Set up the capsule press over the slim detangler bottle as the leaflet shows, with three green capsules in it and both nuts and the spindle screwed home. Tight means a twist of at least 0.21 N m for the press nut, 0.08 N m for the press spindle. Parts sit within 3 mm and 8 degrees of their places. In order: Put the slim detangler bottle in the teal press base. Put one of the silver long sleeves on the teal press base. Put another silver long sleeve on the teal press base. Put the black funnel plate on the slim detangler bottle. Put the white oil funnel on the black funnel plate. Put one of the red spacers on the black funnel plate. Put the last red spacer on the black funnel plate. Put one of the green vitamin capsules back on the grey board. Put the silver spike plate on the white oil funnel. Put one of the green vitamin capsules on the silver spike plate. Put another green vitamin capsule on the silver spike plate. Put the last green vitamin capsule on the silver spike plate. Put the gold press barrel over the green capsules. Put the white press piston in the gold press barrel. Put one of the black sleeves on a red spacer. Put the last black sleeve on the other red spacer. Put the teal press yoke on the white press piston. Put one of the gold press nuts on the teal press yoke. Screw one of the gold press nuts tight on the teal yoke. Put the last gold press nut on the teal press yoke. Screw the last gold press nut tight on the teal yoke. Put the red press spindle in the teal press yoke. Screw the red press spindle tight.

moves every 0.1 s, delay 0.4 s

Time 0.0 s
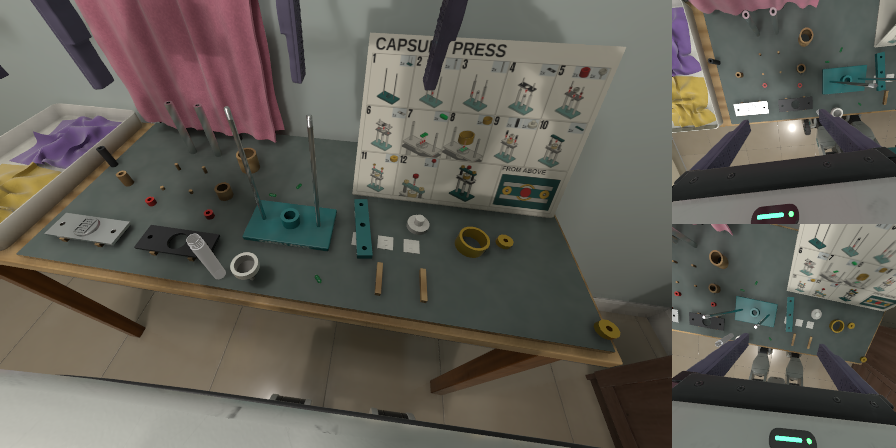C552 R507533322500600500599500488128e564498286 L415536329500600500599500489128e387486261

hold
R500498500 L500498500
R500493500e500493500 L500493500e500493500
R500487500e500486500 L500487500e500486500
R500481500e500481500 L500481500e500481500
R500476500e499478499 L500476500e501479500
R500474500e498477499 L500474500e502478500
R500477500e499479499 L500478500e501479500
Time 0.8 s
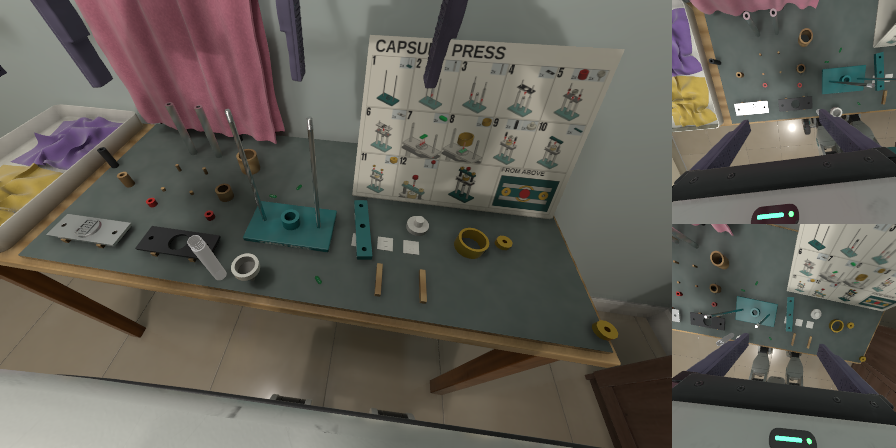C552 R507533322500600500599500488128e564498286 L415535329500600500599500489128e387485261

R500480500e500480500 L500480500e500480500
R500480500e500480500 L500480500e500480500
R500481500e501481500 L500481500e499480500
R500480500e500480500 L500480500e500479500
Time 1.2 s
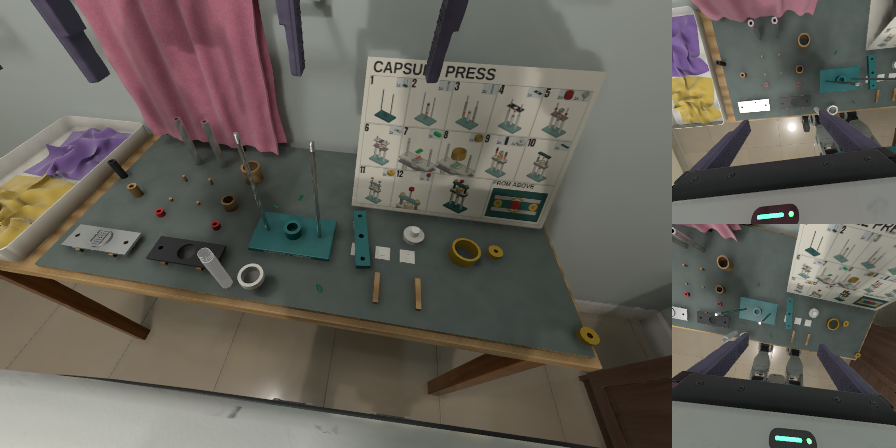C552 R507531322500600500599500489128e563497286 L415534329500600501599500489128e388485261

R500480500e500480500 L500480500e500480500
R500480500e500480500 L500480500e500480500
R500481500e500480500 L500481500e499480500
R500480500e500480500 L500480500e499480500
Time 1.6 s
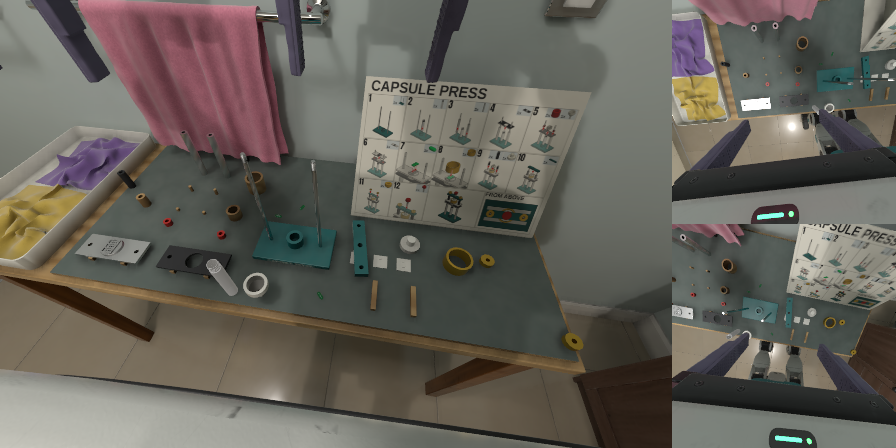C552 R507531322500600500599500489128e563498286 L415534329500600500599500489128e388485261

R500481500e501480500 L500480500e500480500
R500483500e501481501 L500483500e499481500
R500487500e503484502 L500487500e498483500
R500493500e502491501 Le498490500
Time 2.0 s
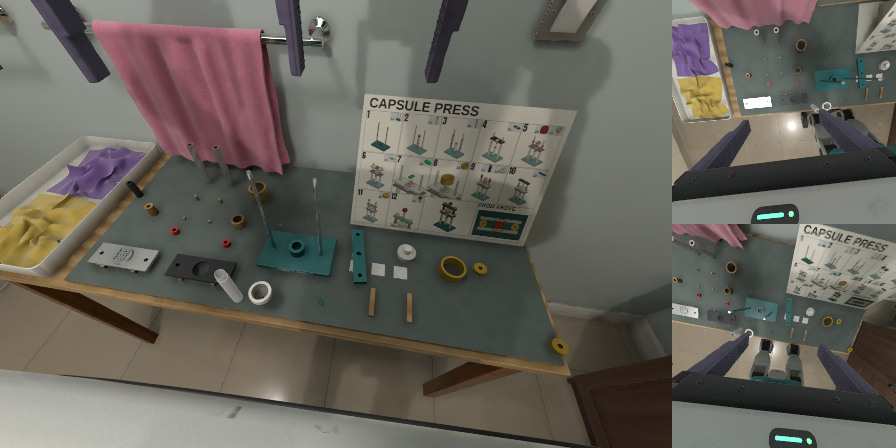C552 R507531322500600500599500489128e563498286 L415534329500600500599500489128e388485261

L500499500
hold
hold
hold
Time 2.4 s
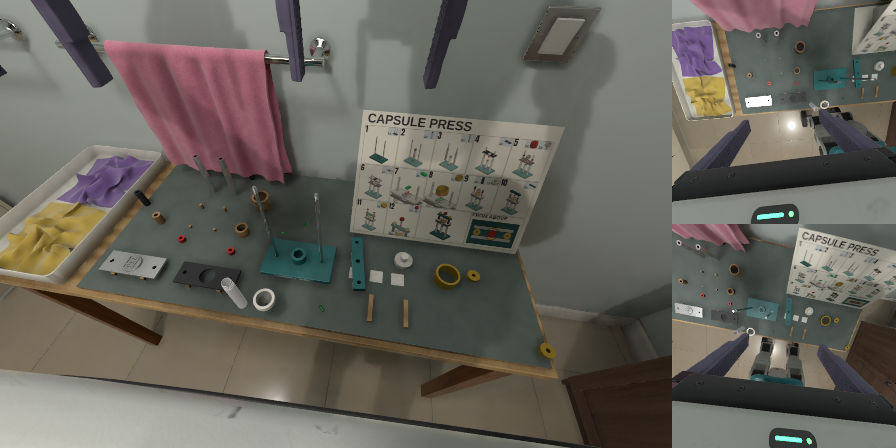C552 R507533322500600500599500488128e564499286 L415536329500600500599500489128e387486261

L500499500
B506500505
B520500515
B535501527
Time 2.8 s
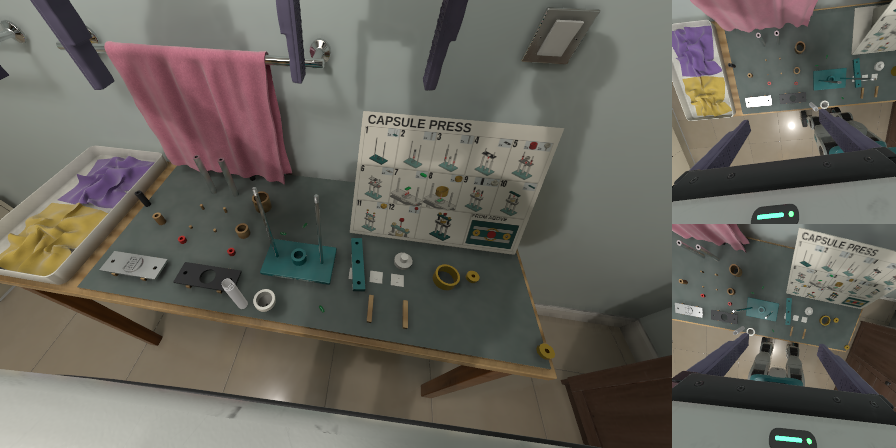C552 R507533322500600500599500488128e564498286 L415536329500600500599500489128e387486261

L499502504 B546502535
B548502537
R499500500 B542501532
L500499498 B529500522
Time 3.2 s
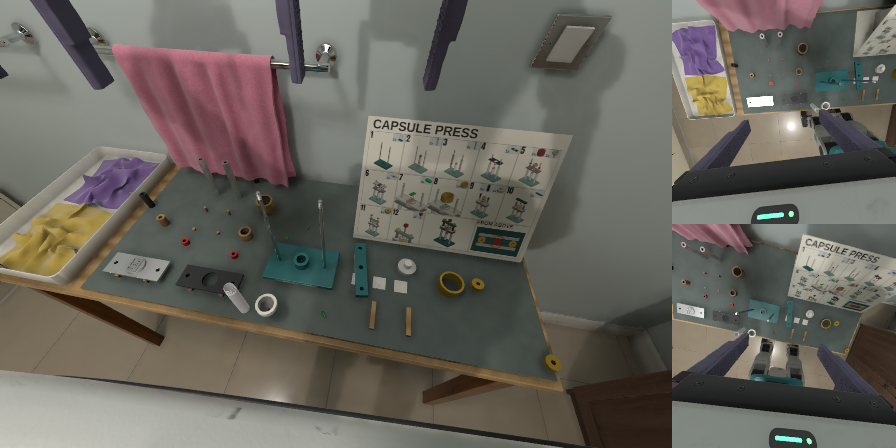C552 R507533322500600501599500489128e564498287 L415535329500600501599500489128e387486262

B512500510
L501499498
hold
hold
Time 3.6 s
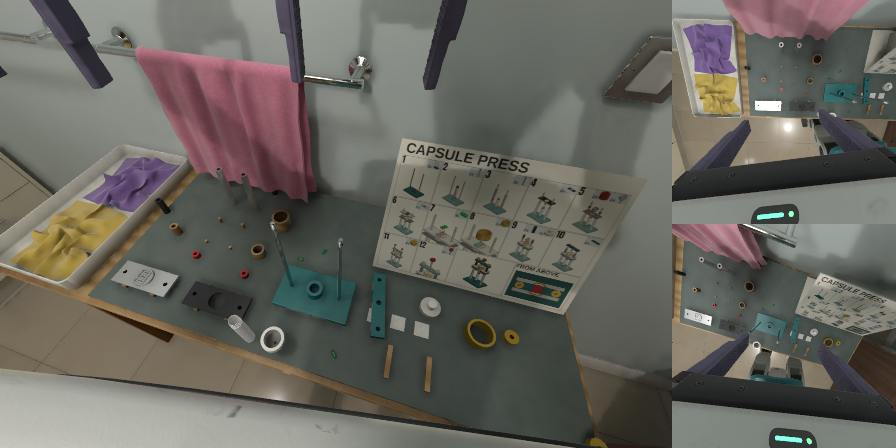C552 R507533322500600500599500488128e564498285 L415536329501600500599499489128e387485260

hold
hold
hold
L500499499
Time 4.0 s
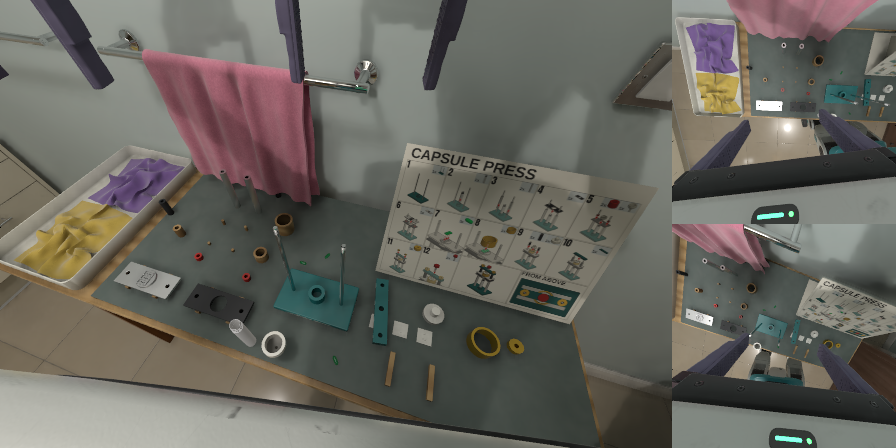C552 R507533322500600500599500489128e564498286 L415536329500600501599500489128e387486262

hold
hold
hold
L498500499500499500500
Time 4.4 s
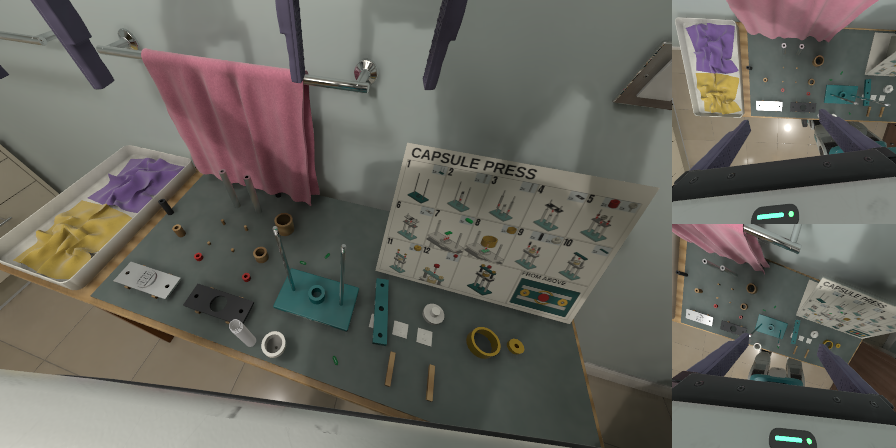C552 R507533322500600500599500488128e564498286 L415536329500600500599500489128e387486261

L495502498500498500500
L489504497500496500500
L484506495500493501500
L479508492499491501500e492503489
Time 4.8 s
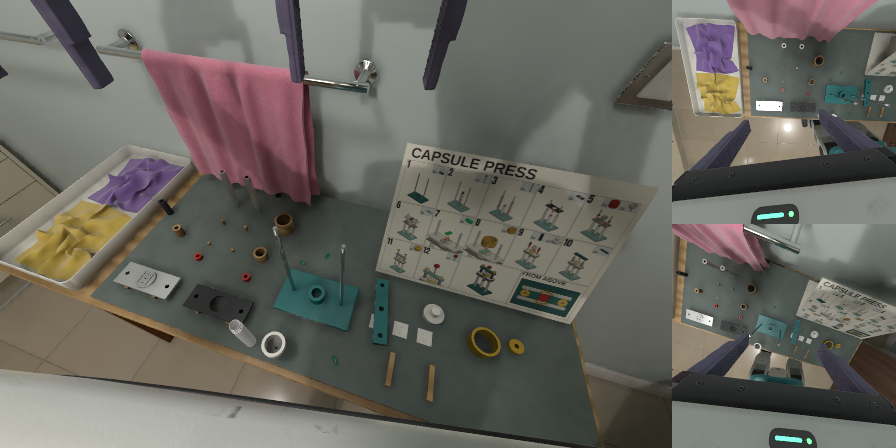C552 R507533322500600500599500488128e564498286 L415536329500600500599500489128e387486261

L475512489498490501500e490504486
L472515486498488500500e487508484
L470519484498486500500e485511482
L469523481497486500500e484513482
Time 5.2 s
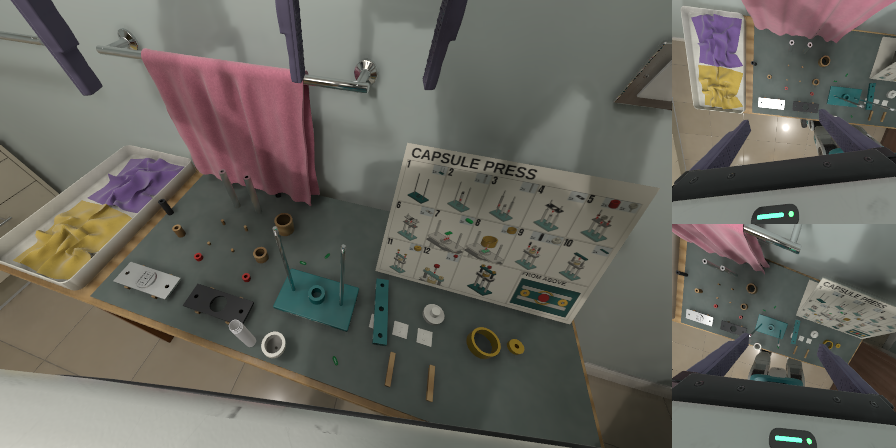C552 R507533322500600500599500488128e564498286 L408538327499600500600501499128e384487258

L471528478496485500500e483516482
L474533476496485499500e483520482
L478537475495485498500e483523483
L484541475494486498500e484525486
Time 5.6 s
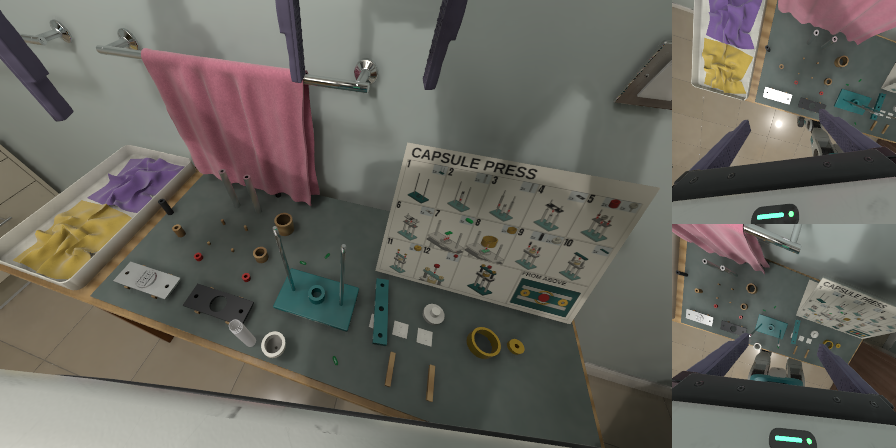C552 R507533322500600500599500489128e564498286 L395547320500600497598500519128e377492250

L492545475493487497500
L500547475492488496500
L509547477492490495500e488532494
L519545481493492494500e489536497
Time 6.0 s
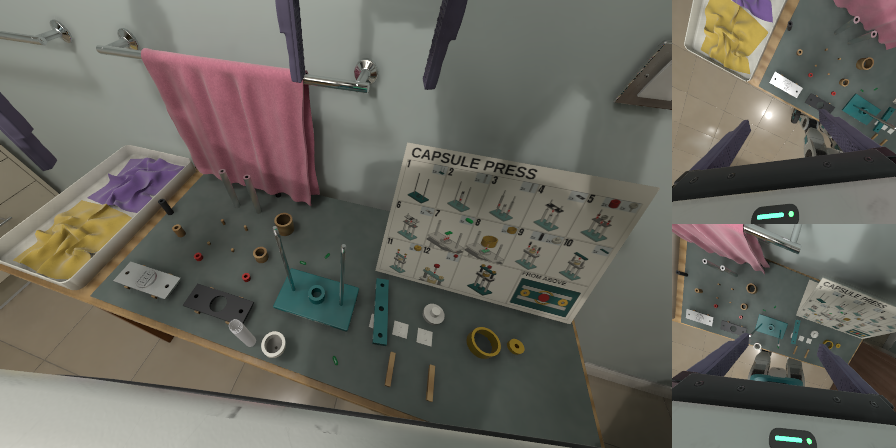C552 R507533322500600500599500489128e564498286 L386563309505599490592500540128e370502242

L529542485493493492500e491538501
L537537489493494490500e494536506
L543531492494495489500e496534509
L547526494494497490500e499530512
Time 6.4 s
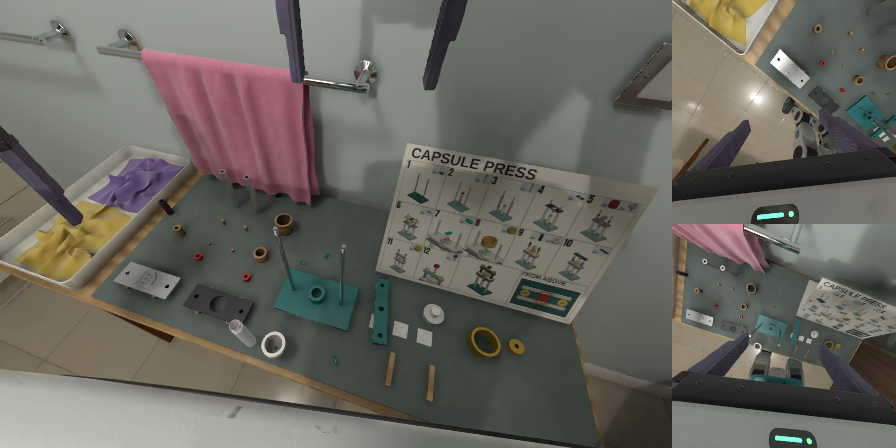C552 R507533322500600500599500488128e564498286 L389583299515597481584498554128e364517239

L549522495494499491500
Re500501500 L549519493493500492500e503526519
L547513493494502494500e504522521
L545509493494503495500e506516524
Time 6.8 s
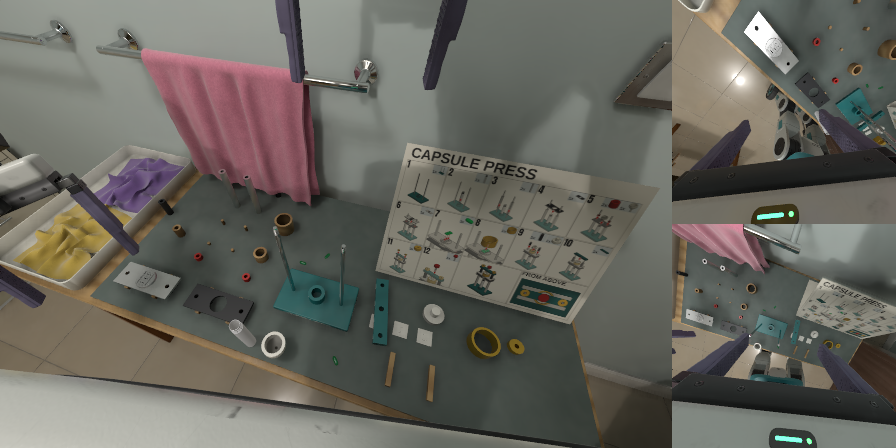C552 R507533322500600500599500489128e564498286 L408598296531591474579491561128e362531243

L542508491494503497500e508512525
L537505490495504498500e508508523
L532504489496504499500e508504521
L527503490496504500500e508502520
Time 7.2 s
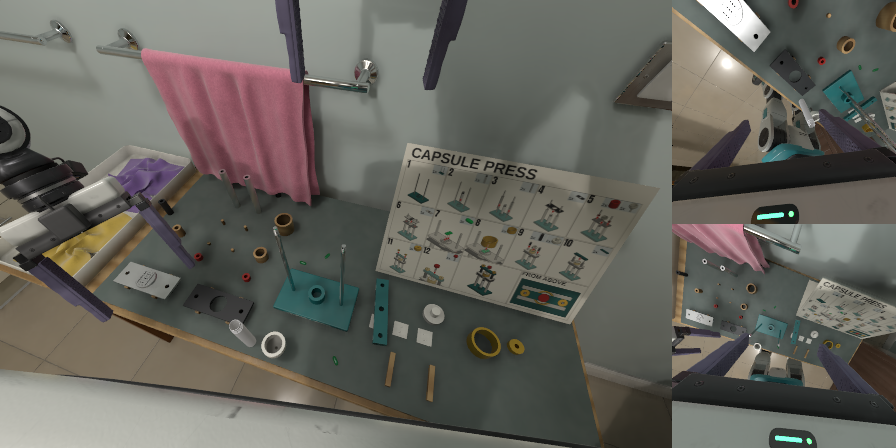C552 R507533322500600500599500488128e564499286 L428604292538585464579490560128e364541253

L522502490497504501500e508501518
L518502491497503502500e508499517
L514501492498503502500e507499514
L511500494498503502500e506499512
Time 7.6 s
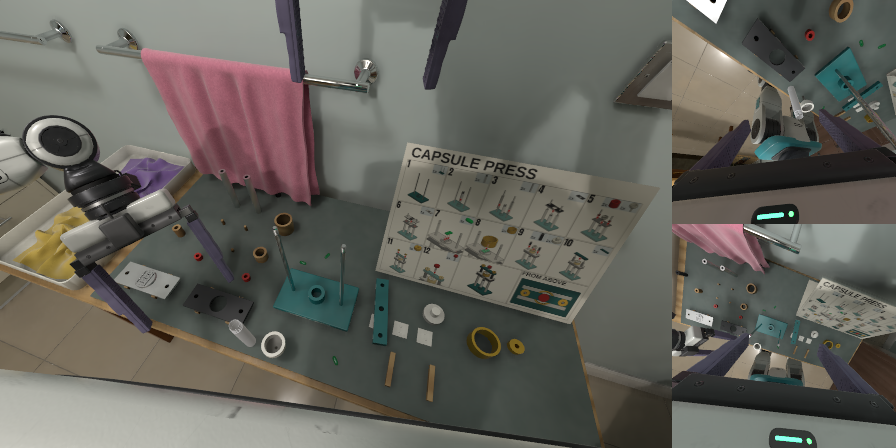C552 R507533322500600500599500488128e564498286 L443606288536582456583493556128e368544263

L508501495e505498509
L505501496499501501500e503497506
L502500497
hold
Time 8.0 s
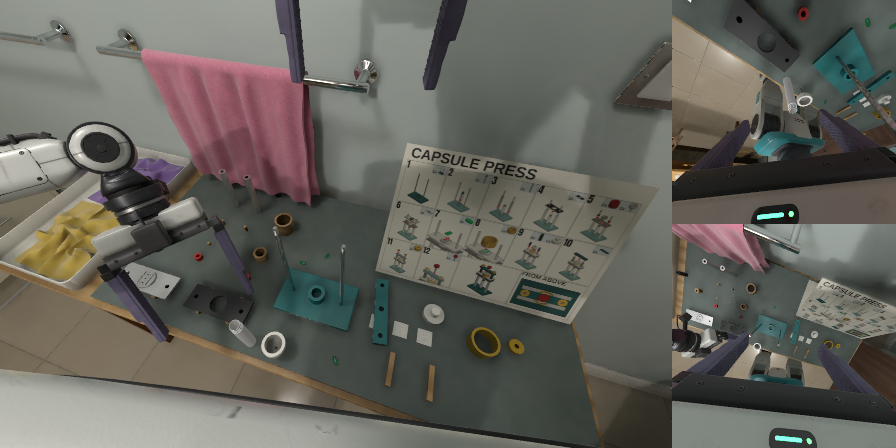C552 R507533322500600500599500489128e564499286 L449607284531581451586498552128e372544269

hold
hold
R505505499e509498498 L501504506500500500474
R512512497e520497496 L501509512500500501460
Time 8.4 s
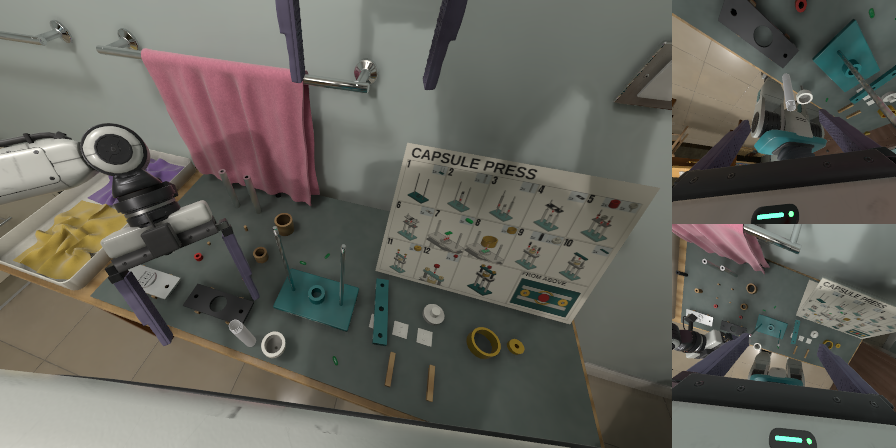C552 R507533322500600500599500488128e564499286 L451607283530581450586500551128e372543271

R523524494e535497493 L500513518500500501460
R532534491e545498489 L500516520500500500460
R537541489e549507489 L502517512500500500460
R539543488e548517491 L503515503500500500460
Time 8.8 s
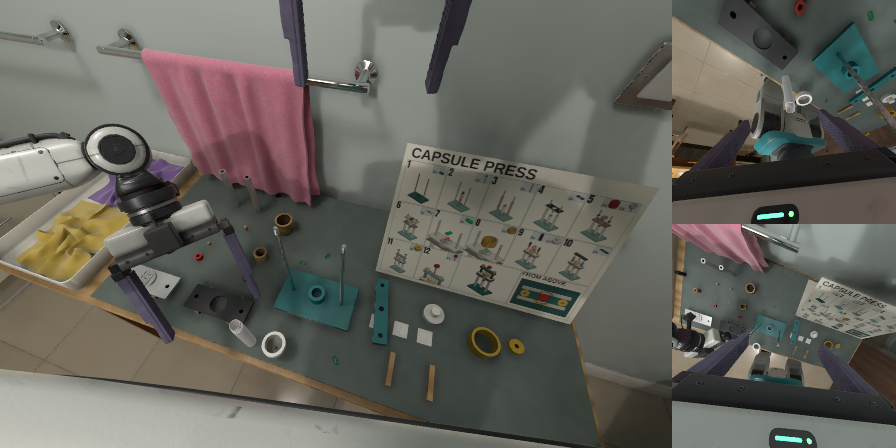C552 R509536321501600500599499488128e568498285 L451609286530581450586500551128e374544273

R538544487e545522491 L503510499501500500460
R537543487 L502505499501500500460
R536543487 L500502499500500500472
R536543487
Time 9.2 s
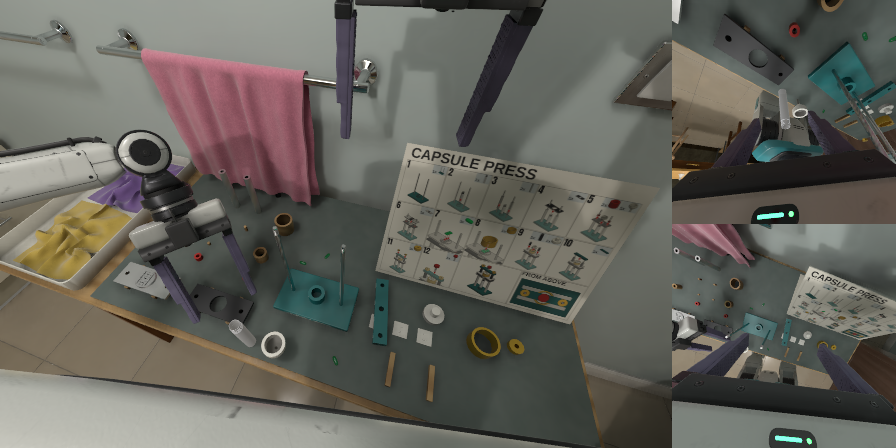C552 R524553317500600501599500488128e588501281 L451616291530581449586500551088e377546276

R538544488
R539545488
R538544487e530521475
R536541487
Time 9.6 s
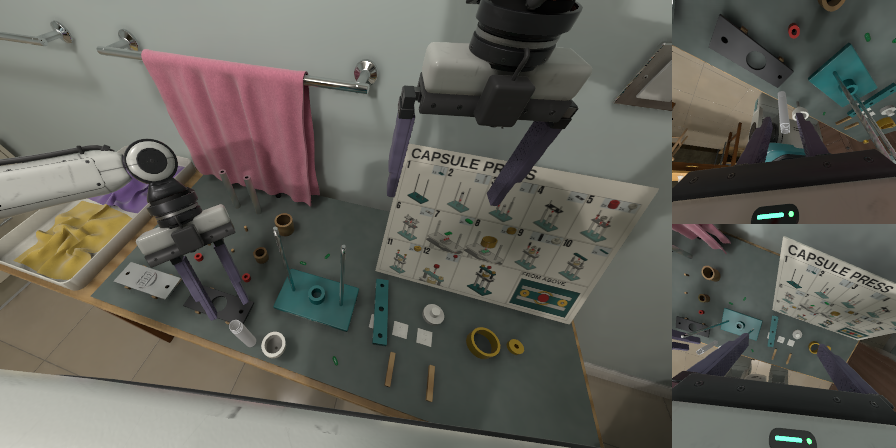C552 R540572311500600501599500489128e606512275 L452617291530581449586500551045e377547276

R531536489
R526530491
R520523494
R514516496 L500500500
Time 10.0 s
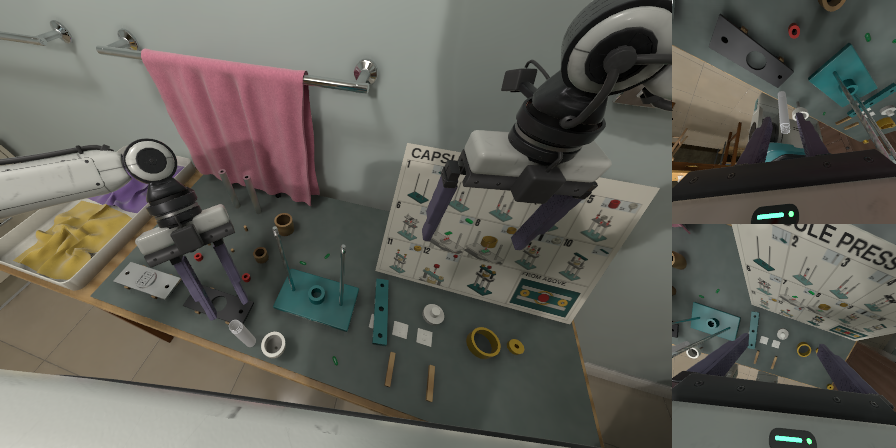C552 R557591306500600500599500489128e620522264 L452617291530581449586500551045e376547276

R508509498
R504504500
hold
hold
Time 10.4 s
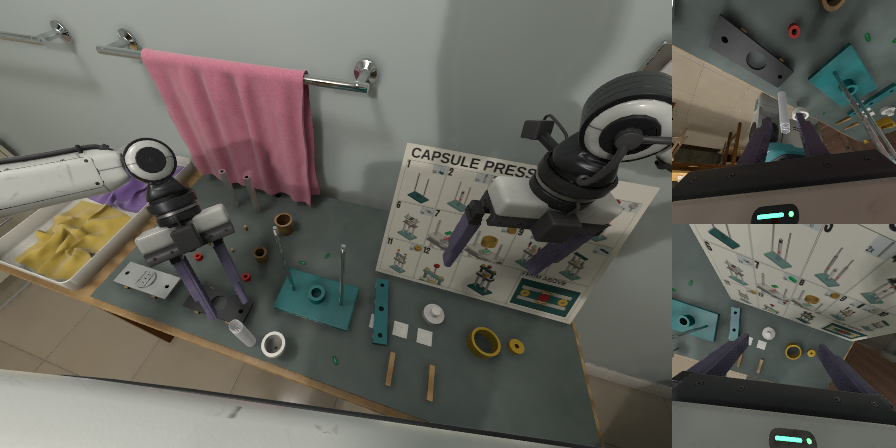C552 R566602303500600500599500489128e625527257 L452617291530581450586500551045e376547276

hold
L502506496500500500492
L504514491
L506521487
L507524486
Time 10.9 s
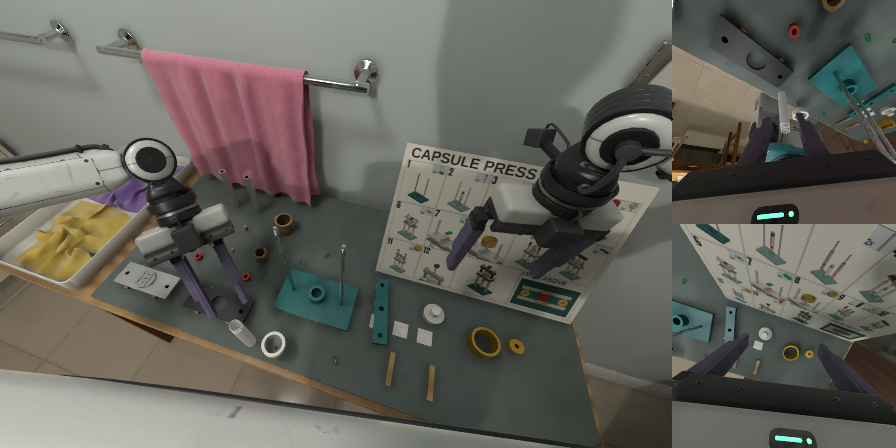C552 R567603303500600500599500489128e626528257 L452617291530581449586500551045e377547276

L508522486
L507517489
L505512492
L503509494
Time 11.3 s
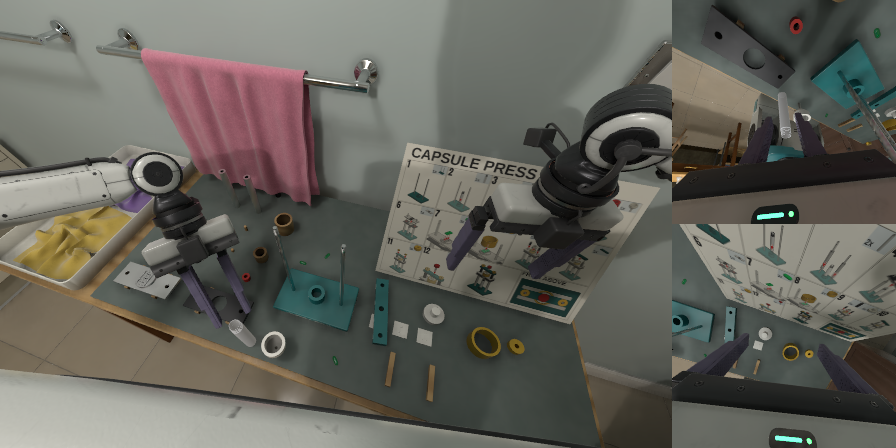C552 R567603303500600500599500488128e626528257 L454623286530581449586500551037e377550276

hold
hold
L500500500
L500500500501500500478
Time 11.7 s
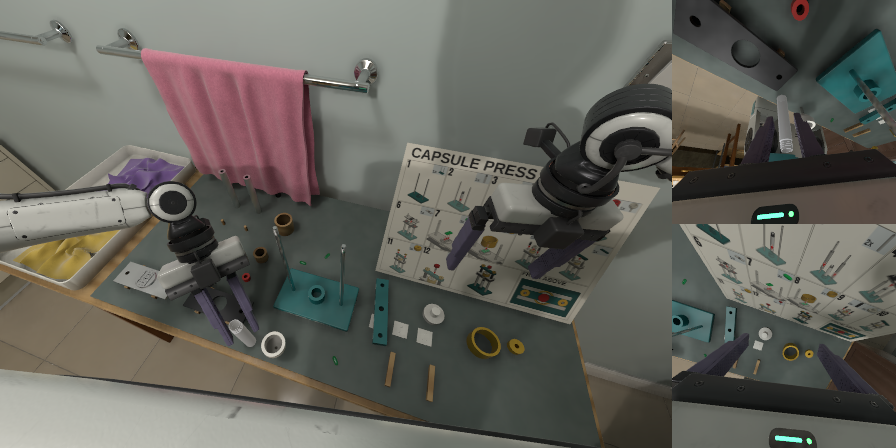C552 R567603303500600500599500488128e626528257 L456630282530581449586500551037e378552276

hold
L500500500500500500500
hold
hold
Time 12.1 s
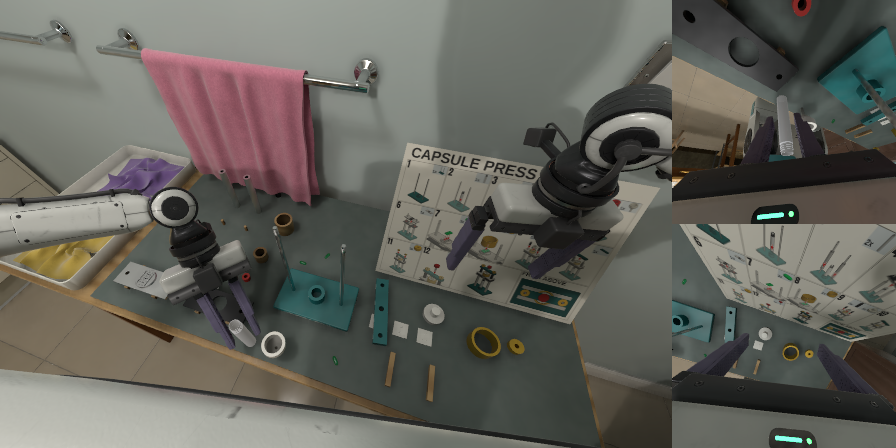C552 R567603303500600500599500489128e626528257 L457631281530581450586500551037e378552276

hold
hold
L500500500500500500493
L500500500500500500504
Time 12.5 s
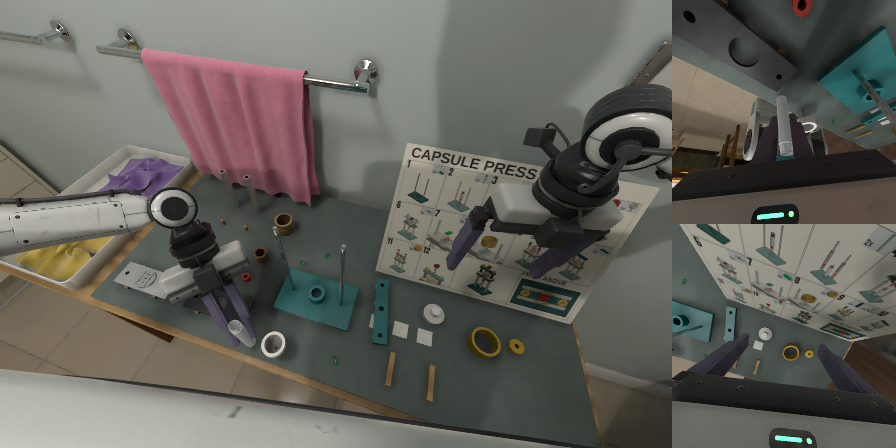C552 R567603303500600500599500488128e626528257 L457631282530581450586500551020e378552276

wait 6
L504496504
L509492510
L515490517
L518490523
L514483532e519496522
L507474540500501500500e519491522
L501467545500502500500e519489521
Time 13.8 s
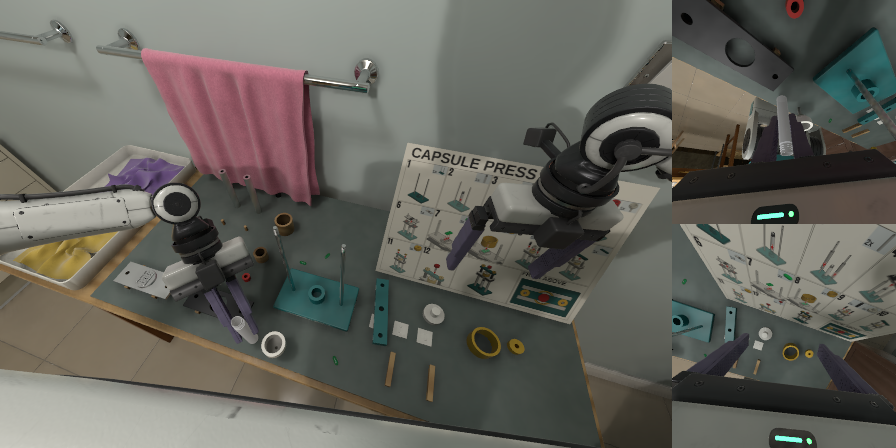C552 R567603303500600500599500488128e626528257 L459629284530581450586500551020e380553280

L500464547501503500500e521486522
L511462544501505500500
L525462536500507500500
L539467524500510501500
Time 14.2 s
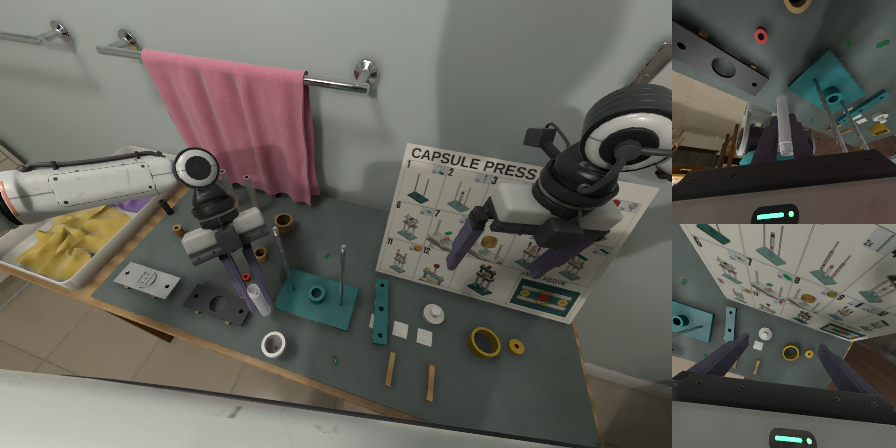C552 R567603303500600500599500488128e626528257 L464620300529581449587500550020e388550289

L546477511501512501500
L541503490501511500500
L531527473500510499500
L518538468500508499500
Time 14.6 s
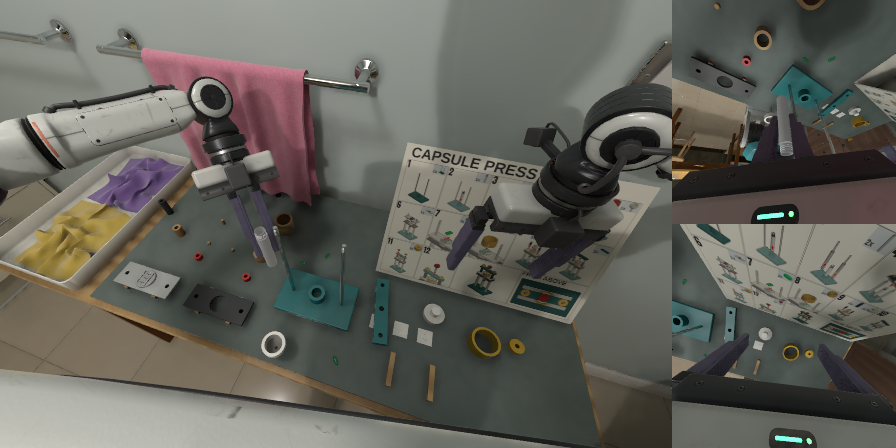C552 R567602303500600500599500489128e626528257 L471603317525581447591500542020e405544301

L510537472500505500500e503515498
L506531481500503500500
L503523490
L501514496
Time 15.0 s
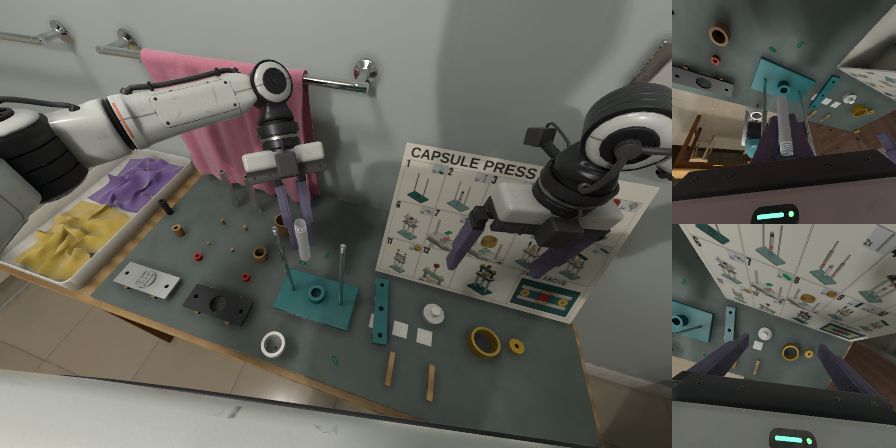C552 R567602303500600500599500489128e626528257 L487607311515581444597500526019e417549305

L500506499
hold
hold
hold
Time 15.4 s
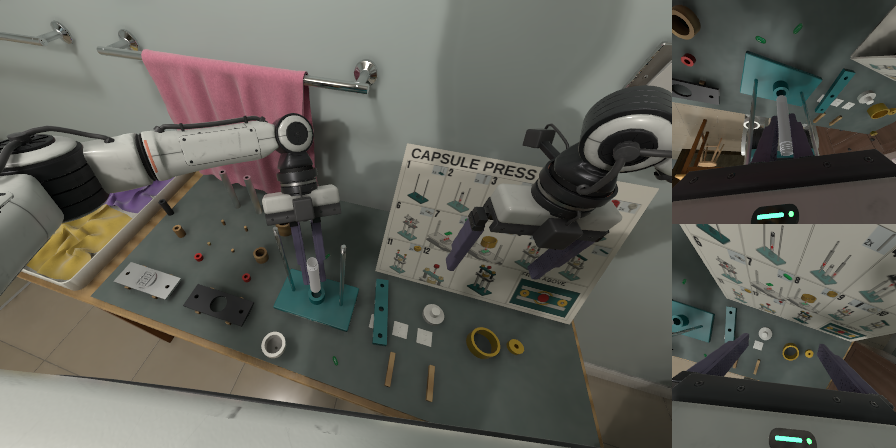C552 R567603303500600500599500488128e626528257 L489619304513581443598500522019e417553304

L500500500
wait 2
L500503500
L500505499
L500506499
L501505500
L501504500
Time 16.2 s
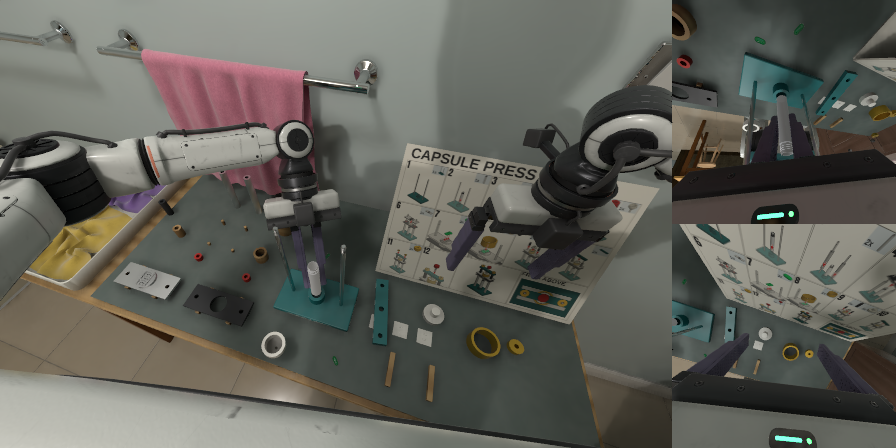C552 R567603303500600500599500488128e626528257 L489620304513581443597500522019e418554304

L500503499
hold
L500501500
hold
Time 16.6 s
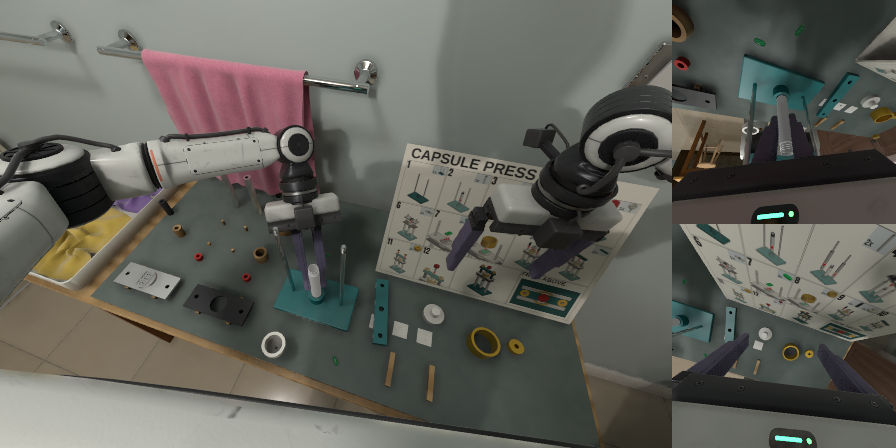C552 R567603303500600500599500488128e626528257 L490623304513581443597500522019e418555304

hold
L500505500
L500510500
L500511500
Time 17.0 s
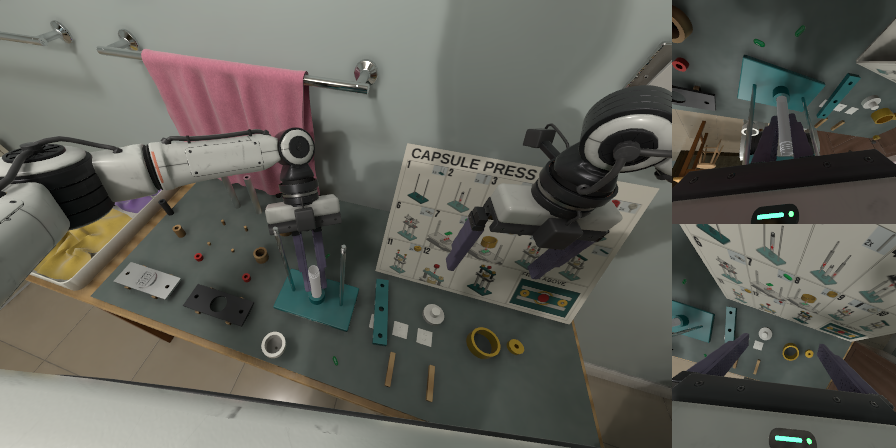C552 R567603303500600500599500488128e626528257 L490623304513581443597500522019e418555304

L500508500
L500505500
L500503500
hold
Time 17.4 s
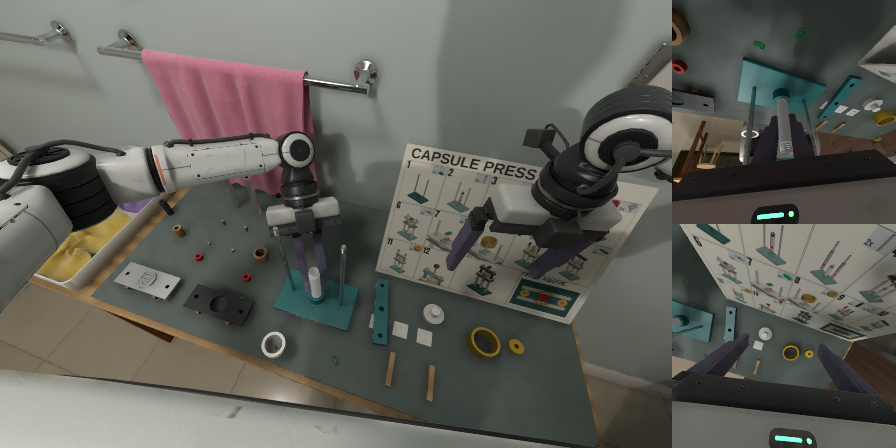C552 R567603303500600500599500488128e626528257 L489626304513581443598500522019e419557304

hold
L500500500
hold
hold
hold
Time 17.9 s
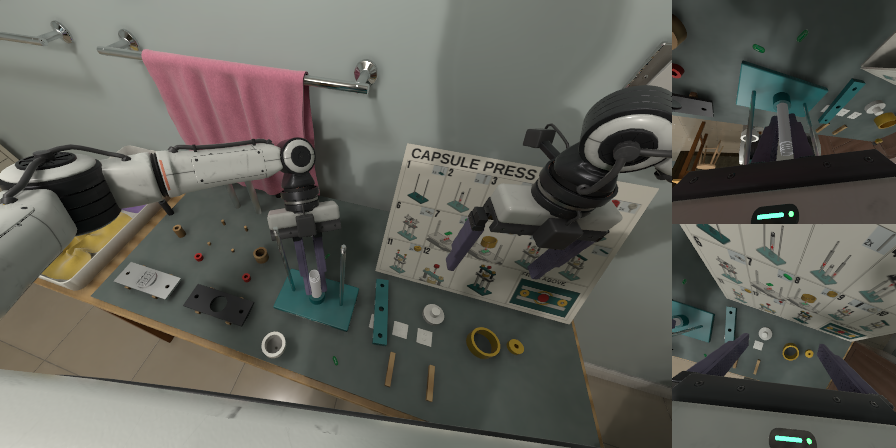C552 R567603303500600500599500488128e626528257 L489628304513581443598500522019e419557303

L500500500500500500515
L500500500500500500511
hold
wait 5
L499494505
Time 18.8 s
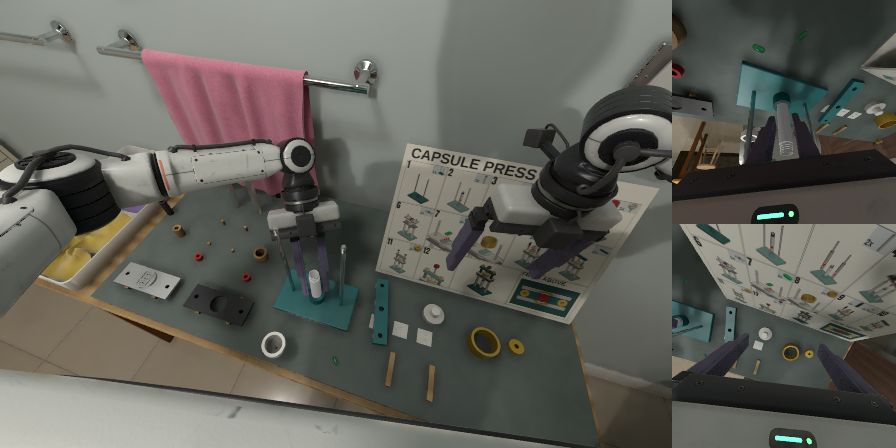C552 R567603303500600500599500488128e626528257 L489628304513581443598500522030e419557303

L498487510
L497477517
L493471523500498500504
L482476530500488500500
L470487534500477500500
L461497535500468500500
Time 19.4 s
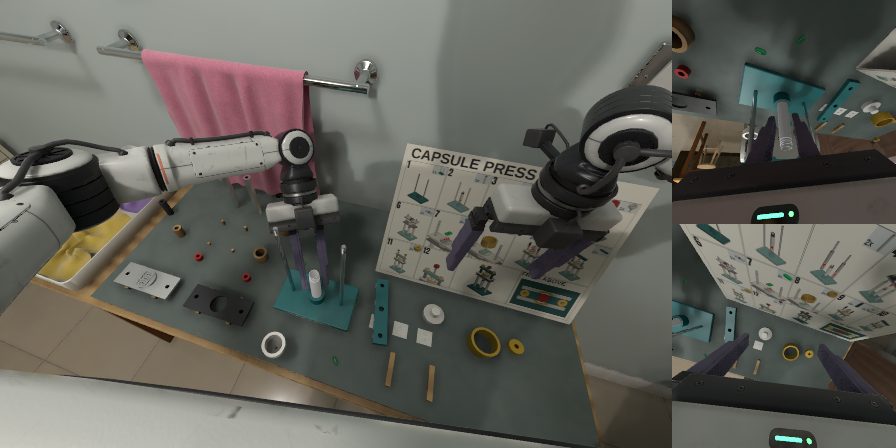C552 R567603303500600500599500488128e626528257 L489622308513581443597500522030e419555304

L456501535500464500500e452497478
L454502536500463500500e454495475
L453501537500462499504e458495473
L452502538500462500500
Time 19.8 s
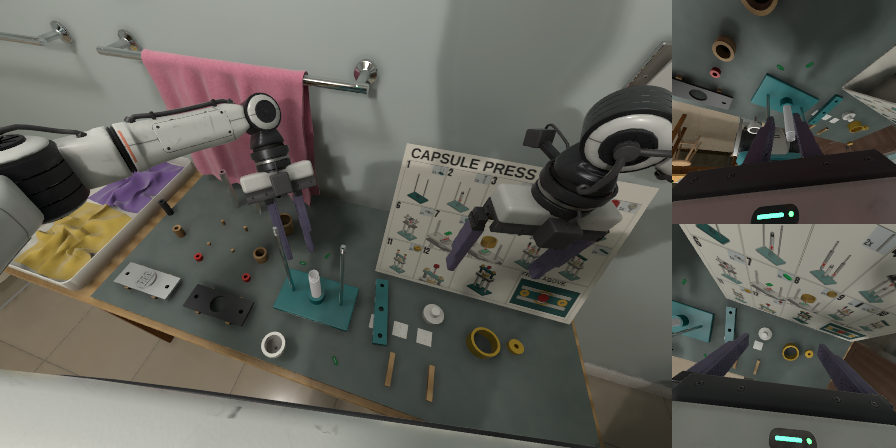C552 R567603303500600500599500488128e626528257 L477616322530581450586500551034e407551301

L452503539500463500500
L452503540500463500500
L451501541500463500503
L451501541500463500500
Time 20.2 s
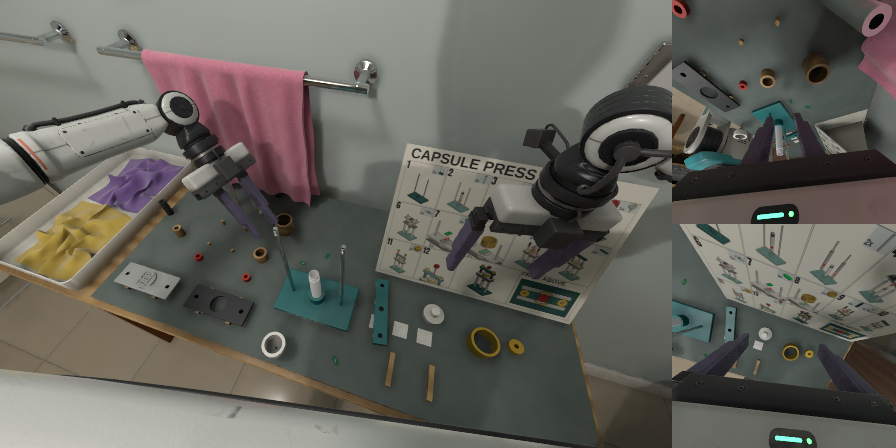C552 R567603303500600500599500489128e626528257 L456616338552581474544500590038e389550289

L453502541501464501500
L459502538501469501500e492495491
L467501532501474500500
L482504524500482500500
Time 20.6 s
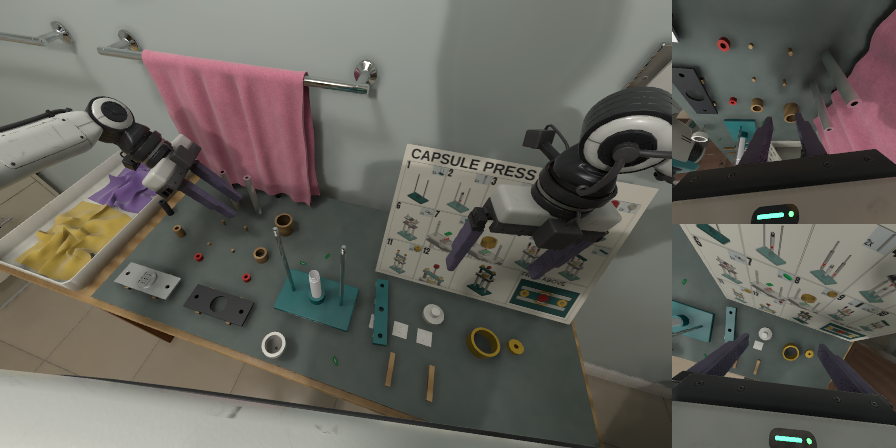C552 R567603303500600500599500488128e626528257 L435617356559581505490501599041e380549280

L493509516500490501500
L500509508
L501505502
hold
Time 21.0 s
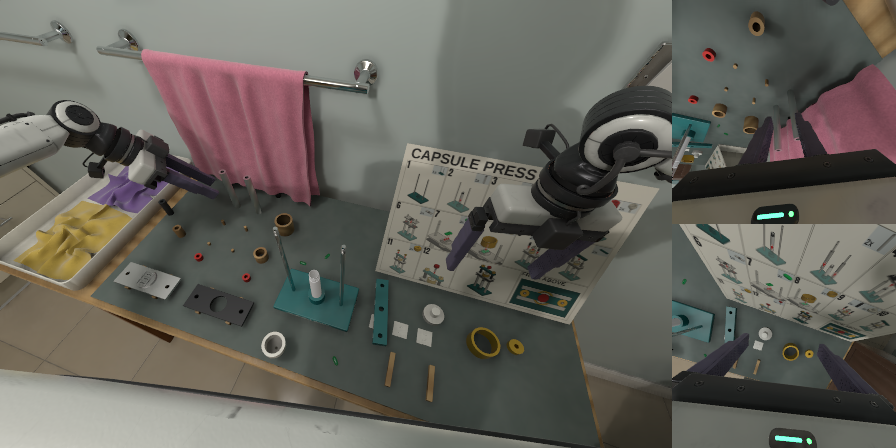C552 R567603303500600500599500488128e626528257 L421618370552581528452501588041e378548278

hold
hold
hold
hold
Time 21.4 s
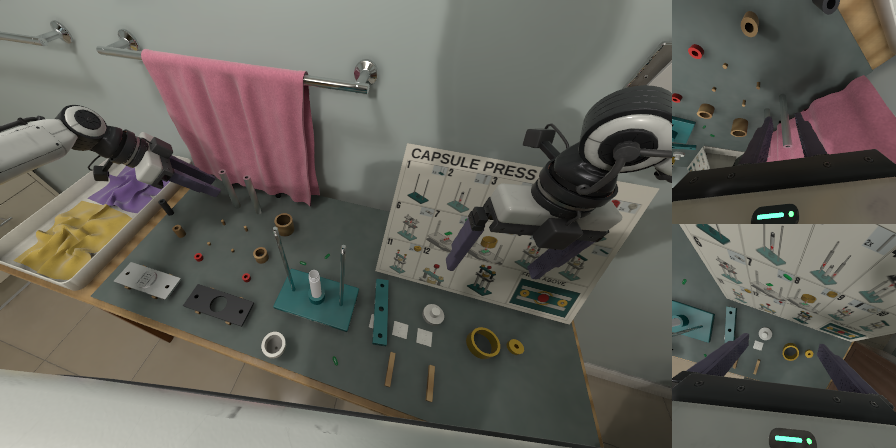C552 R567603303500600500599500488128e626528257 L421620372550581529450500586041e379549280

L502507502500500500493
L506515504
L511522506
L513524508
L513521507
L511515506
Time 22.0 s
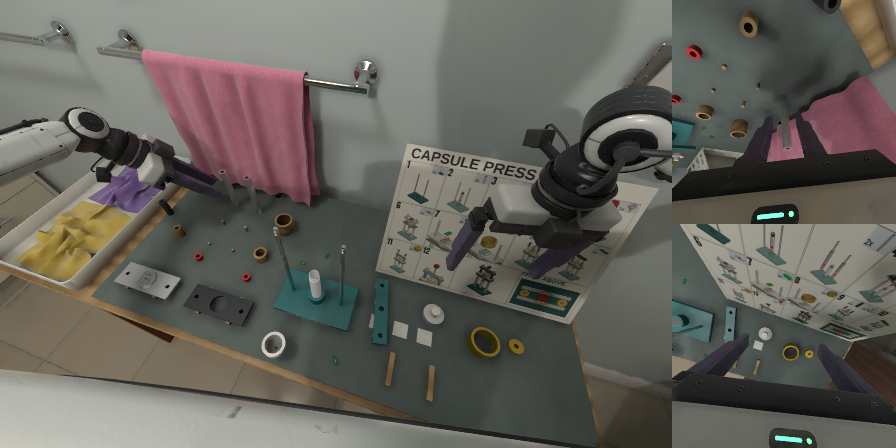C552 R567603303500600500599500489128e626528257 L422624373550581529450500586041e381551281

L508511505501499500500
L506509504
hold
hold
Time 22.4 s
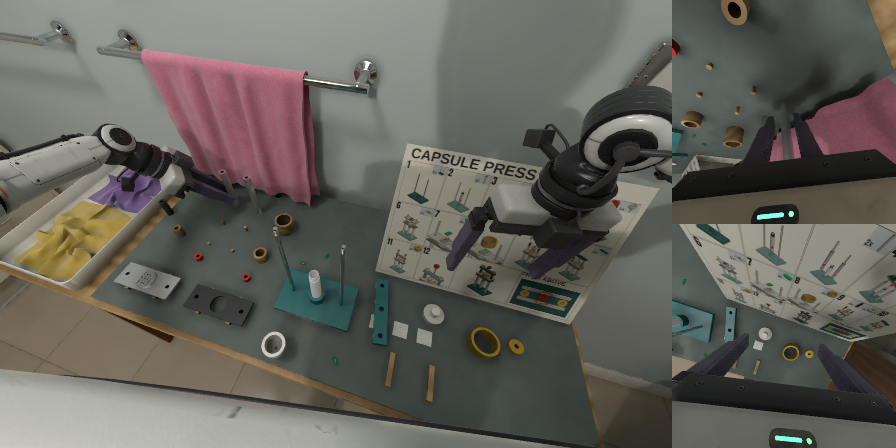C552 R567603303500600500599500489128e626528257 L427633376550581529450500586034e386555285

hold
L500500500500500500475
hold
hold
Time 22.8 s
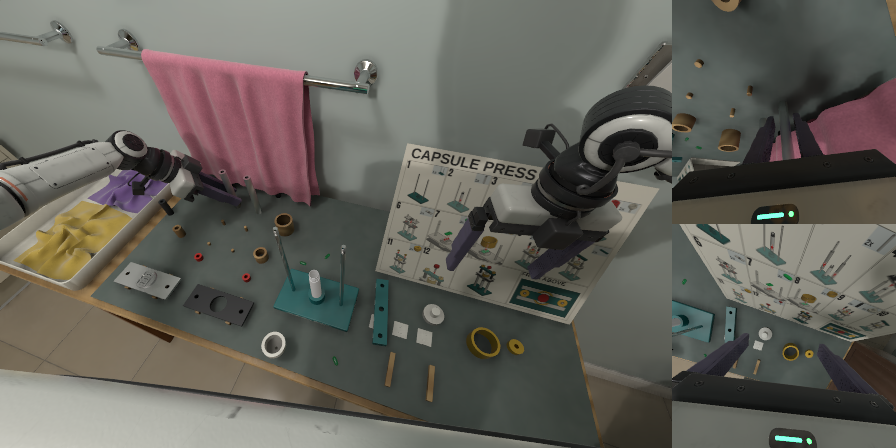C552 R567603303500600500599500489128e626528257 L429635377550581530449500586034e387557286

hold
hold
hold
hold
hold
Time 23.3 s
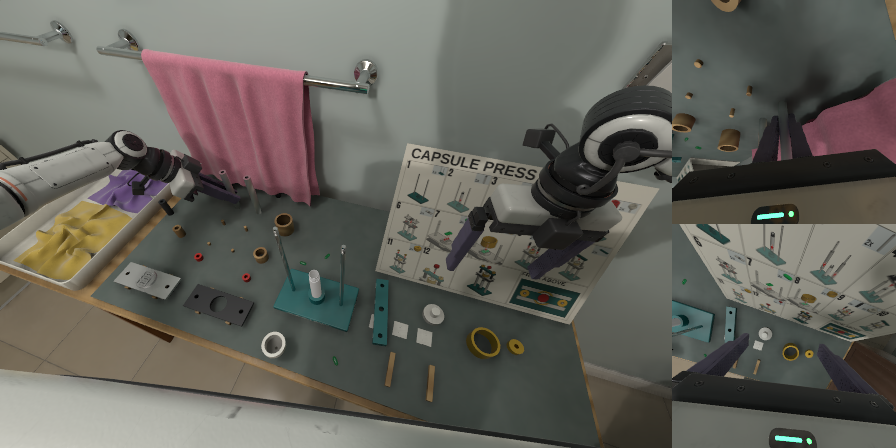C552 R567603303500600500599500488128e626528257 L429635377550581530449500586017e387557286

L500493500
L500484499
L506472492500503500500e489483496
L514465483500507500500
L522462471499511500500
L528463462499514499500
L530464459500515499500
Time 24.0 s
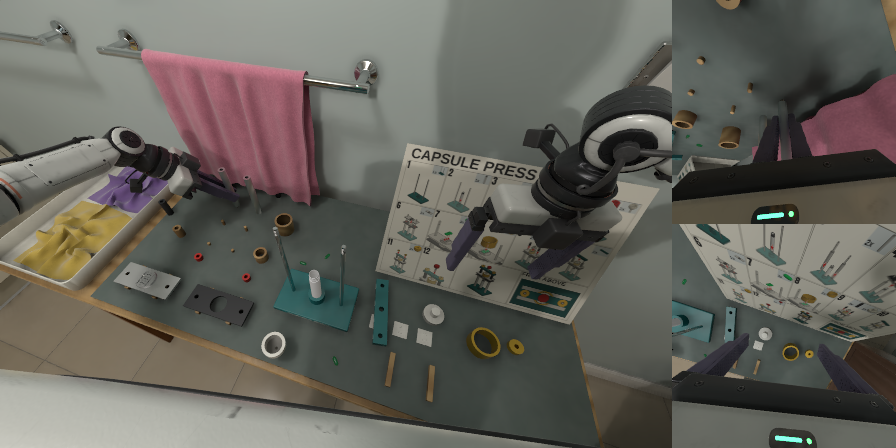C552 R567603303500600500599500488128e626528256 L429630376550581530449499586017e385553284

L531465458500515499500
L531464458499515500500
L531462458499516500500
L530461458499516499500
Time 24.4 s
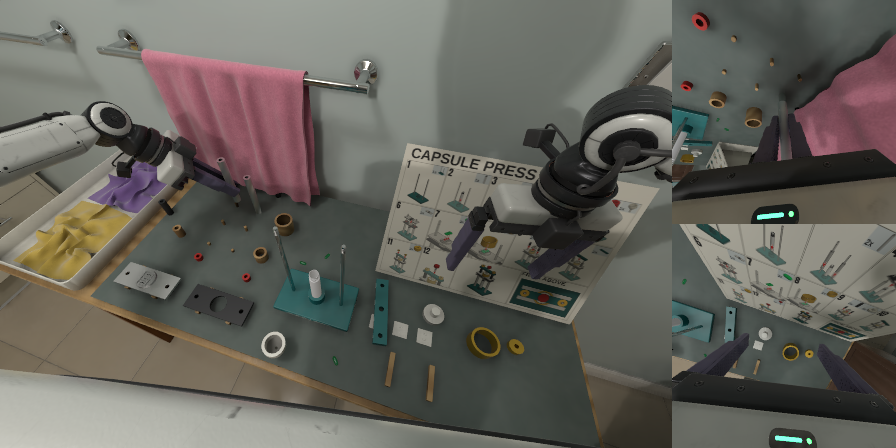C552 R567603303500600500599500488128e626528257 L439614363554581521464499593017e377546278

L529461457499516499500
L529461457499515499500e499487500
L530463458499515500500
L530463459499515500500
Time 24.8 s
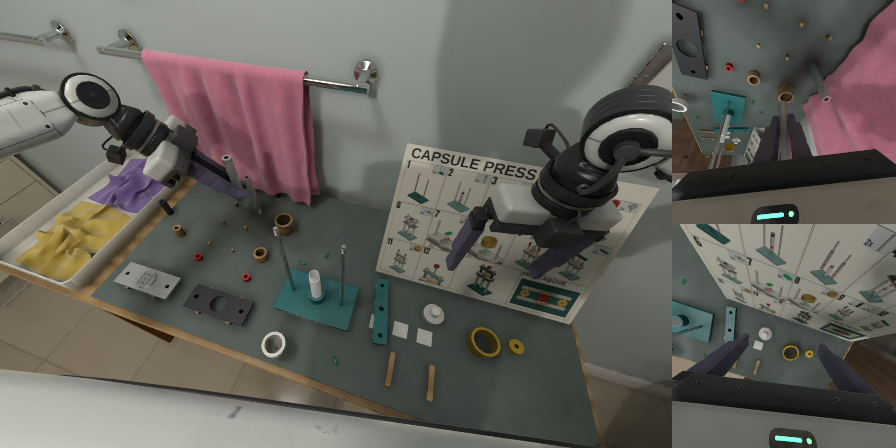C552 R567603303500600500599500488128e626528257 L452599345557582509486499599017e374541274

L530464461499515499500
L527468465500514499500
L523474469500512499500
L516487477499508500500
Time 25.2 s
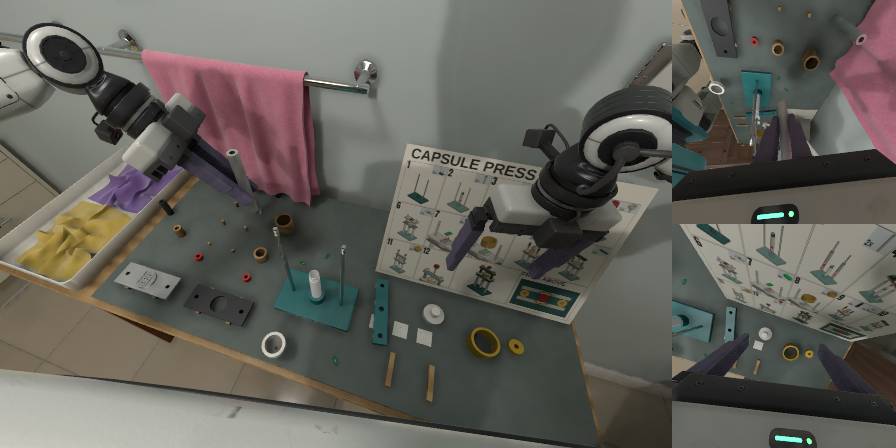C552 R567603303500600500599500488128e626528257 L465582326558582495508500600017e375536276

L510500486499505500500
L505504494
L502503498
hold
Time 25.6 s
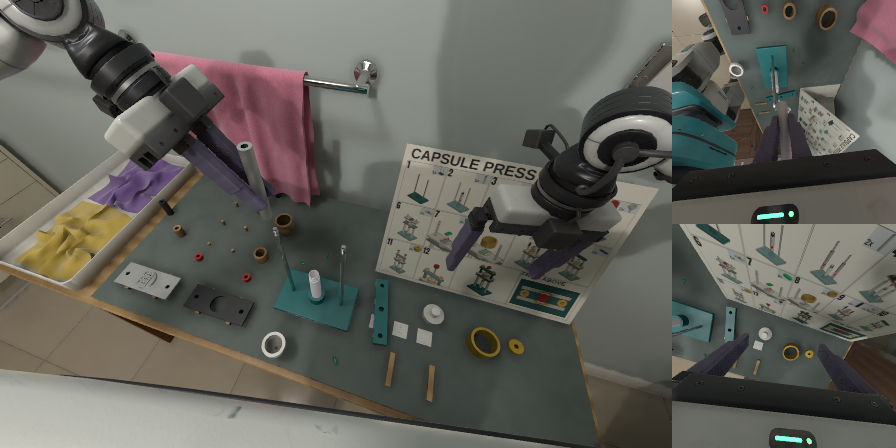C552 R567603303500600500599500488128e626528257 L476570312556581485527499596017e378533280

hold
hold
hold
hold
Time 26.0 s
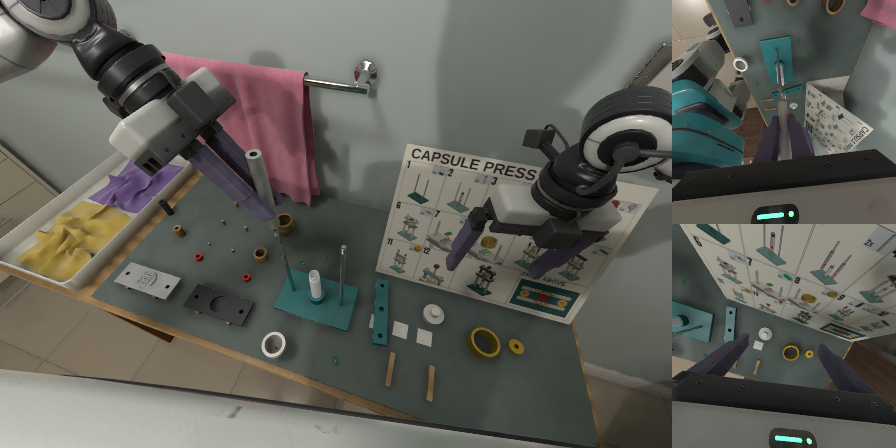C552 R567603303500600500599500489128e626528257 L478571309556581483530500595017e379534281

L499504501
L499507501
L500508500
L500506500
L500503500
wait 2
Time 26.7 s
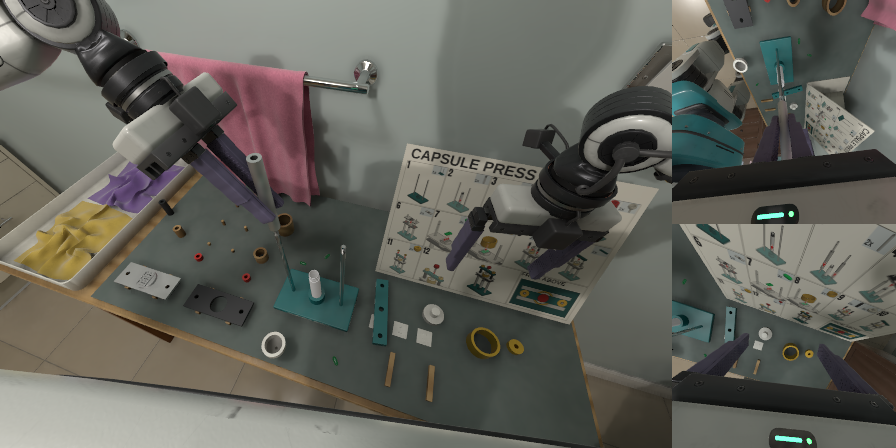C552 R567603303500600500599500488128e626528257 L477573309556581483530500596017e379535280

L500503499
L500507499
L500508500
L501506500
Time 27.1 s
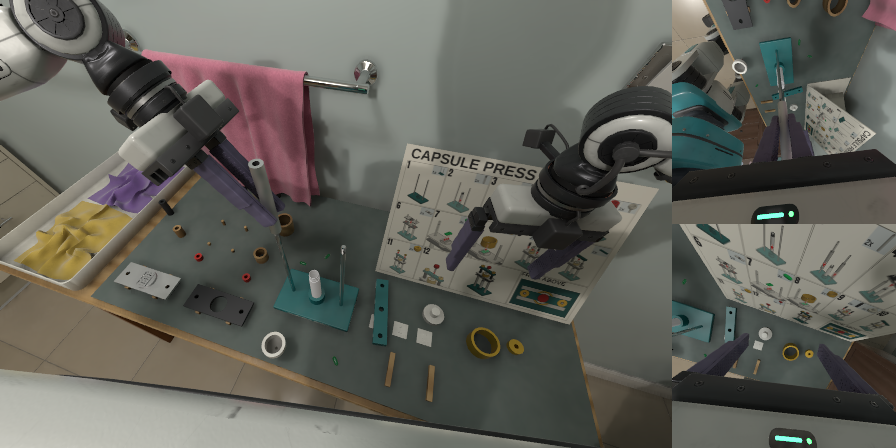C552 R567603303500600500599500488128e626528257 L477575309556581483530500596017e378535280

L500505500
L500504500
L500505500
L500505500500500500500
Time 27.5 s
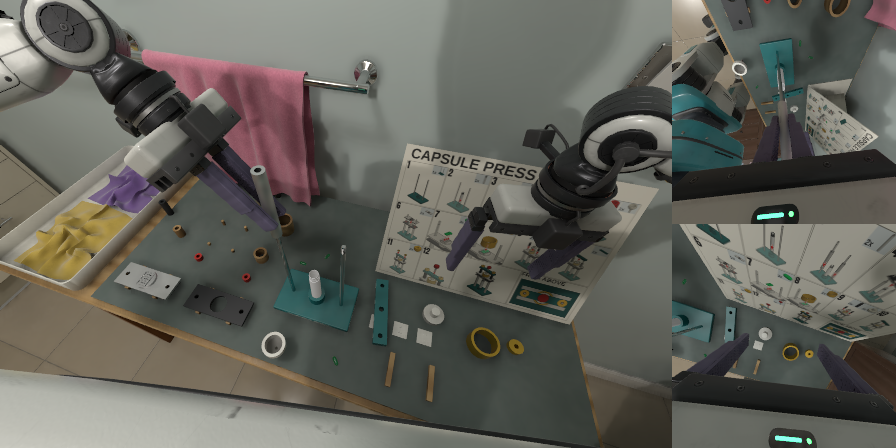C552 R567603303500600500599500488128e626528257 L477577309556581483530500596017e378536280

hold
hold
L499503500
L498502499
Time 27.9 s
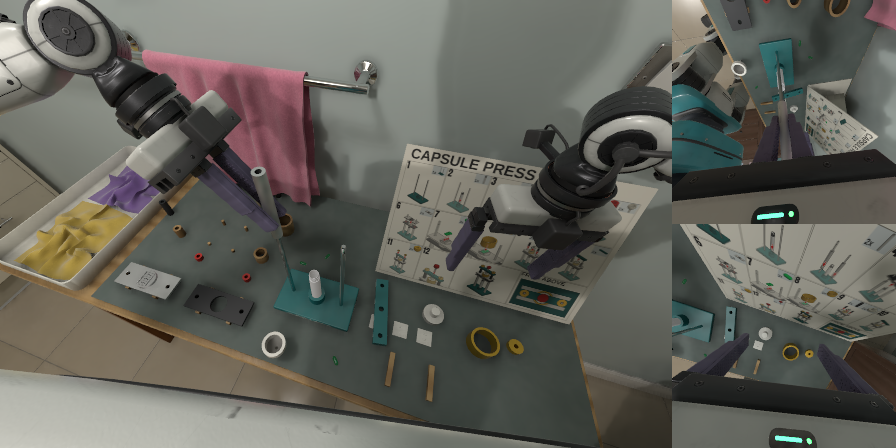C552 R567603303500600500599500488128e626528257 L477577309556581483530500596017e378536280

hold
L498503499
L500502500
L501502500
L502501500
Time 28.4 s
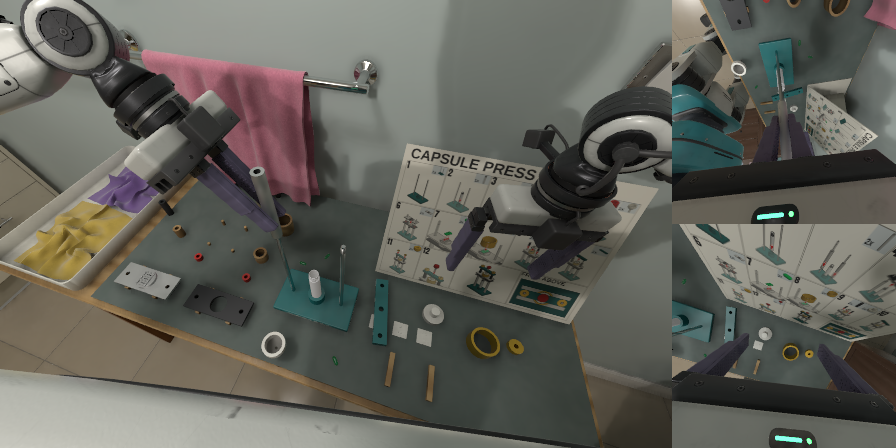C552 R567603303500600500599500489128e626528257 L477577309556581483530499596017e377536279

hold
hold
L500507500
L500516500
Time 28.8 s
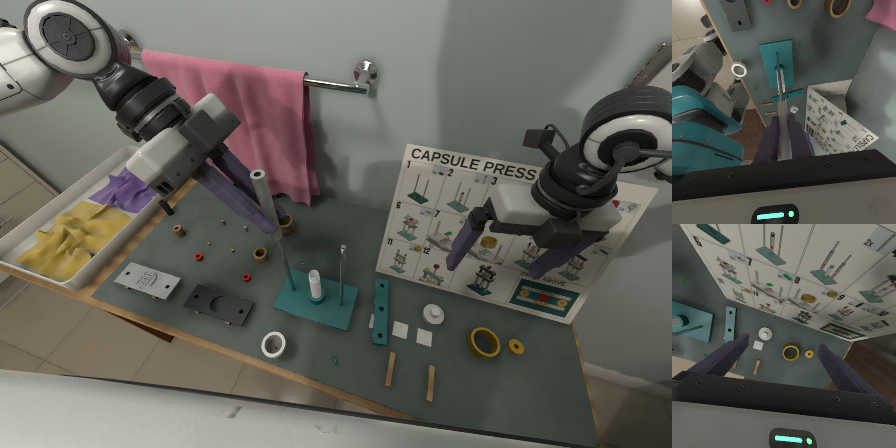C552 R567603303500600500599500488128e626528257 L477579309556581483530500596017e378537280

L499524500e499504498
L499529500
L500532500
L500532499
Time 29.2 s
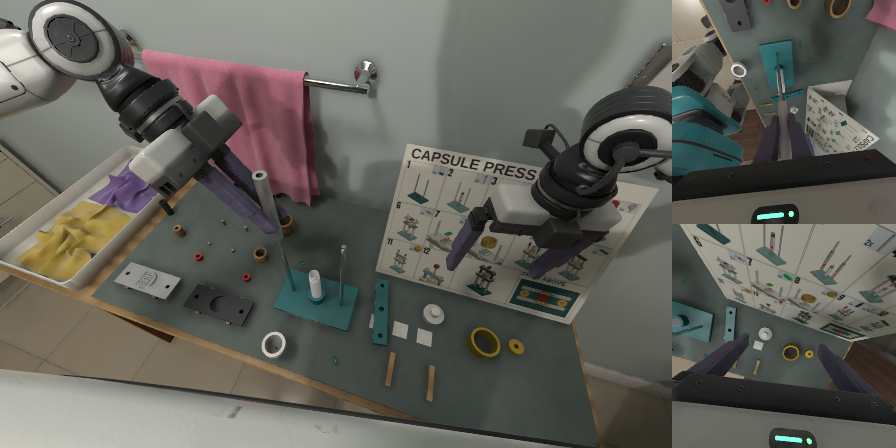C552 R567603303500600500599500488128e626528257 L477581309556581483530500596017e378538279

L500531500
L500531500
L500532500
L499532500
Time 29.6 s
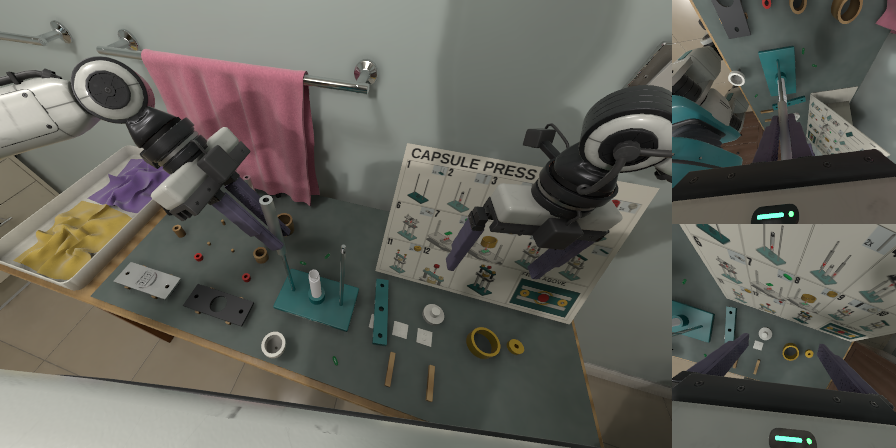C552 R567603303500600500599500489128e626528257 L477594309556581483530500596017e377541278

L499532500
L499531500
L500532500e504507503
L500532500e504507503
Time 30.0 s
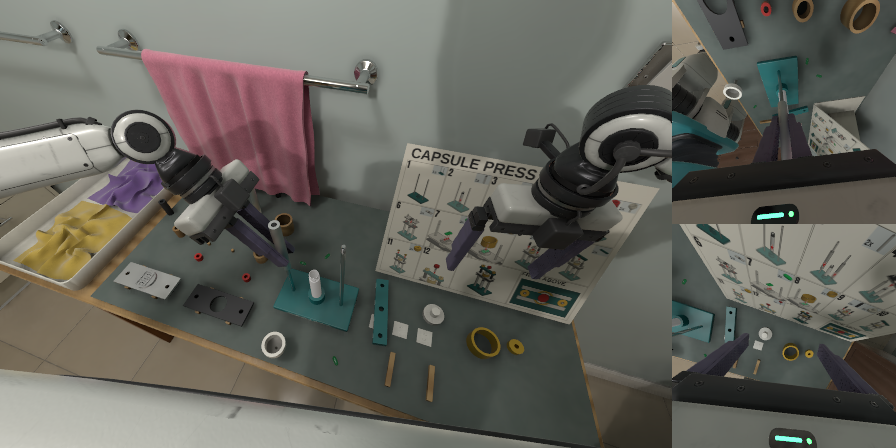C552 R567603303500600500599500488128e626528257 L477608309556581483530500595017e378546278

L499528500e504509502
L500524500
L500517500
L500510500
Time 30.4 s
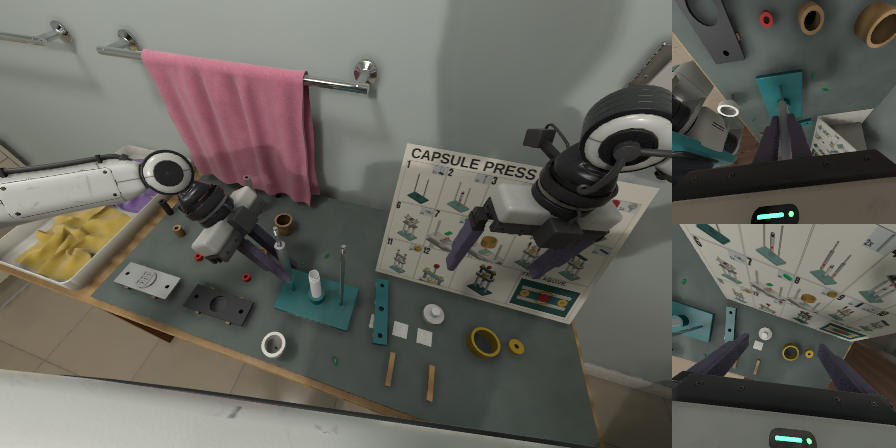C552 R567603303500600500599500488128e626528257 L477622309556581483530500595017e380550279

L499505500
L500502500
hold
hold
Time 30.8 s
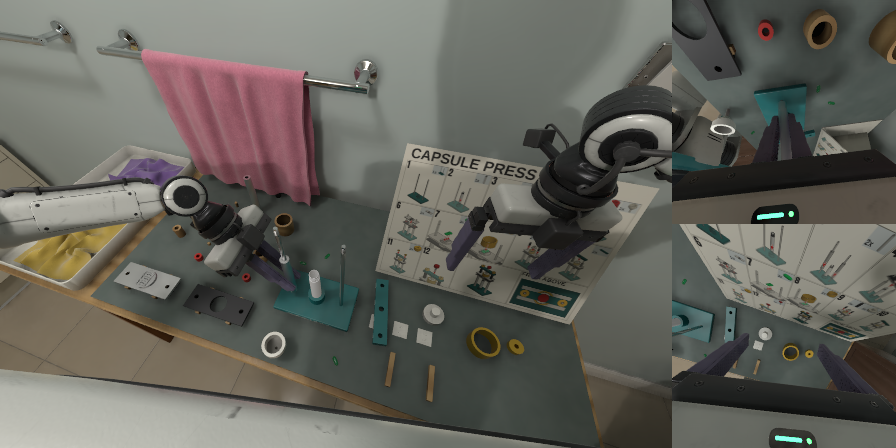C552 R567603303500600500599500488128e626528257 L477631309556581483530500595017e381553280

L500500500
hold
hold
hold
L500500500500500500515
L500500500500500500510
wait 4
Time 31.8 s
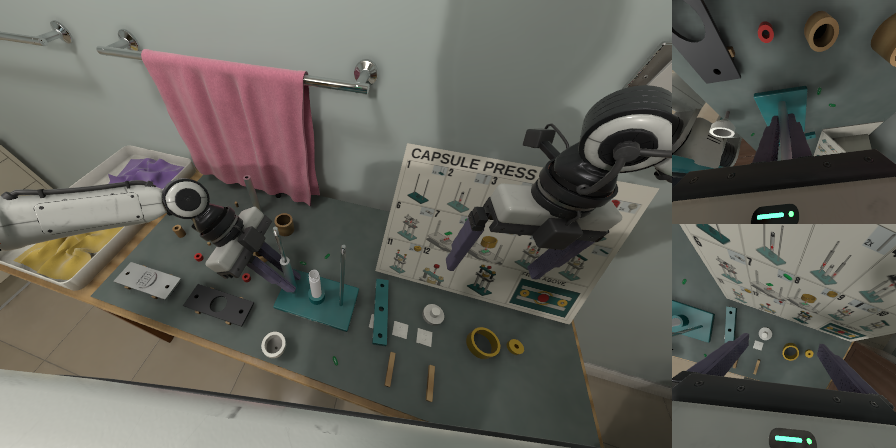C552 R567603303500600500599500488128e626528257 L477631309556581483530500596017e381554280

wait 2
L496494502
L490487503
L483478505
L478472510500499500503
L472476525500495500500
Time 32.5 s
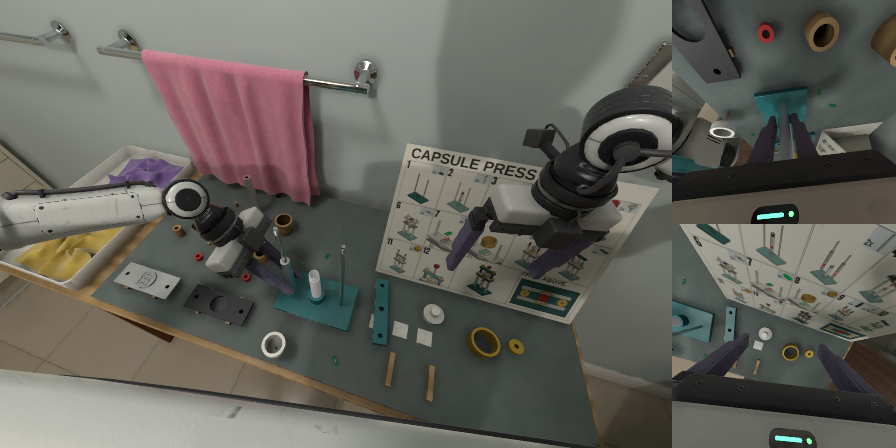C552 R567603303500600500599500488128e626528257 L477631309556581483530500595027e380553280

L468485540500490500506
L467492549500486500500
L468496553500484500509
L469498555500484500500
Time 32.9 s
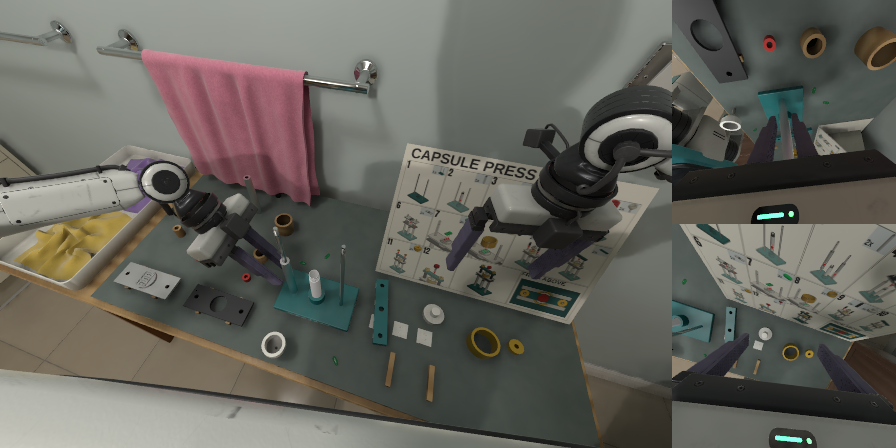C552 R567603303500600500599500489128e626528257 L469621313556581484528499596027e376548275

L470499555500484500503e508498512
L469499554500484500500
L468498552500484501500
L470499547501486501500
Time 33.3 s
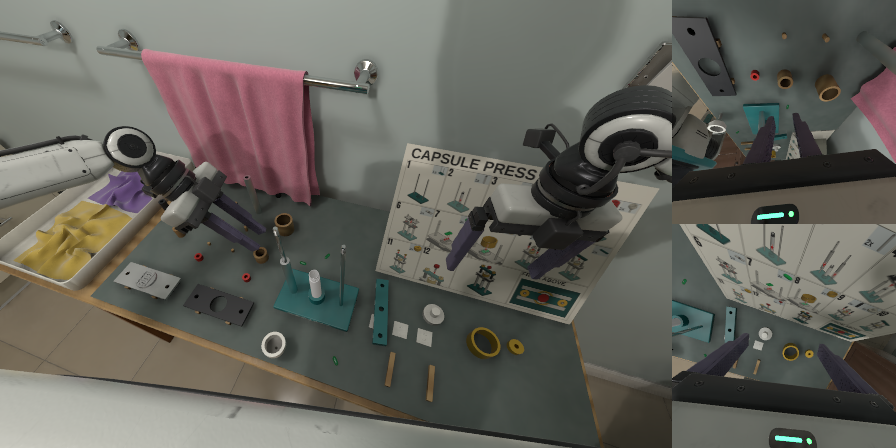C552 R567603303500600500599500488128e626528257 L454618335559581496507500600036e376548276

L475501540501488501500
L486506528501492501500
L497510517501495501505
L502509508
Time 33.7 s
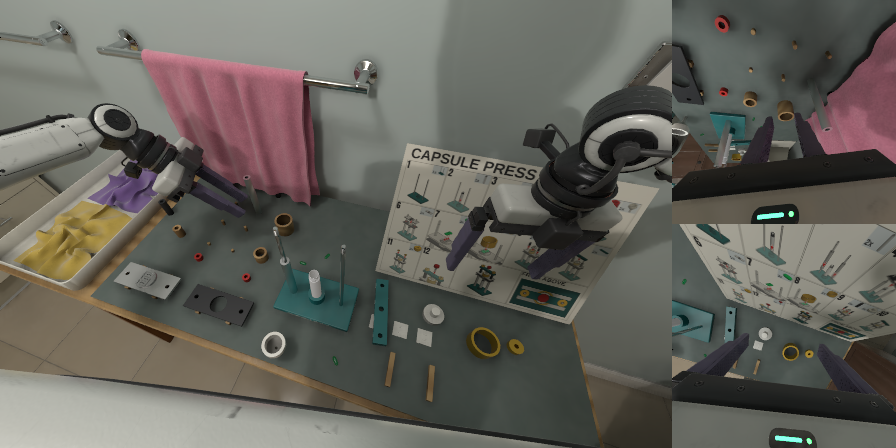C552 R567603303500600500599500488128e626528257 L441617358558581509484501599039e381548282

L501505503500499500500
hold
hold
hold
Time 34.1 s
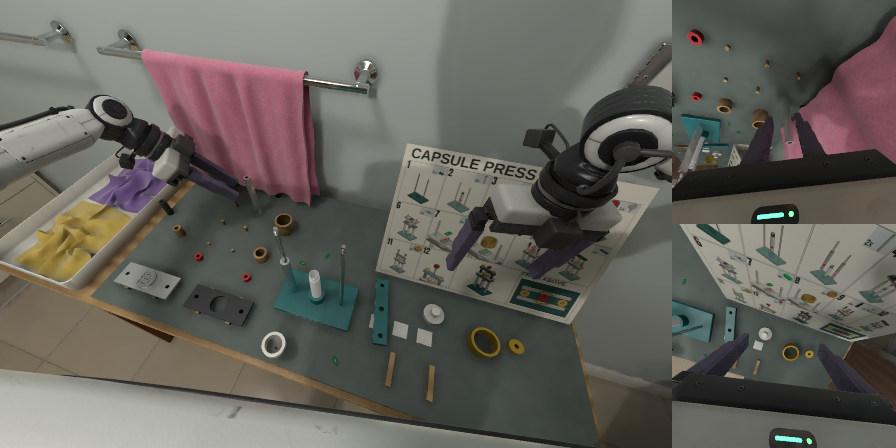C552 R567603303500600500599500488128e626528257 L436620368556581516474500596039e385550286

hold
hold
L504507500500500500490
L508515501
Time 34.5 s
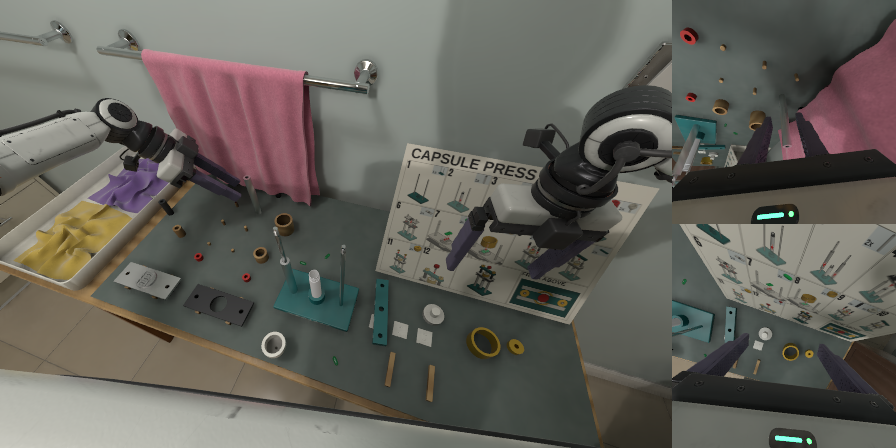C552 R567603303500600500599500488128e626528257 L436620369557581516473500596044e386550286

L513522503
L516525505
L516522504
L513517503
L509512502
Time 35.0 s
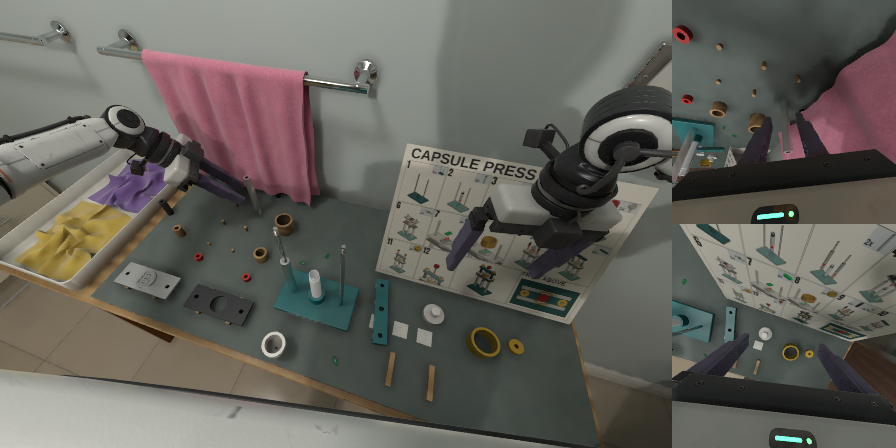C552 R567603303500600500599500488128e626528257 L439626369557581515473500596044e388553288

L506510502
hold
hold
hold
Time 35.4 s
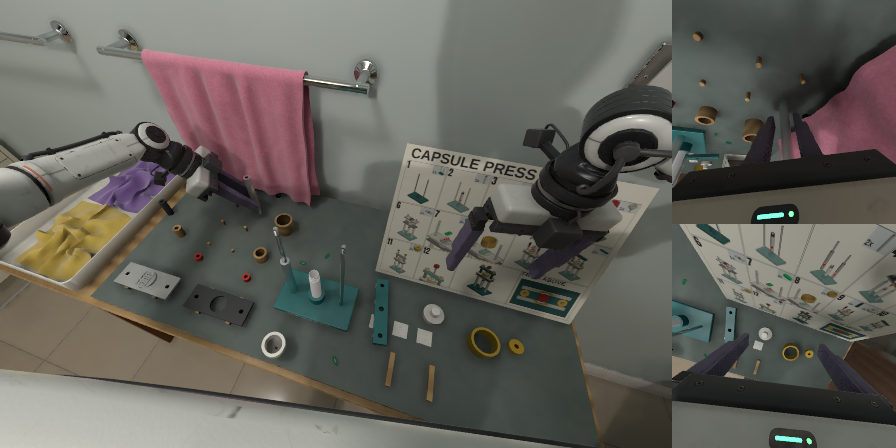C552 R567603303500600500599500488128e626528257 L445634371557581516473500596034e393557290

L500500500500500500475
hold
hold
hold
hold
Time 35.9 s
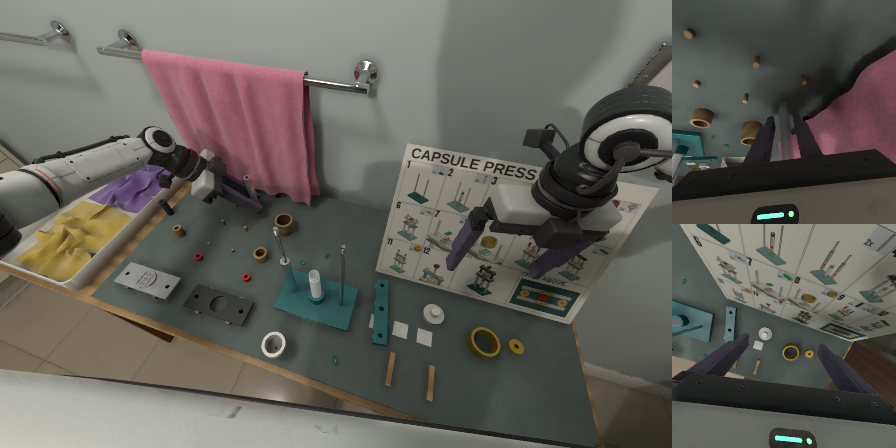C552 R567603303500600500599500488128e626528257 L446635371557581516473500596034e394558290

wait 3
L500492500e497492500
L501483498500501500500
L506473492500506500500
L514468483500512500500
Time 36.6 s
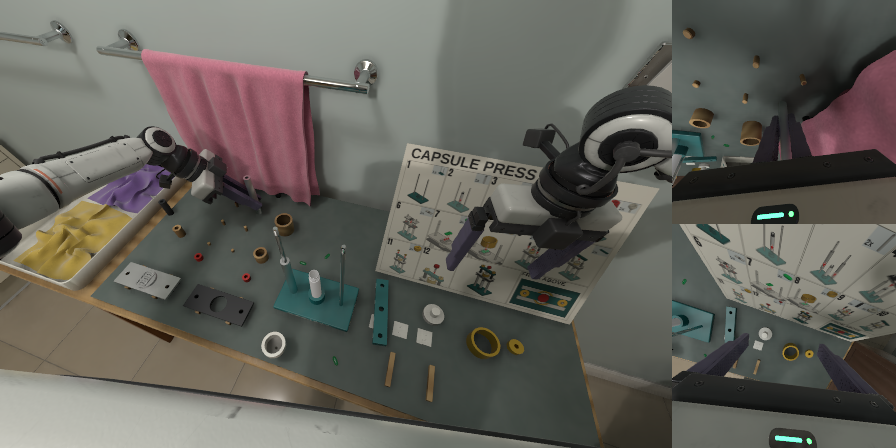C552 R567603303500600500599500488128e626528257 L446635371557581516473500596016e394558290

L523465472500520500500
L531466462500527500500
L533466459499530500500
L533465460499530500500
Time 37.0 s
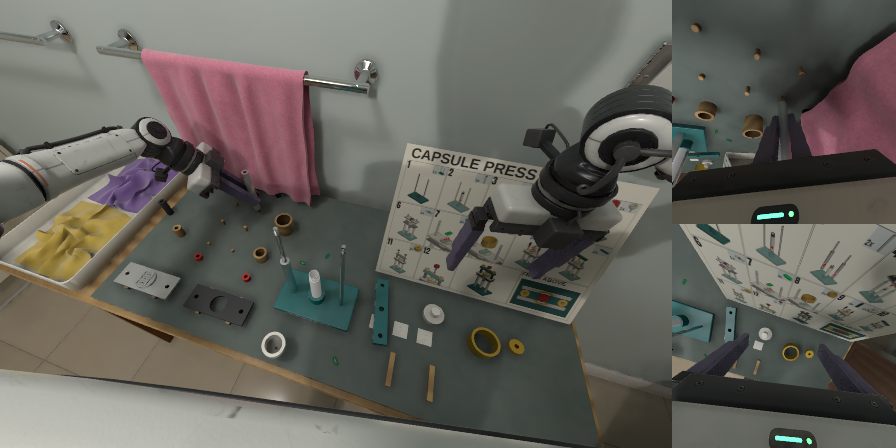C552 R567603303500600500599500488128e626528257 L448627369557581513479500598016e391553290

L533466460499530500500e514486513
L532467459499531500500e517485514
L532468458499531499500e519487514
L532468458499530499500
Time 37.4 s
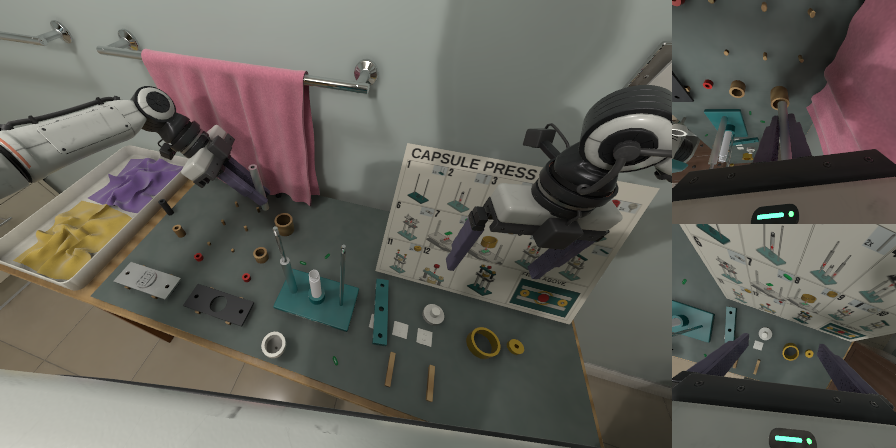C552 R567603303500600500599500488128e626528257 L460612353557581490518499598016e392547292

L531467460500530500500
L531466462500530500500
L531467462499530500500
L531468462499530500500
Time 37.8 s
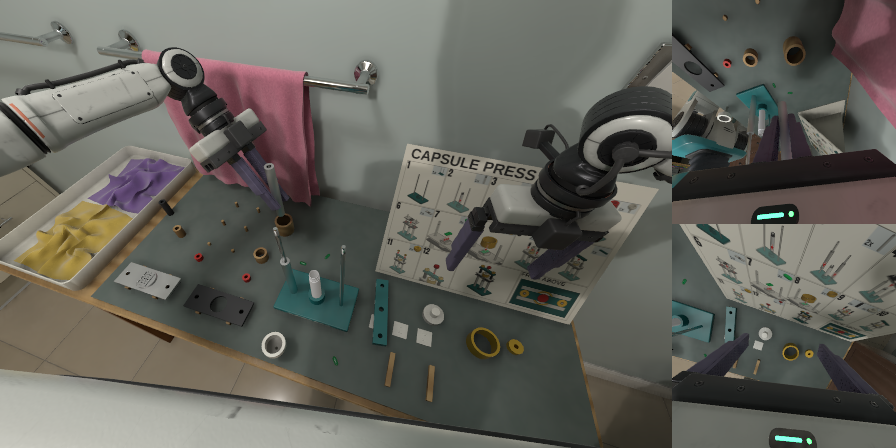C552 R567603303500600500599500488128e626528257 L474598335547581466559500580016e400542298

L529468462500529500500
L527468463500528500500e542480510
L524472468499525500500e540474506
L520478475499521500500e536478503
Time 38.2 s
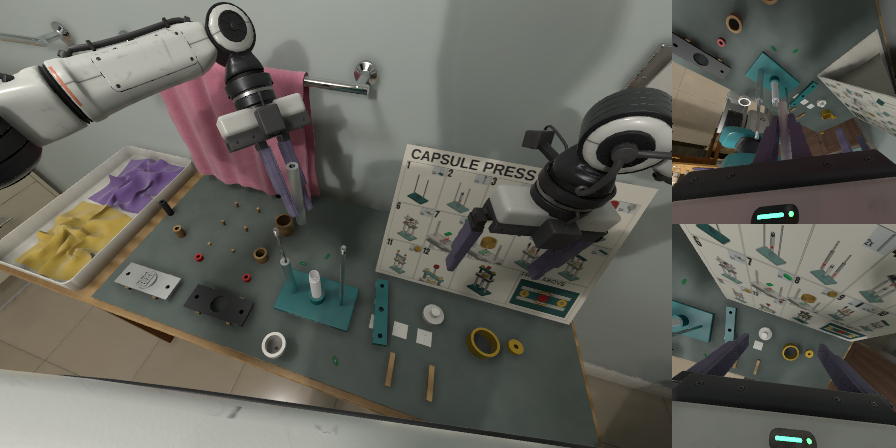C552 R567603303500600500599500488128e626528257 L488584318527581448589500546016e415536306

L514491483500514500500e523491501
L508503490500508500500e511500500
L503506496
L501504499
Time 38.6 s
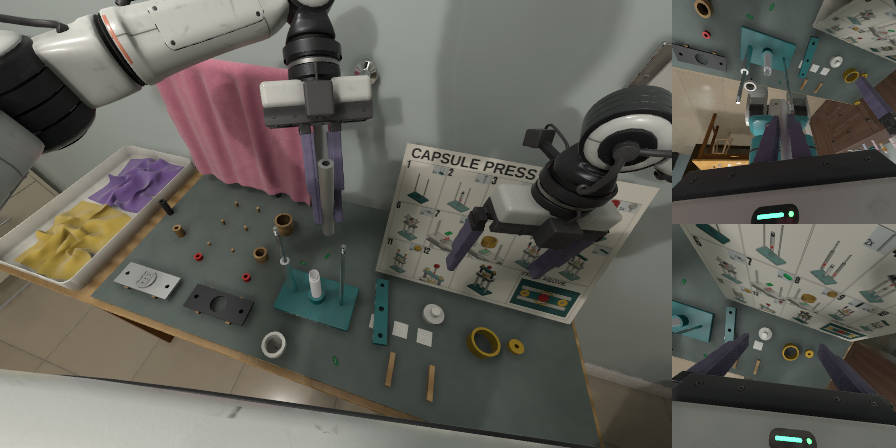C552 R567603303500600500599500488128e626528257 L499570303504581442600500507016e432526309

L500502500500500499500
hold
hold
hold
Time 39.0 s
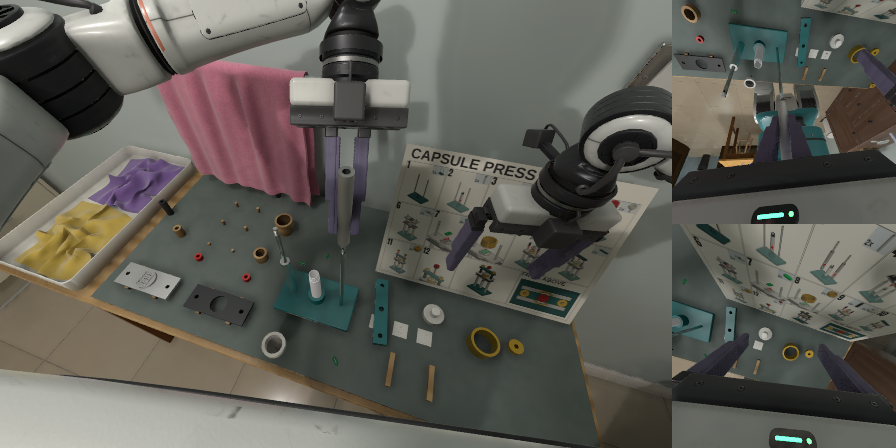C552 R567603303500600500599500489128e626528257 L502571299497581442600500496016e436527309

hold
L500503500
L500506500
L500507500
L500506500
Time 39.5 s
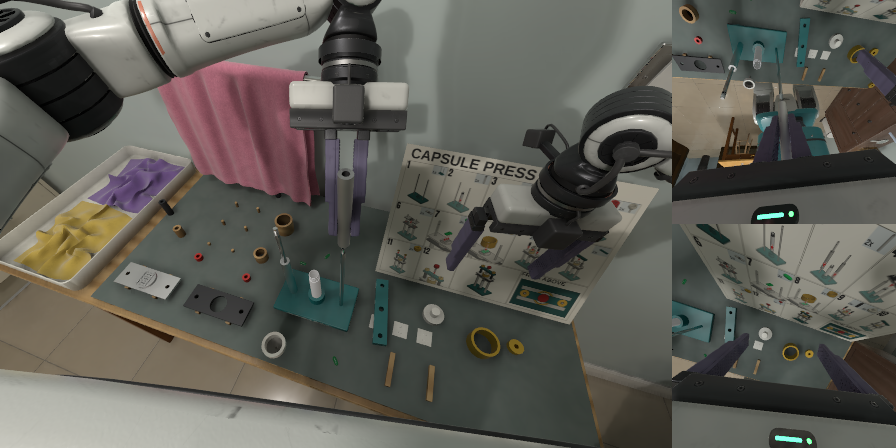C552 R567603303500600500599500488128e626528257 L502571299498581442600499496016e435527309

L500505500
L501503500
hold
L500501500
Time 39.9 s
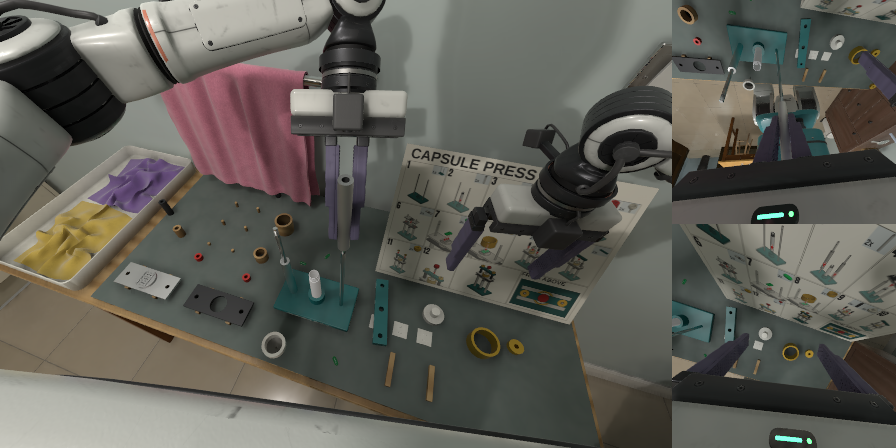C552 R567603303500600500599500488128e626528257 L502574299498581442600500496016e435529309

hold
hold
L500503500
L500506500
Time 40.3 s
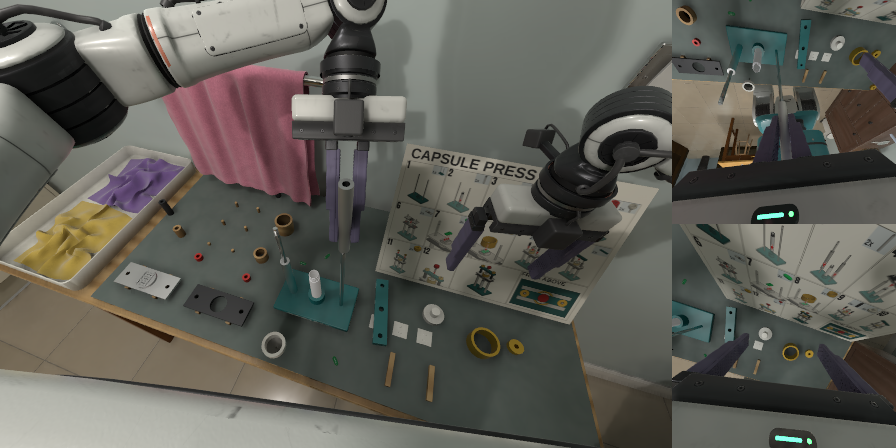C552 R567603303500600500599500488128e626528257 L502575299498581442600500496016e435529309

L500507500
L499506500
L499505500
L500504500
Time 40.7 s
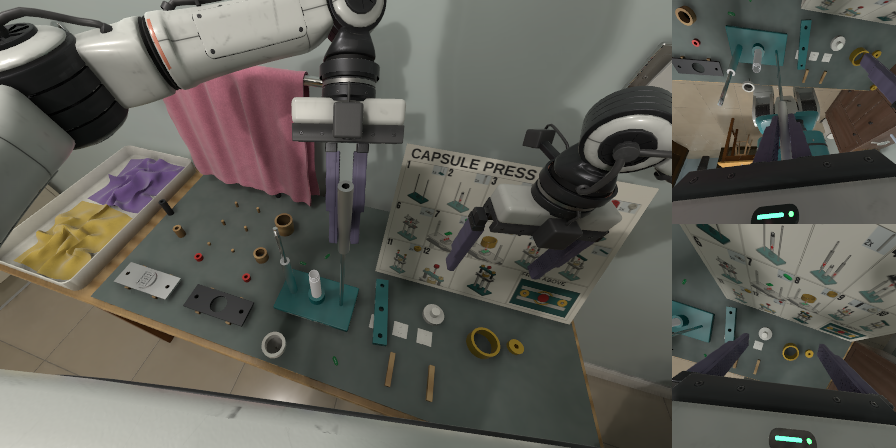C552 R567603303500600500599500488128e626528257 L502576299498581442600499496016e435530309

L500502500
hold
hold
L500507500
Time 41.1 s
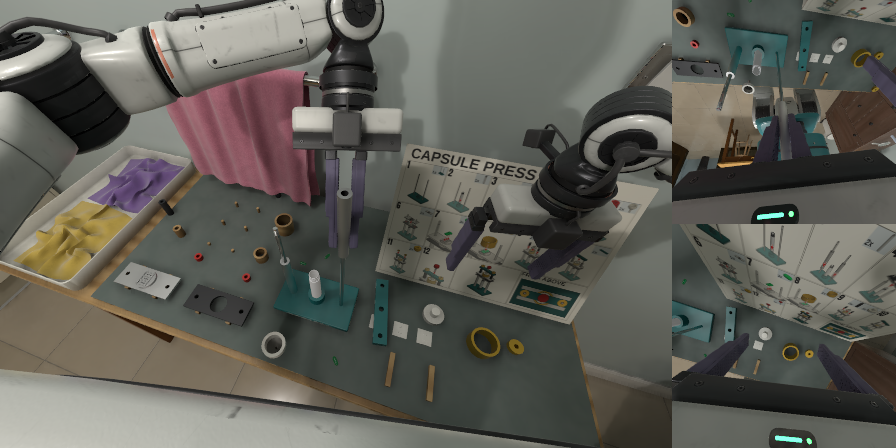C552 R567603303500600500599500488128e626528257 L502579299498581442600499496016e435531309

L500516500
L500524500
L500529499
L500531499e500514500
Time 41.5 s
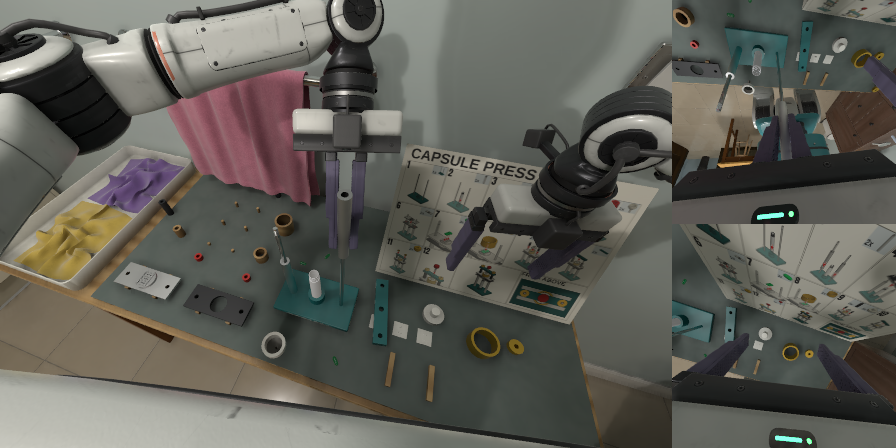C552 R567603303500600500599500488128e626528257 L502580299498581442600500496016e435532309

L500532499e501511500
L500532499e503514500
L500532500e502517499
L500532500500500500500e503515499
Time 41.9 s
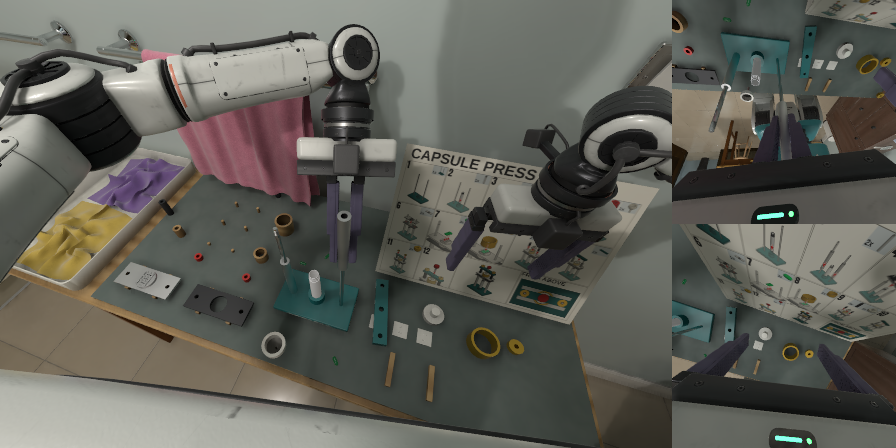C552 R567603303500600500599500489128e626528257 L502592299498581442600500496016e435538309

L500532501
L500531501
L500531500
L501532499
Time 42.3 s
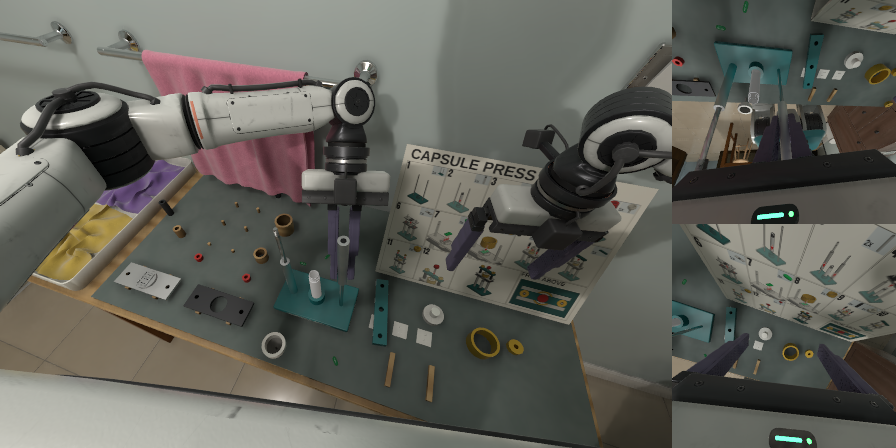C552 R567603303500600500599500488128e626528257 L502606299498581441600500496016e436544309

L501531499
L501528500
L500524500
L500517500
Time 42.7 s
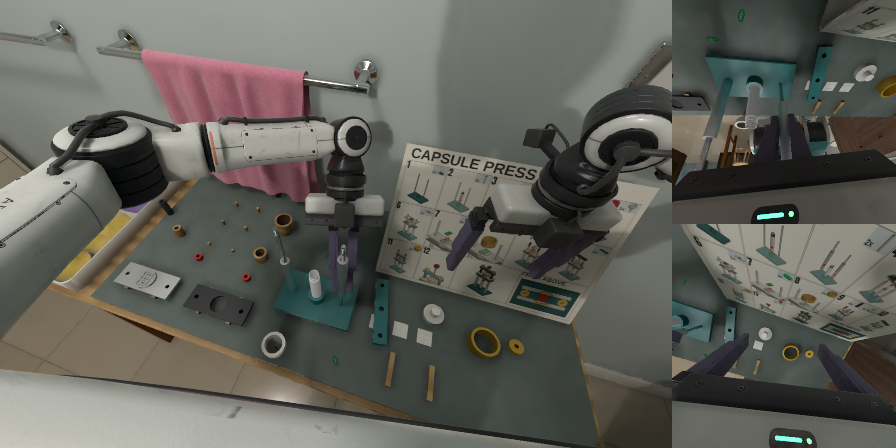C552 R567603303500600500599500489128e626528257 L502620299498581441600500496016e437551308

L500510500
L500506500
L500504500
hold
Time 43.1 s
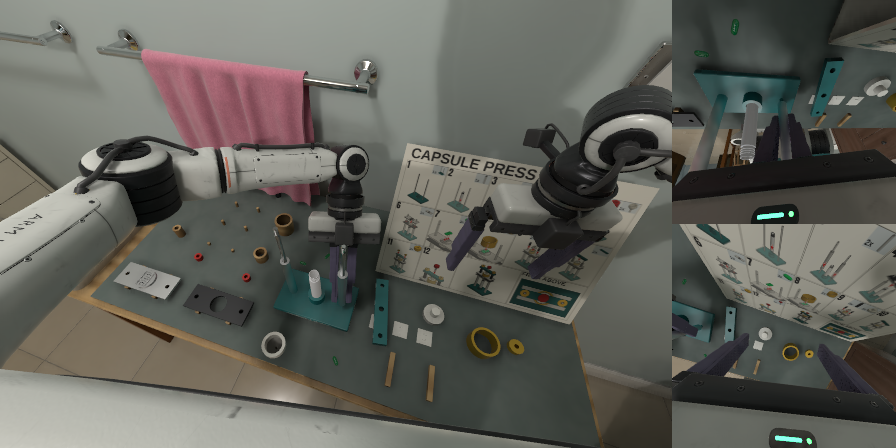C552 R567603303500600500599500488128e626528257 L502630299498581441600500496016e439557306

hold
L500500500
hold
hold
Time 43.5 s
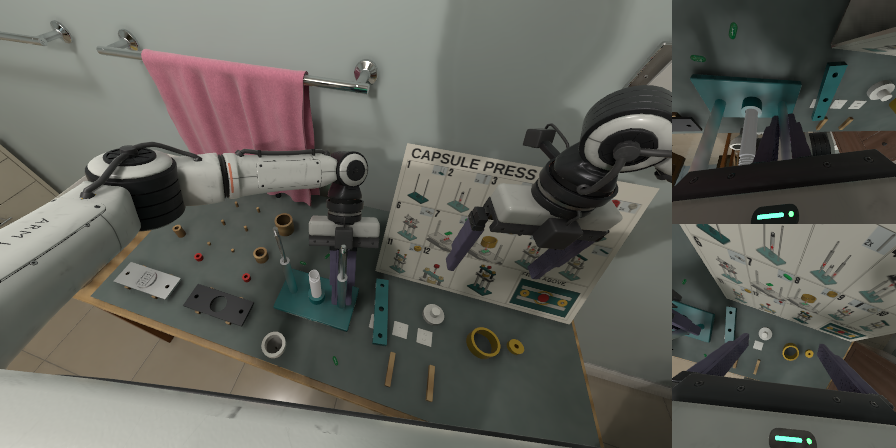C552 R567603303500600500599500488128e626528257 L502632299498581441600500496016e440558306

hold
L500500500500500500515
L500500500500500500510
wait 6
L500494505
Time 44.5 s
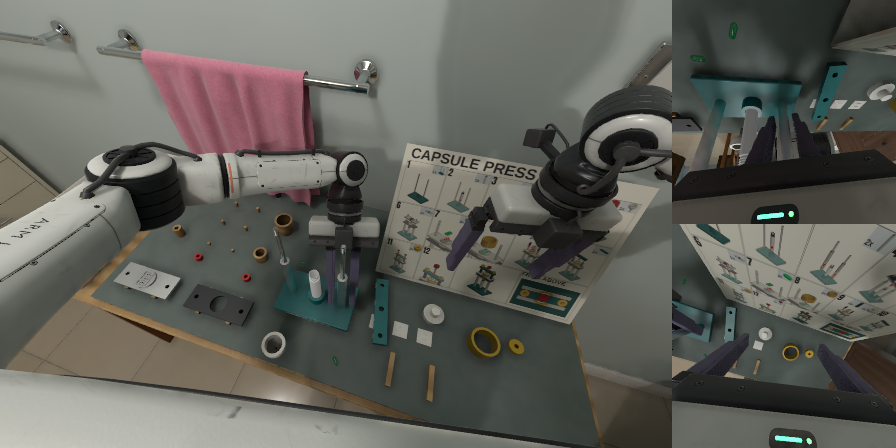C552 R567603303500600500599500488128e626528257 L502632299498581441600500496026e440558306

L500486510
L501476518
L498470526501498500508
L483473530502491502500
L465481532504483503516
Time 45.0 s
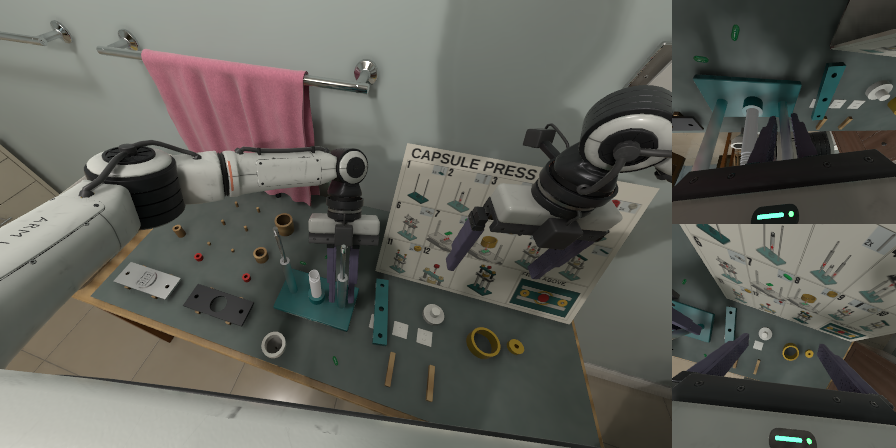C552 R567603303500600500599500488128e626528257 L502629302498581441600500496026e440556307

L453489533506477504500e446485497
L448492533506474505515e445485493
L447493532506474505500e447487488
L447493532506474505509e453488486
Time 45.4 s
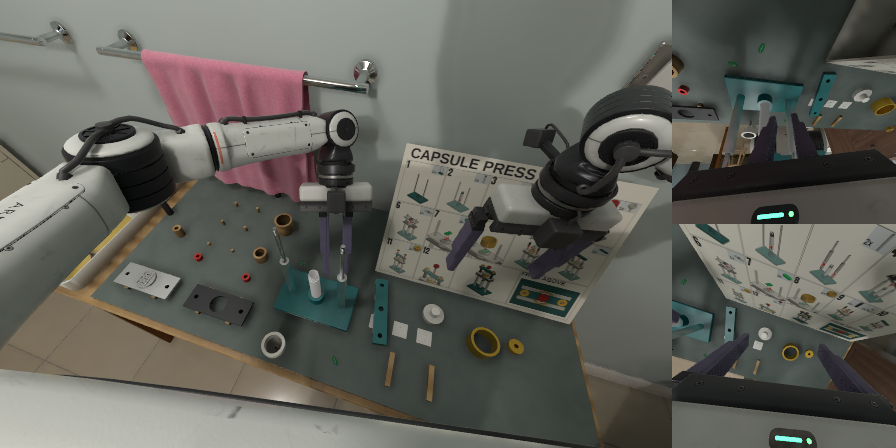C552 R567603303500600500599500488128e626528257 L495618314504583444600502510037e433550308

L448494533507474505500
L448494533507474505509
L448494531507473505500
L446496528507473505507
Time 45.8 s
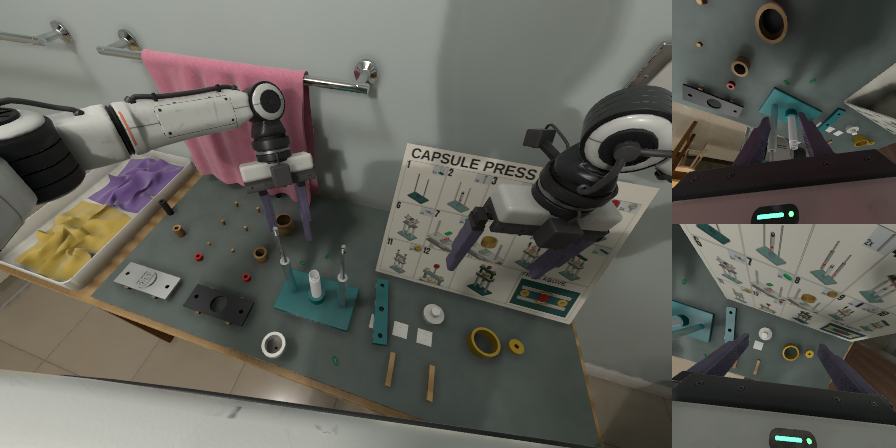C552 R567603303500600500599500488128e626528257 L472615328517589457588506548061e410544303

L447503509507474505500e458493468
L451511487506475504500e453495459
L466517464504482503500e456499454
L483521448502490502500e464501455
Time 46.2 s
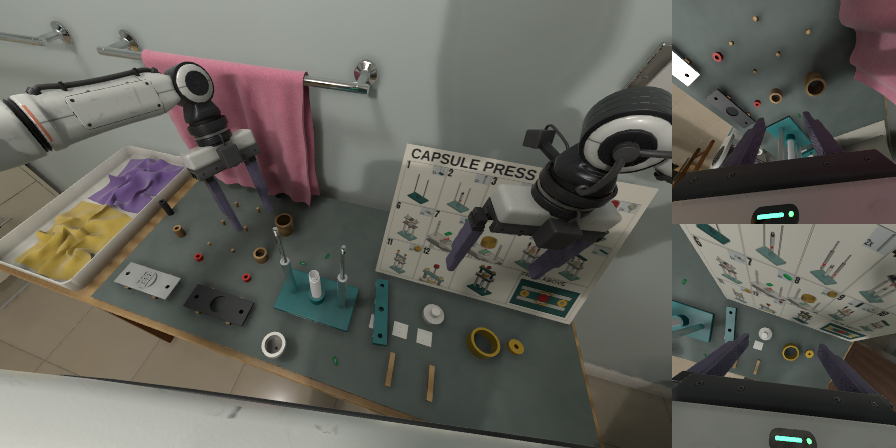C552 R567603303500600500599500488128e626528257 L449613342525594476561505579077e394541295

L493522442501494501500
L497521442501496501500
L499520447501497501500
L501518455500497500500
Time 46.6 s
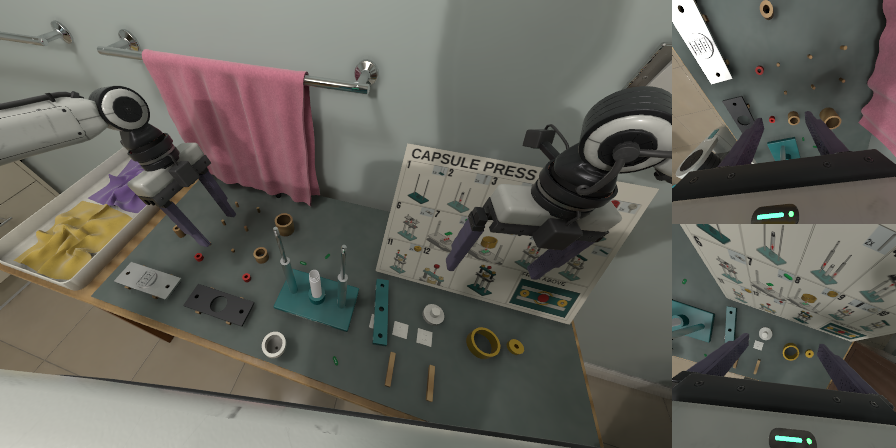C552 R567603303500600500599500488128e626528257 L434619329525596489536501593077e375540275

L502518470
L503518484
L502513494
L501506499
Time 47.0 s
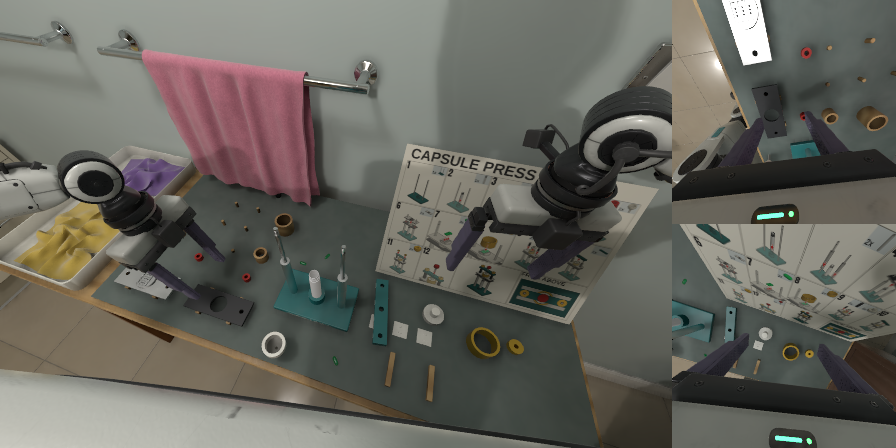C552 R567603303500600500599500488128e626528257 L433628306524597493530499595077e367540259

L501502500
hold
L500500500
hold
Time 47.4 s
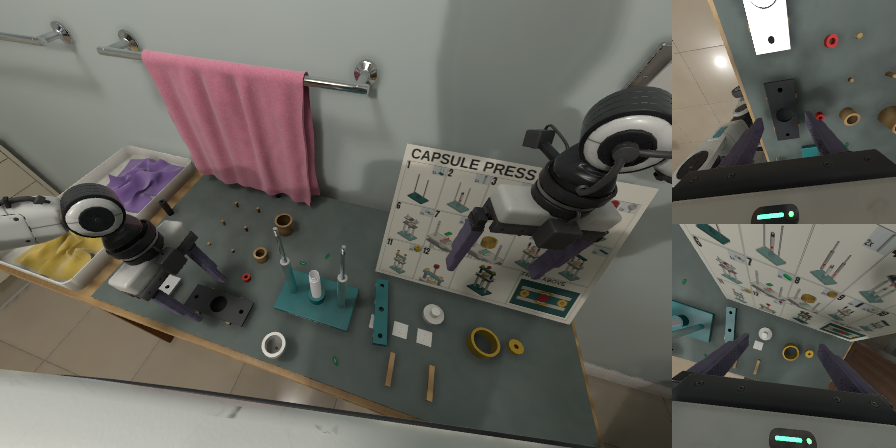C552 R567603303500600500599500488128e626528257 L434634302524597493530500595077e366541258

hold
L501505500500500500495
L502511499500500500493
L503514498
L503514499
L503512500
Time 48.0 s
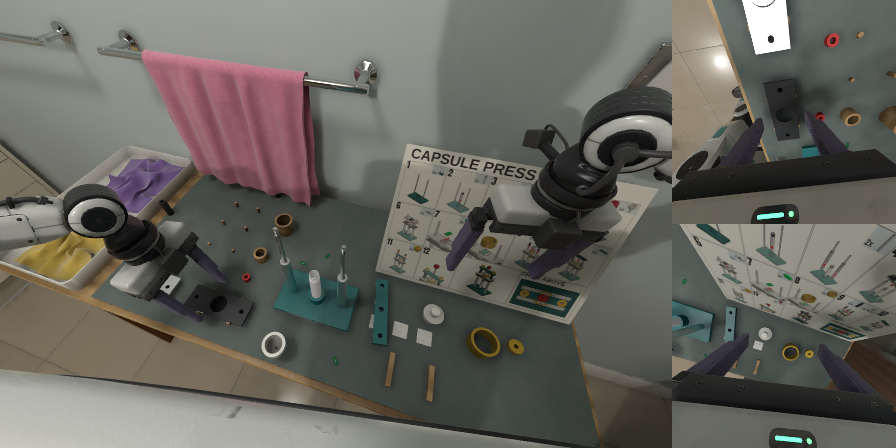C552 R567603303500600500599500489128e626528257 L434634302525597493530500595077e367542259

L502509499
L501504499
hold
hold
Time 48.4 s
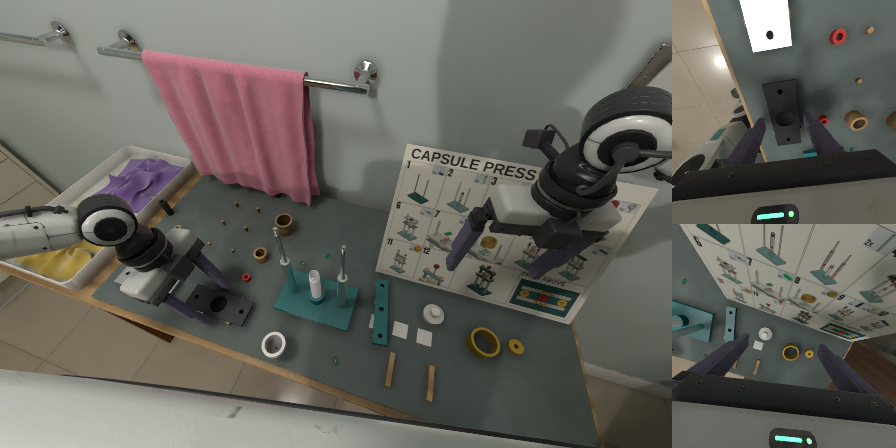C552 R567603303500600500599500489128e626528257 L435640301525597492530500595070e368544262

L500500500500500500472
hold
hold
hold
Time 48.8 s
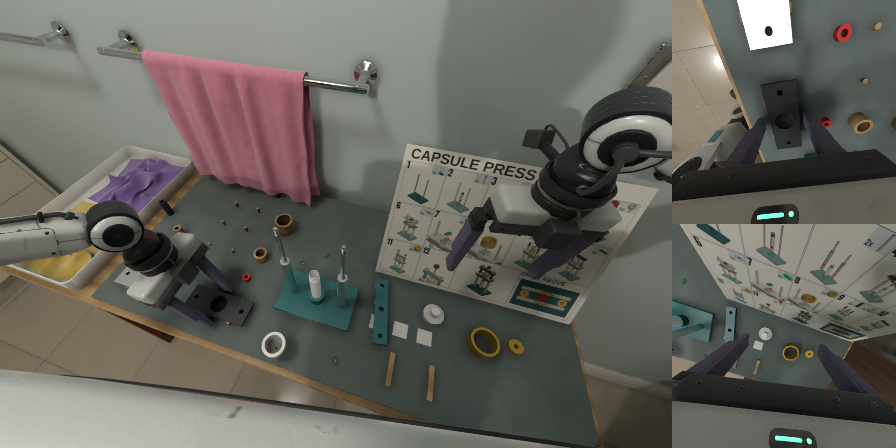C552 R567603303500600500599500488128e626528257 L436641301524597492530500595070e368544262

hold
hold
hold
hold
L500492501
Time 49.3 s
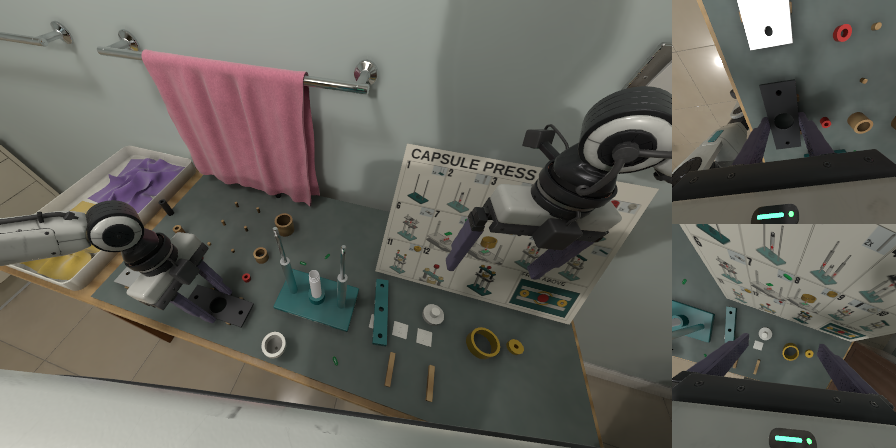C552 R567603303500600500599500488128e626528257 L436641301525597492530500595053e368544262

L502483501
L512471498
L522461494
L530456492e503490510
L534456491
L534455491
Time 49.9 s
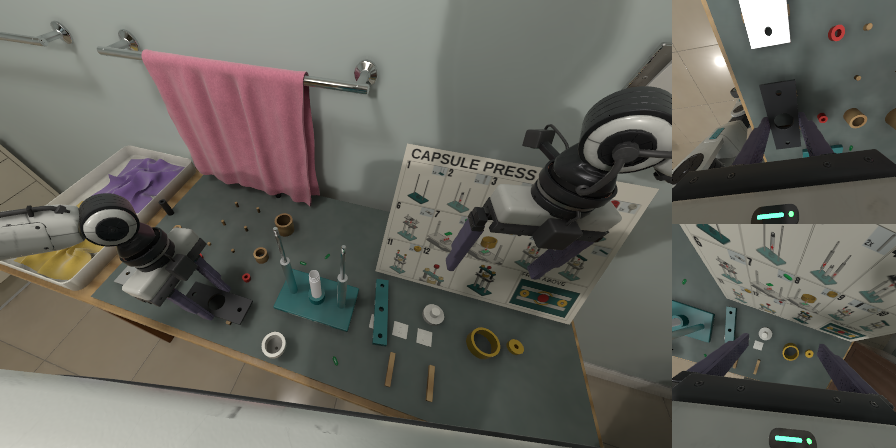C552 R567603303500600500599500488128e626528257 L438634301525597493530500595053e367542261

L534454490
L535453490
L537453491
L538454495
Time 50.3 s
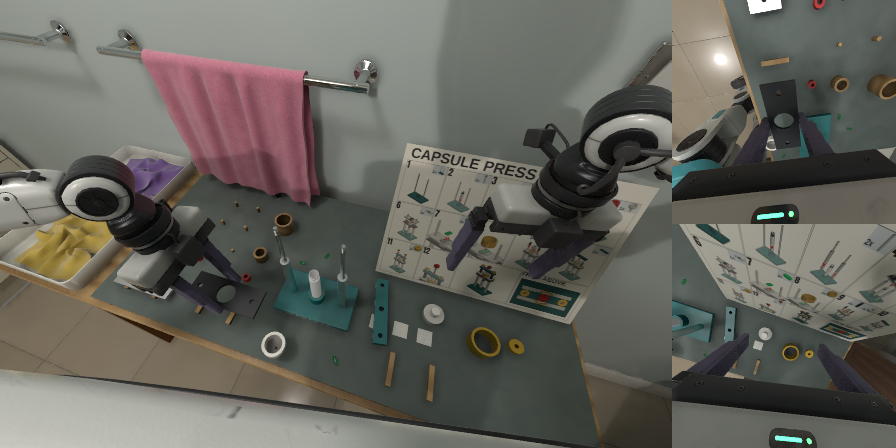C552 R567603303500600500599500488128e626528257 L451614297524597493530500595053e370538267

L538456500e529477534
L539460508e532477533
L539466516
L535476522
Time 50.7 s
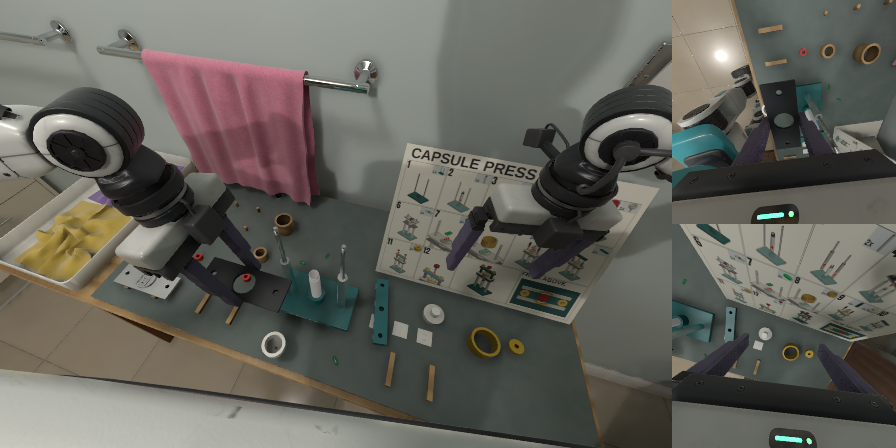C552 R567603303500600500599500488128e626528257 L467594294524597493530500595053e378532280

L529485524
L519497518
L510505511
L504507505
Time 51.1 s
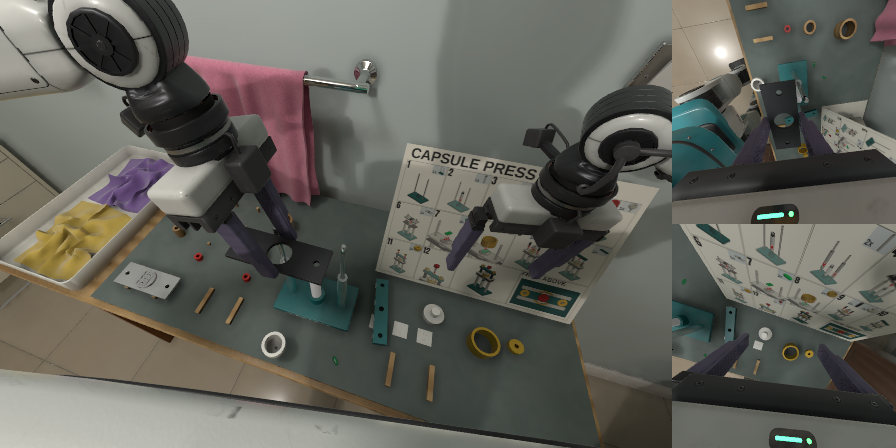C552 R567603303500600500599500488128e626528257 L483579300524597492530501595053e393524294

hold
L500501500
hold
L500500500
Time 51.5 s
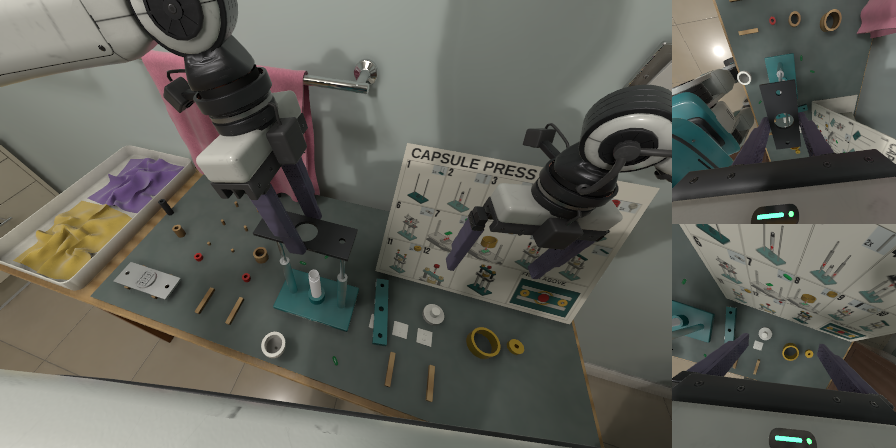C552 R567603303500600500599500489128e626528257 L489579305524597492530500595053e399524297

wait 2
L500504500
L500508500
L500508500
L500506501
hold
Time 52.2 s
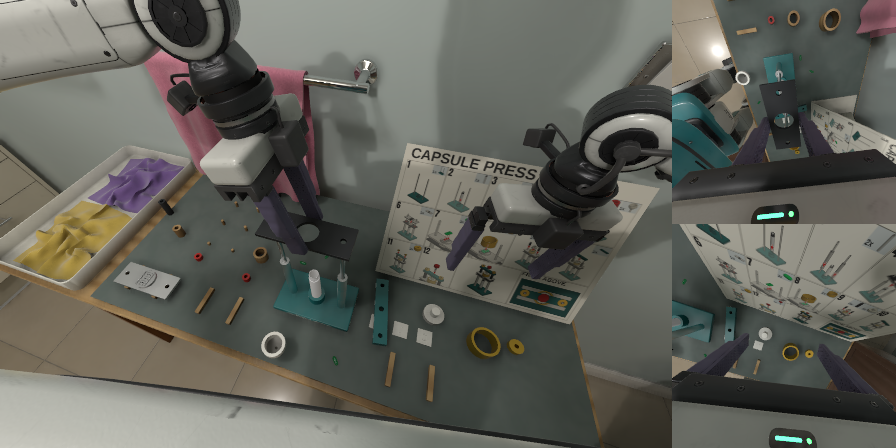C552 R567603303500600500599500488128e626528257 L489580305524597492530500595053e399524297

L500501500
hold
hold
L500503500
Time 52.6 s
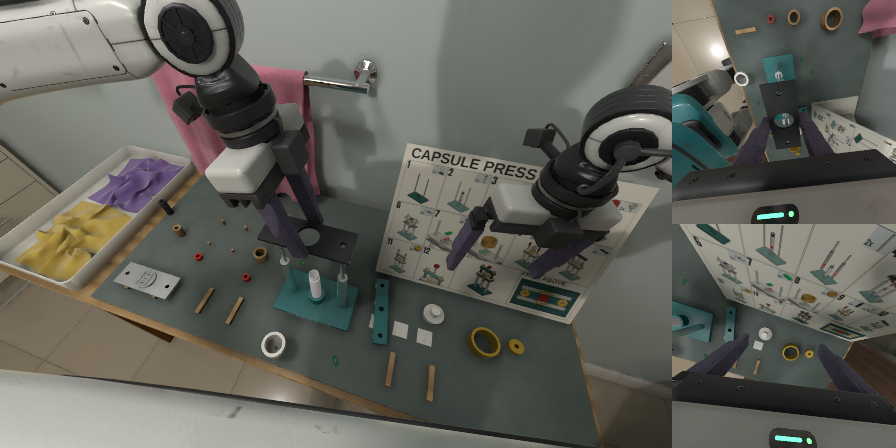C552 R567603303500600500599500488128e626528257 L489583305524597492530500595053e399526298

L500506500
L500507500
L501506500
L501505500
L500504500
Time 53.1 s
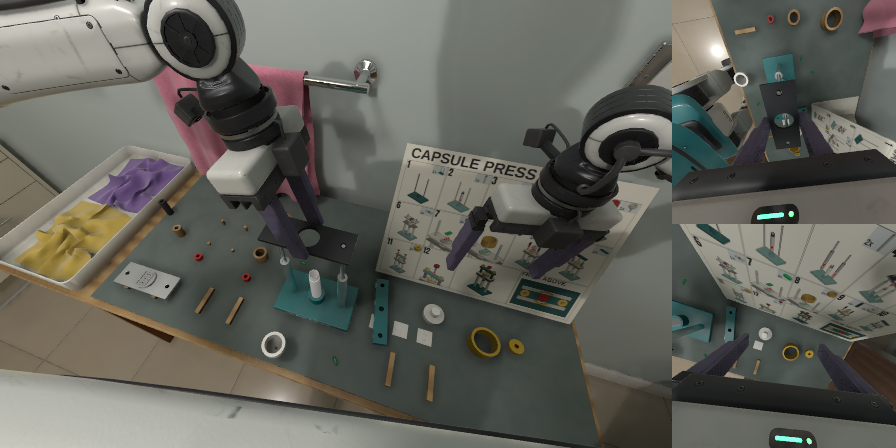C552 R567603303500600500599500488128e626528257 L489584305524597492530500595053e399526298

L500503500
L500501500
hold
hold
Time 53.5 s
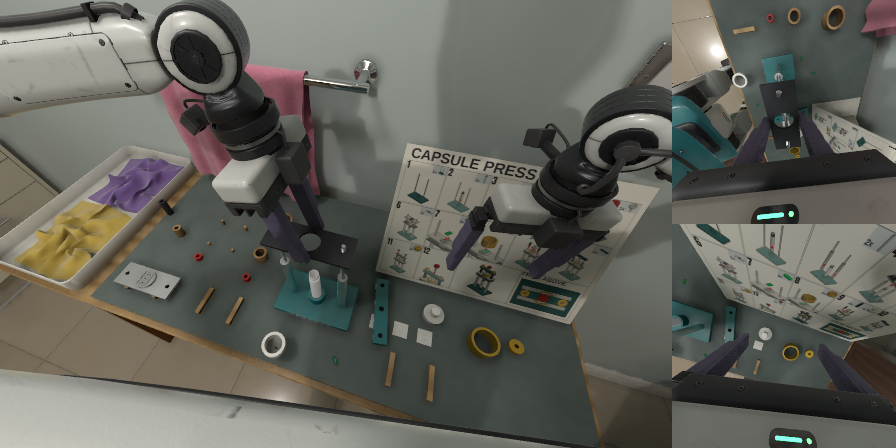C552 R567603303500600500599500488128e626528257 L490587305524597492530500595053e399527298

L500508500
L500517500
L500525499
L500530499e498511500
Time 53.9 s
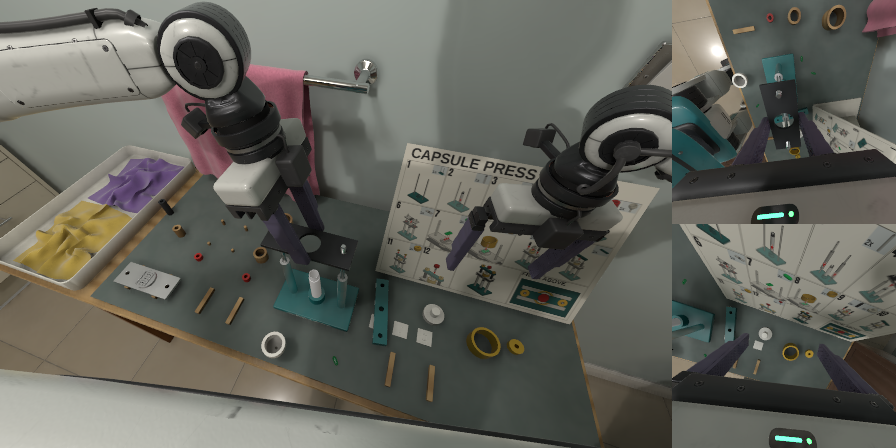C552 R567603303500600500599500488128e626528257 L490587305524597492530500595053e399528298

L499530500
L499527500
L499520500
L500512500
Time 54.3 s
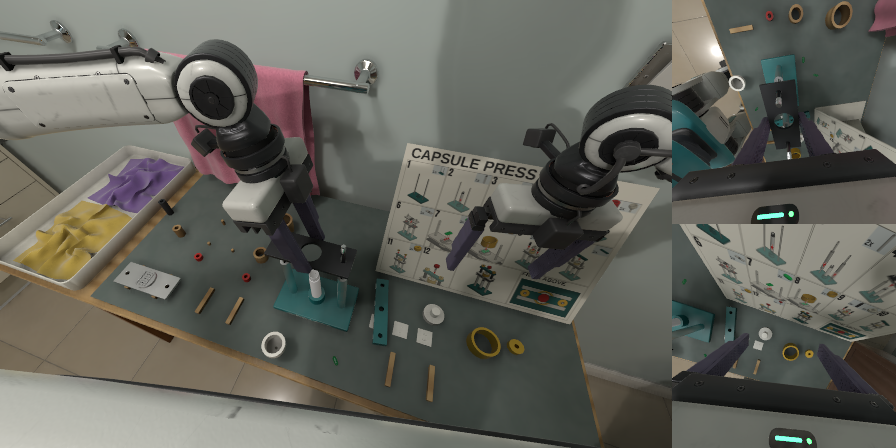C552 R567603303500600500599500489128e626528257 L490597305525597492530500595053e399532298

L500507500
L501504500
hold
hold
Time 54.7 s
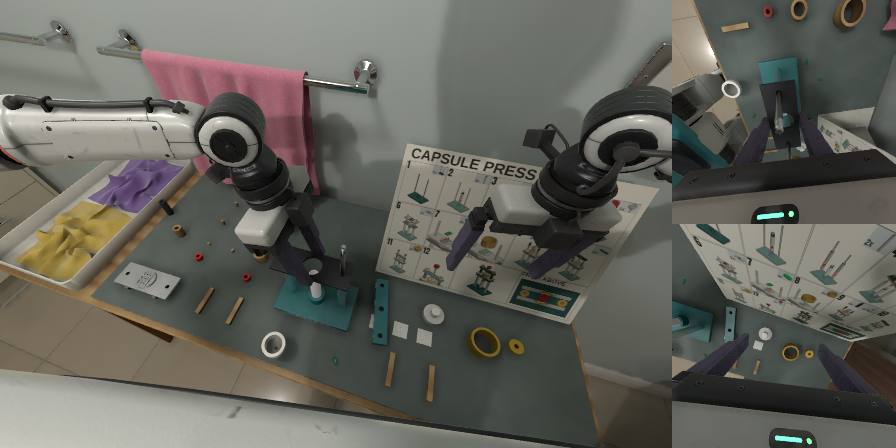C552 R567603303500600500599500488128e626528257 L489606305525597492530500595053e399536298

L500501500500499500515
L500501500500499500510
hold
hold
hold
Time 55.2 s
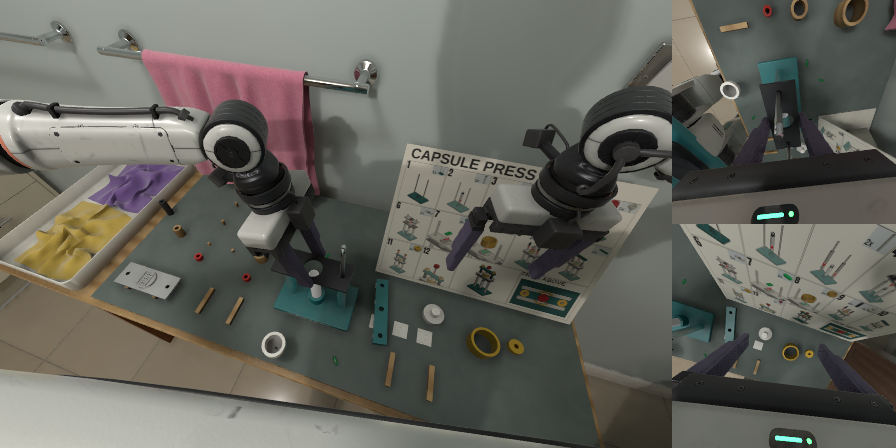C552 R567603303500600500599500488128e626528257 L489607305524597492530500595053e399537298

hold
hold
hold
hold
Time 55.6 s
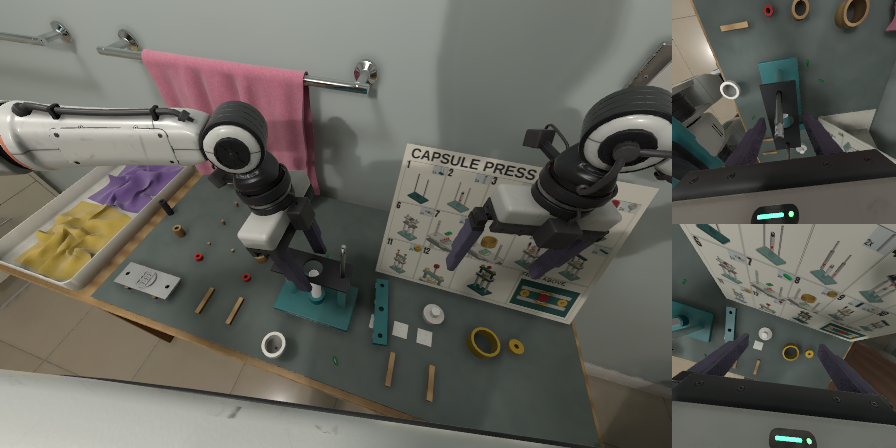C552 R567603303500600500599500488128e626528257 L489608305524597493529500596063e399537298

L498493501
L496486499500503500504
L493484487500512500500
L490486473499522500500
L488491465499530500500
L488498463499534499503e499498498
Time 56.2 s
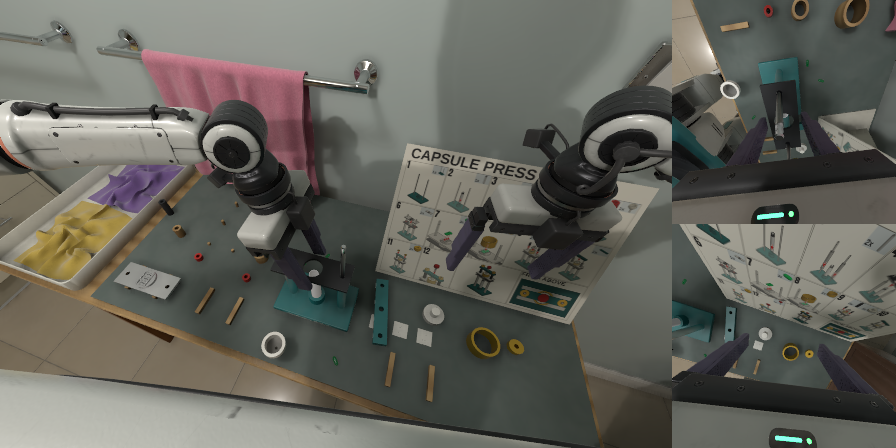C552 R567603303500600500599500488128e626528257 L489606306525597493530500595063e398536298

L488505466498535499500
L488511472498535500504
L487519479498536500500
L487525486498536500500
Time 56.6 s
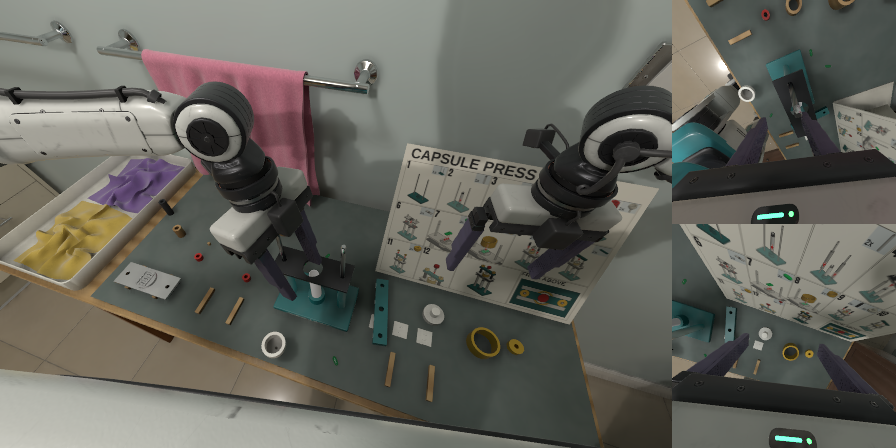C552 R567603303500600500599500489128e626528257 L485601294521597484562500579063e396534296

L486530492499534500500
L485532495499532500500
L487529498499528499500
L489525500499523499500e508508503
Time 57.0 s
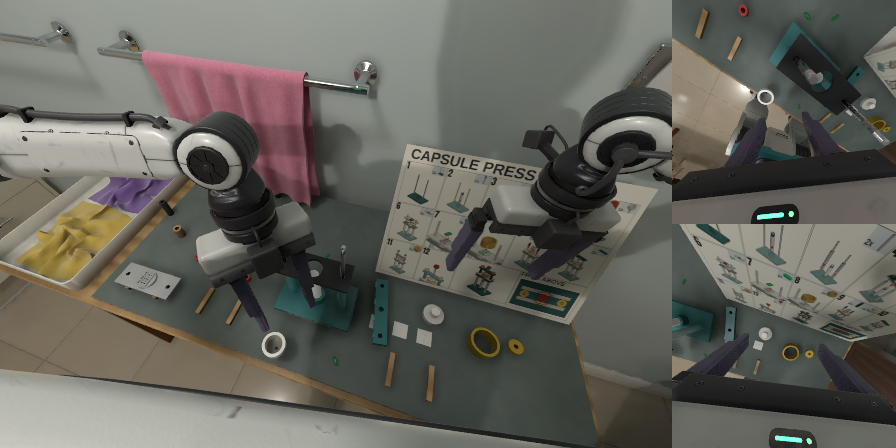C552 R567603303500600500599500488128e626528257 L479607283510596473593501536067e398540298

L492519501500517500504
L495512501500512500500
L497507500500507500500
L498504500
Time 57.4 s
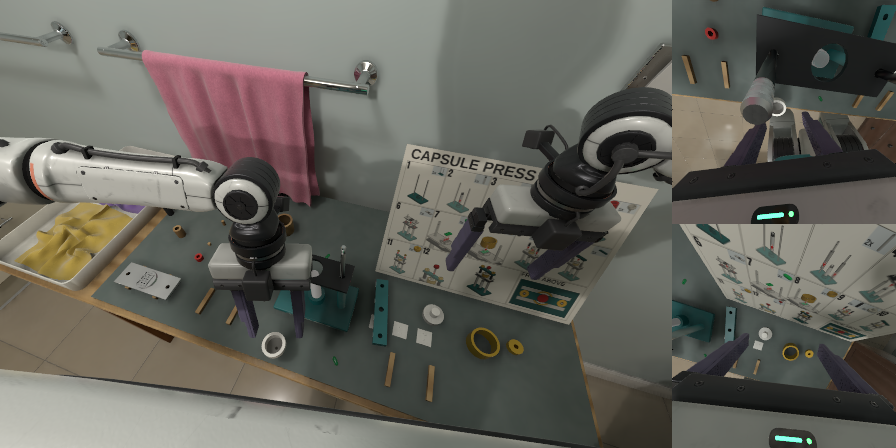C552 R567603303500600500599500488128e626528257 L473620281497595470600500491067e401545299

L499501500501500500497
L500500500
L500500500500500500500
L500500500500500500507
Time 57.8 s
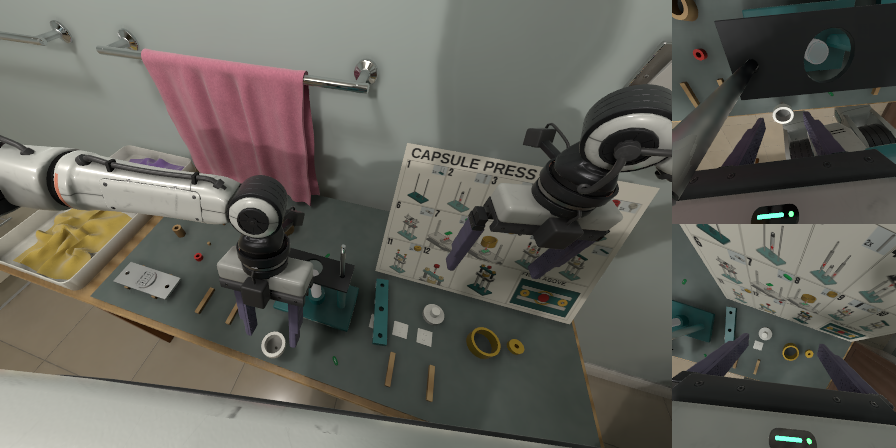C552 R567603303500600500599500489128e626528257 L471625281493595470597500475071e403546300

hold
hold
hold
hold
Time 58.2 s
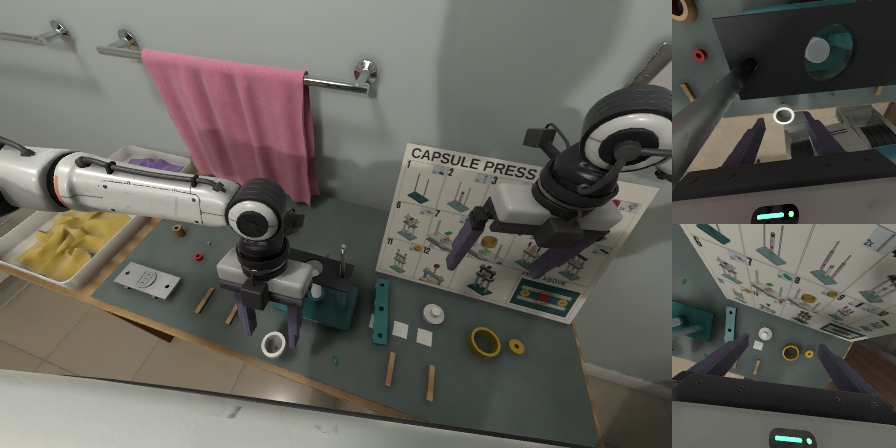C552 R567603303500600500599500488128e626528257 L471625281493595471597500475068e402546299

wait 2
L500505499500500500494
L500510498500500500492
L500513496
L499514496
L499513496
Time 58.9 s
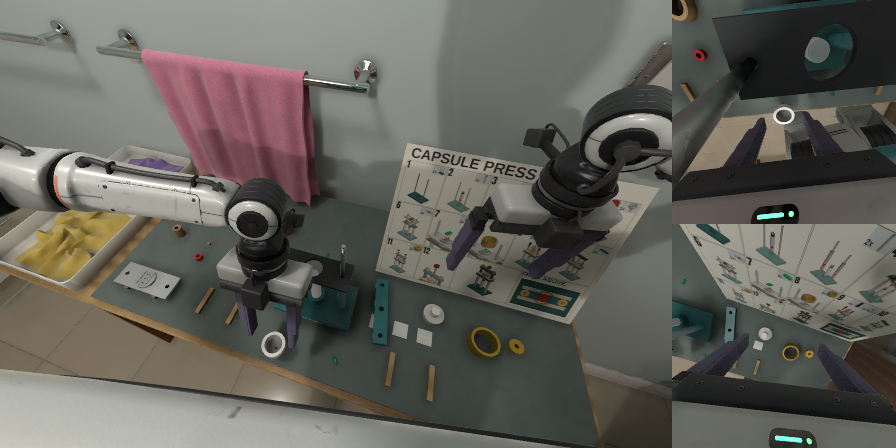C552 R567603303500600500599500488128e626528257 L471626281493595471597500475068e402546299

L499509498
L500504499
hold
hold
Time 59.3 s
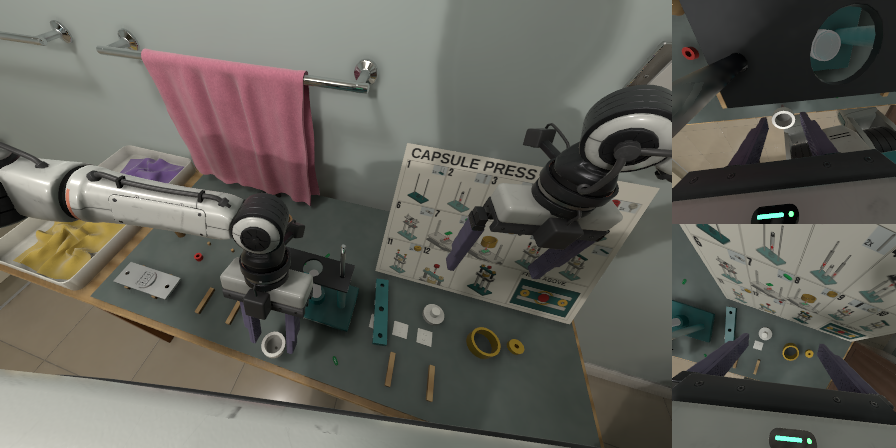C552 R567603303500600500599500488128e626528257 L471631279493595471597500475060e403550299

L500500500500500500478
hold
hold
hold
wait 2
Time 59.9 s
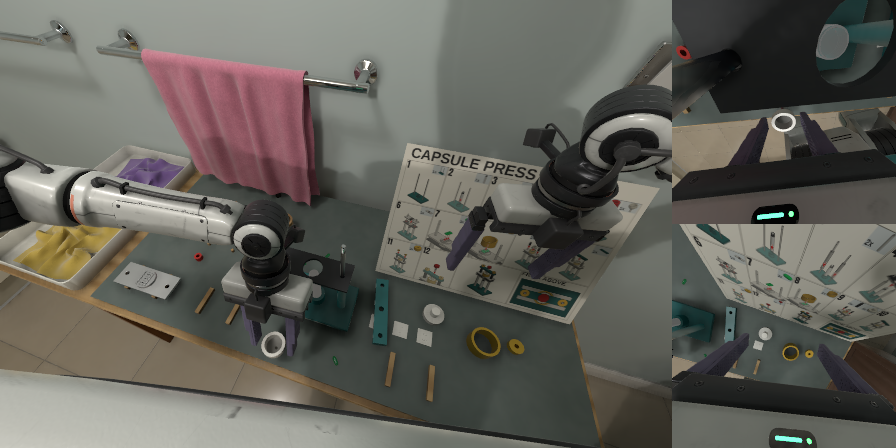C552 R567603303500600500599500488128e626528257 L471632279493595471597500475060e403550299

hold
L500500500500500500493
L500500500500500500504
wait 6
L501491499
L503480500
L506464504500497500500
L510449508499495500500
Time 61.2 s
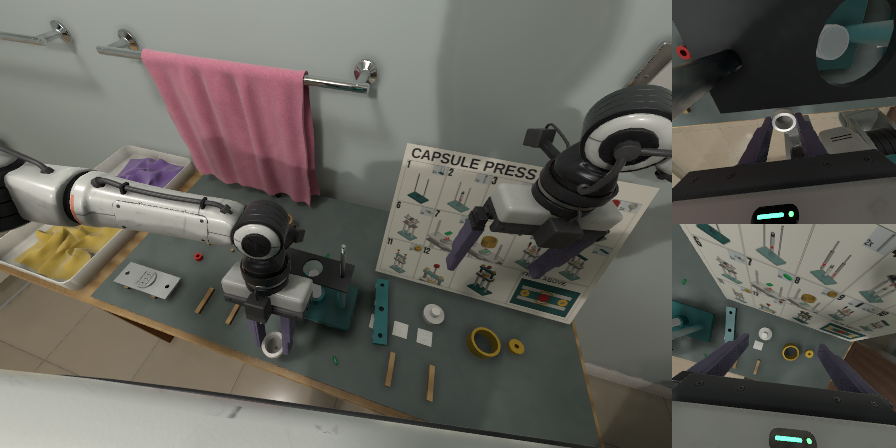C552 R567603303500600500599500488128e626528257 L471632279493595471597500475043e403550299

L514442513499494500500e508469507
L517443519499493501500
L521450529499492501500
L524458537500493500500
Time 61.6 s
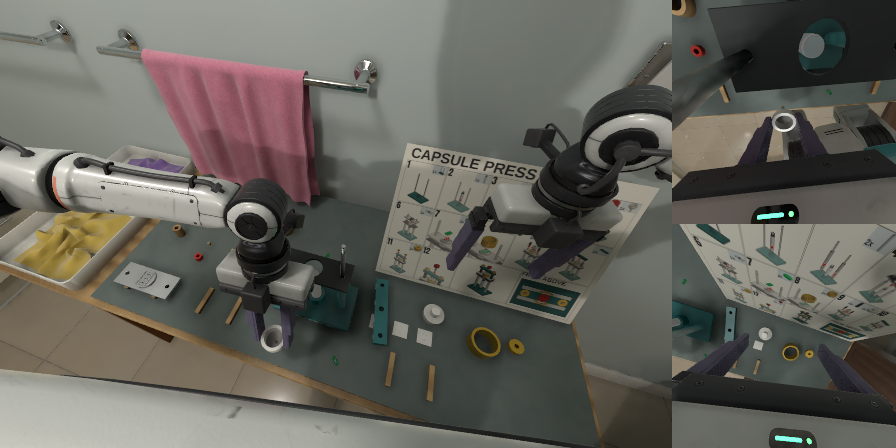C552 R567603303500600500599500488128e626528257 L473617280494595471598499479043e403544300

L524468540500494500500
L521478538500494500500
L515492528
L509503517501498500500
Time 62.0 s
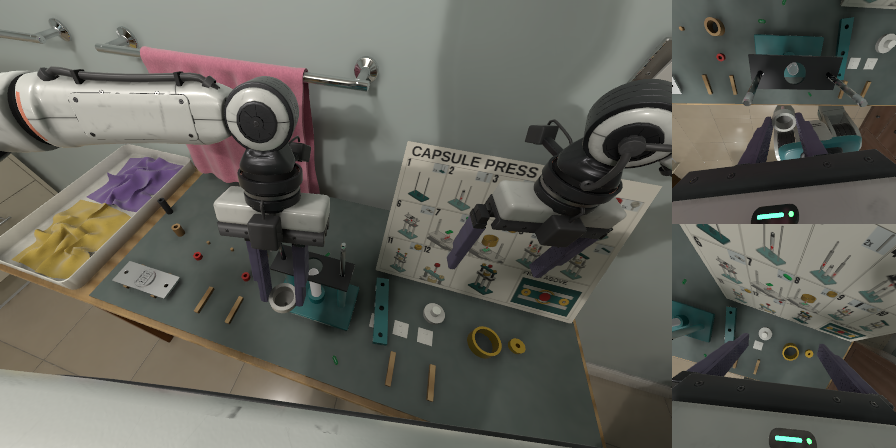C552 R567602303500600500599500488128e626528257 L482594292497595469599500490043e410531304

L504507508
L501505503
hold
hold
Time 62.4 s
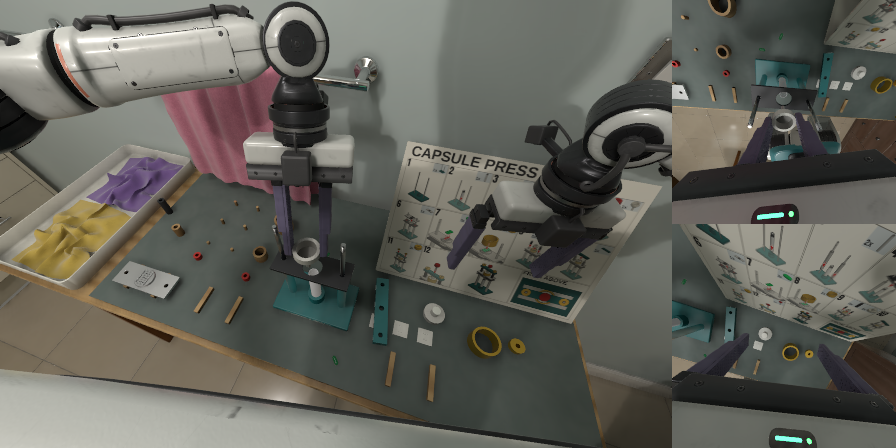C552 R567602303500600500599500489128e626528257 L489590304498595469600500495043e418529306

hold
hold
hold
L500503500
L500507500
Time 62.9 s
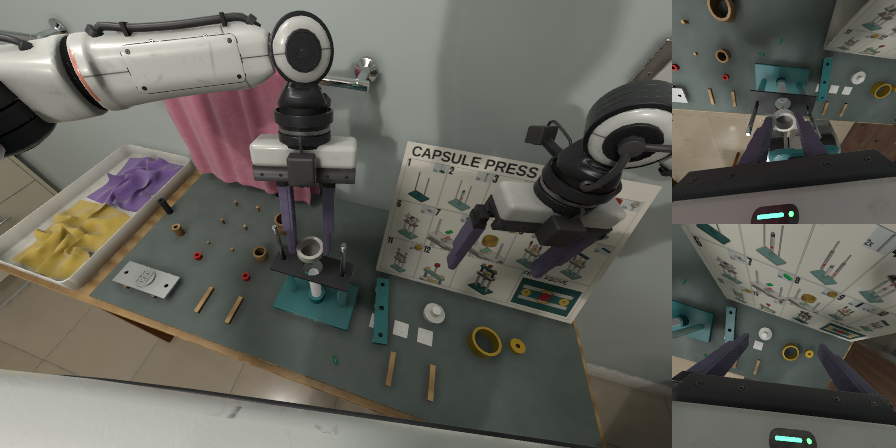C552 R567602303500600500599500488128e626528257 L489591305498595470600500496043e418530306

L500511500
L500512500
L500513501
L500513501
L500511500
L500508500
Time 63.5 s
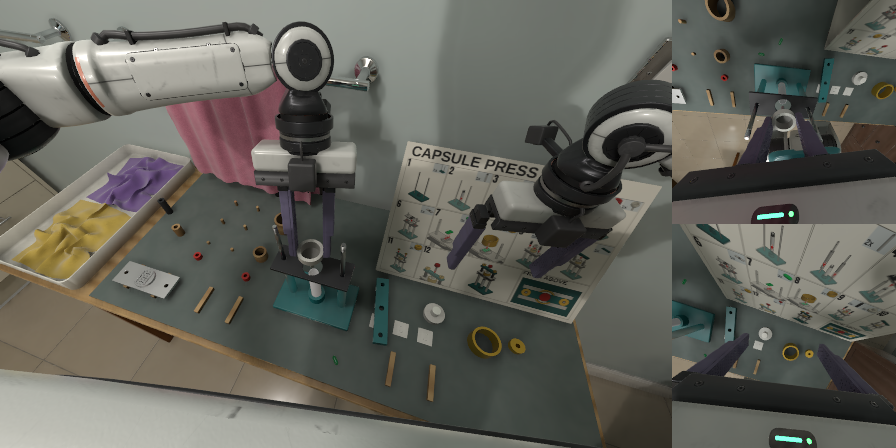C552 R567602303500600500599500488128e626528257 L489594305498595469600500496043e418532306

L500506500
L500505500500500499500
hold
hold
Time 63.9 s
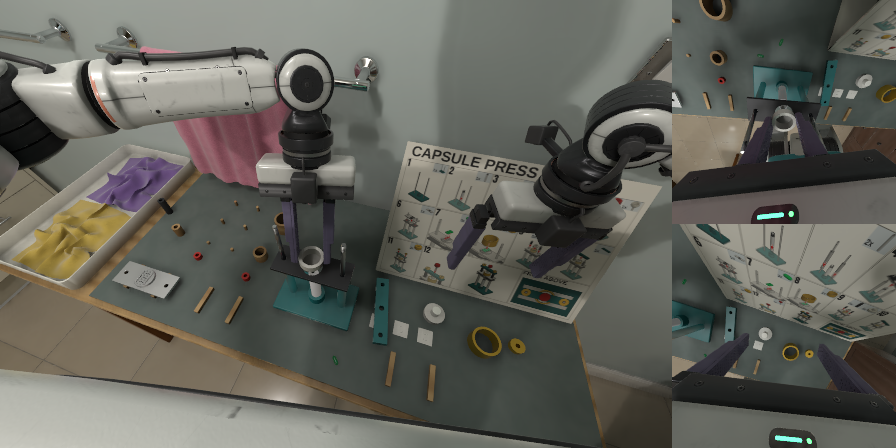C552 R567602303500600500599500488128e626528256 L489599305498595469600500496043e418535306

hold
L500502501
L500504501
L500506500
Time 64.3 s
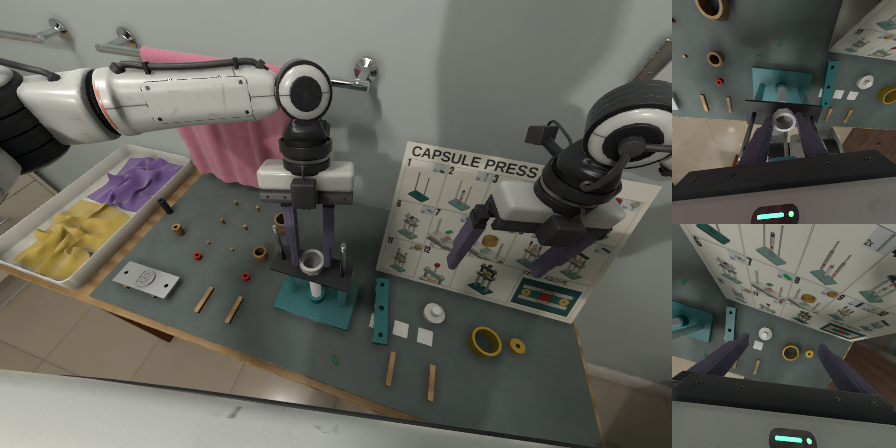C552 R567602303500600500599500488128e626528257 L489601305499595469600499496043e417535306

L500506499
L500504499
hold
hold
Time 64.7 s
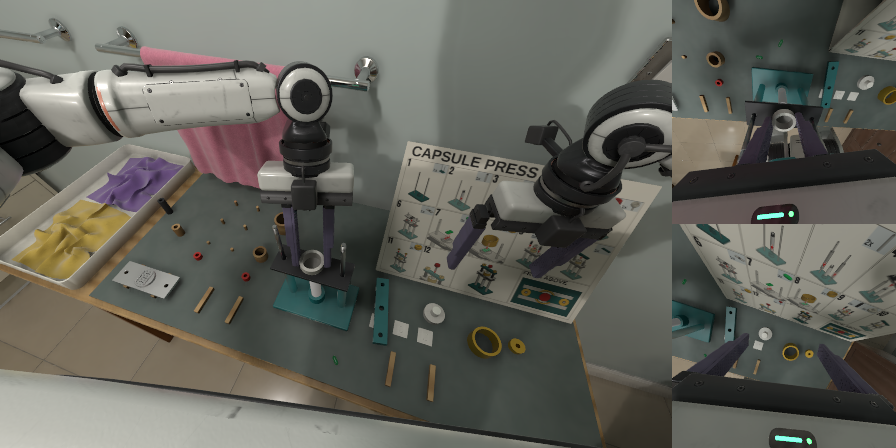C552 R567602303500600500599500488128e626528257 L489603306499595469600499496043e417536306

L500501500500500500514
L500501500500500500510
hold
hold
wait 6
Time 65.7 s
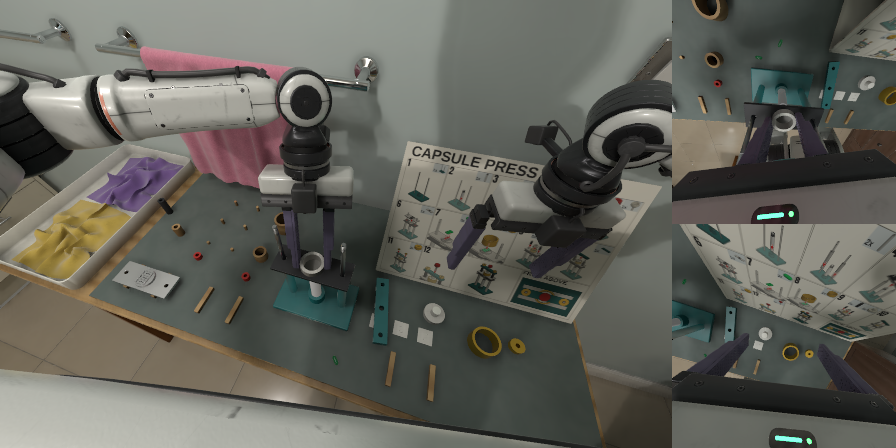C552 R567602303500600500599500488128e626528257 L489603305500595469600499496043e417537306

hold
hold
L500492503
L499485508500499501500
L493488524501497501500
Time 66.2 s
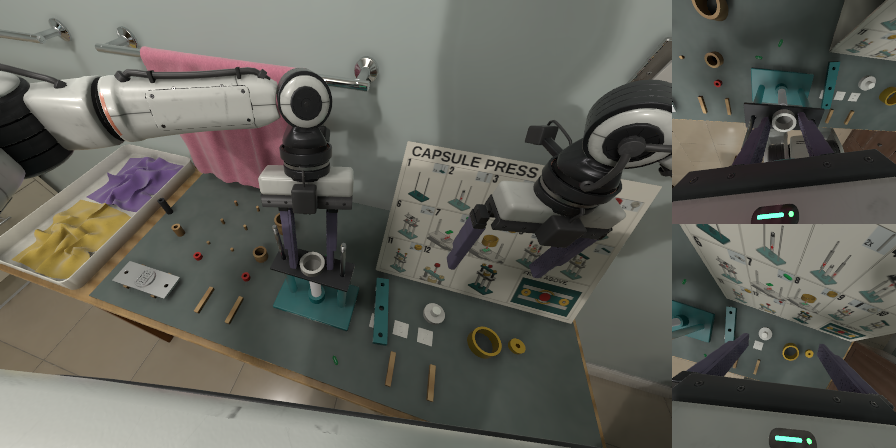C552 R567602303500600500599500488128e626528257 L489604305499595469600499496053e417537306

L484496539502495501503
L470508543503491501500e484499495
L460518538505487502496e474501491
L452523526507484502500e463504486
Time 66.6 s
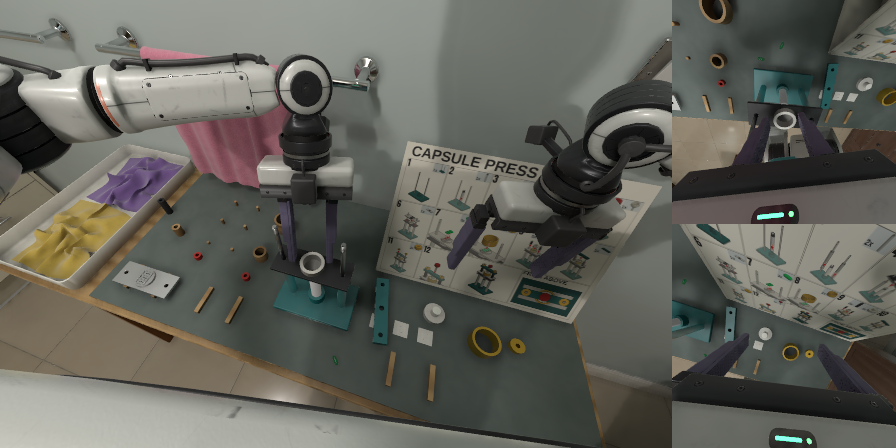C552 R567602303500600500599500488128e626528257 L488599310499595470600500498053e417535307

L447524515507483502491
L444523509507482503500
L443523507507482503500
L443524506507482503500
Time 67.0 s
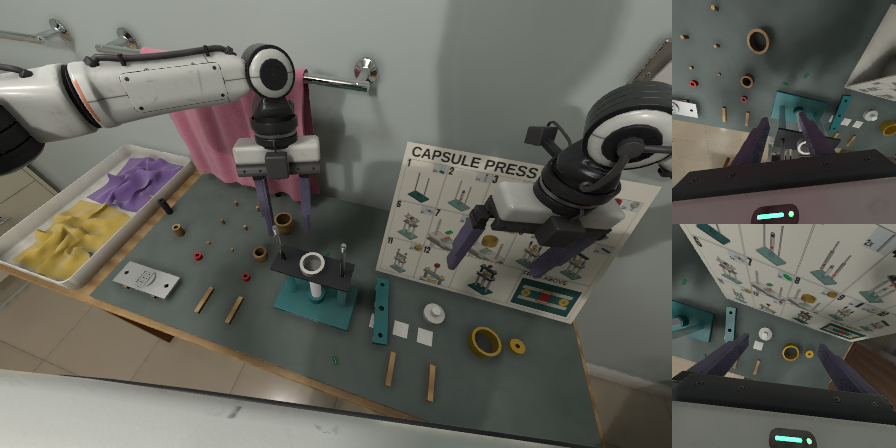C552 R567602303500600500599500488128e626528256 L472606326502597476599502516056e407535302

L442525506506482503497e465504469
L441524506506482503507e469501469
L442524506507482503500
L449522505506484503500
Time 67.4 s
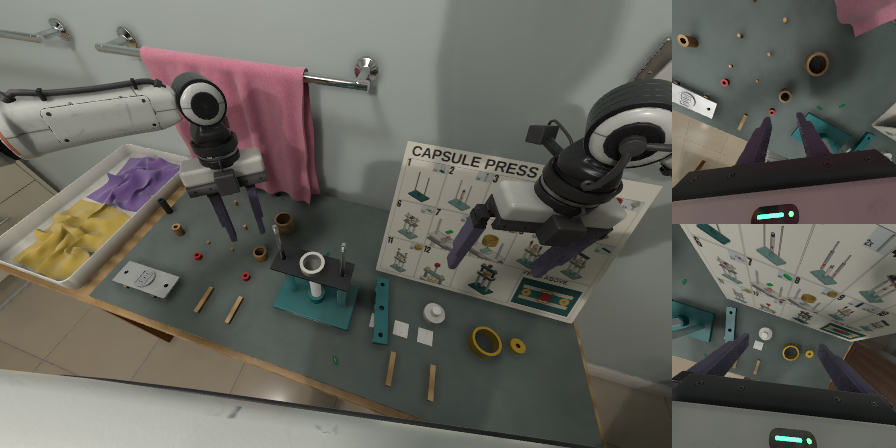C552 R567602303500600500599500488128e626528256 L447616330503599487590503543047e388539290

L458519503505487502500
L473519502504491502500
L486518501502495501503
L494513501
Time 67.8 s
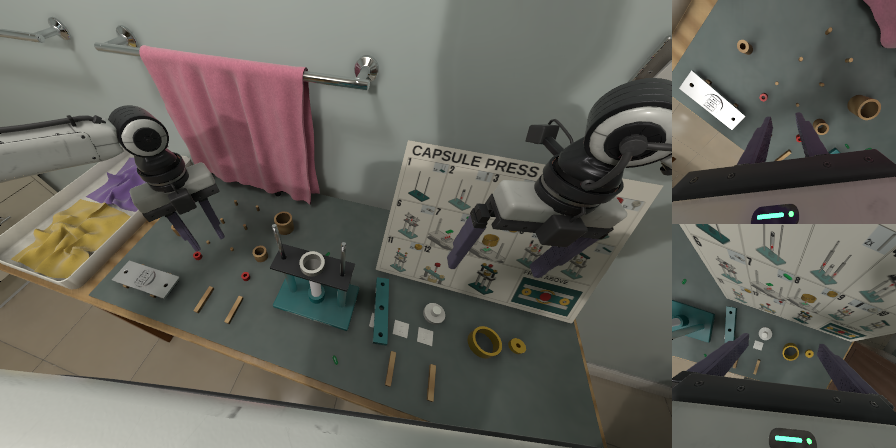C552 R567601303500600500599500488128e626528256 L422626332502600497576501565044e376540277

L498506500500500501496
hold
hold
L500500500500500500506
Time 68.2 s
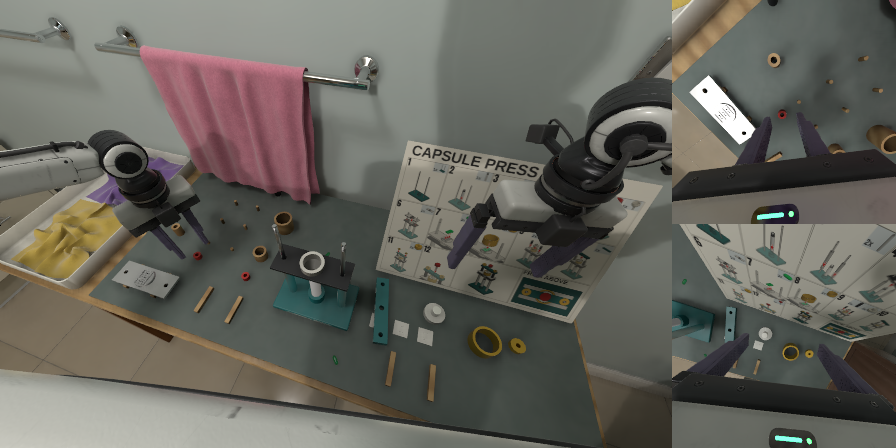C552 R567601303500600500599500488128e626527256 L414633332500600500570499572047e374542274

hold
hold
hold
hold
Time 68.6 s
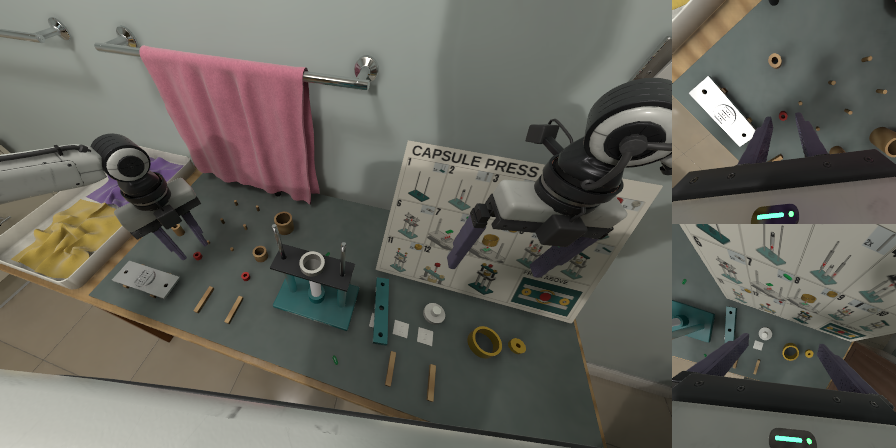C552 R567601303500600500599500489128e626527256 L414634332500600500570500571043e374542274

hold
L499505500500500500493
L498511500500500500491
L499515500
L500515500
L500512499
L500508499
L500504500
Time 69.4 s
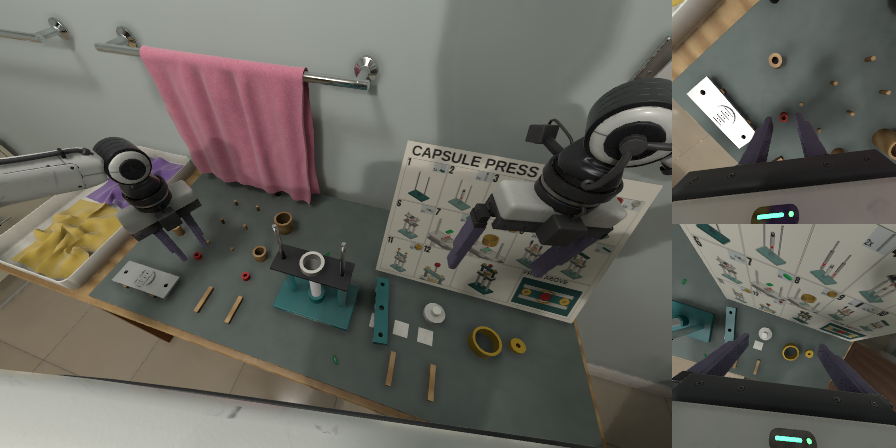C552 R567601303500600500599500489128e626527256 L414637332500600500570500572034e375543275

hold
hold
L500500500500500500476
hold
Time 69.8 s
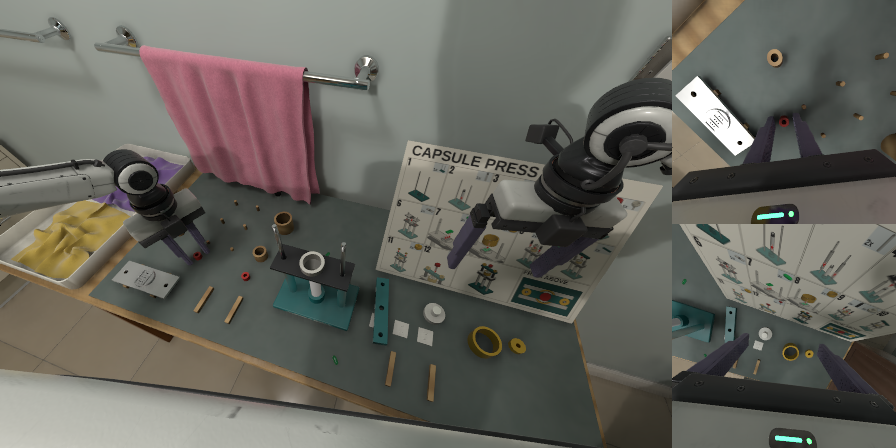C552 R567601303500600500599500489128e626527256 L414642332500600500570500571034e375545275

hold
hold
hold
hold
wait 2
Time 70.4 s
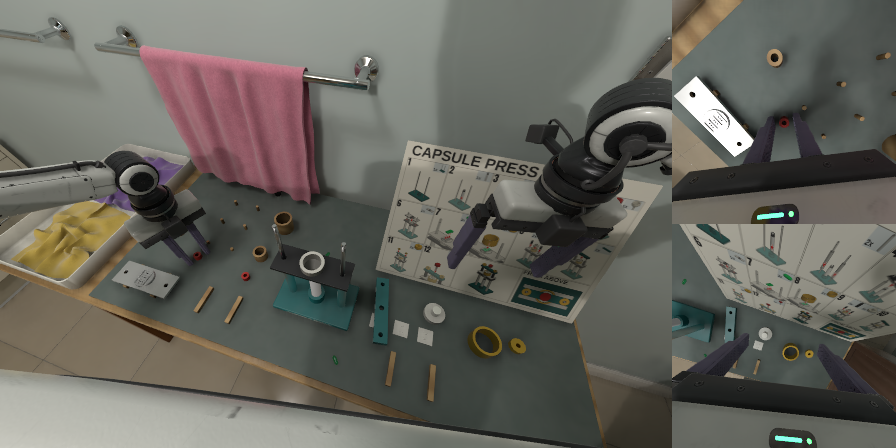C552 R567601303500600500599500488128e626527256 L414642332500600500570500572017e375545275

L501492500
L503482499500501500500
L513470495500504500500e496488496
L525462489500508500500e498486499
L534457486500510500500e501487503
L538456485499511500500e504489507
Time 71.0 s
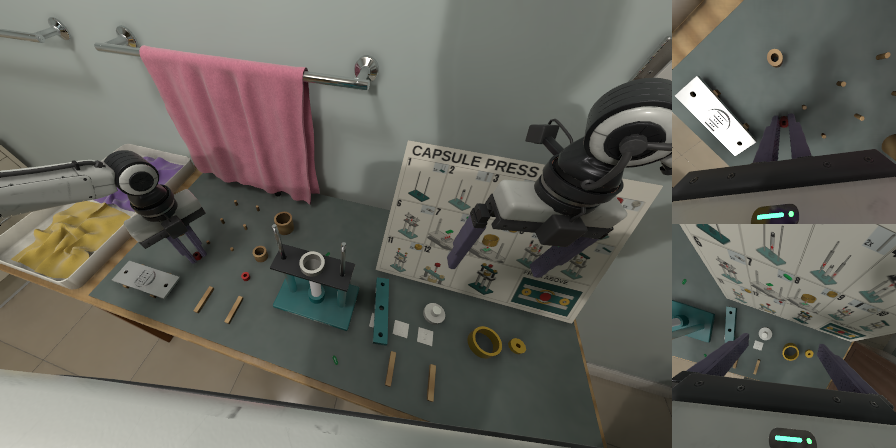C552 R567601303500600500599500488128e626527256 L414639332500600500570500571016e375544274

L539455485499512500500e506489510
L538456484499512500500e508487513
L539457483499511499500e512487515
L541458484499511499500e516484519
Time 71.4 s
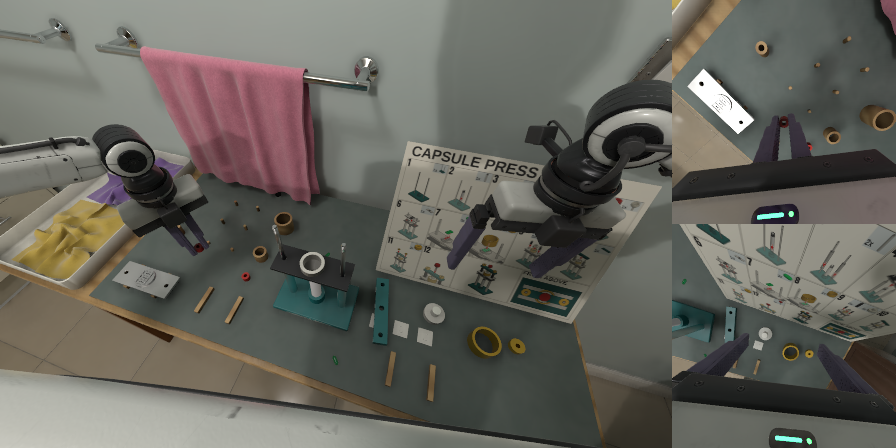C552 R567602303500600500599500488128e626528257 L425623328500600502578499562016e375538275

L542460485499511500500e521483523
L544461485499511500500
L545461485499511500500
L545460486500510500500
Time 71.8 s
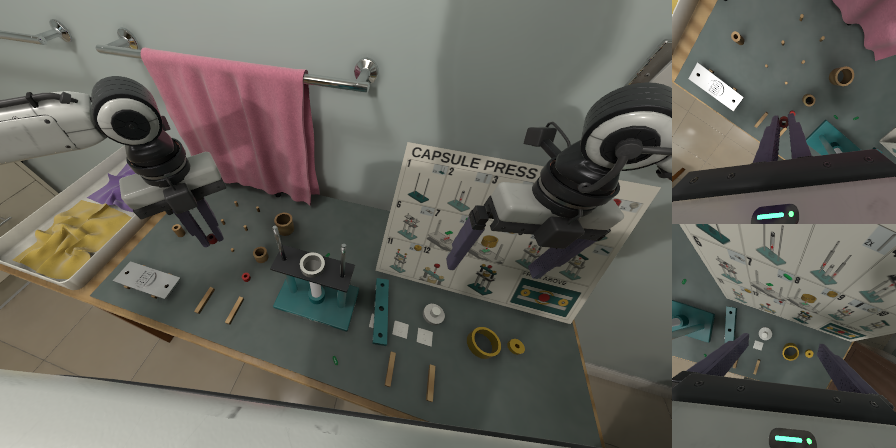C552 R567602303500600500599500488128e626528257 L443603321500600501588499548016e380532282

L540464488500509499500
L534471489499508499500
L524487492499505499500
L515500496500503500500
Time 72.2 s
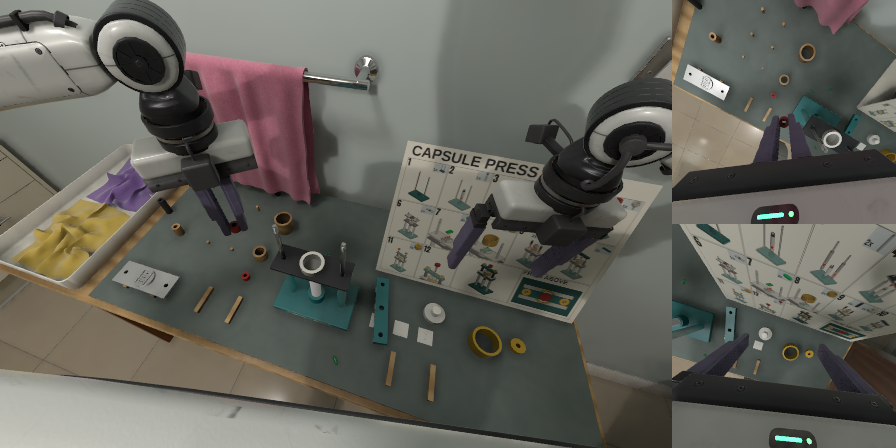C552 R567601303500600500599500489128e626527257 L462586314500600501595500532016e392524293

L507505498
L502505500
L500503500
hold
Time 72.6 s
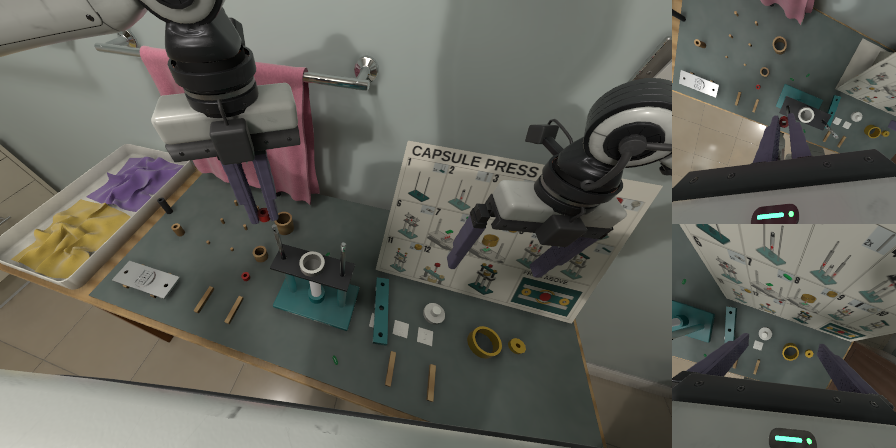C552 R567601303500600500599500488128e626528257 L474576310500600500597500523016e402520298

hold
hold
hold
L500503500
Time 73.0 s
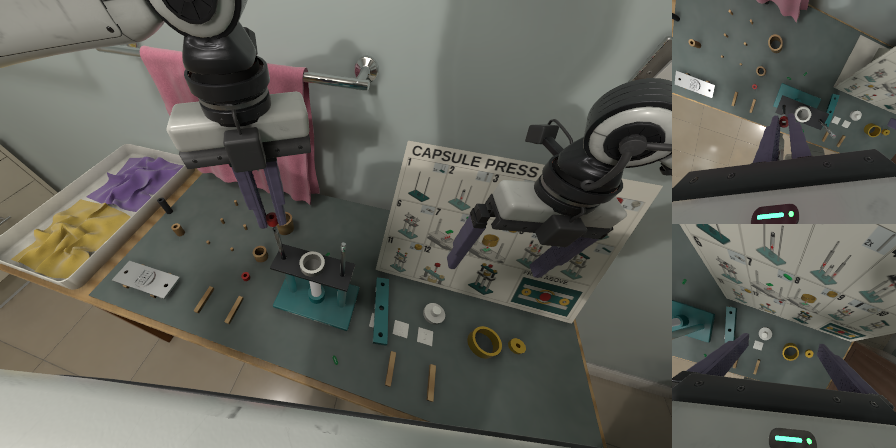C552 R567601303500600500599500489128e626528257 L476578310500600501598500522016e402520298

L500506500
L499507501
L499506501
L500505501
L500504500
hold
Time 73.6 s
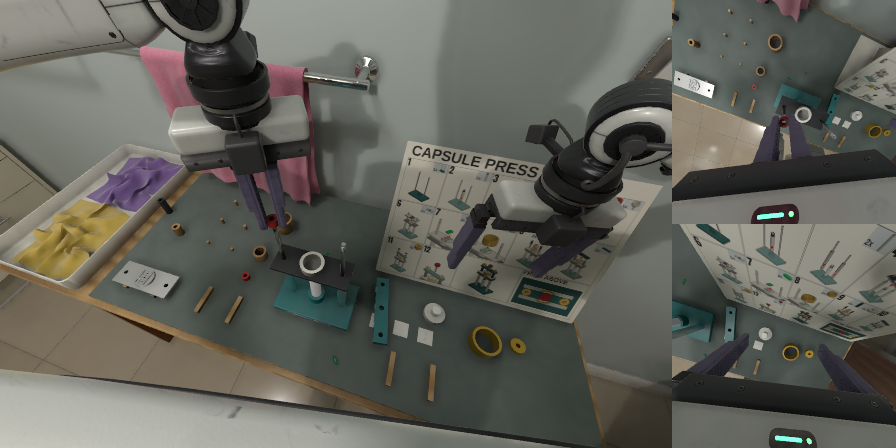C552 R567601303500600500599500488128e626528256 L476579310500600501598500522016e402521298

L500500500
hold
hold
L500504500
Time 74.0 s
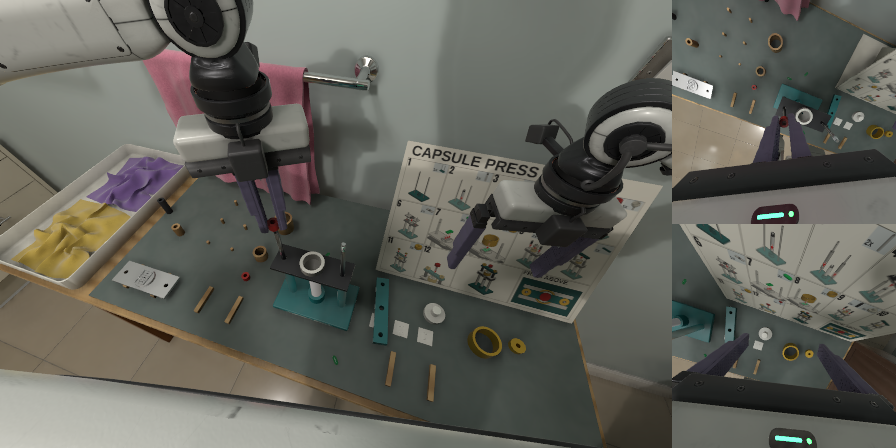C552 R567601303500600500599500488128e626528256 L475581310500600501598500522016e402522298

L500507500
L500508500
L500507500
L500505500
L501504500e500498500
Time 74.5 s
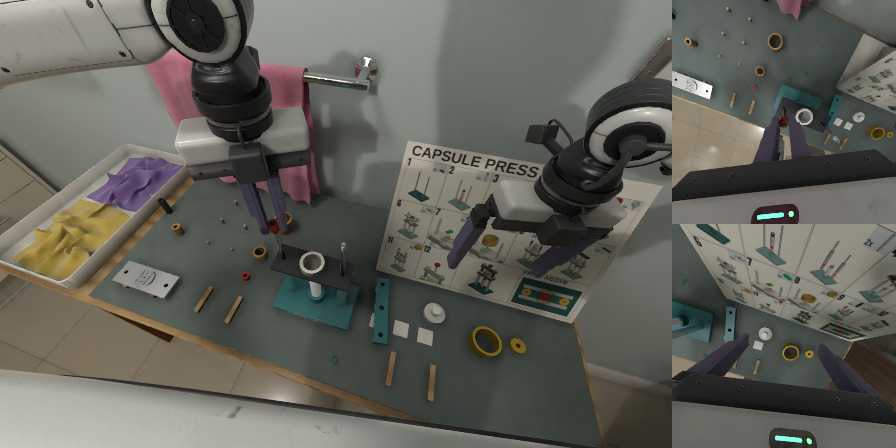C552 R567601303500600500599500488128e626528256 L476583310500600501598500522016e402523299

hold
hold
hold
hold
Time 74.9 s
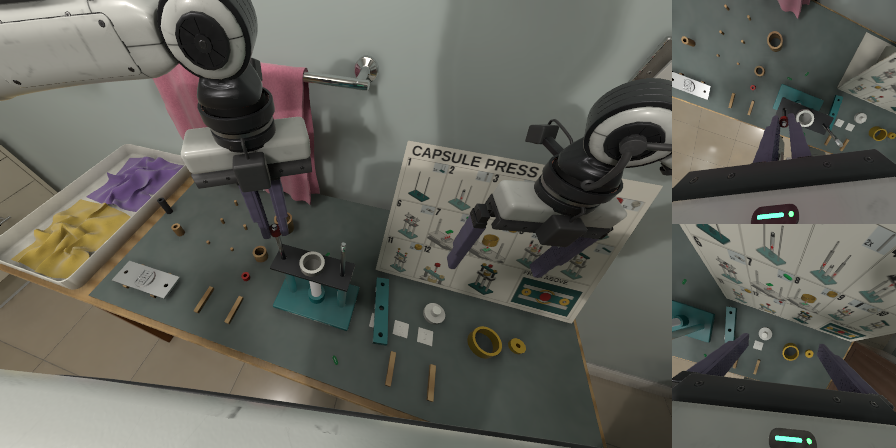C552 R567602303500600500599500488128e626528256 L476585310500600501597500522016e402523299

L500508500
L500517500
L500525500
L501529499
L501527499
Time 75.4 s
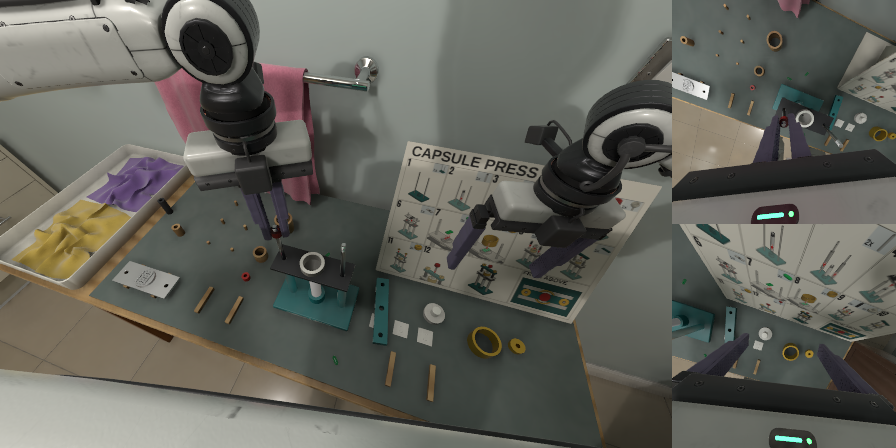C552 R567602303500600500599500488128e626528257 L476586310500600501598500522016e402524299

L501523499
L501518499
L501512500
L500507500
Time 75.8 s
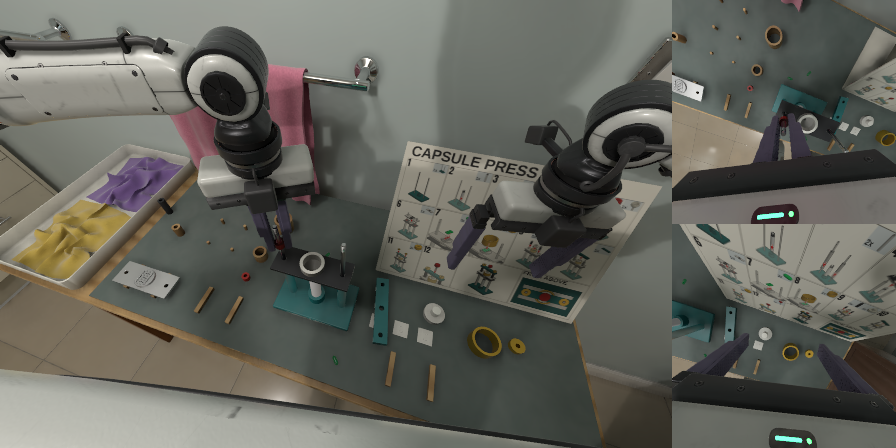C552 R567602303500600500599500489128e626528256 L476597310500600500598500522016e402530300

L500504500
hold
hold
L500500500
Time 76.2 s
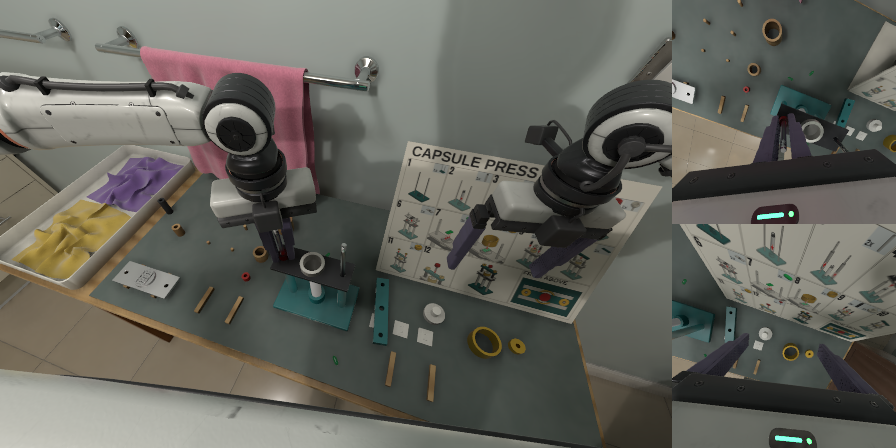C552 R567602303500600500599500488128e626528256 L476604310500600501598500522016e402533300

hold
hold
hold
L500500500500500500515
L500500500500500500511
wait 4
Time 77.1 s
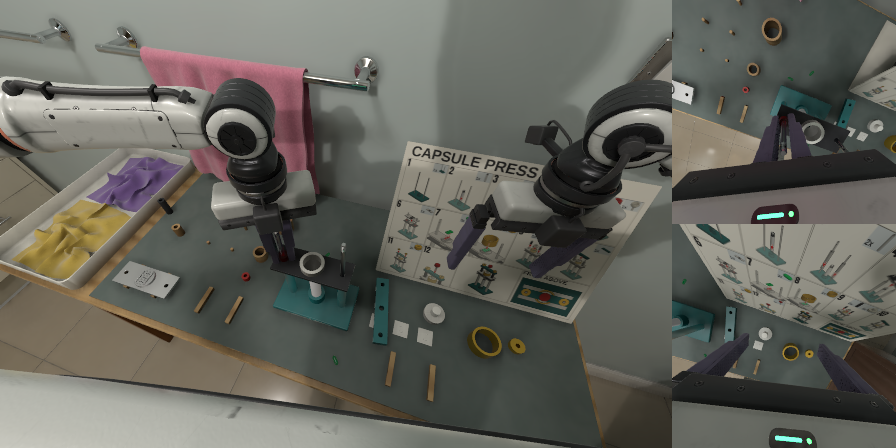C552 R567602303500600500599500488128e626528257 L476604310500600501598500522016e401533300

hold
hold
hold
L500493500
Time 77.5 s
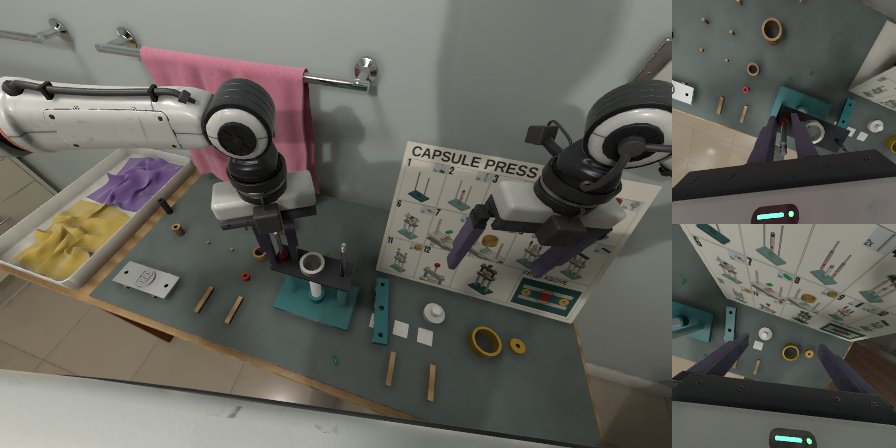C552 R567602303500600500599500488128e626528257 L476604310500600501598500522027e401533300

L500483500
L500471500
L500462499
L500458500
L498462502500500500503
L490487507
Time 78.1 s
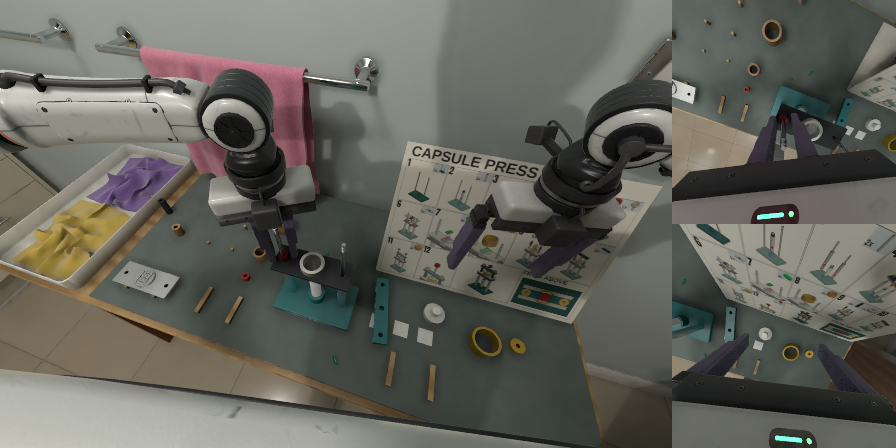C552 R567602303500600500599500488128e626528256 L476599310500600501598500522027e401530299

L482516512499499500507
L476539514e480517490
L473549513500499500503
L471552510
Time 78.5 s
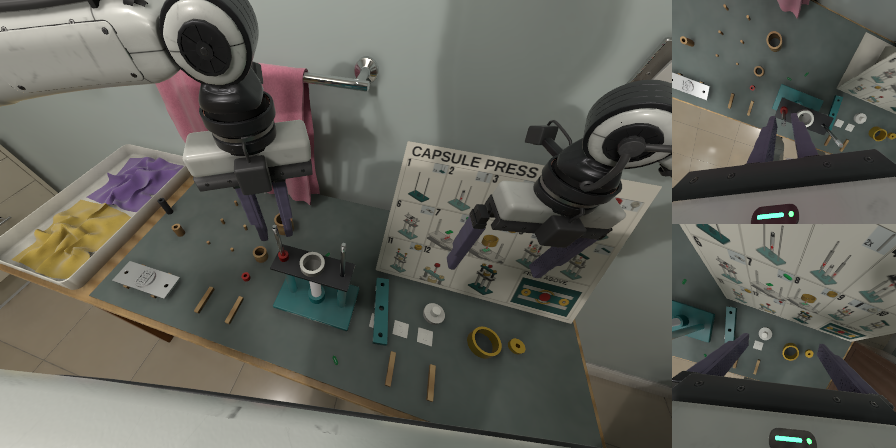C552 R567602303500600500599500488128e626528257 L475583310501600501598499522027e400524298

L470552508501498500503
L470550505
L472548503500498500500
L475543502e489513488
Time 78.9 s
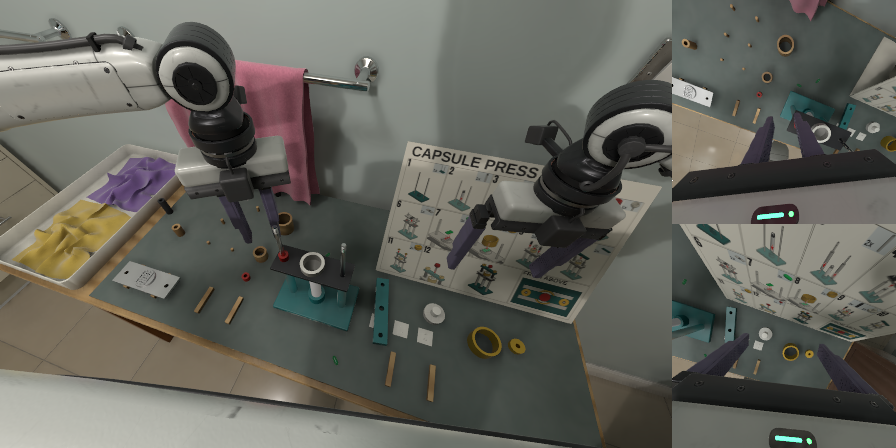C552 R567602303500600500599500489128e626528256 L464600316501600500597499523037e391533293

L479537501e491509490
L487528500
L494521500501499500505
L498512500
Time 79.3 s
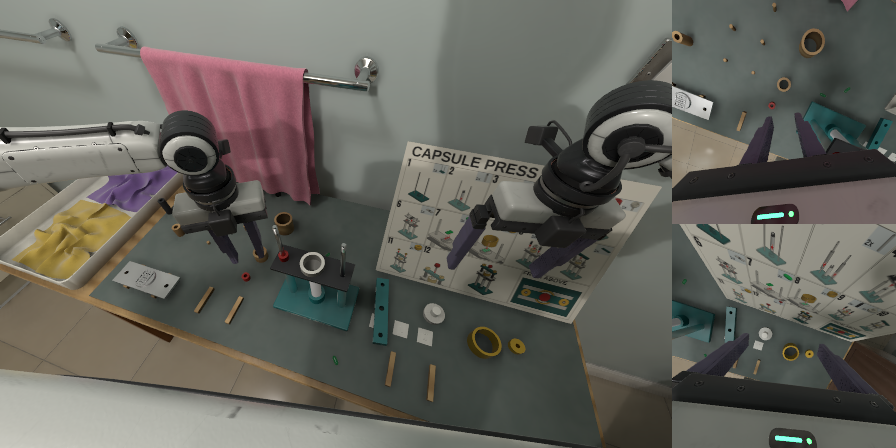C552 R567602303500600500599500489128e626528257 L452622318501600500596499526040e384541286

L500505500
L500501500
L500500500500500500497
L500500500
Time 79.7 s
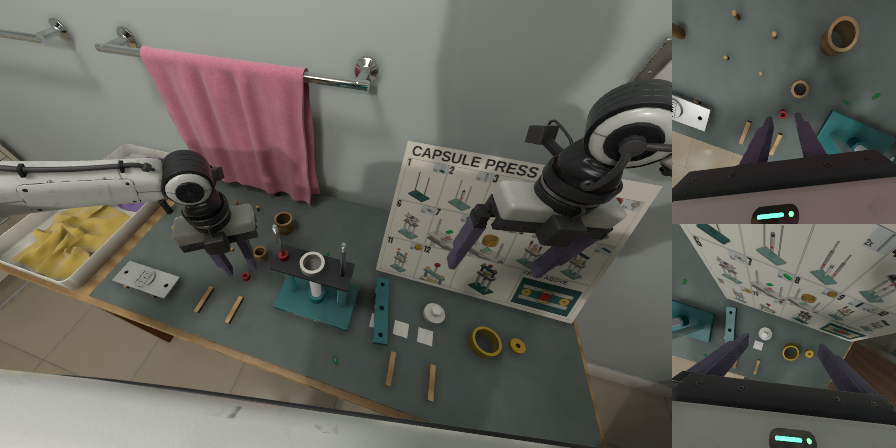C552 R567602303500600500599500488128e626528256 L447633318501600500596499527040e383544285

hold
hold
hold
hold
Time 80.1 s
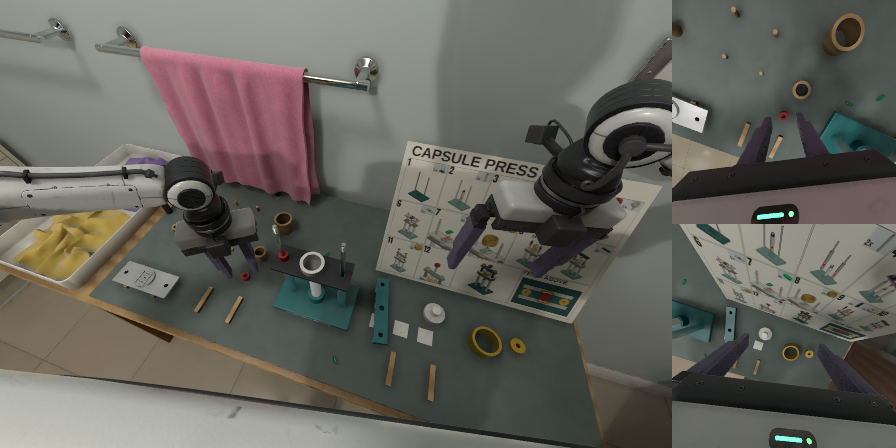C552 R567602303500600500599500488128e626528257 L447634318501600501596499527045e383544285

L500505500500501500494
L499511500500501501492
L499516500
L501516500
L501513500
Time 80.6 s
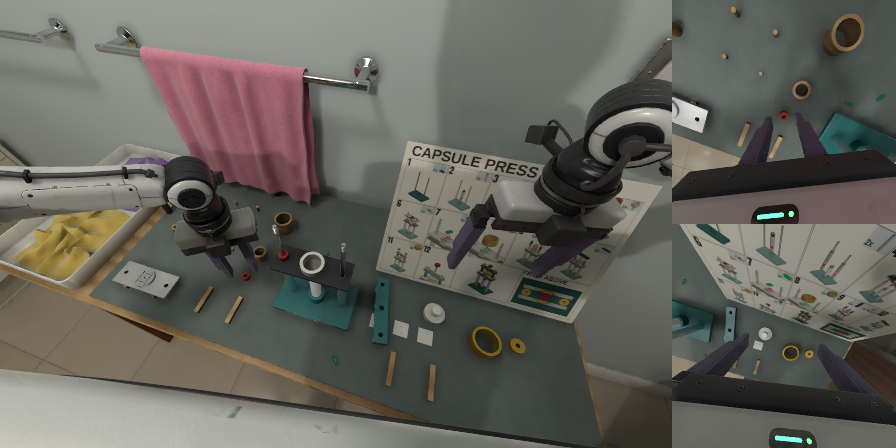C552 R567602303500600500599500489128e626528257 L447635318501600501596499526036e383545285

L500509500
hold
L500501500
L501500500500500499476
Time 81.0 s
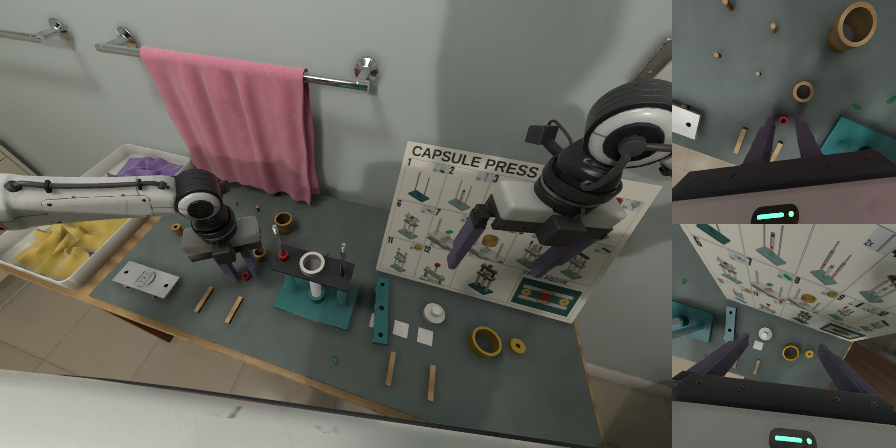C552 R567602303500600500599500489128e626528256 L447641318500600500596500526034e385548286

hold
L500500500
hold
hold
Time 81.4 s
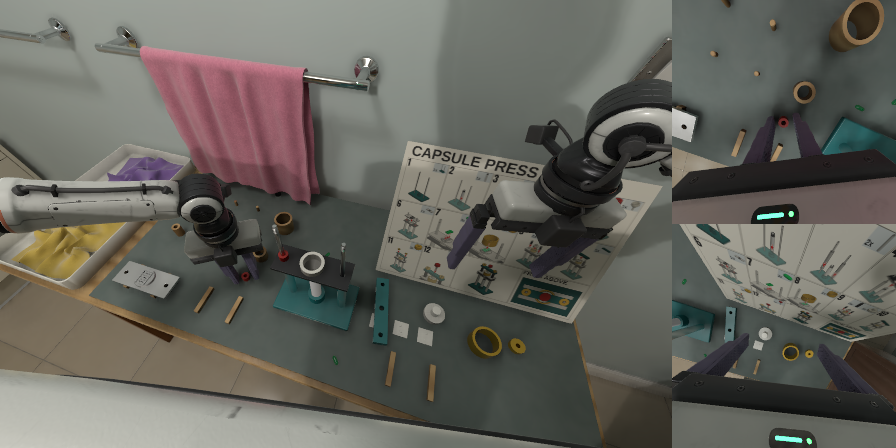C552 R567602303500600500599500489128e626528257 L447642318500600500596500526034e385548286

hold
hold
L500500500500500500490
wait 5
L500492500
L502482501
L511469505
L522459508e512485514
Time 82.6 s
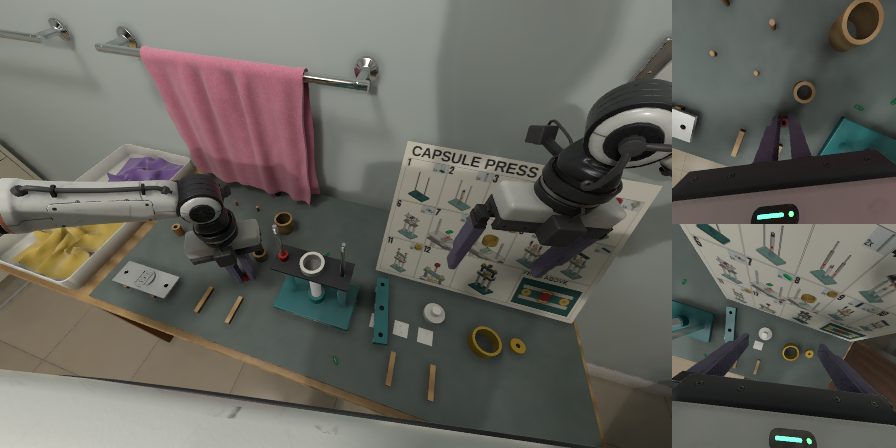C552 R567602303500600500599500488128e626528257 L447642318501600500596499526016e385548286

L530453511e519481520
L534451512500501501500e523480522
L535451511
L536451507500501500500
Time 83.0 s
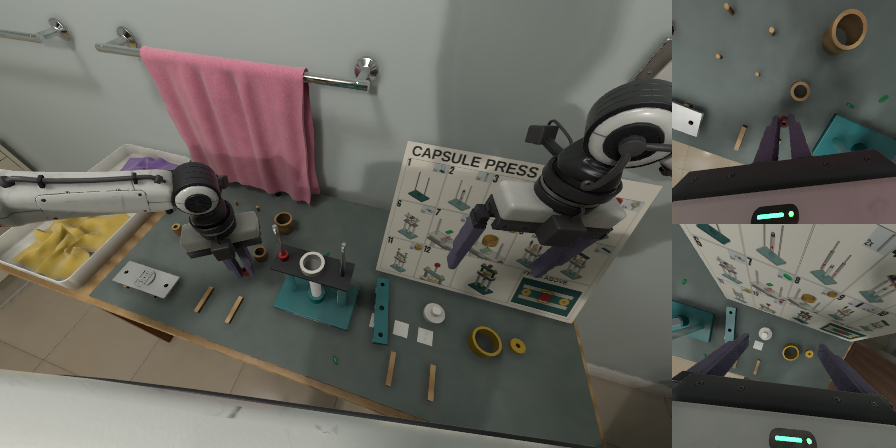C552 R567602303500600500599500488128e626528257 L450632320501600501596499526016e386544288

L538453500
L539456492500501500500
L540459484e530478514
L541462477500501500500e532476512
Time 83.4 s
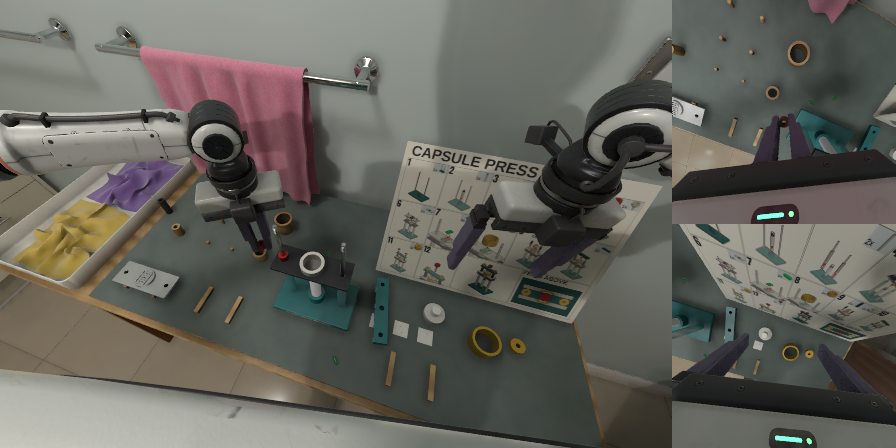C552 R567602303500600500599500488128e626528257 L465611324500600501597500525016e397535297

L540465470
L538468467499501499500
L534472469499502499500
L528477473
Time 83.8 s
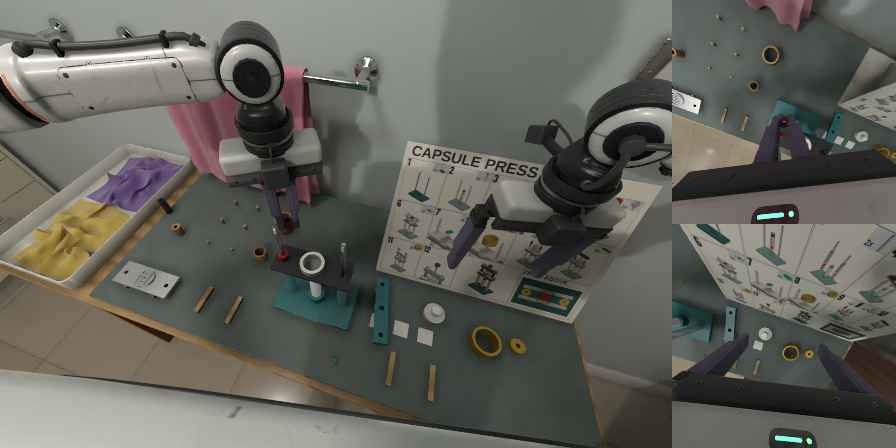C552 R567602303500600500599500489128e626528257 L482592320500600501597500524016e411526303

L520490480
L512501487
L505505493
R500500500 L501504498
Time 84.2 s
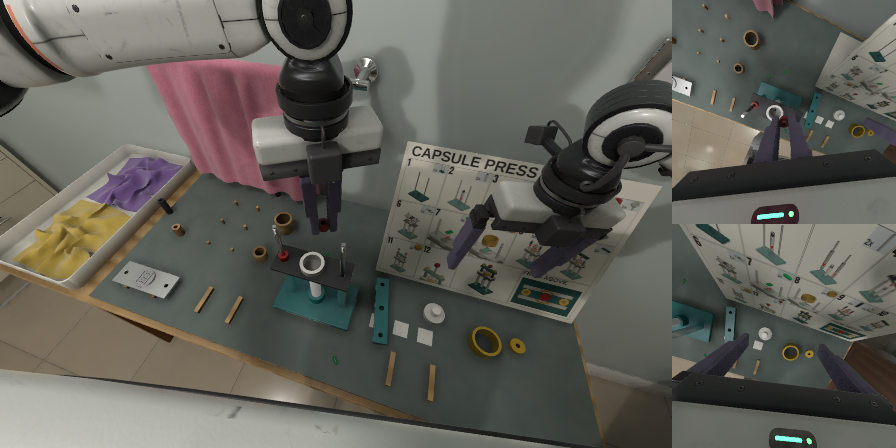C552 R567602303500600500599500488128e626528257 L498578306500600501598500522016e425518306

hold
hold
hold
hold
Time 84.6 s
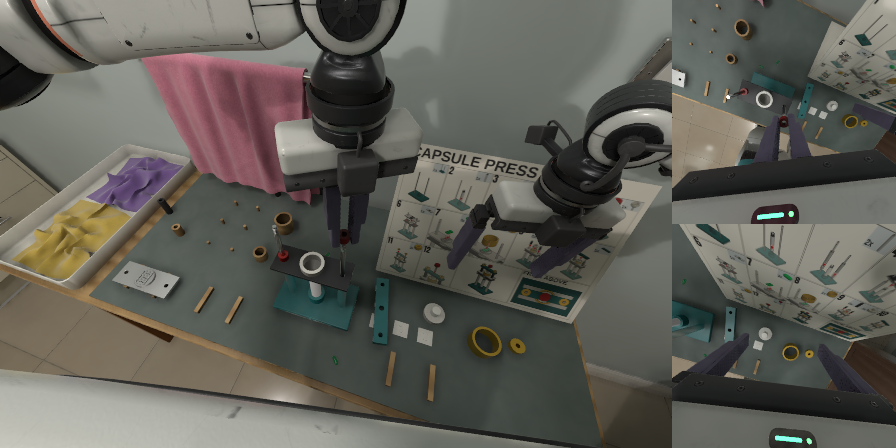C552 R567602303500600500599500488128e626528256 L502578301500600501598500522016e428518307

hold
L500503500
L500506500
L500507499
L500506499
L500505500
L500504501
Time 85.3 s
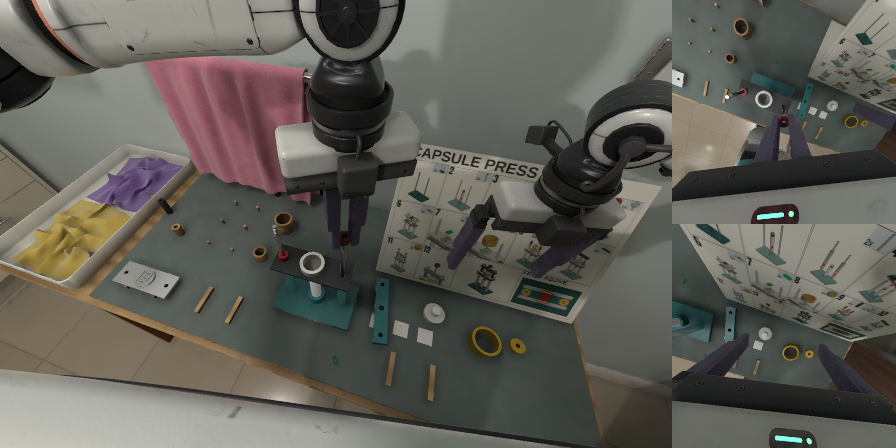C552 R567602303500600500599500488128e626528256 L502579301500600500598500522016e428519307

hold
hold
hold
L501503500
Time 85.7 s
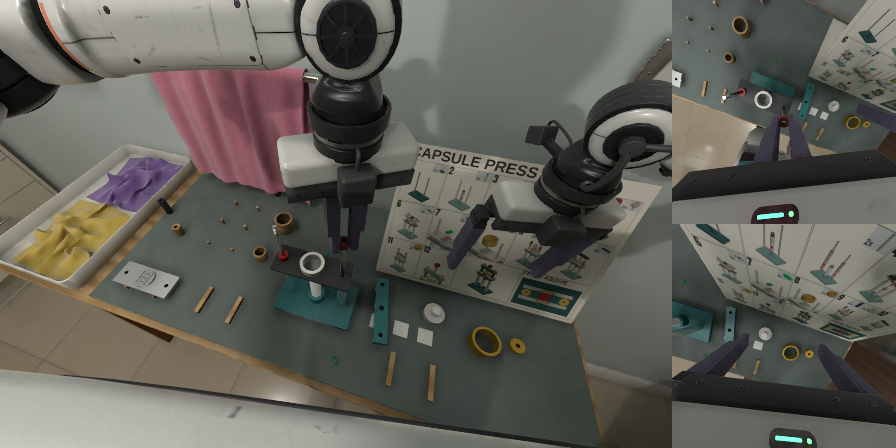C552 R567602303500600500599500488128e626528256 L502581301500600501598499522016e427520307

L501507500
L500508500
L500506499
L500505499
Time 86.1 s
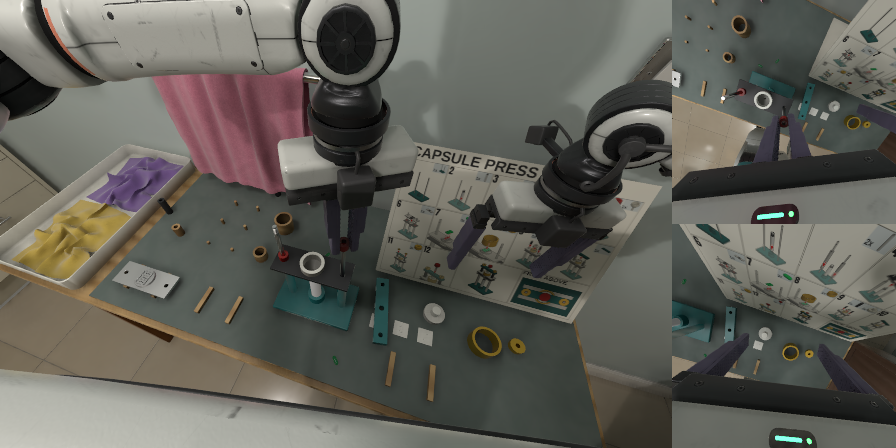C552 R567602303500600500599500488128e626528256 L502582301500600500598499522016e428521307

L500504499
hold
hold
L499503501
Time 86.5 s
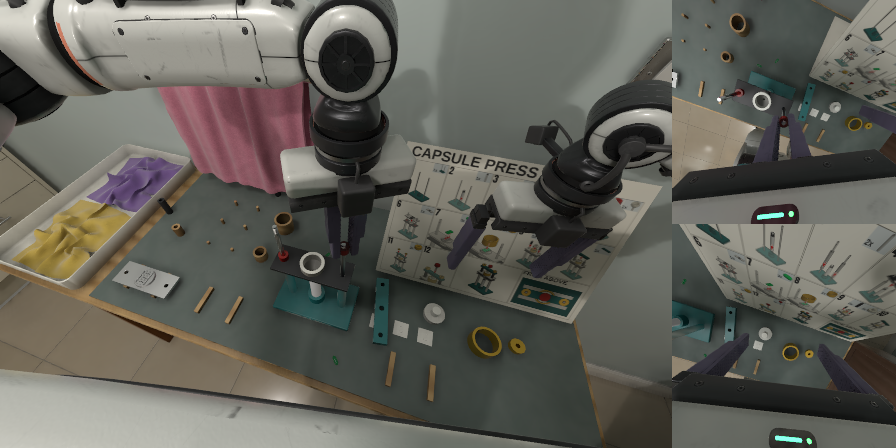C552 R567602303500600500599500488128e626528256 L503585301500600501598499522016e428522307

L498502502
L497502501
L498501499
L499500497
L501500496
L503501499
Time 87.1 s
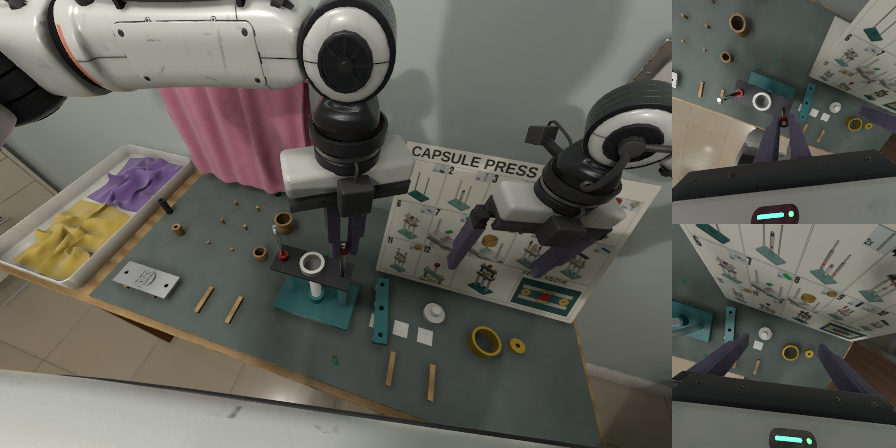C552 R567602303500600500599500489128e626528257 L502585301501600500598499522016e427523307

L503501501
L501501500
L500501499
hold
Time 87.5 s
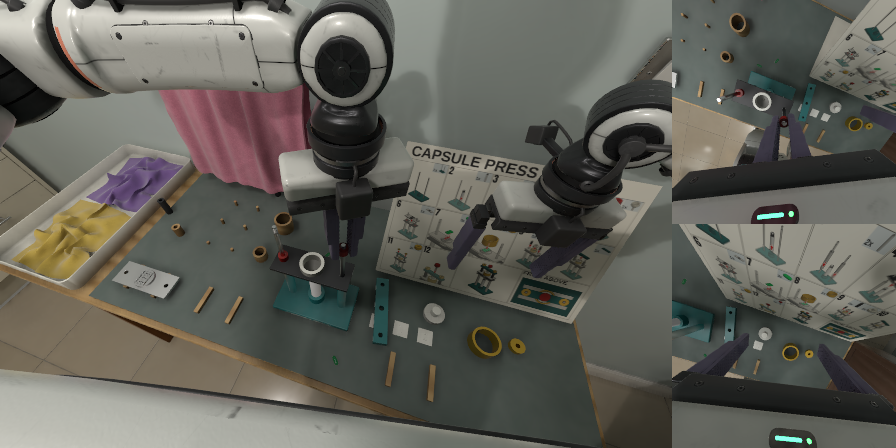C552 R567602303500600500599500488128e626528256 L502585301500600501597499522016e428522307

L500500499
hold
hold
L501508499
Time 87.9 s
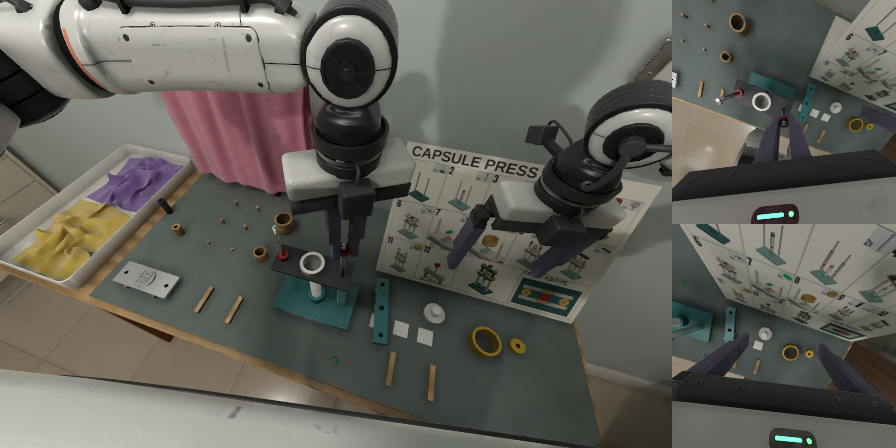C552 R567602303500600500599500488128e626528256 L503586301500600501598500522016e428523307

L501517499e501505501
L501525499
L500530499
L500530500
L500525500
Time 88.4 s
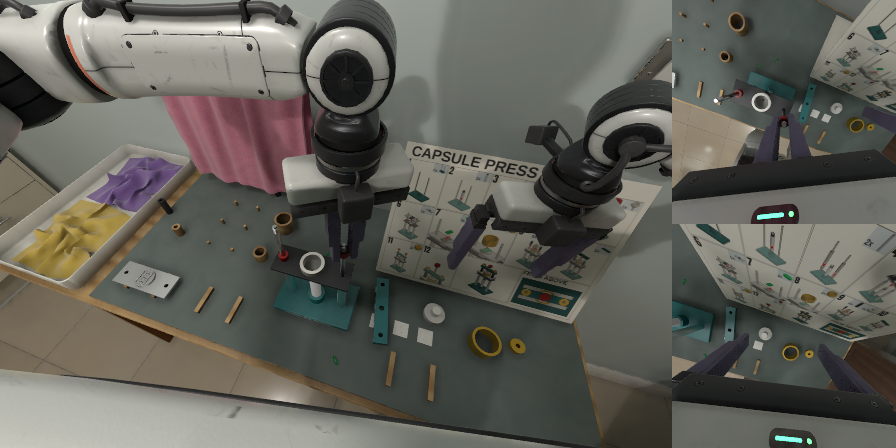C552 R567602303500600500599500488128e626528256 L503590301500600501598500522016e428524308

L500518501
L500512501
L500507500
L499503500
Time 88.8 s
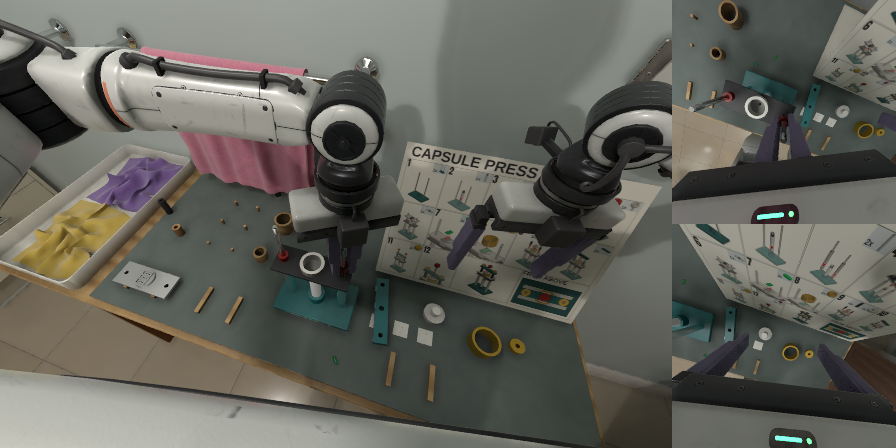C552 R567602303500600500599500488128e626528256 L502602301500600500598500522016e428530308

hold
hold
L500501501500500501515
L500501501500500501511
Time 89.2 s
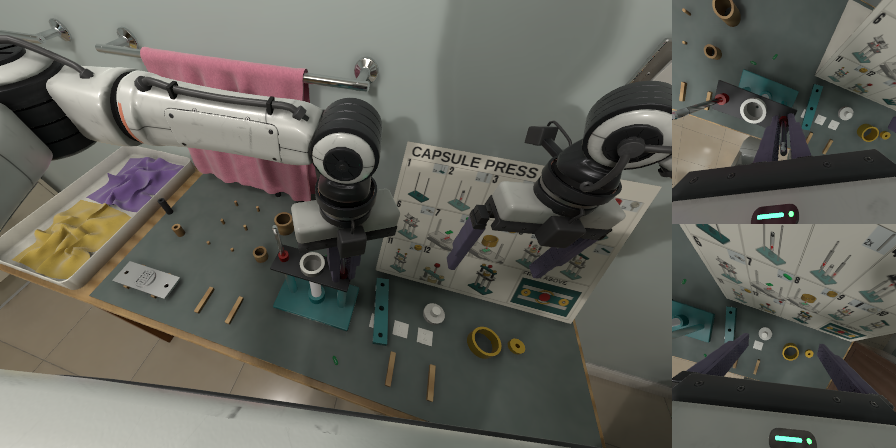C552 R567602303500600500599500488128e626528257 L503605301501600500598499522016e428532309

hold
hold
hold
L500501500
hold
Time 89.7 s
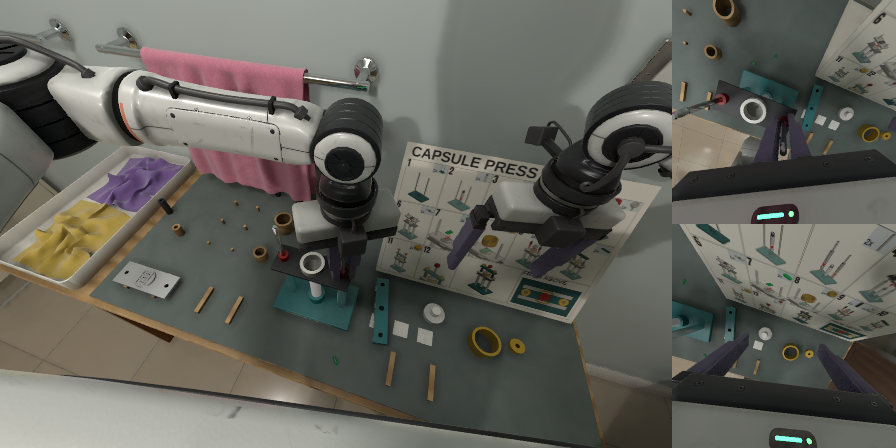C552 R567602303500600500599500488128e626528257 L502605301500600500598500522026e428532309

hold
L499501500500500500500
hold
hold
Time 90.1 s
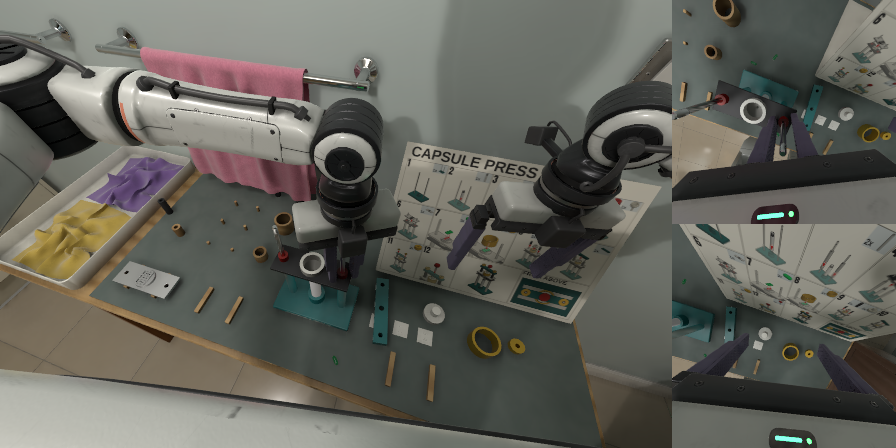C552 R567602303500600500599500488128e626528257 L503605301500600501598500522027e428532309

L499493500
L499484500
L500471499
L500462499
L500458500e500476497
L496461500500500500505e497478496
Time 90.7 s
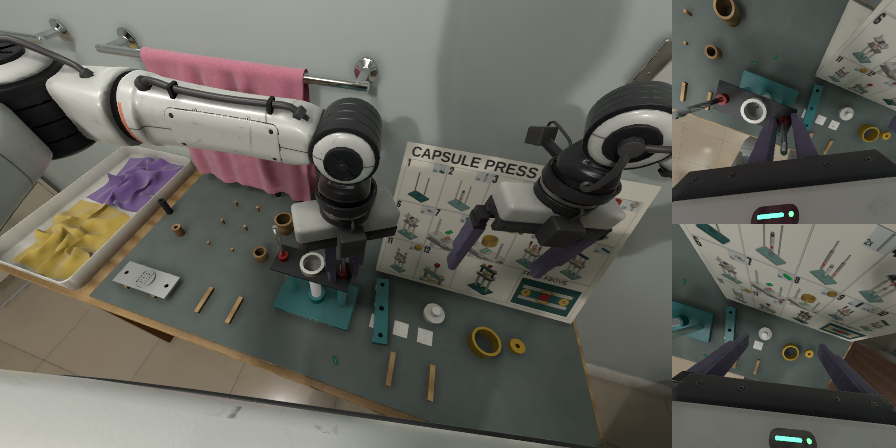C552 R567602303500600500599500488128e626528256 L502603301500600501598500522027e428531308

L481473499500499500500e481486494
L463487497499497500504
L448502496499496501500
L438514496500495502505
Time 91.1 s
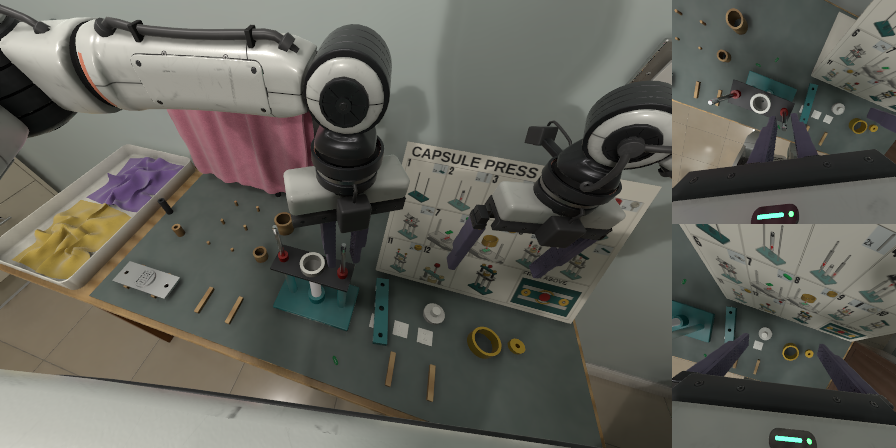C552 R567602303500600500599500488128e626528256 L502586301500600501598499522027e427521307

L433522495499495503500
L426535494497495506500
L503500504500500498500
L512484504502500496504
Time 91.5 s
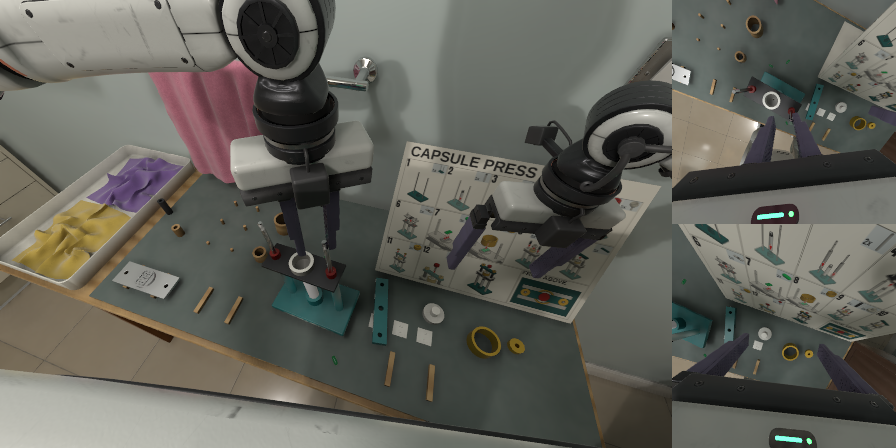C552 R567602303500600500599500489128e625528257 L488580300504600502596496526034e406521301

L507491499
R501499499
hold
hold
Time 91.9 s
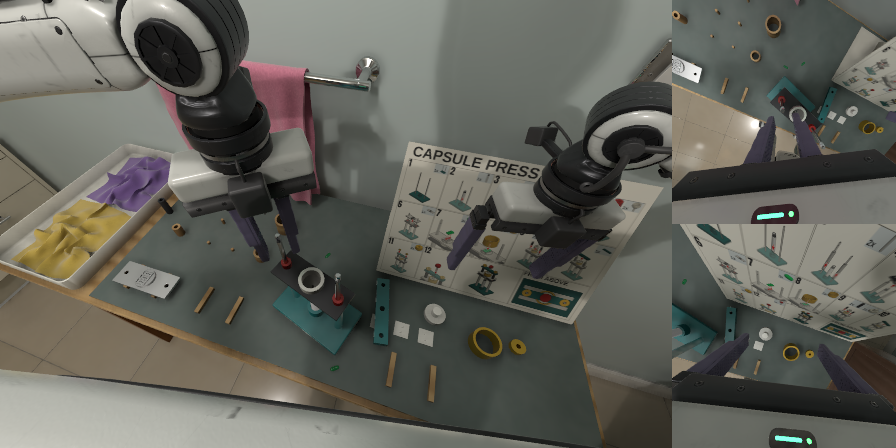C552 R567602302500600500599500489128e626528256 L482579300510599503595490529035e401522297

hold
hold
hold
hold
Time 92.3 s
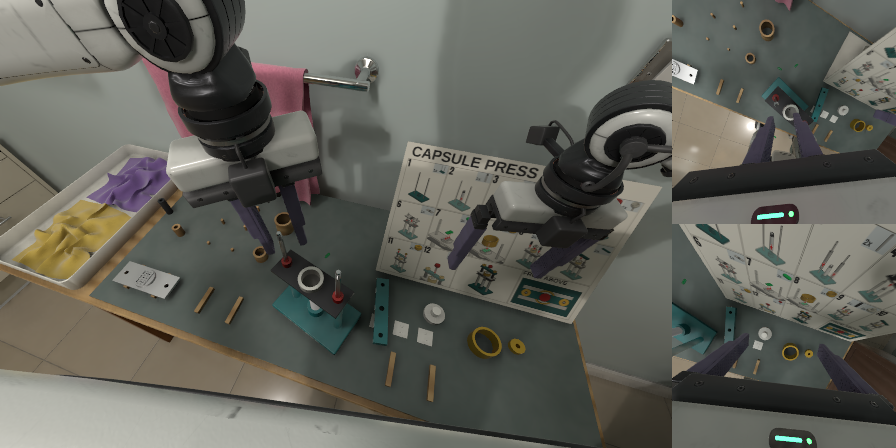C552 R567602302500600500599500488128e626528256 L482579300508600503596491528035e402522299

hold
hold
L497505495498499499500
L494512488495497496503
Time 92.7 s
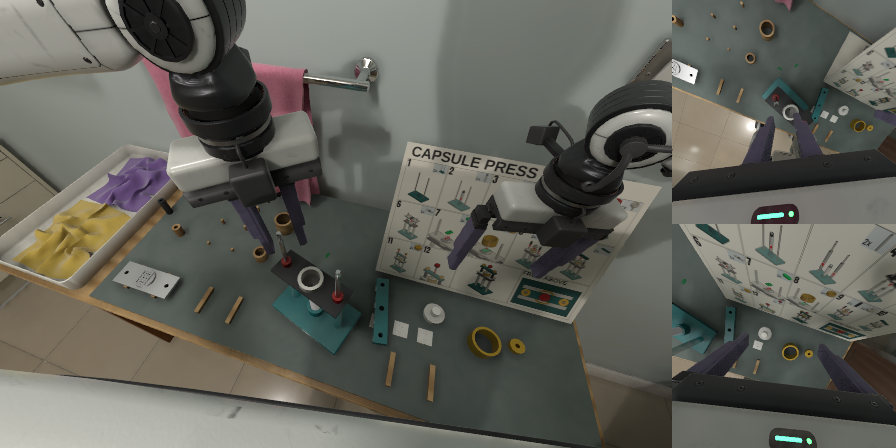C552 R567602302500600500599500488128e626528256 L482579300508600503596491528035e402522299

L489521481491495493500
L484527475488493491500
L482530471486492490495
L482531470486492489494
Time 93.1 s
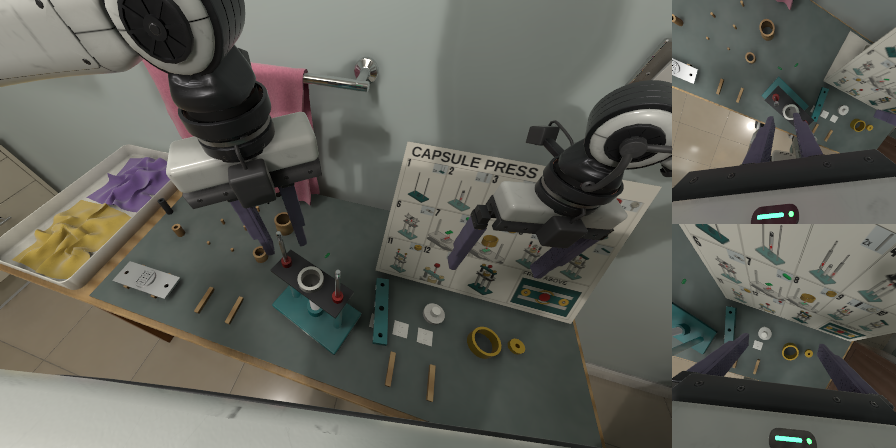C552 R567602302500600500599500488128e626528256 L481580299509600501595491530035e399524297

L482531470486491489500
L482531470486491490500
L482531471486492490500
L482530471486492489497
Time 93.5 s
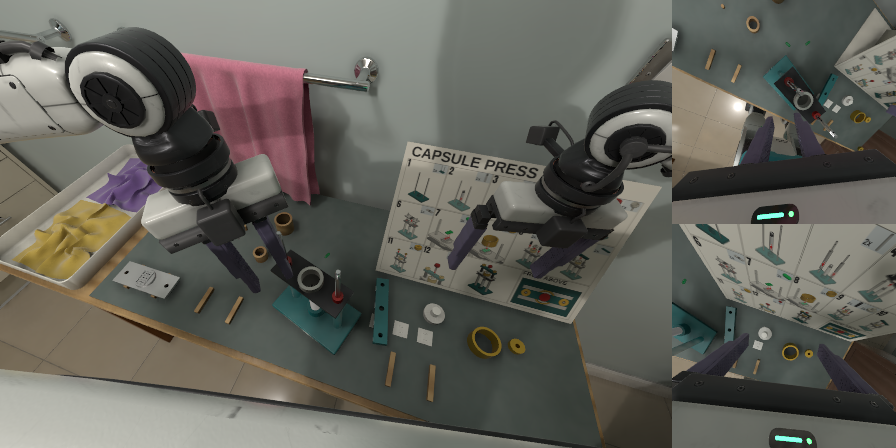C552 R567602302500600500599500488128e626528256 L474592288524596485589484542037e382536284

L482530471486492489500
L482531472486491490500
L482530472486491490500
L482530472487492490500
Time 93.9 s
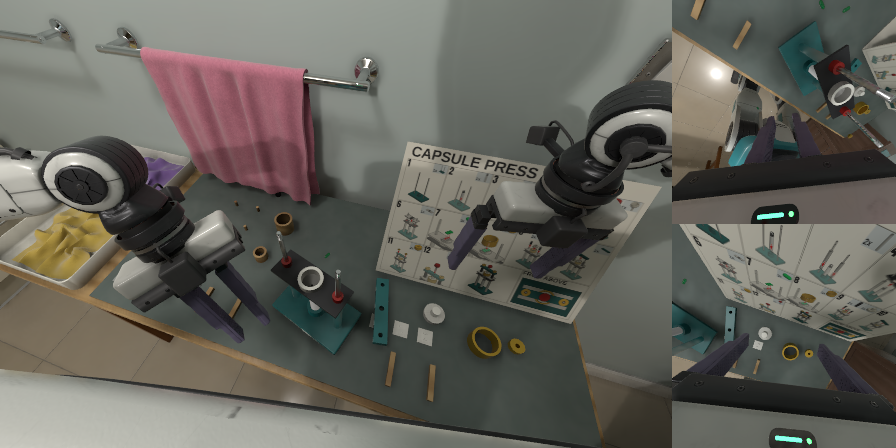C552 R567602302500600500599500488128e626528256 L466606275542586470580481557029e368542263

L483530472487492490500
L483529472486492490497
L482528472486492490507
R499501501 L482528473487492490500
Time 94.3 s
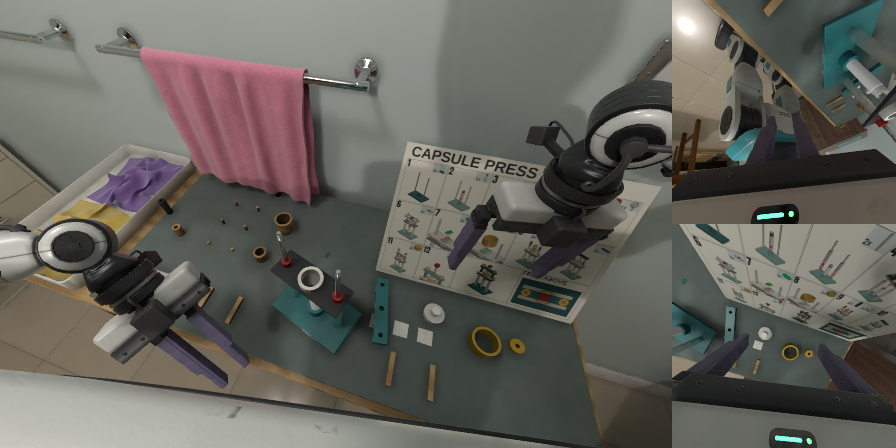C552 R567602302500600500599500488128e626528256 L459619262560570460568482571029e363541248

L483530475487492490500
L485533478488493490500e509528518
R501500499 L488536482489493491500
L492538486490494493500
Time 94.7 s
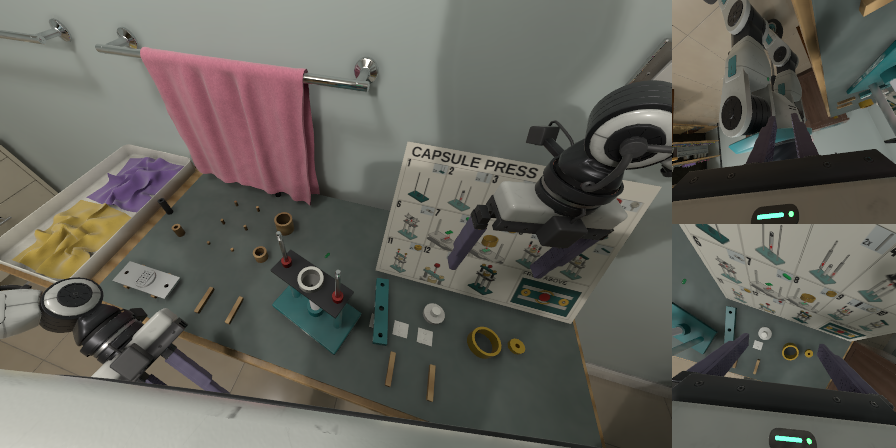C552 R567602303500600500599500489128e626528256 L451632250575550456556489582026e363543247

R500500500 L501541490493496495503e518548504
L510542495496498497500e519548495
L518536495498498499495e518541491
L524529494499499500500e516531491
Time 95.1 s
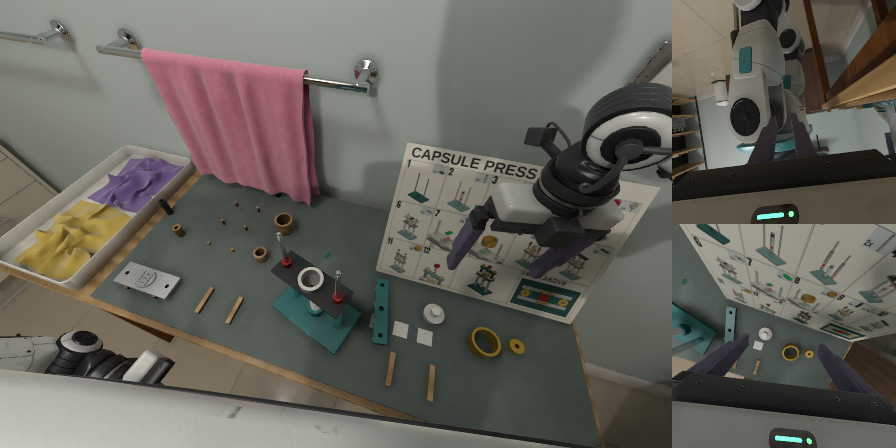C552 R567603302500600500599500488128e626528256 L445647241586530458545497589026e369559254

R500500500 L524521494e513522492
L520513496501500501505e508514493
L512506499e503507494
L505503500e501503496
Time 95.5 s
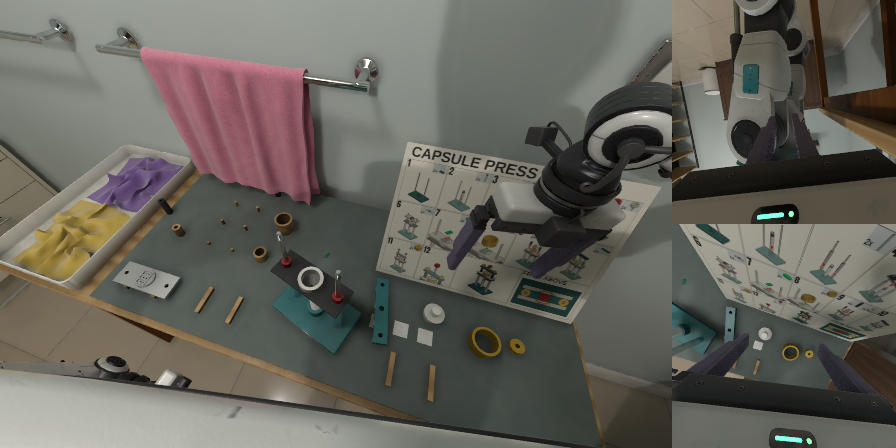C552 R567602303500600500599500488128e626528256 L450663238589522459542500591029e377578252

Le500501498
hold
hold
hold
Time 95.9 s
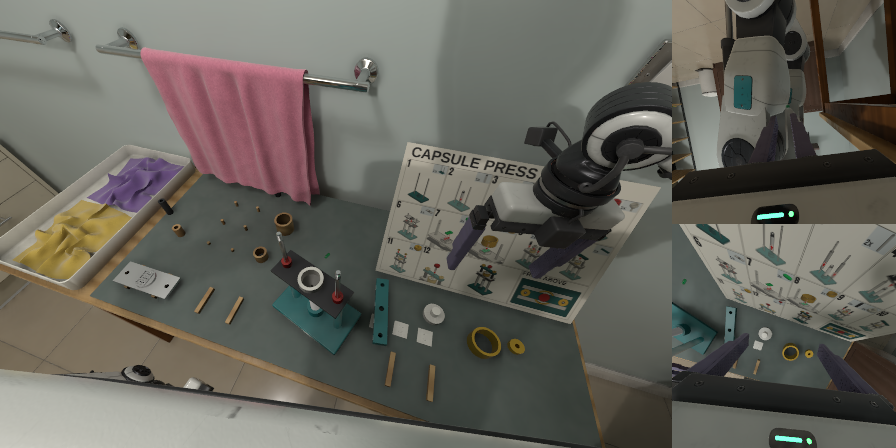C552 R567602303500600500599500488128e626528256 L457668237588523460542500591024e379582249

hold
L504500500499501499500
L509501499e505507498
L512502497499502498500e507510495
L513503496499502498500e509512494
L514503497499502498500e509512495
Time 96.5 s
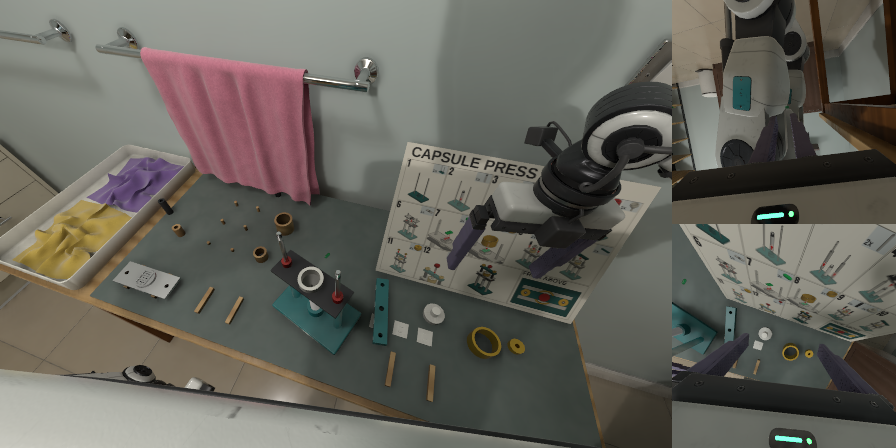C552 R567602303500600500599500488128e626528256 L458669237588523459542500591024e380583249

L514502497499503498503e509511495
L512502497499502498500e509510495
L512501496499502498500e508508496
L511501496e506507497
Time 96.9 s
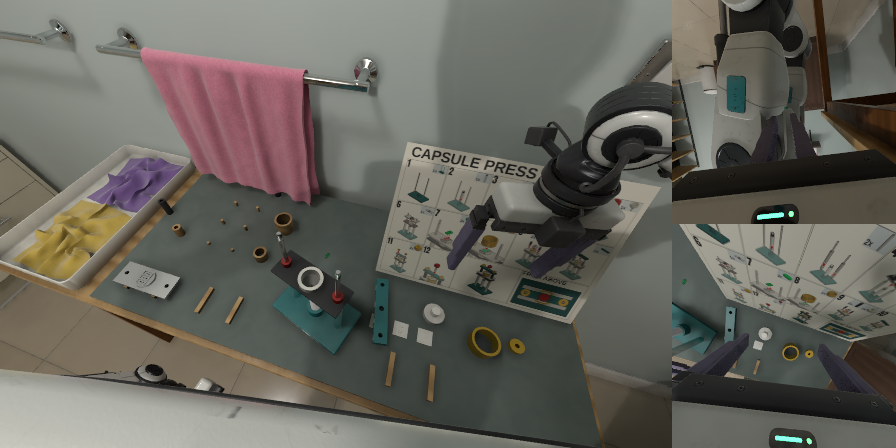C552 R567602303500600500599500489128e626528256 L463670236588520457544500590024e383587247

L510502498500501500503e505506497
L509502497500500500495
L508501496
L507500496
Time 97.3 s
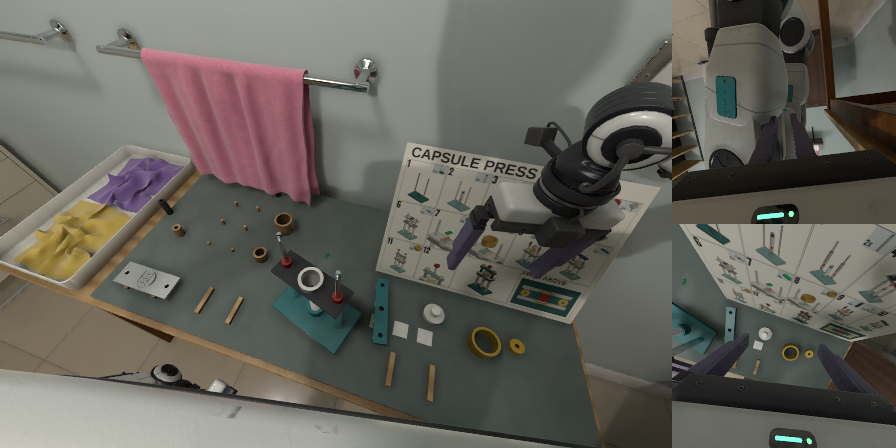C552 R567602303500600500599500488128e626528257 L469670234587516453547500588027e387591245

L507500496500500500505
L506501496
L505501497
L505500498
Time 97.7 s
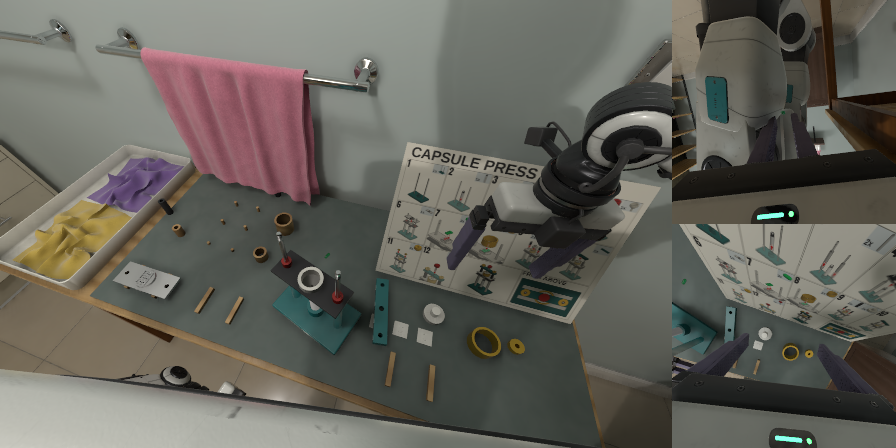C552 R567602303500600500599500488128e626528256 L472671233587516453547501588027e388593244

L504500498
hold
hold
L500500500
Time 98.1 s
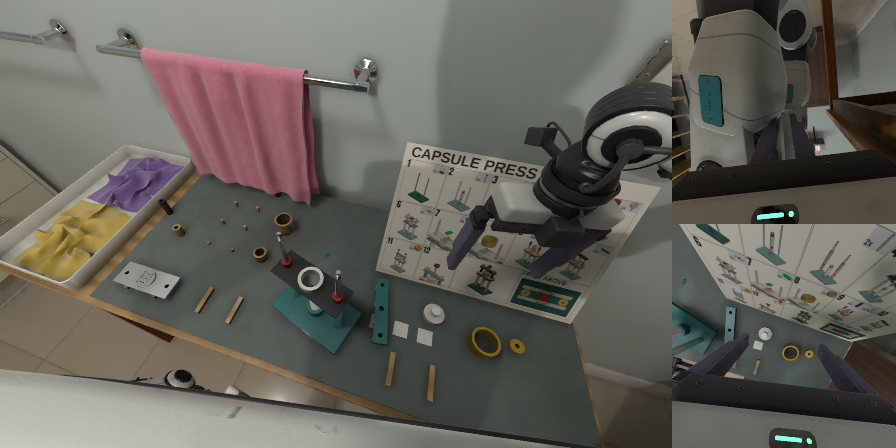C552 R567602303500600500599500488128e626528256 L475671231587516453547501588022e389593244

hold
hold
hold
L501500499500500500497
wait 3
L500500500500500500497
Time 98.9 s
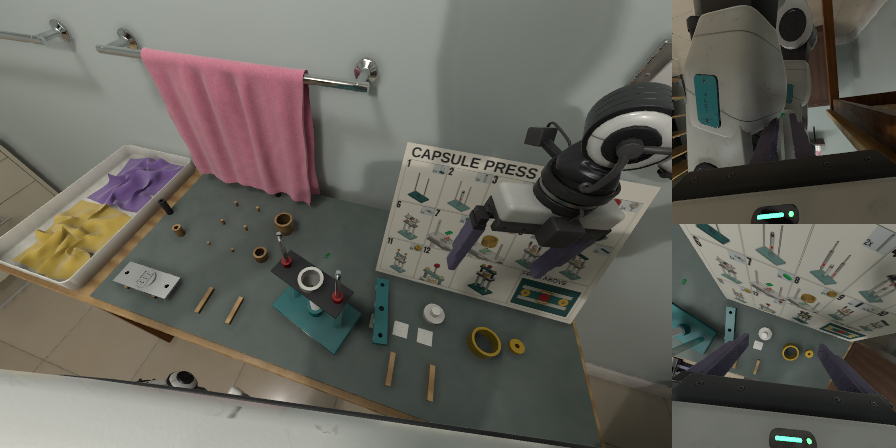C552 R567602303500600500599500488128e626528256 L476671231587516453547501588022e389594243

hold
L500500500500500500497
hold
L500500500500500500497
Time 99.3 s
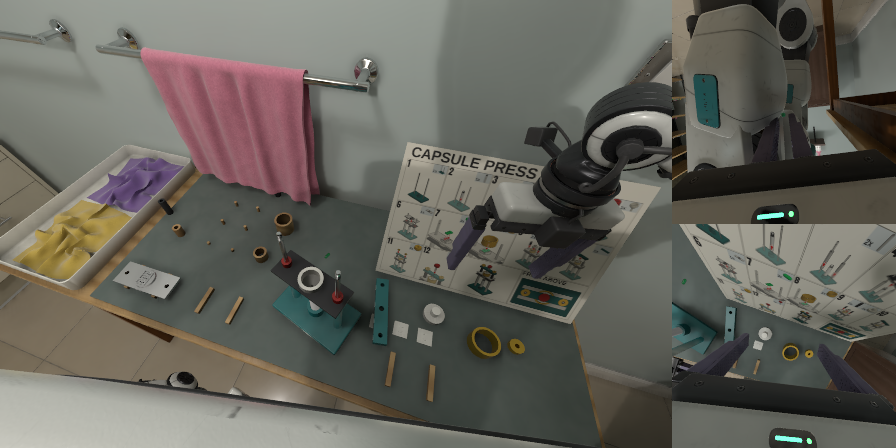C552 R567602303500600500599500488128e626528256 L476671231587516453547501588016e389594243

hold
L500500500500500500497
hold
hold
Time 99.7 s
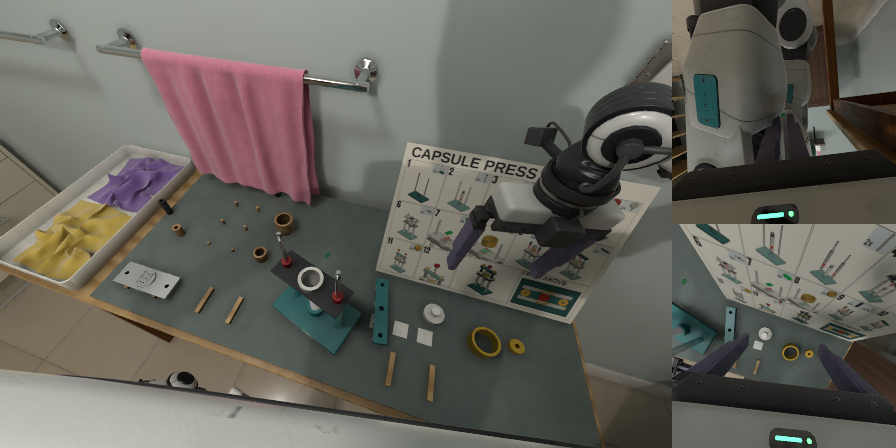C552 R567602303500600500599500488128e626528256 L476671231587516453547501588009e389594243

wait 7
L500499500
L500498501
L500497501
hold
L500498500
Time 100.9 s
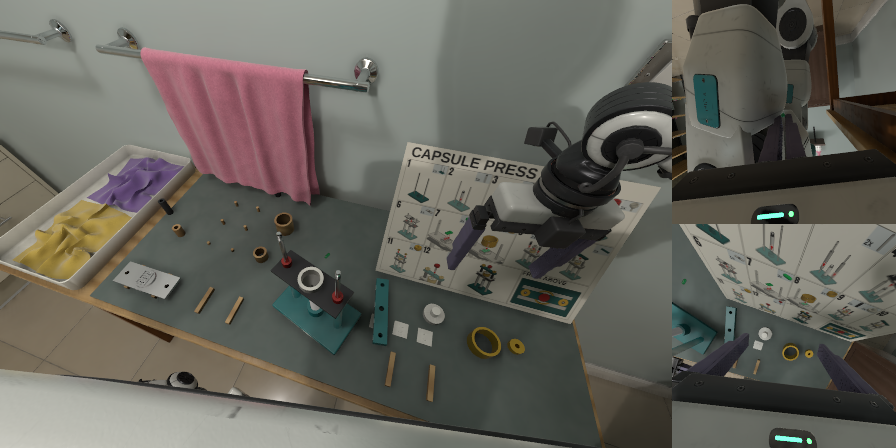C552 R567602303500600500599500488128e626528256 L476671231587516453547501588007e389594243

L500499500
hold
hold
hold
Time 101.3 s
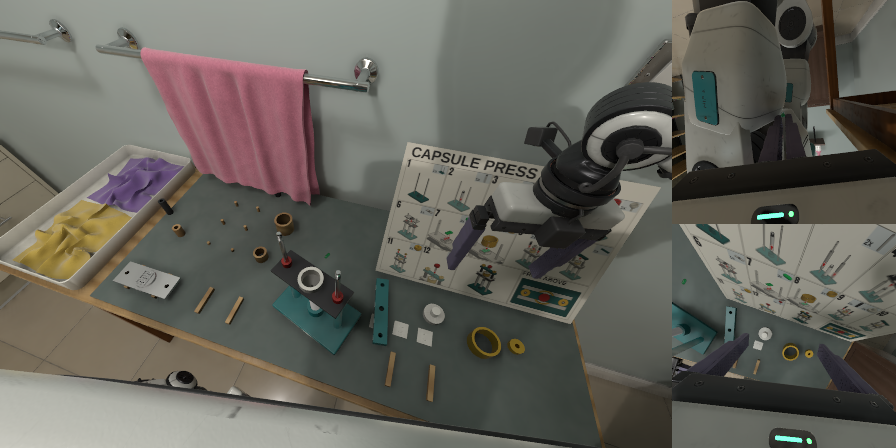C552 R567602303500600500599500488128e626528256 L476670231587516453548501588007e388593243

L494499502
L488498505
L481498509
L477497510500499501500
L473495510501497502500
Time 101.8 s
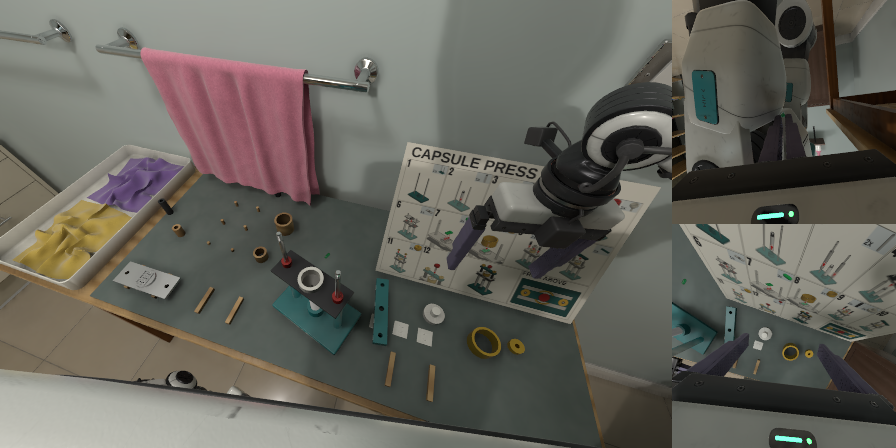C552 R567602303500600500599500488128e626528256 L475670231587516453548501588007e388593243

L471494509501497502500
L470493509501497502500
L470490510501497502500e484480501
L471483510501497502500
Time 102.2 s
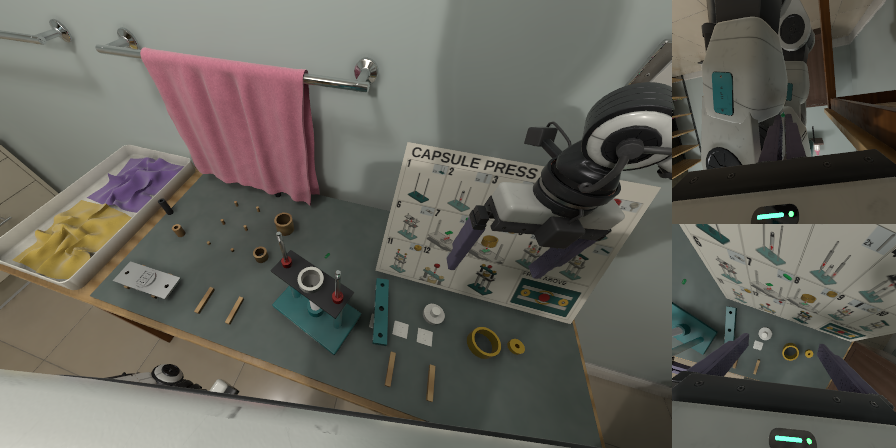C552 R567602303500600500599500488128e626528256 L465668235587518455546501589007e383588243

L473477509502497503500
L476472509502498503500
L479469510501499503500
L485466511501499504500
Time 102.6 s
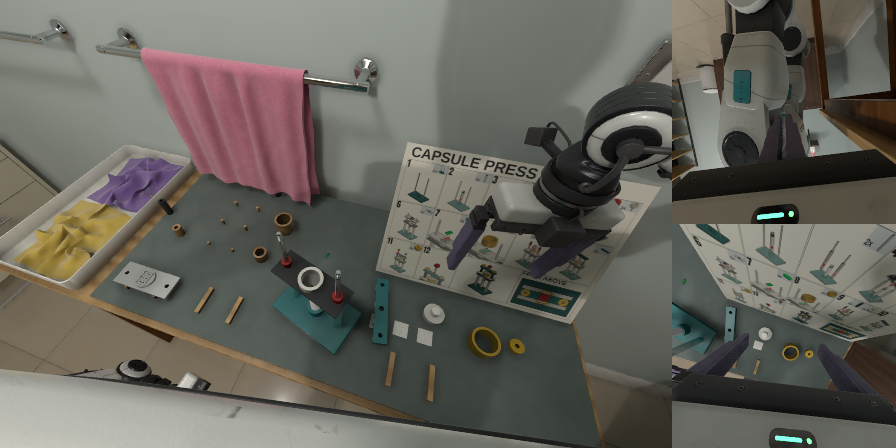C552 R567602303500600500599500488128e626528256 L452663239589522459542501591007e376579243

L490464512501500504500
L496464515502501503500
L500465518502501503500
L504466521502501503500
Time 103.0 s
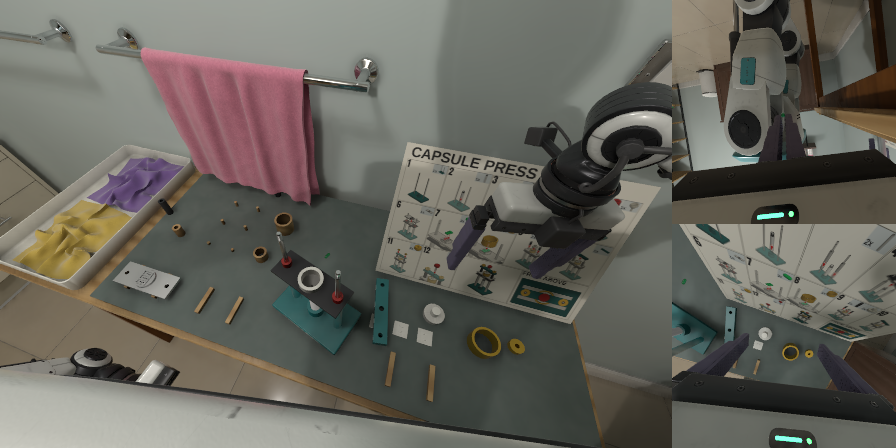C552 R567602303500600500599500488128e626528256 L443650244588529462539501592007e367563243

L506469524501501503500
L509476529501501503500
L511483534501501502500
L515491536501500501500
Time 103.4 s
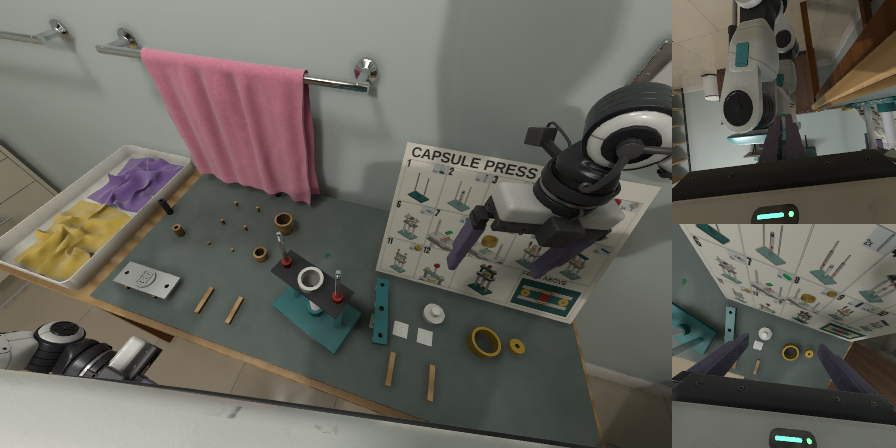C552 R567602303500600500599500488128e626528257 L443634251586535462541500591007e363547244

L517498537
L516501538500500501500
L514502538
L512506535501499501500
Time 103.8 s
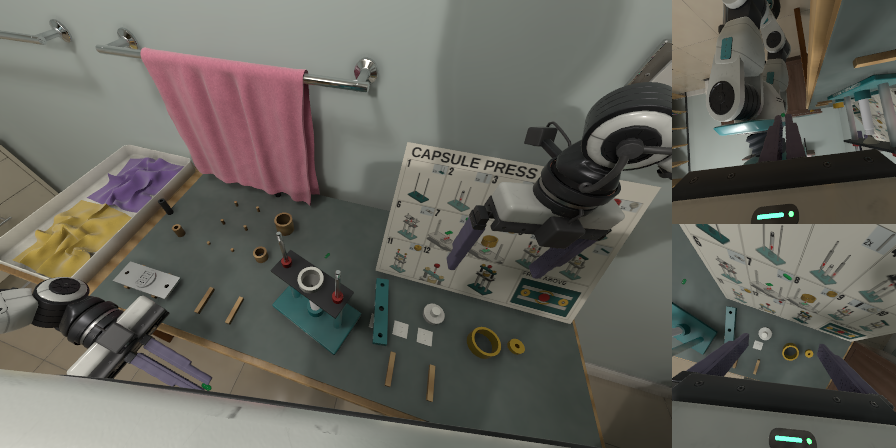C552 R567602303500600500599500489128e626528257 L448626265584539461542500591007e364548246

L510512528e512520516
L507517520
L505520513
L503518507
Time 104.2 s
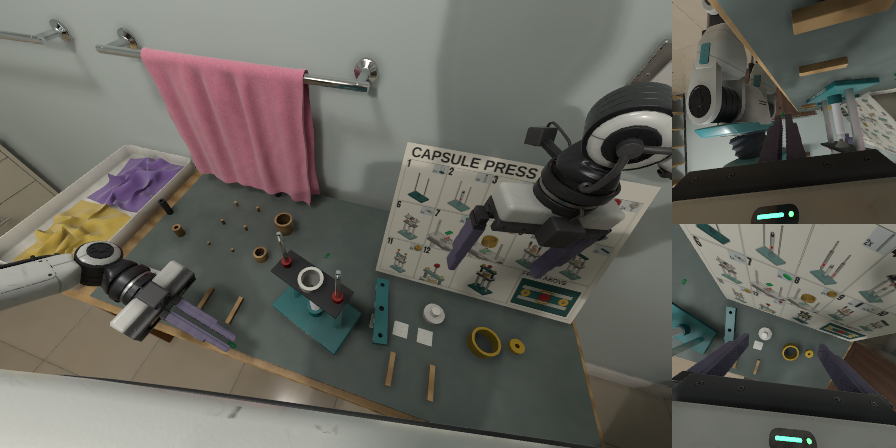C552 R567602303500600500599500489128e626528256 L454628281583540461542501591007e368560252

L502513505
L501507503
L501502501501500501500
L500500500
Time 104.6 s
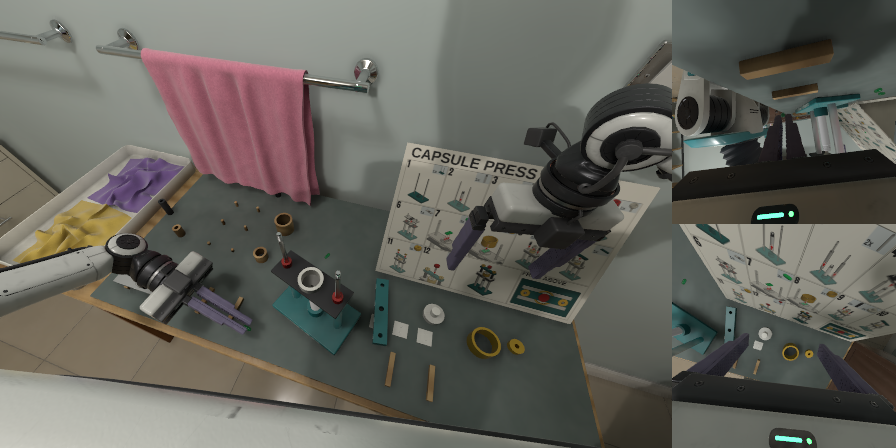C552 R567603303500600500599500488128e626528256 L456636288583540462541501591007e373568257

hold
hold
L500502500
L500503500
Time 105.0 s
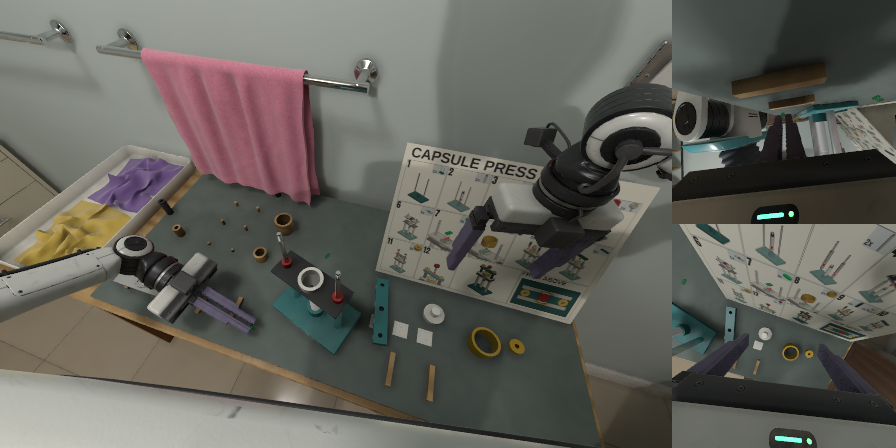C552 R567602303500600500599500488128e626528257 L457637289583541462541500591007e374569257

L501504499
L501505499
L500504500
hold
hold
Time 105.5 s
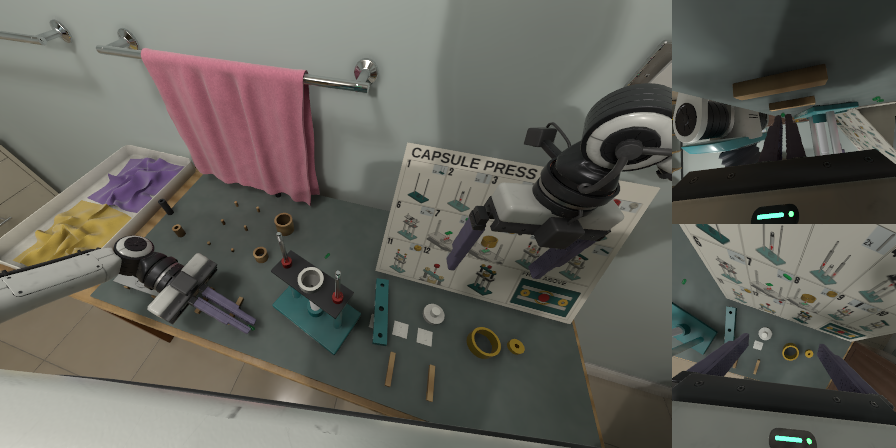C552 R567602303500600500599500488128e626528256 L457638289583541462541500591007e374569257

hold
L500500500500500500510
hold
hold
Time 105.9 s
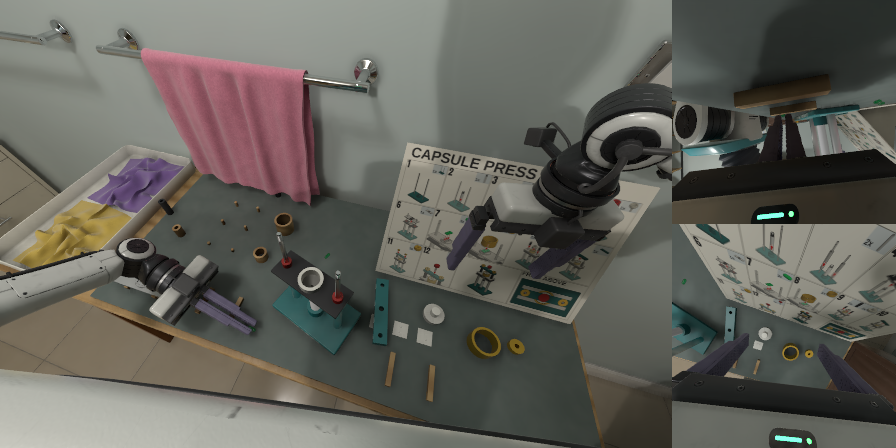C552 R567602303500600500599500488128e626528256 L457640288583541462541500591007e375570258

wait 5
L497492501
L492484504500500501509
L477482511503499508500
L461485517506499517522
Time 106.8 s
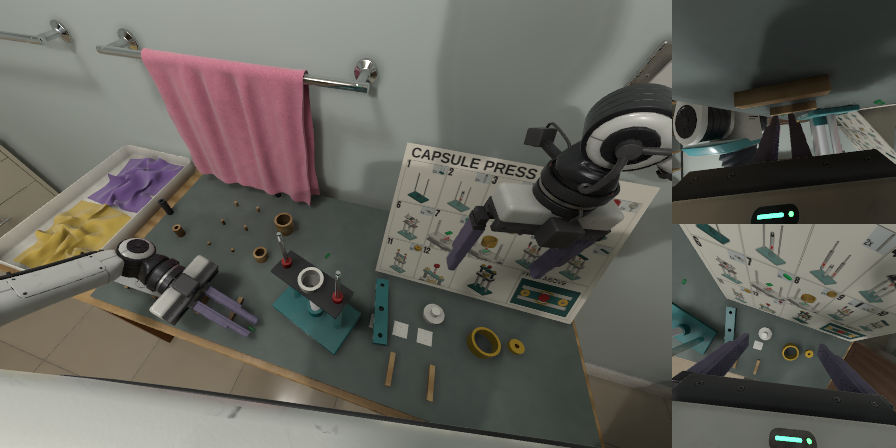C552 R567602303500600500599500488128e626528256 L457640288583541462541500591017e375570258

L447491522509498525500
L439497525511497529530
L435499526512497530500
L435498526512497531513
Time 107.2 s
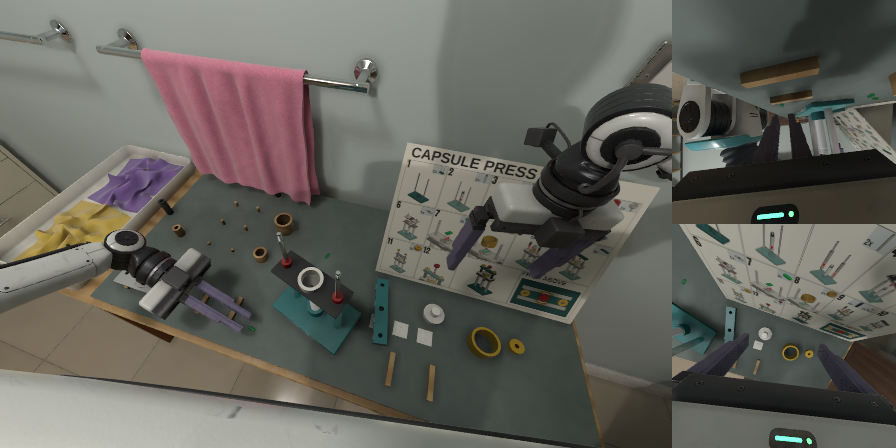C552 R567602303500600500599500488128e626528256 L449633292579549464540501591017e370561256

L435497528512497531500
L436497528512497530510
L443497524511498528500
L453498519509498524500
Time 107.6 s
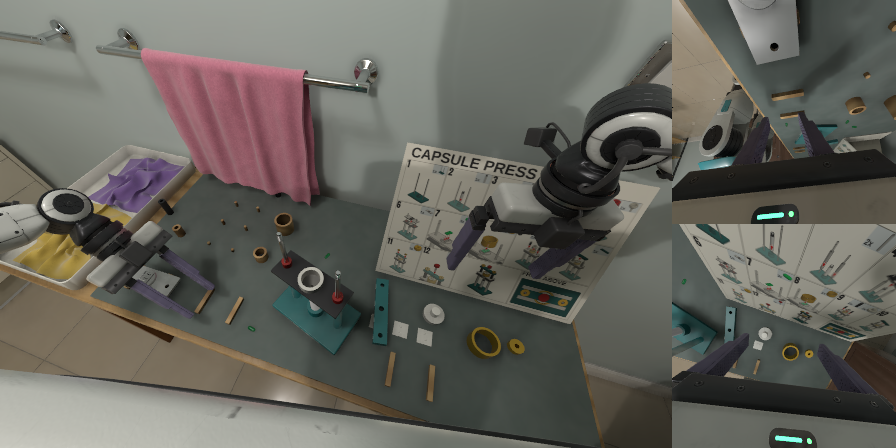C552 R567602303500600500599500488128e626528257 L423632302551583479536502593063e365546251

L469505513506498516500
L483511507503499509500
L493511502
L498506500500500501505
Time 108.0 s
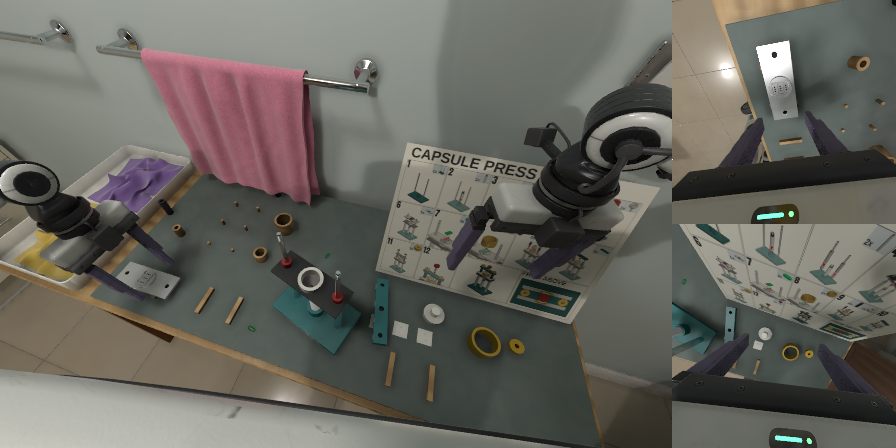C552 R567602303500600500599500488128e626528257 L397630313512599496531500595076e364542249

hold
hold
hold
L500500500500501500505
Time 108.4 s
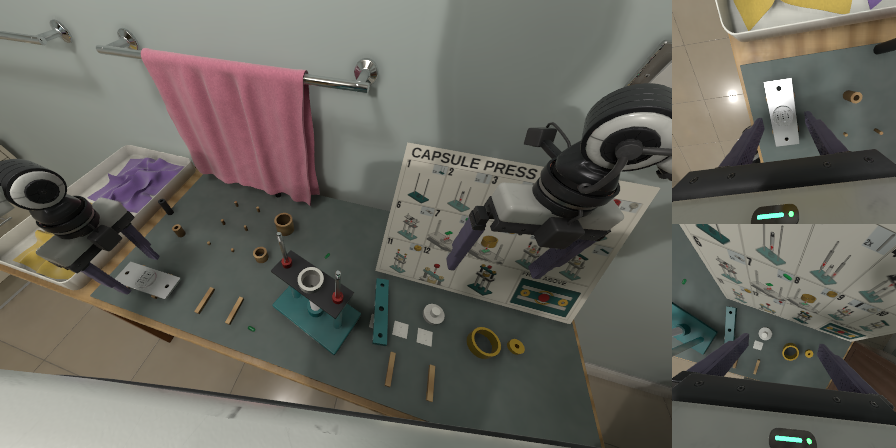C552 R567602303500600500599500489128e626528256 L390634316500600500530500596076e364543250

L500500500500500500497
hold
L500500500500500500500
hold
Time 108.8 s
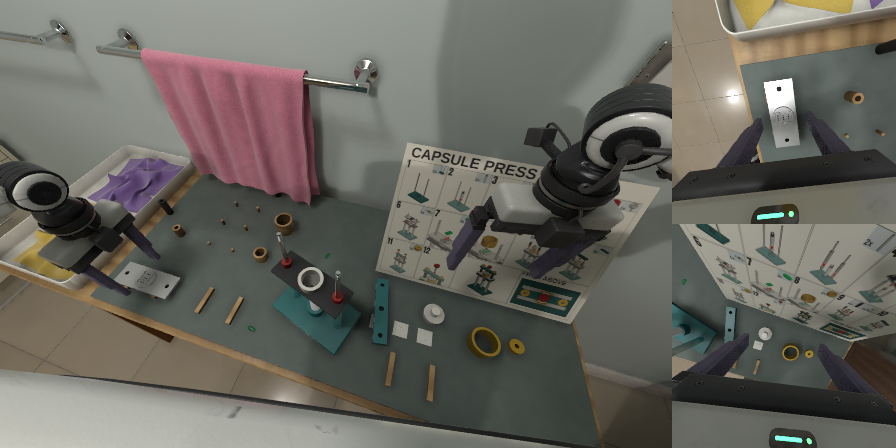C552 R567602303500600500599500488128e626528256 L390634316500600500530500596081e364543250

hold
hold
L500505500500500500494
L499511500500500500492
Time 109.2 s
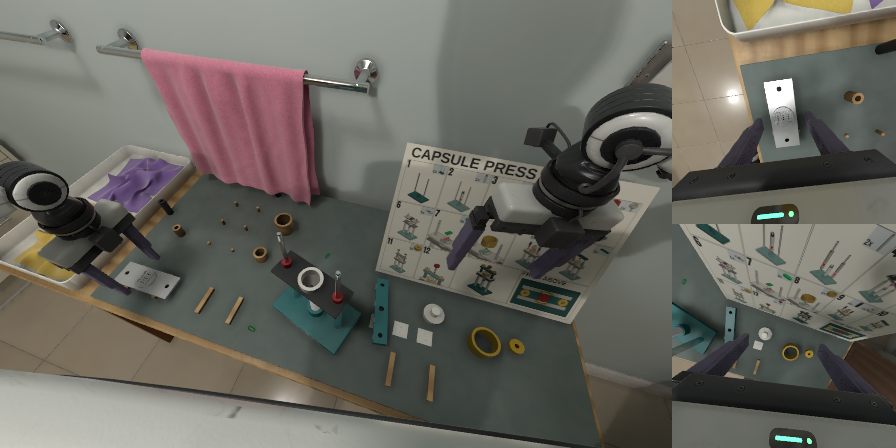C552 R567602303500600500599500488128e626528256 L390634316500600500530500595078e364543250

L499514500
L500514500
L500512500
L500508500
L500504500
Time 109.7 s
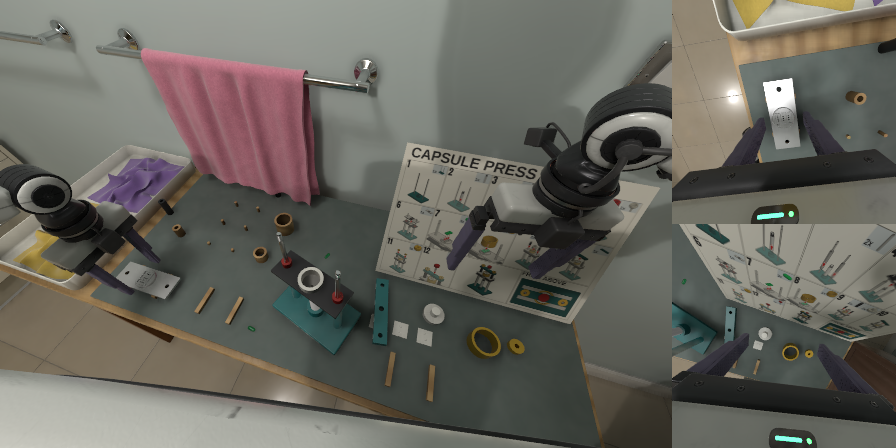C552 R567602303500600500599500488128e626528256 L390637316500600500530500595070e364545251

hold
hold
L499500499500501500472
hold
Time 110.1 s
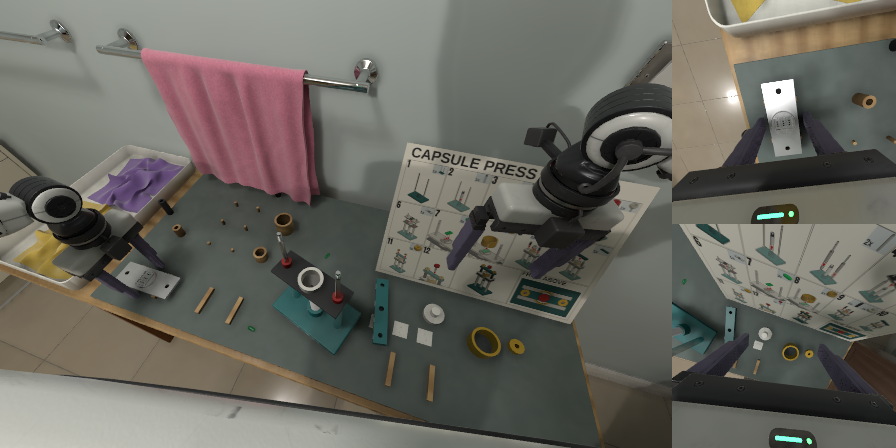C552 R567602303500600500599500488128e626528256 L390641316500600500530500595070e365546251

L500500500
hold
hold
hold
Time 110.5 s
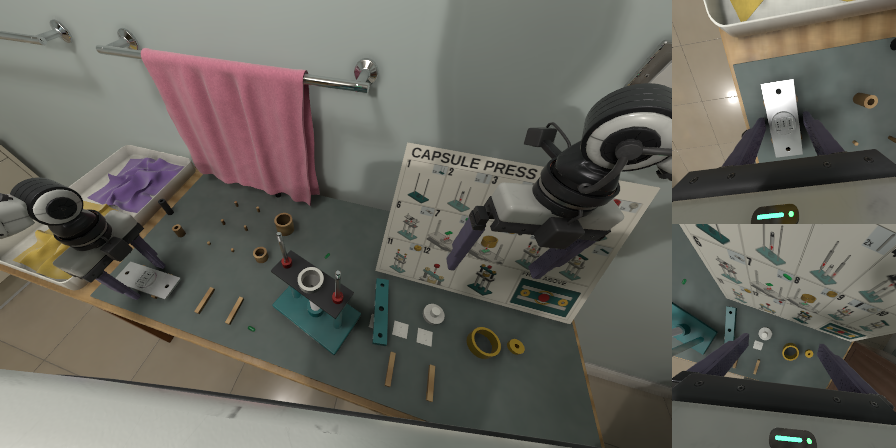C552 R567602303500600500599500488128e626528257 L390642316500600500531500595070e365546251

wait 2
L501491500
L504482499
L518472496501502500500
L534466493500504500500
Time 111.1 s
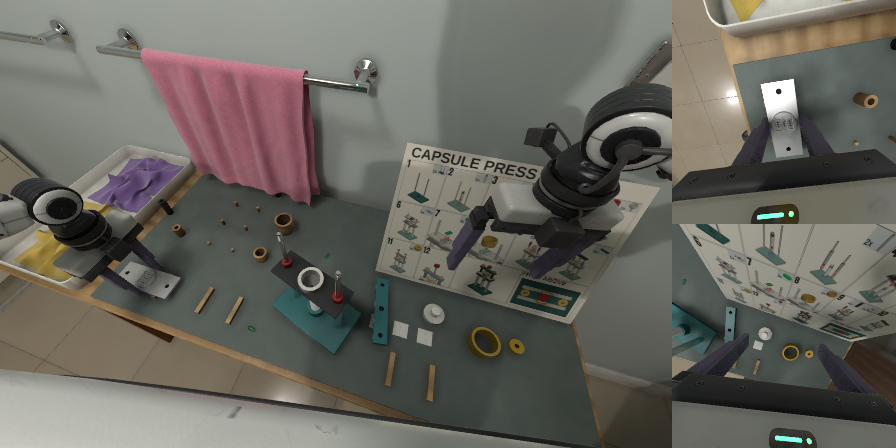C552 R567602303500600500599500488128e626528256 L390642316500600500531500595053e365546251

L542463491500505500500
R501500500 L546463490499505500500
R500500500 L548463489499505500500
L549462489500505499500e507509519
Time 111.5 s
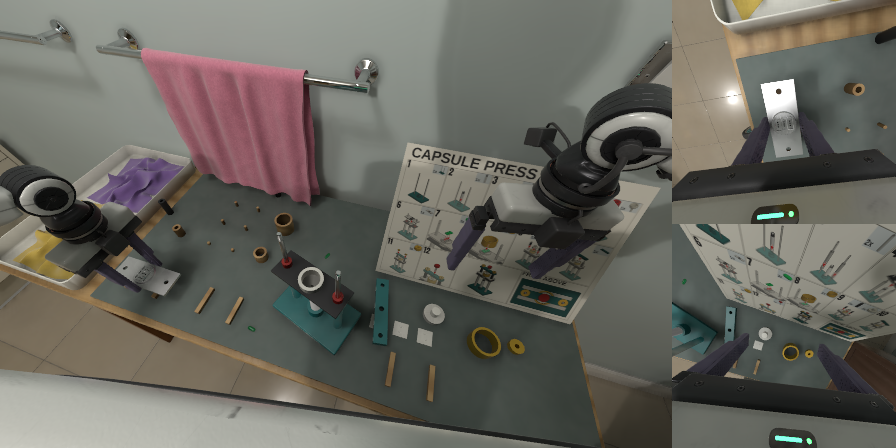C552 R567602303500600500599500488128e626528257 L398631314499600501533500594053e364543250

L550462490500506499500e511511527
L550463490499506499500
L551463489499506500500
L551463489499505500500e527507547
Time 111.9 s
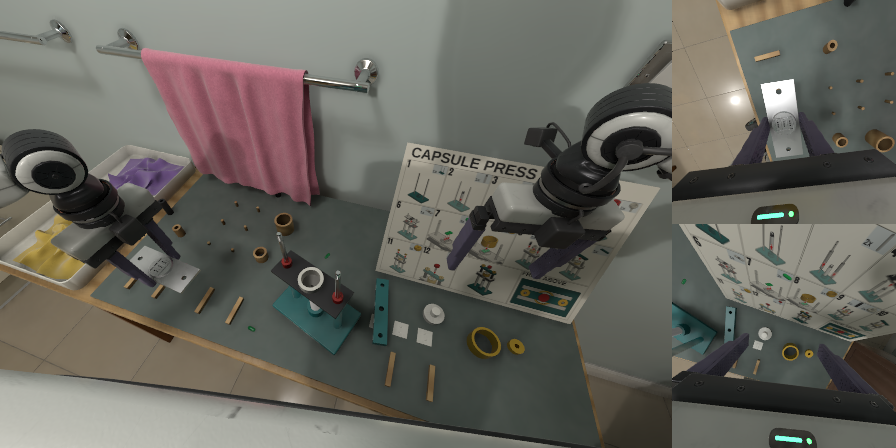C552 R567602303500600500599500488128e626528256 L418614310499600501540499592053e366546255

L550463489500505499500e530492547
L550464489500506499500e530475545
L550466488499506499500e535462543
L551467489499505499500e538455539
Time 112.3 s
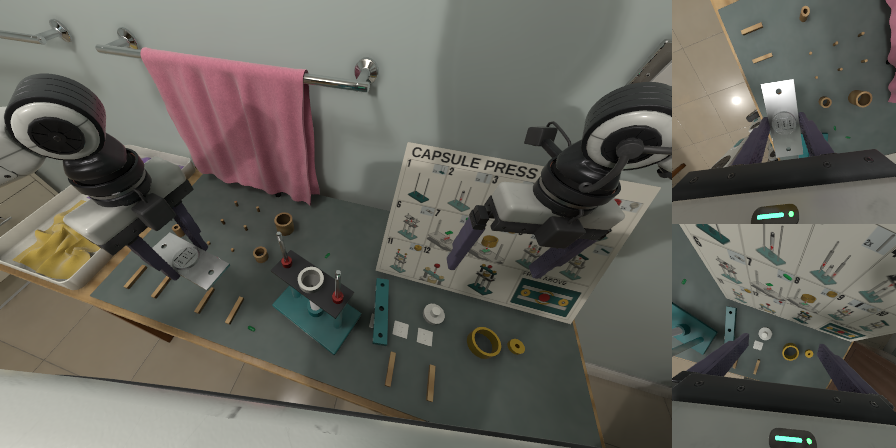C552 R567602303500600500599500488128e626528256 L440598305499600501548500588053e375551273

L554470491500505499500e542451533
L555476493500504499500e545450526
L553486497e545465521
L547497500e541484517
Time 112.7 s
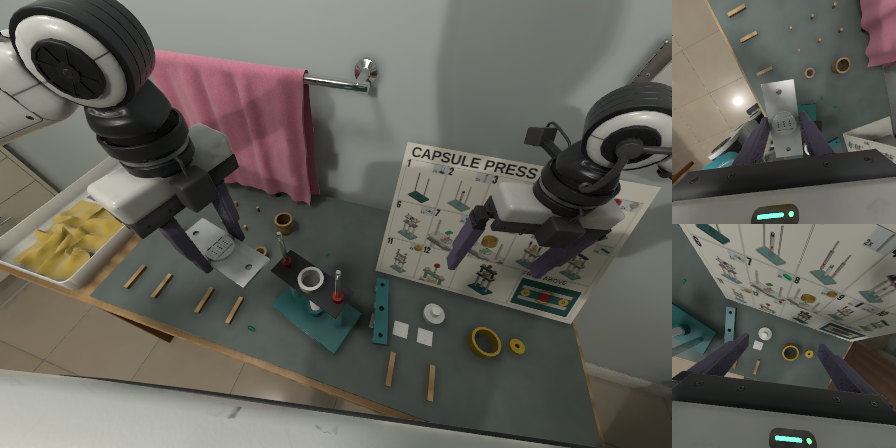C552 R567602303500600500599500488128e626528256 L462583300499600501555500583053e390537292

L533507501
R500500500 L519513501
R499500500 L508511501
R500500500 L503505501
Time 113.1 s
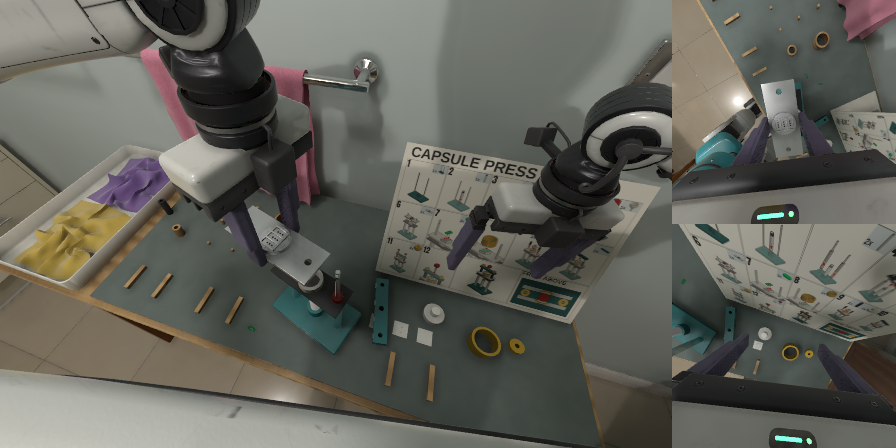C552 R567602303500600500599500488128e626528257 L484576298498600501558500581053e410521302

hold
hold
hold
hold
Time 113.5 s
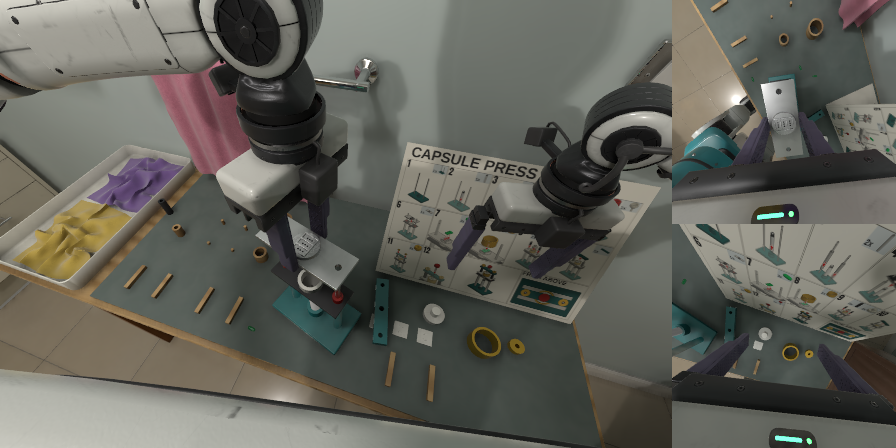C552 R567602303500600500599500489128e626528256 L489580298500600501558500581053e415523304

hold
L500503500
L500506501
L500506501
L500504500
L500503500
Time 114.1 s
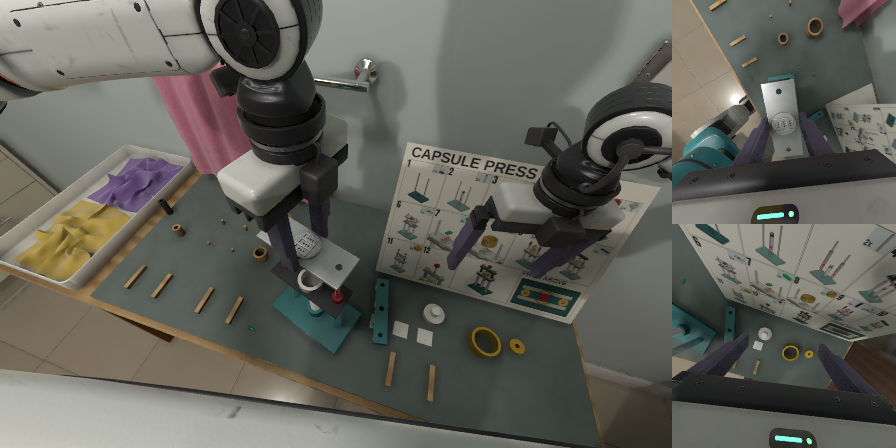C552 R567602303500600500599500488128e626528256 L489581299500600501558500581053e414523304

L500504500
hold
hold
hold
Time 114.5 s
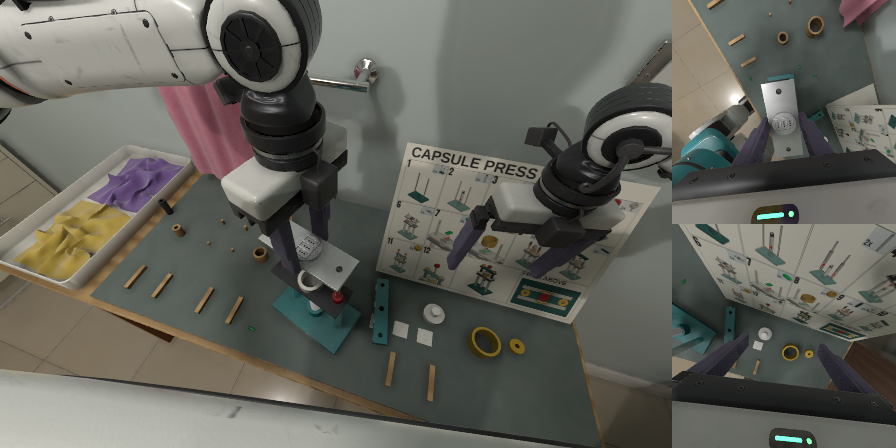C552 R567602303500600500599500488128e626528256 L489582299501600500558499581053e414524304

L500501499
L501501498
L502501499
L502500501
L501499502
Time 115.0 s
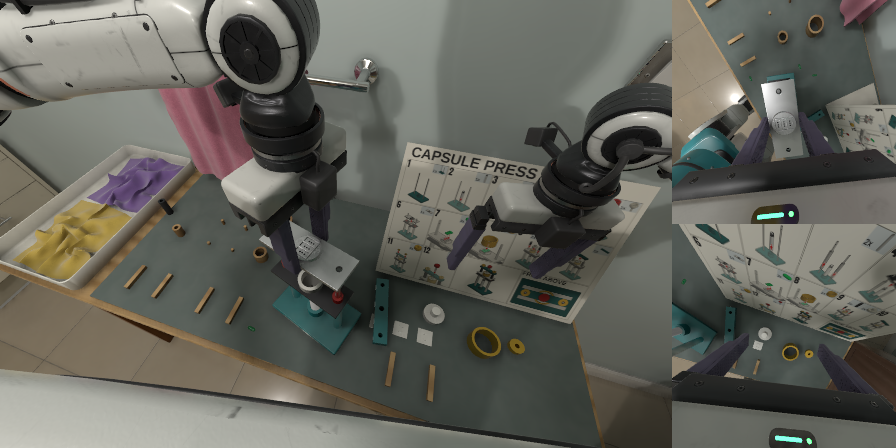C552 R567602303500600500599500488128e626528256 L489583299501600500558500581053e414525304

hold
L499499502
R500500500 L499499501
R499500500 L499500499
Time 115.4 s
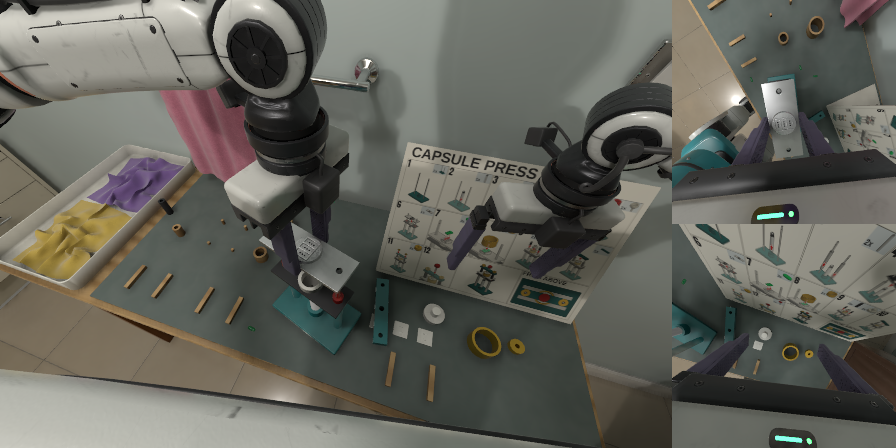C552 R567602303500600500599500488128e626528256 L489583299499600500558500581053e415524305

L500500498
L501500499
L502500499
L501501500
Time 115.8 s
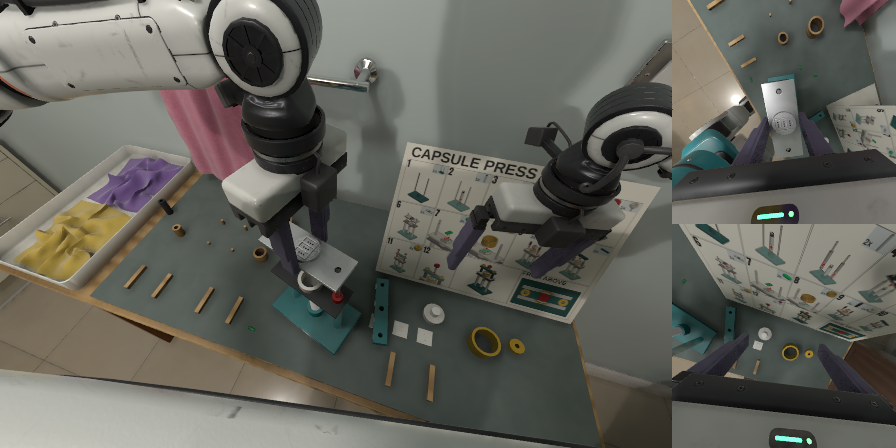C552 R567602303500600500599500488128e626528256 L489583299500600500558500581053e414525304

L500502501
R501500500 L501502501
hold
L501499500500500500500
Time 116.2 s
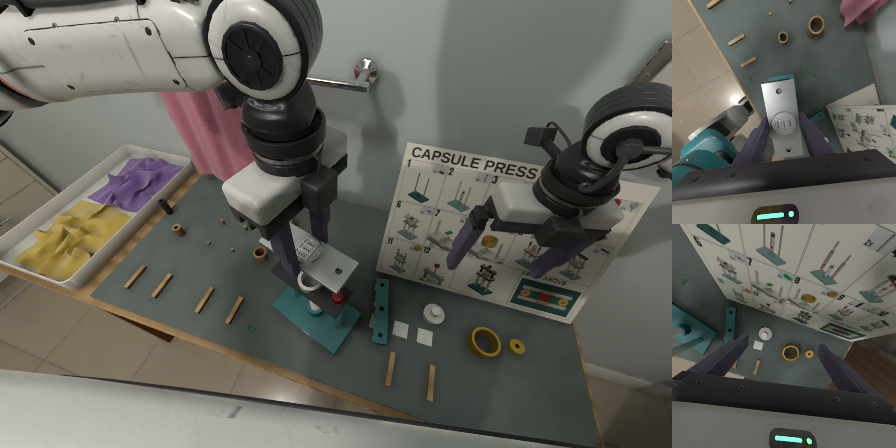C552 R567602303500600500599500488128e626528257 L489583299500600501558500581053e415525305

hold
L500500500
L499503500
L498505500
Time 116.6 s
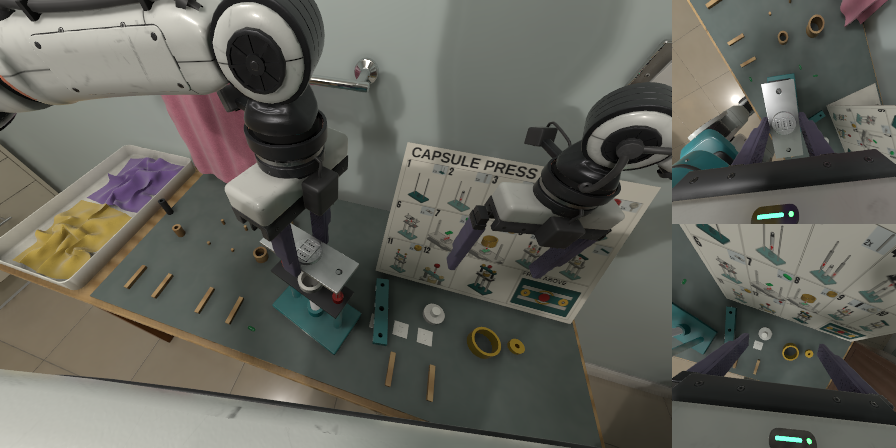C552 R567602303500600500599500489128e626528256 L489584299500600500559500581053e415525305

L499506500
R499500500 L499505500
L499504500
L500503501
L500502501
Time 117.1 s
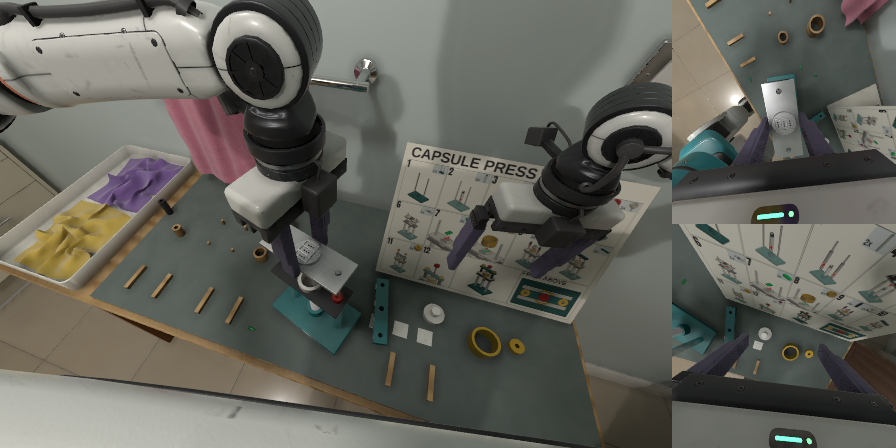C552 R567602303500600500599500488128e626528256 L489585299500600500558500581053e414526305

hold
hold
L499506500
L499514500
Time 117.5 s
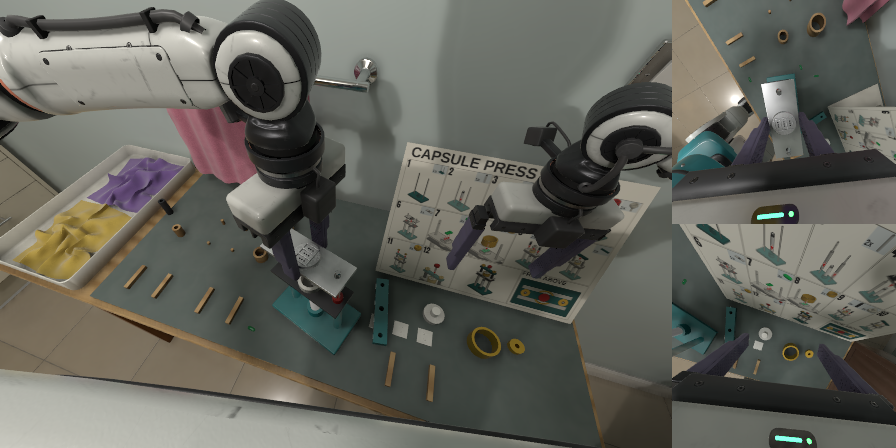C552 R567602303500600500599500488128e626528257 L489587299500600500558500581053e414527305

R501500500 L500522499
R500500500 L499526499
L499524499
L499519499
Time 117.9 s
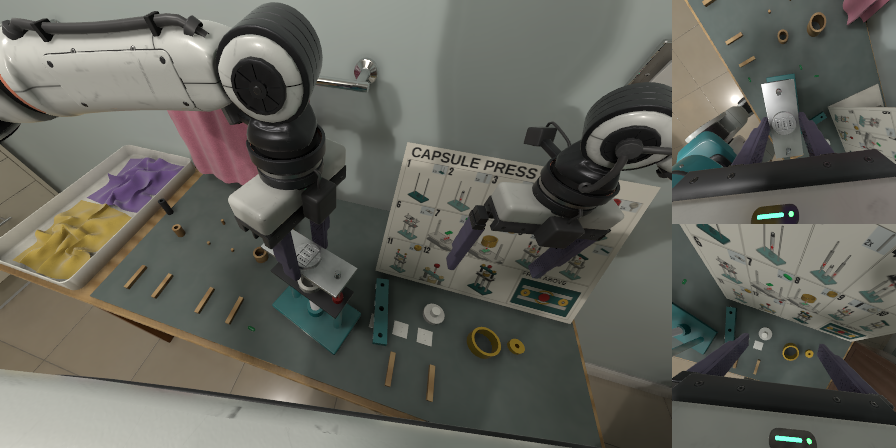C552 R567602303500600500599500488128e626528257 L489589299500600500558500581053e414529305

L499513499
L500509499
L500505499
L500502499
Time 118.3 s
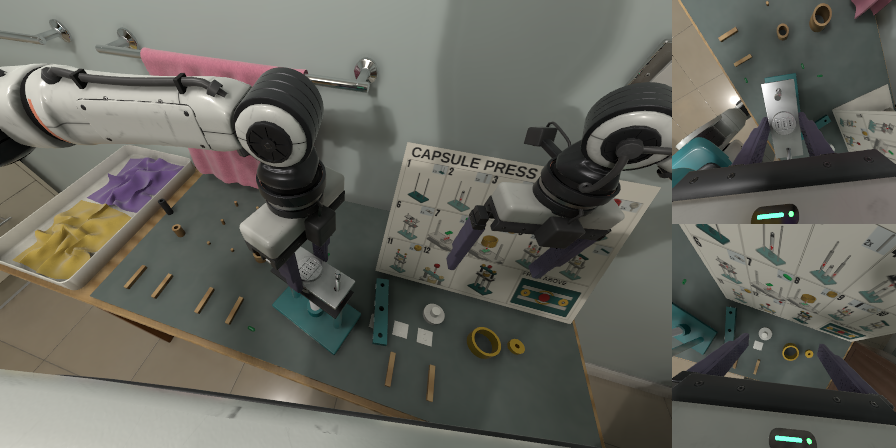C552 R567602303500600500599500488128e626528256 L489600299500600501559499581053e413534305

R501500500
hold
hold
hold
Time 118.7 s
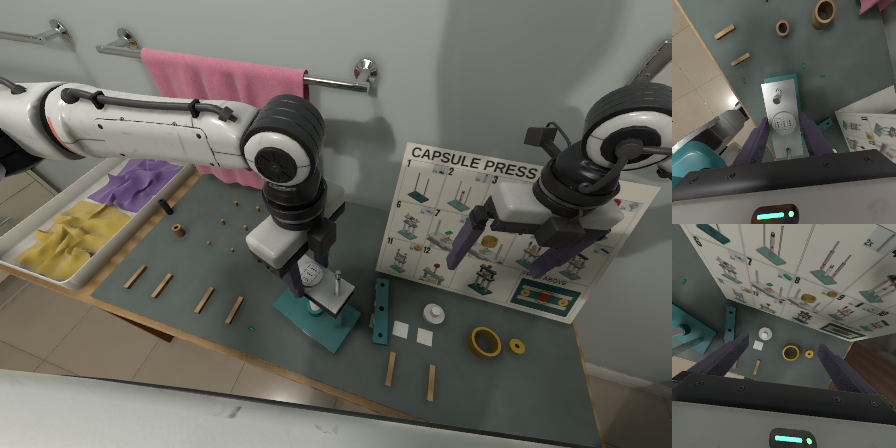C552 R567602303500600500599500488128e626528257 L489603299499600501559499581053e414535305

L500500500500500500500
hold
hold
hold
L500500500500500500514
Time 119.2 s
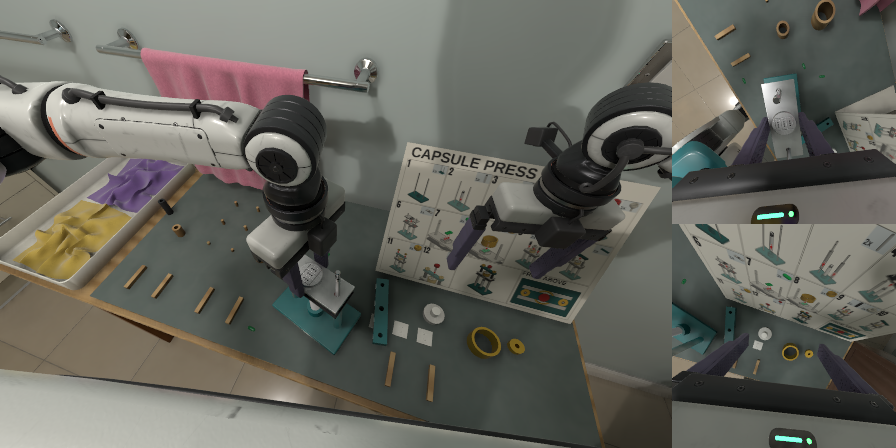C552 R567602303500600500599500488128e626528256 L489603299499600502559499581053e414535305

L500500500500500500510
hold
hold
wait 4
L500494500499500499500
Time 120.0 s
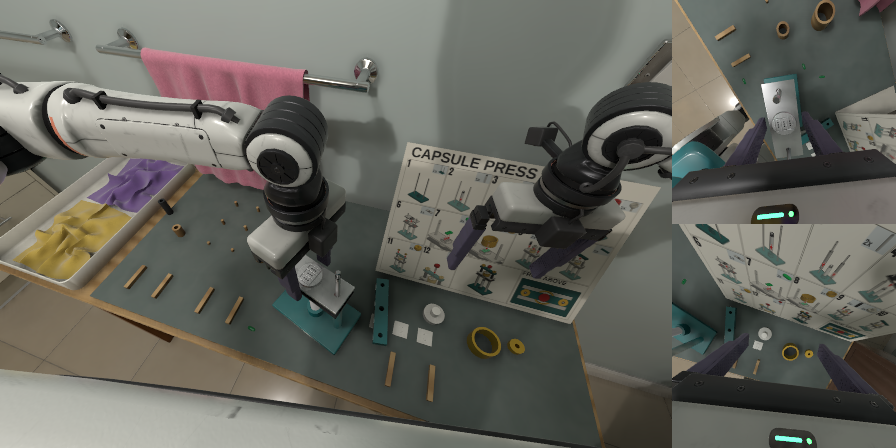C552 R567602303500600500599500488128e626528256 L489603299499600502559499581063e414535305

L501487502499500499494
L505483515499498498500
L509483530498497497485
L510488544497495496500
L510497551497494495490
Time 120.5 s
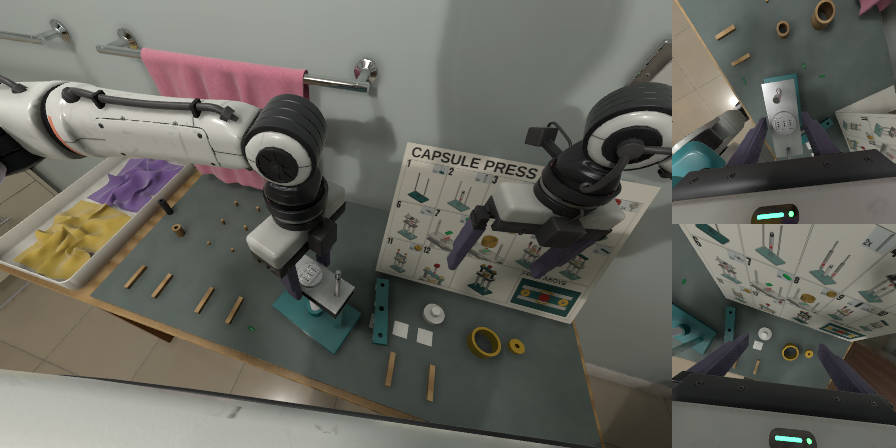C552 R567602303500600500599500488128e626528256 L489601299500600501559500581063e414534305

L503513548497493494500
L493528540498492494494
L483540525498492494500e481522492
L478546512498493494495e474521488
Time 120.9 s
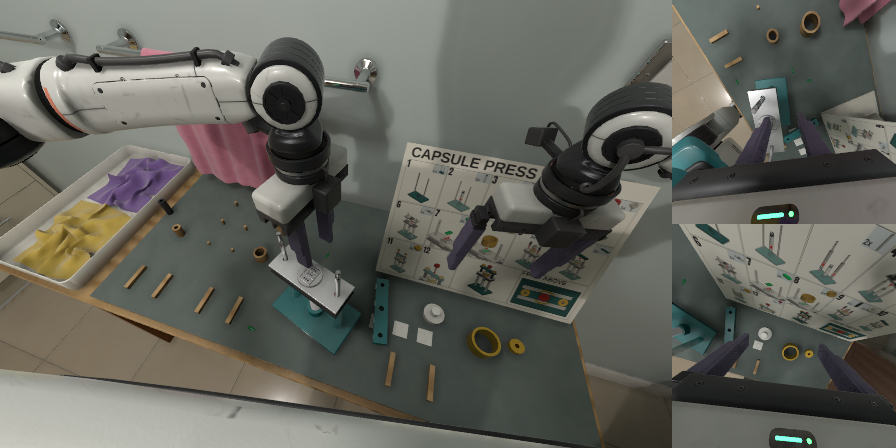C552 R567602303500600500599500488128e626528256 L492595314505600497554500584039e415534306

L477549504498494494500
L479548501498495495500
L482542500499496496500
L487534500499496497500
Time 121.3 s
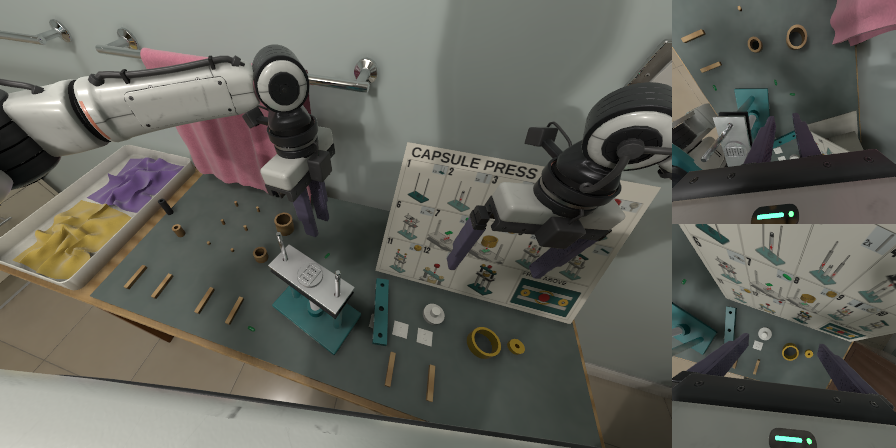C552 R567602303500600500599500489128e626528256 L488608328514599493544500590027e408543302

L494526500
L499519499500499500503
L501511499
L501505500
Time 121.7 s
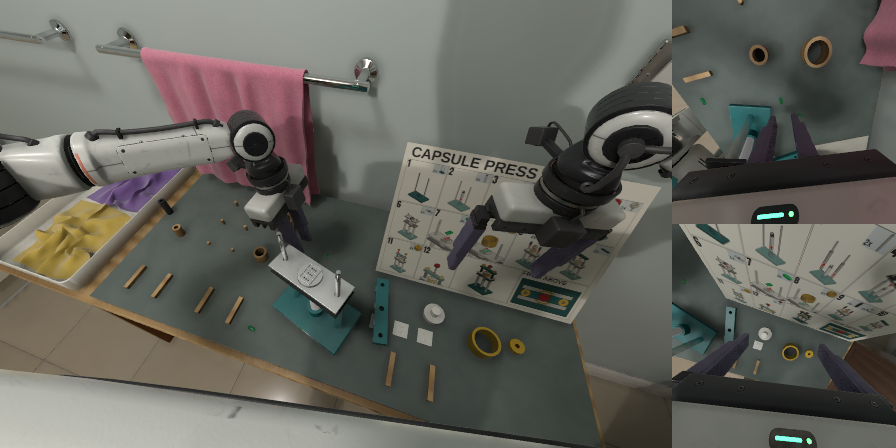C552 R567602303500600500599500489128e626528256 L480627328521597492537500593027e400552297

L500501500500500500495
L500500500
hold
L500500500500500500505
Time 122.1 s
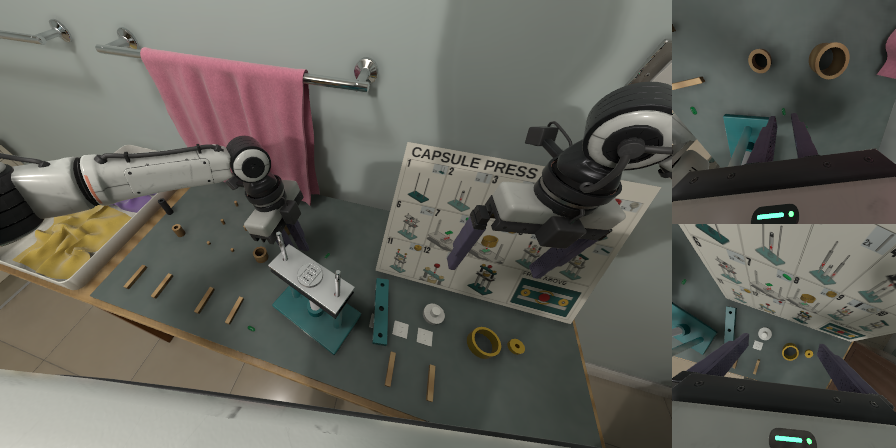C552 R567602303500600500599500488128e626528256 L479634328522597492536500593030e401555297

hold
hold
hold
hold
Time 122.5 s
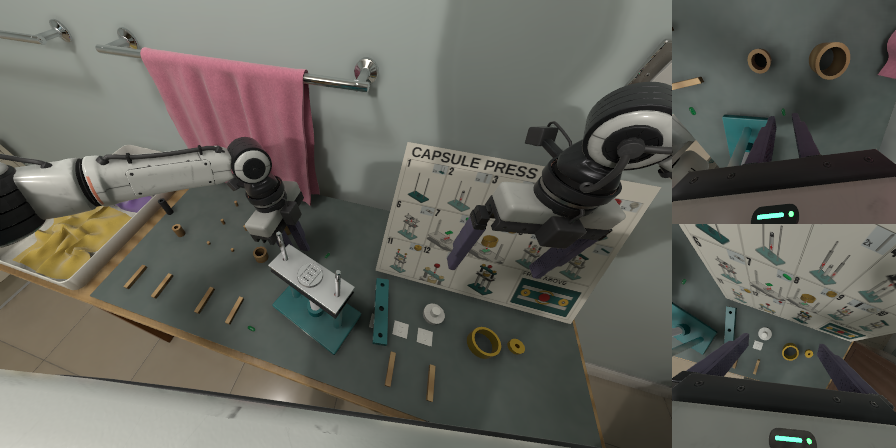C552 R567602303500600500599500488128e626528256 L479634328522597492536500593025e401555296

L502505499500500500493
L503511499500500500491
L503515499
L503515500
L503512500
L502508500
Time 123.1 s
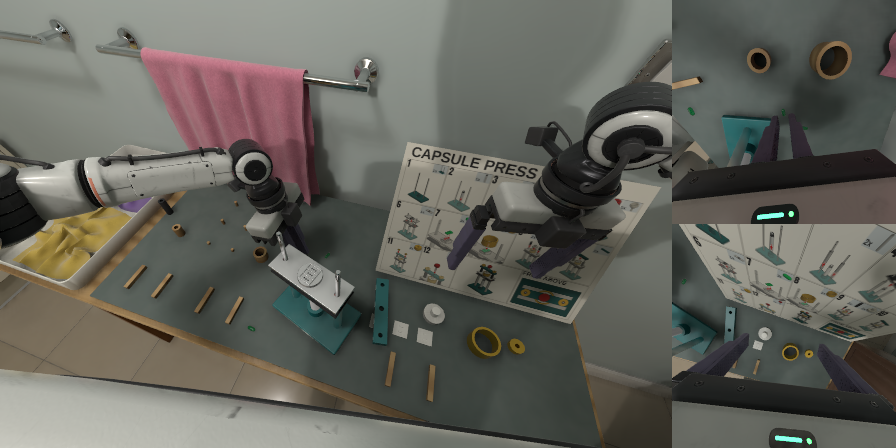C552 R567602303500600500599500488128e626528256 L480637328522597491536500593016e401556297

hold
L500501500
L500500500500499500491
hold
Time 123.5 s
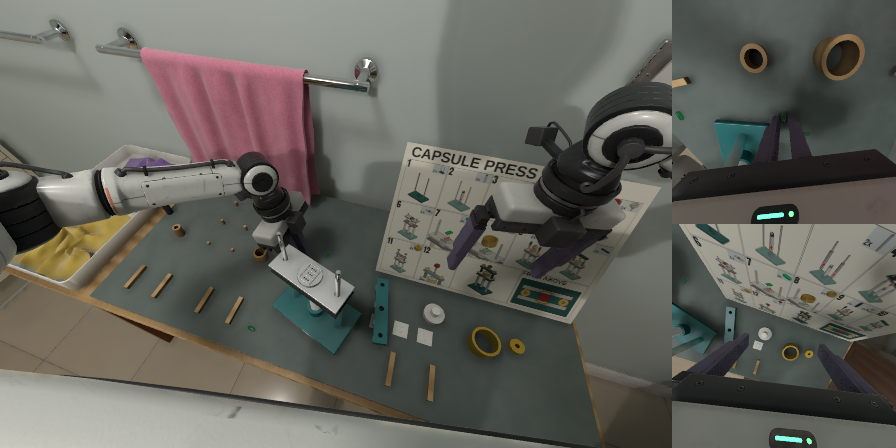C552 R567602303500600500599500488128e626528256 L481642328522597491536500593016e403558297

hold
hold
L500500500500500500497
hold
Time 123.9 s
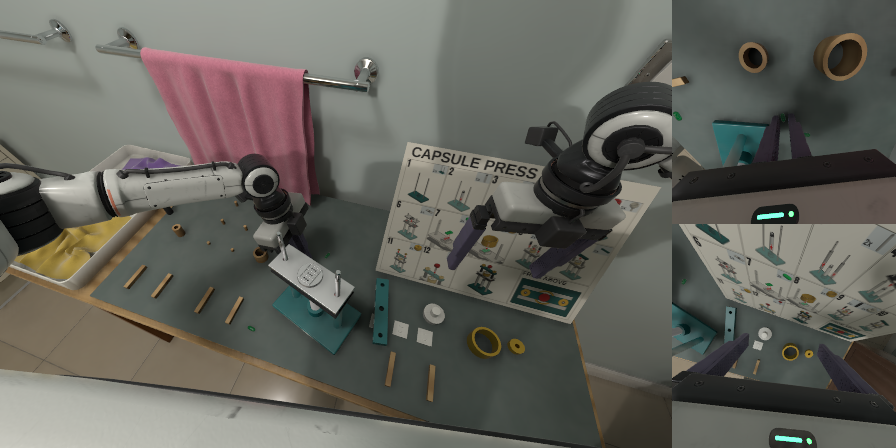C552 R567602303500600500599500488128e626528256 L481642328522597491535500594016e403559297

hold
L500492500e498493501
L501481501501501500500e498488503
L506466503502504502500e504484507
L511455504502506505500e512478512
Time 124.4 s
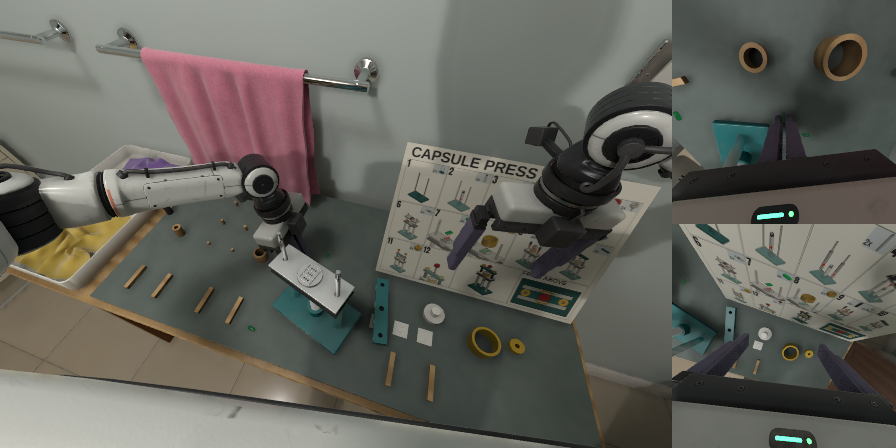C552 R567602303500600500599500488128e626528256 L481642328522597492535500594006e403559297

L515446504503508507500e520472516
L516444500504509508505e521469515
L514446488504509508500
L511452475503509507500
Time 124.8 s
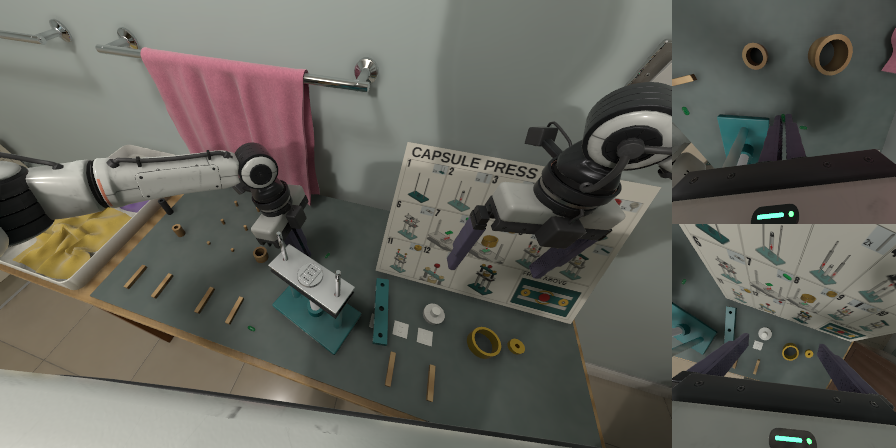C552 R567602303500600500599500488128e626528256 L483632329520598493539499592007e405551300

L508461462503507506500
L505470452502505505500
L504478452501504504500
L504484459500503503500e508487503
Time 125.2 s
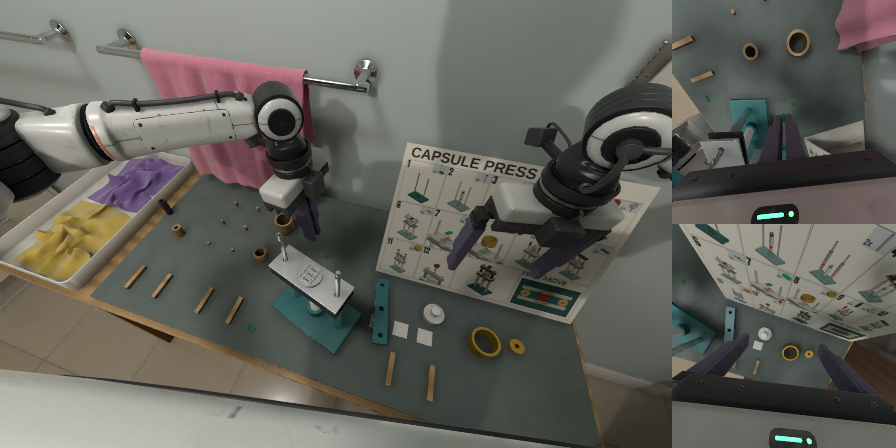C552 R567602303500600500599500488128e626528256 L489608326508600497550499586007e412539305

R500500500e501501499 L503496470499502502500
Re501504499 L502505482
L501507491499501500500
L501503498
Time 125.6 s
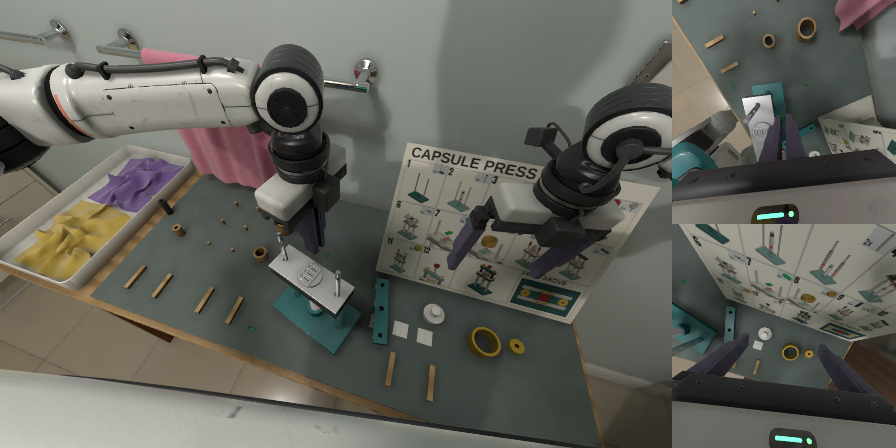C552 R567603303500600500599500489128e626528257 L491596307501600501557499582007e416533306

hold
hold
hold
hold
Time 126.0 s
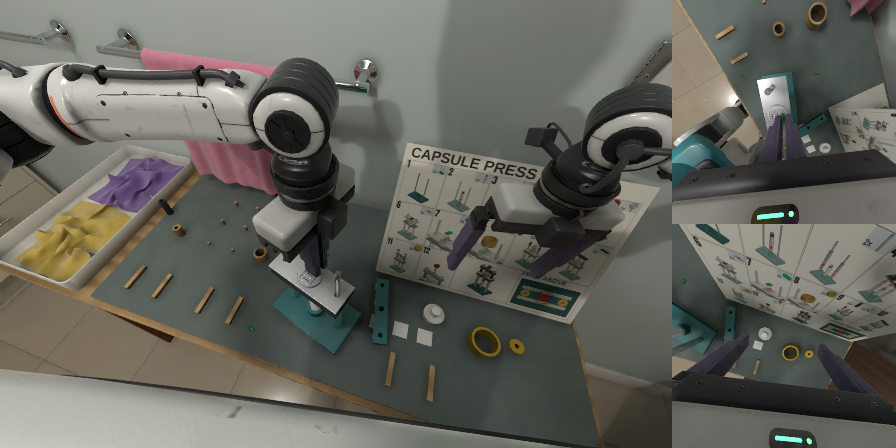C552 R567603303500600500599500488128e626529256 L492597300500600500559500581007e417534306

hold
L499503501
L498506501
L499505501
L500503500
hold
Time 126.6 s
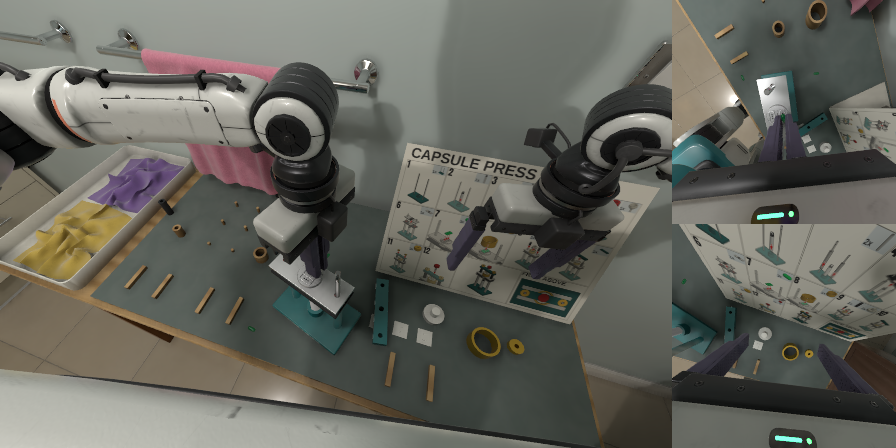C552 R567603303500600500599500488128e626529256 L492598300500600500559500581007e417534306

hold
L500501500500500500514
L500501500500500500505
hold
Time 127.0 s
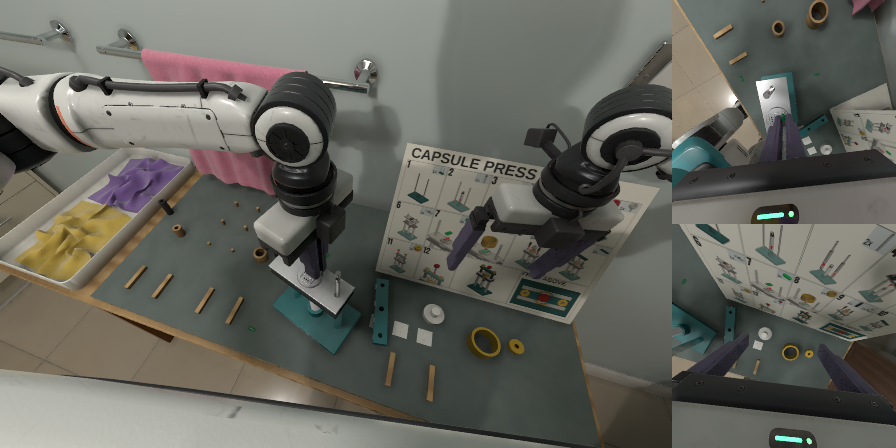C552 R567603303500600500599500489128e626529256 L491599300500600500559500581007e416535306

hold
hold
hold
hold
hold
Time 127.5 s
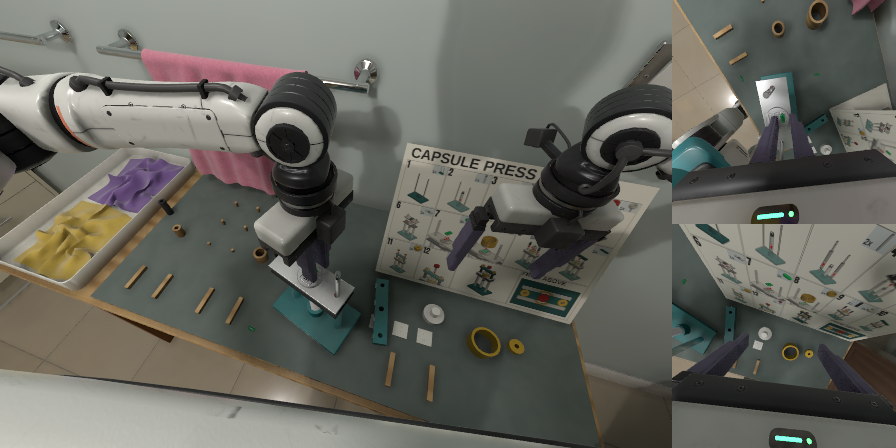C552 R567603303500600500599500488128e626529256 L491599300500600500559500581012e416535306

L500492500
L497481499500500500505
L486468495500498500500e485479494
L472460491500497500500e474475488
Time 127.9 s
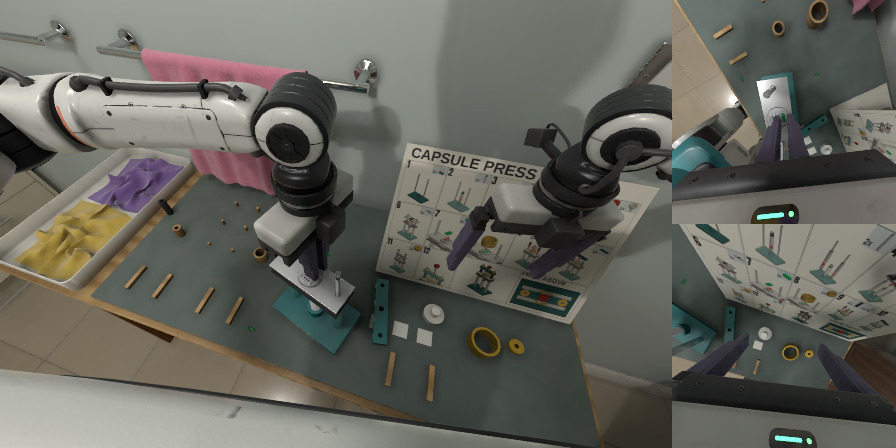C552 R567603303500600500599500488128e626529256 L491599300500600500559500581012e416535306

L460465487500496500500e464485483
L454481485500495500503e458495478
L458513488500495501500e459509478
L466542492499495501500
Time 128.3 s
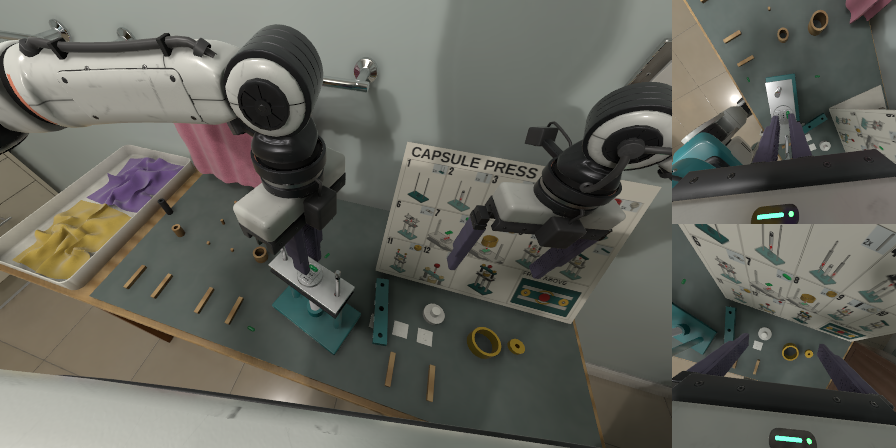C552 R567602303500600500599500488128e626528256 L485586298500600501557499582017e410526303

L474557494499495501500
L480561496500496500504
L482562496500496500500
L482561495500496500500
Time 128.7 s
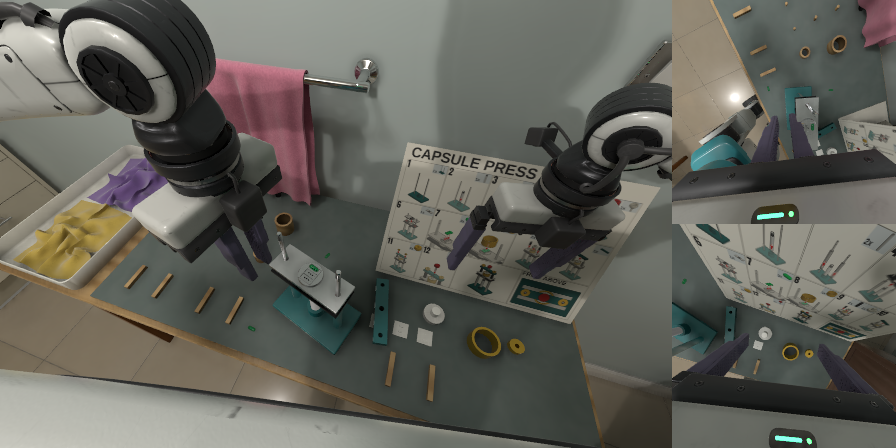C552 R567602303500600500599500488128e626529256 L468590293500600501550499586020e393531294

L483554493500497500500e488520484
L486546492501498500500
L491535495501498500500
L495525498
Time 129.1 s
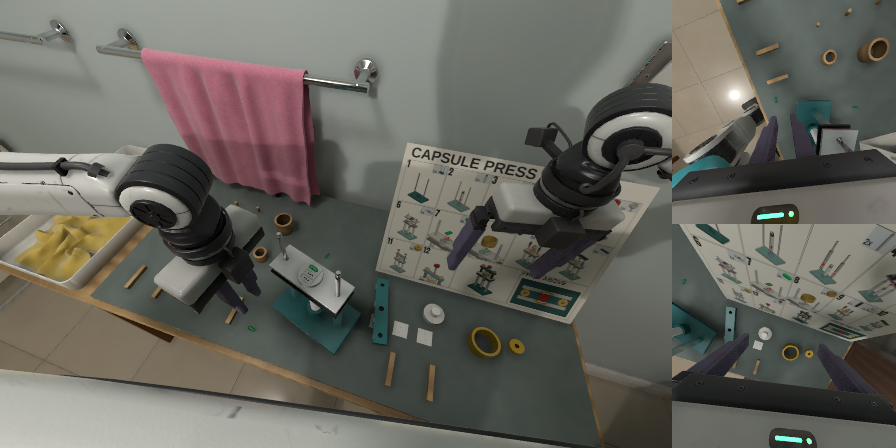C552 R567602303500600500599500488128e626529256 L459617291500600500545500589024e384544286

L498514500
L500506500
hold
hold
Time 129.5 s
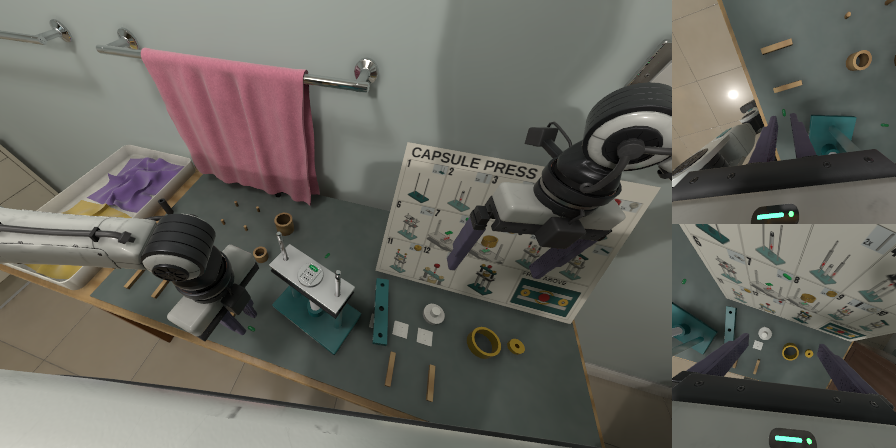C552 R567602303500600500599500488128e626529256 L455633289500600501542500591024e382550282

L500500500
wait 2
L500505500500500500494
L500510500500500500493
L500514500
L500515500
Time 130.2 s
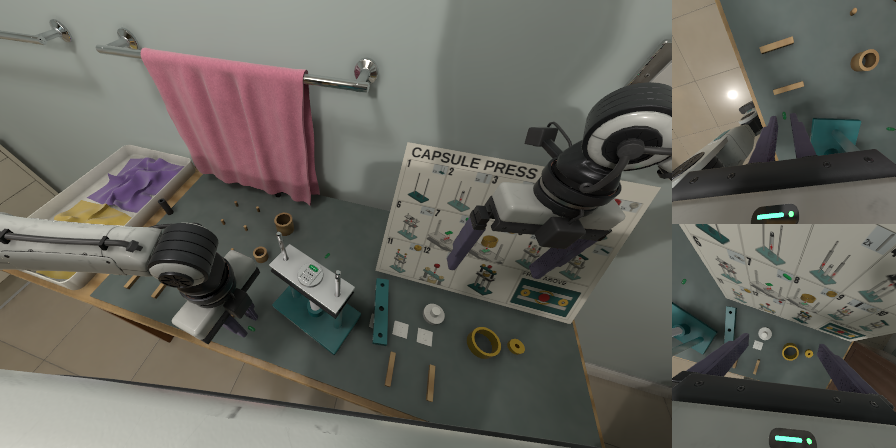C552 R567602303500600500599500488128e626529256 L455635289500600501542499591024e382551282

L501512500
L501509500
hold
hold
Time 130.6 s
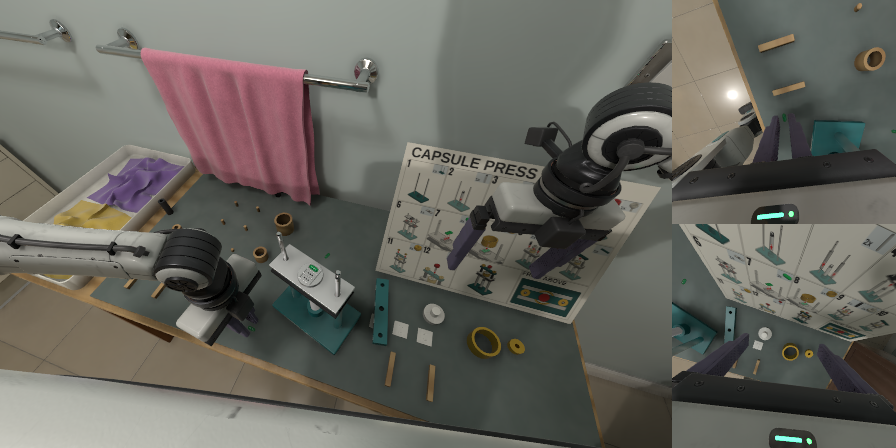C552 R567602303500600500599500489128e626529256 L455640289500600501542500591017e383554282

L500500500
L500500500500500500490
hold
hold
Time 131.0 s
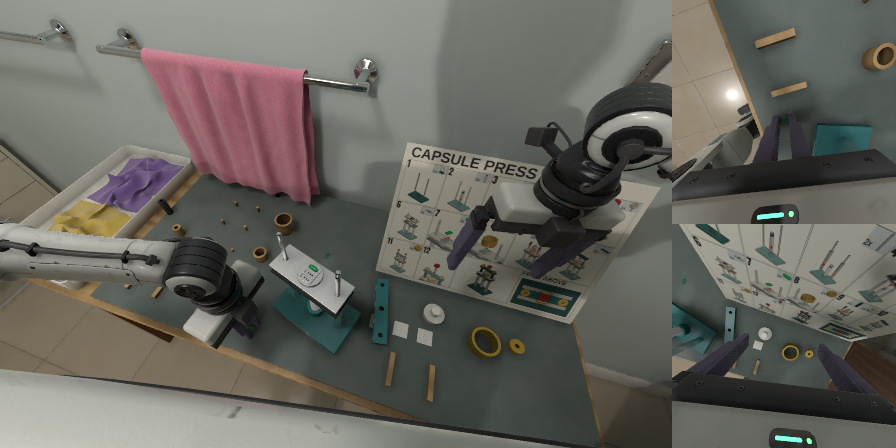C552 R567602303500600500599500488128e626529256 L455643289500600501542499591017e383555282

hold
hold
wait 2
L500500500500500500497
hold
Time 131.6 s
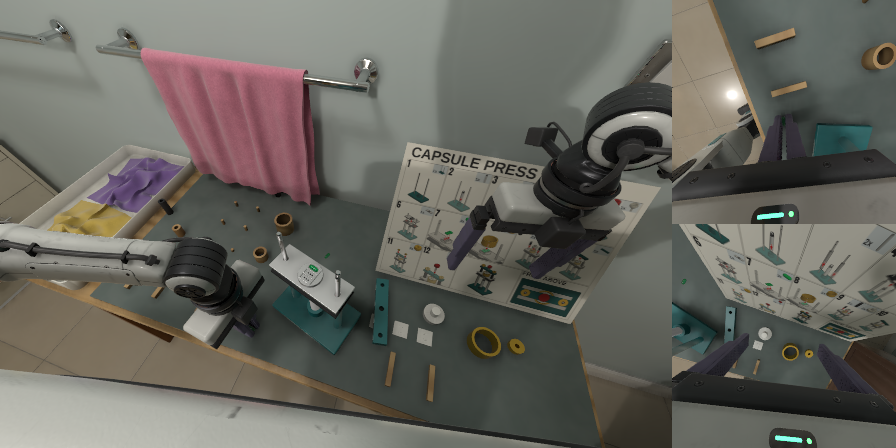C552 R567602303500600500599500488128e626529256 L455643289500600501542500591007e383555282

hold
L500492500
L501482501
L502466504500501500500e498484503
L504453508500503500500e499476506
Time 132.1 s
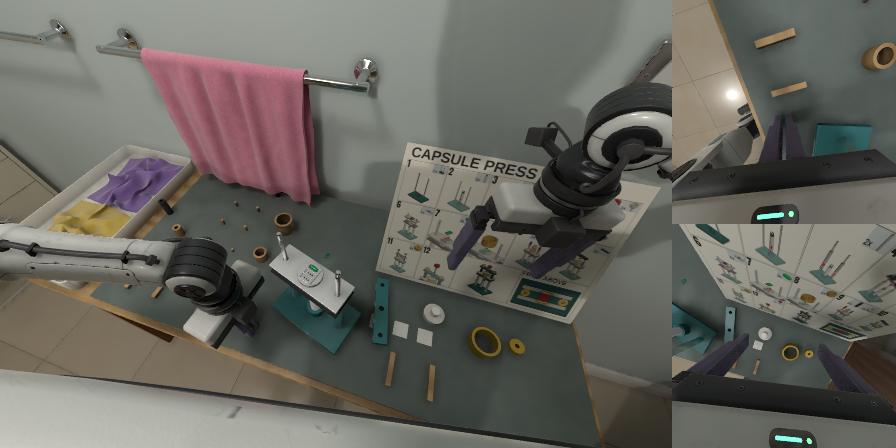C552 R567602303500600500599500488128e626529256 L455643289500600501543500591006e383555282

L506446510500505500500e502474508
L510443511499505500500e508474512
L517443511499505501500
L526447511499506501500
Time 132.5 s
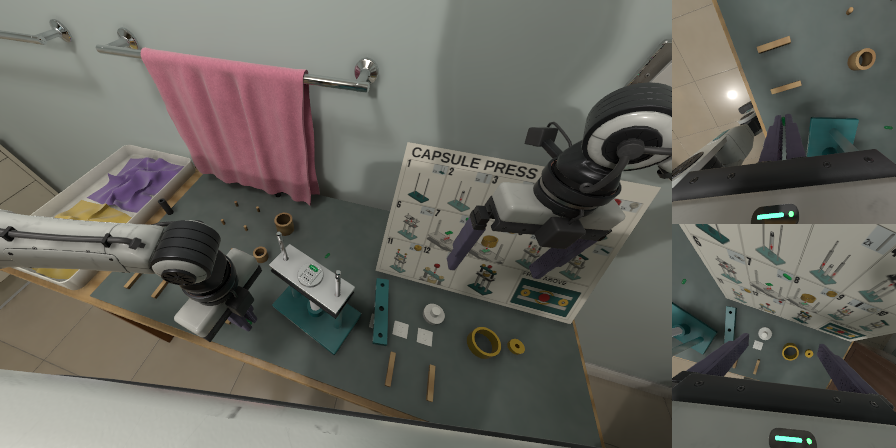C552 R567602303500600500599500488128e626529256 L456629291500600501544499590006e382548283

L538456508500506500500
L547466505500506500500
L548478503500505500500
L543488501500503500500
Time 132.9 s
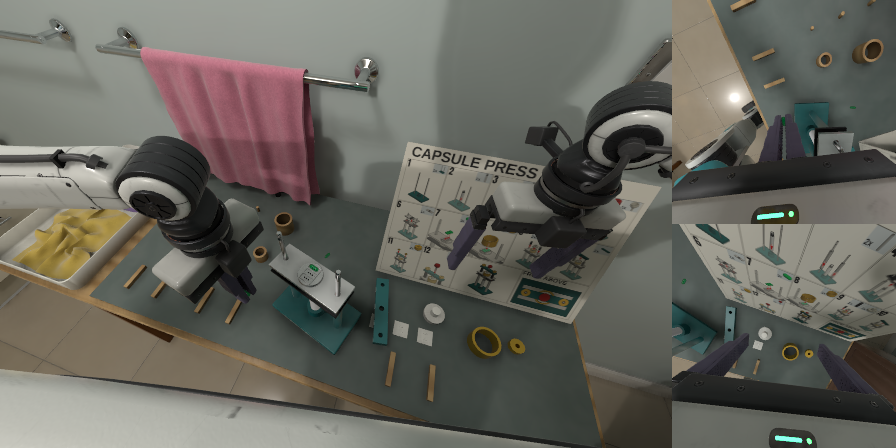C552 R567602303500600500599500489128e626528256 L464604296500600501551500586006e389537291

L531499501500502500500
L517507500
L507508500
L502504500
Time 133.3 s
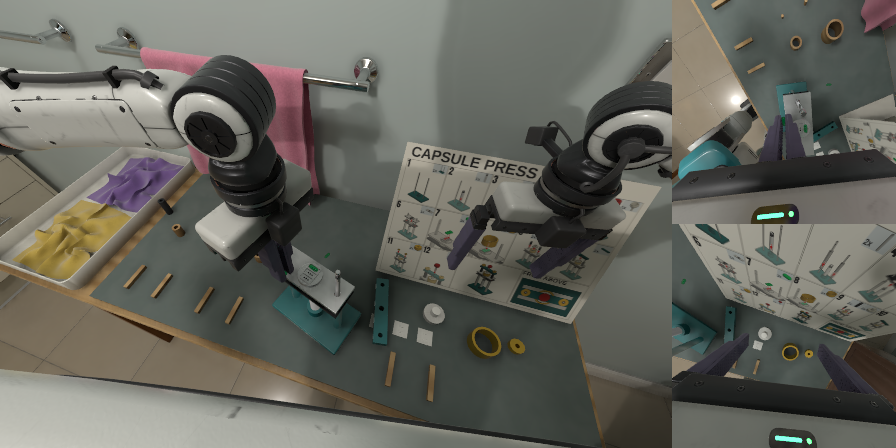C552 R567602303500600500599500488128e626528256 L483594297499600501557500582006e408532303

L500501500500500499500
hold
hold
hold
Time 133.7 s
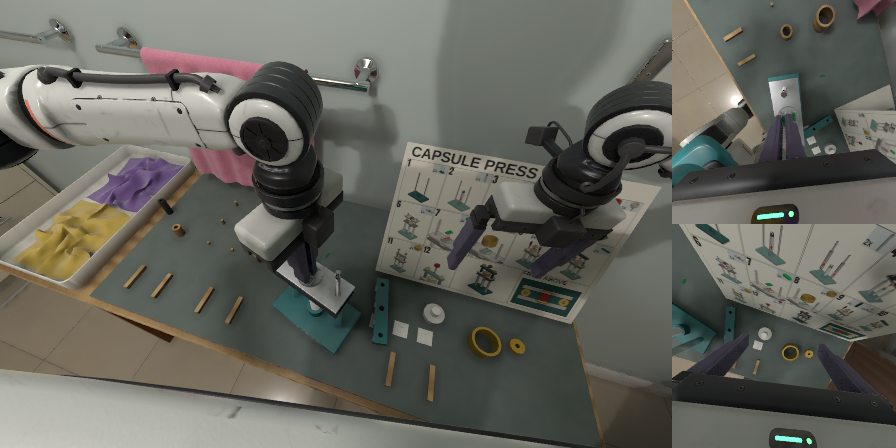C552 R567602303500600500599500489128e626528256 L488596297499600501558500581006e414533305

hold
L500504500
L500506500e500501500
L499505500e499500500
L499503500e498500499
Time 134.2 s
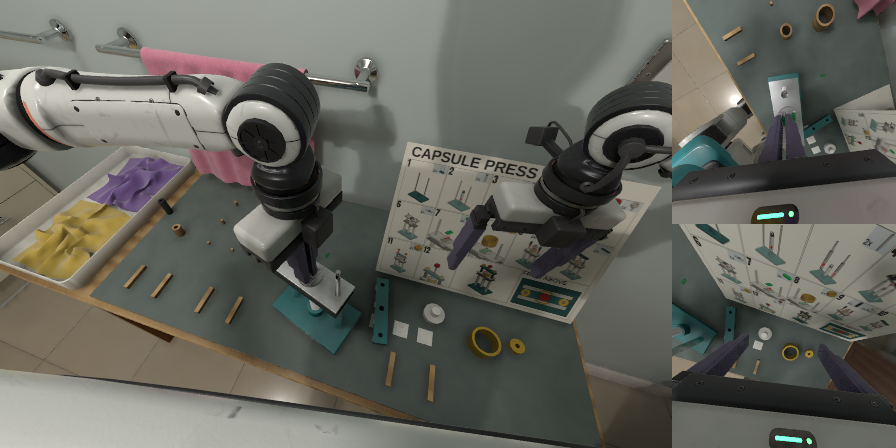C552 R567602303500600500599500488128e626528256 L488596297500600501558500581006e413534305

Re500500500 Le499499499
hold
hold
L500501499
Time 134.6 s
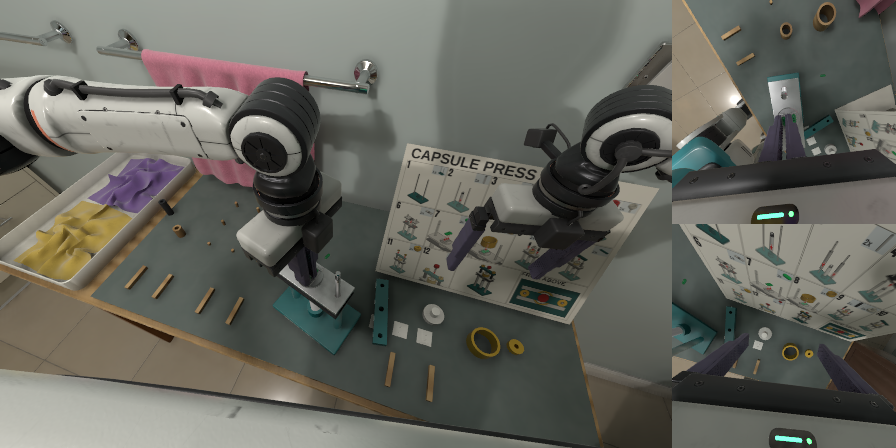C552 R567602303500600500599500488128e626529256 L487599297500600501558500581006e413534305

L500500500500501500505
L500500500
hold
hold
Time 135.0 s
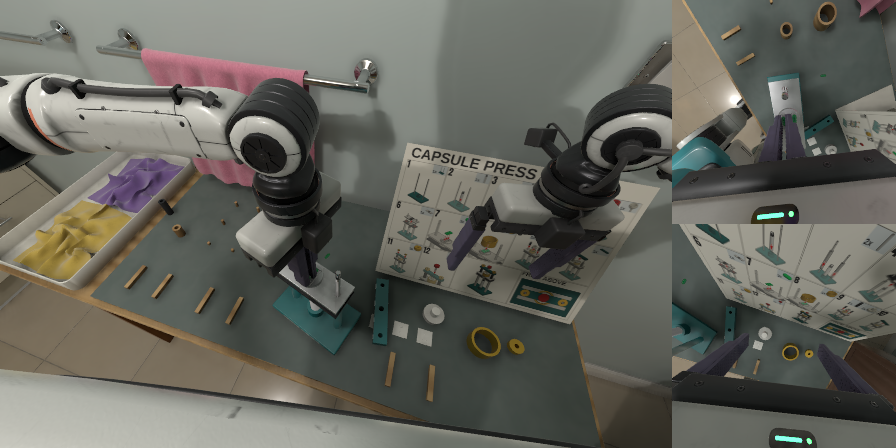C552 R567603303500600500599500488128e626528256 L487599297500600501558500581006e413534305

hold
hold
hold
hold
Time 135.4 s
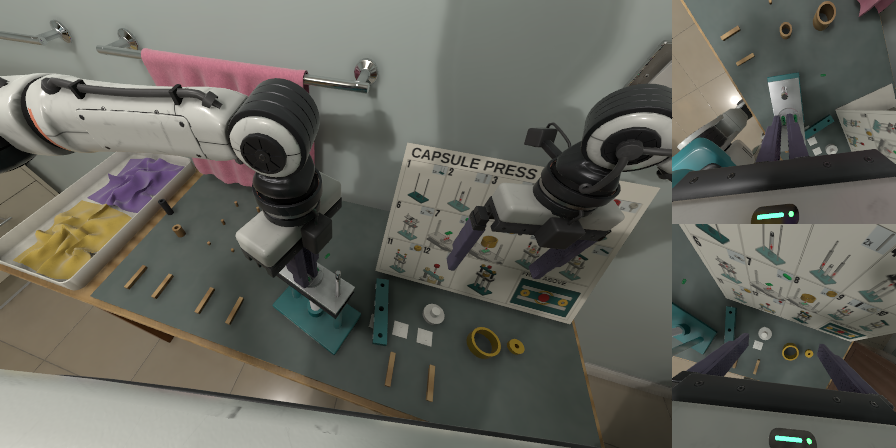C552 R567603303500600500599500488128e626528256 L487599297500600501559500581011e413534305

hold
hold
hold
hold
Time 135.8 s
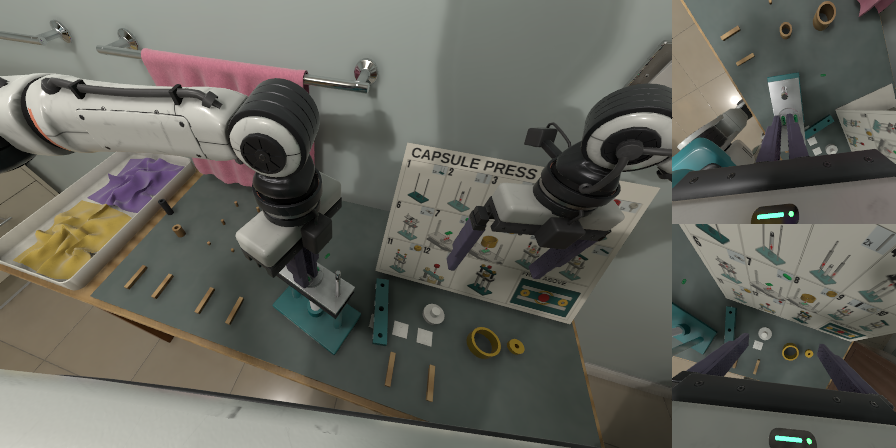C552 R567603303500600500599500489128e626528256 L487599297500600501559500581011e413534305

hold
hold
hold
hold
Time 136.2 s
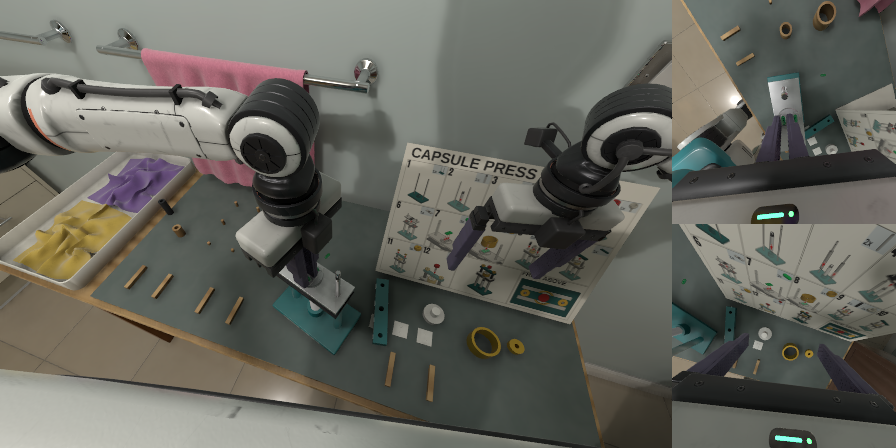C552 R567603303500600500599500489128e626528256 L487599297500600501559500581011e413534305

hold
hold
hold
hold
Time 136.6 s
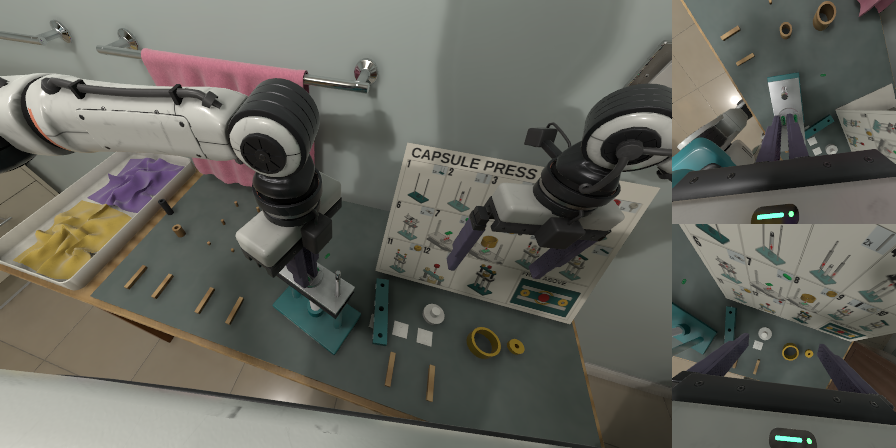C552 R567603303500600500599500488128e626528256 L487599297500600501559500581011e413534305

hold
hold
hold
hold
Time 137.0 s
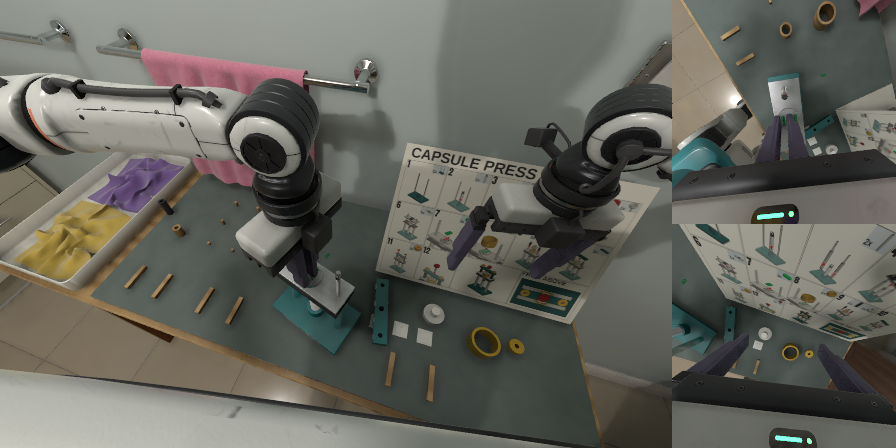C552 R567603303500600500599500488128e626528256 L487599297500600501559500581011e413534305

hold
hold
hold
hold
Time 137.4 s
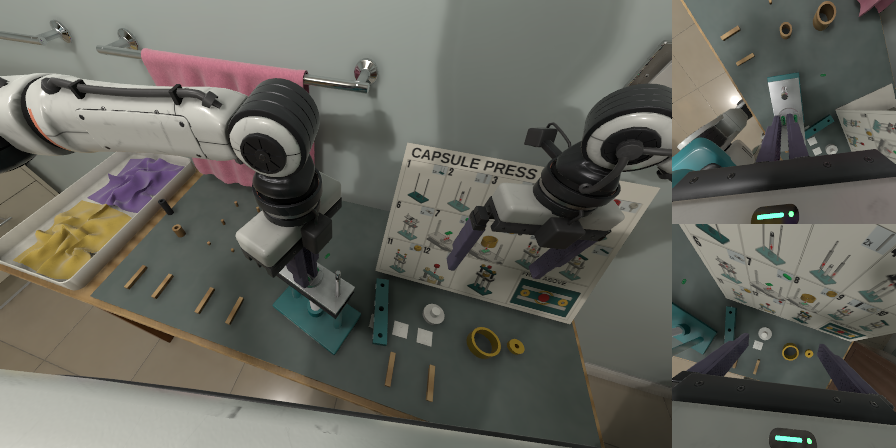C552 R567603303500600500599500488128e626528256 L487599297500600501559500581011e413534305

hold
hold
hold
hold
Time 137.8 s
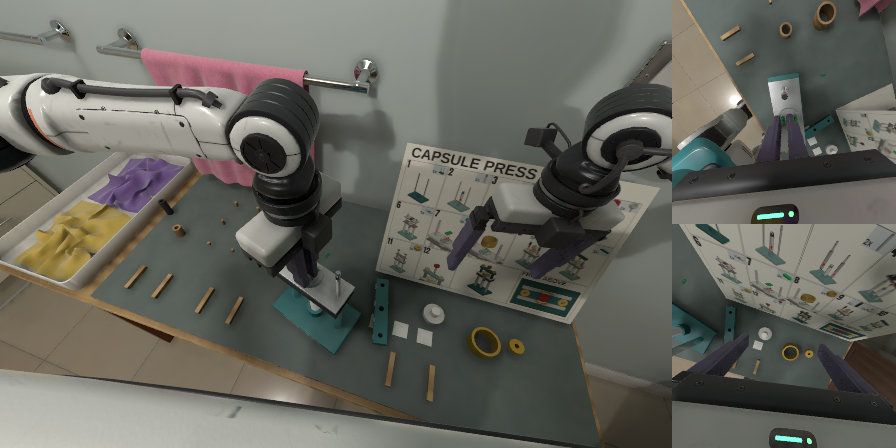C552 R567603303500600500599500488128e626528256 L487599297500600501559500581011e413534305

hold
hold
hold
hold
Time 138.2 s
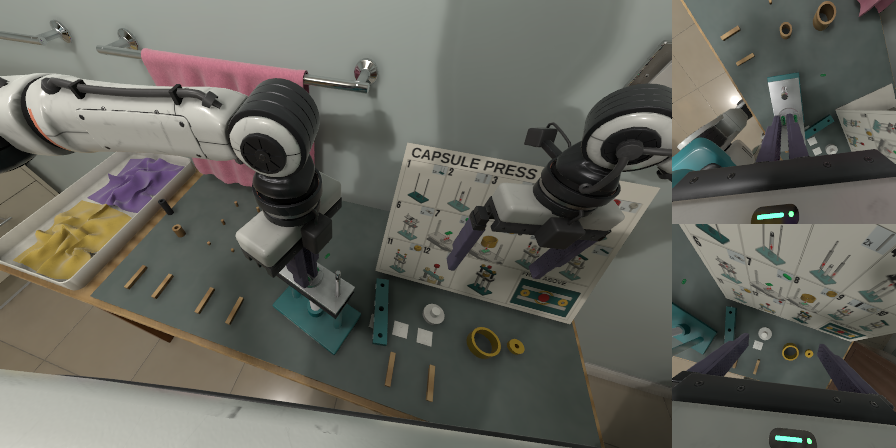C552 R567603303500600500599500488128e626528256 L487599297500600501559500581011e413534305

hold
hold
hold
hold
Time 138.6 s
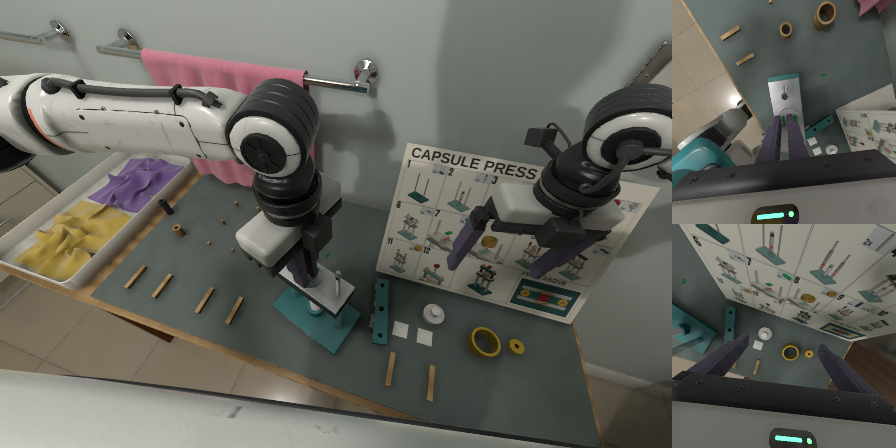C552 R567603303500600500599500488128e626528256 L487599297500600501559500581011e413534305

hold
hold
hold
hold
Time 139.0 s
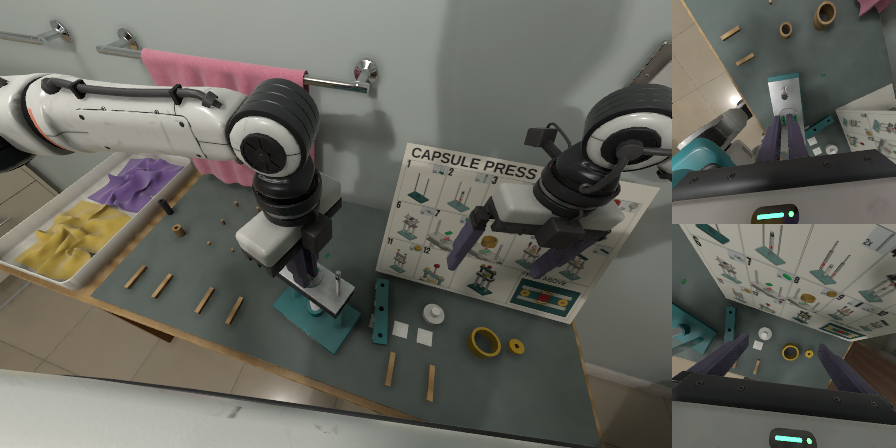C552 R567603303500600500599500488128e626528256 L487599297500600501559500581011e413534305

hold
hold
L501492500
L501484503500503500506
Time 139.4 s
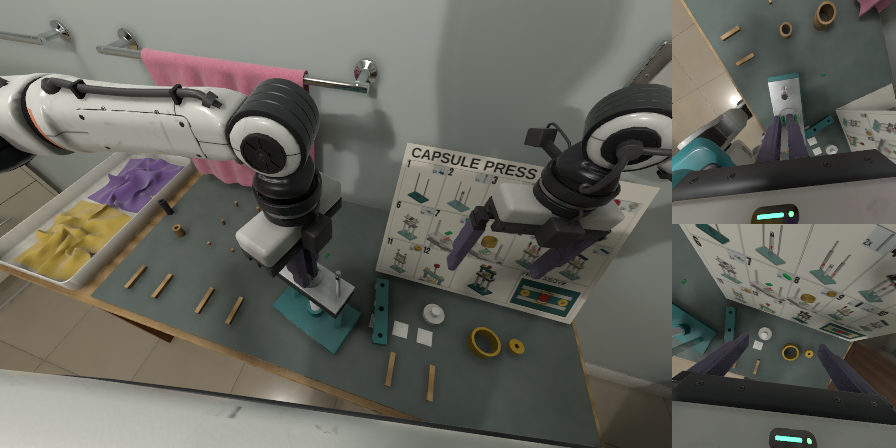C552 R567603303500600500599500488128e626528256 L487599297500600501559500581011e413534305

L505486516500514500500
L508494530500526500500
L510502538500534500500
L509510539500537500500
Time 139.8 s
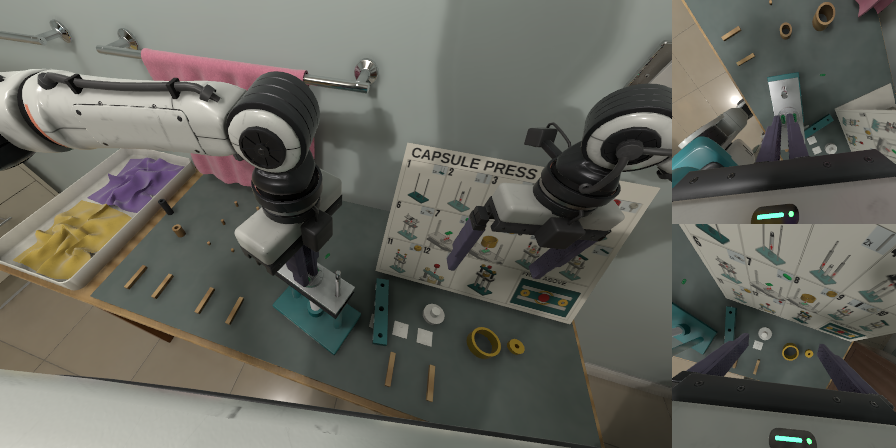C552 R567603303500600500599500488128e626528256 L488595297500600501560499580011e413532305

L507519535500538500500
L505528532501539500504
L504537528501539500500
L504542524501538500500e507516501
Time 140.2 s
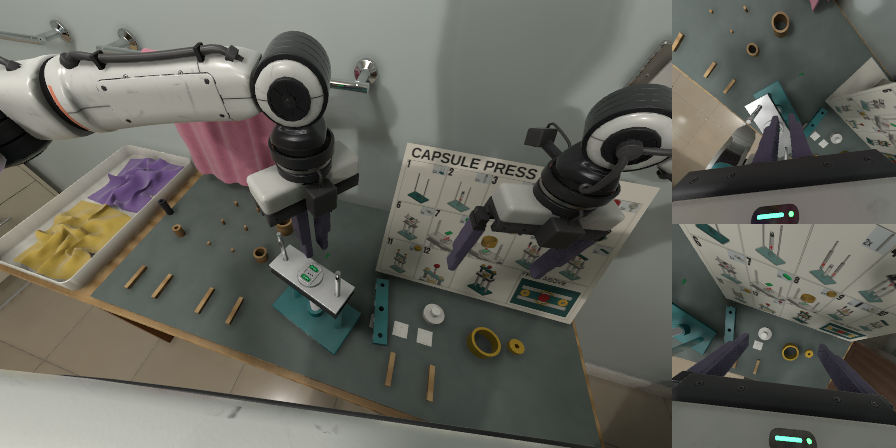C552 R567603303500600500599500488128e626528256 L491596312500600500590500544017e417534306

L503544522501538499500e509517501
L502544520501537499503e508518500
L501541517501532499500
L501536514501527500500
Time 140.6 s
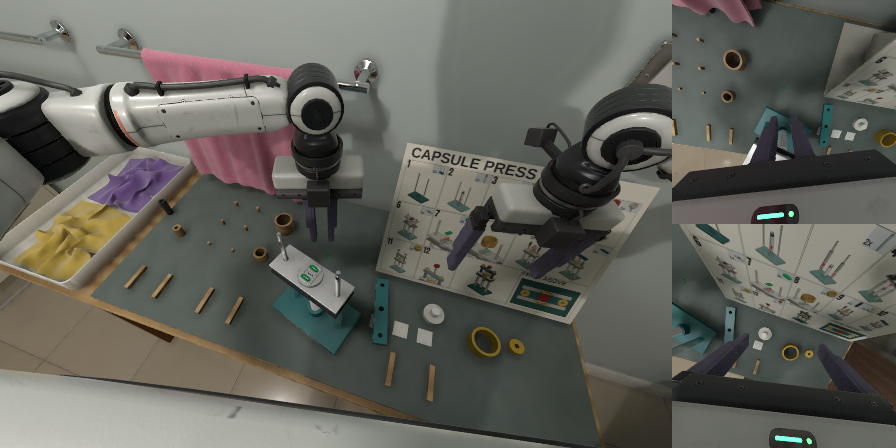C552 R567602303500600500599500489128e626528256 L493610324500600499599500488021e421541307

L501530508501518500500
L501523504501509500500
L500514501
L500506501501501500500
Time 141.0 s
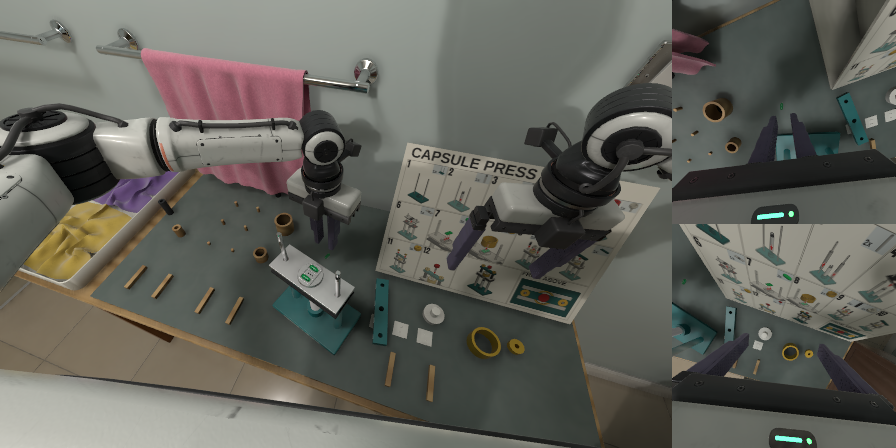C552 R567602303500600500599500489128e626528256 L494628332500600499582499443024e425549307

L500502500
hold
L500500500
hold
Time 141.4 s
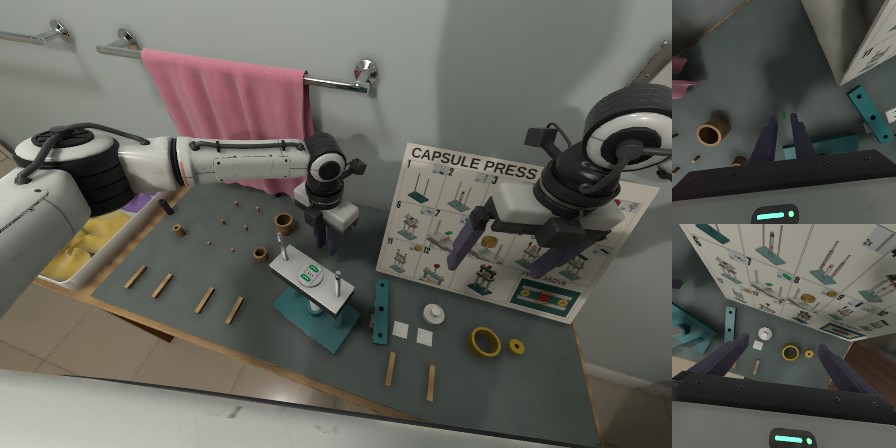C552 R567602303500600500599500488128e626528256 L494635333500600500577500436024e426552306

hold
L500505500500501499494
L500510500500503499492
L499514500
L500515499500502500500
L500513499
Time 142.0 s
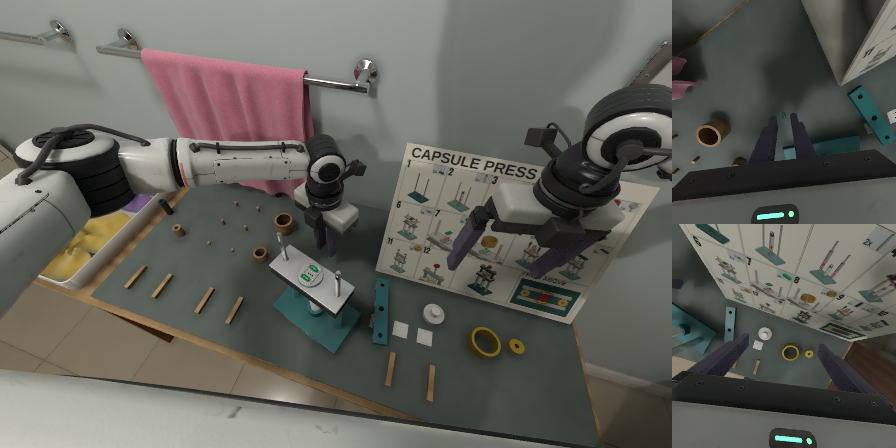C552 R567603303500600500599500488128e626528256 L494635333500600500577500436024e426552306

L500509500
L500505500
hold
hold
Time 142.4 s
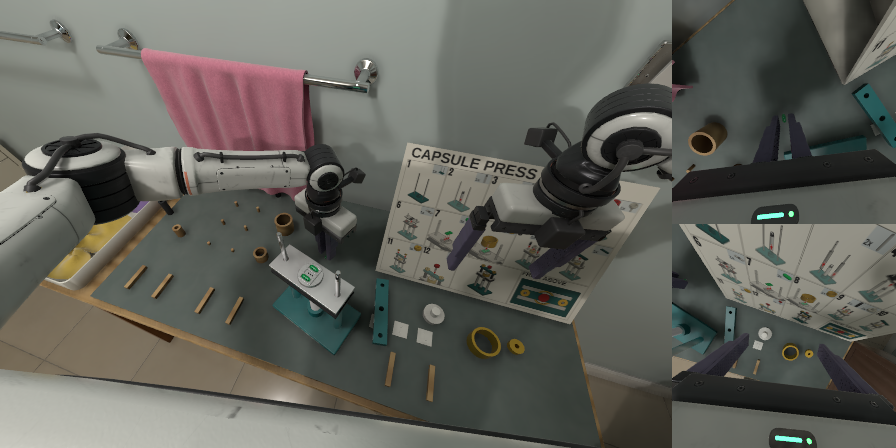C552 R567602303500600500599500488128e626528256 L494641333501600500574499433016e426556306

L500500500500500500490
hold
hold
hold
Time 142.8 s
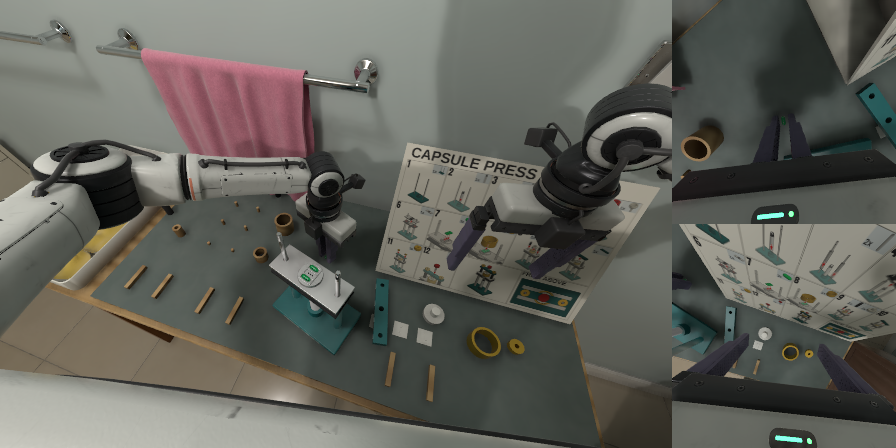C552 R567602303500600500599500488128e626528256 L494643333501600500574499433016e427556306

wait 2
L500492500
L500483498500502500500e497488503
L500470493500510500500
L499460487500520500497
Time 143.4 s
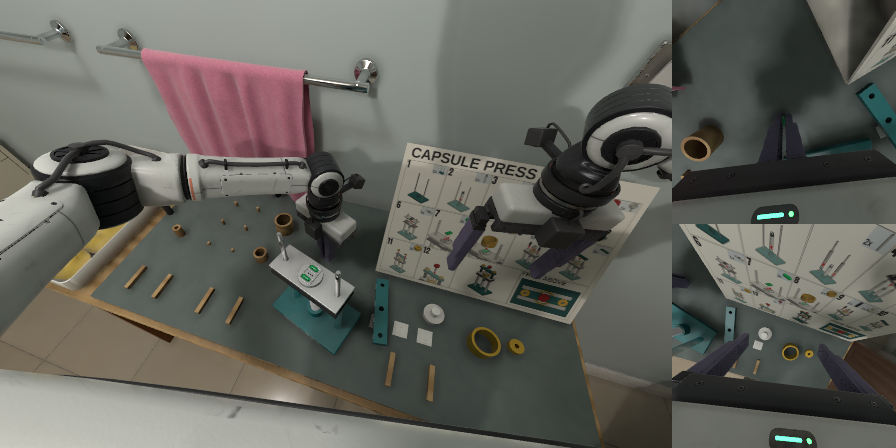C552 R567602303500600500599500488128e626528256 L494643333501600500574499433007e427556306

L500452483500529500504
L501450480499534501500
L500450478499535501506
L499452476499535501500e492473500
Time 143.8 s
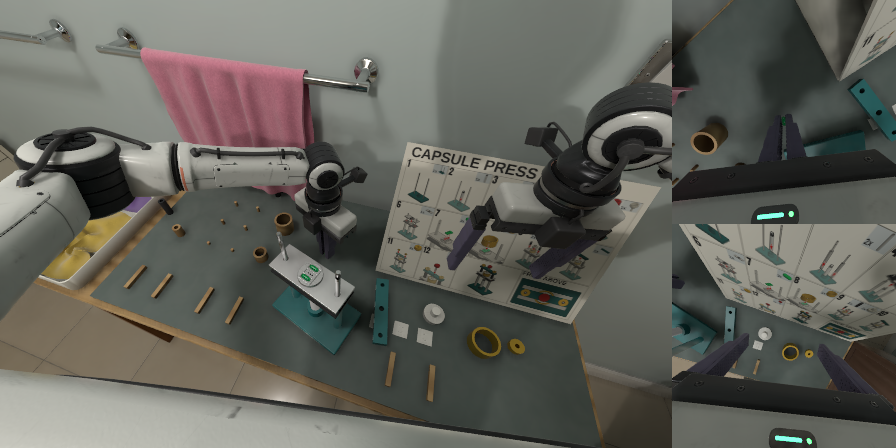C552 R567602303500600500599500489128e626528256 L494633331501600500567500425008e423549307

Re500500500 L497457473499536500500e493474499
L495462471499536500500
L494469467499535501500
L493476466500532501500
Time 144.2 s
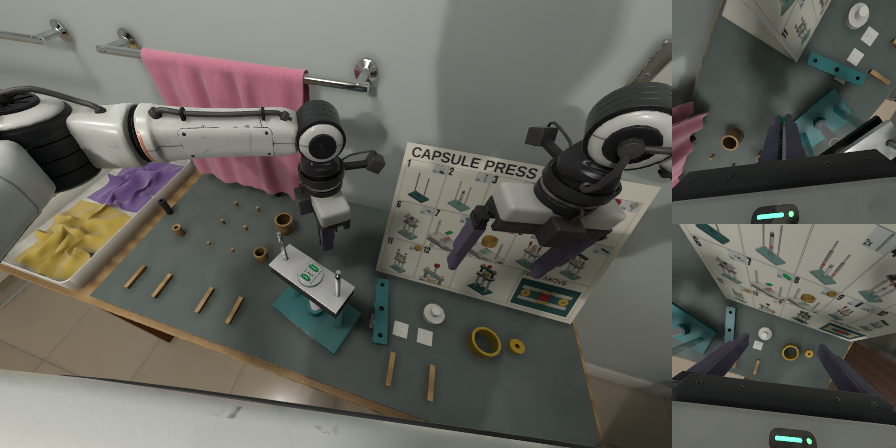C552 R567602303500600500599500488128e626528256 L494612322501600500523500403007e420538307

L492484469500528500500
L493490474499523500500
L495499483499515500500
L497507490499508501500
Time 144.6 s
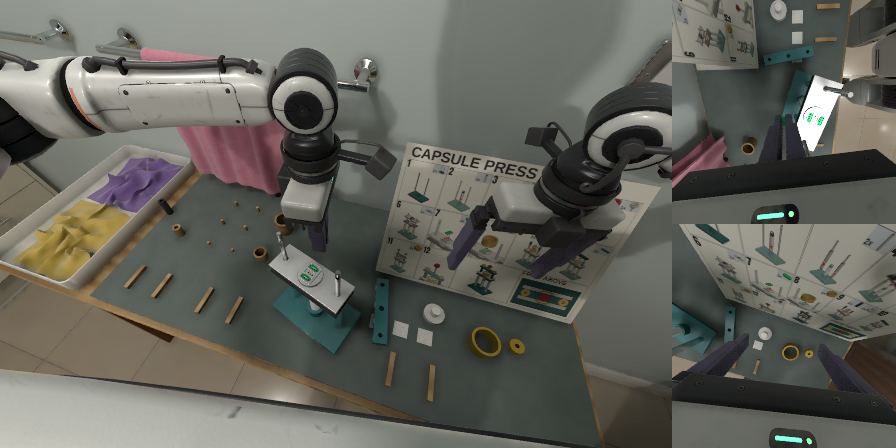C552 R567602303500600500599500488128e626528256 L492596309500600500470500405007e416531306

L499508496499504501500
L500504499
hold
hold
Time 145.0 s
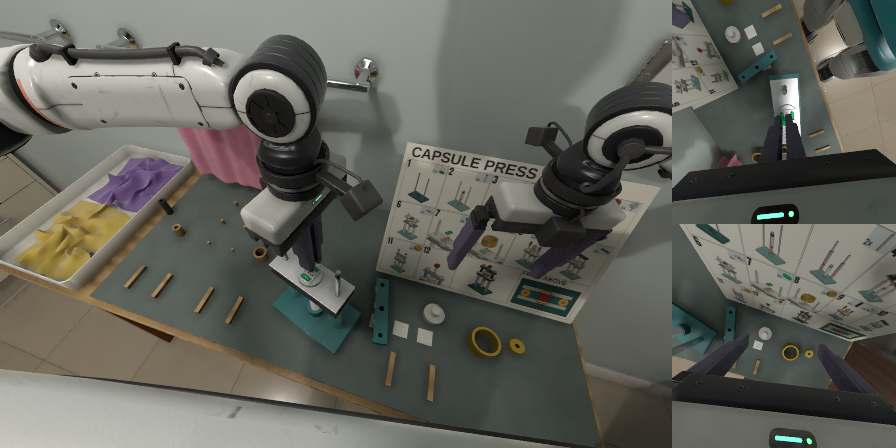C552 R567602303500600500599500488128e626528256 L489593299501600500443500418007e414531305

L500500501
hold
hold
hold
L500503500
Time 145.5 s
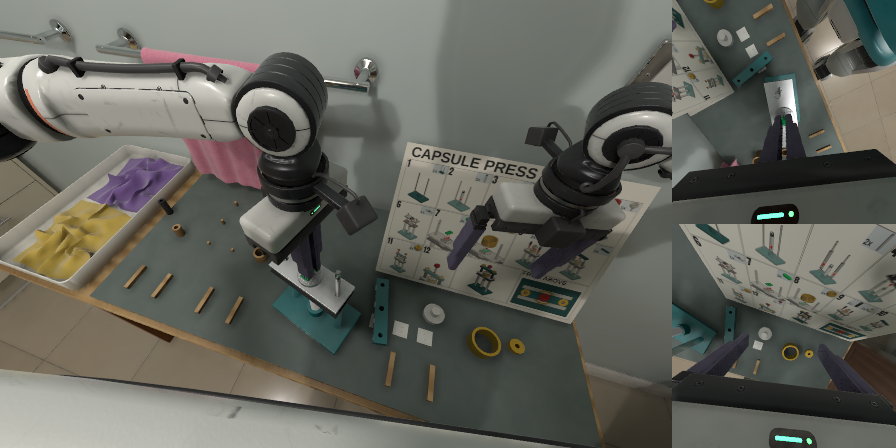C552 R567602303500600500599500488128e626528256 L489595298500600499441499419007e414531305

L500506500
L500505500
L500503500
hold
hold
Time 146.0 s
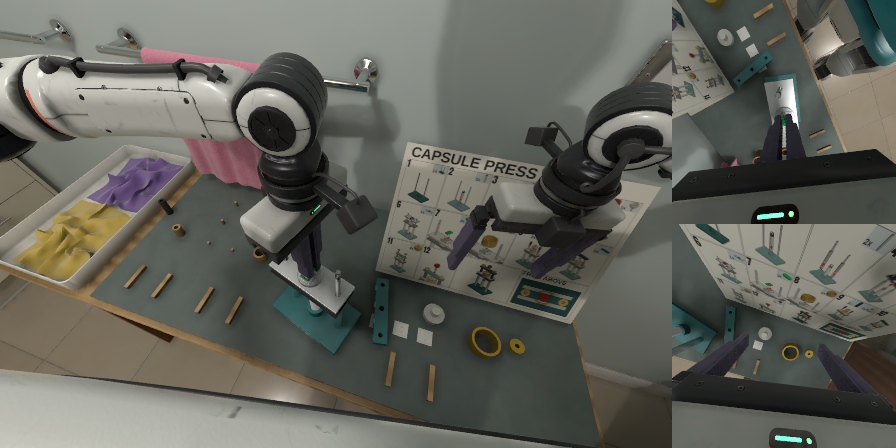C552 R567602303500600500599500488128e626528256 L489596299500600499441499419007e414532305

hold
L500500500500500499514
L500500500500500499505
hold
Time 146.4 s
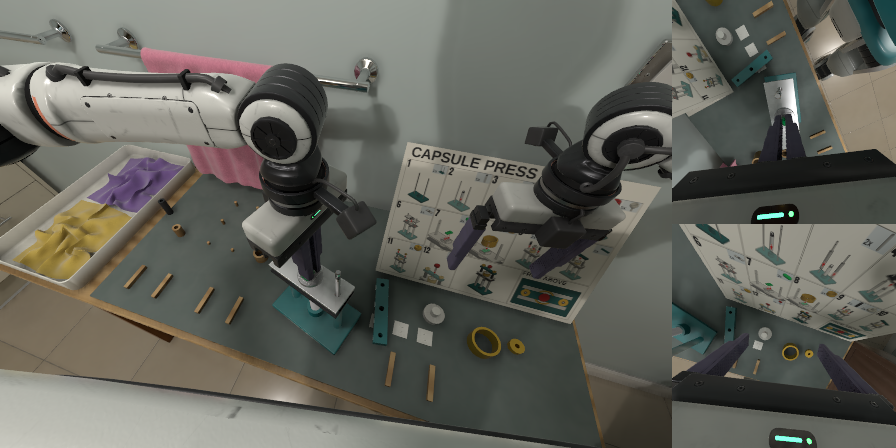C552 R567602303500600500599500488128e626528256 L489597299500600499441499419007e414532305

hold
hold
hold
hold
hold
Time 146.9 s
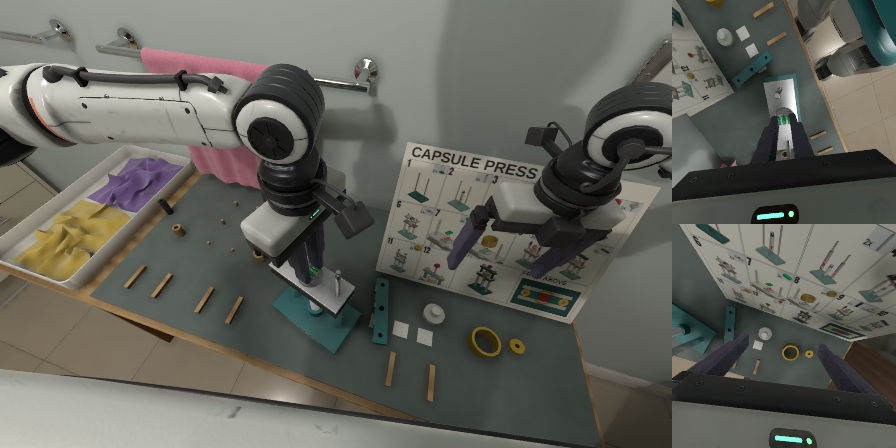C552 R567602303500600500599500488128e626528256 L489597299501600499441500419021e414533305

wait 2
R501505495500496500495 L499492500
R503512490500491500479 L496485500
R505523481500484500500 L479485497
R507533474500477500462 L460490494e461492482
R507538470500473500500 L447494494
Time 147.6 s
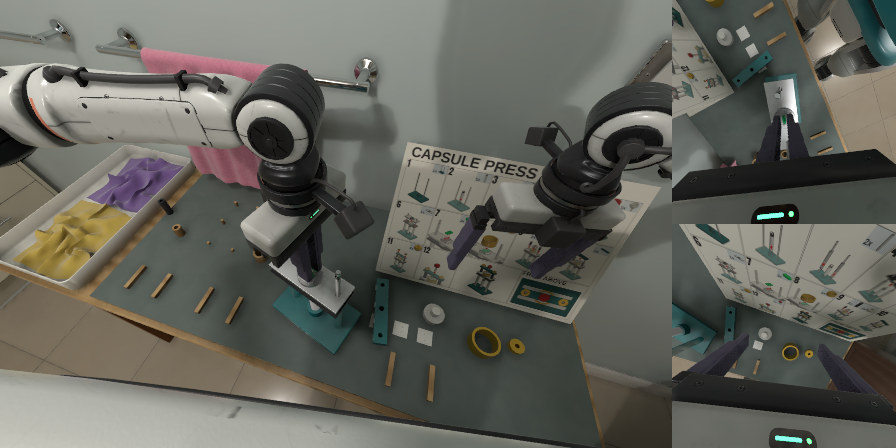C552 R567602302500600500599500489128e626529256 L489597299501600499441500419012e414532305

R508539469500472500481 L442498498
R509536472500476500500 L442499507
R508532477500481500500 L445499517
R505525486500489500500 L448499525
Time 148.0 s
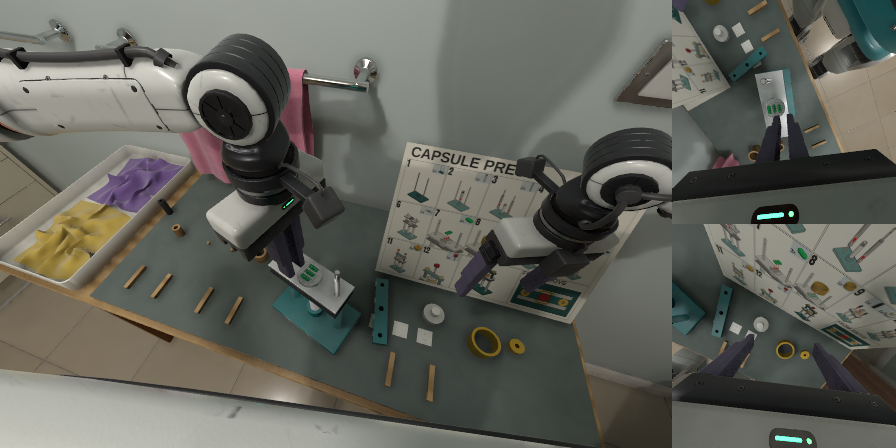C552 R570614293500600500599500517090e630534249 L477591297501600500441500419012e398530297

R502518494500495500500 L450499530
R501510499 L450499533
R500504500500500500503 L450499534
R500501500 L451498535501499501500
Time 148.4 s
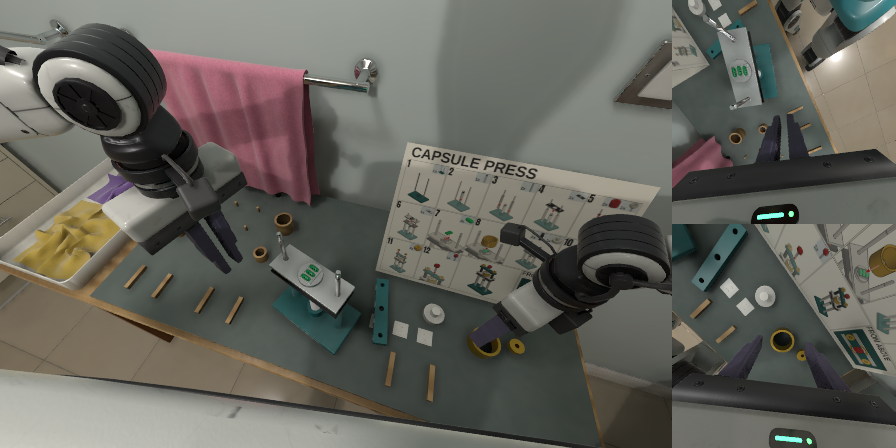C552 R573629282500600500587500548079e633539242 L452590302501600499441500419012e378532280

L451497537e495497489
Re500495502 L453497537
R500499500500500500496 L456497535
R500499501 L461498531
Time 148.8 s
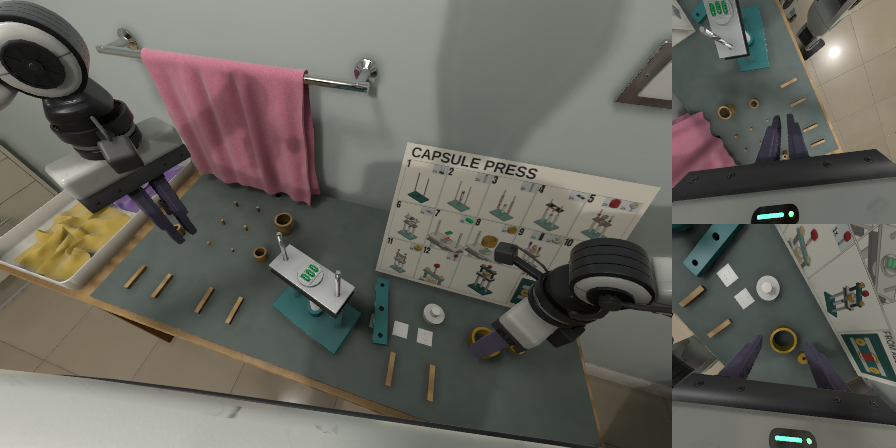C552 R574633282500600500586500551079e632540242 L431590316501600499441500419012e371534269

L468498527
R500500500500500500506 L476499521
L482500514
R500500500 L489500507
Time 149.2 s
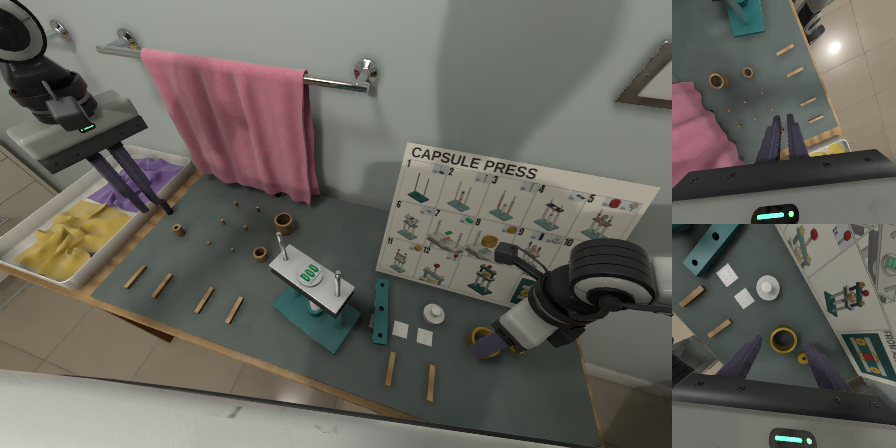C552 R574633282500600500586500551082e632539243 L410589331501600499442500419012e371533268

L496500503
L499500501500500501500
hold
hold
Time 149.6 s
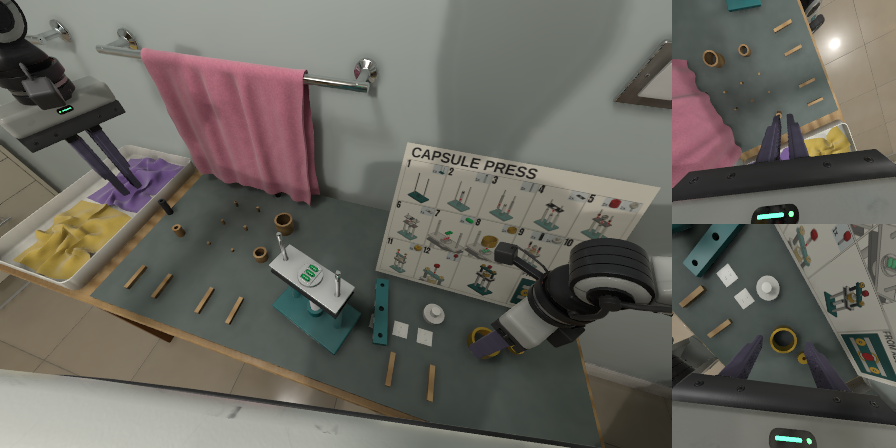C552 R574633282500600500586500551078e632539243 L400588339501600499442500419012e372533270

hold
hold
R499506501500500500493
R499512501500500500492
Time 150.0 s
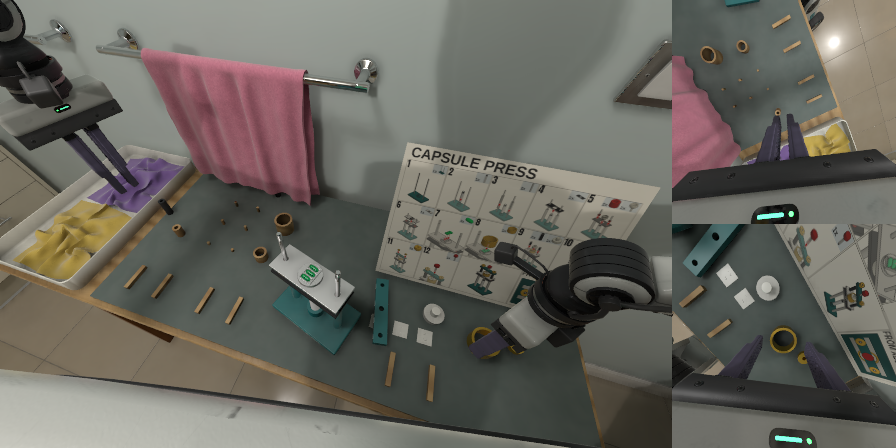C552 R574633282500600500586500551078e632539243 L400588339500600499442499419012e372533270

R499516500
R499516500
R499513500
R500510500
hold
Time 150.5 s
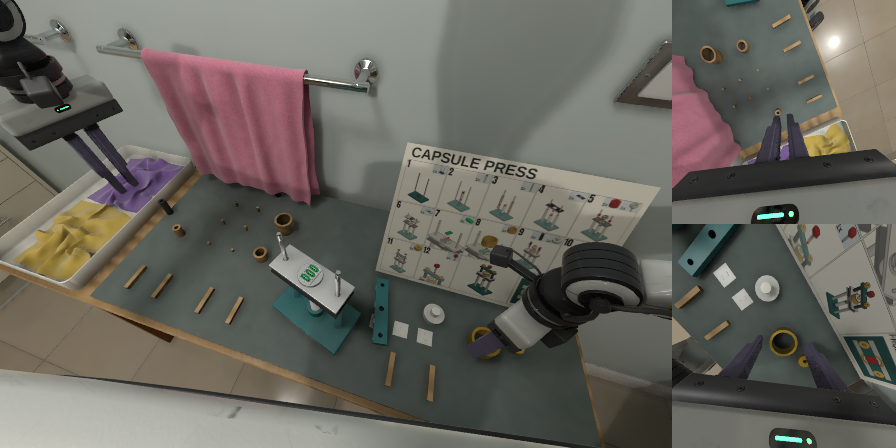C552 R573637282500600500586500550077e632541245 L400588339500600499442499419012e372533270

hold
R500500500
R500500500500500500476
hold
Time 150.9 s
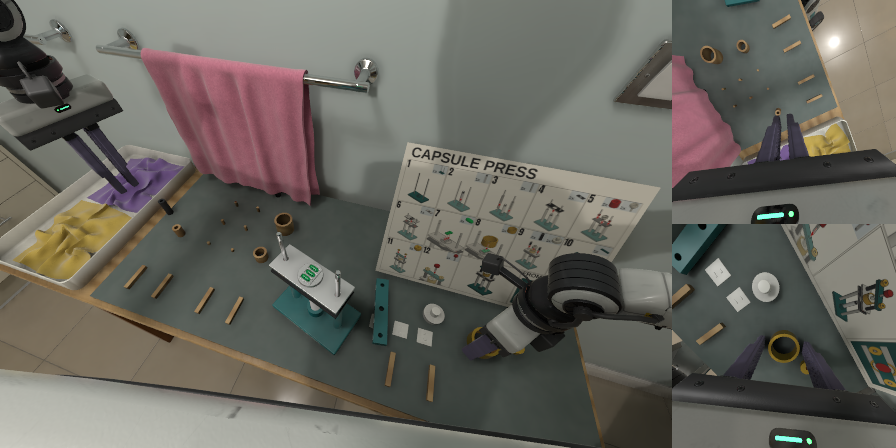C552 R573642282500600500586500551070e631542246 L400588339500600499442499419012e372533270

hold
hold
hold
hold
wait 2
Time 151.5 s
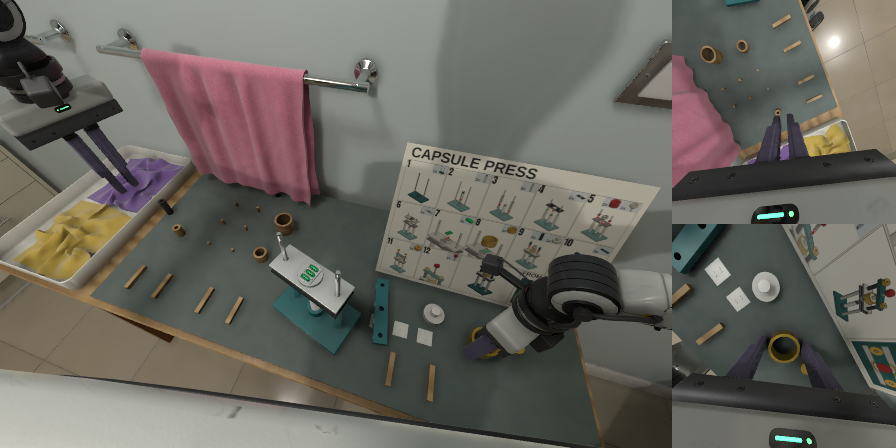C552 R573642282500600500586500551052e631542246 L400588339500600499442499419012e372533270

R500492500500500500490
R497483502
R484474507500498500500 L500500500
R470468512500495500500
R459466516500493500500
R455467519500493500500
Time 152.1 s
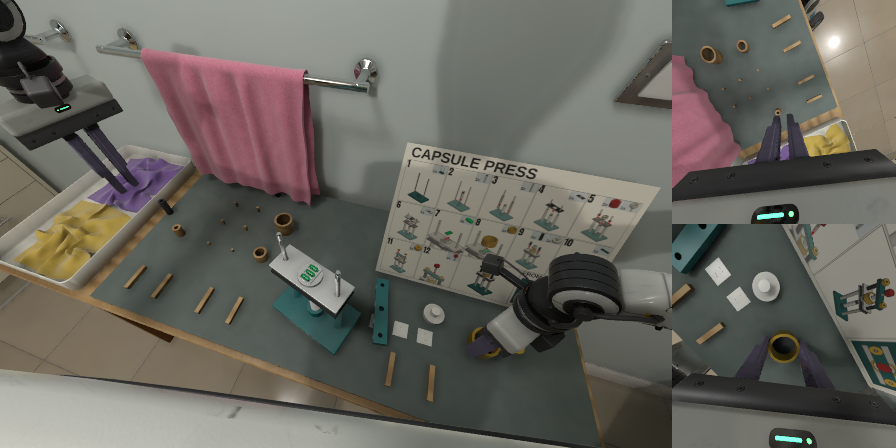C552 R573639282500600500586500551052e631541245 L400588339500600499442499419012e372533270

R453468522500493500500
R452468523500492500500e464484544
R453468522500492500500e462482540
R453468521500493501500e461484534
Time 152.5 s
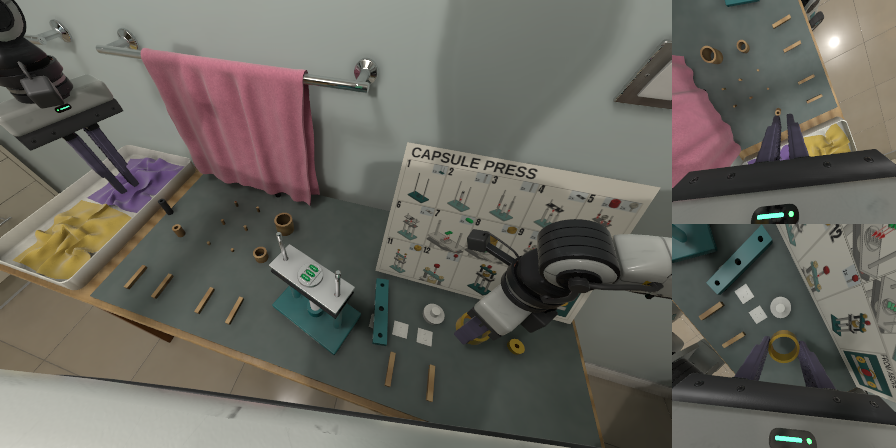C552 R559626288500600500582500557052e624537261 L400588339500600499442499419012e372533270

R453469521500493501500e459485530
R452469520500492501500
R450470516501492501500
R448472510501493500500 L500500500
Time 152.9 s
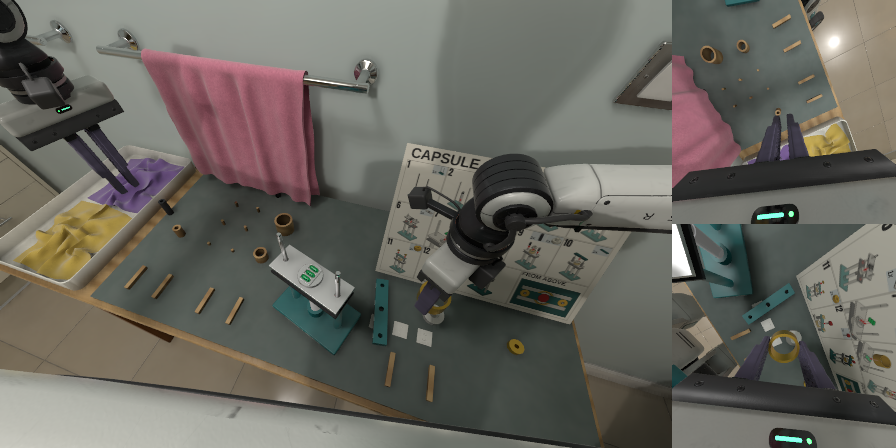C552 R539613297501600500575500566052e607531279 L400589339500600499442499419012e372533270

R447476501501493500500
R447480492500494501500
R452487487500495501500
R460493486500496501500
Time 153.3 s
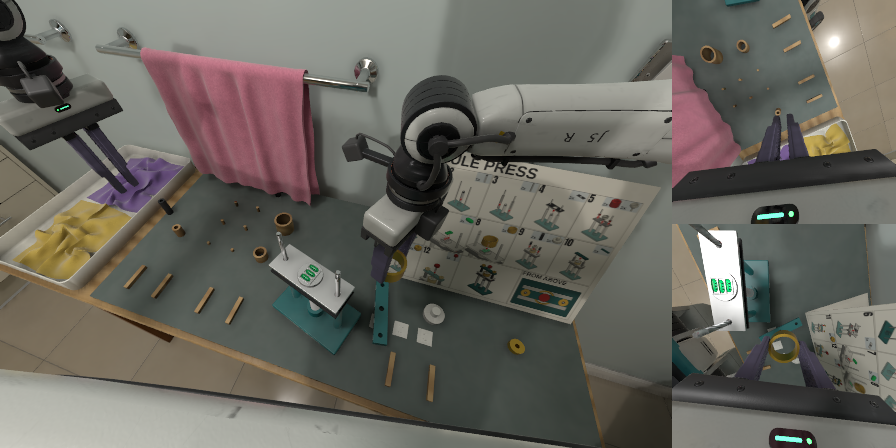C552 R517599305500600500567500574052e587524289 L400588339500600499442499419012e372533270

R473502489501497501500e474498503
R484508494e486499501
R493508498e493503501
R498505500e497504501
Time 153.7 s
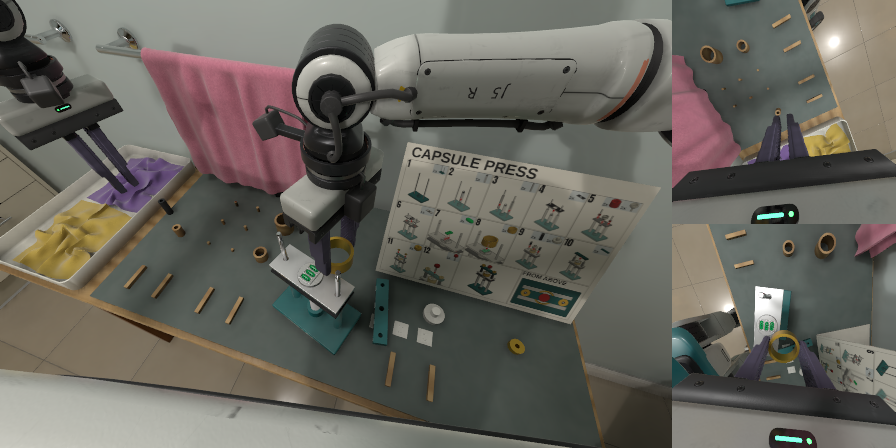C552 R495591301500600500560500580052e568522294 L400588339500600499442499419012e372533271

Re501500500
hold
hold
hold
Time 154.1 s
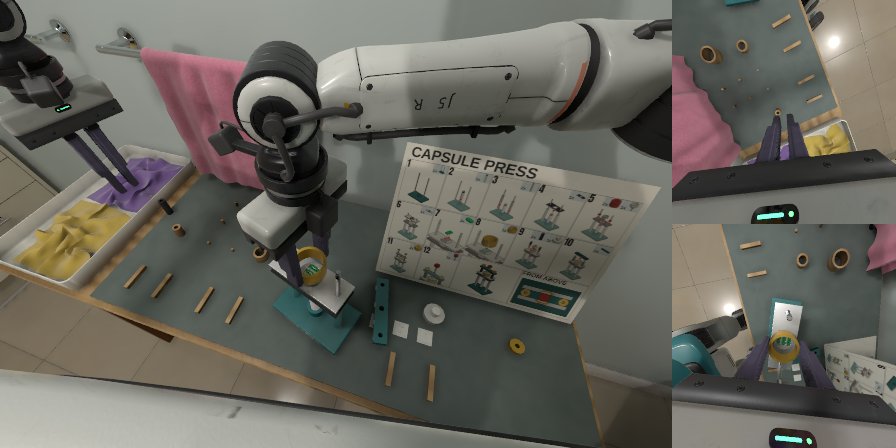C552 R489594299500600500559500581052e564522294 L400588339500600499442499419012e372533271

hold
R501504500
R501508500
R500508499499500499500
R500507500
R499506500
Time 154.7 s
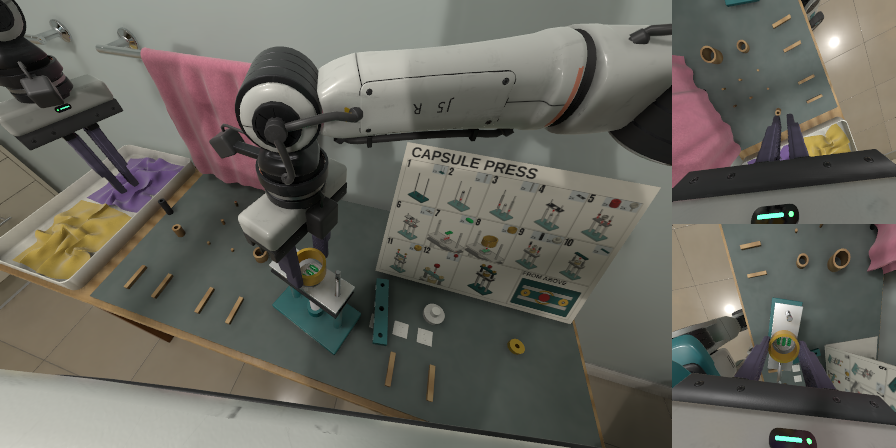C552 R489594299499600501559500581052e564522294 L400588339500600499442499419012e372533271

R499504500
hold
hold
hold
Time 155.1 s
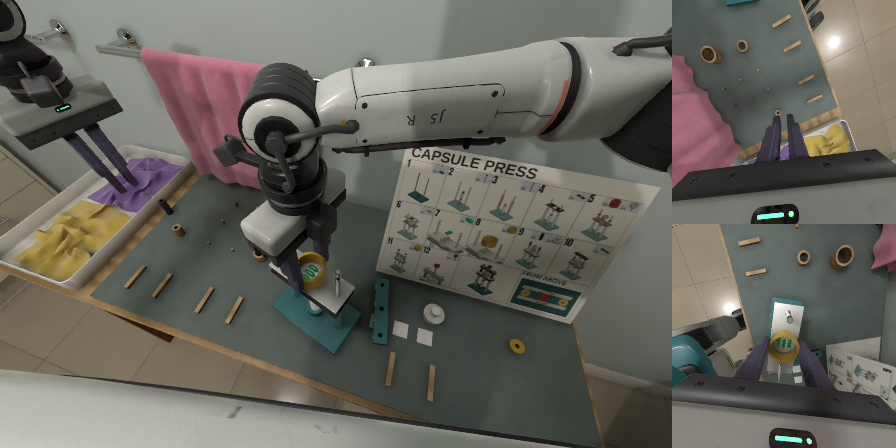C552 R489598299500600500559500581052e563524295 L400588339500600499442499419012e372533271

R500500500
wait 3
R501500500500500500514
R501500500500500500511
hold
R500500500
hold
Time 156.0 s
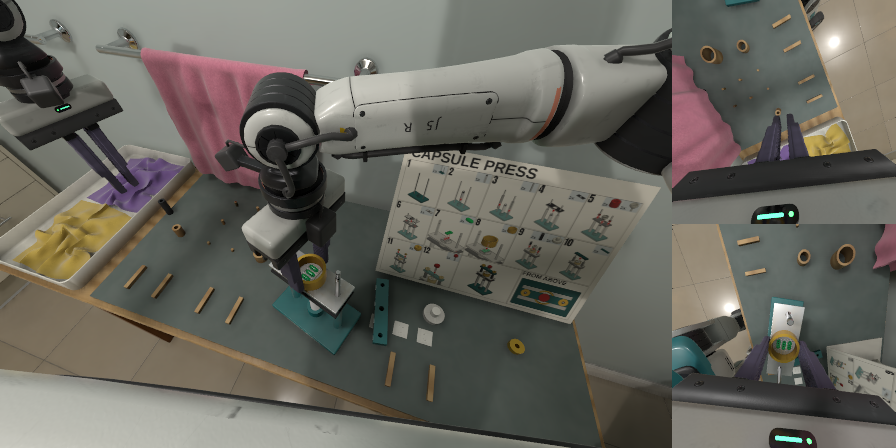C552 R489599299500600500559500581052e563524295 L400588339500600499442499419012e372533271

hold
hold
hold
R500493501
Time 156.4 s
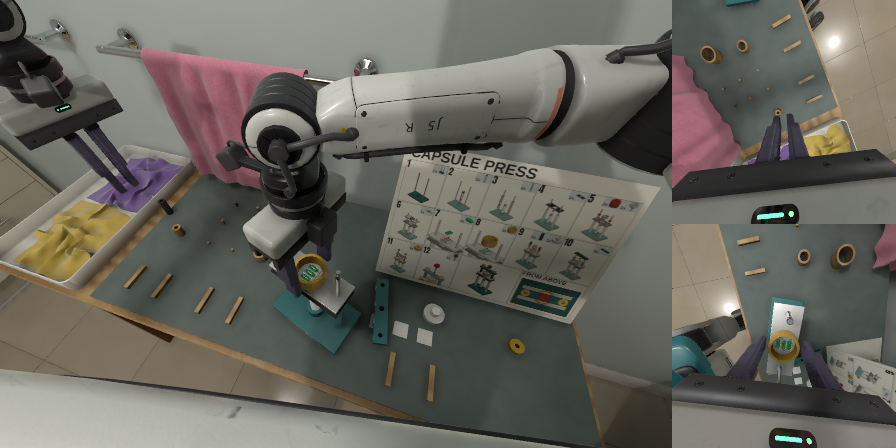C552 R489599299500600500559500581063e563524295 L400588339500600499442499419012e372533271

R502484502500501500495
R513474506500508500500
R526470510500517500489
R541478512500524500500
R552493510500528500486
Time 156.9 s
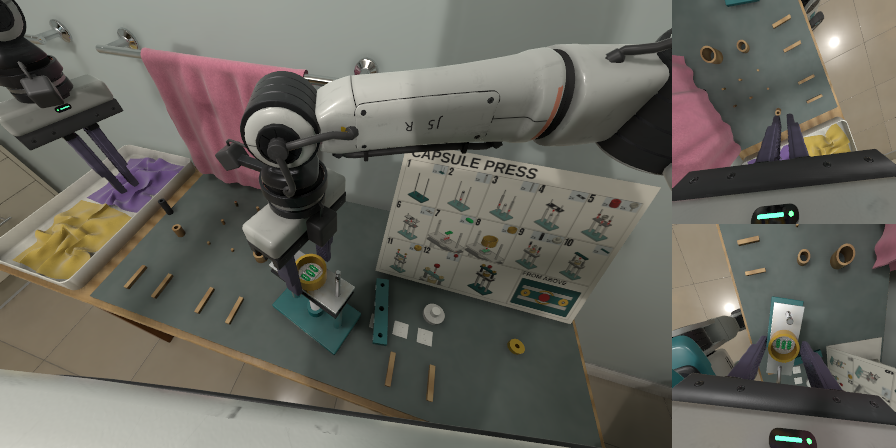C552 R489597299500600500559500581063e564523294 L400588339500600499442499419012e372533270

R554513503500526500500
R551528496500521500500
R547537492499517499500e542515484
R544540492499515499496
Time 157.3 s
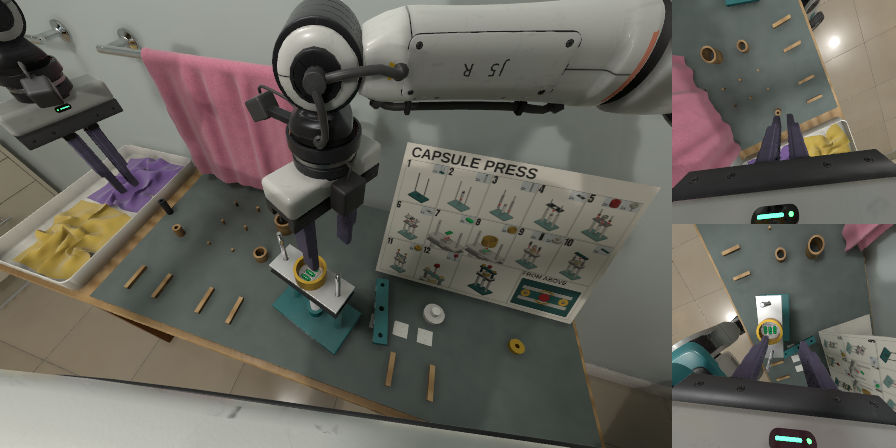C552 R503587303500600500579500561049e580518291 L400588339500600499442500419012e372533271

R542541492500514499500
R542541492500514500500
R541540492500514500500
R538539492500514500497
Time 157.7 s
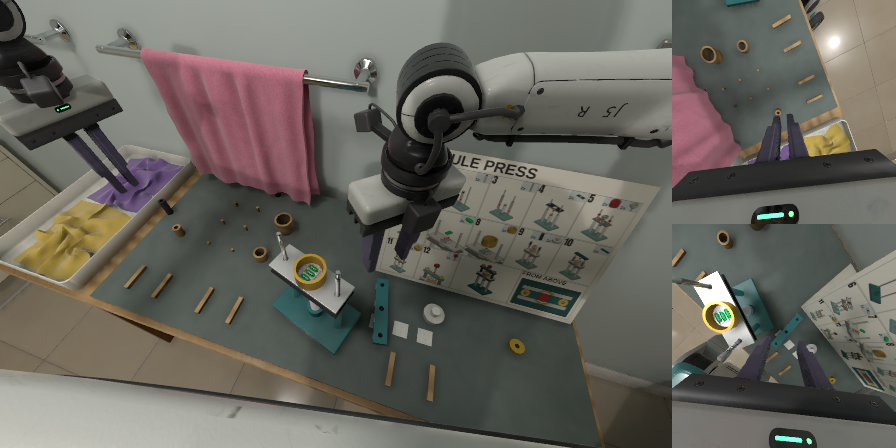C552 R525600302500600500594500534045e599525283 L400588339500600499442500419012e372533270

R533535494500512499500
R528530495500509499500
R518524497500505500500
R508519498500503500500e502506497
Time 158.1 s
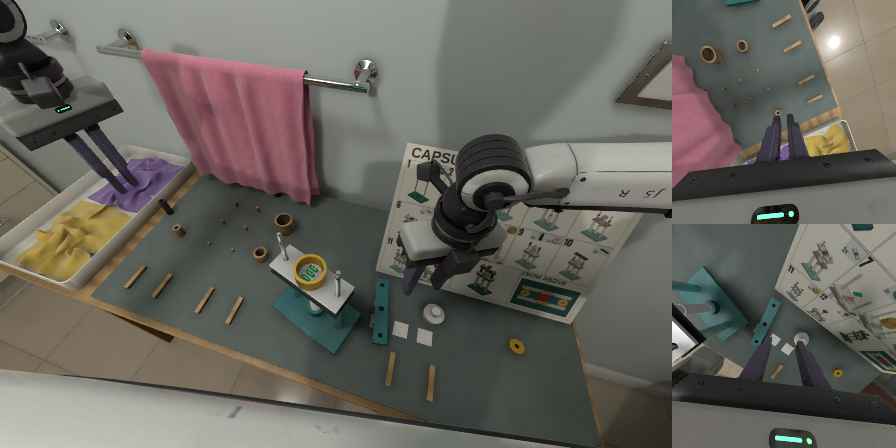C552 R542618298500600500599500513042e613534273 L400588339500600499442499419012e372533270

R502511500
R499504500
R499501500
hold
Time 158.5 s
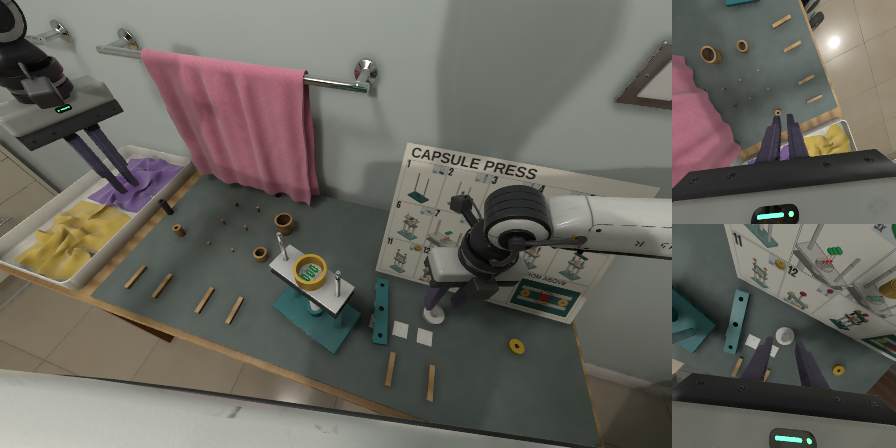C552 R553630296500600500600500501042e618539268 L400588339500600499442499419012e372533271

hold
hold
hold
R500505500500500500494
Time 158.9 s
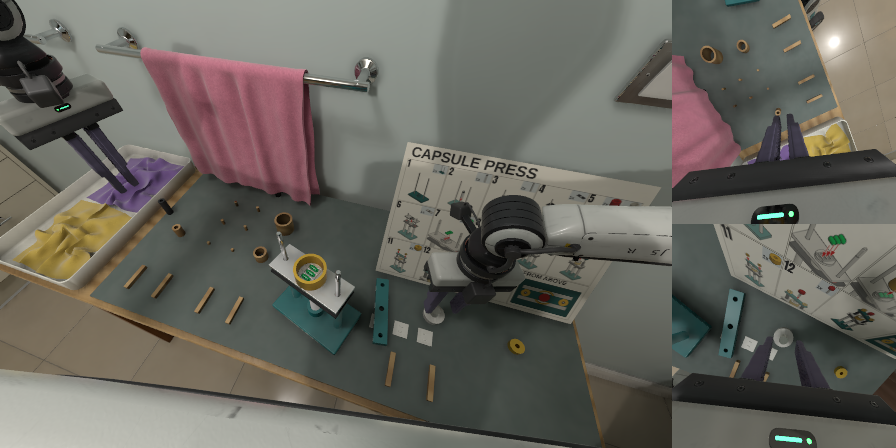C552 R553632296500600500600500500042e618539268 L400588339500600499442499419012e372533271

R500510500500500500492
R500514500
R500516500
R500513500
R499508500
R499504500
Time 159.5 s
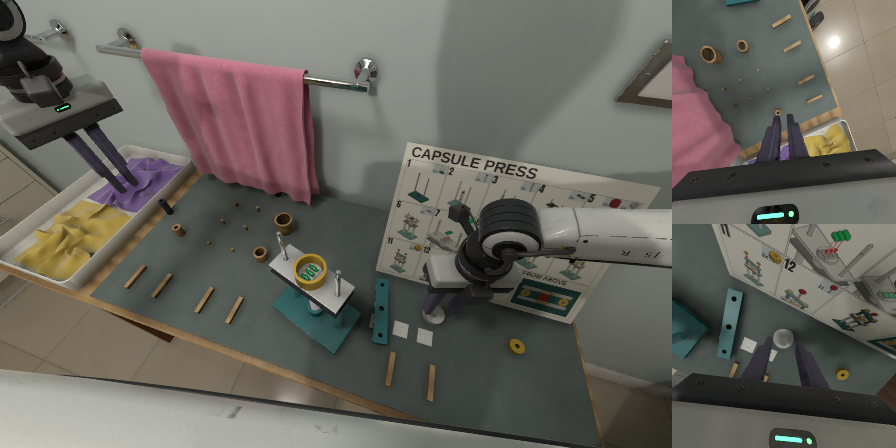C552 R553635296500600500600500500042e617541269 L400588339500600499442499419012e372533271

hold
hold
R500500500500500500476
hold
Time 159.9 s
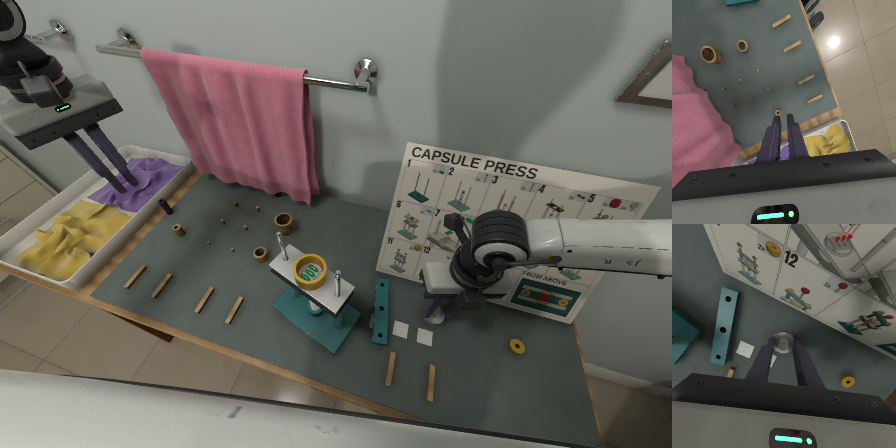C552 R552640296500600499600500500034e616543270 L400588339500600499442499419012e372533271

hold
hold
hold
hold
hold
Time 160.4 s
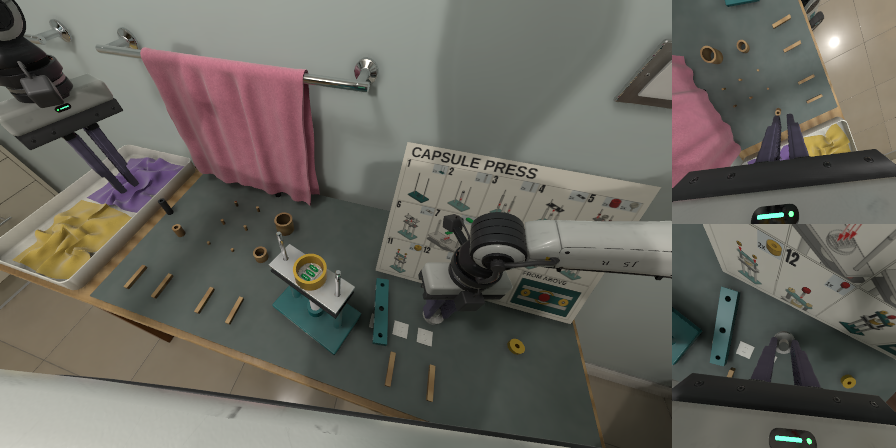C552 R552640296500600500600500500017e616543270 L400588339500600499442499419012e372533271

hold
R500493501
R498484501
R488471502
R476462502500501500500
R466457503500502500500
R462457504500502500500e473478524
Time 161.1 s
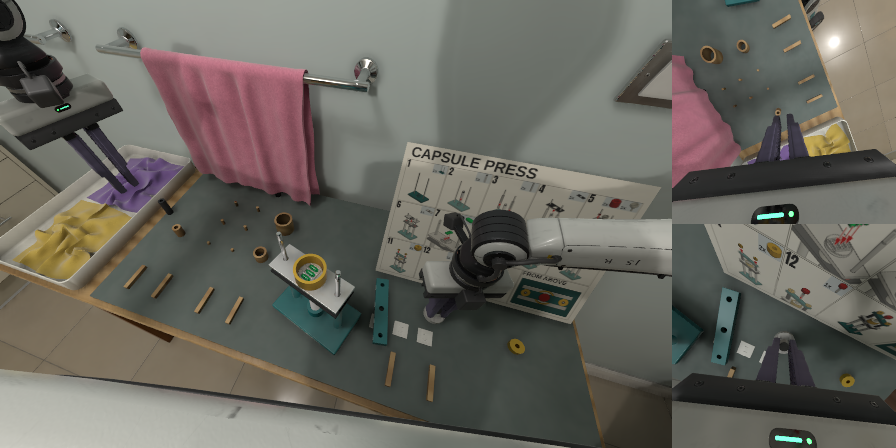C552 R552636296500600500600500500017e617542269 L400588339500600499442499419012e372533271

R460457504500502500500
R459457504500502500500
R460458504499502500500
R461458504500502500500
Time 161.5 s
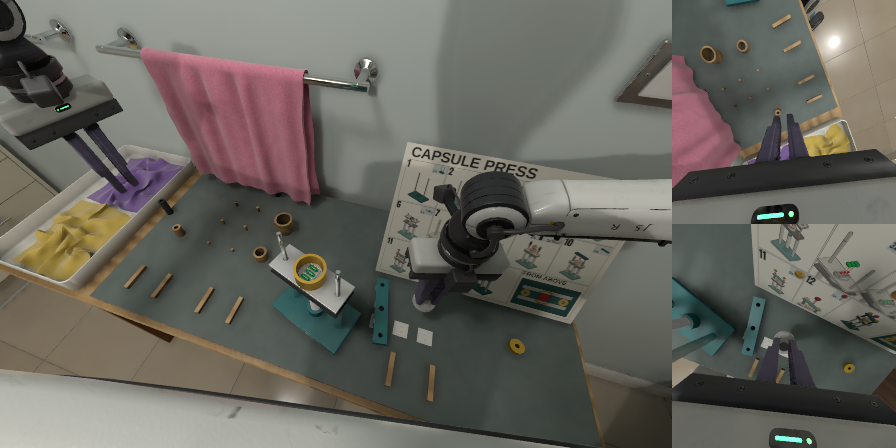C552 R539619298500600500600500498017e609534277 L400588339500600499442499419012e372533271

R460461503500502501500
R457466502500502501500
R453472500500502500500e455481512
R450478498500502500500
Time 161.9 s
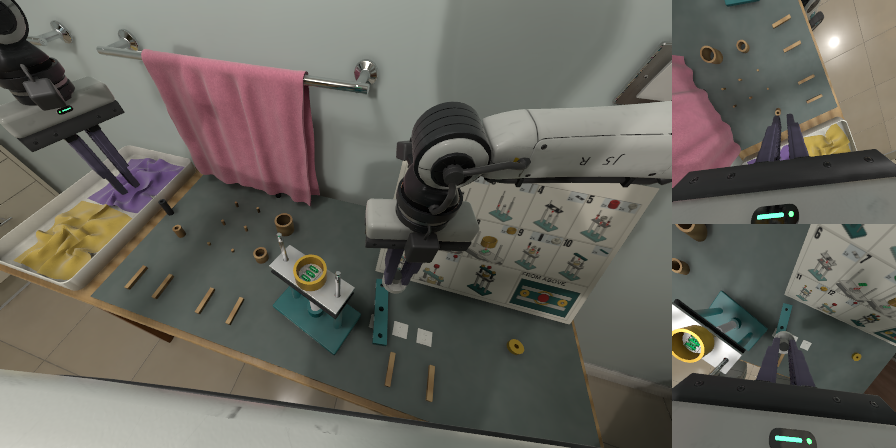C552 R521600299501600500600499495017e594525286 L400589339500600499442499419012e372533270

R453485496500502501500
R462493495
R476502497501501501500
R488509499
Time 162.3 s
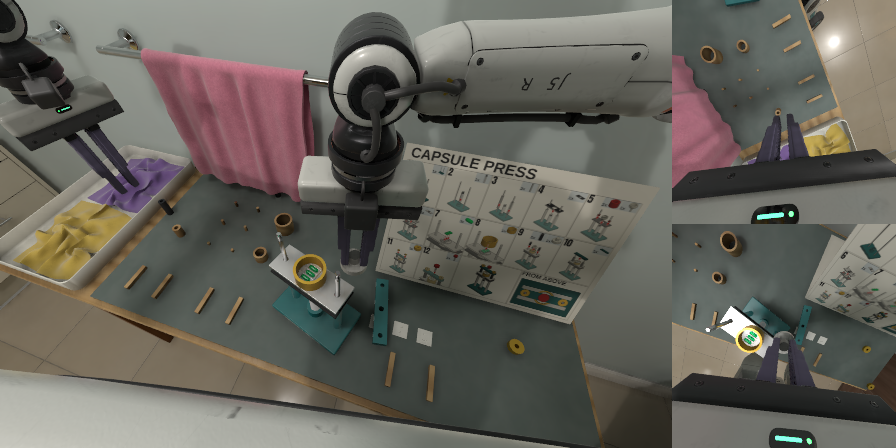C552 R501587299501600500600499492017e575517292 L400588339500600499442499419012e372533271

R495509500
R499505501
hold
hold
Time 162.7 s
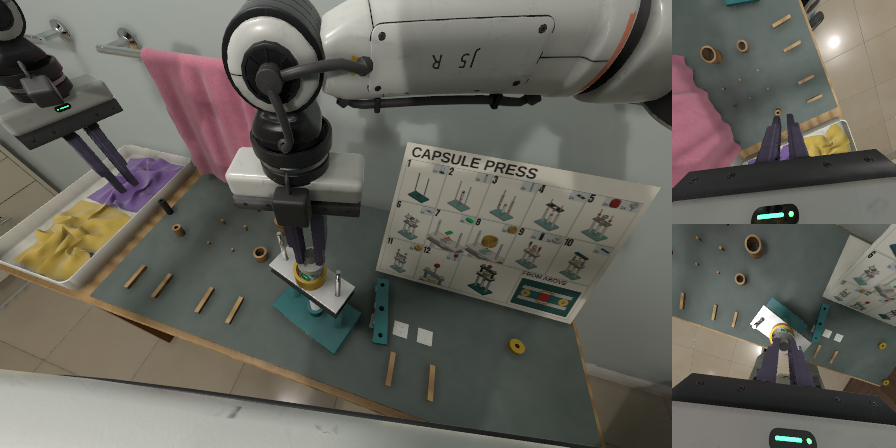C552 R490587298500600500600500490017e564517293 L400588339500600499442499419012e372533271

hold
hold
hold
R500503500
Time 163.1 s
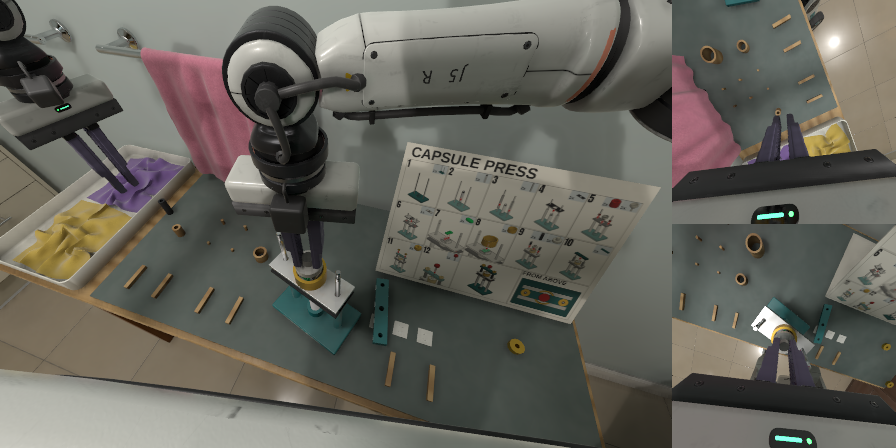C552 R489588298500600500600500490017e564518293 L400588339500600499442499419012e372533271

R500506501
R500506501
R500505500
R500504500
R500504500
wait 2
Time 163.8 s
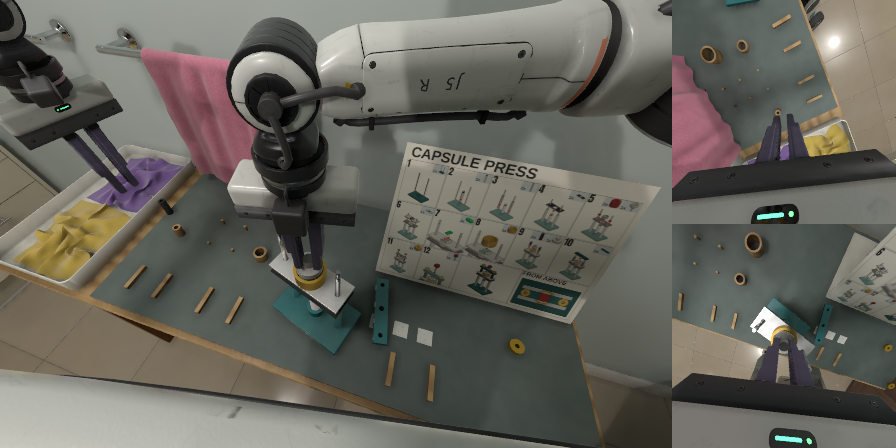C552 R489590298500600500600500490017e564519294 L400588339500600499442499419012e372533270

hold
R500502500
R500504500
R500505501
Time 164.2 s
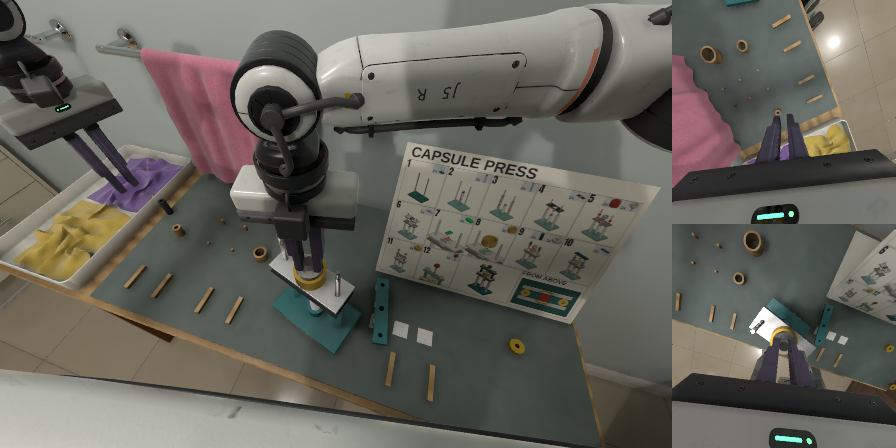C552 R489592298500600500600500490017e564519294 L400588339500600499442499419012e372533271

R500505501
hold
R501501500
hold
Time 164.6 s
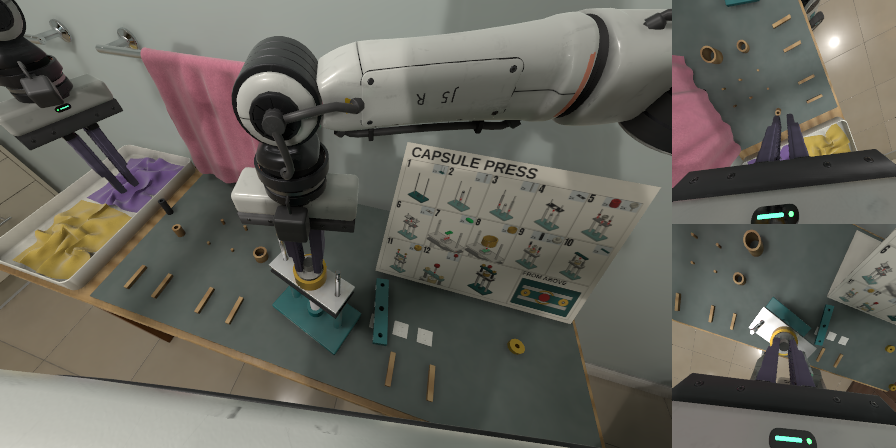C552 R489593298500600500600500490017e564520294 L400588339500600499442499419012e372533271

hold
hold
R500501500500500500514
R500501500500500500510
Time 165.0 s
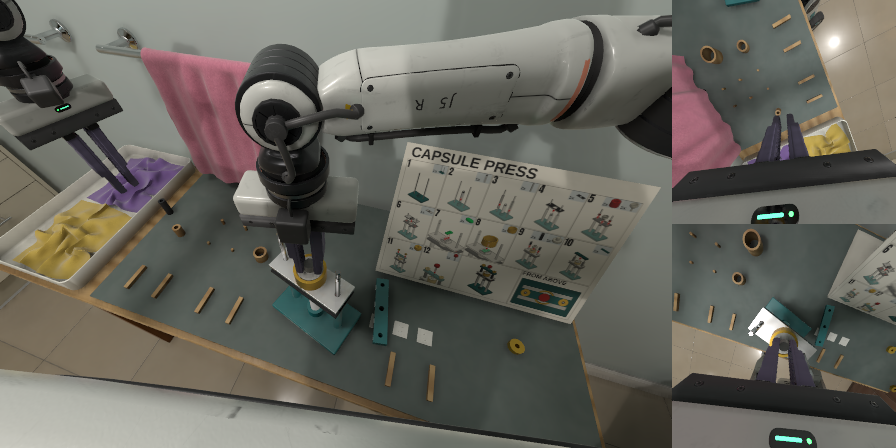C552 R489594299500600500600500490017e564520294 L400588339500600499442499419012e372533271

hold
hold
R500500500
hold
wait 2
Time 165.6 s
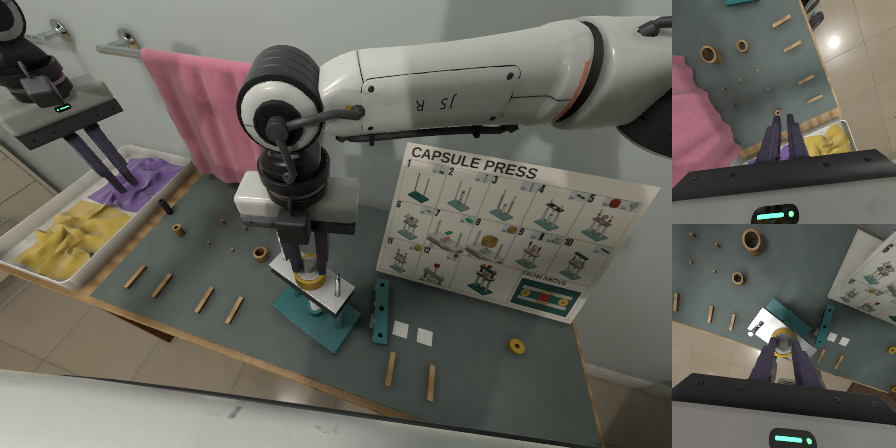C552 R489594299500600500600500490031e564521294 L400588339500600499442499419012e372533271

R500493500 L497506505501498501505
R502485500 L494513511502496503509
R516481499 L491523519502494505500
R533482497 L487531526503491507513
R548487496 L483537532504488509500
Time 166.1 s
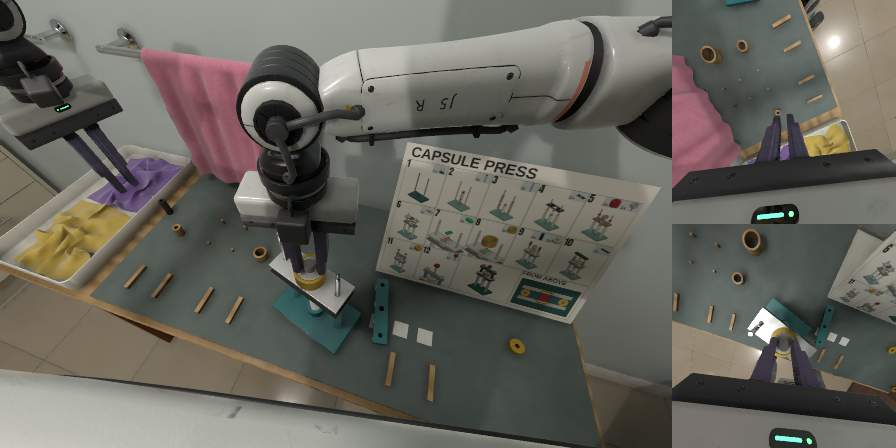C552 R489593299500600500600500490027e564520294 L399589340500600500443500418012e372533271

R555492496e552496485 L481539535505488511508
R558495495499500499500e554498480 L481540536506488511500
R558496494e553501476 L482539534506488510505
R558499492e552505472 L486534529505490508500
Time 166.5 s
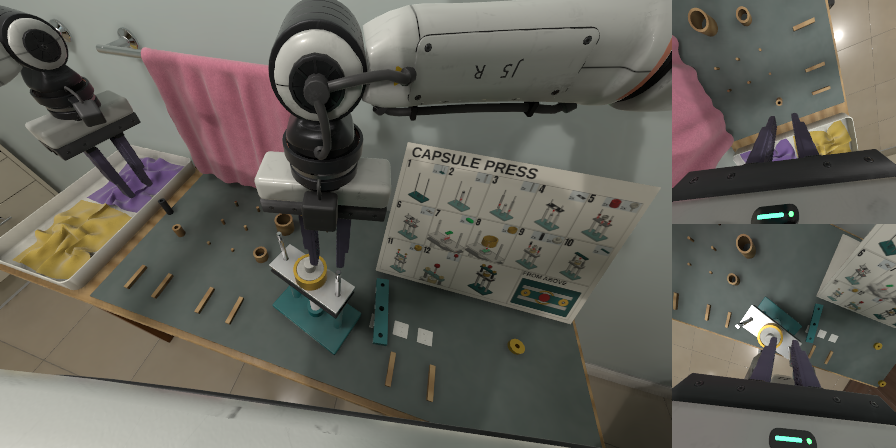C552 R502586297499600501600501490027e577517291 L394602350490599503454498411029e376536277

R557502491e550508468 L489529523504492507500
R556506489e547511464 L492523515503495505500
R553508487e543512461 L494518509
R547508488e535510462 L496511504
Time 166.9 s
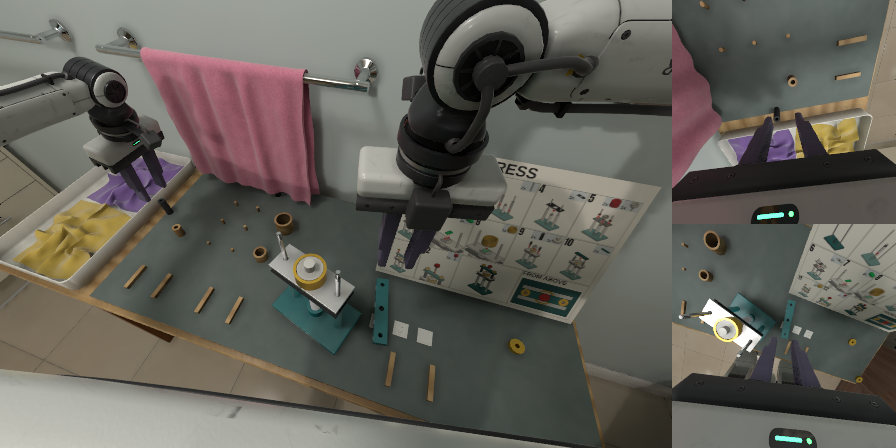C552 R527584295500600500600501490027e601517280 L387618364475597506470498404042e386542288

R540508490 L498505502501500500500
R530506493
R521504495
R512501498 L500500500
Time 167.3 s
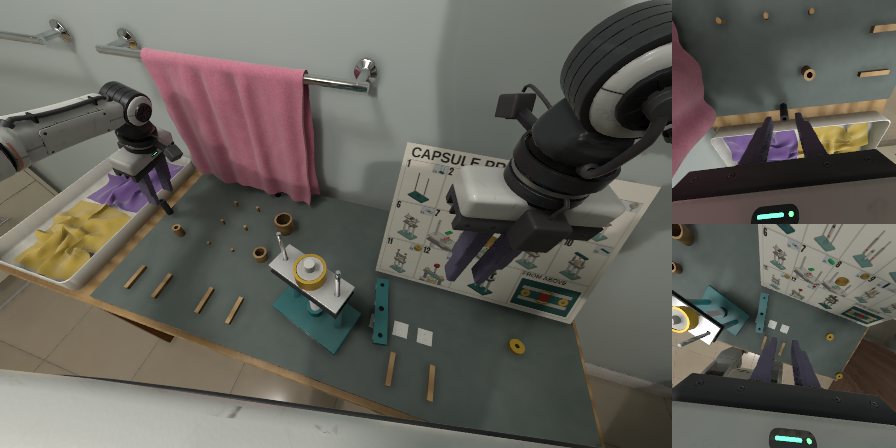C552 R550587290500600500600500490027e620522263 L384626369471595507475499403042e391546292

R505500499
hold
hold
L498505500500500500494
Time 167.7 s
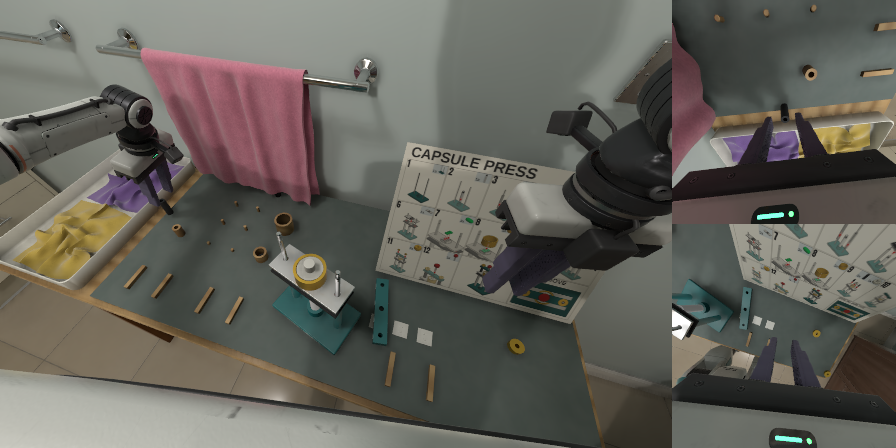C552 R560589288500600500600500490027e627525254 L384627369471595507475500403042e391546292

L496511499500500500492
L494517500
L493520501
L494519501
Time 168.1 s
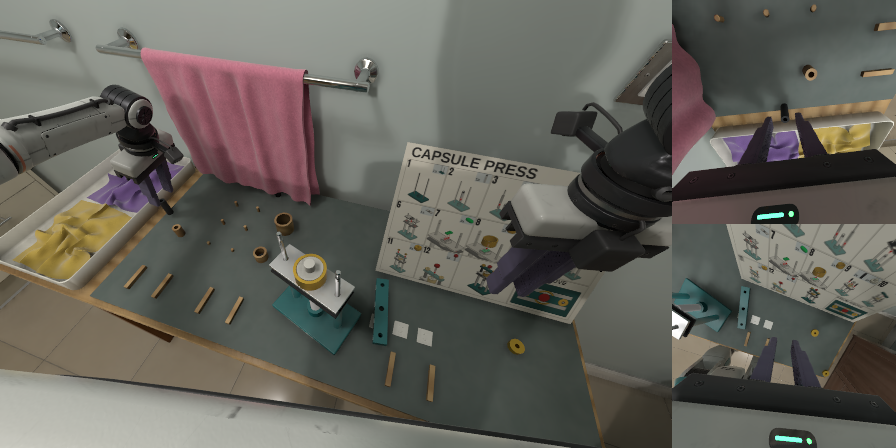C552 R560589288500600500600500490027e627525254 L383627369471595507475500403042e391546292

L496515501
L497511502
L497508501
L499505501
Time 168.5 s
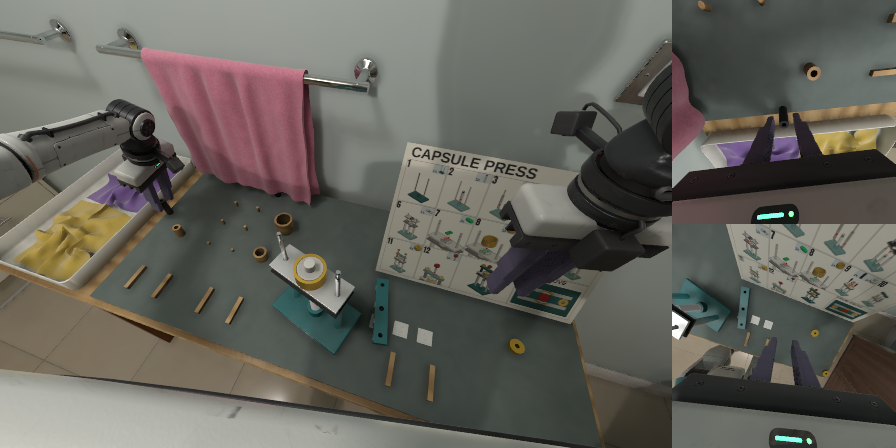C552 R560589288500600500600500490027e627525254 L381635369471595507475499403034e393550293

hold
L500500500
L500500499500500500476
hold
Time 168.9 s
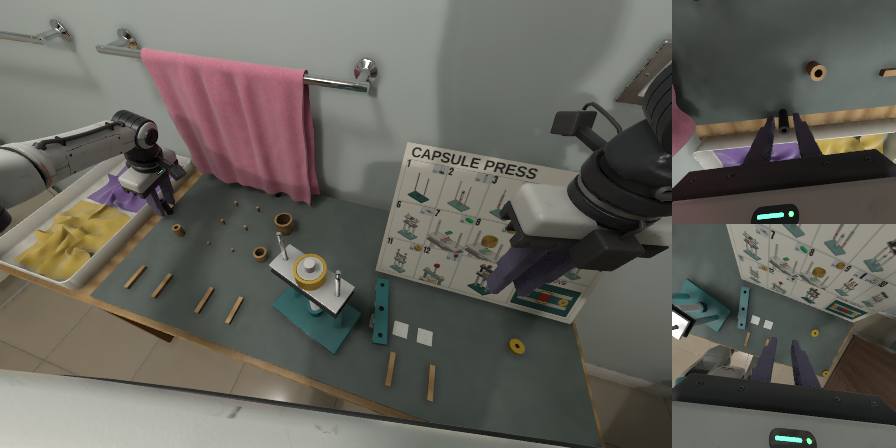C552 R560589288500600500600500490027e627525254 L380639370471595507475499403034e395552293

L500500500
hold
hold
hold
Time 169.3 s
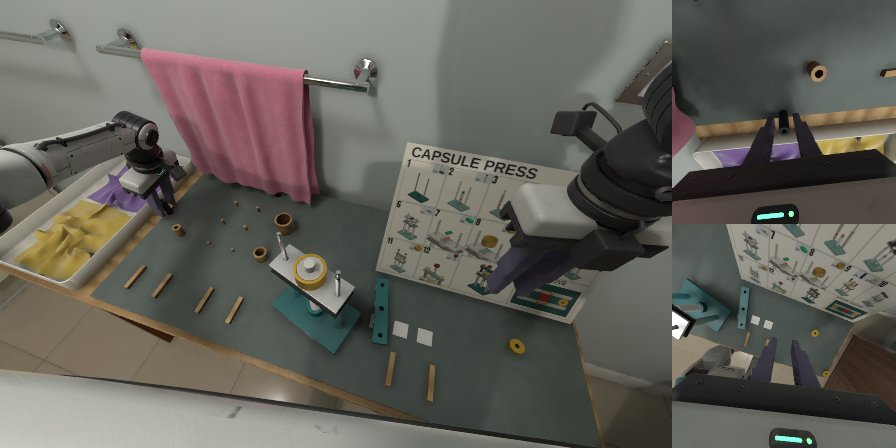C552 R560589288500600500600500490027e627525254 L380639370471595507475500403034e395552293

hold
hold
L500492500
L502483498500501500500e491488496
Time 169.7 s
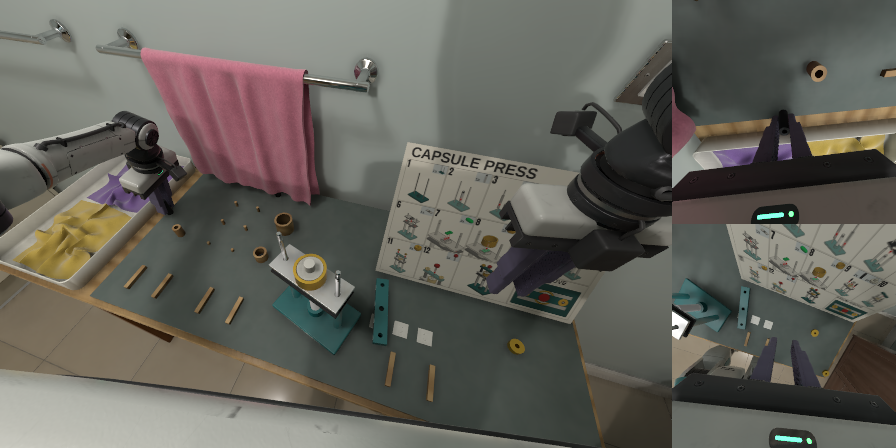C552 R560589288500600500600500490027e627525254 L380639370471595507475500403017e395552293

L515476489500504500500e481482489
L529473480500508500500
L539471474500510500500
L544472471499511500500
L546471471499512500500
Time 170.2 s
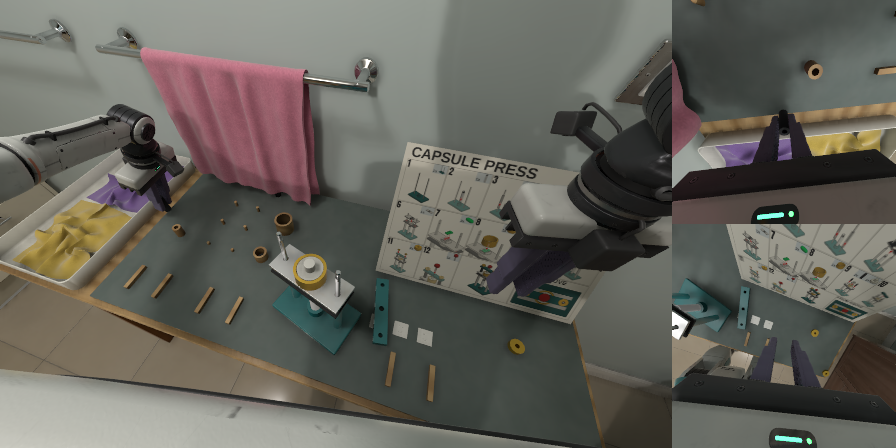C552 R560589288500600500600500490027e627525254 L382633368471595508472500404017e390548291

L547471472499512499500
L547470472498512499500
L546469472498512500500e500489501
Re500500500 L547469472499512500500e503487504
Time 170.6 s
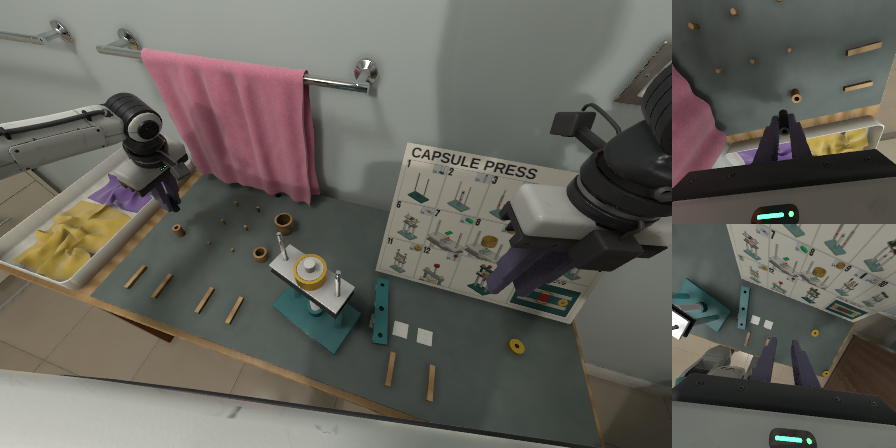C552 R560589288500600500600500490027e627525254 L401620356472595514456501410017e381542283

L548470472499512500500
L548471472499512500500
L547471472499512500500
L546471471499512499500
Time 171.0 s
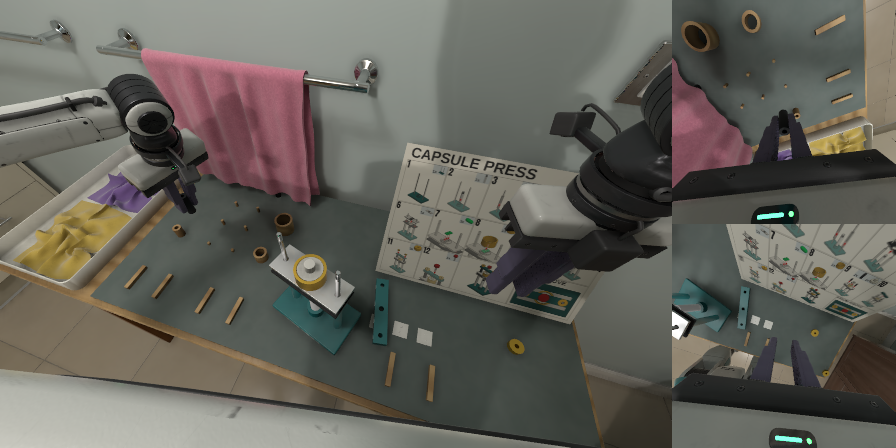C552 R560589288500600500600500490027e627525254 L421607344475595519441500419017e380538283

L545470470499512499500
L547470470499512500500e524482520
L549471470499512500500e531471521
L549471470499512500500e533463518
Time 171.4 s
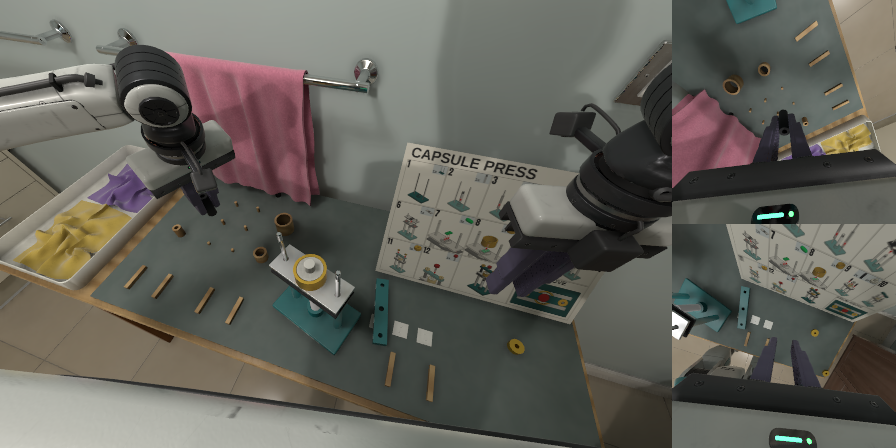C552 R560589288500600500600500490027e627525254 L441594331479595523427500432017e385534288

L546471470499512500500e535462514
L540475474499511500500e533468510
L534480479499509499500e528469504
L525492485499506499500e520481503
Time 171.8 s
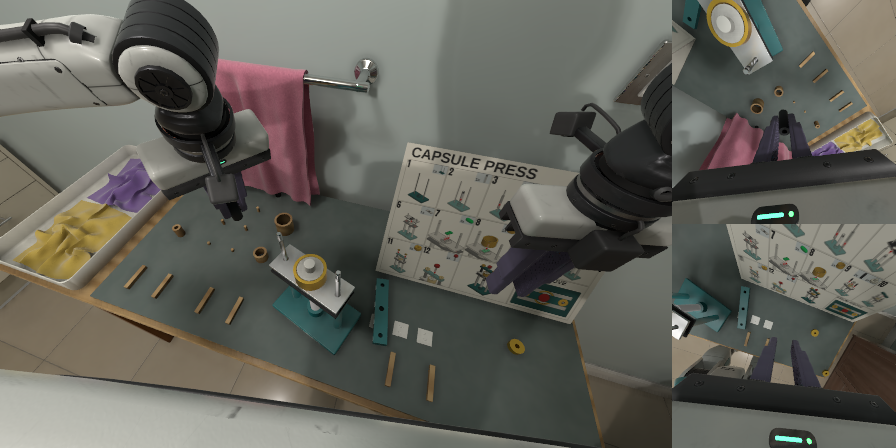C552 R560589288500600500600500490027e627525254 L461581318483595526416500446017e398522296

L515502491499504499500e513494503
L507506496
L502504500
hold
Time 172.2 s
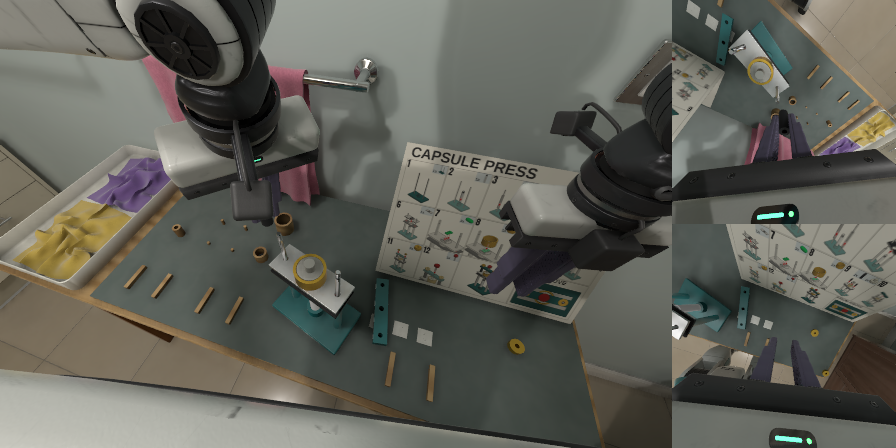C552 R560589288500600500600500490027e627525254 L475573309486595528410500457017e410509299

hold
L500500500
hold
hold
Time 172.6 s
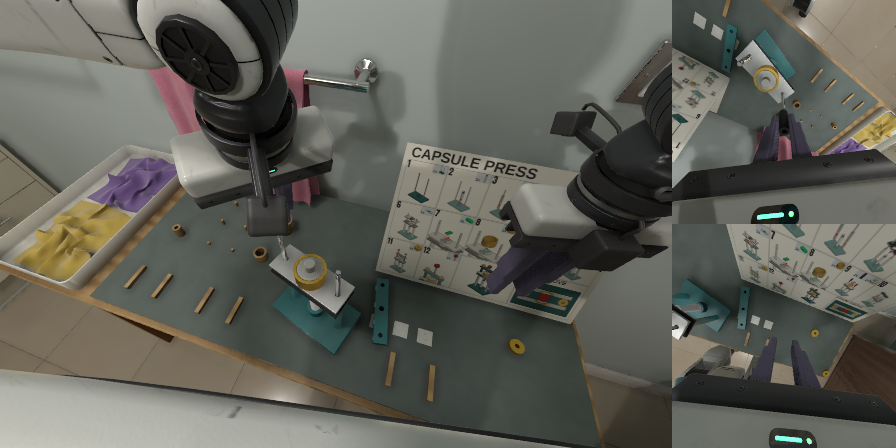C552 R560589288500600500600500490027e627525254 L477575308488595527409500459017e411510300

L500503500
L499506501
L499506501
L500505500
L500504500
L500504500
hold
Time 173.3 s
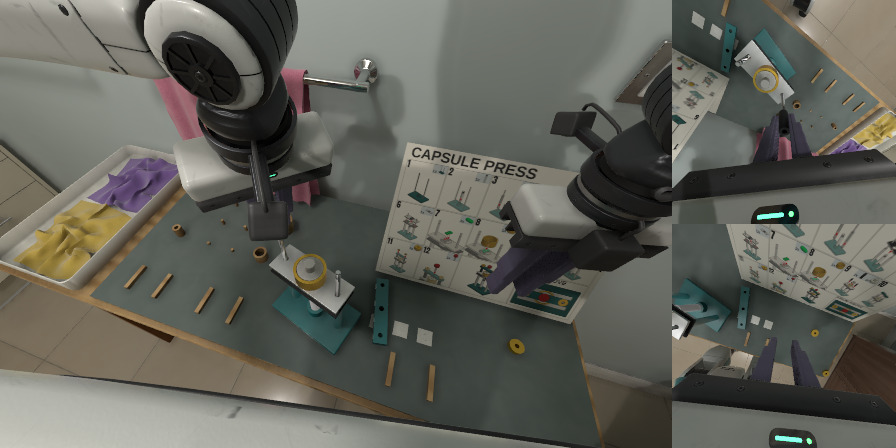C552 R560589288500600500600500490027e627525254 L477577308488595527409500459017e411511300

hold
hold
hold
L500503500
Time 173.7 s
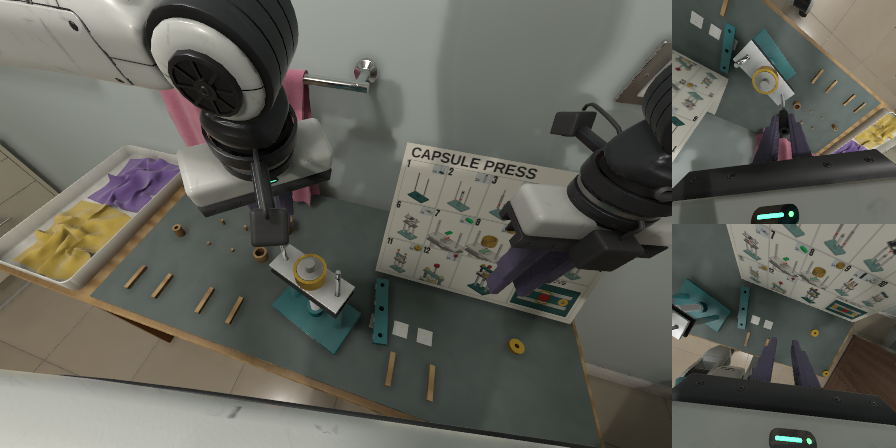C552 R560589288500600500600500490027e627525254 L477578308488595527409500459017e411512300

L500507500
L500508500
L500506501
L500505501
L500504501
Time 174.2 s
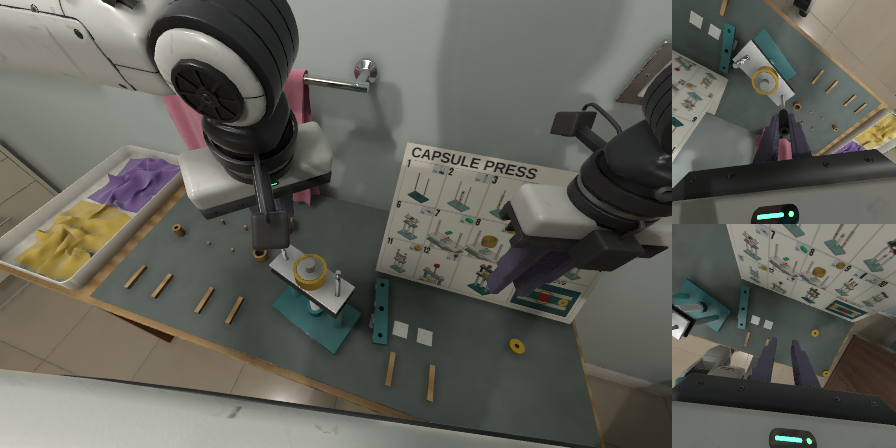C552 R560589288500600500600500490027e627525254 L477580308488595528409500459017e411512300

hold
hold
L500502499
L499501498
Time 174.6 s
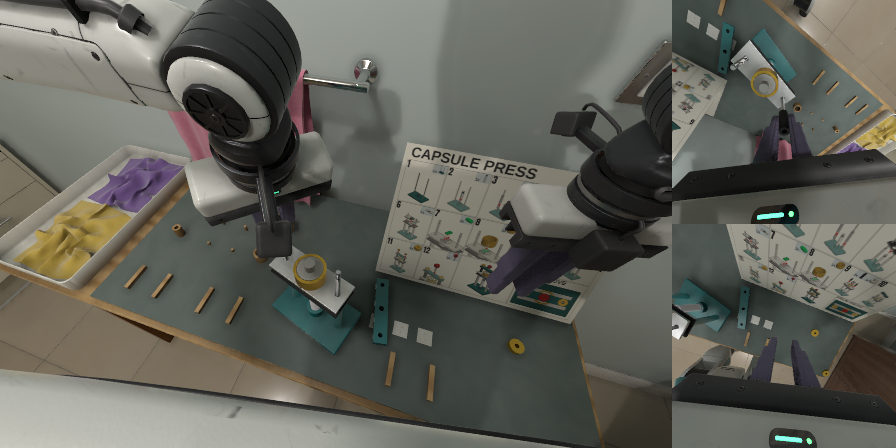C552 R560589288500600500600500490027e627525254 L477582308488595527409500459017e411514301

hold
L499502498
L500502500
L500502501
hold
L500500501
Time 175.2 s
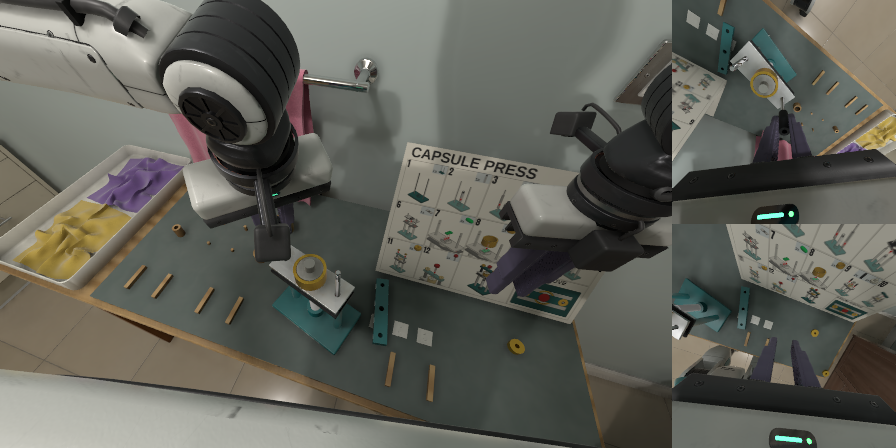C552 R560589288500600500600500490027e627525254 L477582308488595528409500459017e411514301

hold
hold
L500506500
L500513500
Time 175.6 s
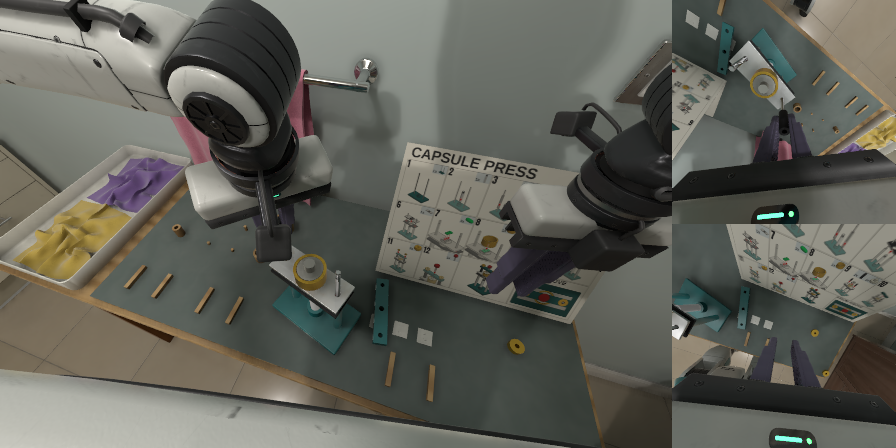C552 R560589288500600500600500490027e627525254 L477582308488595527409500459017e411514301

L501521501
L501524501
L501522501
L500517500
L500512500500500500500
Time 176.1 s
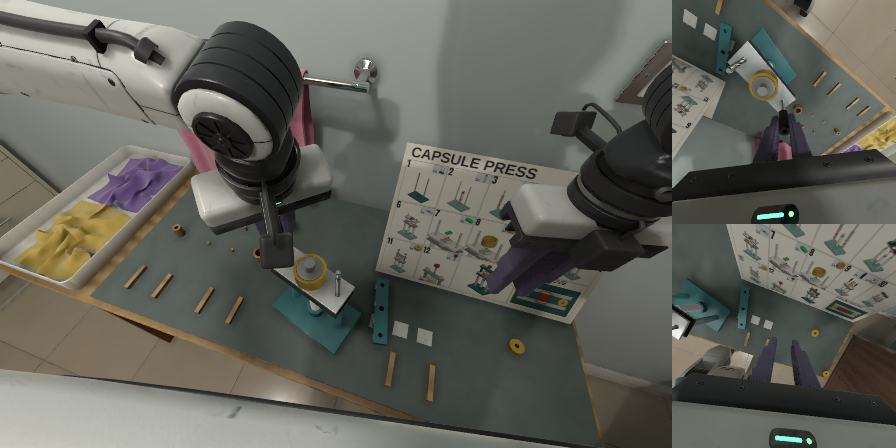C552 R560589288500600500600500490027e627525254 L477588308488595527409500459017e412517302

L500508500
L500504500
L500502500
Le500498500
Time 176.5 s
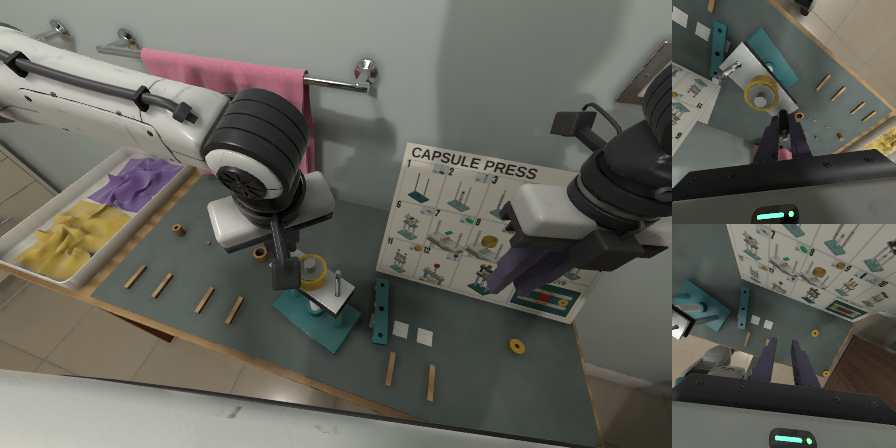C552 R560589288500600500600500490027e627525254 L477595308487595528409500459017e412521303

hold
hold
hold
L500500500500500500514
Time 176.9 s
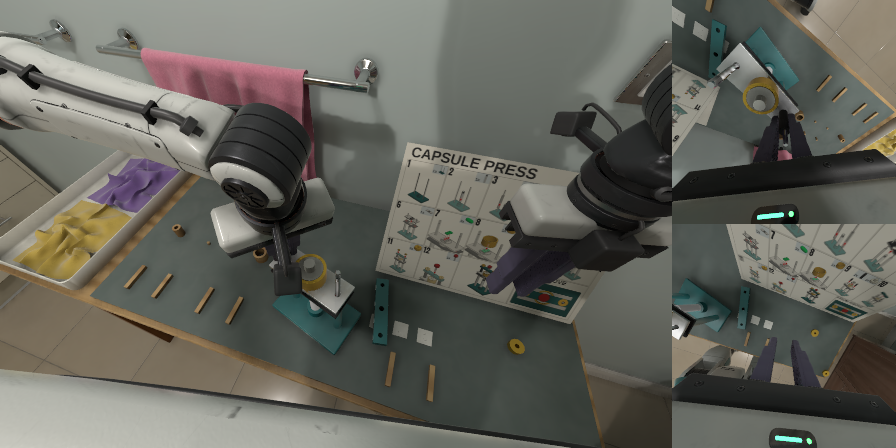C552 R560589288500600500600500490027e627525254 L477597308487595528409500459017e413521303

L500500500500500500510
hold
hold
hold
hold
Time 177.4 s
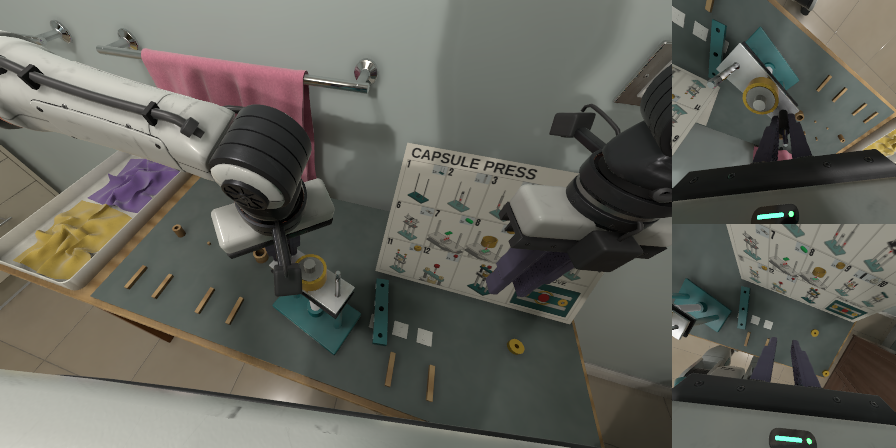C552 R560589288500600500600500490027e627525254 L477597308487595528409500459018e413521303

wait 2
L501493497
L502483494
L503471490
L504463488500499500500
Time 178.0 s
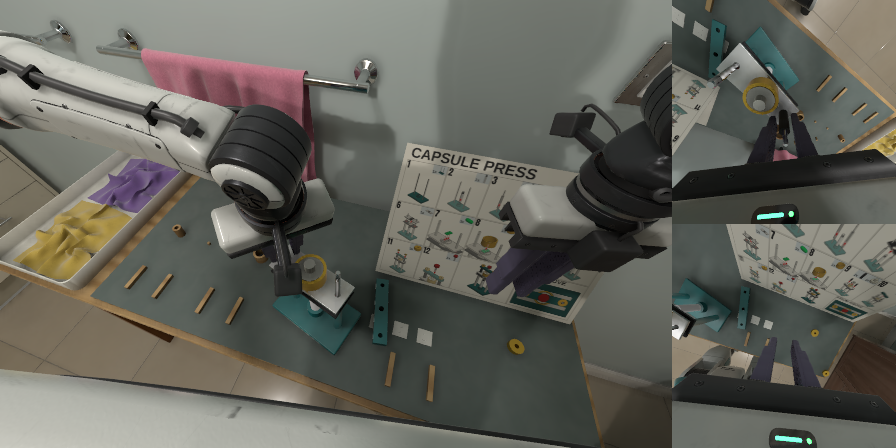C552 R560589288500600500600500490027e627525254 L477597308487595528409500459027e413521303

L503462491500497498500e500476492
L501469498499492495503e491484491
L494492517499482488500e473506490
L487517535499473482505e457526488
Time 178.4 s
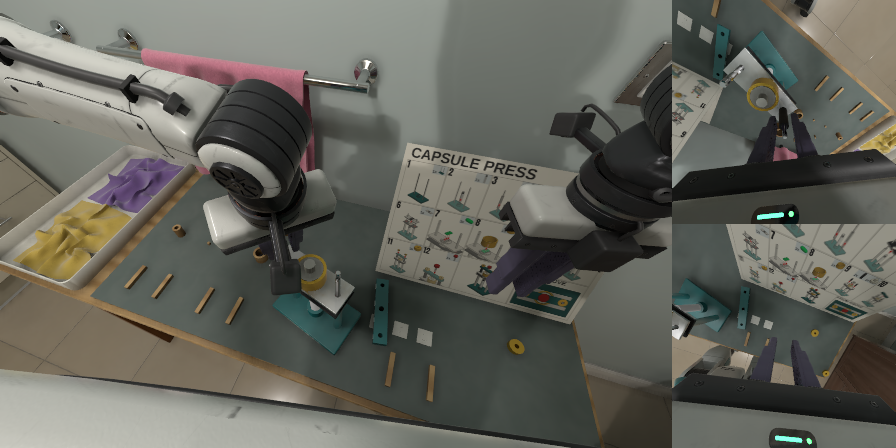C552 R560589288500600500600500490027e627525254 L478588305488595528409500459027e414515302

L482531544498469479500e452535483
L481534545499468478503e455534478
L482535545500468479500
L482535545500468479500
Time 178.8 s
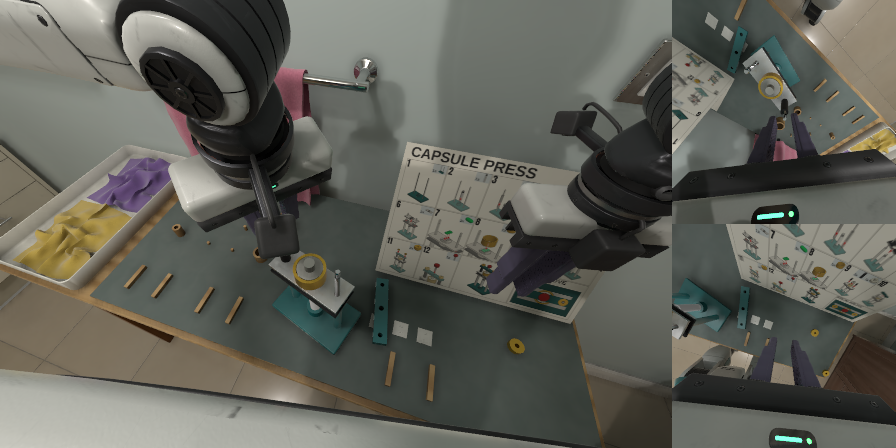C552 R560588288500600500600500490027e627525254 L477579309495597526419511442032e403516298

L483535544500468478500
L483535543500468478503
L483536542500468478500
L484537542500468478500
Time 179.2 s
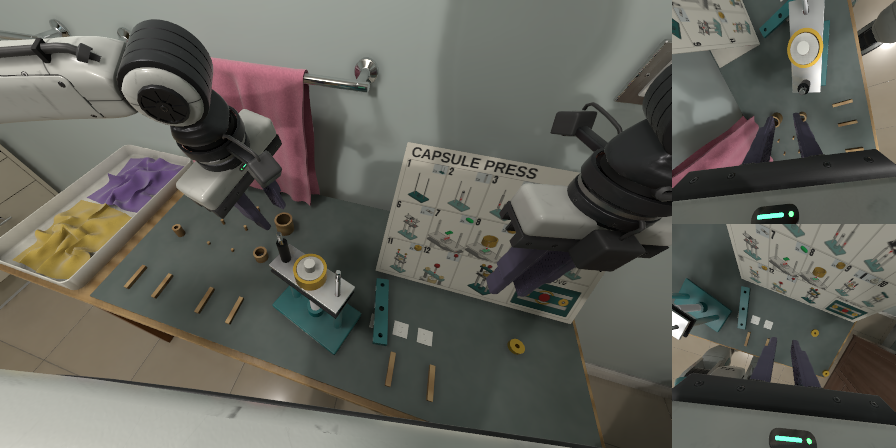C552 R560588288500600500600500490027e627525254 L469594328514596525462529412035e386530289

L484538541500468479500
L484539540500468479503
L484539540500468478500e502521498
L484538539500469479500
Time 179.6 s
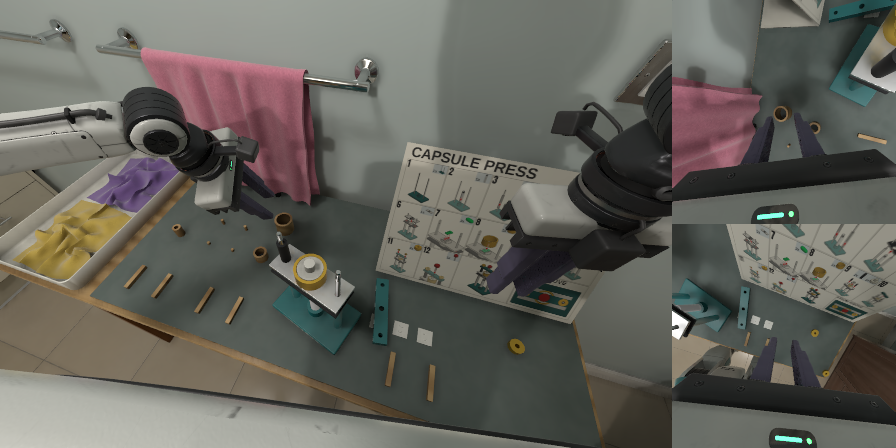C552 R560588288500600500600500490027e627525254 L461610346530589535518531407038e379541281

L485534536500473482500
L489529532500478485500
L495523525500485490500
L502517518500492494504
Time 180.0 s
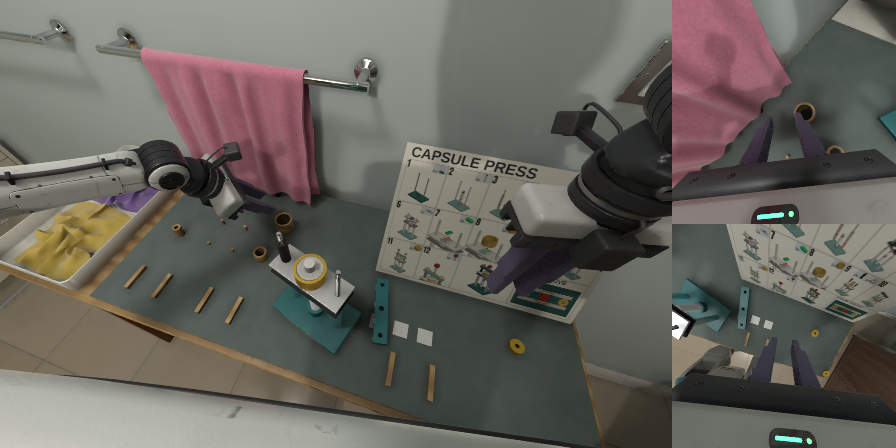C552 R560588288500600500600500490027e627525254 L454626364536579550567516427041e380550280

L504510511
L503504505
hold
L501500500501500500497
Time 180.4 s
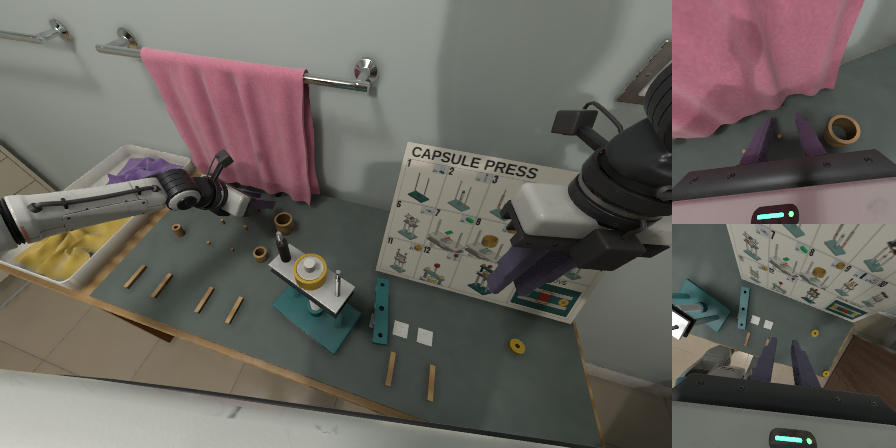C552 R560588288500600500600500490027e627525254 L450638376535572559586500449041e385559283

hold
hold
hold
hold
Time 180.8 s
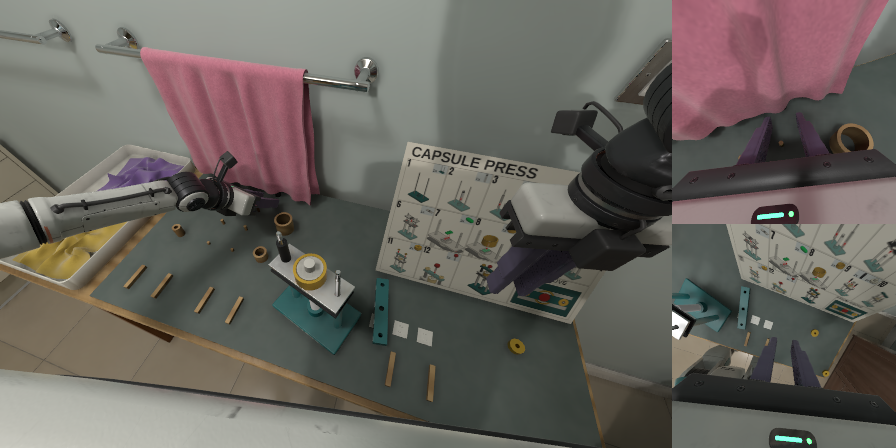C552 R560588288500600500600500490027e627525254 L451640378535572560587499450045e386560283

hold
L502501504500500500493
L505501509
L508501514
L509501516
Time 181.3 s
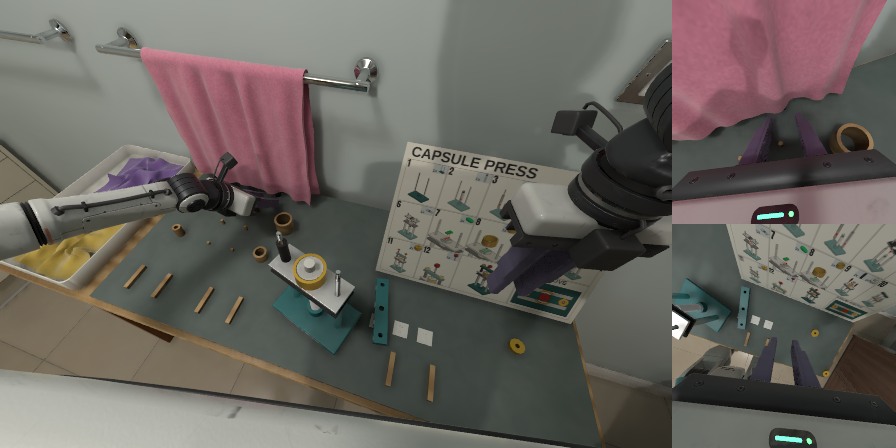C552 R560588288500600500600500490027e627525254 L451640378535571561587500450042e386560283

L509501516
L508500514
L506500510
L503500507
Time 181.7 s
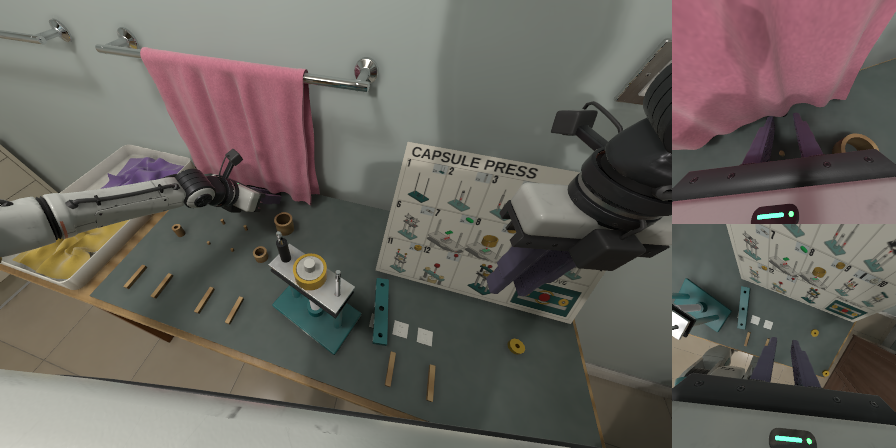C552 R560588288500600500600500490027e627525254 L454640383535571560587499450035e391561287

L501500503
L501500501
L500500500500500500490
L500500500500500500490
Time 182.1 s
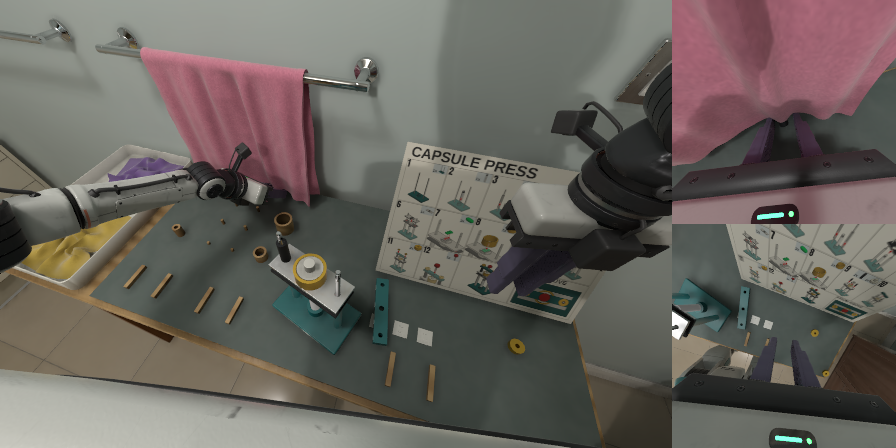C552 R560588288500600500600500490027e627525254 L457641388535571560587499450035e395561291

L500500500500500500490
L500500500500500500477
hold
hold
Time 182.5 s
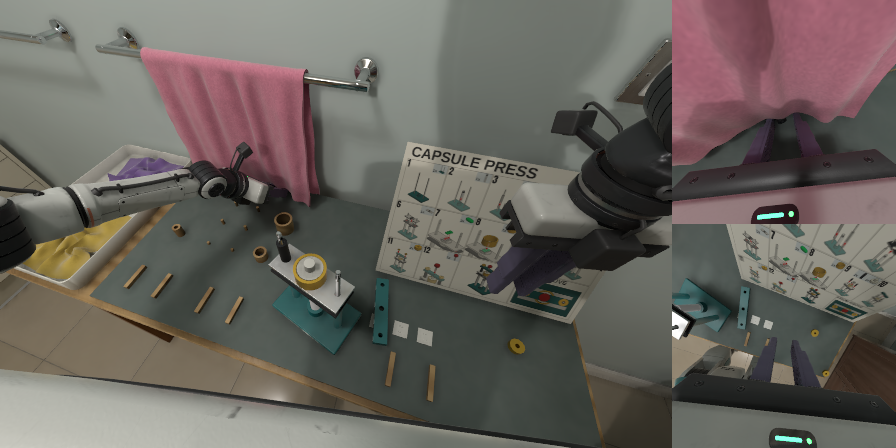C552 R560588288500600500600500490027e627525254 L457641388535571560587500450033e396561291

hold
hold
hold
hold
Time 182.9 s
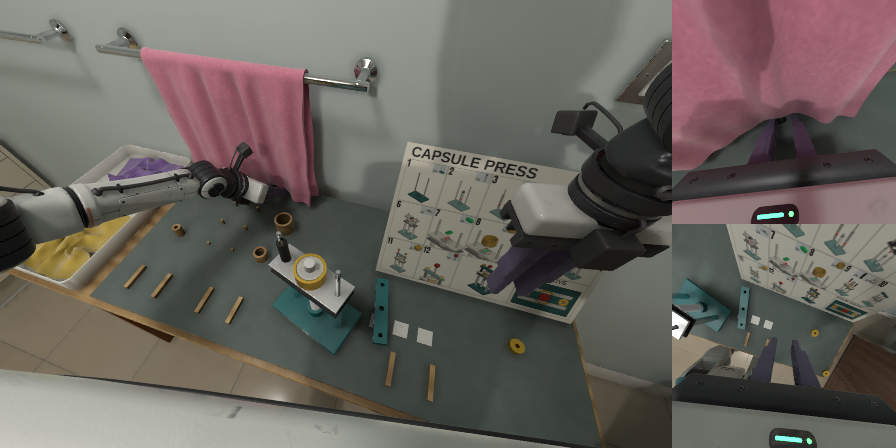C552 R560588288500600500600500490027e627525254 L457640388535571561587500450019e396561291

hold
hold
hold
hold
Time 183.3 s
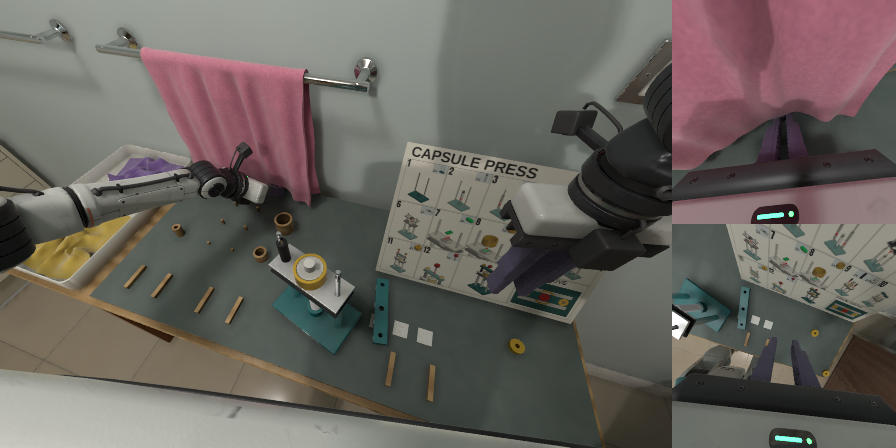C552 R560588288500600500600500490027e627525254 L457641388535571560587500450010e396561291

hold
hold
hold
hold
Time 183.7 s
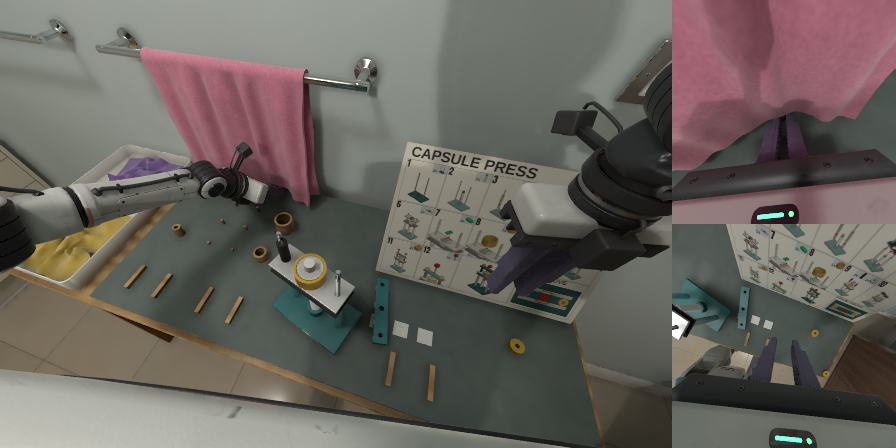C552 R560588288500600500600500490027e627525254 L457641388535571560587499450010e396561291

hold
hold
hold
hold
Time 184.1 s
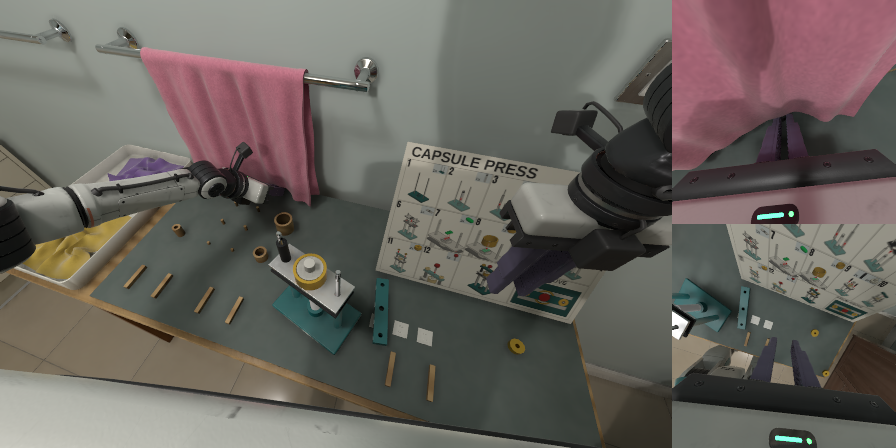C552 R560588288500600500600500490027e627525254 L457641388535571560587500450010e396561291

hold
hold
hold
hold
hold
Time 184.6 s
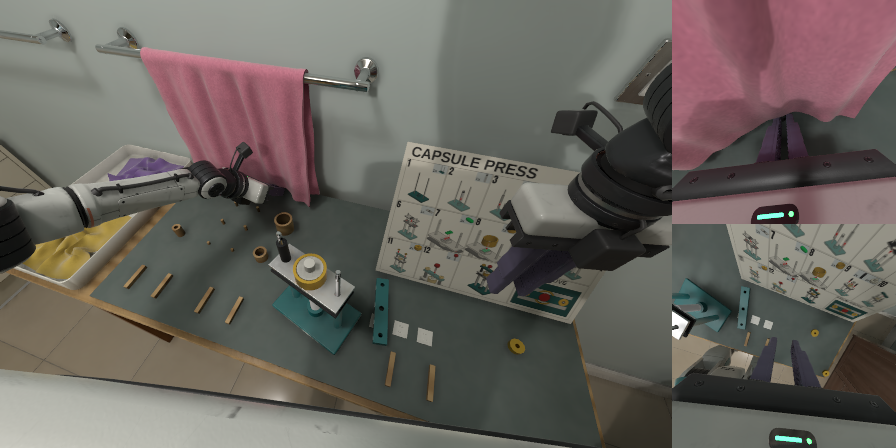C552 R560588288500600500600500490027e627525254 L457641388535571560587500450010e396561291

hold
hold
hold
hold
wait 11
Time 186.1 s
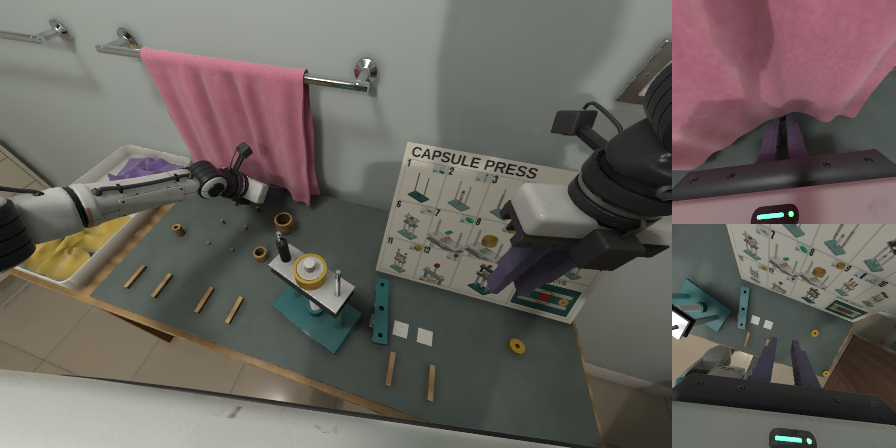C552 R560588288500600500600500490027e627525254 L457641388535571560587500450010e396561291

hold
hold
hold
hold
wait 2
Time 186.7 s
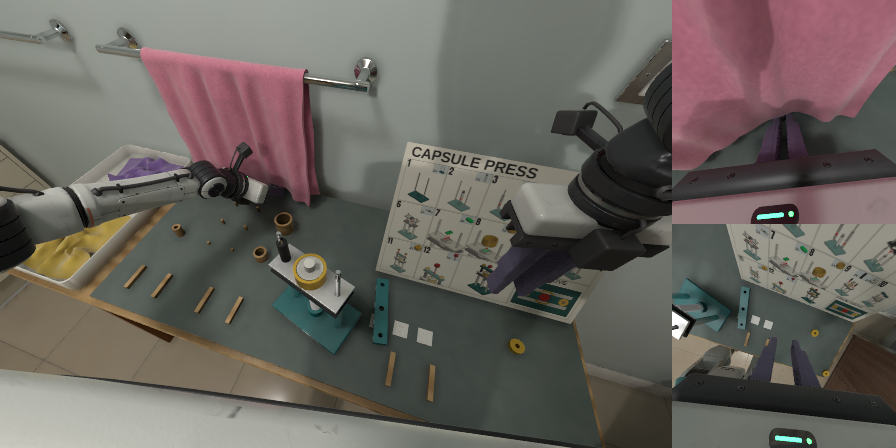C552 R560588288500600500600500490027e627525254 L457641388535571560587500450010e396561291

hold
hold
hold
hold
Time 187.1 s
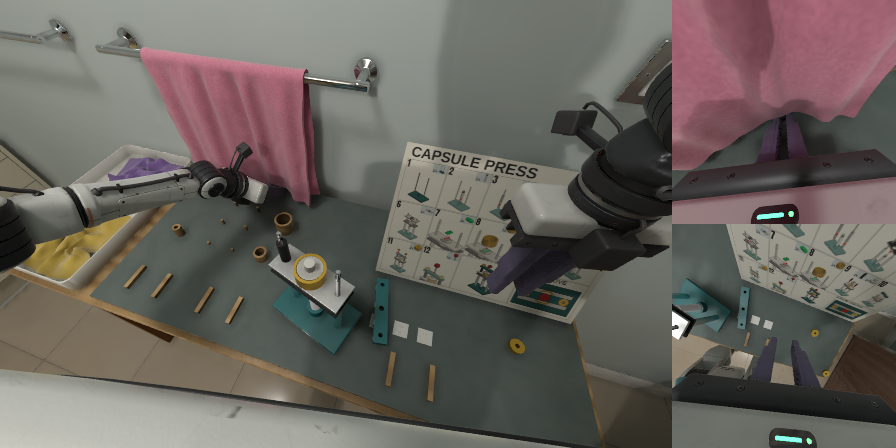C552 R560588288500600500600500490027e627525254 L457641388535571560587500450010e396561291

L498499497500500500503
L496498494500500500536
L495499493
L496499494500500500540
L499499495500500500530
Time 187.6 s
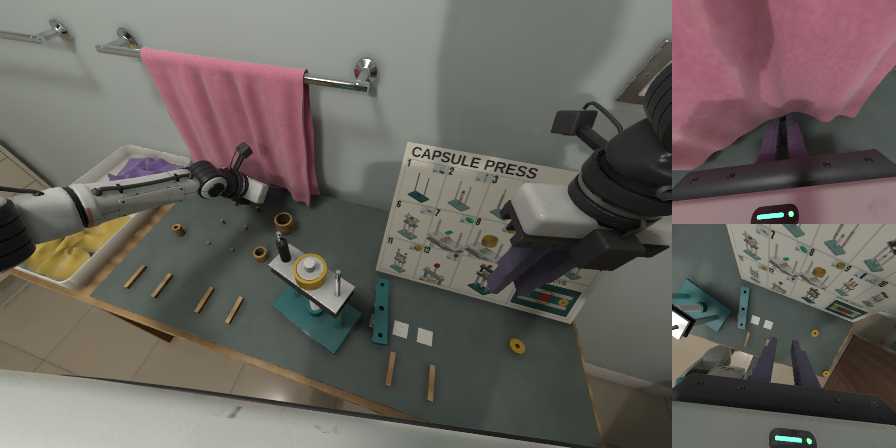C552 R560588288500600500600500490027e627525254 L457640388535571561587500450010e395561290

L499500497
hold
hold
hold
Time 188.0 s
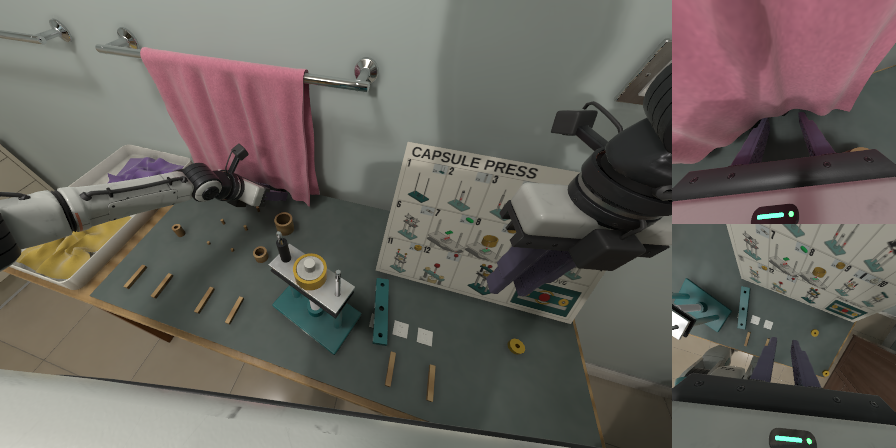C552 R560588288500600500600500490027e627525254 L455640385535571561587500450066e392561288

hold
hold
hold
hold
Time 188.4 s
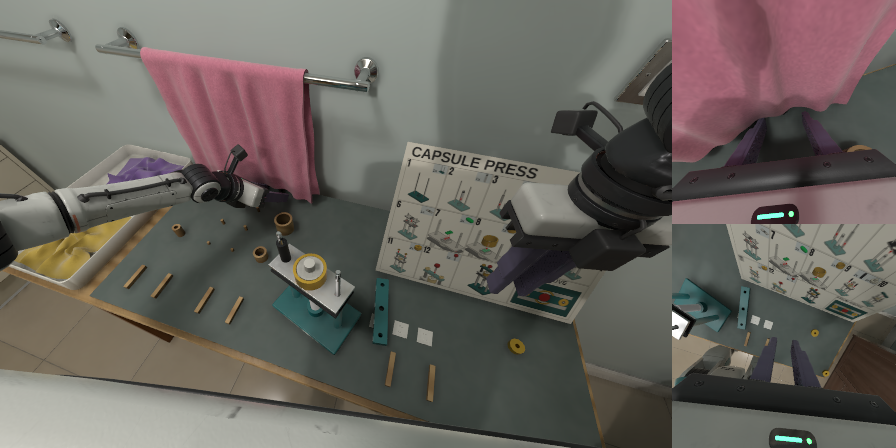C552 R560588288500600500600500490027e627525254 L455640385535571561587500450066e392561288

hold
hold
hold
hold
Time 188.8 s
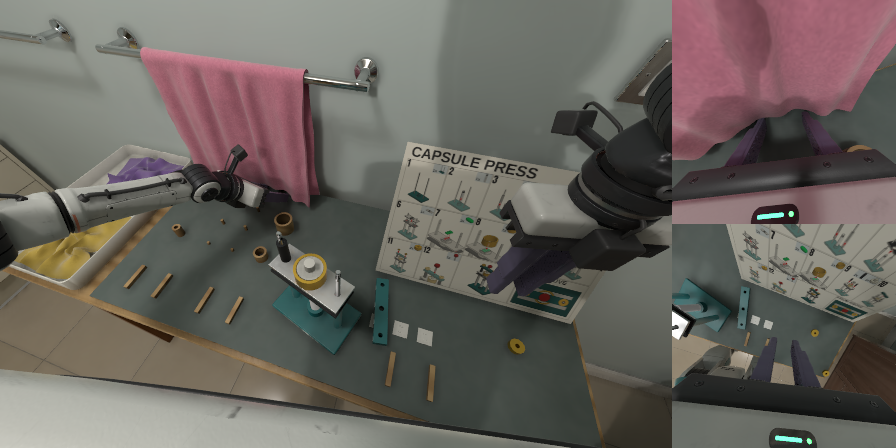C552 R560588288500600500600500490027e627525254 L455640385535571561587500450066e392561288

hold
hold
hold
hold
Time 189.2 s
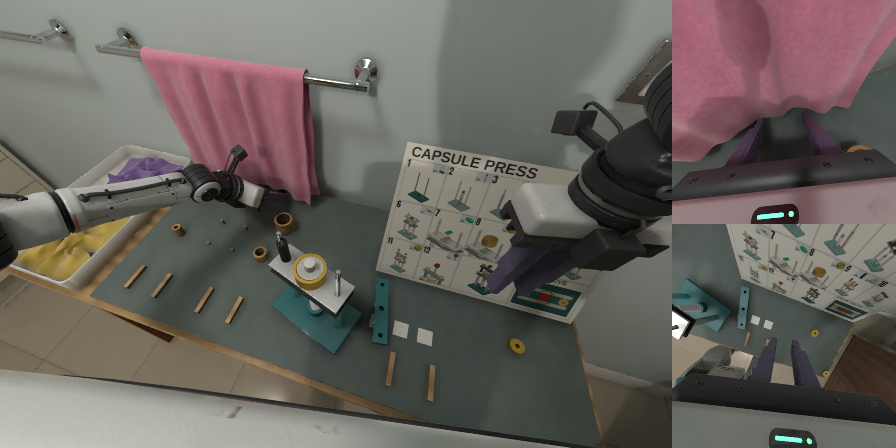C552 R560588288500600500600500490027e627525254 L455640385535571561587500450066e392561288

hold
hold
hold
hold
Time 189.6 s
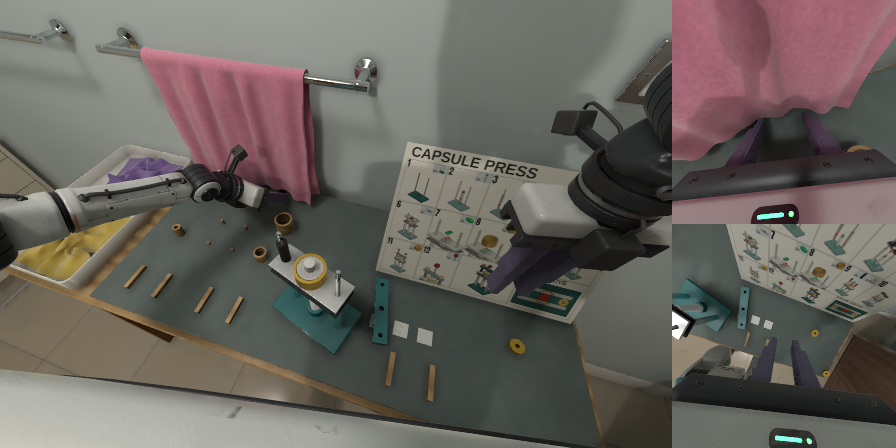C552 R560588288500600500600500490027e627525254 L455640385535571561587500450066e392561288

L501500500500495500497
L502500500500490500491
L504500500500486500500
L505500500500482500485e511514501
L505500501501480500500
L504500501501480500495
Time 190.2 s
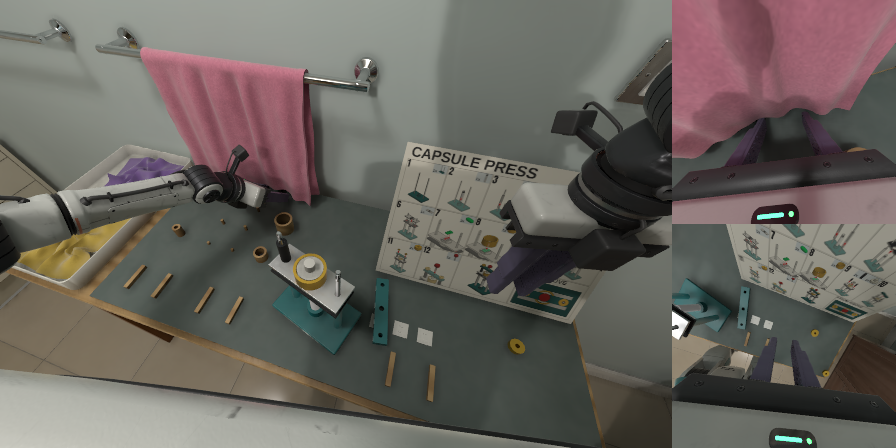C552 R560588288500600500600500490027e627525254 L456640385531572563590500457066e393563288

L504501500501481500500
L504500499501483500497
L503500499501487500500
L501500499500492500500
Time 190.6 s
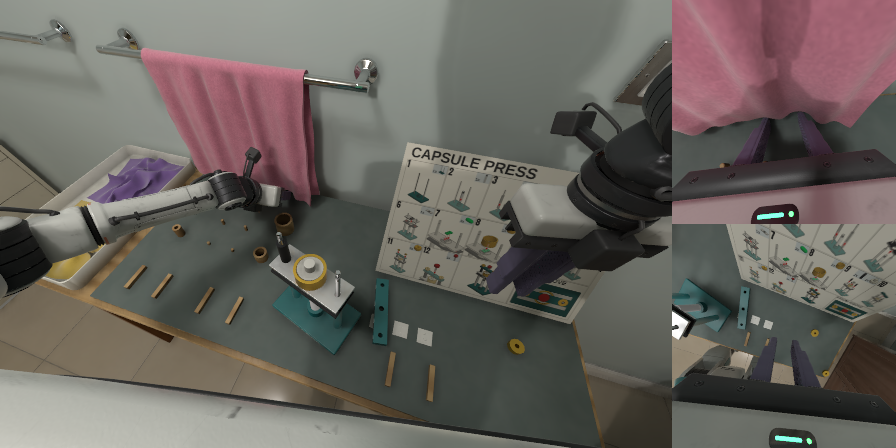C552 R560589288500600500600500490027e627525254 L457640385512571569599500483046e399570288

hold
L500500500500499500500
hold
L501500500500500500504
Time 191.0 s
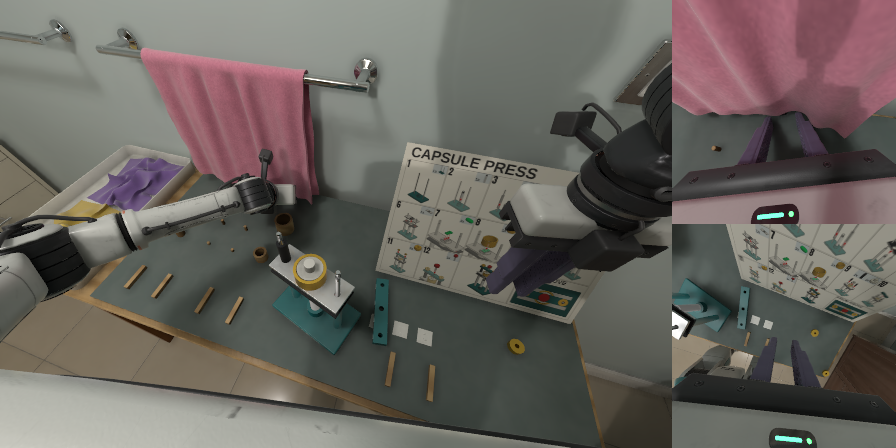C552 R560589288500600500600500490027e627525254 L459640385498571571600499503043e405574290

hold
hold
hold
L500500500500500500504
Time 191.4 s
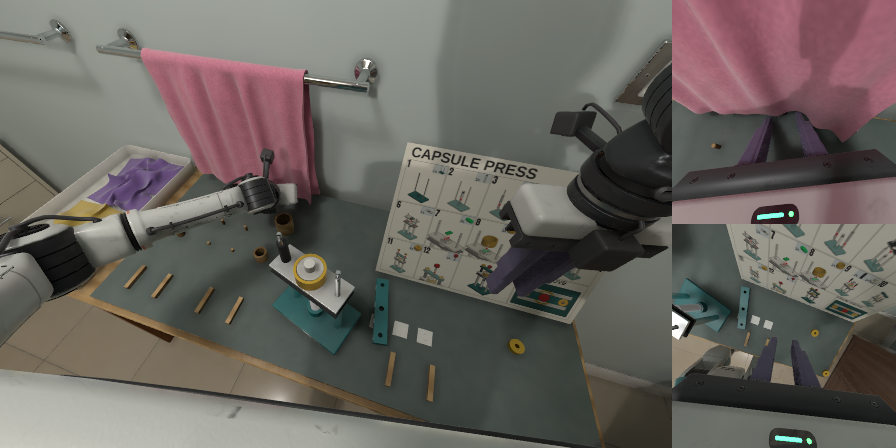C552 R560589288500600500600500490027e627525254 L459640385497571571600499504043e405574290

L500500500500500500497
hold
hold
hold
L499500505
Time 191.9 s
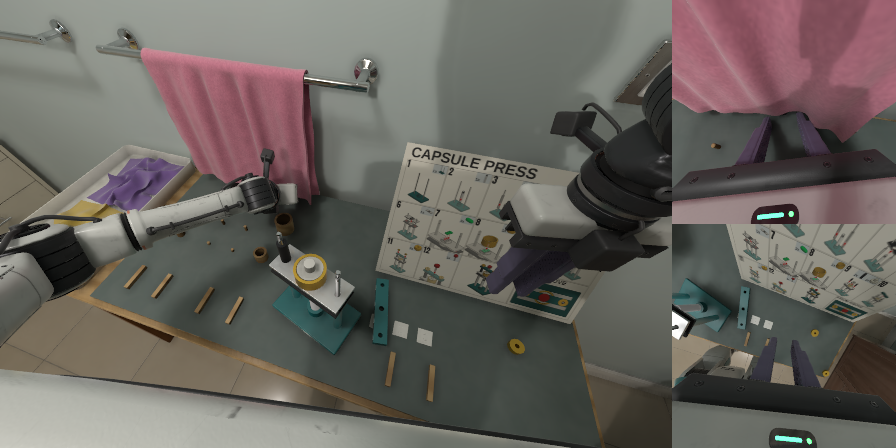C552 R560589288500600500600500490027e627525254 L459640385497571571600499504047e405574290

L499500512
L499501516
L499501517
L499501515
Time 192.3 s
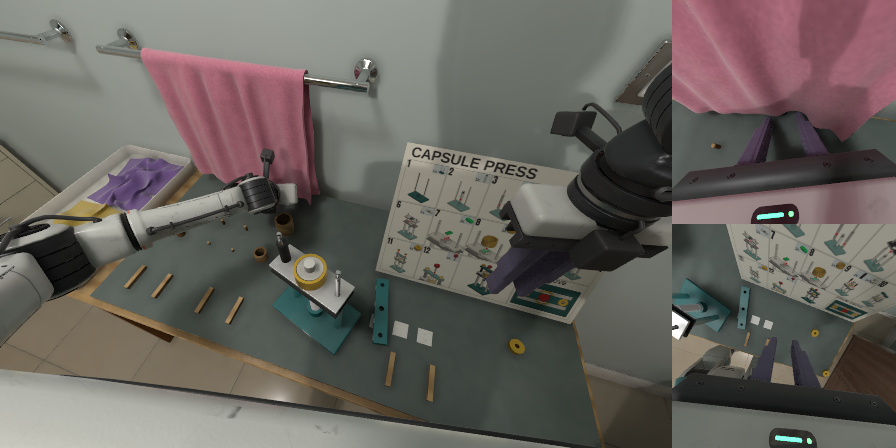C552 R560589288500600500600500490027e627525254 L459640385497571571600499504044e406574290

L500501511
L499501506
hold
hold
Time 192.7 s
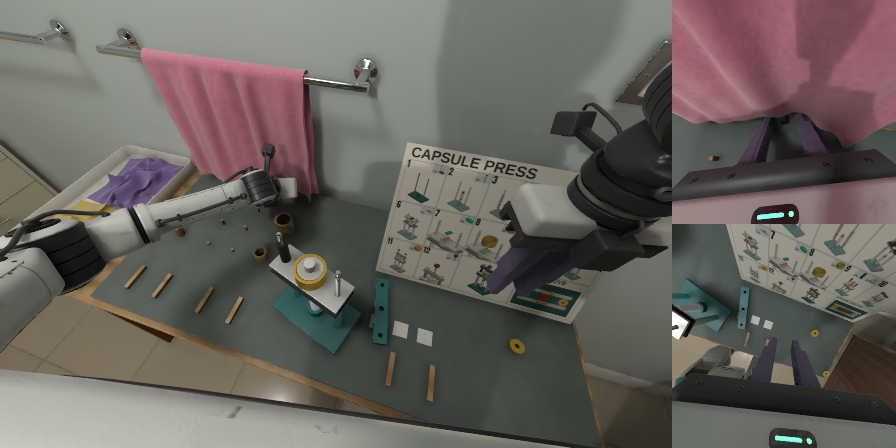C552 R560589288500600500600500490027e627525254 L458641392497571571600499504044e410574293

L500500500500500500490
L500500500500500500490
L500500500500500500490
hold
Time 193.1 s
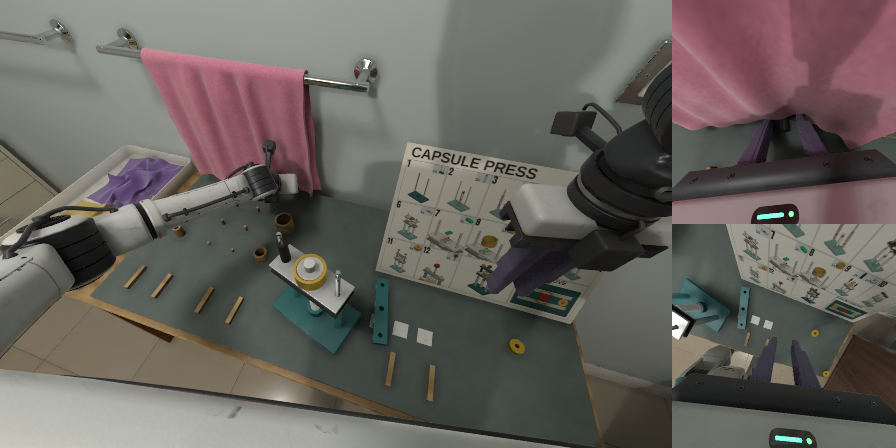C552 R560589288500600500600500490027e627525254 L458641394498571571600499504044e411574293

L500500500500500500490
L500500500500500500490
L500500500500500500490
L500500500500500500490
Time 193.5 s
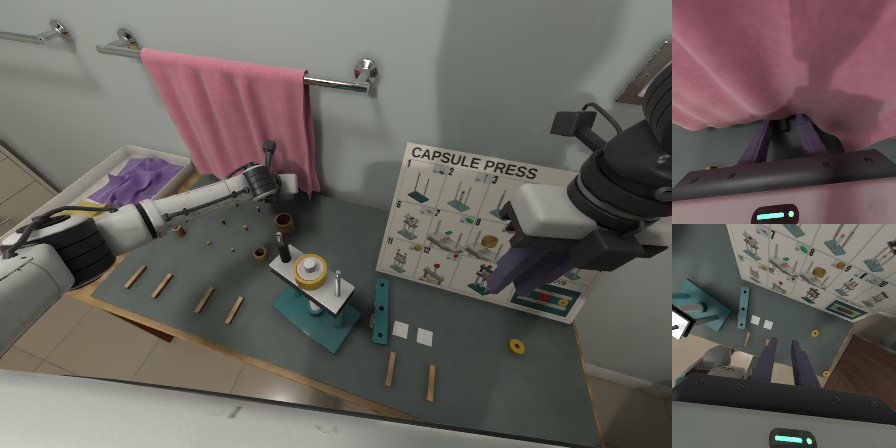C552 R560589288500600500600500490027e627525254 L458641394498571571600499504034e411574293

L500500500500500500490
L499500500500500500492
L500500500500500500492
L500500500500500500492
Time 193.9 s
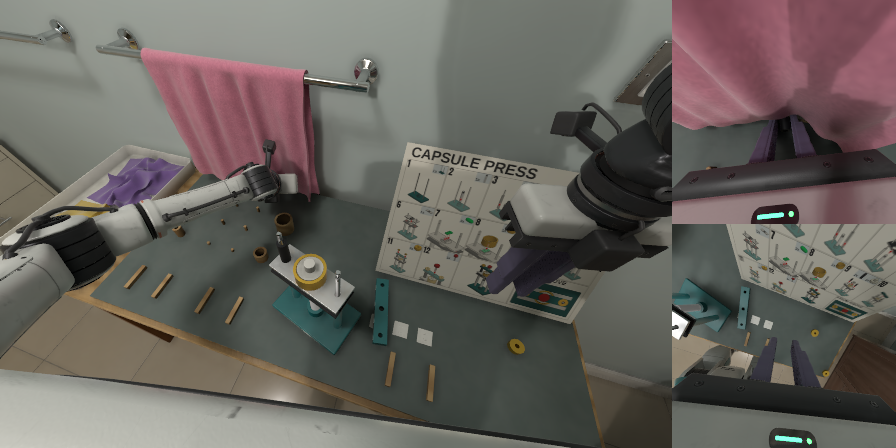C552 R560589288500600500600500490027e627525254 L458641394498571571600499504016e411574293

hold
hold
hold
hold
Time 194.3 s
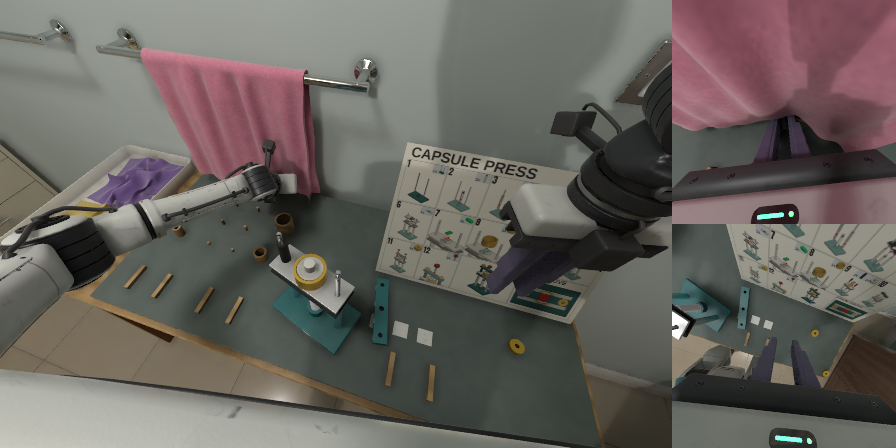C552 R560589288500600500600500490027e627525254 L458641394498571571600499504016e411574293

hold
L500498495
L500497488e490497497
L501498480
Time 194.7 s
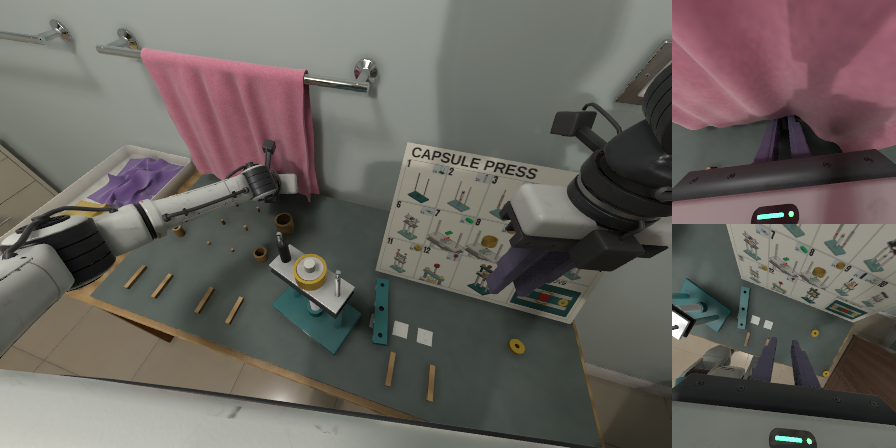C552 R560589288500600500600500490027e627525254 L458641394498571571600499504016e411574293

L501499474
L502499471
L502498473
L501498480
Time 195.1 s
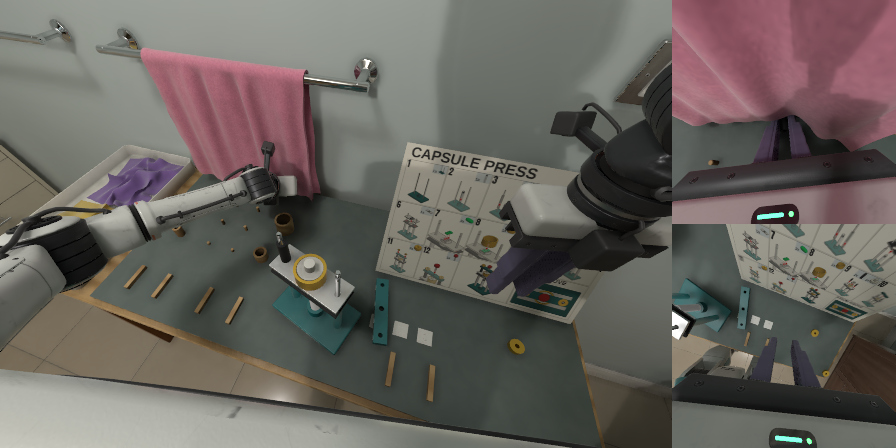C552 R560589288500600500600500490027e627525254 L458640389498570571600499504016e407573292

L500499487
L500500494
L500501498
hold
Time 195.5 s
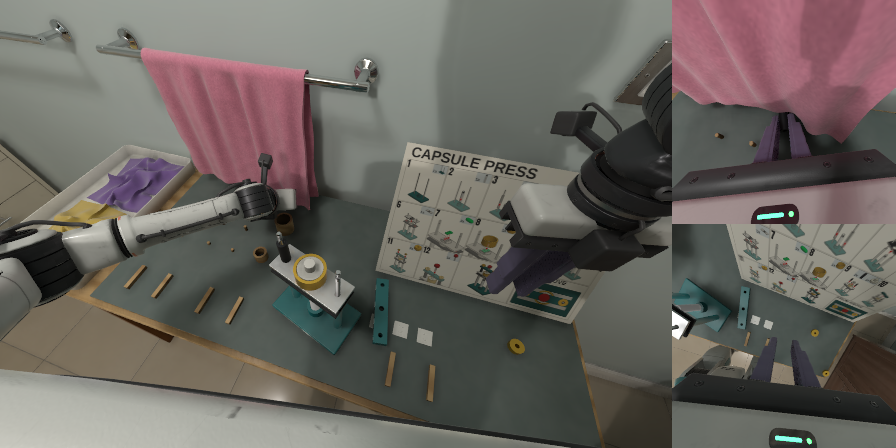C552 R560589288500600500600500490027e627525254 L459639378498570571600499504016e402575287

hold
hold
hold
hold
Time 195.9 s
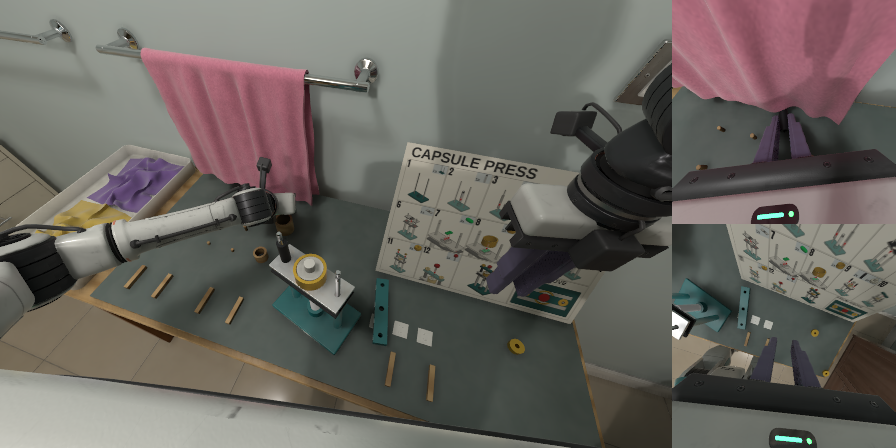C552 R560589288500600500600500490027e627525254 L459639376498571571600499504016e401575287

hold
hold
hold
hold
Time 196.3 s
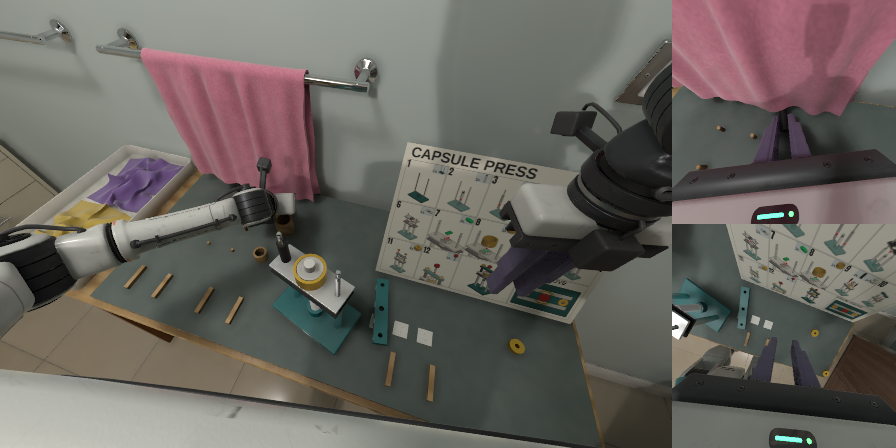C552 R560589288500600500600500490027e627525254 L459639376498571571600499504016e401575287

hold
hold
hold
hold
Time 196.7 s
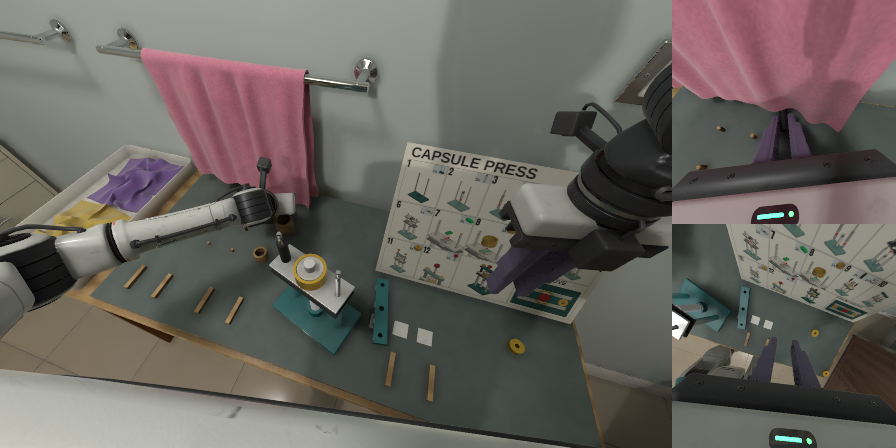C552 R560589288500600500600500490027e627525254 L459639376498571571600499504016e401575287

hold
hold
hold
hold
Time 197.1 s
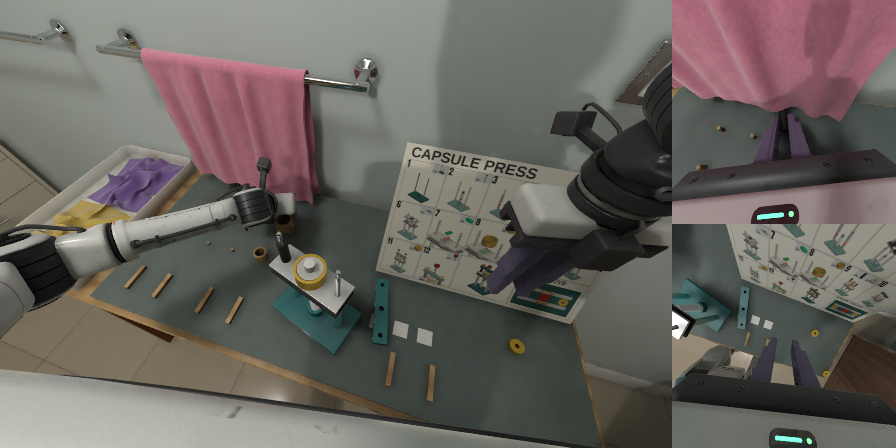C552 R560589288500600500600500490027e627525254 L459639376498571571600499504016e401575287

hold
hold
hold
L500499499
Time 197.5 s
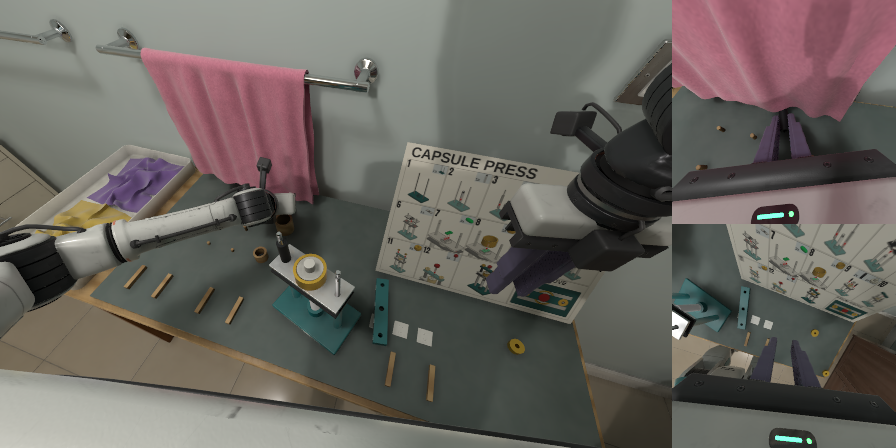C552 R560589288500600500600500490027e627525254 L459639376498571571600499504016e401575287

L501493496
L501485493
L500478487e490490499
L500474481e487487499
L503470476495497497500
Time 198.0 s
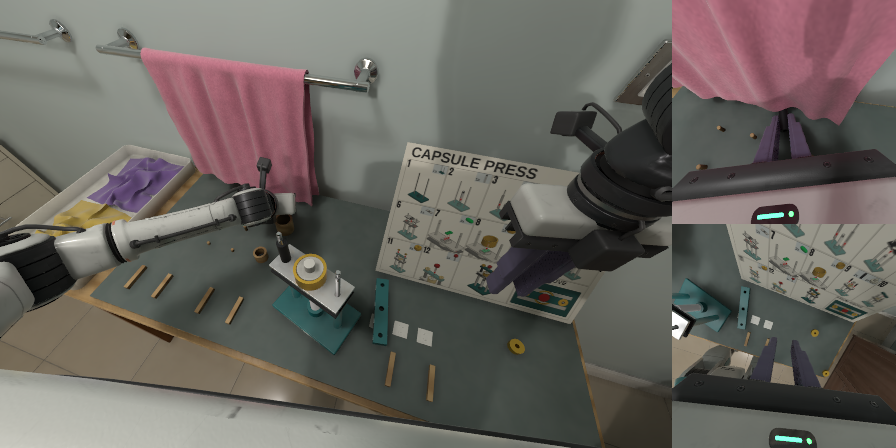C552 R560589288500600500600500490027e627525254 L459638375498571571600499504016e400575286

L507465473490493493500
L512458470484489489500
L516455466478486486500
L519454463475485484500
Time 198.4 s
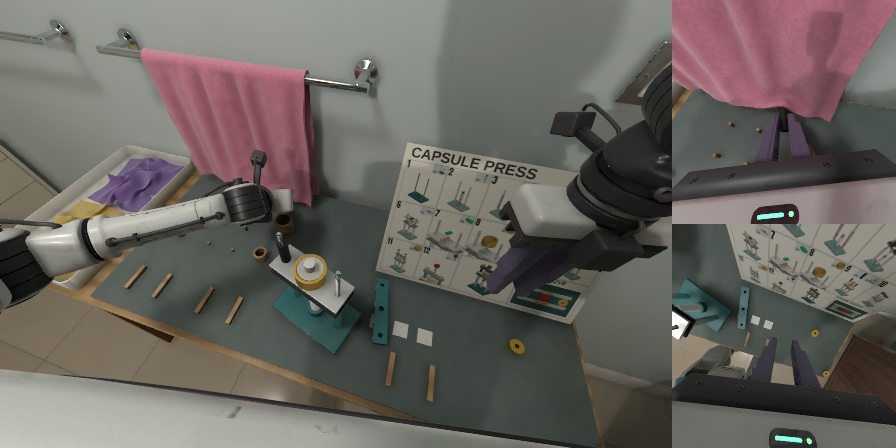C552 R560589288500600500600500490027e627525254 L460627368498572569600497506016e395570286

L520456460474484483500e511484515
L521458456474484482500e511486513
L524460452474484482500e508485511
L527464448474484483500e501482508
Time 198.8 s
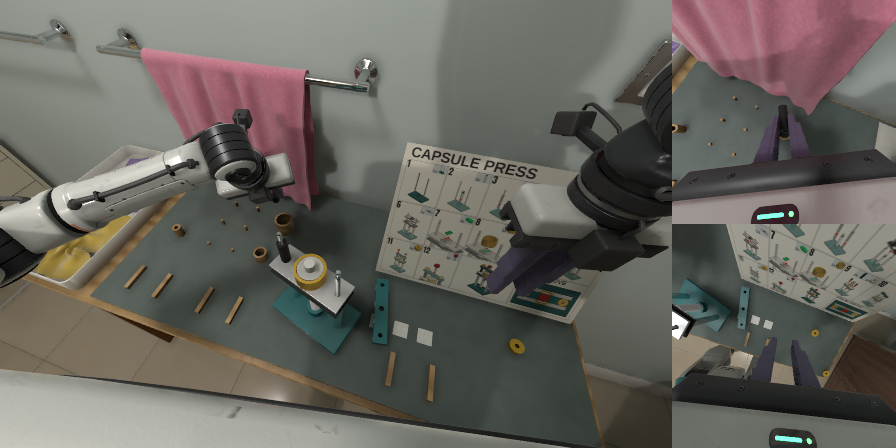C552 R560589288500600500600500490027e627525254 L466608353503589546595483527016e397564291

L529467446474484483500e497483504
R500500500 L530469445475484483500e496493500
L531469446475484482500
L530471446475484482500
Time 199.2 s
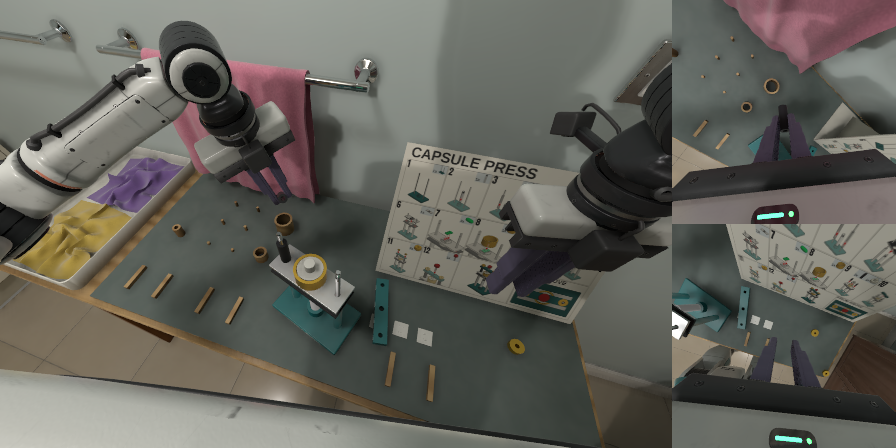C552 R560588288500600500600500490027e627525254 L476591333520597514579476557016e400557295

L530472447475485483500
L528474453477487485500
L525479461481489487500
L519490472486492490500
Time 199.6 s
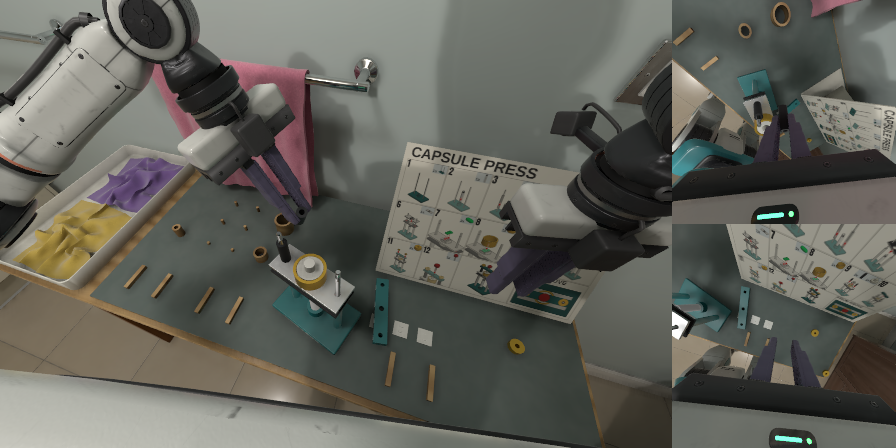C552 R560589288500600500600500490027e627525254 L488578310544589488556483581016e398556294

L512501483491495494500
L505505493496498497500
L502505498
hold
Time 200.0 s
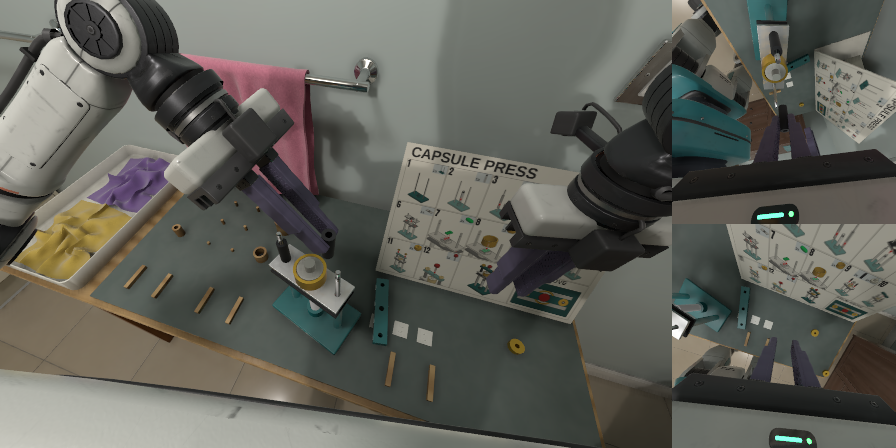C552 R560589288500600500600500490027e627525254 L498570293563574474540498592016e396561291

hold
hold
hold
hold
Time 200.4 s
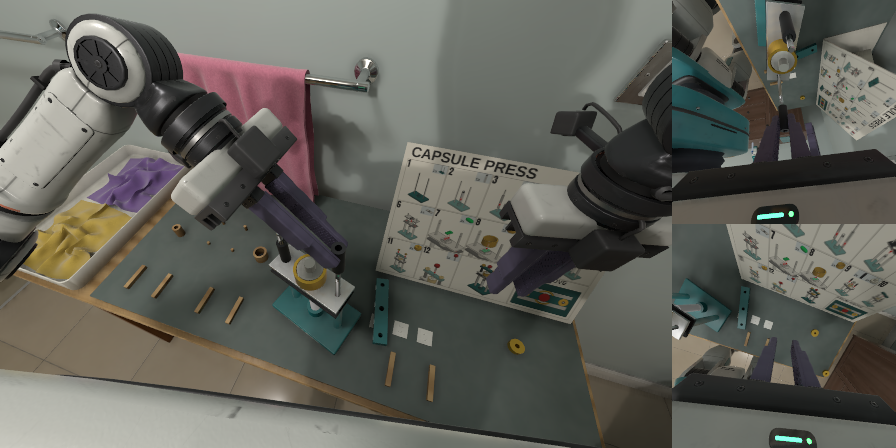C552 R560589288500600500600500490027e627525254 L500572291565571473538500592016e395564289

hold
L500504500
L500507500500500501500
L499508500
L499506500
L500503500
hold
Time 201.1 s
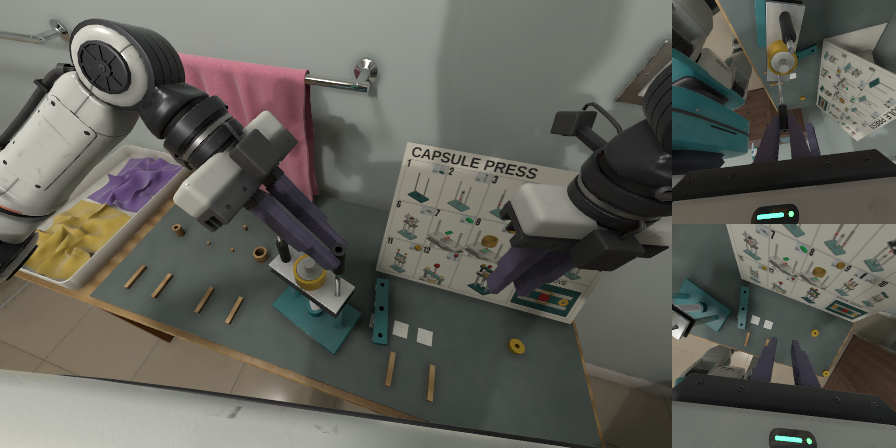C552 R560589288500600500600500490027e627525254 L500573291565571473539500592016e395564289

hold
L500500500
L500501500
L500504500
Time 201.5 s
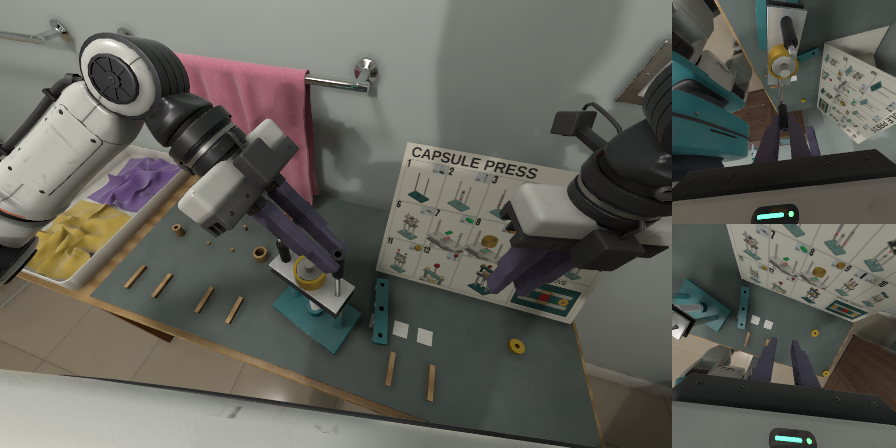C552 R560589288500600500600500490027e627525254 L500575291564572473539500592016e395565288

L500507500
L500507500
L500506500
L500505500
L500505500
hold
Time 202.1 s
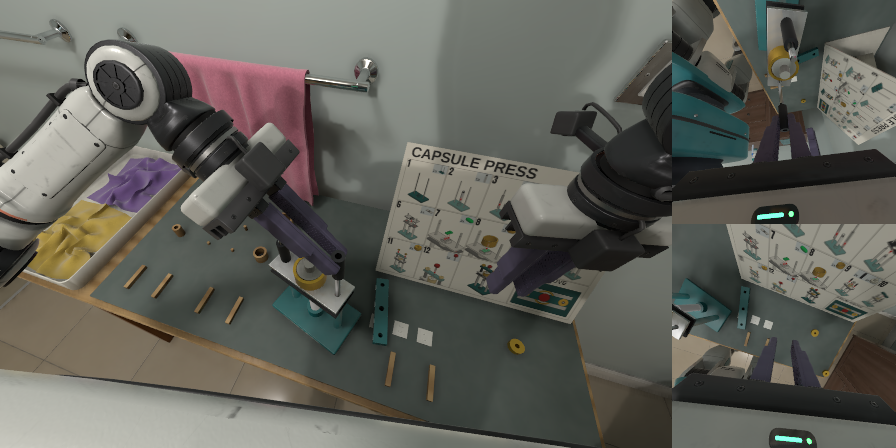C552 R560589288500600500600500490027e627525254 L500577291564572473539500592016e394566288

hold
hold
L500506500
L500513500
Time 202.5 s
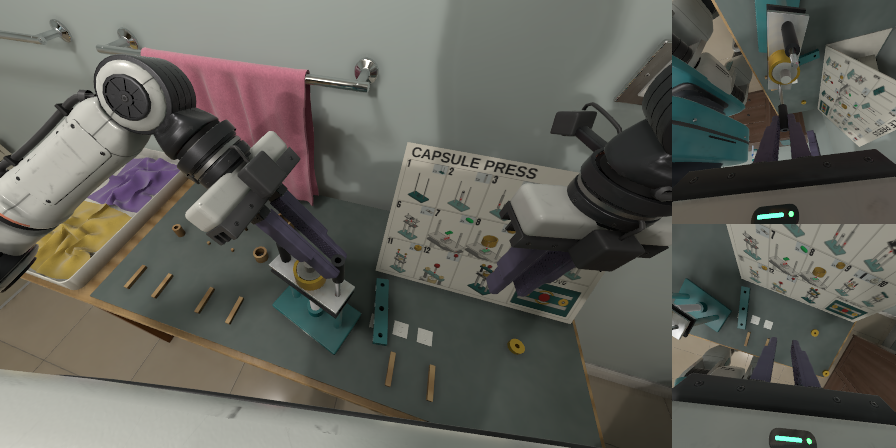C552 R560589288500600500600500490027e627525254 L500579291564572473539500592016e394567287

L500520500
L499524500
L500522500
L500517501
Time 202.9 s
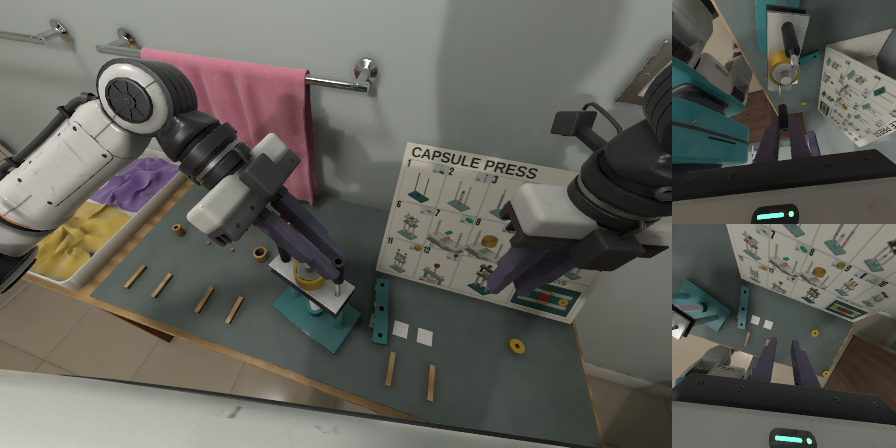C552 R560589288500600500600500490027e627525254 L500581291564572473539500592016e394568286

L500512501
L500508500
L500504500
L500502500
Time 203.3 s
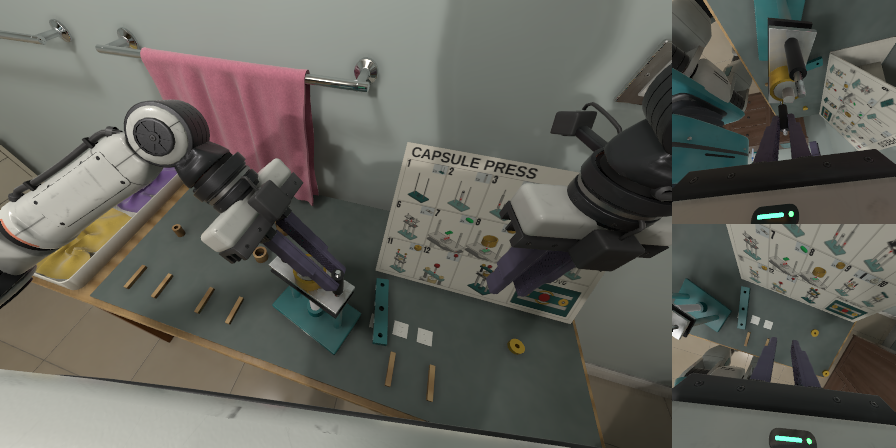C552 R560588288500600500600500490027e627525254 L500590291564572473539500592016e392571282

hold
hold
L500500500
hold
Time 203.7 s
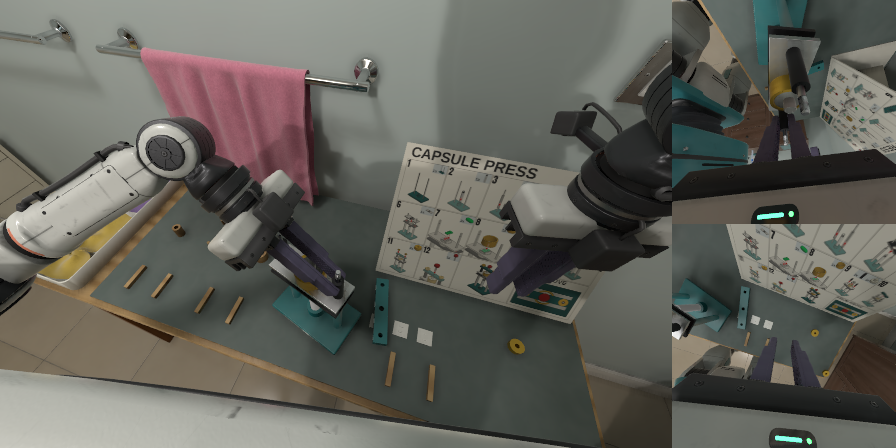C552 R560589288500600500600500490027e627525254 L500593291564572473539500592016e392572282

hold
hold
L500500500500500500515
L500500500500500500511
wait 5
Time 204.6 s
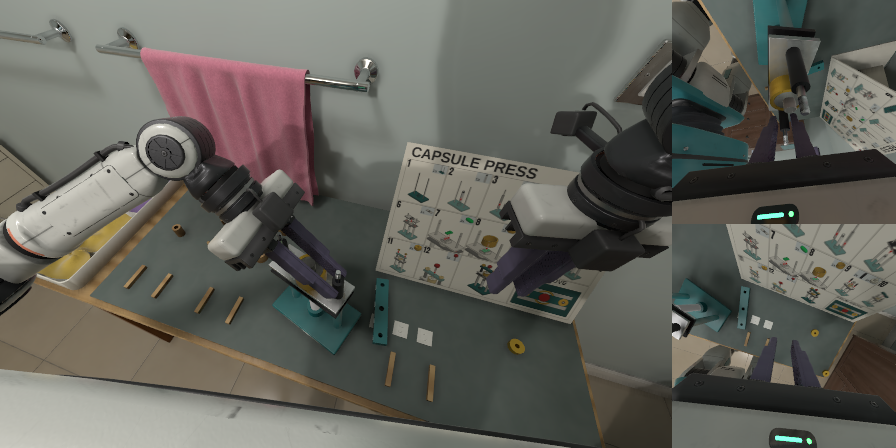C552 R560589288500600500600500490027e627525254 L500593291564572473539500592031e392572282

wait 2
R494506503500500500505 L495495502
R486514506500501500508 L487489504
R476527510 L473485504
R469537515500502500514 L459484503500500501500
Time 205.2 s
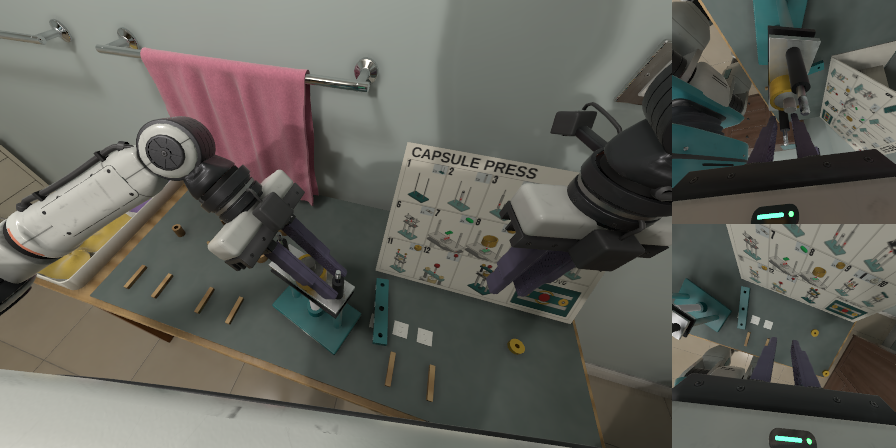C552 R560589288500600500600500490027e627525254 L500593291564572473539500592027e392572282

R463543516499502500500 L447491506502500505500
R461545517499502501506 L440499511504500509500
R460547516500502501500e466521533 L438502518506500514500
R461546515501502501505 L438503525507500518500
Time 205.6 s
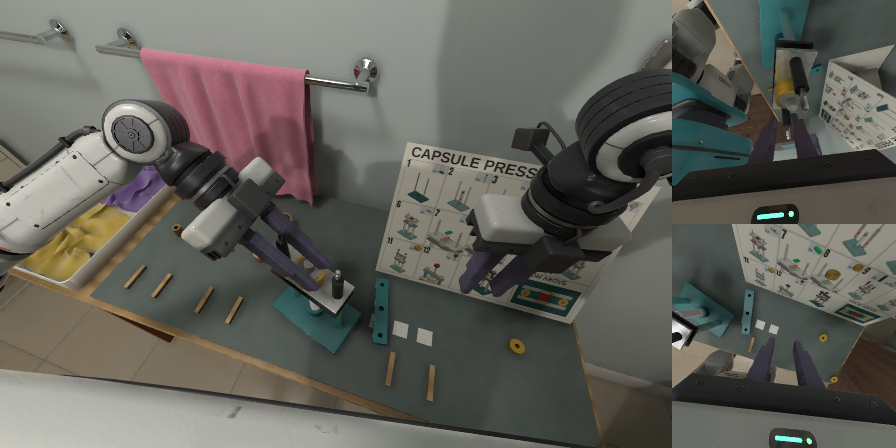C552 R551599292501600499599499488041e620529265 L488587292564572473538500592027e384566277

R465542514501502500500 L440504531508500521500
R471536512500502501500 L441505533508501521500
R481529508 L441504533508501521500
R491523505 L441503531509500521500e498486502
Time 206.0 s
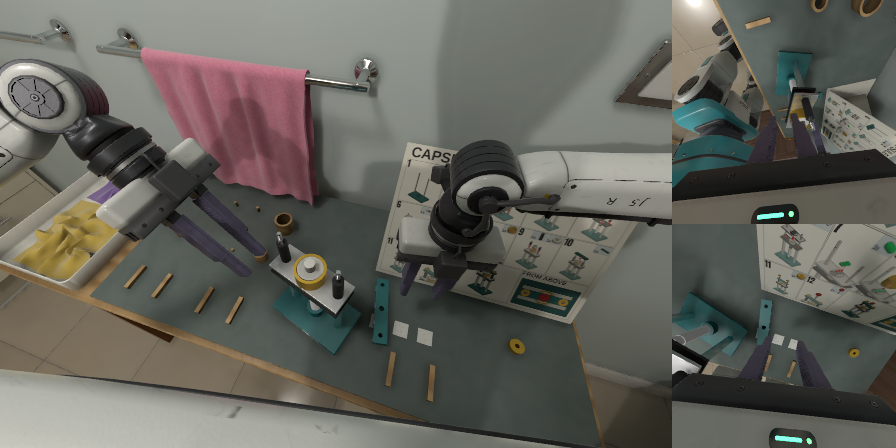C552 R534620299500600498599499486052e605538281 L462587300549585481538499593027e374556269

R497515503 L446501527508500520500e497485501
R499507501 L453500524507500517500e498489500
L464500520506499513500e497490498
L474500514504500509500e497490498
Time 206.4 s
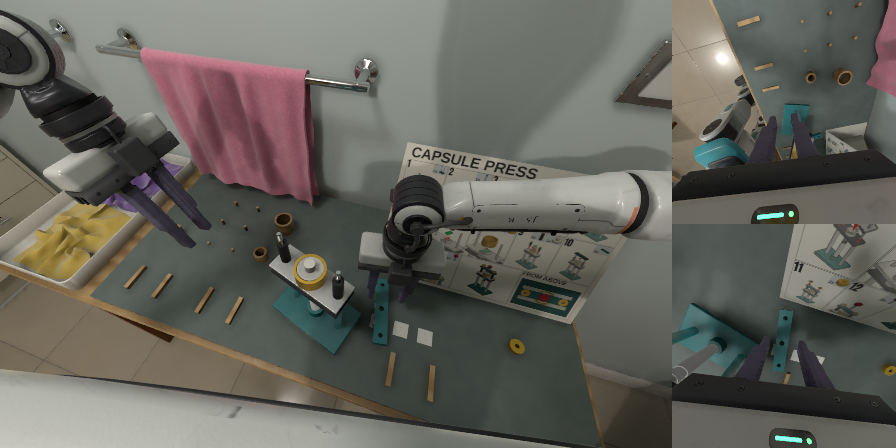C552 R525633302500600497599500484052e595546286 L437588313521597491539500592027e373550269

L485499508502500506500
L494499504
L498500502501500501500
hold
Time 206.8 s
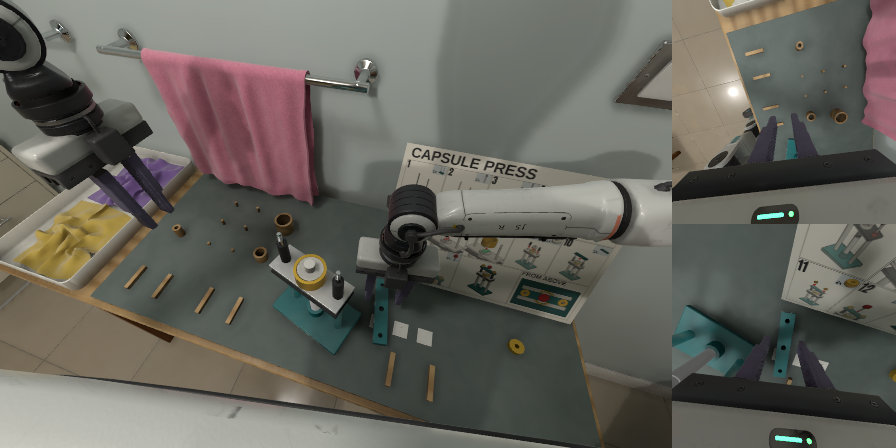C552 R525635303499600498599500484052e595547286 L421588322502600499538500592027e372545269

hold
hold
R501505500500500499494
R501511499500499499492
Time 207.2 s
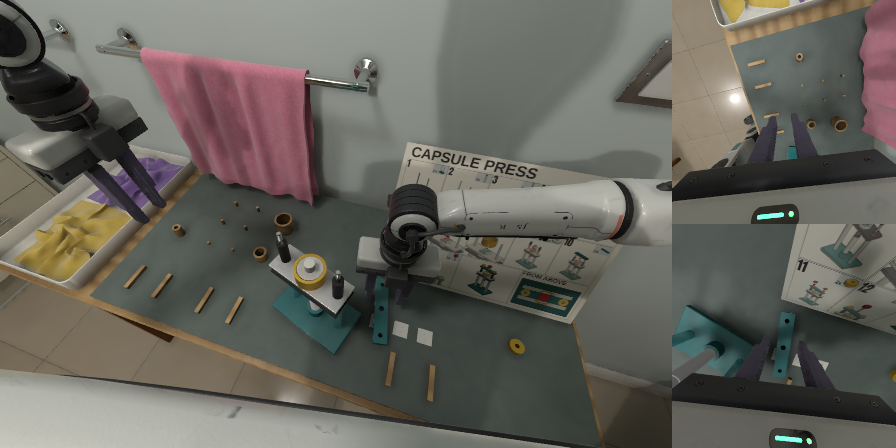C552 R525635303499600498599500484052e595547286 L419588323500600501538500592027e372545269

R501515499500499500500
R501516499
R500512499
R499508499
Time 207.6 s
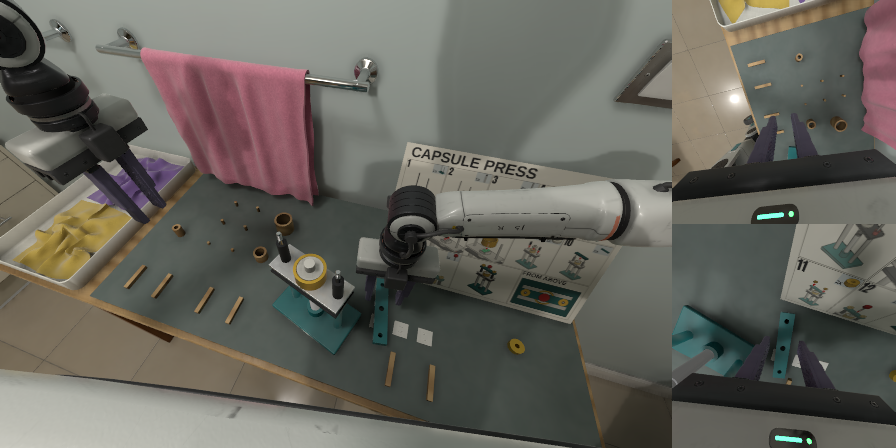C552 R525637303500600498599499484048e594548286 L419588323500600501538500592027e372545269

R500504500
hold
hold
R500500500500500500472
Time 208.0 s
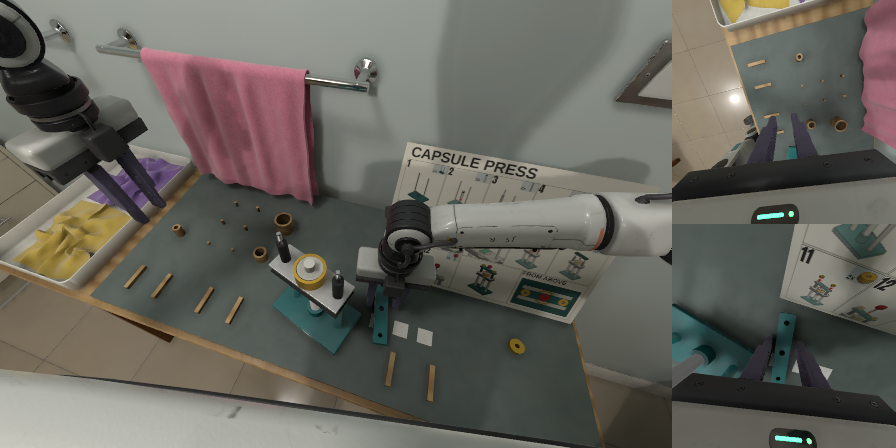C552 R525642302500600498599500485044e594551285 L419588323500600501538500592027e372545269

hold
hold
hold
hold
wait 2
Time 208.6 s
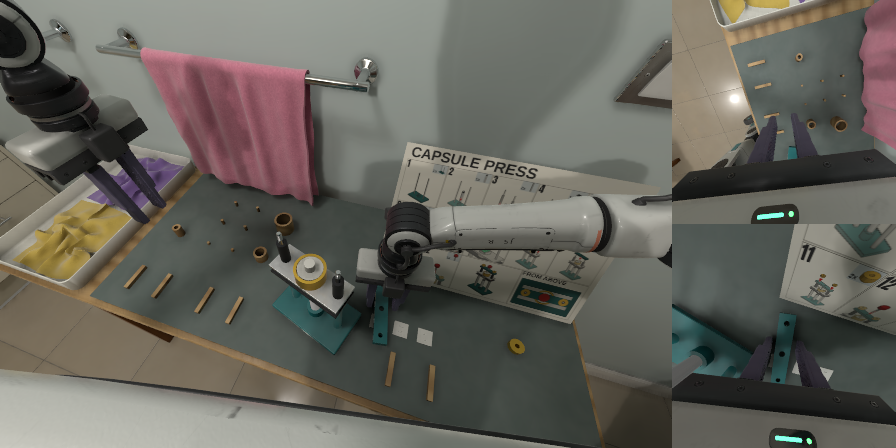C552 R525643302500600498599500485044e594551285 L419588323500600501538500592027e372545269

hold
R500492501
R498481502500498500500
R491466506500491500500
R484455511500483500500
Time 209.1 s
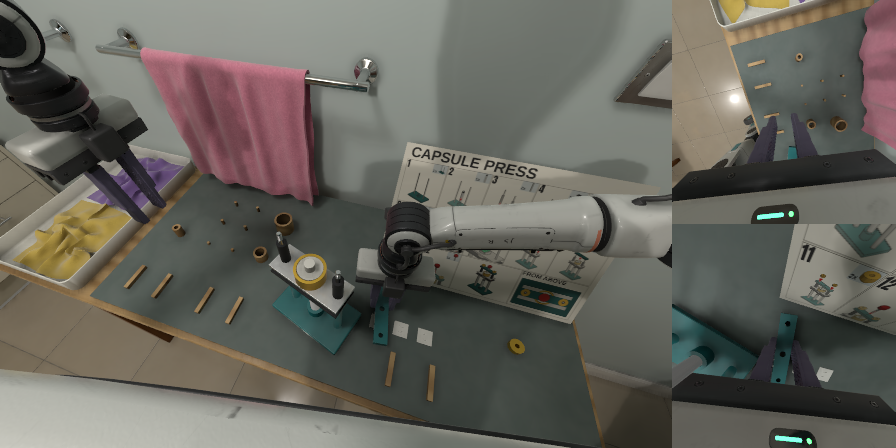C552 R525643302500600498599500485028e594551285 L419588323500600501538500592027e372545269

R479448515500477500500
R477446517500475500500
R475444519501474500500
R473444519501474500500
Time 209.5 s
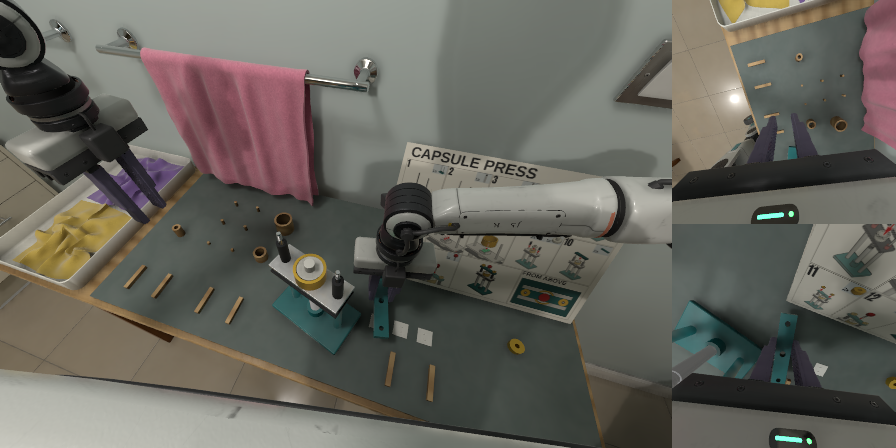C552 R521629305500600498600500498028e592544287 L419588323500600501538500592027e372545269

R470445512501474500500
R468447503500474501500
R466452491501475501500
R465458481501476500500
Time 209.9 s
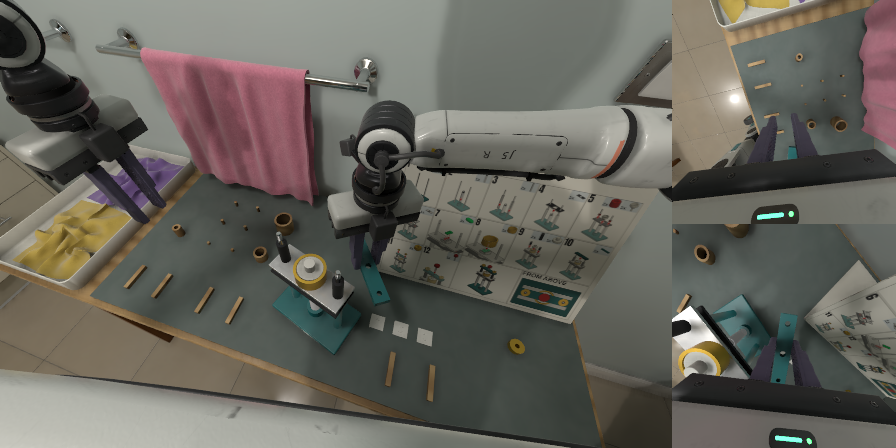C552 R511605313501600499593500537028e582532292 L419588323500600501538500592027e372545269

R467466475501480500500e471479500
R472475475500484500500e476484499
R480488482500489500500e483491499
R488500489499494500500
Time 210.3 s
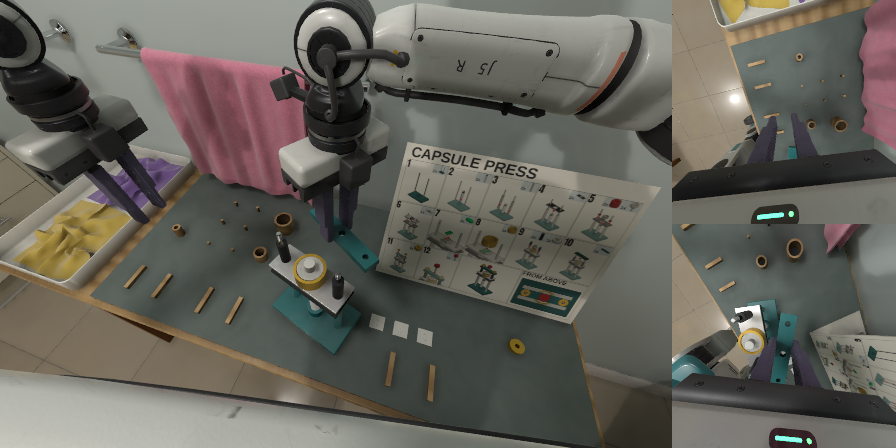C552 R496584310500600500573500569028e569522294 L419588323500600501538500592027e372545269

R494505495499497501500
R498504498
hold
hold
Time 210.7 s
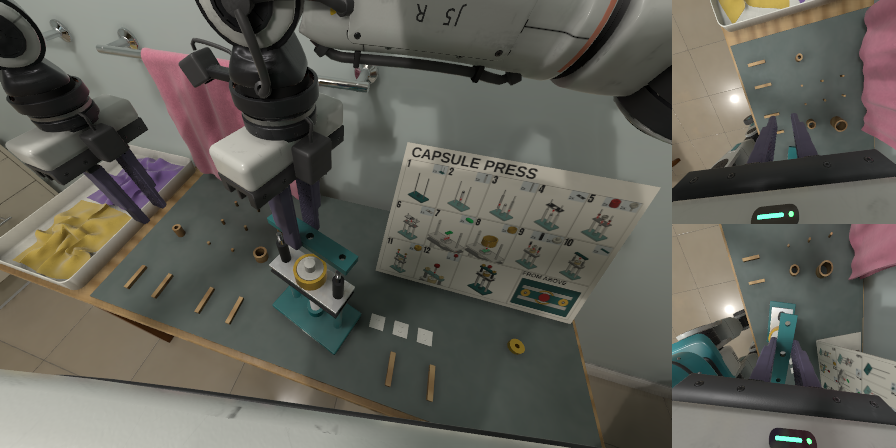C552 R487578302501600500559499581028e560517293 L419588323500600501538500592027e372545269

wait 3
R500503500
R500506500501500501500
R500506499
R500504499
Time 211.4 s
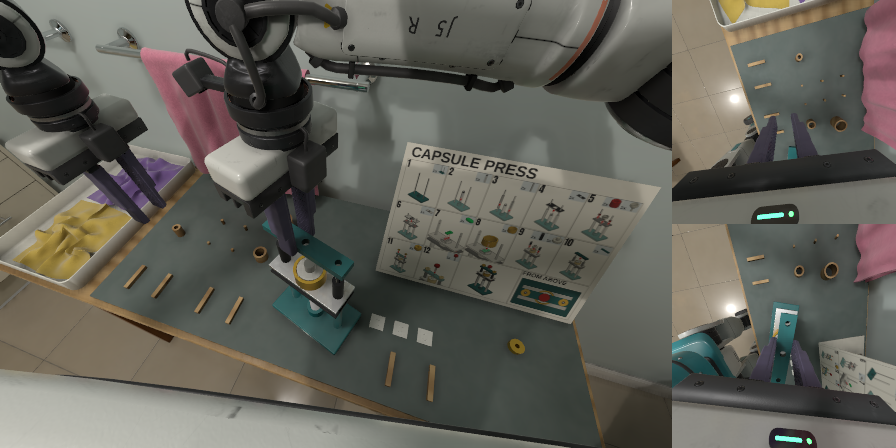C552 R486579301500600500558500581028e561518294 L419588323500600501538500592027e372545269

R500503500
R500503500
R500502500
hold
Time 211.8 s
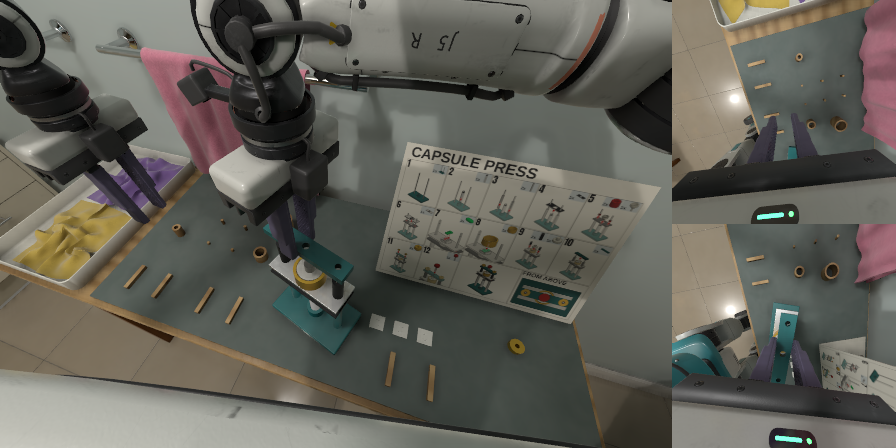C552 R486581301499600501558500581028e561519294 L419588323500600501538500592027e372545269

R500500500
hold
R500500500
R500503500
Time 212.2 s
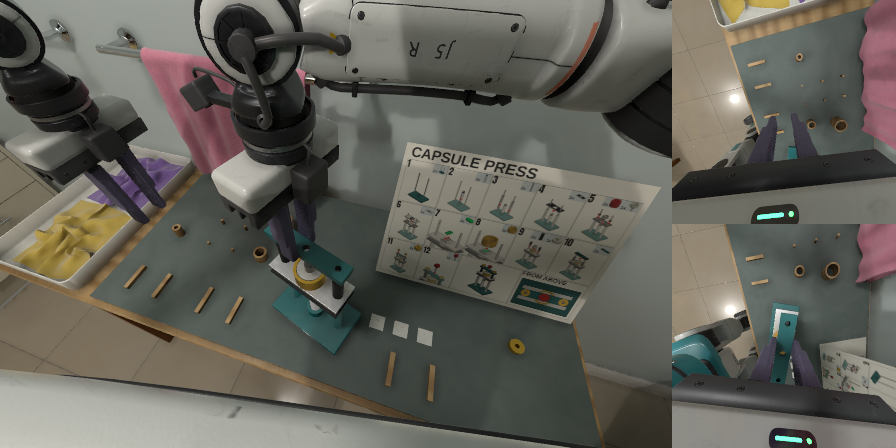C552 R486582301499600501558500581028e561520294 L419588323500600501538500592027e372545269

R500507500
R501507500
R501506500
R500505500
R500504500
R500503500
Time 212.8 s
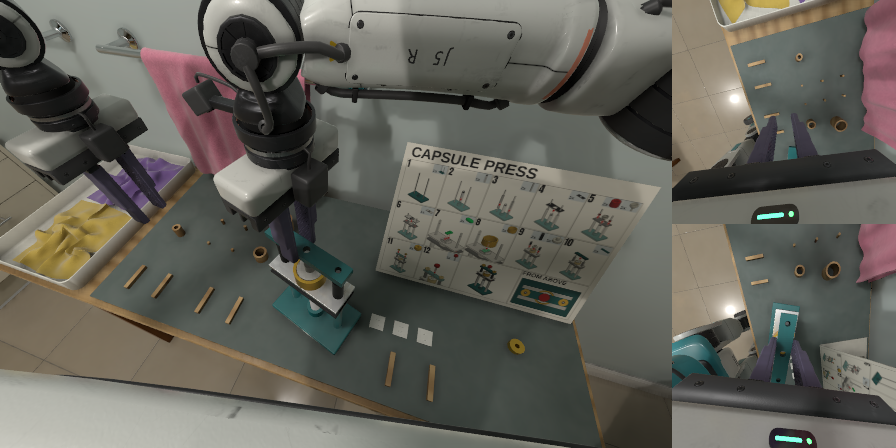C552 R486584301499600501558500581028e562521294 L419588323500600501538500592027e372545269

hold
hold
R501502499
R502501499
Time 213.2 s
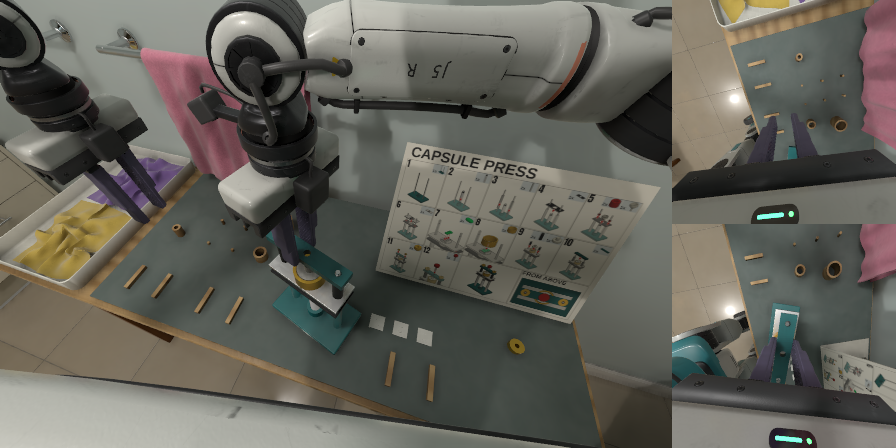C552 R486586301498600501558500581028e562522294 L419588323500600501538499592027e371545269

R503502500
R502502502500501499500
R500502503
R498502502500499498500
R498502500500500499500
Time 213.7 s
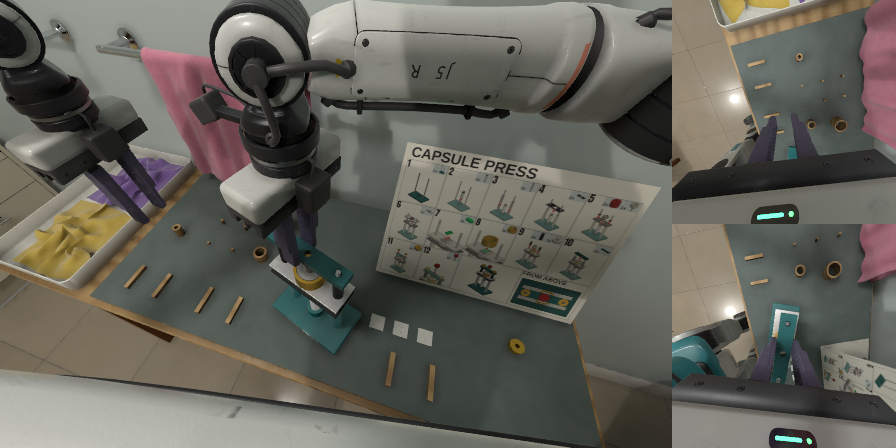C552 R487586301498600501558500581028e563522294 L419588323500600501538500592027e372545269

R500502497500502499500
R501500498500501500500
R502500500
R501500501
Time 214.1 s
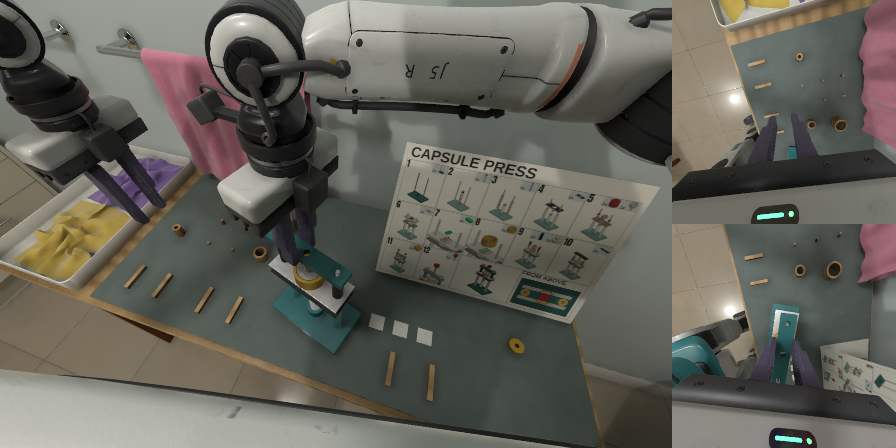C552 R486586301499600501558499581028e561522294 L419588323500600501538500592027e372545269

hold
hold
R500503501500500500500
R500505501
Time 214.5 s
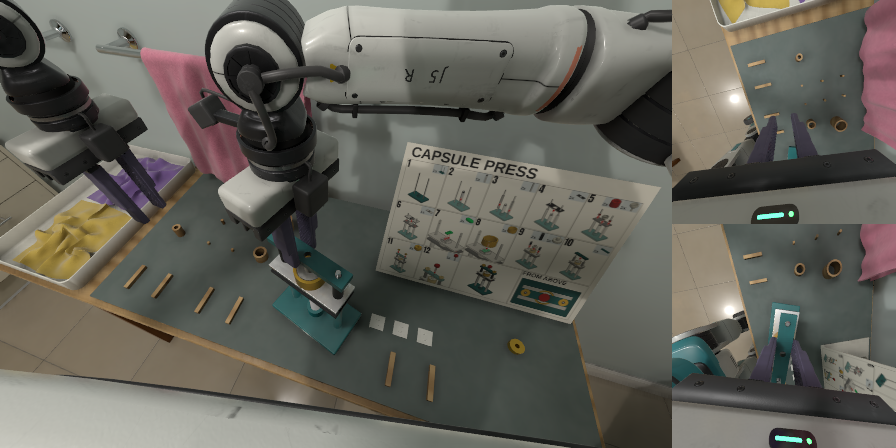C552 R486586301499600501559500581028e562522294 L419588323500600501538500592027e372545269

hold
R500502500
hold
hold
hold
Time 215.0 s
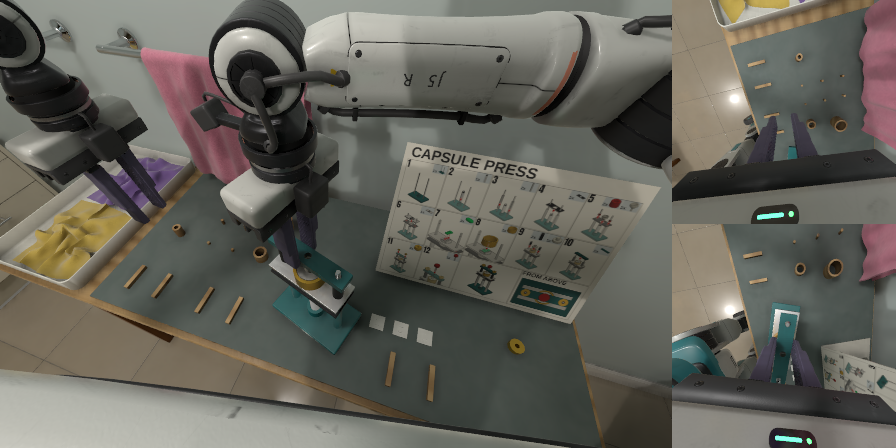C552 R486588301499600501559500581028e562523294 L419588323500600501538499592027e372545269

R500501500500500501515
R500501500500500501509
hold
hold
hold
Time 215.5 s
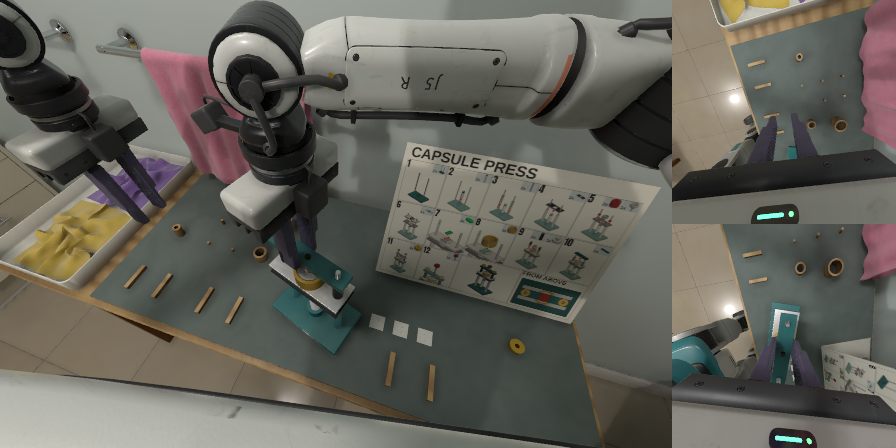C552 R486588301499600501559500581028e561523295 L419588323500600501538500592027e372545269

hold
hold
hold
R501491500
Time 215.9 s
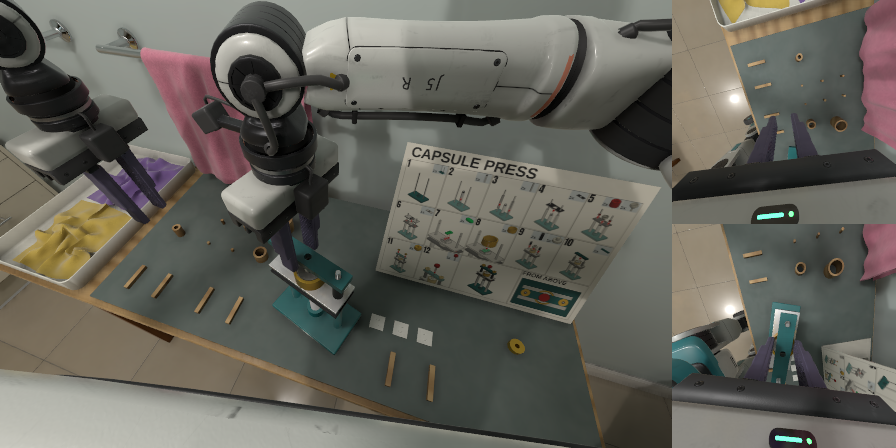C552 R486588301499600501559500581037e562523294 L419588323500600501538500592027e372545269

R505483499
R522479495
R541480491500500499504
R554486488500503500500
R560495486500506500503
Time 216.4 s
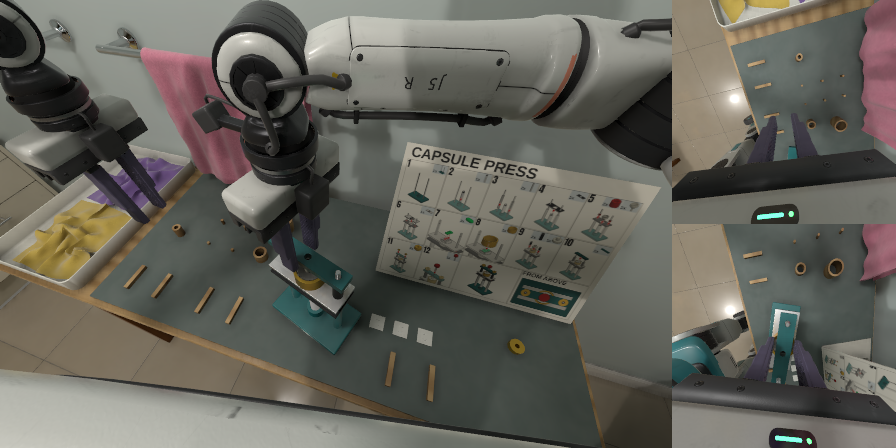C552 R487586301499600501559500581037e563521294 L419588323500600501538500592027e372545269

R560507486499511499500
R557519486499516499500e554509477
R555529488499520499500e552514473
R554535489499522499503e550519469
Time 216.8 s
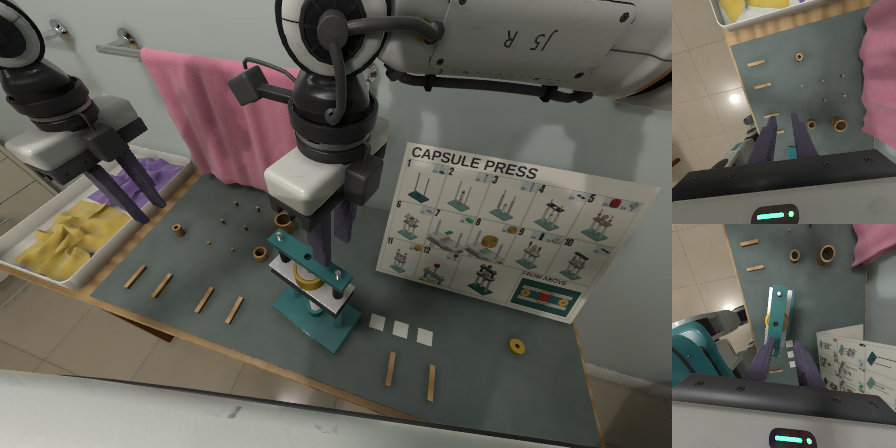C552 R505579297498600502561500579041e584520290 L419588323500600501538499592027e372545269

R552537489499522499500e545521466
R551537489499522499506e543520461
R551536490499523500500e540519455
R552535491499523500504
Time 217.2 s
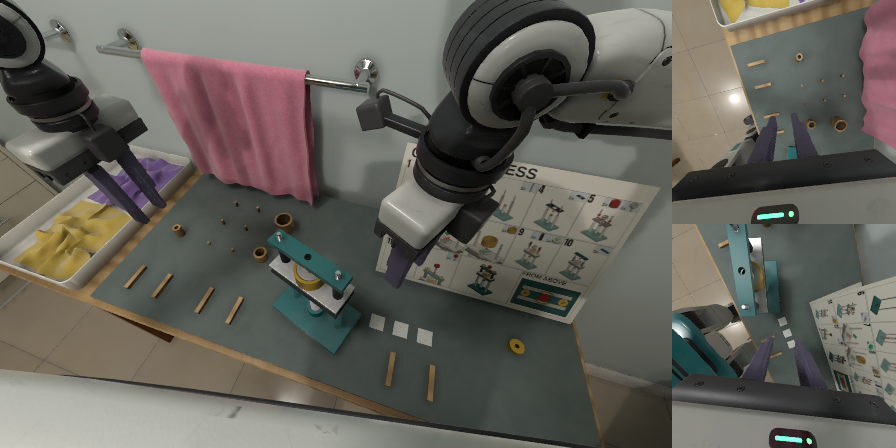C552 R530588291499600502579500561040e607526278 L419588323500600501538500592027e372545269

R552534491499523499500
R551534491500522499500
R550535490500522499500
R550535489500522499504
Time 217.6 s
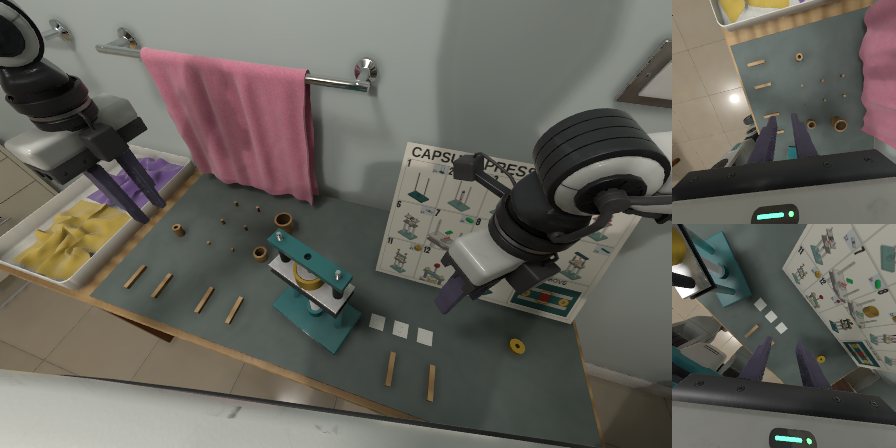C552 R552604287499600501595501531047e625535258 L419588323500600501538499592027e372545269

R546533491500520499500
R539530494500517499500
R525526496500511499500
R513522497500505500500
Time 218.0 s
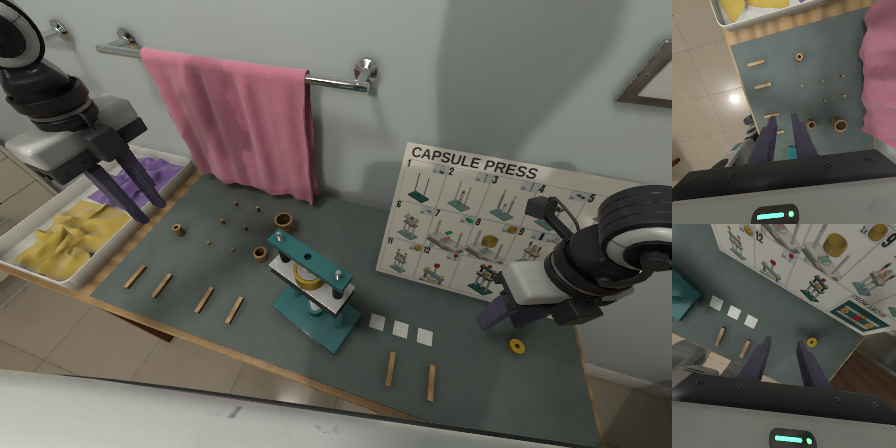C552 R575619282500600500600500497051e634539235 L419588323500600501538499592027e372545269

R505513499500502500500
R502505500
hold
hold
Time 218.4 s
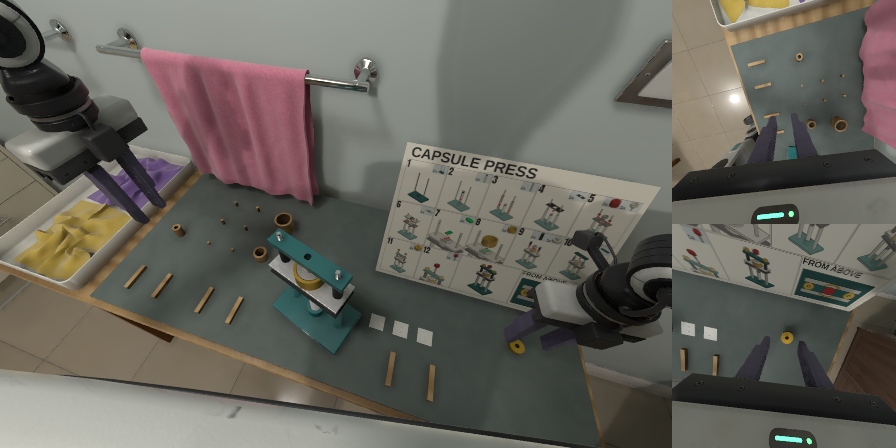C552 R589632280500600500597500476051e636541227 L419588323500600501538500592027e372545269

hold
hold
hold
R499505501500500500494
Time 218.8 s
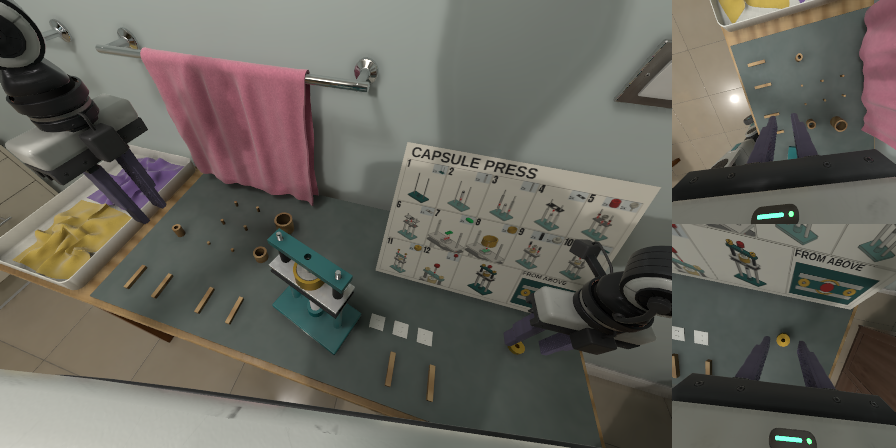C552 R590634280500600500597500475051e636541227 L419588323500600501538500592027e372545269

R499511501500500500492
R500515501
R500515501
R500512501
R500508500
R500504500
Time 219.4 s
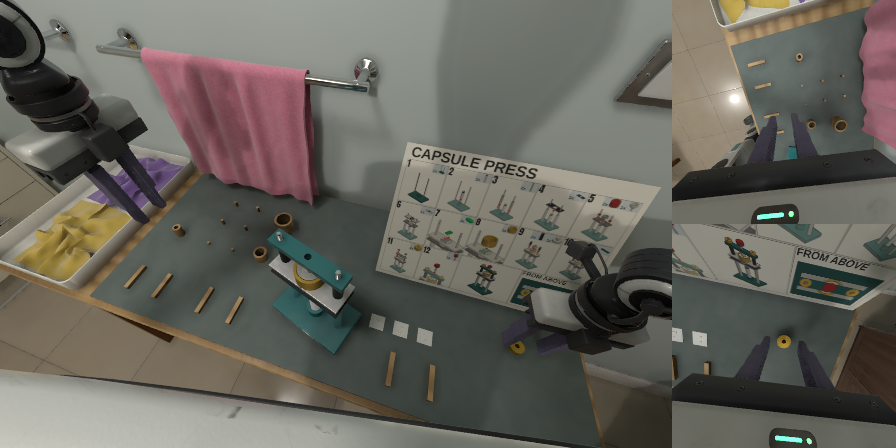C552 R589638280500600500597500475051e635542229 L419588323500600501538500592027e372545269

hold
hold
R500500500500500500478
hold
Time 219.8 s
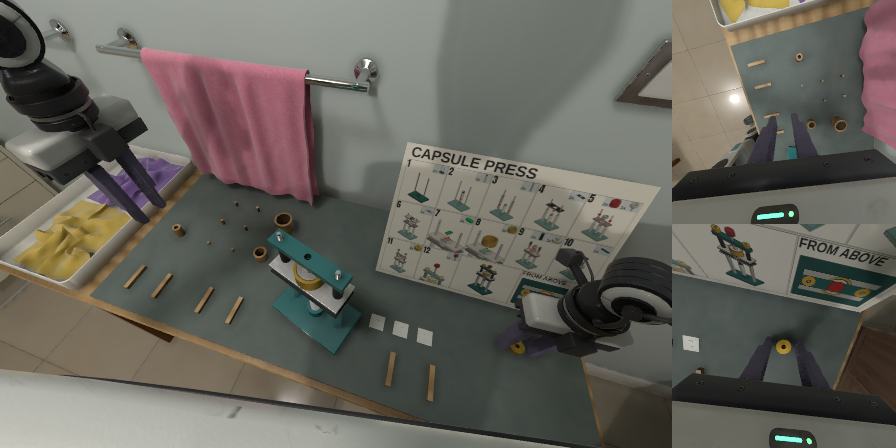C552 R589642280500600500597500475043e635543230 L419588323500600501538500592027e372545269

hold
hold
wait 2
R500500499500500500492
hold
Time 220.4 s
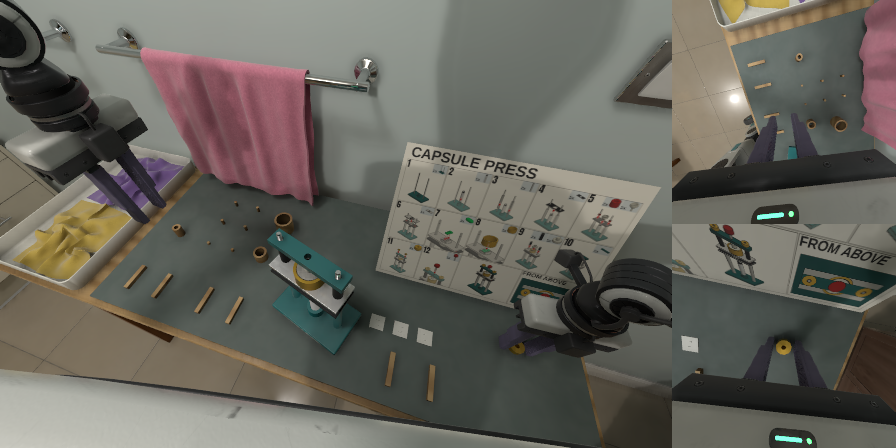C552 R589642280500600500597500475027e635543230 L419588323500600501538500592027e372545269

R500500500
R500500500500500500504
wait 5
R499492500
R496483501500499500500
R482474506500495500500e499495510
R467468511500490500500e495495527
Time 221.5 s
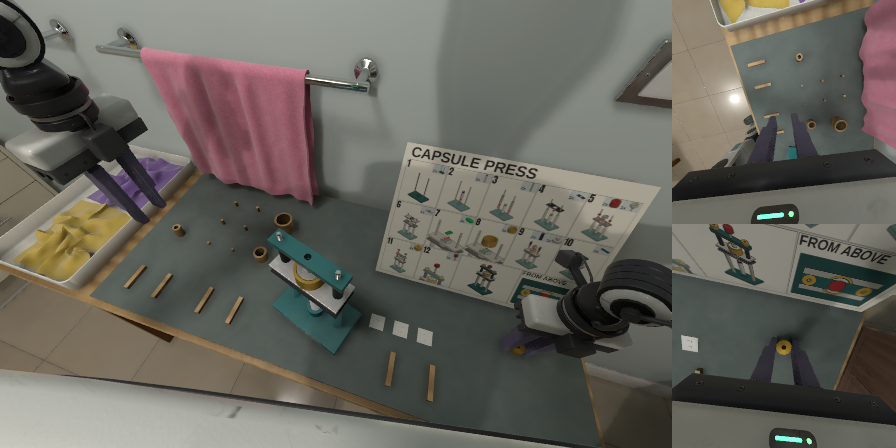C552 R590642280500600500597500475026e635543230 L419588323500600501538500592027e372545269

R456466514500487499500
R451466514500485500500
R449467514500485500500
R450468515500485501500
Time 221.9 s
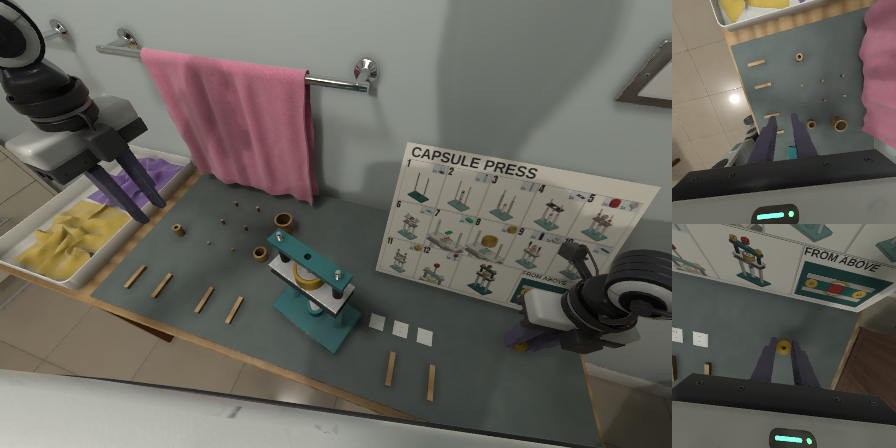C552 R584634282500600500598500480026e634541234 L419588323500600501538499592027e371545269

R450467516499485501500
R450467516499485500500e467484550
R450467515500485500500
R451467515501485501500
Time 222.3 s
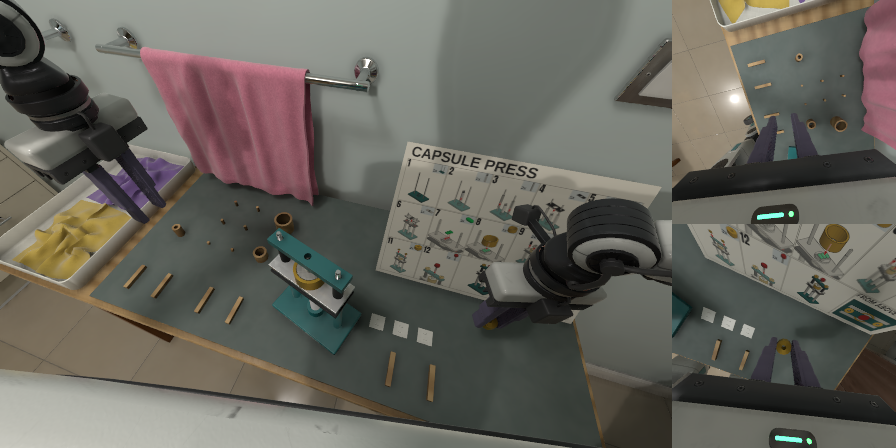C552 R563619288501600501600499502026e626539256 L419588323500600501538500592027e372545269

R450467515500485501500
R449468515500485500500
R448468516500485500500
R447468515500484501500
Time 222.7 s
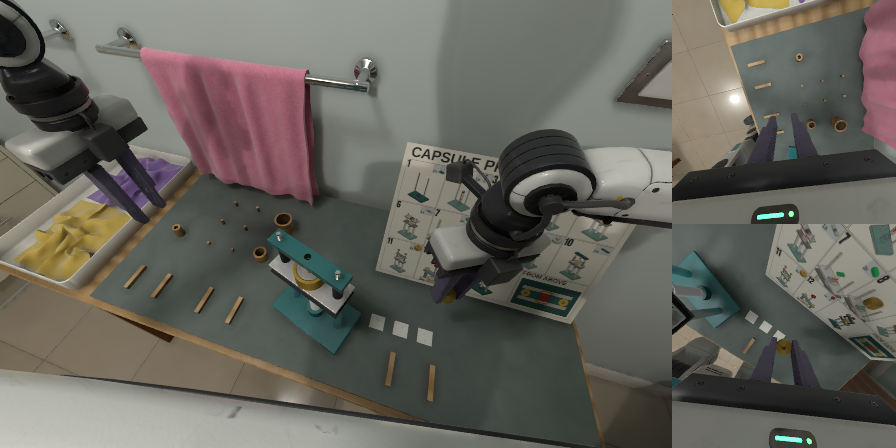C552 R541604295501600500597499525026e611533276 L419588323500600501538500592027e372545269

R446470512501484501500
R446472510501483501500e448482514
R444476508501482501500
R443480507501482501500
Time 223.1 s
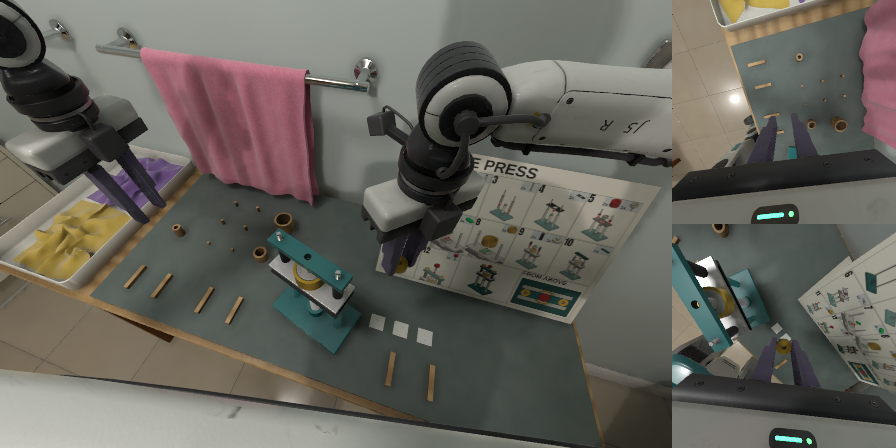C552 R519590301501600499589499546026e589526289 L419588323500600501538500592027e372545269

R448484505501484501500
R457488504501486501500
R472498503501490501500
R485508503501494501500
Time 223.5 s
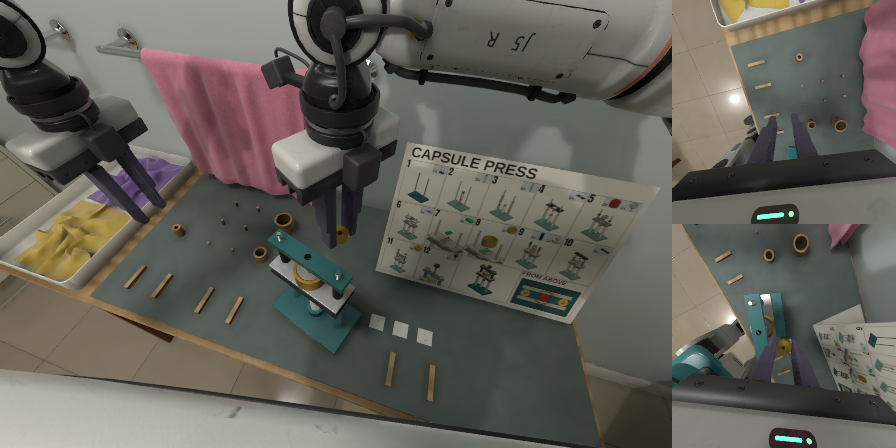C552 R495579305501600500573500568026e564520294 L419588323500600501538500592027e372545269

R494509502
R499506501500500500500
hold
R500501500
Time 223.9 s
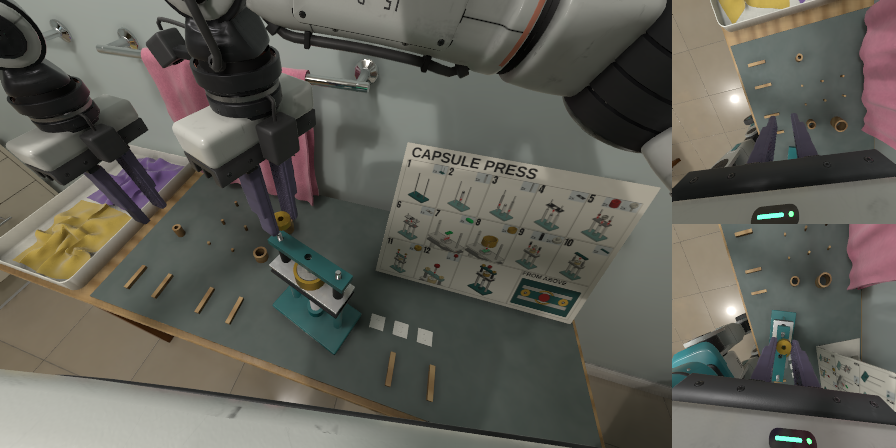C552 R478576307500600500559500580026e551519293 L419588323500600501538500592027e372545269

hold
hold
hold
R501503501
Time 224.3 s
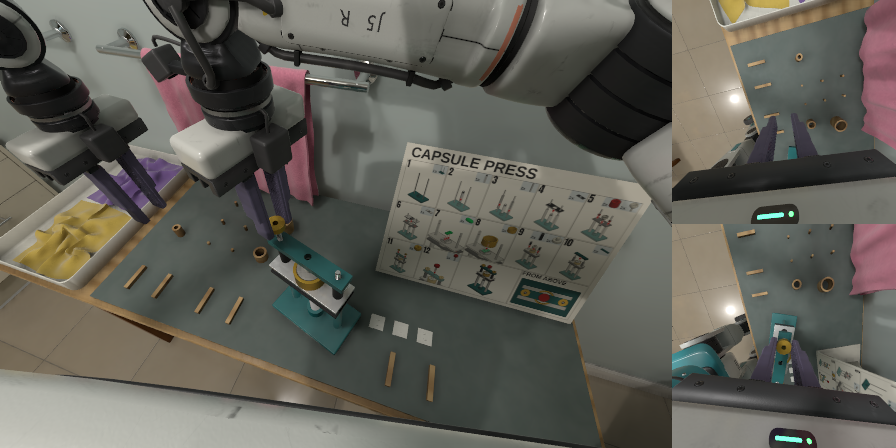C552 R477578307500600500559500581026e550520293 L419588323500600501538500592027e372545269

R501507501
R501508501
R500507501
R500505500
R501505500
hold
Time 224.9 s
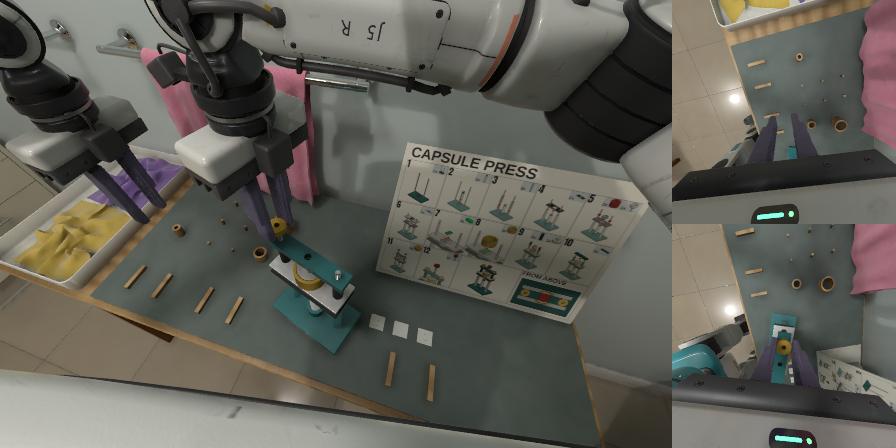C552 R478580307500600500559500581026e551521294 L419588323500600501538500592027e372545269

hold
hold
R502502500
R502501500
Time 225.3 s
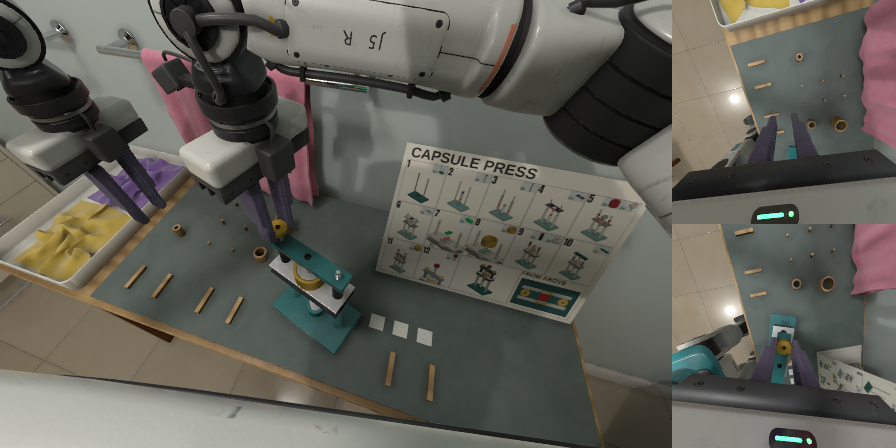C552 R478581308500600500559500581026e551522294 L419588323500600501538499592027e372545269

hold
R501501502
R500501502
R498501501500500500500
R498501500
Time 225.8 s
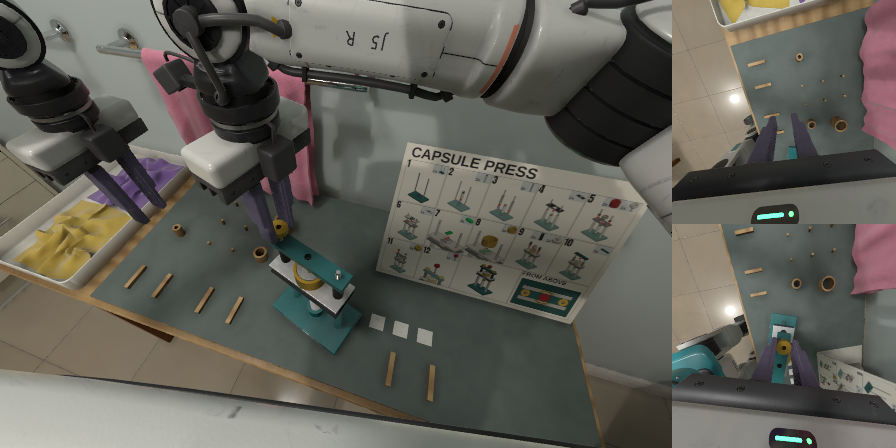C552 R478581307500600500559500581025e551522294 L419588323500600501538500592027e372545269

R499501498
R500502497
R502502498
hold
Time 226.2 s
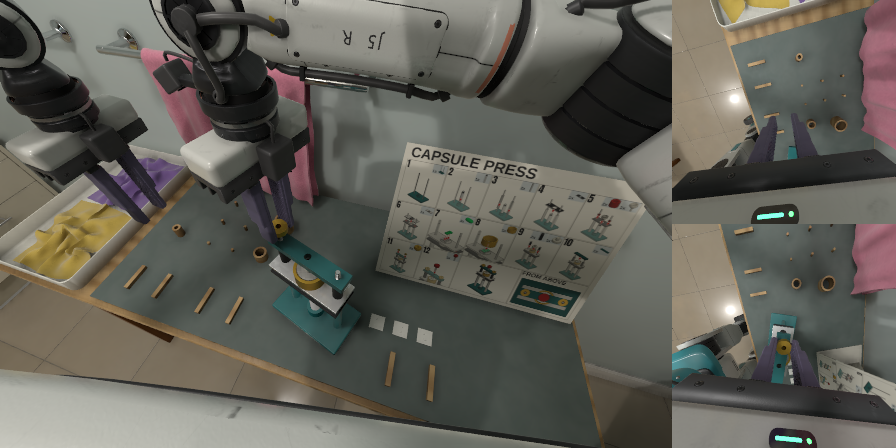C552 R478581308500600500559500581025e551522294 L419588323500600501538500592027e371545269

R503500501
R502501501
R502502501
R501502501
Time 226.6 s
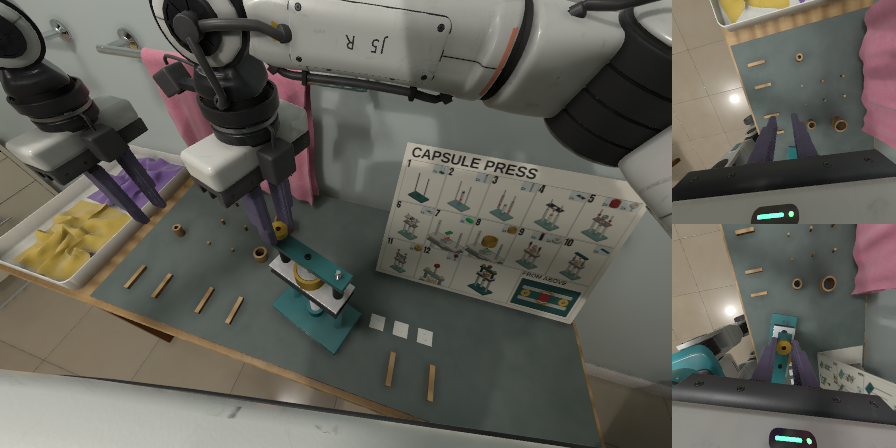C552 R478582307499600500559500581025e552522294 L419588323500600501538500592027e372545269

hold
hold
R501503500
R501505500
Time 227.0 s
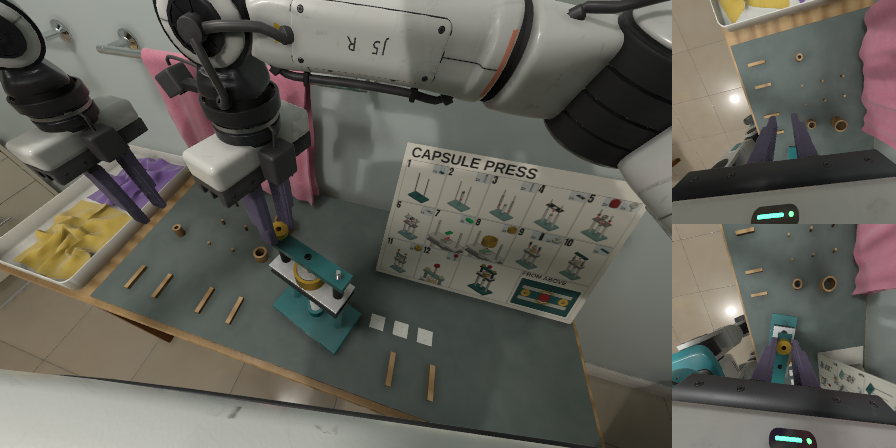C552 R478582307499600500559500581025e552522294 L419588323500600501538499592027e372545269

R500504500
R500502500
hold
hold
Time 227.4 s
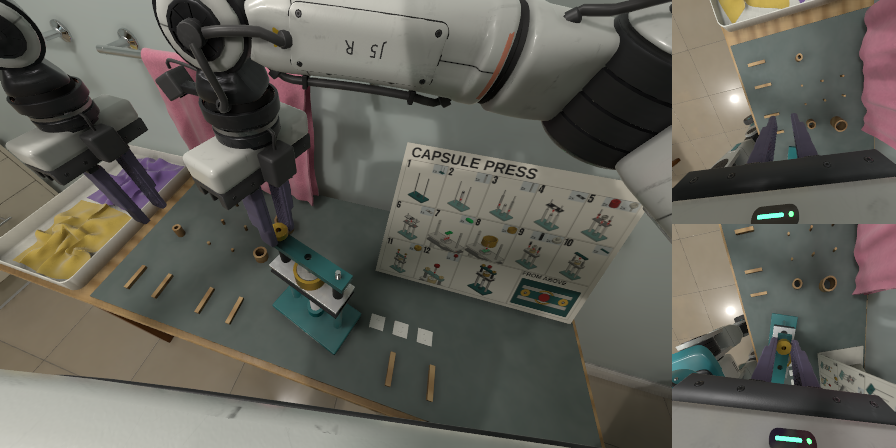C552 R478583307500600500559500581025e552523294 L419588323500600501538500592027e372545269

R501502500
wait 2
R501502501500523500500
R501502501500547500500
R500502502500555500500
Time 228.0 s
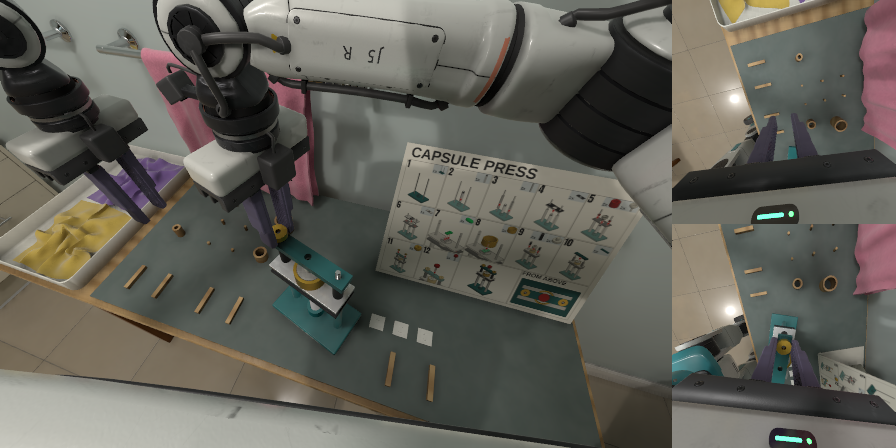C552 R478584307500600500559500581025e551523294 L419588323500600501538499592027e372545269

R500502502500556500500
R501502502500557500500
R501502502500557500500
R501502502500556500500e502491498
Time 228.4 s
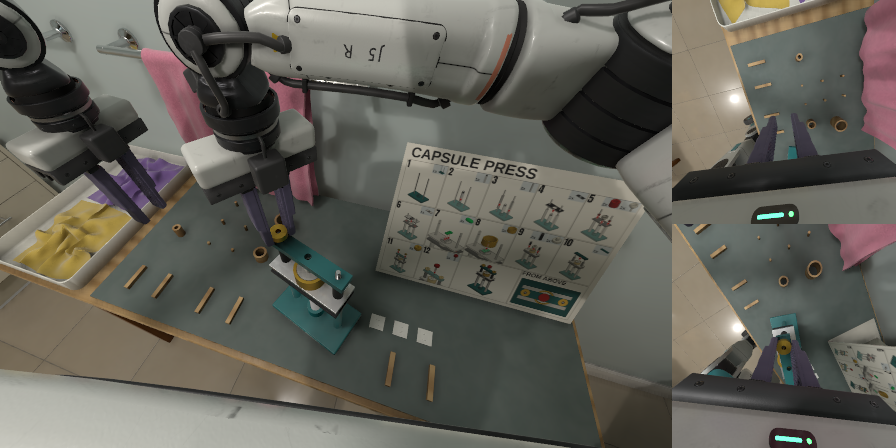C552 R478584307500600500592500539025e551522294 L419588323500600501538499592027e372545269

R501502502500556500500
R501502502500556500500
R501502502500557500500
R501502502500557500500
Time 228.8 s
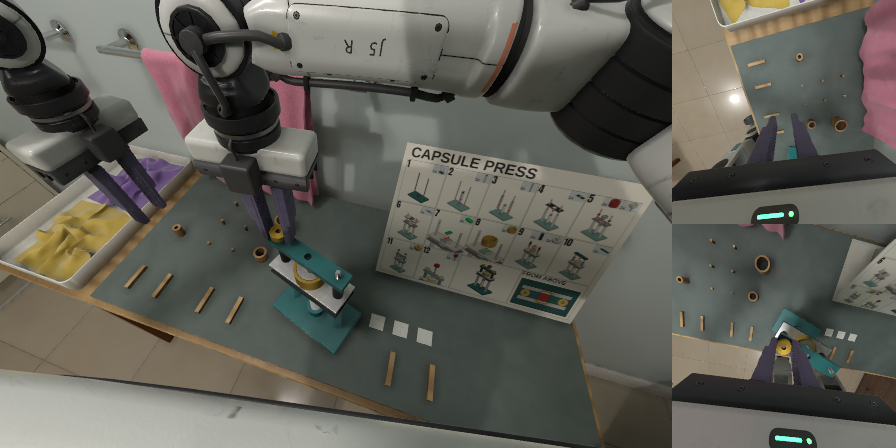C552 R478584307500600500590500457025e551519294 L419588323500600501538499592027e372545269

R501502502500556500500
R502502502500556500500
R502502502500557500500
R502502502500557500500
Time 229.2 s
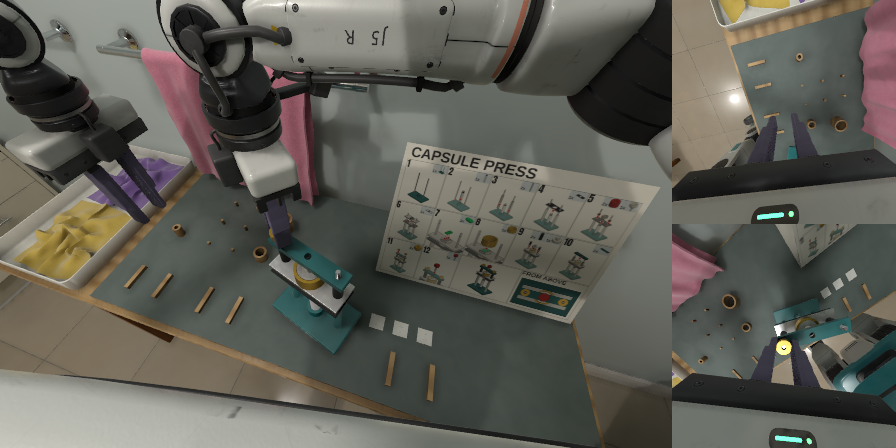C552 R478584307500600500528500404025e552516293 L419588323500600501538499592027e372545269

R501502502500557499500
R501502502500557499500
R501502501501556500500e498486495
R502502501501556500500
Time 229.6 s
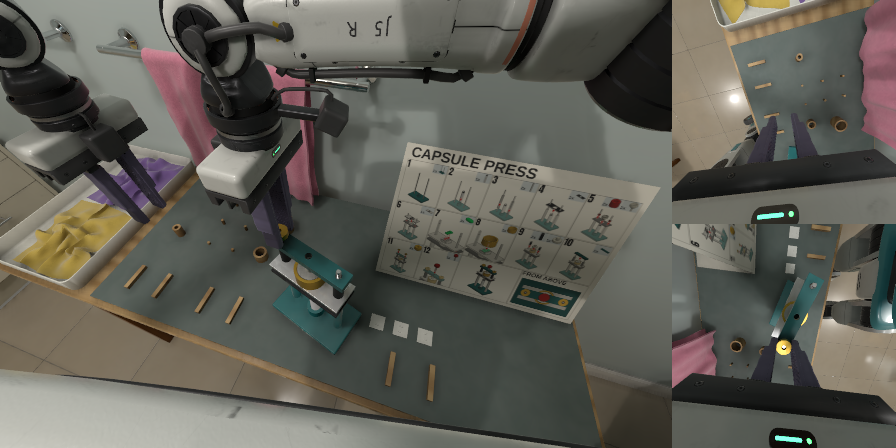C552 R478584307499600499448499415025e552512292 L419588323500600501538499592027e372545269

R502502501500557499500
R502502501500557499500
R501502501500556499500
R501502501500556499500
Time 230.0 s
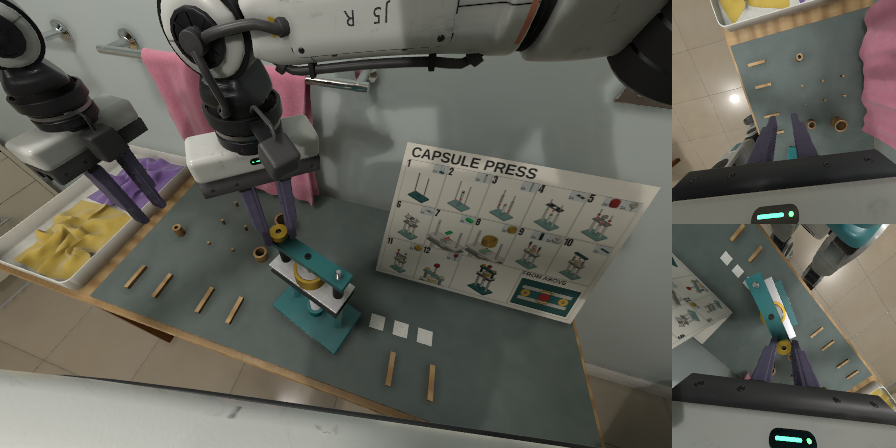C552 R478584307499600500402499482025e551507290 L419588323500600501538499592027e372545269

R501502501500557499500
R501502501499557499500
R501502501500552500500
R501502501500533500500
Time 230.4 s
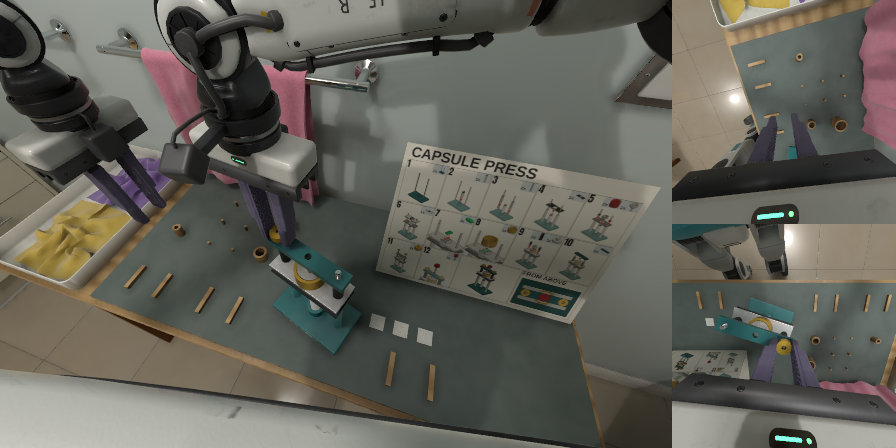C552 R477584307499600500421499561025e549502287 L419588323500600501538499592027e372545269

hold
hold
hold
R500500500
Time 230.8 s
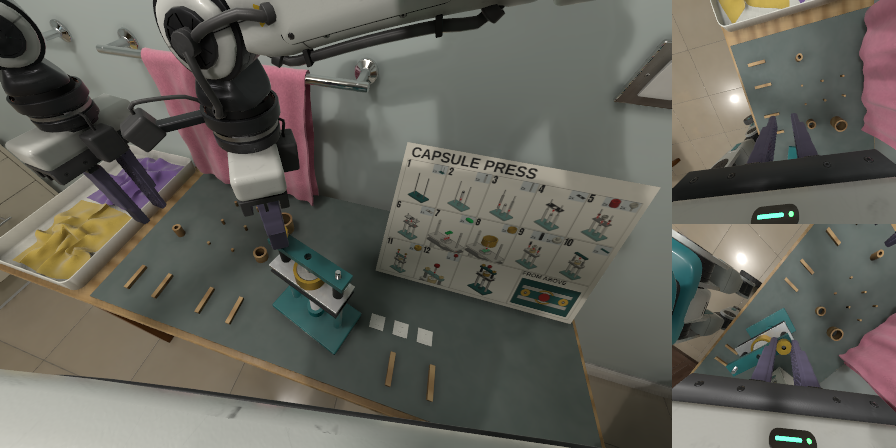C552 R477584307499600500479500598025e547497285 L419588323500600501538499592027e372545269

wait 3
R500500500500500500514
R500500500500500500510
hold
hold
R500500500500491500500
R501501500500469499500
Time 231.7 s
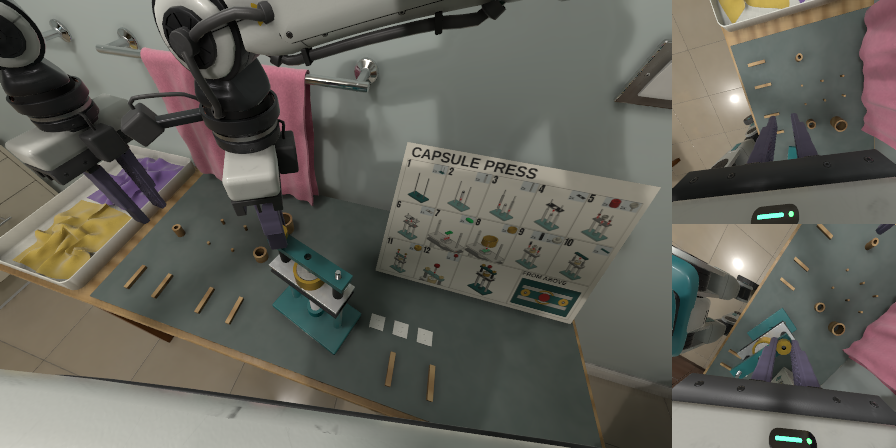C552 R477584307499600500481500598025e547497284 L419588323500600501538500592027e372545269

R501501500500451499500
R500501500500444500500
R501500500500442500500
R501500500500442500500
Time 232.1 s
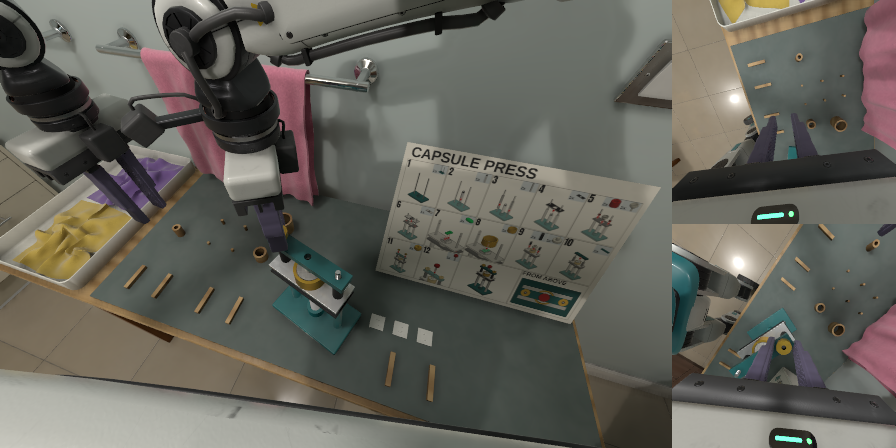C552 R477584307499600500469500595035e547499285 L419588323500600501538499592027e372545269

R500500500500442500500
R500501500500442500500
R500500500500443500500
R500500500500443500500
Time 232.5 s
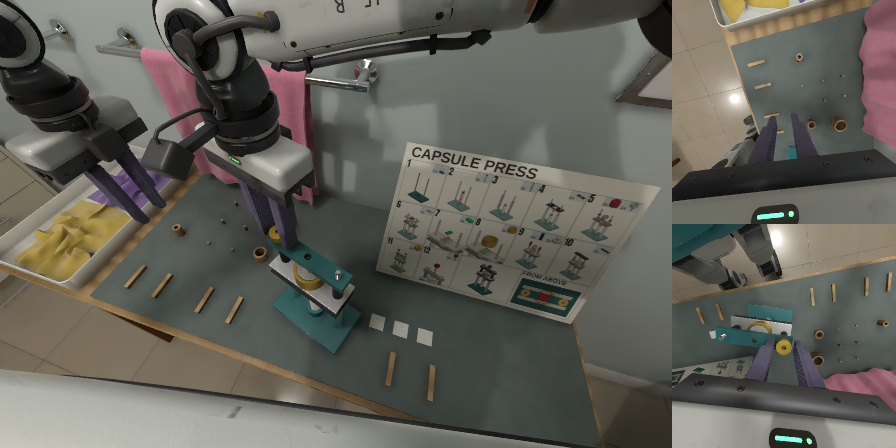C552 R477584307500600500408500540035e550505289 L419588323500600501538500592027e372545269

R500500501500442500500
R500500501500442500500
R501500500500443500500
R500500499500443500500
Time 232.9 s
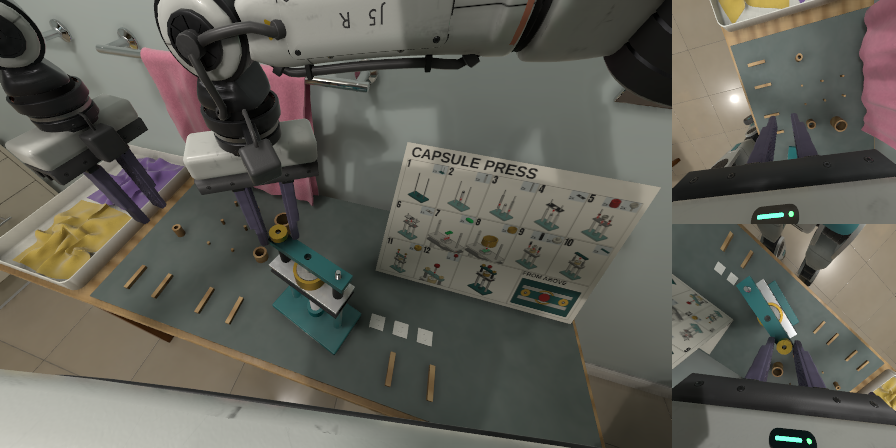C552 R477584307500600500410500456035e551510291 L419588323500600501538500592027e372545269

R500500500500442500500
R500500500500442500500
R500499500500442500500
R500499500500442500500
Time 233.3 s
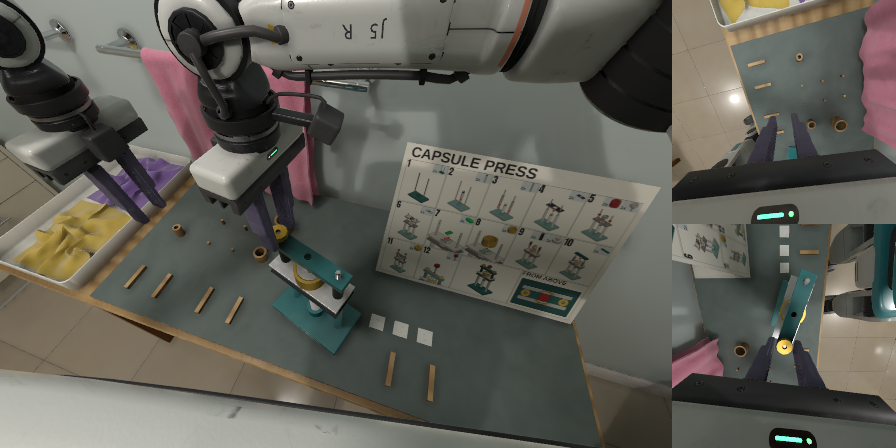C552 R478584307500600500476500403035e551515292 L419588323500600501538500592027e372545269

R500500501500443500500
R500500500500443500500
R500500500500442499500
R500500500500442499500
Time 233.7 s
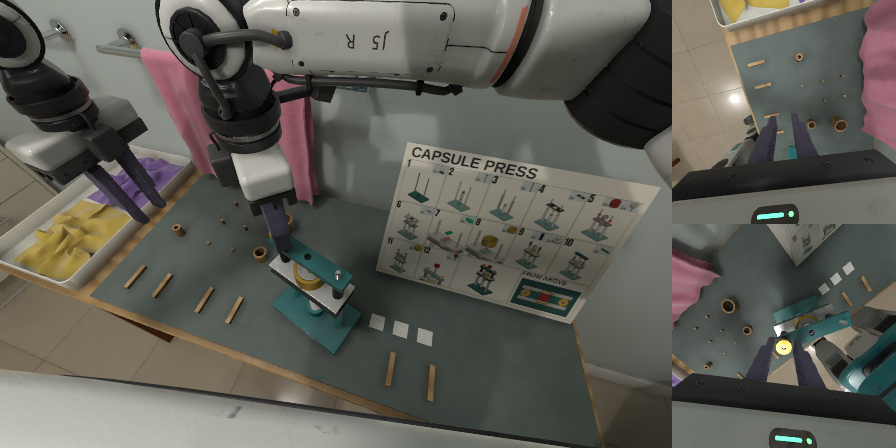C552 R478584307500600500559500420035e552518293 L419588323500600501538500592027e372545269

R500500500500442500500
R501500501500442500500
R500500500500452500486
R499500500500474500500
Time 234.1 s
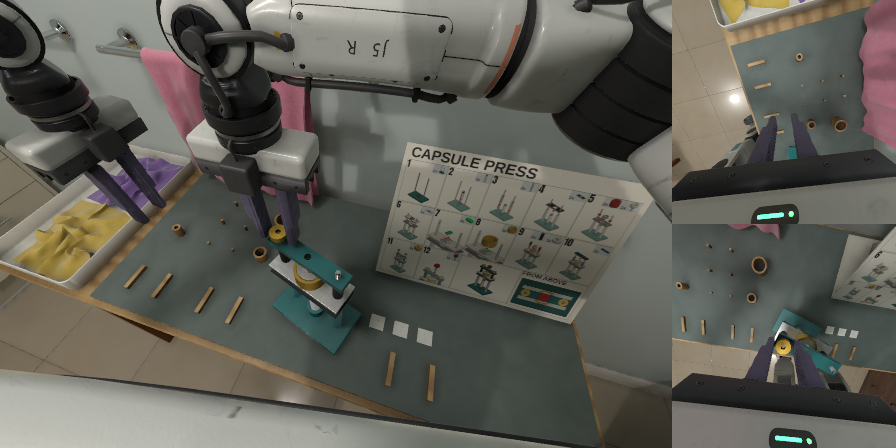C552 R478584307500600500600500494035e551521294 L419588323500600501538500592027e372545269

R500500500
hold
R501500500500500500500
hold
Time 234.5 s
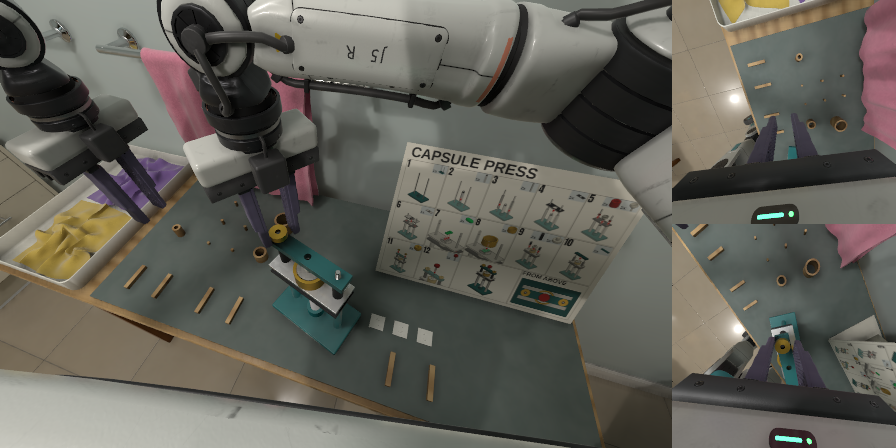C552 R478584307500600500577500564035e552523294 L419588323500600501538500592027e372545269

hold
R501500501500501500492
hold
hold
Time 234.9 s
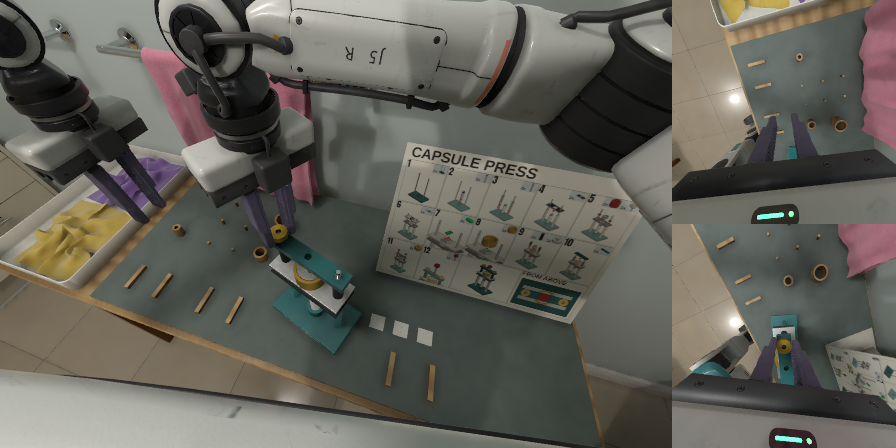C552 R478584307500600500575500566027e552523294 L419588323500600501538499592027e372545269

R501500501500523500500
R501500501500546500500e500493499
R501501501500555500500
R501501501500556500500
R501501501500556500500
R501501501500555500500
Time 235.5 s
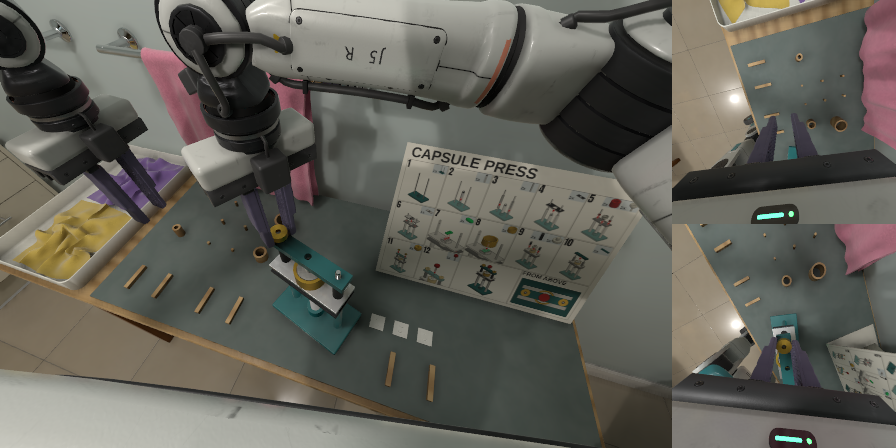C552 R478584307500600500588500547027e552522294 L419588323500600501538500592027e372545269

R501501501500555500500
R500500501500555500500
R500500501500555500500
R500500501500556500500
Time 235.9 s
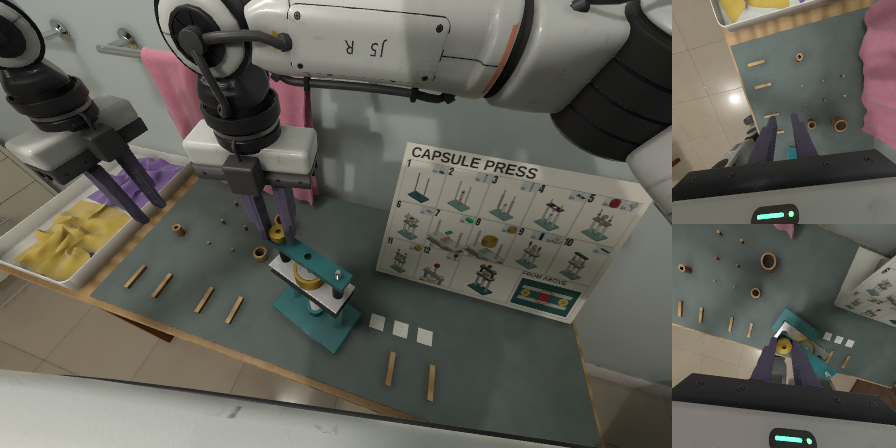C552 R478584307500600500594500466027e552519294 L419588323500600501538499592027e372545269

R500500501500556500500e500489497
R500500501500555500500
R500500501500555500500
R500500501500555500500
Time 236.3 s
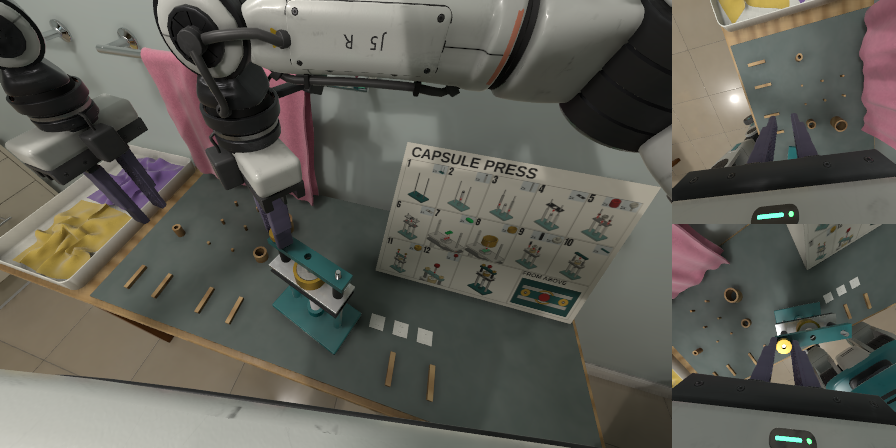C552 R477584307500600500539500408027e551517293 L419588323500600501538500592027e372545269

R500500501500555500500
R501500501500555500500
R501500502500555500500
R501500502500555500500
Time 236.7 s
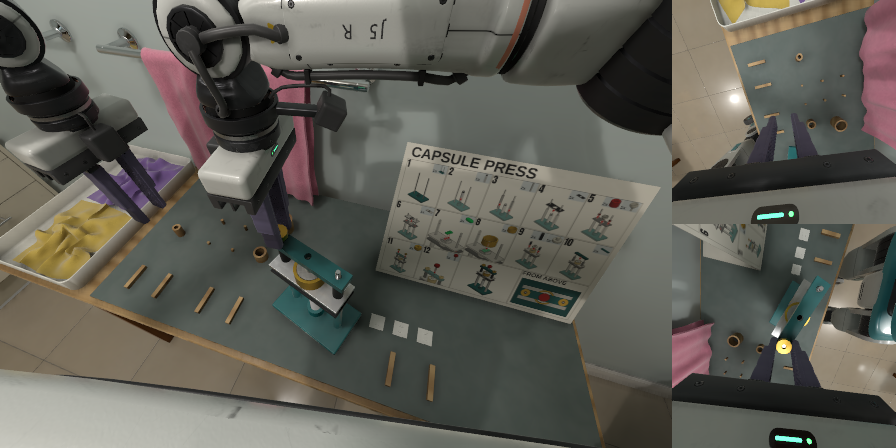C552 R477584307500600500458500409027e551513292 L419588323500600501538499592027e372545269

R501500501500555500500
R501500501500555500500
R501500501500555500500e496484493
R501500501501555500500
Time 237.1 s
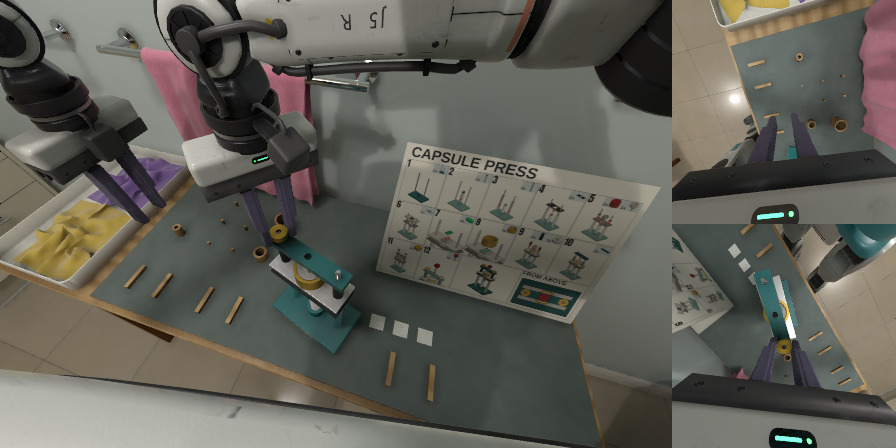C552 R477584307500600499405500470027e551509290 L419588323500600501538499592027e372545269

R501500501501555499500
R501500501500555499500
R501500501500555500500
R501500501500551500500
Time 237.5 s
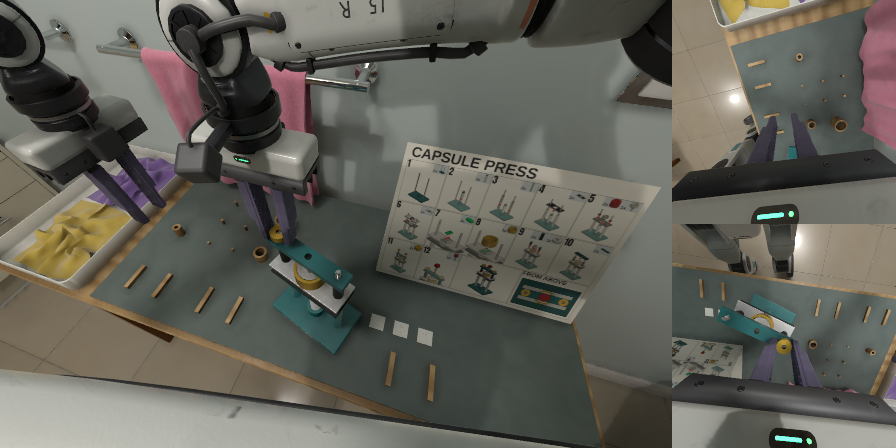C552 R477584307499600500414500550027e549503288 L419588323500600501538500592027e372545269

R501500501500532499500
hold
R501500501500502500500
hold
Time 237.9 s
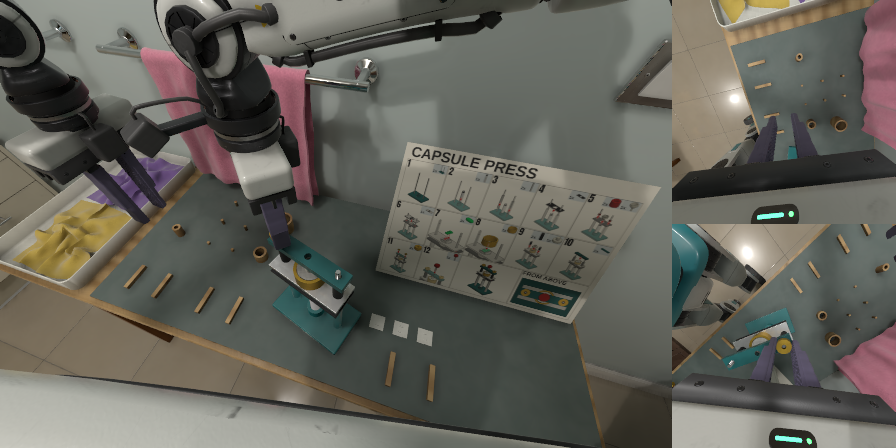C552 R478584307499600500478500598027e547497285 L419588323500600501538500592027e372545269

hold
R501500501500499500515
R501500501500499500509
hold
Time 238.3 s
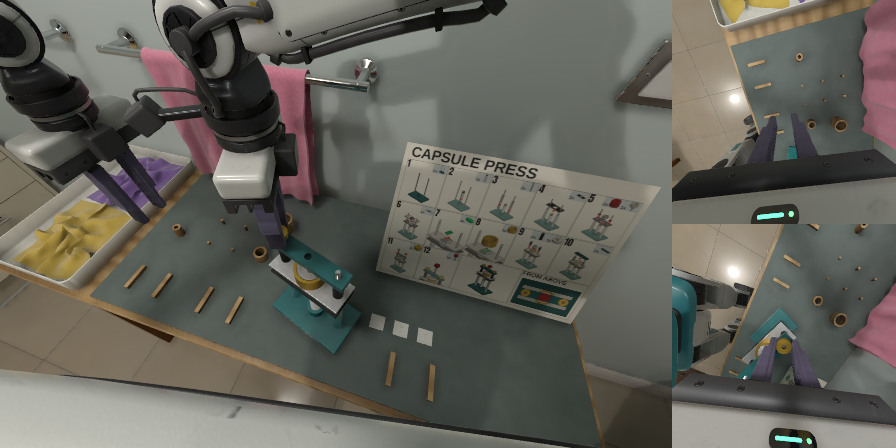C552 R478584307500600500497500600027e547496284 L419588323500600501538499592027e372545269

hold
R500500500500496500500
R500500500500477500500
R500500500500456500500
R500500500500447500500
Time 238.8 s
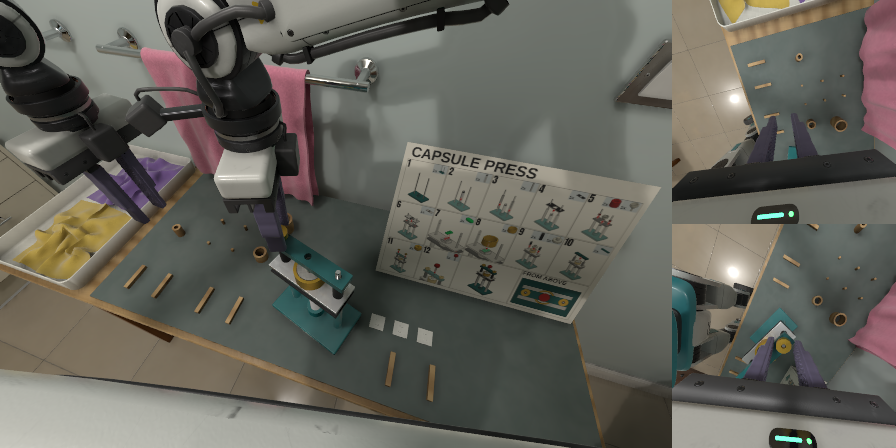C552 R478584307500600500497500600036e547496284 L419588323500600501538500592027e372545269

R500500500500446500500
R500500500500446500500
R500500500500446500500
R500500500500446500500
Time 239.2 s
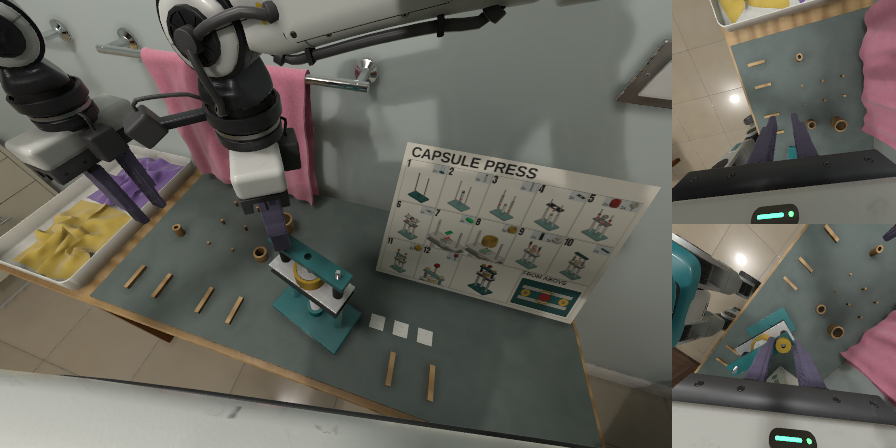C552 R478584307500600500454500589036e548500286 L419588323500600501538500592027e372545269

R499500500500446500500
R499500500500445500500
R500501500501445500500
R500501500500446500500
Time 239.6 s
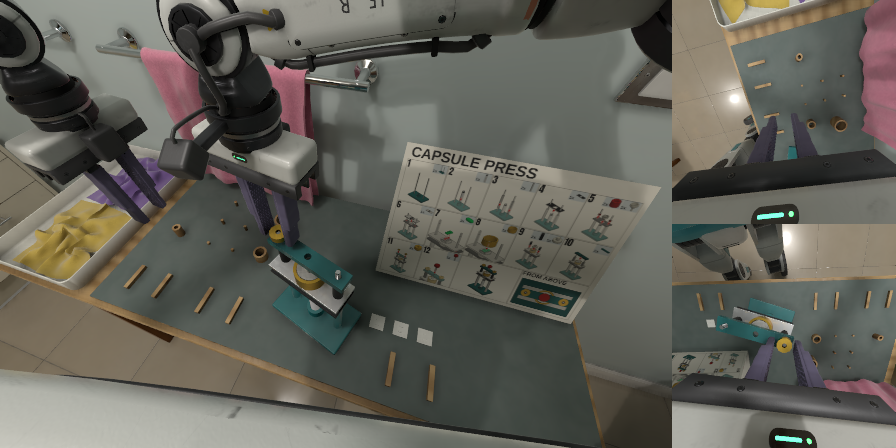C552 R478584307500600500404500527036e550506289 L419588323500600501538500592027e372545269

R500500499500446500500
R500500500500446500500
R500500500500446500500
R500500500500446500500
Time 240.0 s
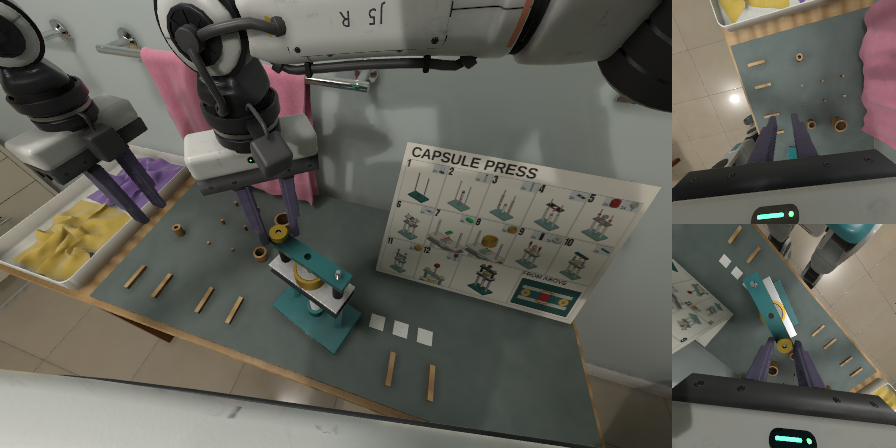C552 R477584307500600500415500448036e551511291 L419588323500600501538500592027e372545269

R500500500500445500500
R501500500500445500500
R500500500500446500500
R500500500500446500500
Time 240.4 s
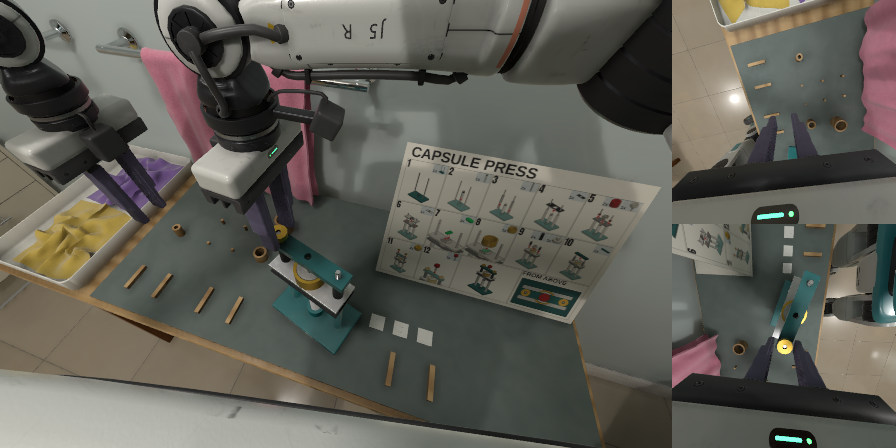C552 R477584307500600500480500402036e551515292 L419588323500600501538500592027e372545269

R500500500500446500500
R500500500500446500500
R500500500500445500500
R500500500500445500500
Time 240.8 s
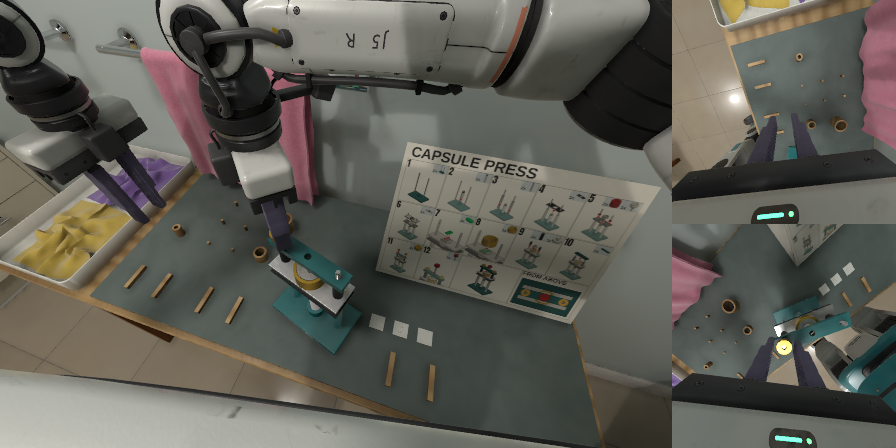C552 R478584307500600500558500419036e552519293 L419588323500600501538500592027e372545269

R500501500500446499500
R500501500500446499500
R499500500500446500500
R500500500500446500500
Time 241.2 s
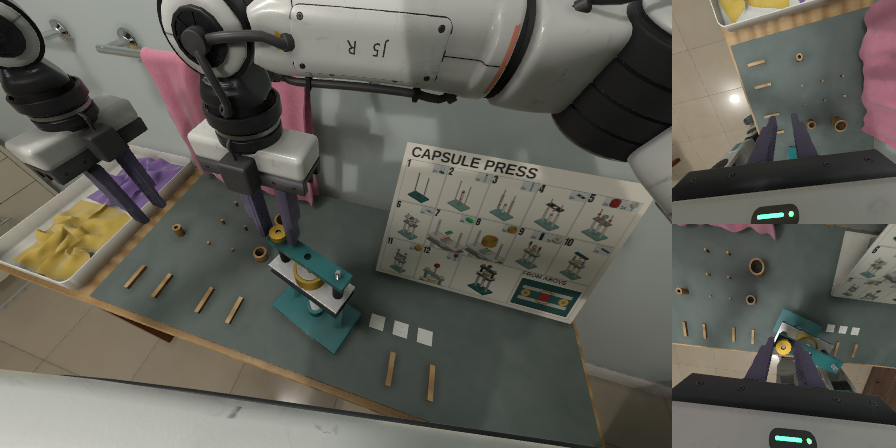C552 R478584307500600500599500488036e552521294 L419588323500600501538500592027e372545269

R501500499500449500485
R500500499500468500500
R500500500500489500500
hold
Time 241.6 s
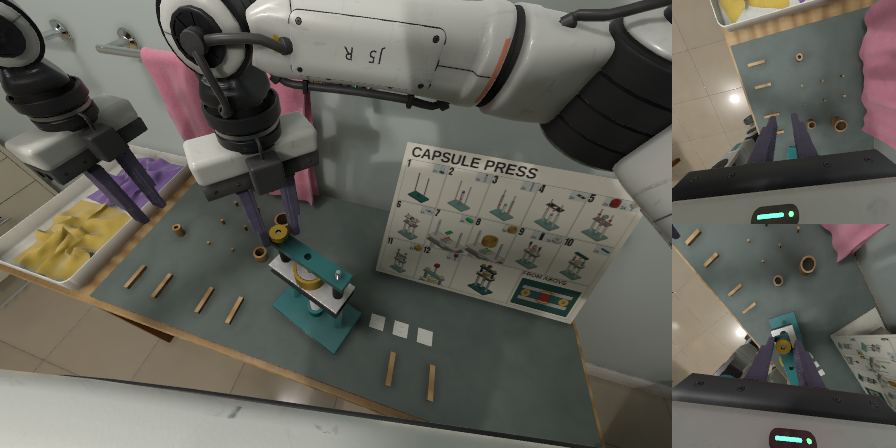C552 R478584307500600500577500564036e551524294 L419588323500600501538500592027e372545269

hold
hold
hold
R500500501501500500494
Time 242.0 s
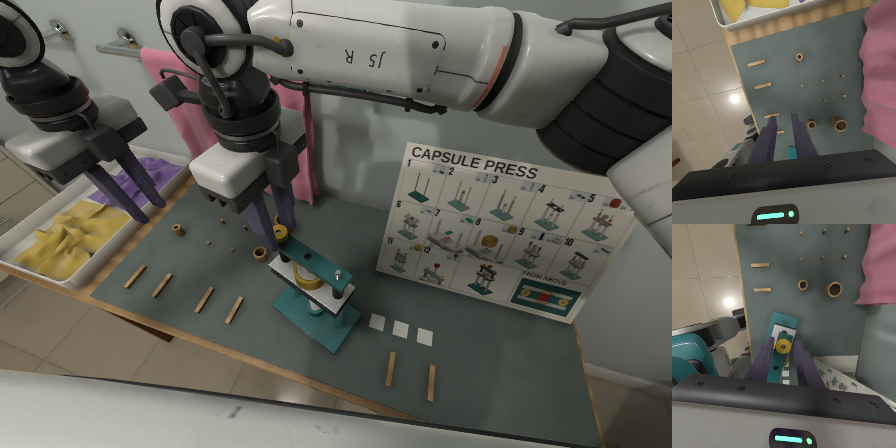C552 R478584307500600500547500588025e551524294 L419588323500600501538500592027e372545269

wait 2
R500500501500523500500
R500500501500546500500
R500500502500554500500e501492499
R500500502500555500500
R501500502500555500500
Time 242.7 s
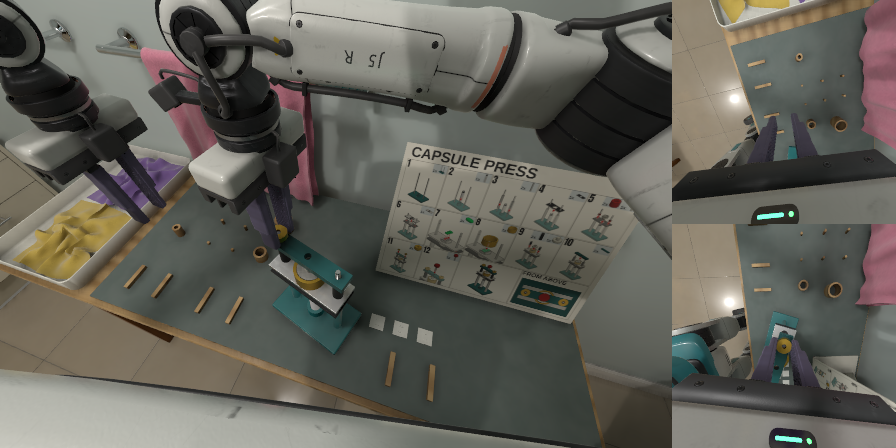C552 R478584307500600500558500581025e551524294 L419588323500600501538500592027e372545269

R501500502500555500500
R501500502500556500500
R500500501500556499500
R500500501500555499500
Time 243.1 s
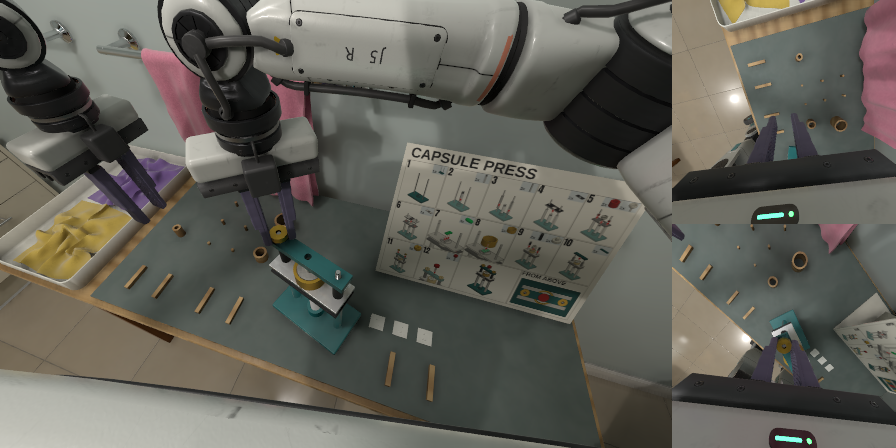C552 R478584307500600500599500514025e552522294 L419588323500600501538499592027e372545269

R500500502500555500500
R501500502500555500500
R501500502500555500500
R501500501500555499500
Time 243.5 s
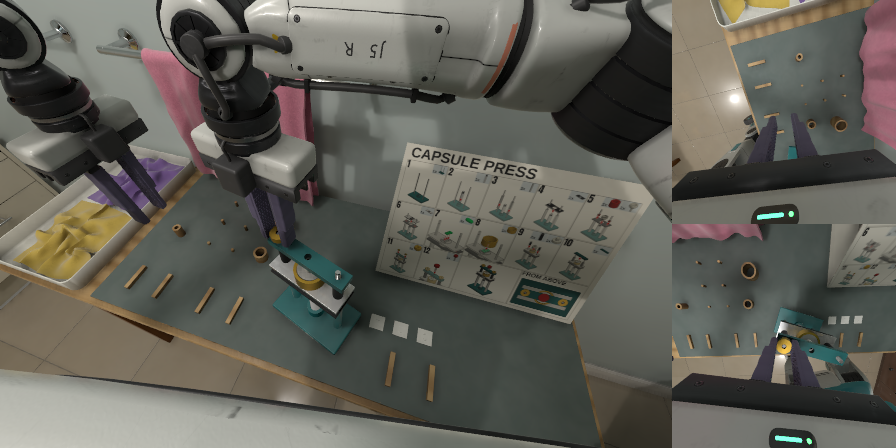C552 R477584307500600500577500437025e551519294 L419588323500600501538500592027e372545269

R501500501500556499500
R501500501500556500500e499489497
R501500501500555500500
R501500501500555500500
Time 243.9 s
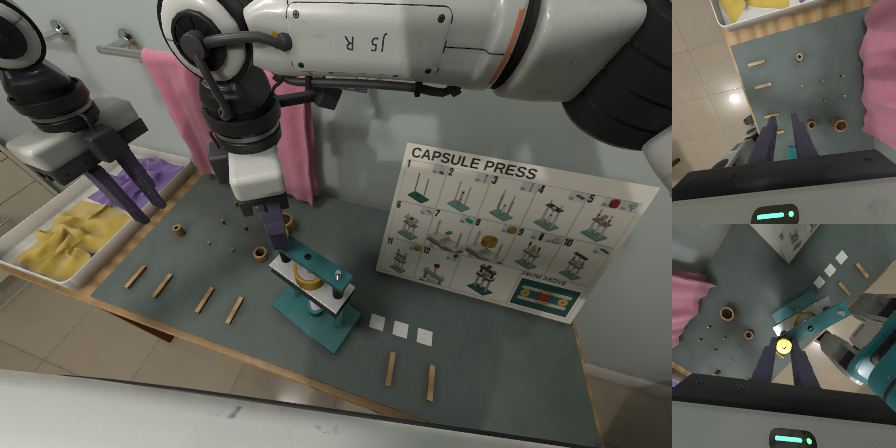C552 R477584307500600500507500400025e551517293 L419588323500600501538499592027e372545269

R501500501500555500500
R501500501500555500500
R501500501500555500500
R501500501500555500500
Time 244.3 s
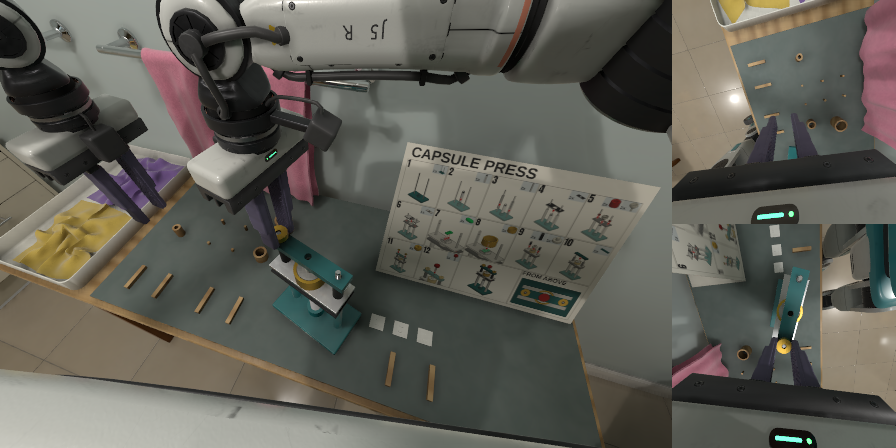C552 R477584307499600500431499428025e551512292 L419588323500600501538499592027e372545269

R501500501500555500500
R501500501500555500500e496486494
R501500501500556500500
R501500501500556500500
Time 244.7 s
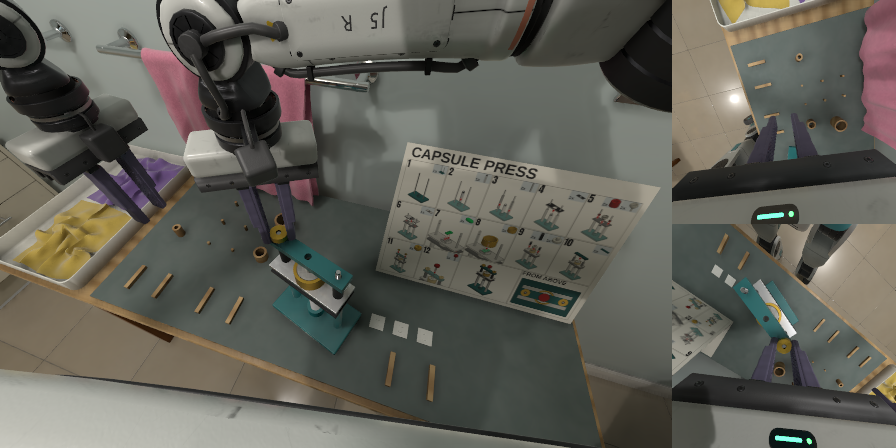C552 R477584307499600500400499501025e551508290 L419588323500600501538499592027e372545269

R501500501500555500500
R500500501500555500500
R500500501500551500500
R500500501500532500500
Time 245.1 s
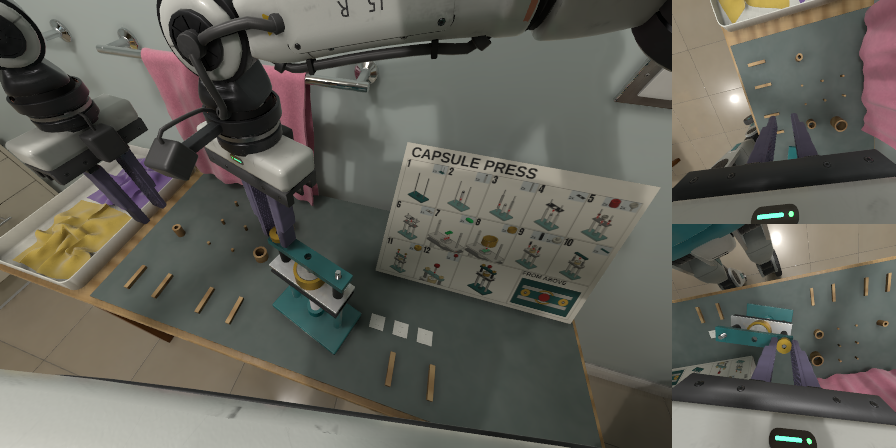C552 R478584307499600500433499574025e549503288 L419588323500600501538500592027e372545269

R500500501500512500500
hold
hold
R500500501500501500514
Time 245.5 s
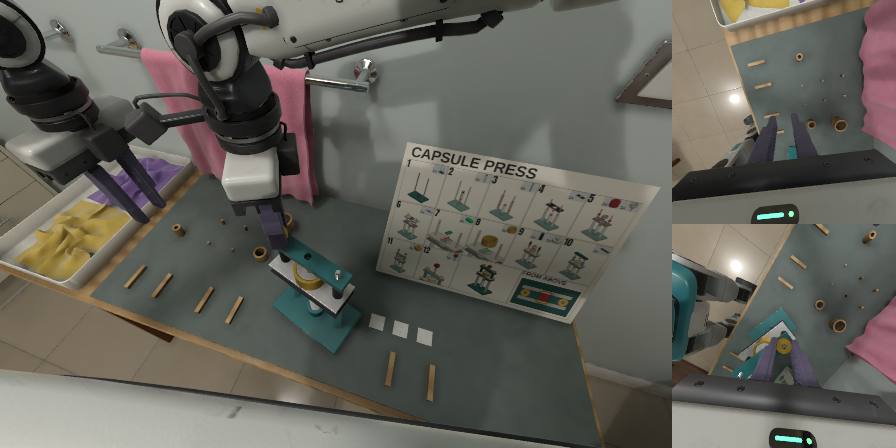C552 R478584307500600500494500600025e547498285 L419588323500600501538499592027e372545269

R500500501500501500510
hold
hold
R500500500500496500500
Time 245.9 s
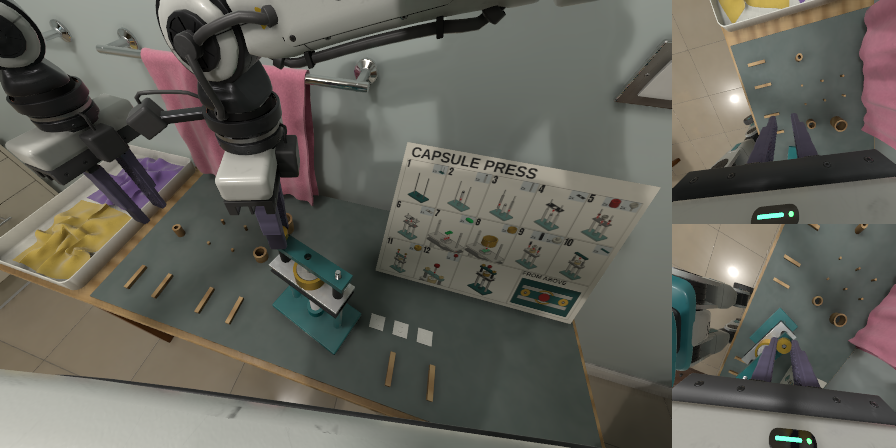C552 R478584307500600500497500600025e547498285 L419588323500600501538499592027e372545269

R500500500500477500500
R500500500500456499500
R500500500500447499500
R500500499500446500500
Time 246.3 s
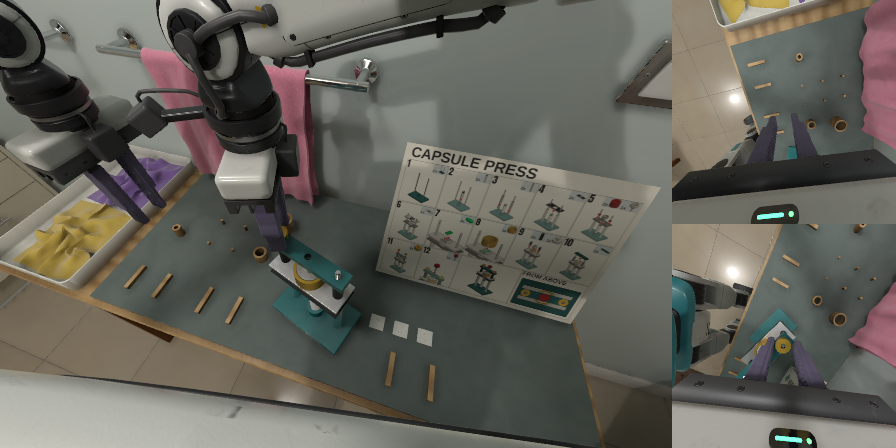C552 R478584308499600501495499600035e547498285 L419588323500600501538500592027e372545269

R500500499500446500500
R500500500500446500500
R500500500500446500500
R500500500500445500500
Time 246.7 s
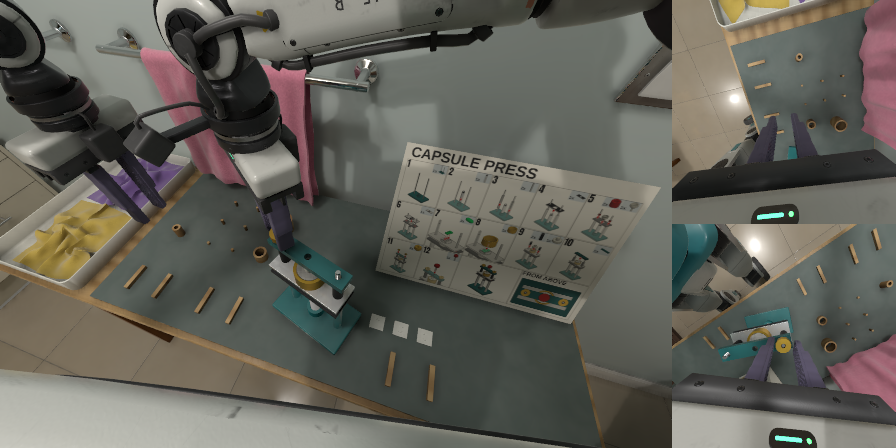C552 R478584307500600500430500571035e549503288 L419588323500600501538500592027e372545269

R500500500500445500500
R500500500500446500500
R500500500500446500500
R500500500500446500500
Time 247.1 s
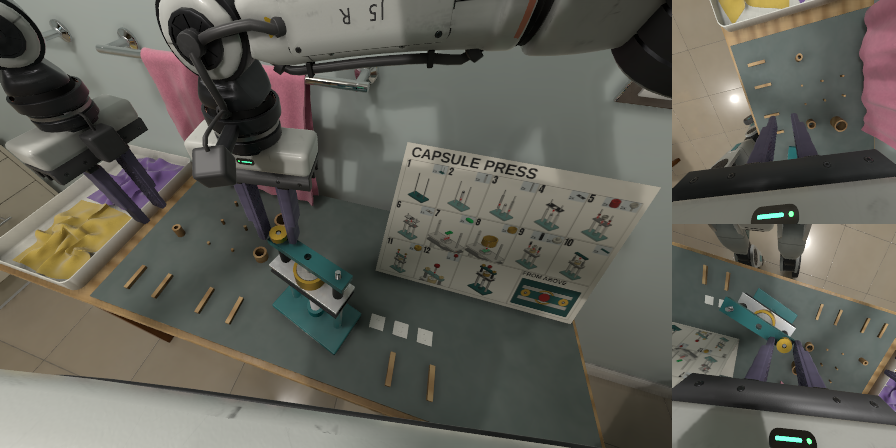C552 R477584307500600500400500496035e551508290 L419588323500600501538500592027e372545269

R500501500500446500500
R500501500500446500500
R500500500500445500500
R500500500500445500500
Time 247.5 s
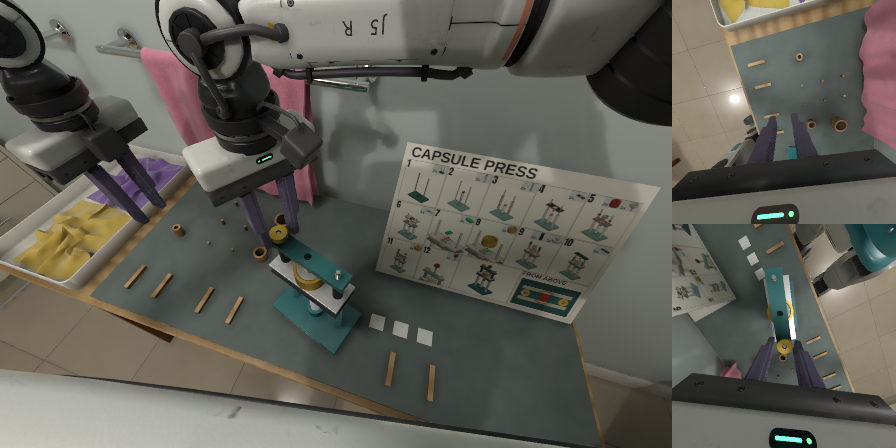C552 R477584307500600500434500425035e551513292 L419588323500600501538500592027e372545269

R500500500500446500500
R500500500500446500500
R500500500500446500500
R500500499500446500500
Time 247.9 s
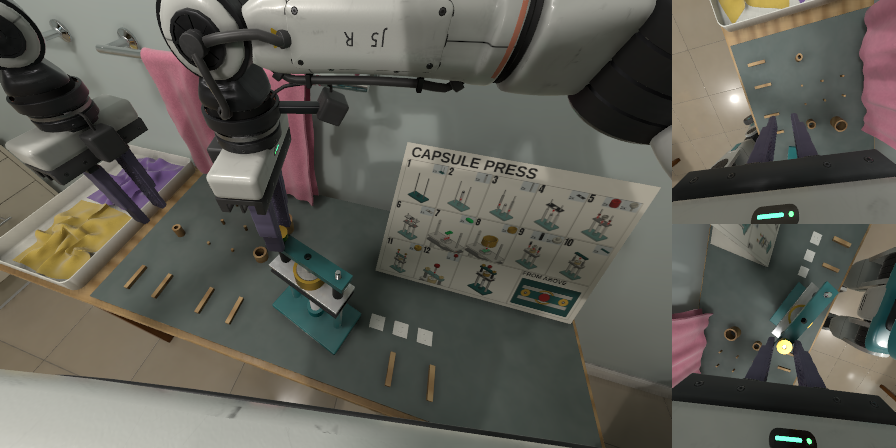C552 R478584307500600500511500401035e552517293 L419588323500600501538500592027e372545269

R500500500500446500500
R500500500500445500500
R500500500500445500500
R500500500500446500500
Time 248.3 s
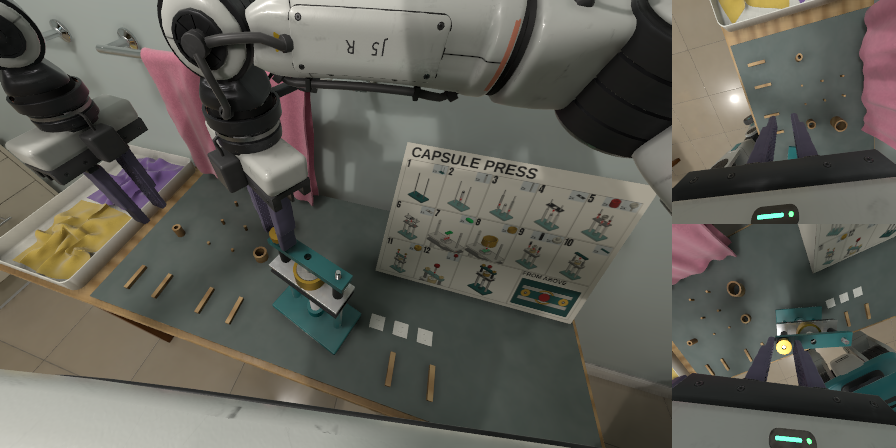C552 R478584307500600500580500440035e552520294 L419588323500600501538500592027e372545269

R500500500500446500500
R500501500501445500500
R500501500501445500500
R500500501500450499486
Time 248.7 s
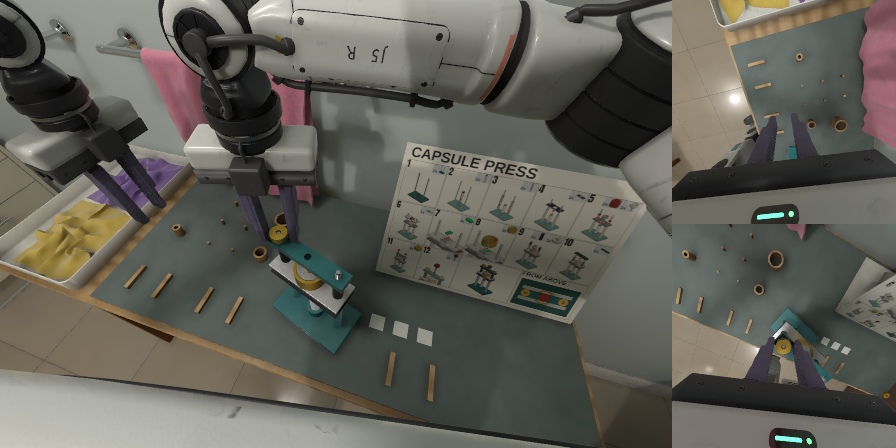C552 R478584307500600500598500518035e552523294 L419588323500600501538500592027e372545269

R500500501500469499500
R500500500500489500500
hold
hold
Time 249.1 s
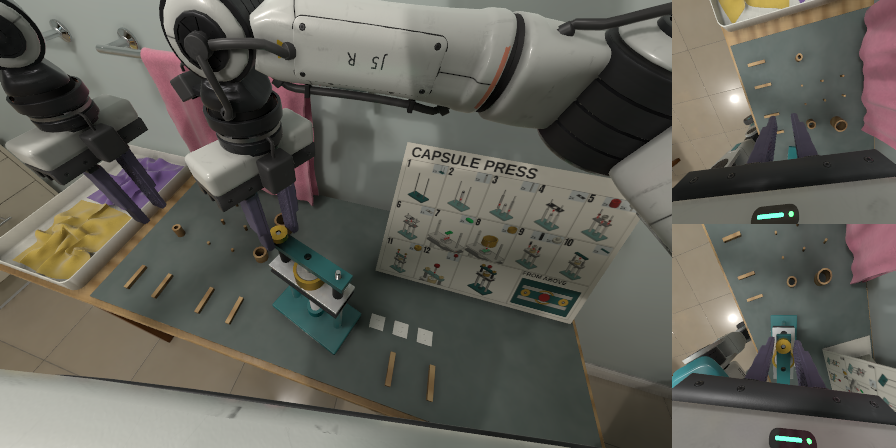C552 R478584307500600500555500583035e551525294 L419588323500600501538500592027e372545269

hold
R501500501500523500492
R501499501500546500500
R501499501500555500500
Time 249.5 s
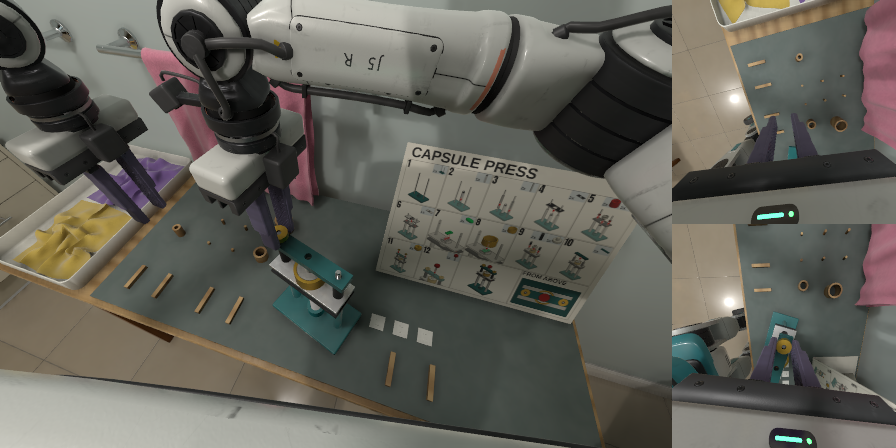C552 R478584307500600500547500589027e551525294 L419588323500600501538499592027e372545269

R501500501500556500500e500492499
R501499501500555500500
R501499501500555500500
R501499501500555500500
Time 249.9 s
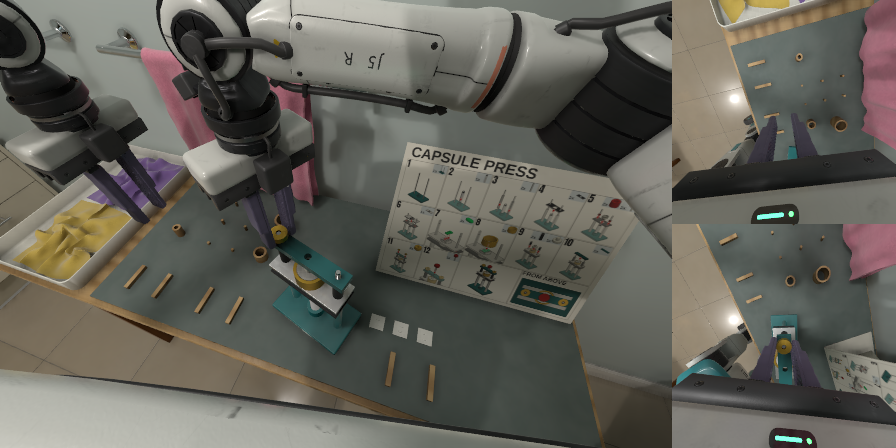C552 R478584307500600500585500552027e551524294 L419588323500600501538500592027e372545269

R501500501500555500500
R501500501500555500500
R500500501500555500500
R500500500500554500500
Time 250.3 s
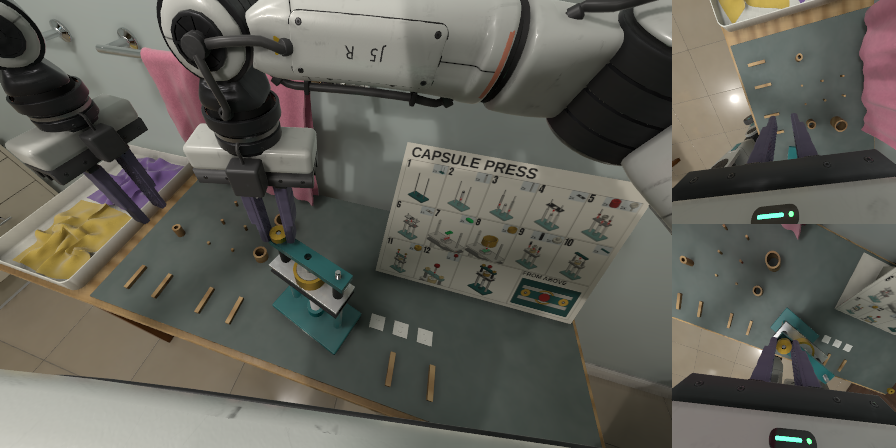C552 R478584307500600500596500473027e552521294 L419588323500600501538500592027e372545269

R500500500500554500500
R500500500500554500500
R500500501500555500500
R500500501500555500500e499489497
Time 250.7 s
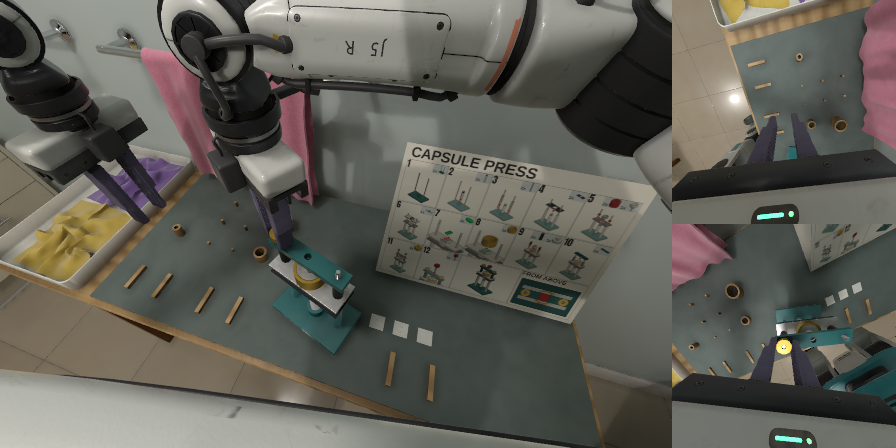C552 R478584307500600500545500411027e552518293 L419588323500600501538499592027e372545269

R500500501500554500500
R500500501500554500500
R500500501500554500500
R500500501500555500500
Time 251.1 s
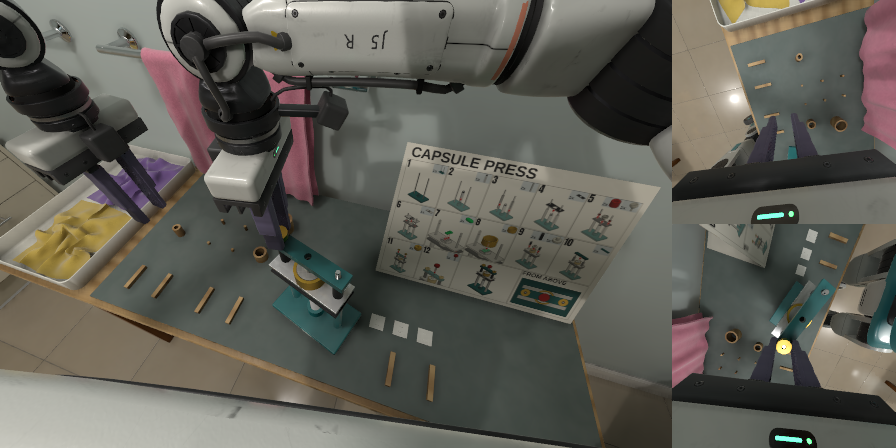C552 R477584307500600500465500406027e551515293 L419588323500600501538500592027e372545269

R500500501500555500500
R500500501500554500500
R500499501500554500500
R500499501500555500500
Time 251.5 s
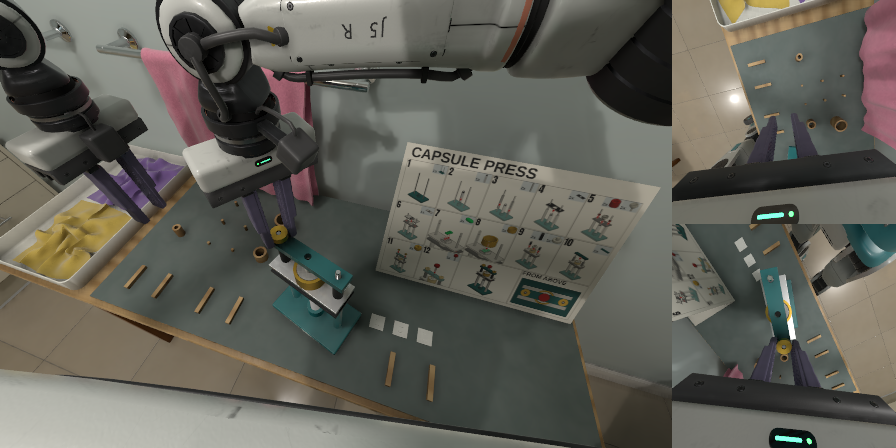C552 R477584307500600500408500461027e551511291 L419588323500600501538500592027e372545269

R500499501500555500500
R500499501500554500500e496485493
R500499501500554500500
R500500501500554500500
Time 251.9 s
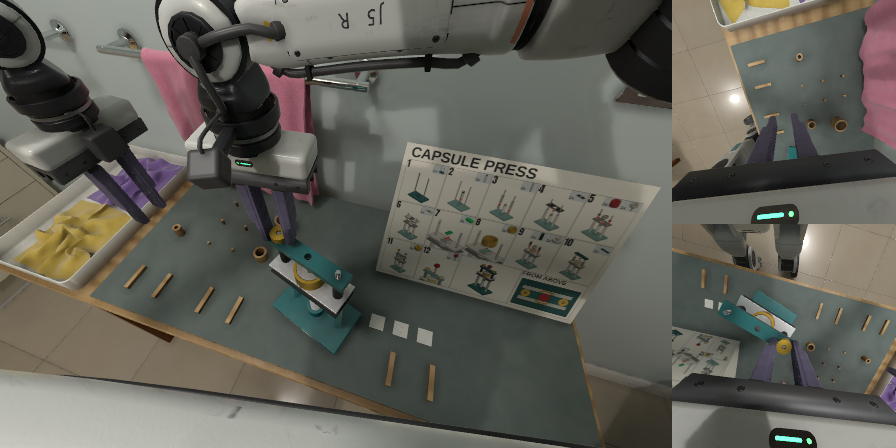C552 R477584307500600500409500541027e550507290 L419588323500600501538500592027e372545269

R501500501500551499500
R501500500500532499500
hold
hold
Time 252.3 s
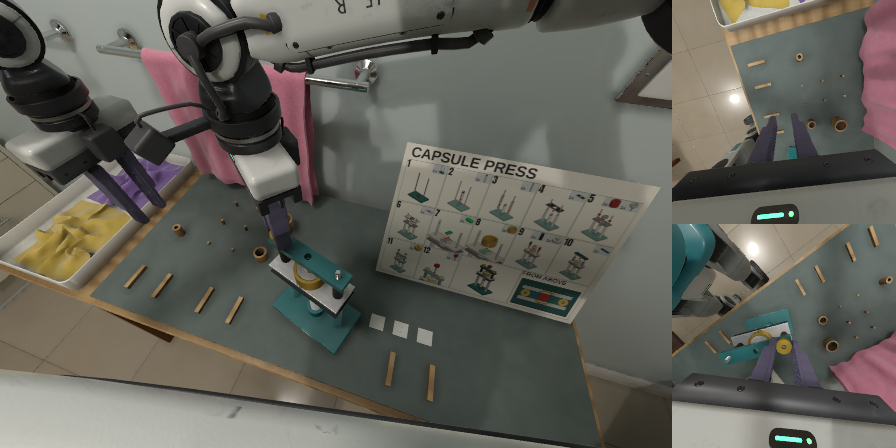C552 R478585307499600500468500595027e548501287 L419588323500600501538500592027e372545269

hold
R501500500500500500514
R501500500500500500509
hold
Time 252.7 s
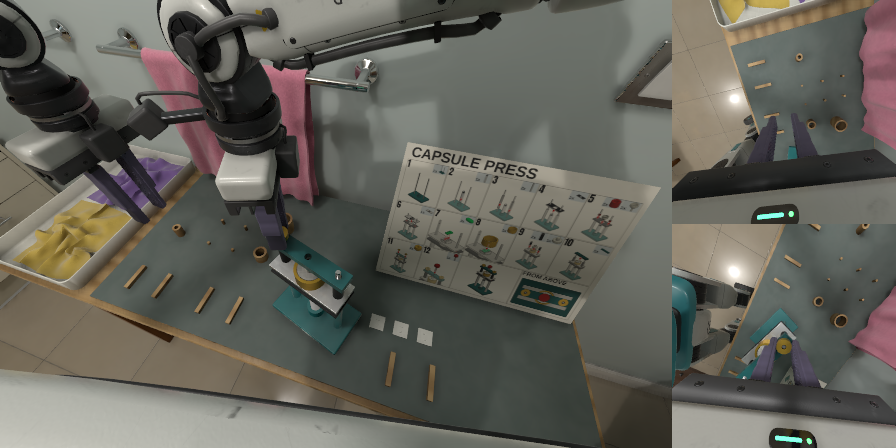C552 R478585307499600500496500600027e548499285 L419588323500600501538500592027e372545269

hold
hold
hold
R499499500
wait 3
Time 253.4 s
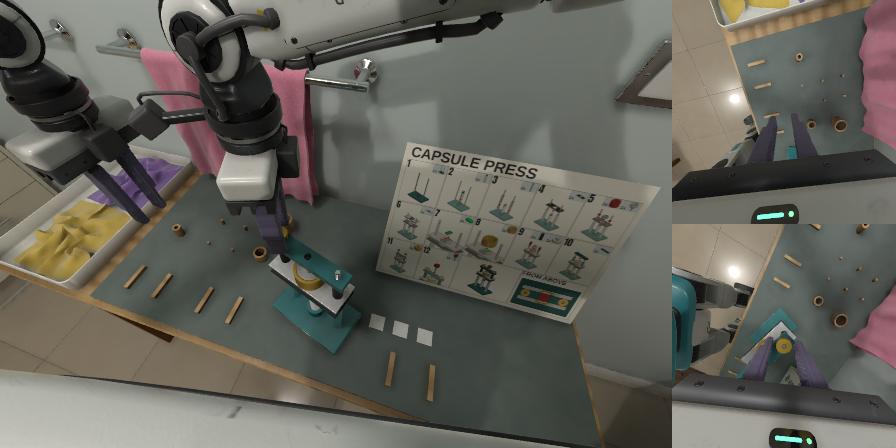C552 R478585307499600500496500600041e548499285 L419588323500600501538500592027e372545269

R500501500500488500500
R500500500500466500500
R500500500500451500500
R501501500500446500500
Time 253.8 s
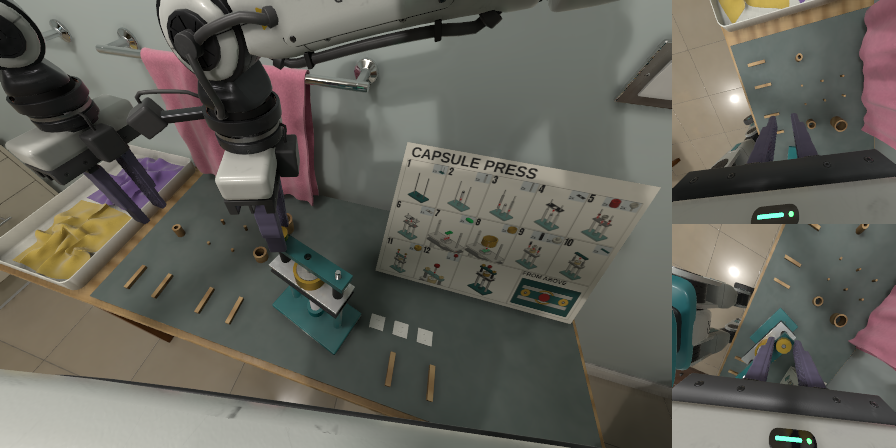C552 R478584307500600500496500600036e548499285 L419588323500600501538500592027e372545269

R500500500501446500500
R500500500501446500500
R500500500500445500500
R500500501500445500500
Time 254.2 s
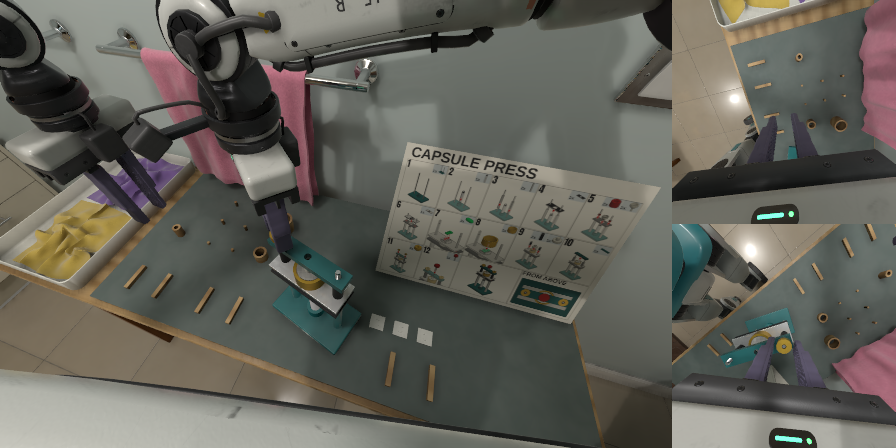C552 R478584307500600500437500577036e549503288 L419588323500600501538500592027e372545269

R500500501500446500500
R500500500500446500500
R500500500500446500500
R500500500500446500500
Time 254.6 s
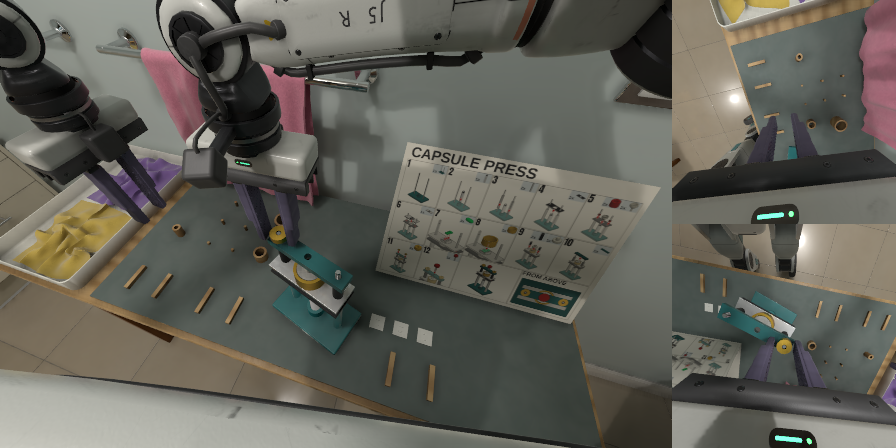C552 R477584307500600500400500506036e550508290 L419588323500600501538500592027e372545269

R500500500500446500500
R500500500500445500500
R500500500500445500500
R499500500500446500500
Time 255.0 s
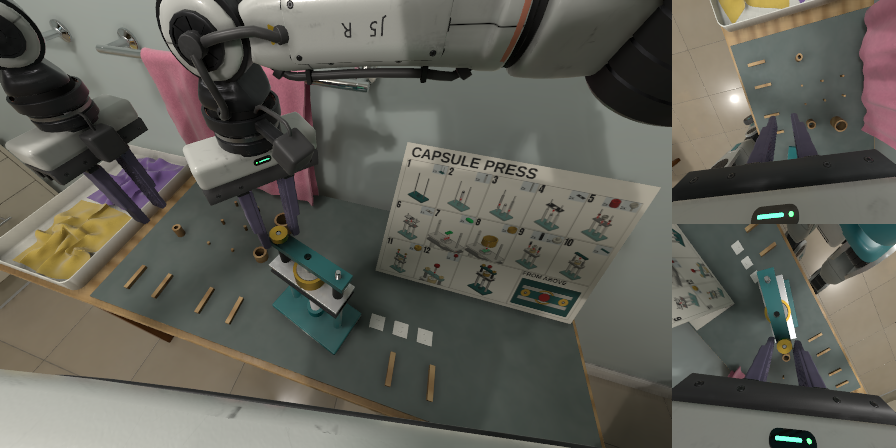C552 R477584307500600500428500431036e551513292 L419588323500600501538500592027e372545269

R499500500500446500500
R499500500500446500500
R500500500500446500500
R500501499500445500500
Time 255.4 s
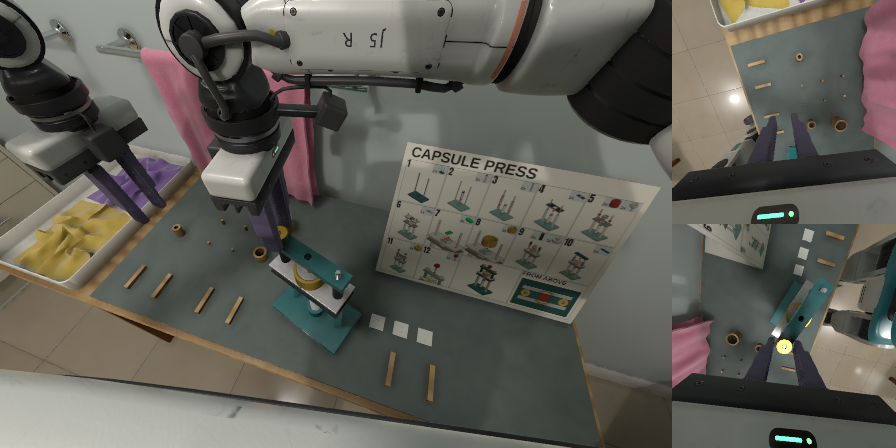C552 R477584307500600500501500400036e551517293 L419588323500600501538500592027e372545269

R500500500500445500500
R500500500500446500500
R500500500500446500500
R500500500500446500500
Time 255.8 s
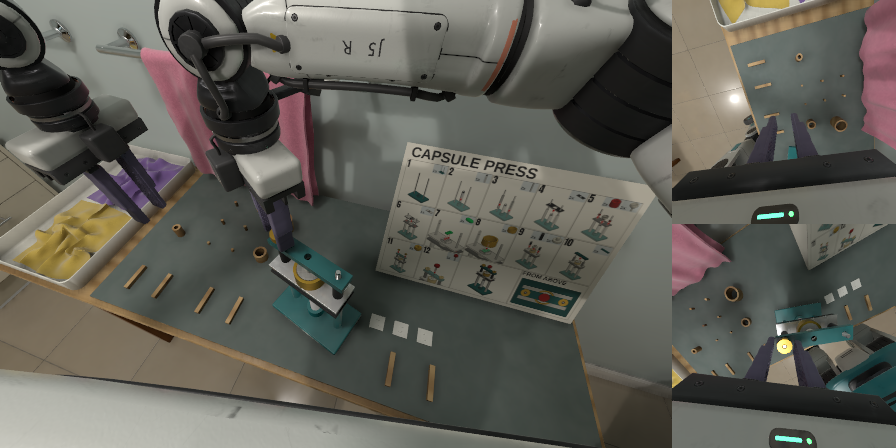C552 R477584307500600500574500433036e551520294 L419588323500600501538500592027e372545269

R500500500500446500500
R500500500500445500500
R500500500500445500500
R500500501501446500500
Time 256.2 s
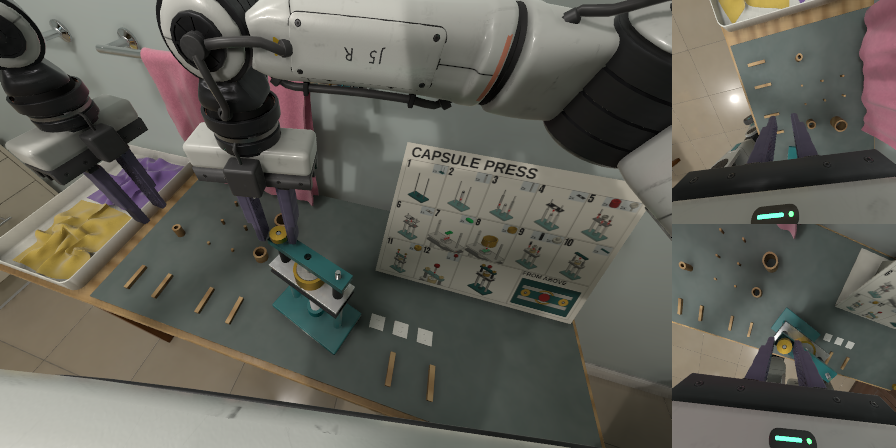C552 R478584307500600500600500509036e551523294 L419588323500600501538500592027e372545269

R500500501501458500485
R500500500500480499500
R500500500500495499500
hold
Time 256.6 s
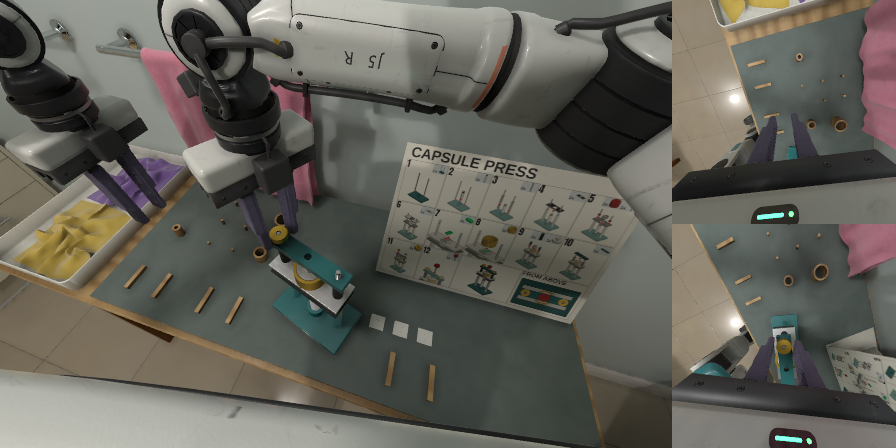C552 R478584307500600500561500579036e551525294 L419588323500600501538500592027e372545269

hold
hold
R500500501500500500492
hold
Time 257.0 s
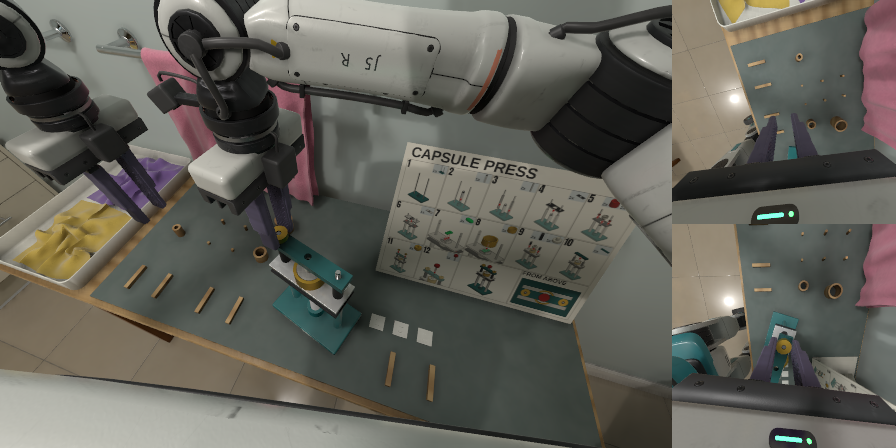C552 R478584307500600500546500589027e551525294 L419588323500600501538499592027e372545269

hold
R500501500500522500500
R501501500500544500500
R501501500500551500500
R501501500500551500500
R501501499500551500500
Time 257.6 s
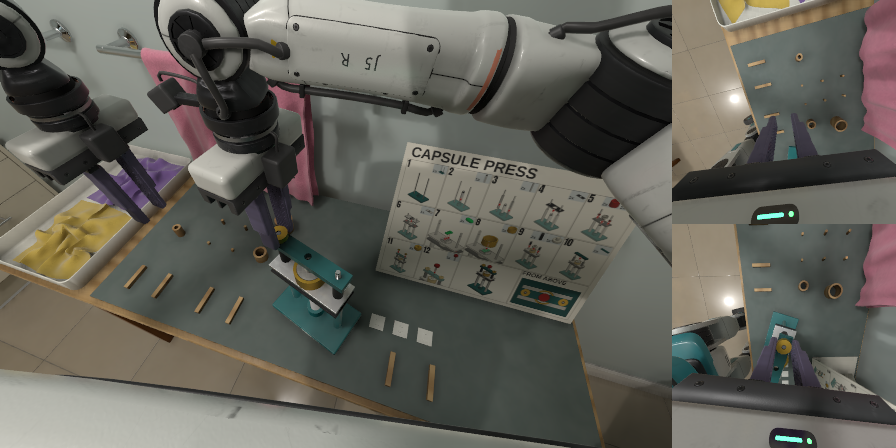C552 R478584307500600500557500582027e551525294 L419588323500600501538499592027e372545269

R501501499500551500500e501492499
R500501499500551500500
R500501499500551500500
R500501499500551500500
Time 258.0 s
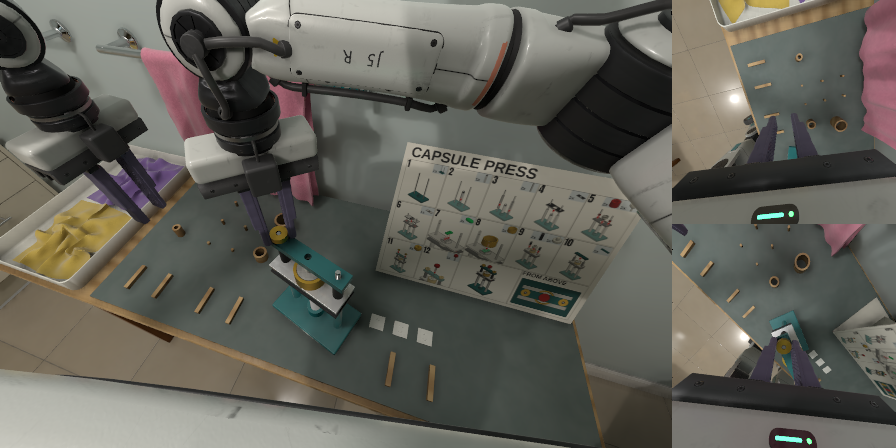C552 R478584307500600500598500519027e551523294 L419588323500600501538500592027e372545269

R500501499500552500500
R499501499500552500500
R499501499500550500500
R499501499500544500500
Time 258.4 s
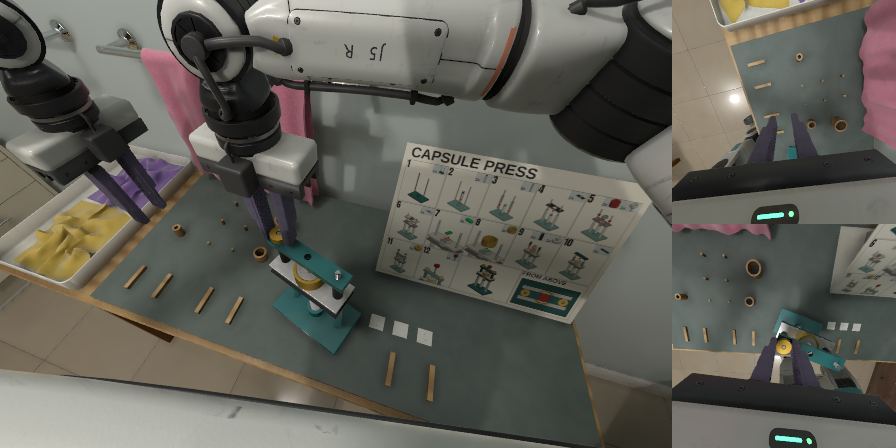C552 R478584307500600500584500445027e552520294 L419588323500600501538500592027e372545269

R499501499500538500500
R499501500500535500500
R499501500500535500500
R499501500500535500500
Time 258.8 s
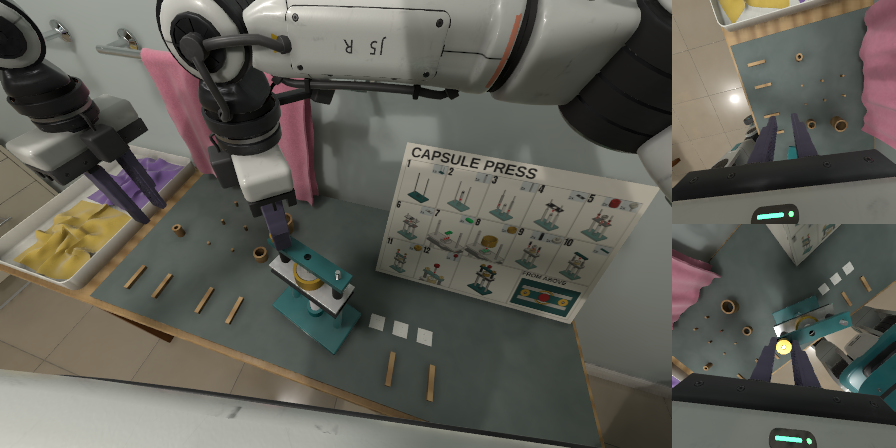C552 R478584307500600500525500403027e551518293 L419588323500600501538500592027e371545269

R499501501500533500500
R499501501500525500500
R500500500500492500500
hold
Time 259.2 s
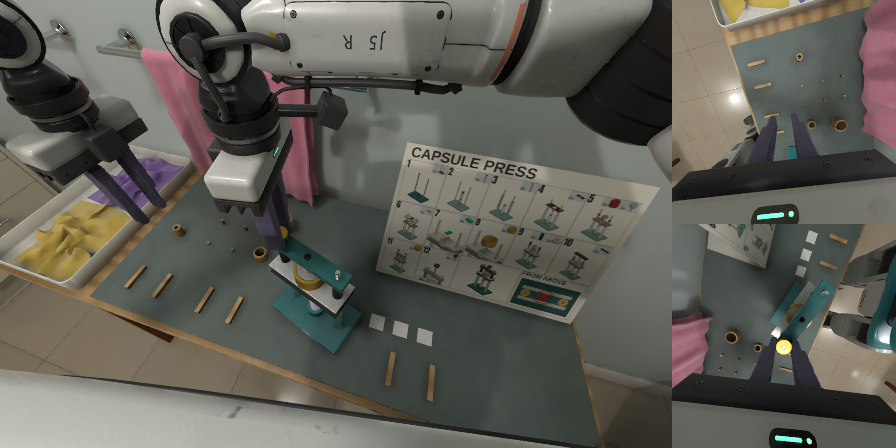C552 R477584307500600500473500404027e551516293 L419588323500600501538500592027e371545269

hold
hold
R500500500500500500504
R500500500500503500500
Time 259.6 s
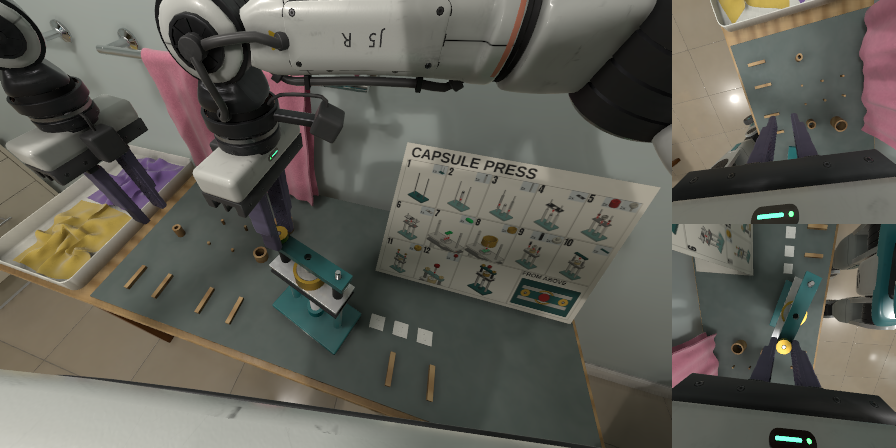C552 R478584307500600500468500405026e551516292 L419588323500600501538500592027e372545269

R500500500500514500500
R500500500500521500500
R500500500500515500500
hold
hold
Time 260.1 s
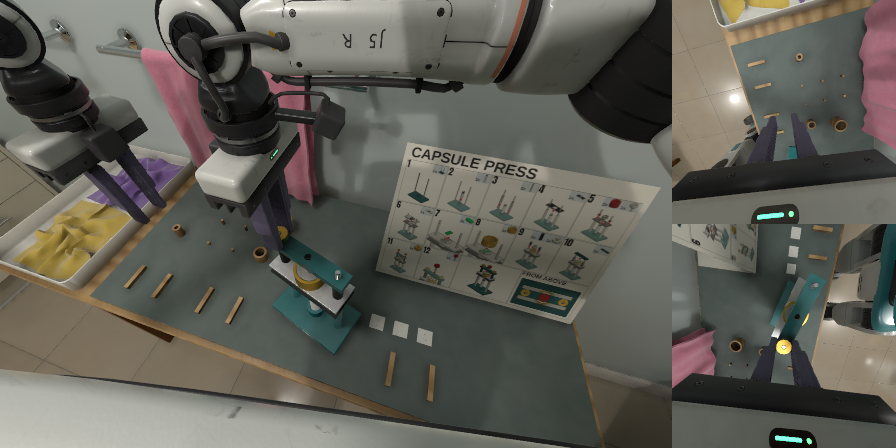C552 R478584307500600500465500406026e551515292 L419588323500600501538500592027e372545269

hold
hold
R500500500500509500500
R500500500500517500500
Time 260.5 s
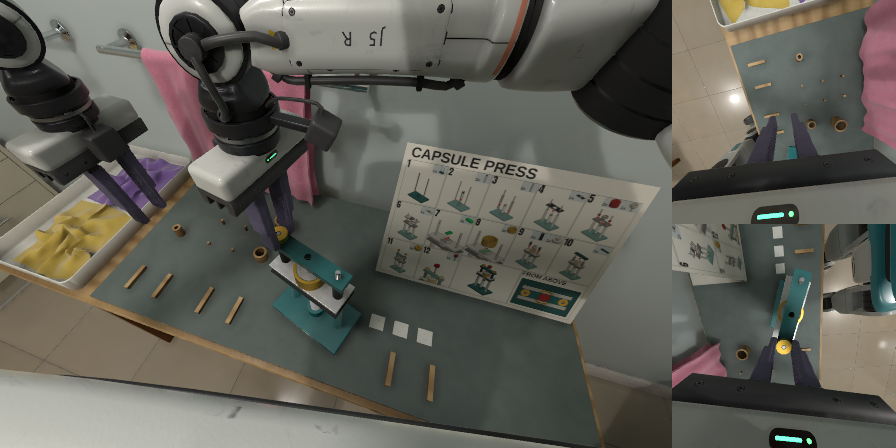C552 R477584307500600500450500414027e551515292 L419588323500600501538500592027e372545269

R500500500500513500490
hold
hold
R500500500500501500500
hold
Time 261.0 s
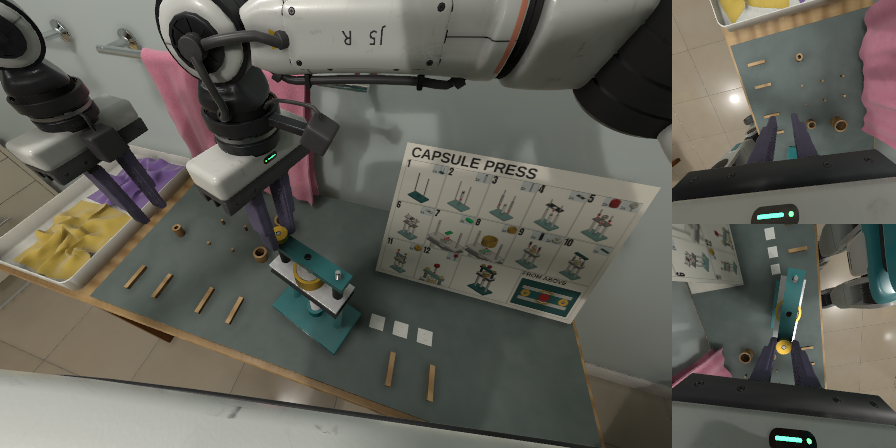C552 R478584307500600499438500422027e551514292 L419588323500600501538500592027e372545269

hold
hold
R500500500500507500500
R500500500500513500500
R500500500500510500500
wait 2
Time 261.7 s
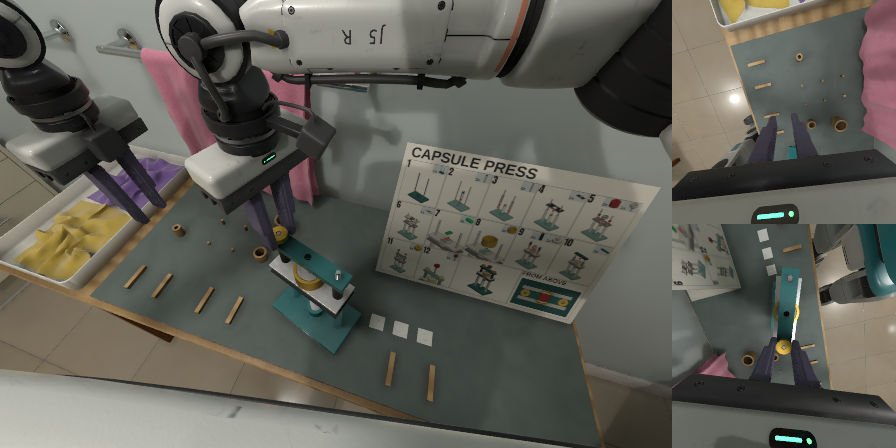C552 R477584307500600499436500423027e551514292 L419588323500600501538500592027e372545269

R500500501500512500500
R500500501501521500500
R500500500501516500500
R501500500
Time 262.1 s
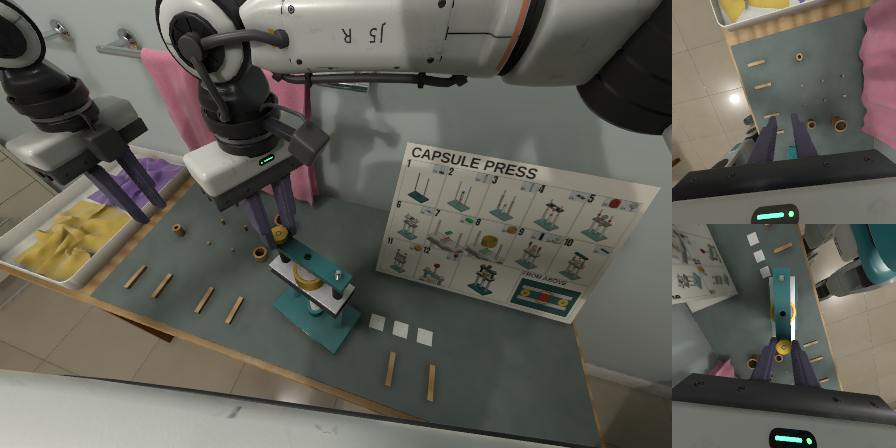C552 R477584307500600499428500431027e551514292 L419588323500600501538500592027e372545269

R501500500500500500504
hold
hold
hold
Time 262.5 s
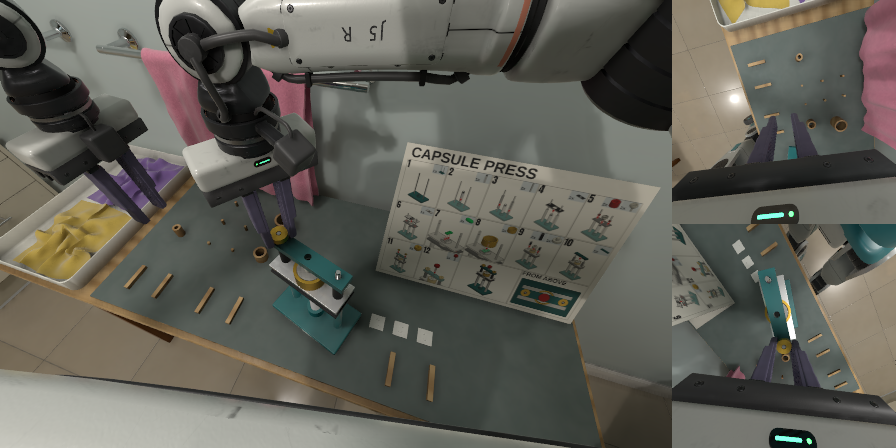C552 R477585307500600500415500448025e551513292 L419588323500600501538500592027e372545269

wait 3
R500500500500511500500
R500500500500521500500
R500500501500517500500
hold
hold
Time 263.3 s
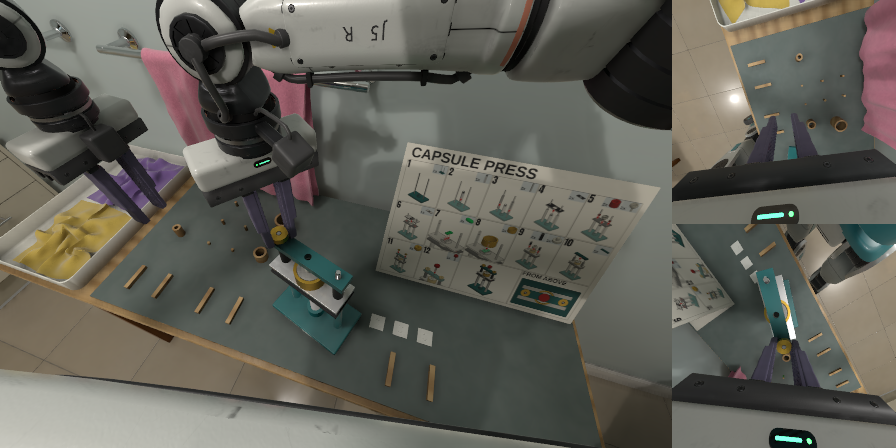C552 R477585307500600500414500449025e551512292 L419588323500600501538500592027e372545269

R500500501500501500515
R500500501500501500511
hold
hold
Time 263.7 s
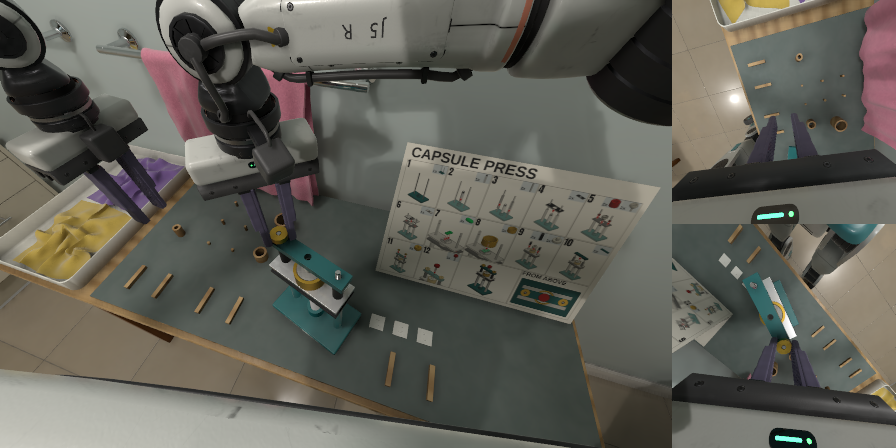C552 R477585307500600500406500465025e551512292 L419588323500600501538500592027e372545269

hold
hold
hold
hold
R500495499
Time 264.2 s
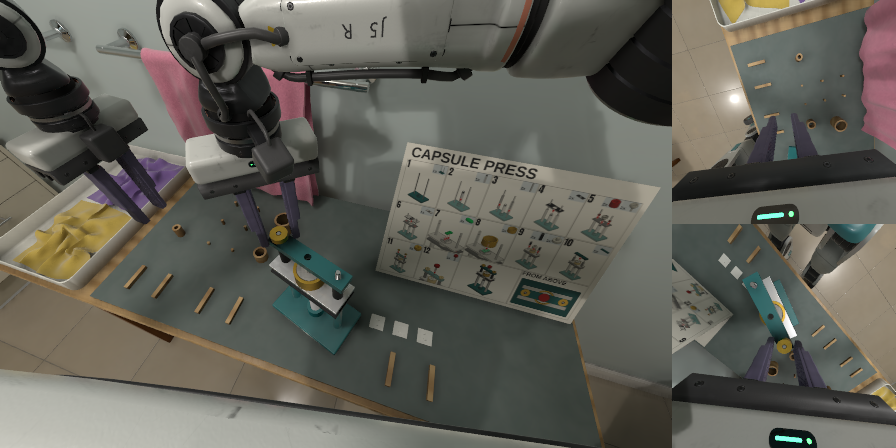C552 R477584307500600500406500466036e551512291 L419588323500600501538500592027e372545269

R500489499
R500482500
R501478500
R501480500
R500486500
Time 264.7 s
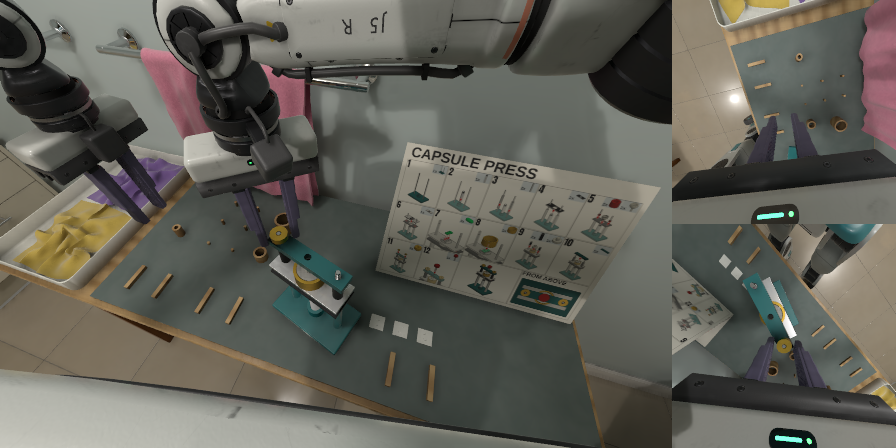C552 R477582307500600500406500466036e551511291 L419588323500600501538500592027e372545269

R499493500
R499498500
hold
hold
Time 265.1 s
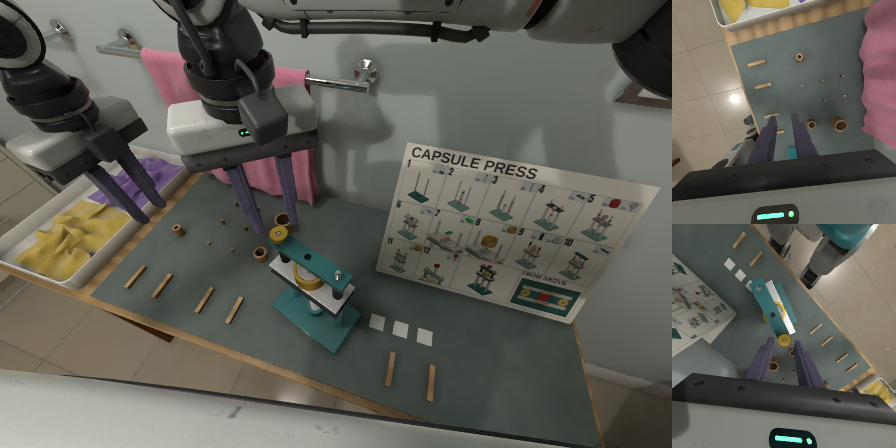C552 R478574307500600500406500466036e551507290 L419588323500600501538500592027e372545269

B499500495
B496500482
R501500500 B491500464
L502499500 B487501449
R502499500 L502499500 B486501441
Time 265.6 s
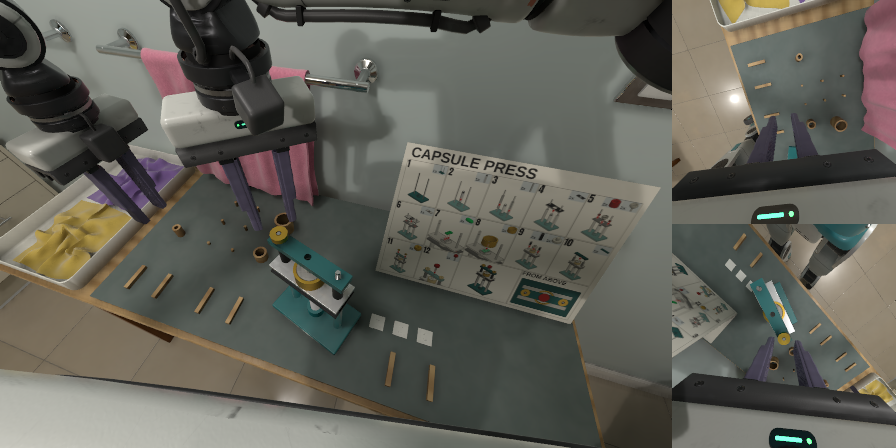C552 R477574307500600500406500466036e551507290 L419588323500600501538500592027e372545269

B486501439
B487500445
B489500457
B494500474
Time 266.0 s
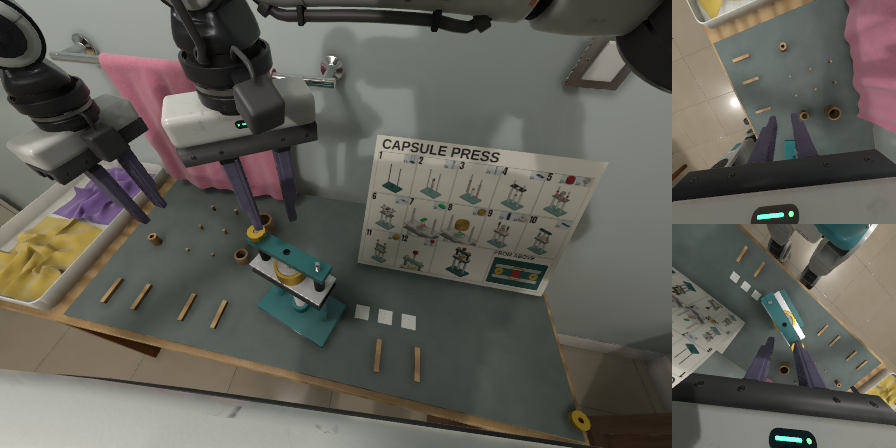C552 R478573307500600500406500466036e551507290 L419588323500600501539500592027e372545270

hold
R498501501 L498501500
hold
hold
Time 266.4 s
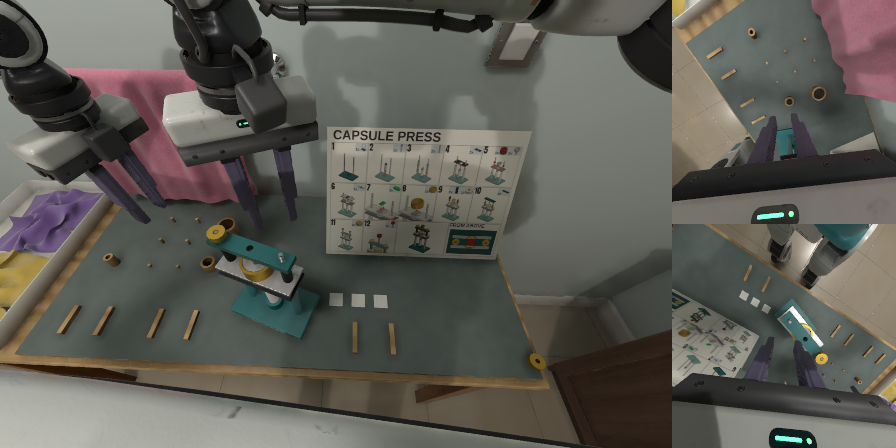C552 R478573307500600500406500466036e551507290 L419588323500600501538500592027e372545270

hold
R500500500
hold
hold
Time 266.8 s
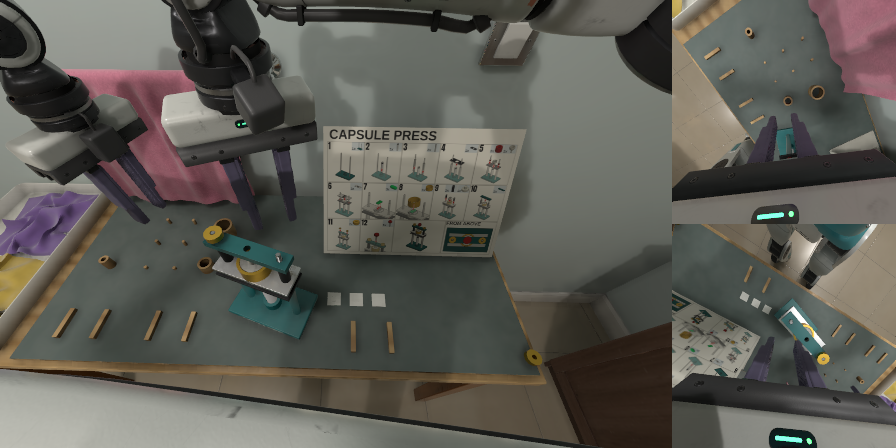C552 R477573307500600500406500466036e551507290 L419588323500600501538500592027e372545269

R507504498500498500500 L492503500
R516508495500495500505 L482508501
R530515492500491500500 L467515501
R542521489500487500504 L456520500
R551525486500485500500 L453521500
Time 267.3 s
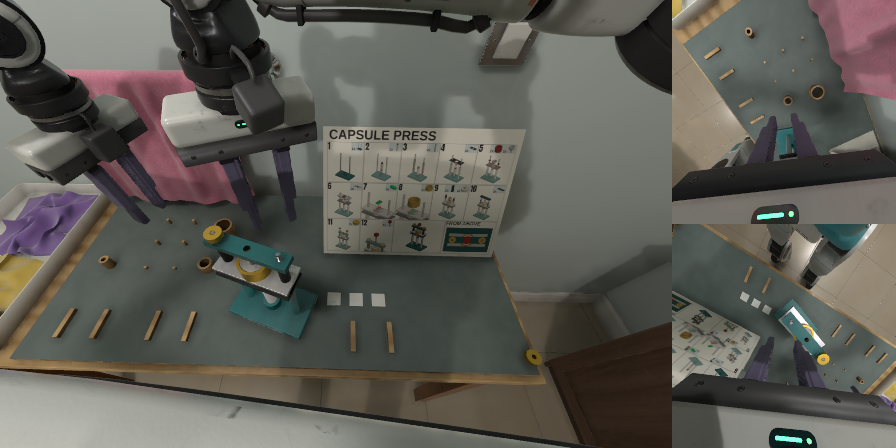C552 R479574307500600500406500465036e552507290 L418589323500600501538500592027e371545268

R554526484499484500500 L457519501
R555527485499484500500 L466514501
R554527486499484499500 L476510501
R554526486500484499500 L486506501
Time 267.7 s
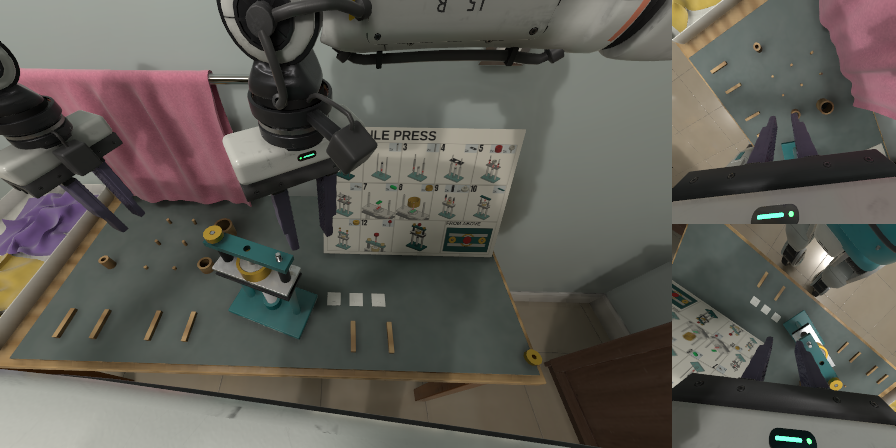C552 R495583302500600501414500449041e570511291 L401596323500600500538500592027e366542257

R554525486500484499504
R554524486499484499500e547514473 L499500500
R553524486499484499506e546514468
R553525485499483499500e544515463 L499500500
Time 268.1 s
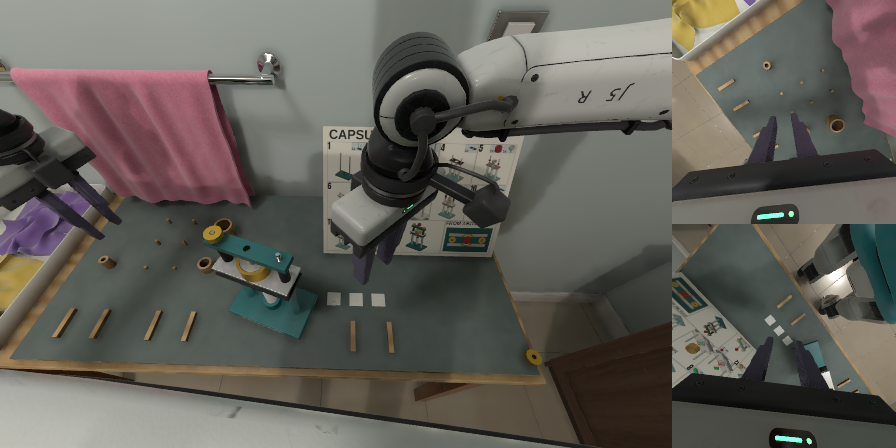C552 R519594296499600501429500429040e594518285 L389601323500600500539499592027e364540252

R553526485500483499500e543516457
R553526486500484499500e539516453
R553526486500484499500e534516449
R553527485500484499500e529516445
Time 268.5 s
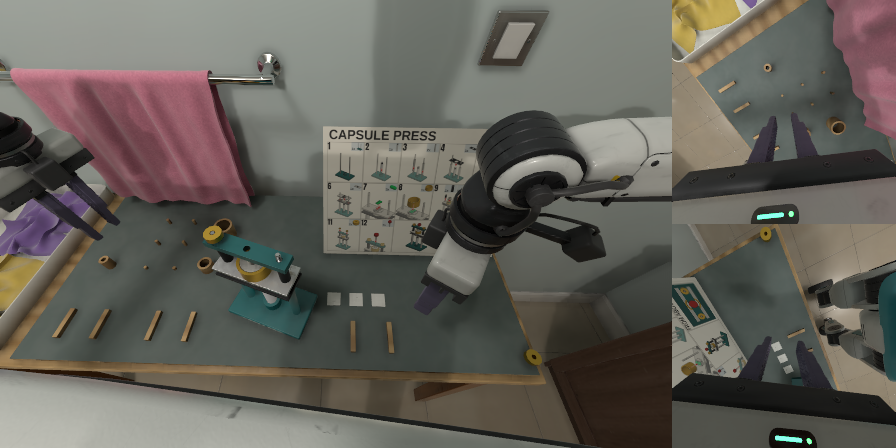C552 R543605289499600500449500414046e615525270 L389601323500600501539500592027e364540252

R554527483500484499504e524514441
R554526484500484499500
R551526487500484500505
R546524489499485499500
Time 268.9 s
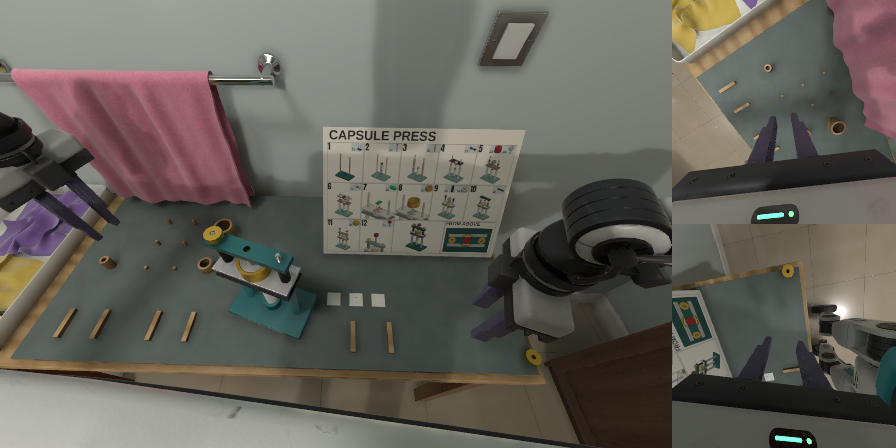C552 R566617283500600500471500404046e631532247 L389602323500600501538500592027e364540252

R539521491500488499500
R525520493500492499500
R513518496
R505512499
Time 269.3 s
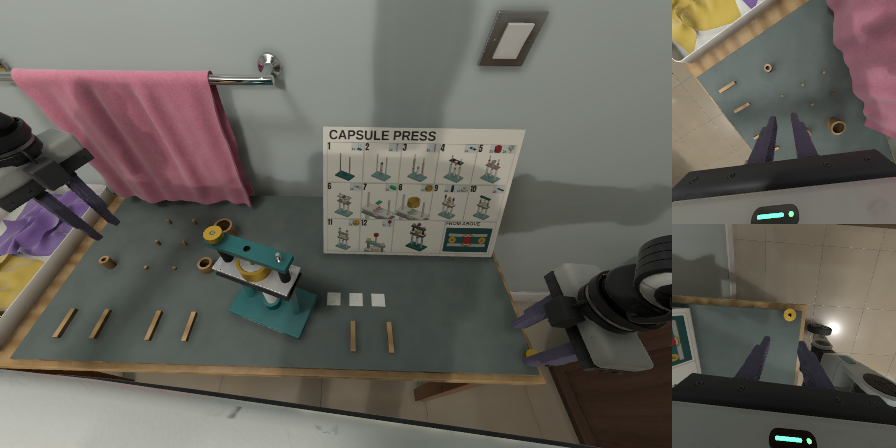C552 R588628277500600500495500400051e636537224 L389601323500600501538499592027e364540252

R502505501500500500500
hold
hold
hold
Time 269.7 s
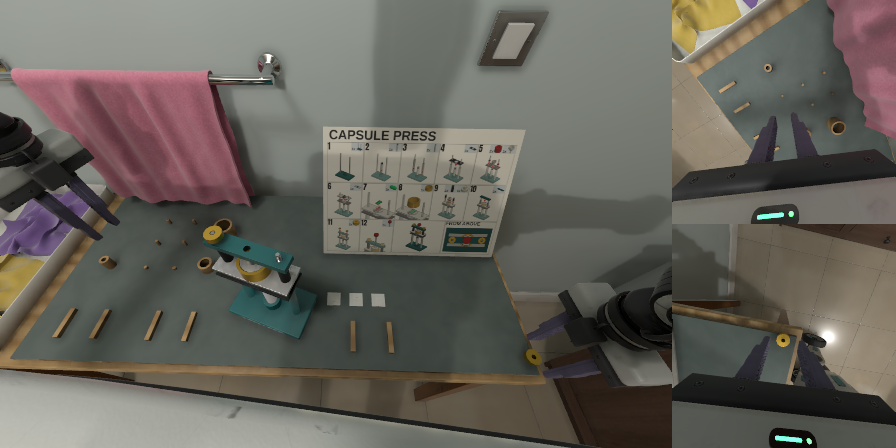C552 R596636274500600500502500400051e636538219 L389602323500600501538500592027e364540252

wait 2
R498507500500500500493
R497514501
R498515501
R500512500
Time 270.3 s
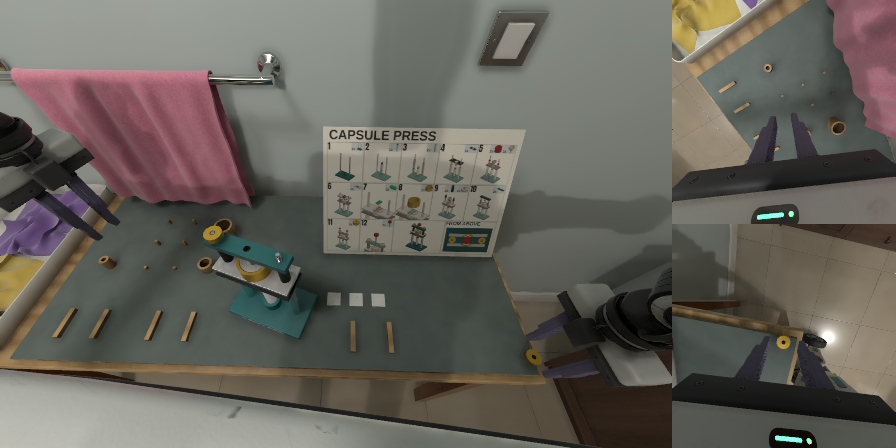C552 R596636275500600500502500400051e636538220 L389602323500600501538500592027e364540252

R500507499
hold
hold
R500500500500499500477
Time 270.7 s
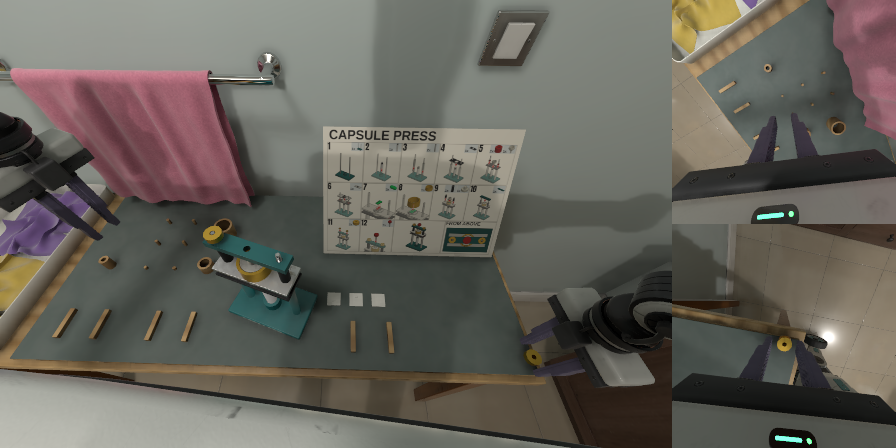C552 R595642275500600500502500400044e636539223 L389602323500600501538500592027e364540252

hold
R500500500
hold
R500500500500500499492
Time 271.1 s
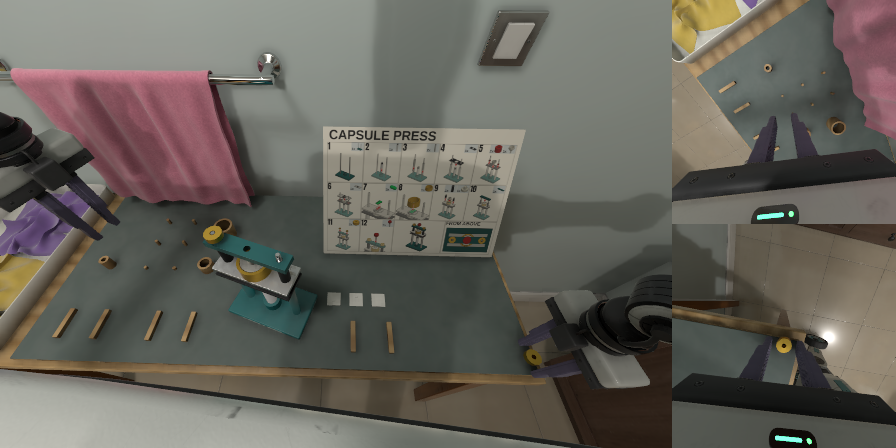C552 R595642275500600500502500400027e636539224 L389602323500600501538500592027e364540252

hold
R500500500500500500500
hold
hold
R499491500
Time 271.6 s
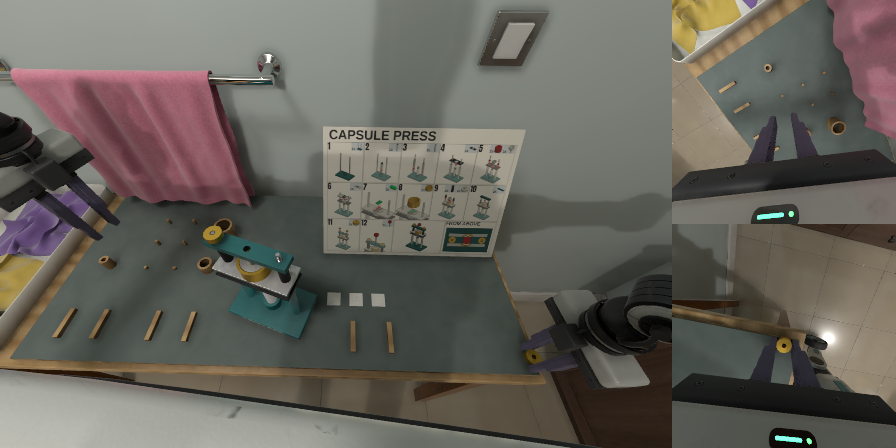C552 R595642275501600500503500400026e636539224 L389602323500600501538500592027e364540252

R496482501500498500500
R481476504500488500500
R465472508500477500500e498494526
R453470511500470500500e494492542
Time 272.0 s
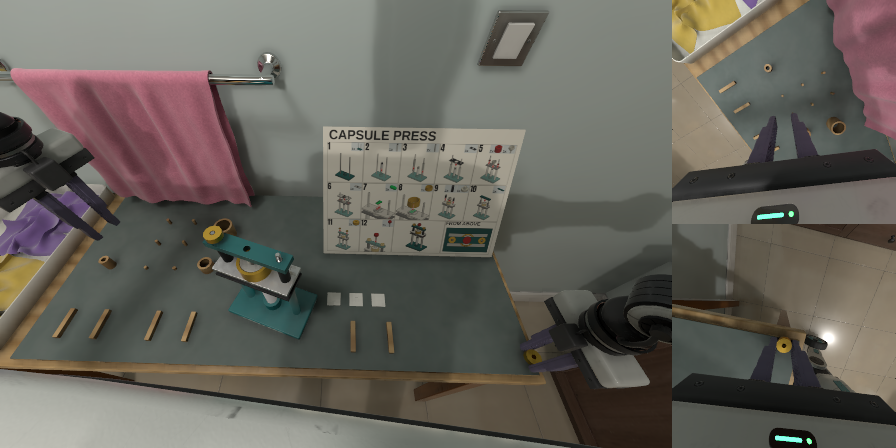C552 R595641275500600500503500400026e636539223 L389602323500600501538500592027e364540252

R446470511499468500500e490490552
R445471510499467500500e484486557
R445471510500466501500e477483557
R445472510500467501500
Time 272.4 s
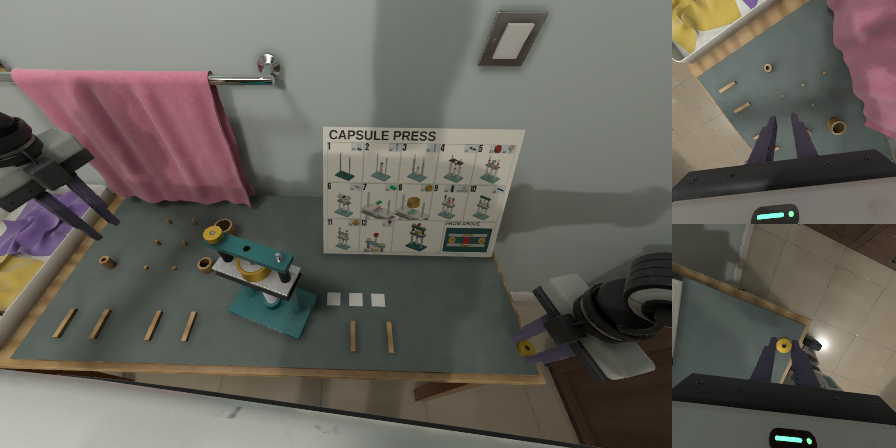C552 R581629278501600500532500405026e635536232 L389602323500600501538500592027e364540252

R445473510500467501500
R445473510500467501500
R445471511500466500500
R446470511500466500500e453480539
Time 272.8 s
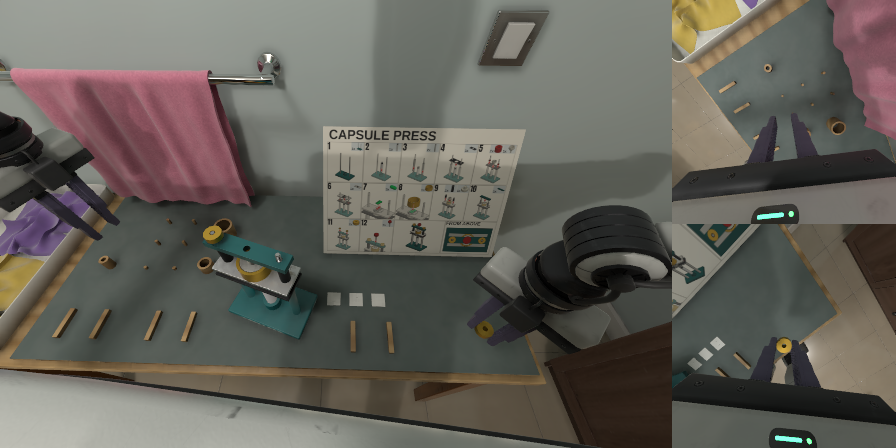C552 R557616282501600500574499433026e625529258 L389601323500600501538500592027e364540252

R446470511499467501500e453481532
R446472510499467501500e452485527
R445473510500467501500
R446472511501467501500
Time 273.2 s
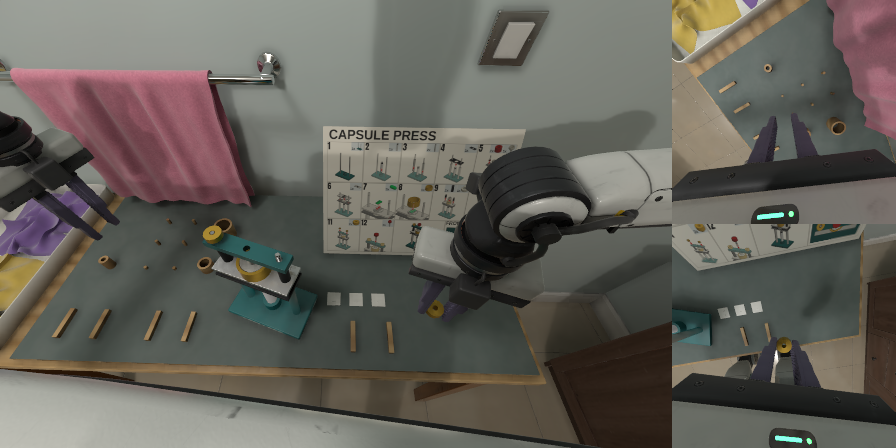C552 R534604287502600500598499478026e606521278 L389601323500600501538500592027e364540252

R447470513500467501500
R446471512500466501500
R446473511500467501500
R452475509501471501500
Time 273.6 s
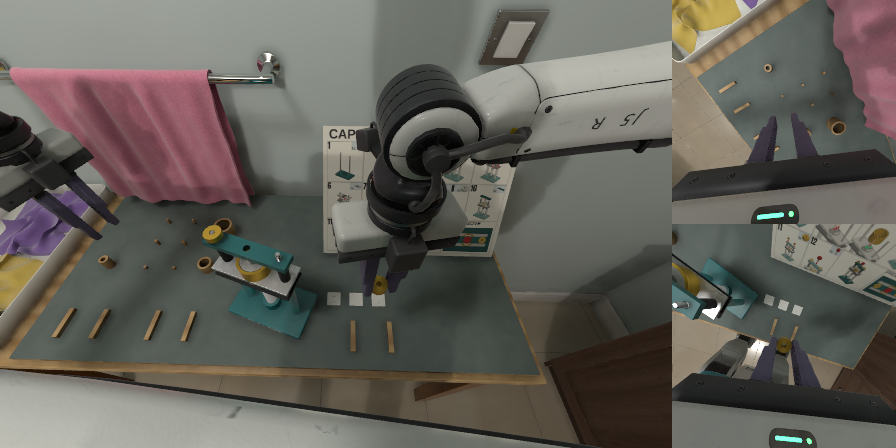C552 R510591292501600500596499528026e584516289 L389601323500600501538500592027e364540252

R460480507501475501500
R472491506501482501500
R484502504501489500500e484499499
R492505502
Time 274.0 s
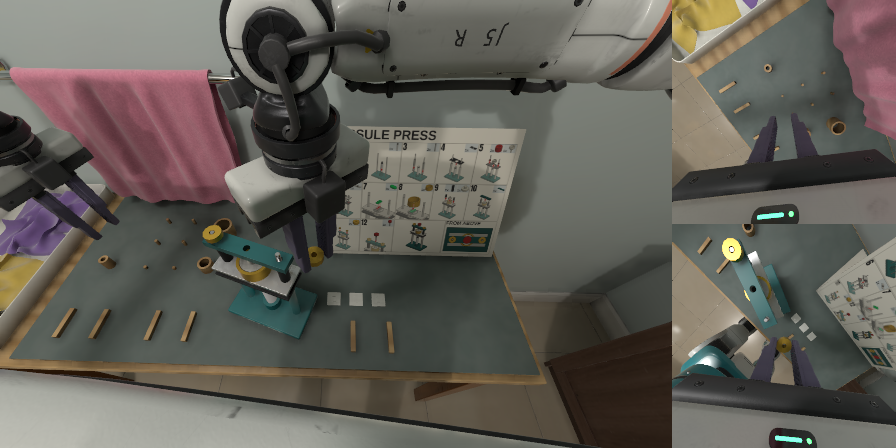C552 R487579296501600499572500570026e562513292 L389601323500600501538500592027e364540252

R498504500
hold
hold
R500500500
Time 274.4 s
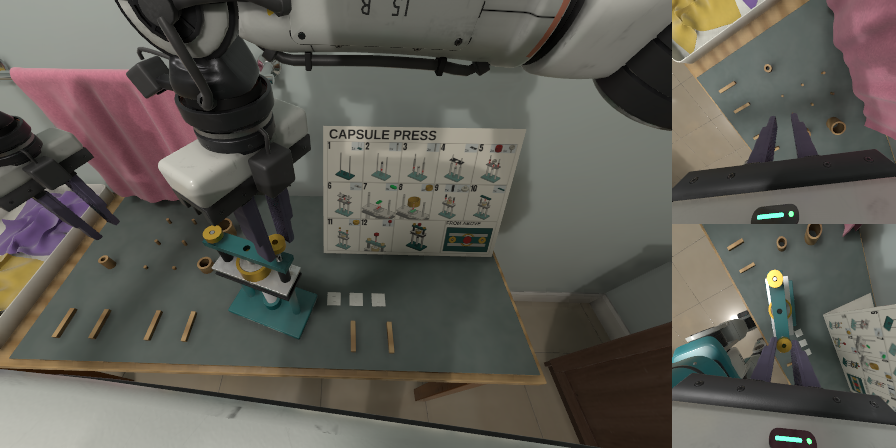C552 R479578298501600500557499582026e553513292 L389601323500600501538500592027e364540252

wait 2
R500503499
R500506499
R500507499
R499506500
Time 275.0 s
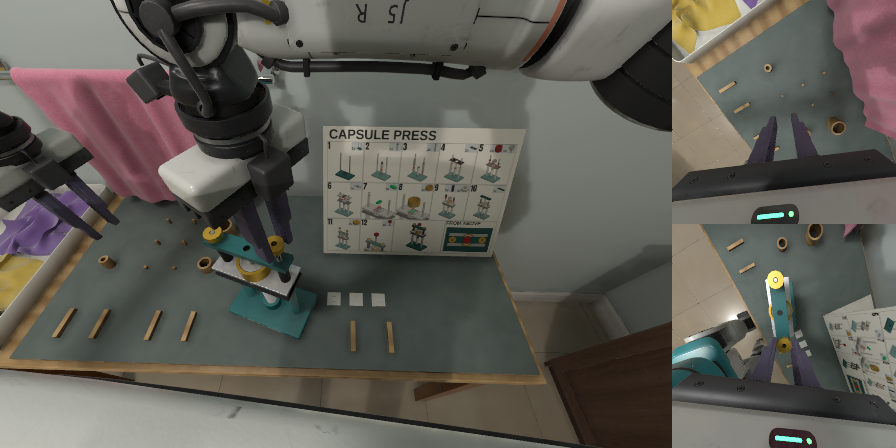C552 R479578298501600500557499582026e553513292 L389601323500600501538500592027e364540252

R500504500500500501500
R499503500
R499502500
hold
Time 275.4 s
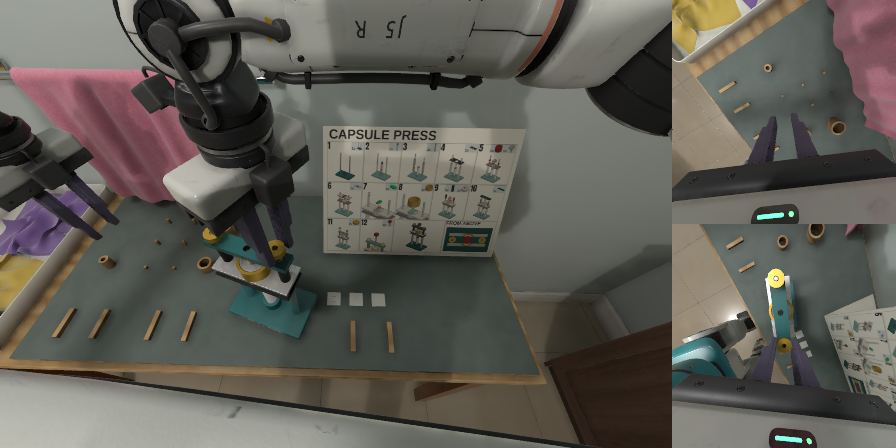C552 R479581298501600500557499582026e553514292 L389601323500600501538500592027e364540252

hold
hold
R500503501
R501505501
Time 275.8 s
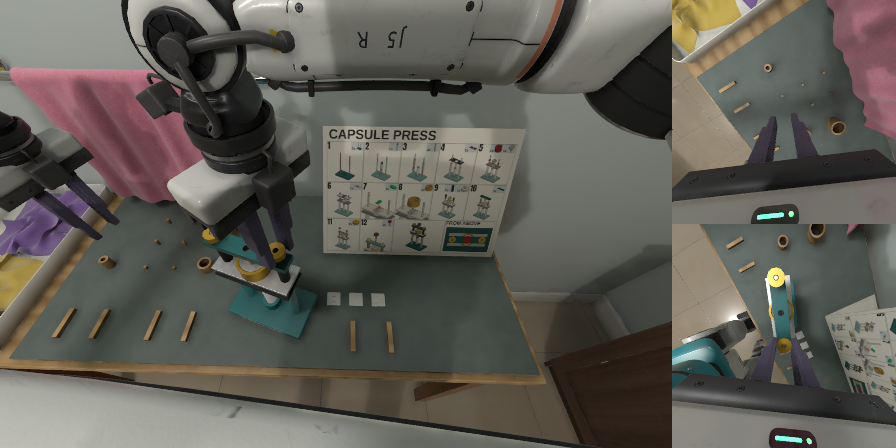C552 R479582297500600500557500582026e553515293 L389601323500600501538500592027e364540252

R501504501
R500502501500500500500
hold
hold
R500502500500523500500
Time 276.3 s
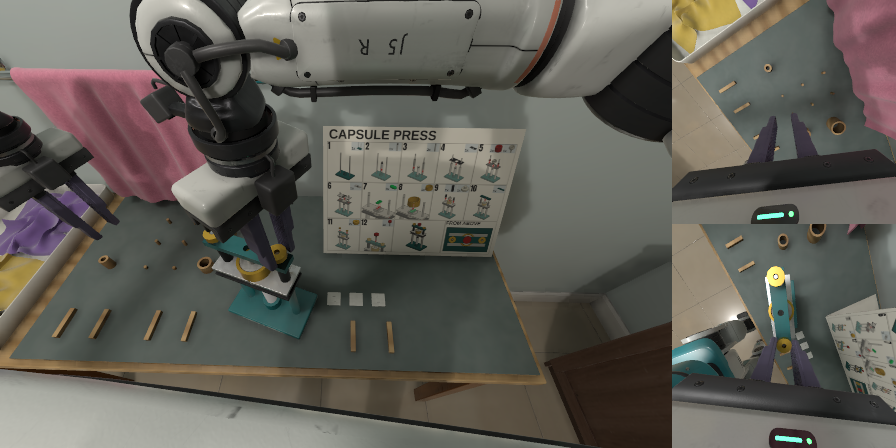C552 R479583298500600500557500582026e554516293 L389601323500600501538499592027e364540253

R500502500500546500500
R500502499500554500500
R499502499500555500500
R499502498499555500500e497488496
R498502498499555500500
R498502498499555500500
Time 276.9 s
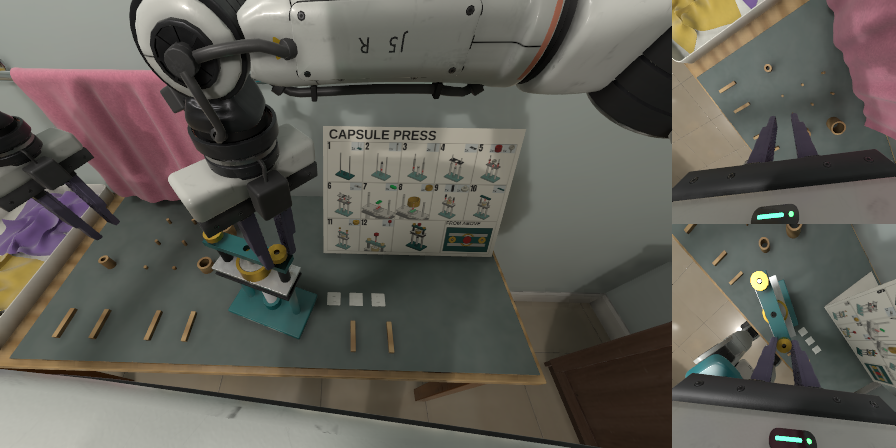C552 R479583297500600501586500550026e554513292 L389601323500600501538500592027e364540252

R498502498500555500500 L500500500
R498502498500555500500
R498502498499555501500
R498502499499555501500e496486494
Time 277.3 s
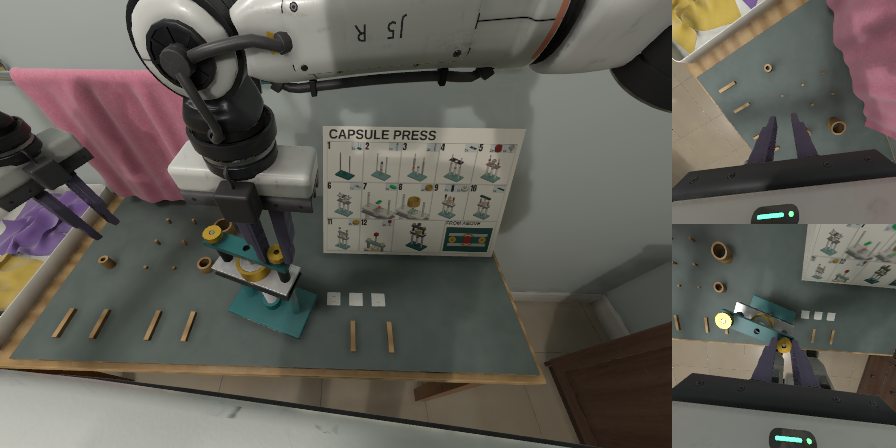C552 R478583297500600500596500470025e553508290 L389601323500600501538500592027e364540252

R497501499500555500500
R497501499500555500500
R497501500500555501500
R497501500500555501500
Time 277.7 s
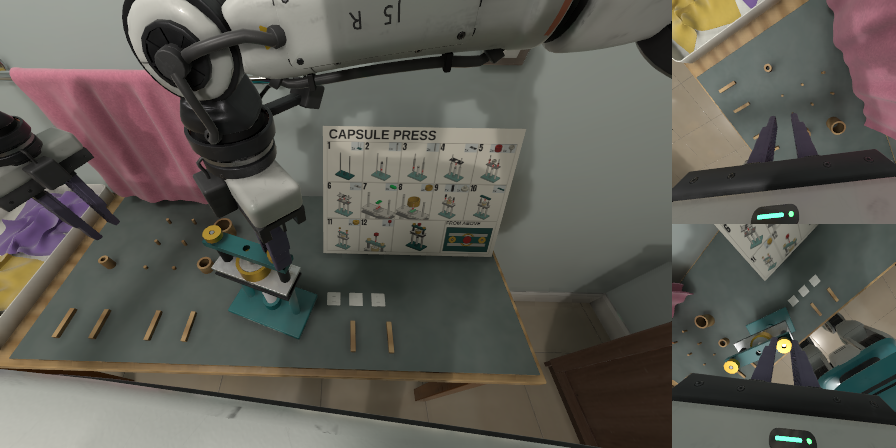C552 R478583297500600500543500410025e551503288 L389601323500600501538500592027e364540252

R497501501500556501500e493484490
R497501501500556501500
R497501501500555500500
R498501501501555500500
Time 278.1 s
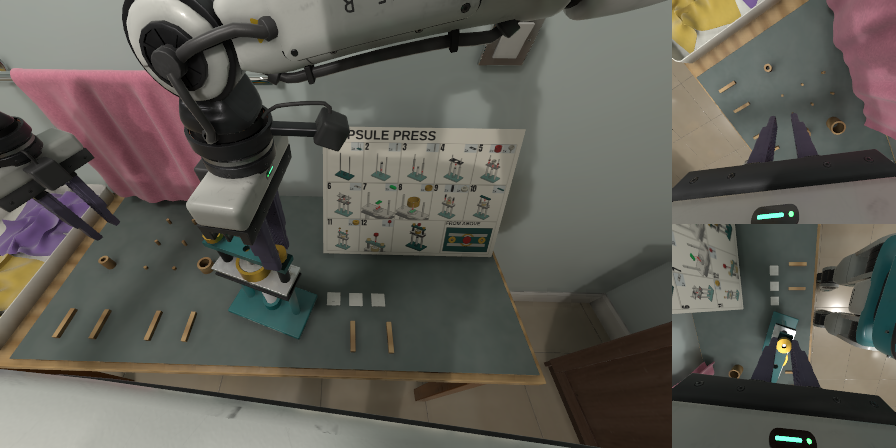C552 R478583298501600500463500407025e549497285 L389601323500600501538500592027e364540252

R498501501501555500500
R498501501501555500500e493489490
R499501501501555500500
R499501501501556500500e497495495
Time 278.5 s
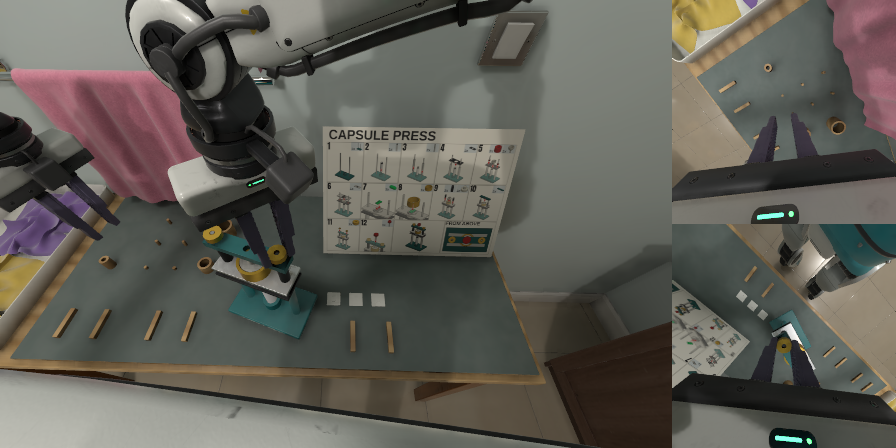C552 R478583298500600499406500465025e546491280 L389601323500600501538500592027e364540252

R499501501501556500500e500500500
R500501501500555500500e500499499
R500501501500551500500e500499499
R500501501500532500500
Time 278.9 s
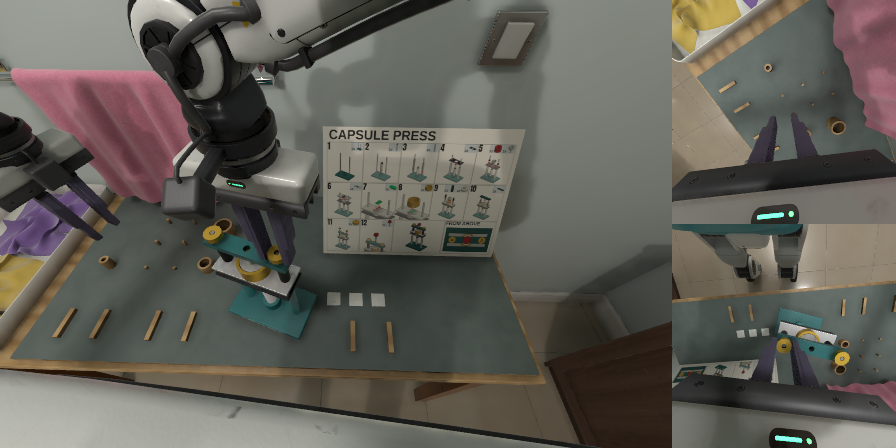C552 R478583298500600500411500545025e544487277 L389601323500600501538500592027e364540252

R500501501500512500500
hold
hold
R500500500
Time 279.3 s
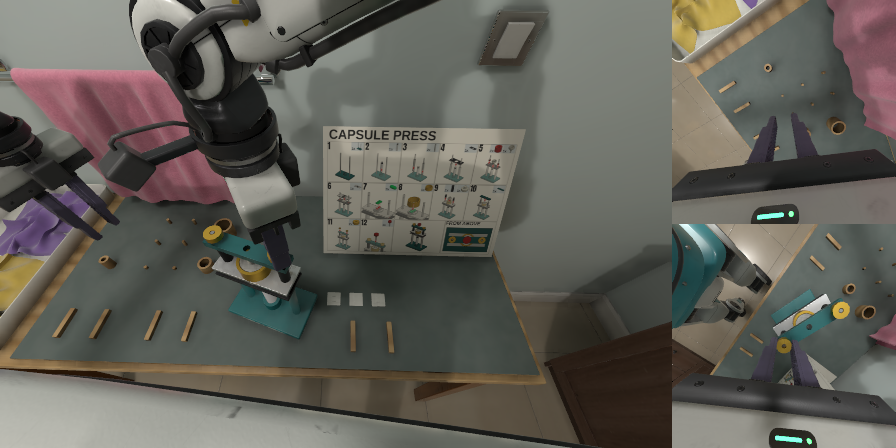C552 R479583298500600500466500594025e544487277 L389601323500600501538499592027e364540253

hold
hold
hold
R500500500500500500514
R500500500500500500510
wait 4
R500500500500498500500
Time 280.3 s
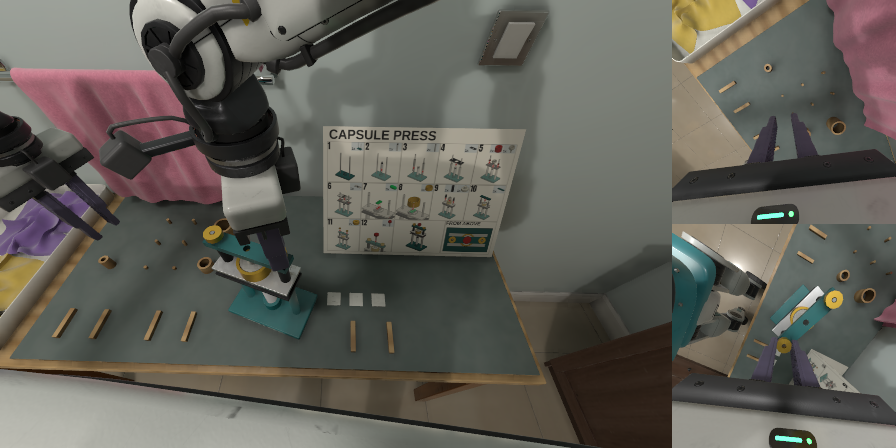C552 R479583298500600500470500595025e544486276 L389601323500600501538500592027e364540252

R500501501500481500500
R500501501500458500500
R500501501500445500500
R500500501500443500500
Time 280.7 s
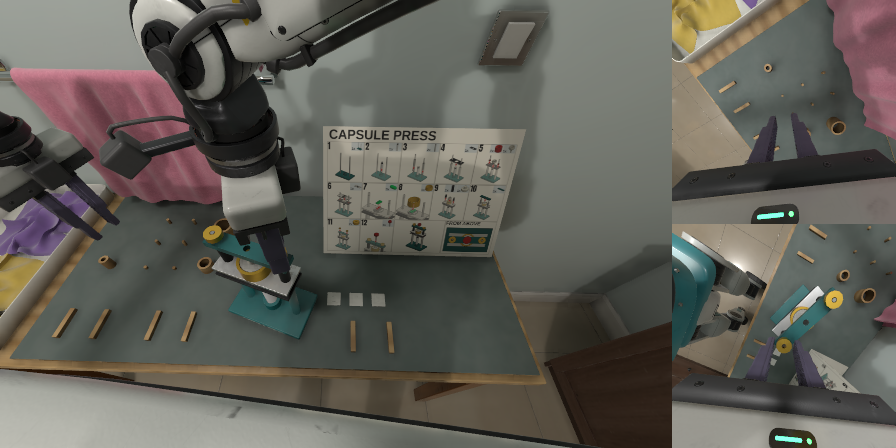C552 R479583298500600500470500595035e544486276 L389601323500600501538500592027e364540252

R500500500500443500500
R499500500500442500500
R499500499500442501500
R500500500500443501500
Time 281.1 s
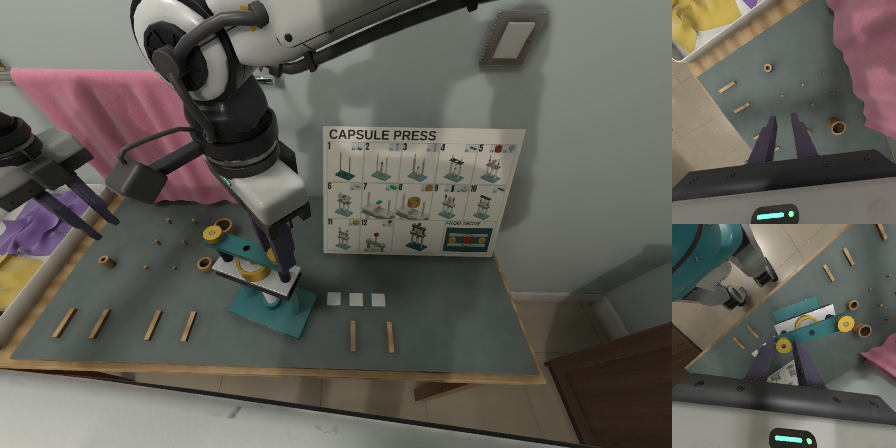C552 R478584298500600500419500559035e548493282 L389601323500600501538500592027e364540252

R500500500500443500500
R500500499500442500500
R500500499500442500500
R501500500500442500500e503511505
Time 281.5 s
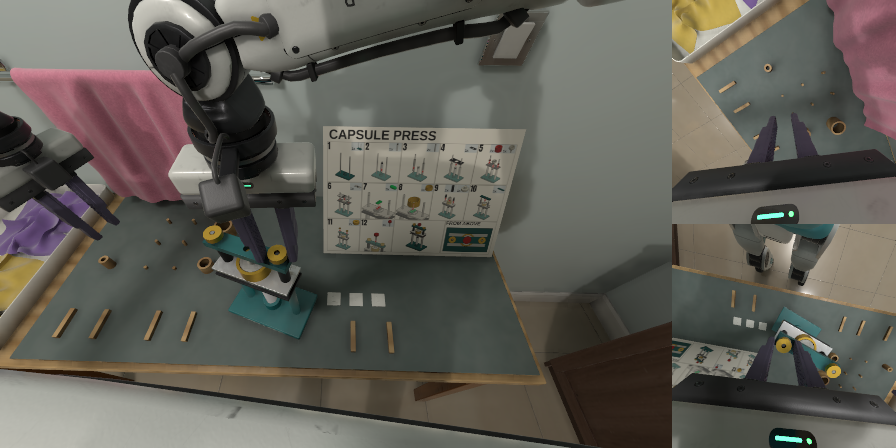C552 R478583298500600500403499476035e551500287 L389601323500600501538500592027e364540252

R500500500500442500500
R499500499500443500500
R499500500500443500500
R500500500500442500500
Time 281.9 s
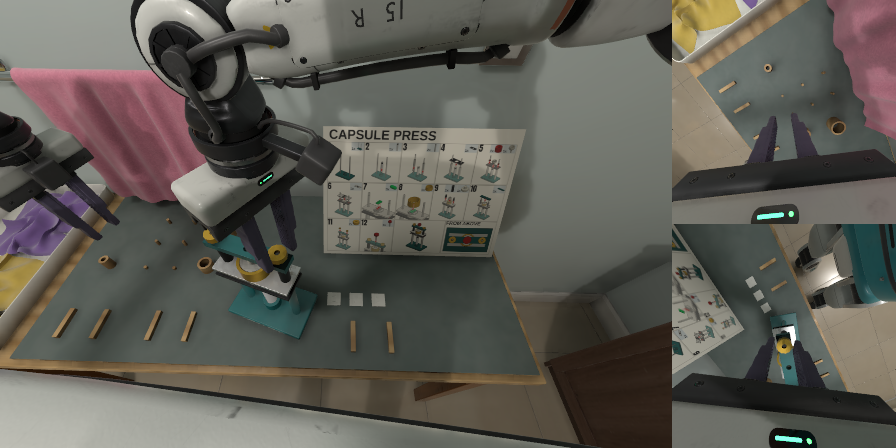C552 R478583298500600500456500410035e553506290 L389601323500600501538500592027e364540252

R500500500500442500500
R500500500500443500500
R500500500500443500500
R500500500500442500500e500507502
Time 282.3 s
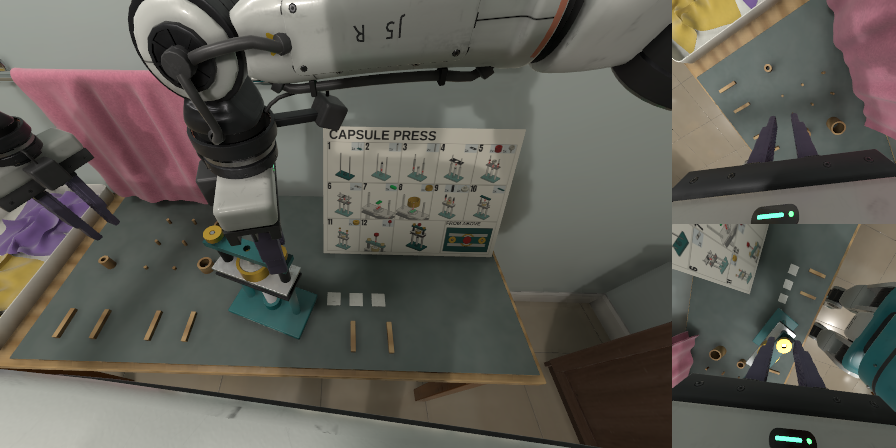C552 R478583297500600500540500408035e553512292 L389601323500600501538500592027e364540252

R499499500500442500500
R500499499500442500500
R500500499500442500500
R500500500500444500486
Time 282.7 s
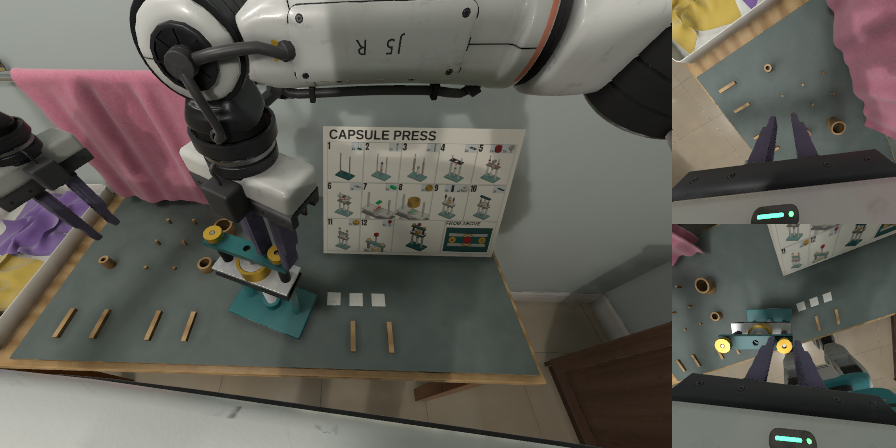C552 R478583297500600500596500472035e553516293 L389601323500600501538500592027e364540252

R500500500500462499500
R500500500501485500500
hold
R500500500500500500500
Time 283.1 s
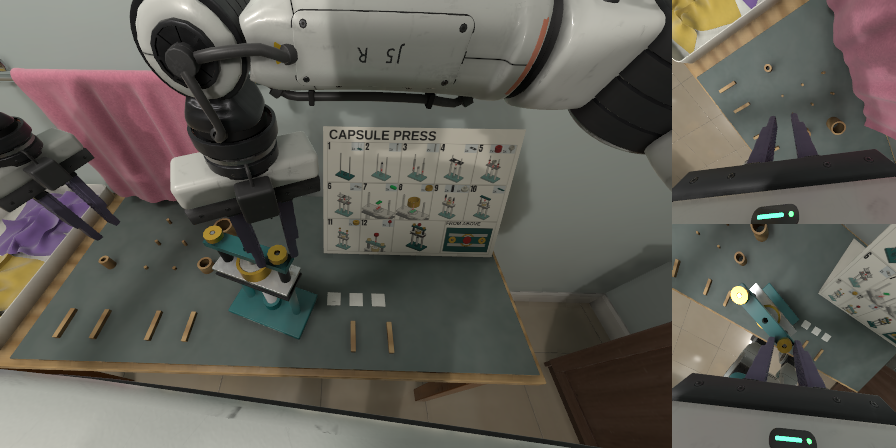C552 R478583297500600500583500556035e553520294 L389601323500600501538500592027e364540252

hold
hold
R499500499500500500492
hold
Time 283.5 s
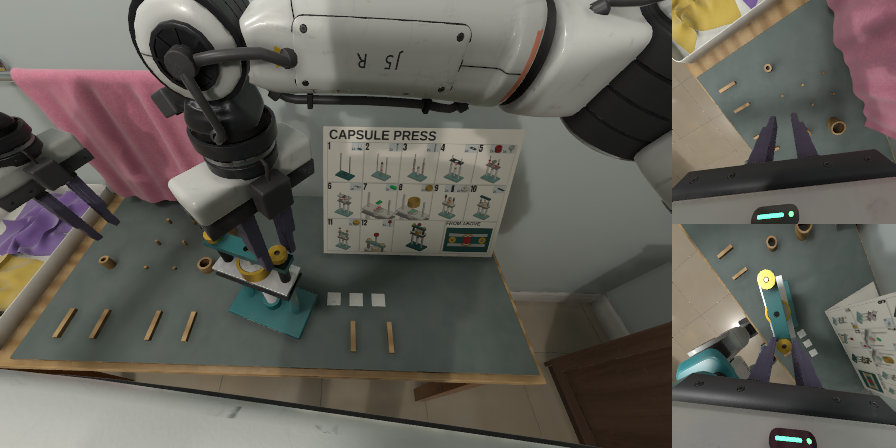C552 R479583298500600501568499573027e553520294 L389601323500600501538500592027e364540252

hold
R499500499500524500500
R499500500500547500500
R499500500500556500500
R499500500500556500500e500489497
R499500499500557500500
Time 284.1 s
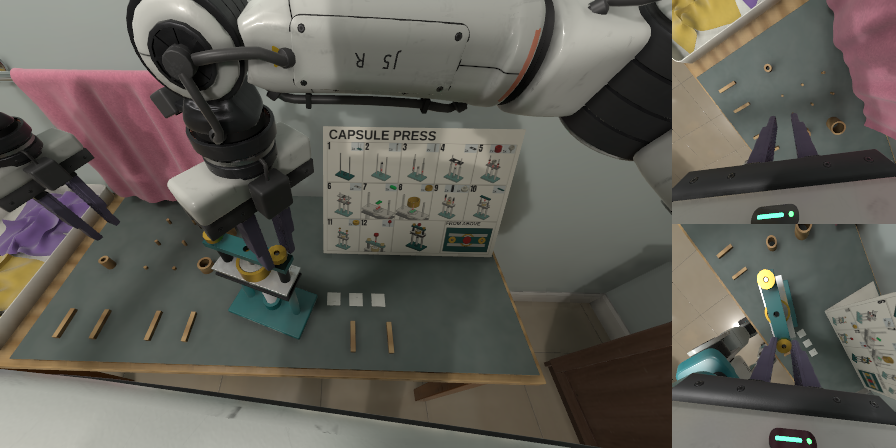C552 R479583298500600501571499570027e553520294 L389601323500600501538500592027e364540252

R499501499500557500500
R499501499500556501500
R499501499500556501500
R499501499500556500500
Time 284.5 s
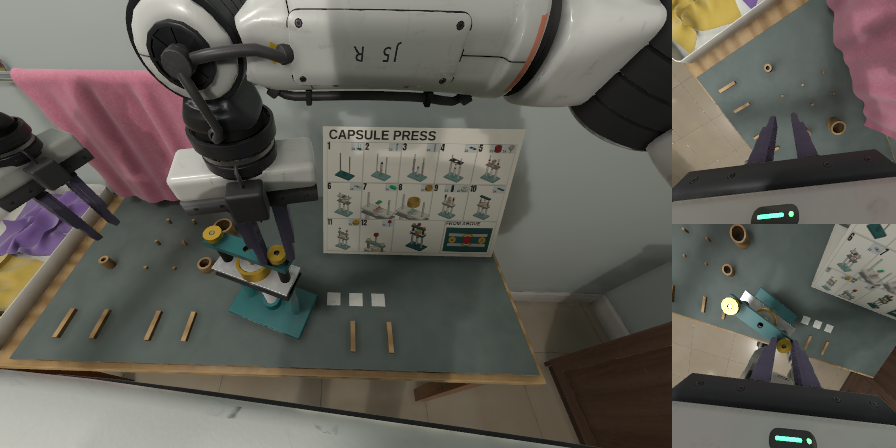C552 R478583297501600500600499495027e553515293 L389601323500600501538500592027e364540252

R499500499500556500500
R499501499500556501500e499487496
R499501499500556501500
R499501499500556500500
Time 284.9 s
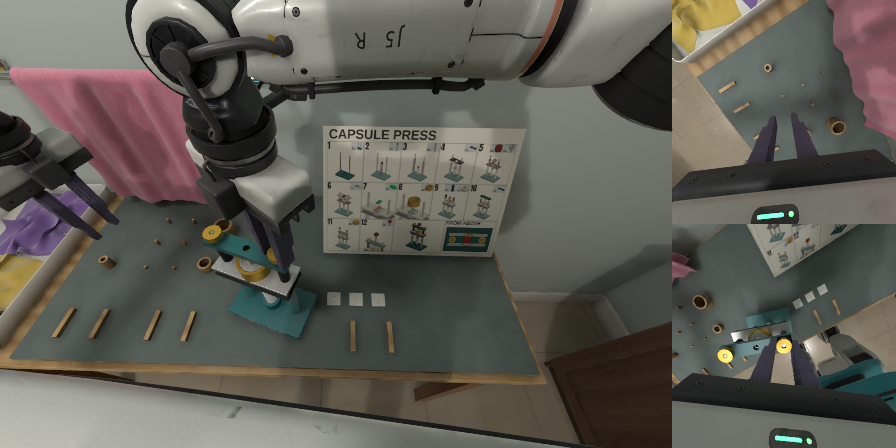C552 R478583297501600500562500422027e553512292 L389601323500600501538500592027e364540252

R499501500500556500500
R499500500500556500500
R499500500500556500500
R499501500500556500500e496483491
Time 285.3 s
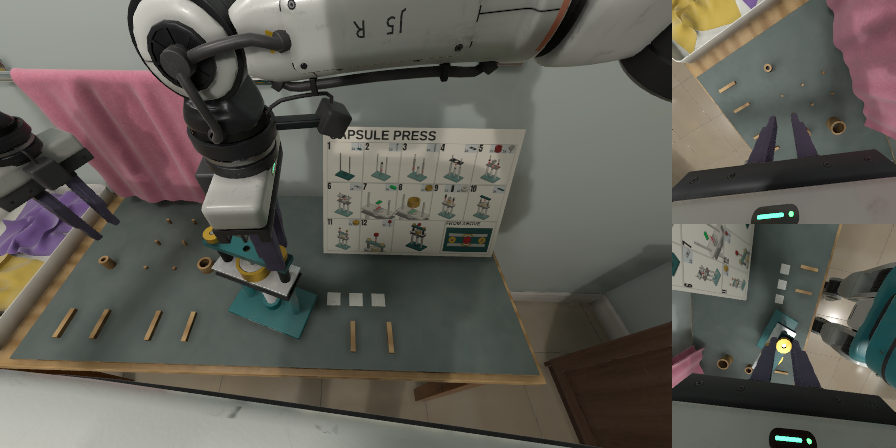C552 R478583297500600500483500402027e552507290 L389601323500600501538500592027e364540252

R499501500500556500500
R499501500500557500500
R499501500500557500500
R499501500500556500500
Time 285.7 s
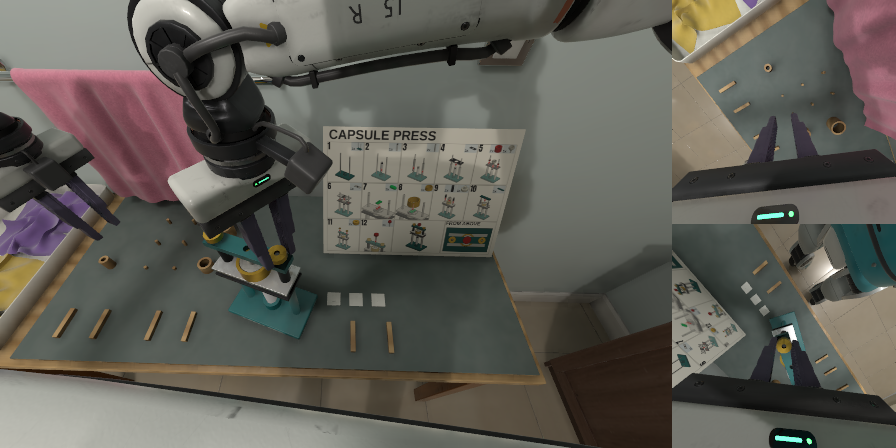C552 R478583298500600499415500448027e551500287 L389601323500600501538500592027e364540252

R499501500500556500500
R499501500500556500500
R499501501500556500500
R500501501500556500500
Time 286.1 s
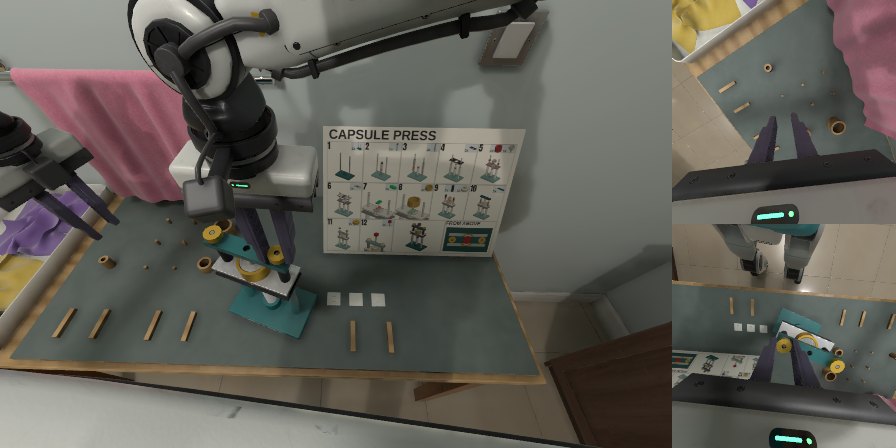C552 R478583298500600500405500530027e549494283 L389601323500600501538500592027e364540252

R500501501500552499500e493491492
R500501501500532499500
R500501501500511500500
R500501501500502500500
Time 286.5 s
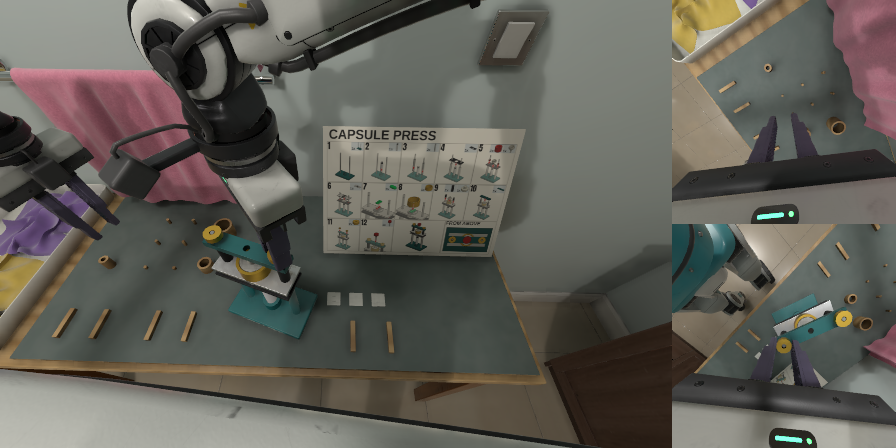C552 R478583298499600500459500591027e545487277 L389601323500600501538500592027e364540252

hold
R500501501500499500514
R500501501500499500509
hold
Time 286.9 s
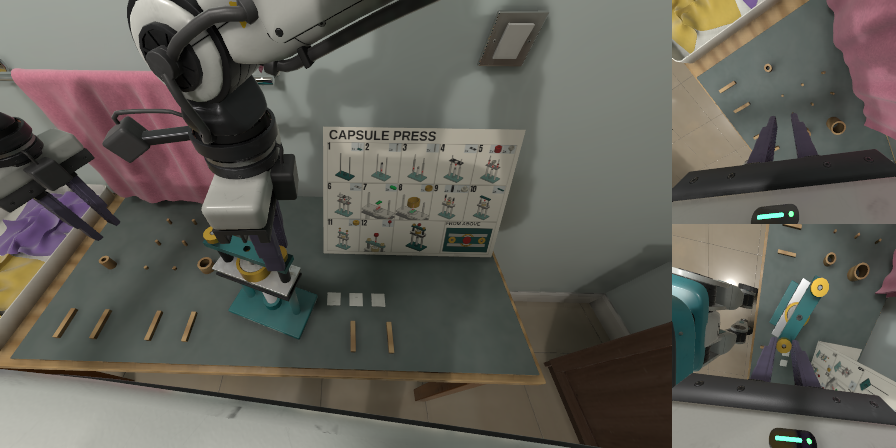C552 R478583298500600500498500600027e544486276 L389602323500600501538500592027e364540252

hold
hold
hold
R500499500500496500500
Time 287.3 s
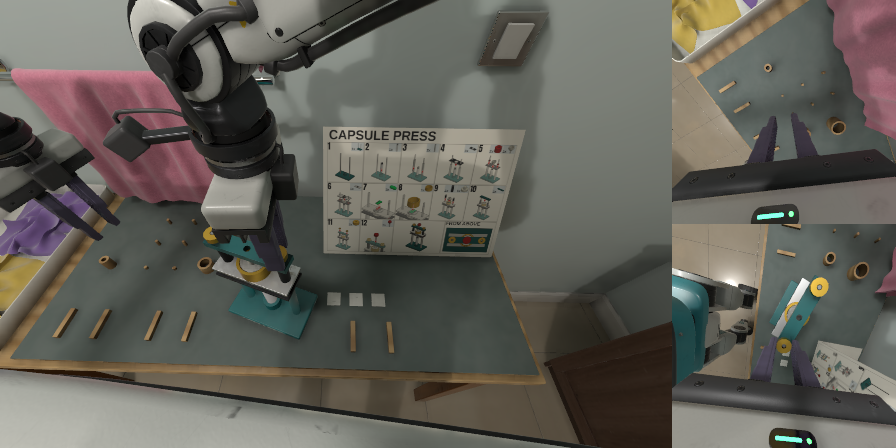C552 R478584298500600500498500600041e544486276 L389602323500600501538500592027e364540252

R500500500500477500500
R500500500500457500500
R500500500500448500500
R500500500500446500500
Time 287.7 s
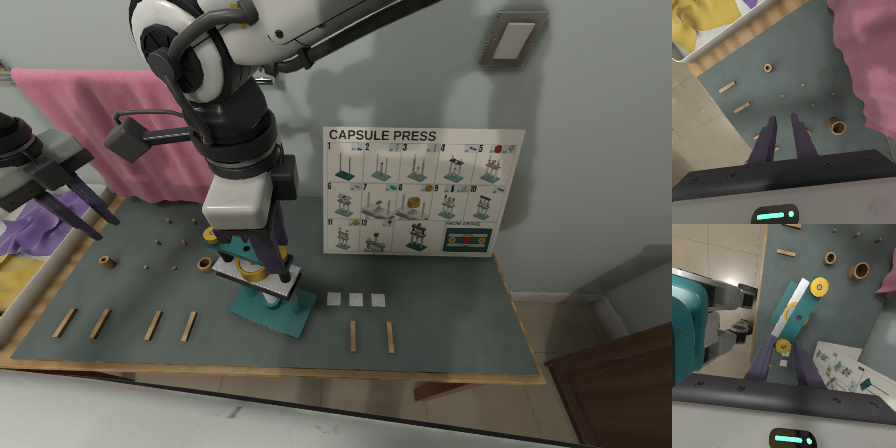C552 R478584298500600500497500600036e544487277 L389602323500600501538500592027e364540252

R500500499500445500500
R499500499500445500500
R499500500500446500500
R500500501500446500500
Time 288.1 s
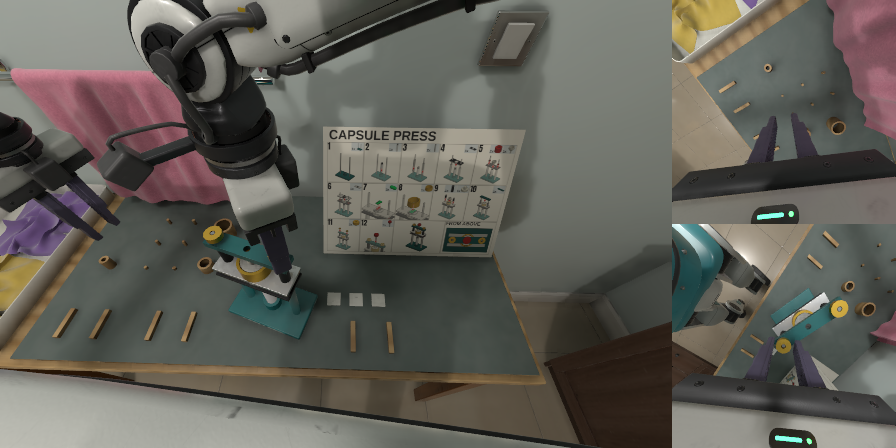C552 R478584298500600500438500579036e548492282 L389602323500600501538500592027e364540252

R500500501500446500500
R500500500500446500500
R501500500500446500500
R501500500500446500500
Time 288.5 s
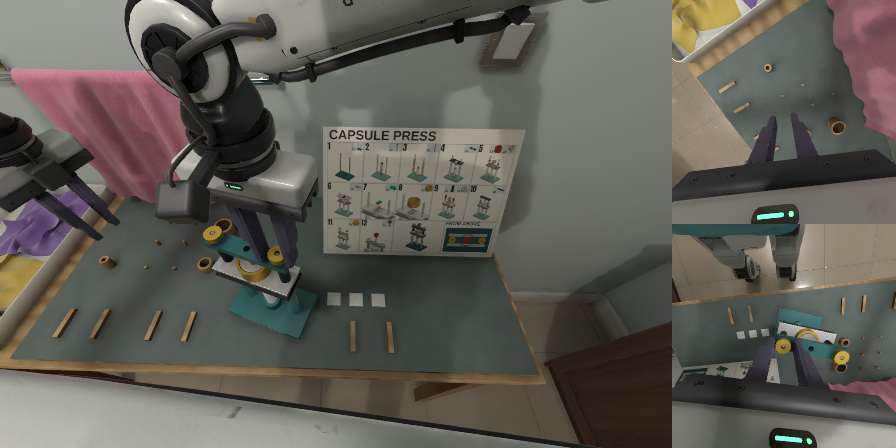C552 R478583298500600500400500508036e550499286 L389602323500600501538499592027e364540252

R500500500500446500500
R500501500499445500500
R500501499499445500500
R500500499500446500500
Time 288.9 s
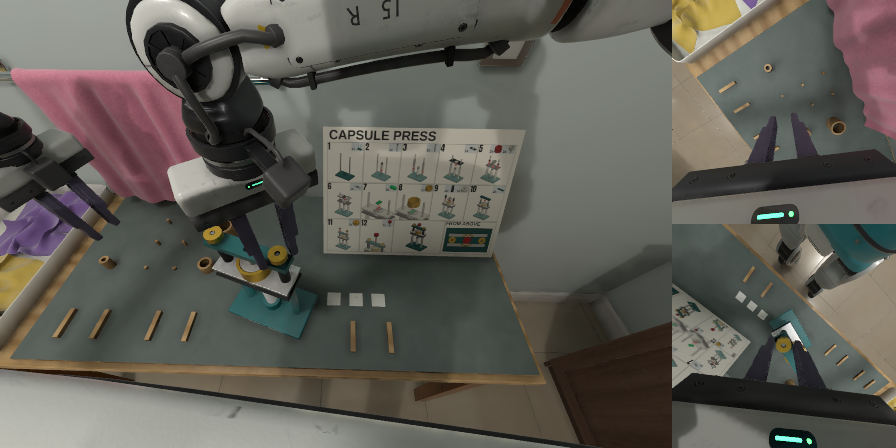C552 R478583298500600500426500433036e552506289 L389602323500600501538500592027e364540252

R500500500500446500500
R499500501500446500500
R500500500500446500500
R500500499500446500500
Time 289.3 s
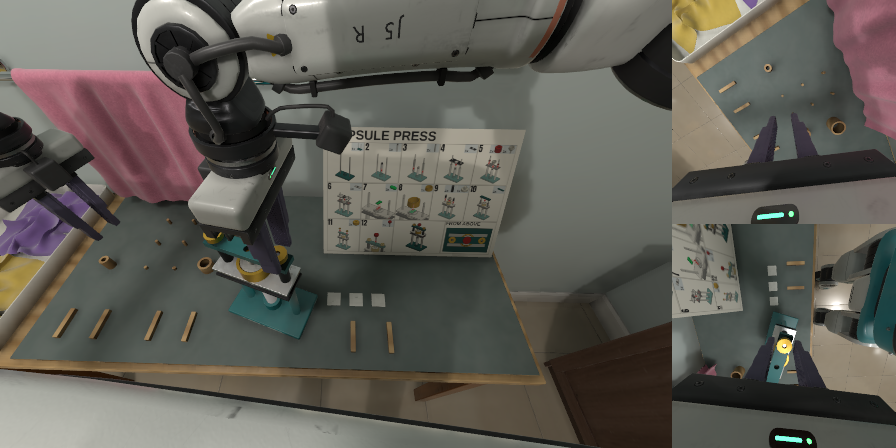C552 R478584297500600499499499400036e553511291 L389602323500600501538500592027e364540252

R500500500500445500500
R500500500500445500500
R500500500500446500500
R500500500500446500500e499505501
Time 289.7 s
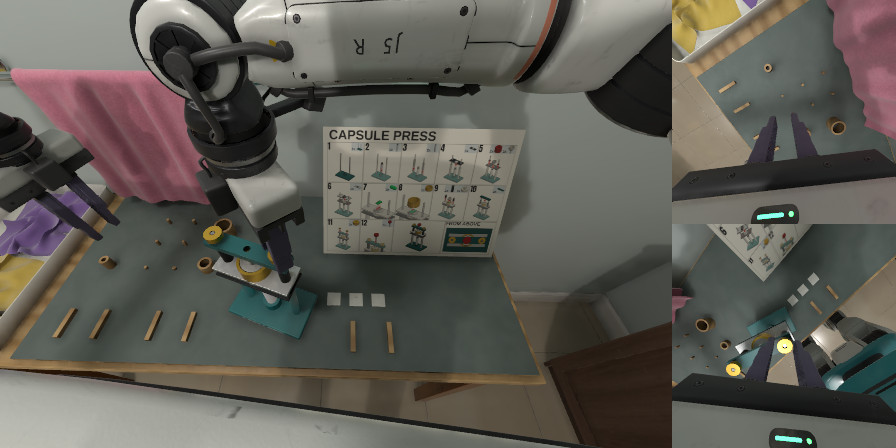C552 R478583297500600500573500431036e553516293 L389602323500600501538500592027e364540252

R500500500500446500500
R500500500500446500500
R500500500500445500500
R500500499500449500485
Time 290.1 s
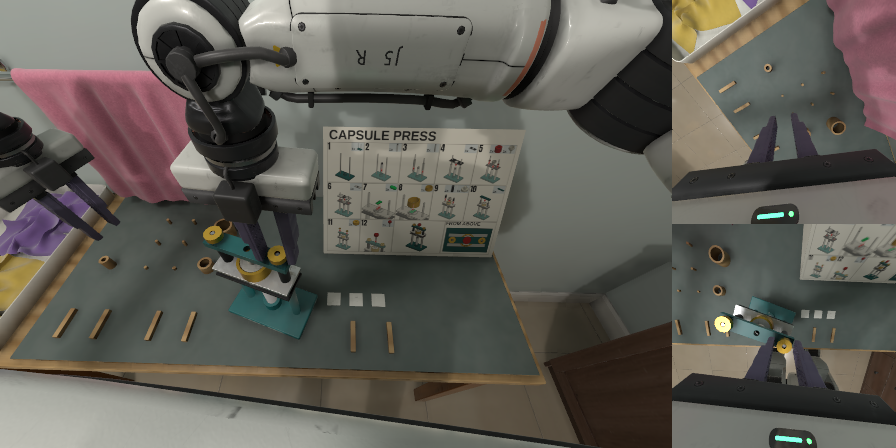C552 R478583297500600500600500507036e553519294 L389602323500600501538500592027e364540252

R500500500501469500500
R499500500501489500500
hold
R500500500
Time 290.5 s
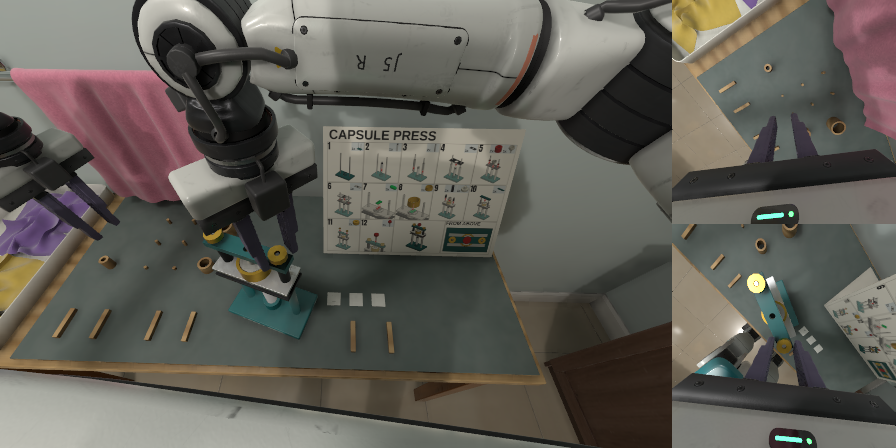C552 R479583298500600500563500577036e553522294 L389601323500600501538500592027e364540252

hold
hold
R500500500500500500494
hold
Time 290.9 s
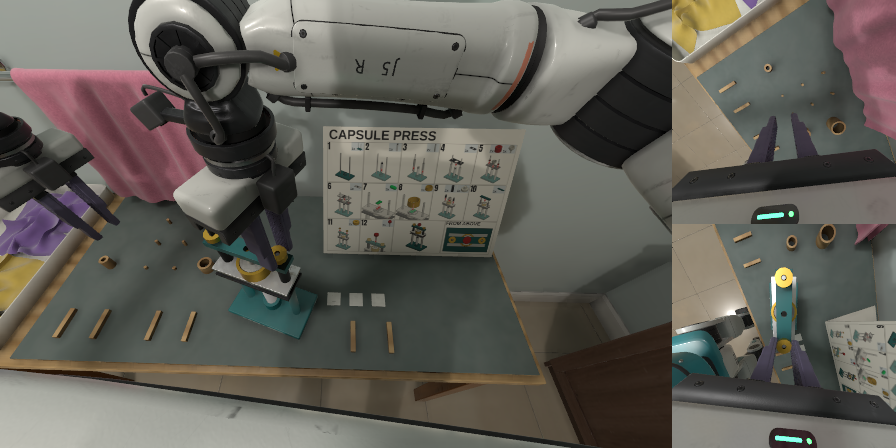C552 R478583298500600501548500588025e553522294 L389601323500600501538500592027e364540252

hold
R500501500499523500500
R500501500499546500500
R500501500500554500500
R500501499500554500500
R500501499500554500500e500490498
R499501499500554500500
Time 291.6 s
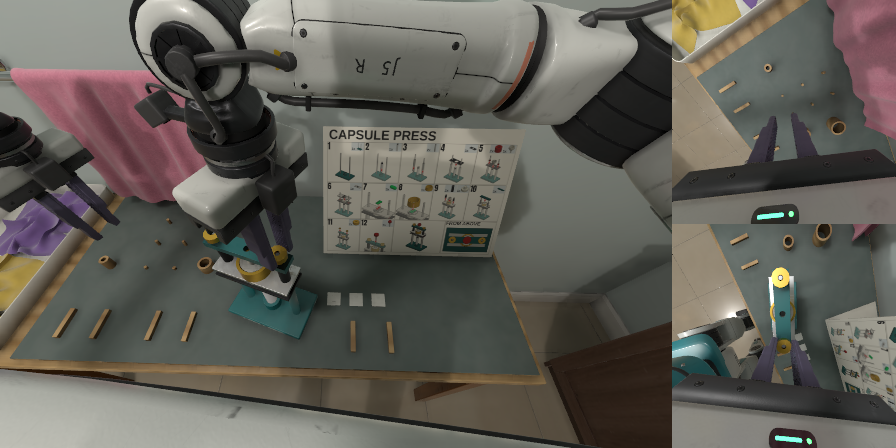C552 R478583298500600500567500574025e553521294 L389601323500600501538500592027e364540252

R499501499500554500500
R499501499500554500500
R499501499500554500500
R498501499500555500500
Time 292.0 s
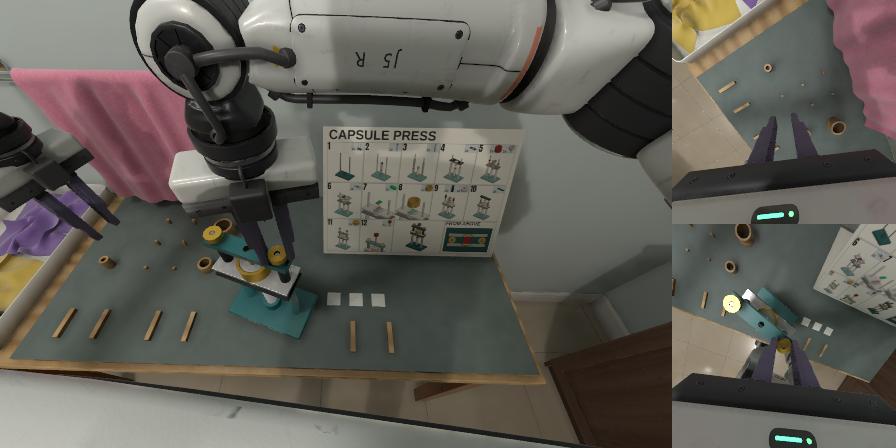C552 R478583298500600500600500502025e553518293 L389601323500600501538500592027e364540252

R498501499500555500500
R498501499500554500500
R498500499500554501500e499488496
R498500499500554501500
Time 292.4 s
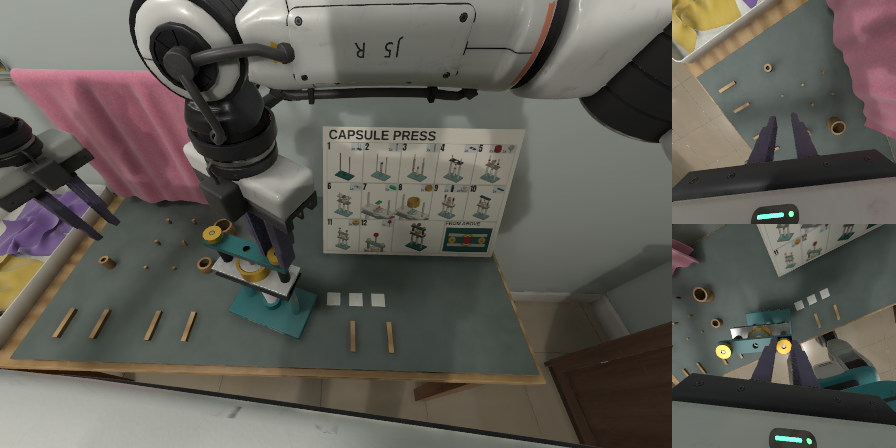C552 R478583297501600500569500428025e553514292 L389601323500600501538500592027e364540252

R498500500500554500500
R498500500500554500500
R498501500501555501500
R498501500501555500500
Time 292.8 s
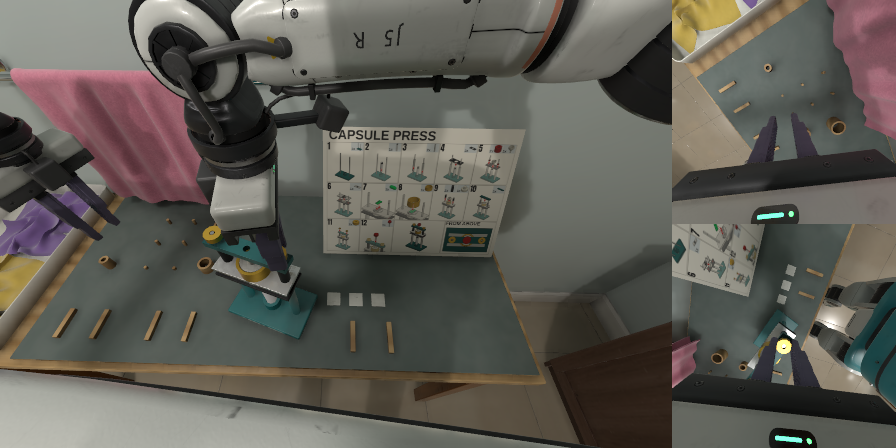C552 R478583297501600500494500400025e553510291 L389601323500600501538500592027e364540252

R498501501500554500500
R498501501500554500500e496484492
R499501501501554500500
R499501501501554500500
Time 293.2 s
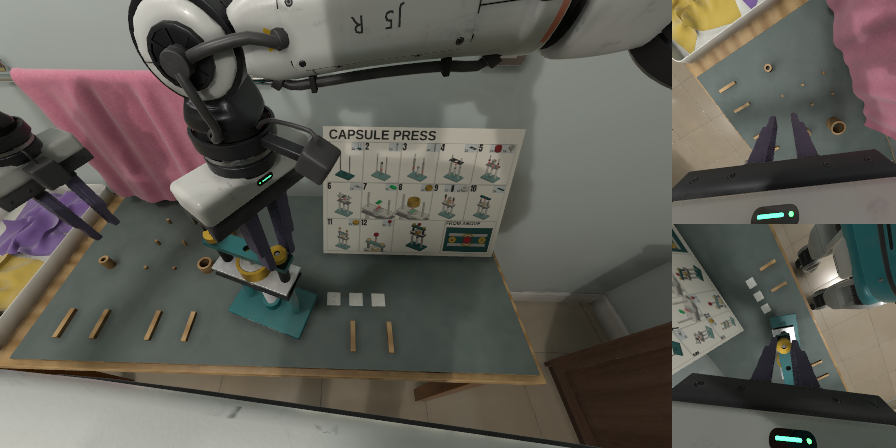C552 R478583297500600500423500436025e552505289 L389601323500600501538500592027e364540252

R499501501501554500500
R499501501500555500500
R499501501500555500500
R499501500500554499500
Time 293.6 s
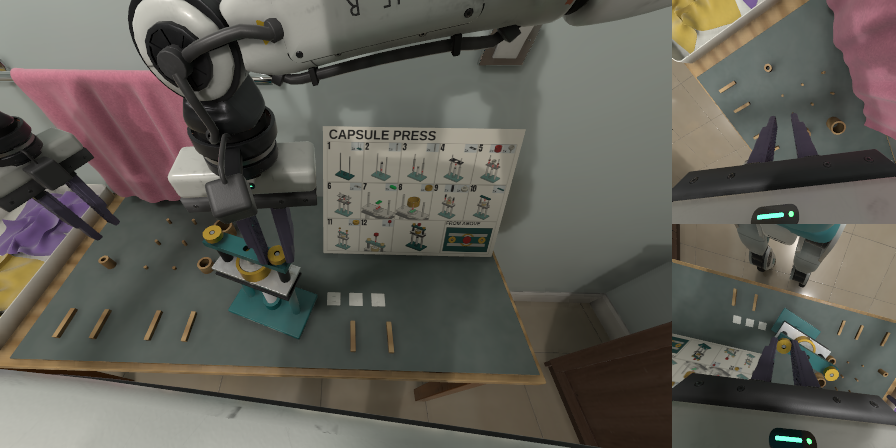C552 R478583298500600500401500513025e550498286 L389601323500600501538499592027e364540252

R499501500500554499500
R500501500500550500500
R500501500500531500500
R500501500500511500500
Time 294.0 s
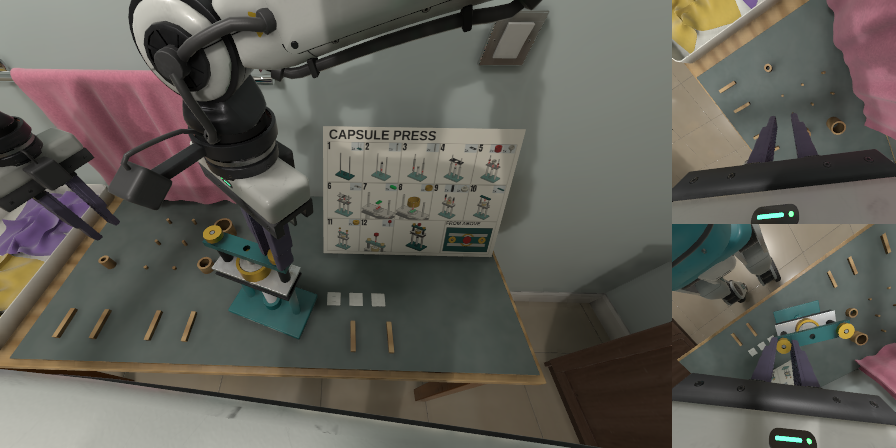C552 R478583298499600500442500582025e547492281 L389601323500600501538500592027e364540252

hold
hold
R500501500500500500514
R500501500500500500510
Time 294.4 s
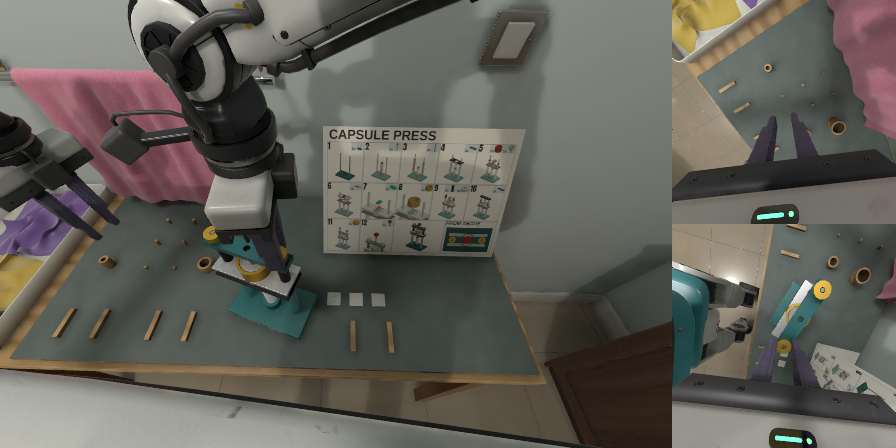C552 R478583298500600500497500600025e545488278 L389601323500600501538500592027e364540252

hold
hold
hold
hold
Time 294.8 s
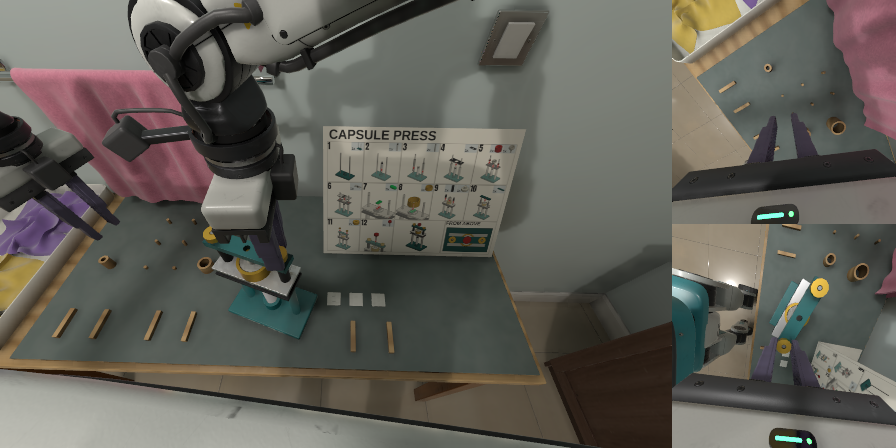C552 R478583298500600500498500600025e545488278 L389601323500600501538500592027e364540252

R500499500500496500500
R500499500500477500500
R500500500500456500500
R501500500500447500500
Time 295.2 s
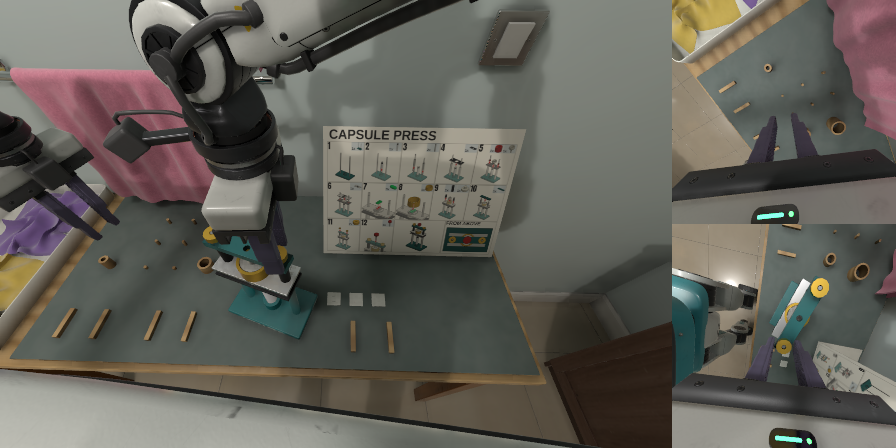C552 R478584298500600500498500600035e545488278 L389601323500600501538500592027e364540252

R500500500500446500500
R500500500501446500500
R500500501501446500500
R500500500500446500500
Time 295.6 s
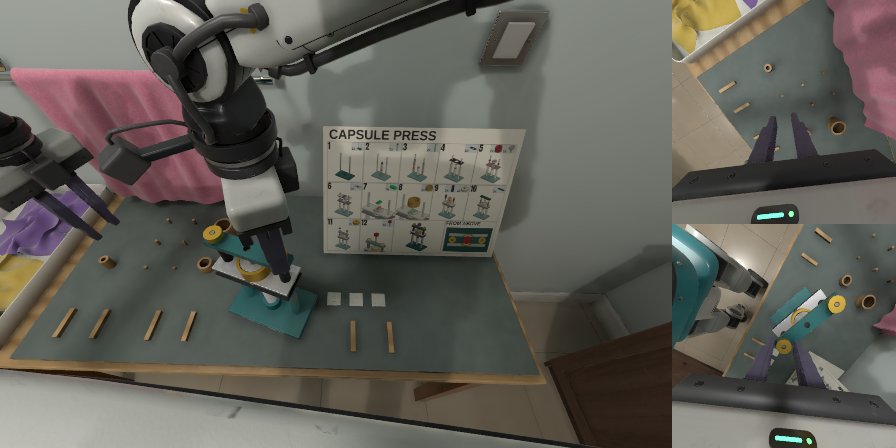C552 R478584298500600500446500584035e548492282 L389601323500600501538500592027e364540252

R500501500500445500500
R500501500500445500500
R500500500500446500500
R500500500500446500500
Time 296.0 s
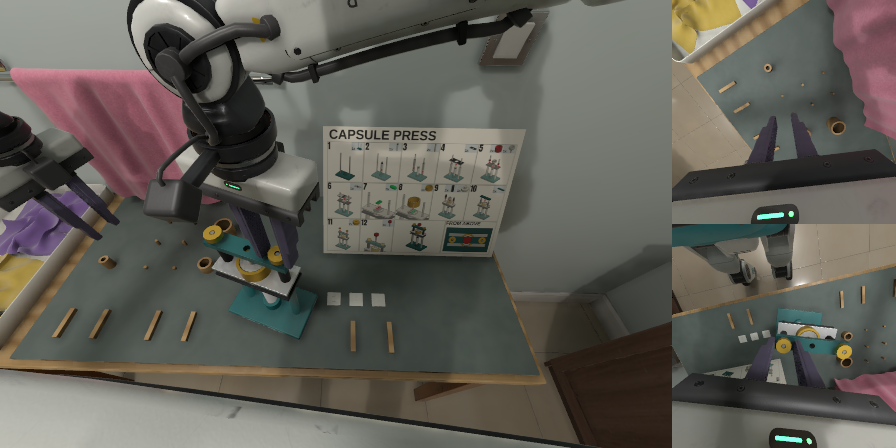C552 R478583298500600500402500518035e550499286 L389601323500600501538499592027e364540252

R500500500500446500500
R500500500500446500500
R500500500500446500500e501508503
R500501500500446500500
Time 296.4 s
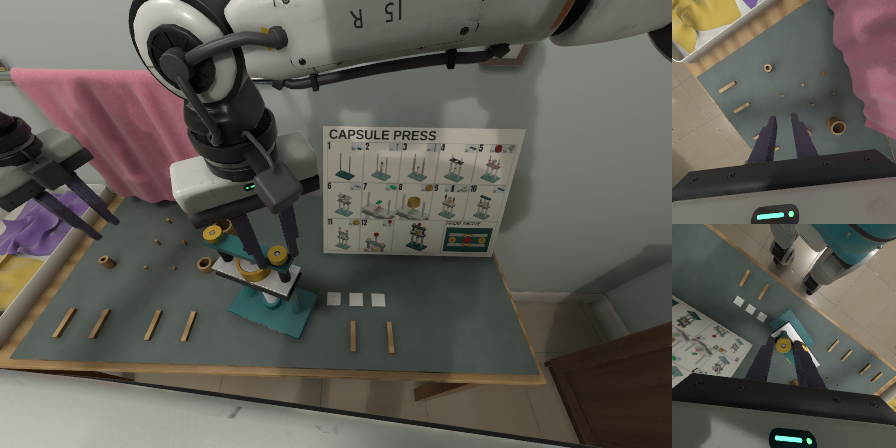C552 R478584298500600500420500440035e552506289 L389601323500600501538500592027e364540252

R499500500500445500500
R499500499500445500500
R499500500500446500500
R500501500500446500500
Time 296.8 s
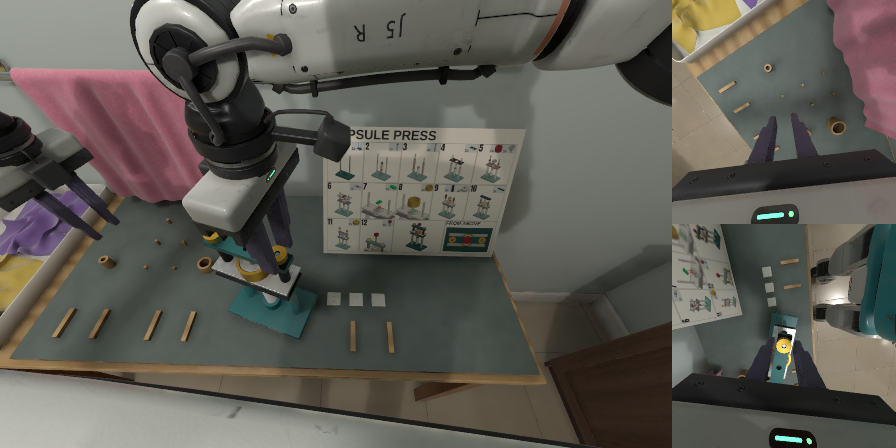C552 R478583297500600500489500401035e553510291 L389601323500600501538500592027e364540252

R500500500500446500500
R501500500500446499500
R500500500500445500500
R500500500500445500500
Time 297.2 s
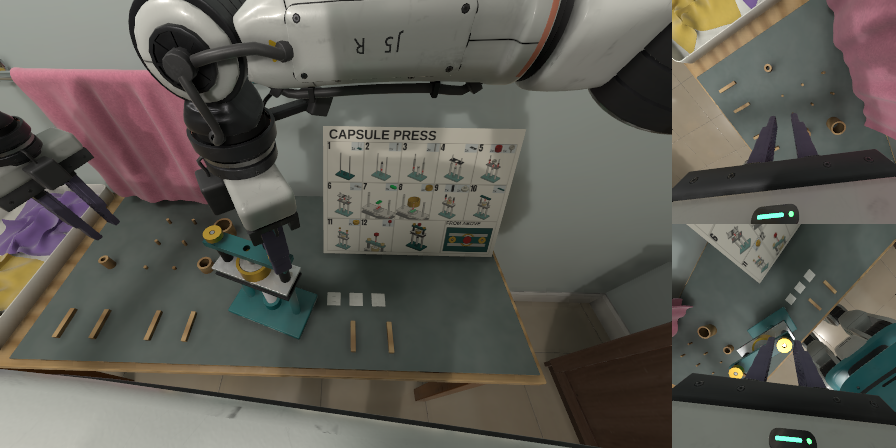C552 R478584297500600500566500425035e553515293 L389601323500600501538500592027e364540252

R500500500500446500500
R500500500500446500500
R500500500500446500500
R500500500500446500500
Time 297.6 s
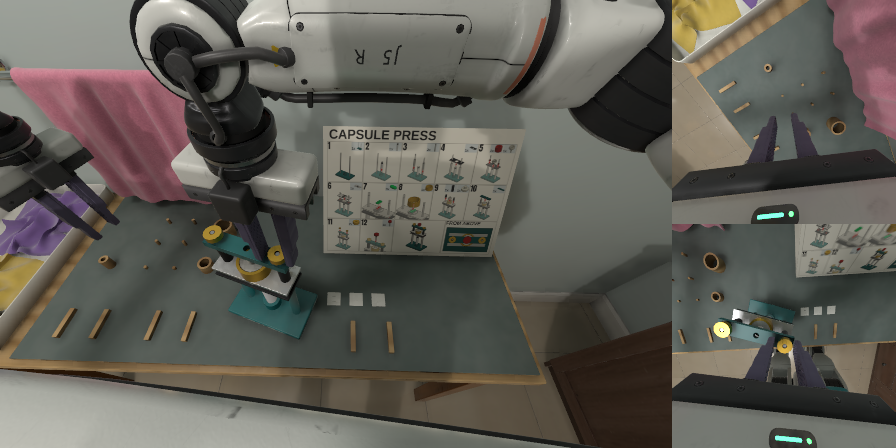C552 R478583297500600500600500497035e553519294 L389601323500600501538500592027e364540252

R500500500501449500486
R500500500501468500500
R500500500500489500500
hold
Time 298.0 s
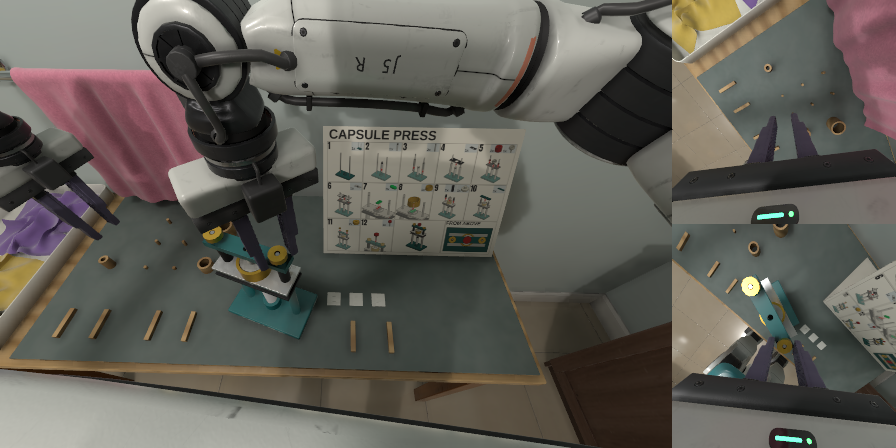C552 R478583298500600500570500571035e553522294 L389601323500600501538500592027e364540252

hold
hold
hold
R500500500500500500492
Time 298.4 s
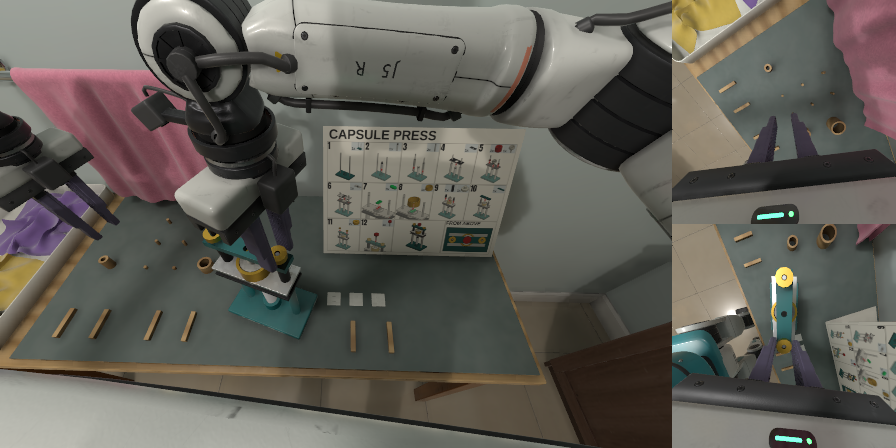C552 R478583298500600500547500588027e553523294 L389601323500600501538500592027e364540252

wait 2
R500500499500523500500
R500500499500545500500e500492499
R500500499500553500500
R500500499500554500500
R500500499500554500500
R499500499499554500500
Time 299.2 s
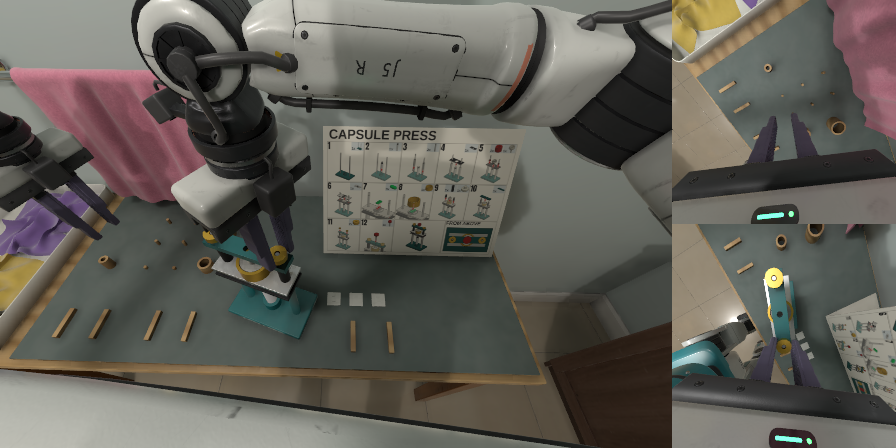C552 R478584298500600500574500568027e553522294 L389601323500600501538500592027e364540252

R499500499499554500500
R499500499500554500500e500489497
R499500499500554500500
R499500499500554500500
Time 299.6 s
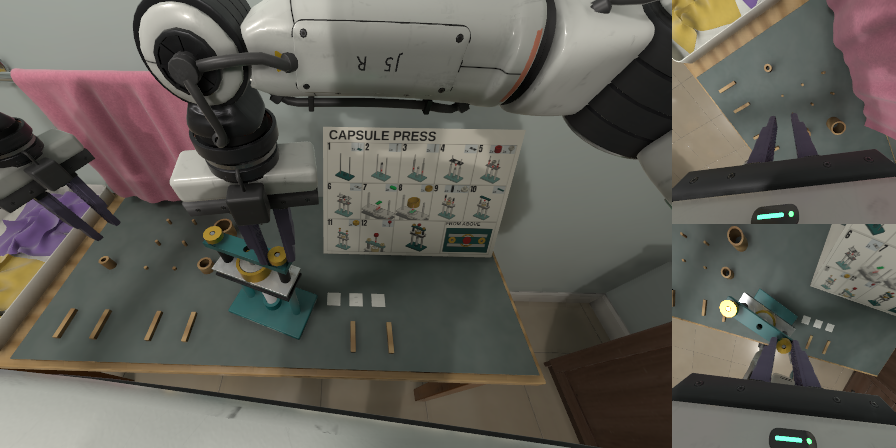C552 R478584298500600500600500493027e553519294 L389602323500600501538500592027e364540252

R499500499500554500500
R499500499500554500500
R498501499500554500500
R498501500500554501500
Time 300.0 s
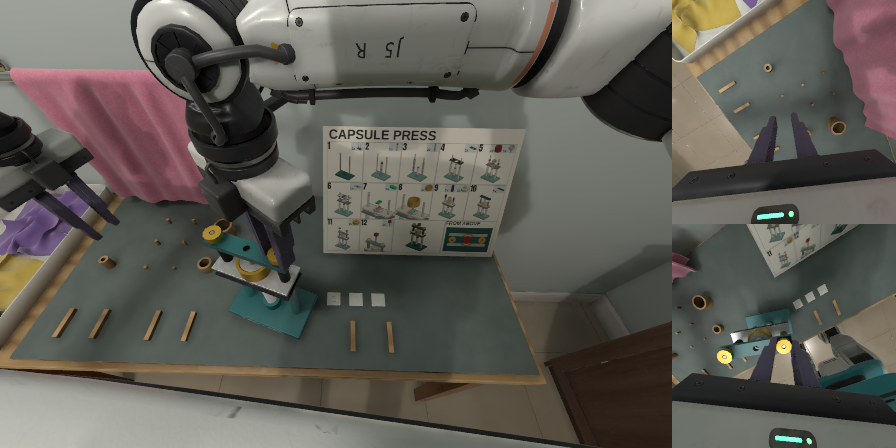C552 R478584297500600500563500422027e553515292 L389601323500600501538500592027e364540252

R498501500500555501500
R498500500500555501500e498487495
R498500501500554500500
R498500501500554500500
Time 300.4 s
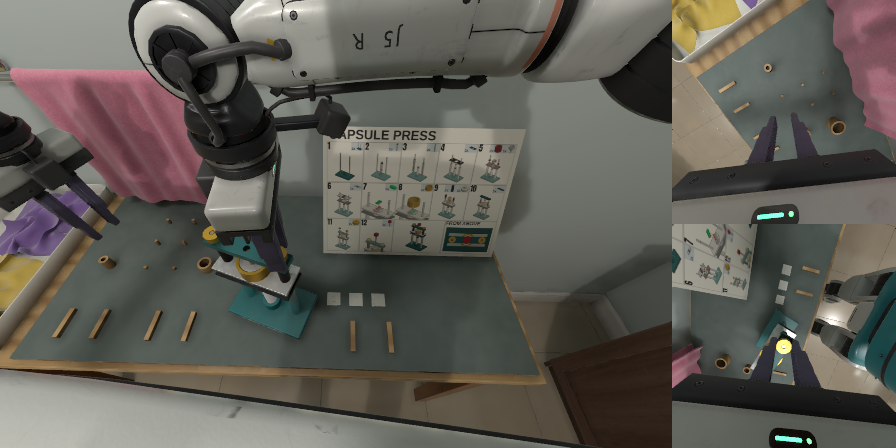C552 R478584297501600500486500401027e553511291 L389601323500600501538500592027e364540252

R499500501501554500500
R499500501501554500500
R499500501501554500500
R499500501501554500500
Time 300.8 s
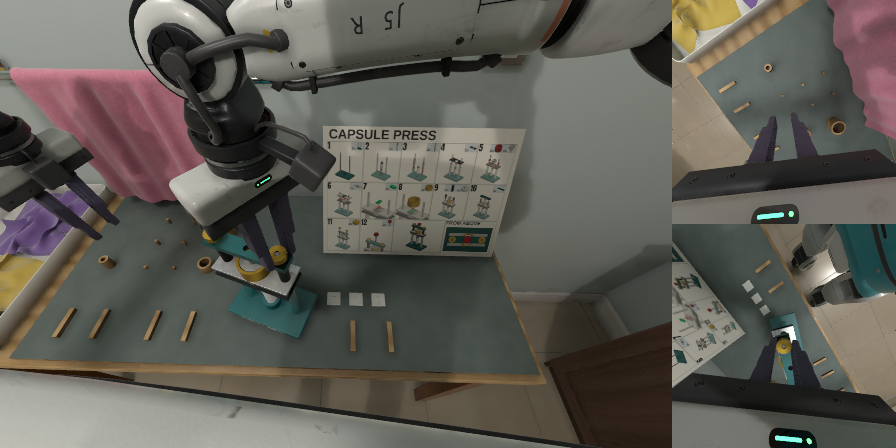C552 R478584297500600499418500443027e552505289 L389601323500600501538500592027e364540252

R499500501500554500500
R500501501500554500500e493483490
R500501501500554500500
R500501501501554499500
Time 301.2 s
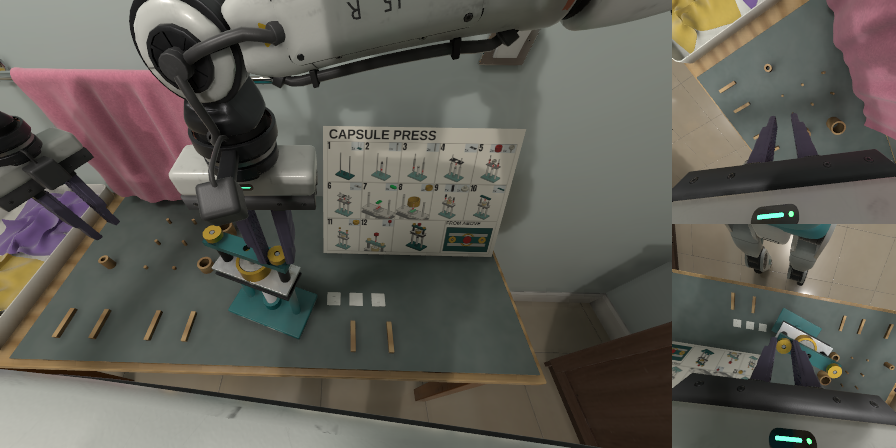C552 R478584298500600500402500520027e551500286 L389601323500600501538500592027e364540252

R500501501501554499500
R500501500500551500500
R500500500500532500500
hold
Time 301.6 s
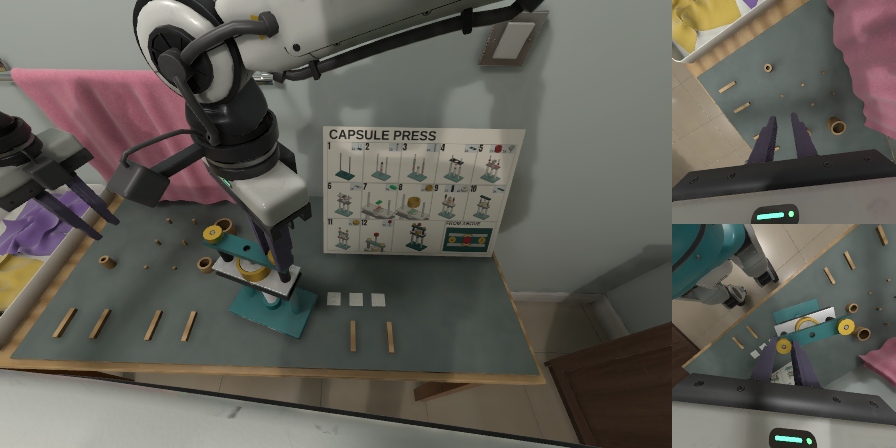C552 R478584298500600500448500585027e548493282 L389601323500600501538500592027e364540253

hold
R501500500500500500500
R501500500500500500514
R500500500500500500509
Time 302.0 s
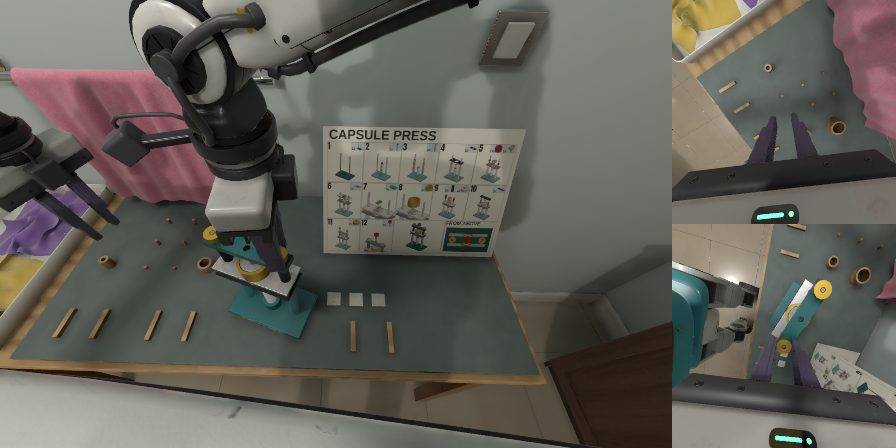C552 R478584298500600500494500600027e545489278 L389601323500600501538500592027e364540252

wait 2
R500500500500496500500
R500500500500477500500
R500500500500457500500
R500500500500448500500
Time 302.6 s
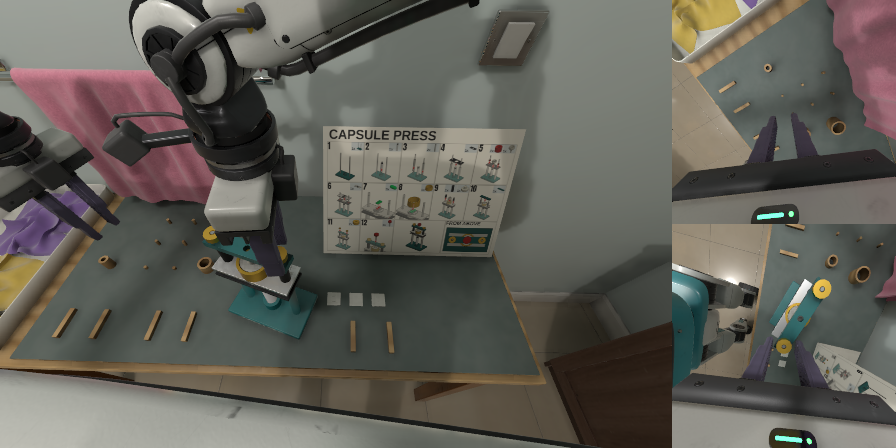C552 R478584298500600500494500600036e546489278 L389601323500600501538500592027e364540252

R500500500500446500500
R500500501500445500500
R500500501500446500500
R500500500500446500500
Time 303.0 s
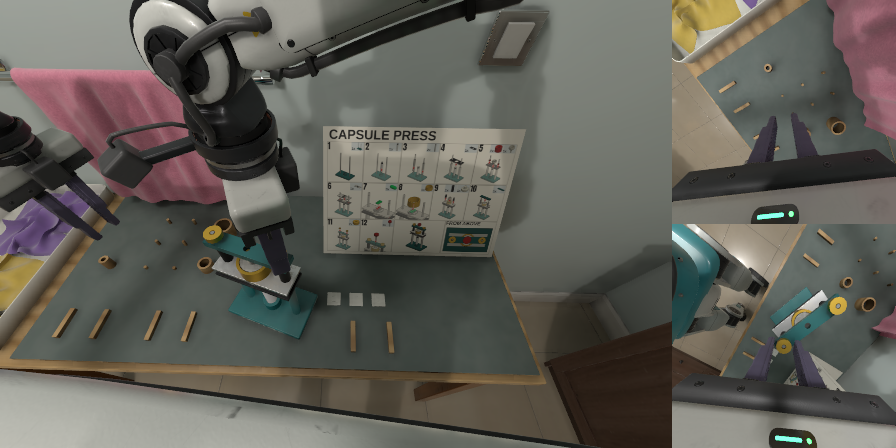C552 R478584298500600500444500583036e548493282 L389601323500600501538500592027e364540252

R500500500501446500500
R500500500501446500500
R500501500500445500500
R500501500500445500500
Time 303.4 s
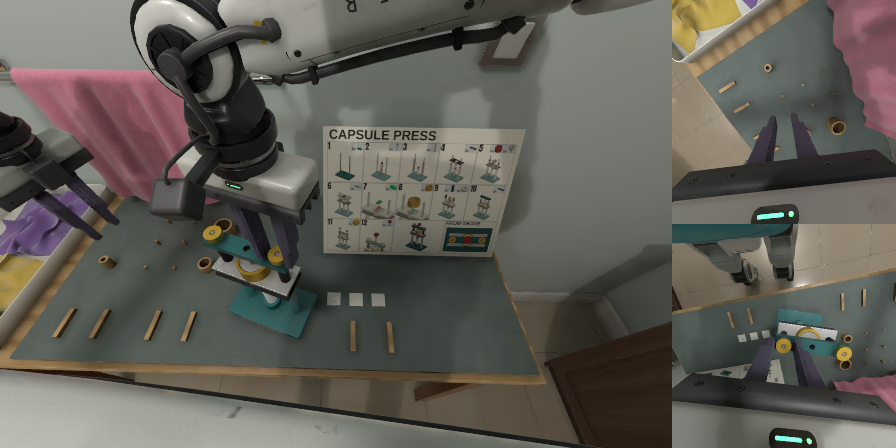C552 R478584298500600499401500515036e551500287 L389601323500600501538500592027e364540252

R500500500500446500500
R500500499500446500500
R499500500499446500500
R500500500500446500500
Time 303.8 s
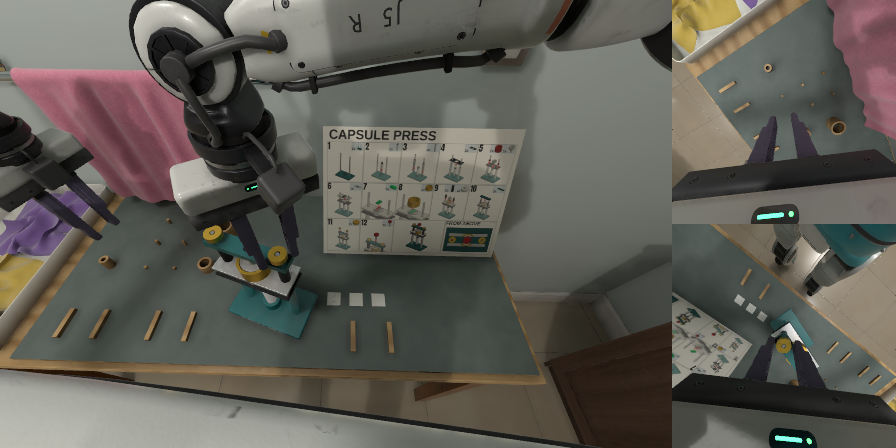C552 R478584298500600500422500437036e552506290 L389601323500600501538500592027e364540252

R500500500500446500500
R500500500500445500500
R500500500500445500500e500507502
R500500500500446500500
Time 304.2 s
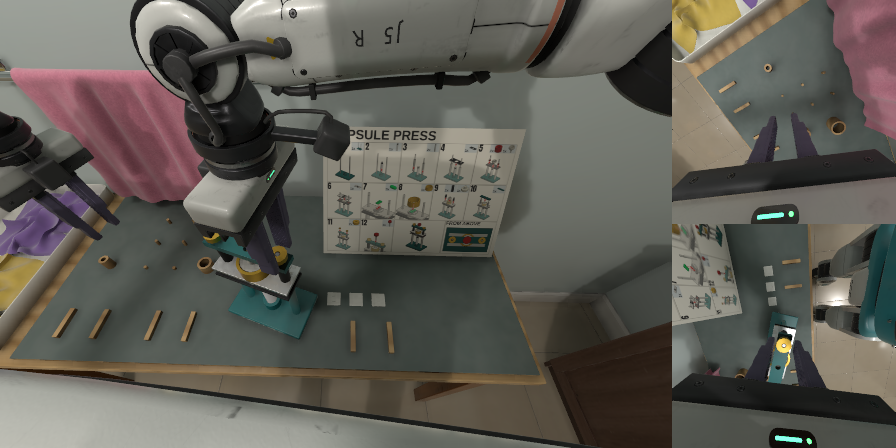C552 R478584297500600500492500400036e553512292 L389601323500600501538500592027e364540252

R501500500500446500500
R500500500500446500500
R500500500500446500500
R500500500500445500500
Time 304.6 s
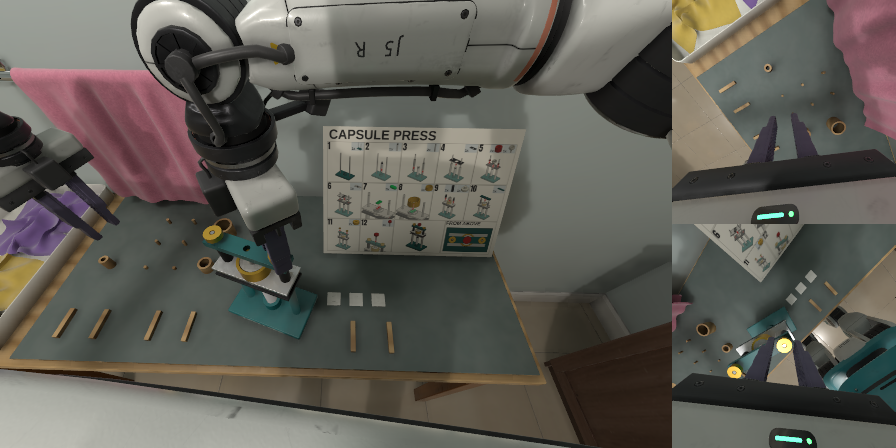C552 R478584297500600500568500427036e553515293 L389601323500600501538500592027e364540252

R500500500500445500500
R500500500500446500500
R500501500500446500500
R500500500501446500500
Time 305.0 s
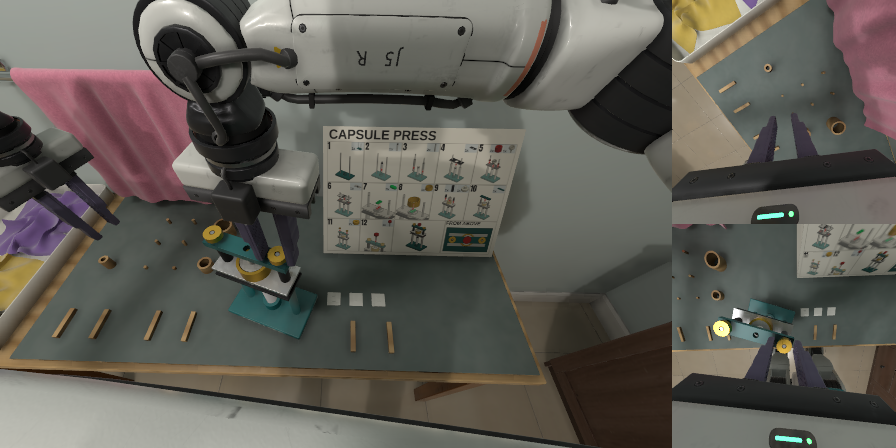C552 R478584297500600500600500500036e554520294 L389601323500600501538500592027e364540252

R500500500501449500485
R500500499500468500500
hold
hold
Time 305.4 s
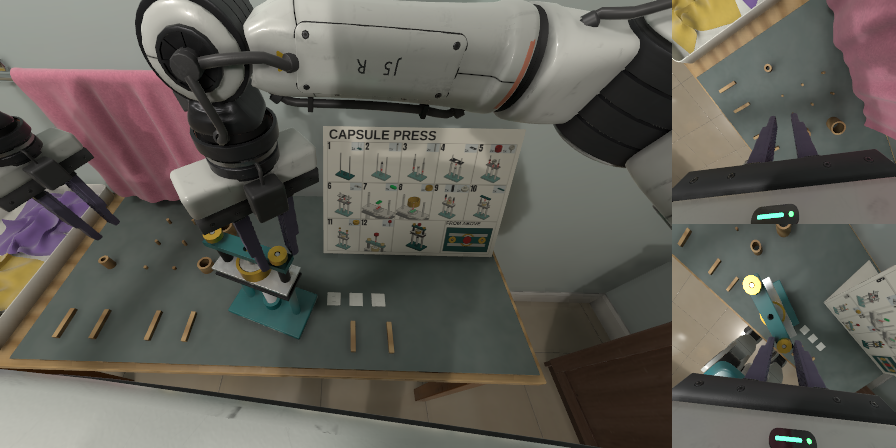C552 R479584298500600500568500573036e553523294 L389601323500600501538500592027e364540252

R500500500500500499500
hold
hold
R499500500500500500492
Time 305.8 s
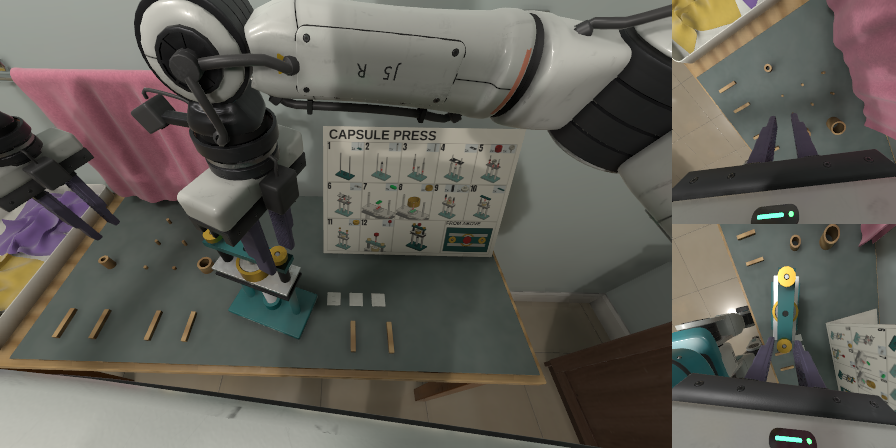C552 R479584298500600500545500589027e553524294 L389601323500600501538500592027e364540252

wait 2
R499500500500522500500
R499501500501543500500
R499501500501551500500
R499501500500552500500e501490498
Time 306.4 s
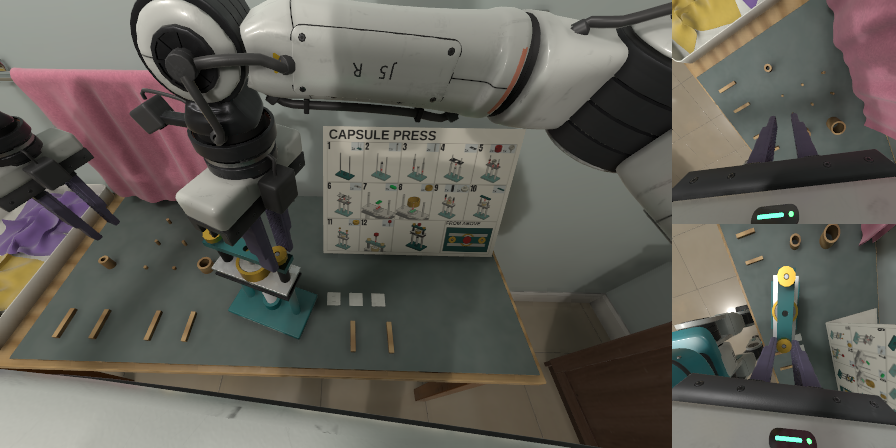C552 R478584298500600500545500589027e553523294 L389601323500600501538500592027e364540252

R499501500500552500500
R499500500500552500500
R499500500500552500500
R499500500500552500500
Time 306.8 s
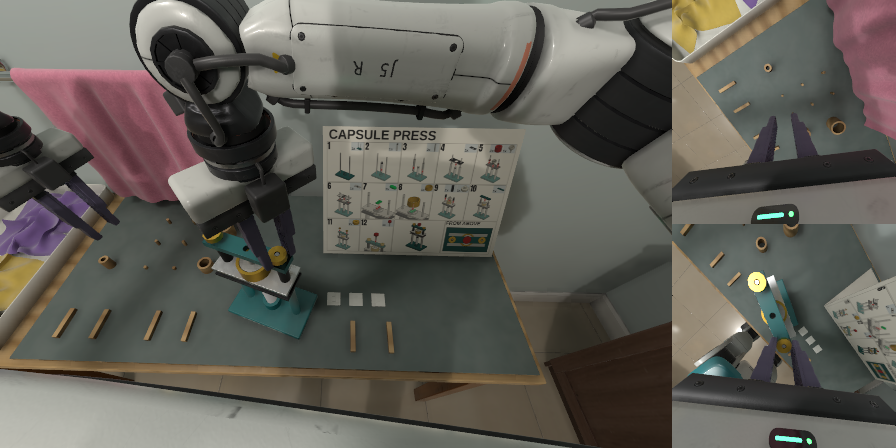C552 R479584298501600500587499548027e553521294 L389601323500600501538500592027e364540252

R499500500500551500500
R499500500500551500500
R499500500500552500500
R499501500500551500500
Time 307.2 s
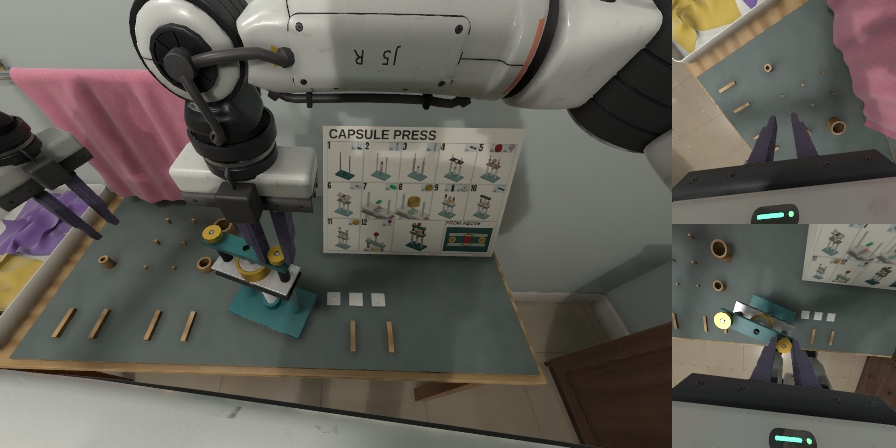C552 R478584297501600500596499473027e553517293 L389601323500600501538500592027e364540252

R499501500500545500500
R499501500500538500500
R499501500500535500500
R499501500500535500500
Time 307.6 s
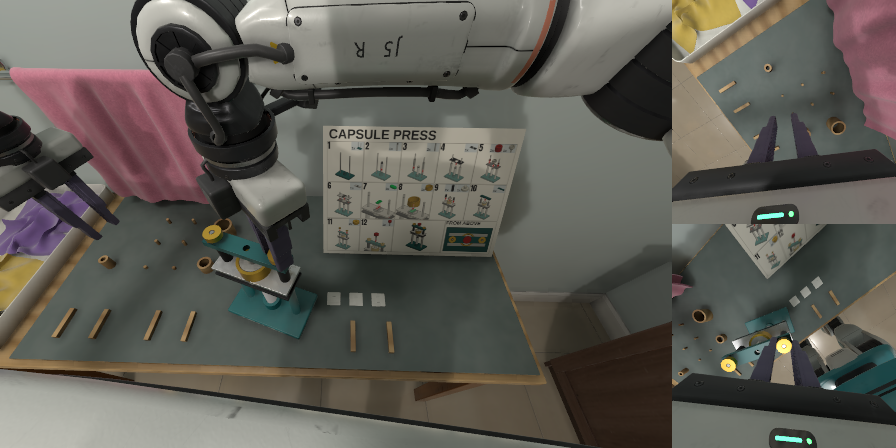C552 R478584297500600500550499413027e553514292 L389601323500600501538500592027e364540252

R499500500500535500500
R499500500500533500500
R499500500500525500500
R499500500500516500500
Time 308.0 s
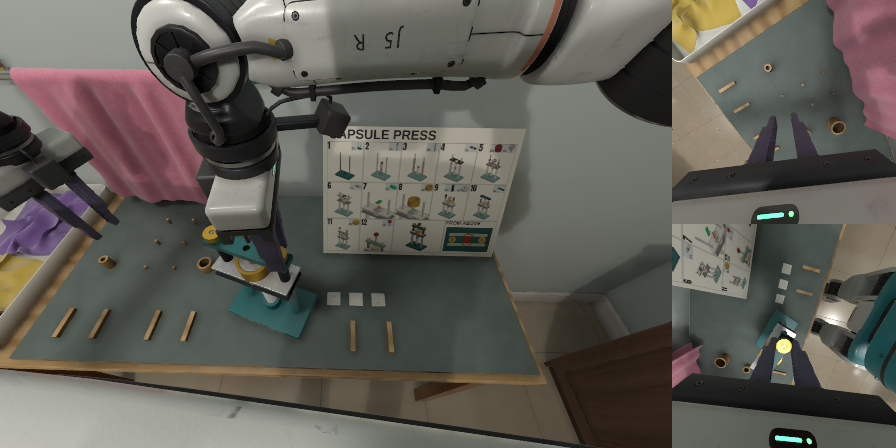C552 R478584297500600499494499400027e553511292 L389601323500600501538500592027e364540252

R500500500500498500500
hold
hold
hold
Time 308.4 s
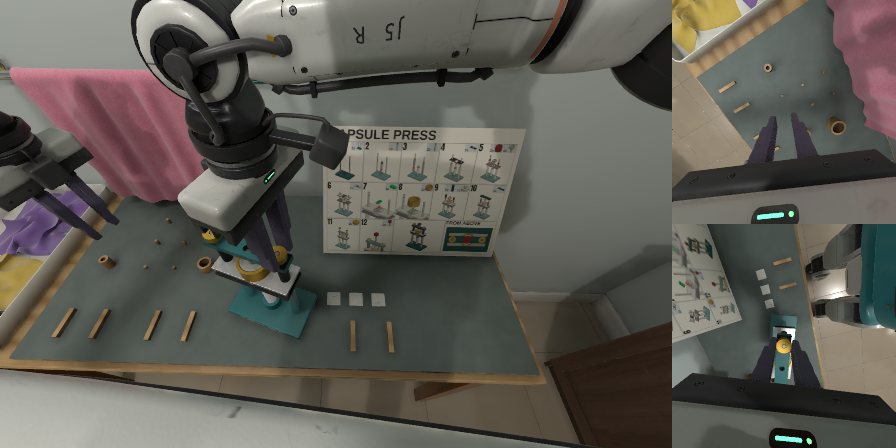C552 R478584297500600499453499411027e553509291 L389601323500600501538500592027e364540252

hold
R500500500500511500500
R500500500500521500500
R500500500500516500500
hold
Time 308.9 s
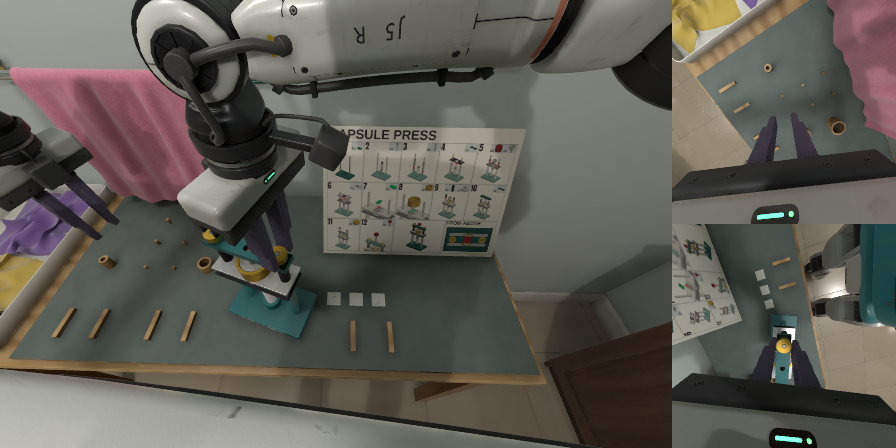C552 R478584297500600499457499410026e553510291 L389601323500600501538500592027e364540252

R500500500500502500500
hold
R500500500500501500515
R500500500500501500510
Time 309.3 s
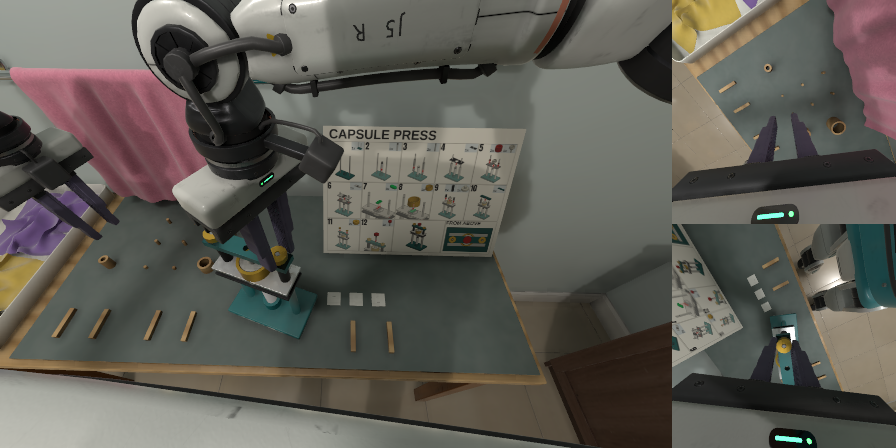C552 R478584297500600499441499419026e553509290 L389601323500600501538500592027e364540252

hold
hold
hold
hold
hold
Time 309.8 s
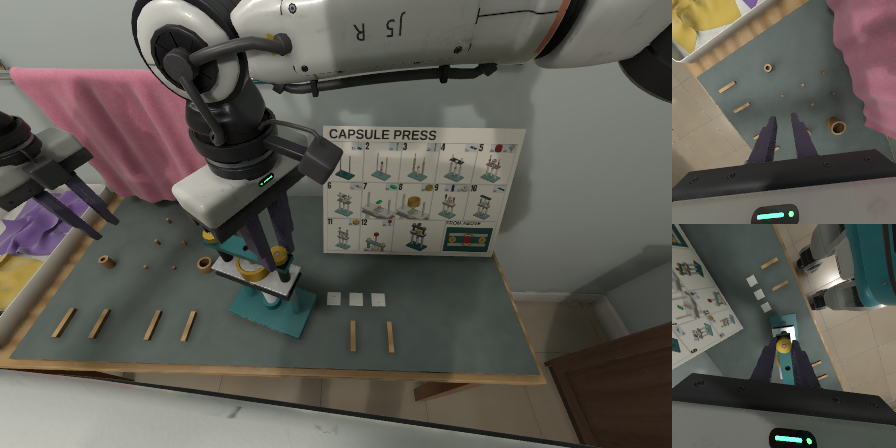C552 R478584297500600499440499420037e553508290 L389601323500600501538500592027e364540252

hold
R500492500
R500483500
R500478500
R501479500
R500486500
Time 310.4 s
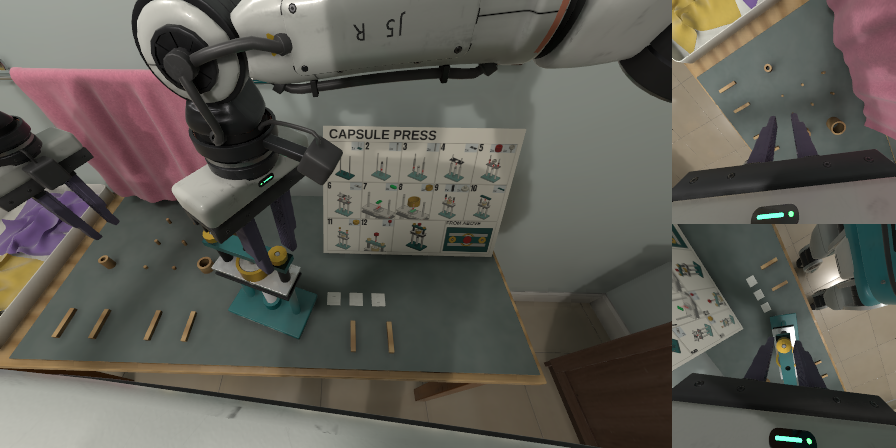C552 R478583297500600499440499420036e553508290 L389601323500600501538500592027e364540252

R500494500
hold
hold
hold
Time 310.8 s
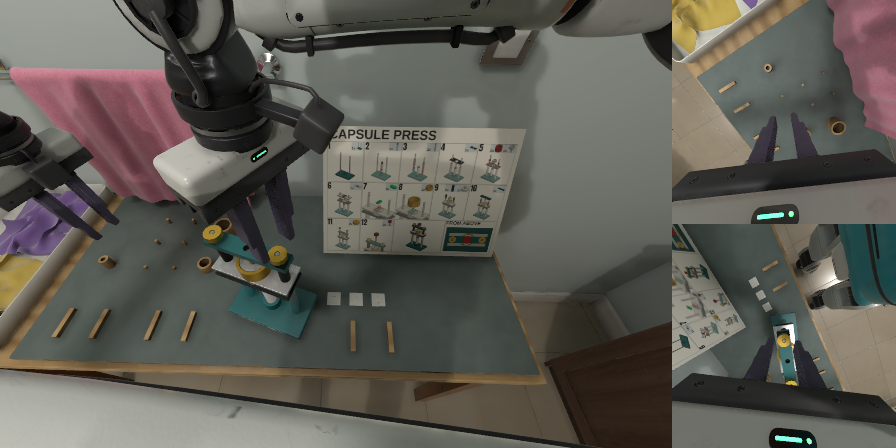C552 R478574297500600500440499420036e553504289 L389601323500600501538500592027e364540252

B501500505
B504500518
B508500535
L499501500 B512501550
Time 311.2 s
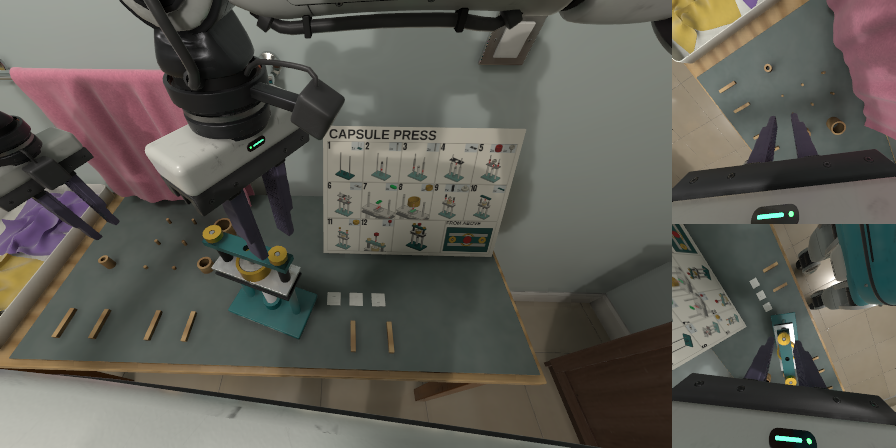C552 R478574297500600499440499420036e553504289 L389601323500600501538500592027e364540252

R498500500 L498501499 B514501560
B514501562
B513500556
R501500500 B511500544
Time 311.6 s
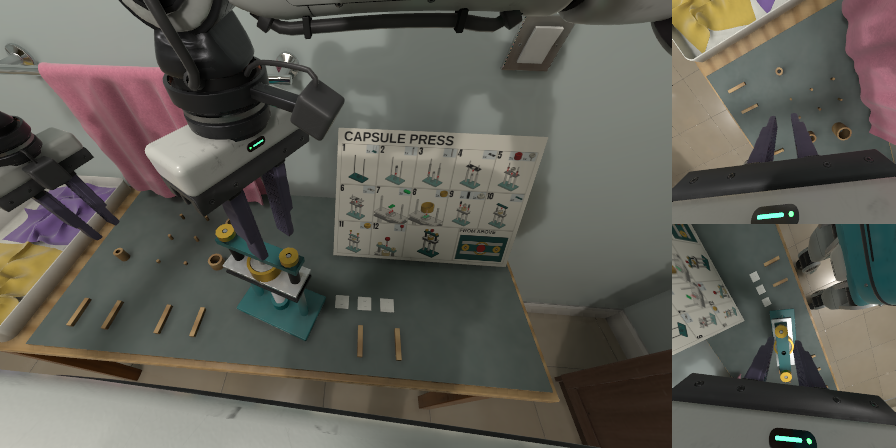C552 R478574297500600499440499420036e553504289 L389601323500600501538500592027e364540252

B507500527
L501499501 B502500510
L502499501
hold
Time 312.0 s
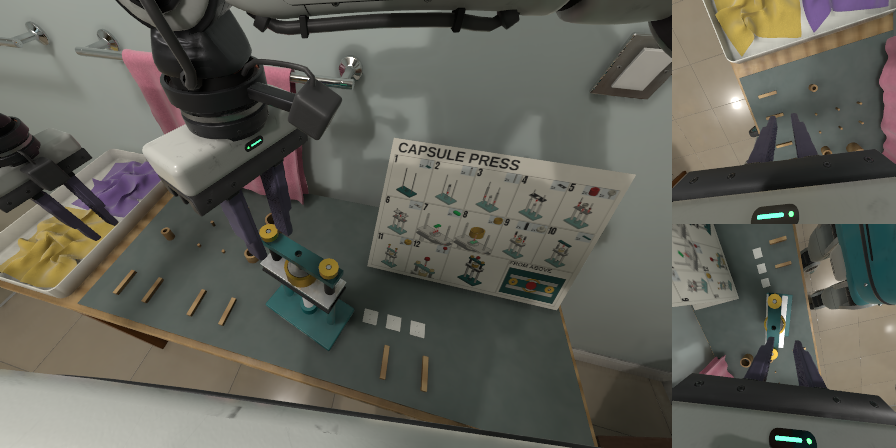C552 R478574297500600499440500420036e553504289 L389601323500600501538499592027e364539252

hold
R500500501
hold
hold
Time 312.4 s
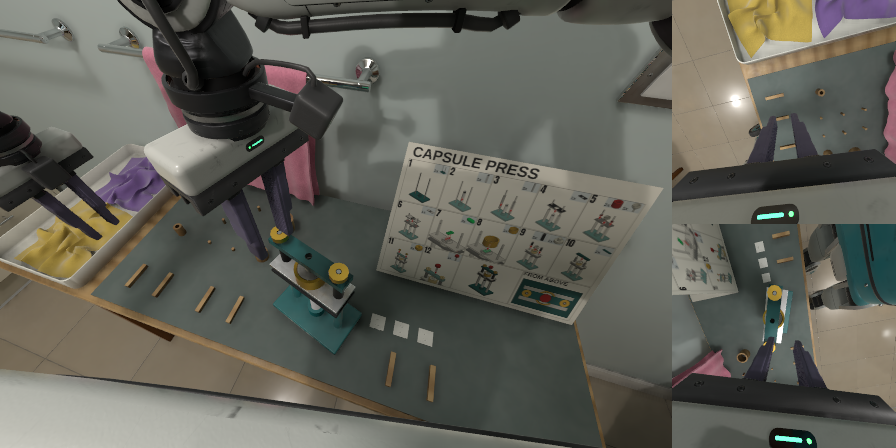C552 R478574298500600499440500420036e553504289 L389601323500600501538499592027e364540253

R508499499500502500500 L505504506502503502500
R518498497500505500500 L512509514505507504505
R532496495500509500500 L523516524510512507500
R545494493500513500500 L531521534515517510503
R553493491500515500500 L536524540517521511500
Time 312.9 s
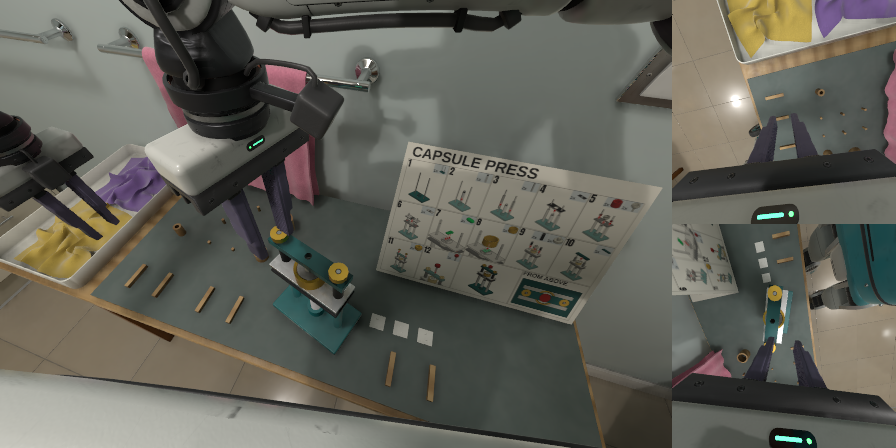C552 R478574298500600499439499420036e554504289 L389601324499600501539499592027e365540253

R557492490499516500500 L538526543518522512504
R558492490499517499500 L539526543519522513500
R558492490499517499500 L540525543519523513500
R558491490499517499500e552497470 L540525543519523512500
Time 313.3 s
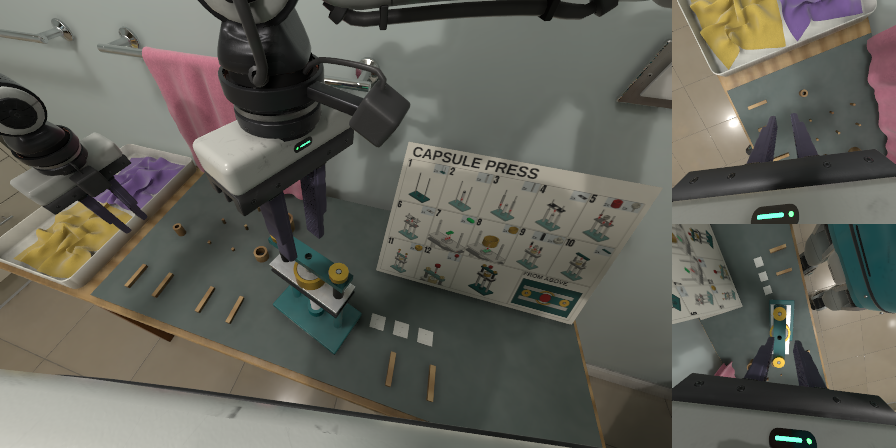C552 R494572295499600500428500431036e573501286 L400609336490598519558490581032e368547261

R559490490499516499500 L541525543519523512504
R558489490499516499500 L540524543519523513500e522526516
R555490491499516499500 L538524543519522513500e523524514
R549492492499514499500 L530524539518521511500
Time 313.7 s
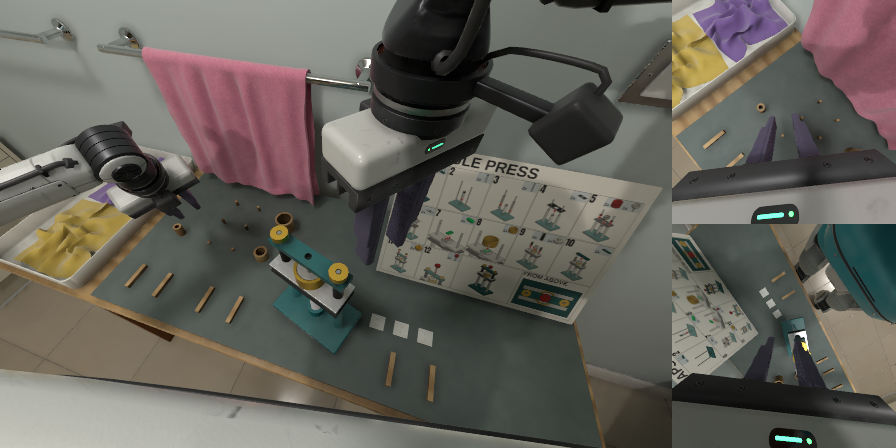C552 R519568291499600500413499451036e597500276 L417620354484586549583486553031e376559270

R542494493499512499500 L520524531515518510500
R531496495499509498500 L509520524510512507500
R522497497500506498500 L503515519505506503500
R512498499500504499500 L498509512
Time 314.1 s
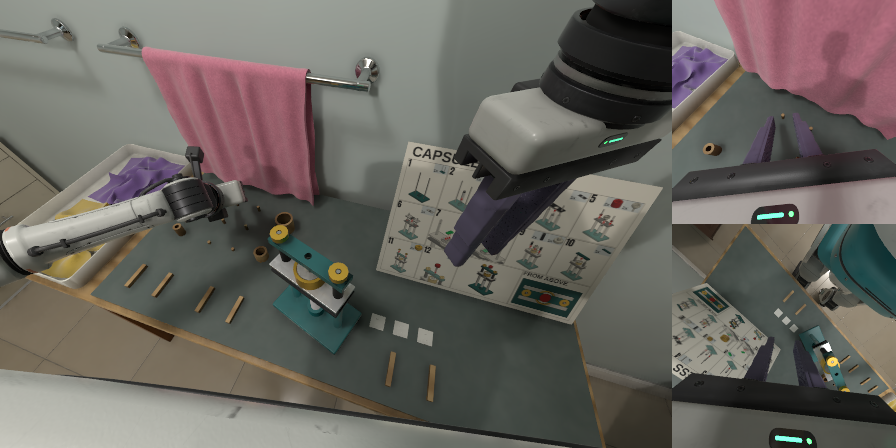C552 R543564287498600500404498473036e616504259 L434631373490566574598493519034e385570276

R505499500 L498504504
L499501501
hold
hold
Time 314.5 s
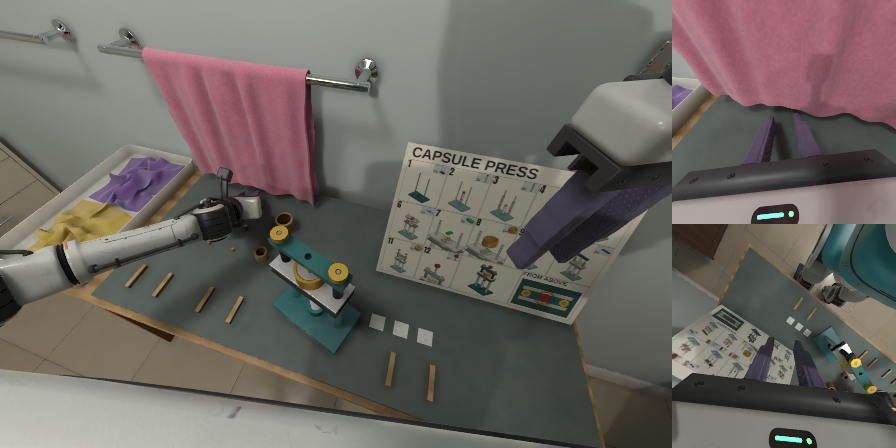C552 R555562285499600500401499485036e623507252 L438639383497556583600500504034e390575277

hold
hold
L499500508500500500495
L499501517500500500491
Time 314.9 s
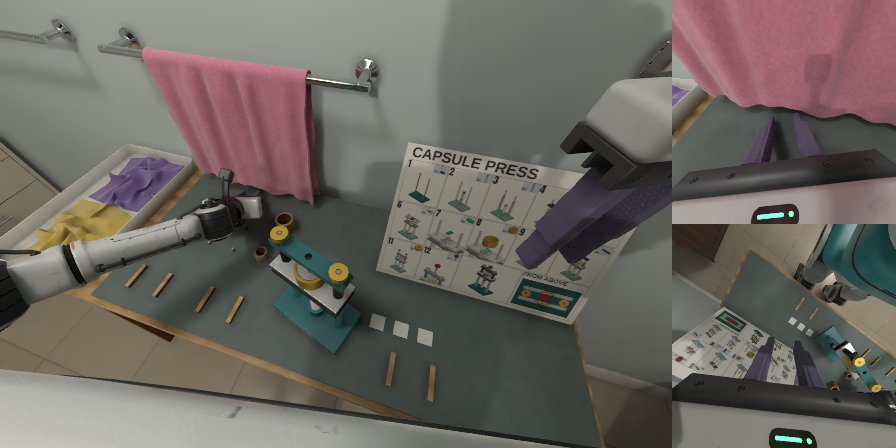C552 R556562285499600500401499486036e623507252 L438639383497556583600500504034e390575277

L499502524
L498502527e515499515
L498502528e516498516
L499502526e517499515
L499502520e514499511
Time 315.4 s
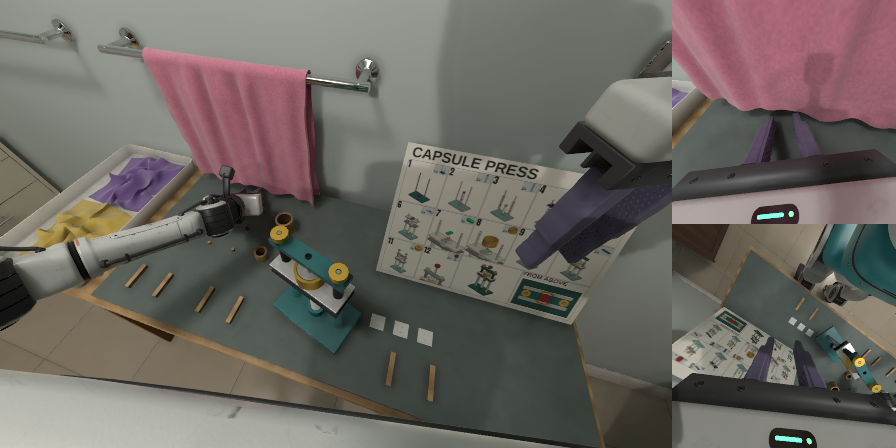C552 R556562285500600500401499486036e623507252 L437640388497556583600500504034e394576280

L499501514
L499500507
hold
L500500500501500500500
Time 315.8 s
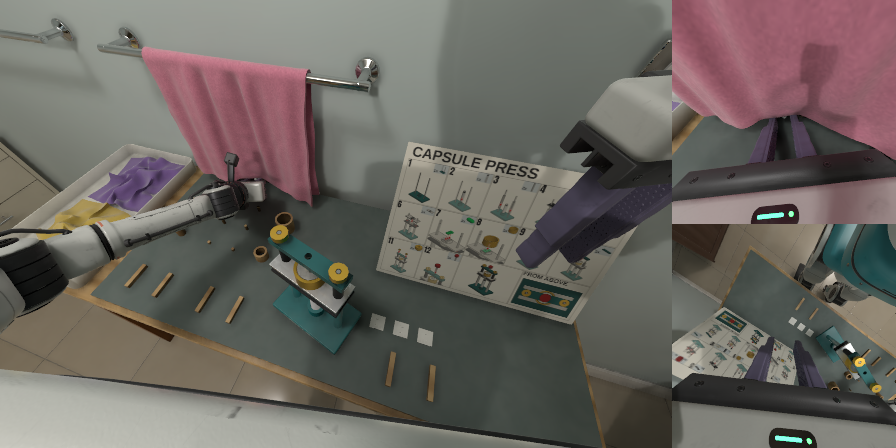C552 R556562285500600500401500486036e623507252 L437640400497556583600499504025e401575287

L500500500501500500490
L500500500500500500490
L500500500500500500490
hold
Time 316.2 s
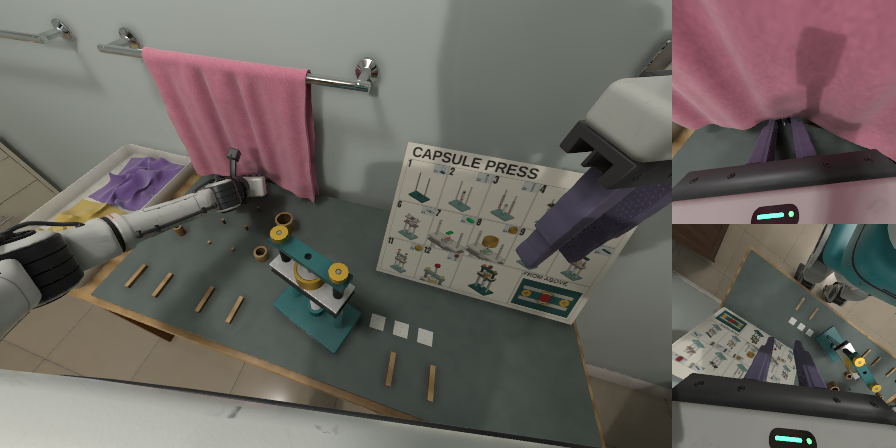C552 R556562285500600500401499486036e623507252 L437641403497556583600500504025e402575287

L500500499500500500491
L500500500500500500493
L499500500500500500493
L500500500500500500493
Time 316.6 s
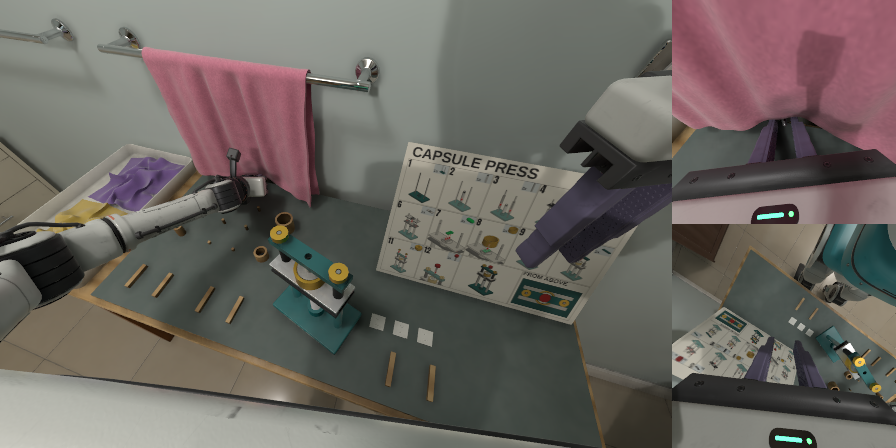C552 R556562285499600500401499486036e623507252 L437641403497555583600499504015e402575287

hold
hold
hold
hold
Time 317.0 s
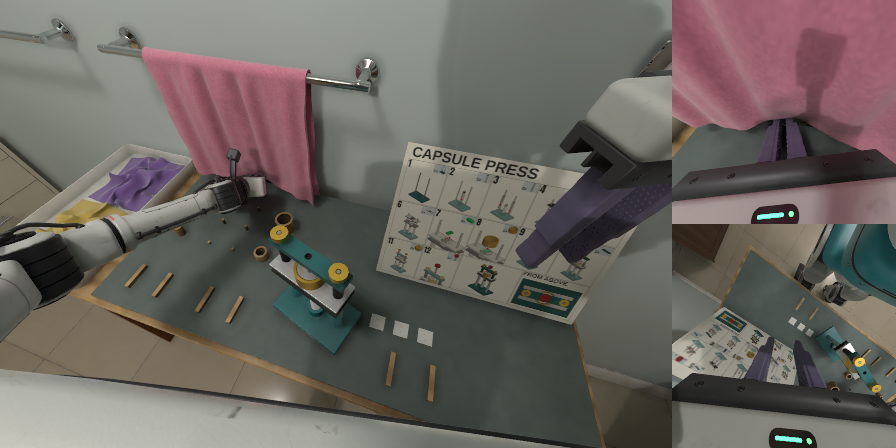C552 R556562285499600500401499486036e623507252 L436641402497555583600499504009e402575287

hold
hold
hold
hold
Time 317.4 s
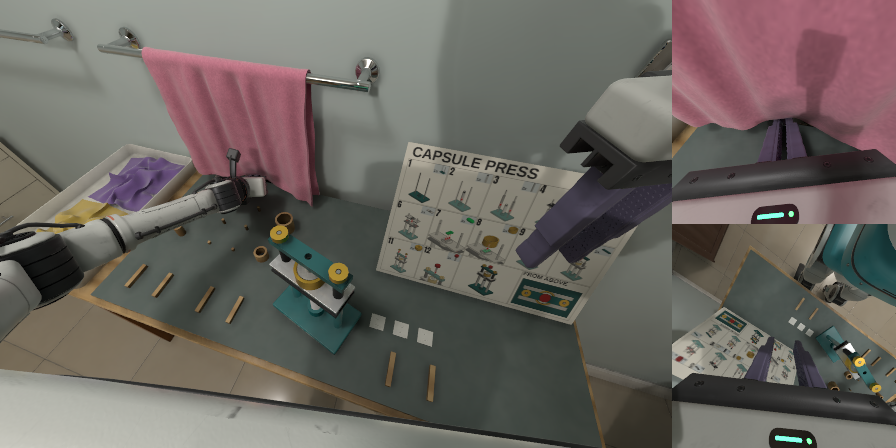C552 R556562285499600500401499486036e623507252 L437641402497555583600499504008e402575287

L500499494
L500498488
L500498481
L501498477
L502500474
L502500474e485499488
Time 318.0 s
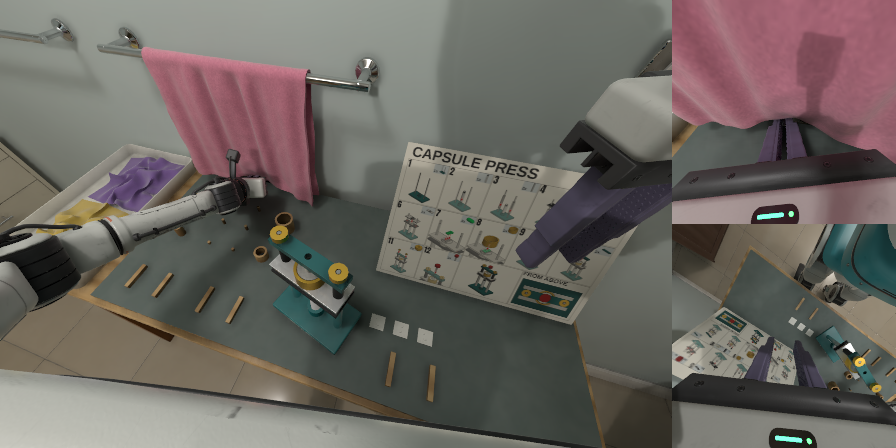C552 R556562285499600500401499486036e623507252 L437640400497555583600499504008e400575286

L500500473
L499500472
L497500472
L495499473
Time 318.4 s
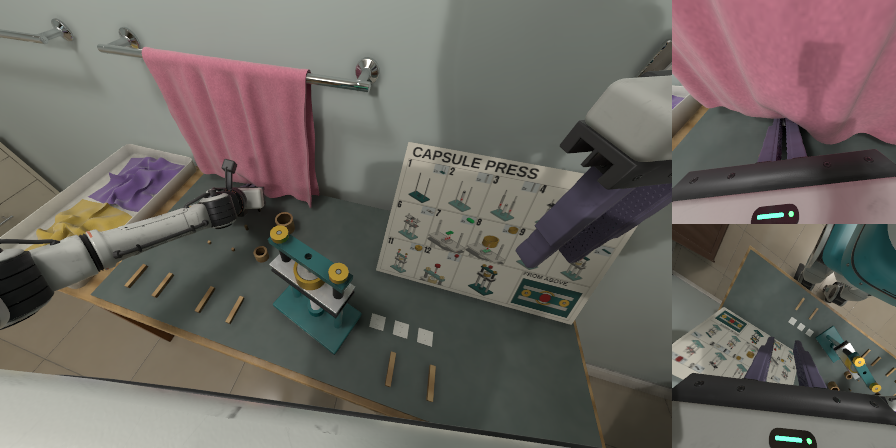C552 R556562285499600500401499486036e623507252 L437640389497555583600499504008e393575280

L493500474
L493501475
L494501481
L496500488e493494495
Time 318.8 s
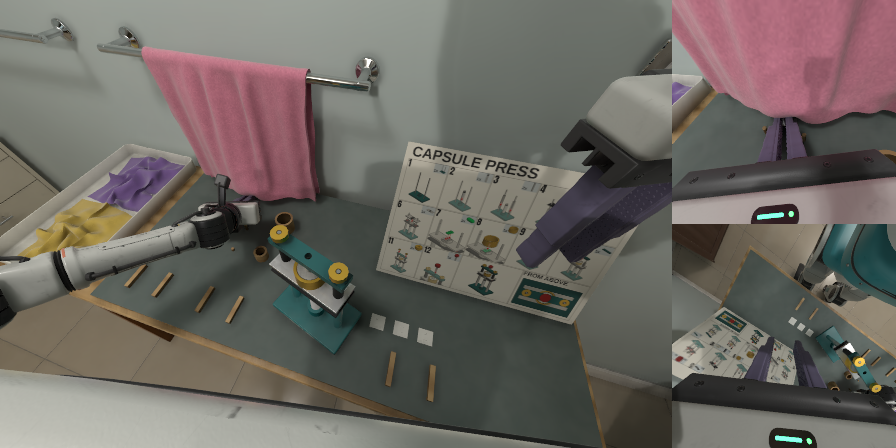C552 R556562285499600500401499486036e623507252 L436639377497555583600499504008e387575273

L498500494
hold
hold
hold
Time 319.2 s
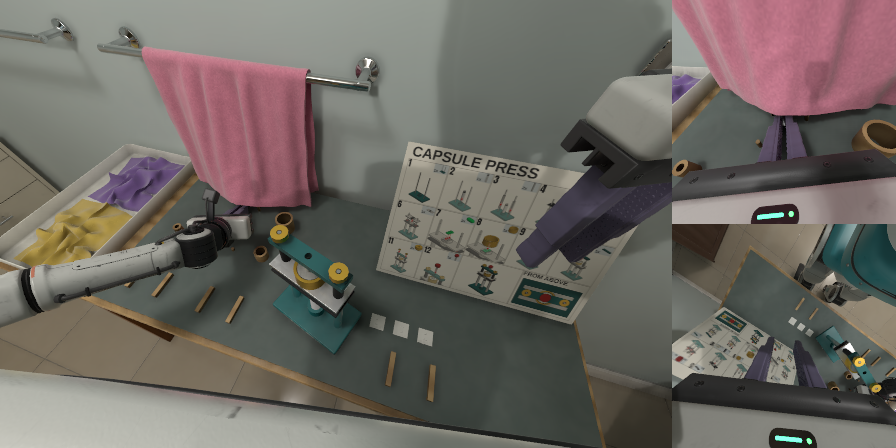C552 R556562285499600500401499486036e623507252 L434640368497555583600499504008e382573269

hold
hold
hold
hold
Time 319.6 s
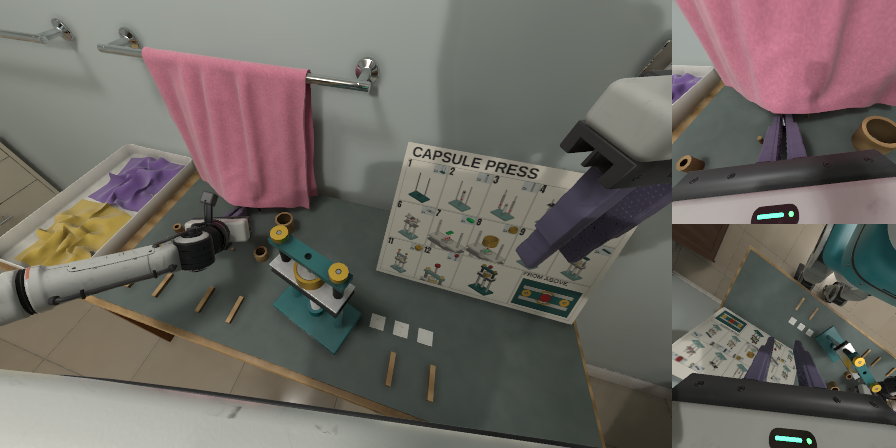C552 R556562285499600500401499486036e623507252 L433640368497555583600499504008e382573268

hold
hold
hold
hold
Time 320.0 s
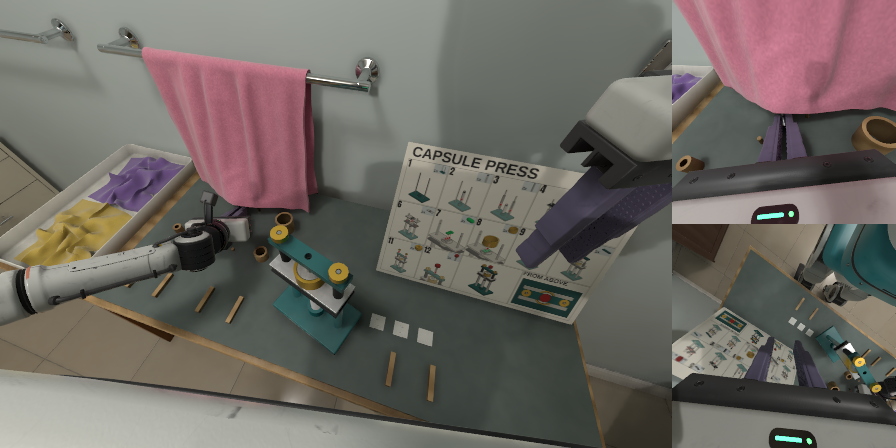C552 R556562285499600500401499486036e623507252 L433640368497555583600499504008e382573268

hold
hold
hold
hold
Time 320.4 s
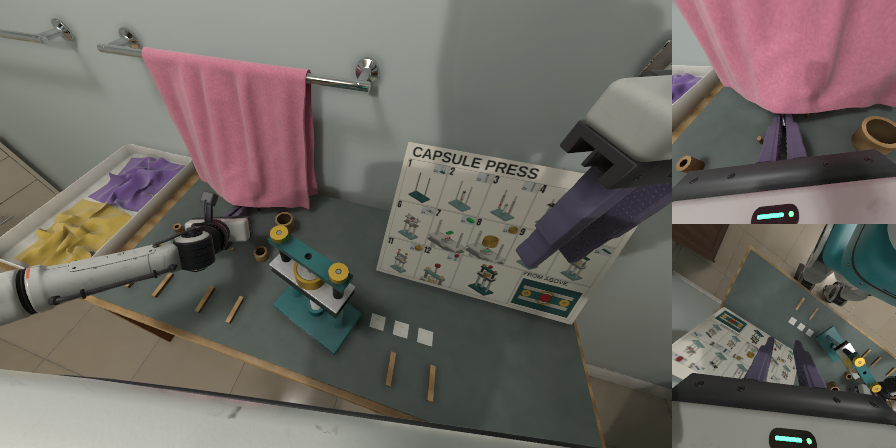C552 R556562285499600500401499486036e623507252 L433640368497555583600499504008e382573268

hold
hold
hold
hold
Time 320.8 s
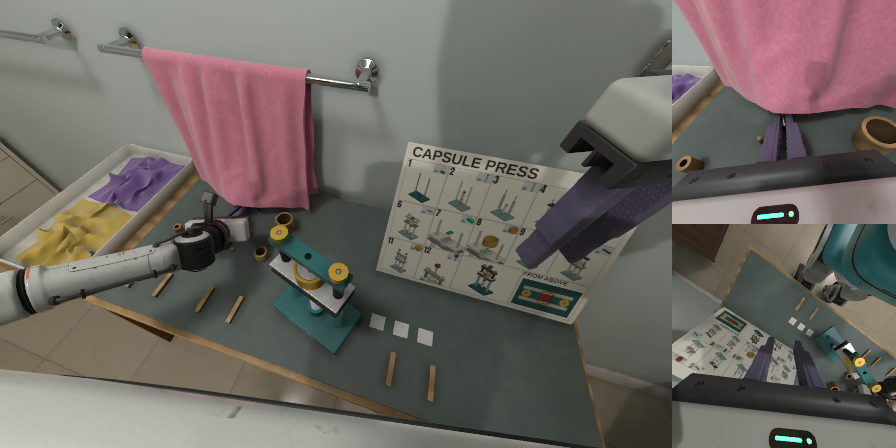C552 R556562285499600500401499486036e623507252 L433640368497555583600499504008e382573268

hold
L499500495
L497500489
L495500484
L493501482
L493501481
L493500481
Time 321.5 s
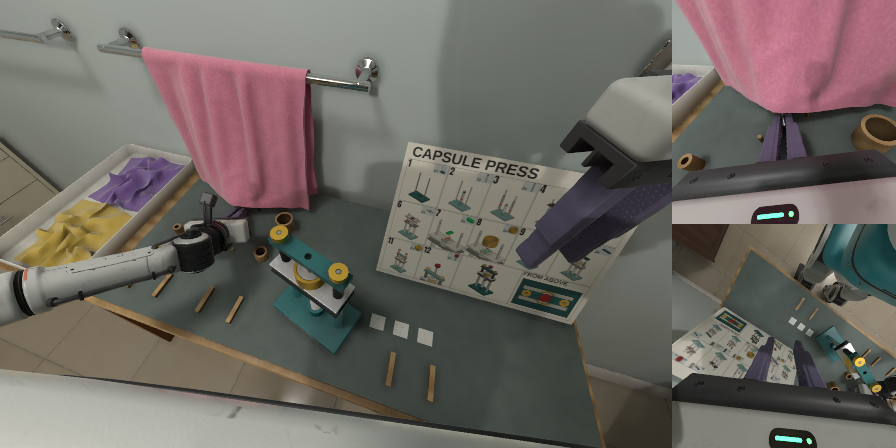C552 R556562285499600500401499486036e623507252 L433640365497555583600499504008e380572267

L494499481
L493500482
L495500486
L497500491
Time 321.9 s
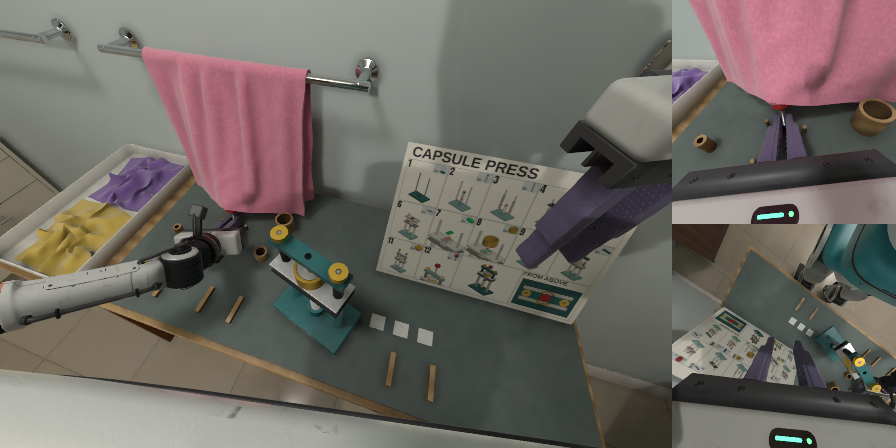C552 R556562285499600500401499486036e623507252 L430640357497555583600499504008e377570262

L498500496
L499500499
hold
hold
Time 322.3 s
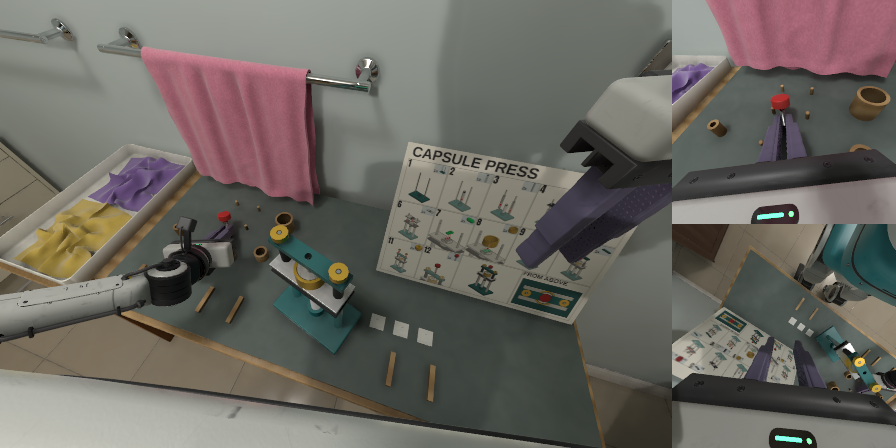C552 R556562285499600500401499486036e623507252 L428640351497555583600499504008e374568259

hold
hold
hold
hold
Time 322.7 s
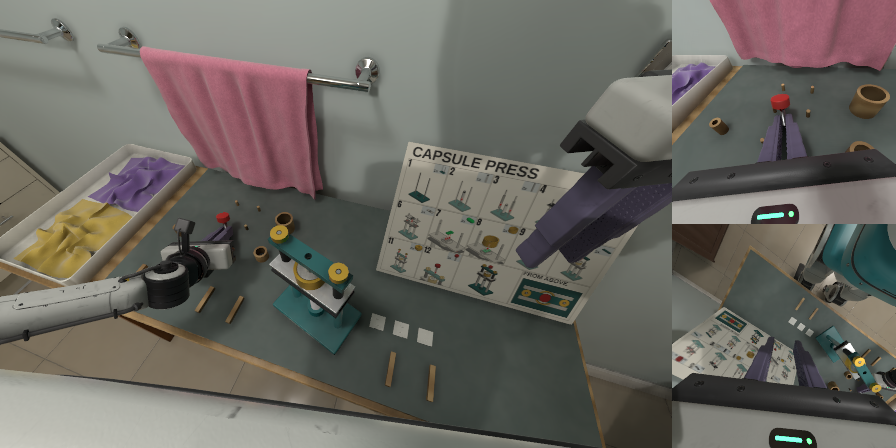C552 R556562285499600500401499486036e623507252 L427640351497555583600499504008e374568258

hold
hold
hold
hold
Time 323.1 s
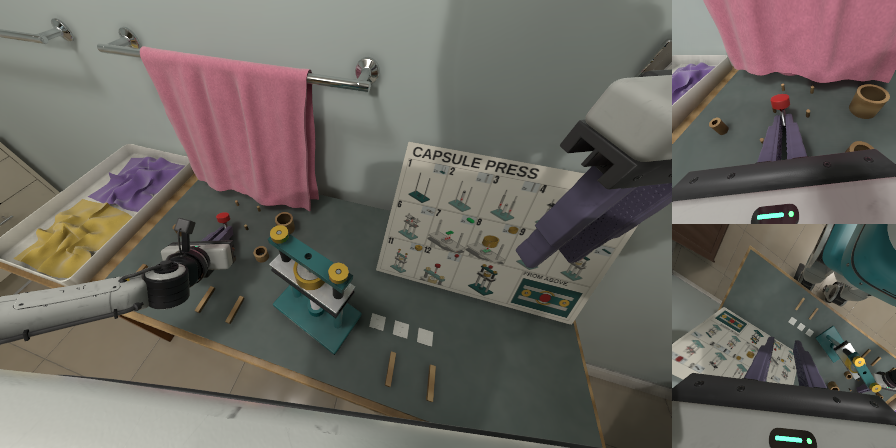C552 R556562285499600500401499486036e623507252 L427640351497555583600499504008e374568258

hold
hold
hold
hold
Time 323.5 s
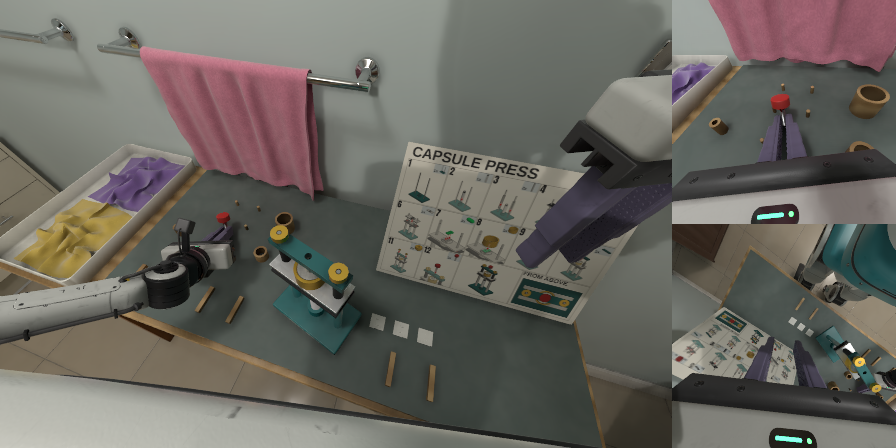C552 R556562285499600500401499486036e623507252 L427640351497555583600499504008e374568258

hold
hold
hold
hold
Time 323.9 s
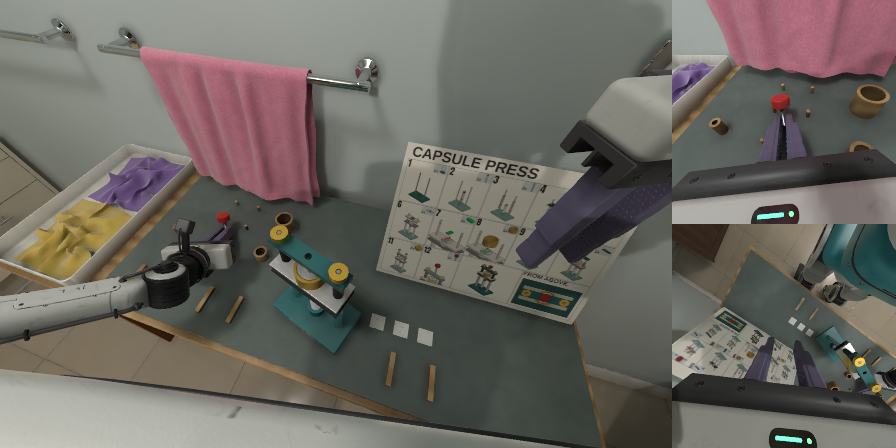C552 R556562285499600500401499486036e623507252 L427640351497555583600499504008e374568258

hold
hold
hold
hold
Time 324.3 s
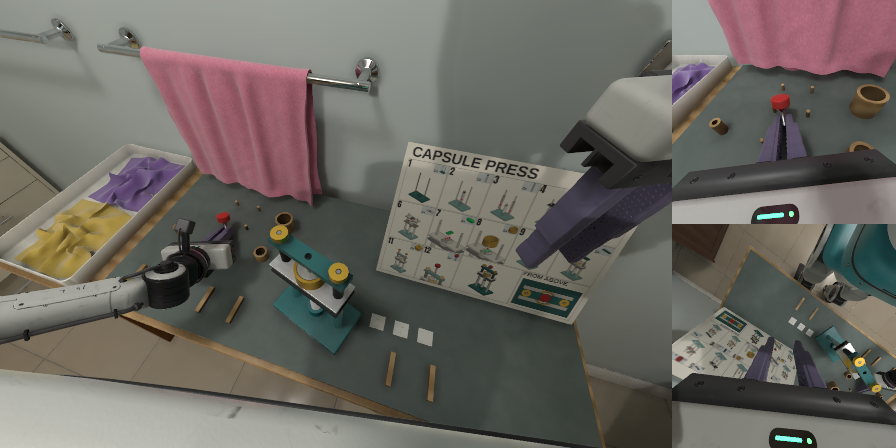C552 R556562285499600500401499486036e623507252 L427640351497555583600499504008e374568258

hold
hold
hold
hold
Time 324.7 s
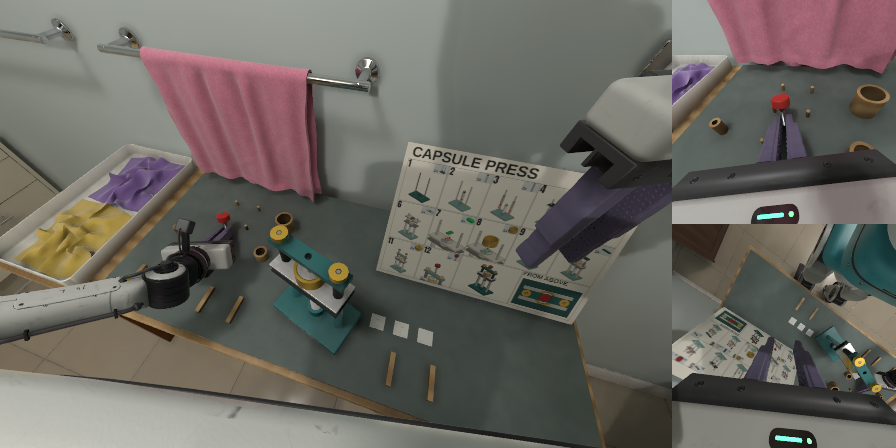C552 R556562285499600500401499486036e623507252 L427640351497555583600499504008e374568258

hold
hold
hold
hold
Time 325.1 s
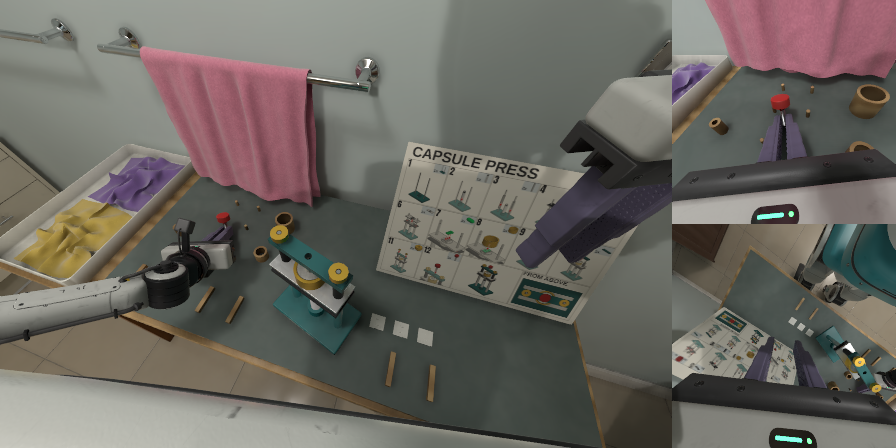C552 R556562285499600500401499486036e623507252 L427640351497555583600499504008e374568258

hold
hold
hold
hold
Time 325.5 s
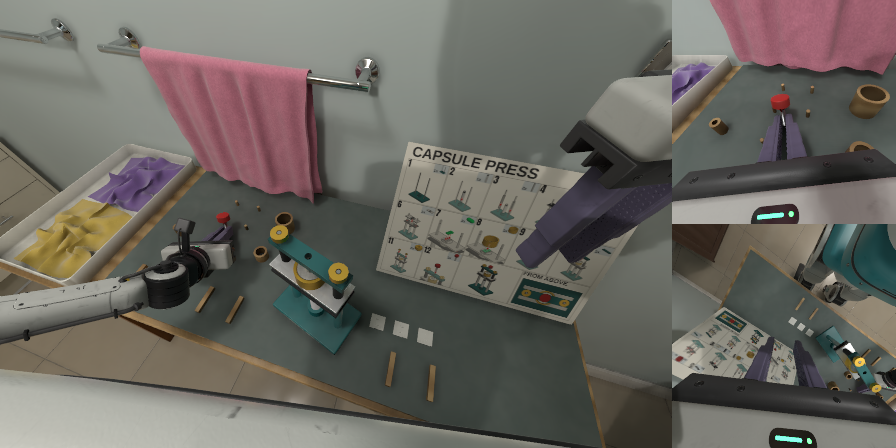C552 R556562285499600500401499486036e623507252 L427640351497555583600499504008e374568258

hold
hold
hold
hold
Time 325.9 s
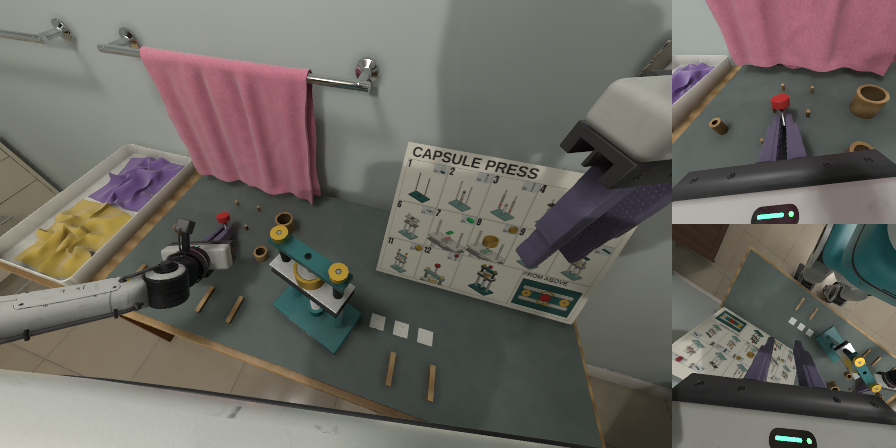C552 R556562285499600500401499486036e623507252 L427640351497555583600499504008e374568258

hold
hold
hold
hold
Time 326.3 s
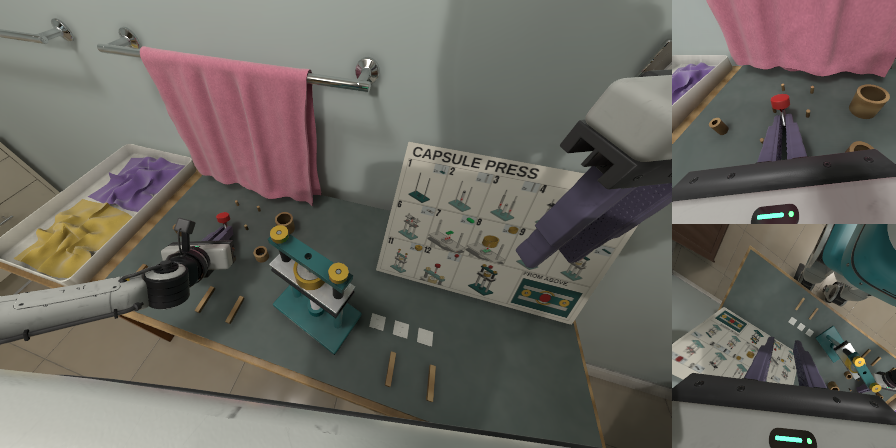C552 R556562285499600500401499486036e623507252 L427640351497555583600499504008e374568258

hold
hold
hold
hold
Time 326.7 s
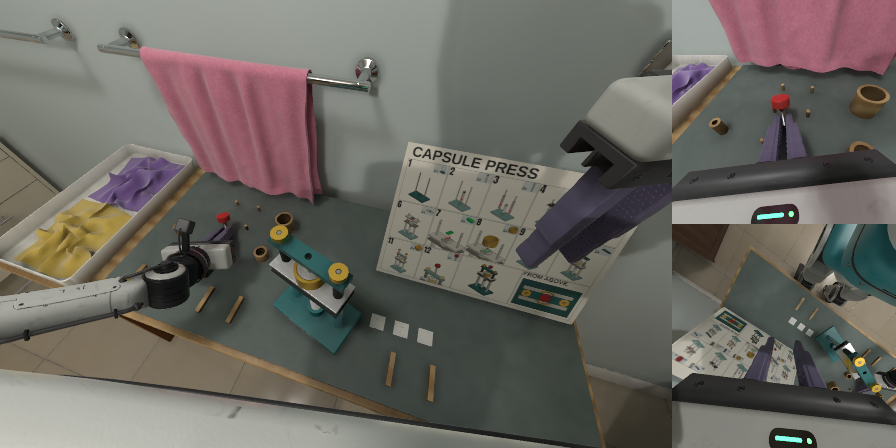C552 R556562285499600500401499486036e623507252 L427640351497555583600499504008e374568258

hold
L500492500
L502482499500502501500
L509471495498509504500
L517464489497517508500
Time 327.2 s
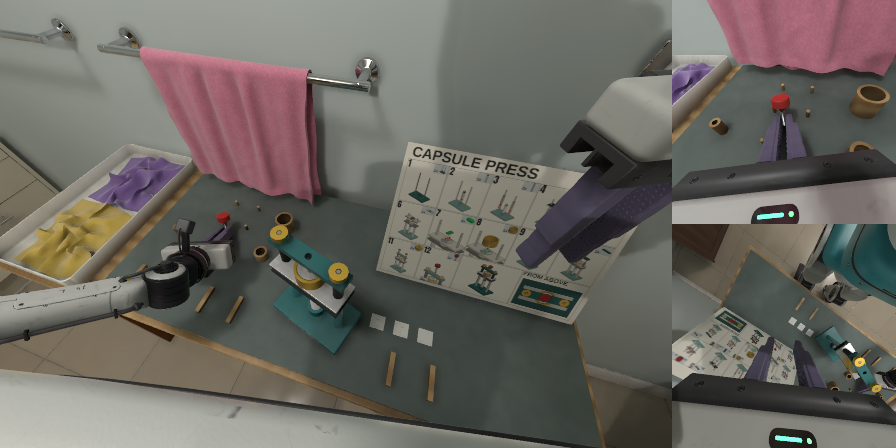C552 R556562285499600500401499486036e623507252 L427640351497555583600499504008e374568258

L524460485497523511500
L526461483496526512500
L526462483496527512500
L525462482496527512500
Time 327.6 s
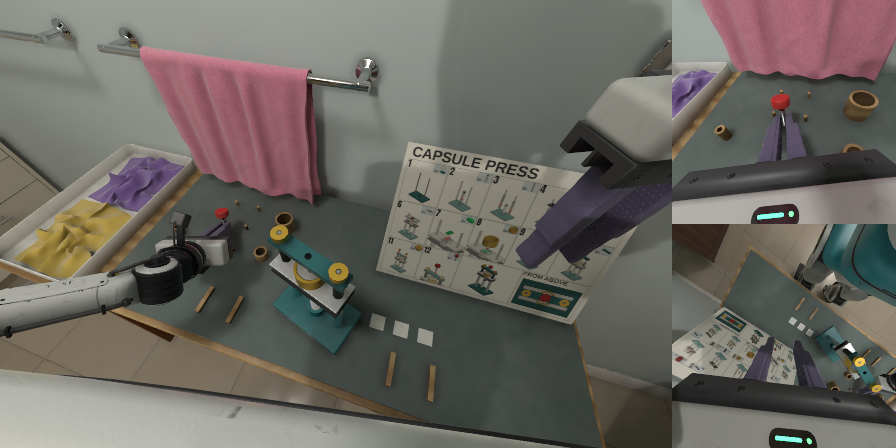C552 R556562285499600500401499486036e623507252 L430630349502557582600504494008e370560257

L525463482495527512500
L525464483495527512500
L526464482496527512500
L526465479496527512500
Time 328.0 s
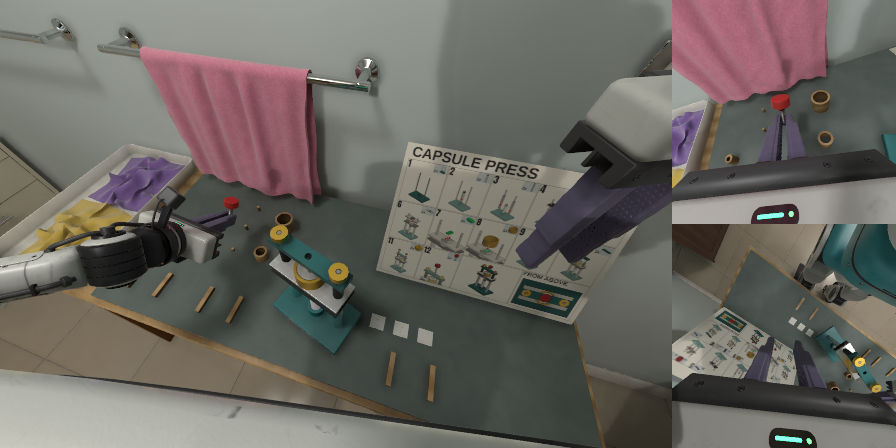C552 R556562285500600500401499486036e623507252 L441613341522564574588519457008e365547253

L526465478496527511500
L526465477495527512500e508496526
L526466474495527512500
L525468473495527512500
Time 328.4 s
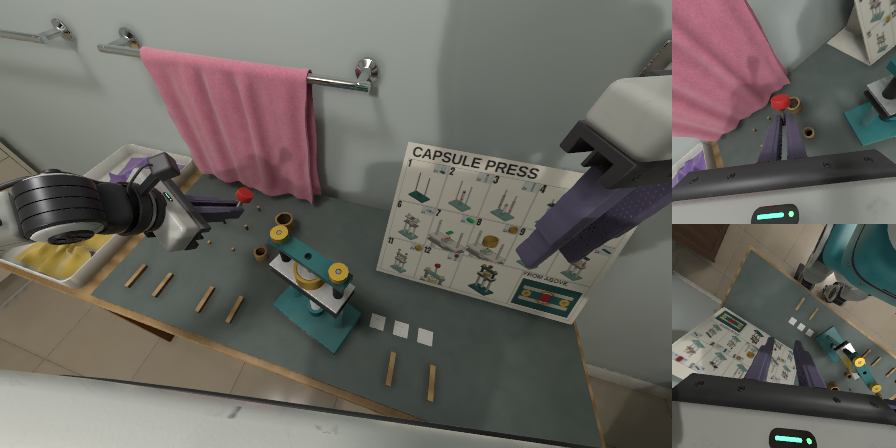C552 R556562285500600500401500486036e623507252 L452597333536574557559529425008e365542255

L524471476496525511500
L522474479496523510500
L517479484497518508500
L512484489498513506500
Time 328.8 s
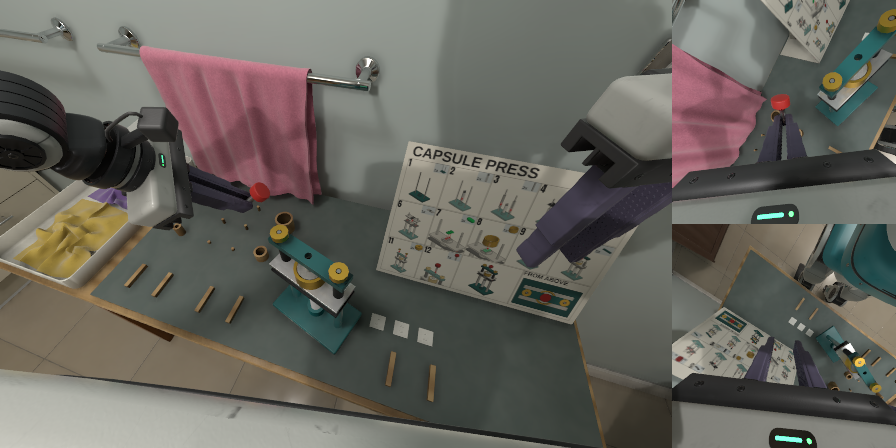C552 R556562285500600500401500486036e623507252 L463582322541584536519531407008e370540268

L507492493499507503500
L503497497499503501500
hold
hold
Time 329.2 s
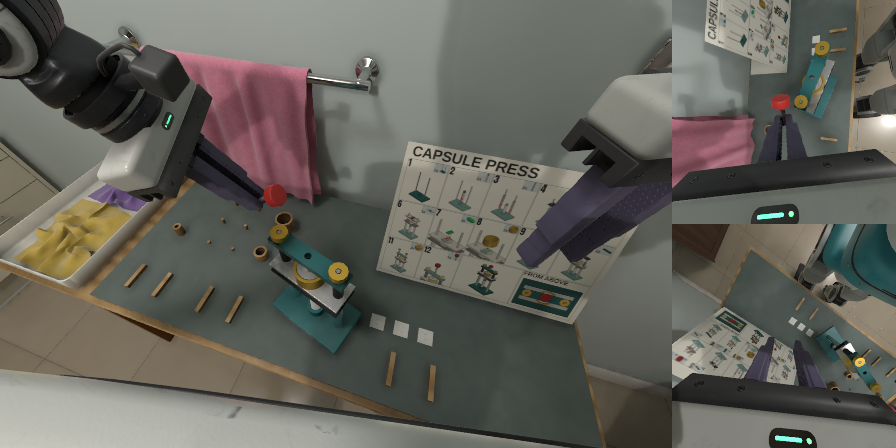C552 R556562285500600500401500486036e622507252 L471571314538591520485527405008e380536282

hold
hold
hold
R494500502502496500500
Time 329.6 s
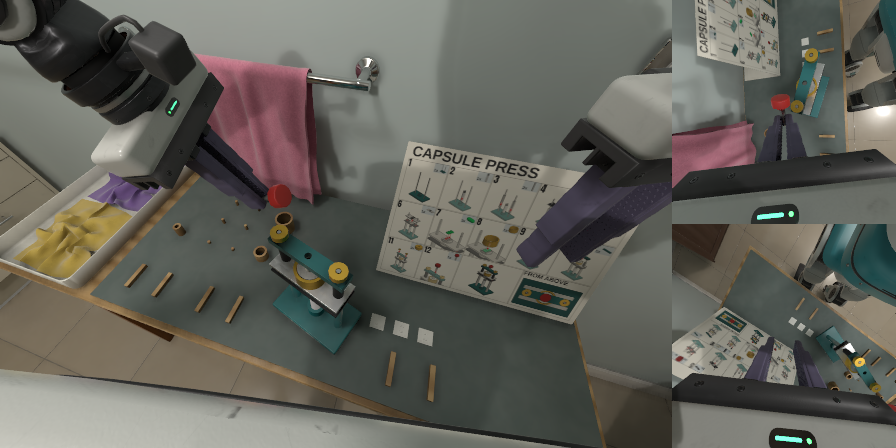C552 R556562285499600500401499486036e623507252 L472570313537592517480525405008e381536283

R486501506506491500503
R473502513511484500500e489490512 L500500500
R462502518515477501506
R454502521518472501500
R449503523520470501503
R447503523521469501500e479495522
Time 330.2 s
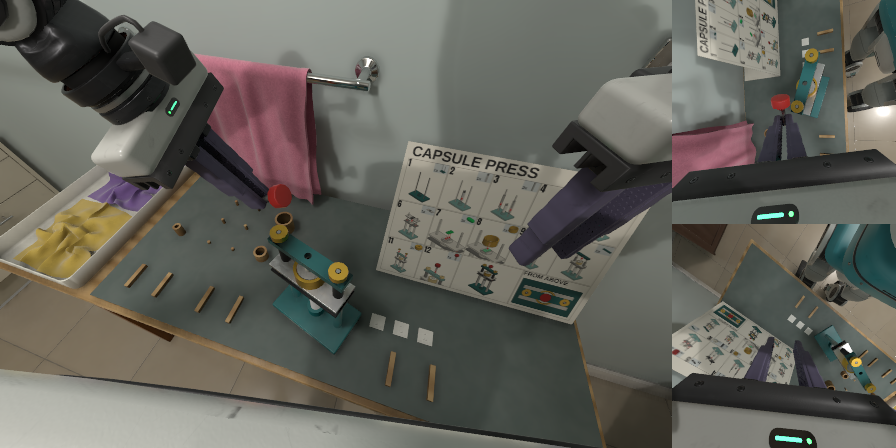C552 R552562287499600506403501477036e620505255 L472570313537592517480525405008e381536283

R447501522521469502500e481498519
R448500521521469502500e485503518
R451500521521468502505e489510517
R456500518521468502500e495513512
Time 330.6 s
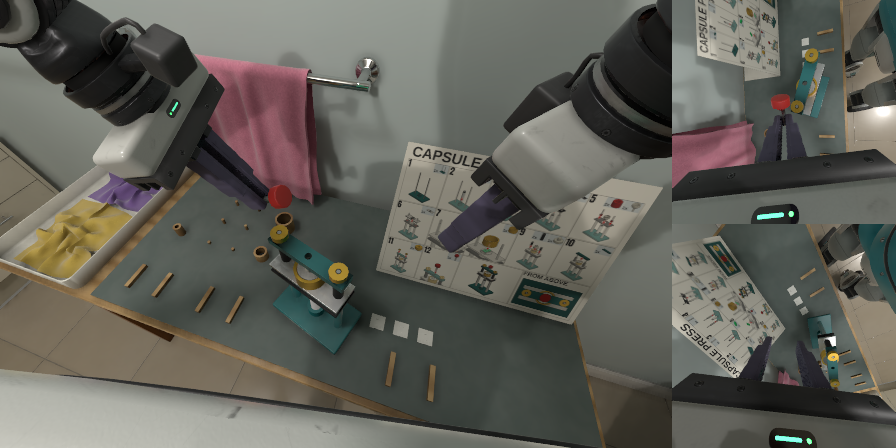C552 R531563296491595531420512441045e611501265 L472570313537592517480525405008e381536283

R460499515521469502500
R466497511521469502500
R471497507521468501503
R479496504521468501500
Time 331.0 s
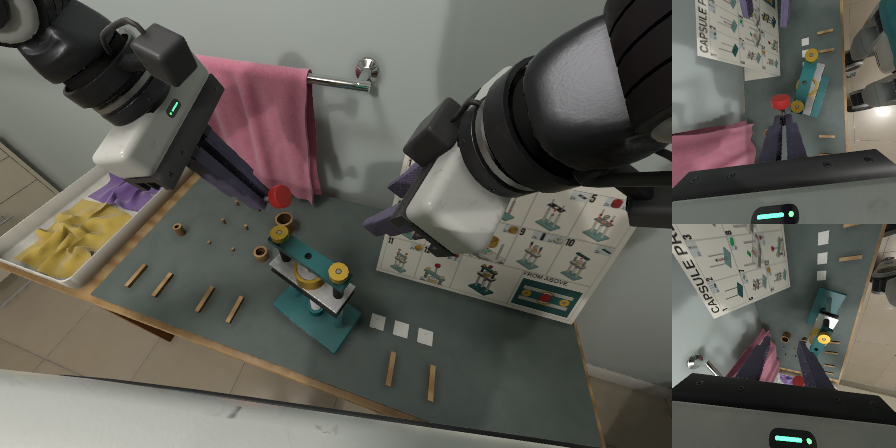C552 R510564305470582550455533417050e605504272 L473570313537592517480525405008e381536283

R485496501521469502500e522522487
R489496498520470502500e521515484
R491497495519471501500e516508485
R492498496517474501500e511499488
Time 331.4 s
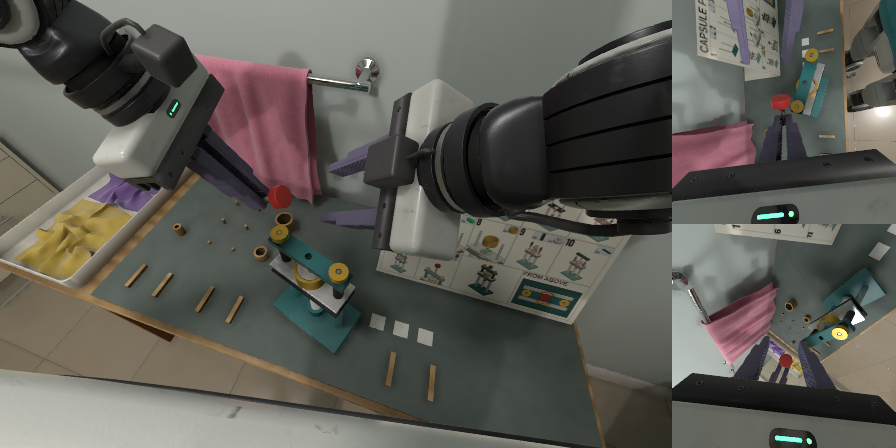C552 R495563309445565552494559420053e609513273 L472570313537591517480525405008e381536283

R492499497514478501505
R490501500510486501500
R487503502506492500500
R490504502502497500497
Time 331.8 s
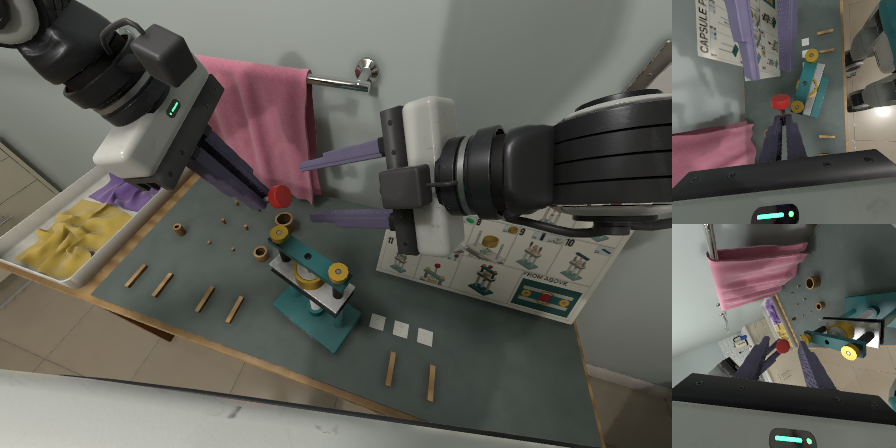C552 R491562308423550539524580444053e616517267 L472570313537591517480525405008e381536283

R495502501
R499501500500500500500
hold
hold
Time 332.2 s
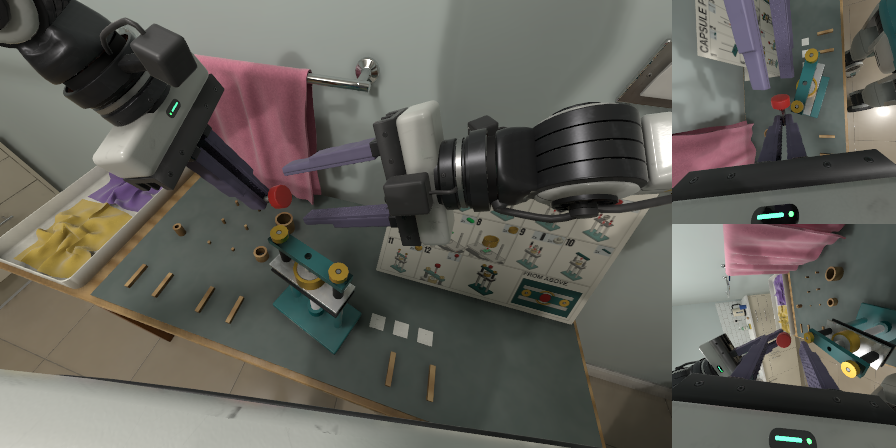C552 R486562308416545530532586461058e613515269 L472570313537592517480525405008e381536283

hold
hold
R496502501500500500494
R491505503499501499492
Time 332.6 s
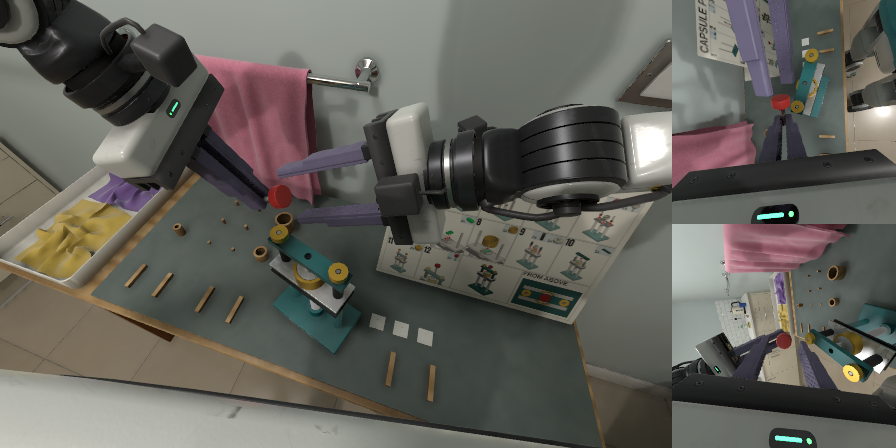C552 R485563308416545530532586461056e613516270 L473570313537591517480525405008e381536283

R488507504
R487507505500500500500
R490506504
R493504502
hold
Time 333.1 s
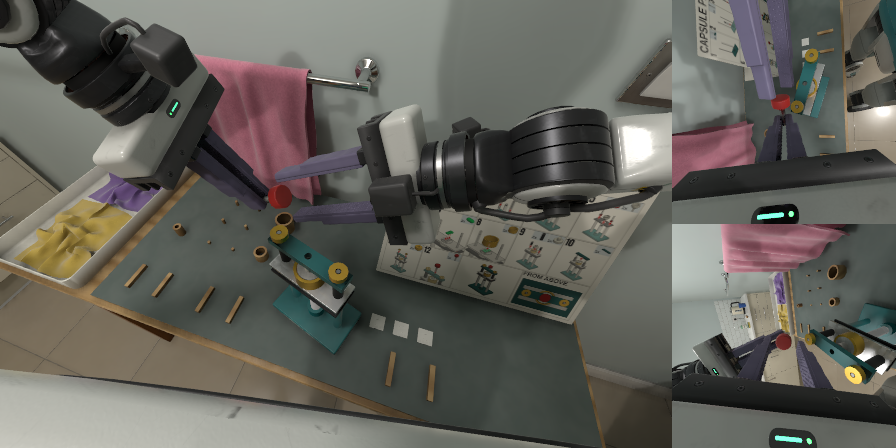C552 R483564309416546530533586460048e610518273 L472570313537592517480525405008e381536283

R499500501
hold
R500500500500500500480
hold
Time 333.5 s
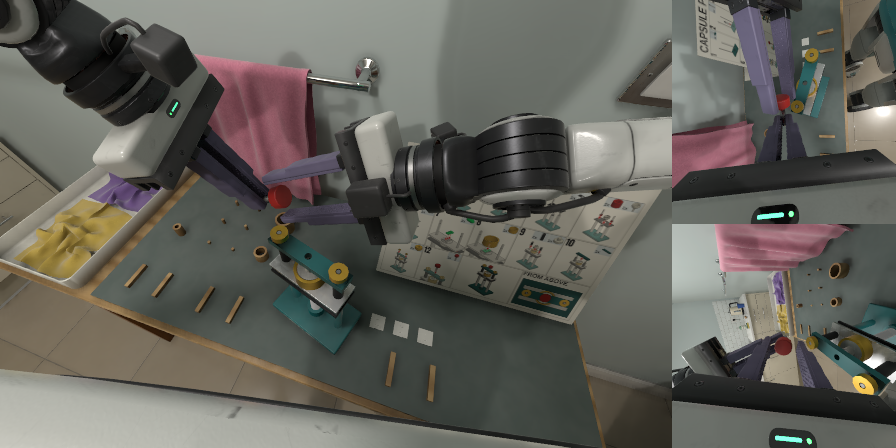C552 R479567310416546530533586460048e608522276 L472570313537592517480525405008e381536283

hold
hold
hold
hold
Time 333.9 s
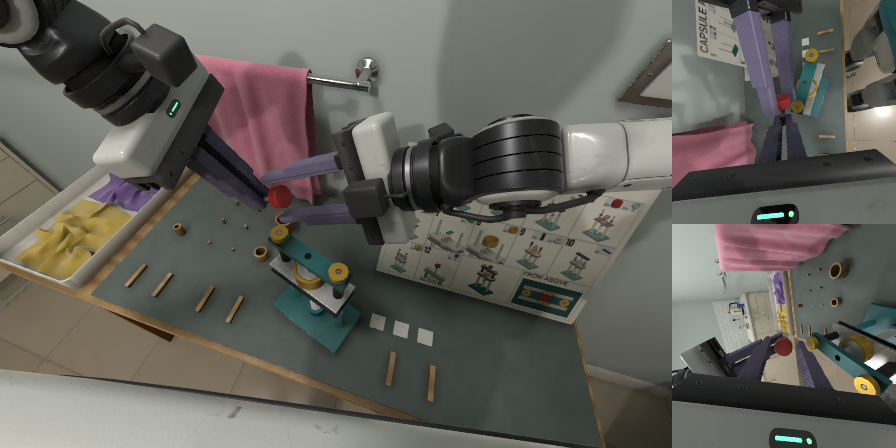C552 R479567311416546530533586460046e608522276 L473570313537591517480525405008e381536283

R500500500500500500495
hold
hold
L500500500500500500517
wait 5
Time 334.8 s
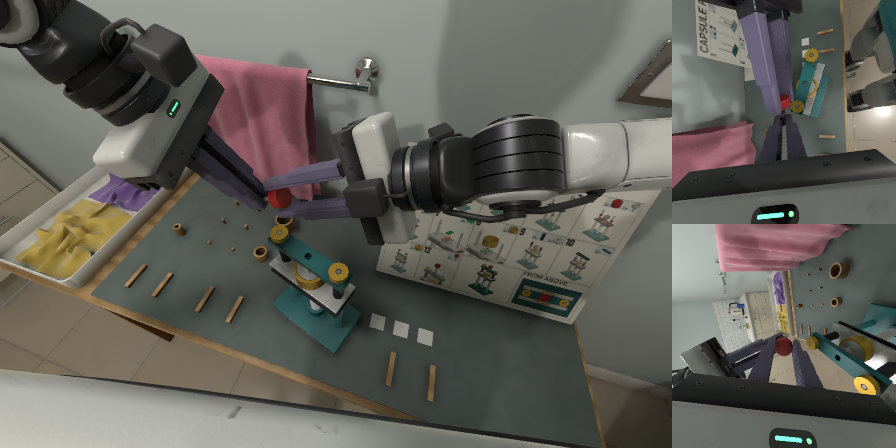C552 R479567311416546530533586460031e608522276 L472570313537592517480525405010e381536283

L497493498
L493486497
L484482498499499502500
L473485500498499504500
R500501498501497497500 L461502505496499507500
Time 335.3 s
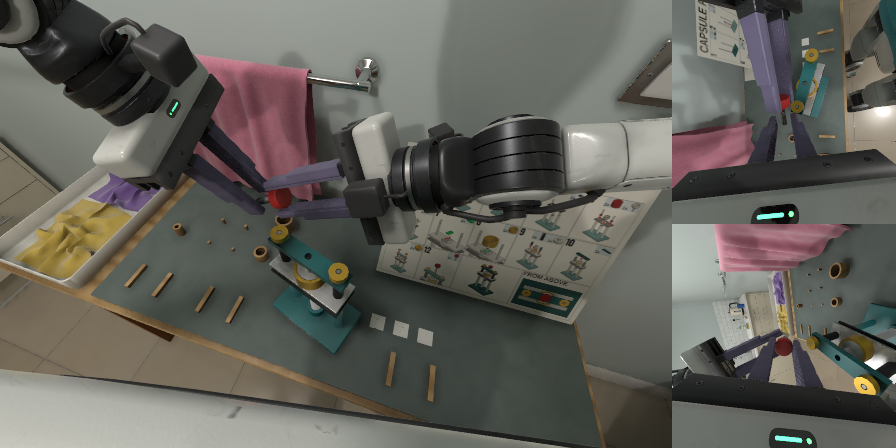C552 R479567311416546530533586460031e608522276 L472570313537592517480525405025e381536283

R500501496502493495500 L454519510495499510500
R500501497503492493500 L460522510496499509500
R502501499504492493500e489469496 L471517507497499506500
R502500498504491492500e498499501 L477514505498499505500
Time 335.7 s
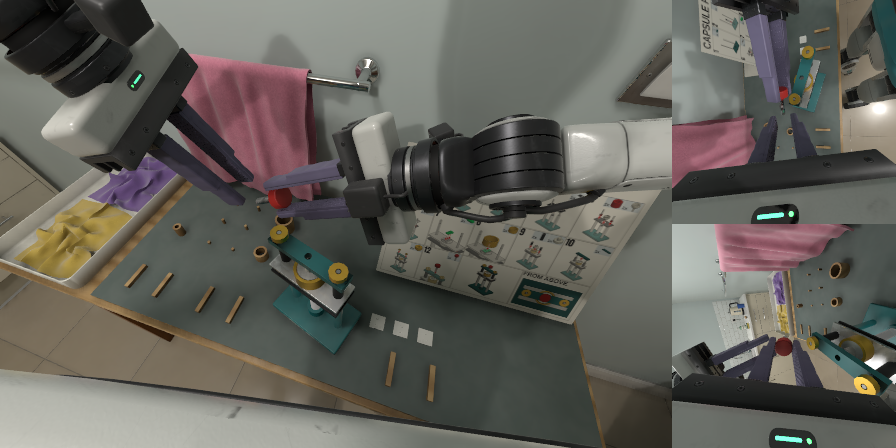C552 R479567310416546529533586460031e607519276 L463563313533593516480523405025e377534278

R502501496503490492500 L478513505498500506500
R502502494504487490500 L472516507497500507500
R503503492507480485500 L460522510496499509500
R504503489509475480500 L454525510495498510500
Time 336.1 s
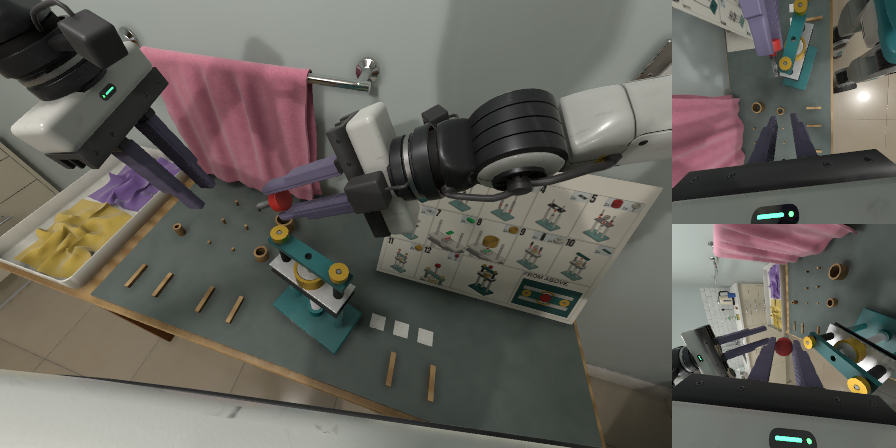C552 R479567310418553522546583469031e604509276 L448572316522597510479515403025e374536273

R505502489510473479500 L458523509496498509500
R507502490510473479500 L466519506497499507500e496499493
R508502491510473479500 L475513505498500506500
R509502493510473479500 L484508504499500504500
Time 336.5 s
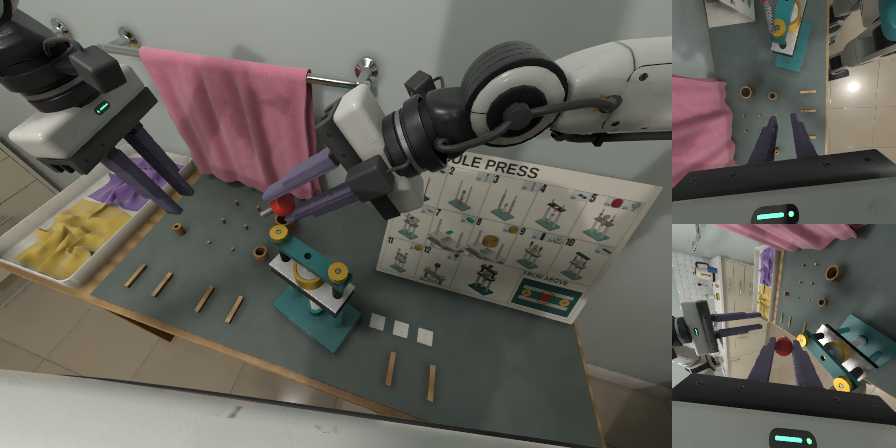C552 R481568307426567508567574490031e600514280 L433580320511599505479507403025e371538270

R509502493510473478500e461479507 L493504502
R509502494510474479500e460478504
R508501494509475479500e461481502 L499499500
R508501496509477481500e464484500
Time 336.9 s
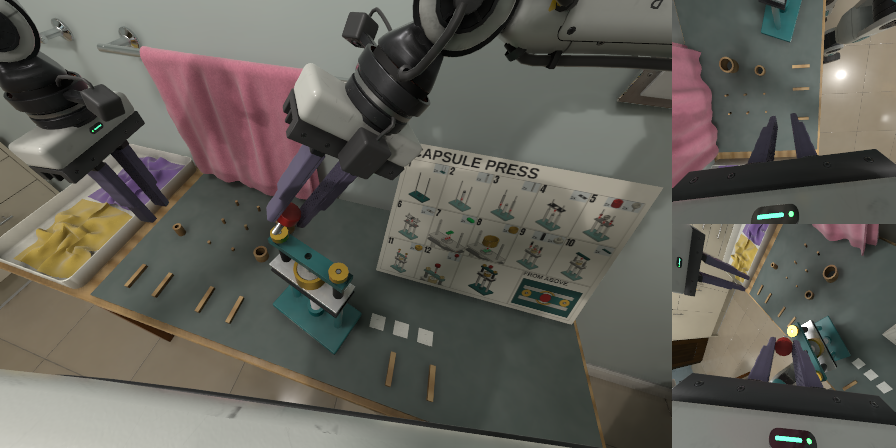C552 R484568302451587494582548531031e587509285 L420587322501600500479500402025e370538268

R506501497508480484500e470487498
R505504498506485488500
R503509499503491493500
R502510500501496497500 L501500500
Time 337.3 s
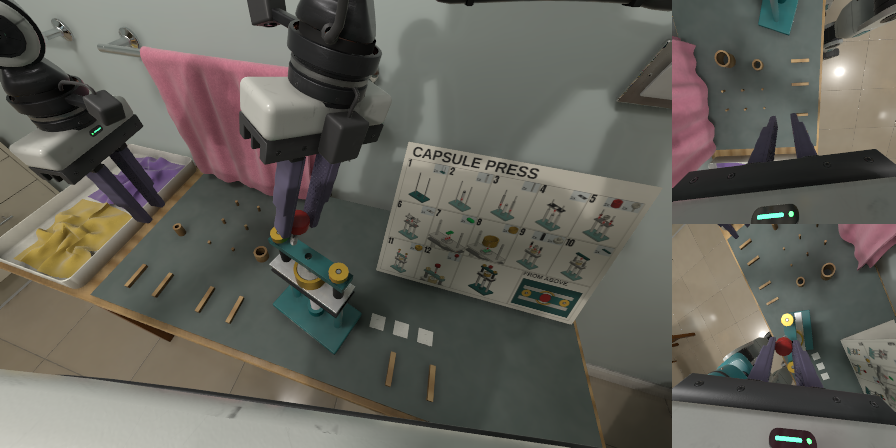C552 R487569300483598494573516567031e570500286 L418588323500600500480500402025e370538268

R501507500
hold
R500500500501500500500
R500500500
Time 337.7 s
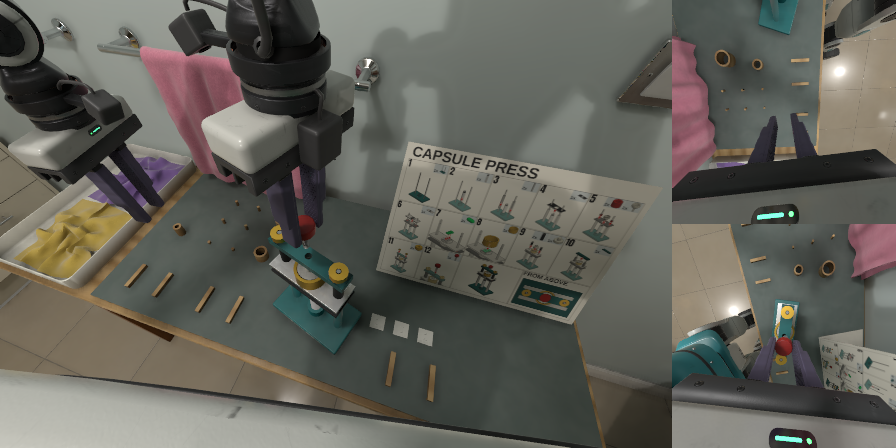C552 R489572299500600499560501580031e563499286 L418588323500600500480500402025e370538268

R500500500500500500500
hold
hold
R499503499
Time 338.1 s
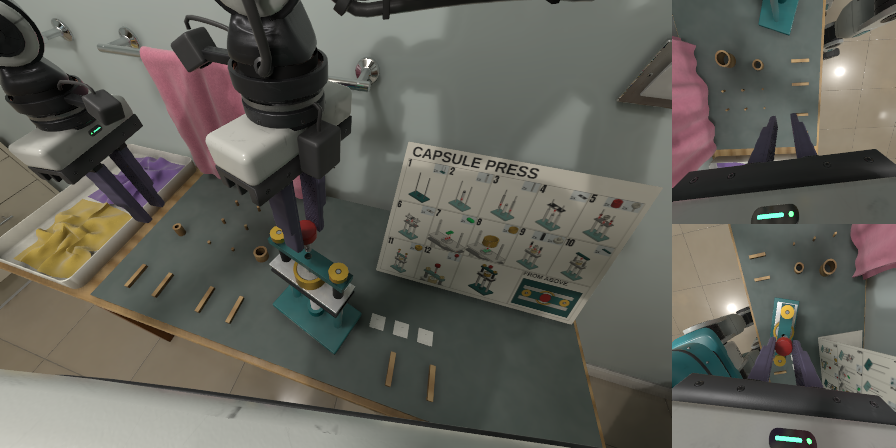C552 R490573299500600500559500581031e563499286 L419588323500600500480500402025e370538268

R499506498
R499507499
R500506500
R500505500
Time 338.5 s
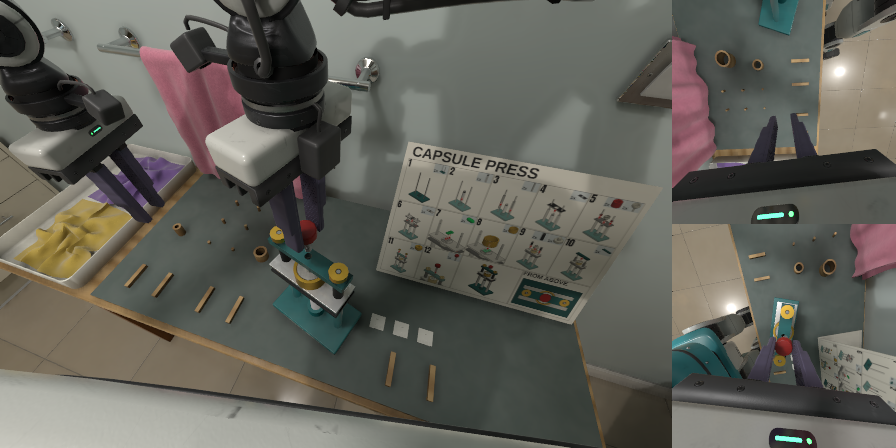C552 R489573299500600500559500581031e563499287 L419588323500600500480500402025e370538268

R500504499
hold
hold
R500503500
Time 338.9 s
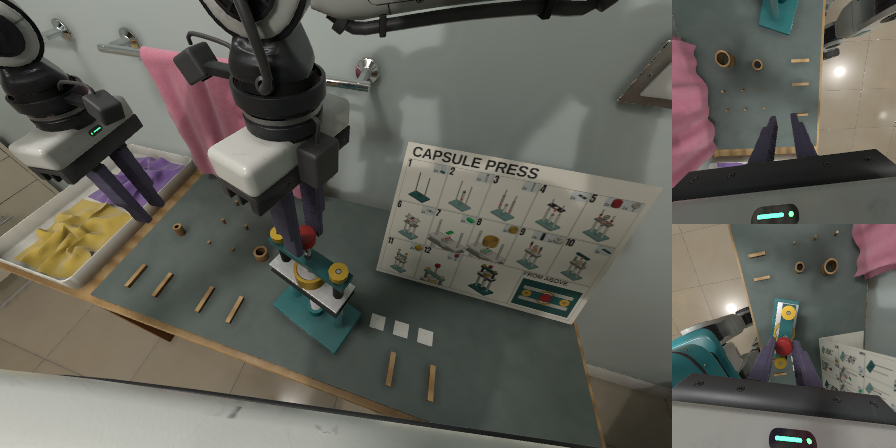C552 R489575299500600500559500581031e563500287 L419588323500600500480500402025e370538268

R500502501
R499501501
R499502500
R499502498
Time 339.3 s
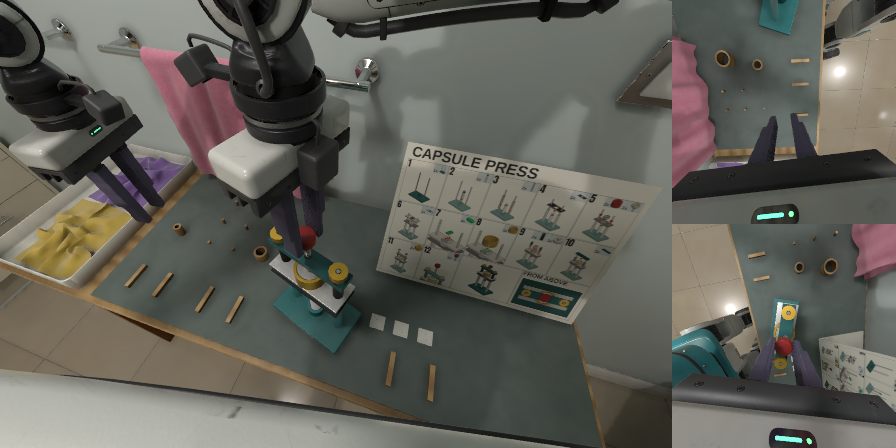C552 R489575299500600500559500581031e563500287 L419588323500600500480500402025e370538268

R500502497
R501502498
R503502499
R503502500
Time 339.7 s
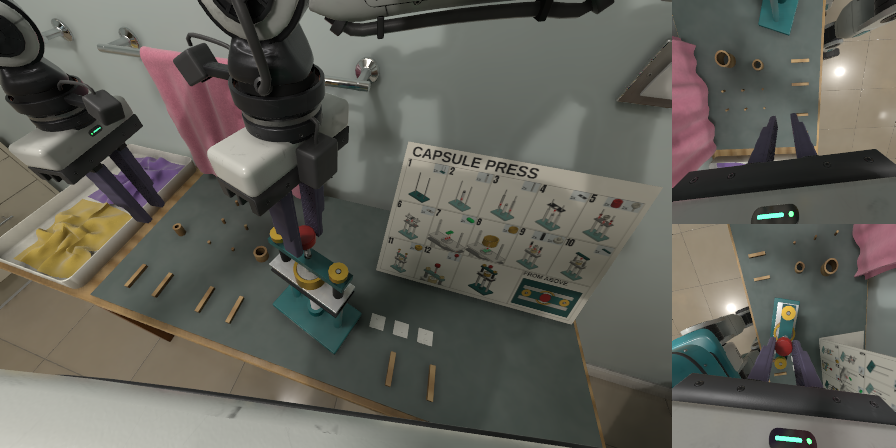C552 R489575299500600500559500581031e562500287 L419588323500600500480500402025e370538268

R502502502
R500502502
R498503502
R499503501
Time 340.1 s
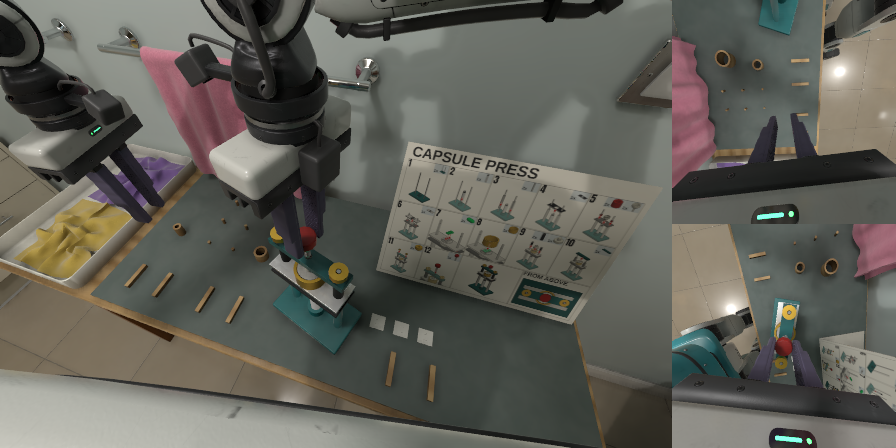C552 R489575298499600500559500581031e564500287 L419588323500600500480500402025e370538268

R500504500
R500505499
hold
hold
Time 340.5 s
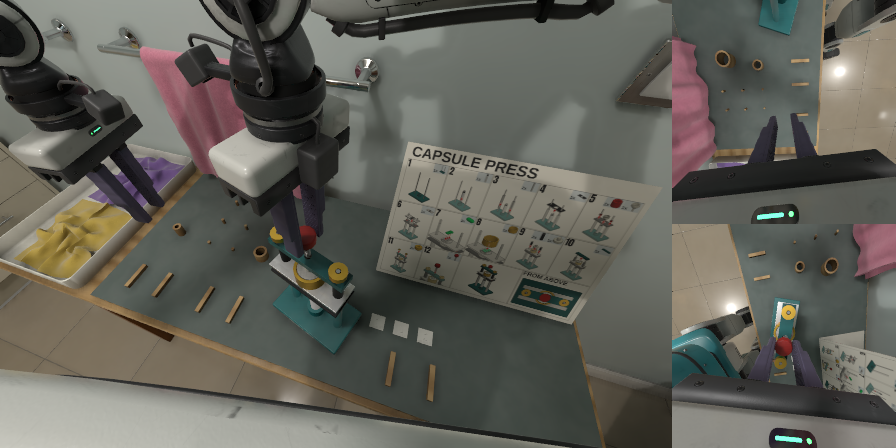C552 R489575299500600500559500581031e563501287 L419588323500600500480500402025e370538268

R501503501
R502501502
R501501502
R499502502
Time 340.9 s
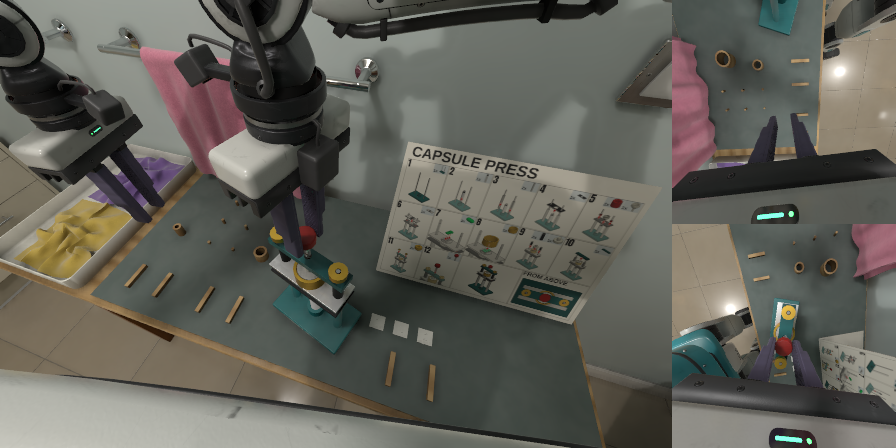C552 R489575299500600501559500581031e563500287 L419588323500600500480500402025e370538268

R497502500
R497502499
R498502498
R499502497
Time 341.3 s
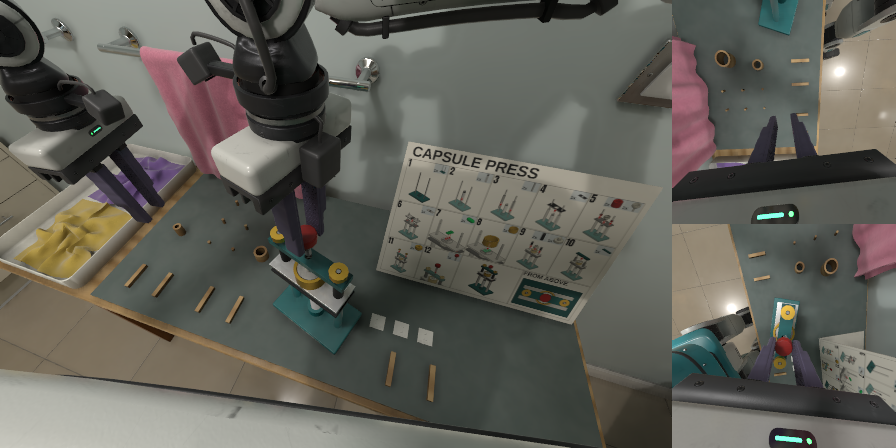C552 R489575299500600500559500581031e563501287 L419588323500600500480500402025e370538268

R501502496
R502503497
R503503499
R503502501
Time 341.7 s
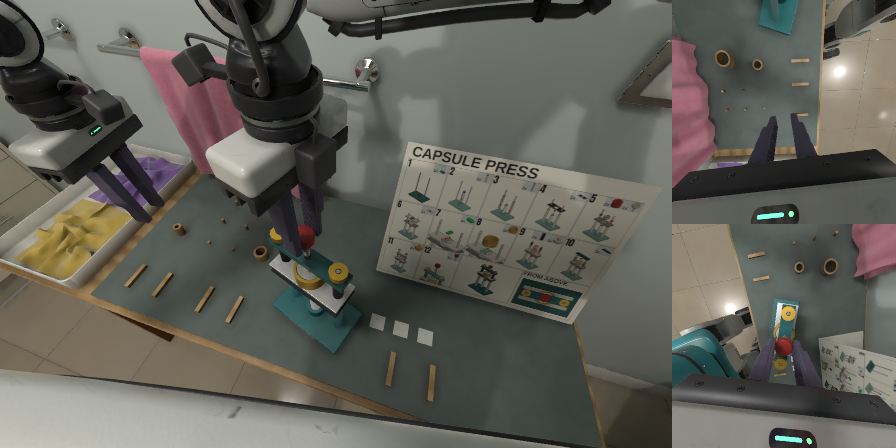C552 R489575299500600501559500581031e562500287 L419588323500600500480500402025e370538268

R502502502
R501503503e498498499
R499502502
R498501501
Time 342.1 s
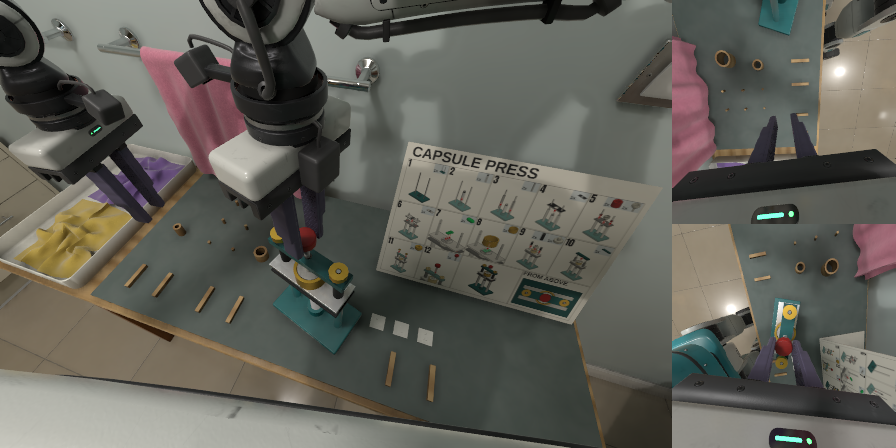C552 R489575298499600500559500581031e564501287 L419588323501600500480500402025e370538268

R498501500
hold
hold
R500503500
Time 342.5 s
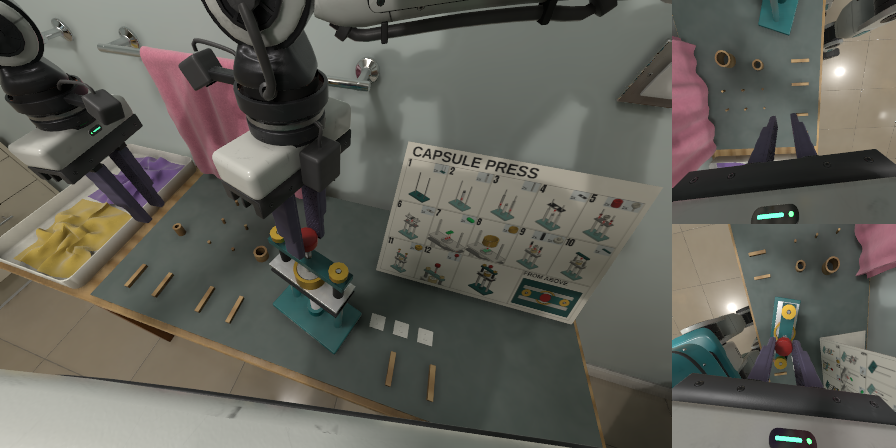C552 R489576299500600500559500581031e563500287 L419588323500600500480500402025e370538268

R501505500
R501505500
R501503500
hold
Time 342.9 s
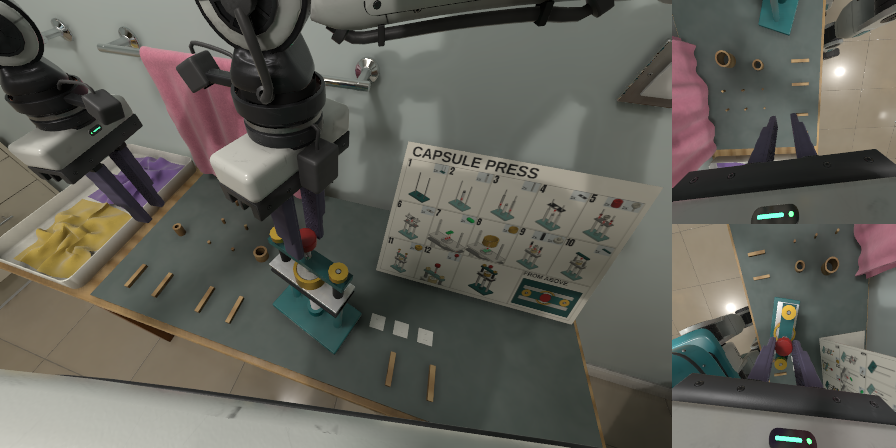C552 R489577299500600500559500581031e563500287 L419588323500600500480500402025e370538268

hold
R500501499500523499500
R500501499500546499500
R499501499500555500500e494484492
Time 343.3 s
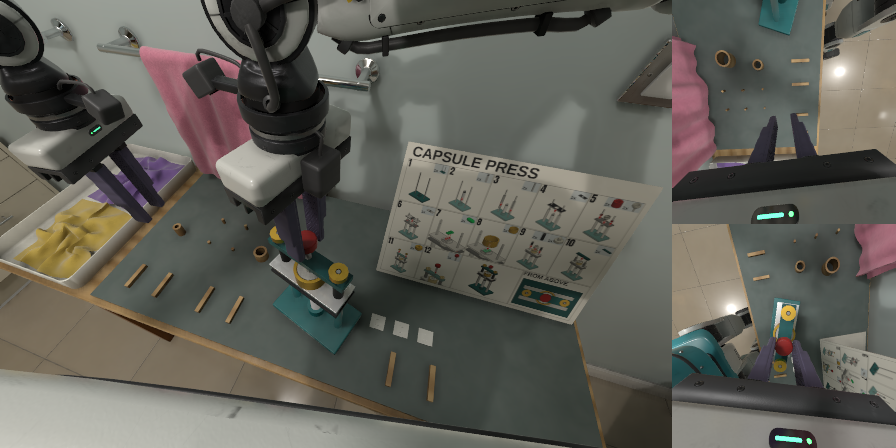C552 R489578299500600500559500581030e563501287 L419588323500600500480500402025e370538268

R499501499500555500500
R499501499500555500500e492483490
R498501499499555500500
R498501499499555500500e490484489
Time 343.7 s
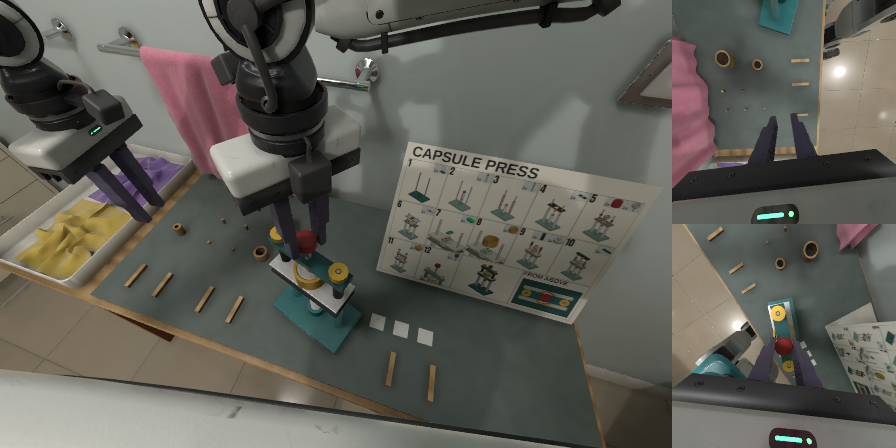C552 R489578299500600500593500538030e562497285 L419588323500600500480500402025e370538268

R498501499500555500500
R498501499500555500500
R497501500500555500500e487484486
R497501500500556500500
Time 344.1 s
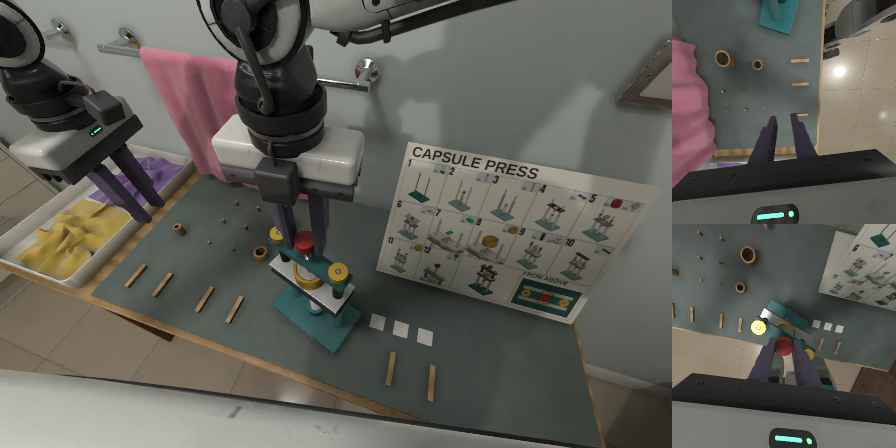C552 R489578298500600500590500457030e559490281 L418588323500600500480500402025e370538268

R497501500500556500500
R497501501500555501500e485486484
R497501501500555501500
R498501501500555501500
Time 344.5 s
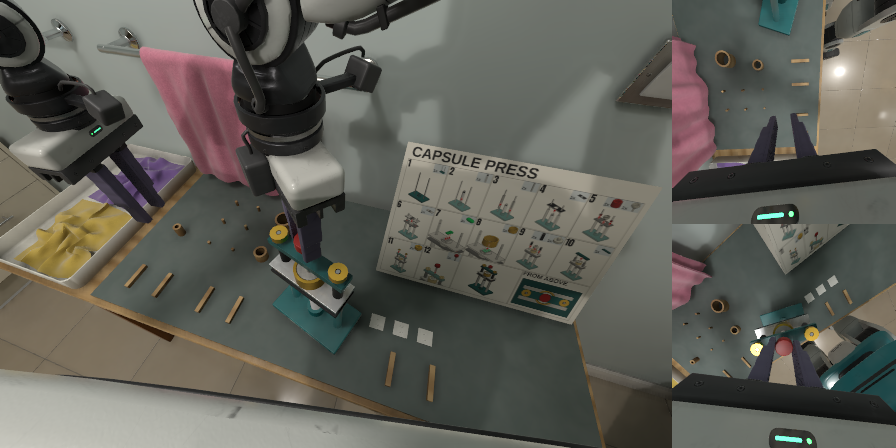C552 R489578299501600500528500404030e554483275 L418588323500600500480500402025e370538268

R498501502500555500500e491493491
R498501502501555500500e495497496
R499501502501555500500e498499498
R499501502501556500500e500500499
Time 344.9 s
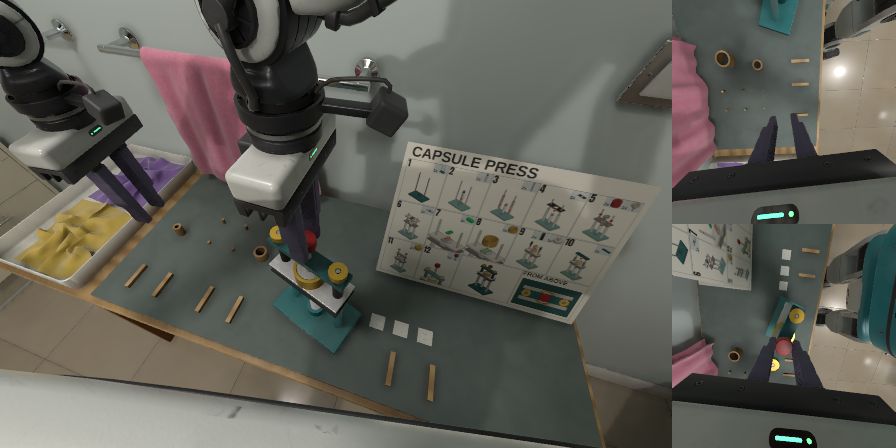C552 R489578299500600499447499415030e548477268 L419588323500600500480500402025e370538268

R500501503501556500500e500500500
R500501502501555500500e501500501
R500501502501555500500e500500501
R501501502500555500500e499499498
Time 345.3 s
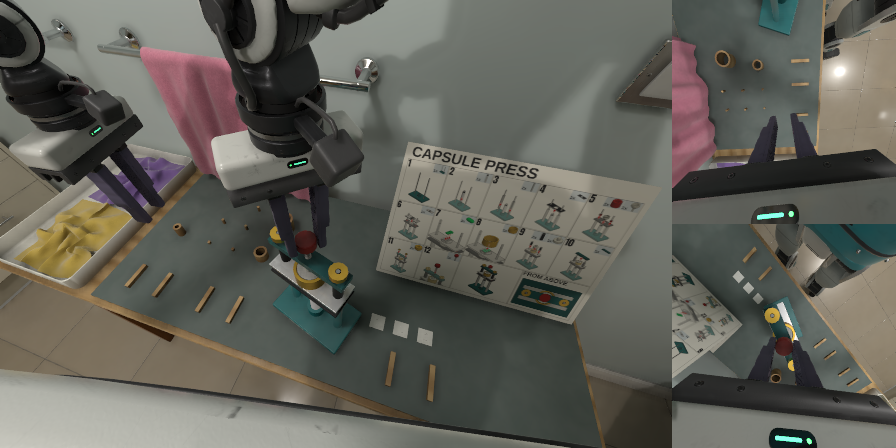C552 R489578299500600499402500482030e547476267 L419588323500600500480500402025e370538268

R501501501500555500500e499499498
R501501501500555499500e500500500
R501501500500552499500e497498497
R501501500500532499500
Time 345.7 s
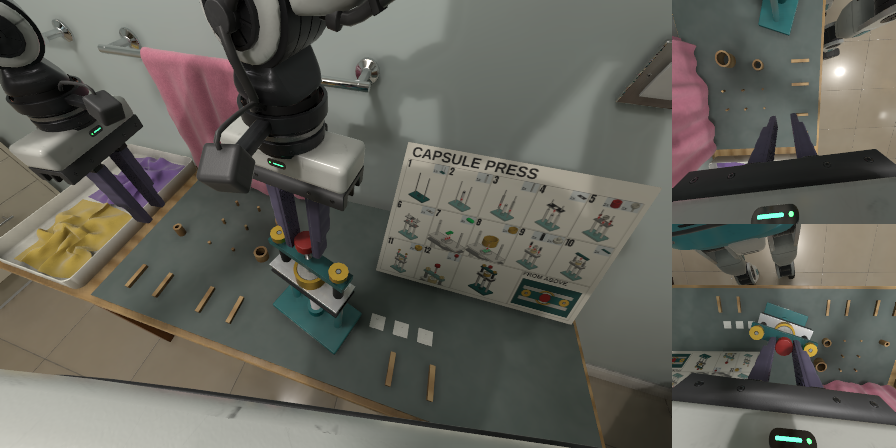C552 R489579299499600499421500561030e547476266 L419588323500600500480500402025e370538268

R501501500500511499500
hold
hold
R501501500500500500514
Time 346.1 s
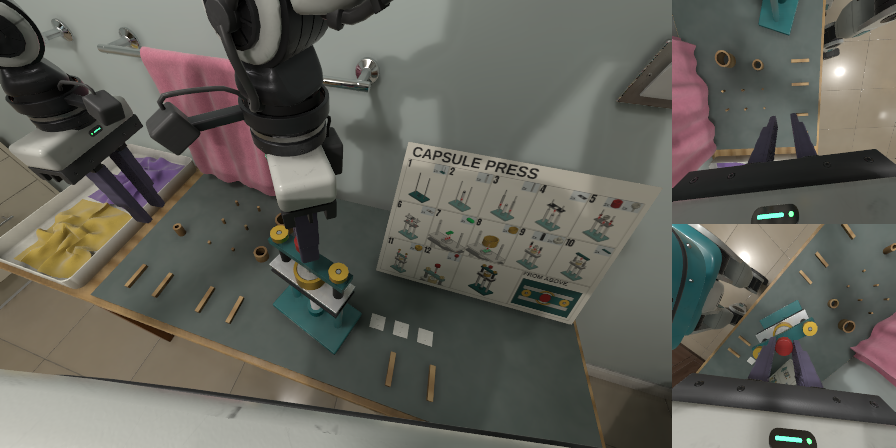C552 R489579299499600500478500598030e546475265 L419588323500600500480500402025e370538268

R501501500500500500509
hold
hold
hold
hold
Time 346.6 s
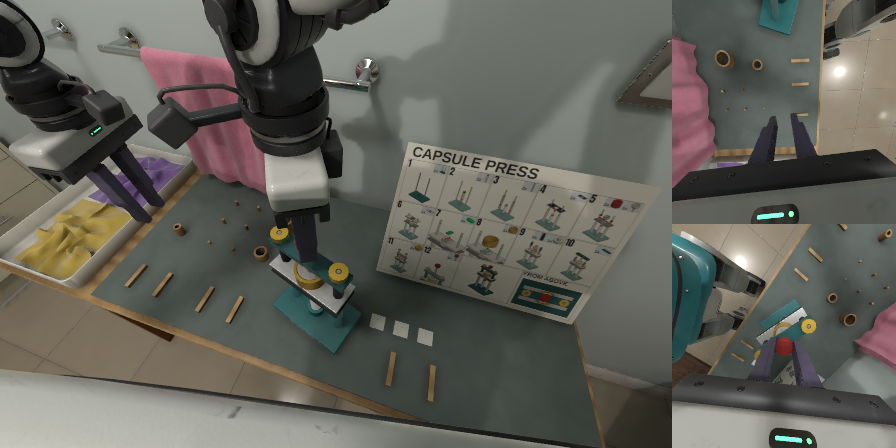C552 R489579299499600500480500598030e546475265 L419588323501600500480500402025e370538268

R500500500500495500500
R500500500500475500500
R500500500500454500500
R499500501500445500500
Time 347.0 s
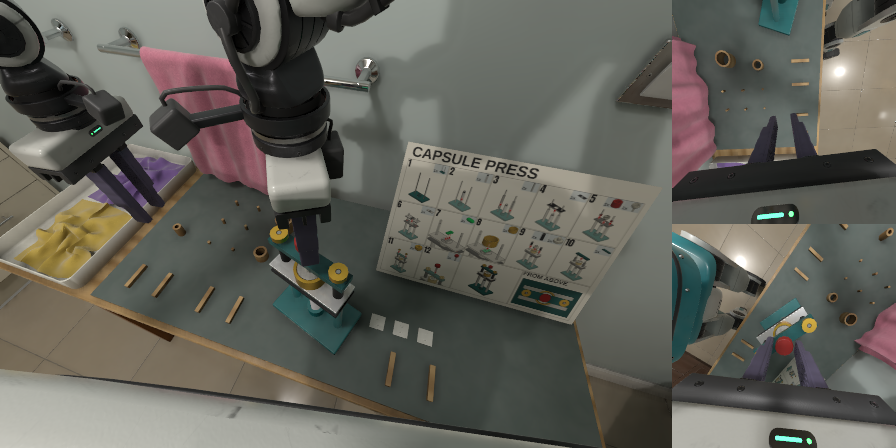C552 R490579299500600500480500598039e546475265 L419588323500600500480500402025e370538268

R499500501500443500500
R500500500500442500500
R500500500500443500500
R500500500500443500500
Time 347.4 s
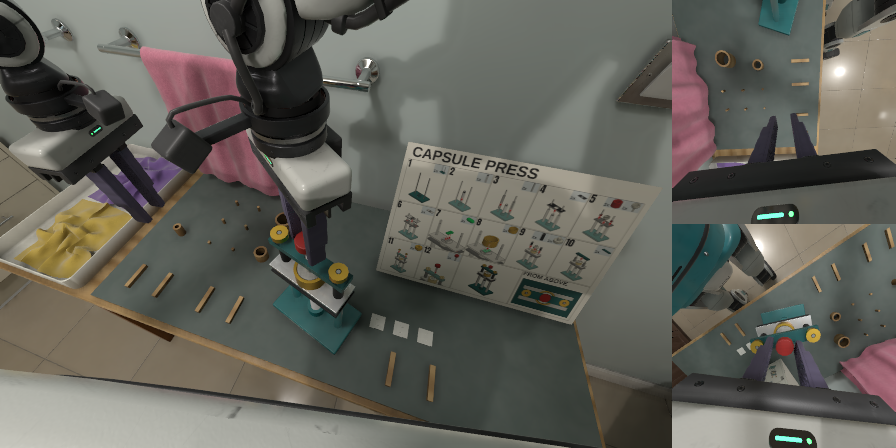C552 R489579299500600500430500571039e551479271 L419588323500600500480500402025e370538268

R500500500500442500500
R500500500500442500500
R500500500500443500500e508515511
R499500500500443500500
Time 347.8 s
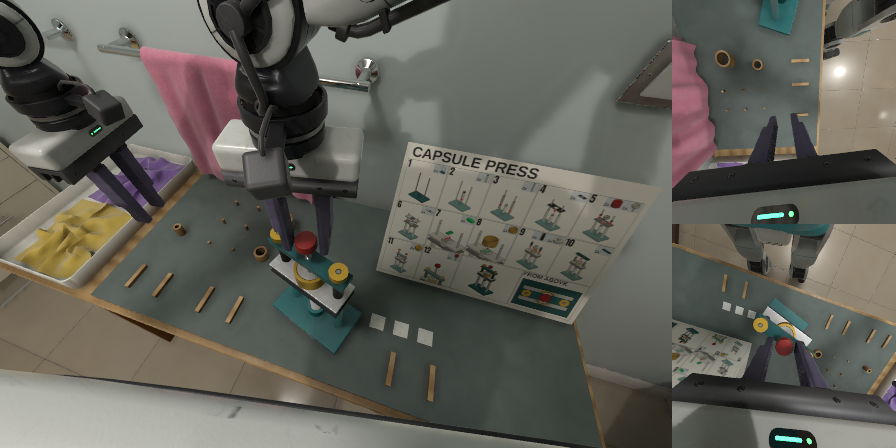C552 R489579299500600500400500492039e557487278 L419588323500600500480500402025e370538268

R499500500499443500500
R500500500499442500500
R500500500500442501500e505514507
R500500500500443501500
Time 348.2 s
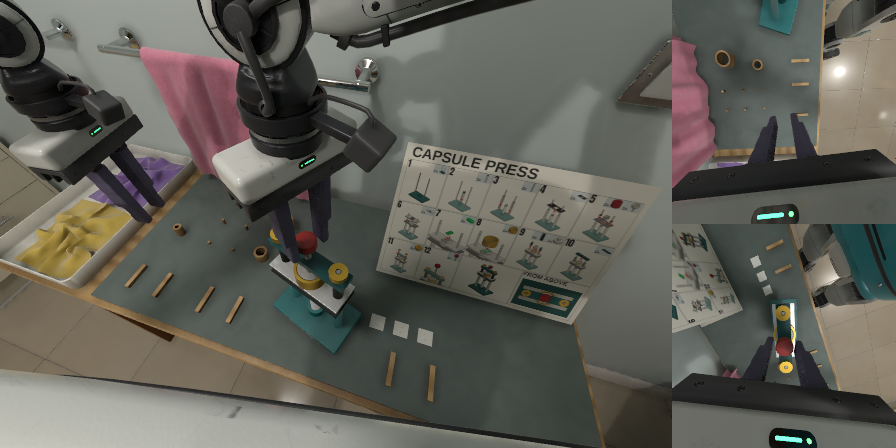C552 R489579299500600500442500418039e560494284 L419588323500600500480500402025e370538268

R500500500500443500500
R500500500500442500500
R499500500500442500500
R499500500500442500500e499512505
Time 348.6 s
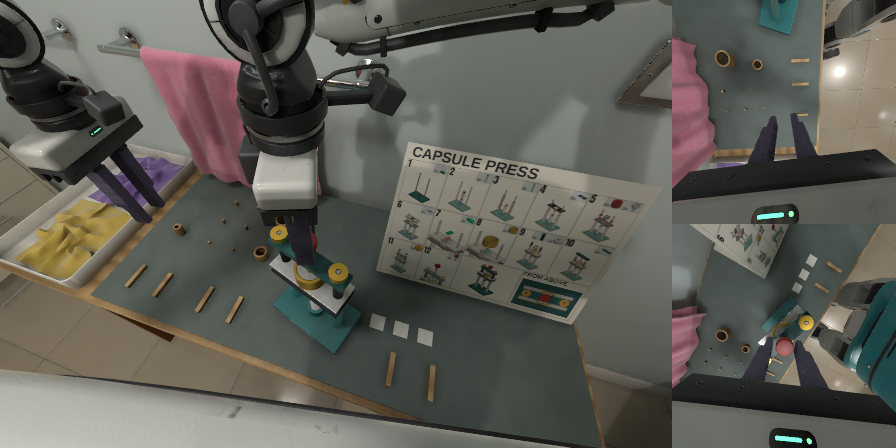C552 R489578299500600500525500403039e563501287 L419588323500600500480500402025e370538268

R500500500500443500500
R500500499500443500500
R500500500500442500500
R500500500500442500500e499509503
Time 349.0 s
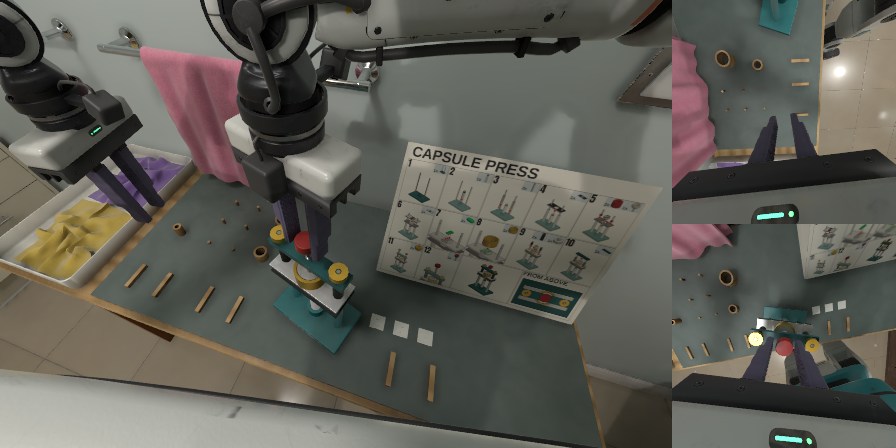C552 R489578299500600500591500458039e564508290 L419588323500600500480500402025e370538268

R500500500500446500488
R500500500501467500500
R500500500500488500500
hold
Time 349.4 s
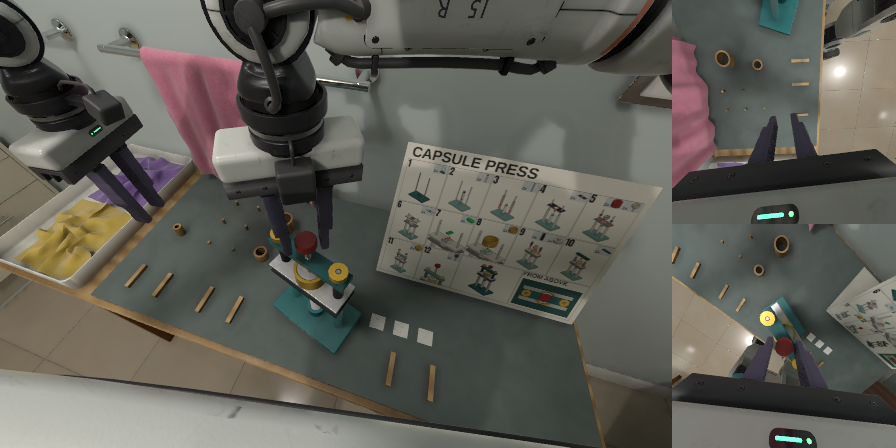C552 R489578299500600499591500542039e564513292 L419588323500600500480500402025e370538268

hold
R500500500500501500495
hold
hold
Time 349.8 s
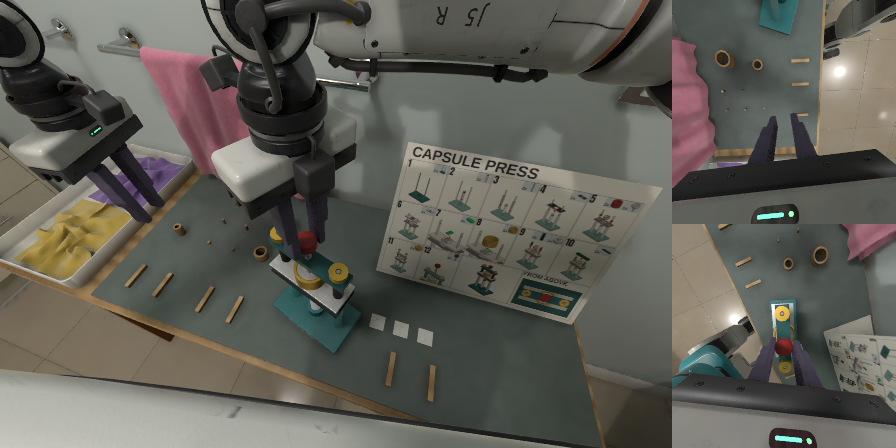C552 R489578299500600500574500567031e564515292 L419588323500600500480500402025e370538268

R500500500500524500500
R500500500500548500500
R500500499500557500500
R500500499500558499500e499485495
R500500499500558499500
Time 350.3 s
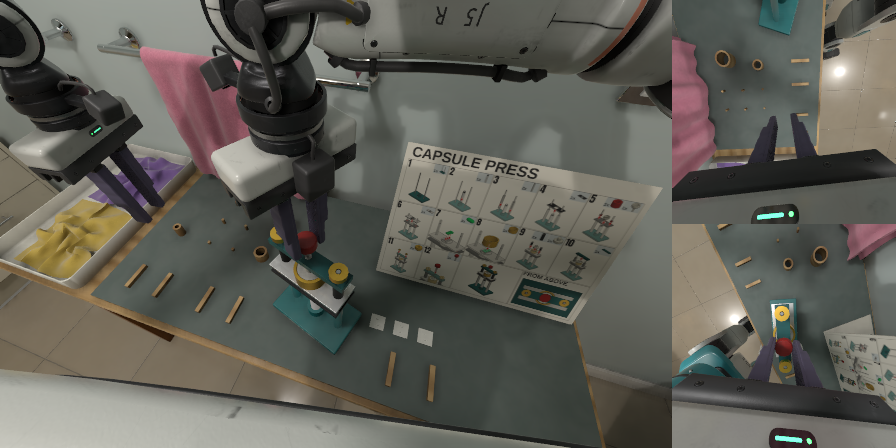C552 R489578299500600500577500563030e564514292 L419588323500600500480500402025e370538268

R499500499500557500500
R499500499500557500500
R499500499500557500500
R499500499500557500500e497484493
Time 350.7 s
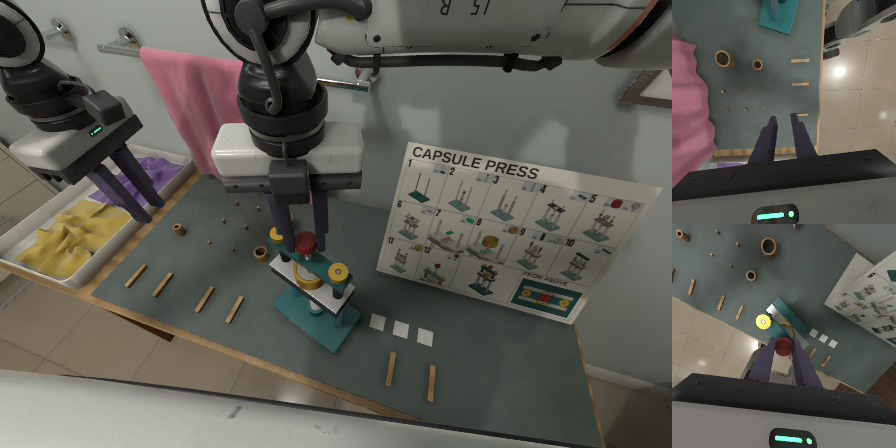C552 R489578299500600500599500483030e564508290 L419588323500600500480500402025e370538268

R498500499500558500500
R498500500500558500500
R498500500500557501500
R498500500500557501500e496483491
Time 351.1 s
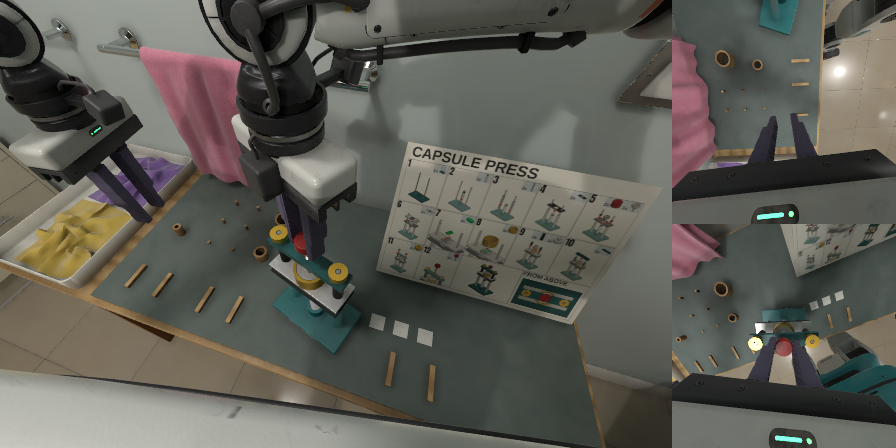C552 R489578299500600500551500414030e563502288 L419588323500600500480500402025e370538268

R499500501500558500500
R498500501500558500500
R498500501500557500500
R498500501501557500500e491481486
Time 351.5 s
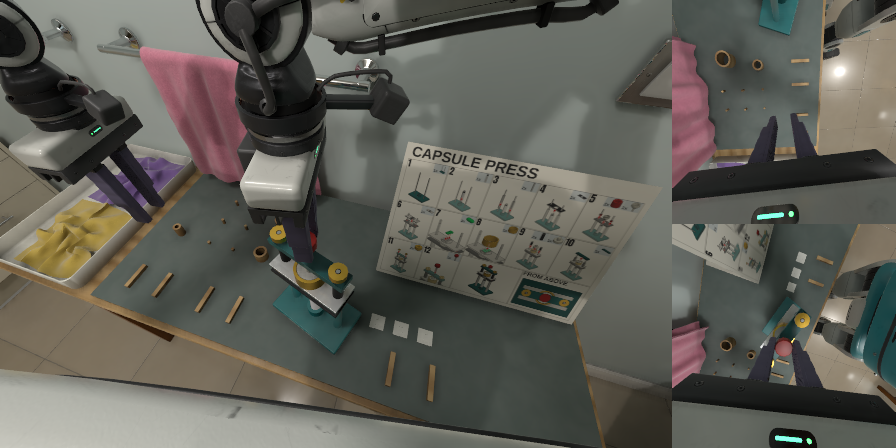C552 R489579299500600500467500406030e561496285 L419588323500600500480500402025e370538268

R498500502501558500500
R499500502501558500500
R499500502501557500500
R499500502501557499500
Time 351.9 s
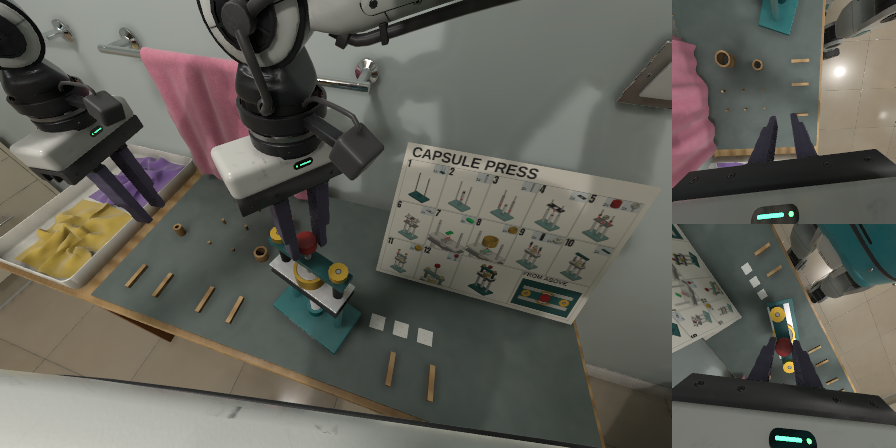C552 R489579299500600499407500464030e558489280 L419588323500600500480500402025e370538268

R499500502501558499500e482483480
R499500502500558499500
R500500501500557499500
R500500501500557499500
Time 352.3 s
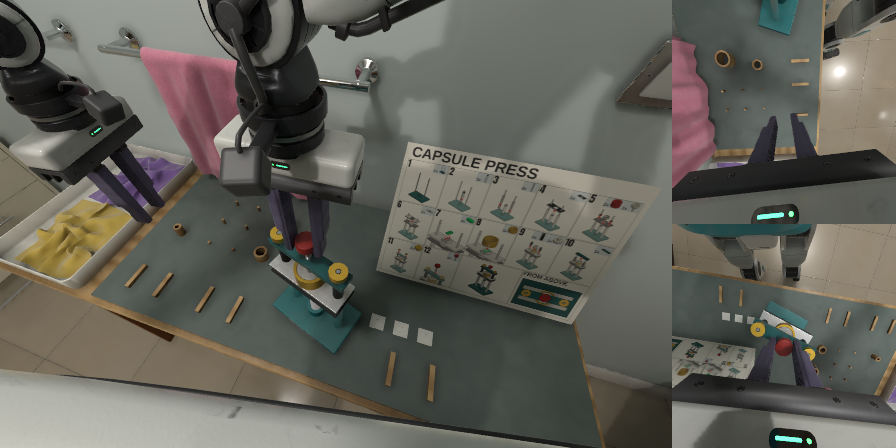C552 R489579299499600499412500548030e553482274 L419588323500600500480500402025e370538268

R500501501500553499500
R500501501501533500500
R500501501501512500500
hold
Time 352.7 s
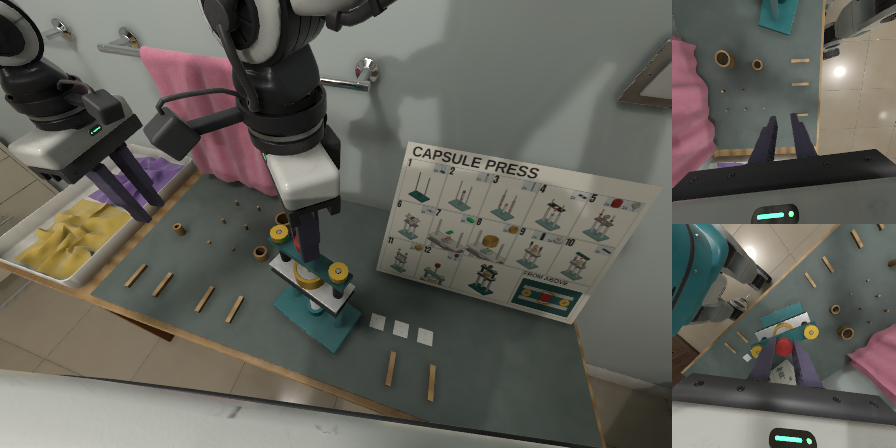C552 R489579299500600499481500598030e545475265 L419588323500600500480500402025e370538268

hold
R500501501500499500514
R500501501500499500509
hold
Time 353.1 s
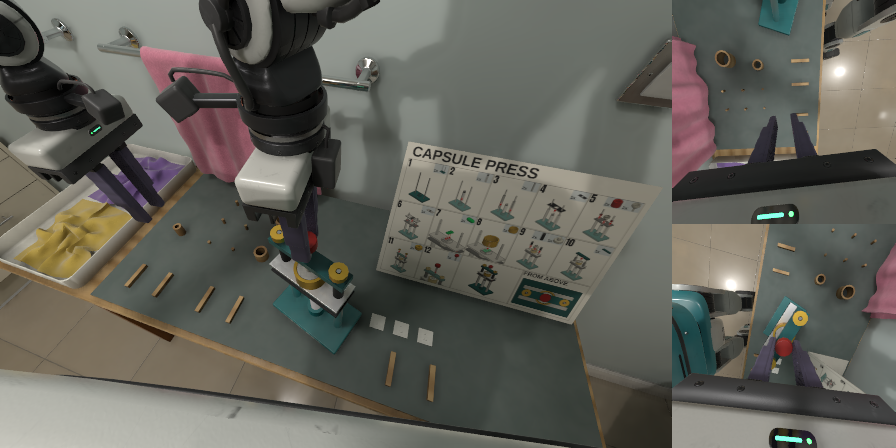C552 R489579299500600500522500598030e542474262 L419588323500600500480500402025e370538268

hold
hold
hold
R500499499500496500500
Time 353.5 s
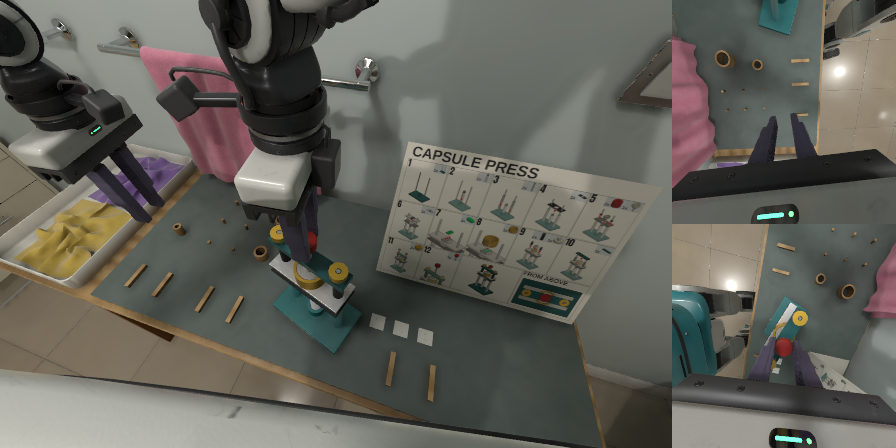C552 R489579299500600500522500598031e542474262 L419588323500600500480500402025e370538268

R500499500500476500500
R501500500500454500500
R501500500500444500500
R500500500500443500500
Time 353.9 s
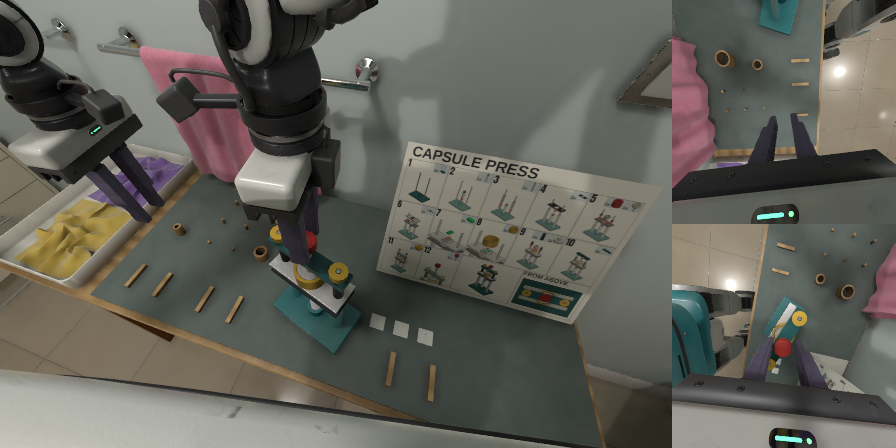C552 R489579299500600500520500598039e543474262 L419588323500600500480500402025e370538268

R499500500500443500500
R500500500500442500500
R500500500500442500500
R500500500500443500500e512514514
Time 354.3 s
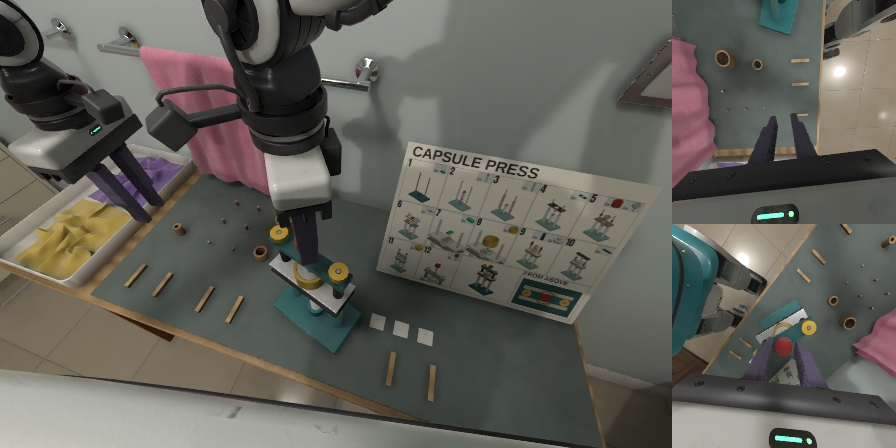C552 R489579299500600500455500589039e550478270 L419588323500600500480500402025e370538268

R500500500500443501500
R500500499500443501500
R500501500500442500500
R500500500500442500500
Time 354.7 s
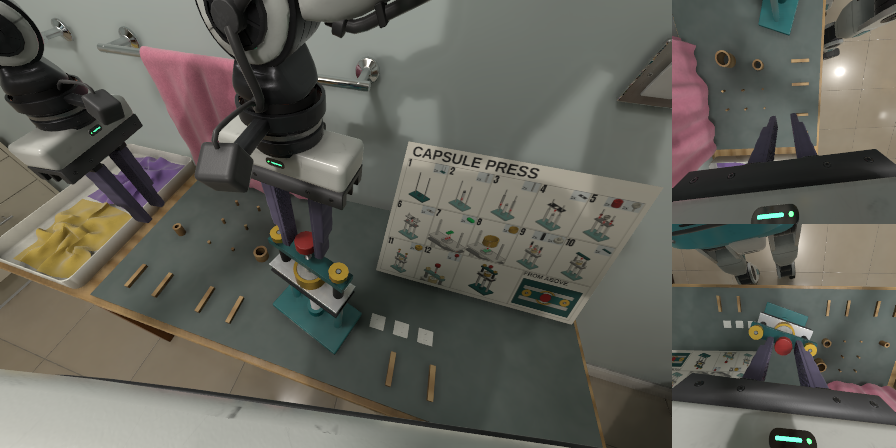C552 R489579299500600500402500522039e556485277 L419588323500600500480500402025e370538268

R500500500500443500500e506515509
R501500500500443500500
R500500499500442500500
R500500500500442500500
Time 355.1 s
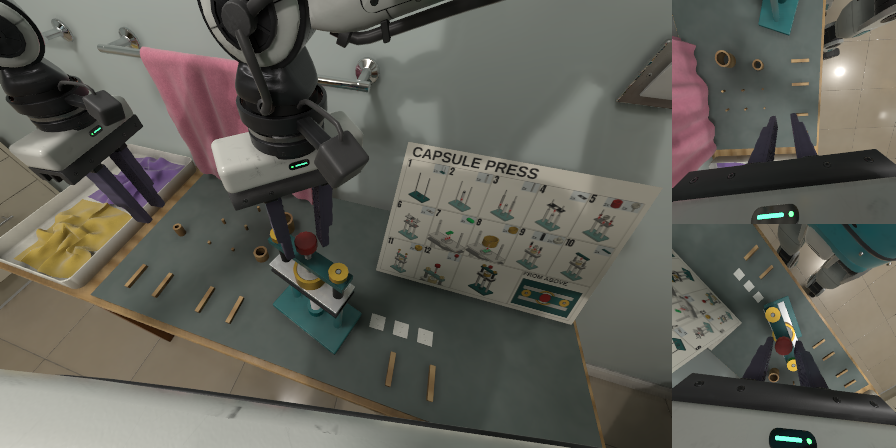C552 R489579299500600499420500440039e560494283 L419588323500600500480500402025e370538268

R500501500500443500500e503514507
R500501500500443500500
R500500500500442500500
R499500500500442500500
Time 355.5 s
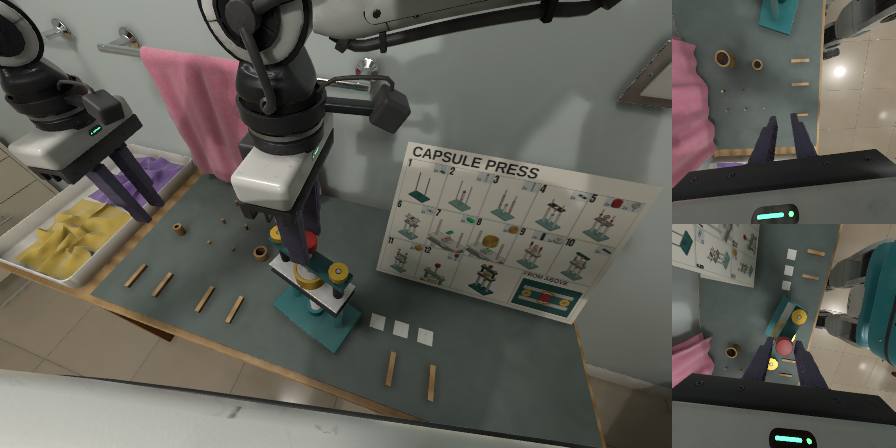C552 R489578299500600500495500400039e562501287 L419588323500600500480500402025e370538268

R499500500500443500500e500512505
R500500500500443500500
R500500500500442500500
R500500499500446500488
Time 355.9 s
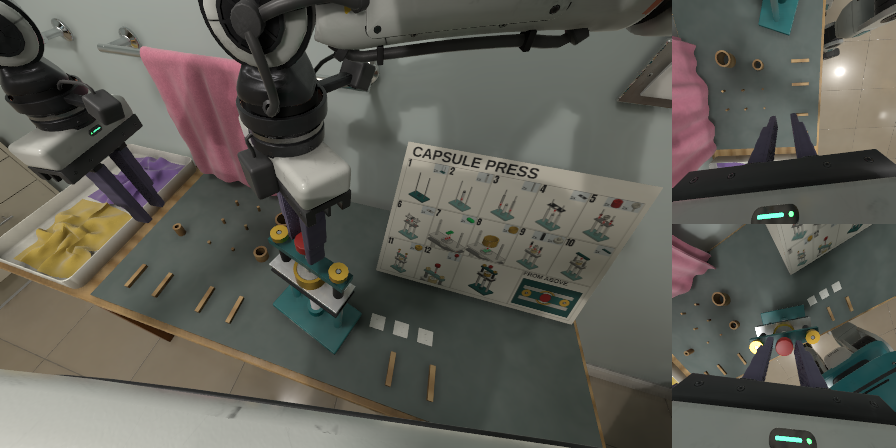C552 R489579299500600500573500432039e564507290 L419588323500600500480500402025e370538268

R500500500500467499500
R500500500500488499500
hold
hold
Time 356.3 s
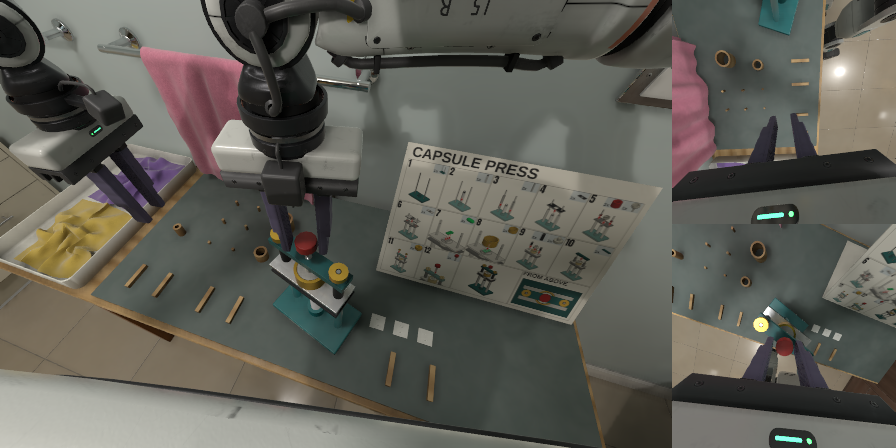C552 R489579299500600500599500511039e564513292 L419588323500600500480500402025e370538268

R499500500500501500495
hold
hold
R499501500500522500500e500491497
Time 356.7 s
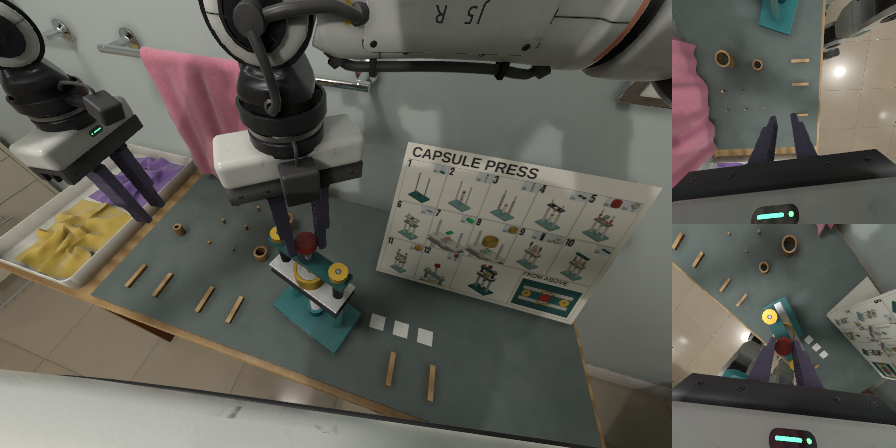C552 R489579299500600500595500531031e564513292 L419588323500600500480500402025e370538268

R499501500500545500500
R499501500500554500500
R499501500500555500500
R499501500500555500500
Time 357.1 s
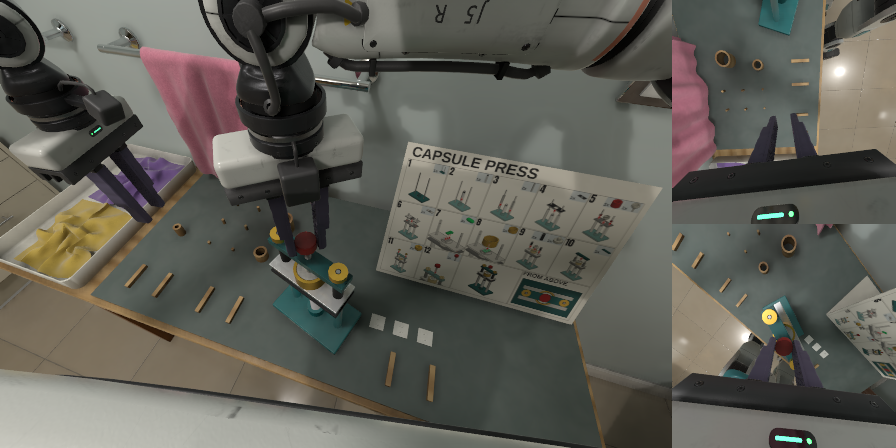C552 R489579299500600500598500518030e563512292 L418588323500600500480500402025e370538268

R499501500500554500500
R499501500500554500500
R499501500500555500500e497484493
R499501500500555500500
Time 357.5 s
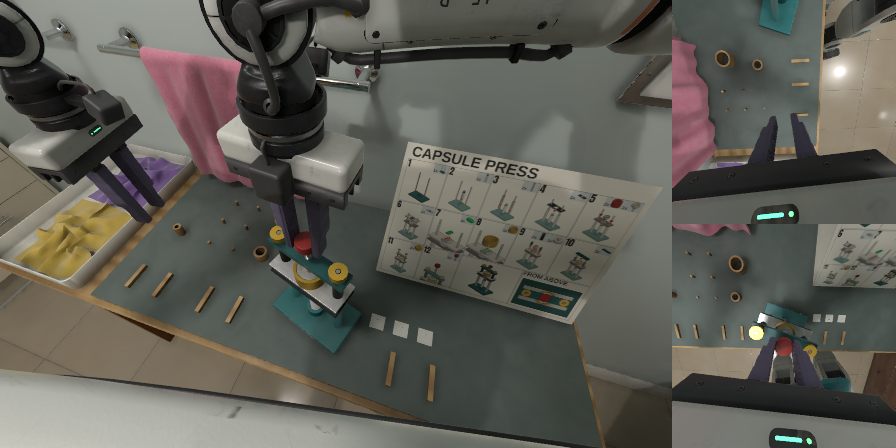C552 R489579299500600500581500441030e563507290 L418588323500600500480500402025e370538268

R499501500500554500500
R499501500500554500500
R499501500500554500500
R499501500500554500500e494483490
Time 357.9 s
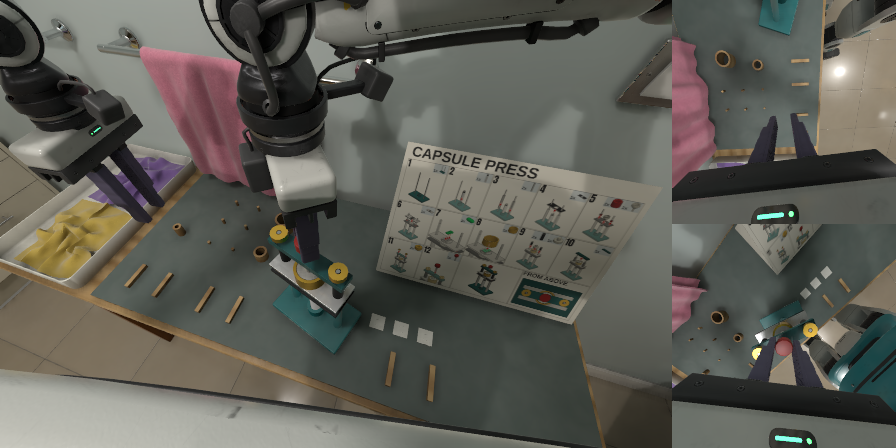C552 R489579299500600500512500401030e563501287 L419588323500600500480500402025e370538268

R499501501500554500500
R499501501500554500500
R499501501500554500500
R499501501500554500500
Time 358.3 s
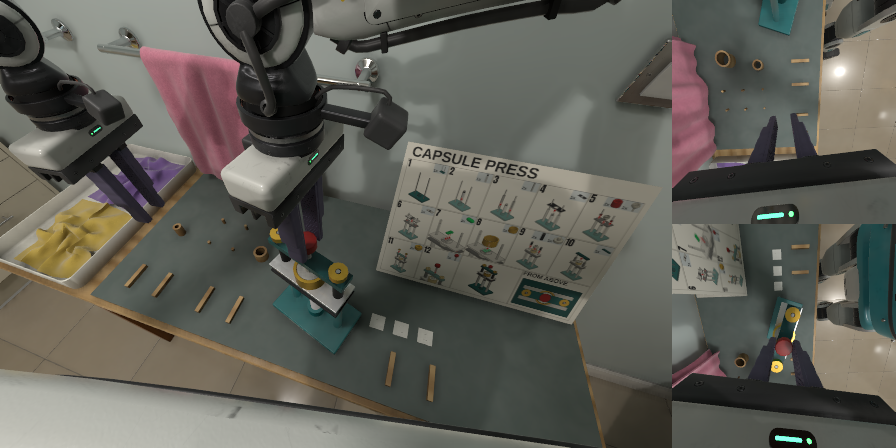C552 R489579299500600500436500423030e561494284 L419588323500600500480500402025e370538268

R499501501501554500500e489482486
R499501501501554500500
R500501501500554500500
R500501501500554500500
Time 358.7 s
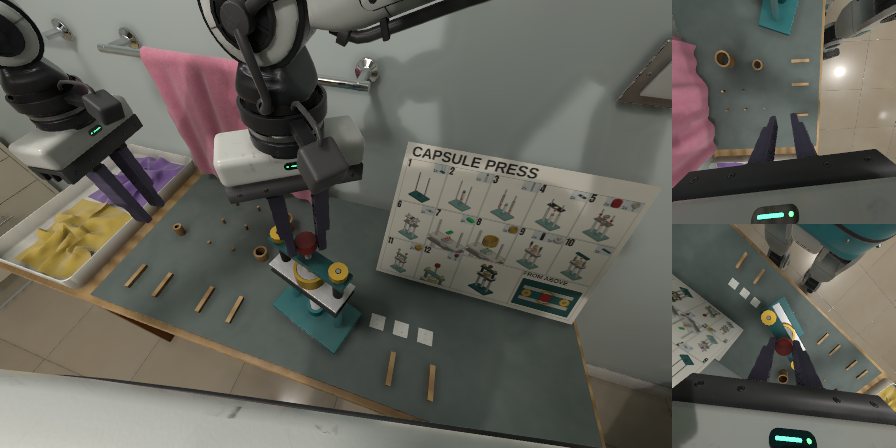C552 R489579299500600499400500494030e558488279 L419588323500600500480500402025e370538268

R500501500500554499500
R500501501500554499500e480485480
R500501501500554499500
R500501500500553499500
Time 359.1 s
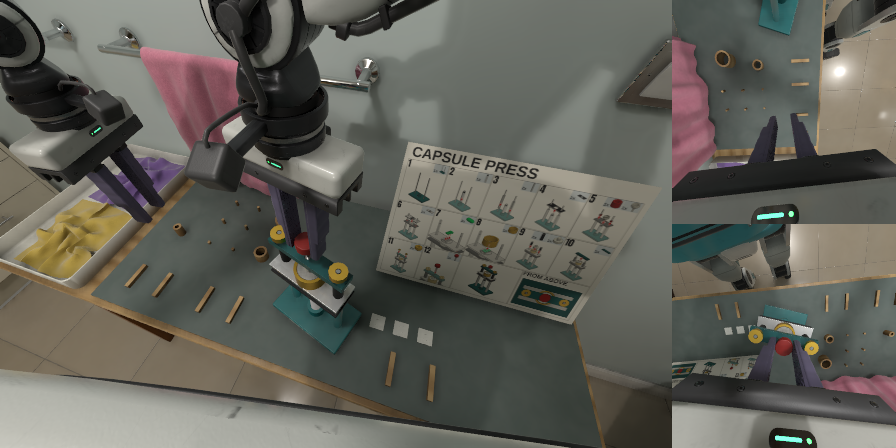C552 R489579299499600499427500569030e553481273 L419588323500600500480500402025e370538268

R500501500500550499500
R500501500500531499500
R500500500500511500500
hold
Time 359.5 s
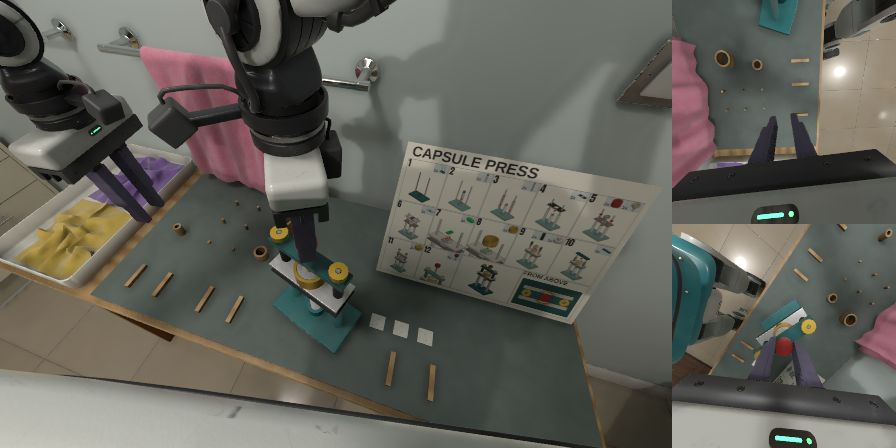C552 R489579299499600500500500600030e545475265 L419588323500600500480500402025e370538268

hold
R500500500500499500515
R500500500500499500509
hold
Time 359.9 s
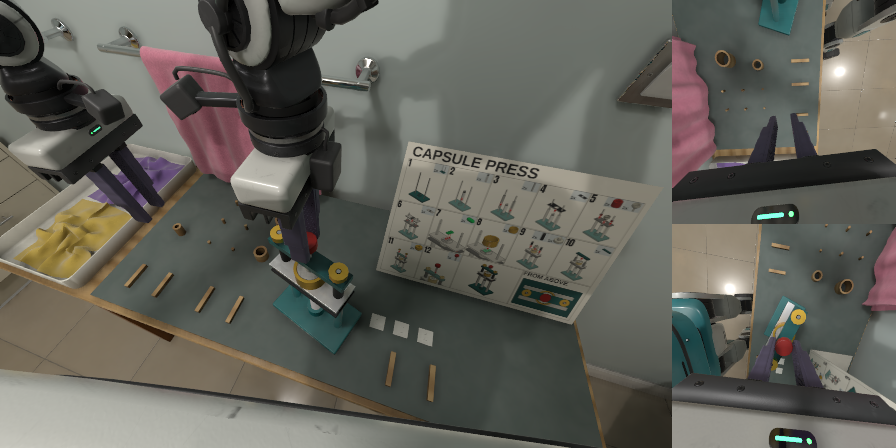C552 R489579299500600500528500596030e542473261 L419588323500600500480500402025e370538268

hold
hold
hold
R500500500500497500500
R500500500500477500500
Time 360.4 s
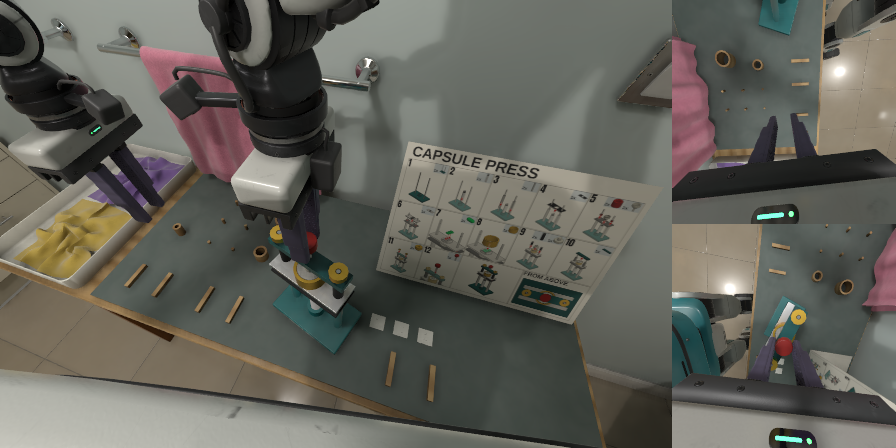C552 R489579299500600500528500596039e542473261 L419588323500600500480500402025e370538268

R500501500500457500500
R500501500500448500500
R500500500500446500500
R500500500500445500500
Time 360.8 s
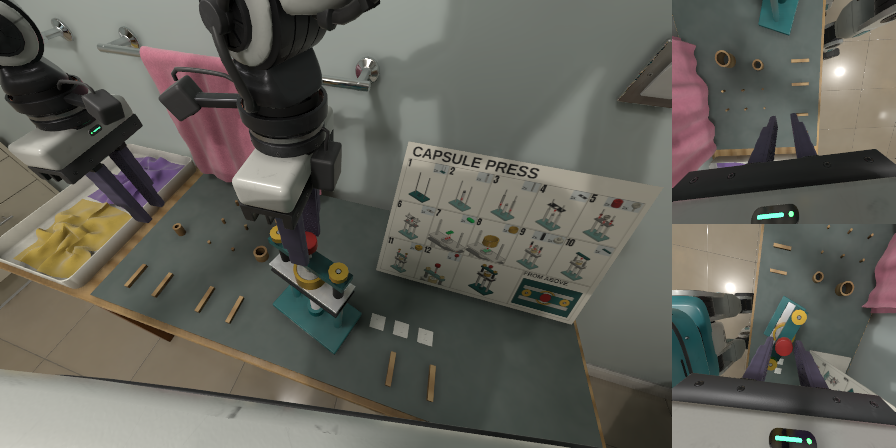C552 R489579299500600500514500599039e544474263 L419588323501600500480500402025e370538268

R500500500500446500500
R500500500500446500500
R500500500500446500500
R500501500500446500500
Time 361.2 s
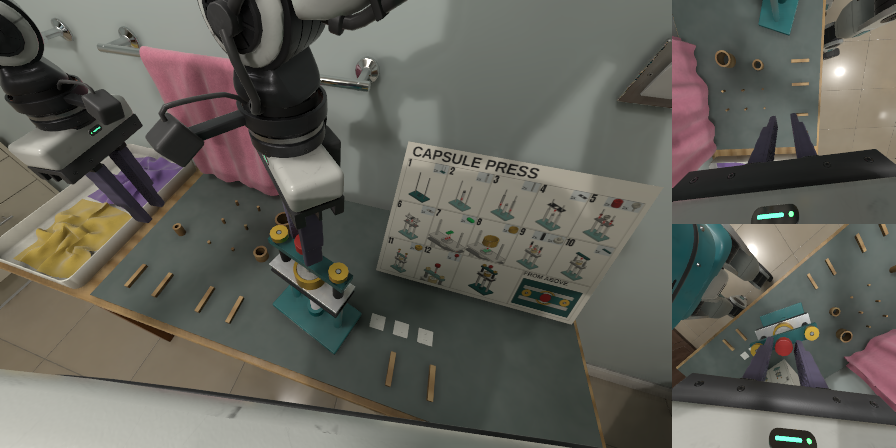C552 R489579299500600500438500578039e551479271 L419588323501600500480500402025e370538268

R500501500500446500500
R500500500500446500500
R501500500500446501500e509514511
R500500500500446501500
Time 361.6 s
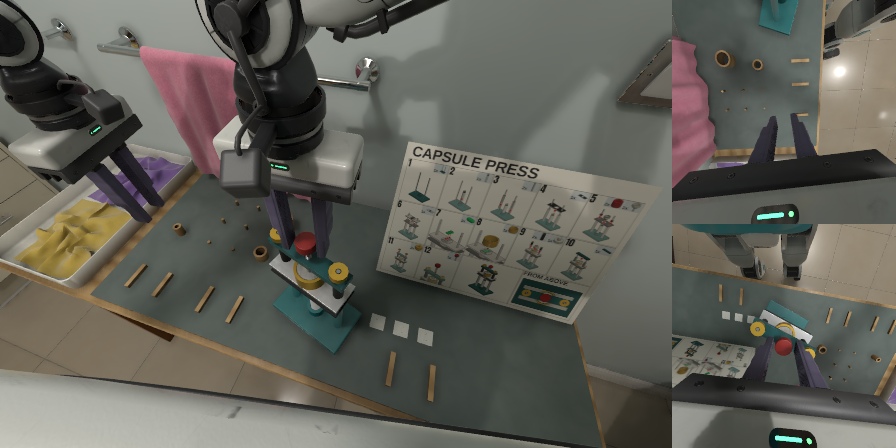C552 R489579299500600500400500508039e557487278 L419588323500600500480500402025e370538268

R500500500500446500500
R500500501500446500500
R500500501500446500500
R500500500500445500500
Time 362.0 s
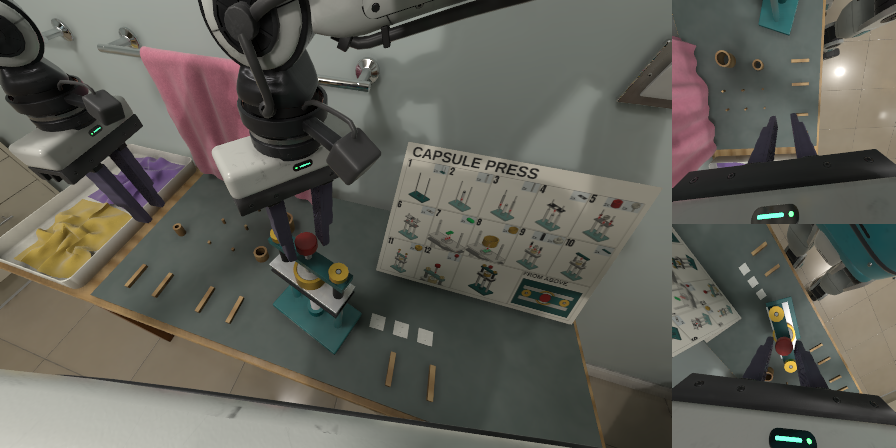C552 R489579299499600500426499432039e561494283 L419588323500600500480500402025e370538268

R500500499500445500500e502513506
R500500499500446500500
R500501500500446500500
R500501500500446500500
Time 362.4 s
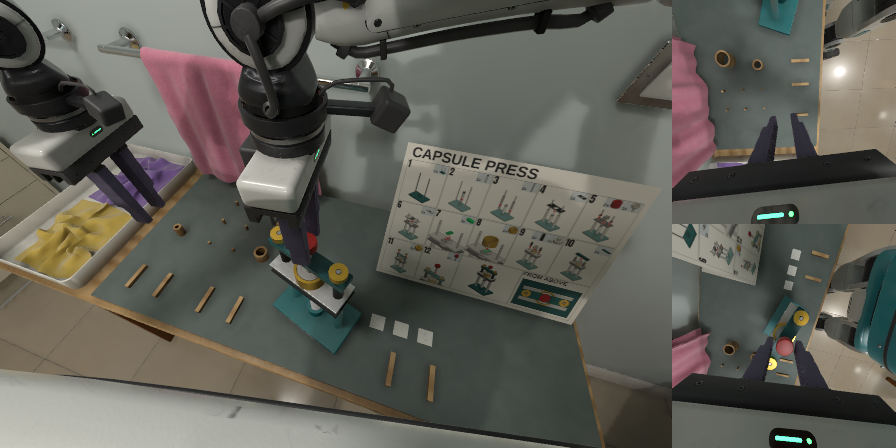C552 R489579299500600500500500400039e563501288 L419588323500600500480500402025e370538268

R500500500500446500500e501511504
R500500500500446500500
R500500501500446500500
R500500500500446500500
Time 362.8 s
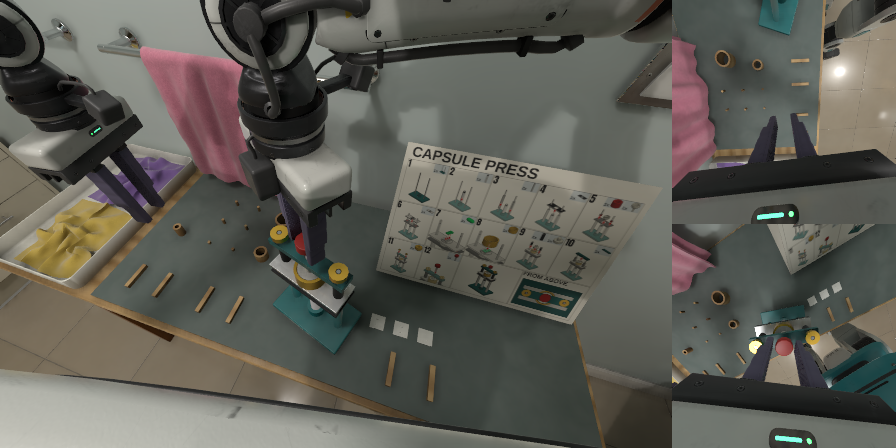C552 R489579299500600500573500432039e564507290 L419588323500600500480500402025e370538268

R500500500500445500500
R500500499500445500500e500506502
R500500500500449500488
R500500500500469500500
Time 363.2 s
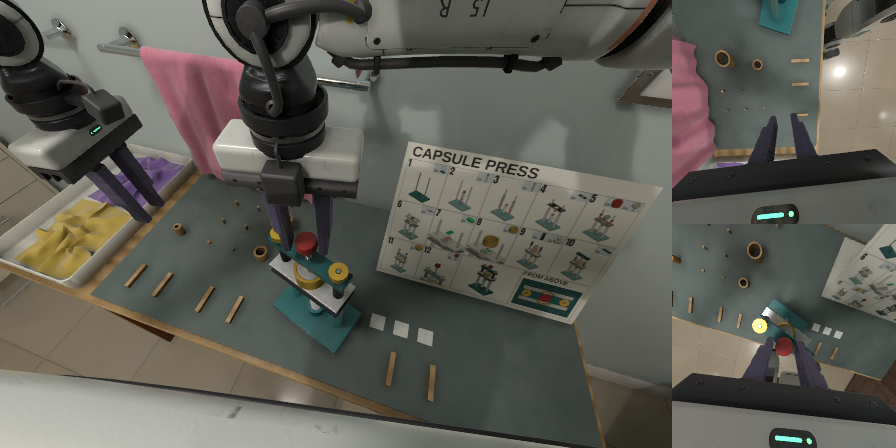C552 R489579299500600500600500507039e564512292 L419588323500600500480500402025e370538268

R500500500500489500500
R500500500
hold
hold
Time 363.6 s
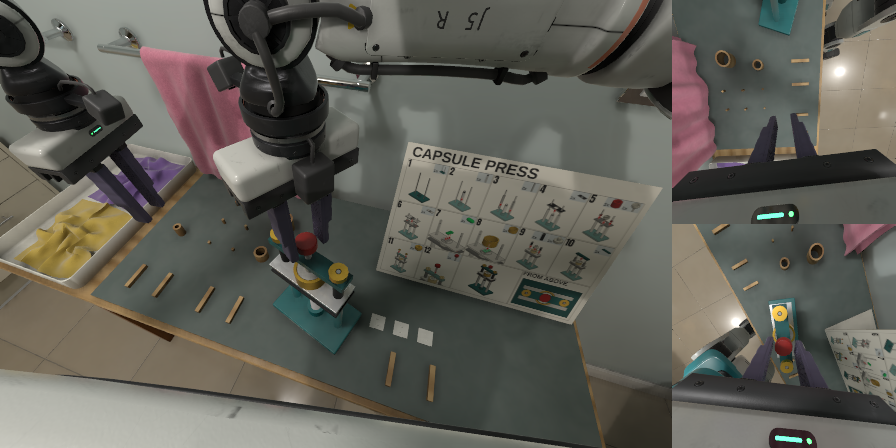C552 R489579299500600499573501568039e564515293 L419588323500600500480500402025e370538268

hold
R500500500500500500495
hold
hold
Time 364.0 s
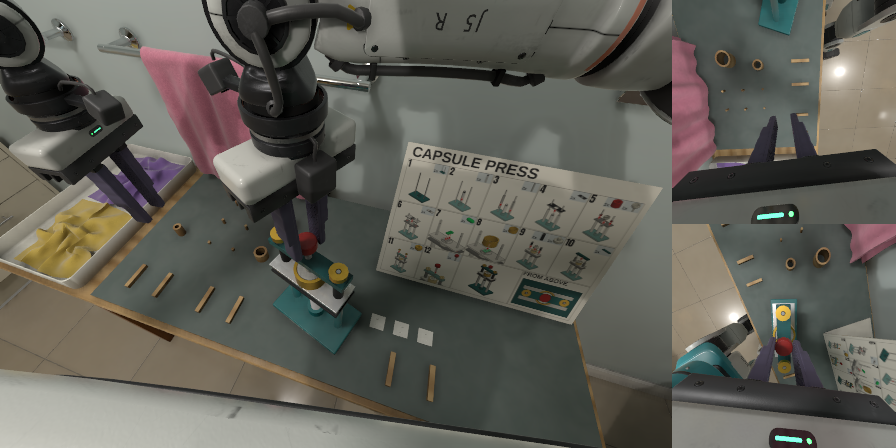C552 R489579299500600500572500570030e564515293 L419588323500600500480500402025e370538268

R500501500500523499500
R500501500500546499500
R500501500500554500500
R500501500501555500500
R500501500500555499500
R500501500500554500500e499488496
R500501500500554500500
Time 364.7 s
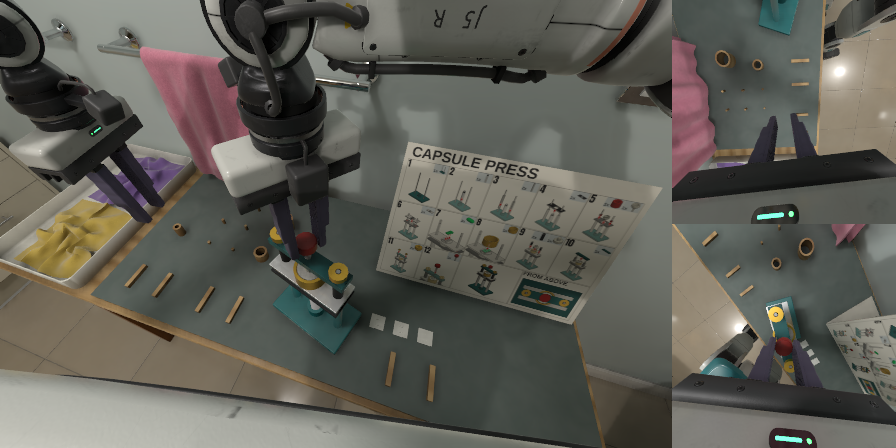C552 R489579299500600499595500532030e564513292 L419588323500600500480500402025e370538268

R500501499500554500500
R499501499500554500500e497485494
R499500500500555500500
R499501500500555500500
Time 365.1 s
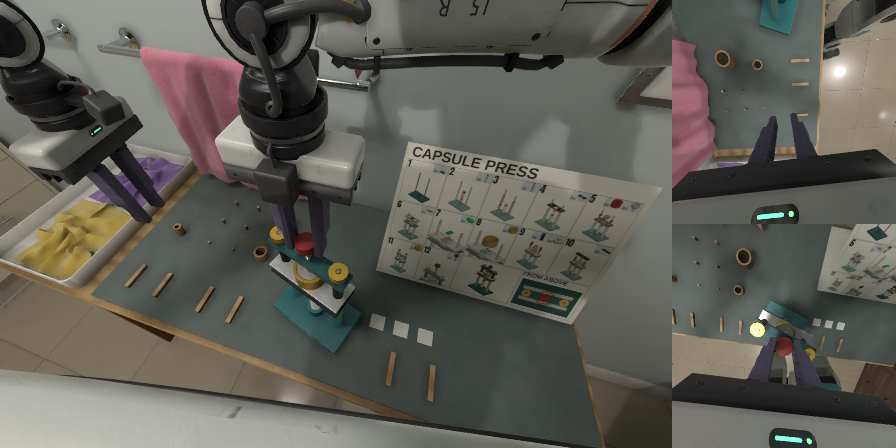C552 R489579299500600500588500452030e564508290 L419588323500600500480500402025e370538268

R499501500500554500500
R499501500500554500500
R499500500500554500500e495483491
R499500500500555500500
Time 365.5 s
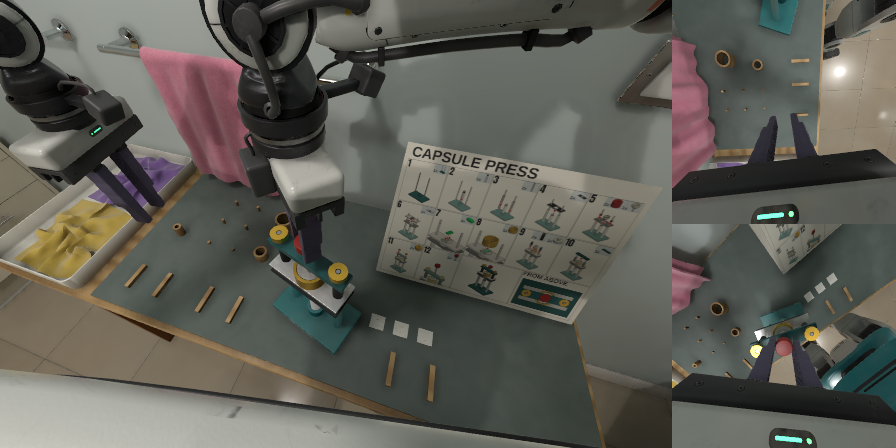C552 R489579299500600500524500403030e563502288 L419588323500600500480500402025e370538268

R499500500500555500500
R499500501500554500500
R499501501500554500500
R499501501500554500500e491482487
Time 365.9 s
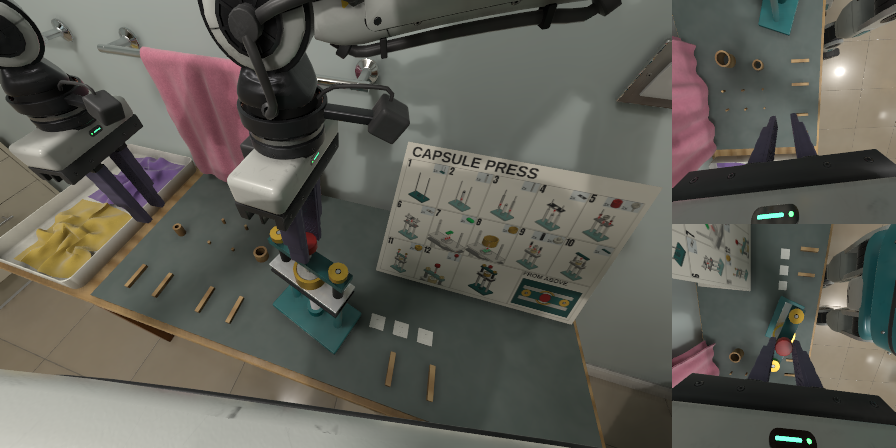C552 R489579299500600500446500416030e561495284 L419588323500600500480500402025e370538268

R499501501500554500500
R500501501500555500500
R500501501501555500500
R500501501501554499500
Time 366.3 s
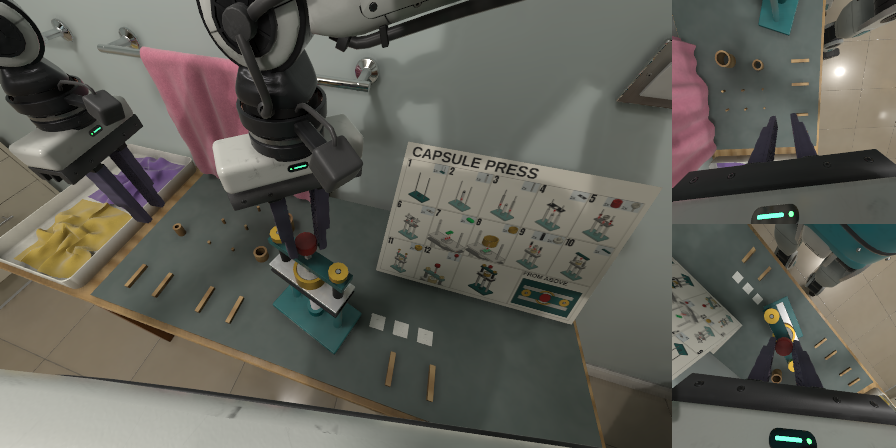C552 R489579299500600499402500483030e558488280 L419588323500600500480500402025e370538268

R500501501500554499500
R500501501500554500500
R500501501500554499500
R500501500500554499500
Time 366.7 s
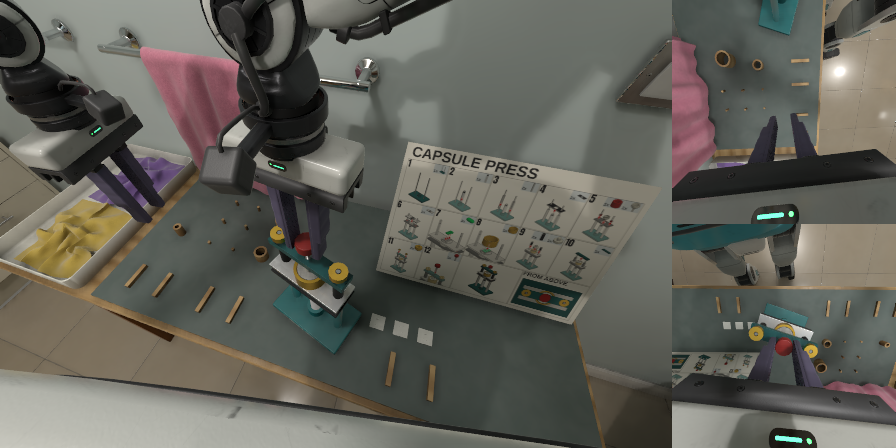C552 R489579299499600500421500561030e553482274 L419588323500600500480500402025e370538268

R500501500500551499500
R500501500500532499500
hold
R500501500500501500500
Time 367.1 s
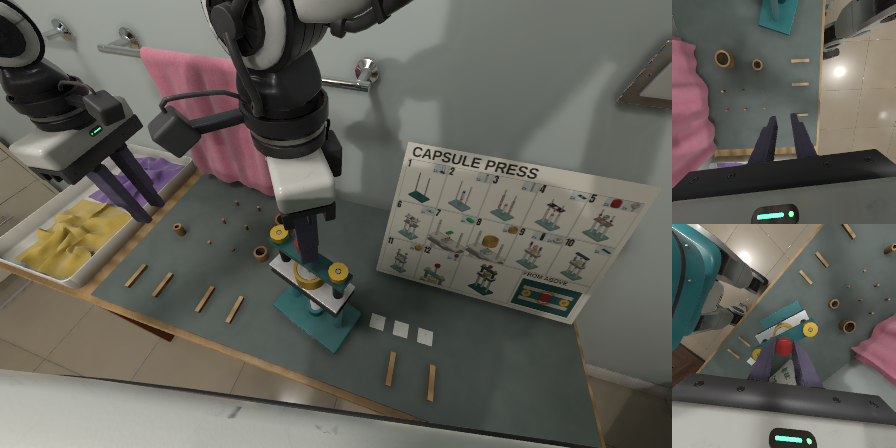C552 R489579299500600500490500600030e546476266 L419588323500600500480500402025e370538268

hold
R500501500500499500514
R500501500500499500509
hold
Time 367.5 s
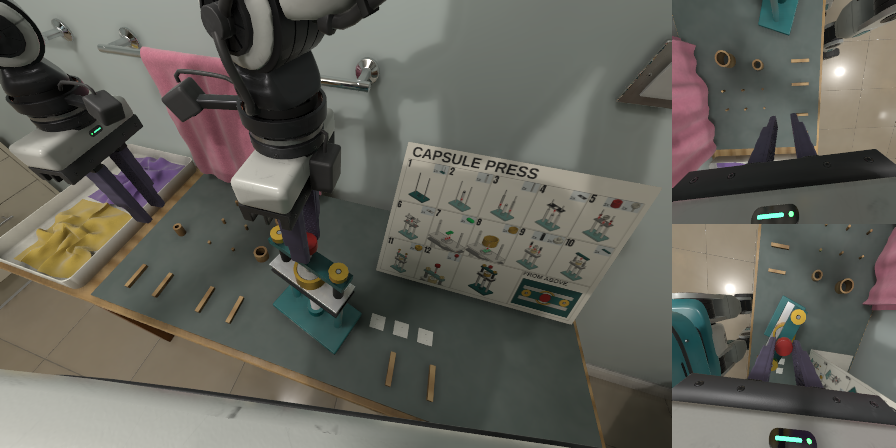C552 R489579299500600500529500596030e543474263 L419588323500600500480500402025e370538268

hold
hold
hold
R500500500500496500500
R500499500500477500500
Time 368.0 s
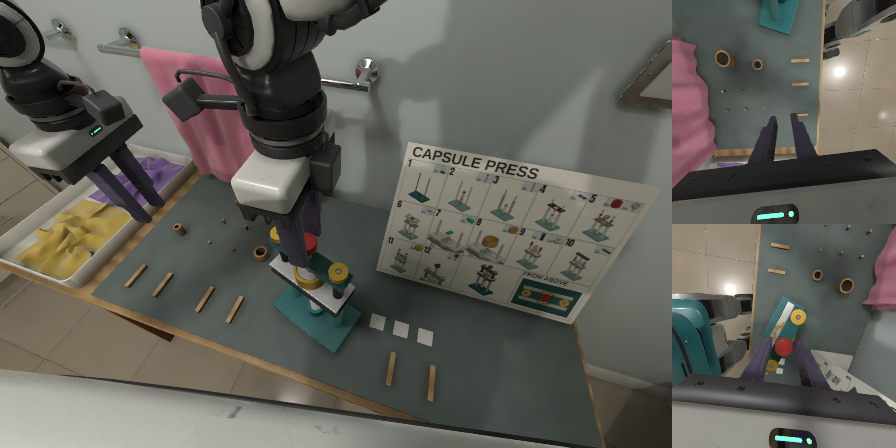C552 R489580299500600500529500596041e543474263 L419588323500600500480500402025e370538268

R500499500500457500500
R501500500500447500500
R500501500500446500500
R500500500500446500500
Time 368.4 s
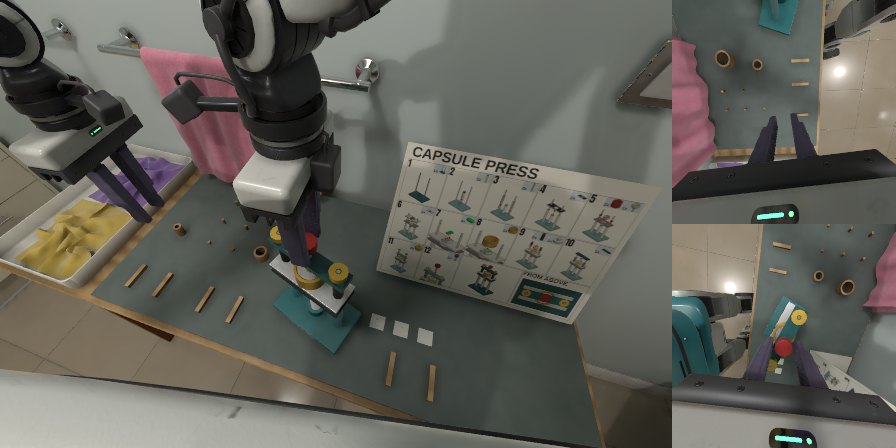C552 R489579299500600500514500599039e545475265 L419588323501600500480500402025e370538268

R500500500500446500500
R500500500500446500500
R500500500500446501500
R500500500500446501500e510514512
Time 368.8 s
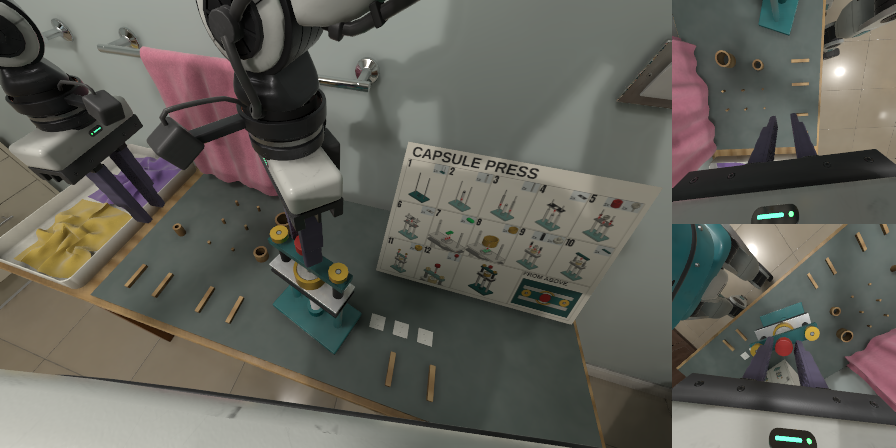C552 R489579299500600500438500579039e552481273 L419588323501600500480500402025e370538268

R500501500500446500500
R499500500500446500500
R500500501500446500500
R501500500500445500500
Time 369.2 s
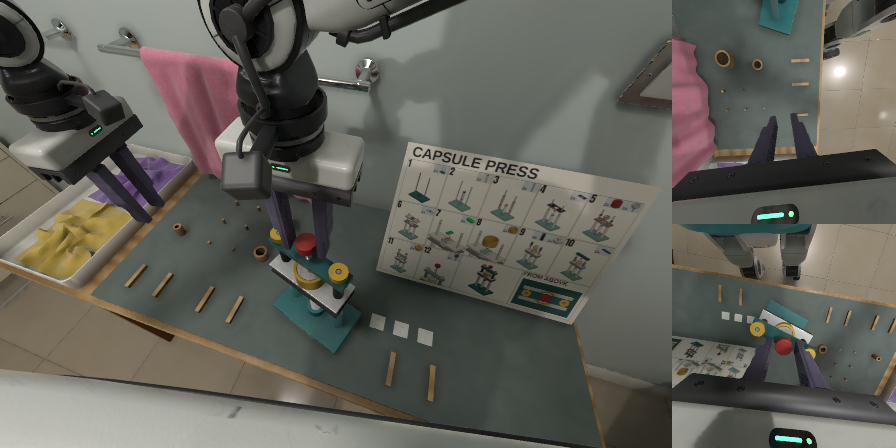C552 R489579299500600500400500509039e557487279 L419588323500600500480500402025e370538268

R500500499500445500500
R500500500500446500500
R500500500500446500500e504513507
R500500500500446500500
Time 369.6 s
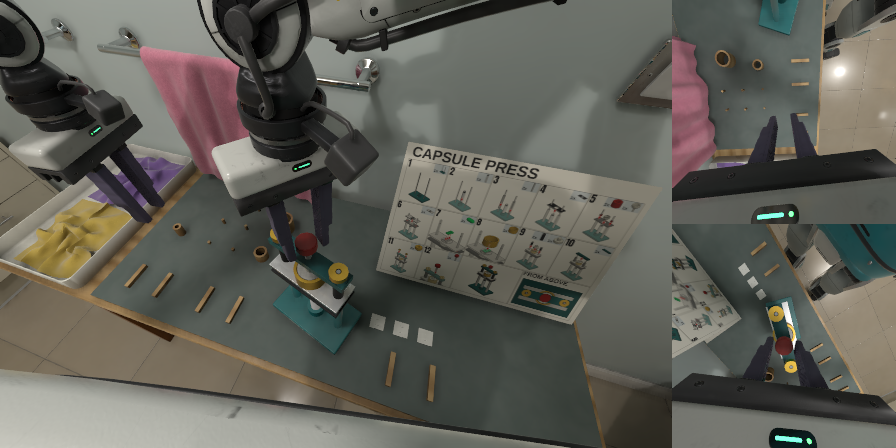C552 R489579299500600500426500433039e561495284 L419588323500600500480500402025e370538268

R500500500500446500500
R499501500499446500500
R499501500499446500500e501512505
R500500500500446500500
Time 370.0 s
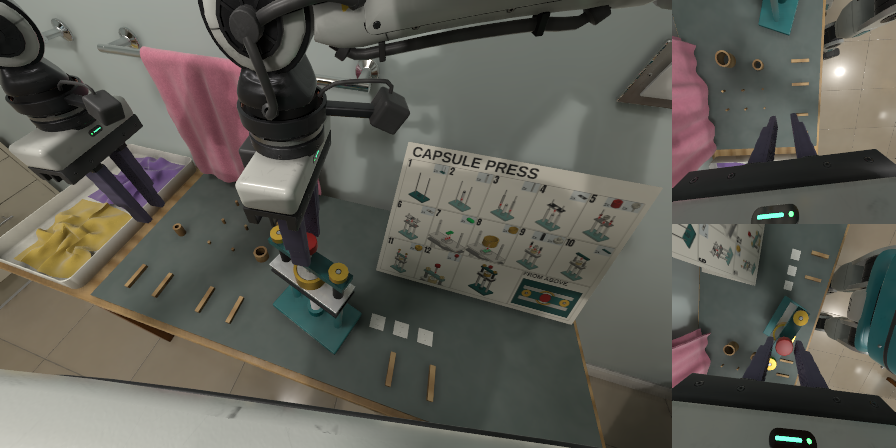C552 R489579299500600500499500400039e563501288 L419588323500600500480500402025e370538268

R500500500500445500500
R500501500500445500500
R500500500500446500500
R500500500500446500500
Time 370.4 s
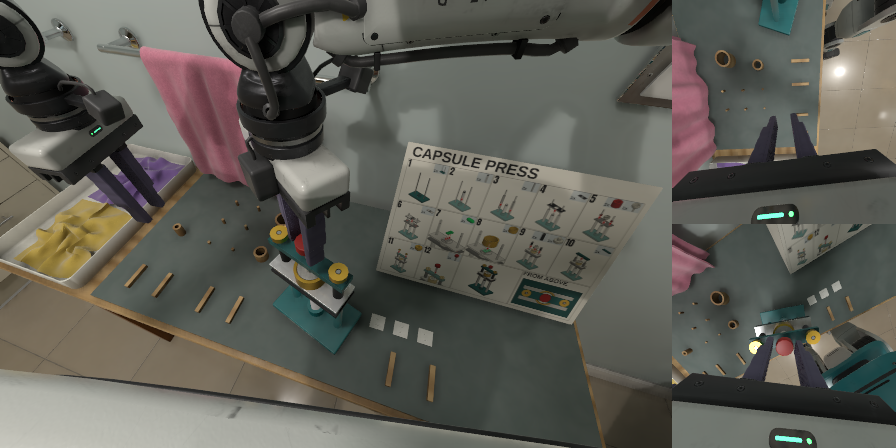C552 R489579299500600500572500431039e563507290 L419588323500600500480500402025e370538268

R500500500500446500500e499509503
R500500500500446500500
R500500499500449500488
R500500500500468500500
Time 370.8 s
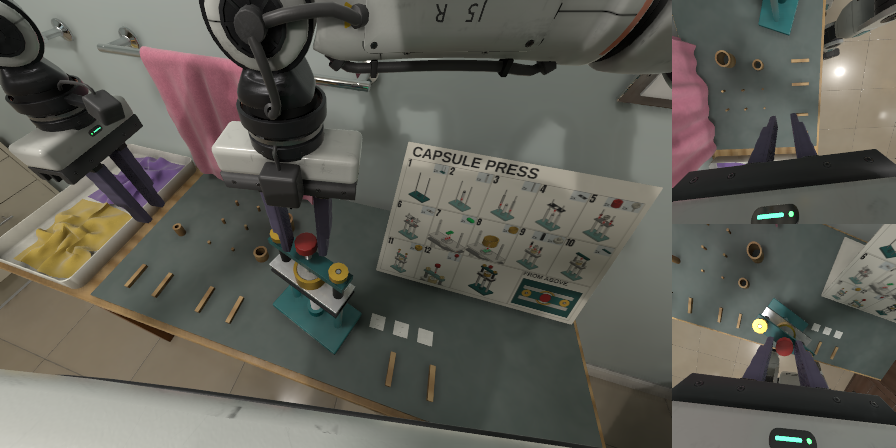C552 R489579299500600500600500507039e564513292 L419588323500600500480500402025e370538268

R500500500500489500500
hold
hold
hold
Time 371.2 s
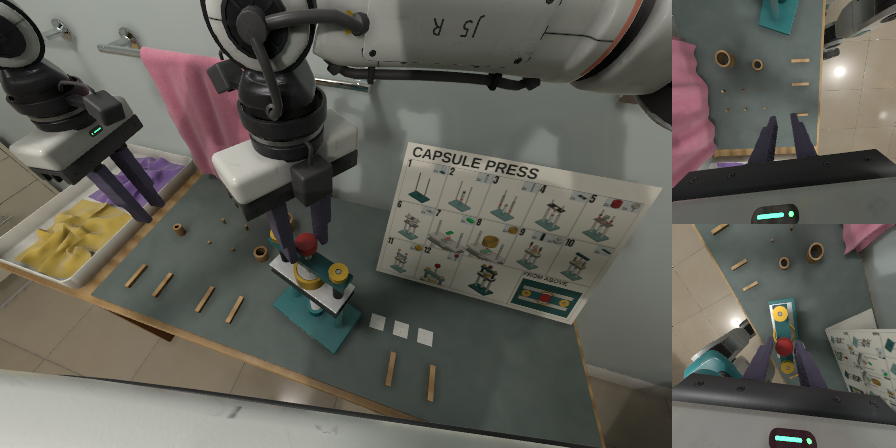C552 R489580299500600500573500568039e564517293 L419588323500600500480500402025e370538268

R500500500500500500495
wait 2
R500500500500523500500
R500500500500546500500e500489497
R500500500500553500500
R500501500500554500500
R499500499500554500500
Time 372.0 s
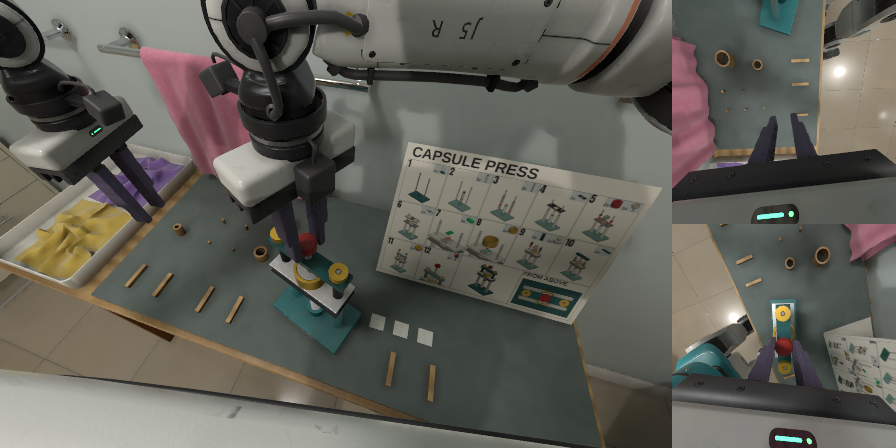C552 R489580299500600500575500566030e564516293 L419588323500600500480500402025e370538268

R499500499500554500500
R499501499500554500500e499486495
R499501500500554500500
R499501500500554500500
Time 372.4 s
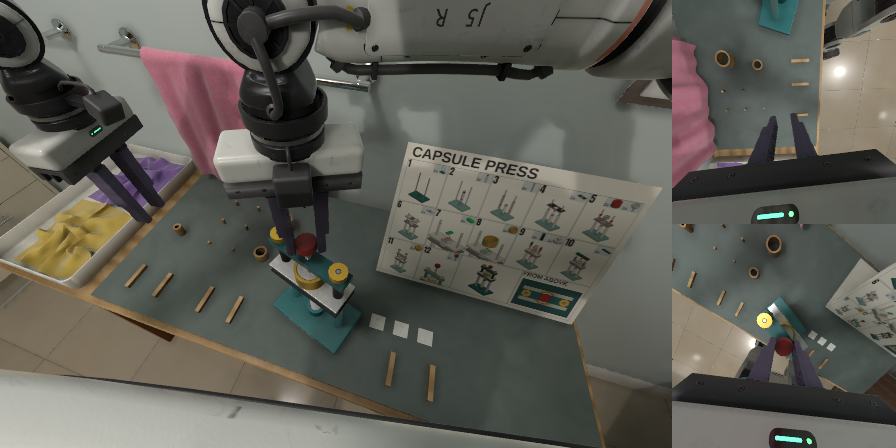C552 R489580299500600500600500491030e564511292 L419588323500600500480500402025e370538268

R499501500499554500500
R499501500499554500500
R499501500500554500500e496485493
R499501500500554500500
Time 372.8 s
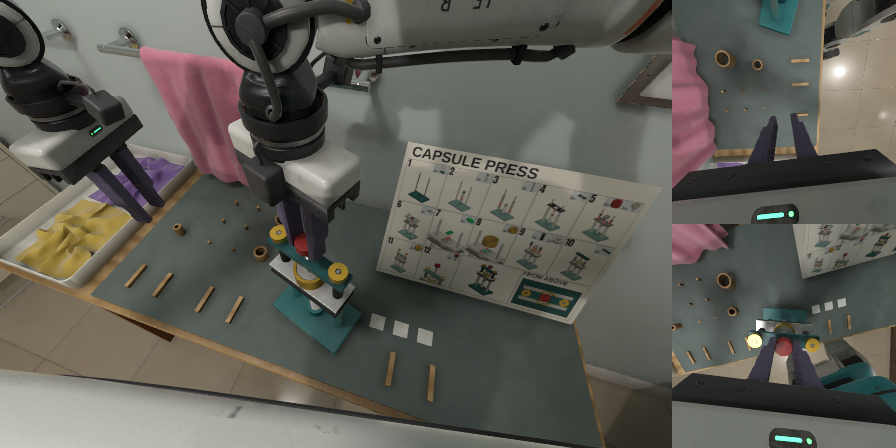C552 R489580299500600500562500421030e563506290 L419588323500600500480500402025e370538268

R499501501500554500500
R499501501500554500500
R499501501500554500500
R499501501500554500500e493482490
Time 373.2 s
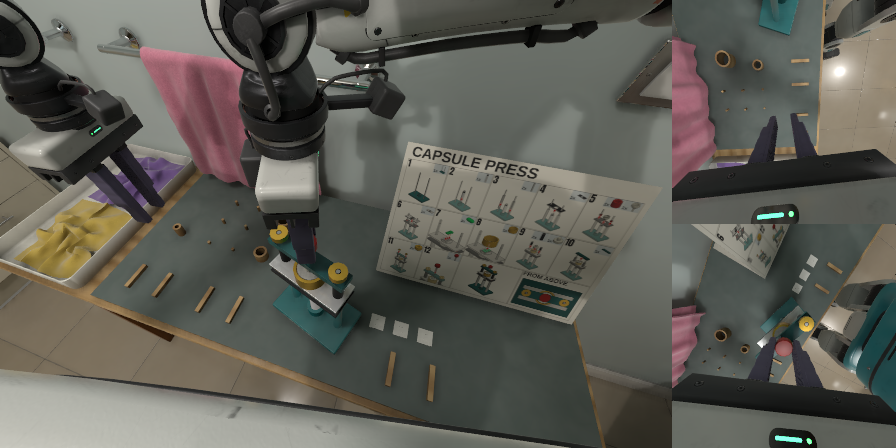C552 R489580299500600500485500401030e562500287 L419588323500600500480500402025e370538268

R499501501500554500500
R499501501500554500500
R500501501501554499500
R500500501501554499500
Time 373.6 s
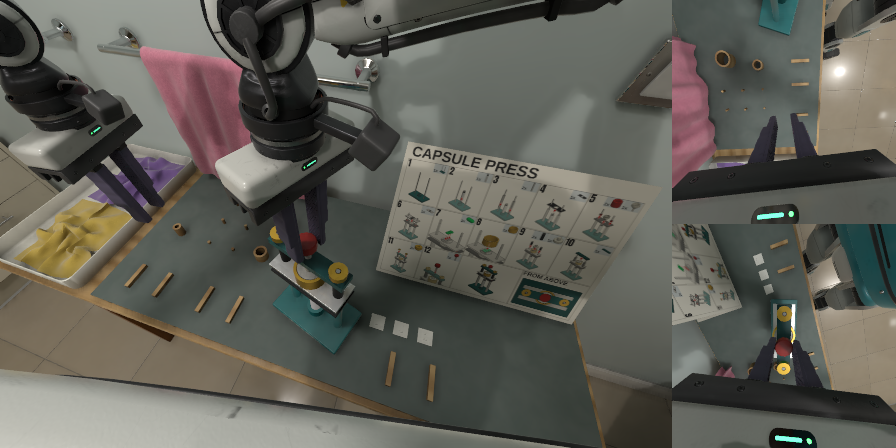C552 R489580299500600499418499443030e560493283 L419588323500600500480500402025e370538268

R500500501500554500500
R500500501500554500500
R500500501500554499500e483483482
R500500501500554499500
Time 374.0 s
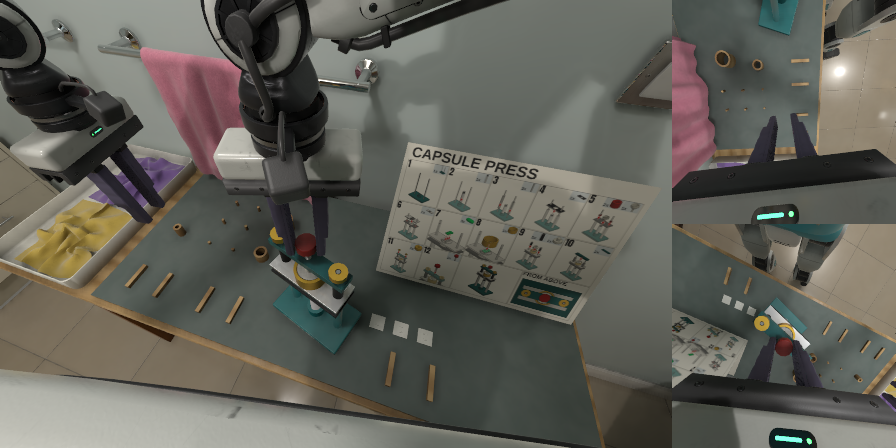C552 R489580299500600500402500522030e556486278 L419588323500600500480500402025e370538268

R500500501500554499500
R500500501500554499500
R500500501500550499500
R500500501500531499500
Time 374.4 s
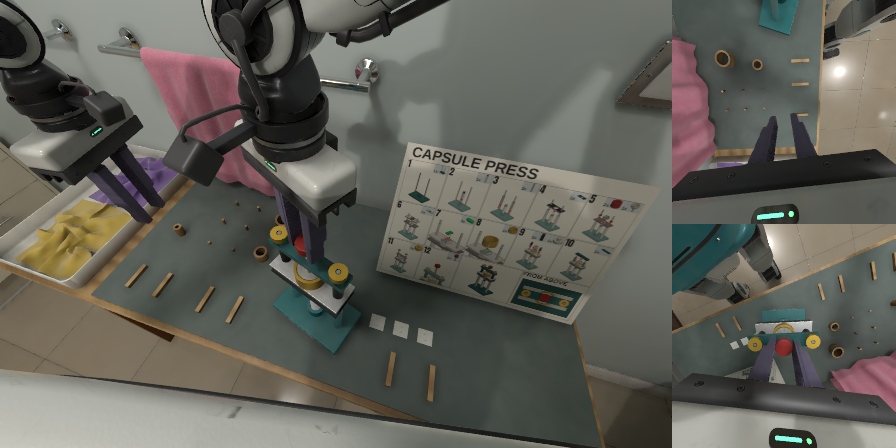C552 R489580299499600500449500586030e551479271 L419588323500600500480500402025e370538268

R500500501500511500500
hold
hold
R500500501500499500514
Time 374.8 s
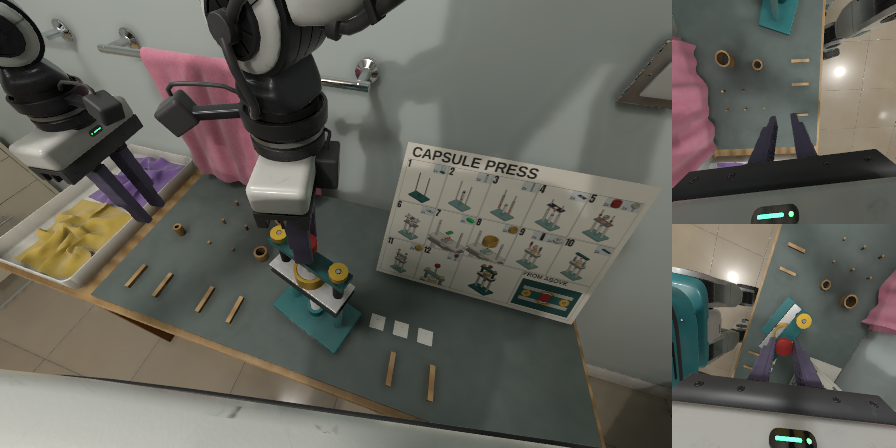C552 R489580299500600500522500598030e544475265 L419588323500600500480500402025e370538268

R500500501500499500509
hold
hold
hold
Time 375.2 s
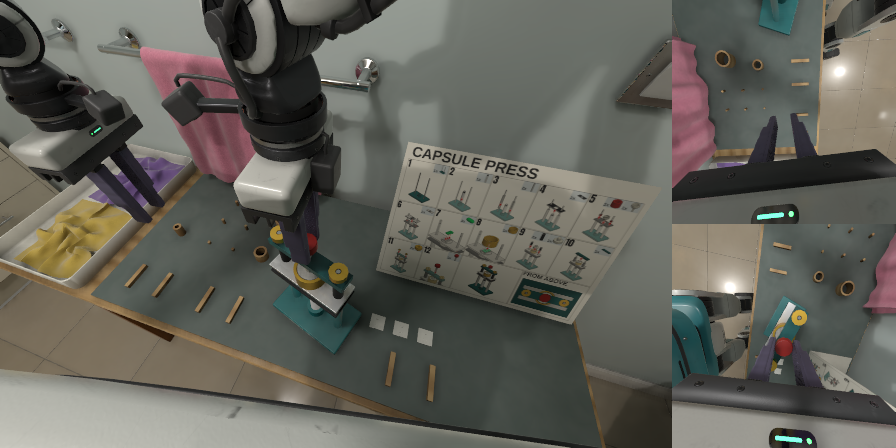C552 R489580299500600500526500597030e544475264 L419588323500600500480500402025e370538268

hold
R500500499500496500500
R500500499500477500500
R500501499500457500500
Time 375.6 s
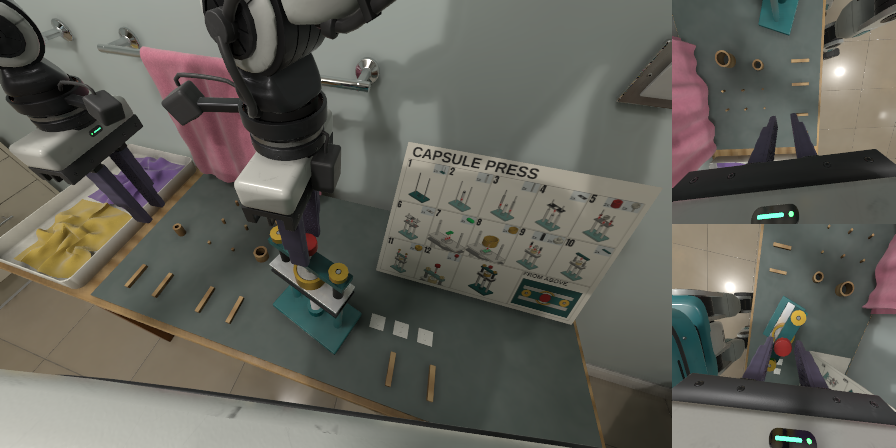C552 R489580299500600500525500597039e544475264 L419588323500600500480500402025e370538268

R501501500500448500500
R500500500500446500500
R500500500500446500500
R500500500500446500500
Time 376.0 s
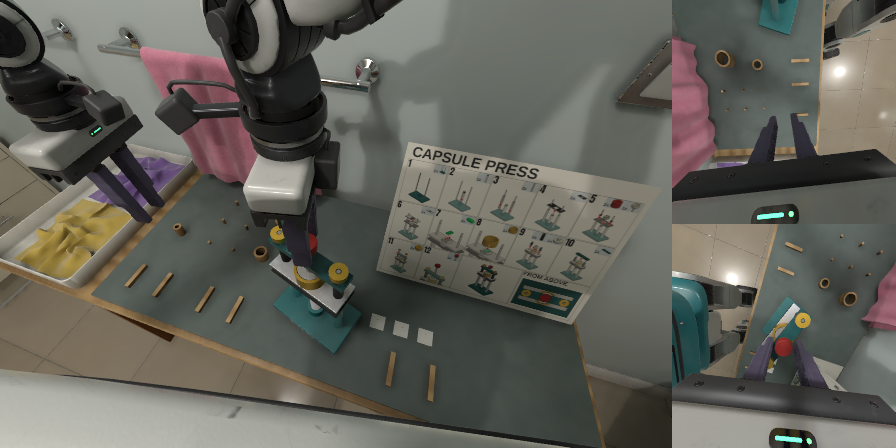C552 R489580299500600500492500600039e547477268 L419588323500600500480500402025e370538268

R500500500500446500500
R500500500500446500500
R500500500500446500500
R500500500500446500500
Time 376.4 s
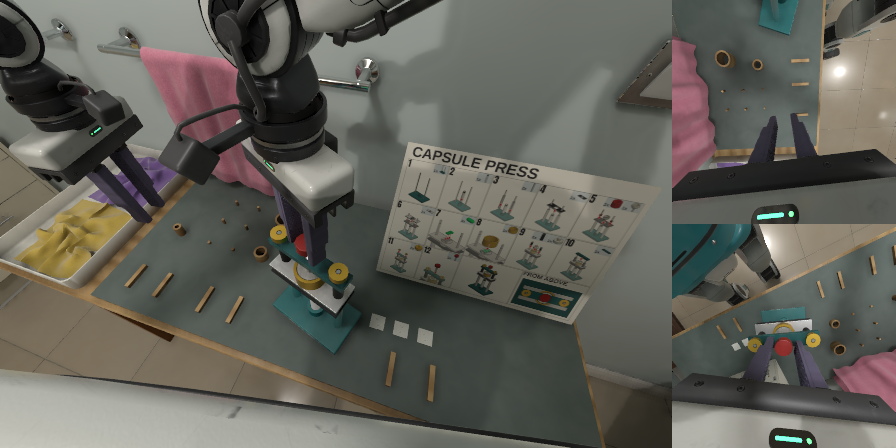C552 R489580299500600500422500562039e554483275 L419588323501600500480500402025e370538268

R500500500500446501500
R500500500500446501500
R500500500500446500500e504514508
R500500500500446500500
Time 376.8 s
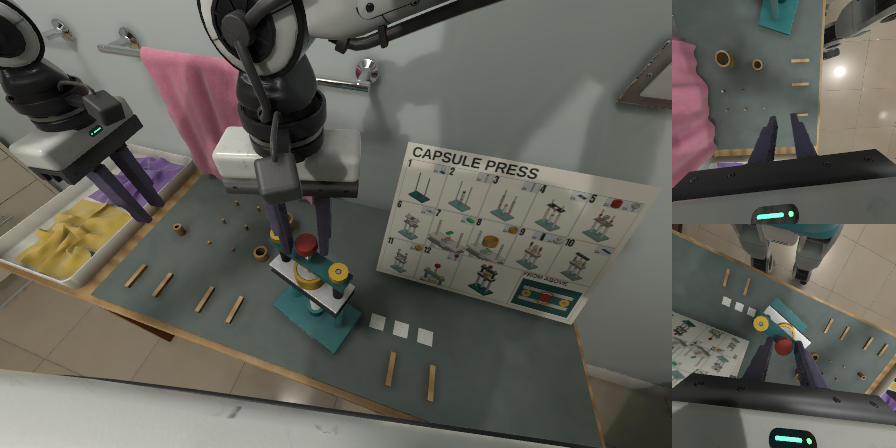C552 R489580299500600500401500485039e559491281 L419588323500600500480500402025e370538268

R499500500500445500500
R500500500500445500500
R500500500500446500500
R500501500500446500500e503510505
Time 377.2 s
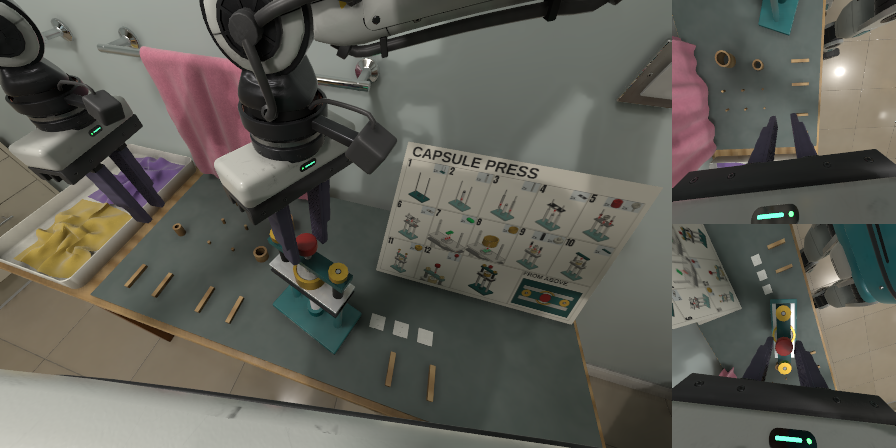C552 R489580299500600499444499417039e562497286 L419588323500600500480500402025e370538268

R500501500500446500500
R500500500500446500500
R500500500500446500500
R500499500500446500500
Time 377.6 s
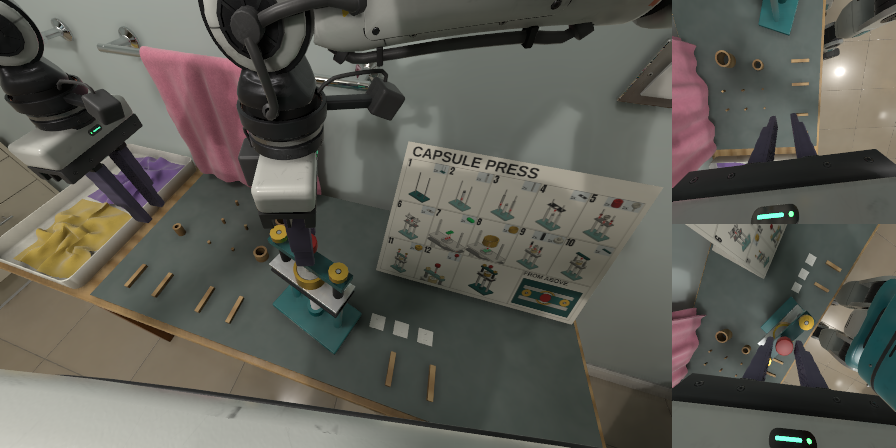C552 R489580299500600500523500403039e563504289 L419588323501600500480500402025e370538268

R500500500500445500500
R500501500500445500500
R500500500500446500500e500509503
R500500500500446500500
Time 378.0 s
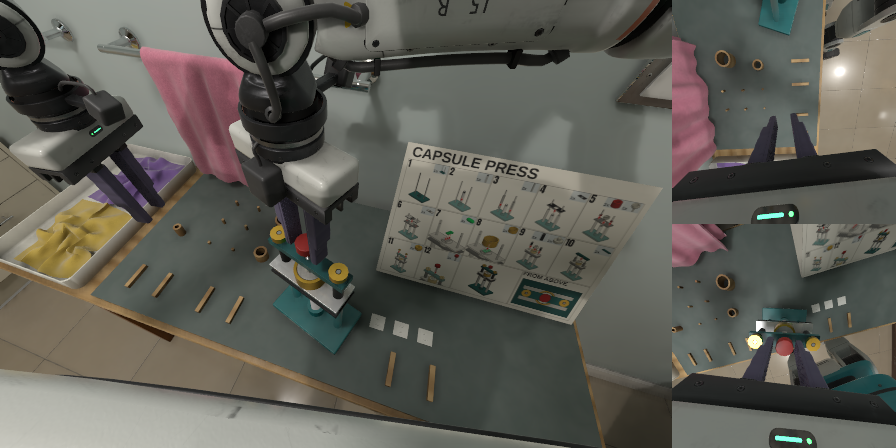C552 R489580299500600500587500450039e564510291 L419588323500600500480500402025e370538268

R500500500500446500500
R499500500500449500488
R499500500500468500500
hold
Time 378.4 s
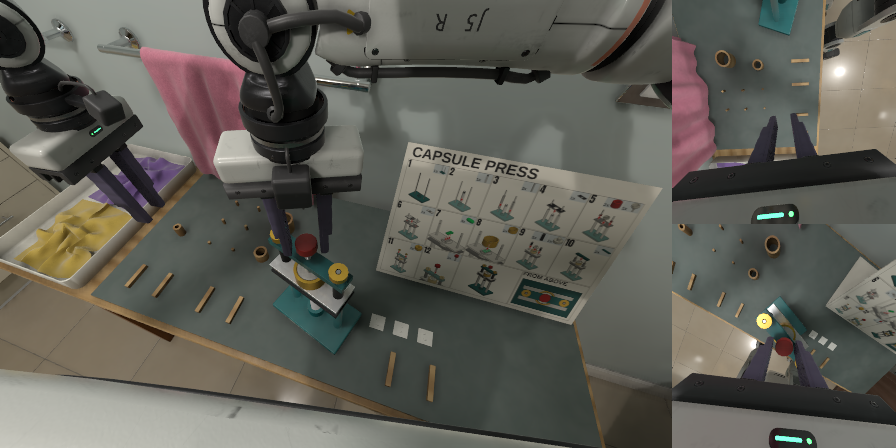C552 R489580299500600500595500530039e564515293 L419588323500600500480500402025e370538268

hold
hold
hold
R500500500500521499495
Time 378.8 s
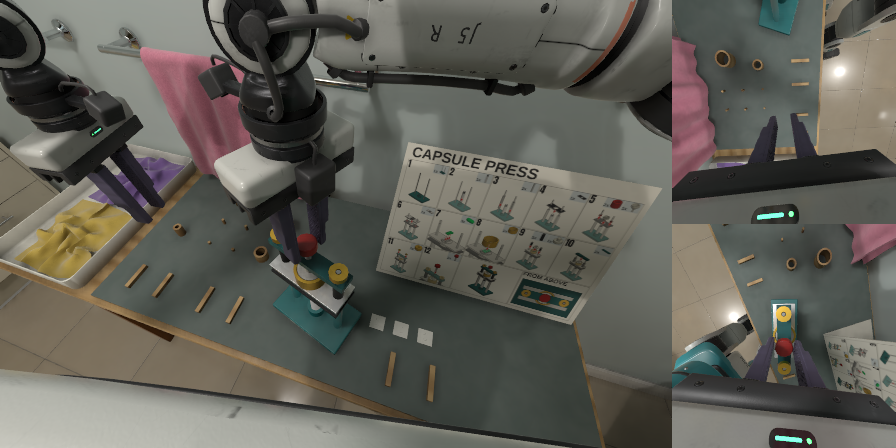C552 R489580299500600500570501571031e564518293 L419588323500600500480500402025e370538268

R500500500500542499500e500490497
R500501500500550500500
R500501499501551500500
R500501499500551499500
R500501499500551500500
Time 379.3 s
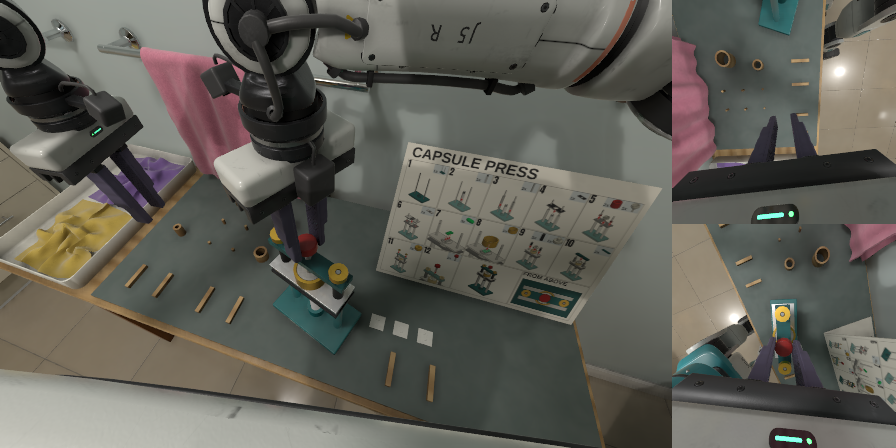C552 R489580299500600499584500554030e564516293 L419588323500600500480500402025e370538268

R499501499500551500500e499488496
R499501499499551500500
R499501499499551500500
R498500499500551500500
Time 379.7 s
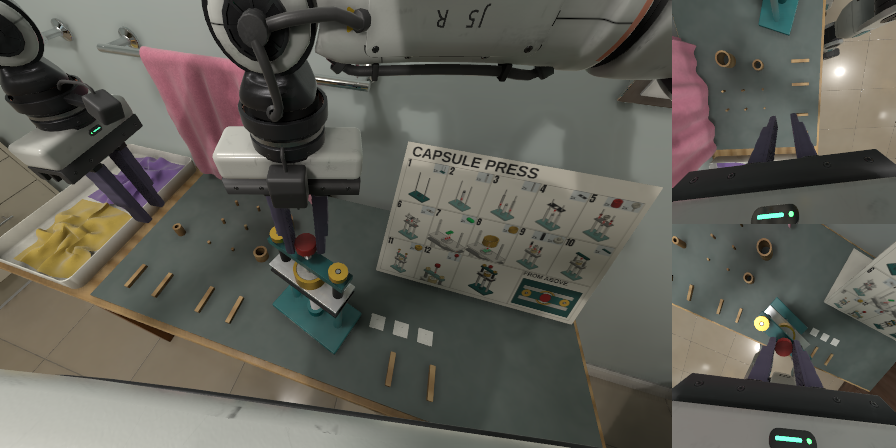C552 R489580299500600500598500481030e564511291 L419588323500600500480500402025e370538268

R498500499500550500500
R498500500500550500500e497486494
R498500500500551501500
R498501501500551501500
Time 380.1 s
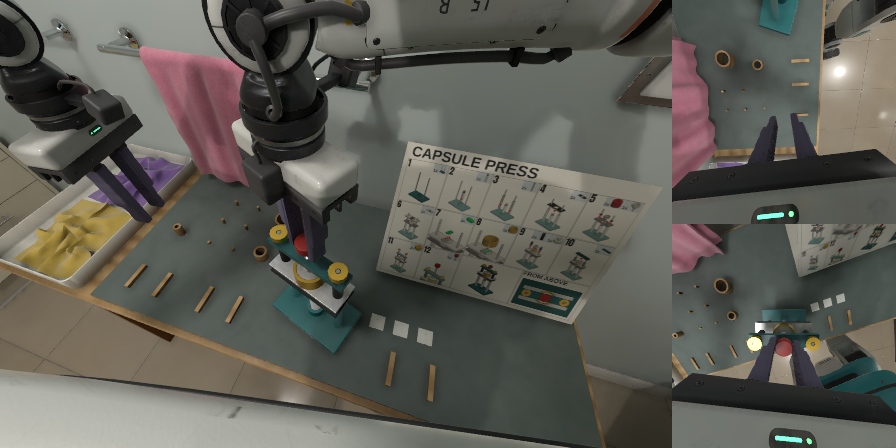C552 R489580299500600500557500418030e563506290 L419588323500600500480500402025e370538268

R498500501500551501500
R498500501500549500500
R498500501500542500500e496486493
R499500501501534501500
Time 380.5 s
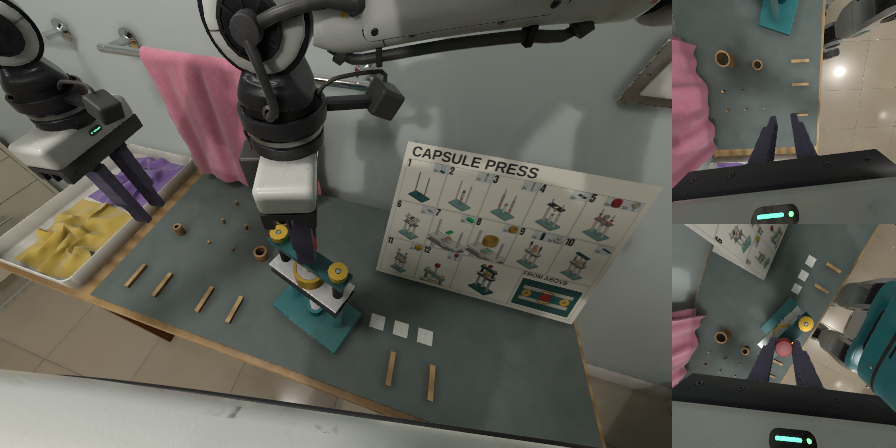C552 R489580299501600499484500401030e562501287 L419588323500600500480500402025e370538268

R499500501501530501500
R499500502500528500500
R499500502500521500500
R500500500501491500500
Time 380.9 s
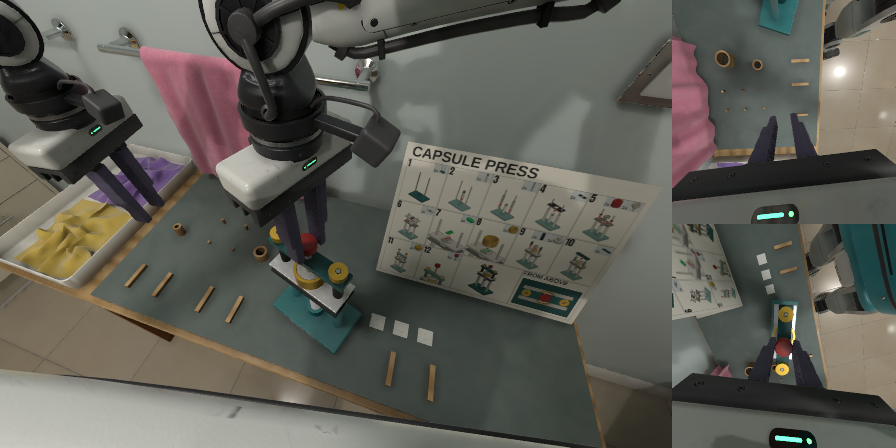C552 R489580299500600499425499433030e561495284 L419588323500600500480500402025e370538268

hold
R500500500500493500500
hold
hold
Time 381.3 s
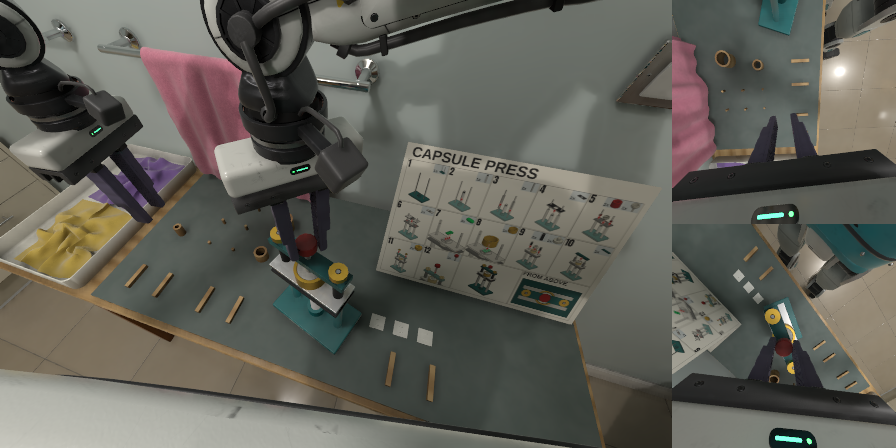C552 R489580299500600499408500460030e560494284 L419588323500600500480500402025e370538268

R500500500500511500500
R500500501500521500500
R500500501500516500500
hold
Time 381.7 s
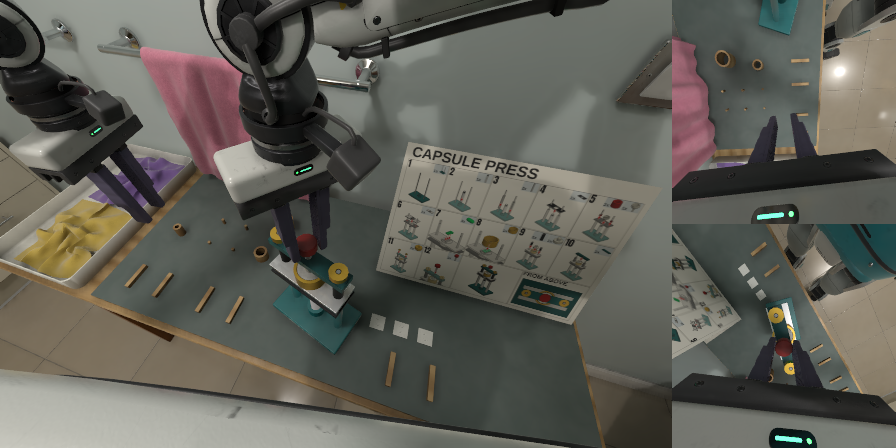C552 R489580298500600500414500449030e561494284 L419588323500600500480500402025e370538268

hold
R500500500500501500514
R500500500500501500510
hold
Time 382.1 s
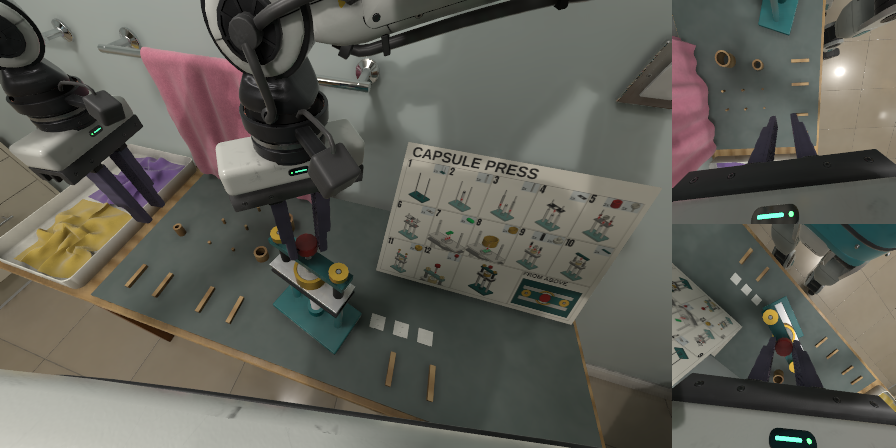C552 R489580299500600499406500467030e560493283 L419588323500600500480500402025e370538268

hold
hold
hold
hold
hold
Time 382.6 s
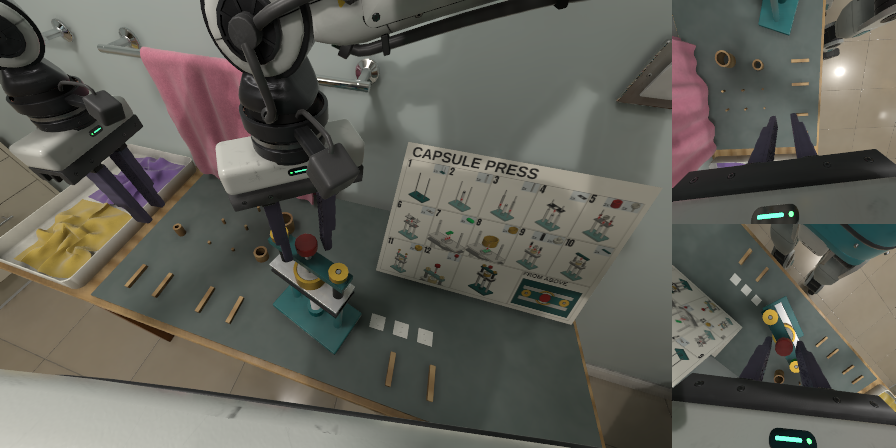C552 R489580299500600499406500467041e560493283 L419588323500600500480500402025e370538268

R500492500
R503483500500501500500
R515476498500505500500
R530475496500509500500
R545484494500513500500
R555496492500517500500e549490479
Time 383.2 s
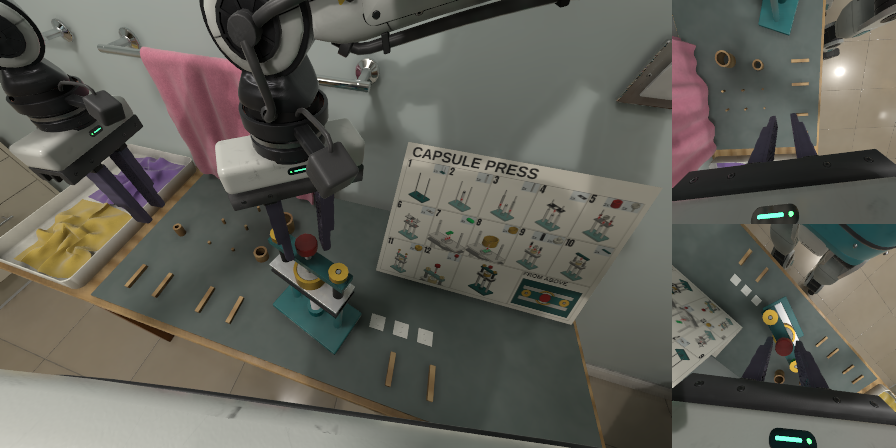C552 R489578299500600499405499468040e561492282 L419588323500600500480500402025e370538268

R559506491499518500500e551494477
R559510491499518499500
R559513491499518499500
R559515491500519499500
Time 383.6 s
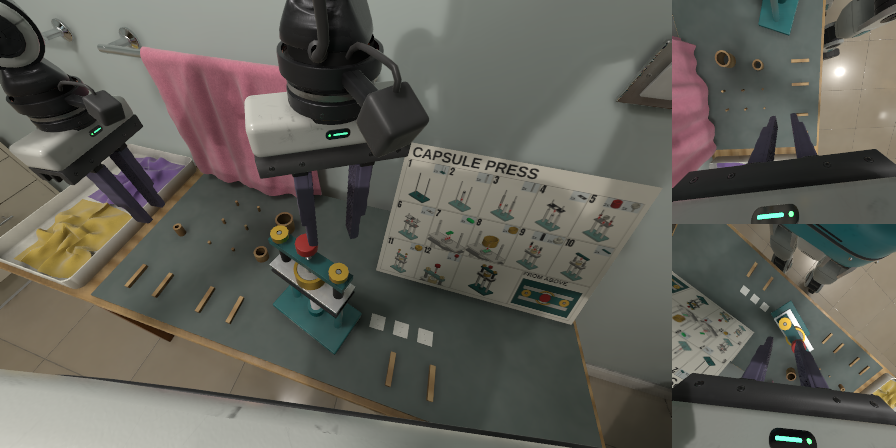C552 R504570297499600500401499483040e578486275 L419588323501600500480500402025e370538268

R559516490500518499500
R558515490499517499500
R552513492499516499500e536516468
R544510494500513499500e530519472
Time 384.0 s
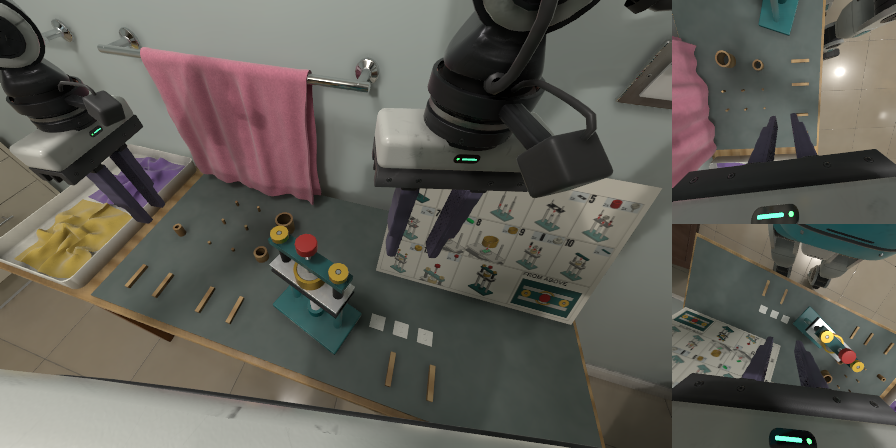C552 R530574293499600500401499511040e601488263 L419588323501600500480500402025e370538268

R533507495500510498500e525522481
R524506495499507498500
R514504498499504499500
R506502500500502499500
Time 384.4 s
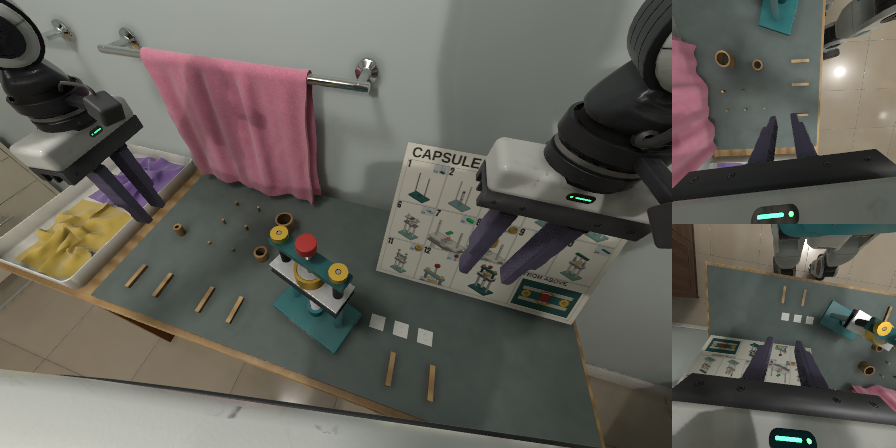C552 R553580289498600500406498535040e618497249 L419588323501600500480500402025e370538268

hold
hold
hold
hold
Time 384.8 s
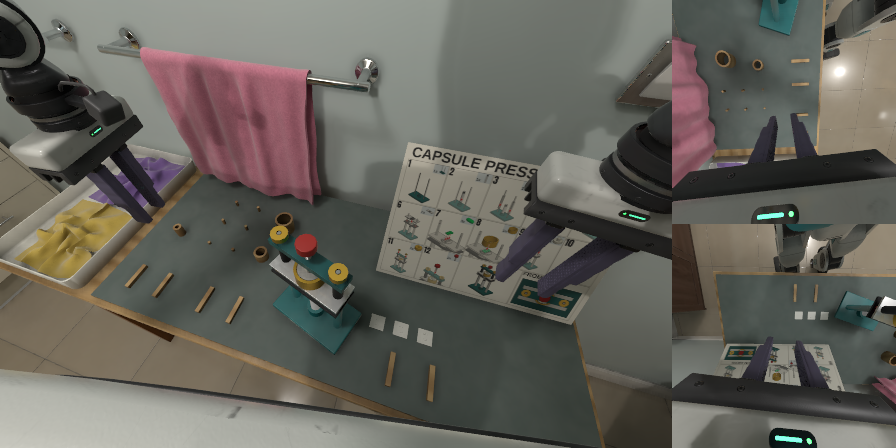C552 R562582287499600499410499544040e623502245 L419588323501600500480500402025e370538268

hold
hold
hold
hold
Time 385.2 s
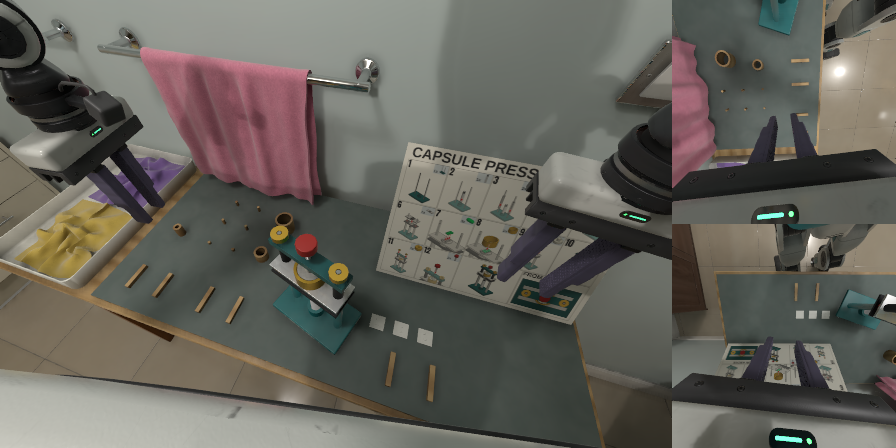C552 R562582287500600500410500544040e623502245 L419588323500600500480500402025e370538268

hold
hold
hold
hold
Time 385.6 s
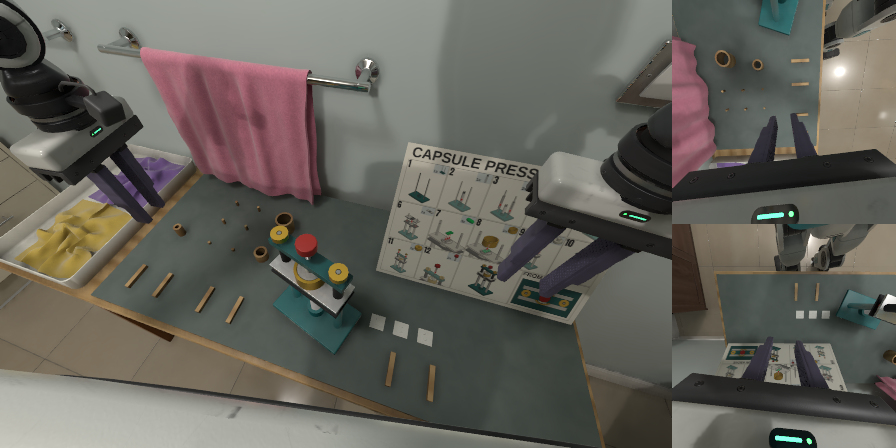C552 R562582288500600500410500544040e623502245 L419588323500600500480500402025e370538268

hold
hold
hold
hold
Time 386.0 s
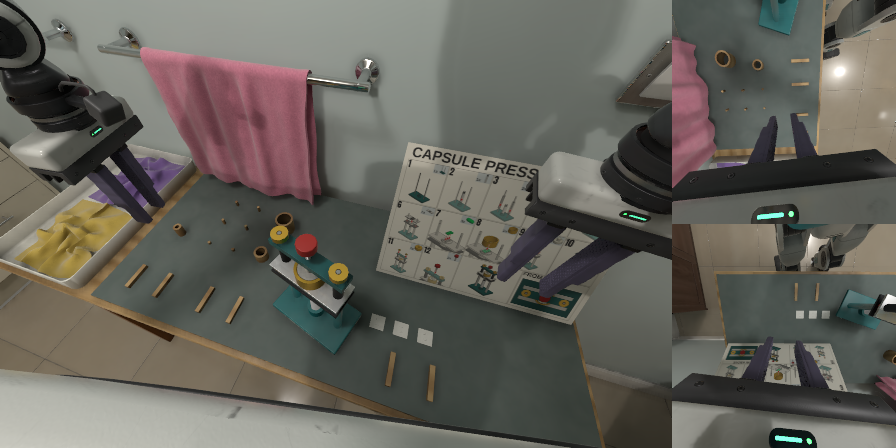C552 R562582288500600500410500544040e623502245 L419588323500600500480500402025e370538268

done
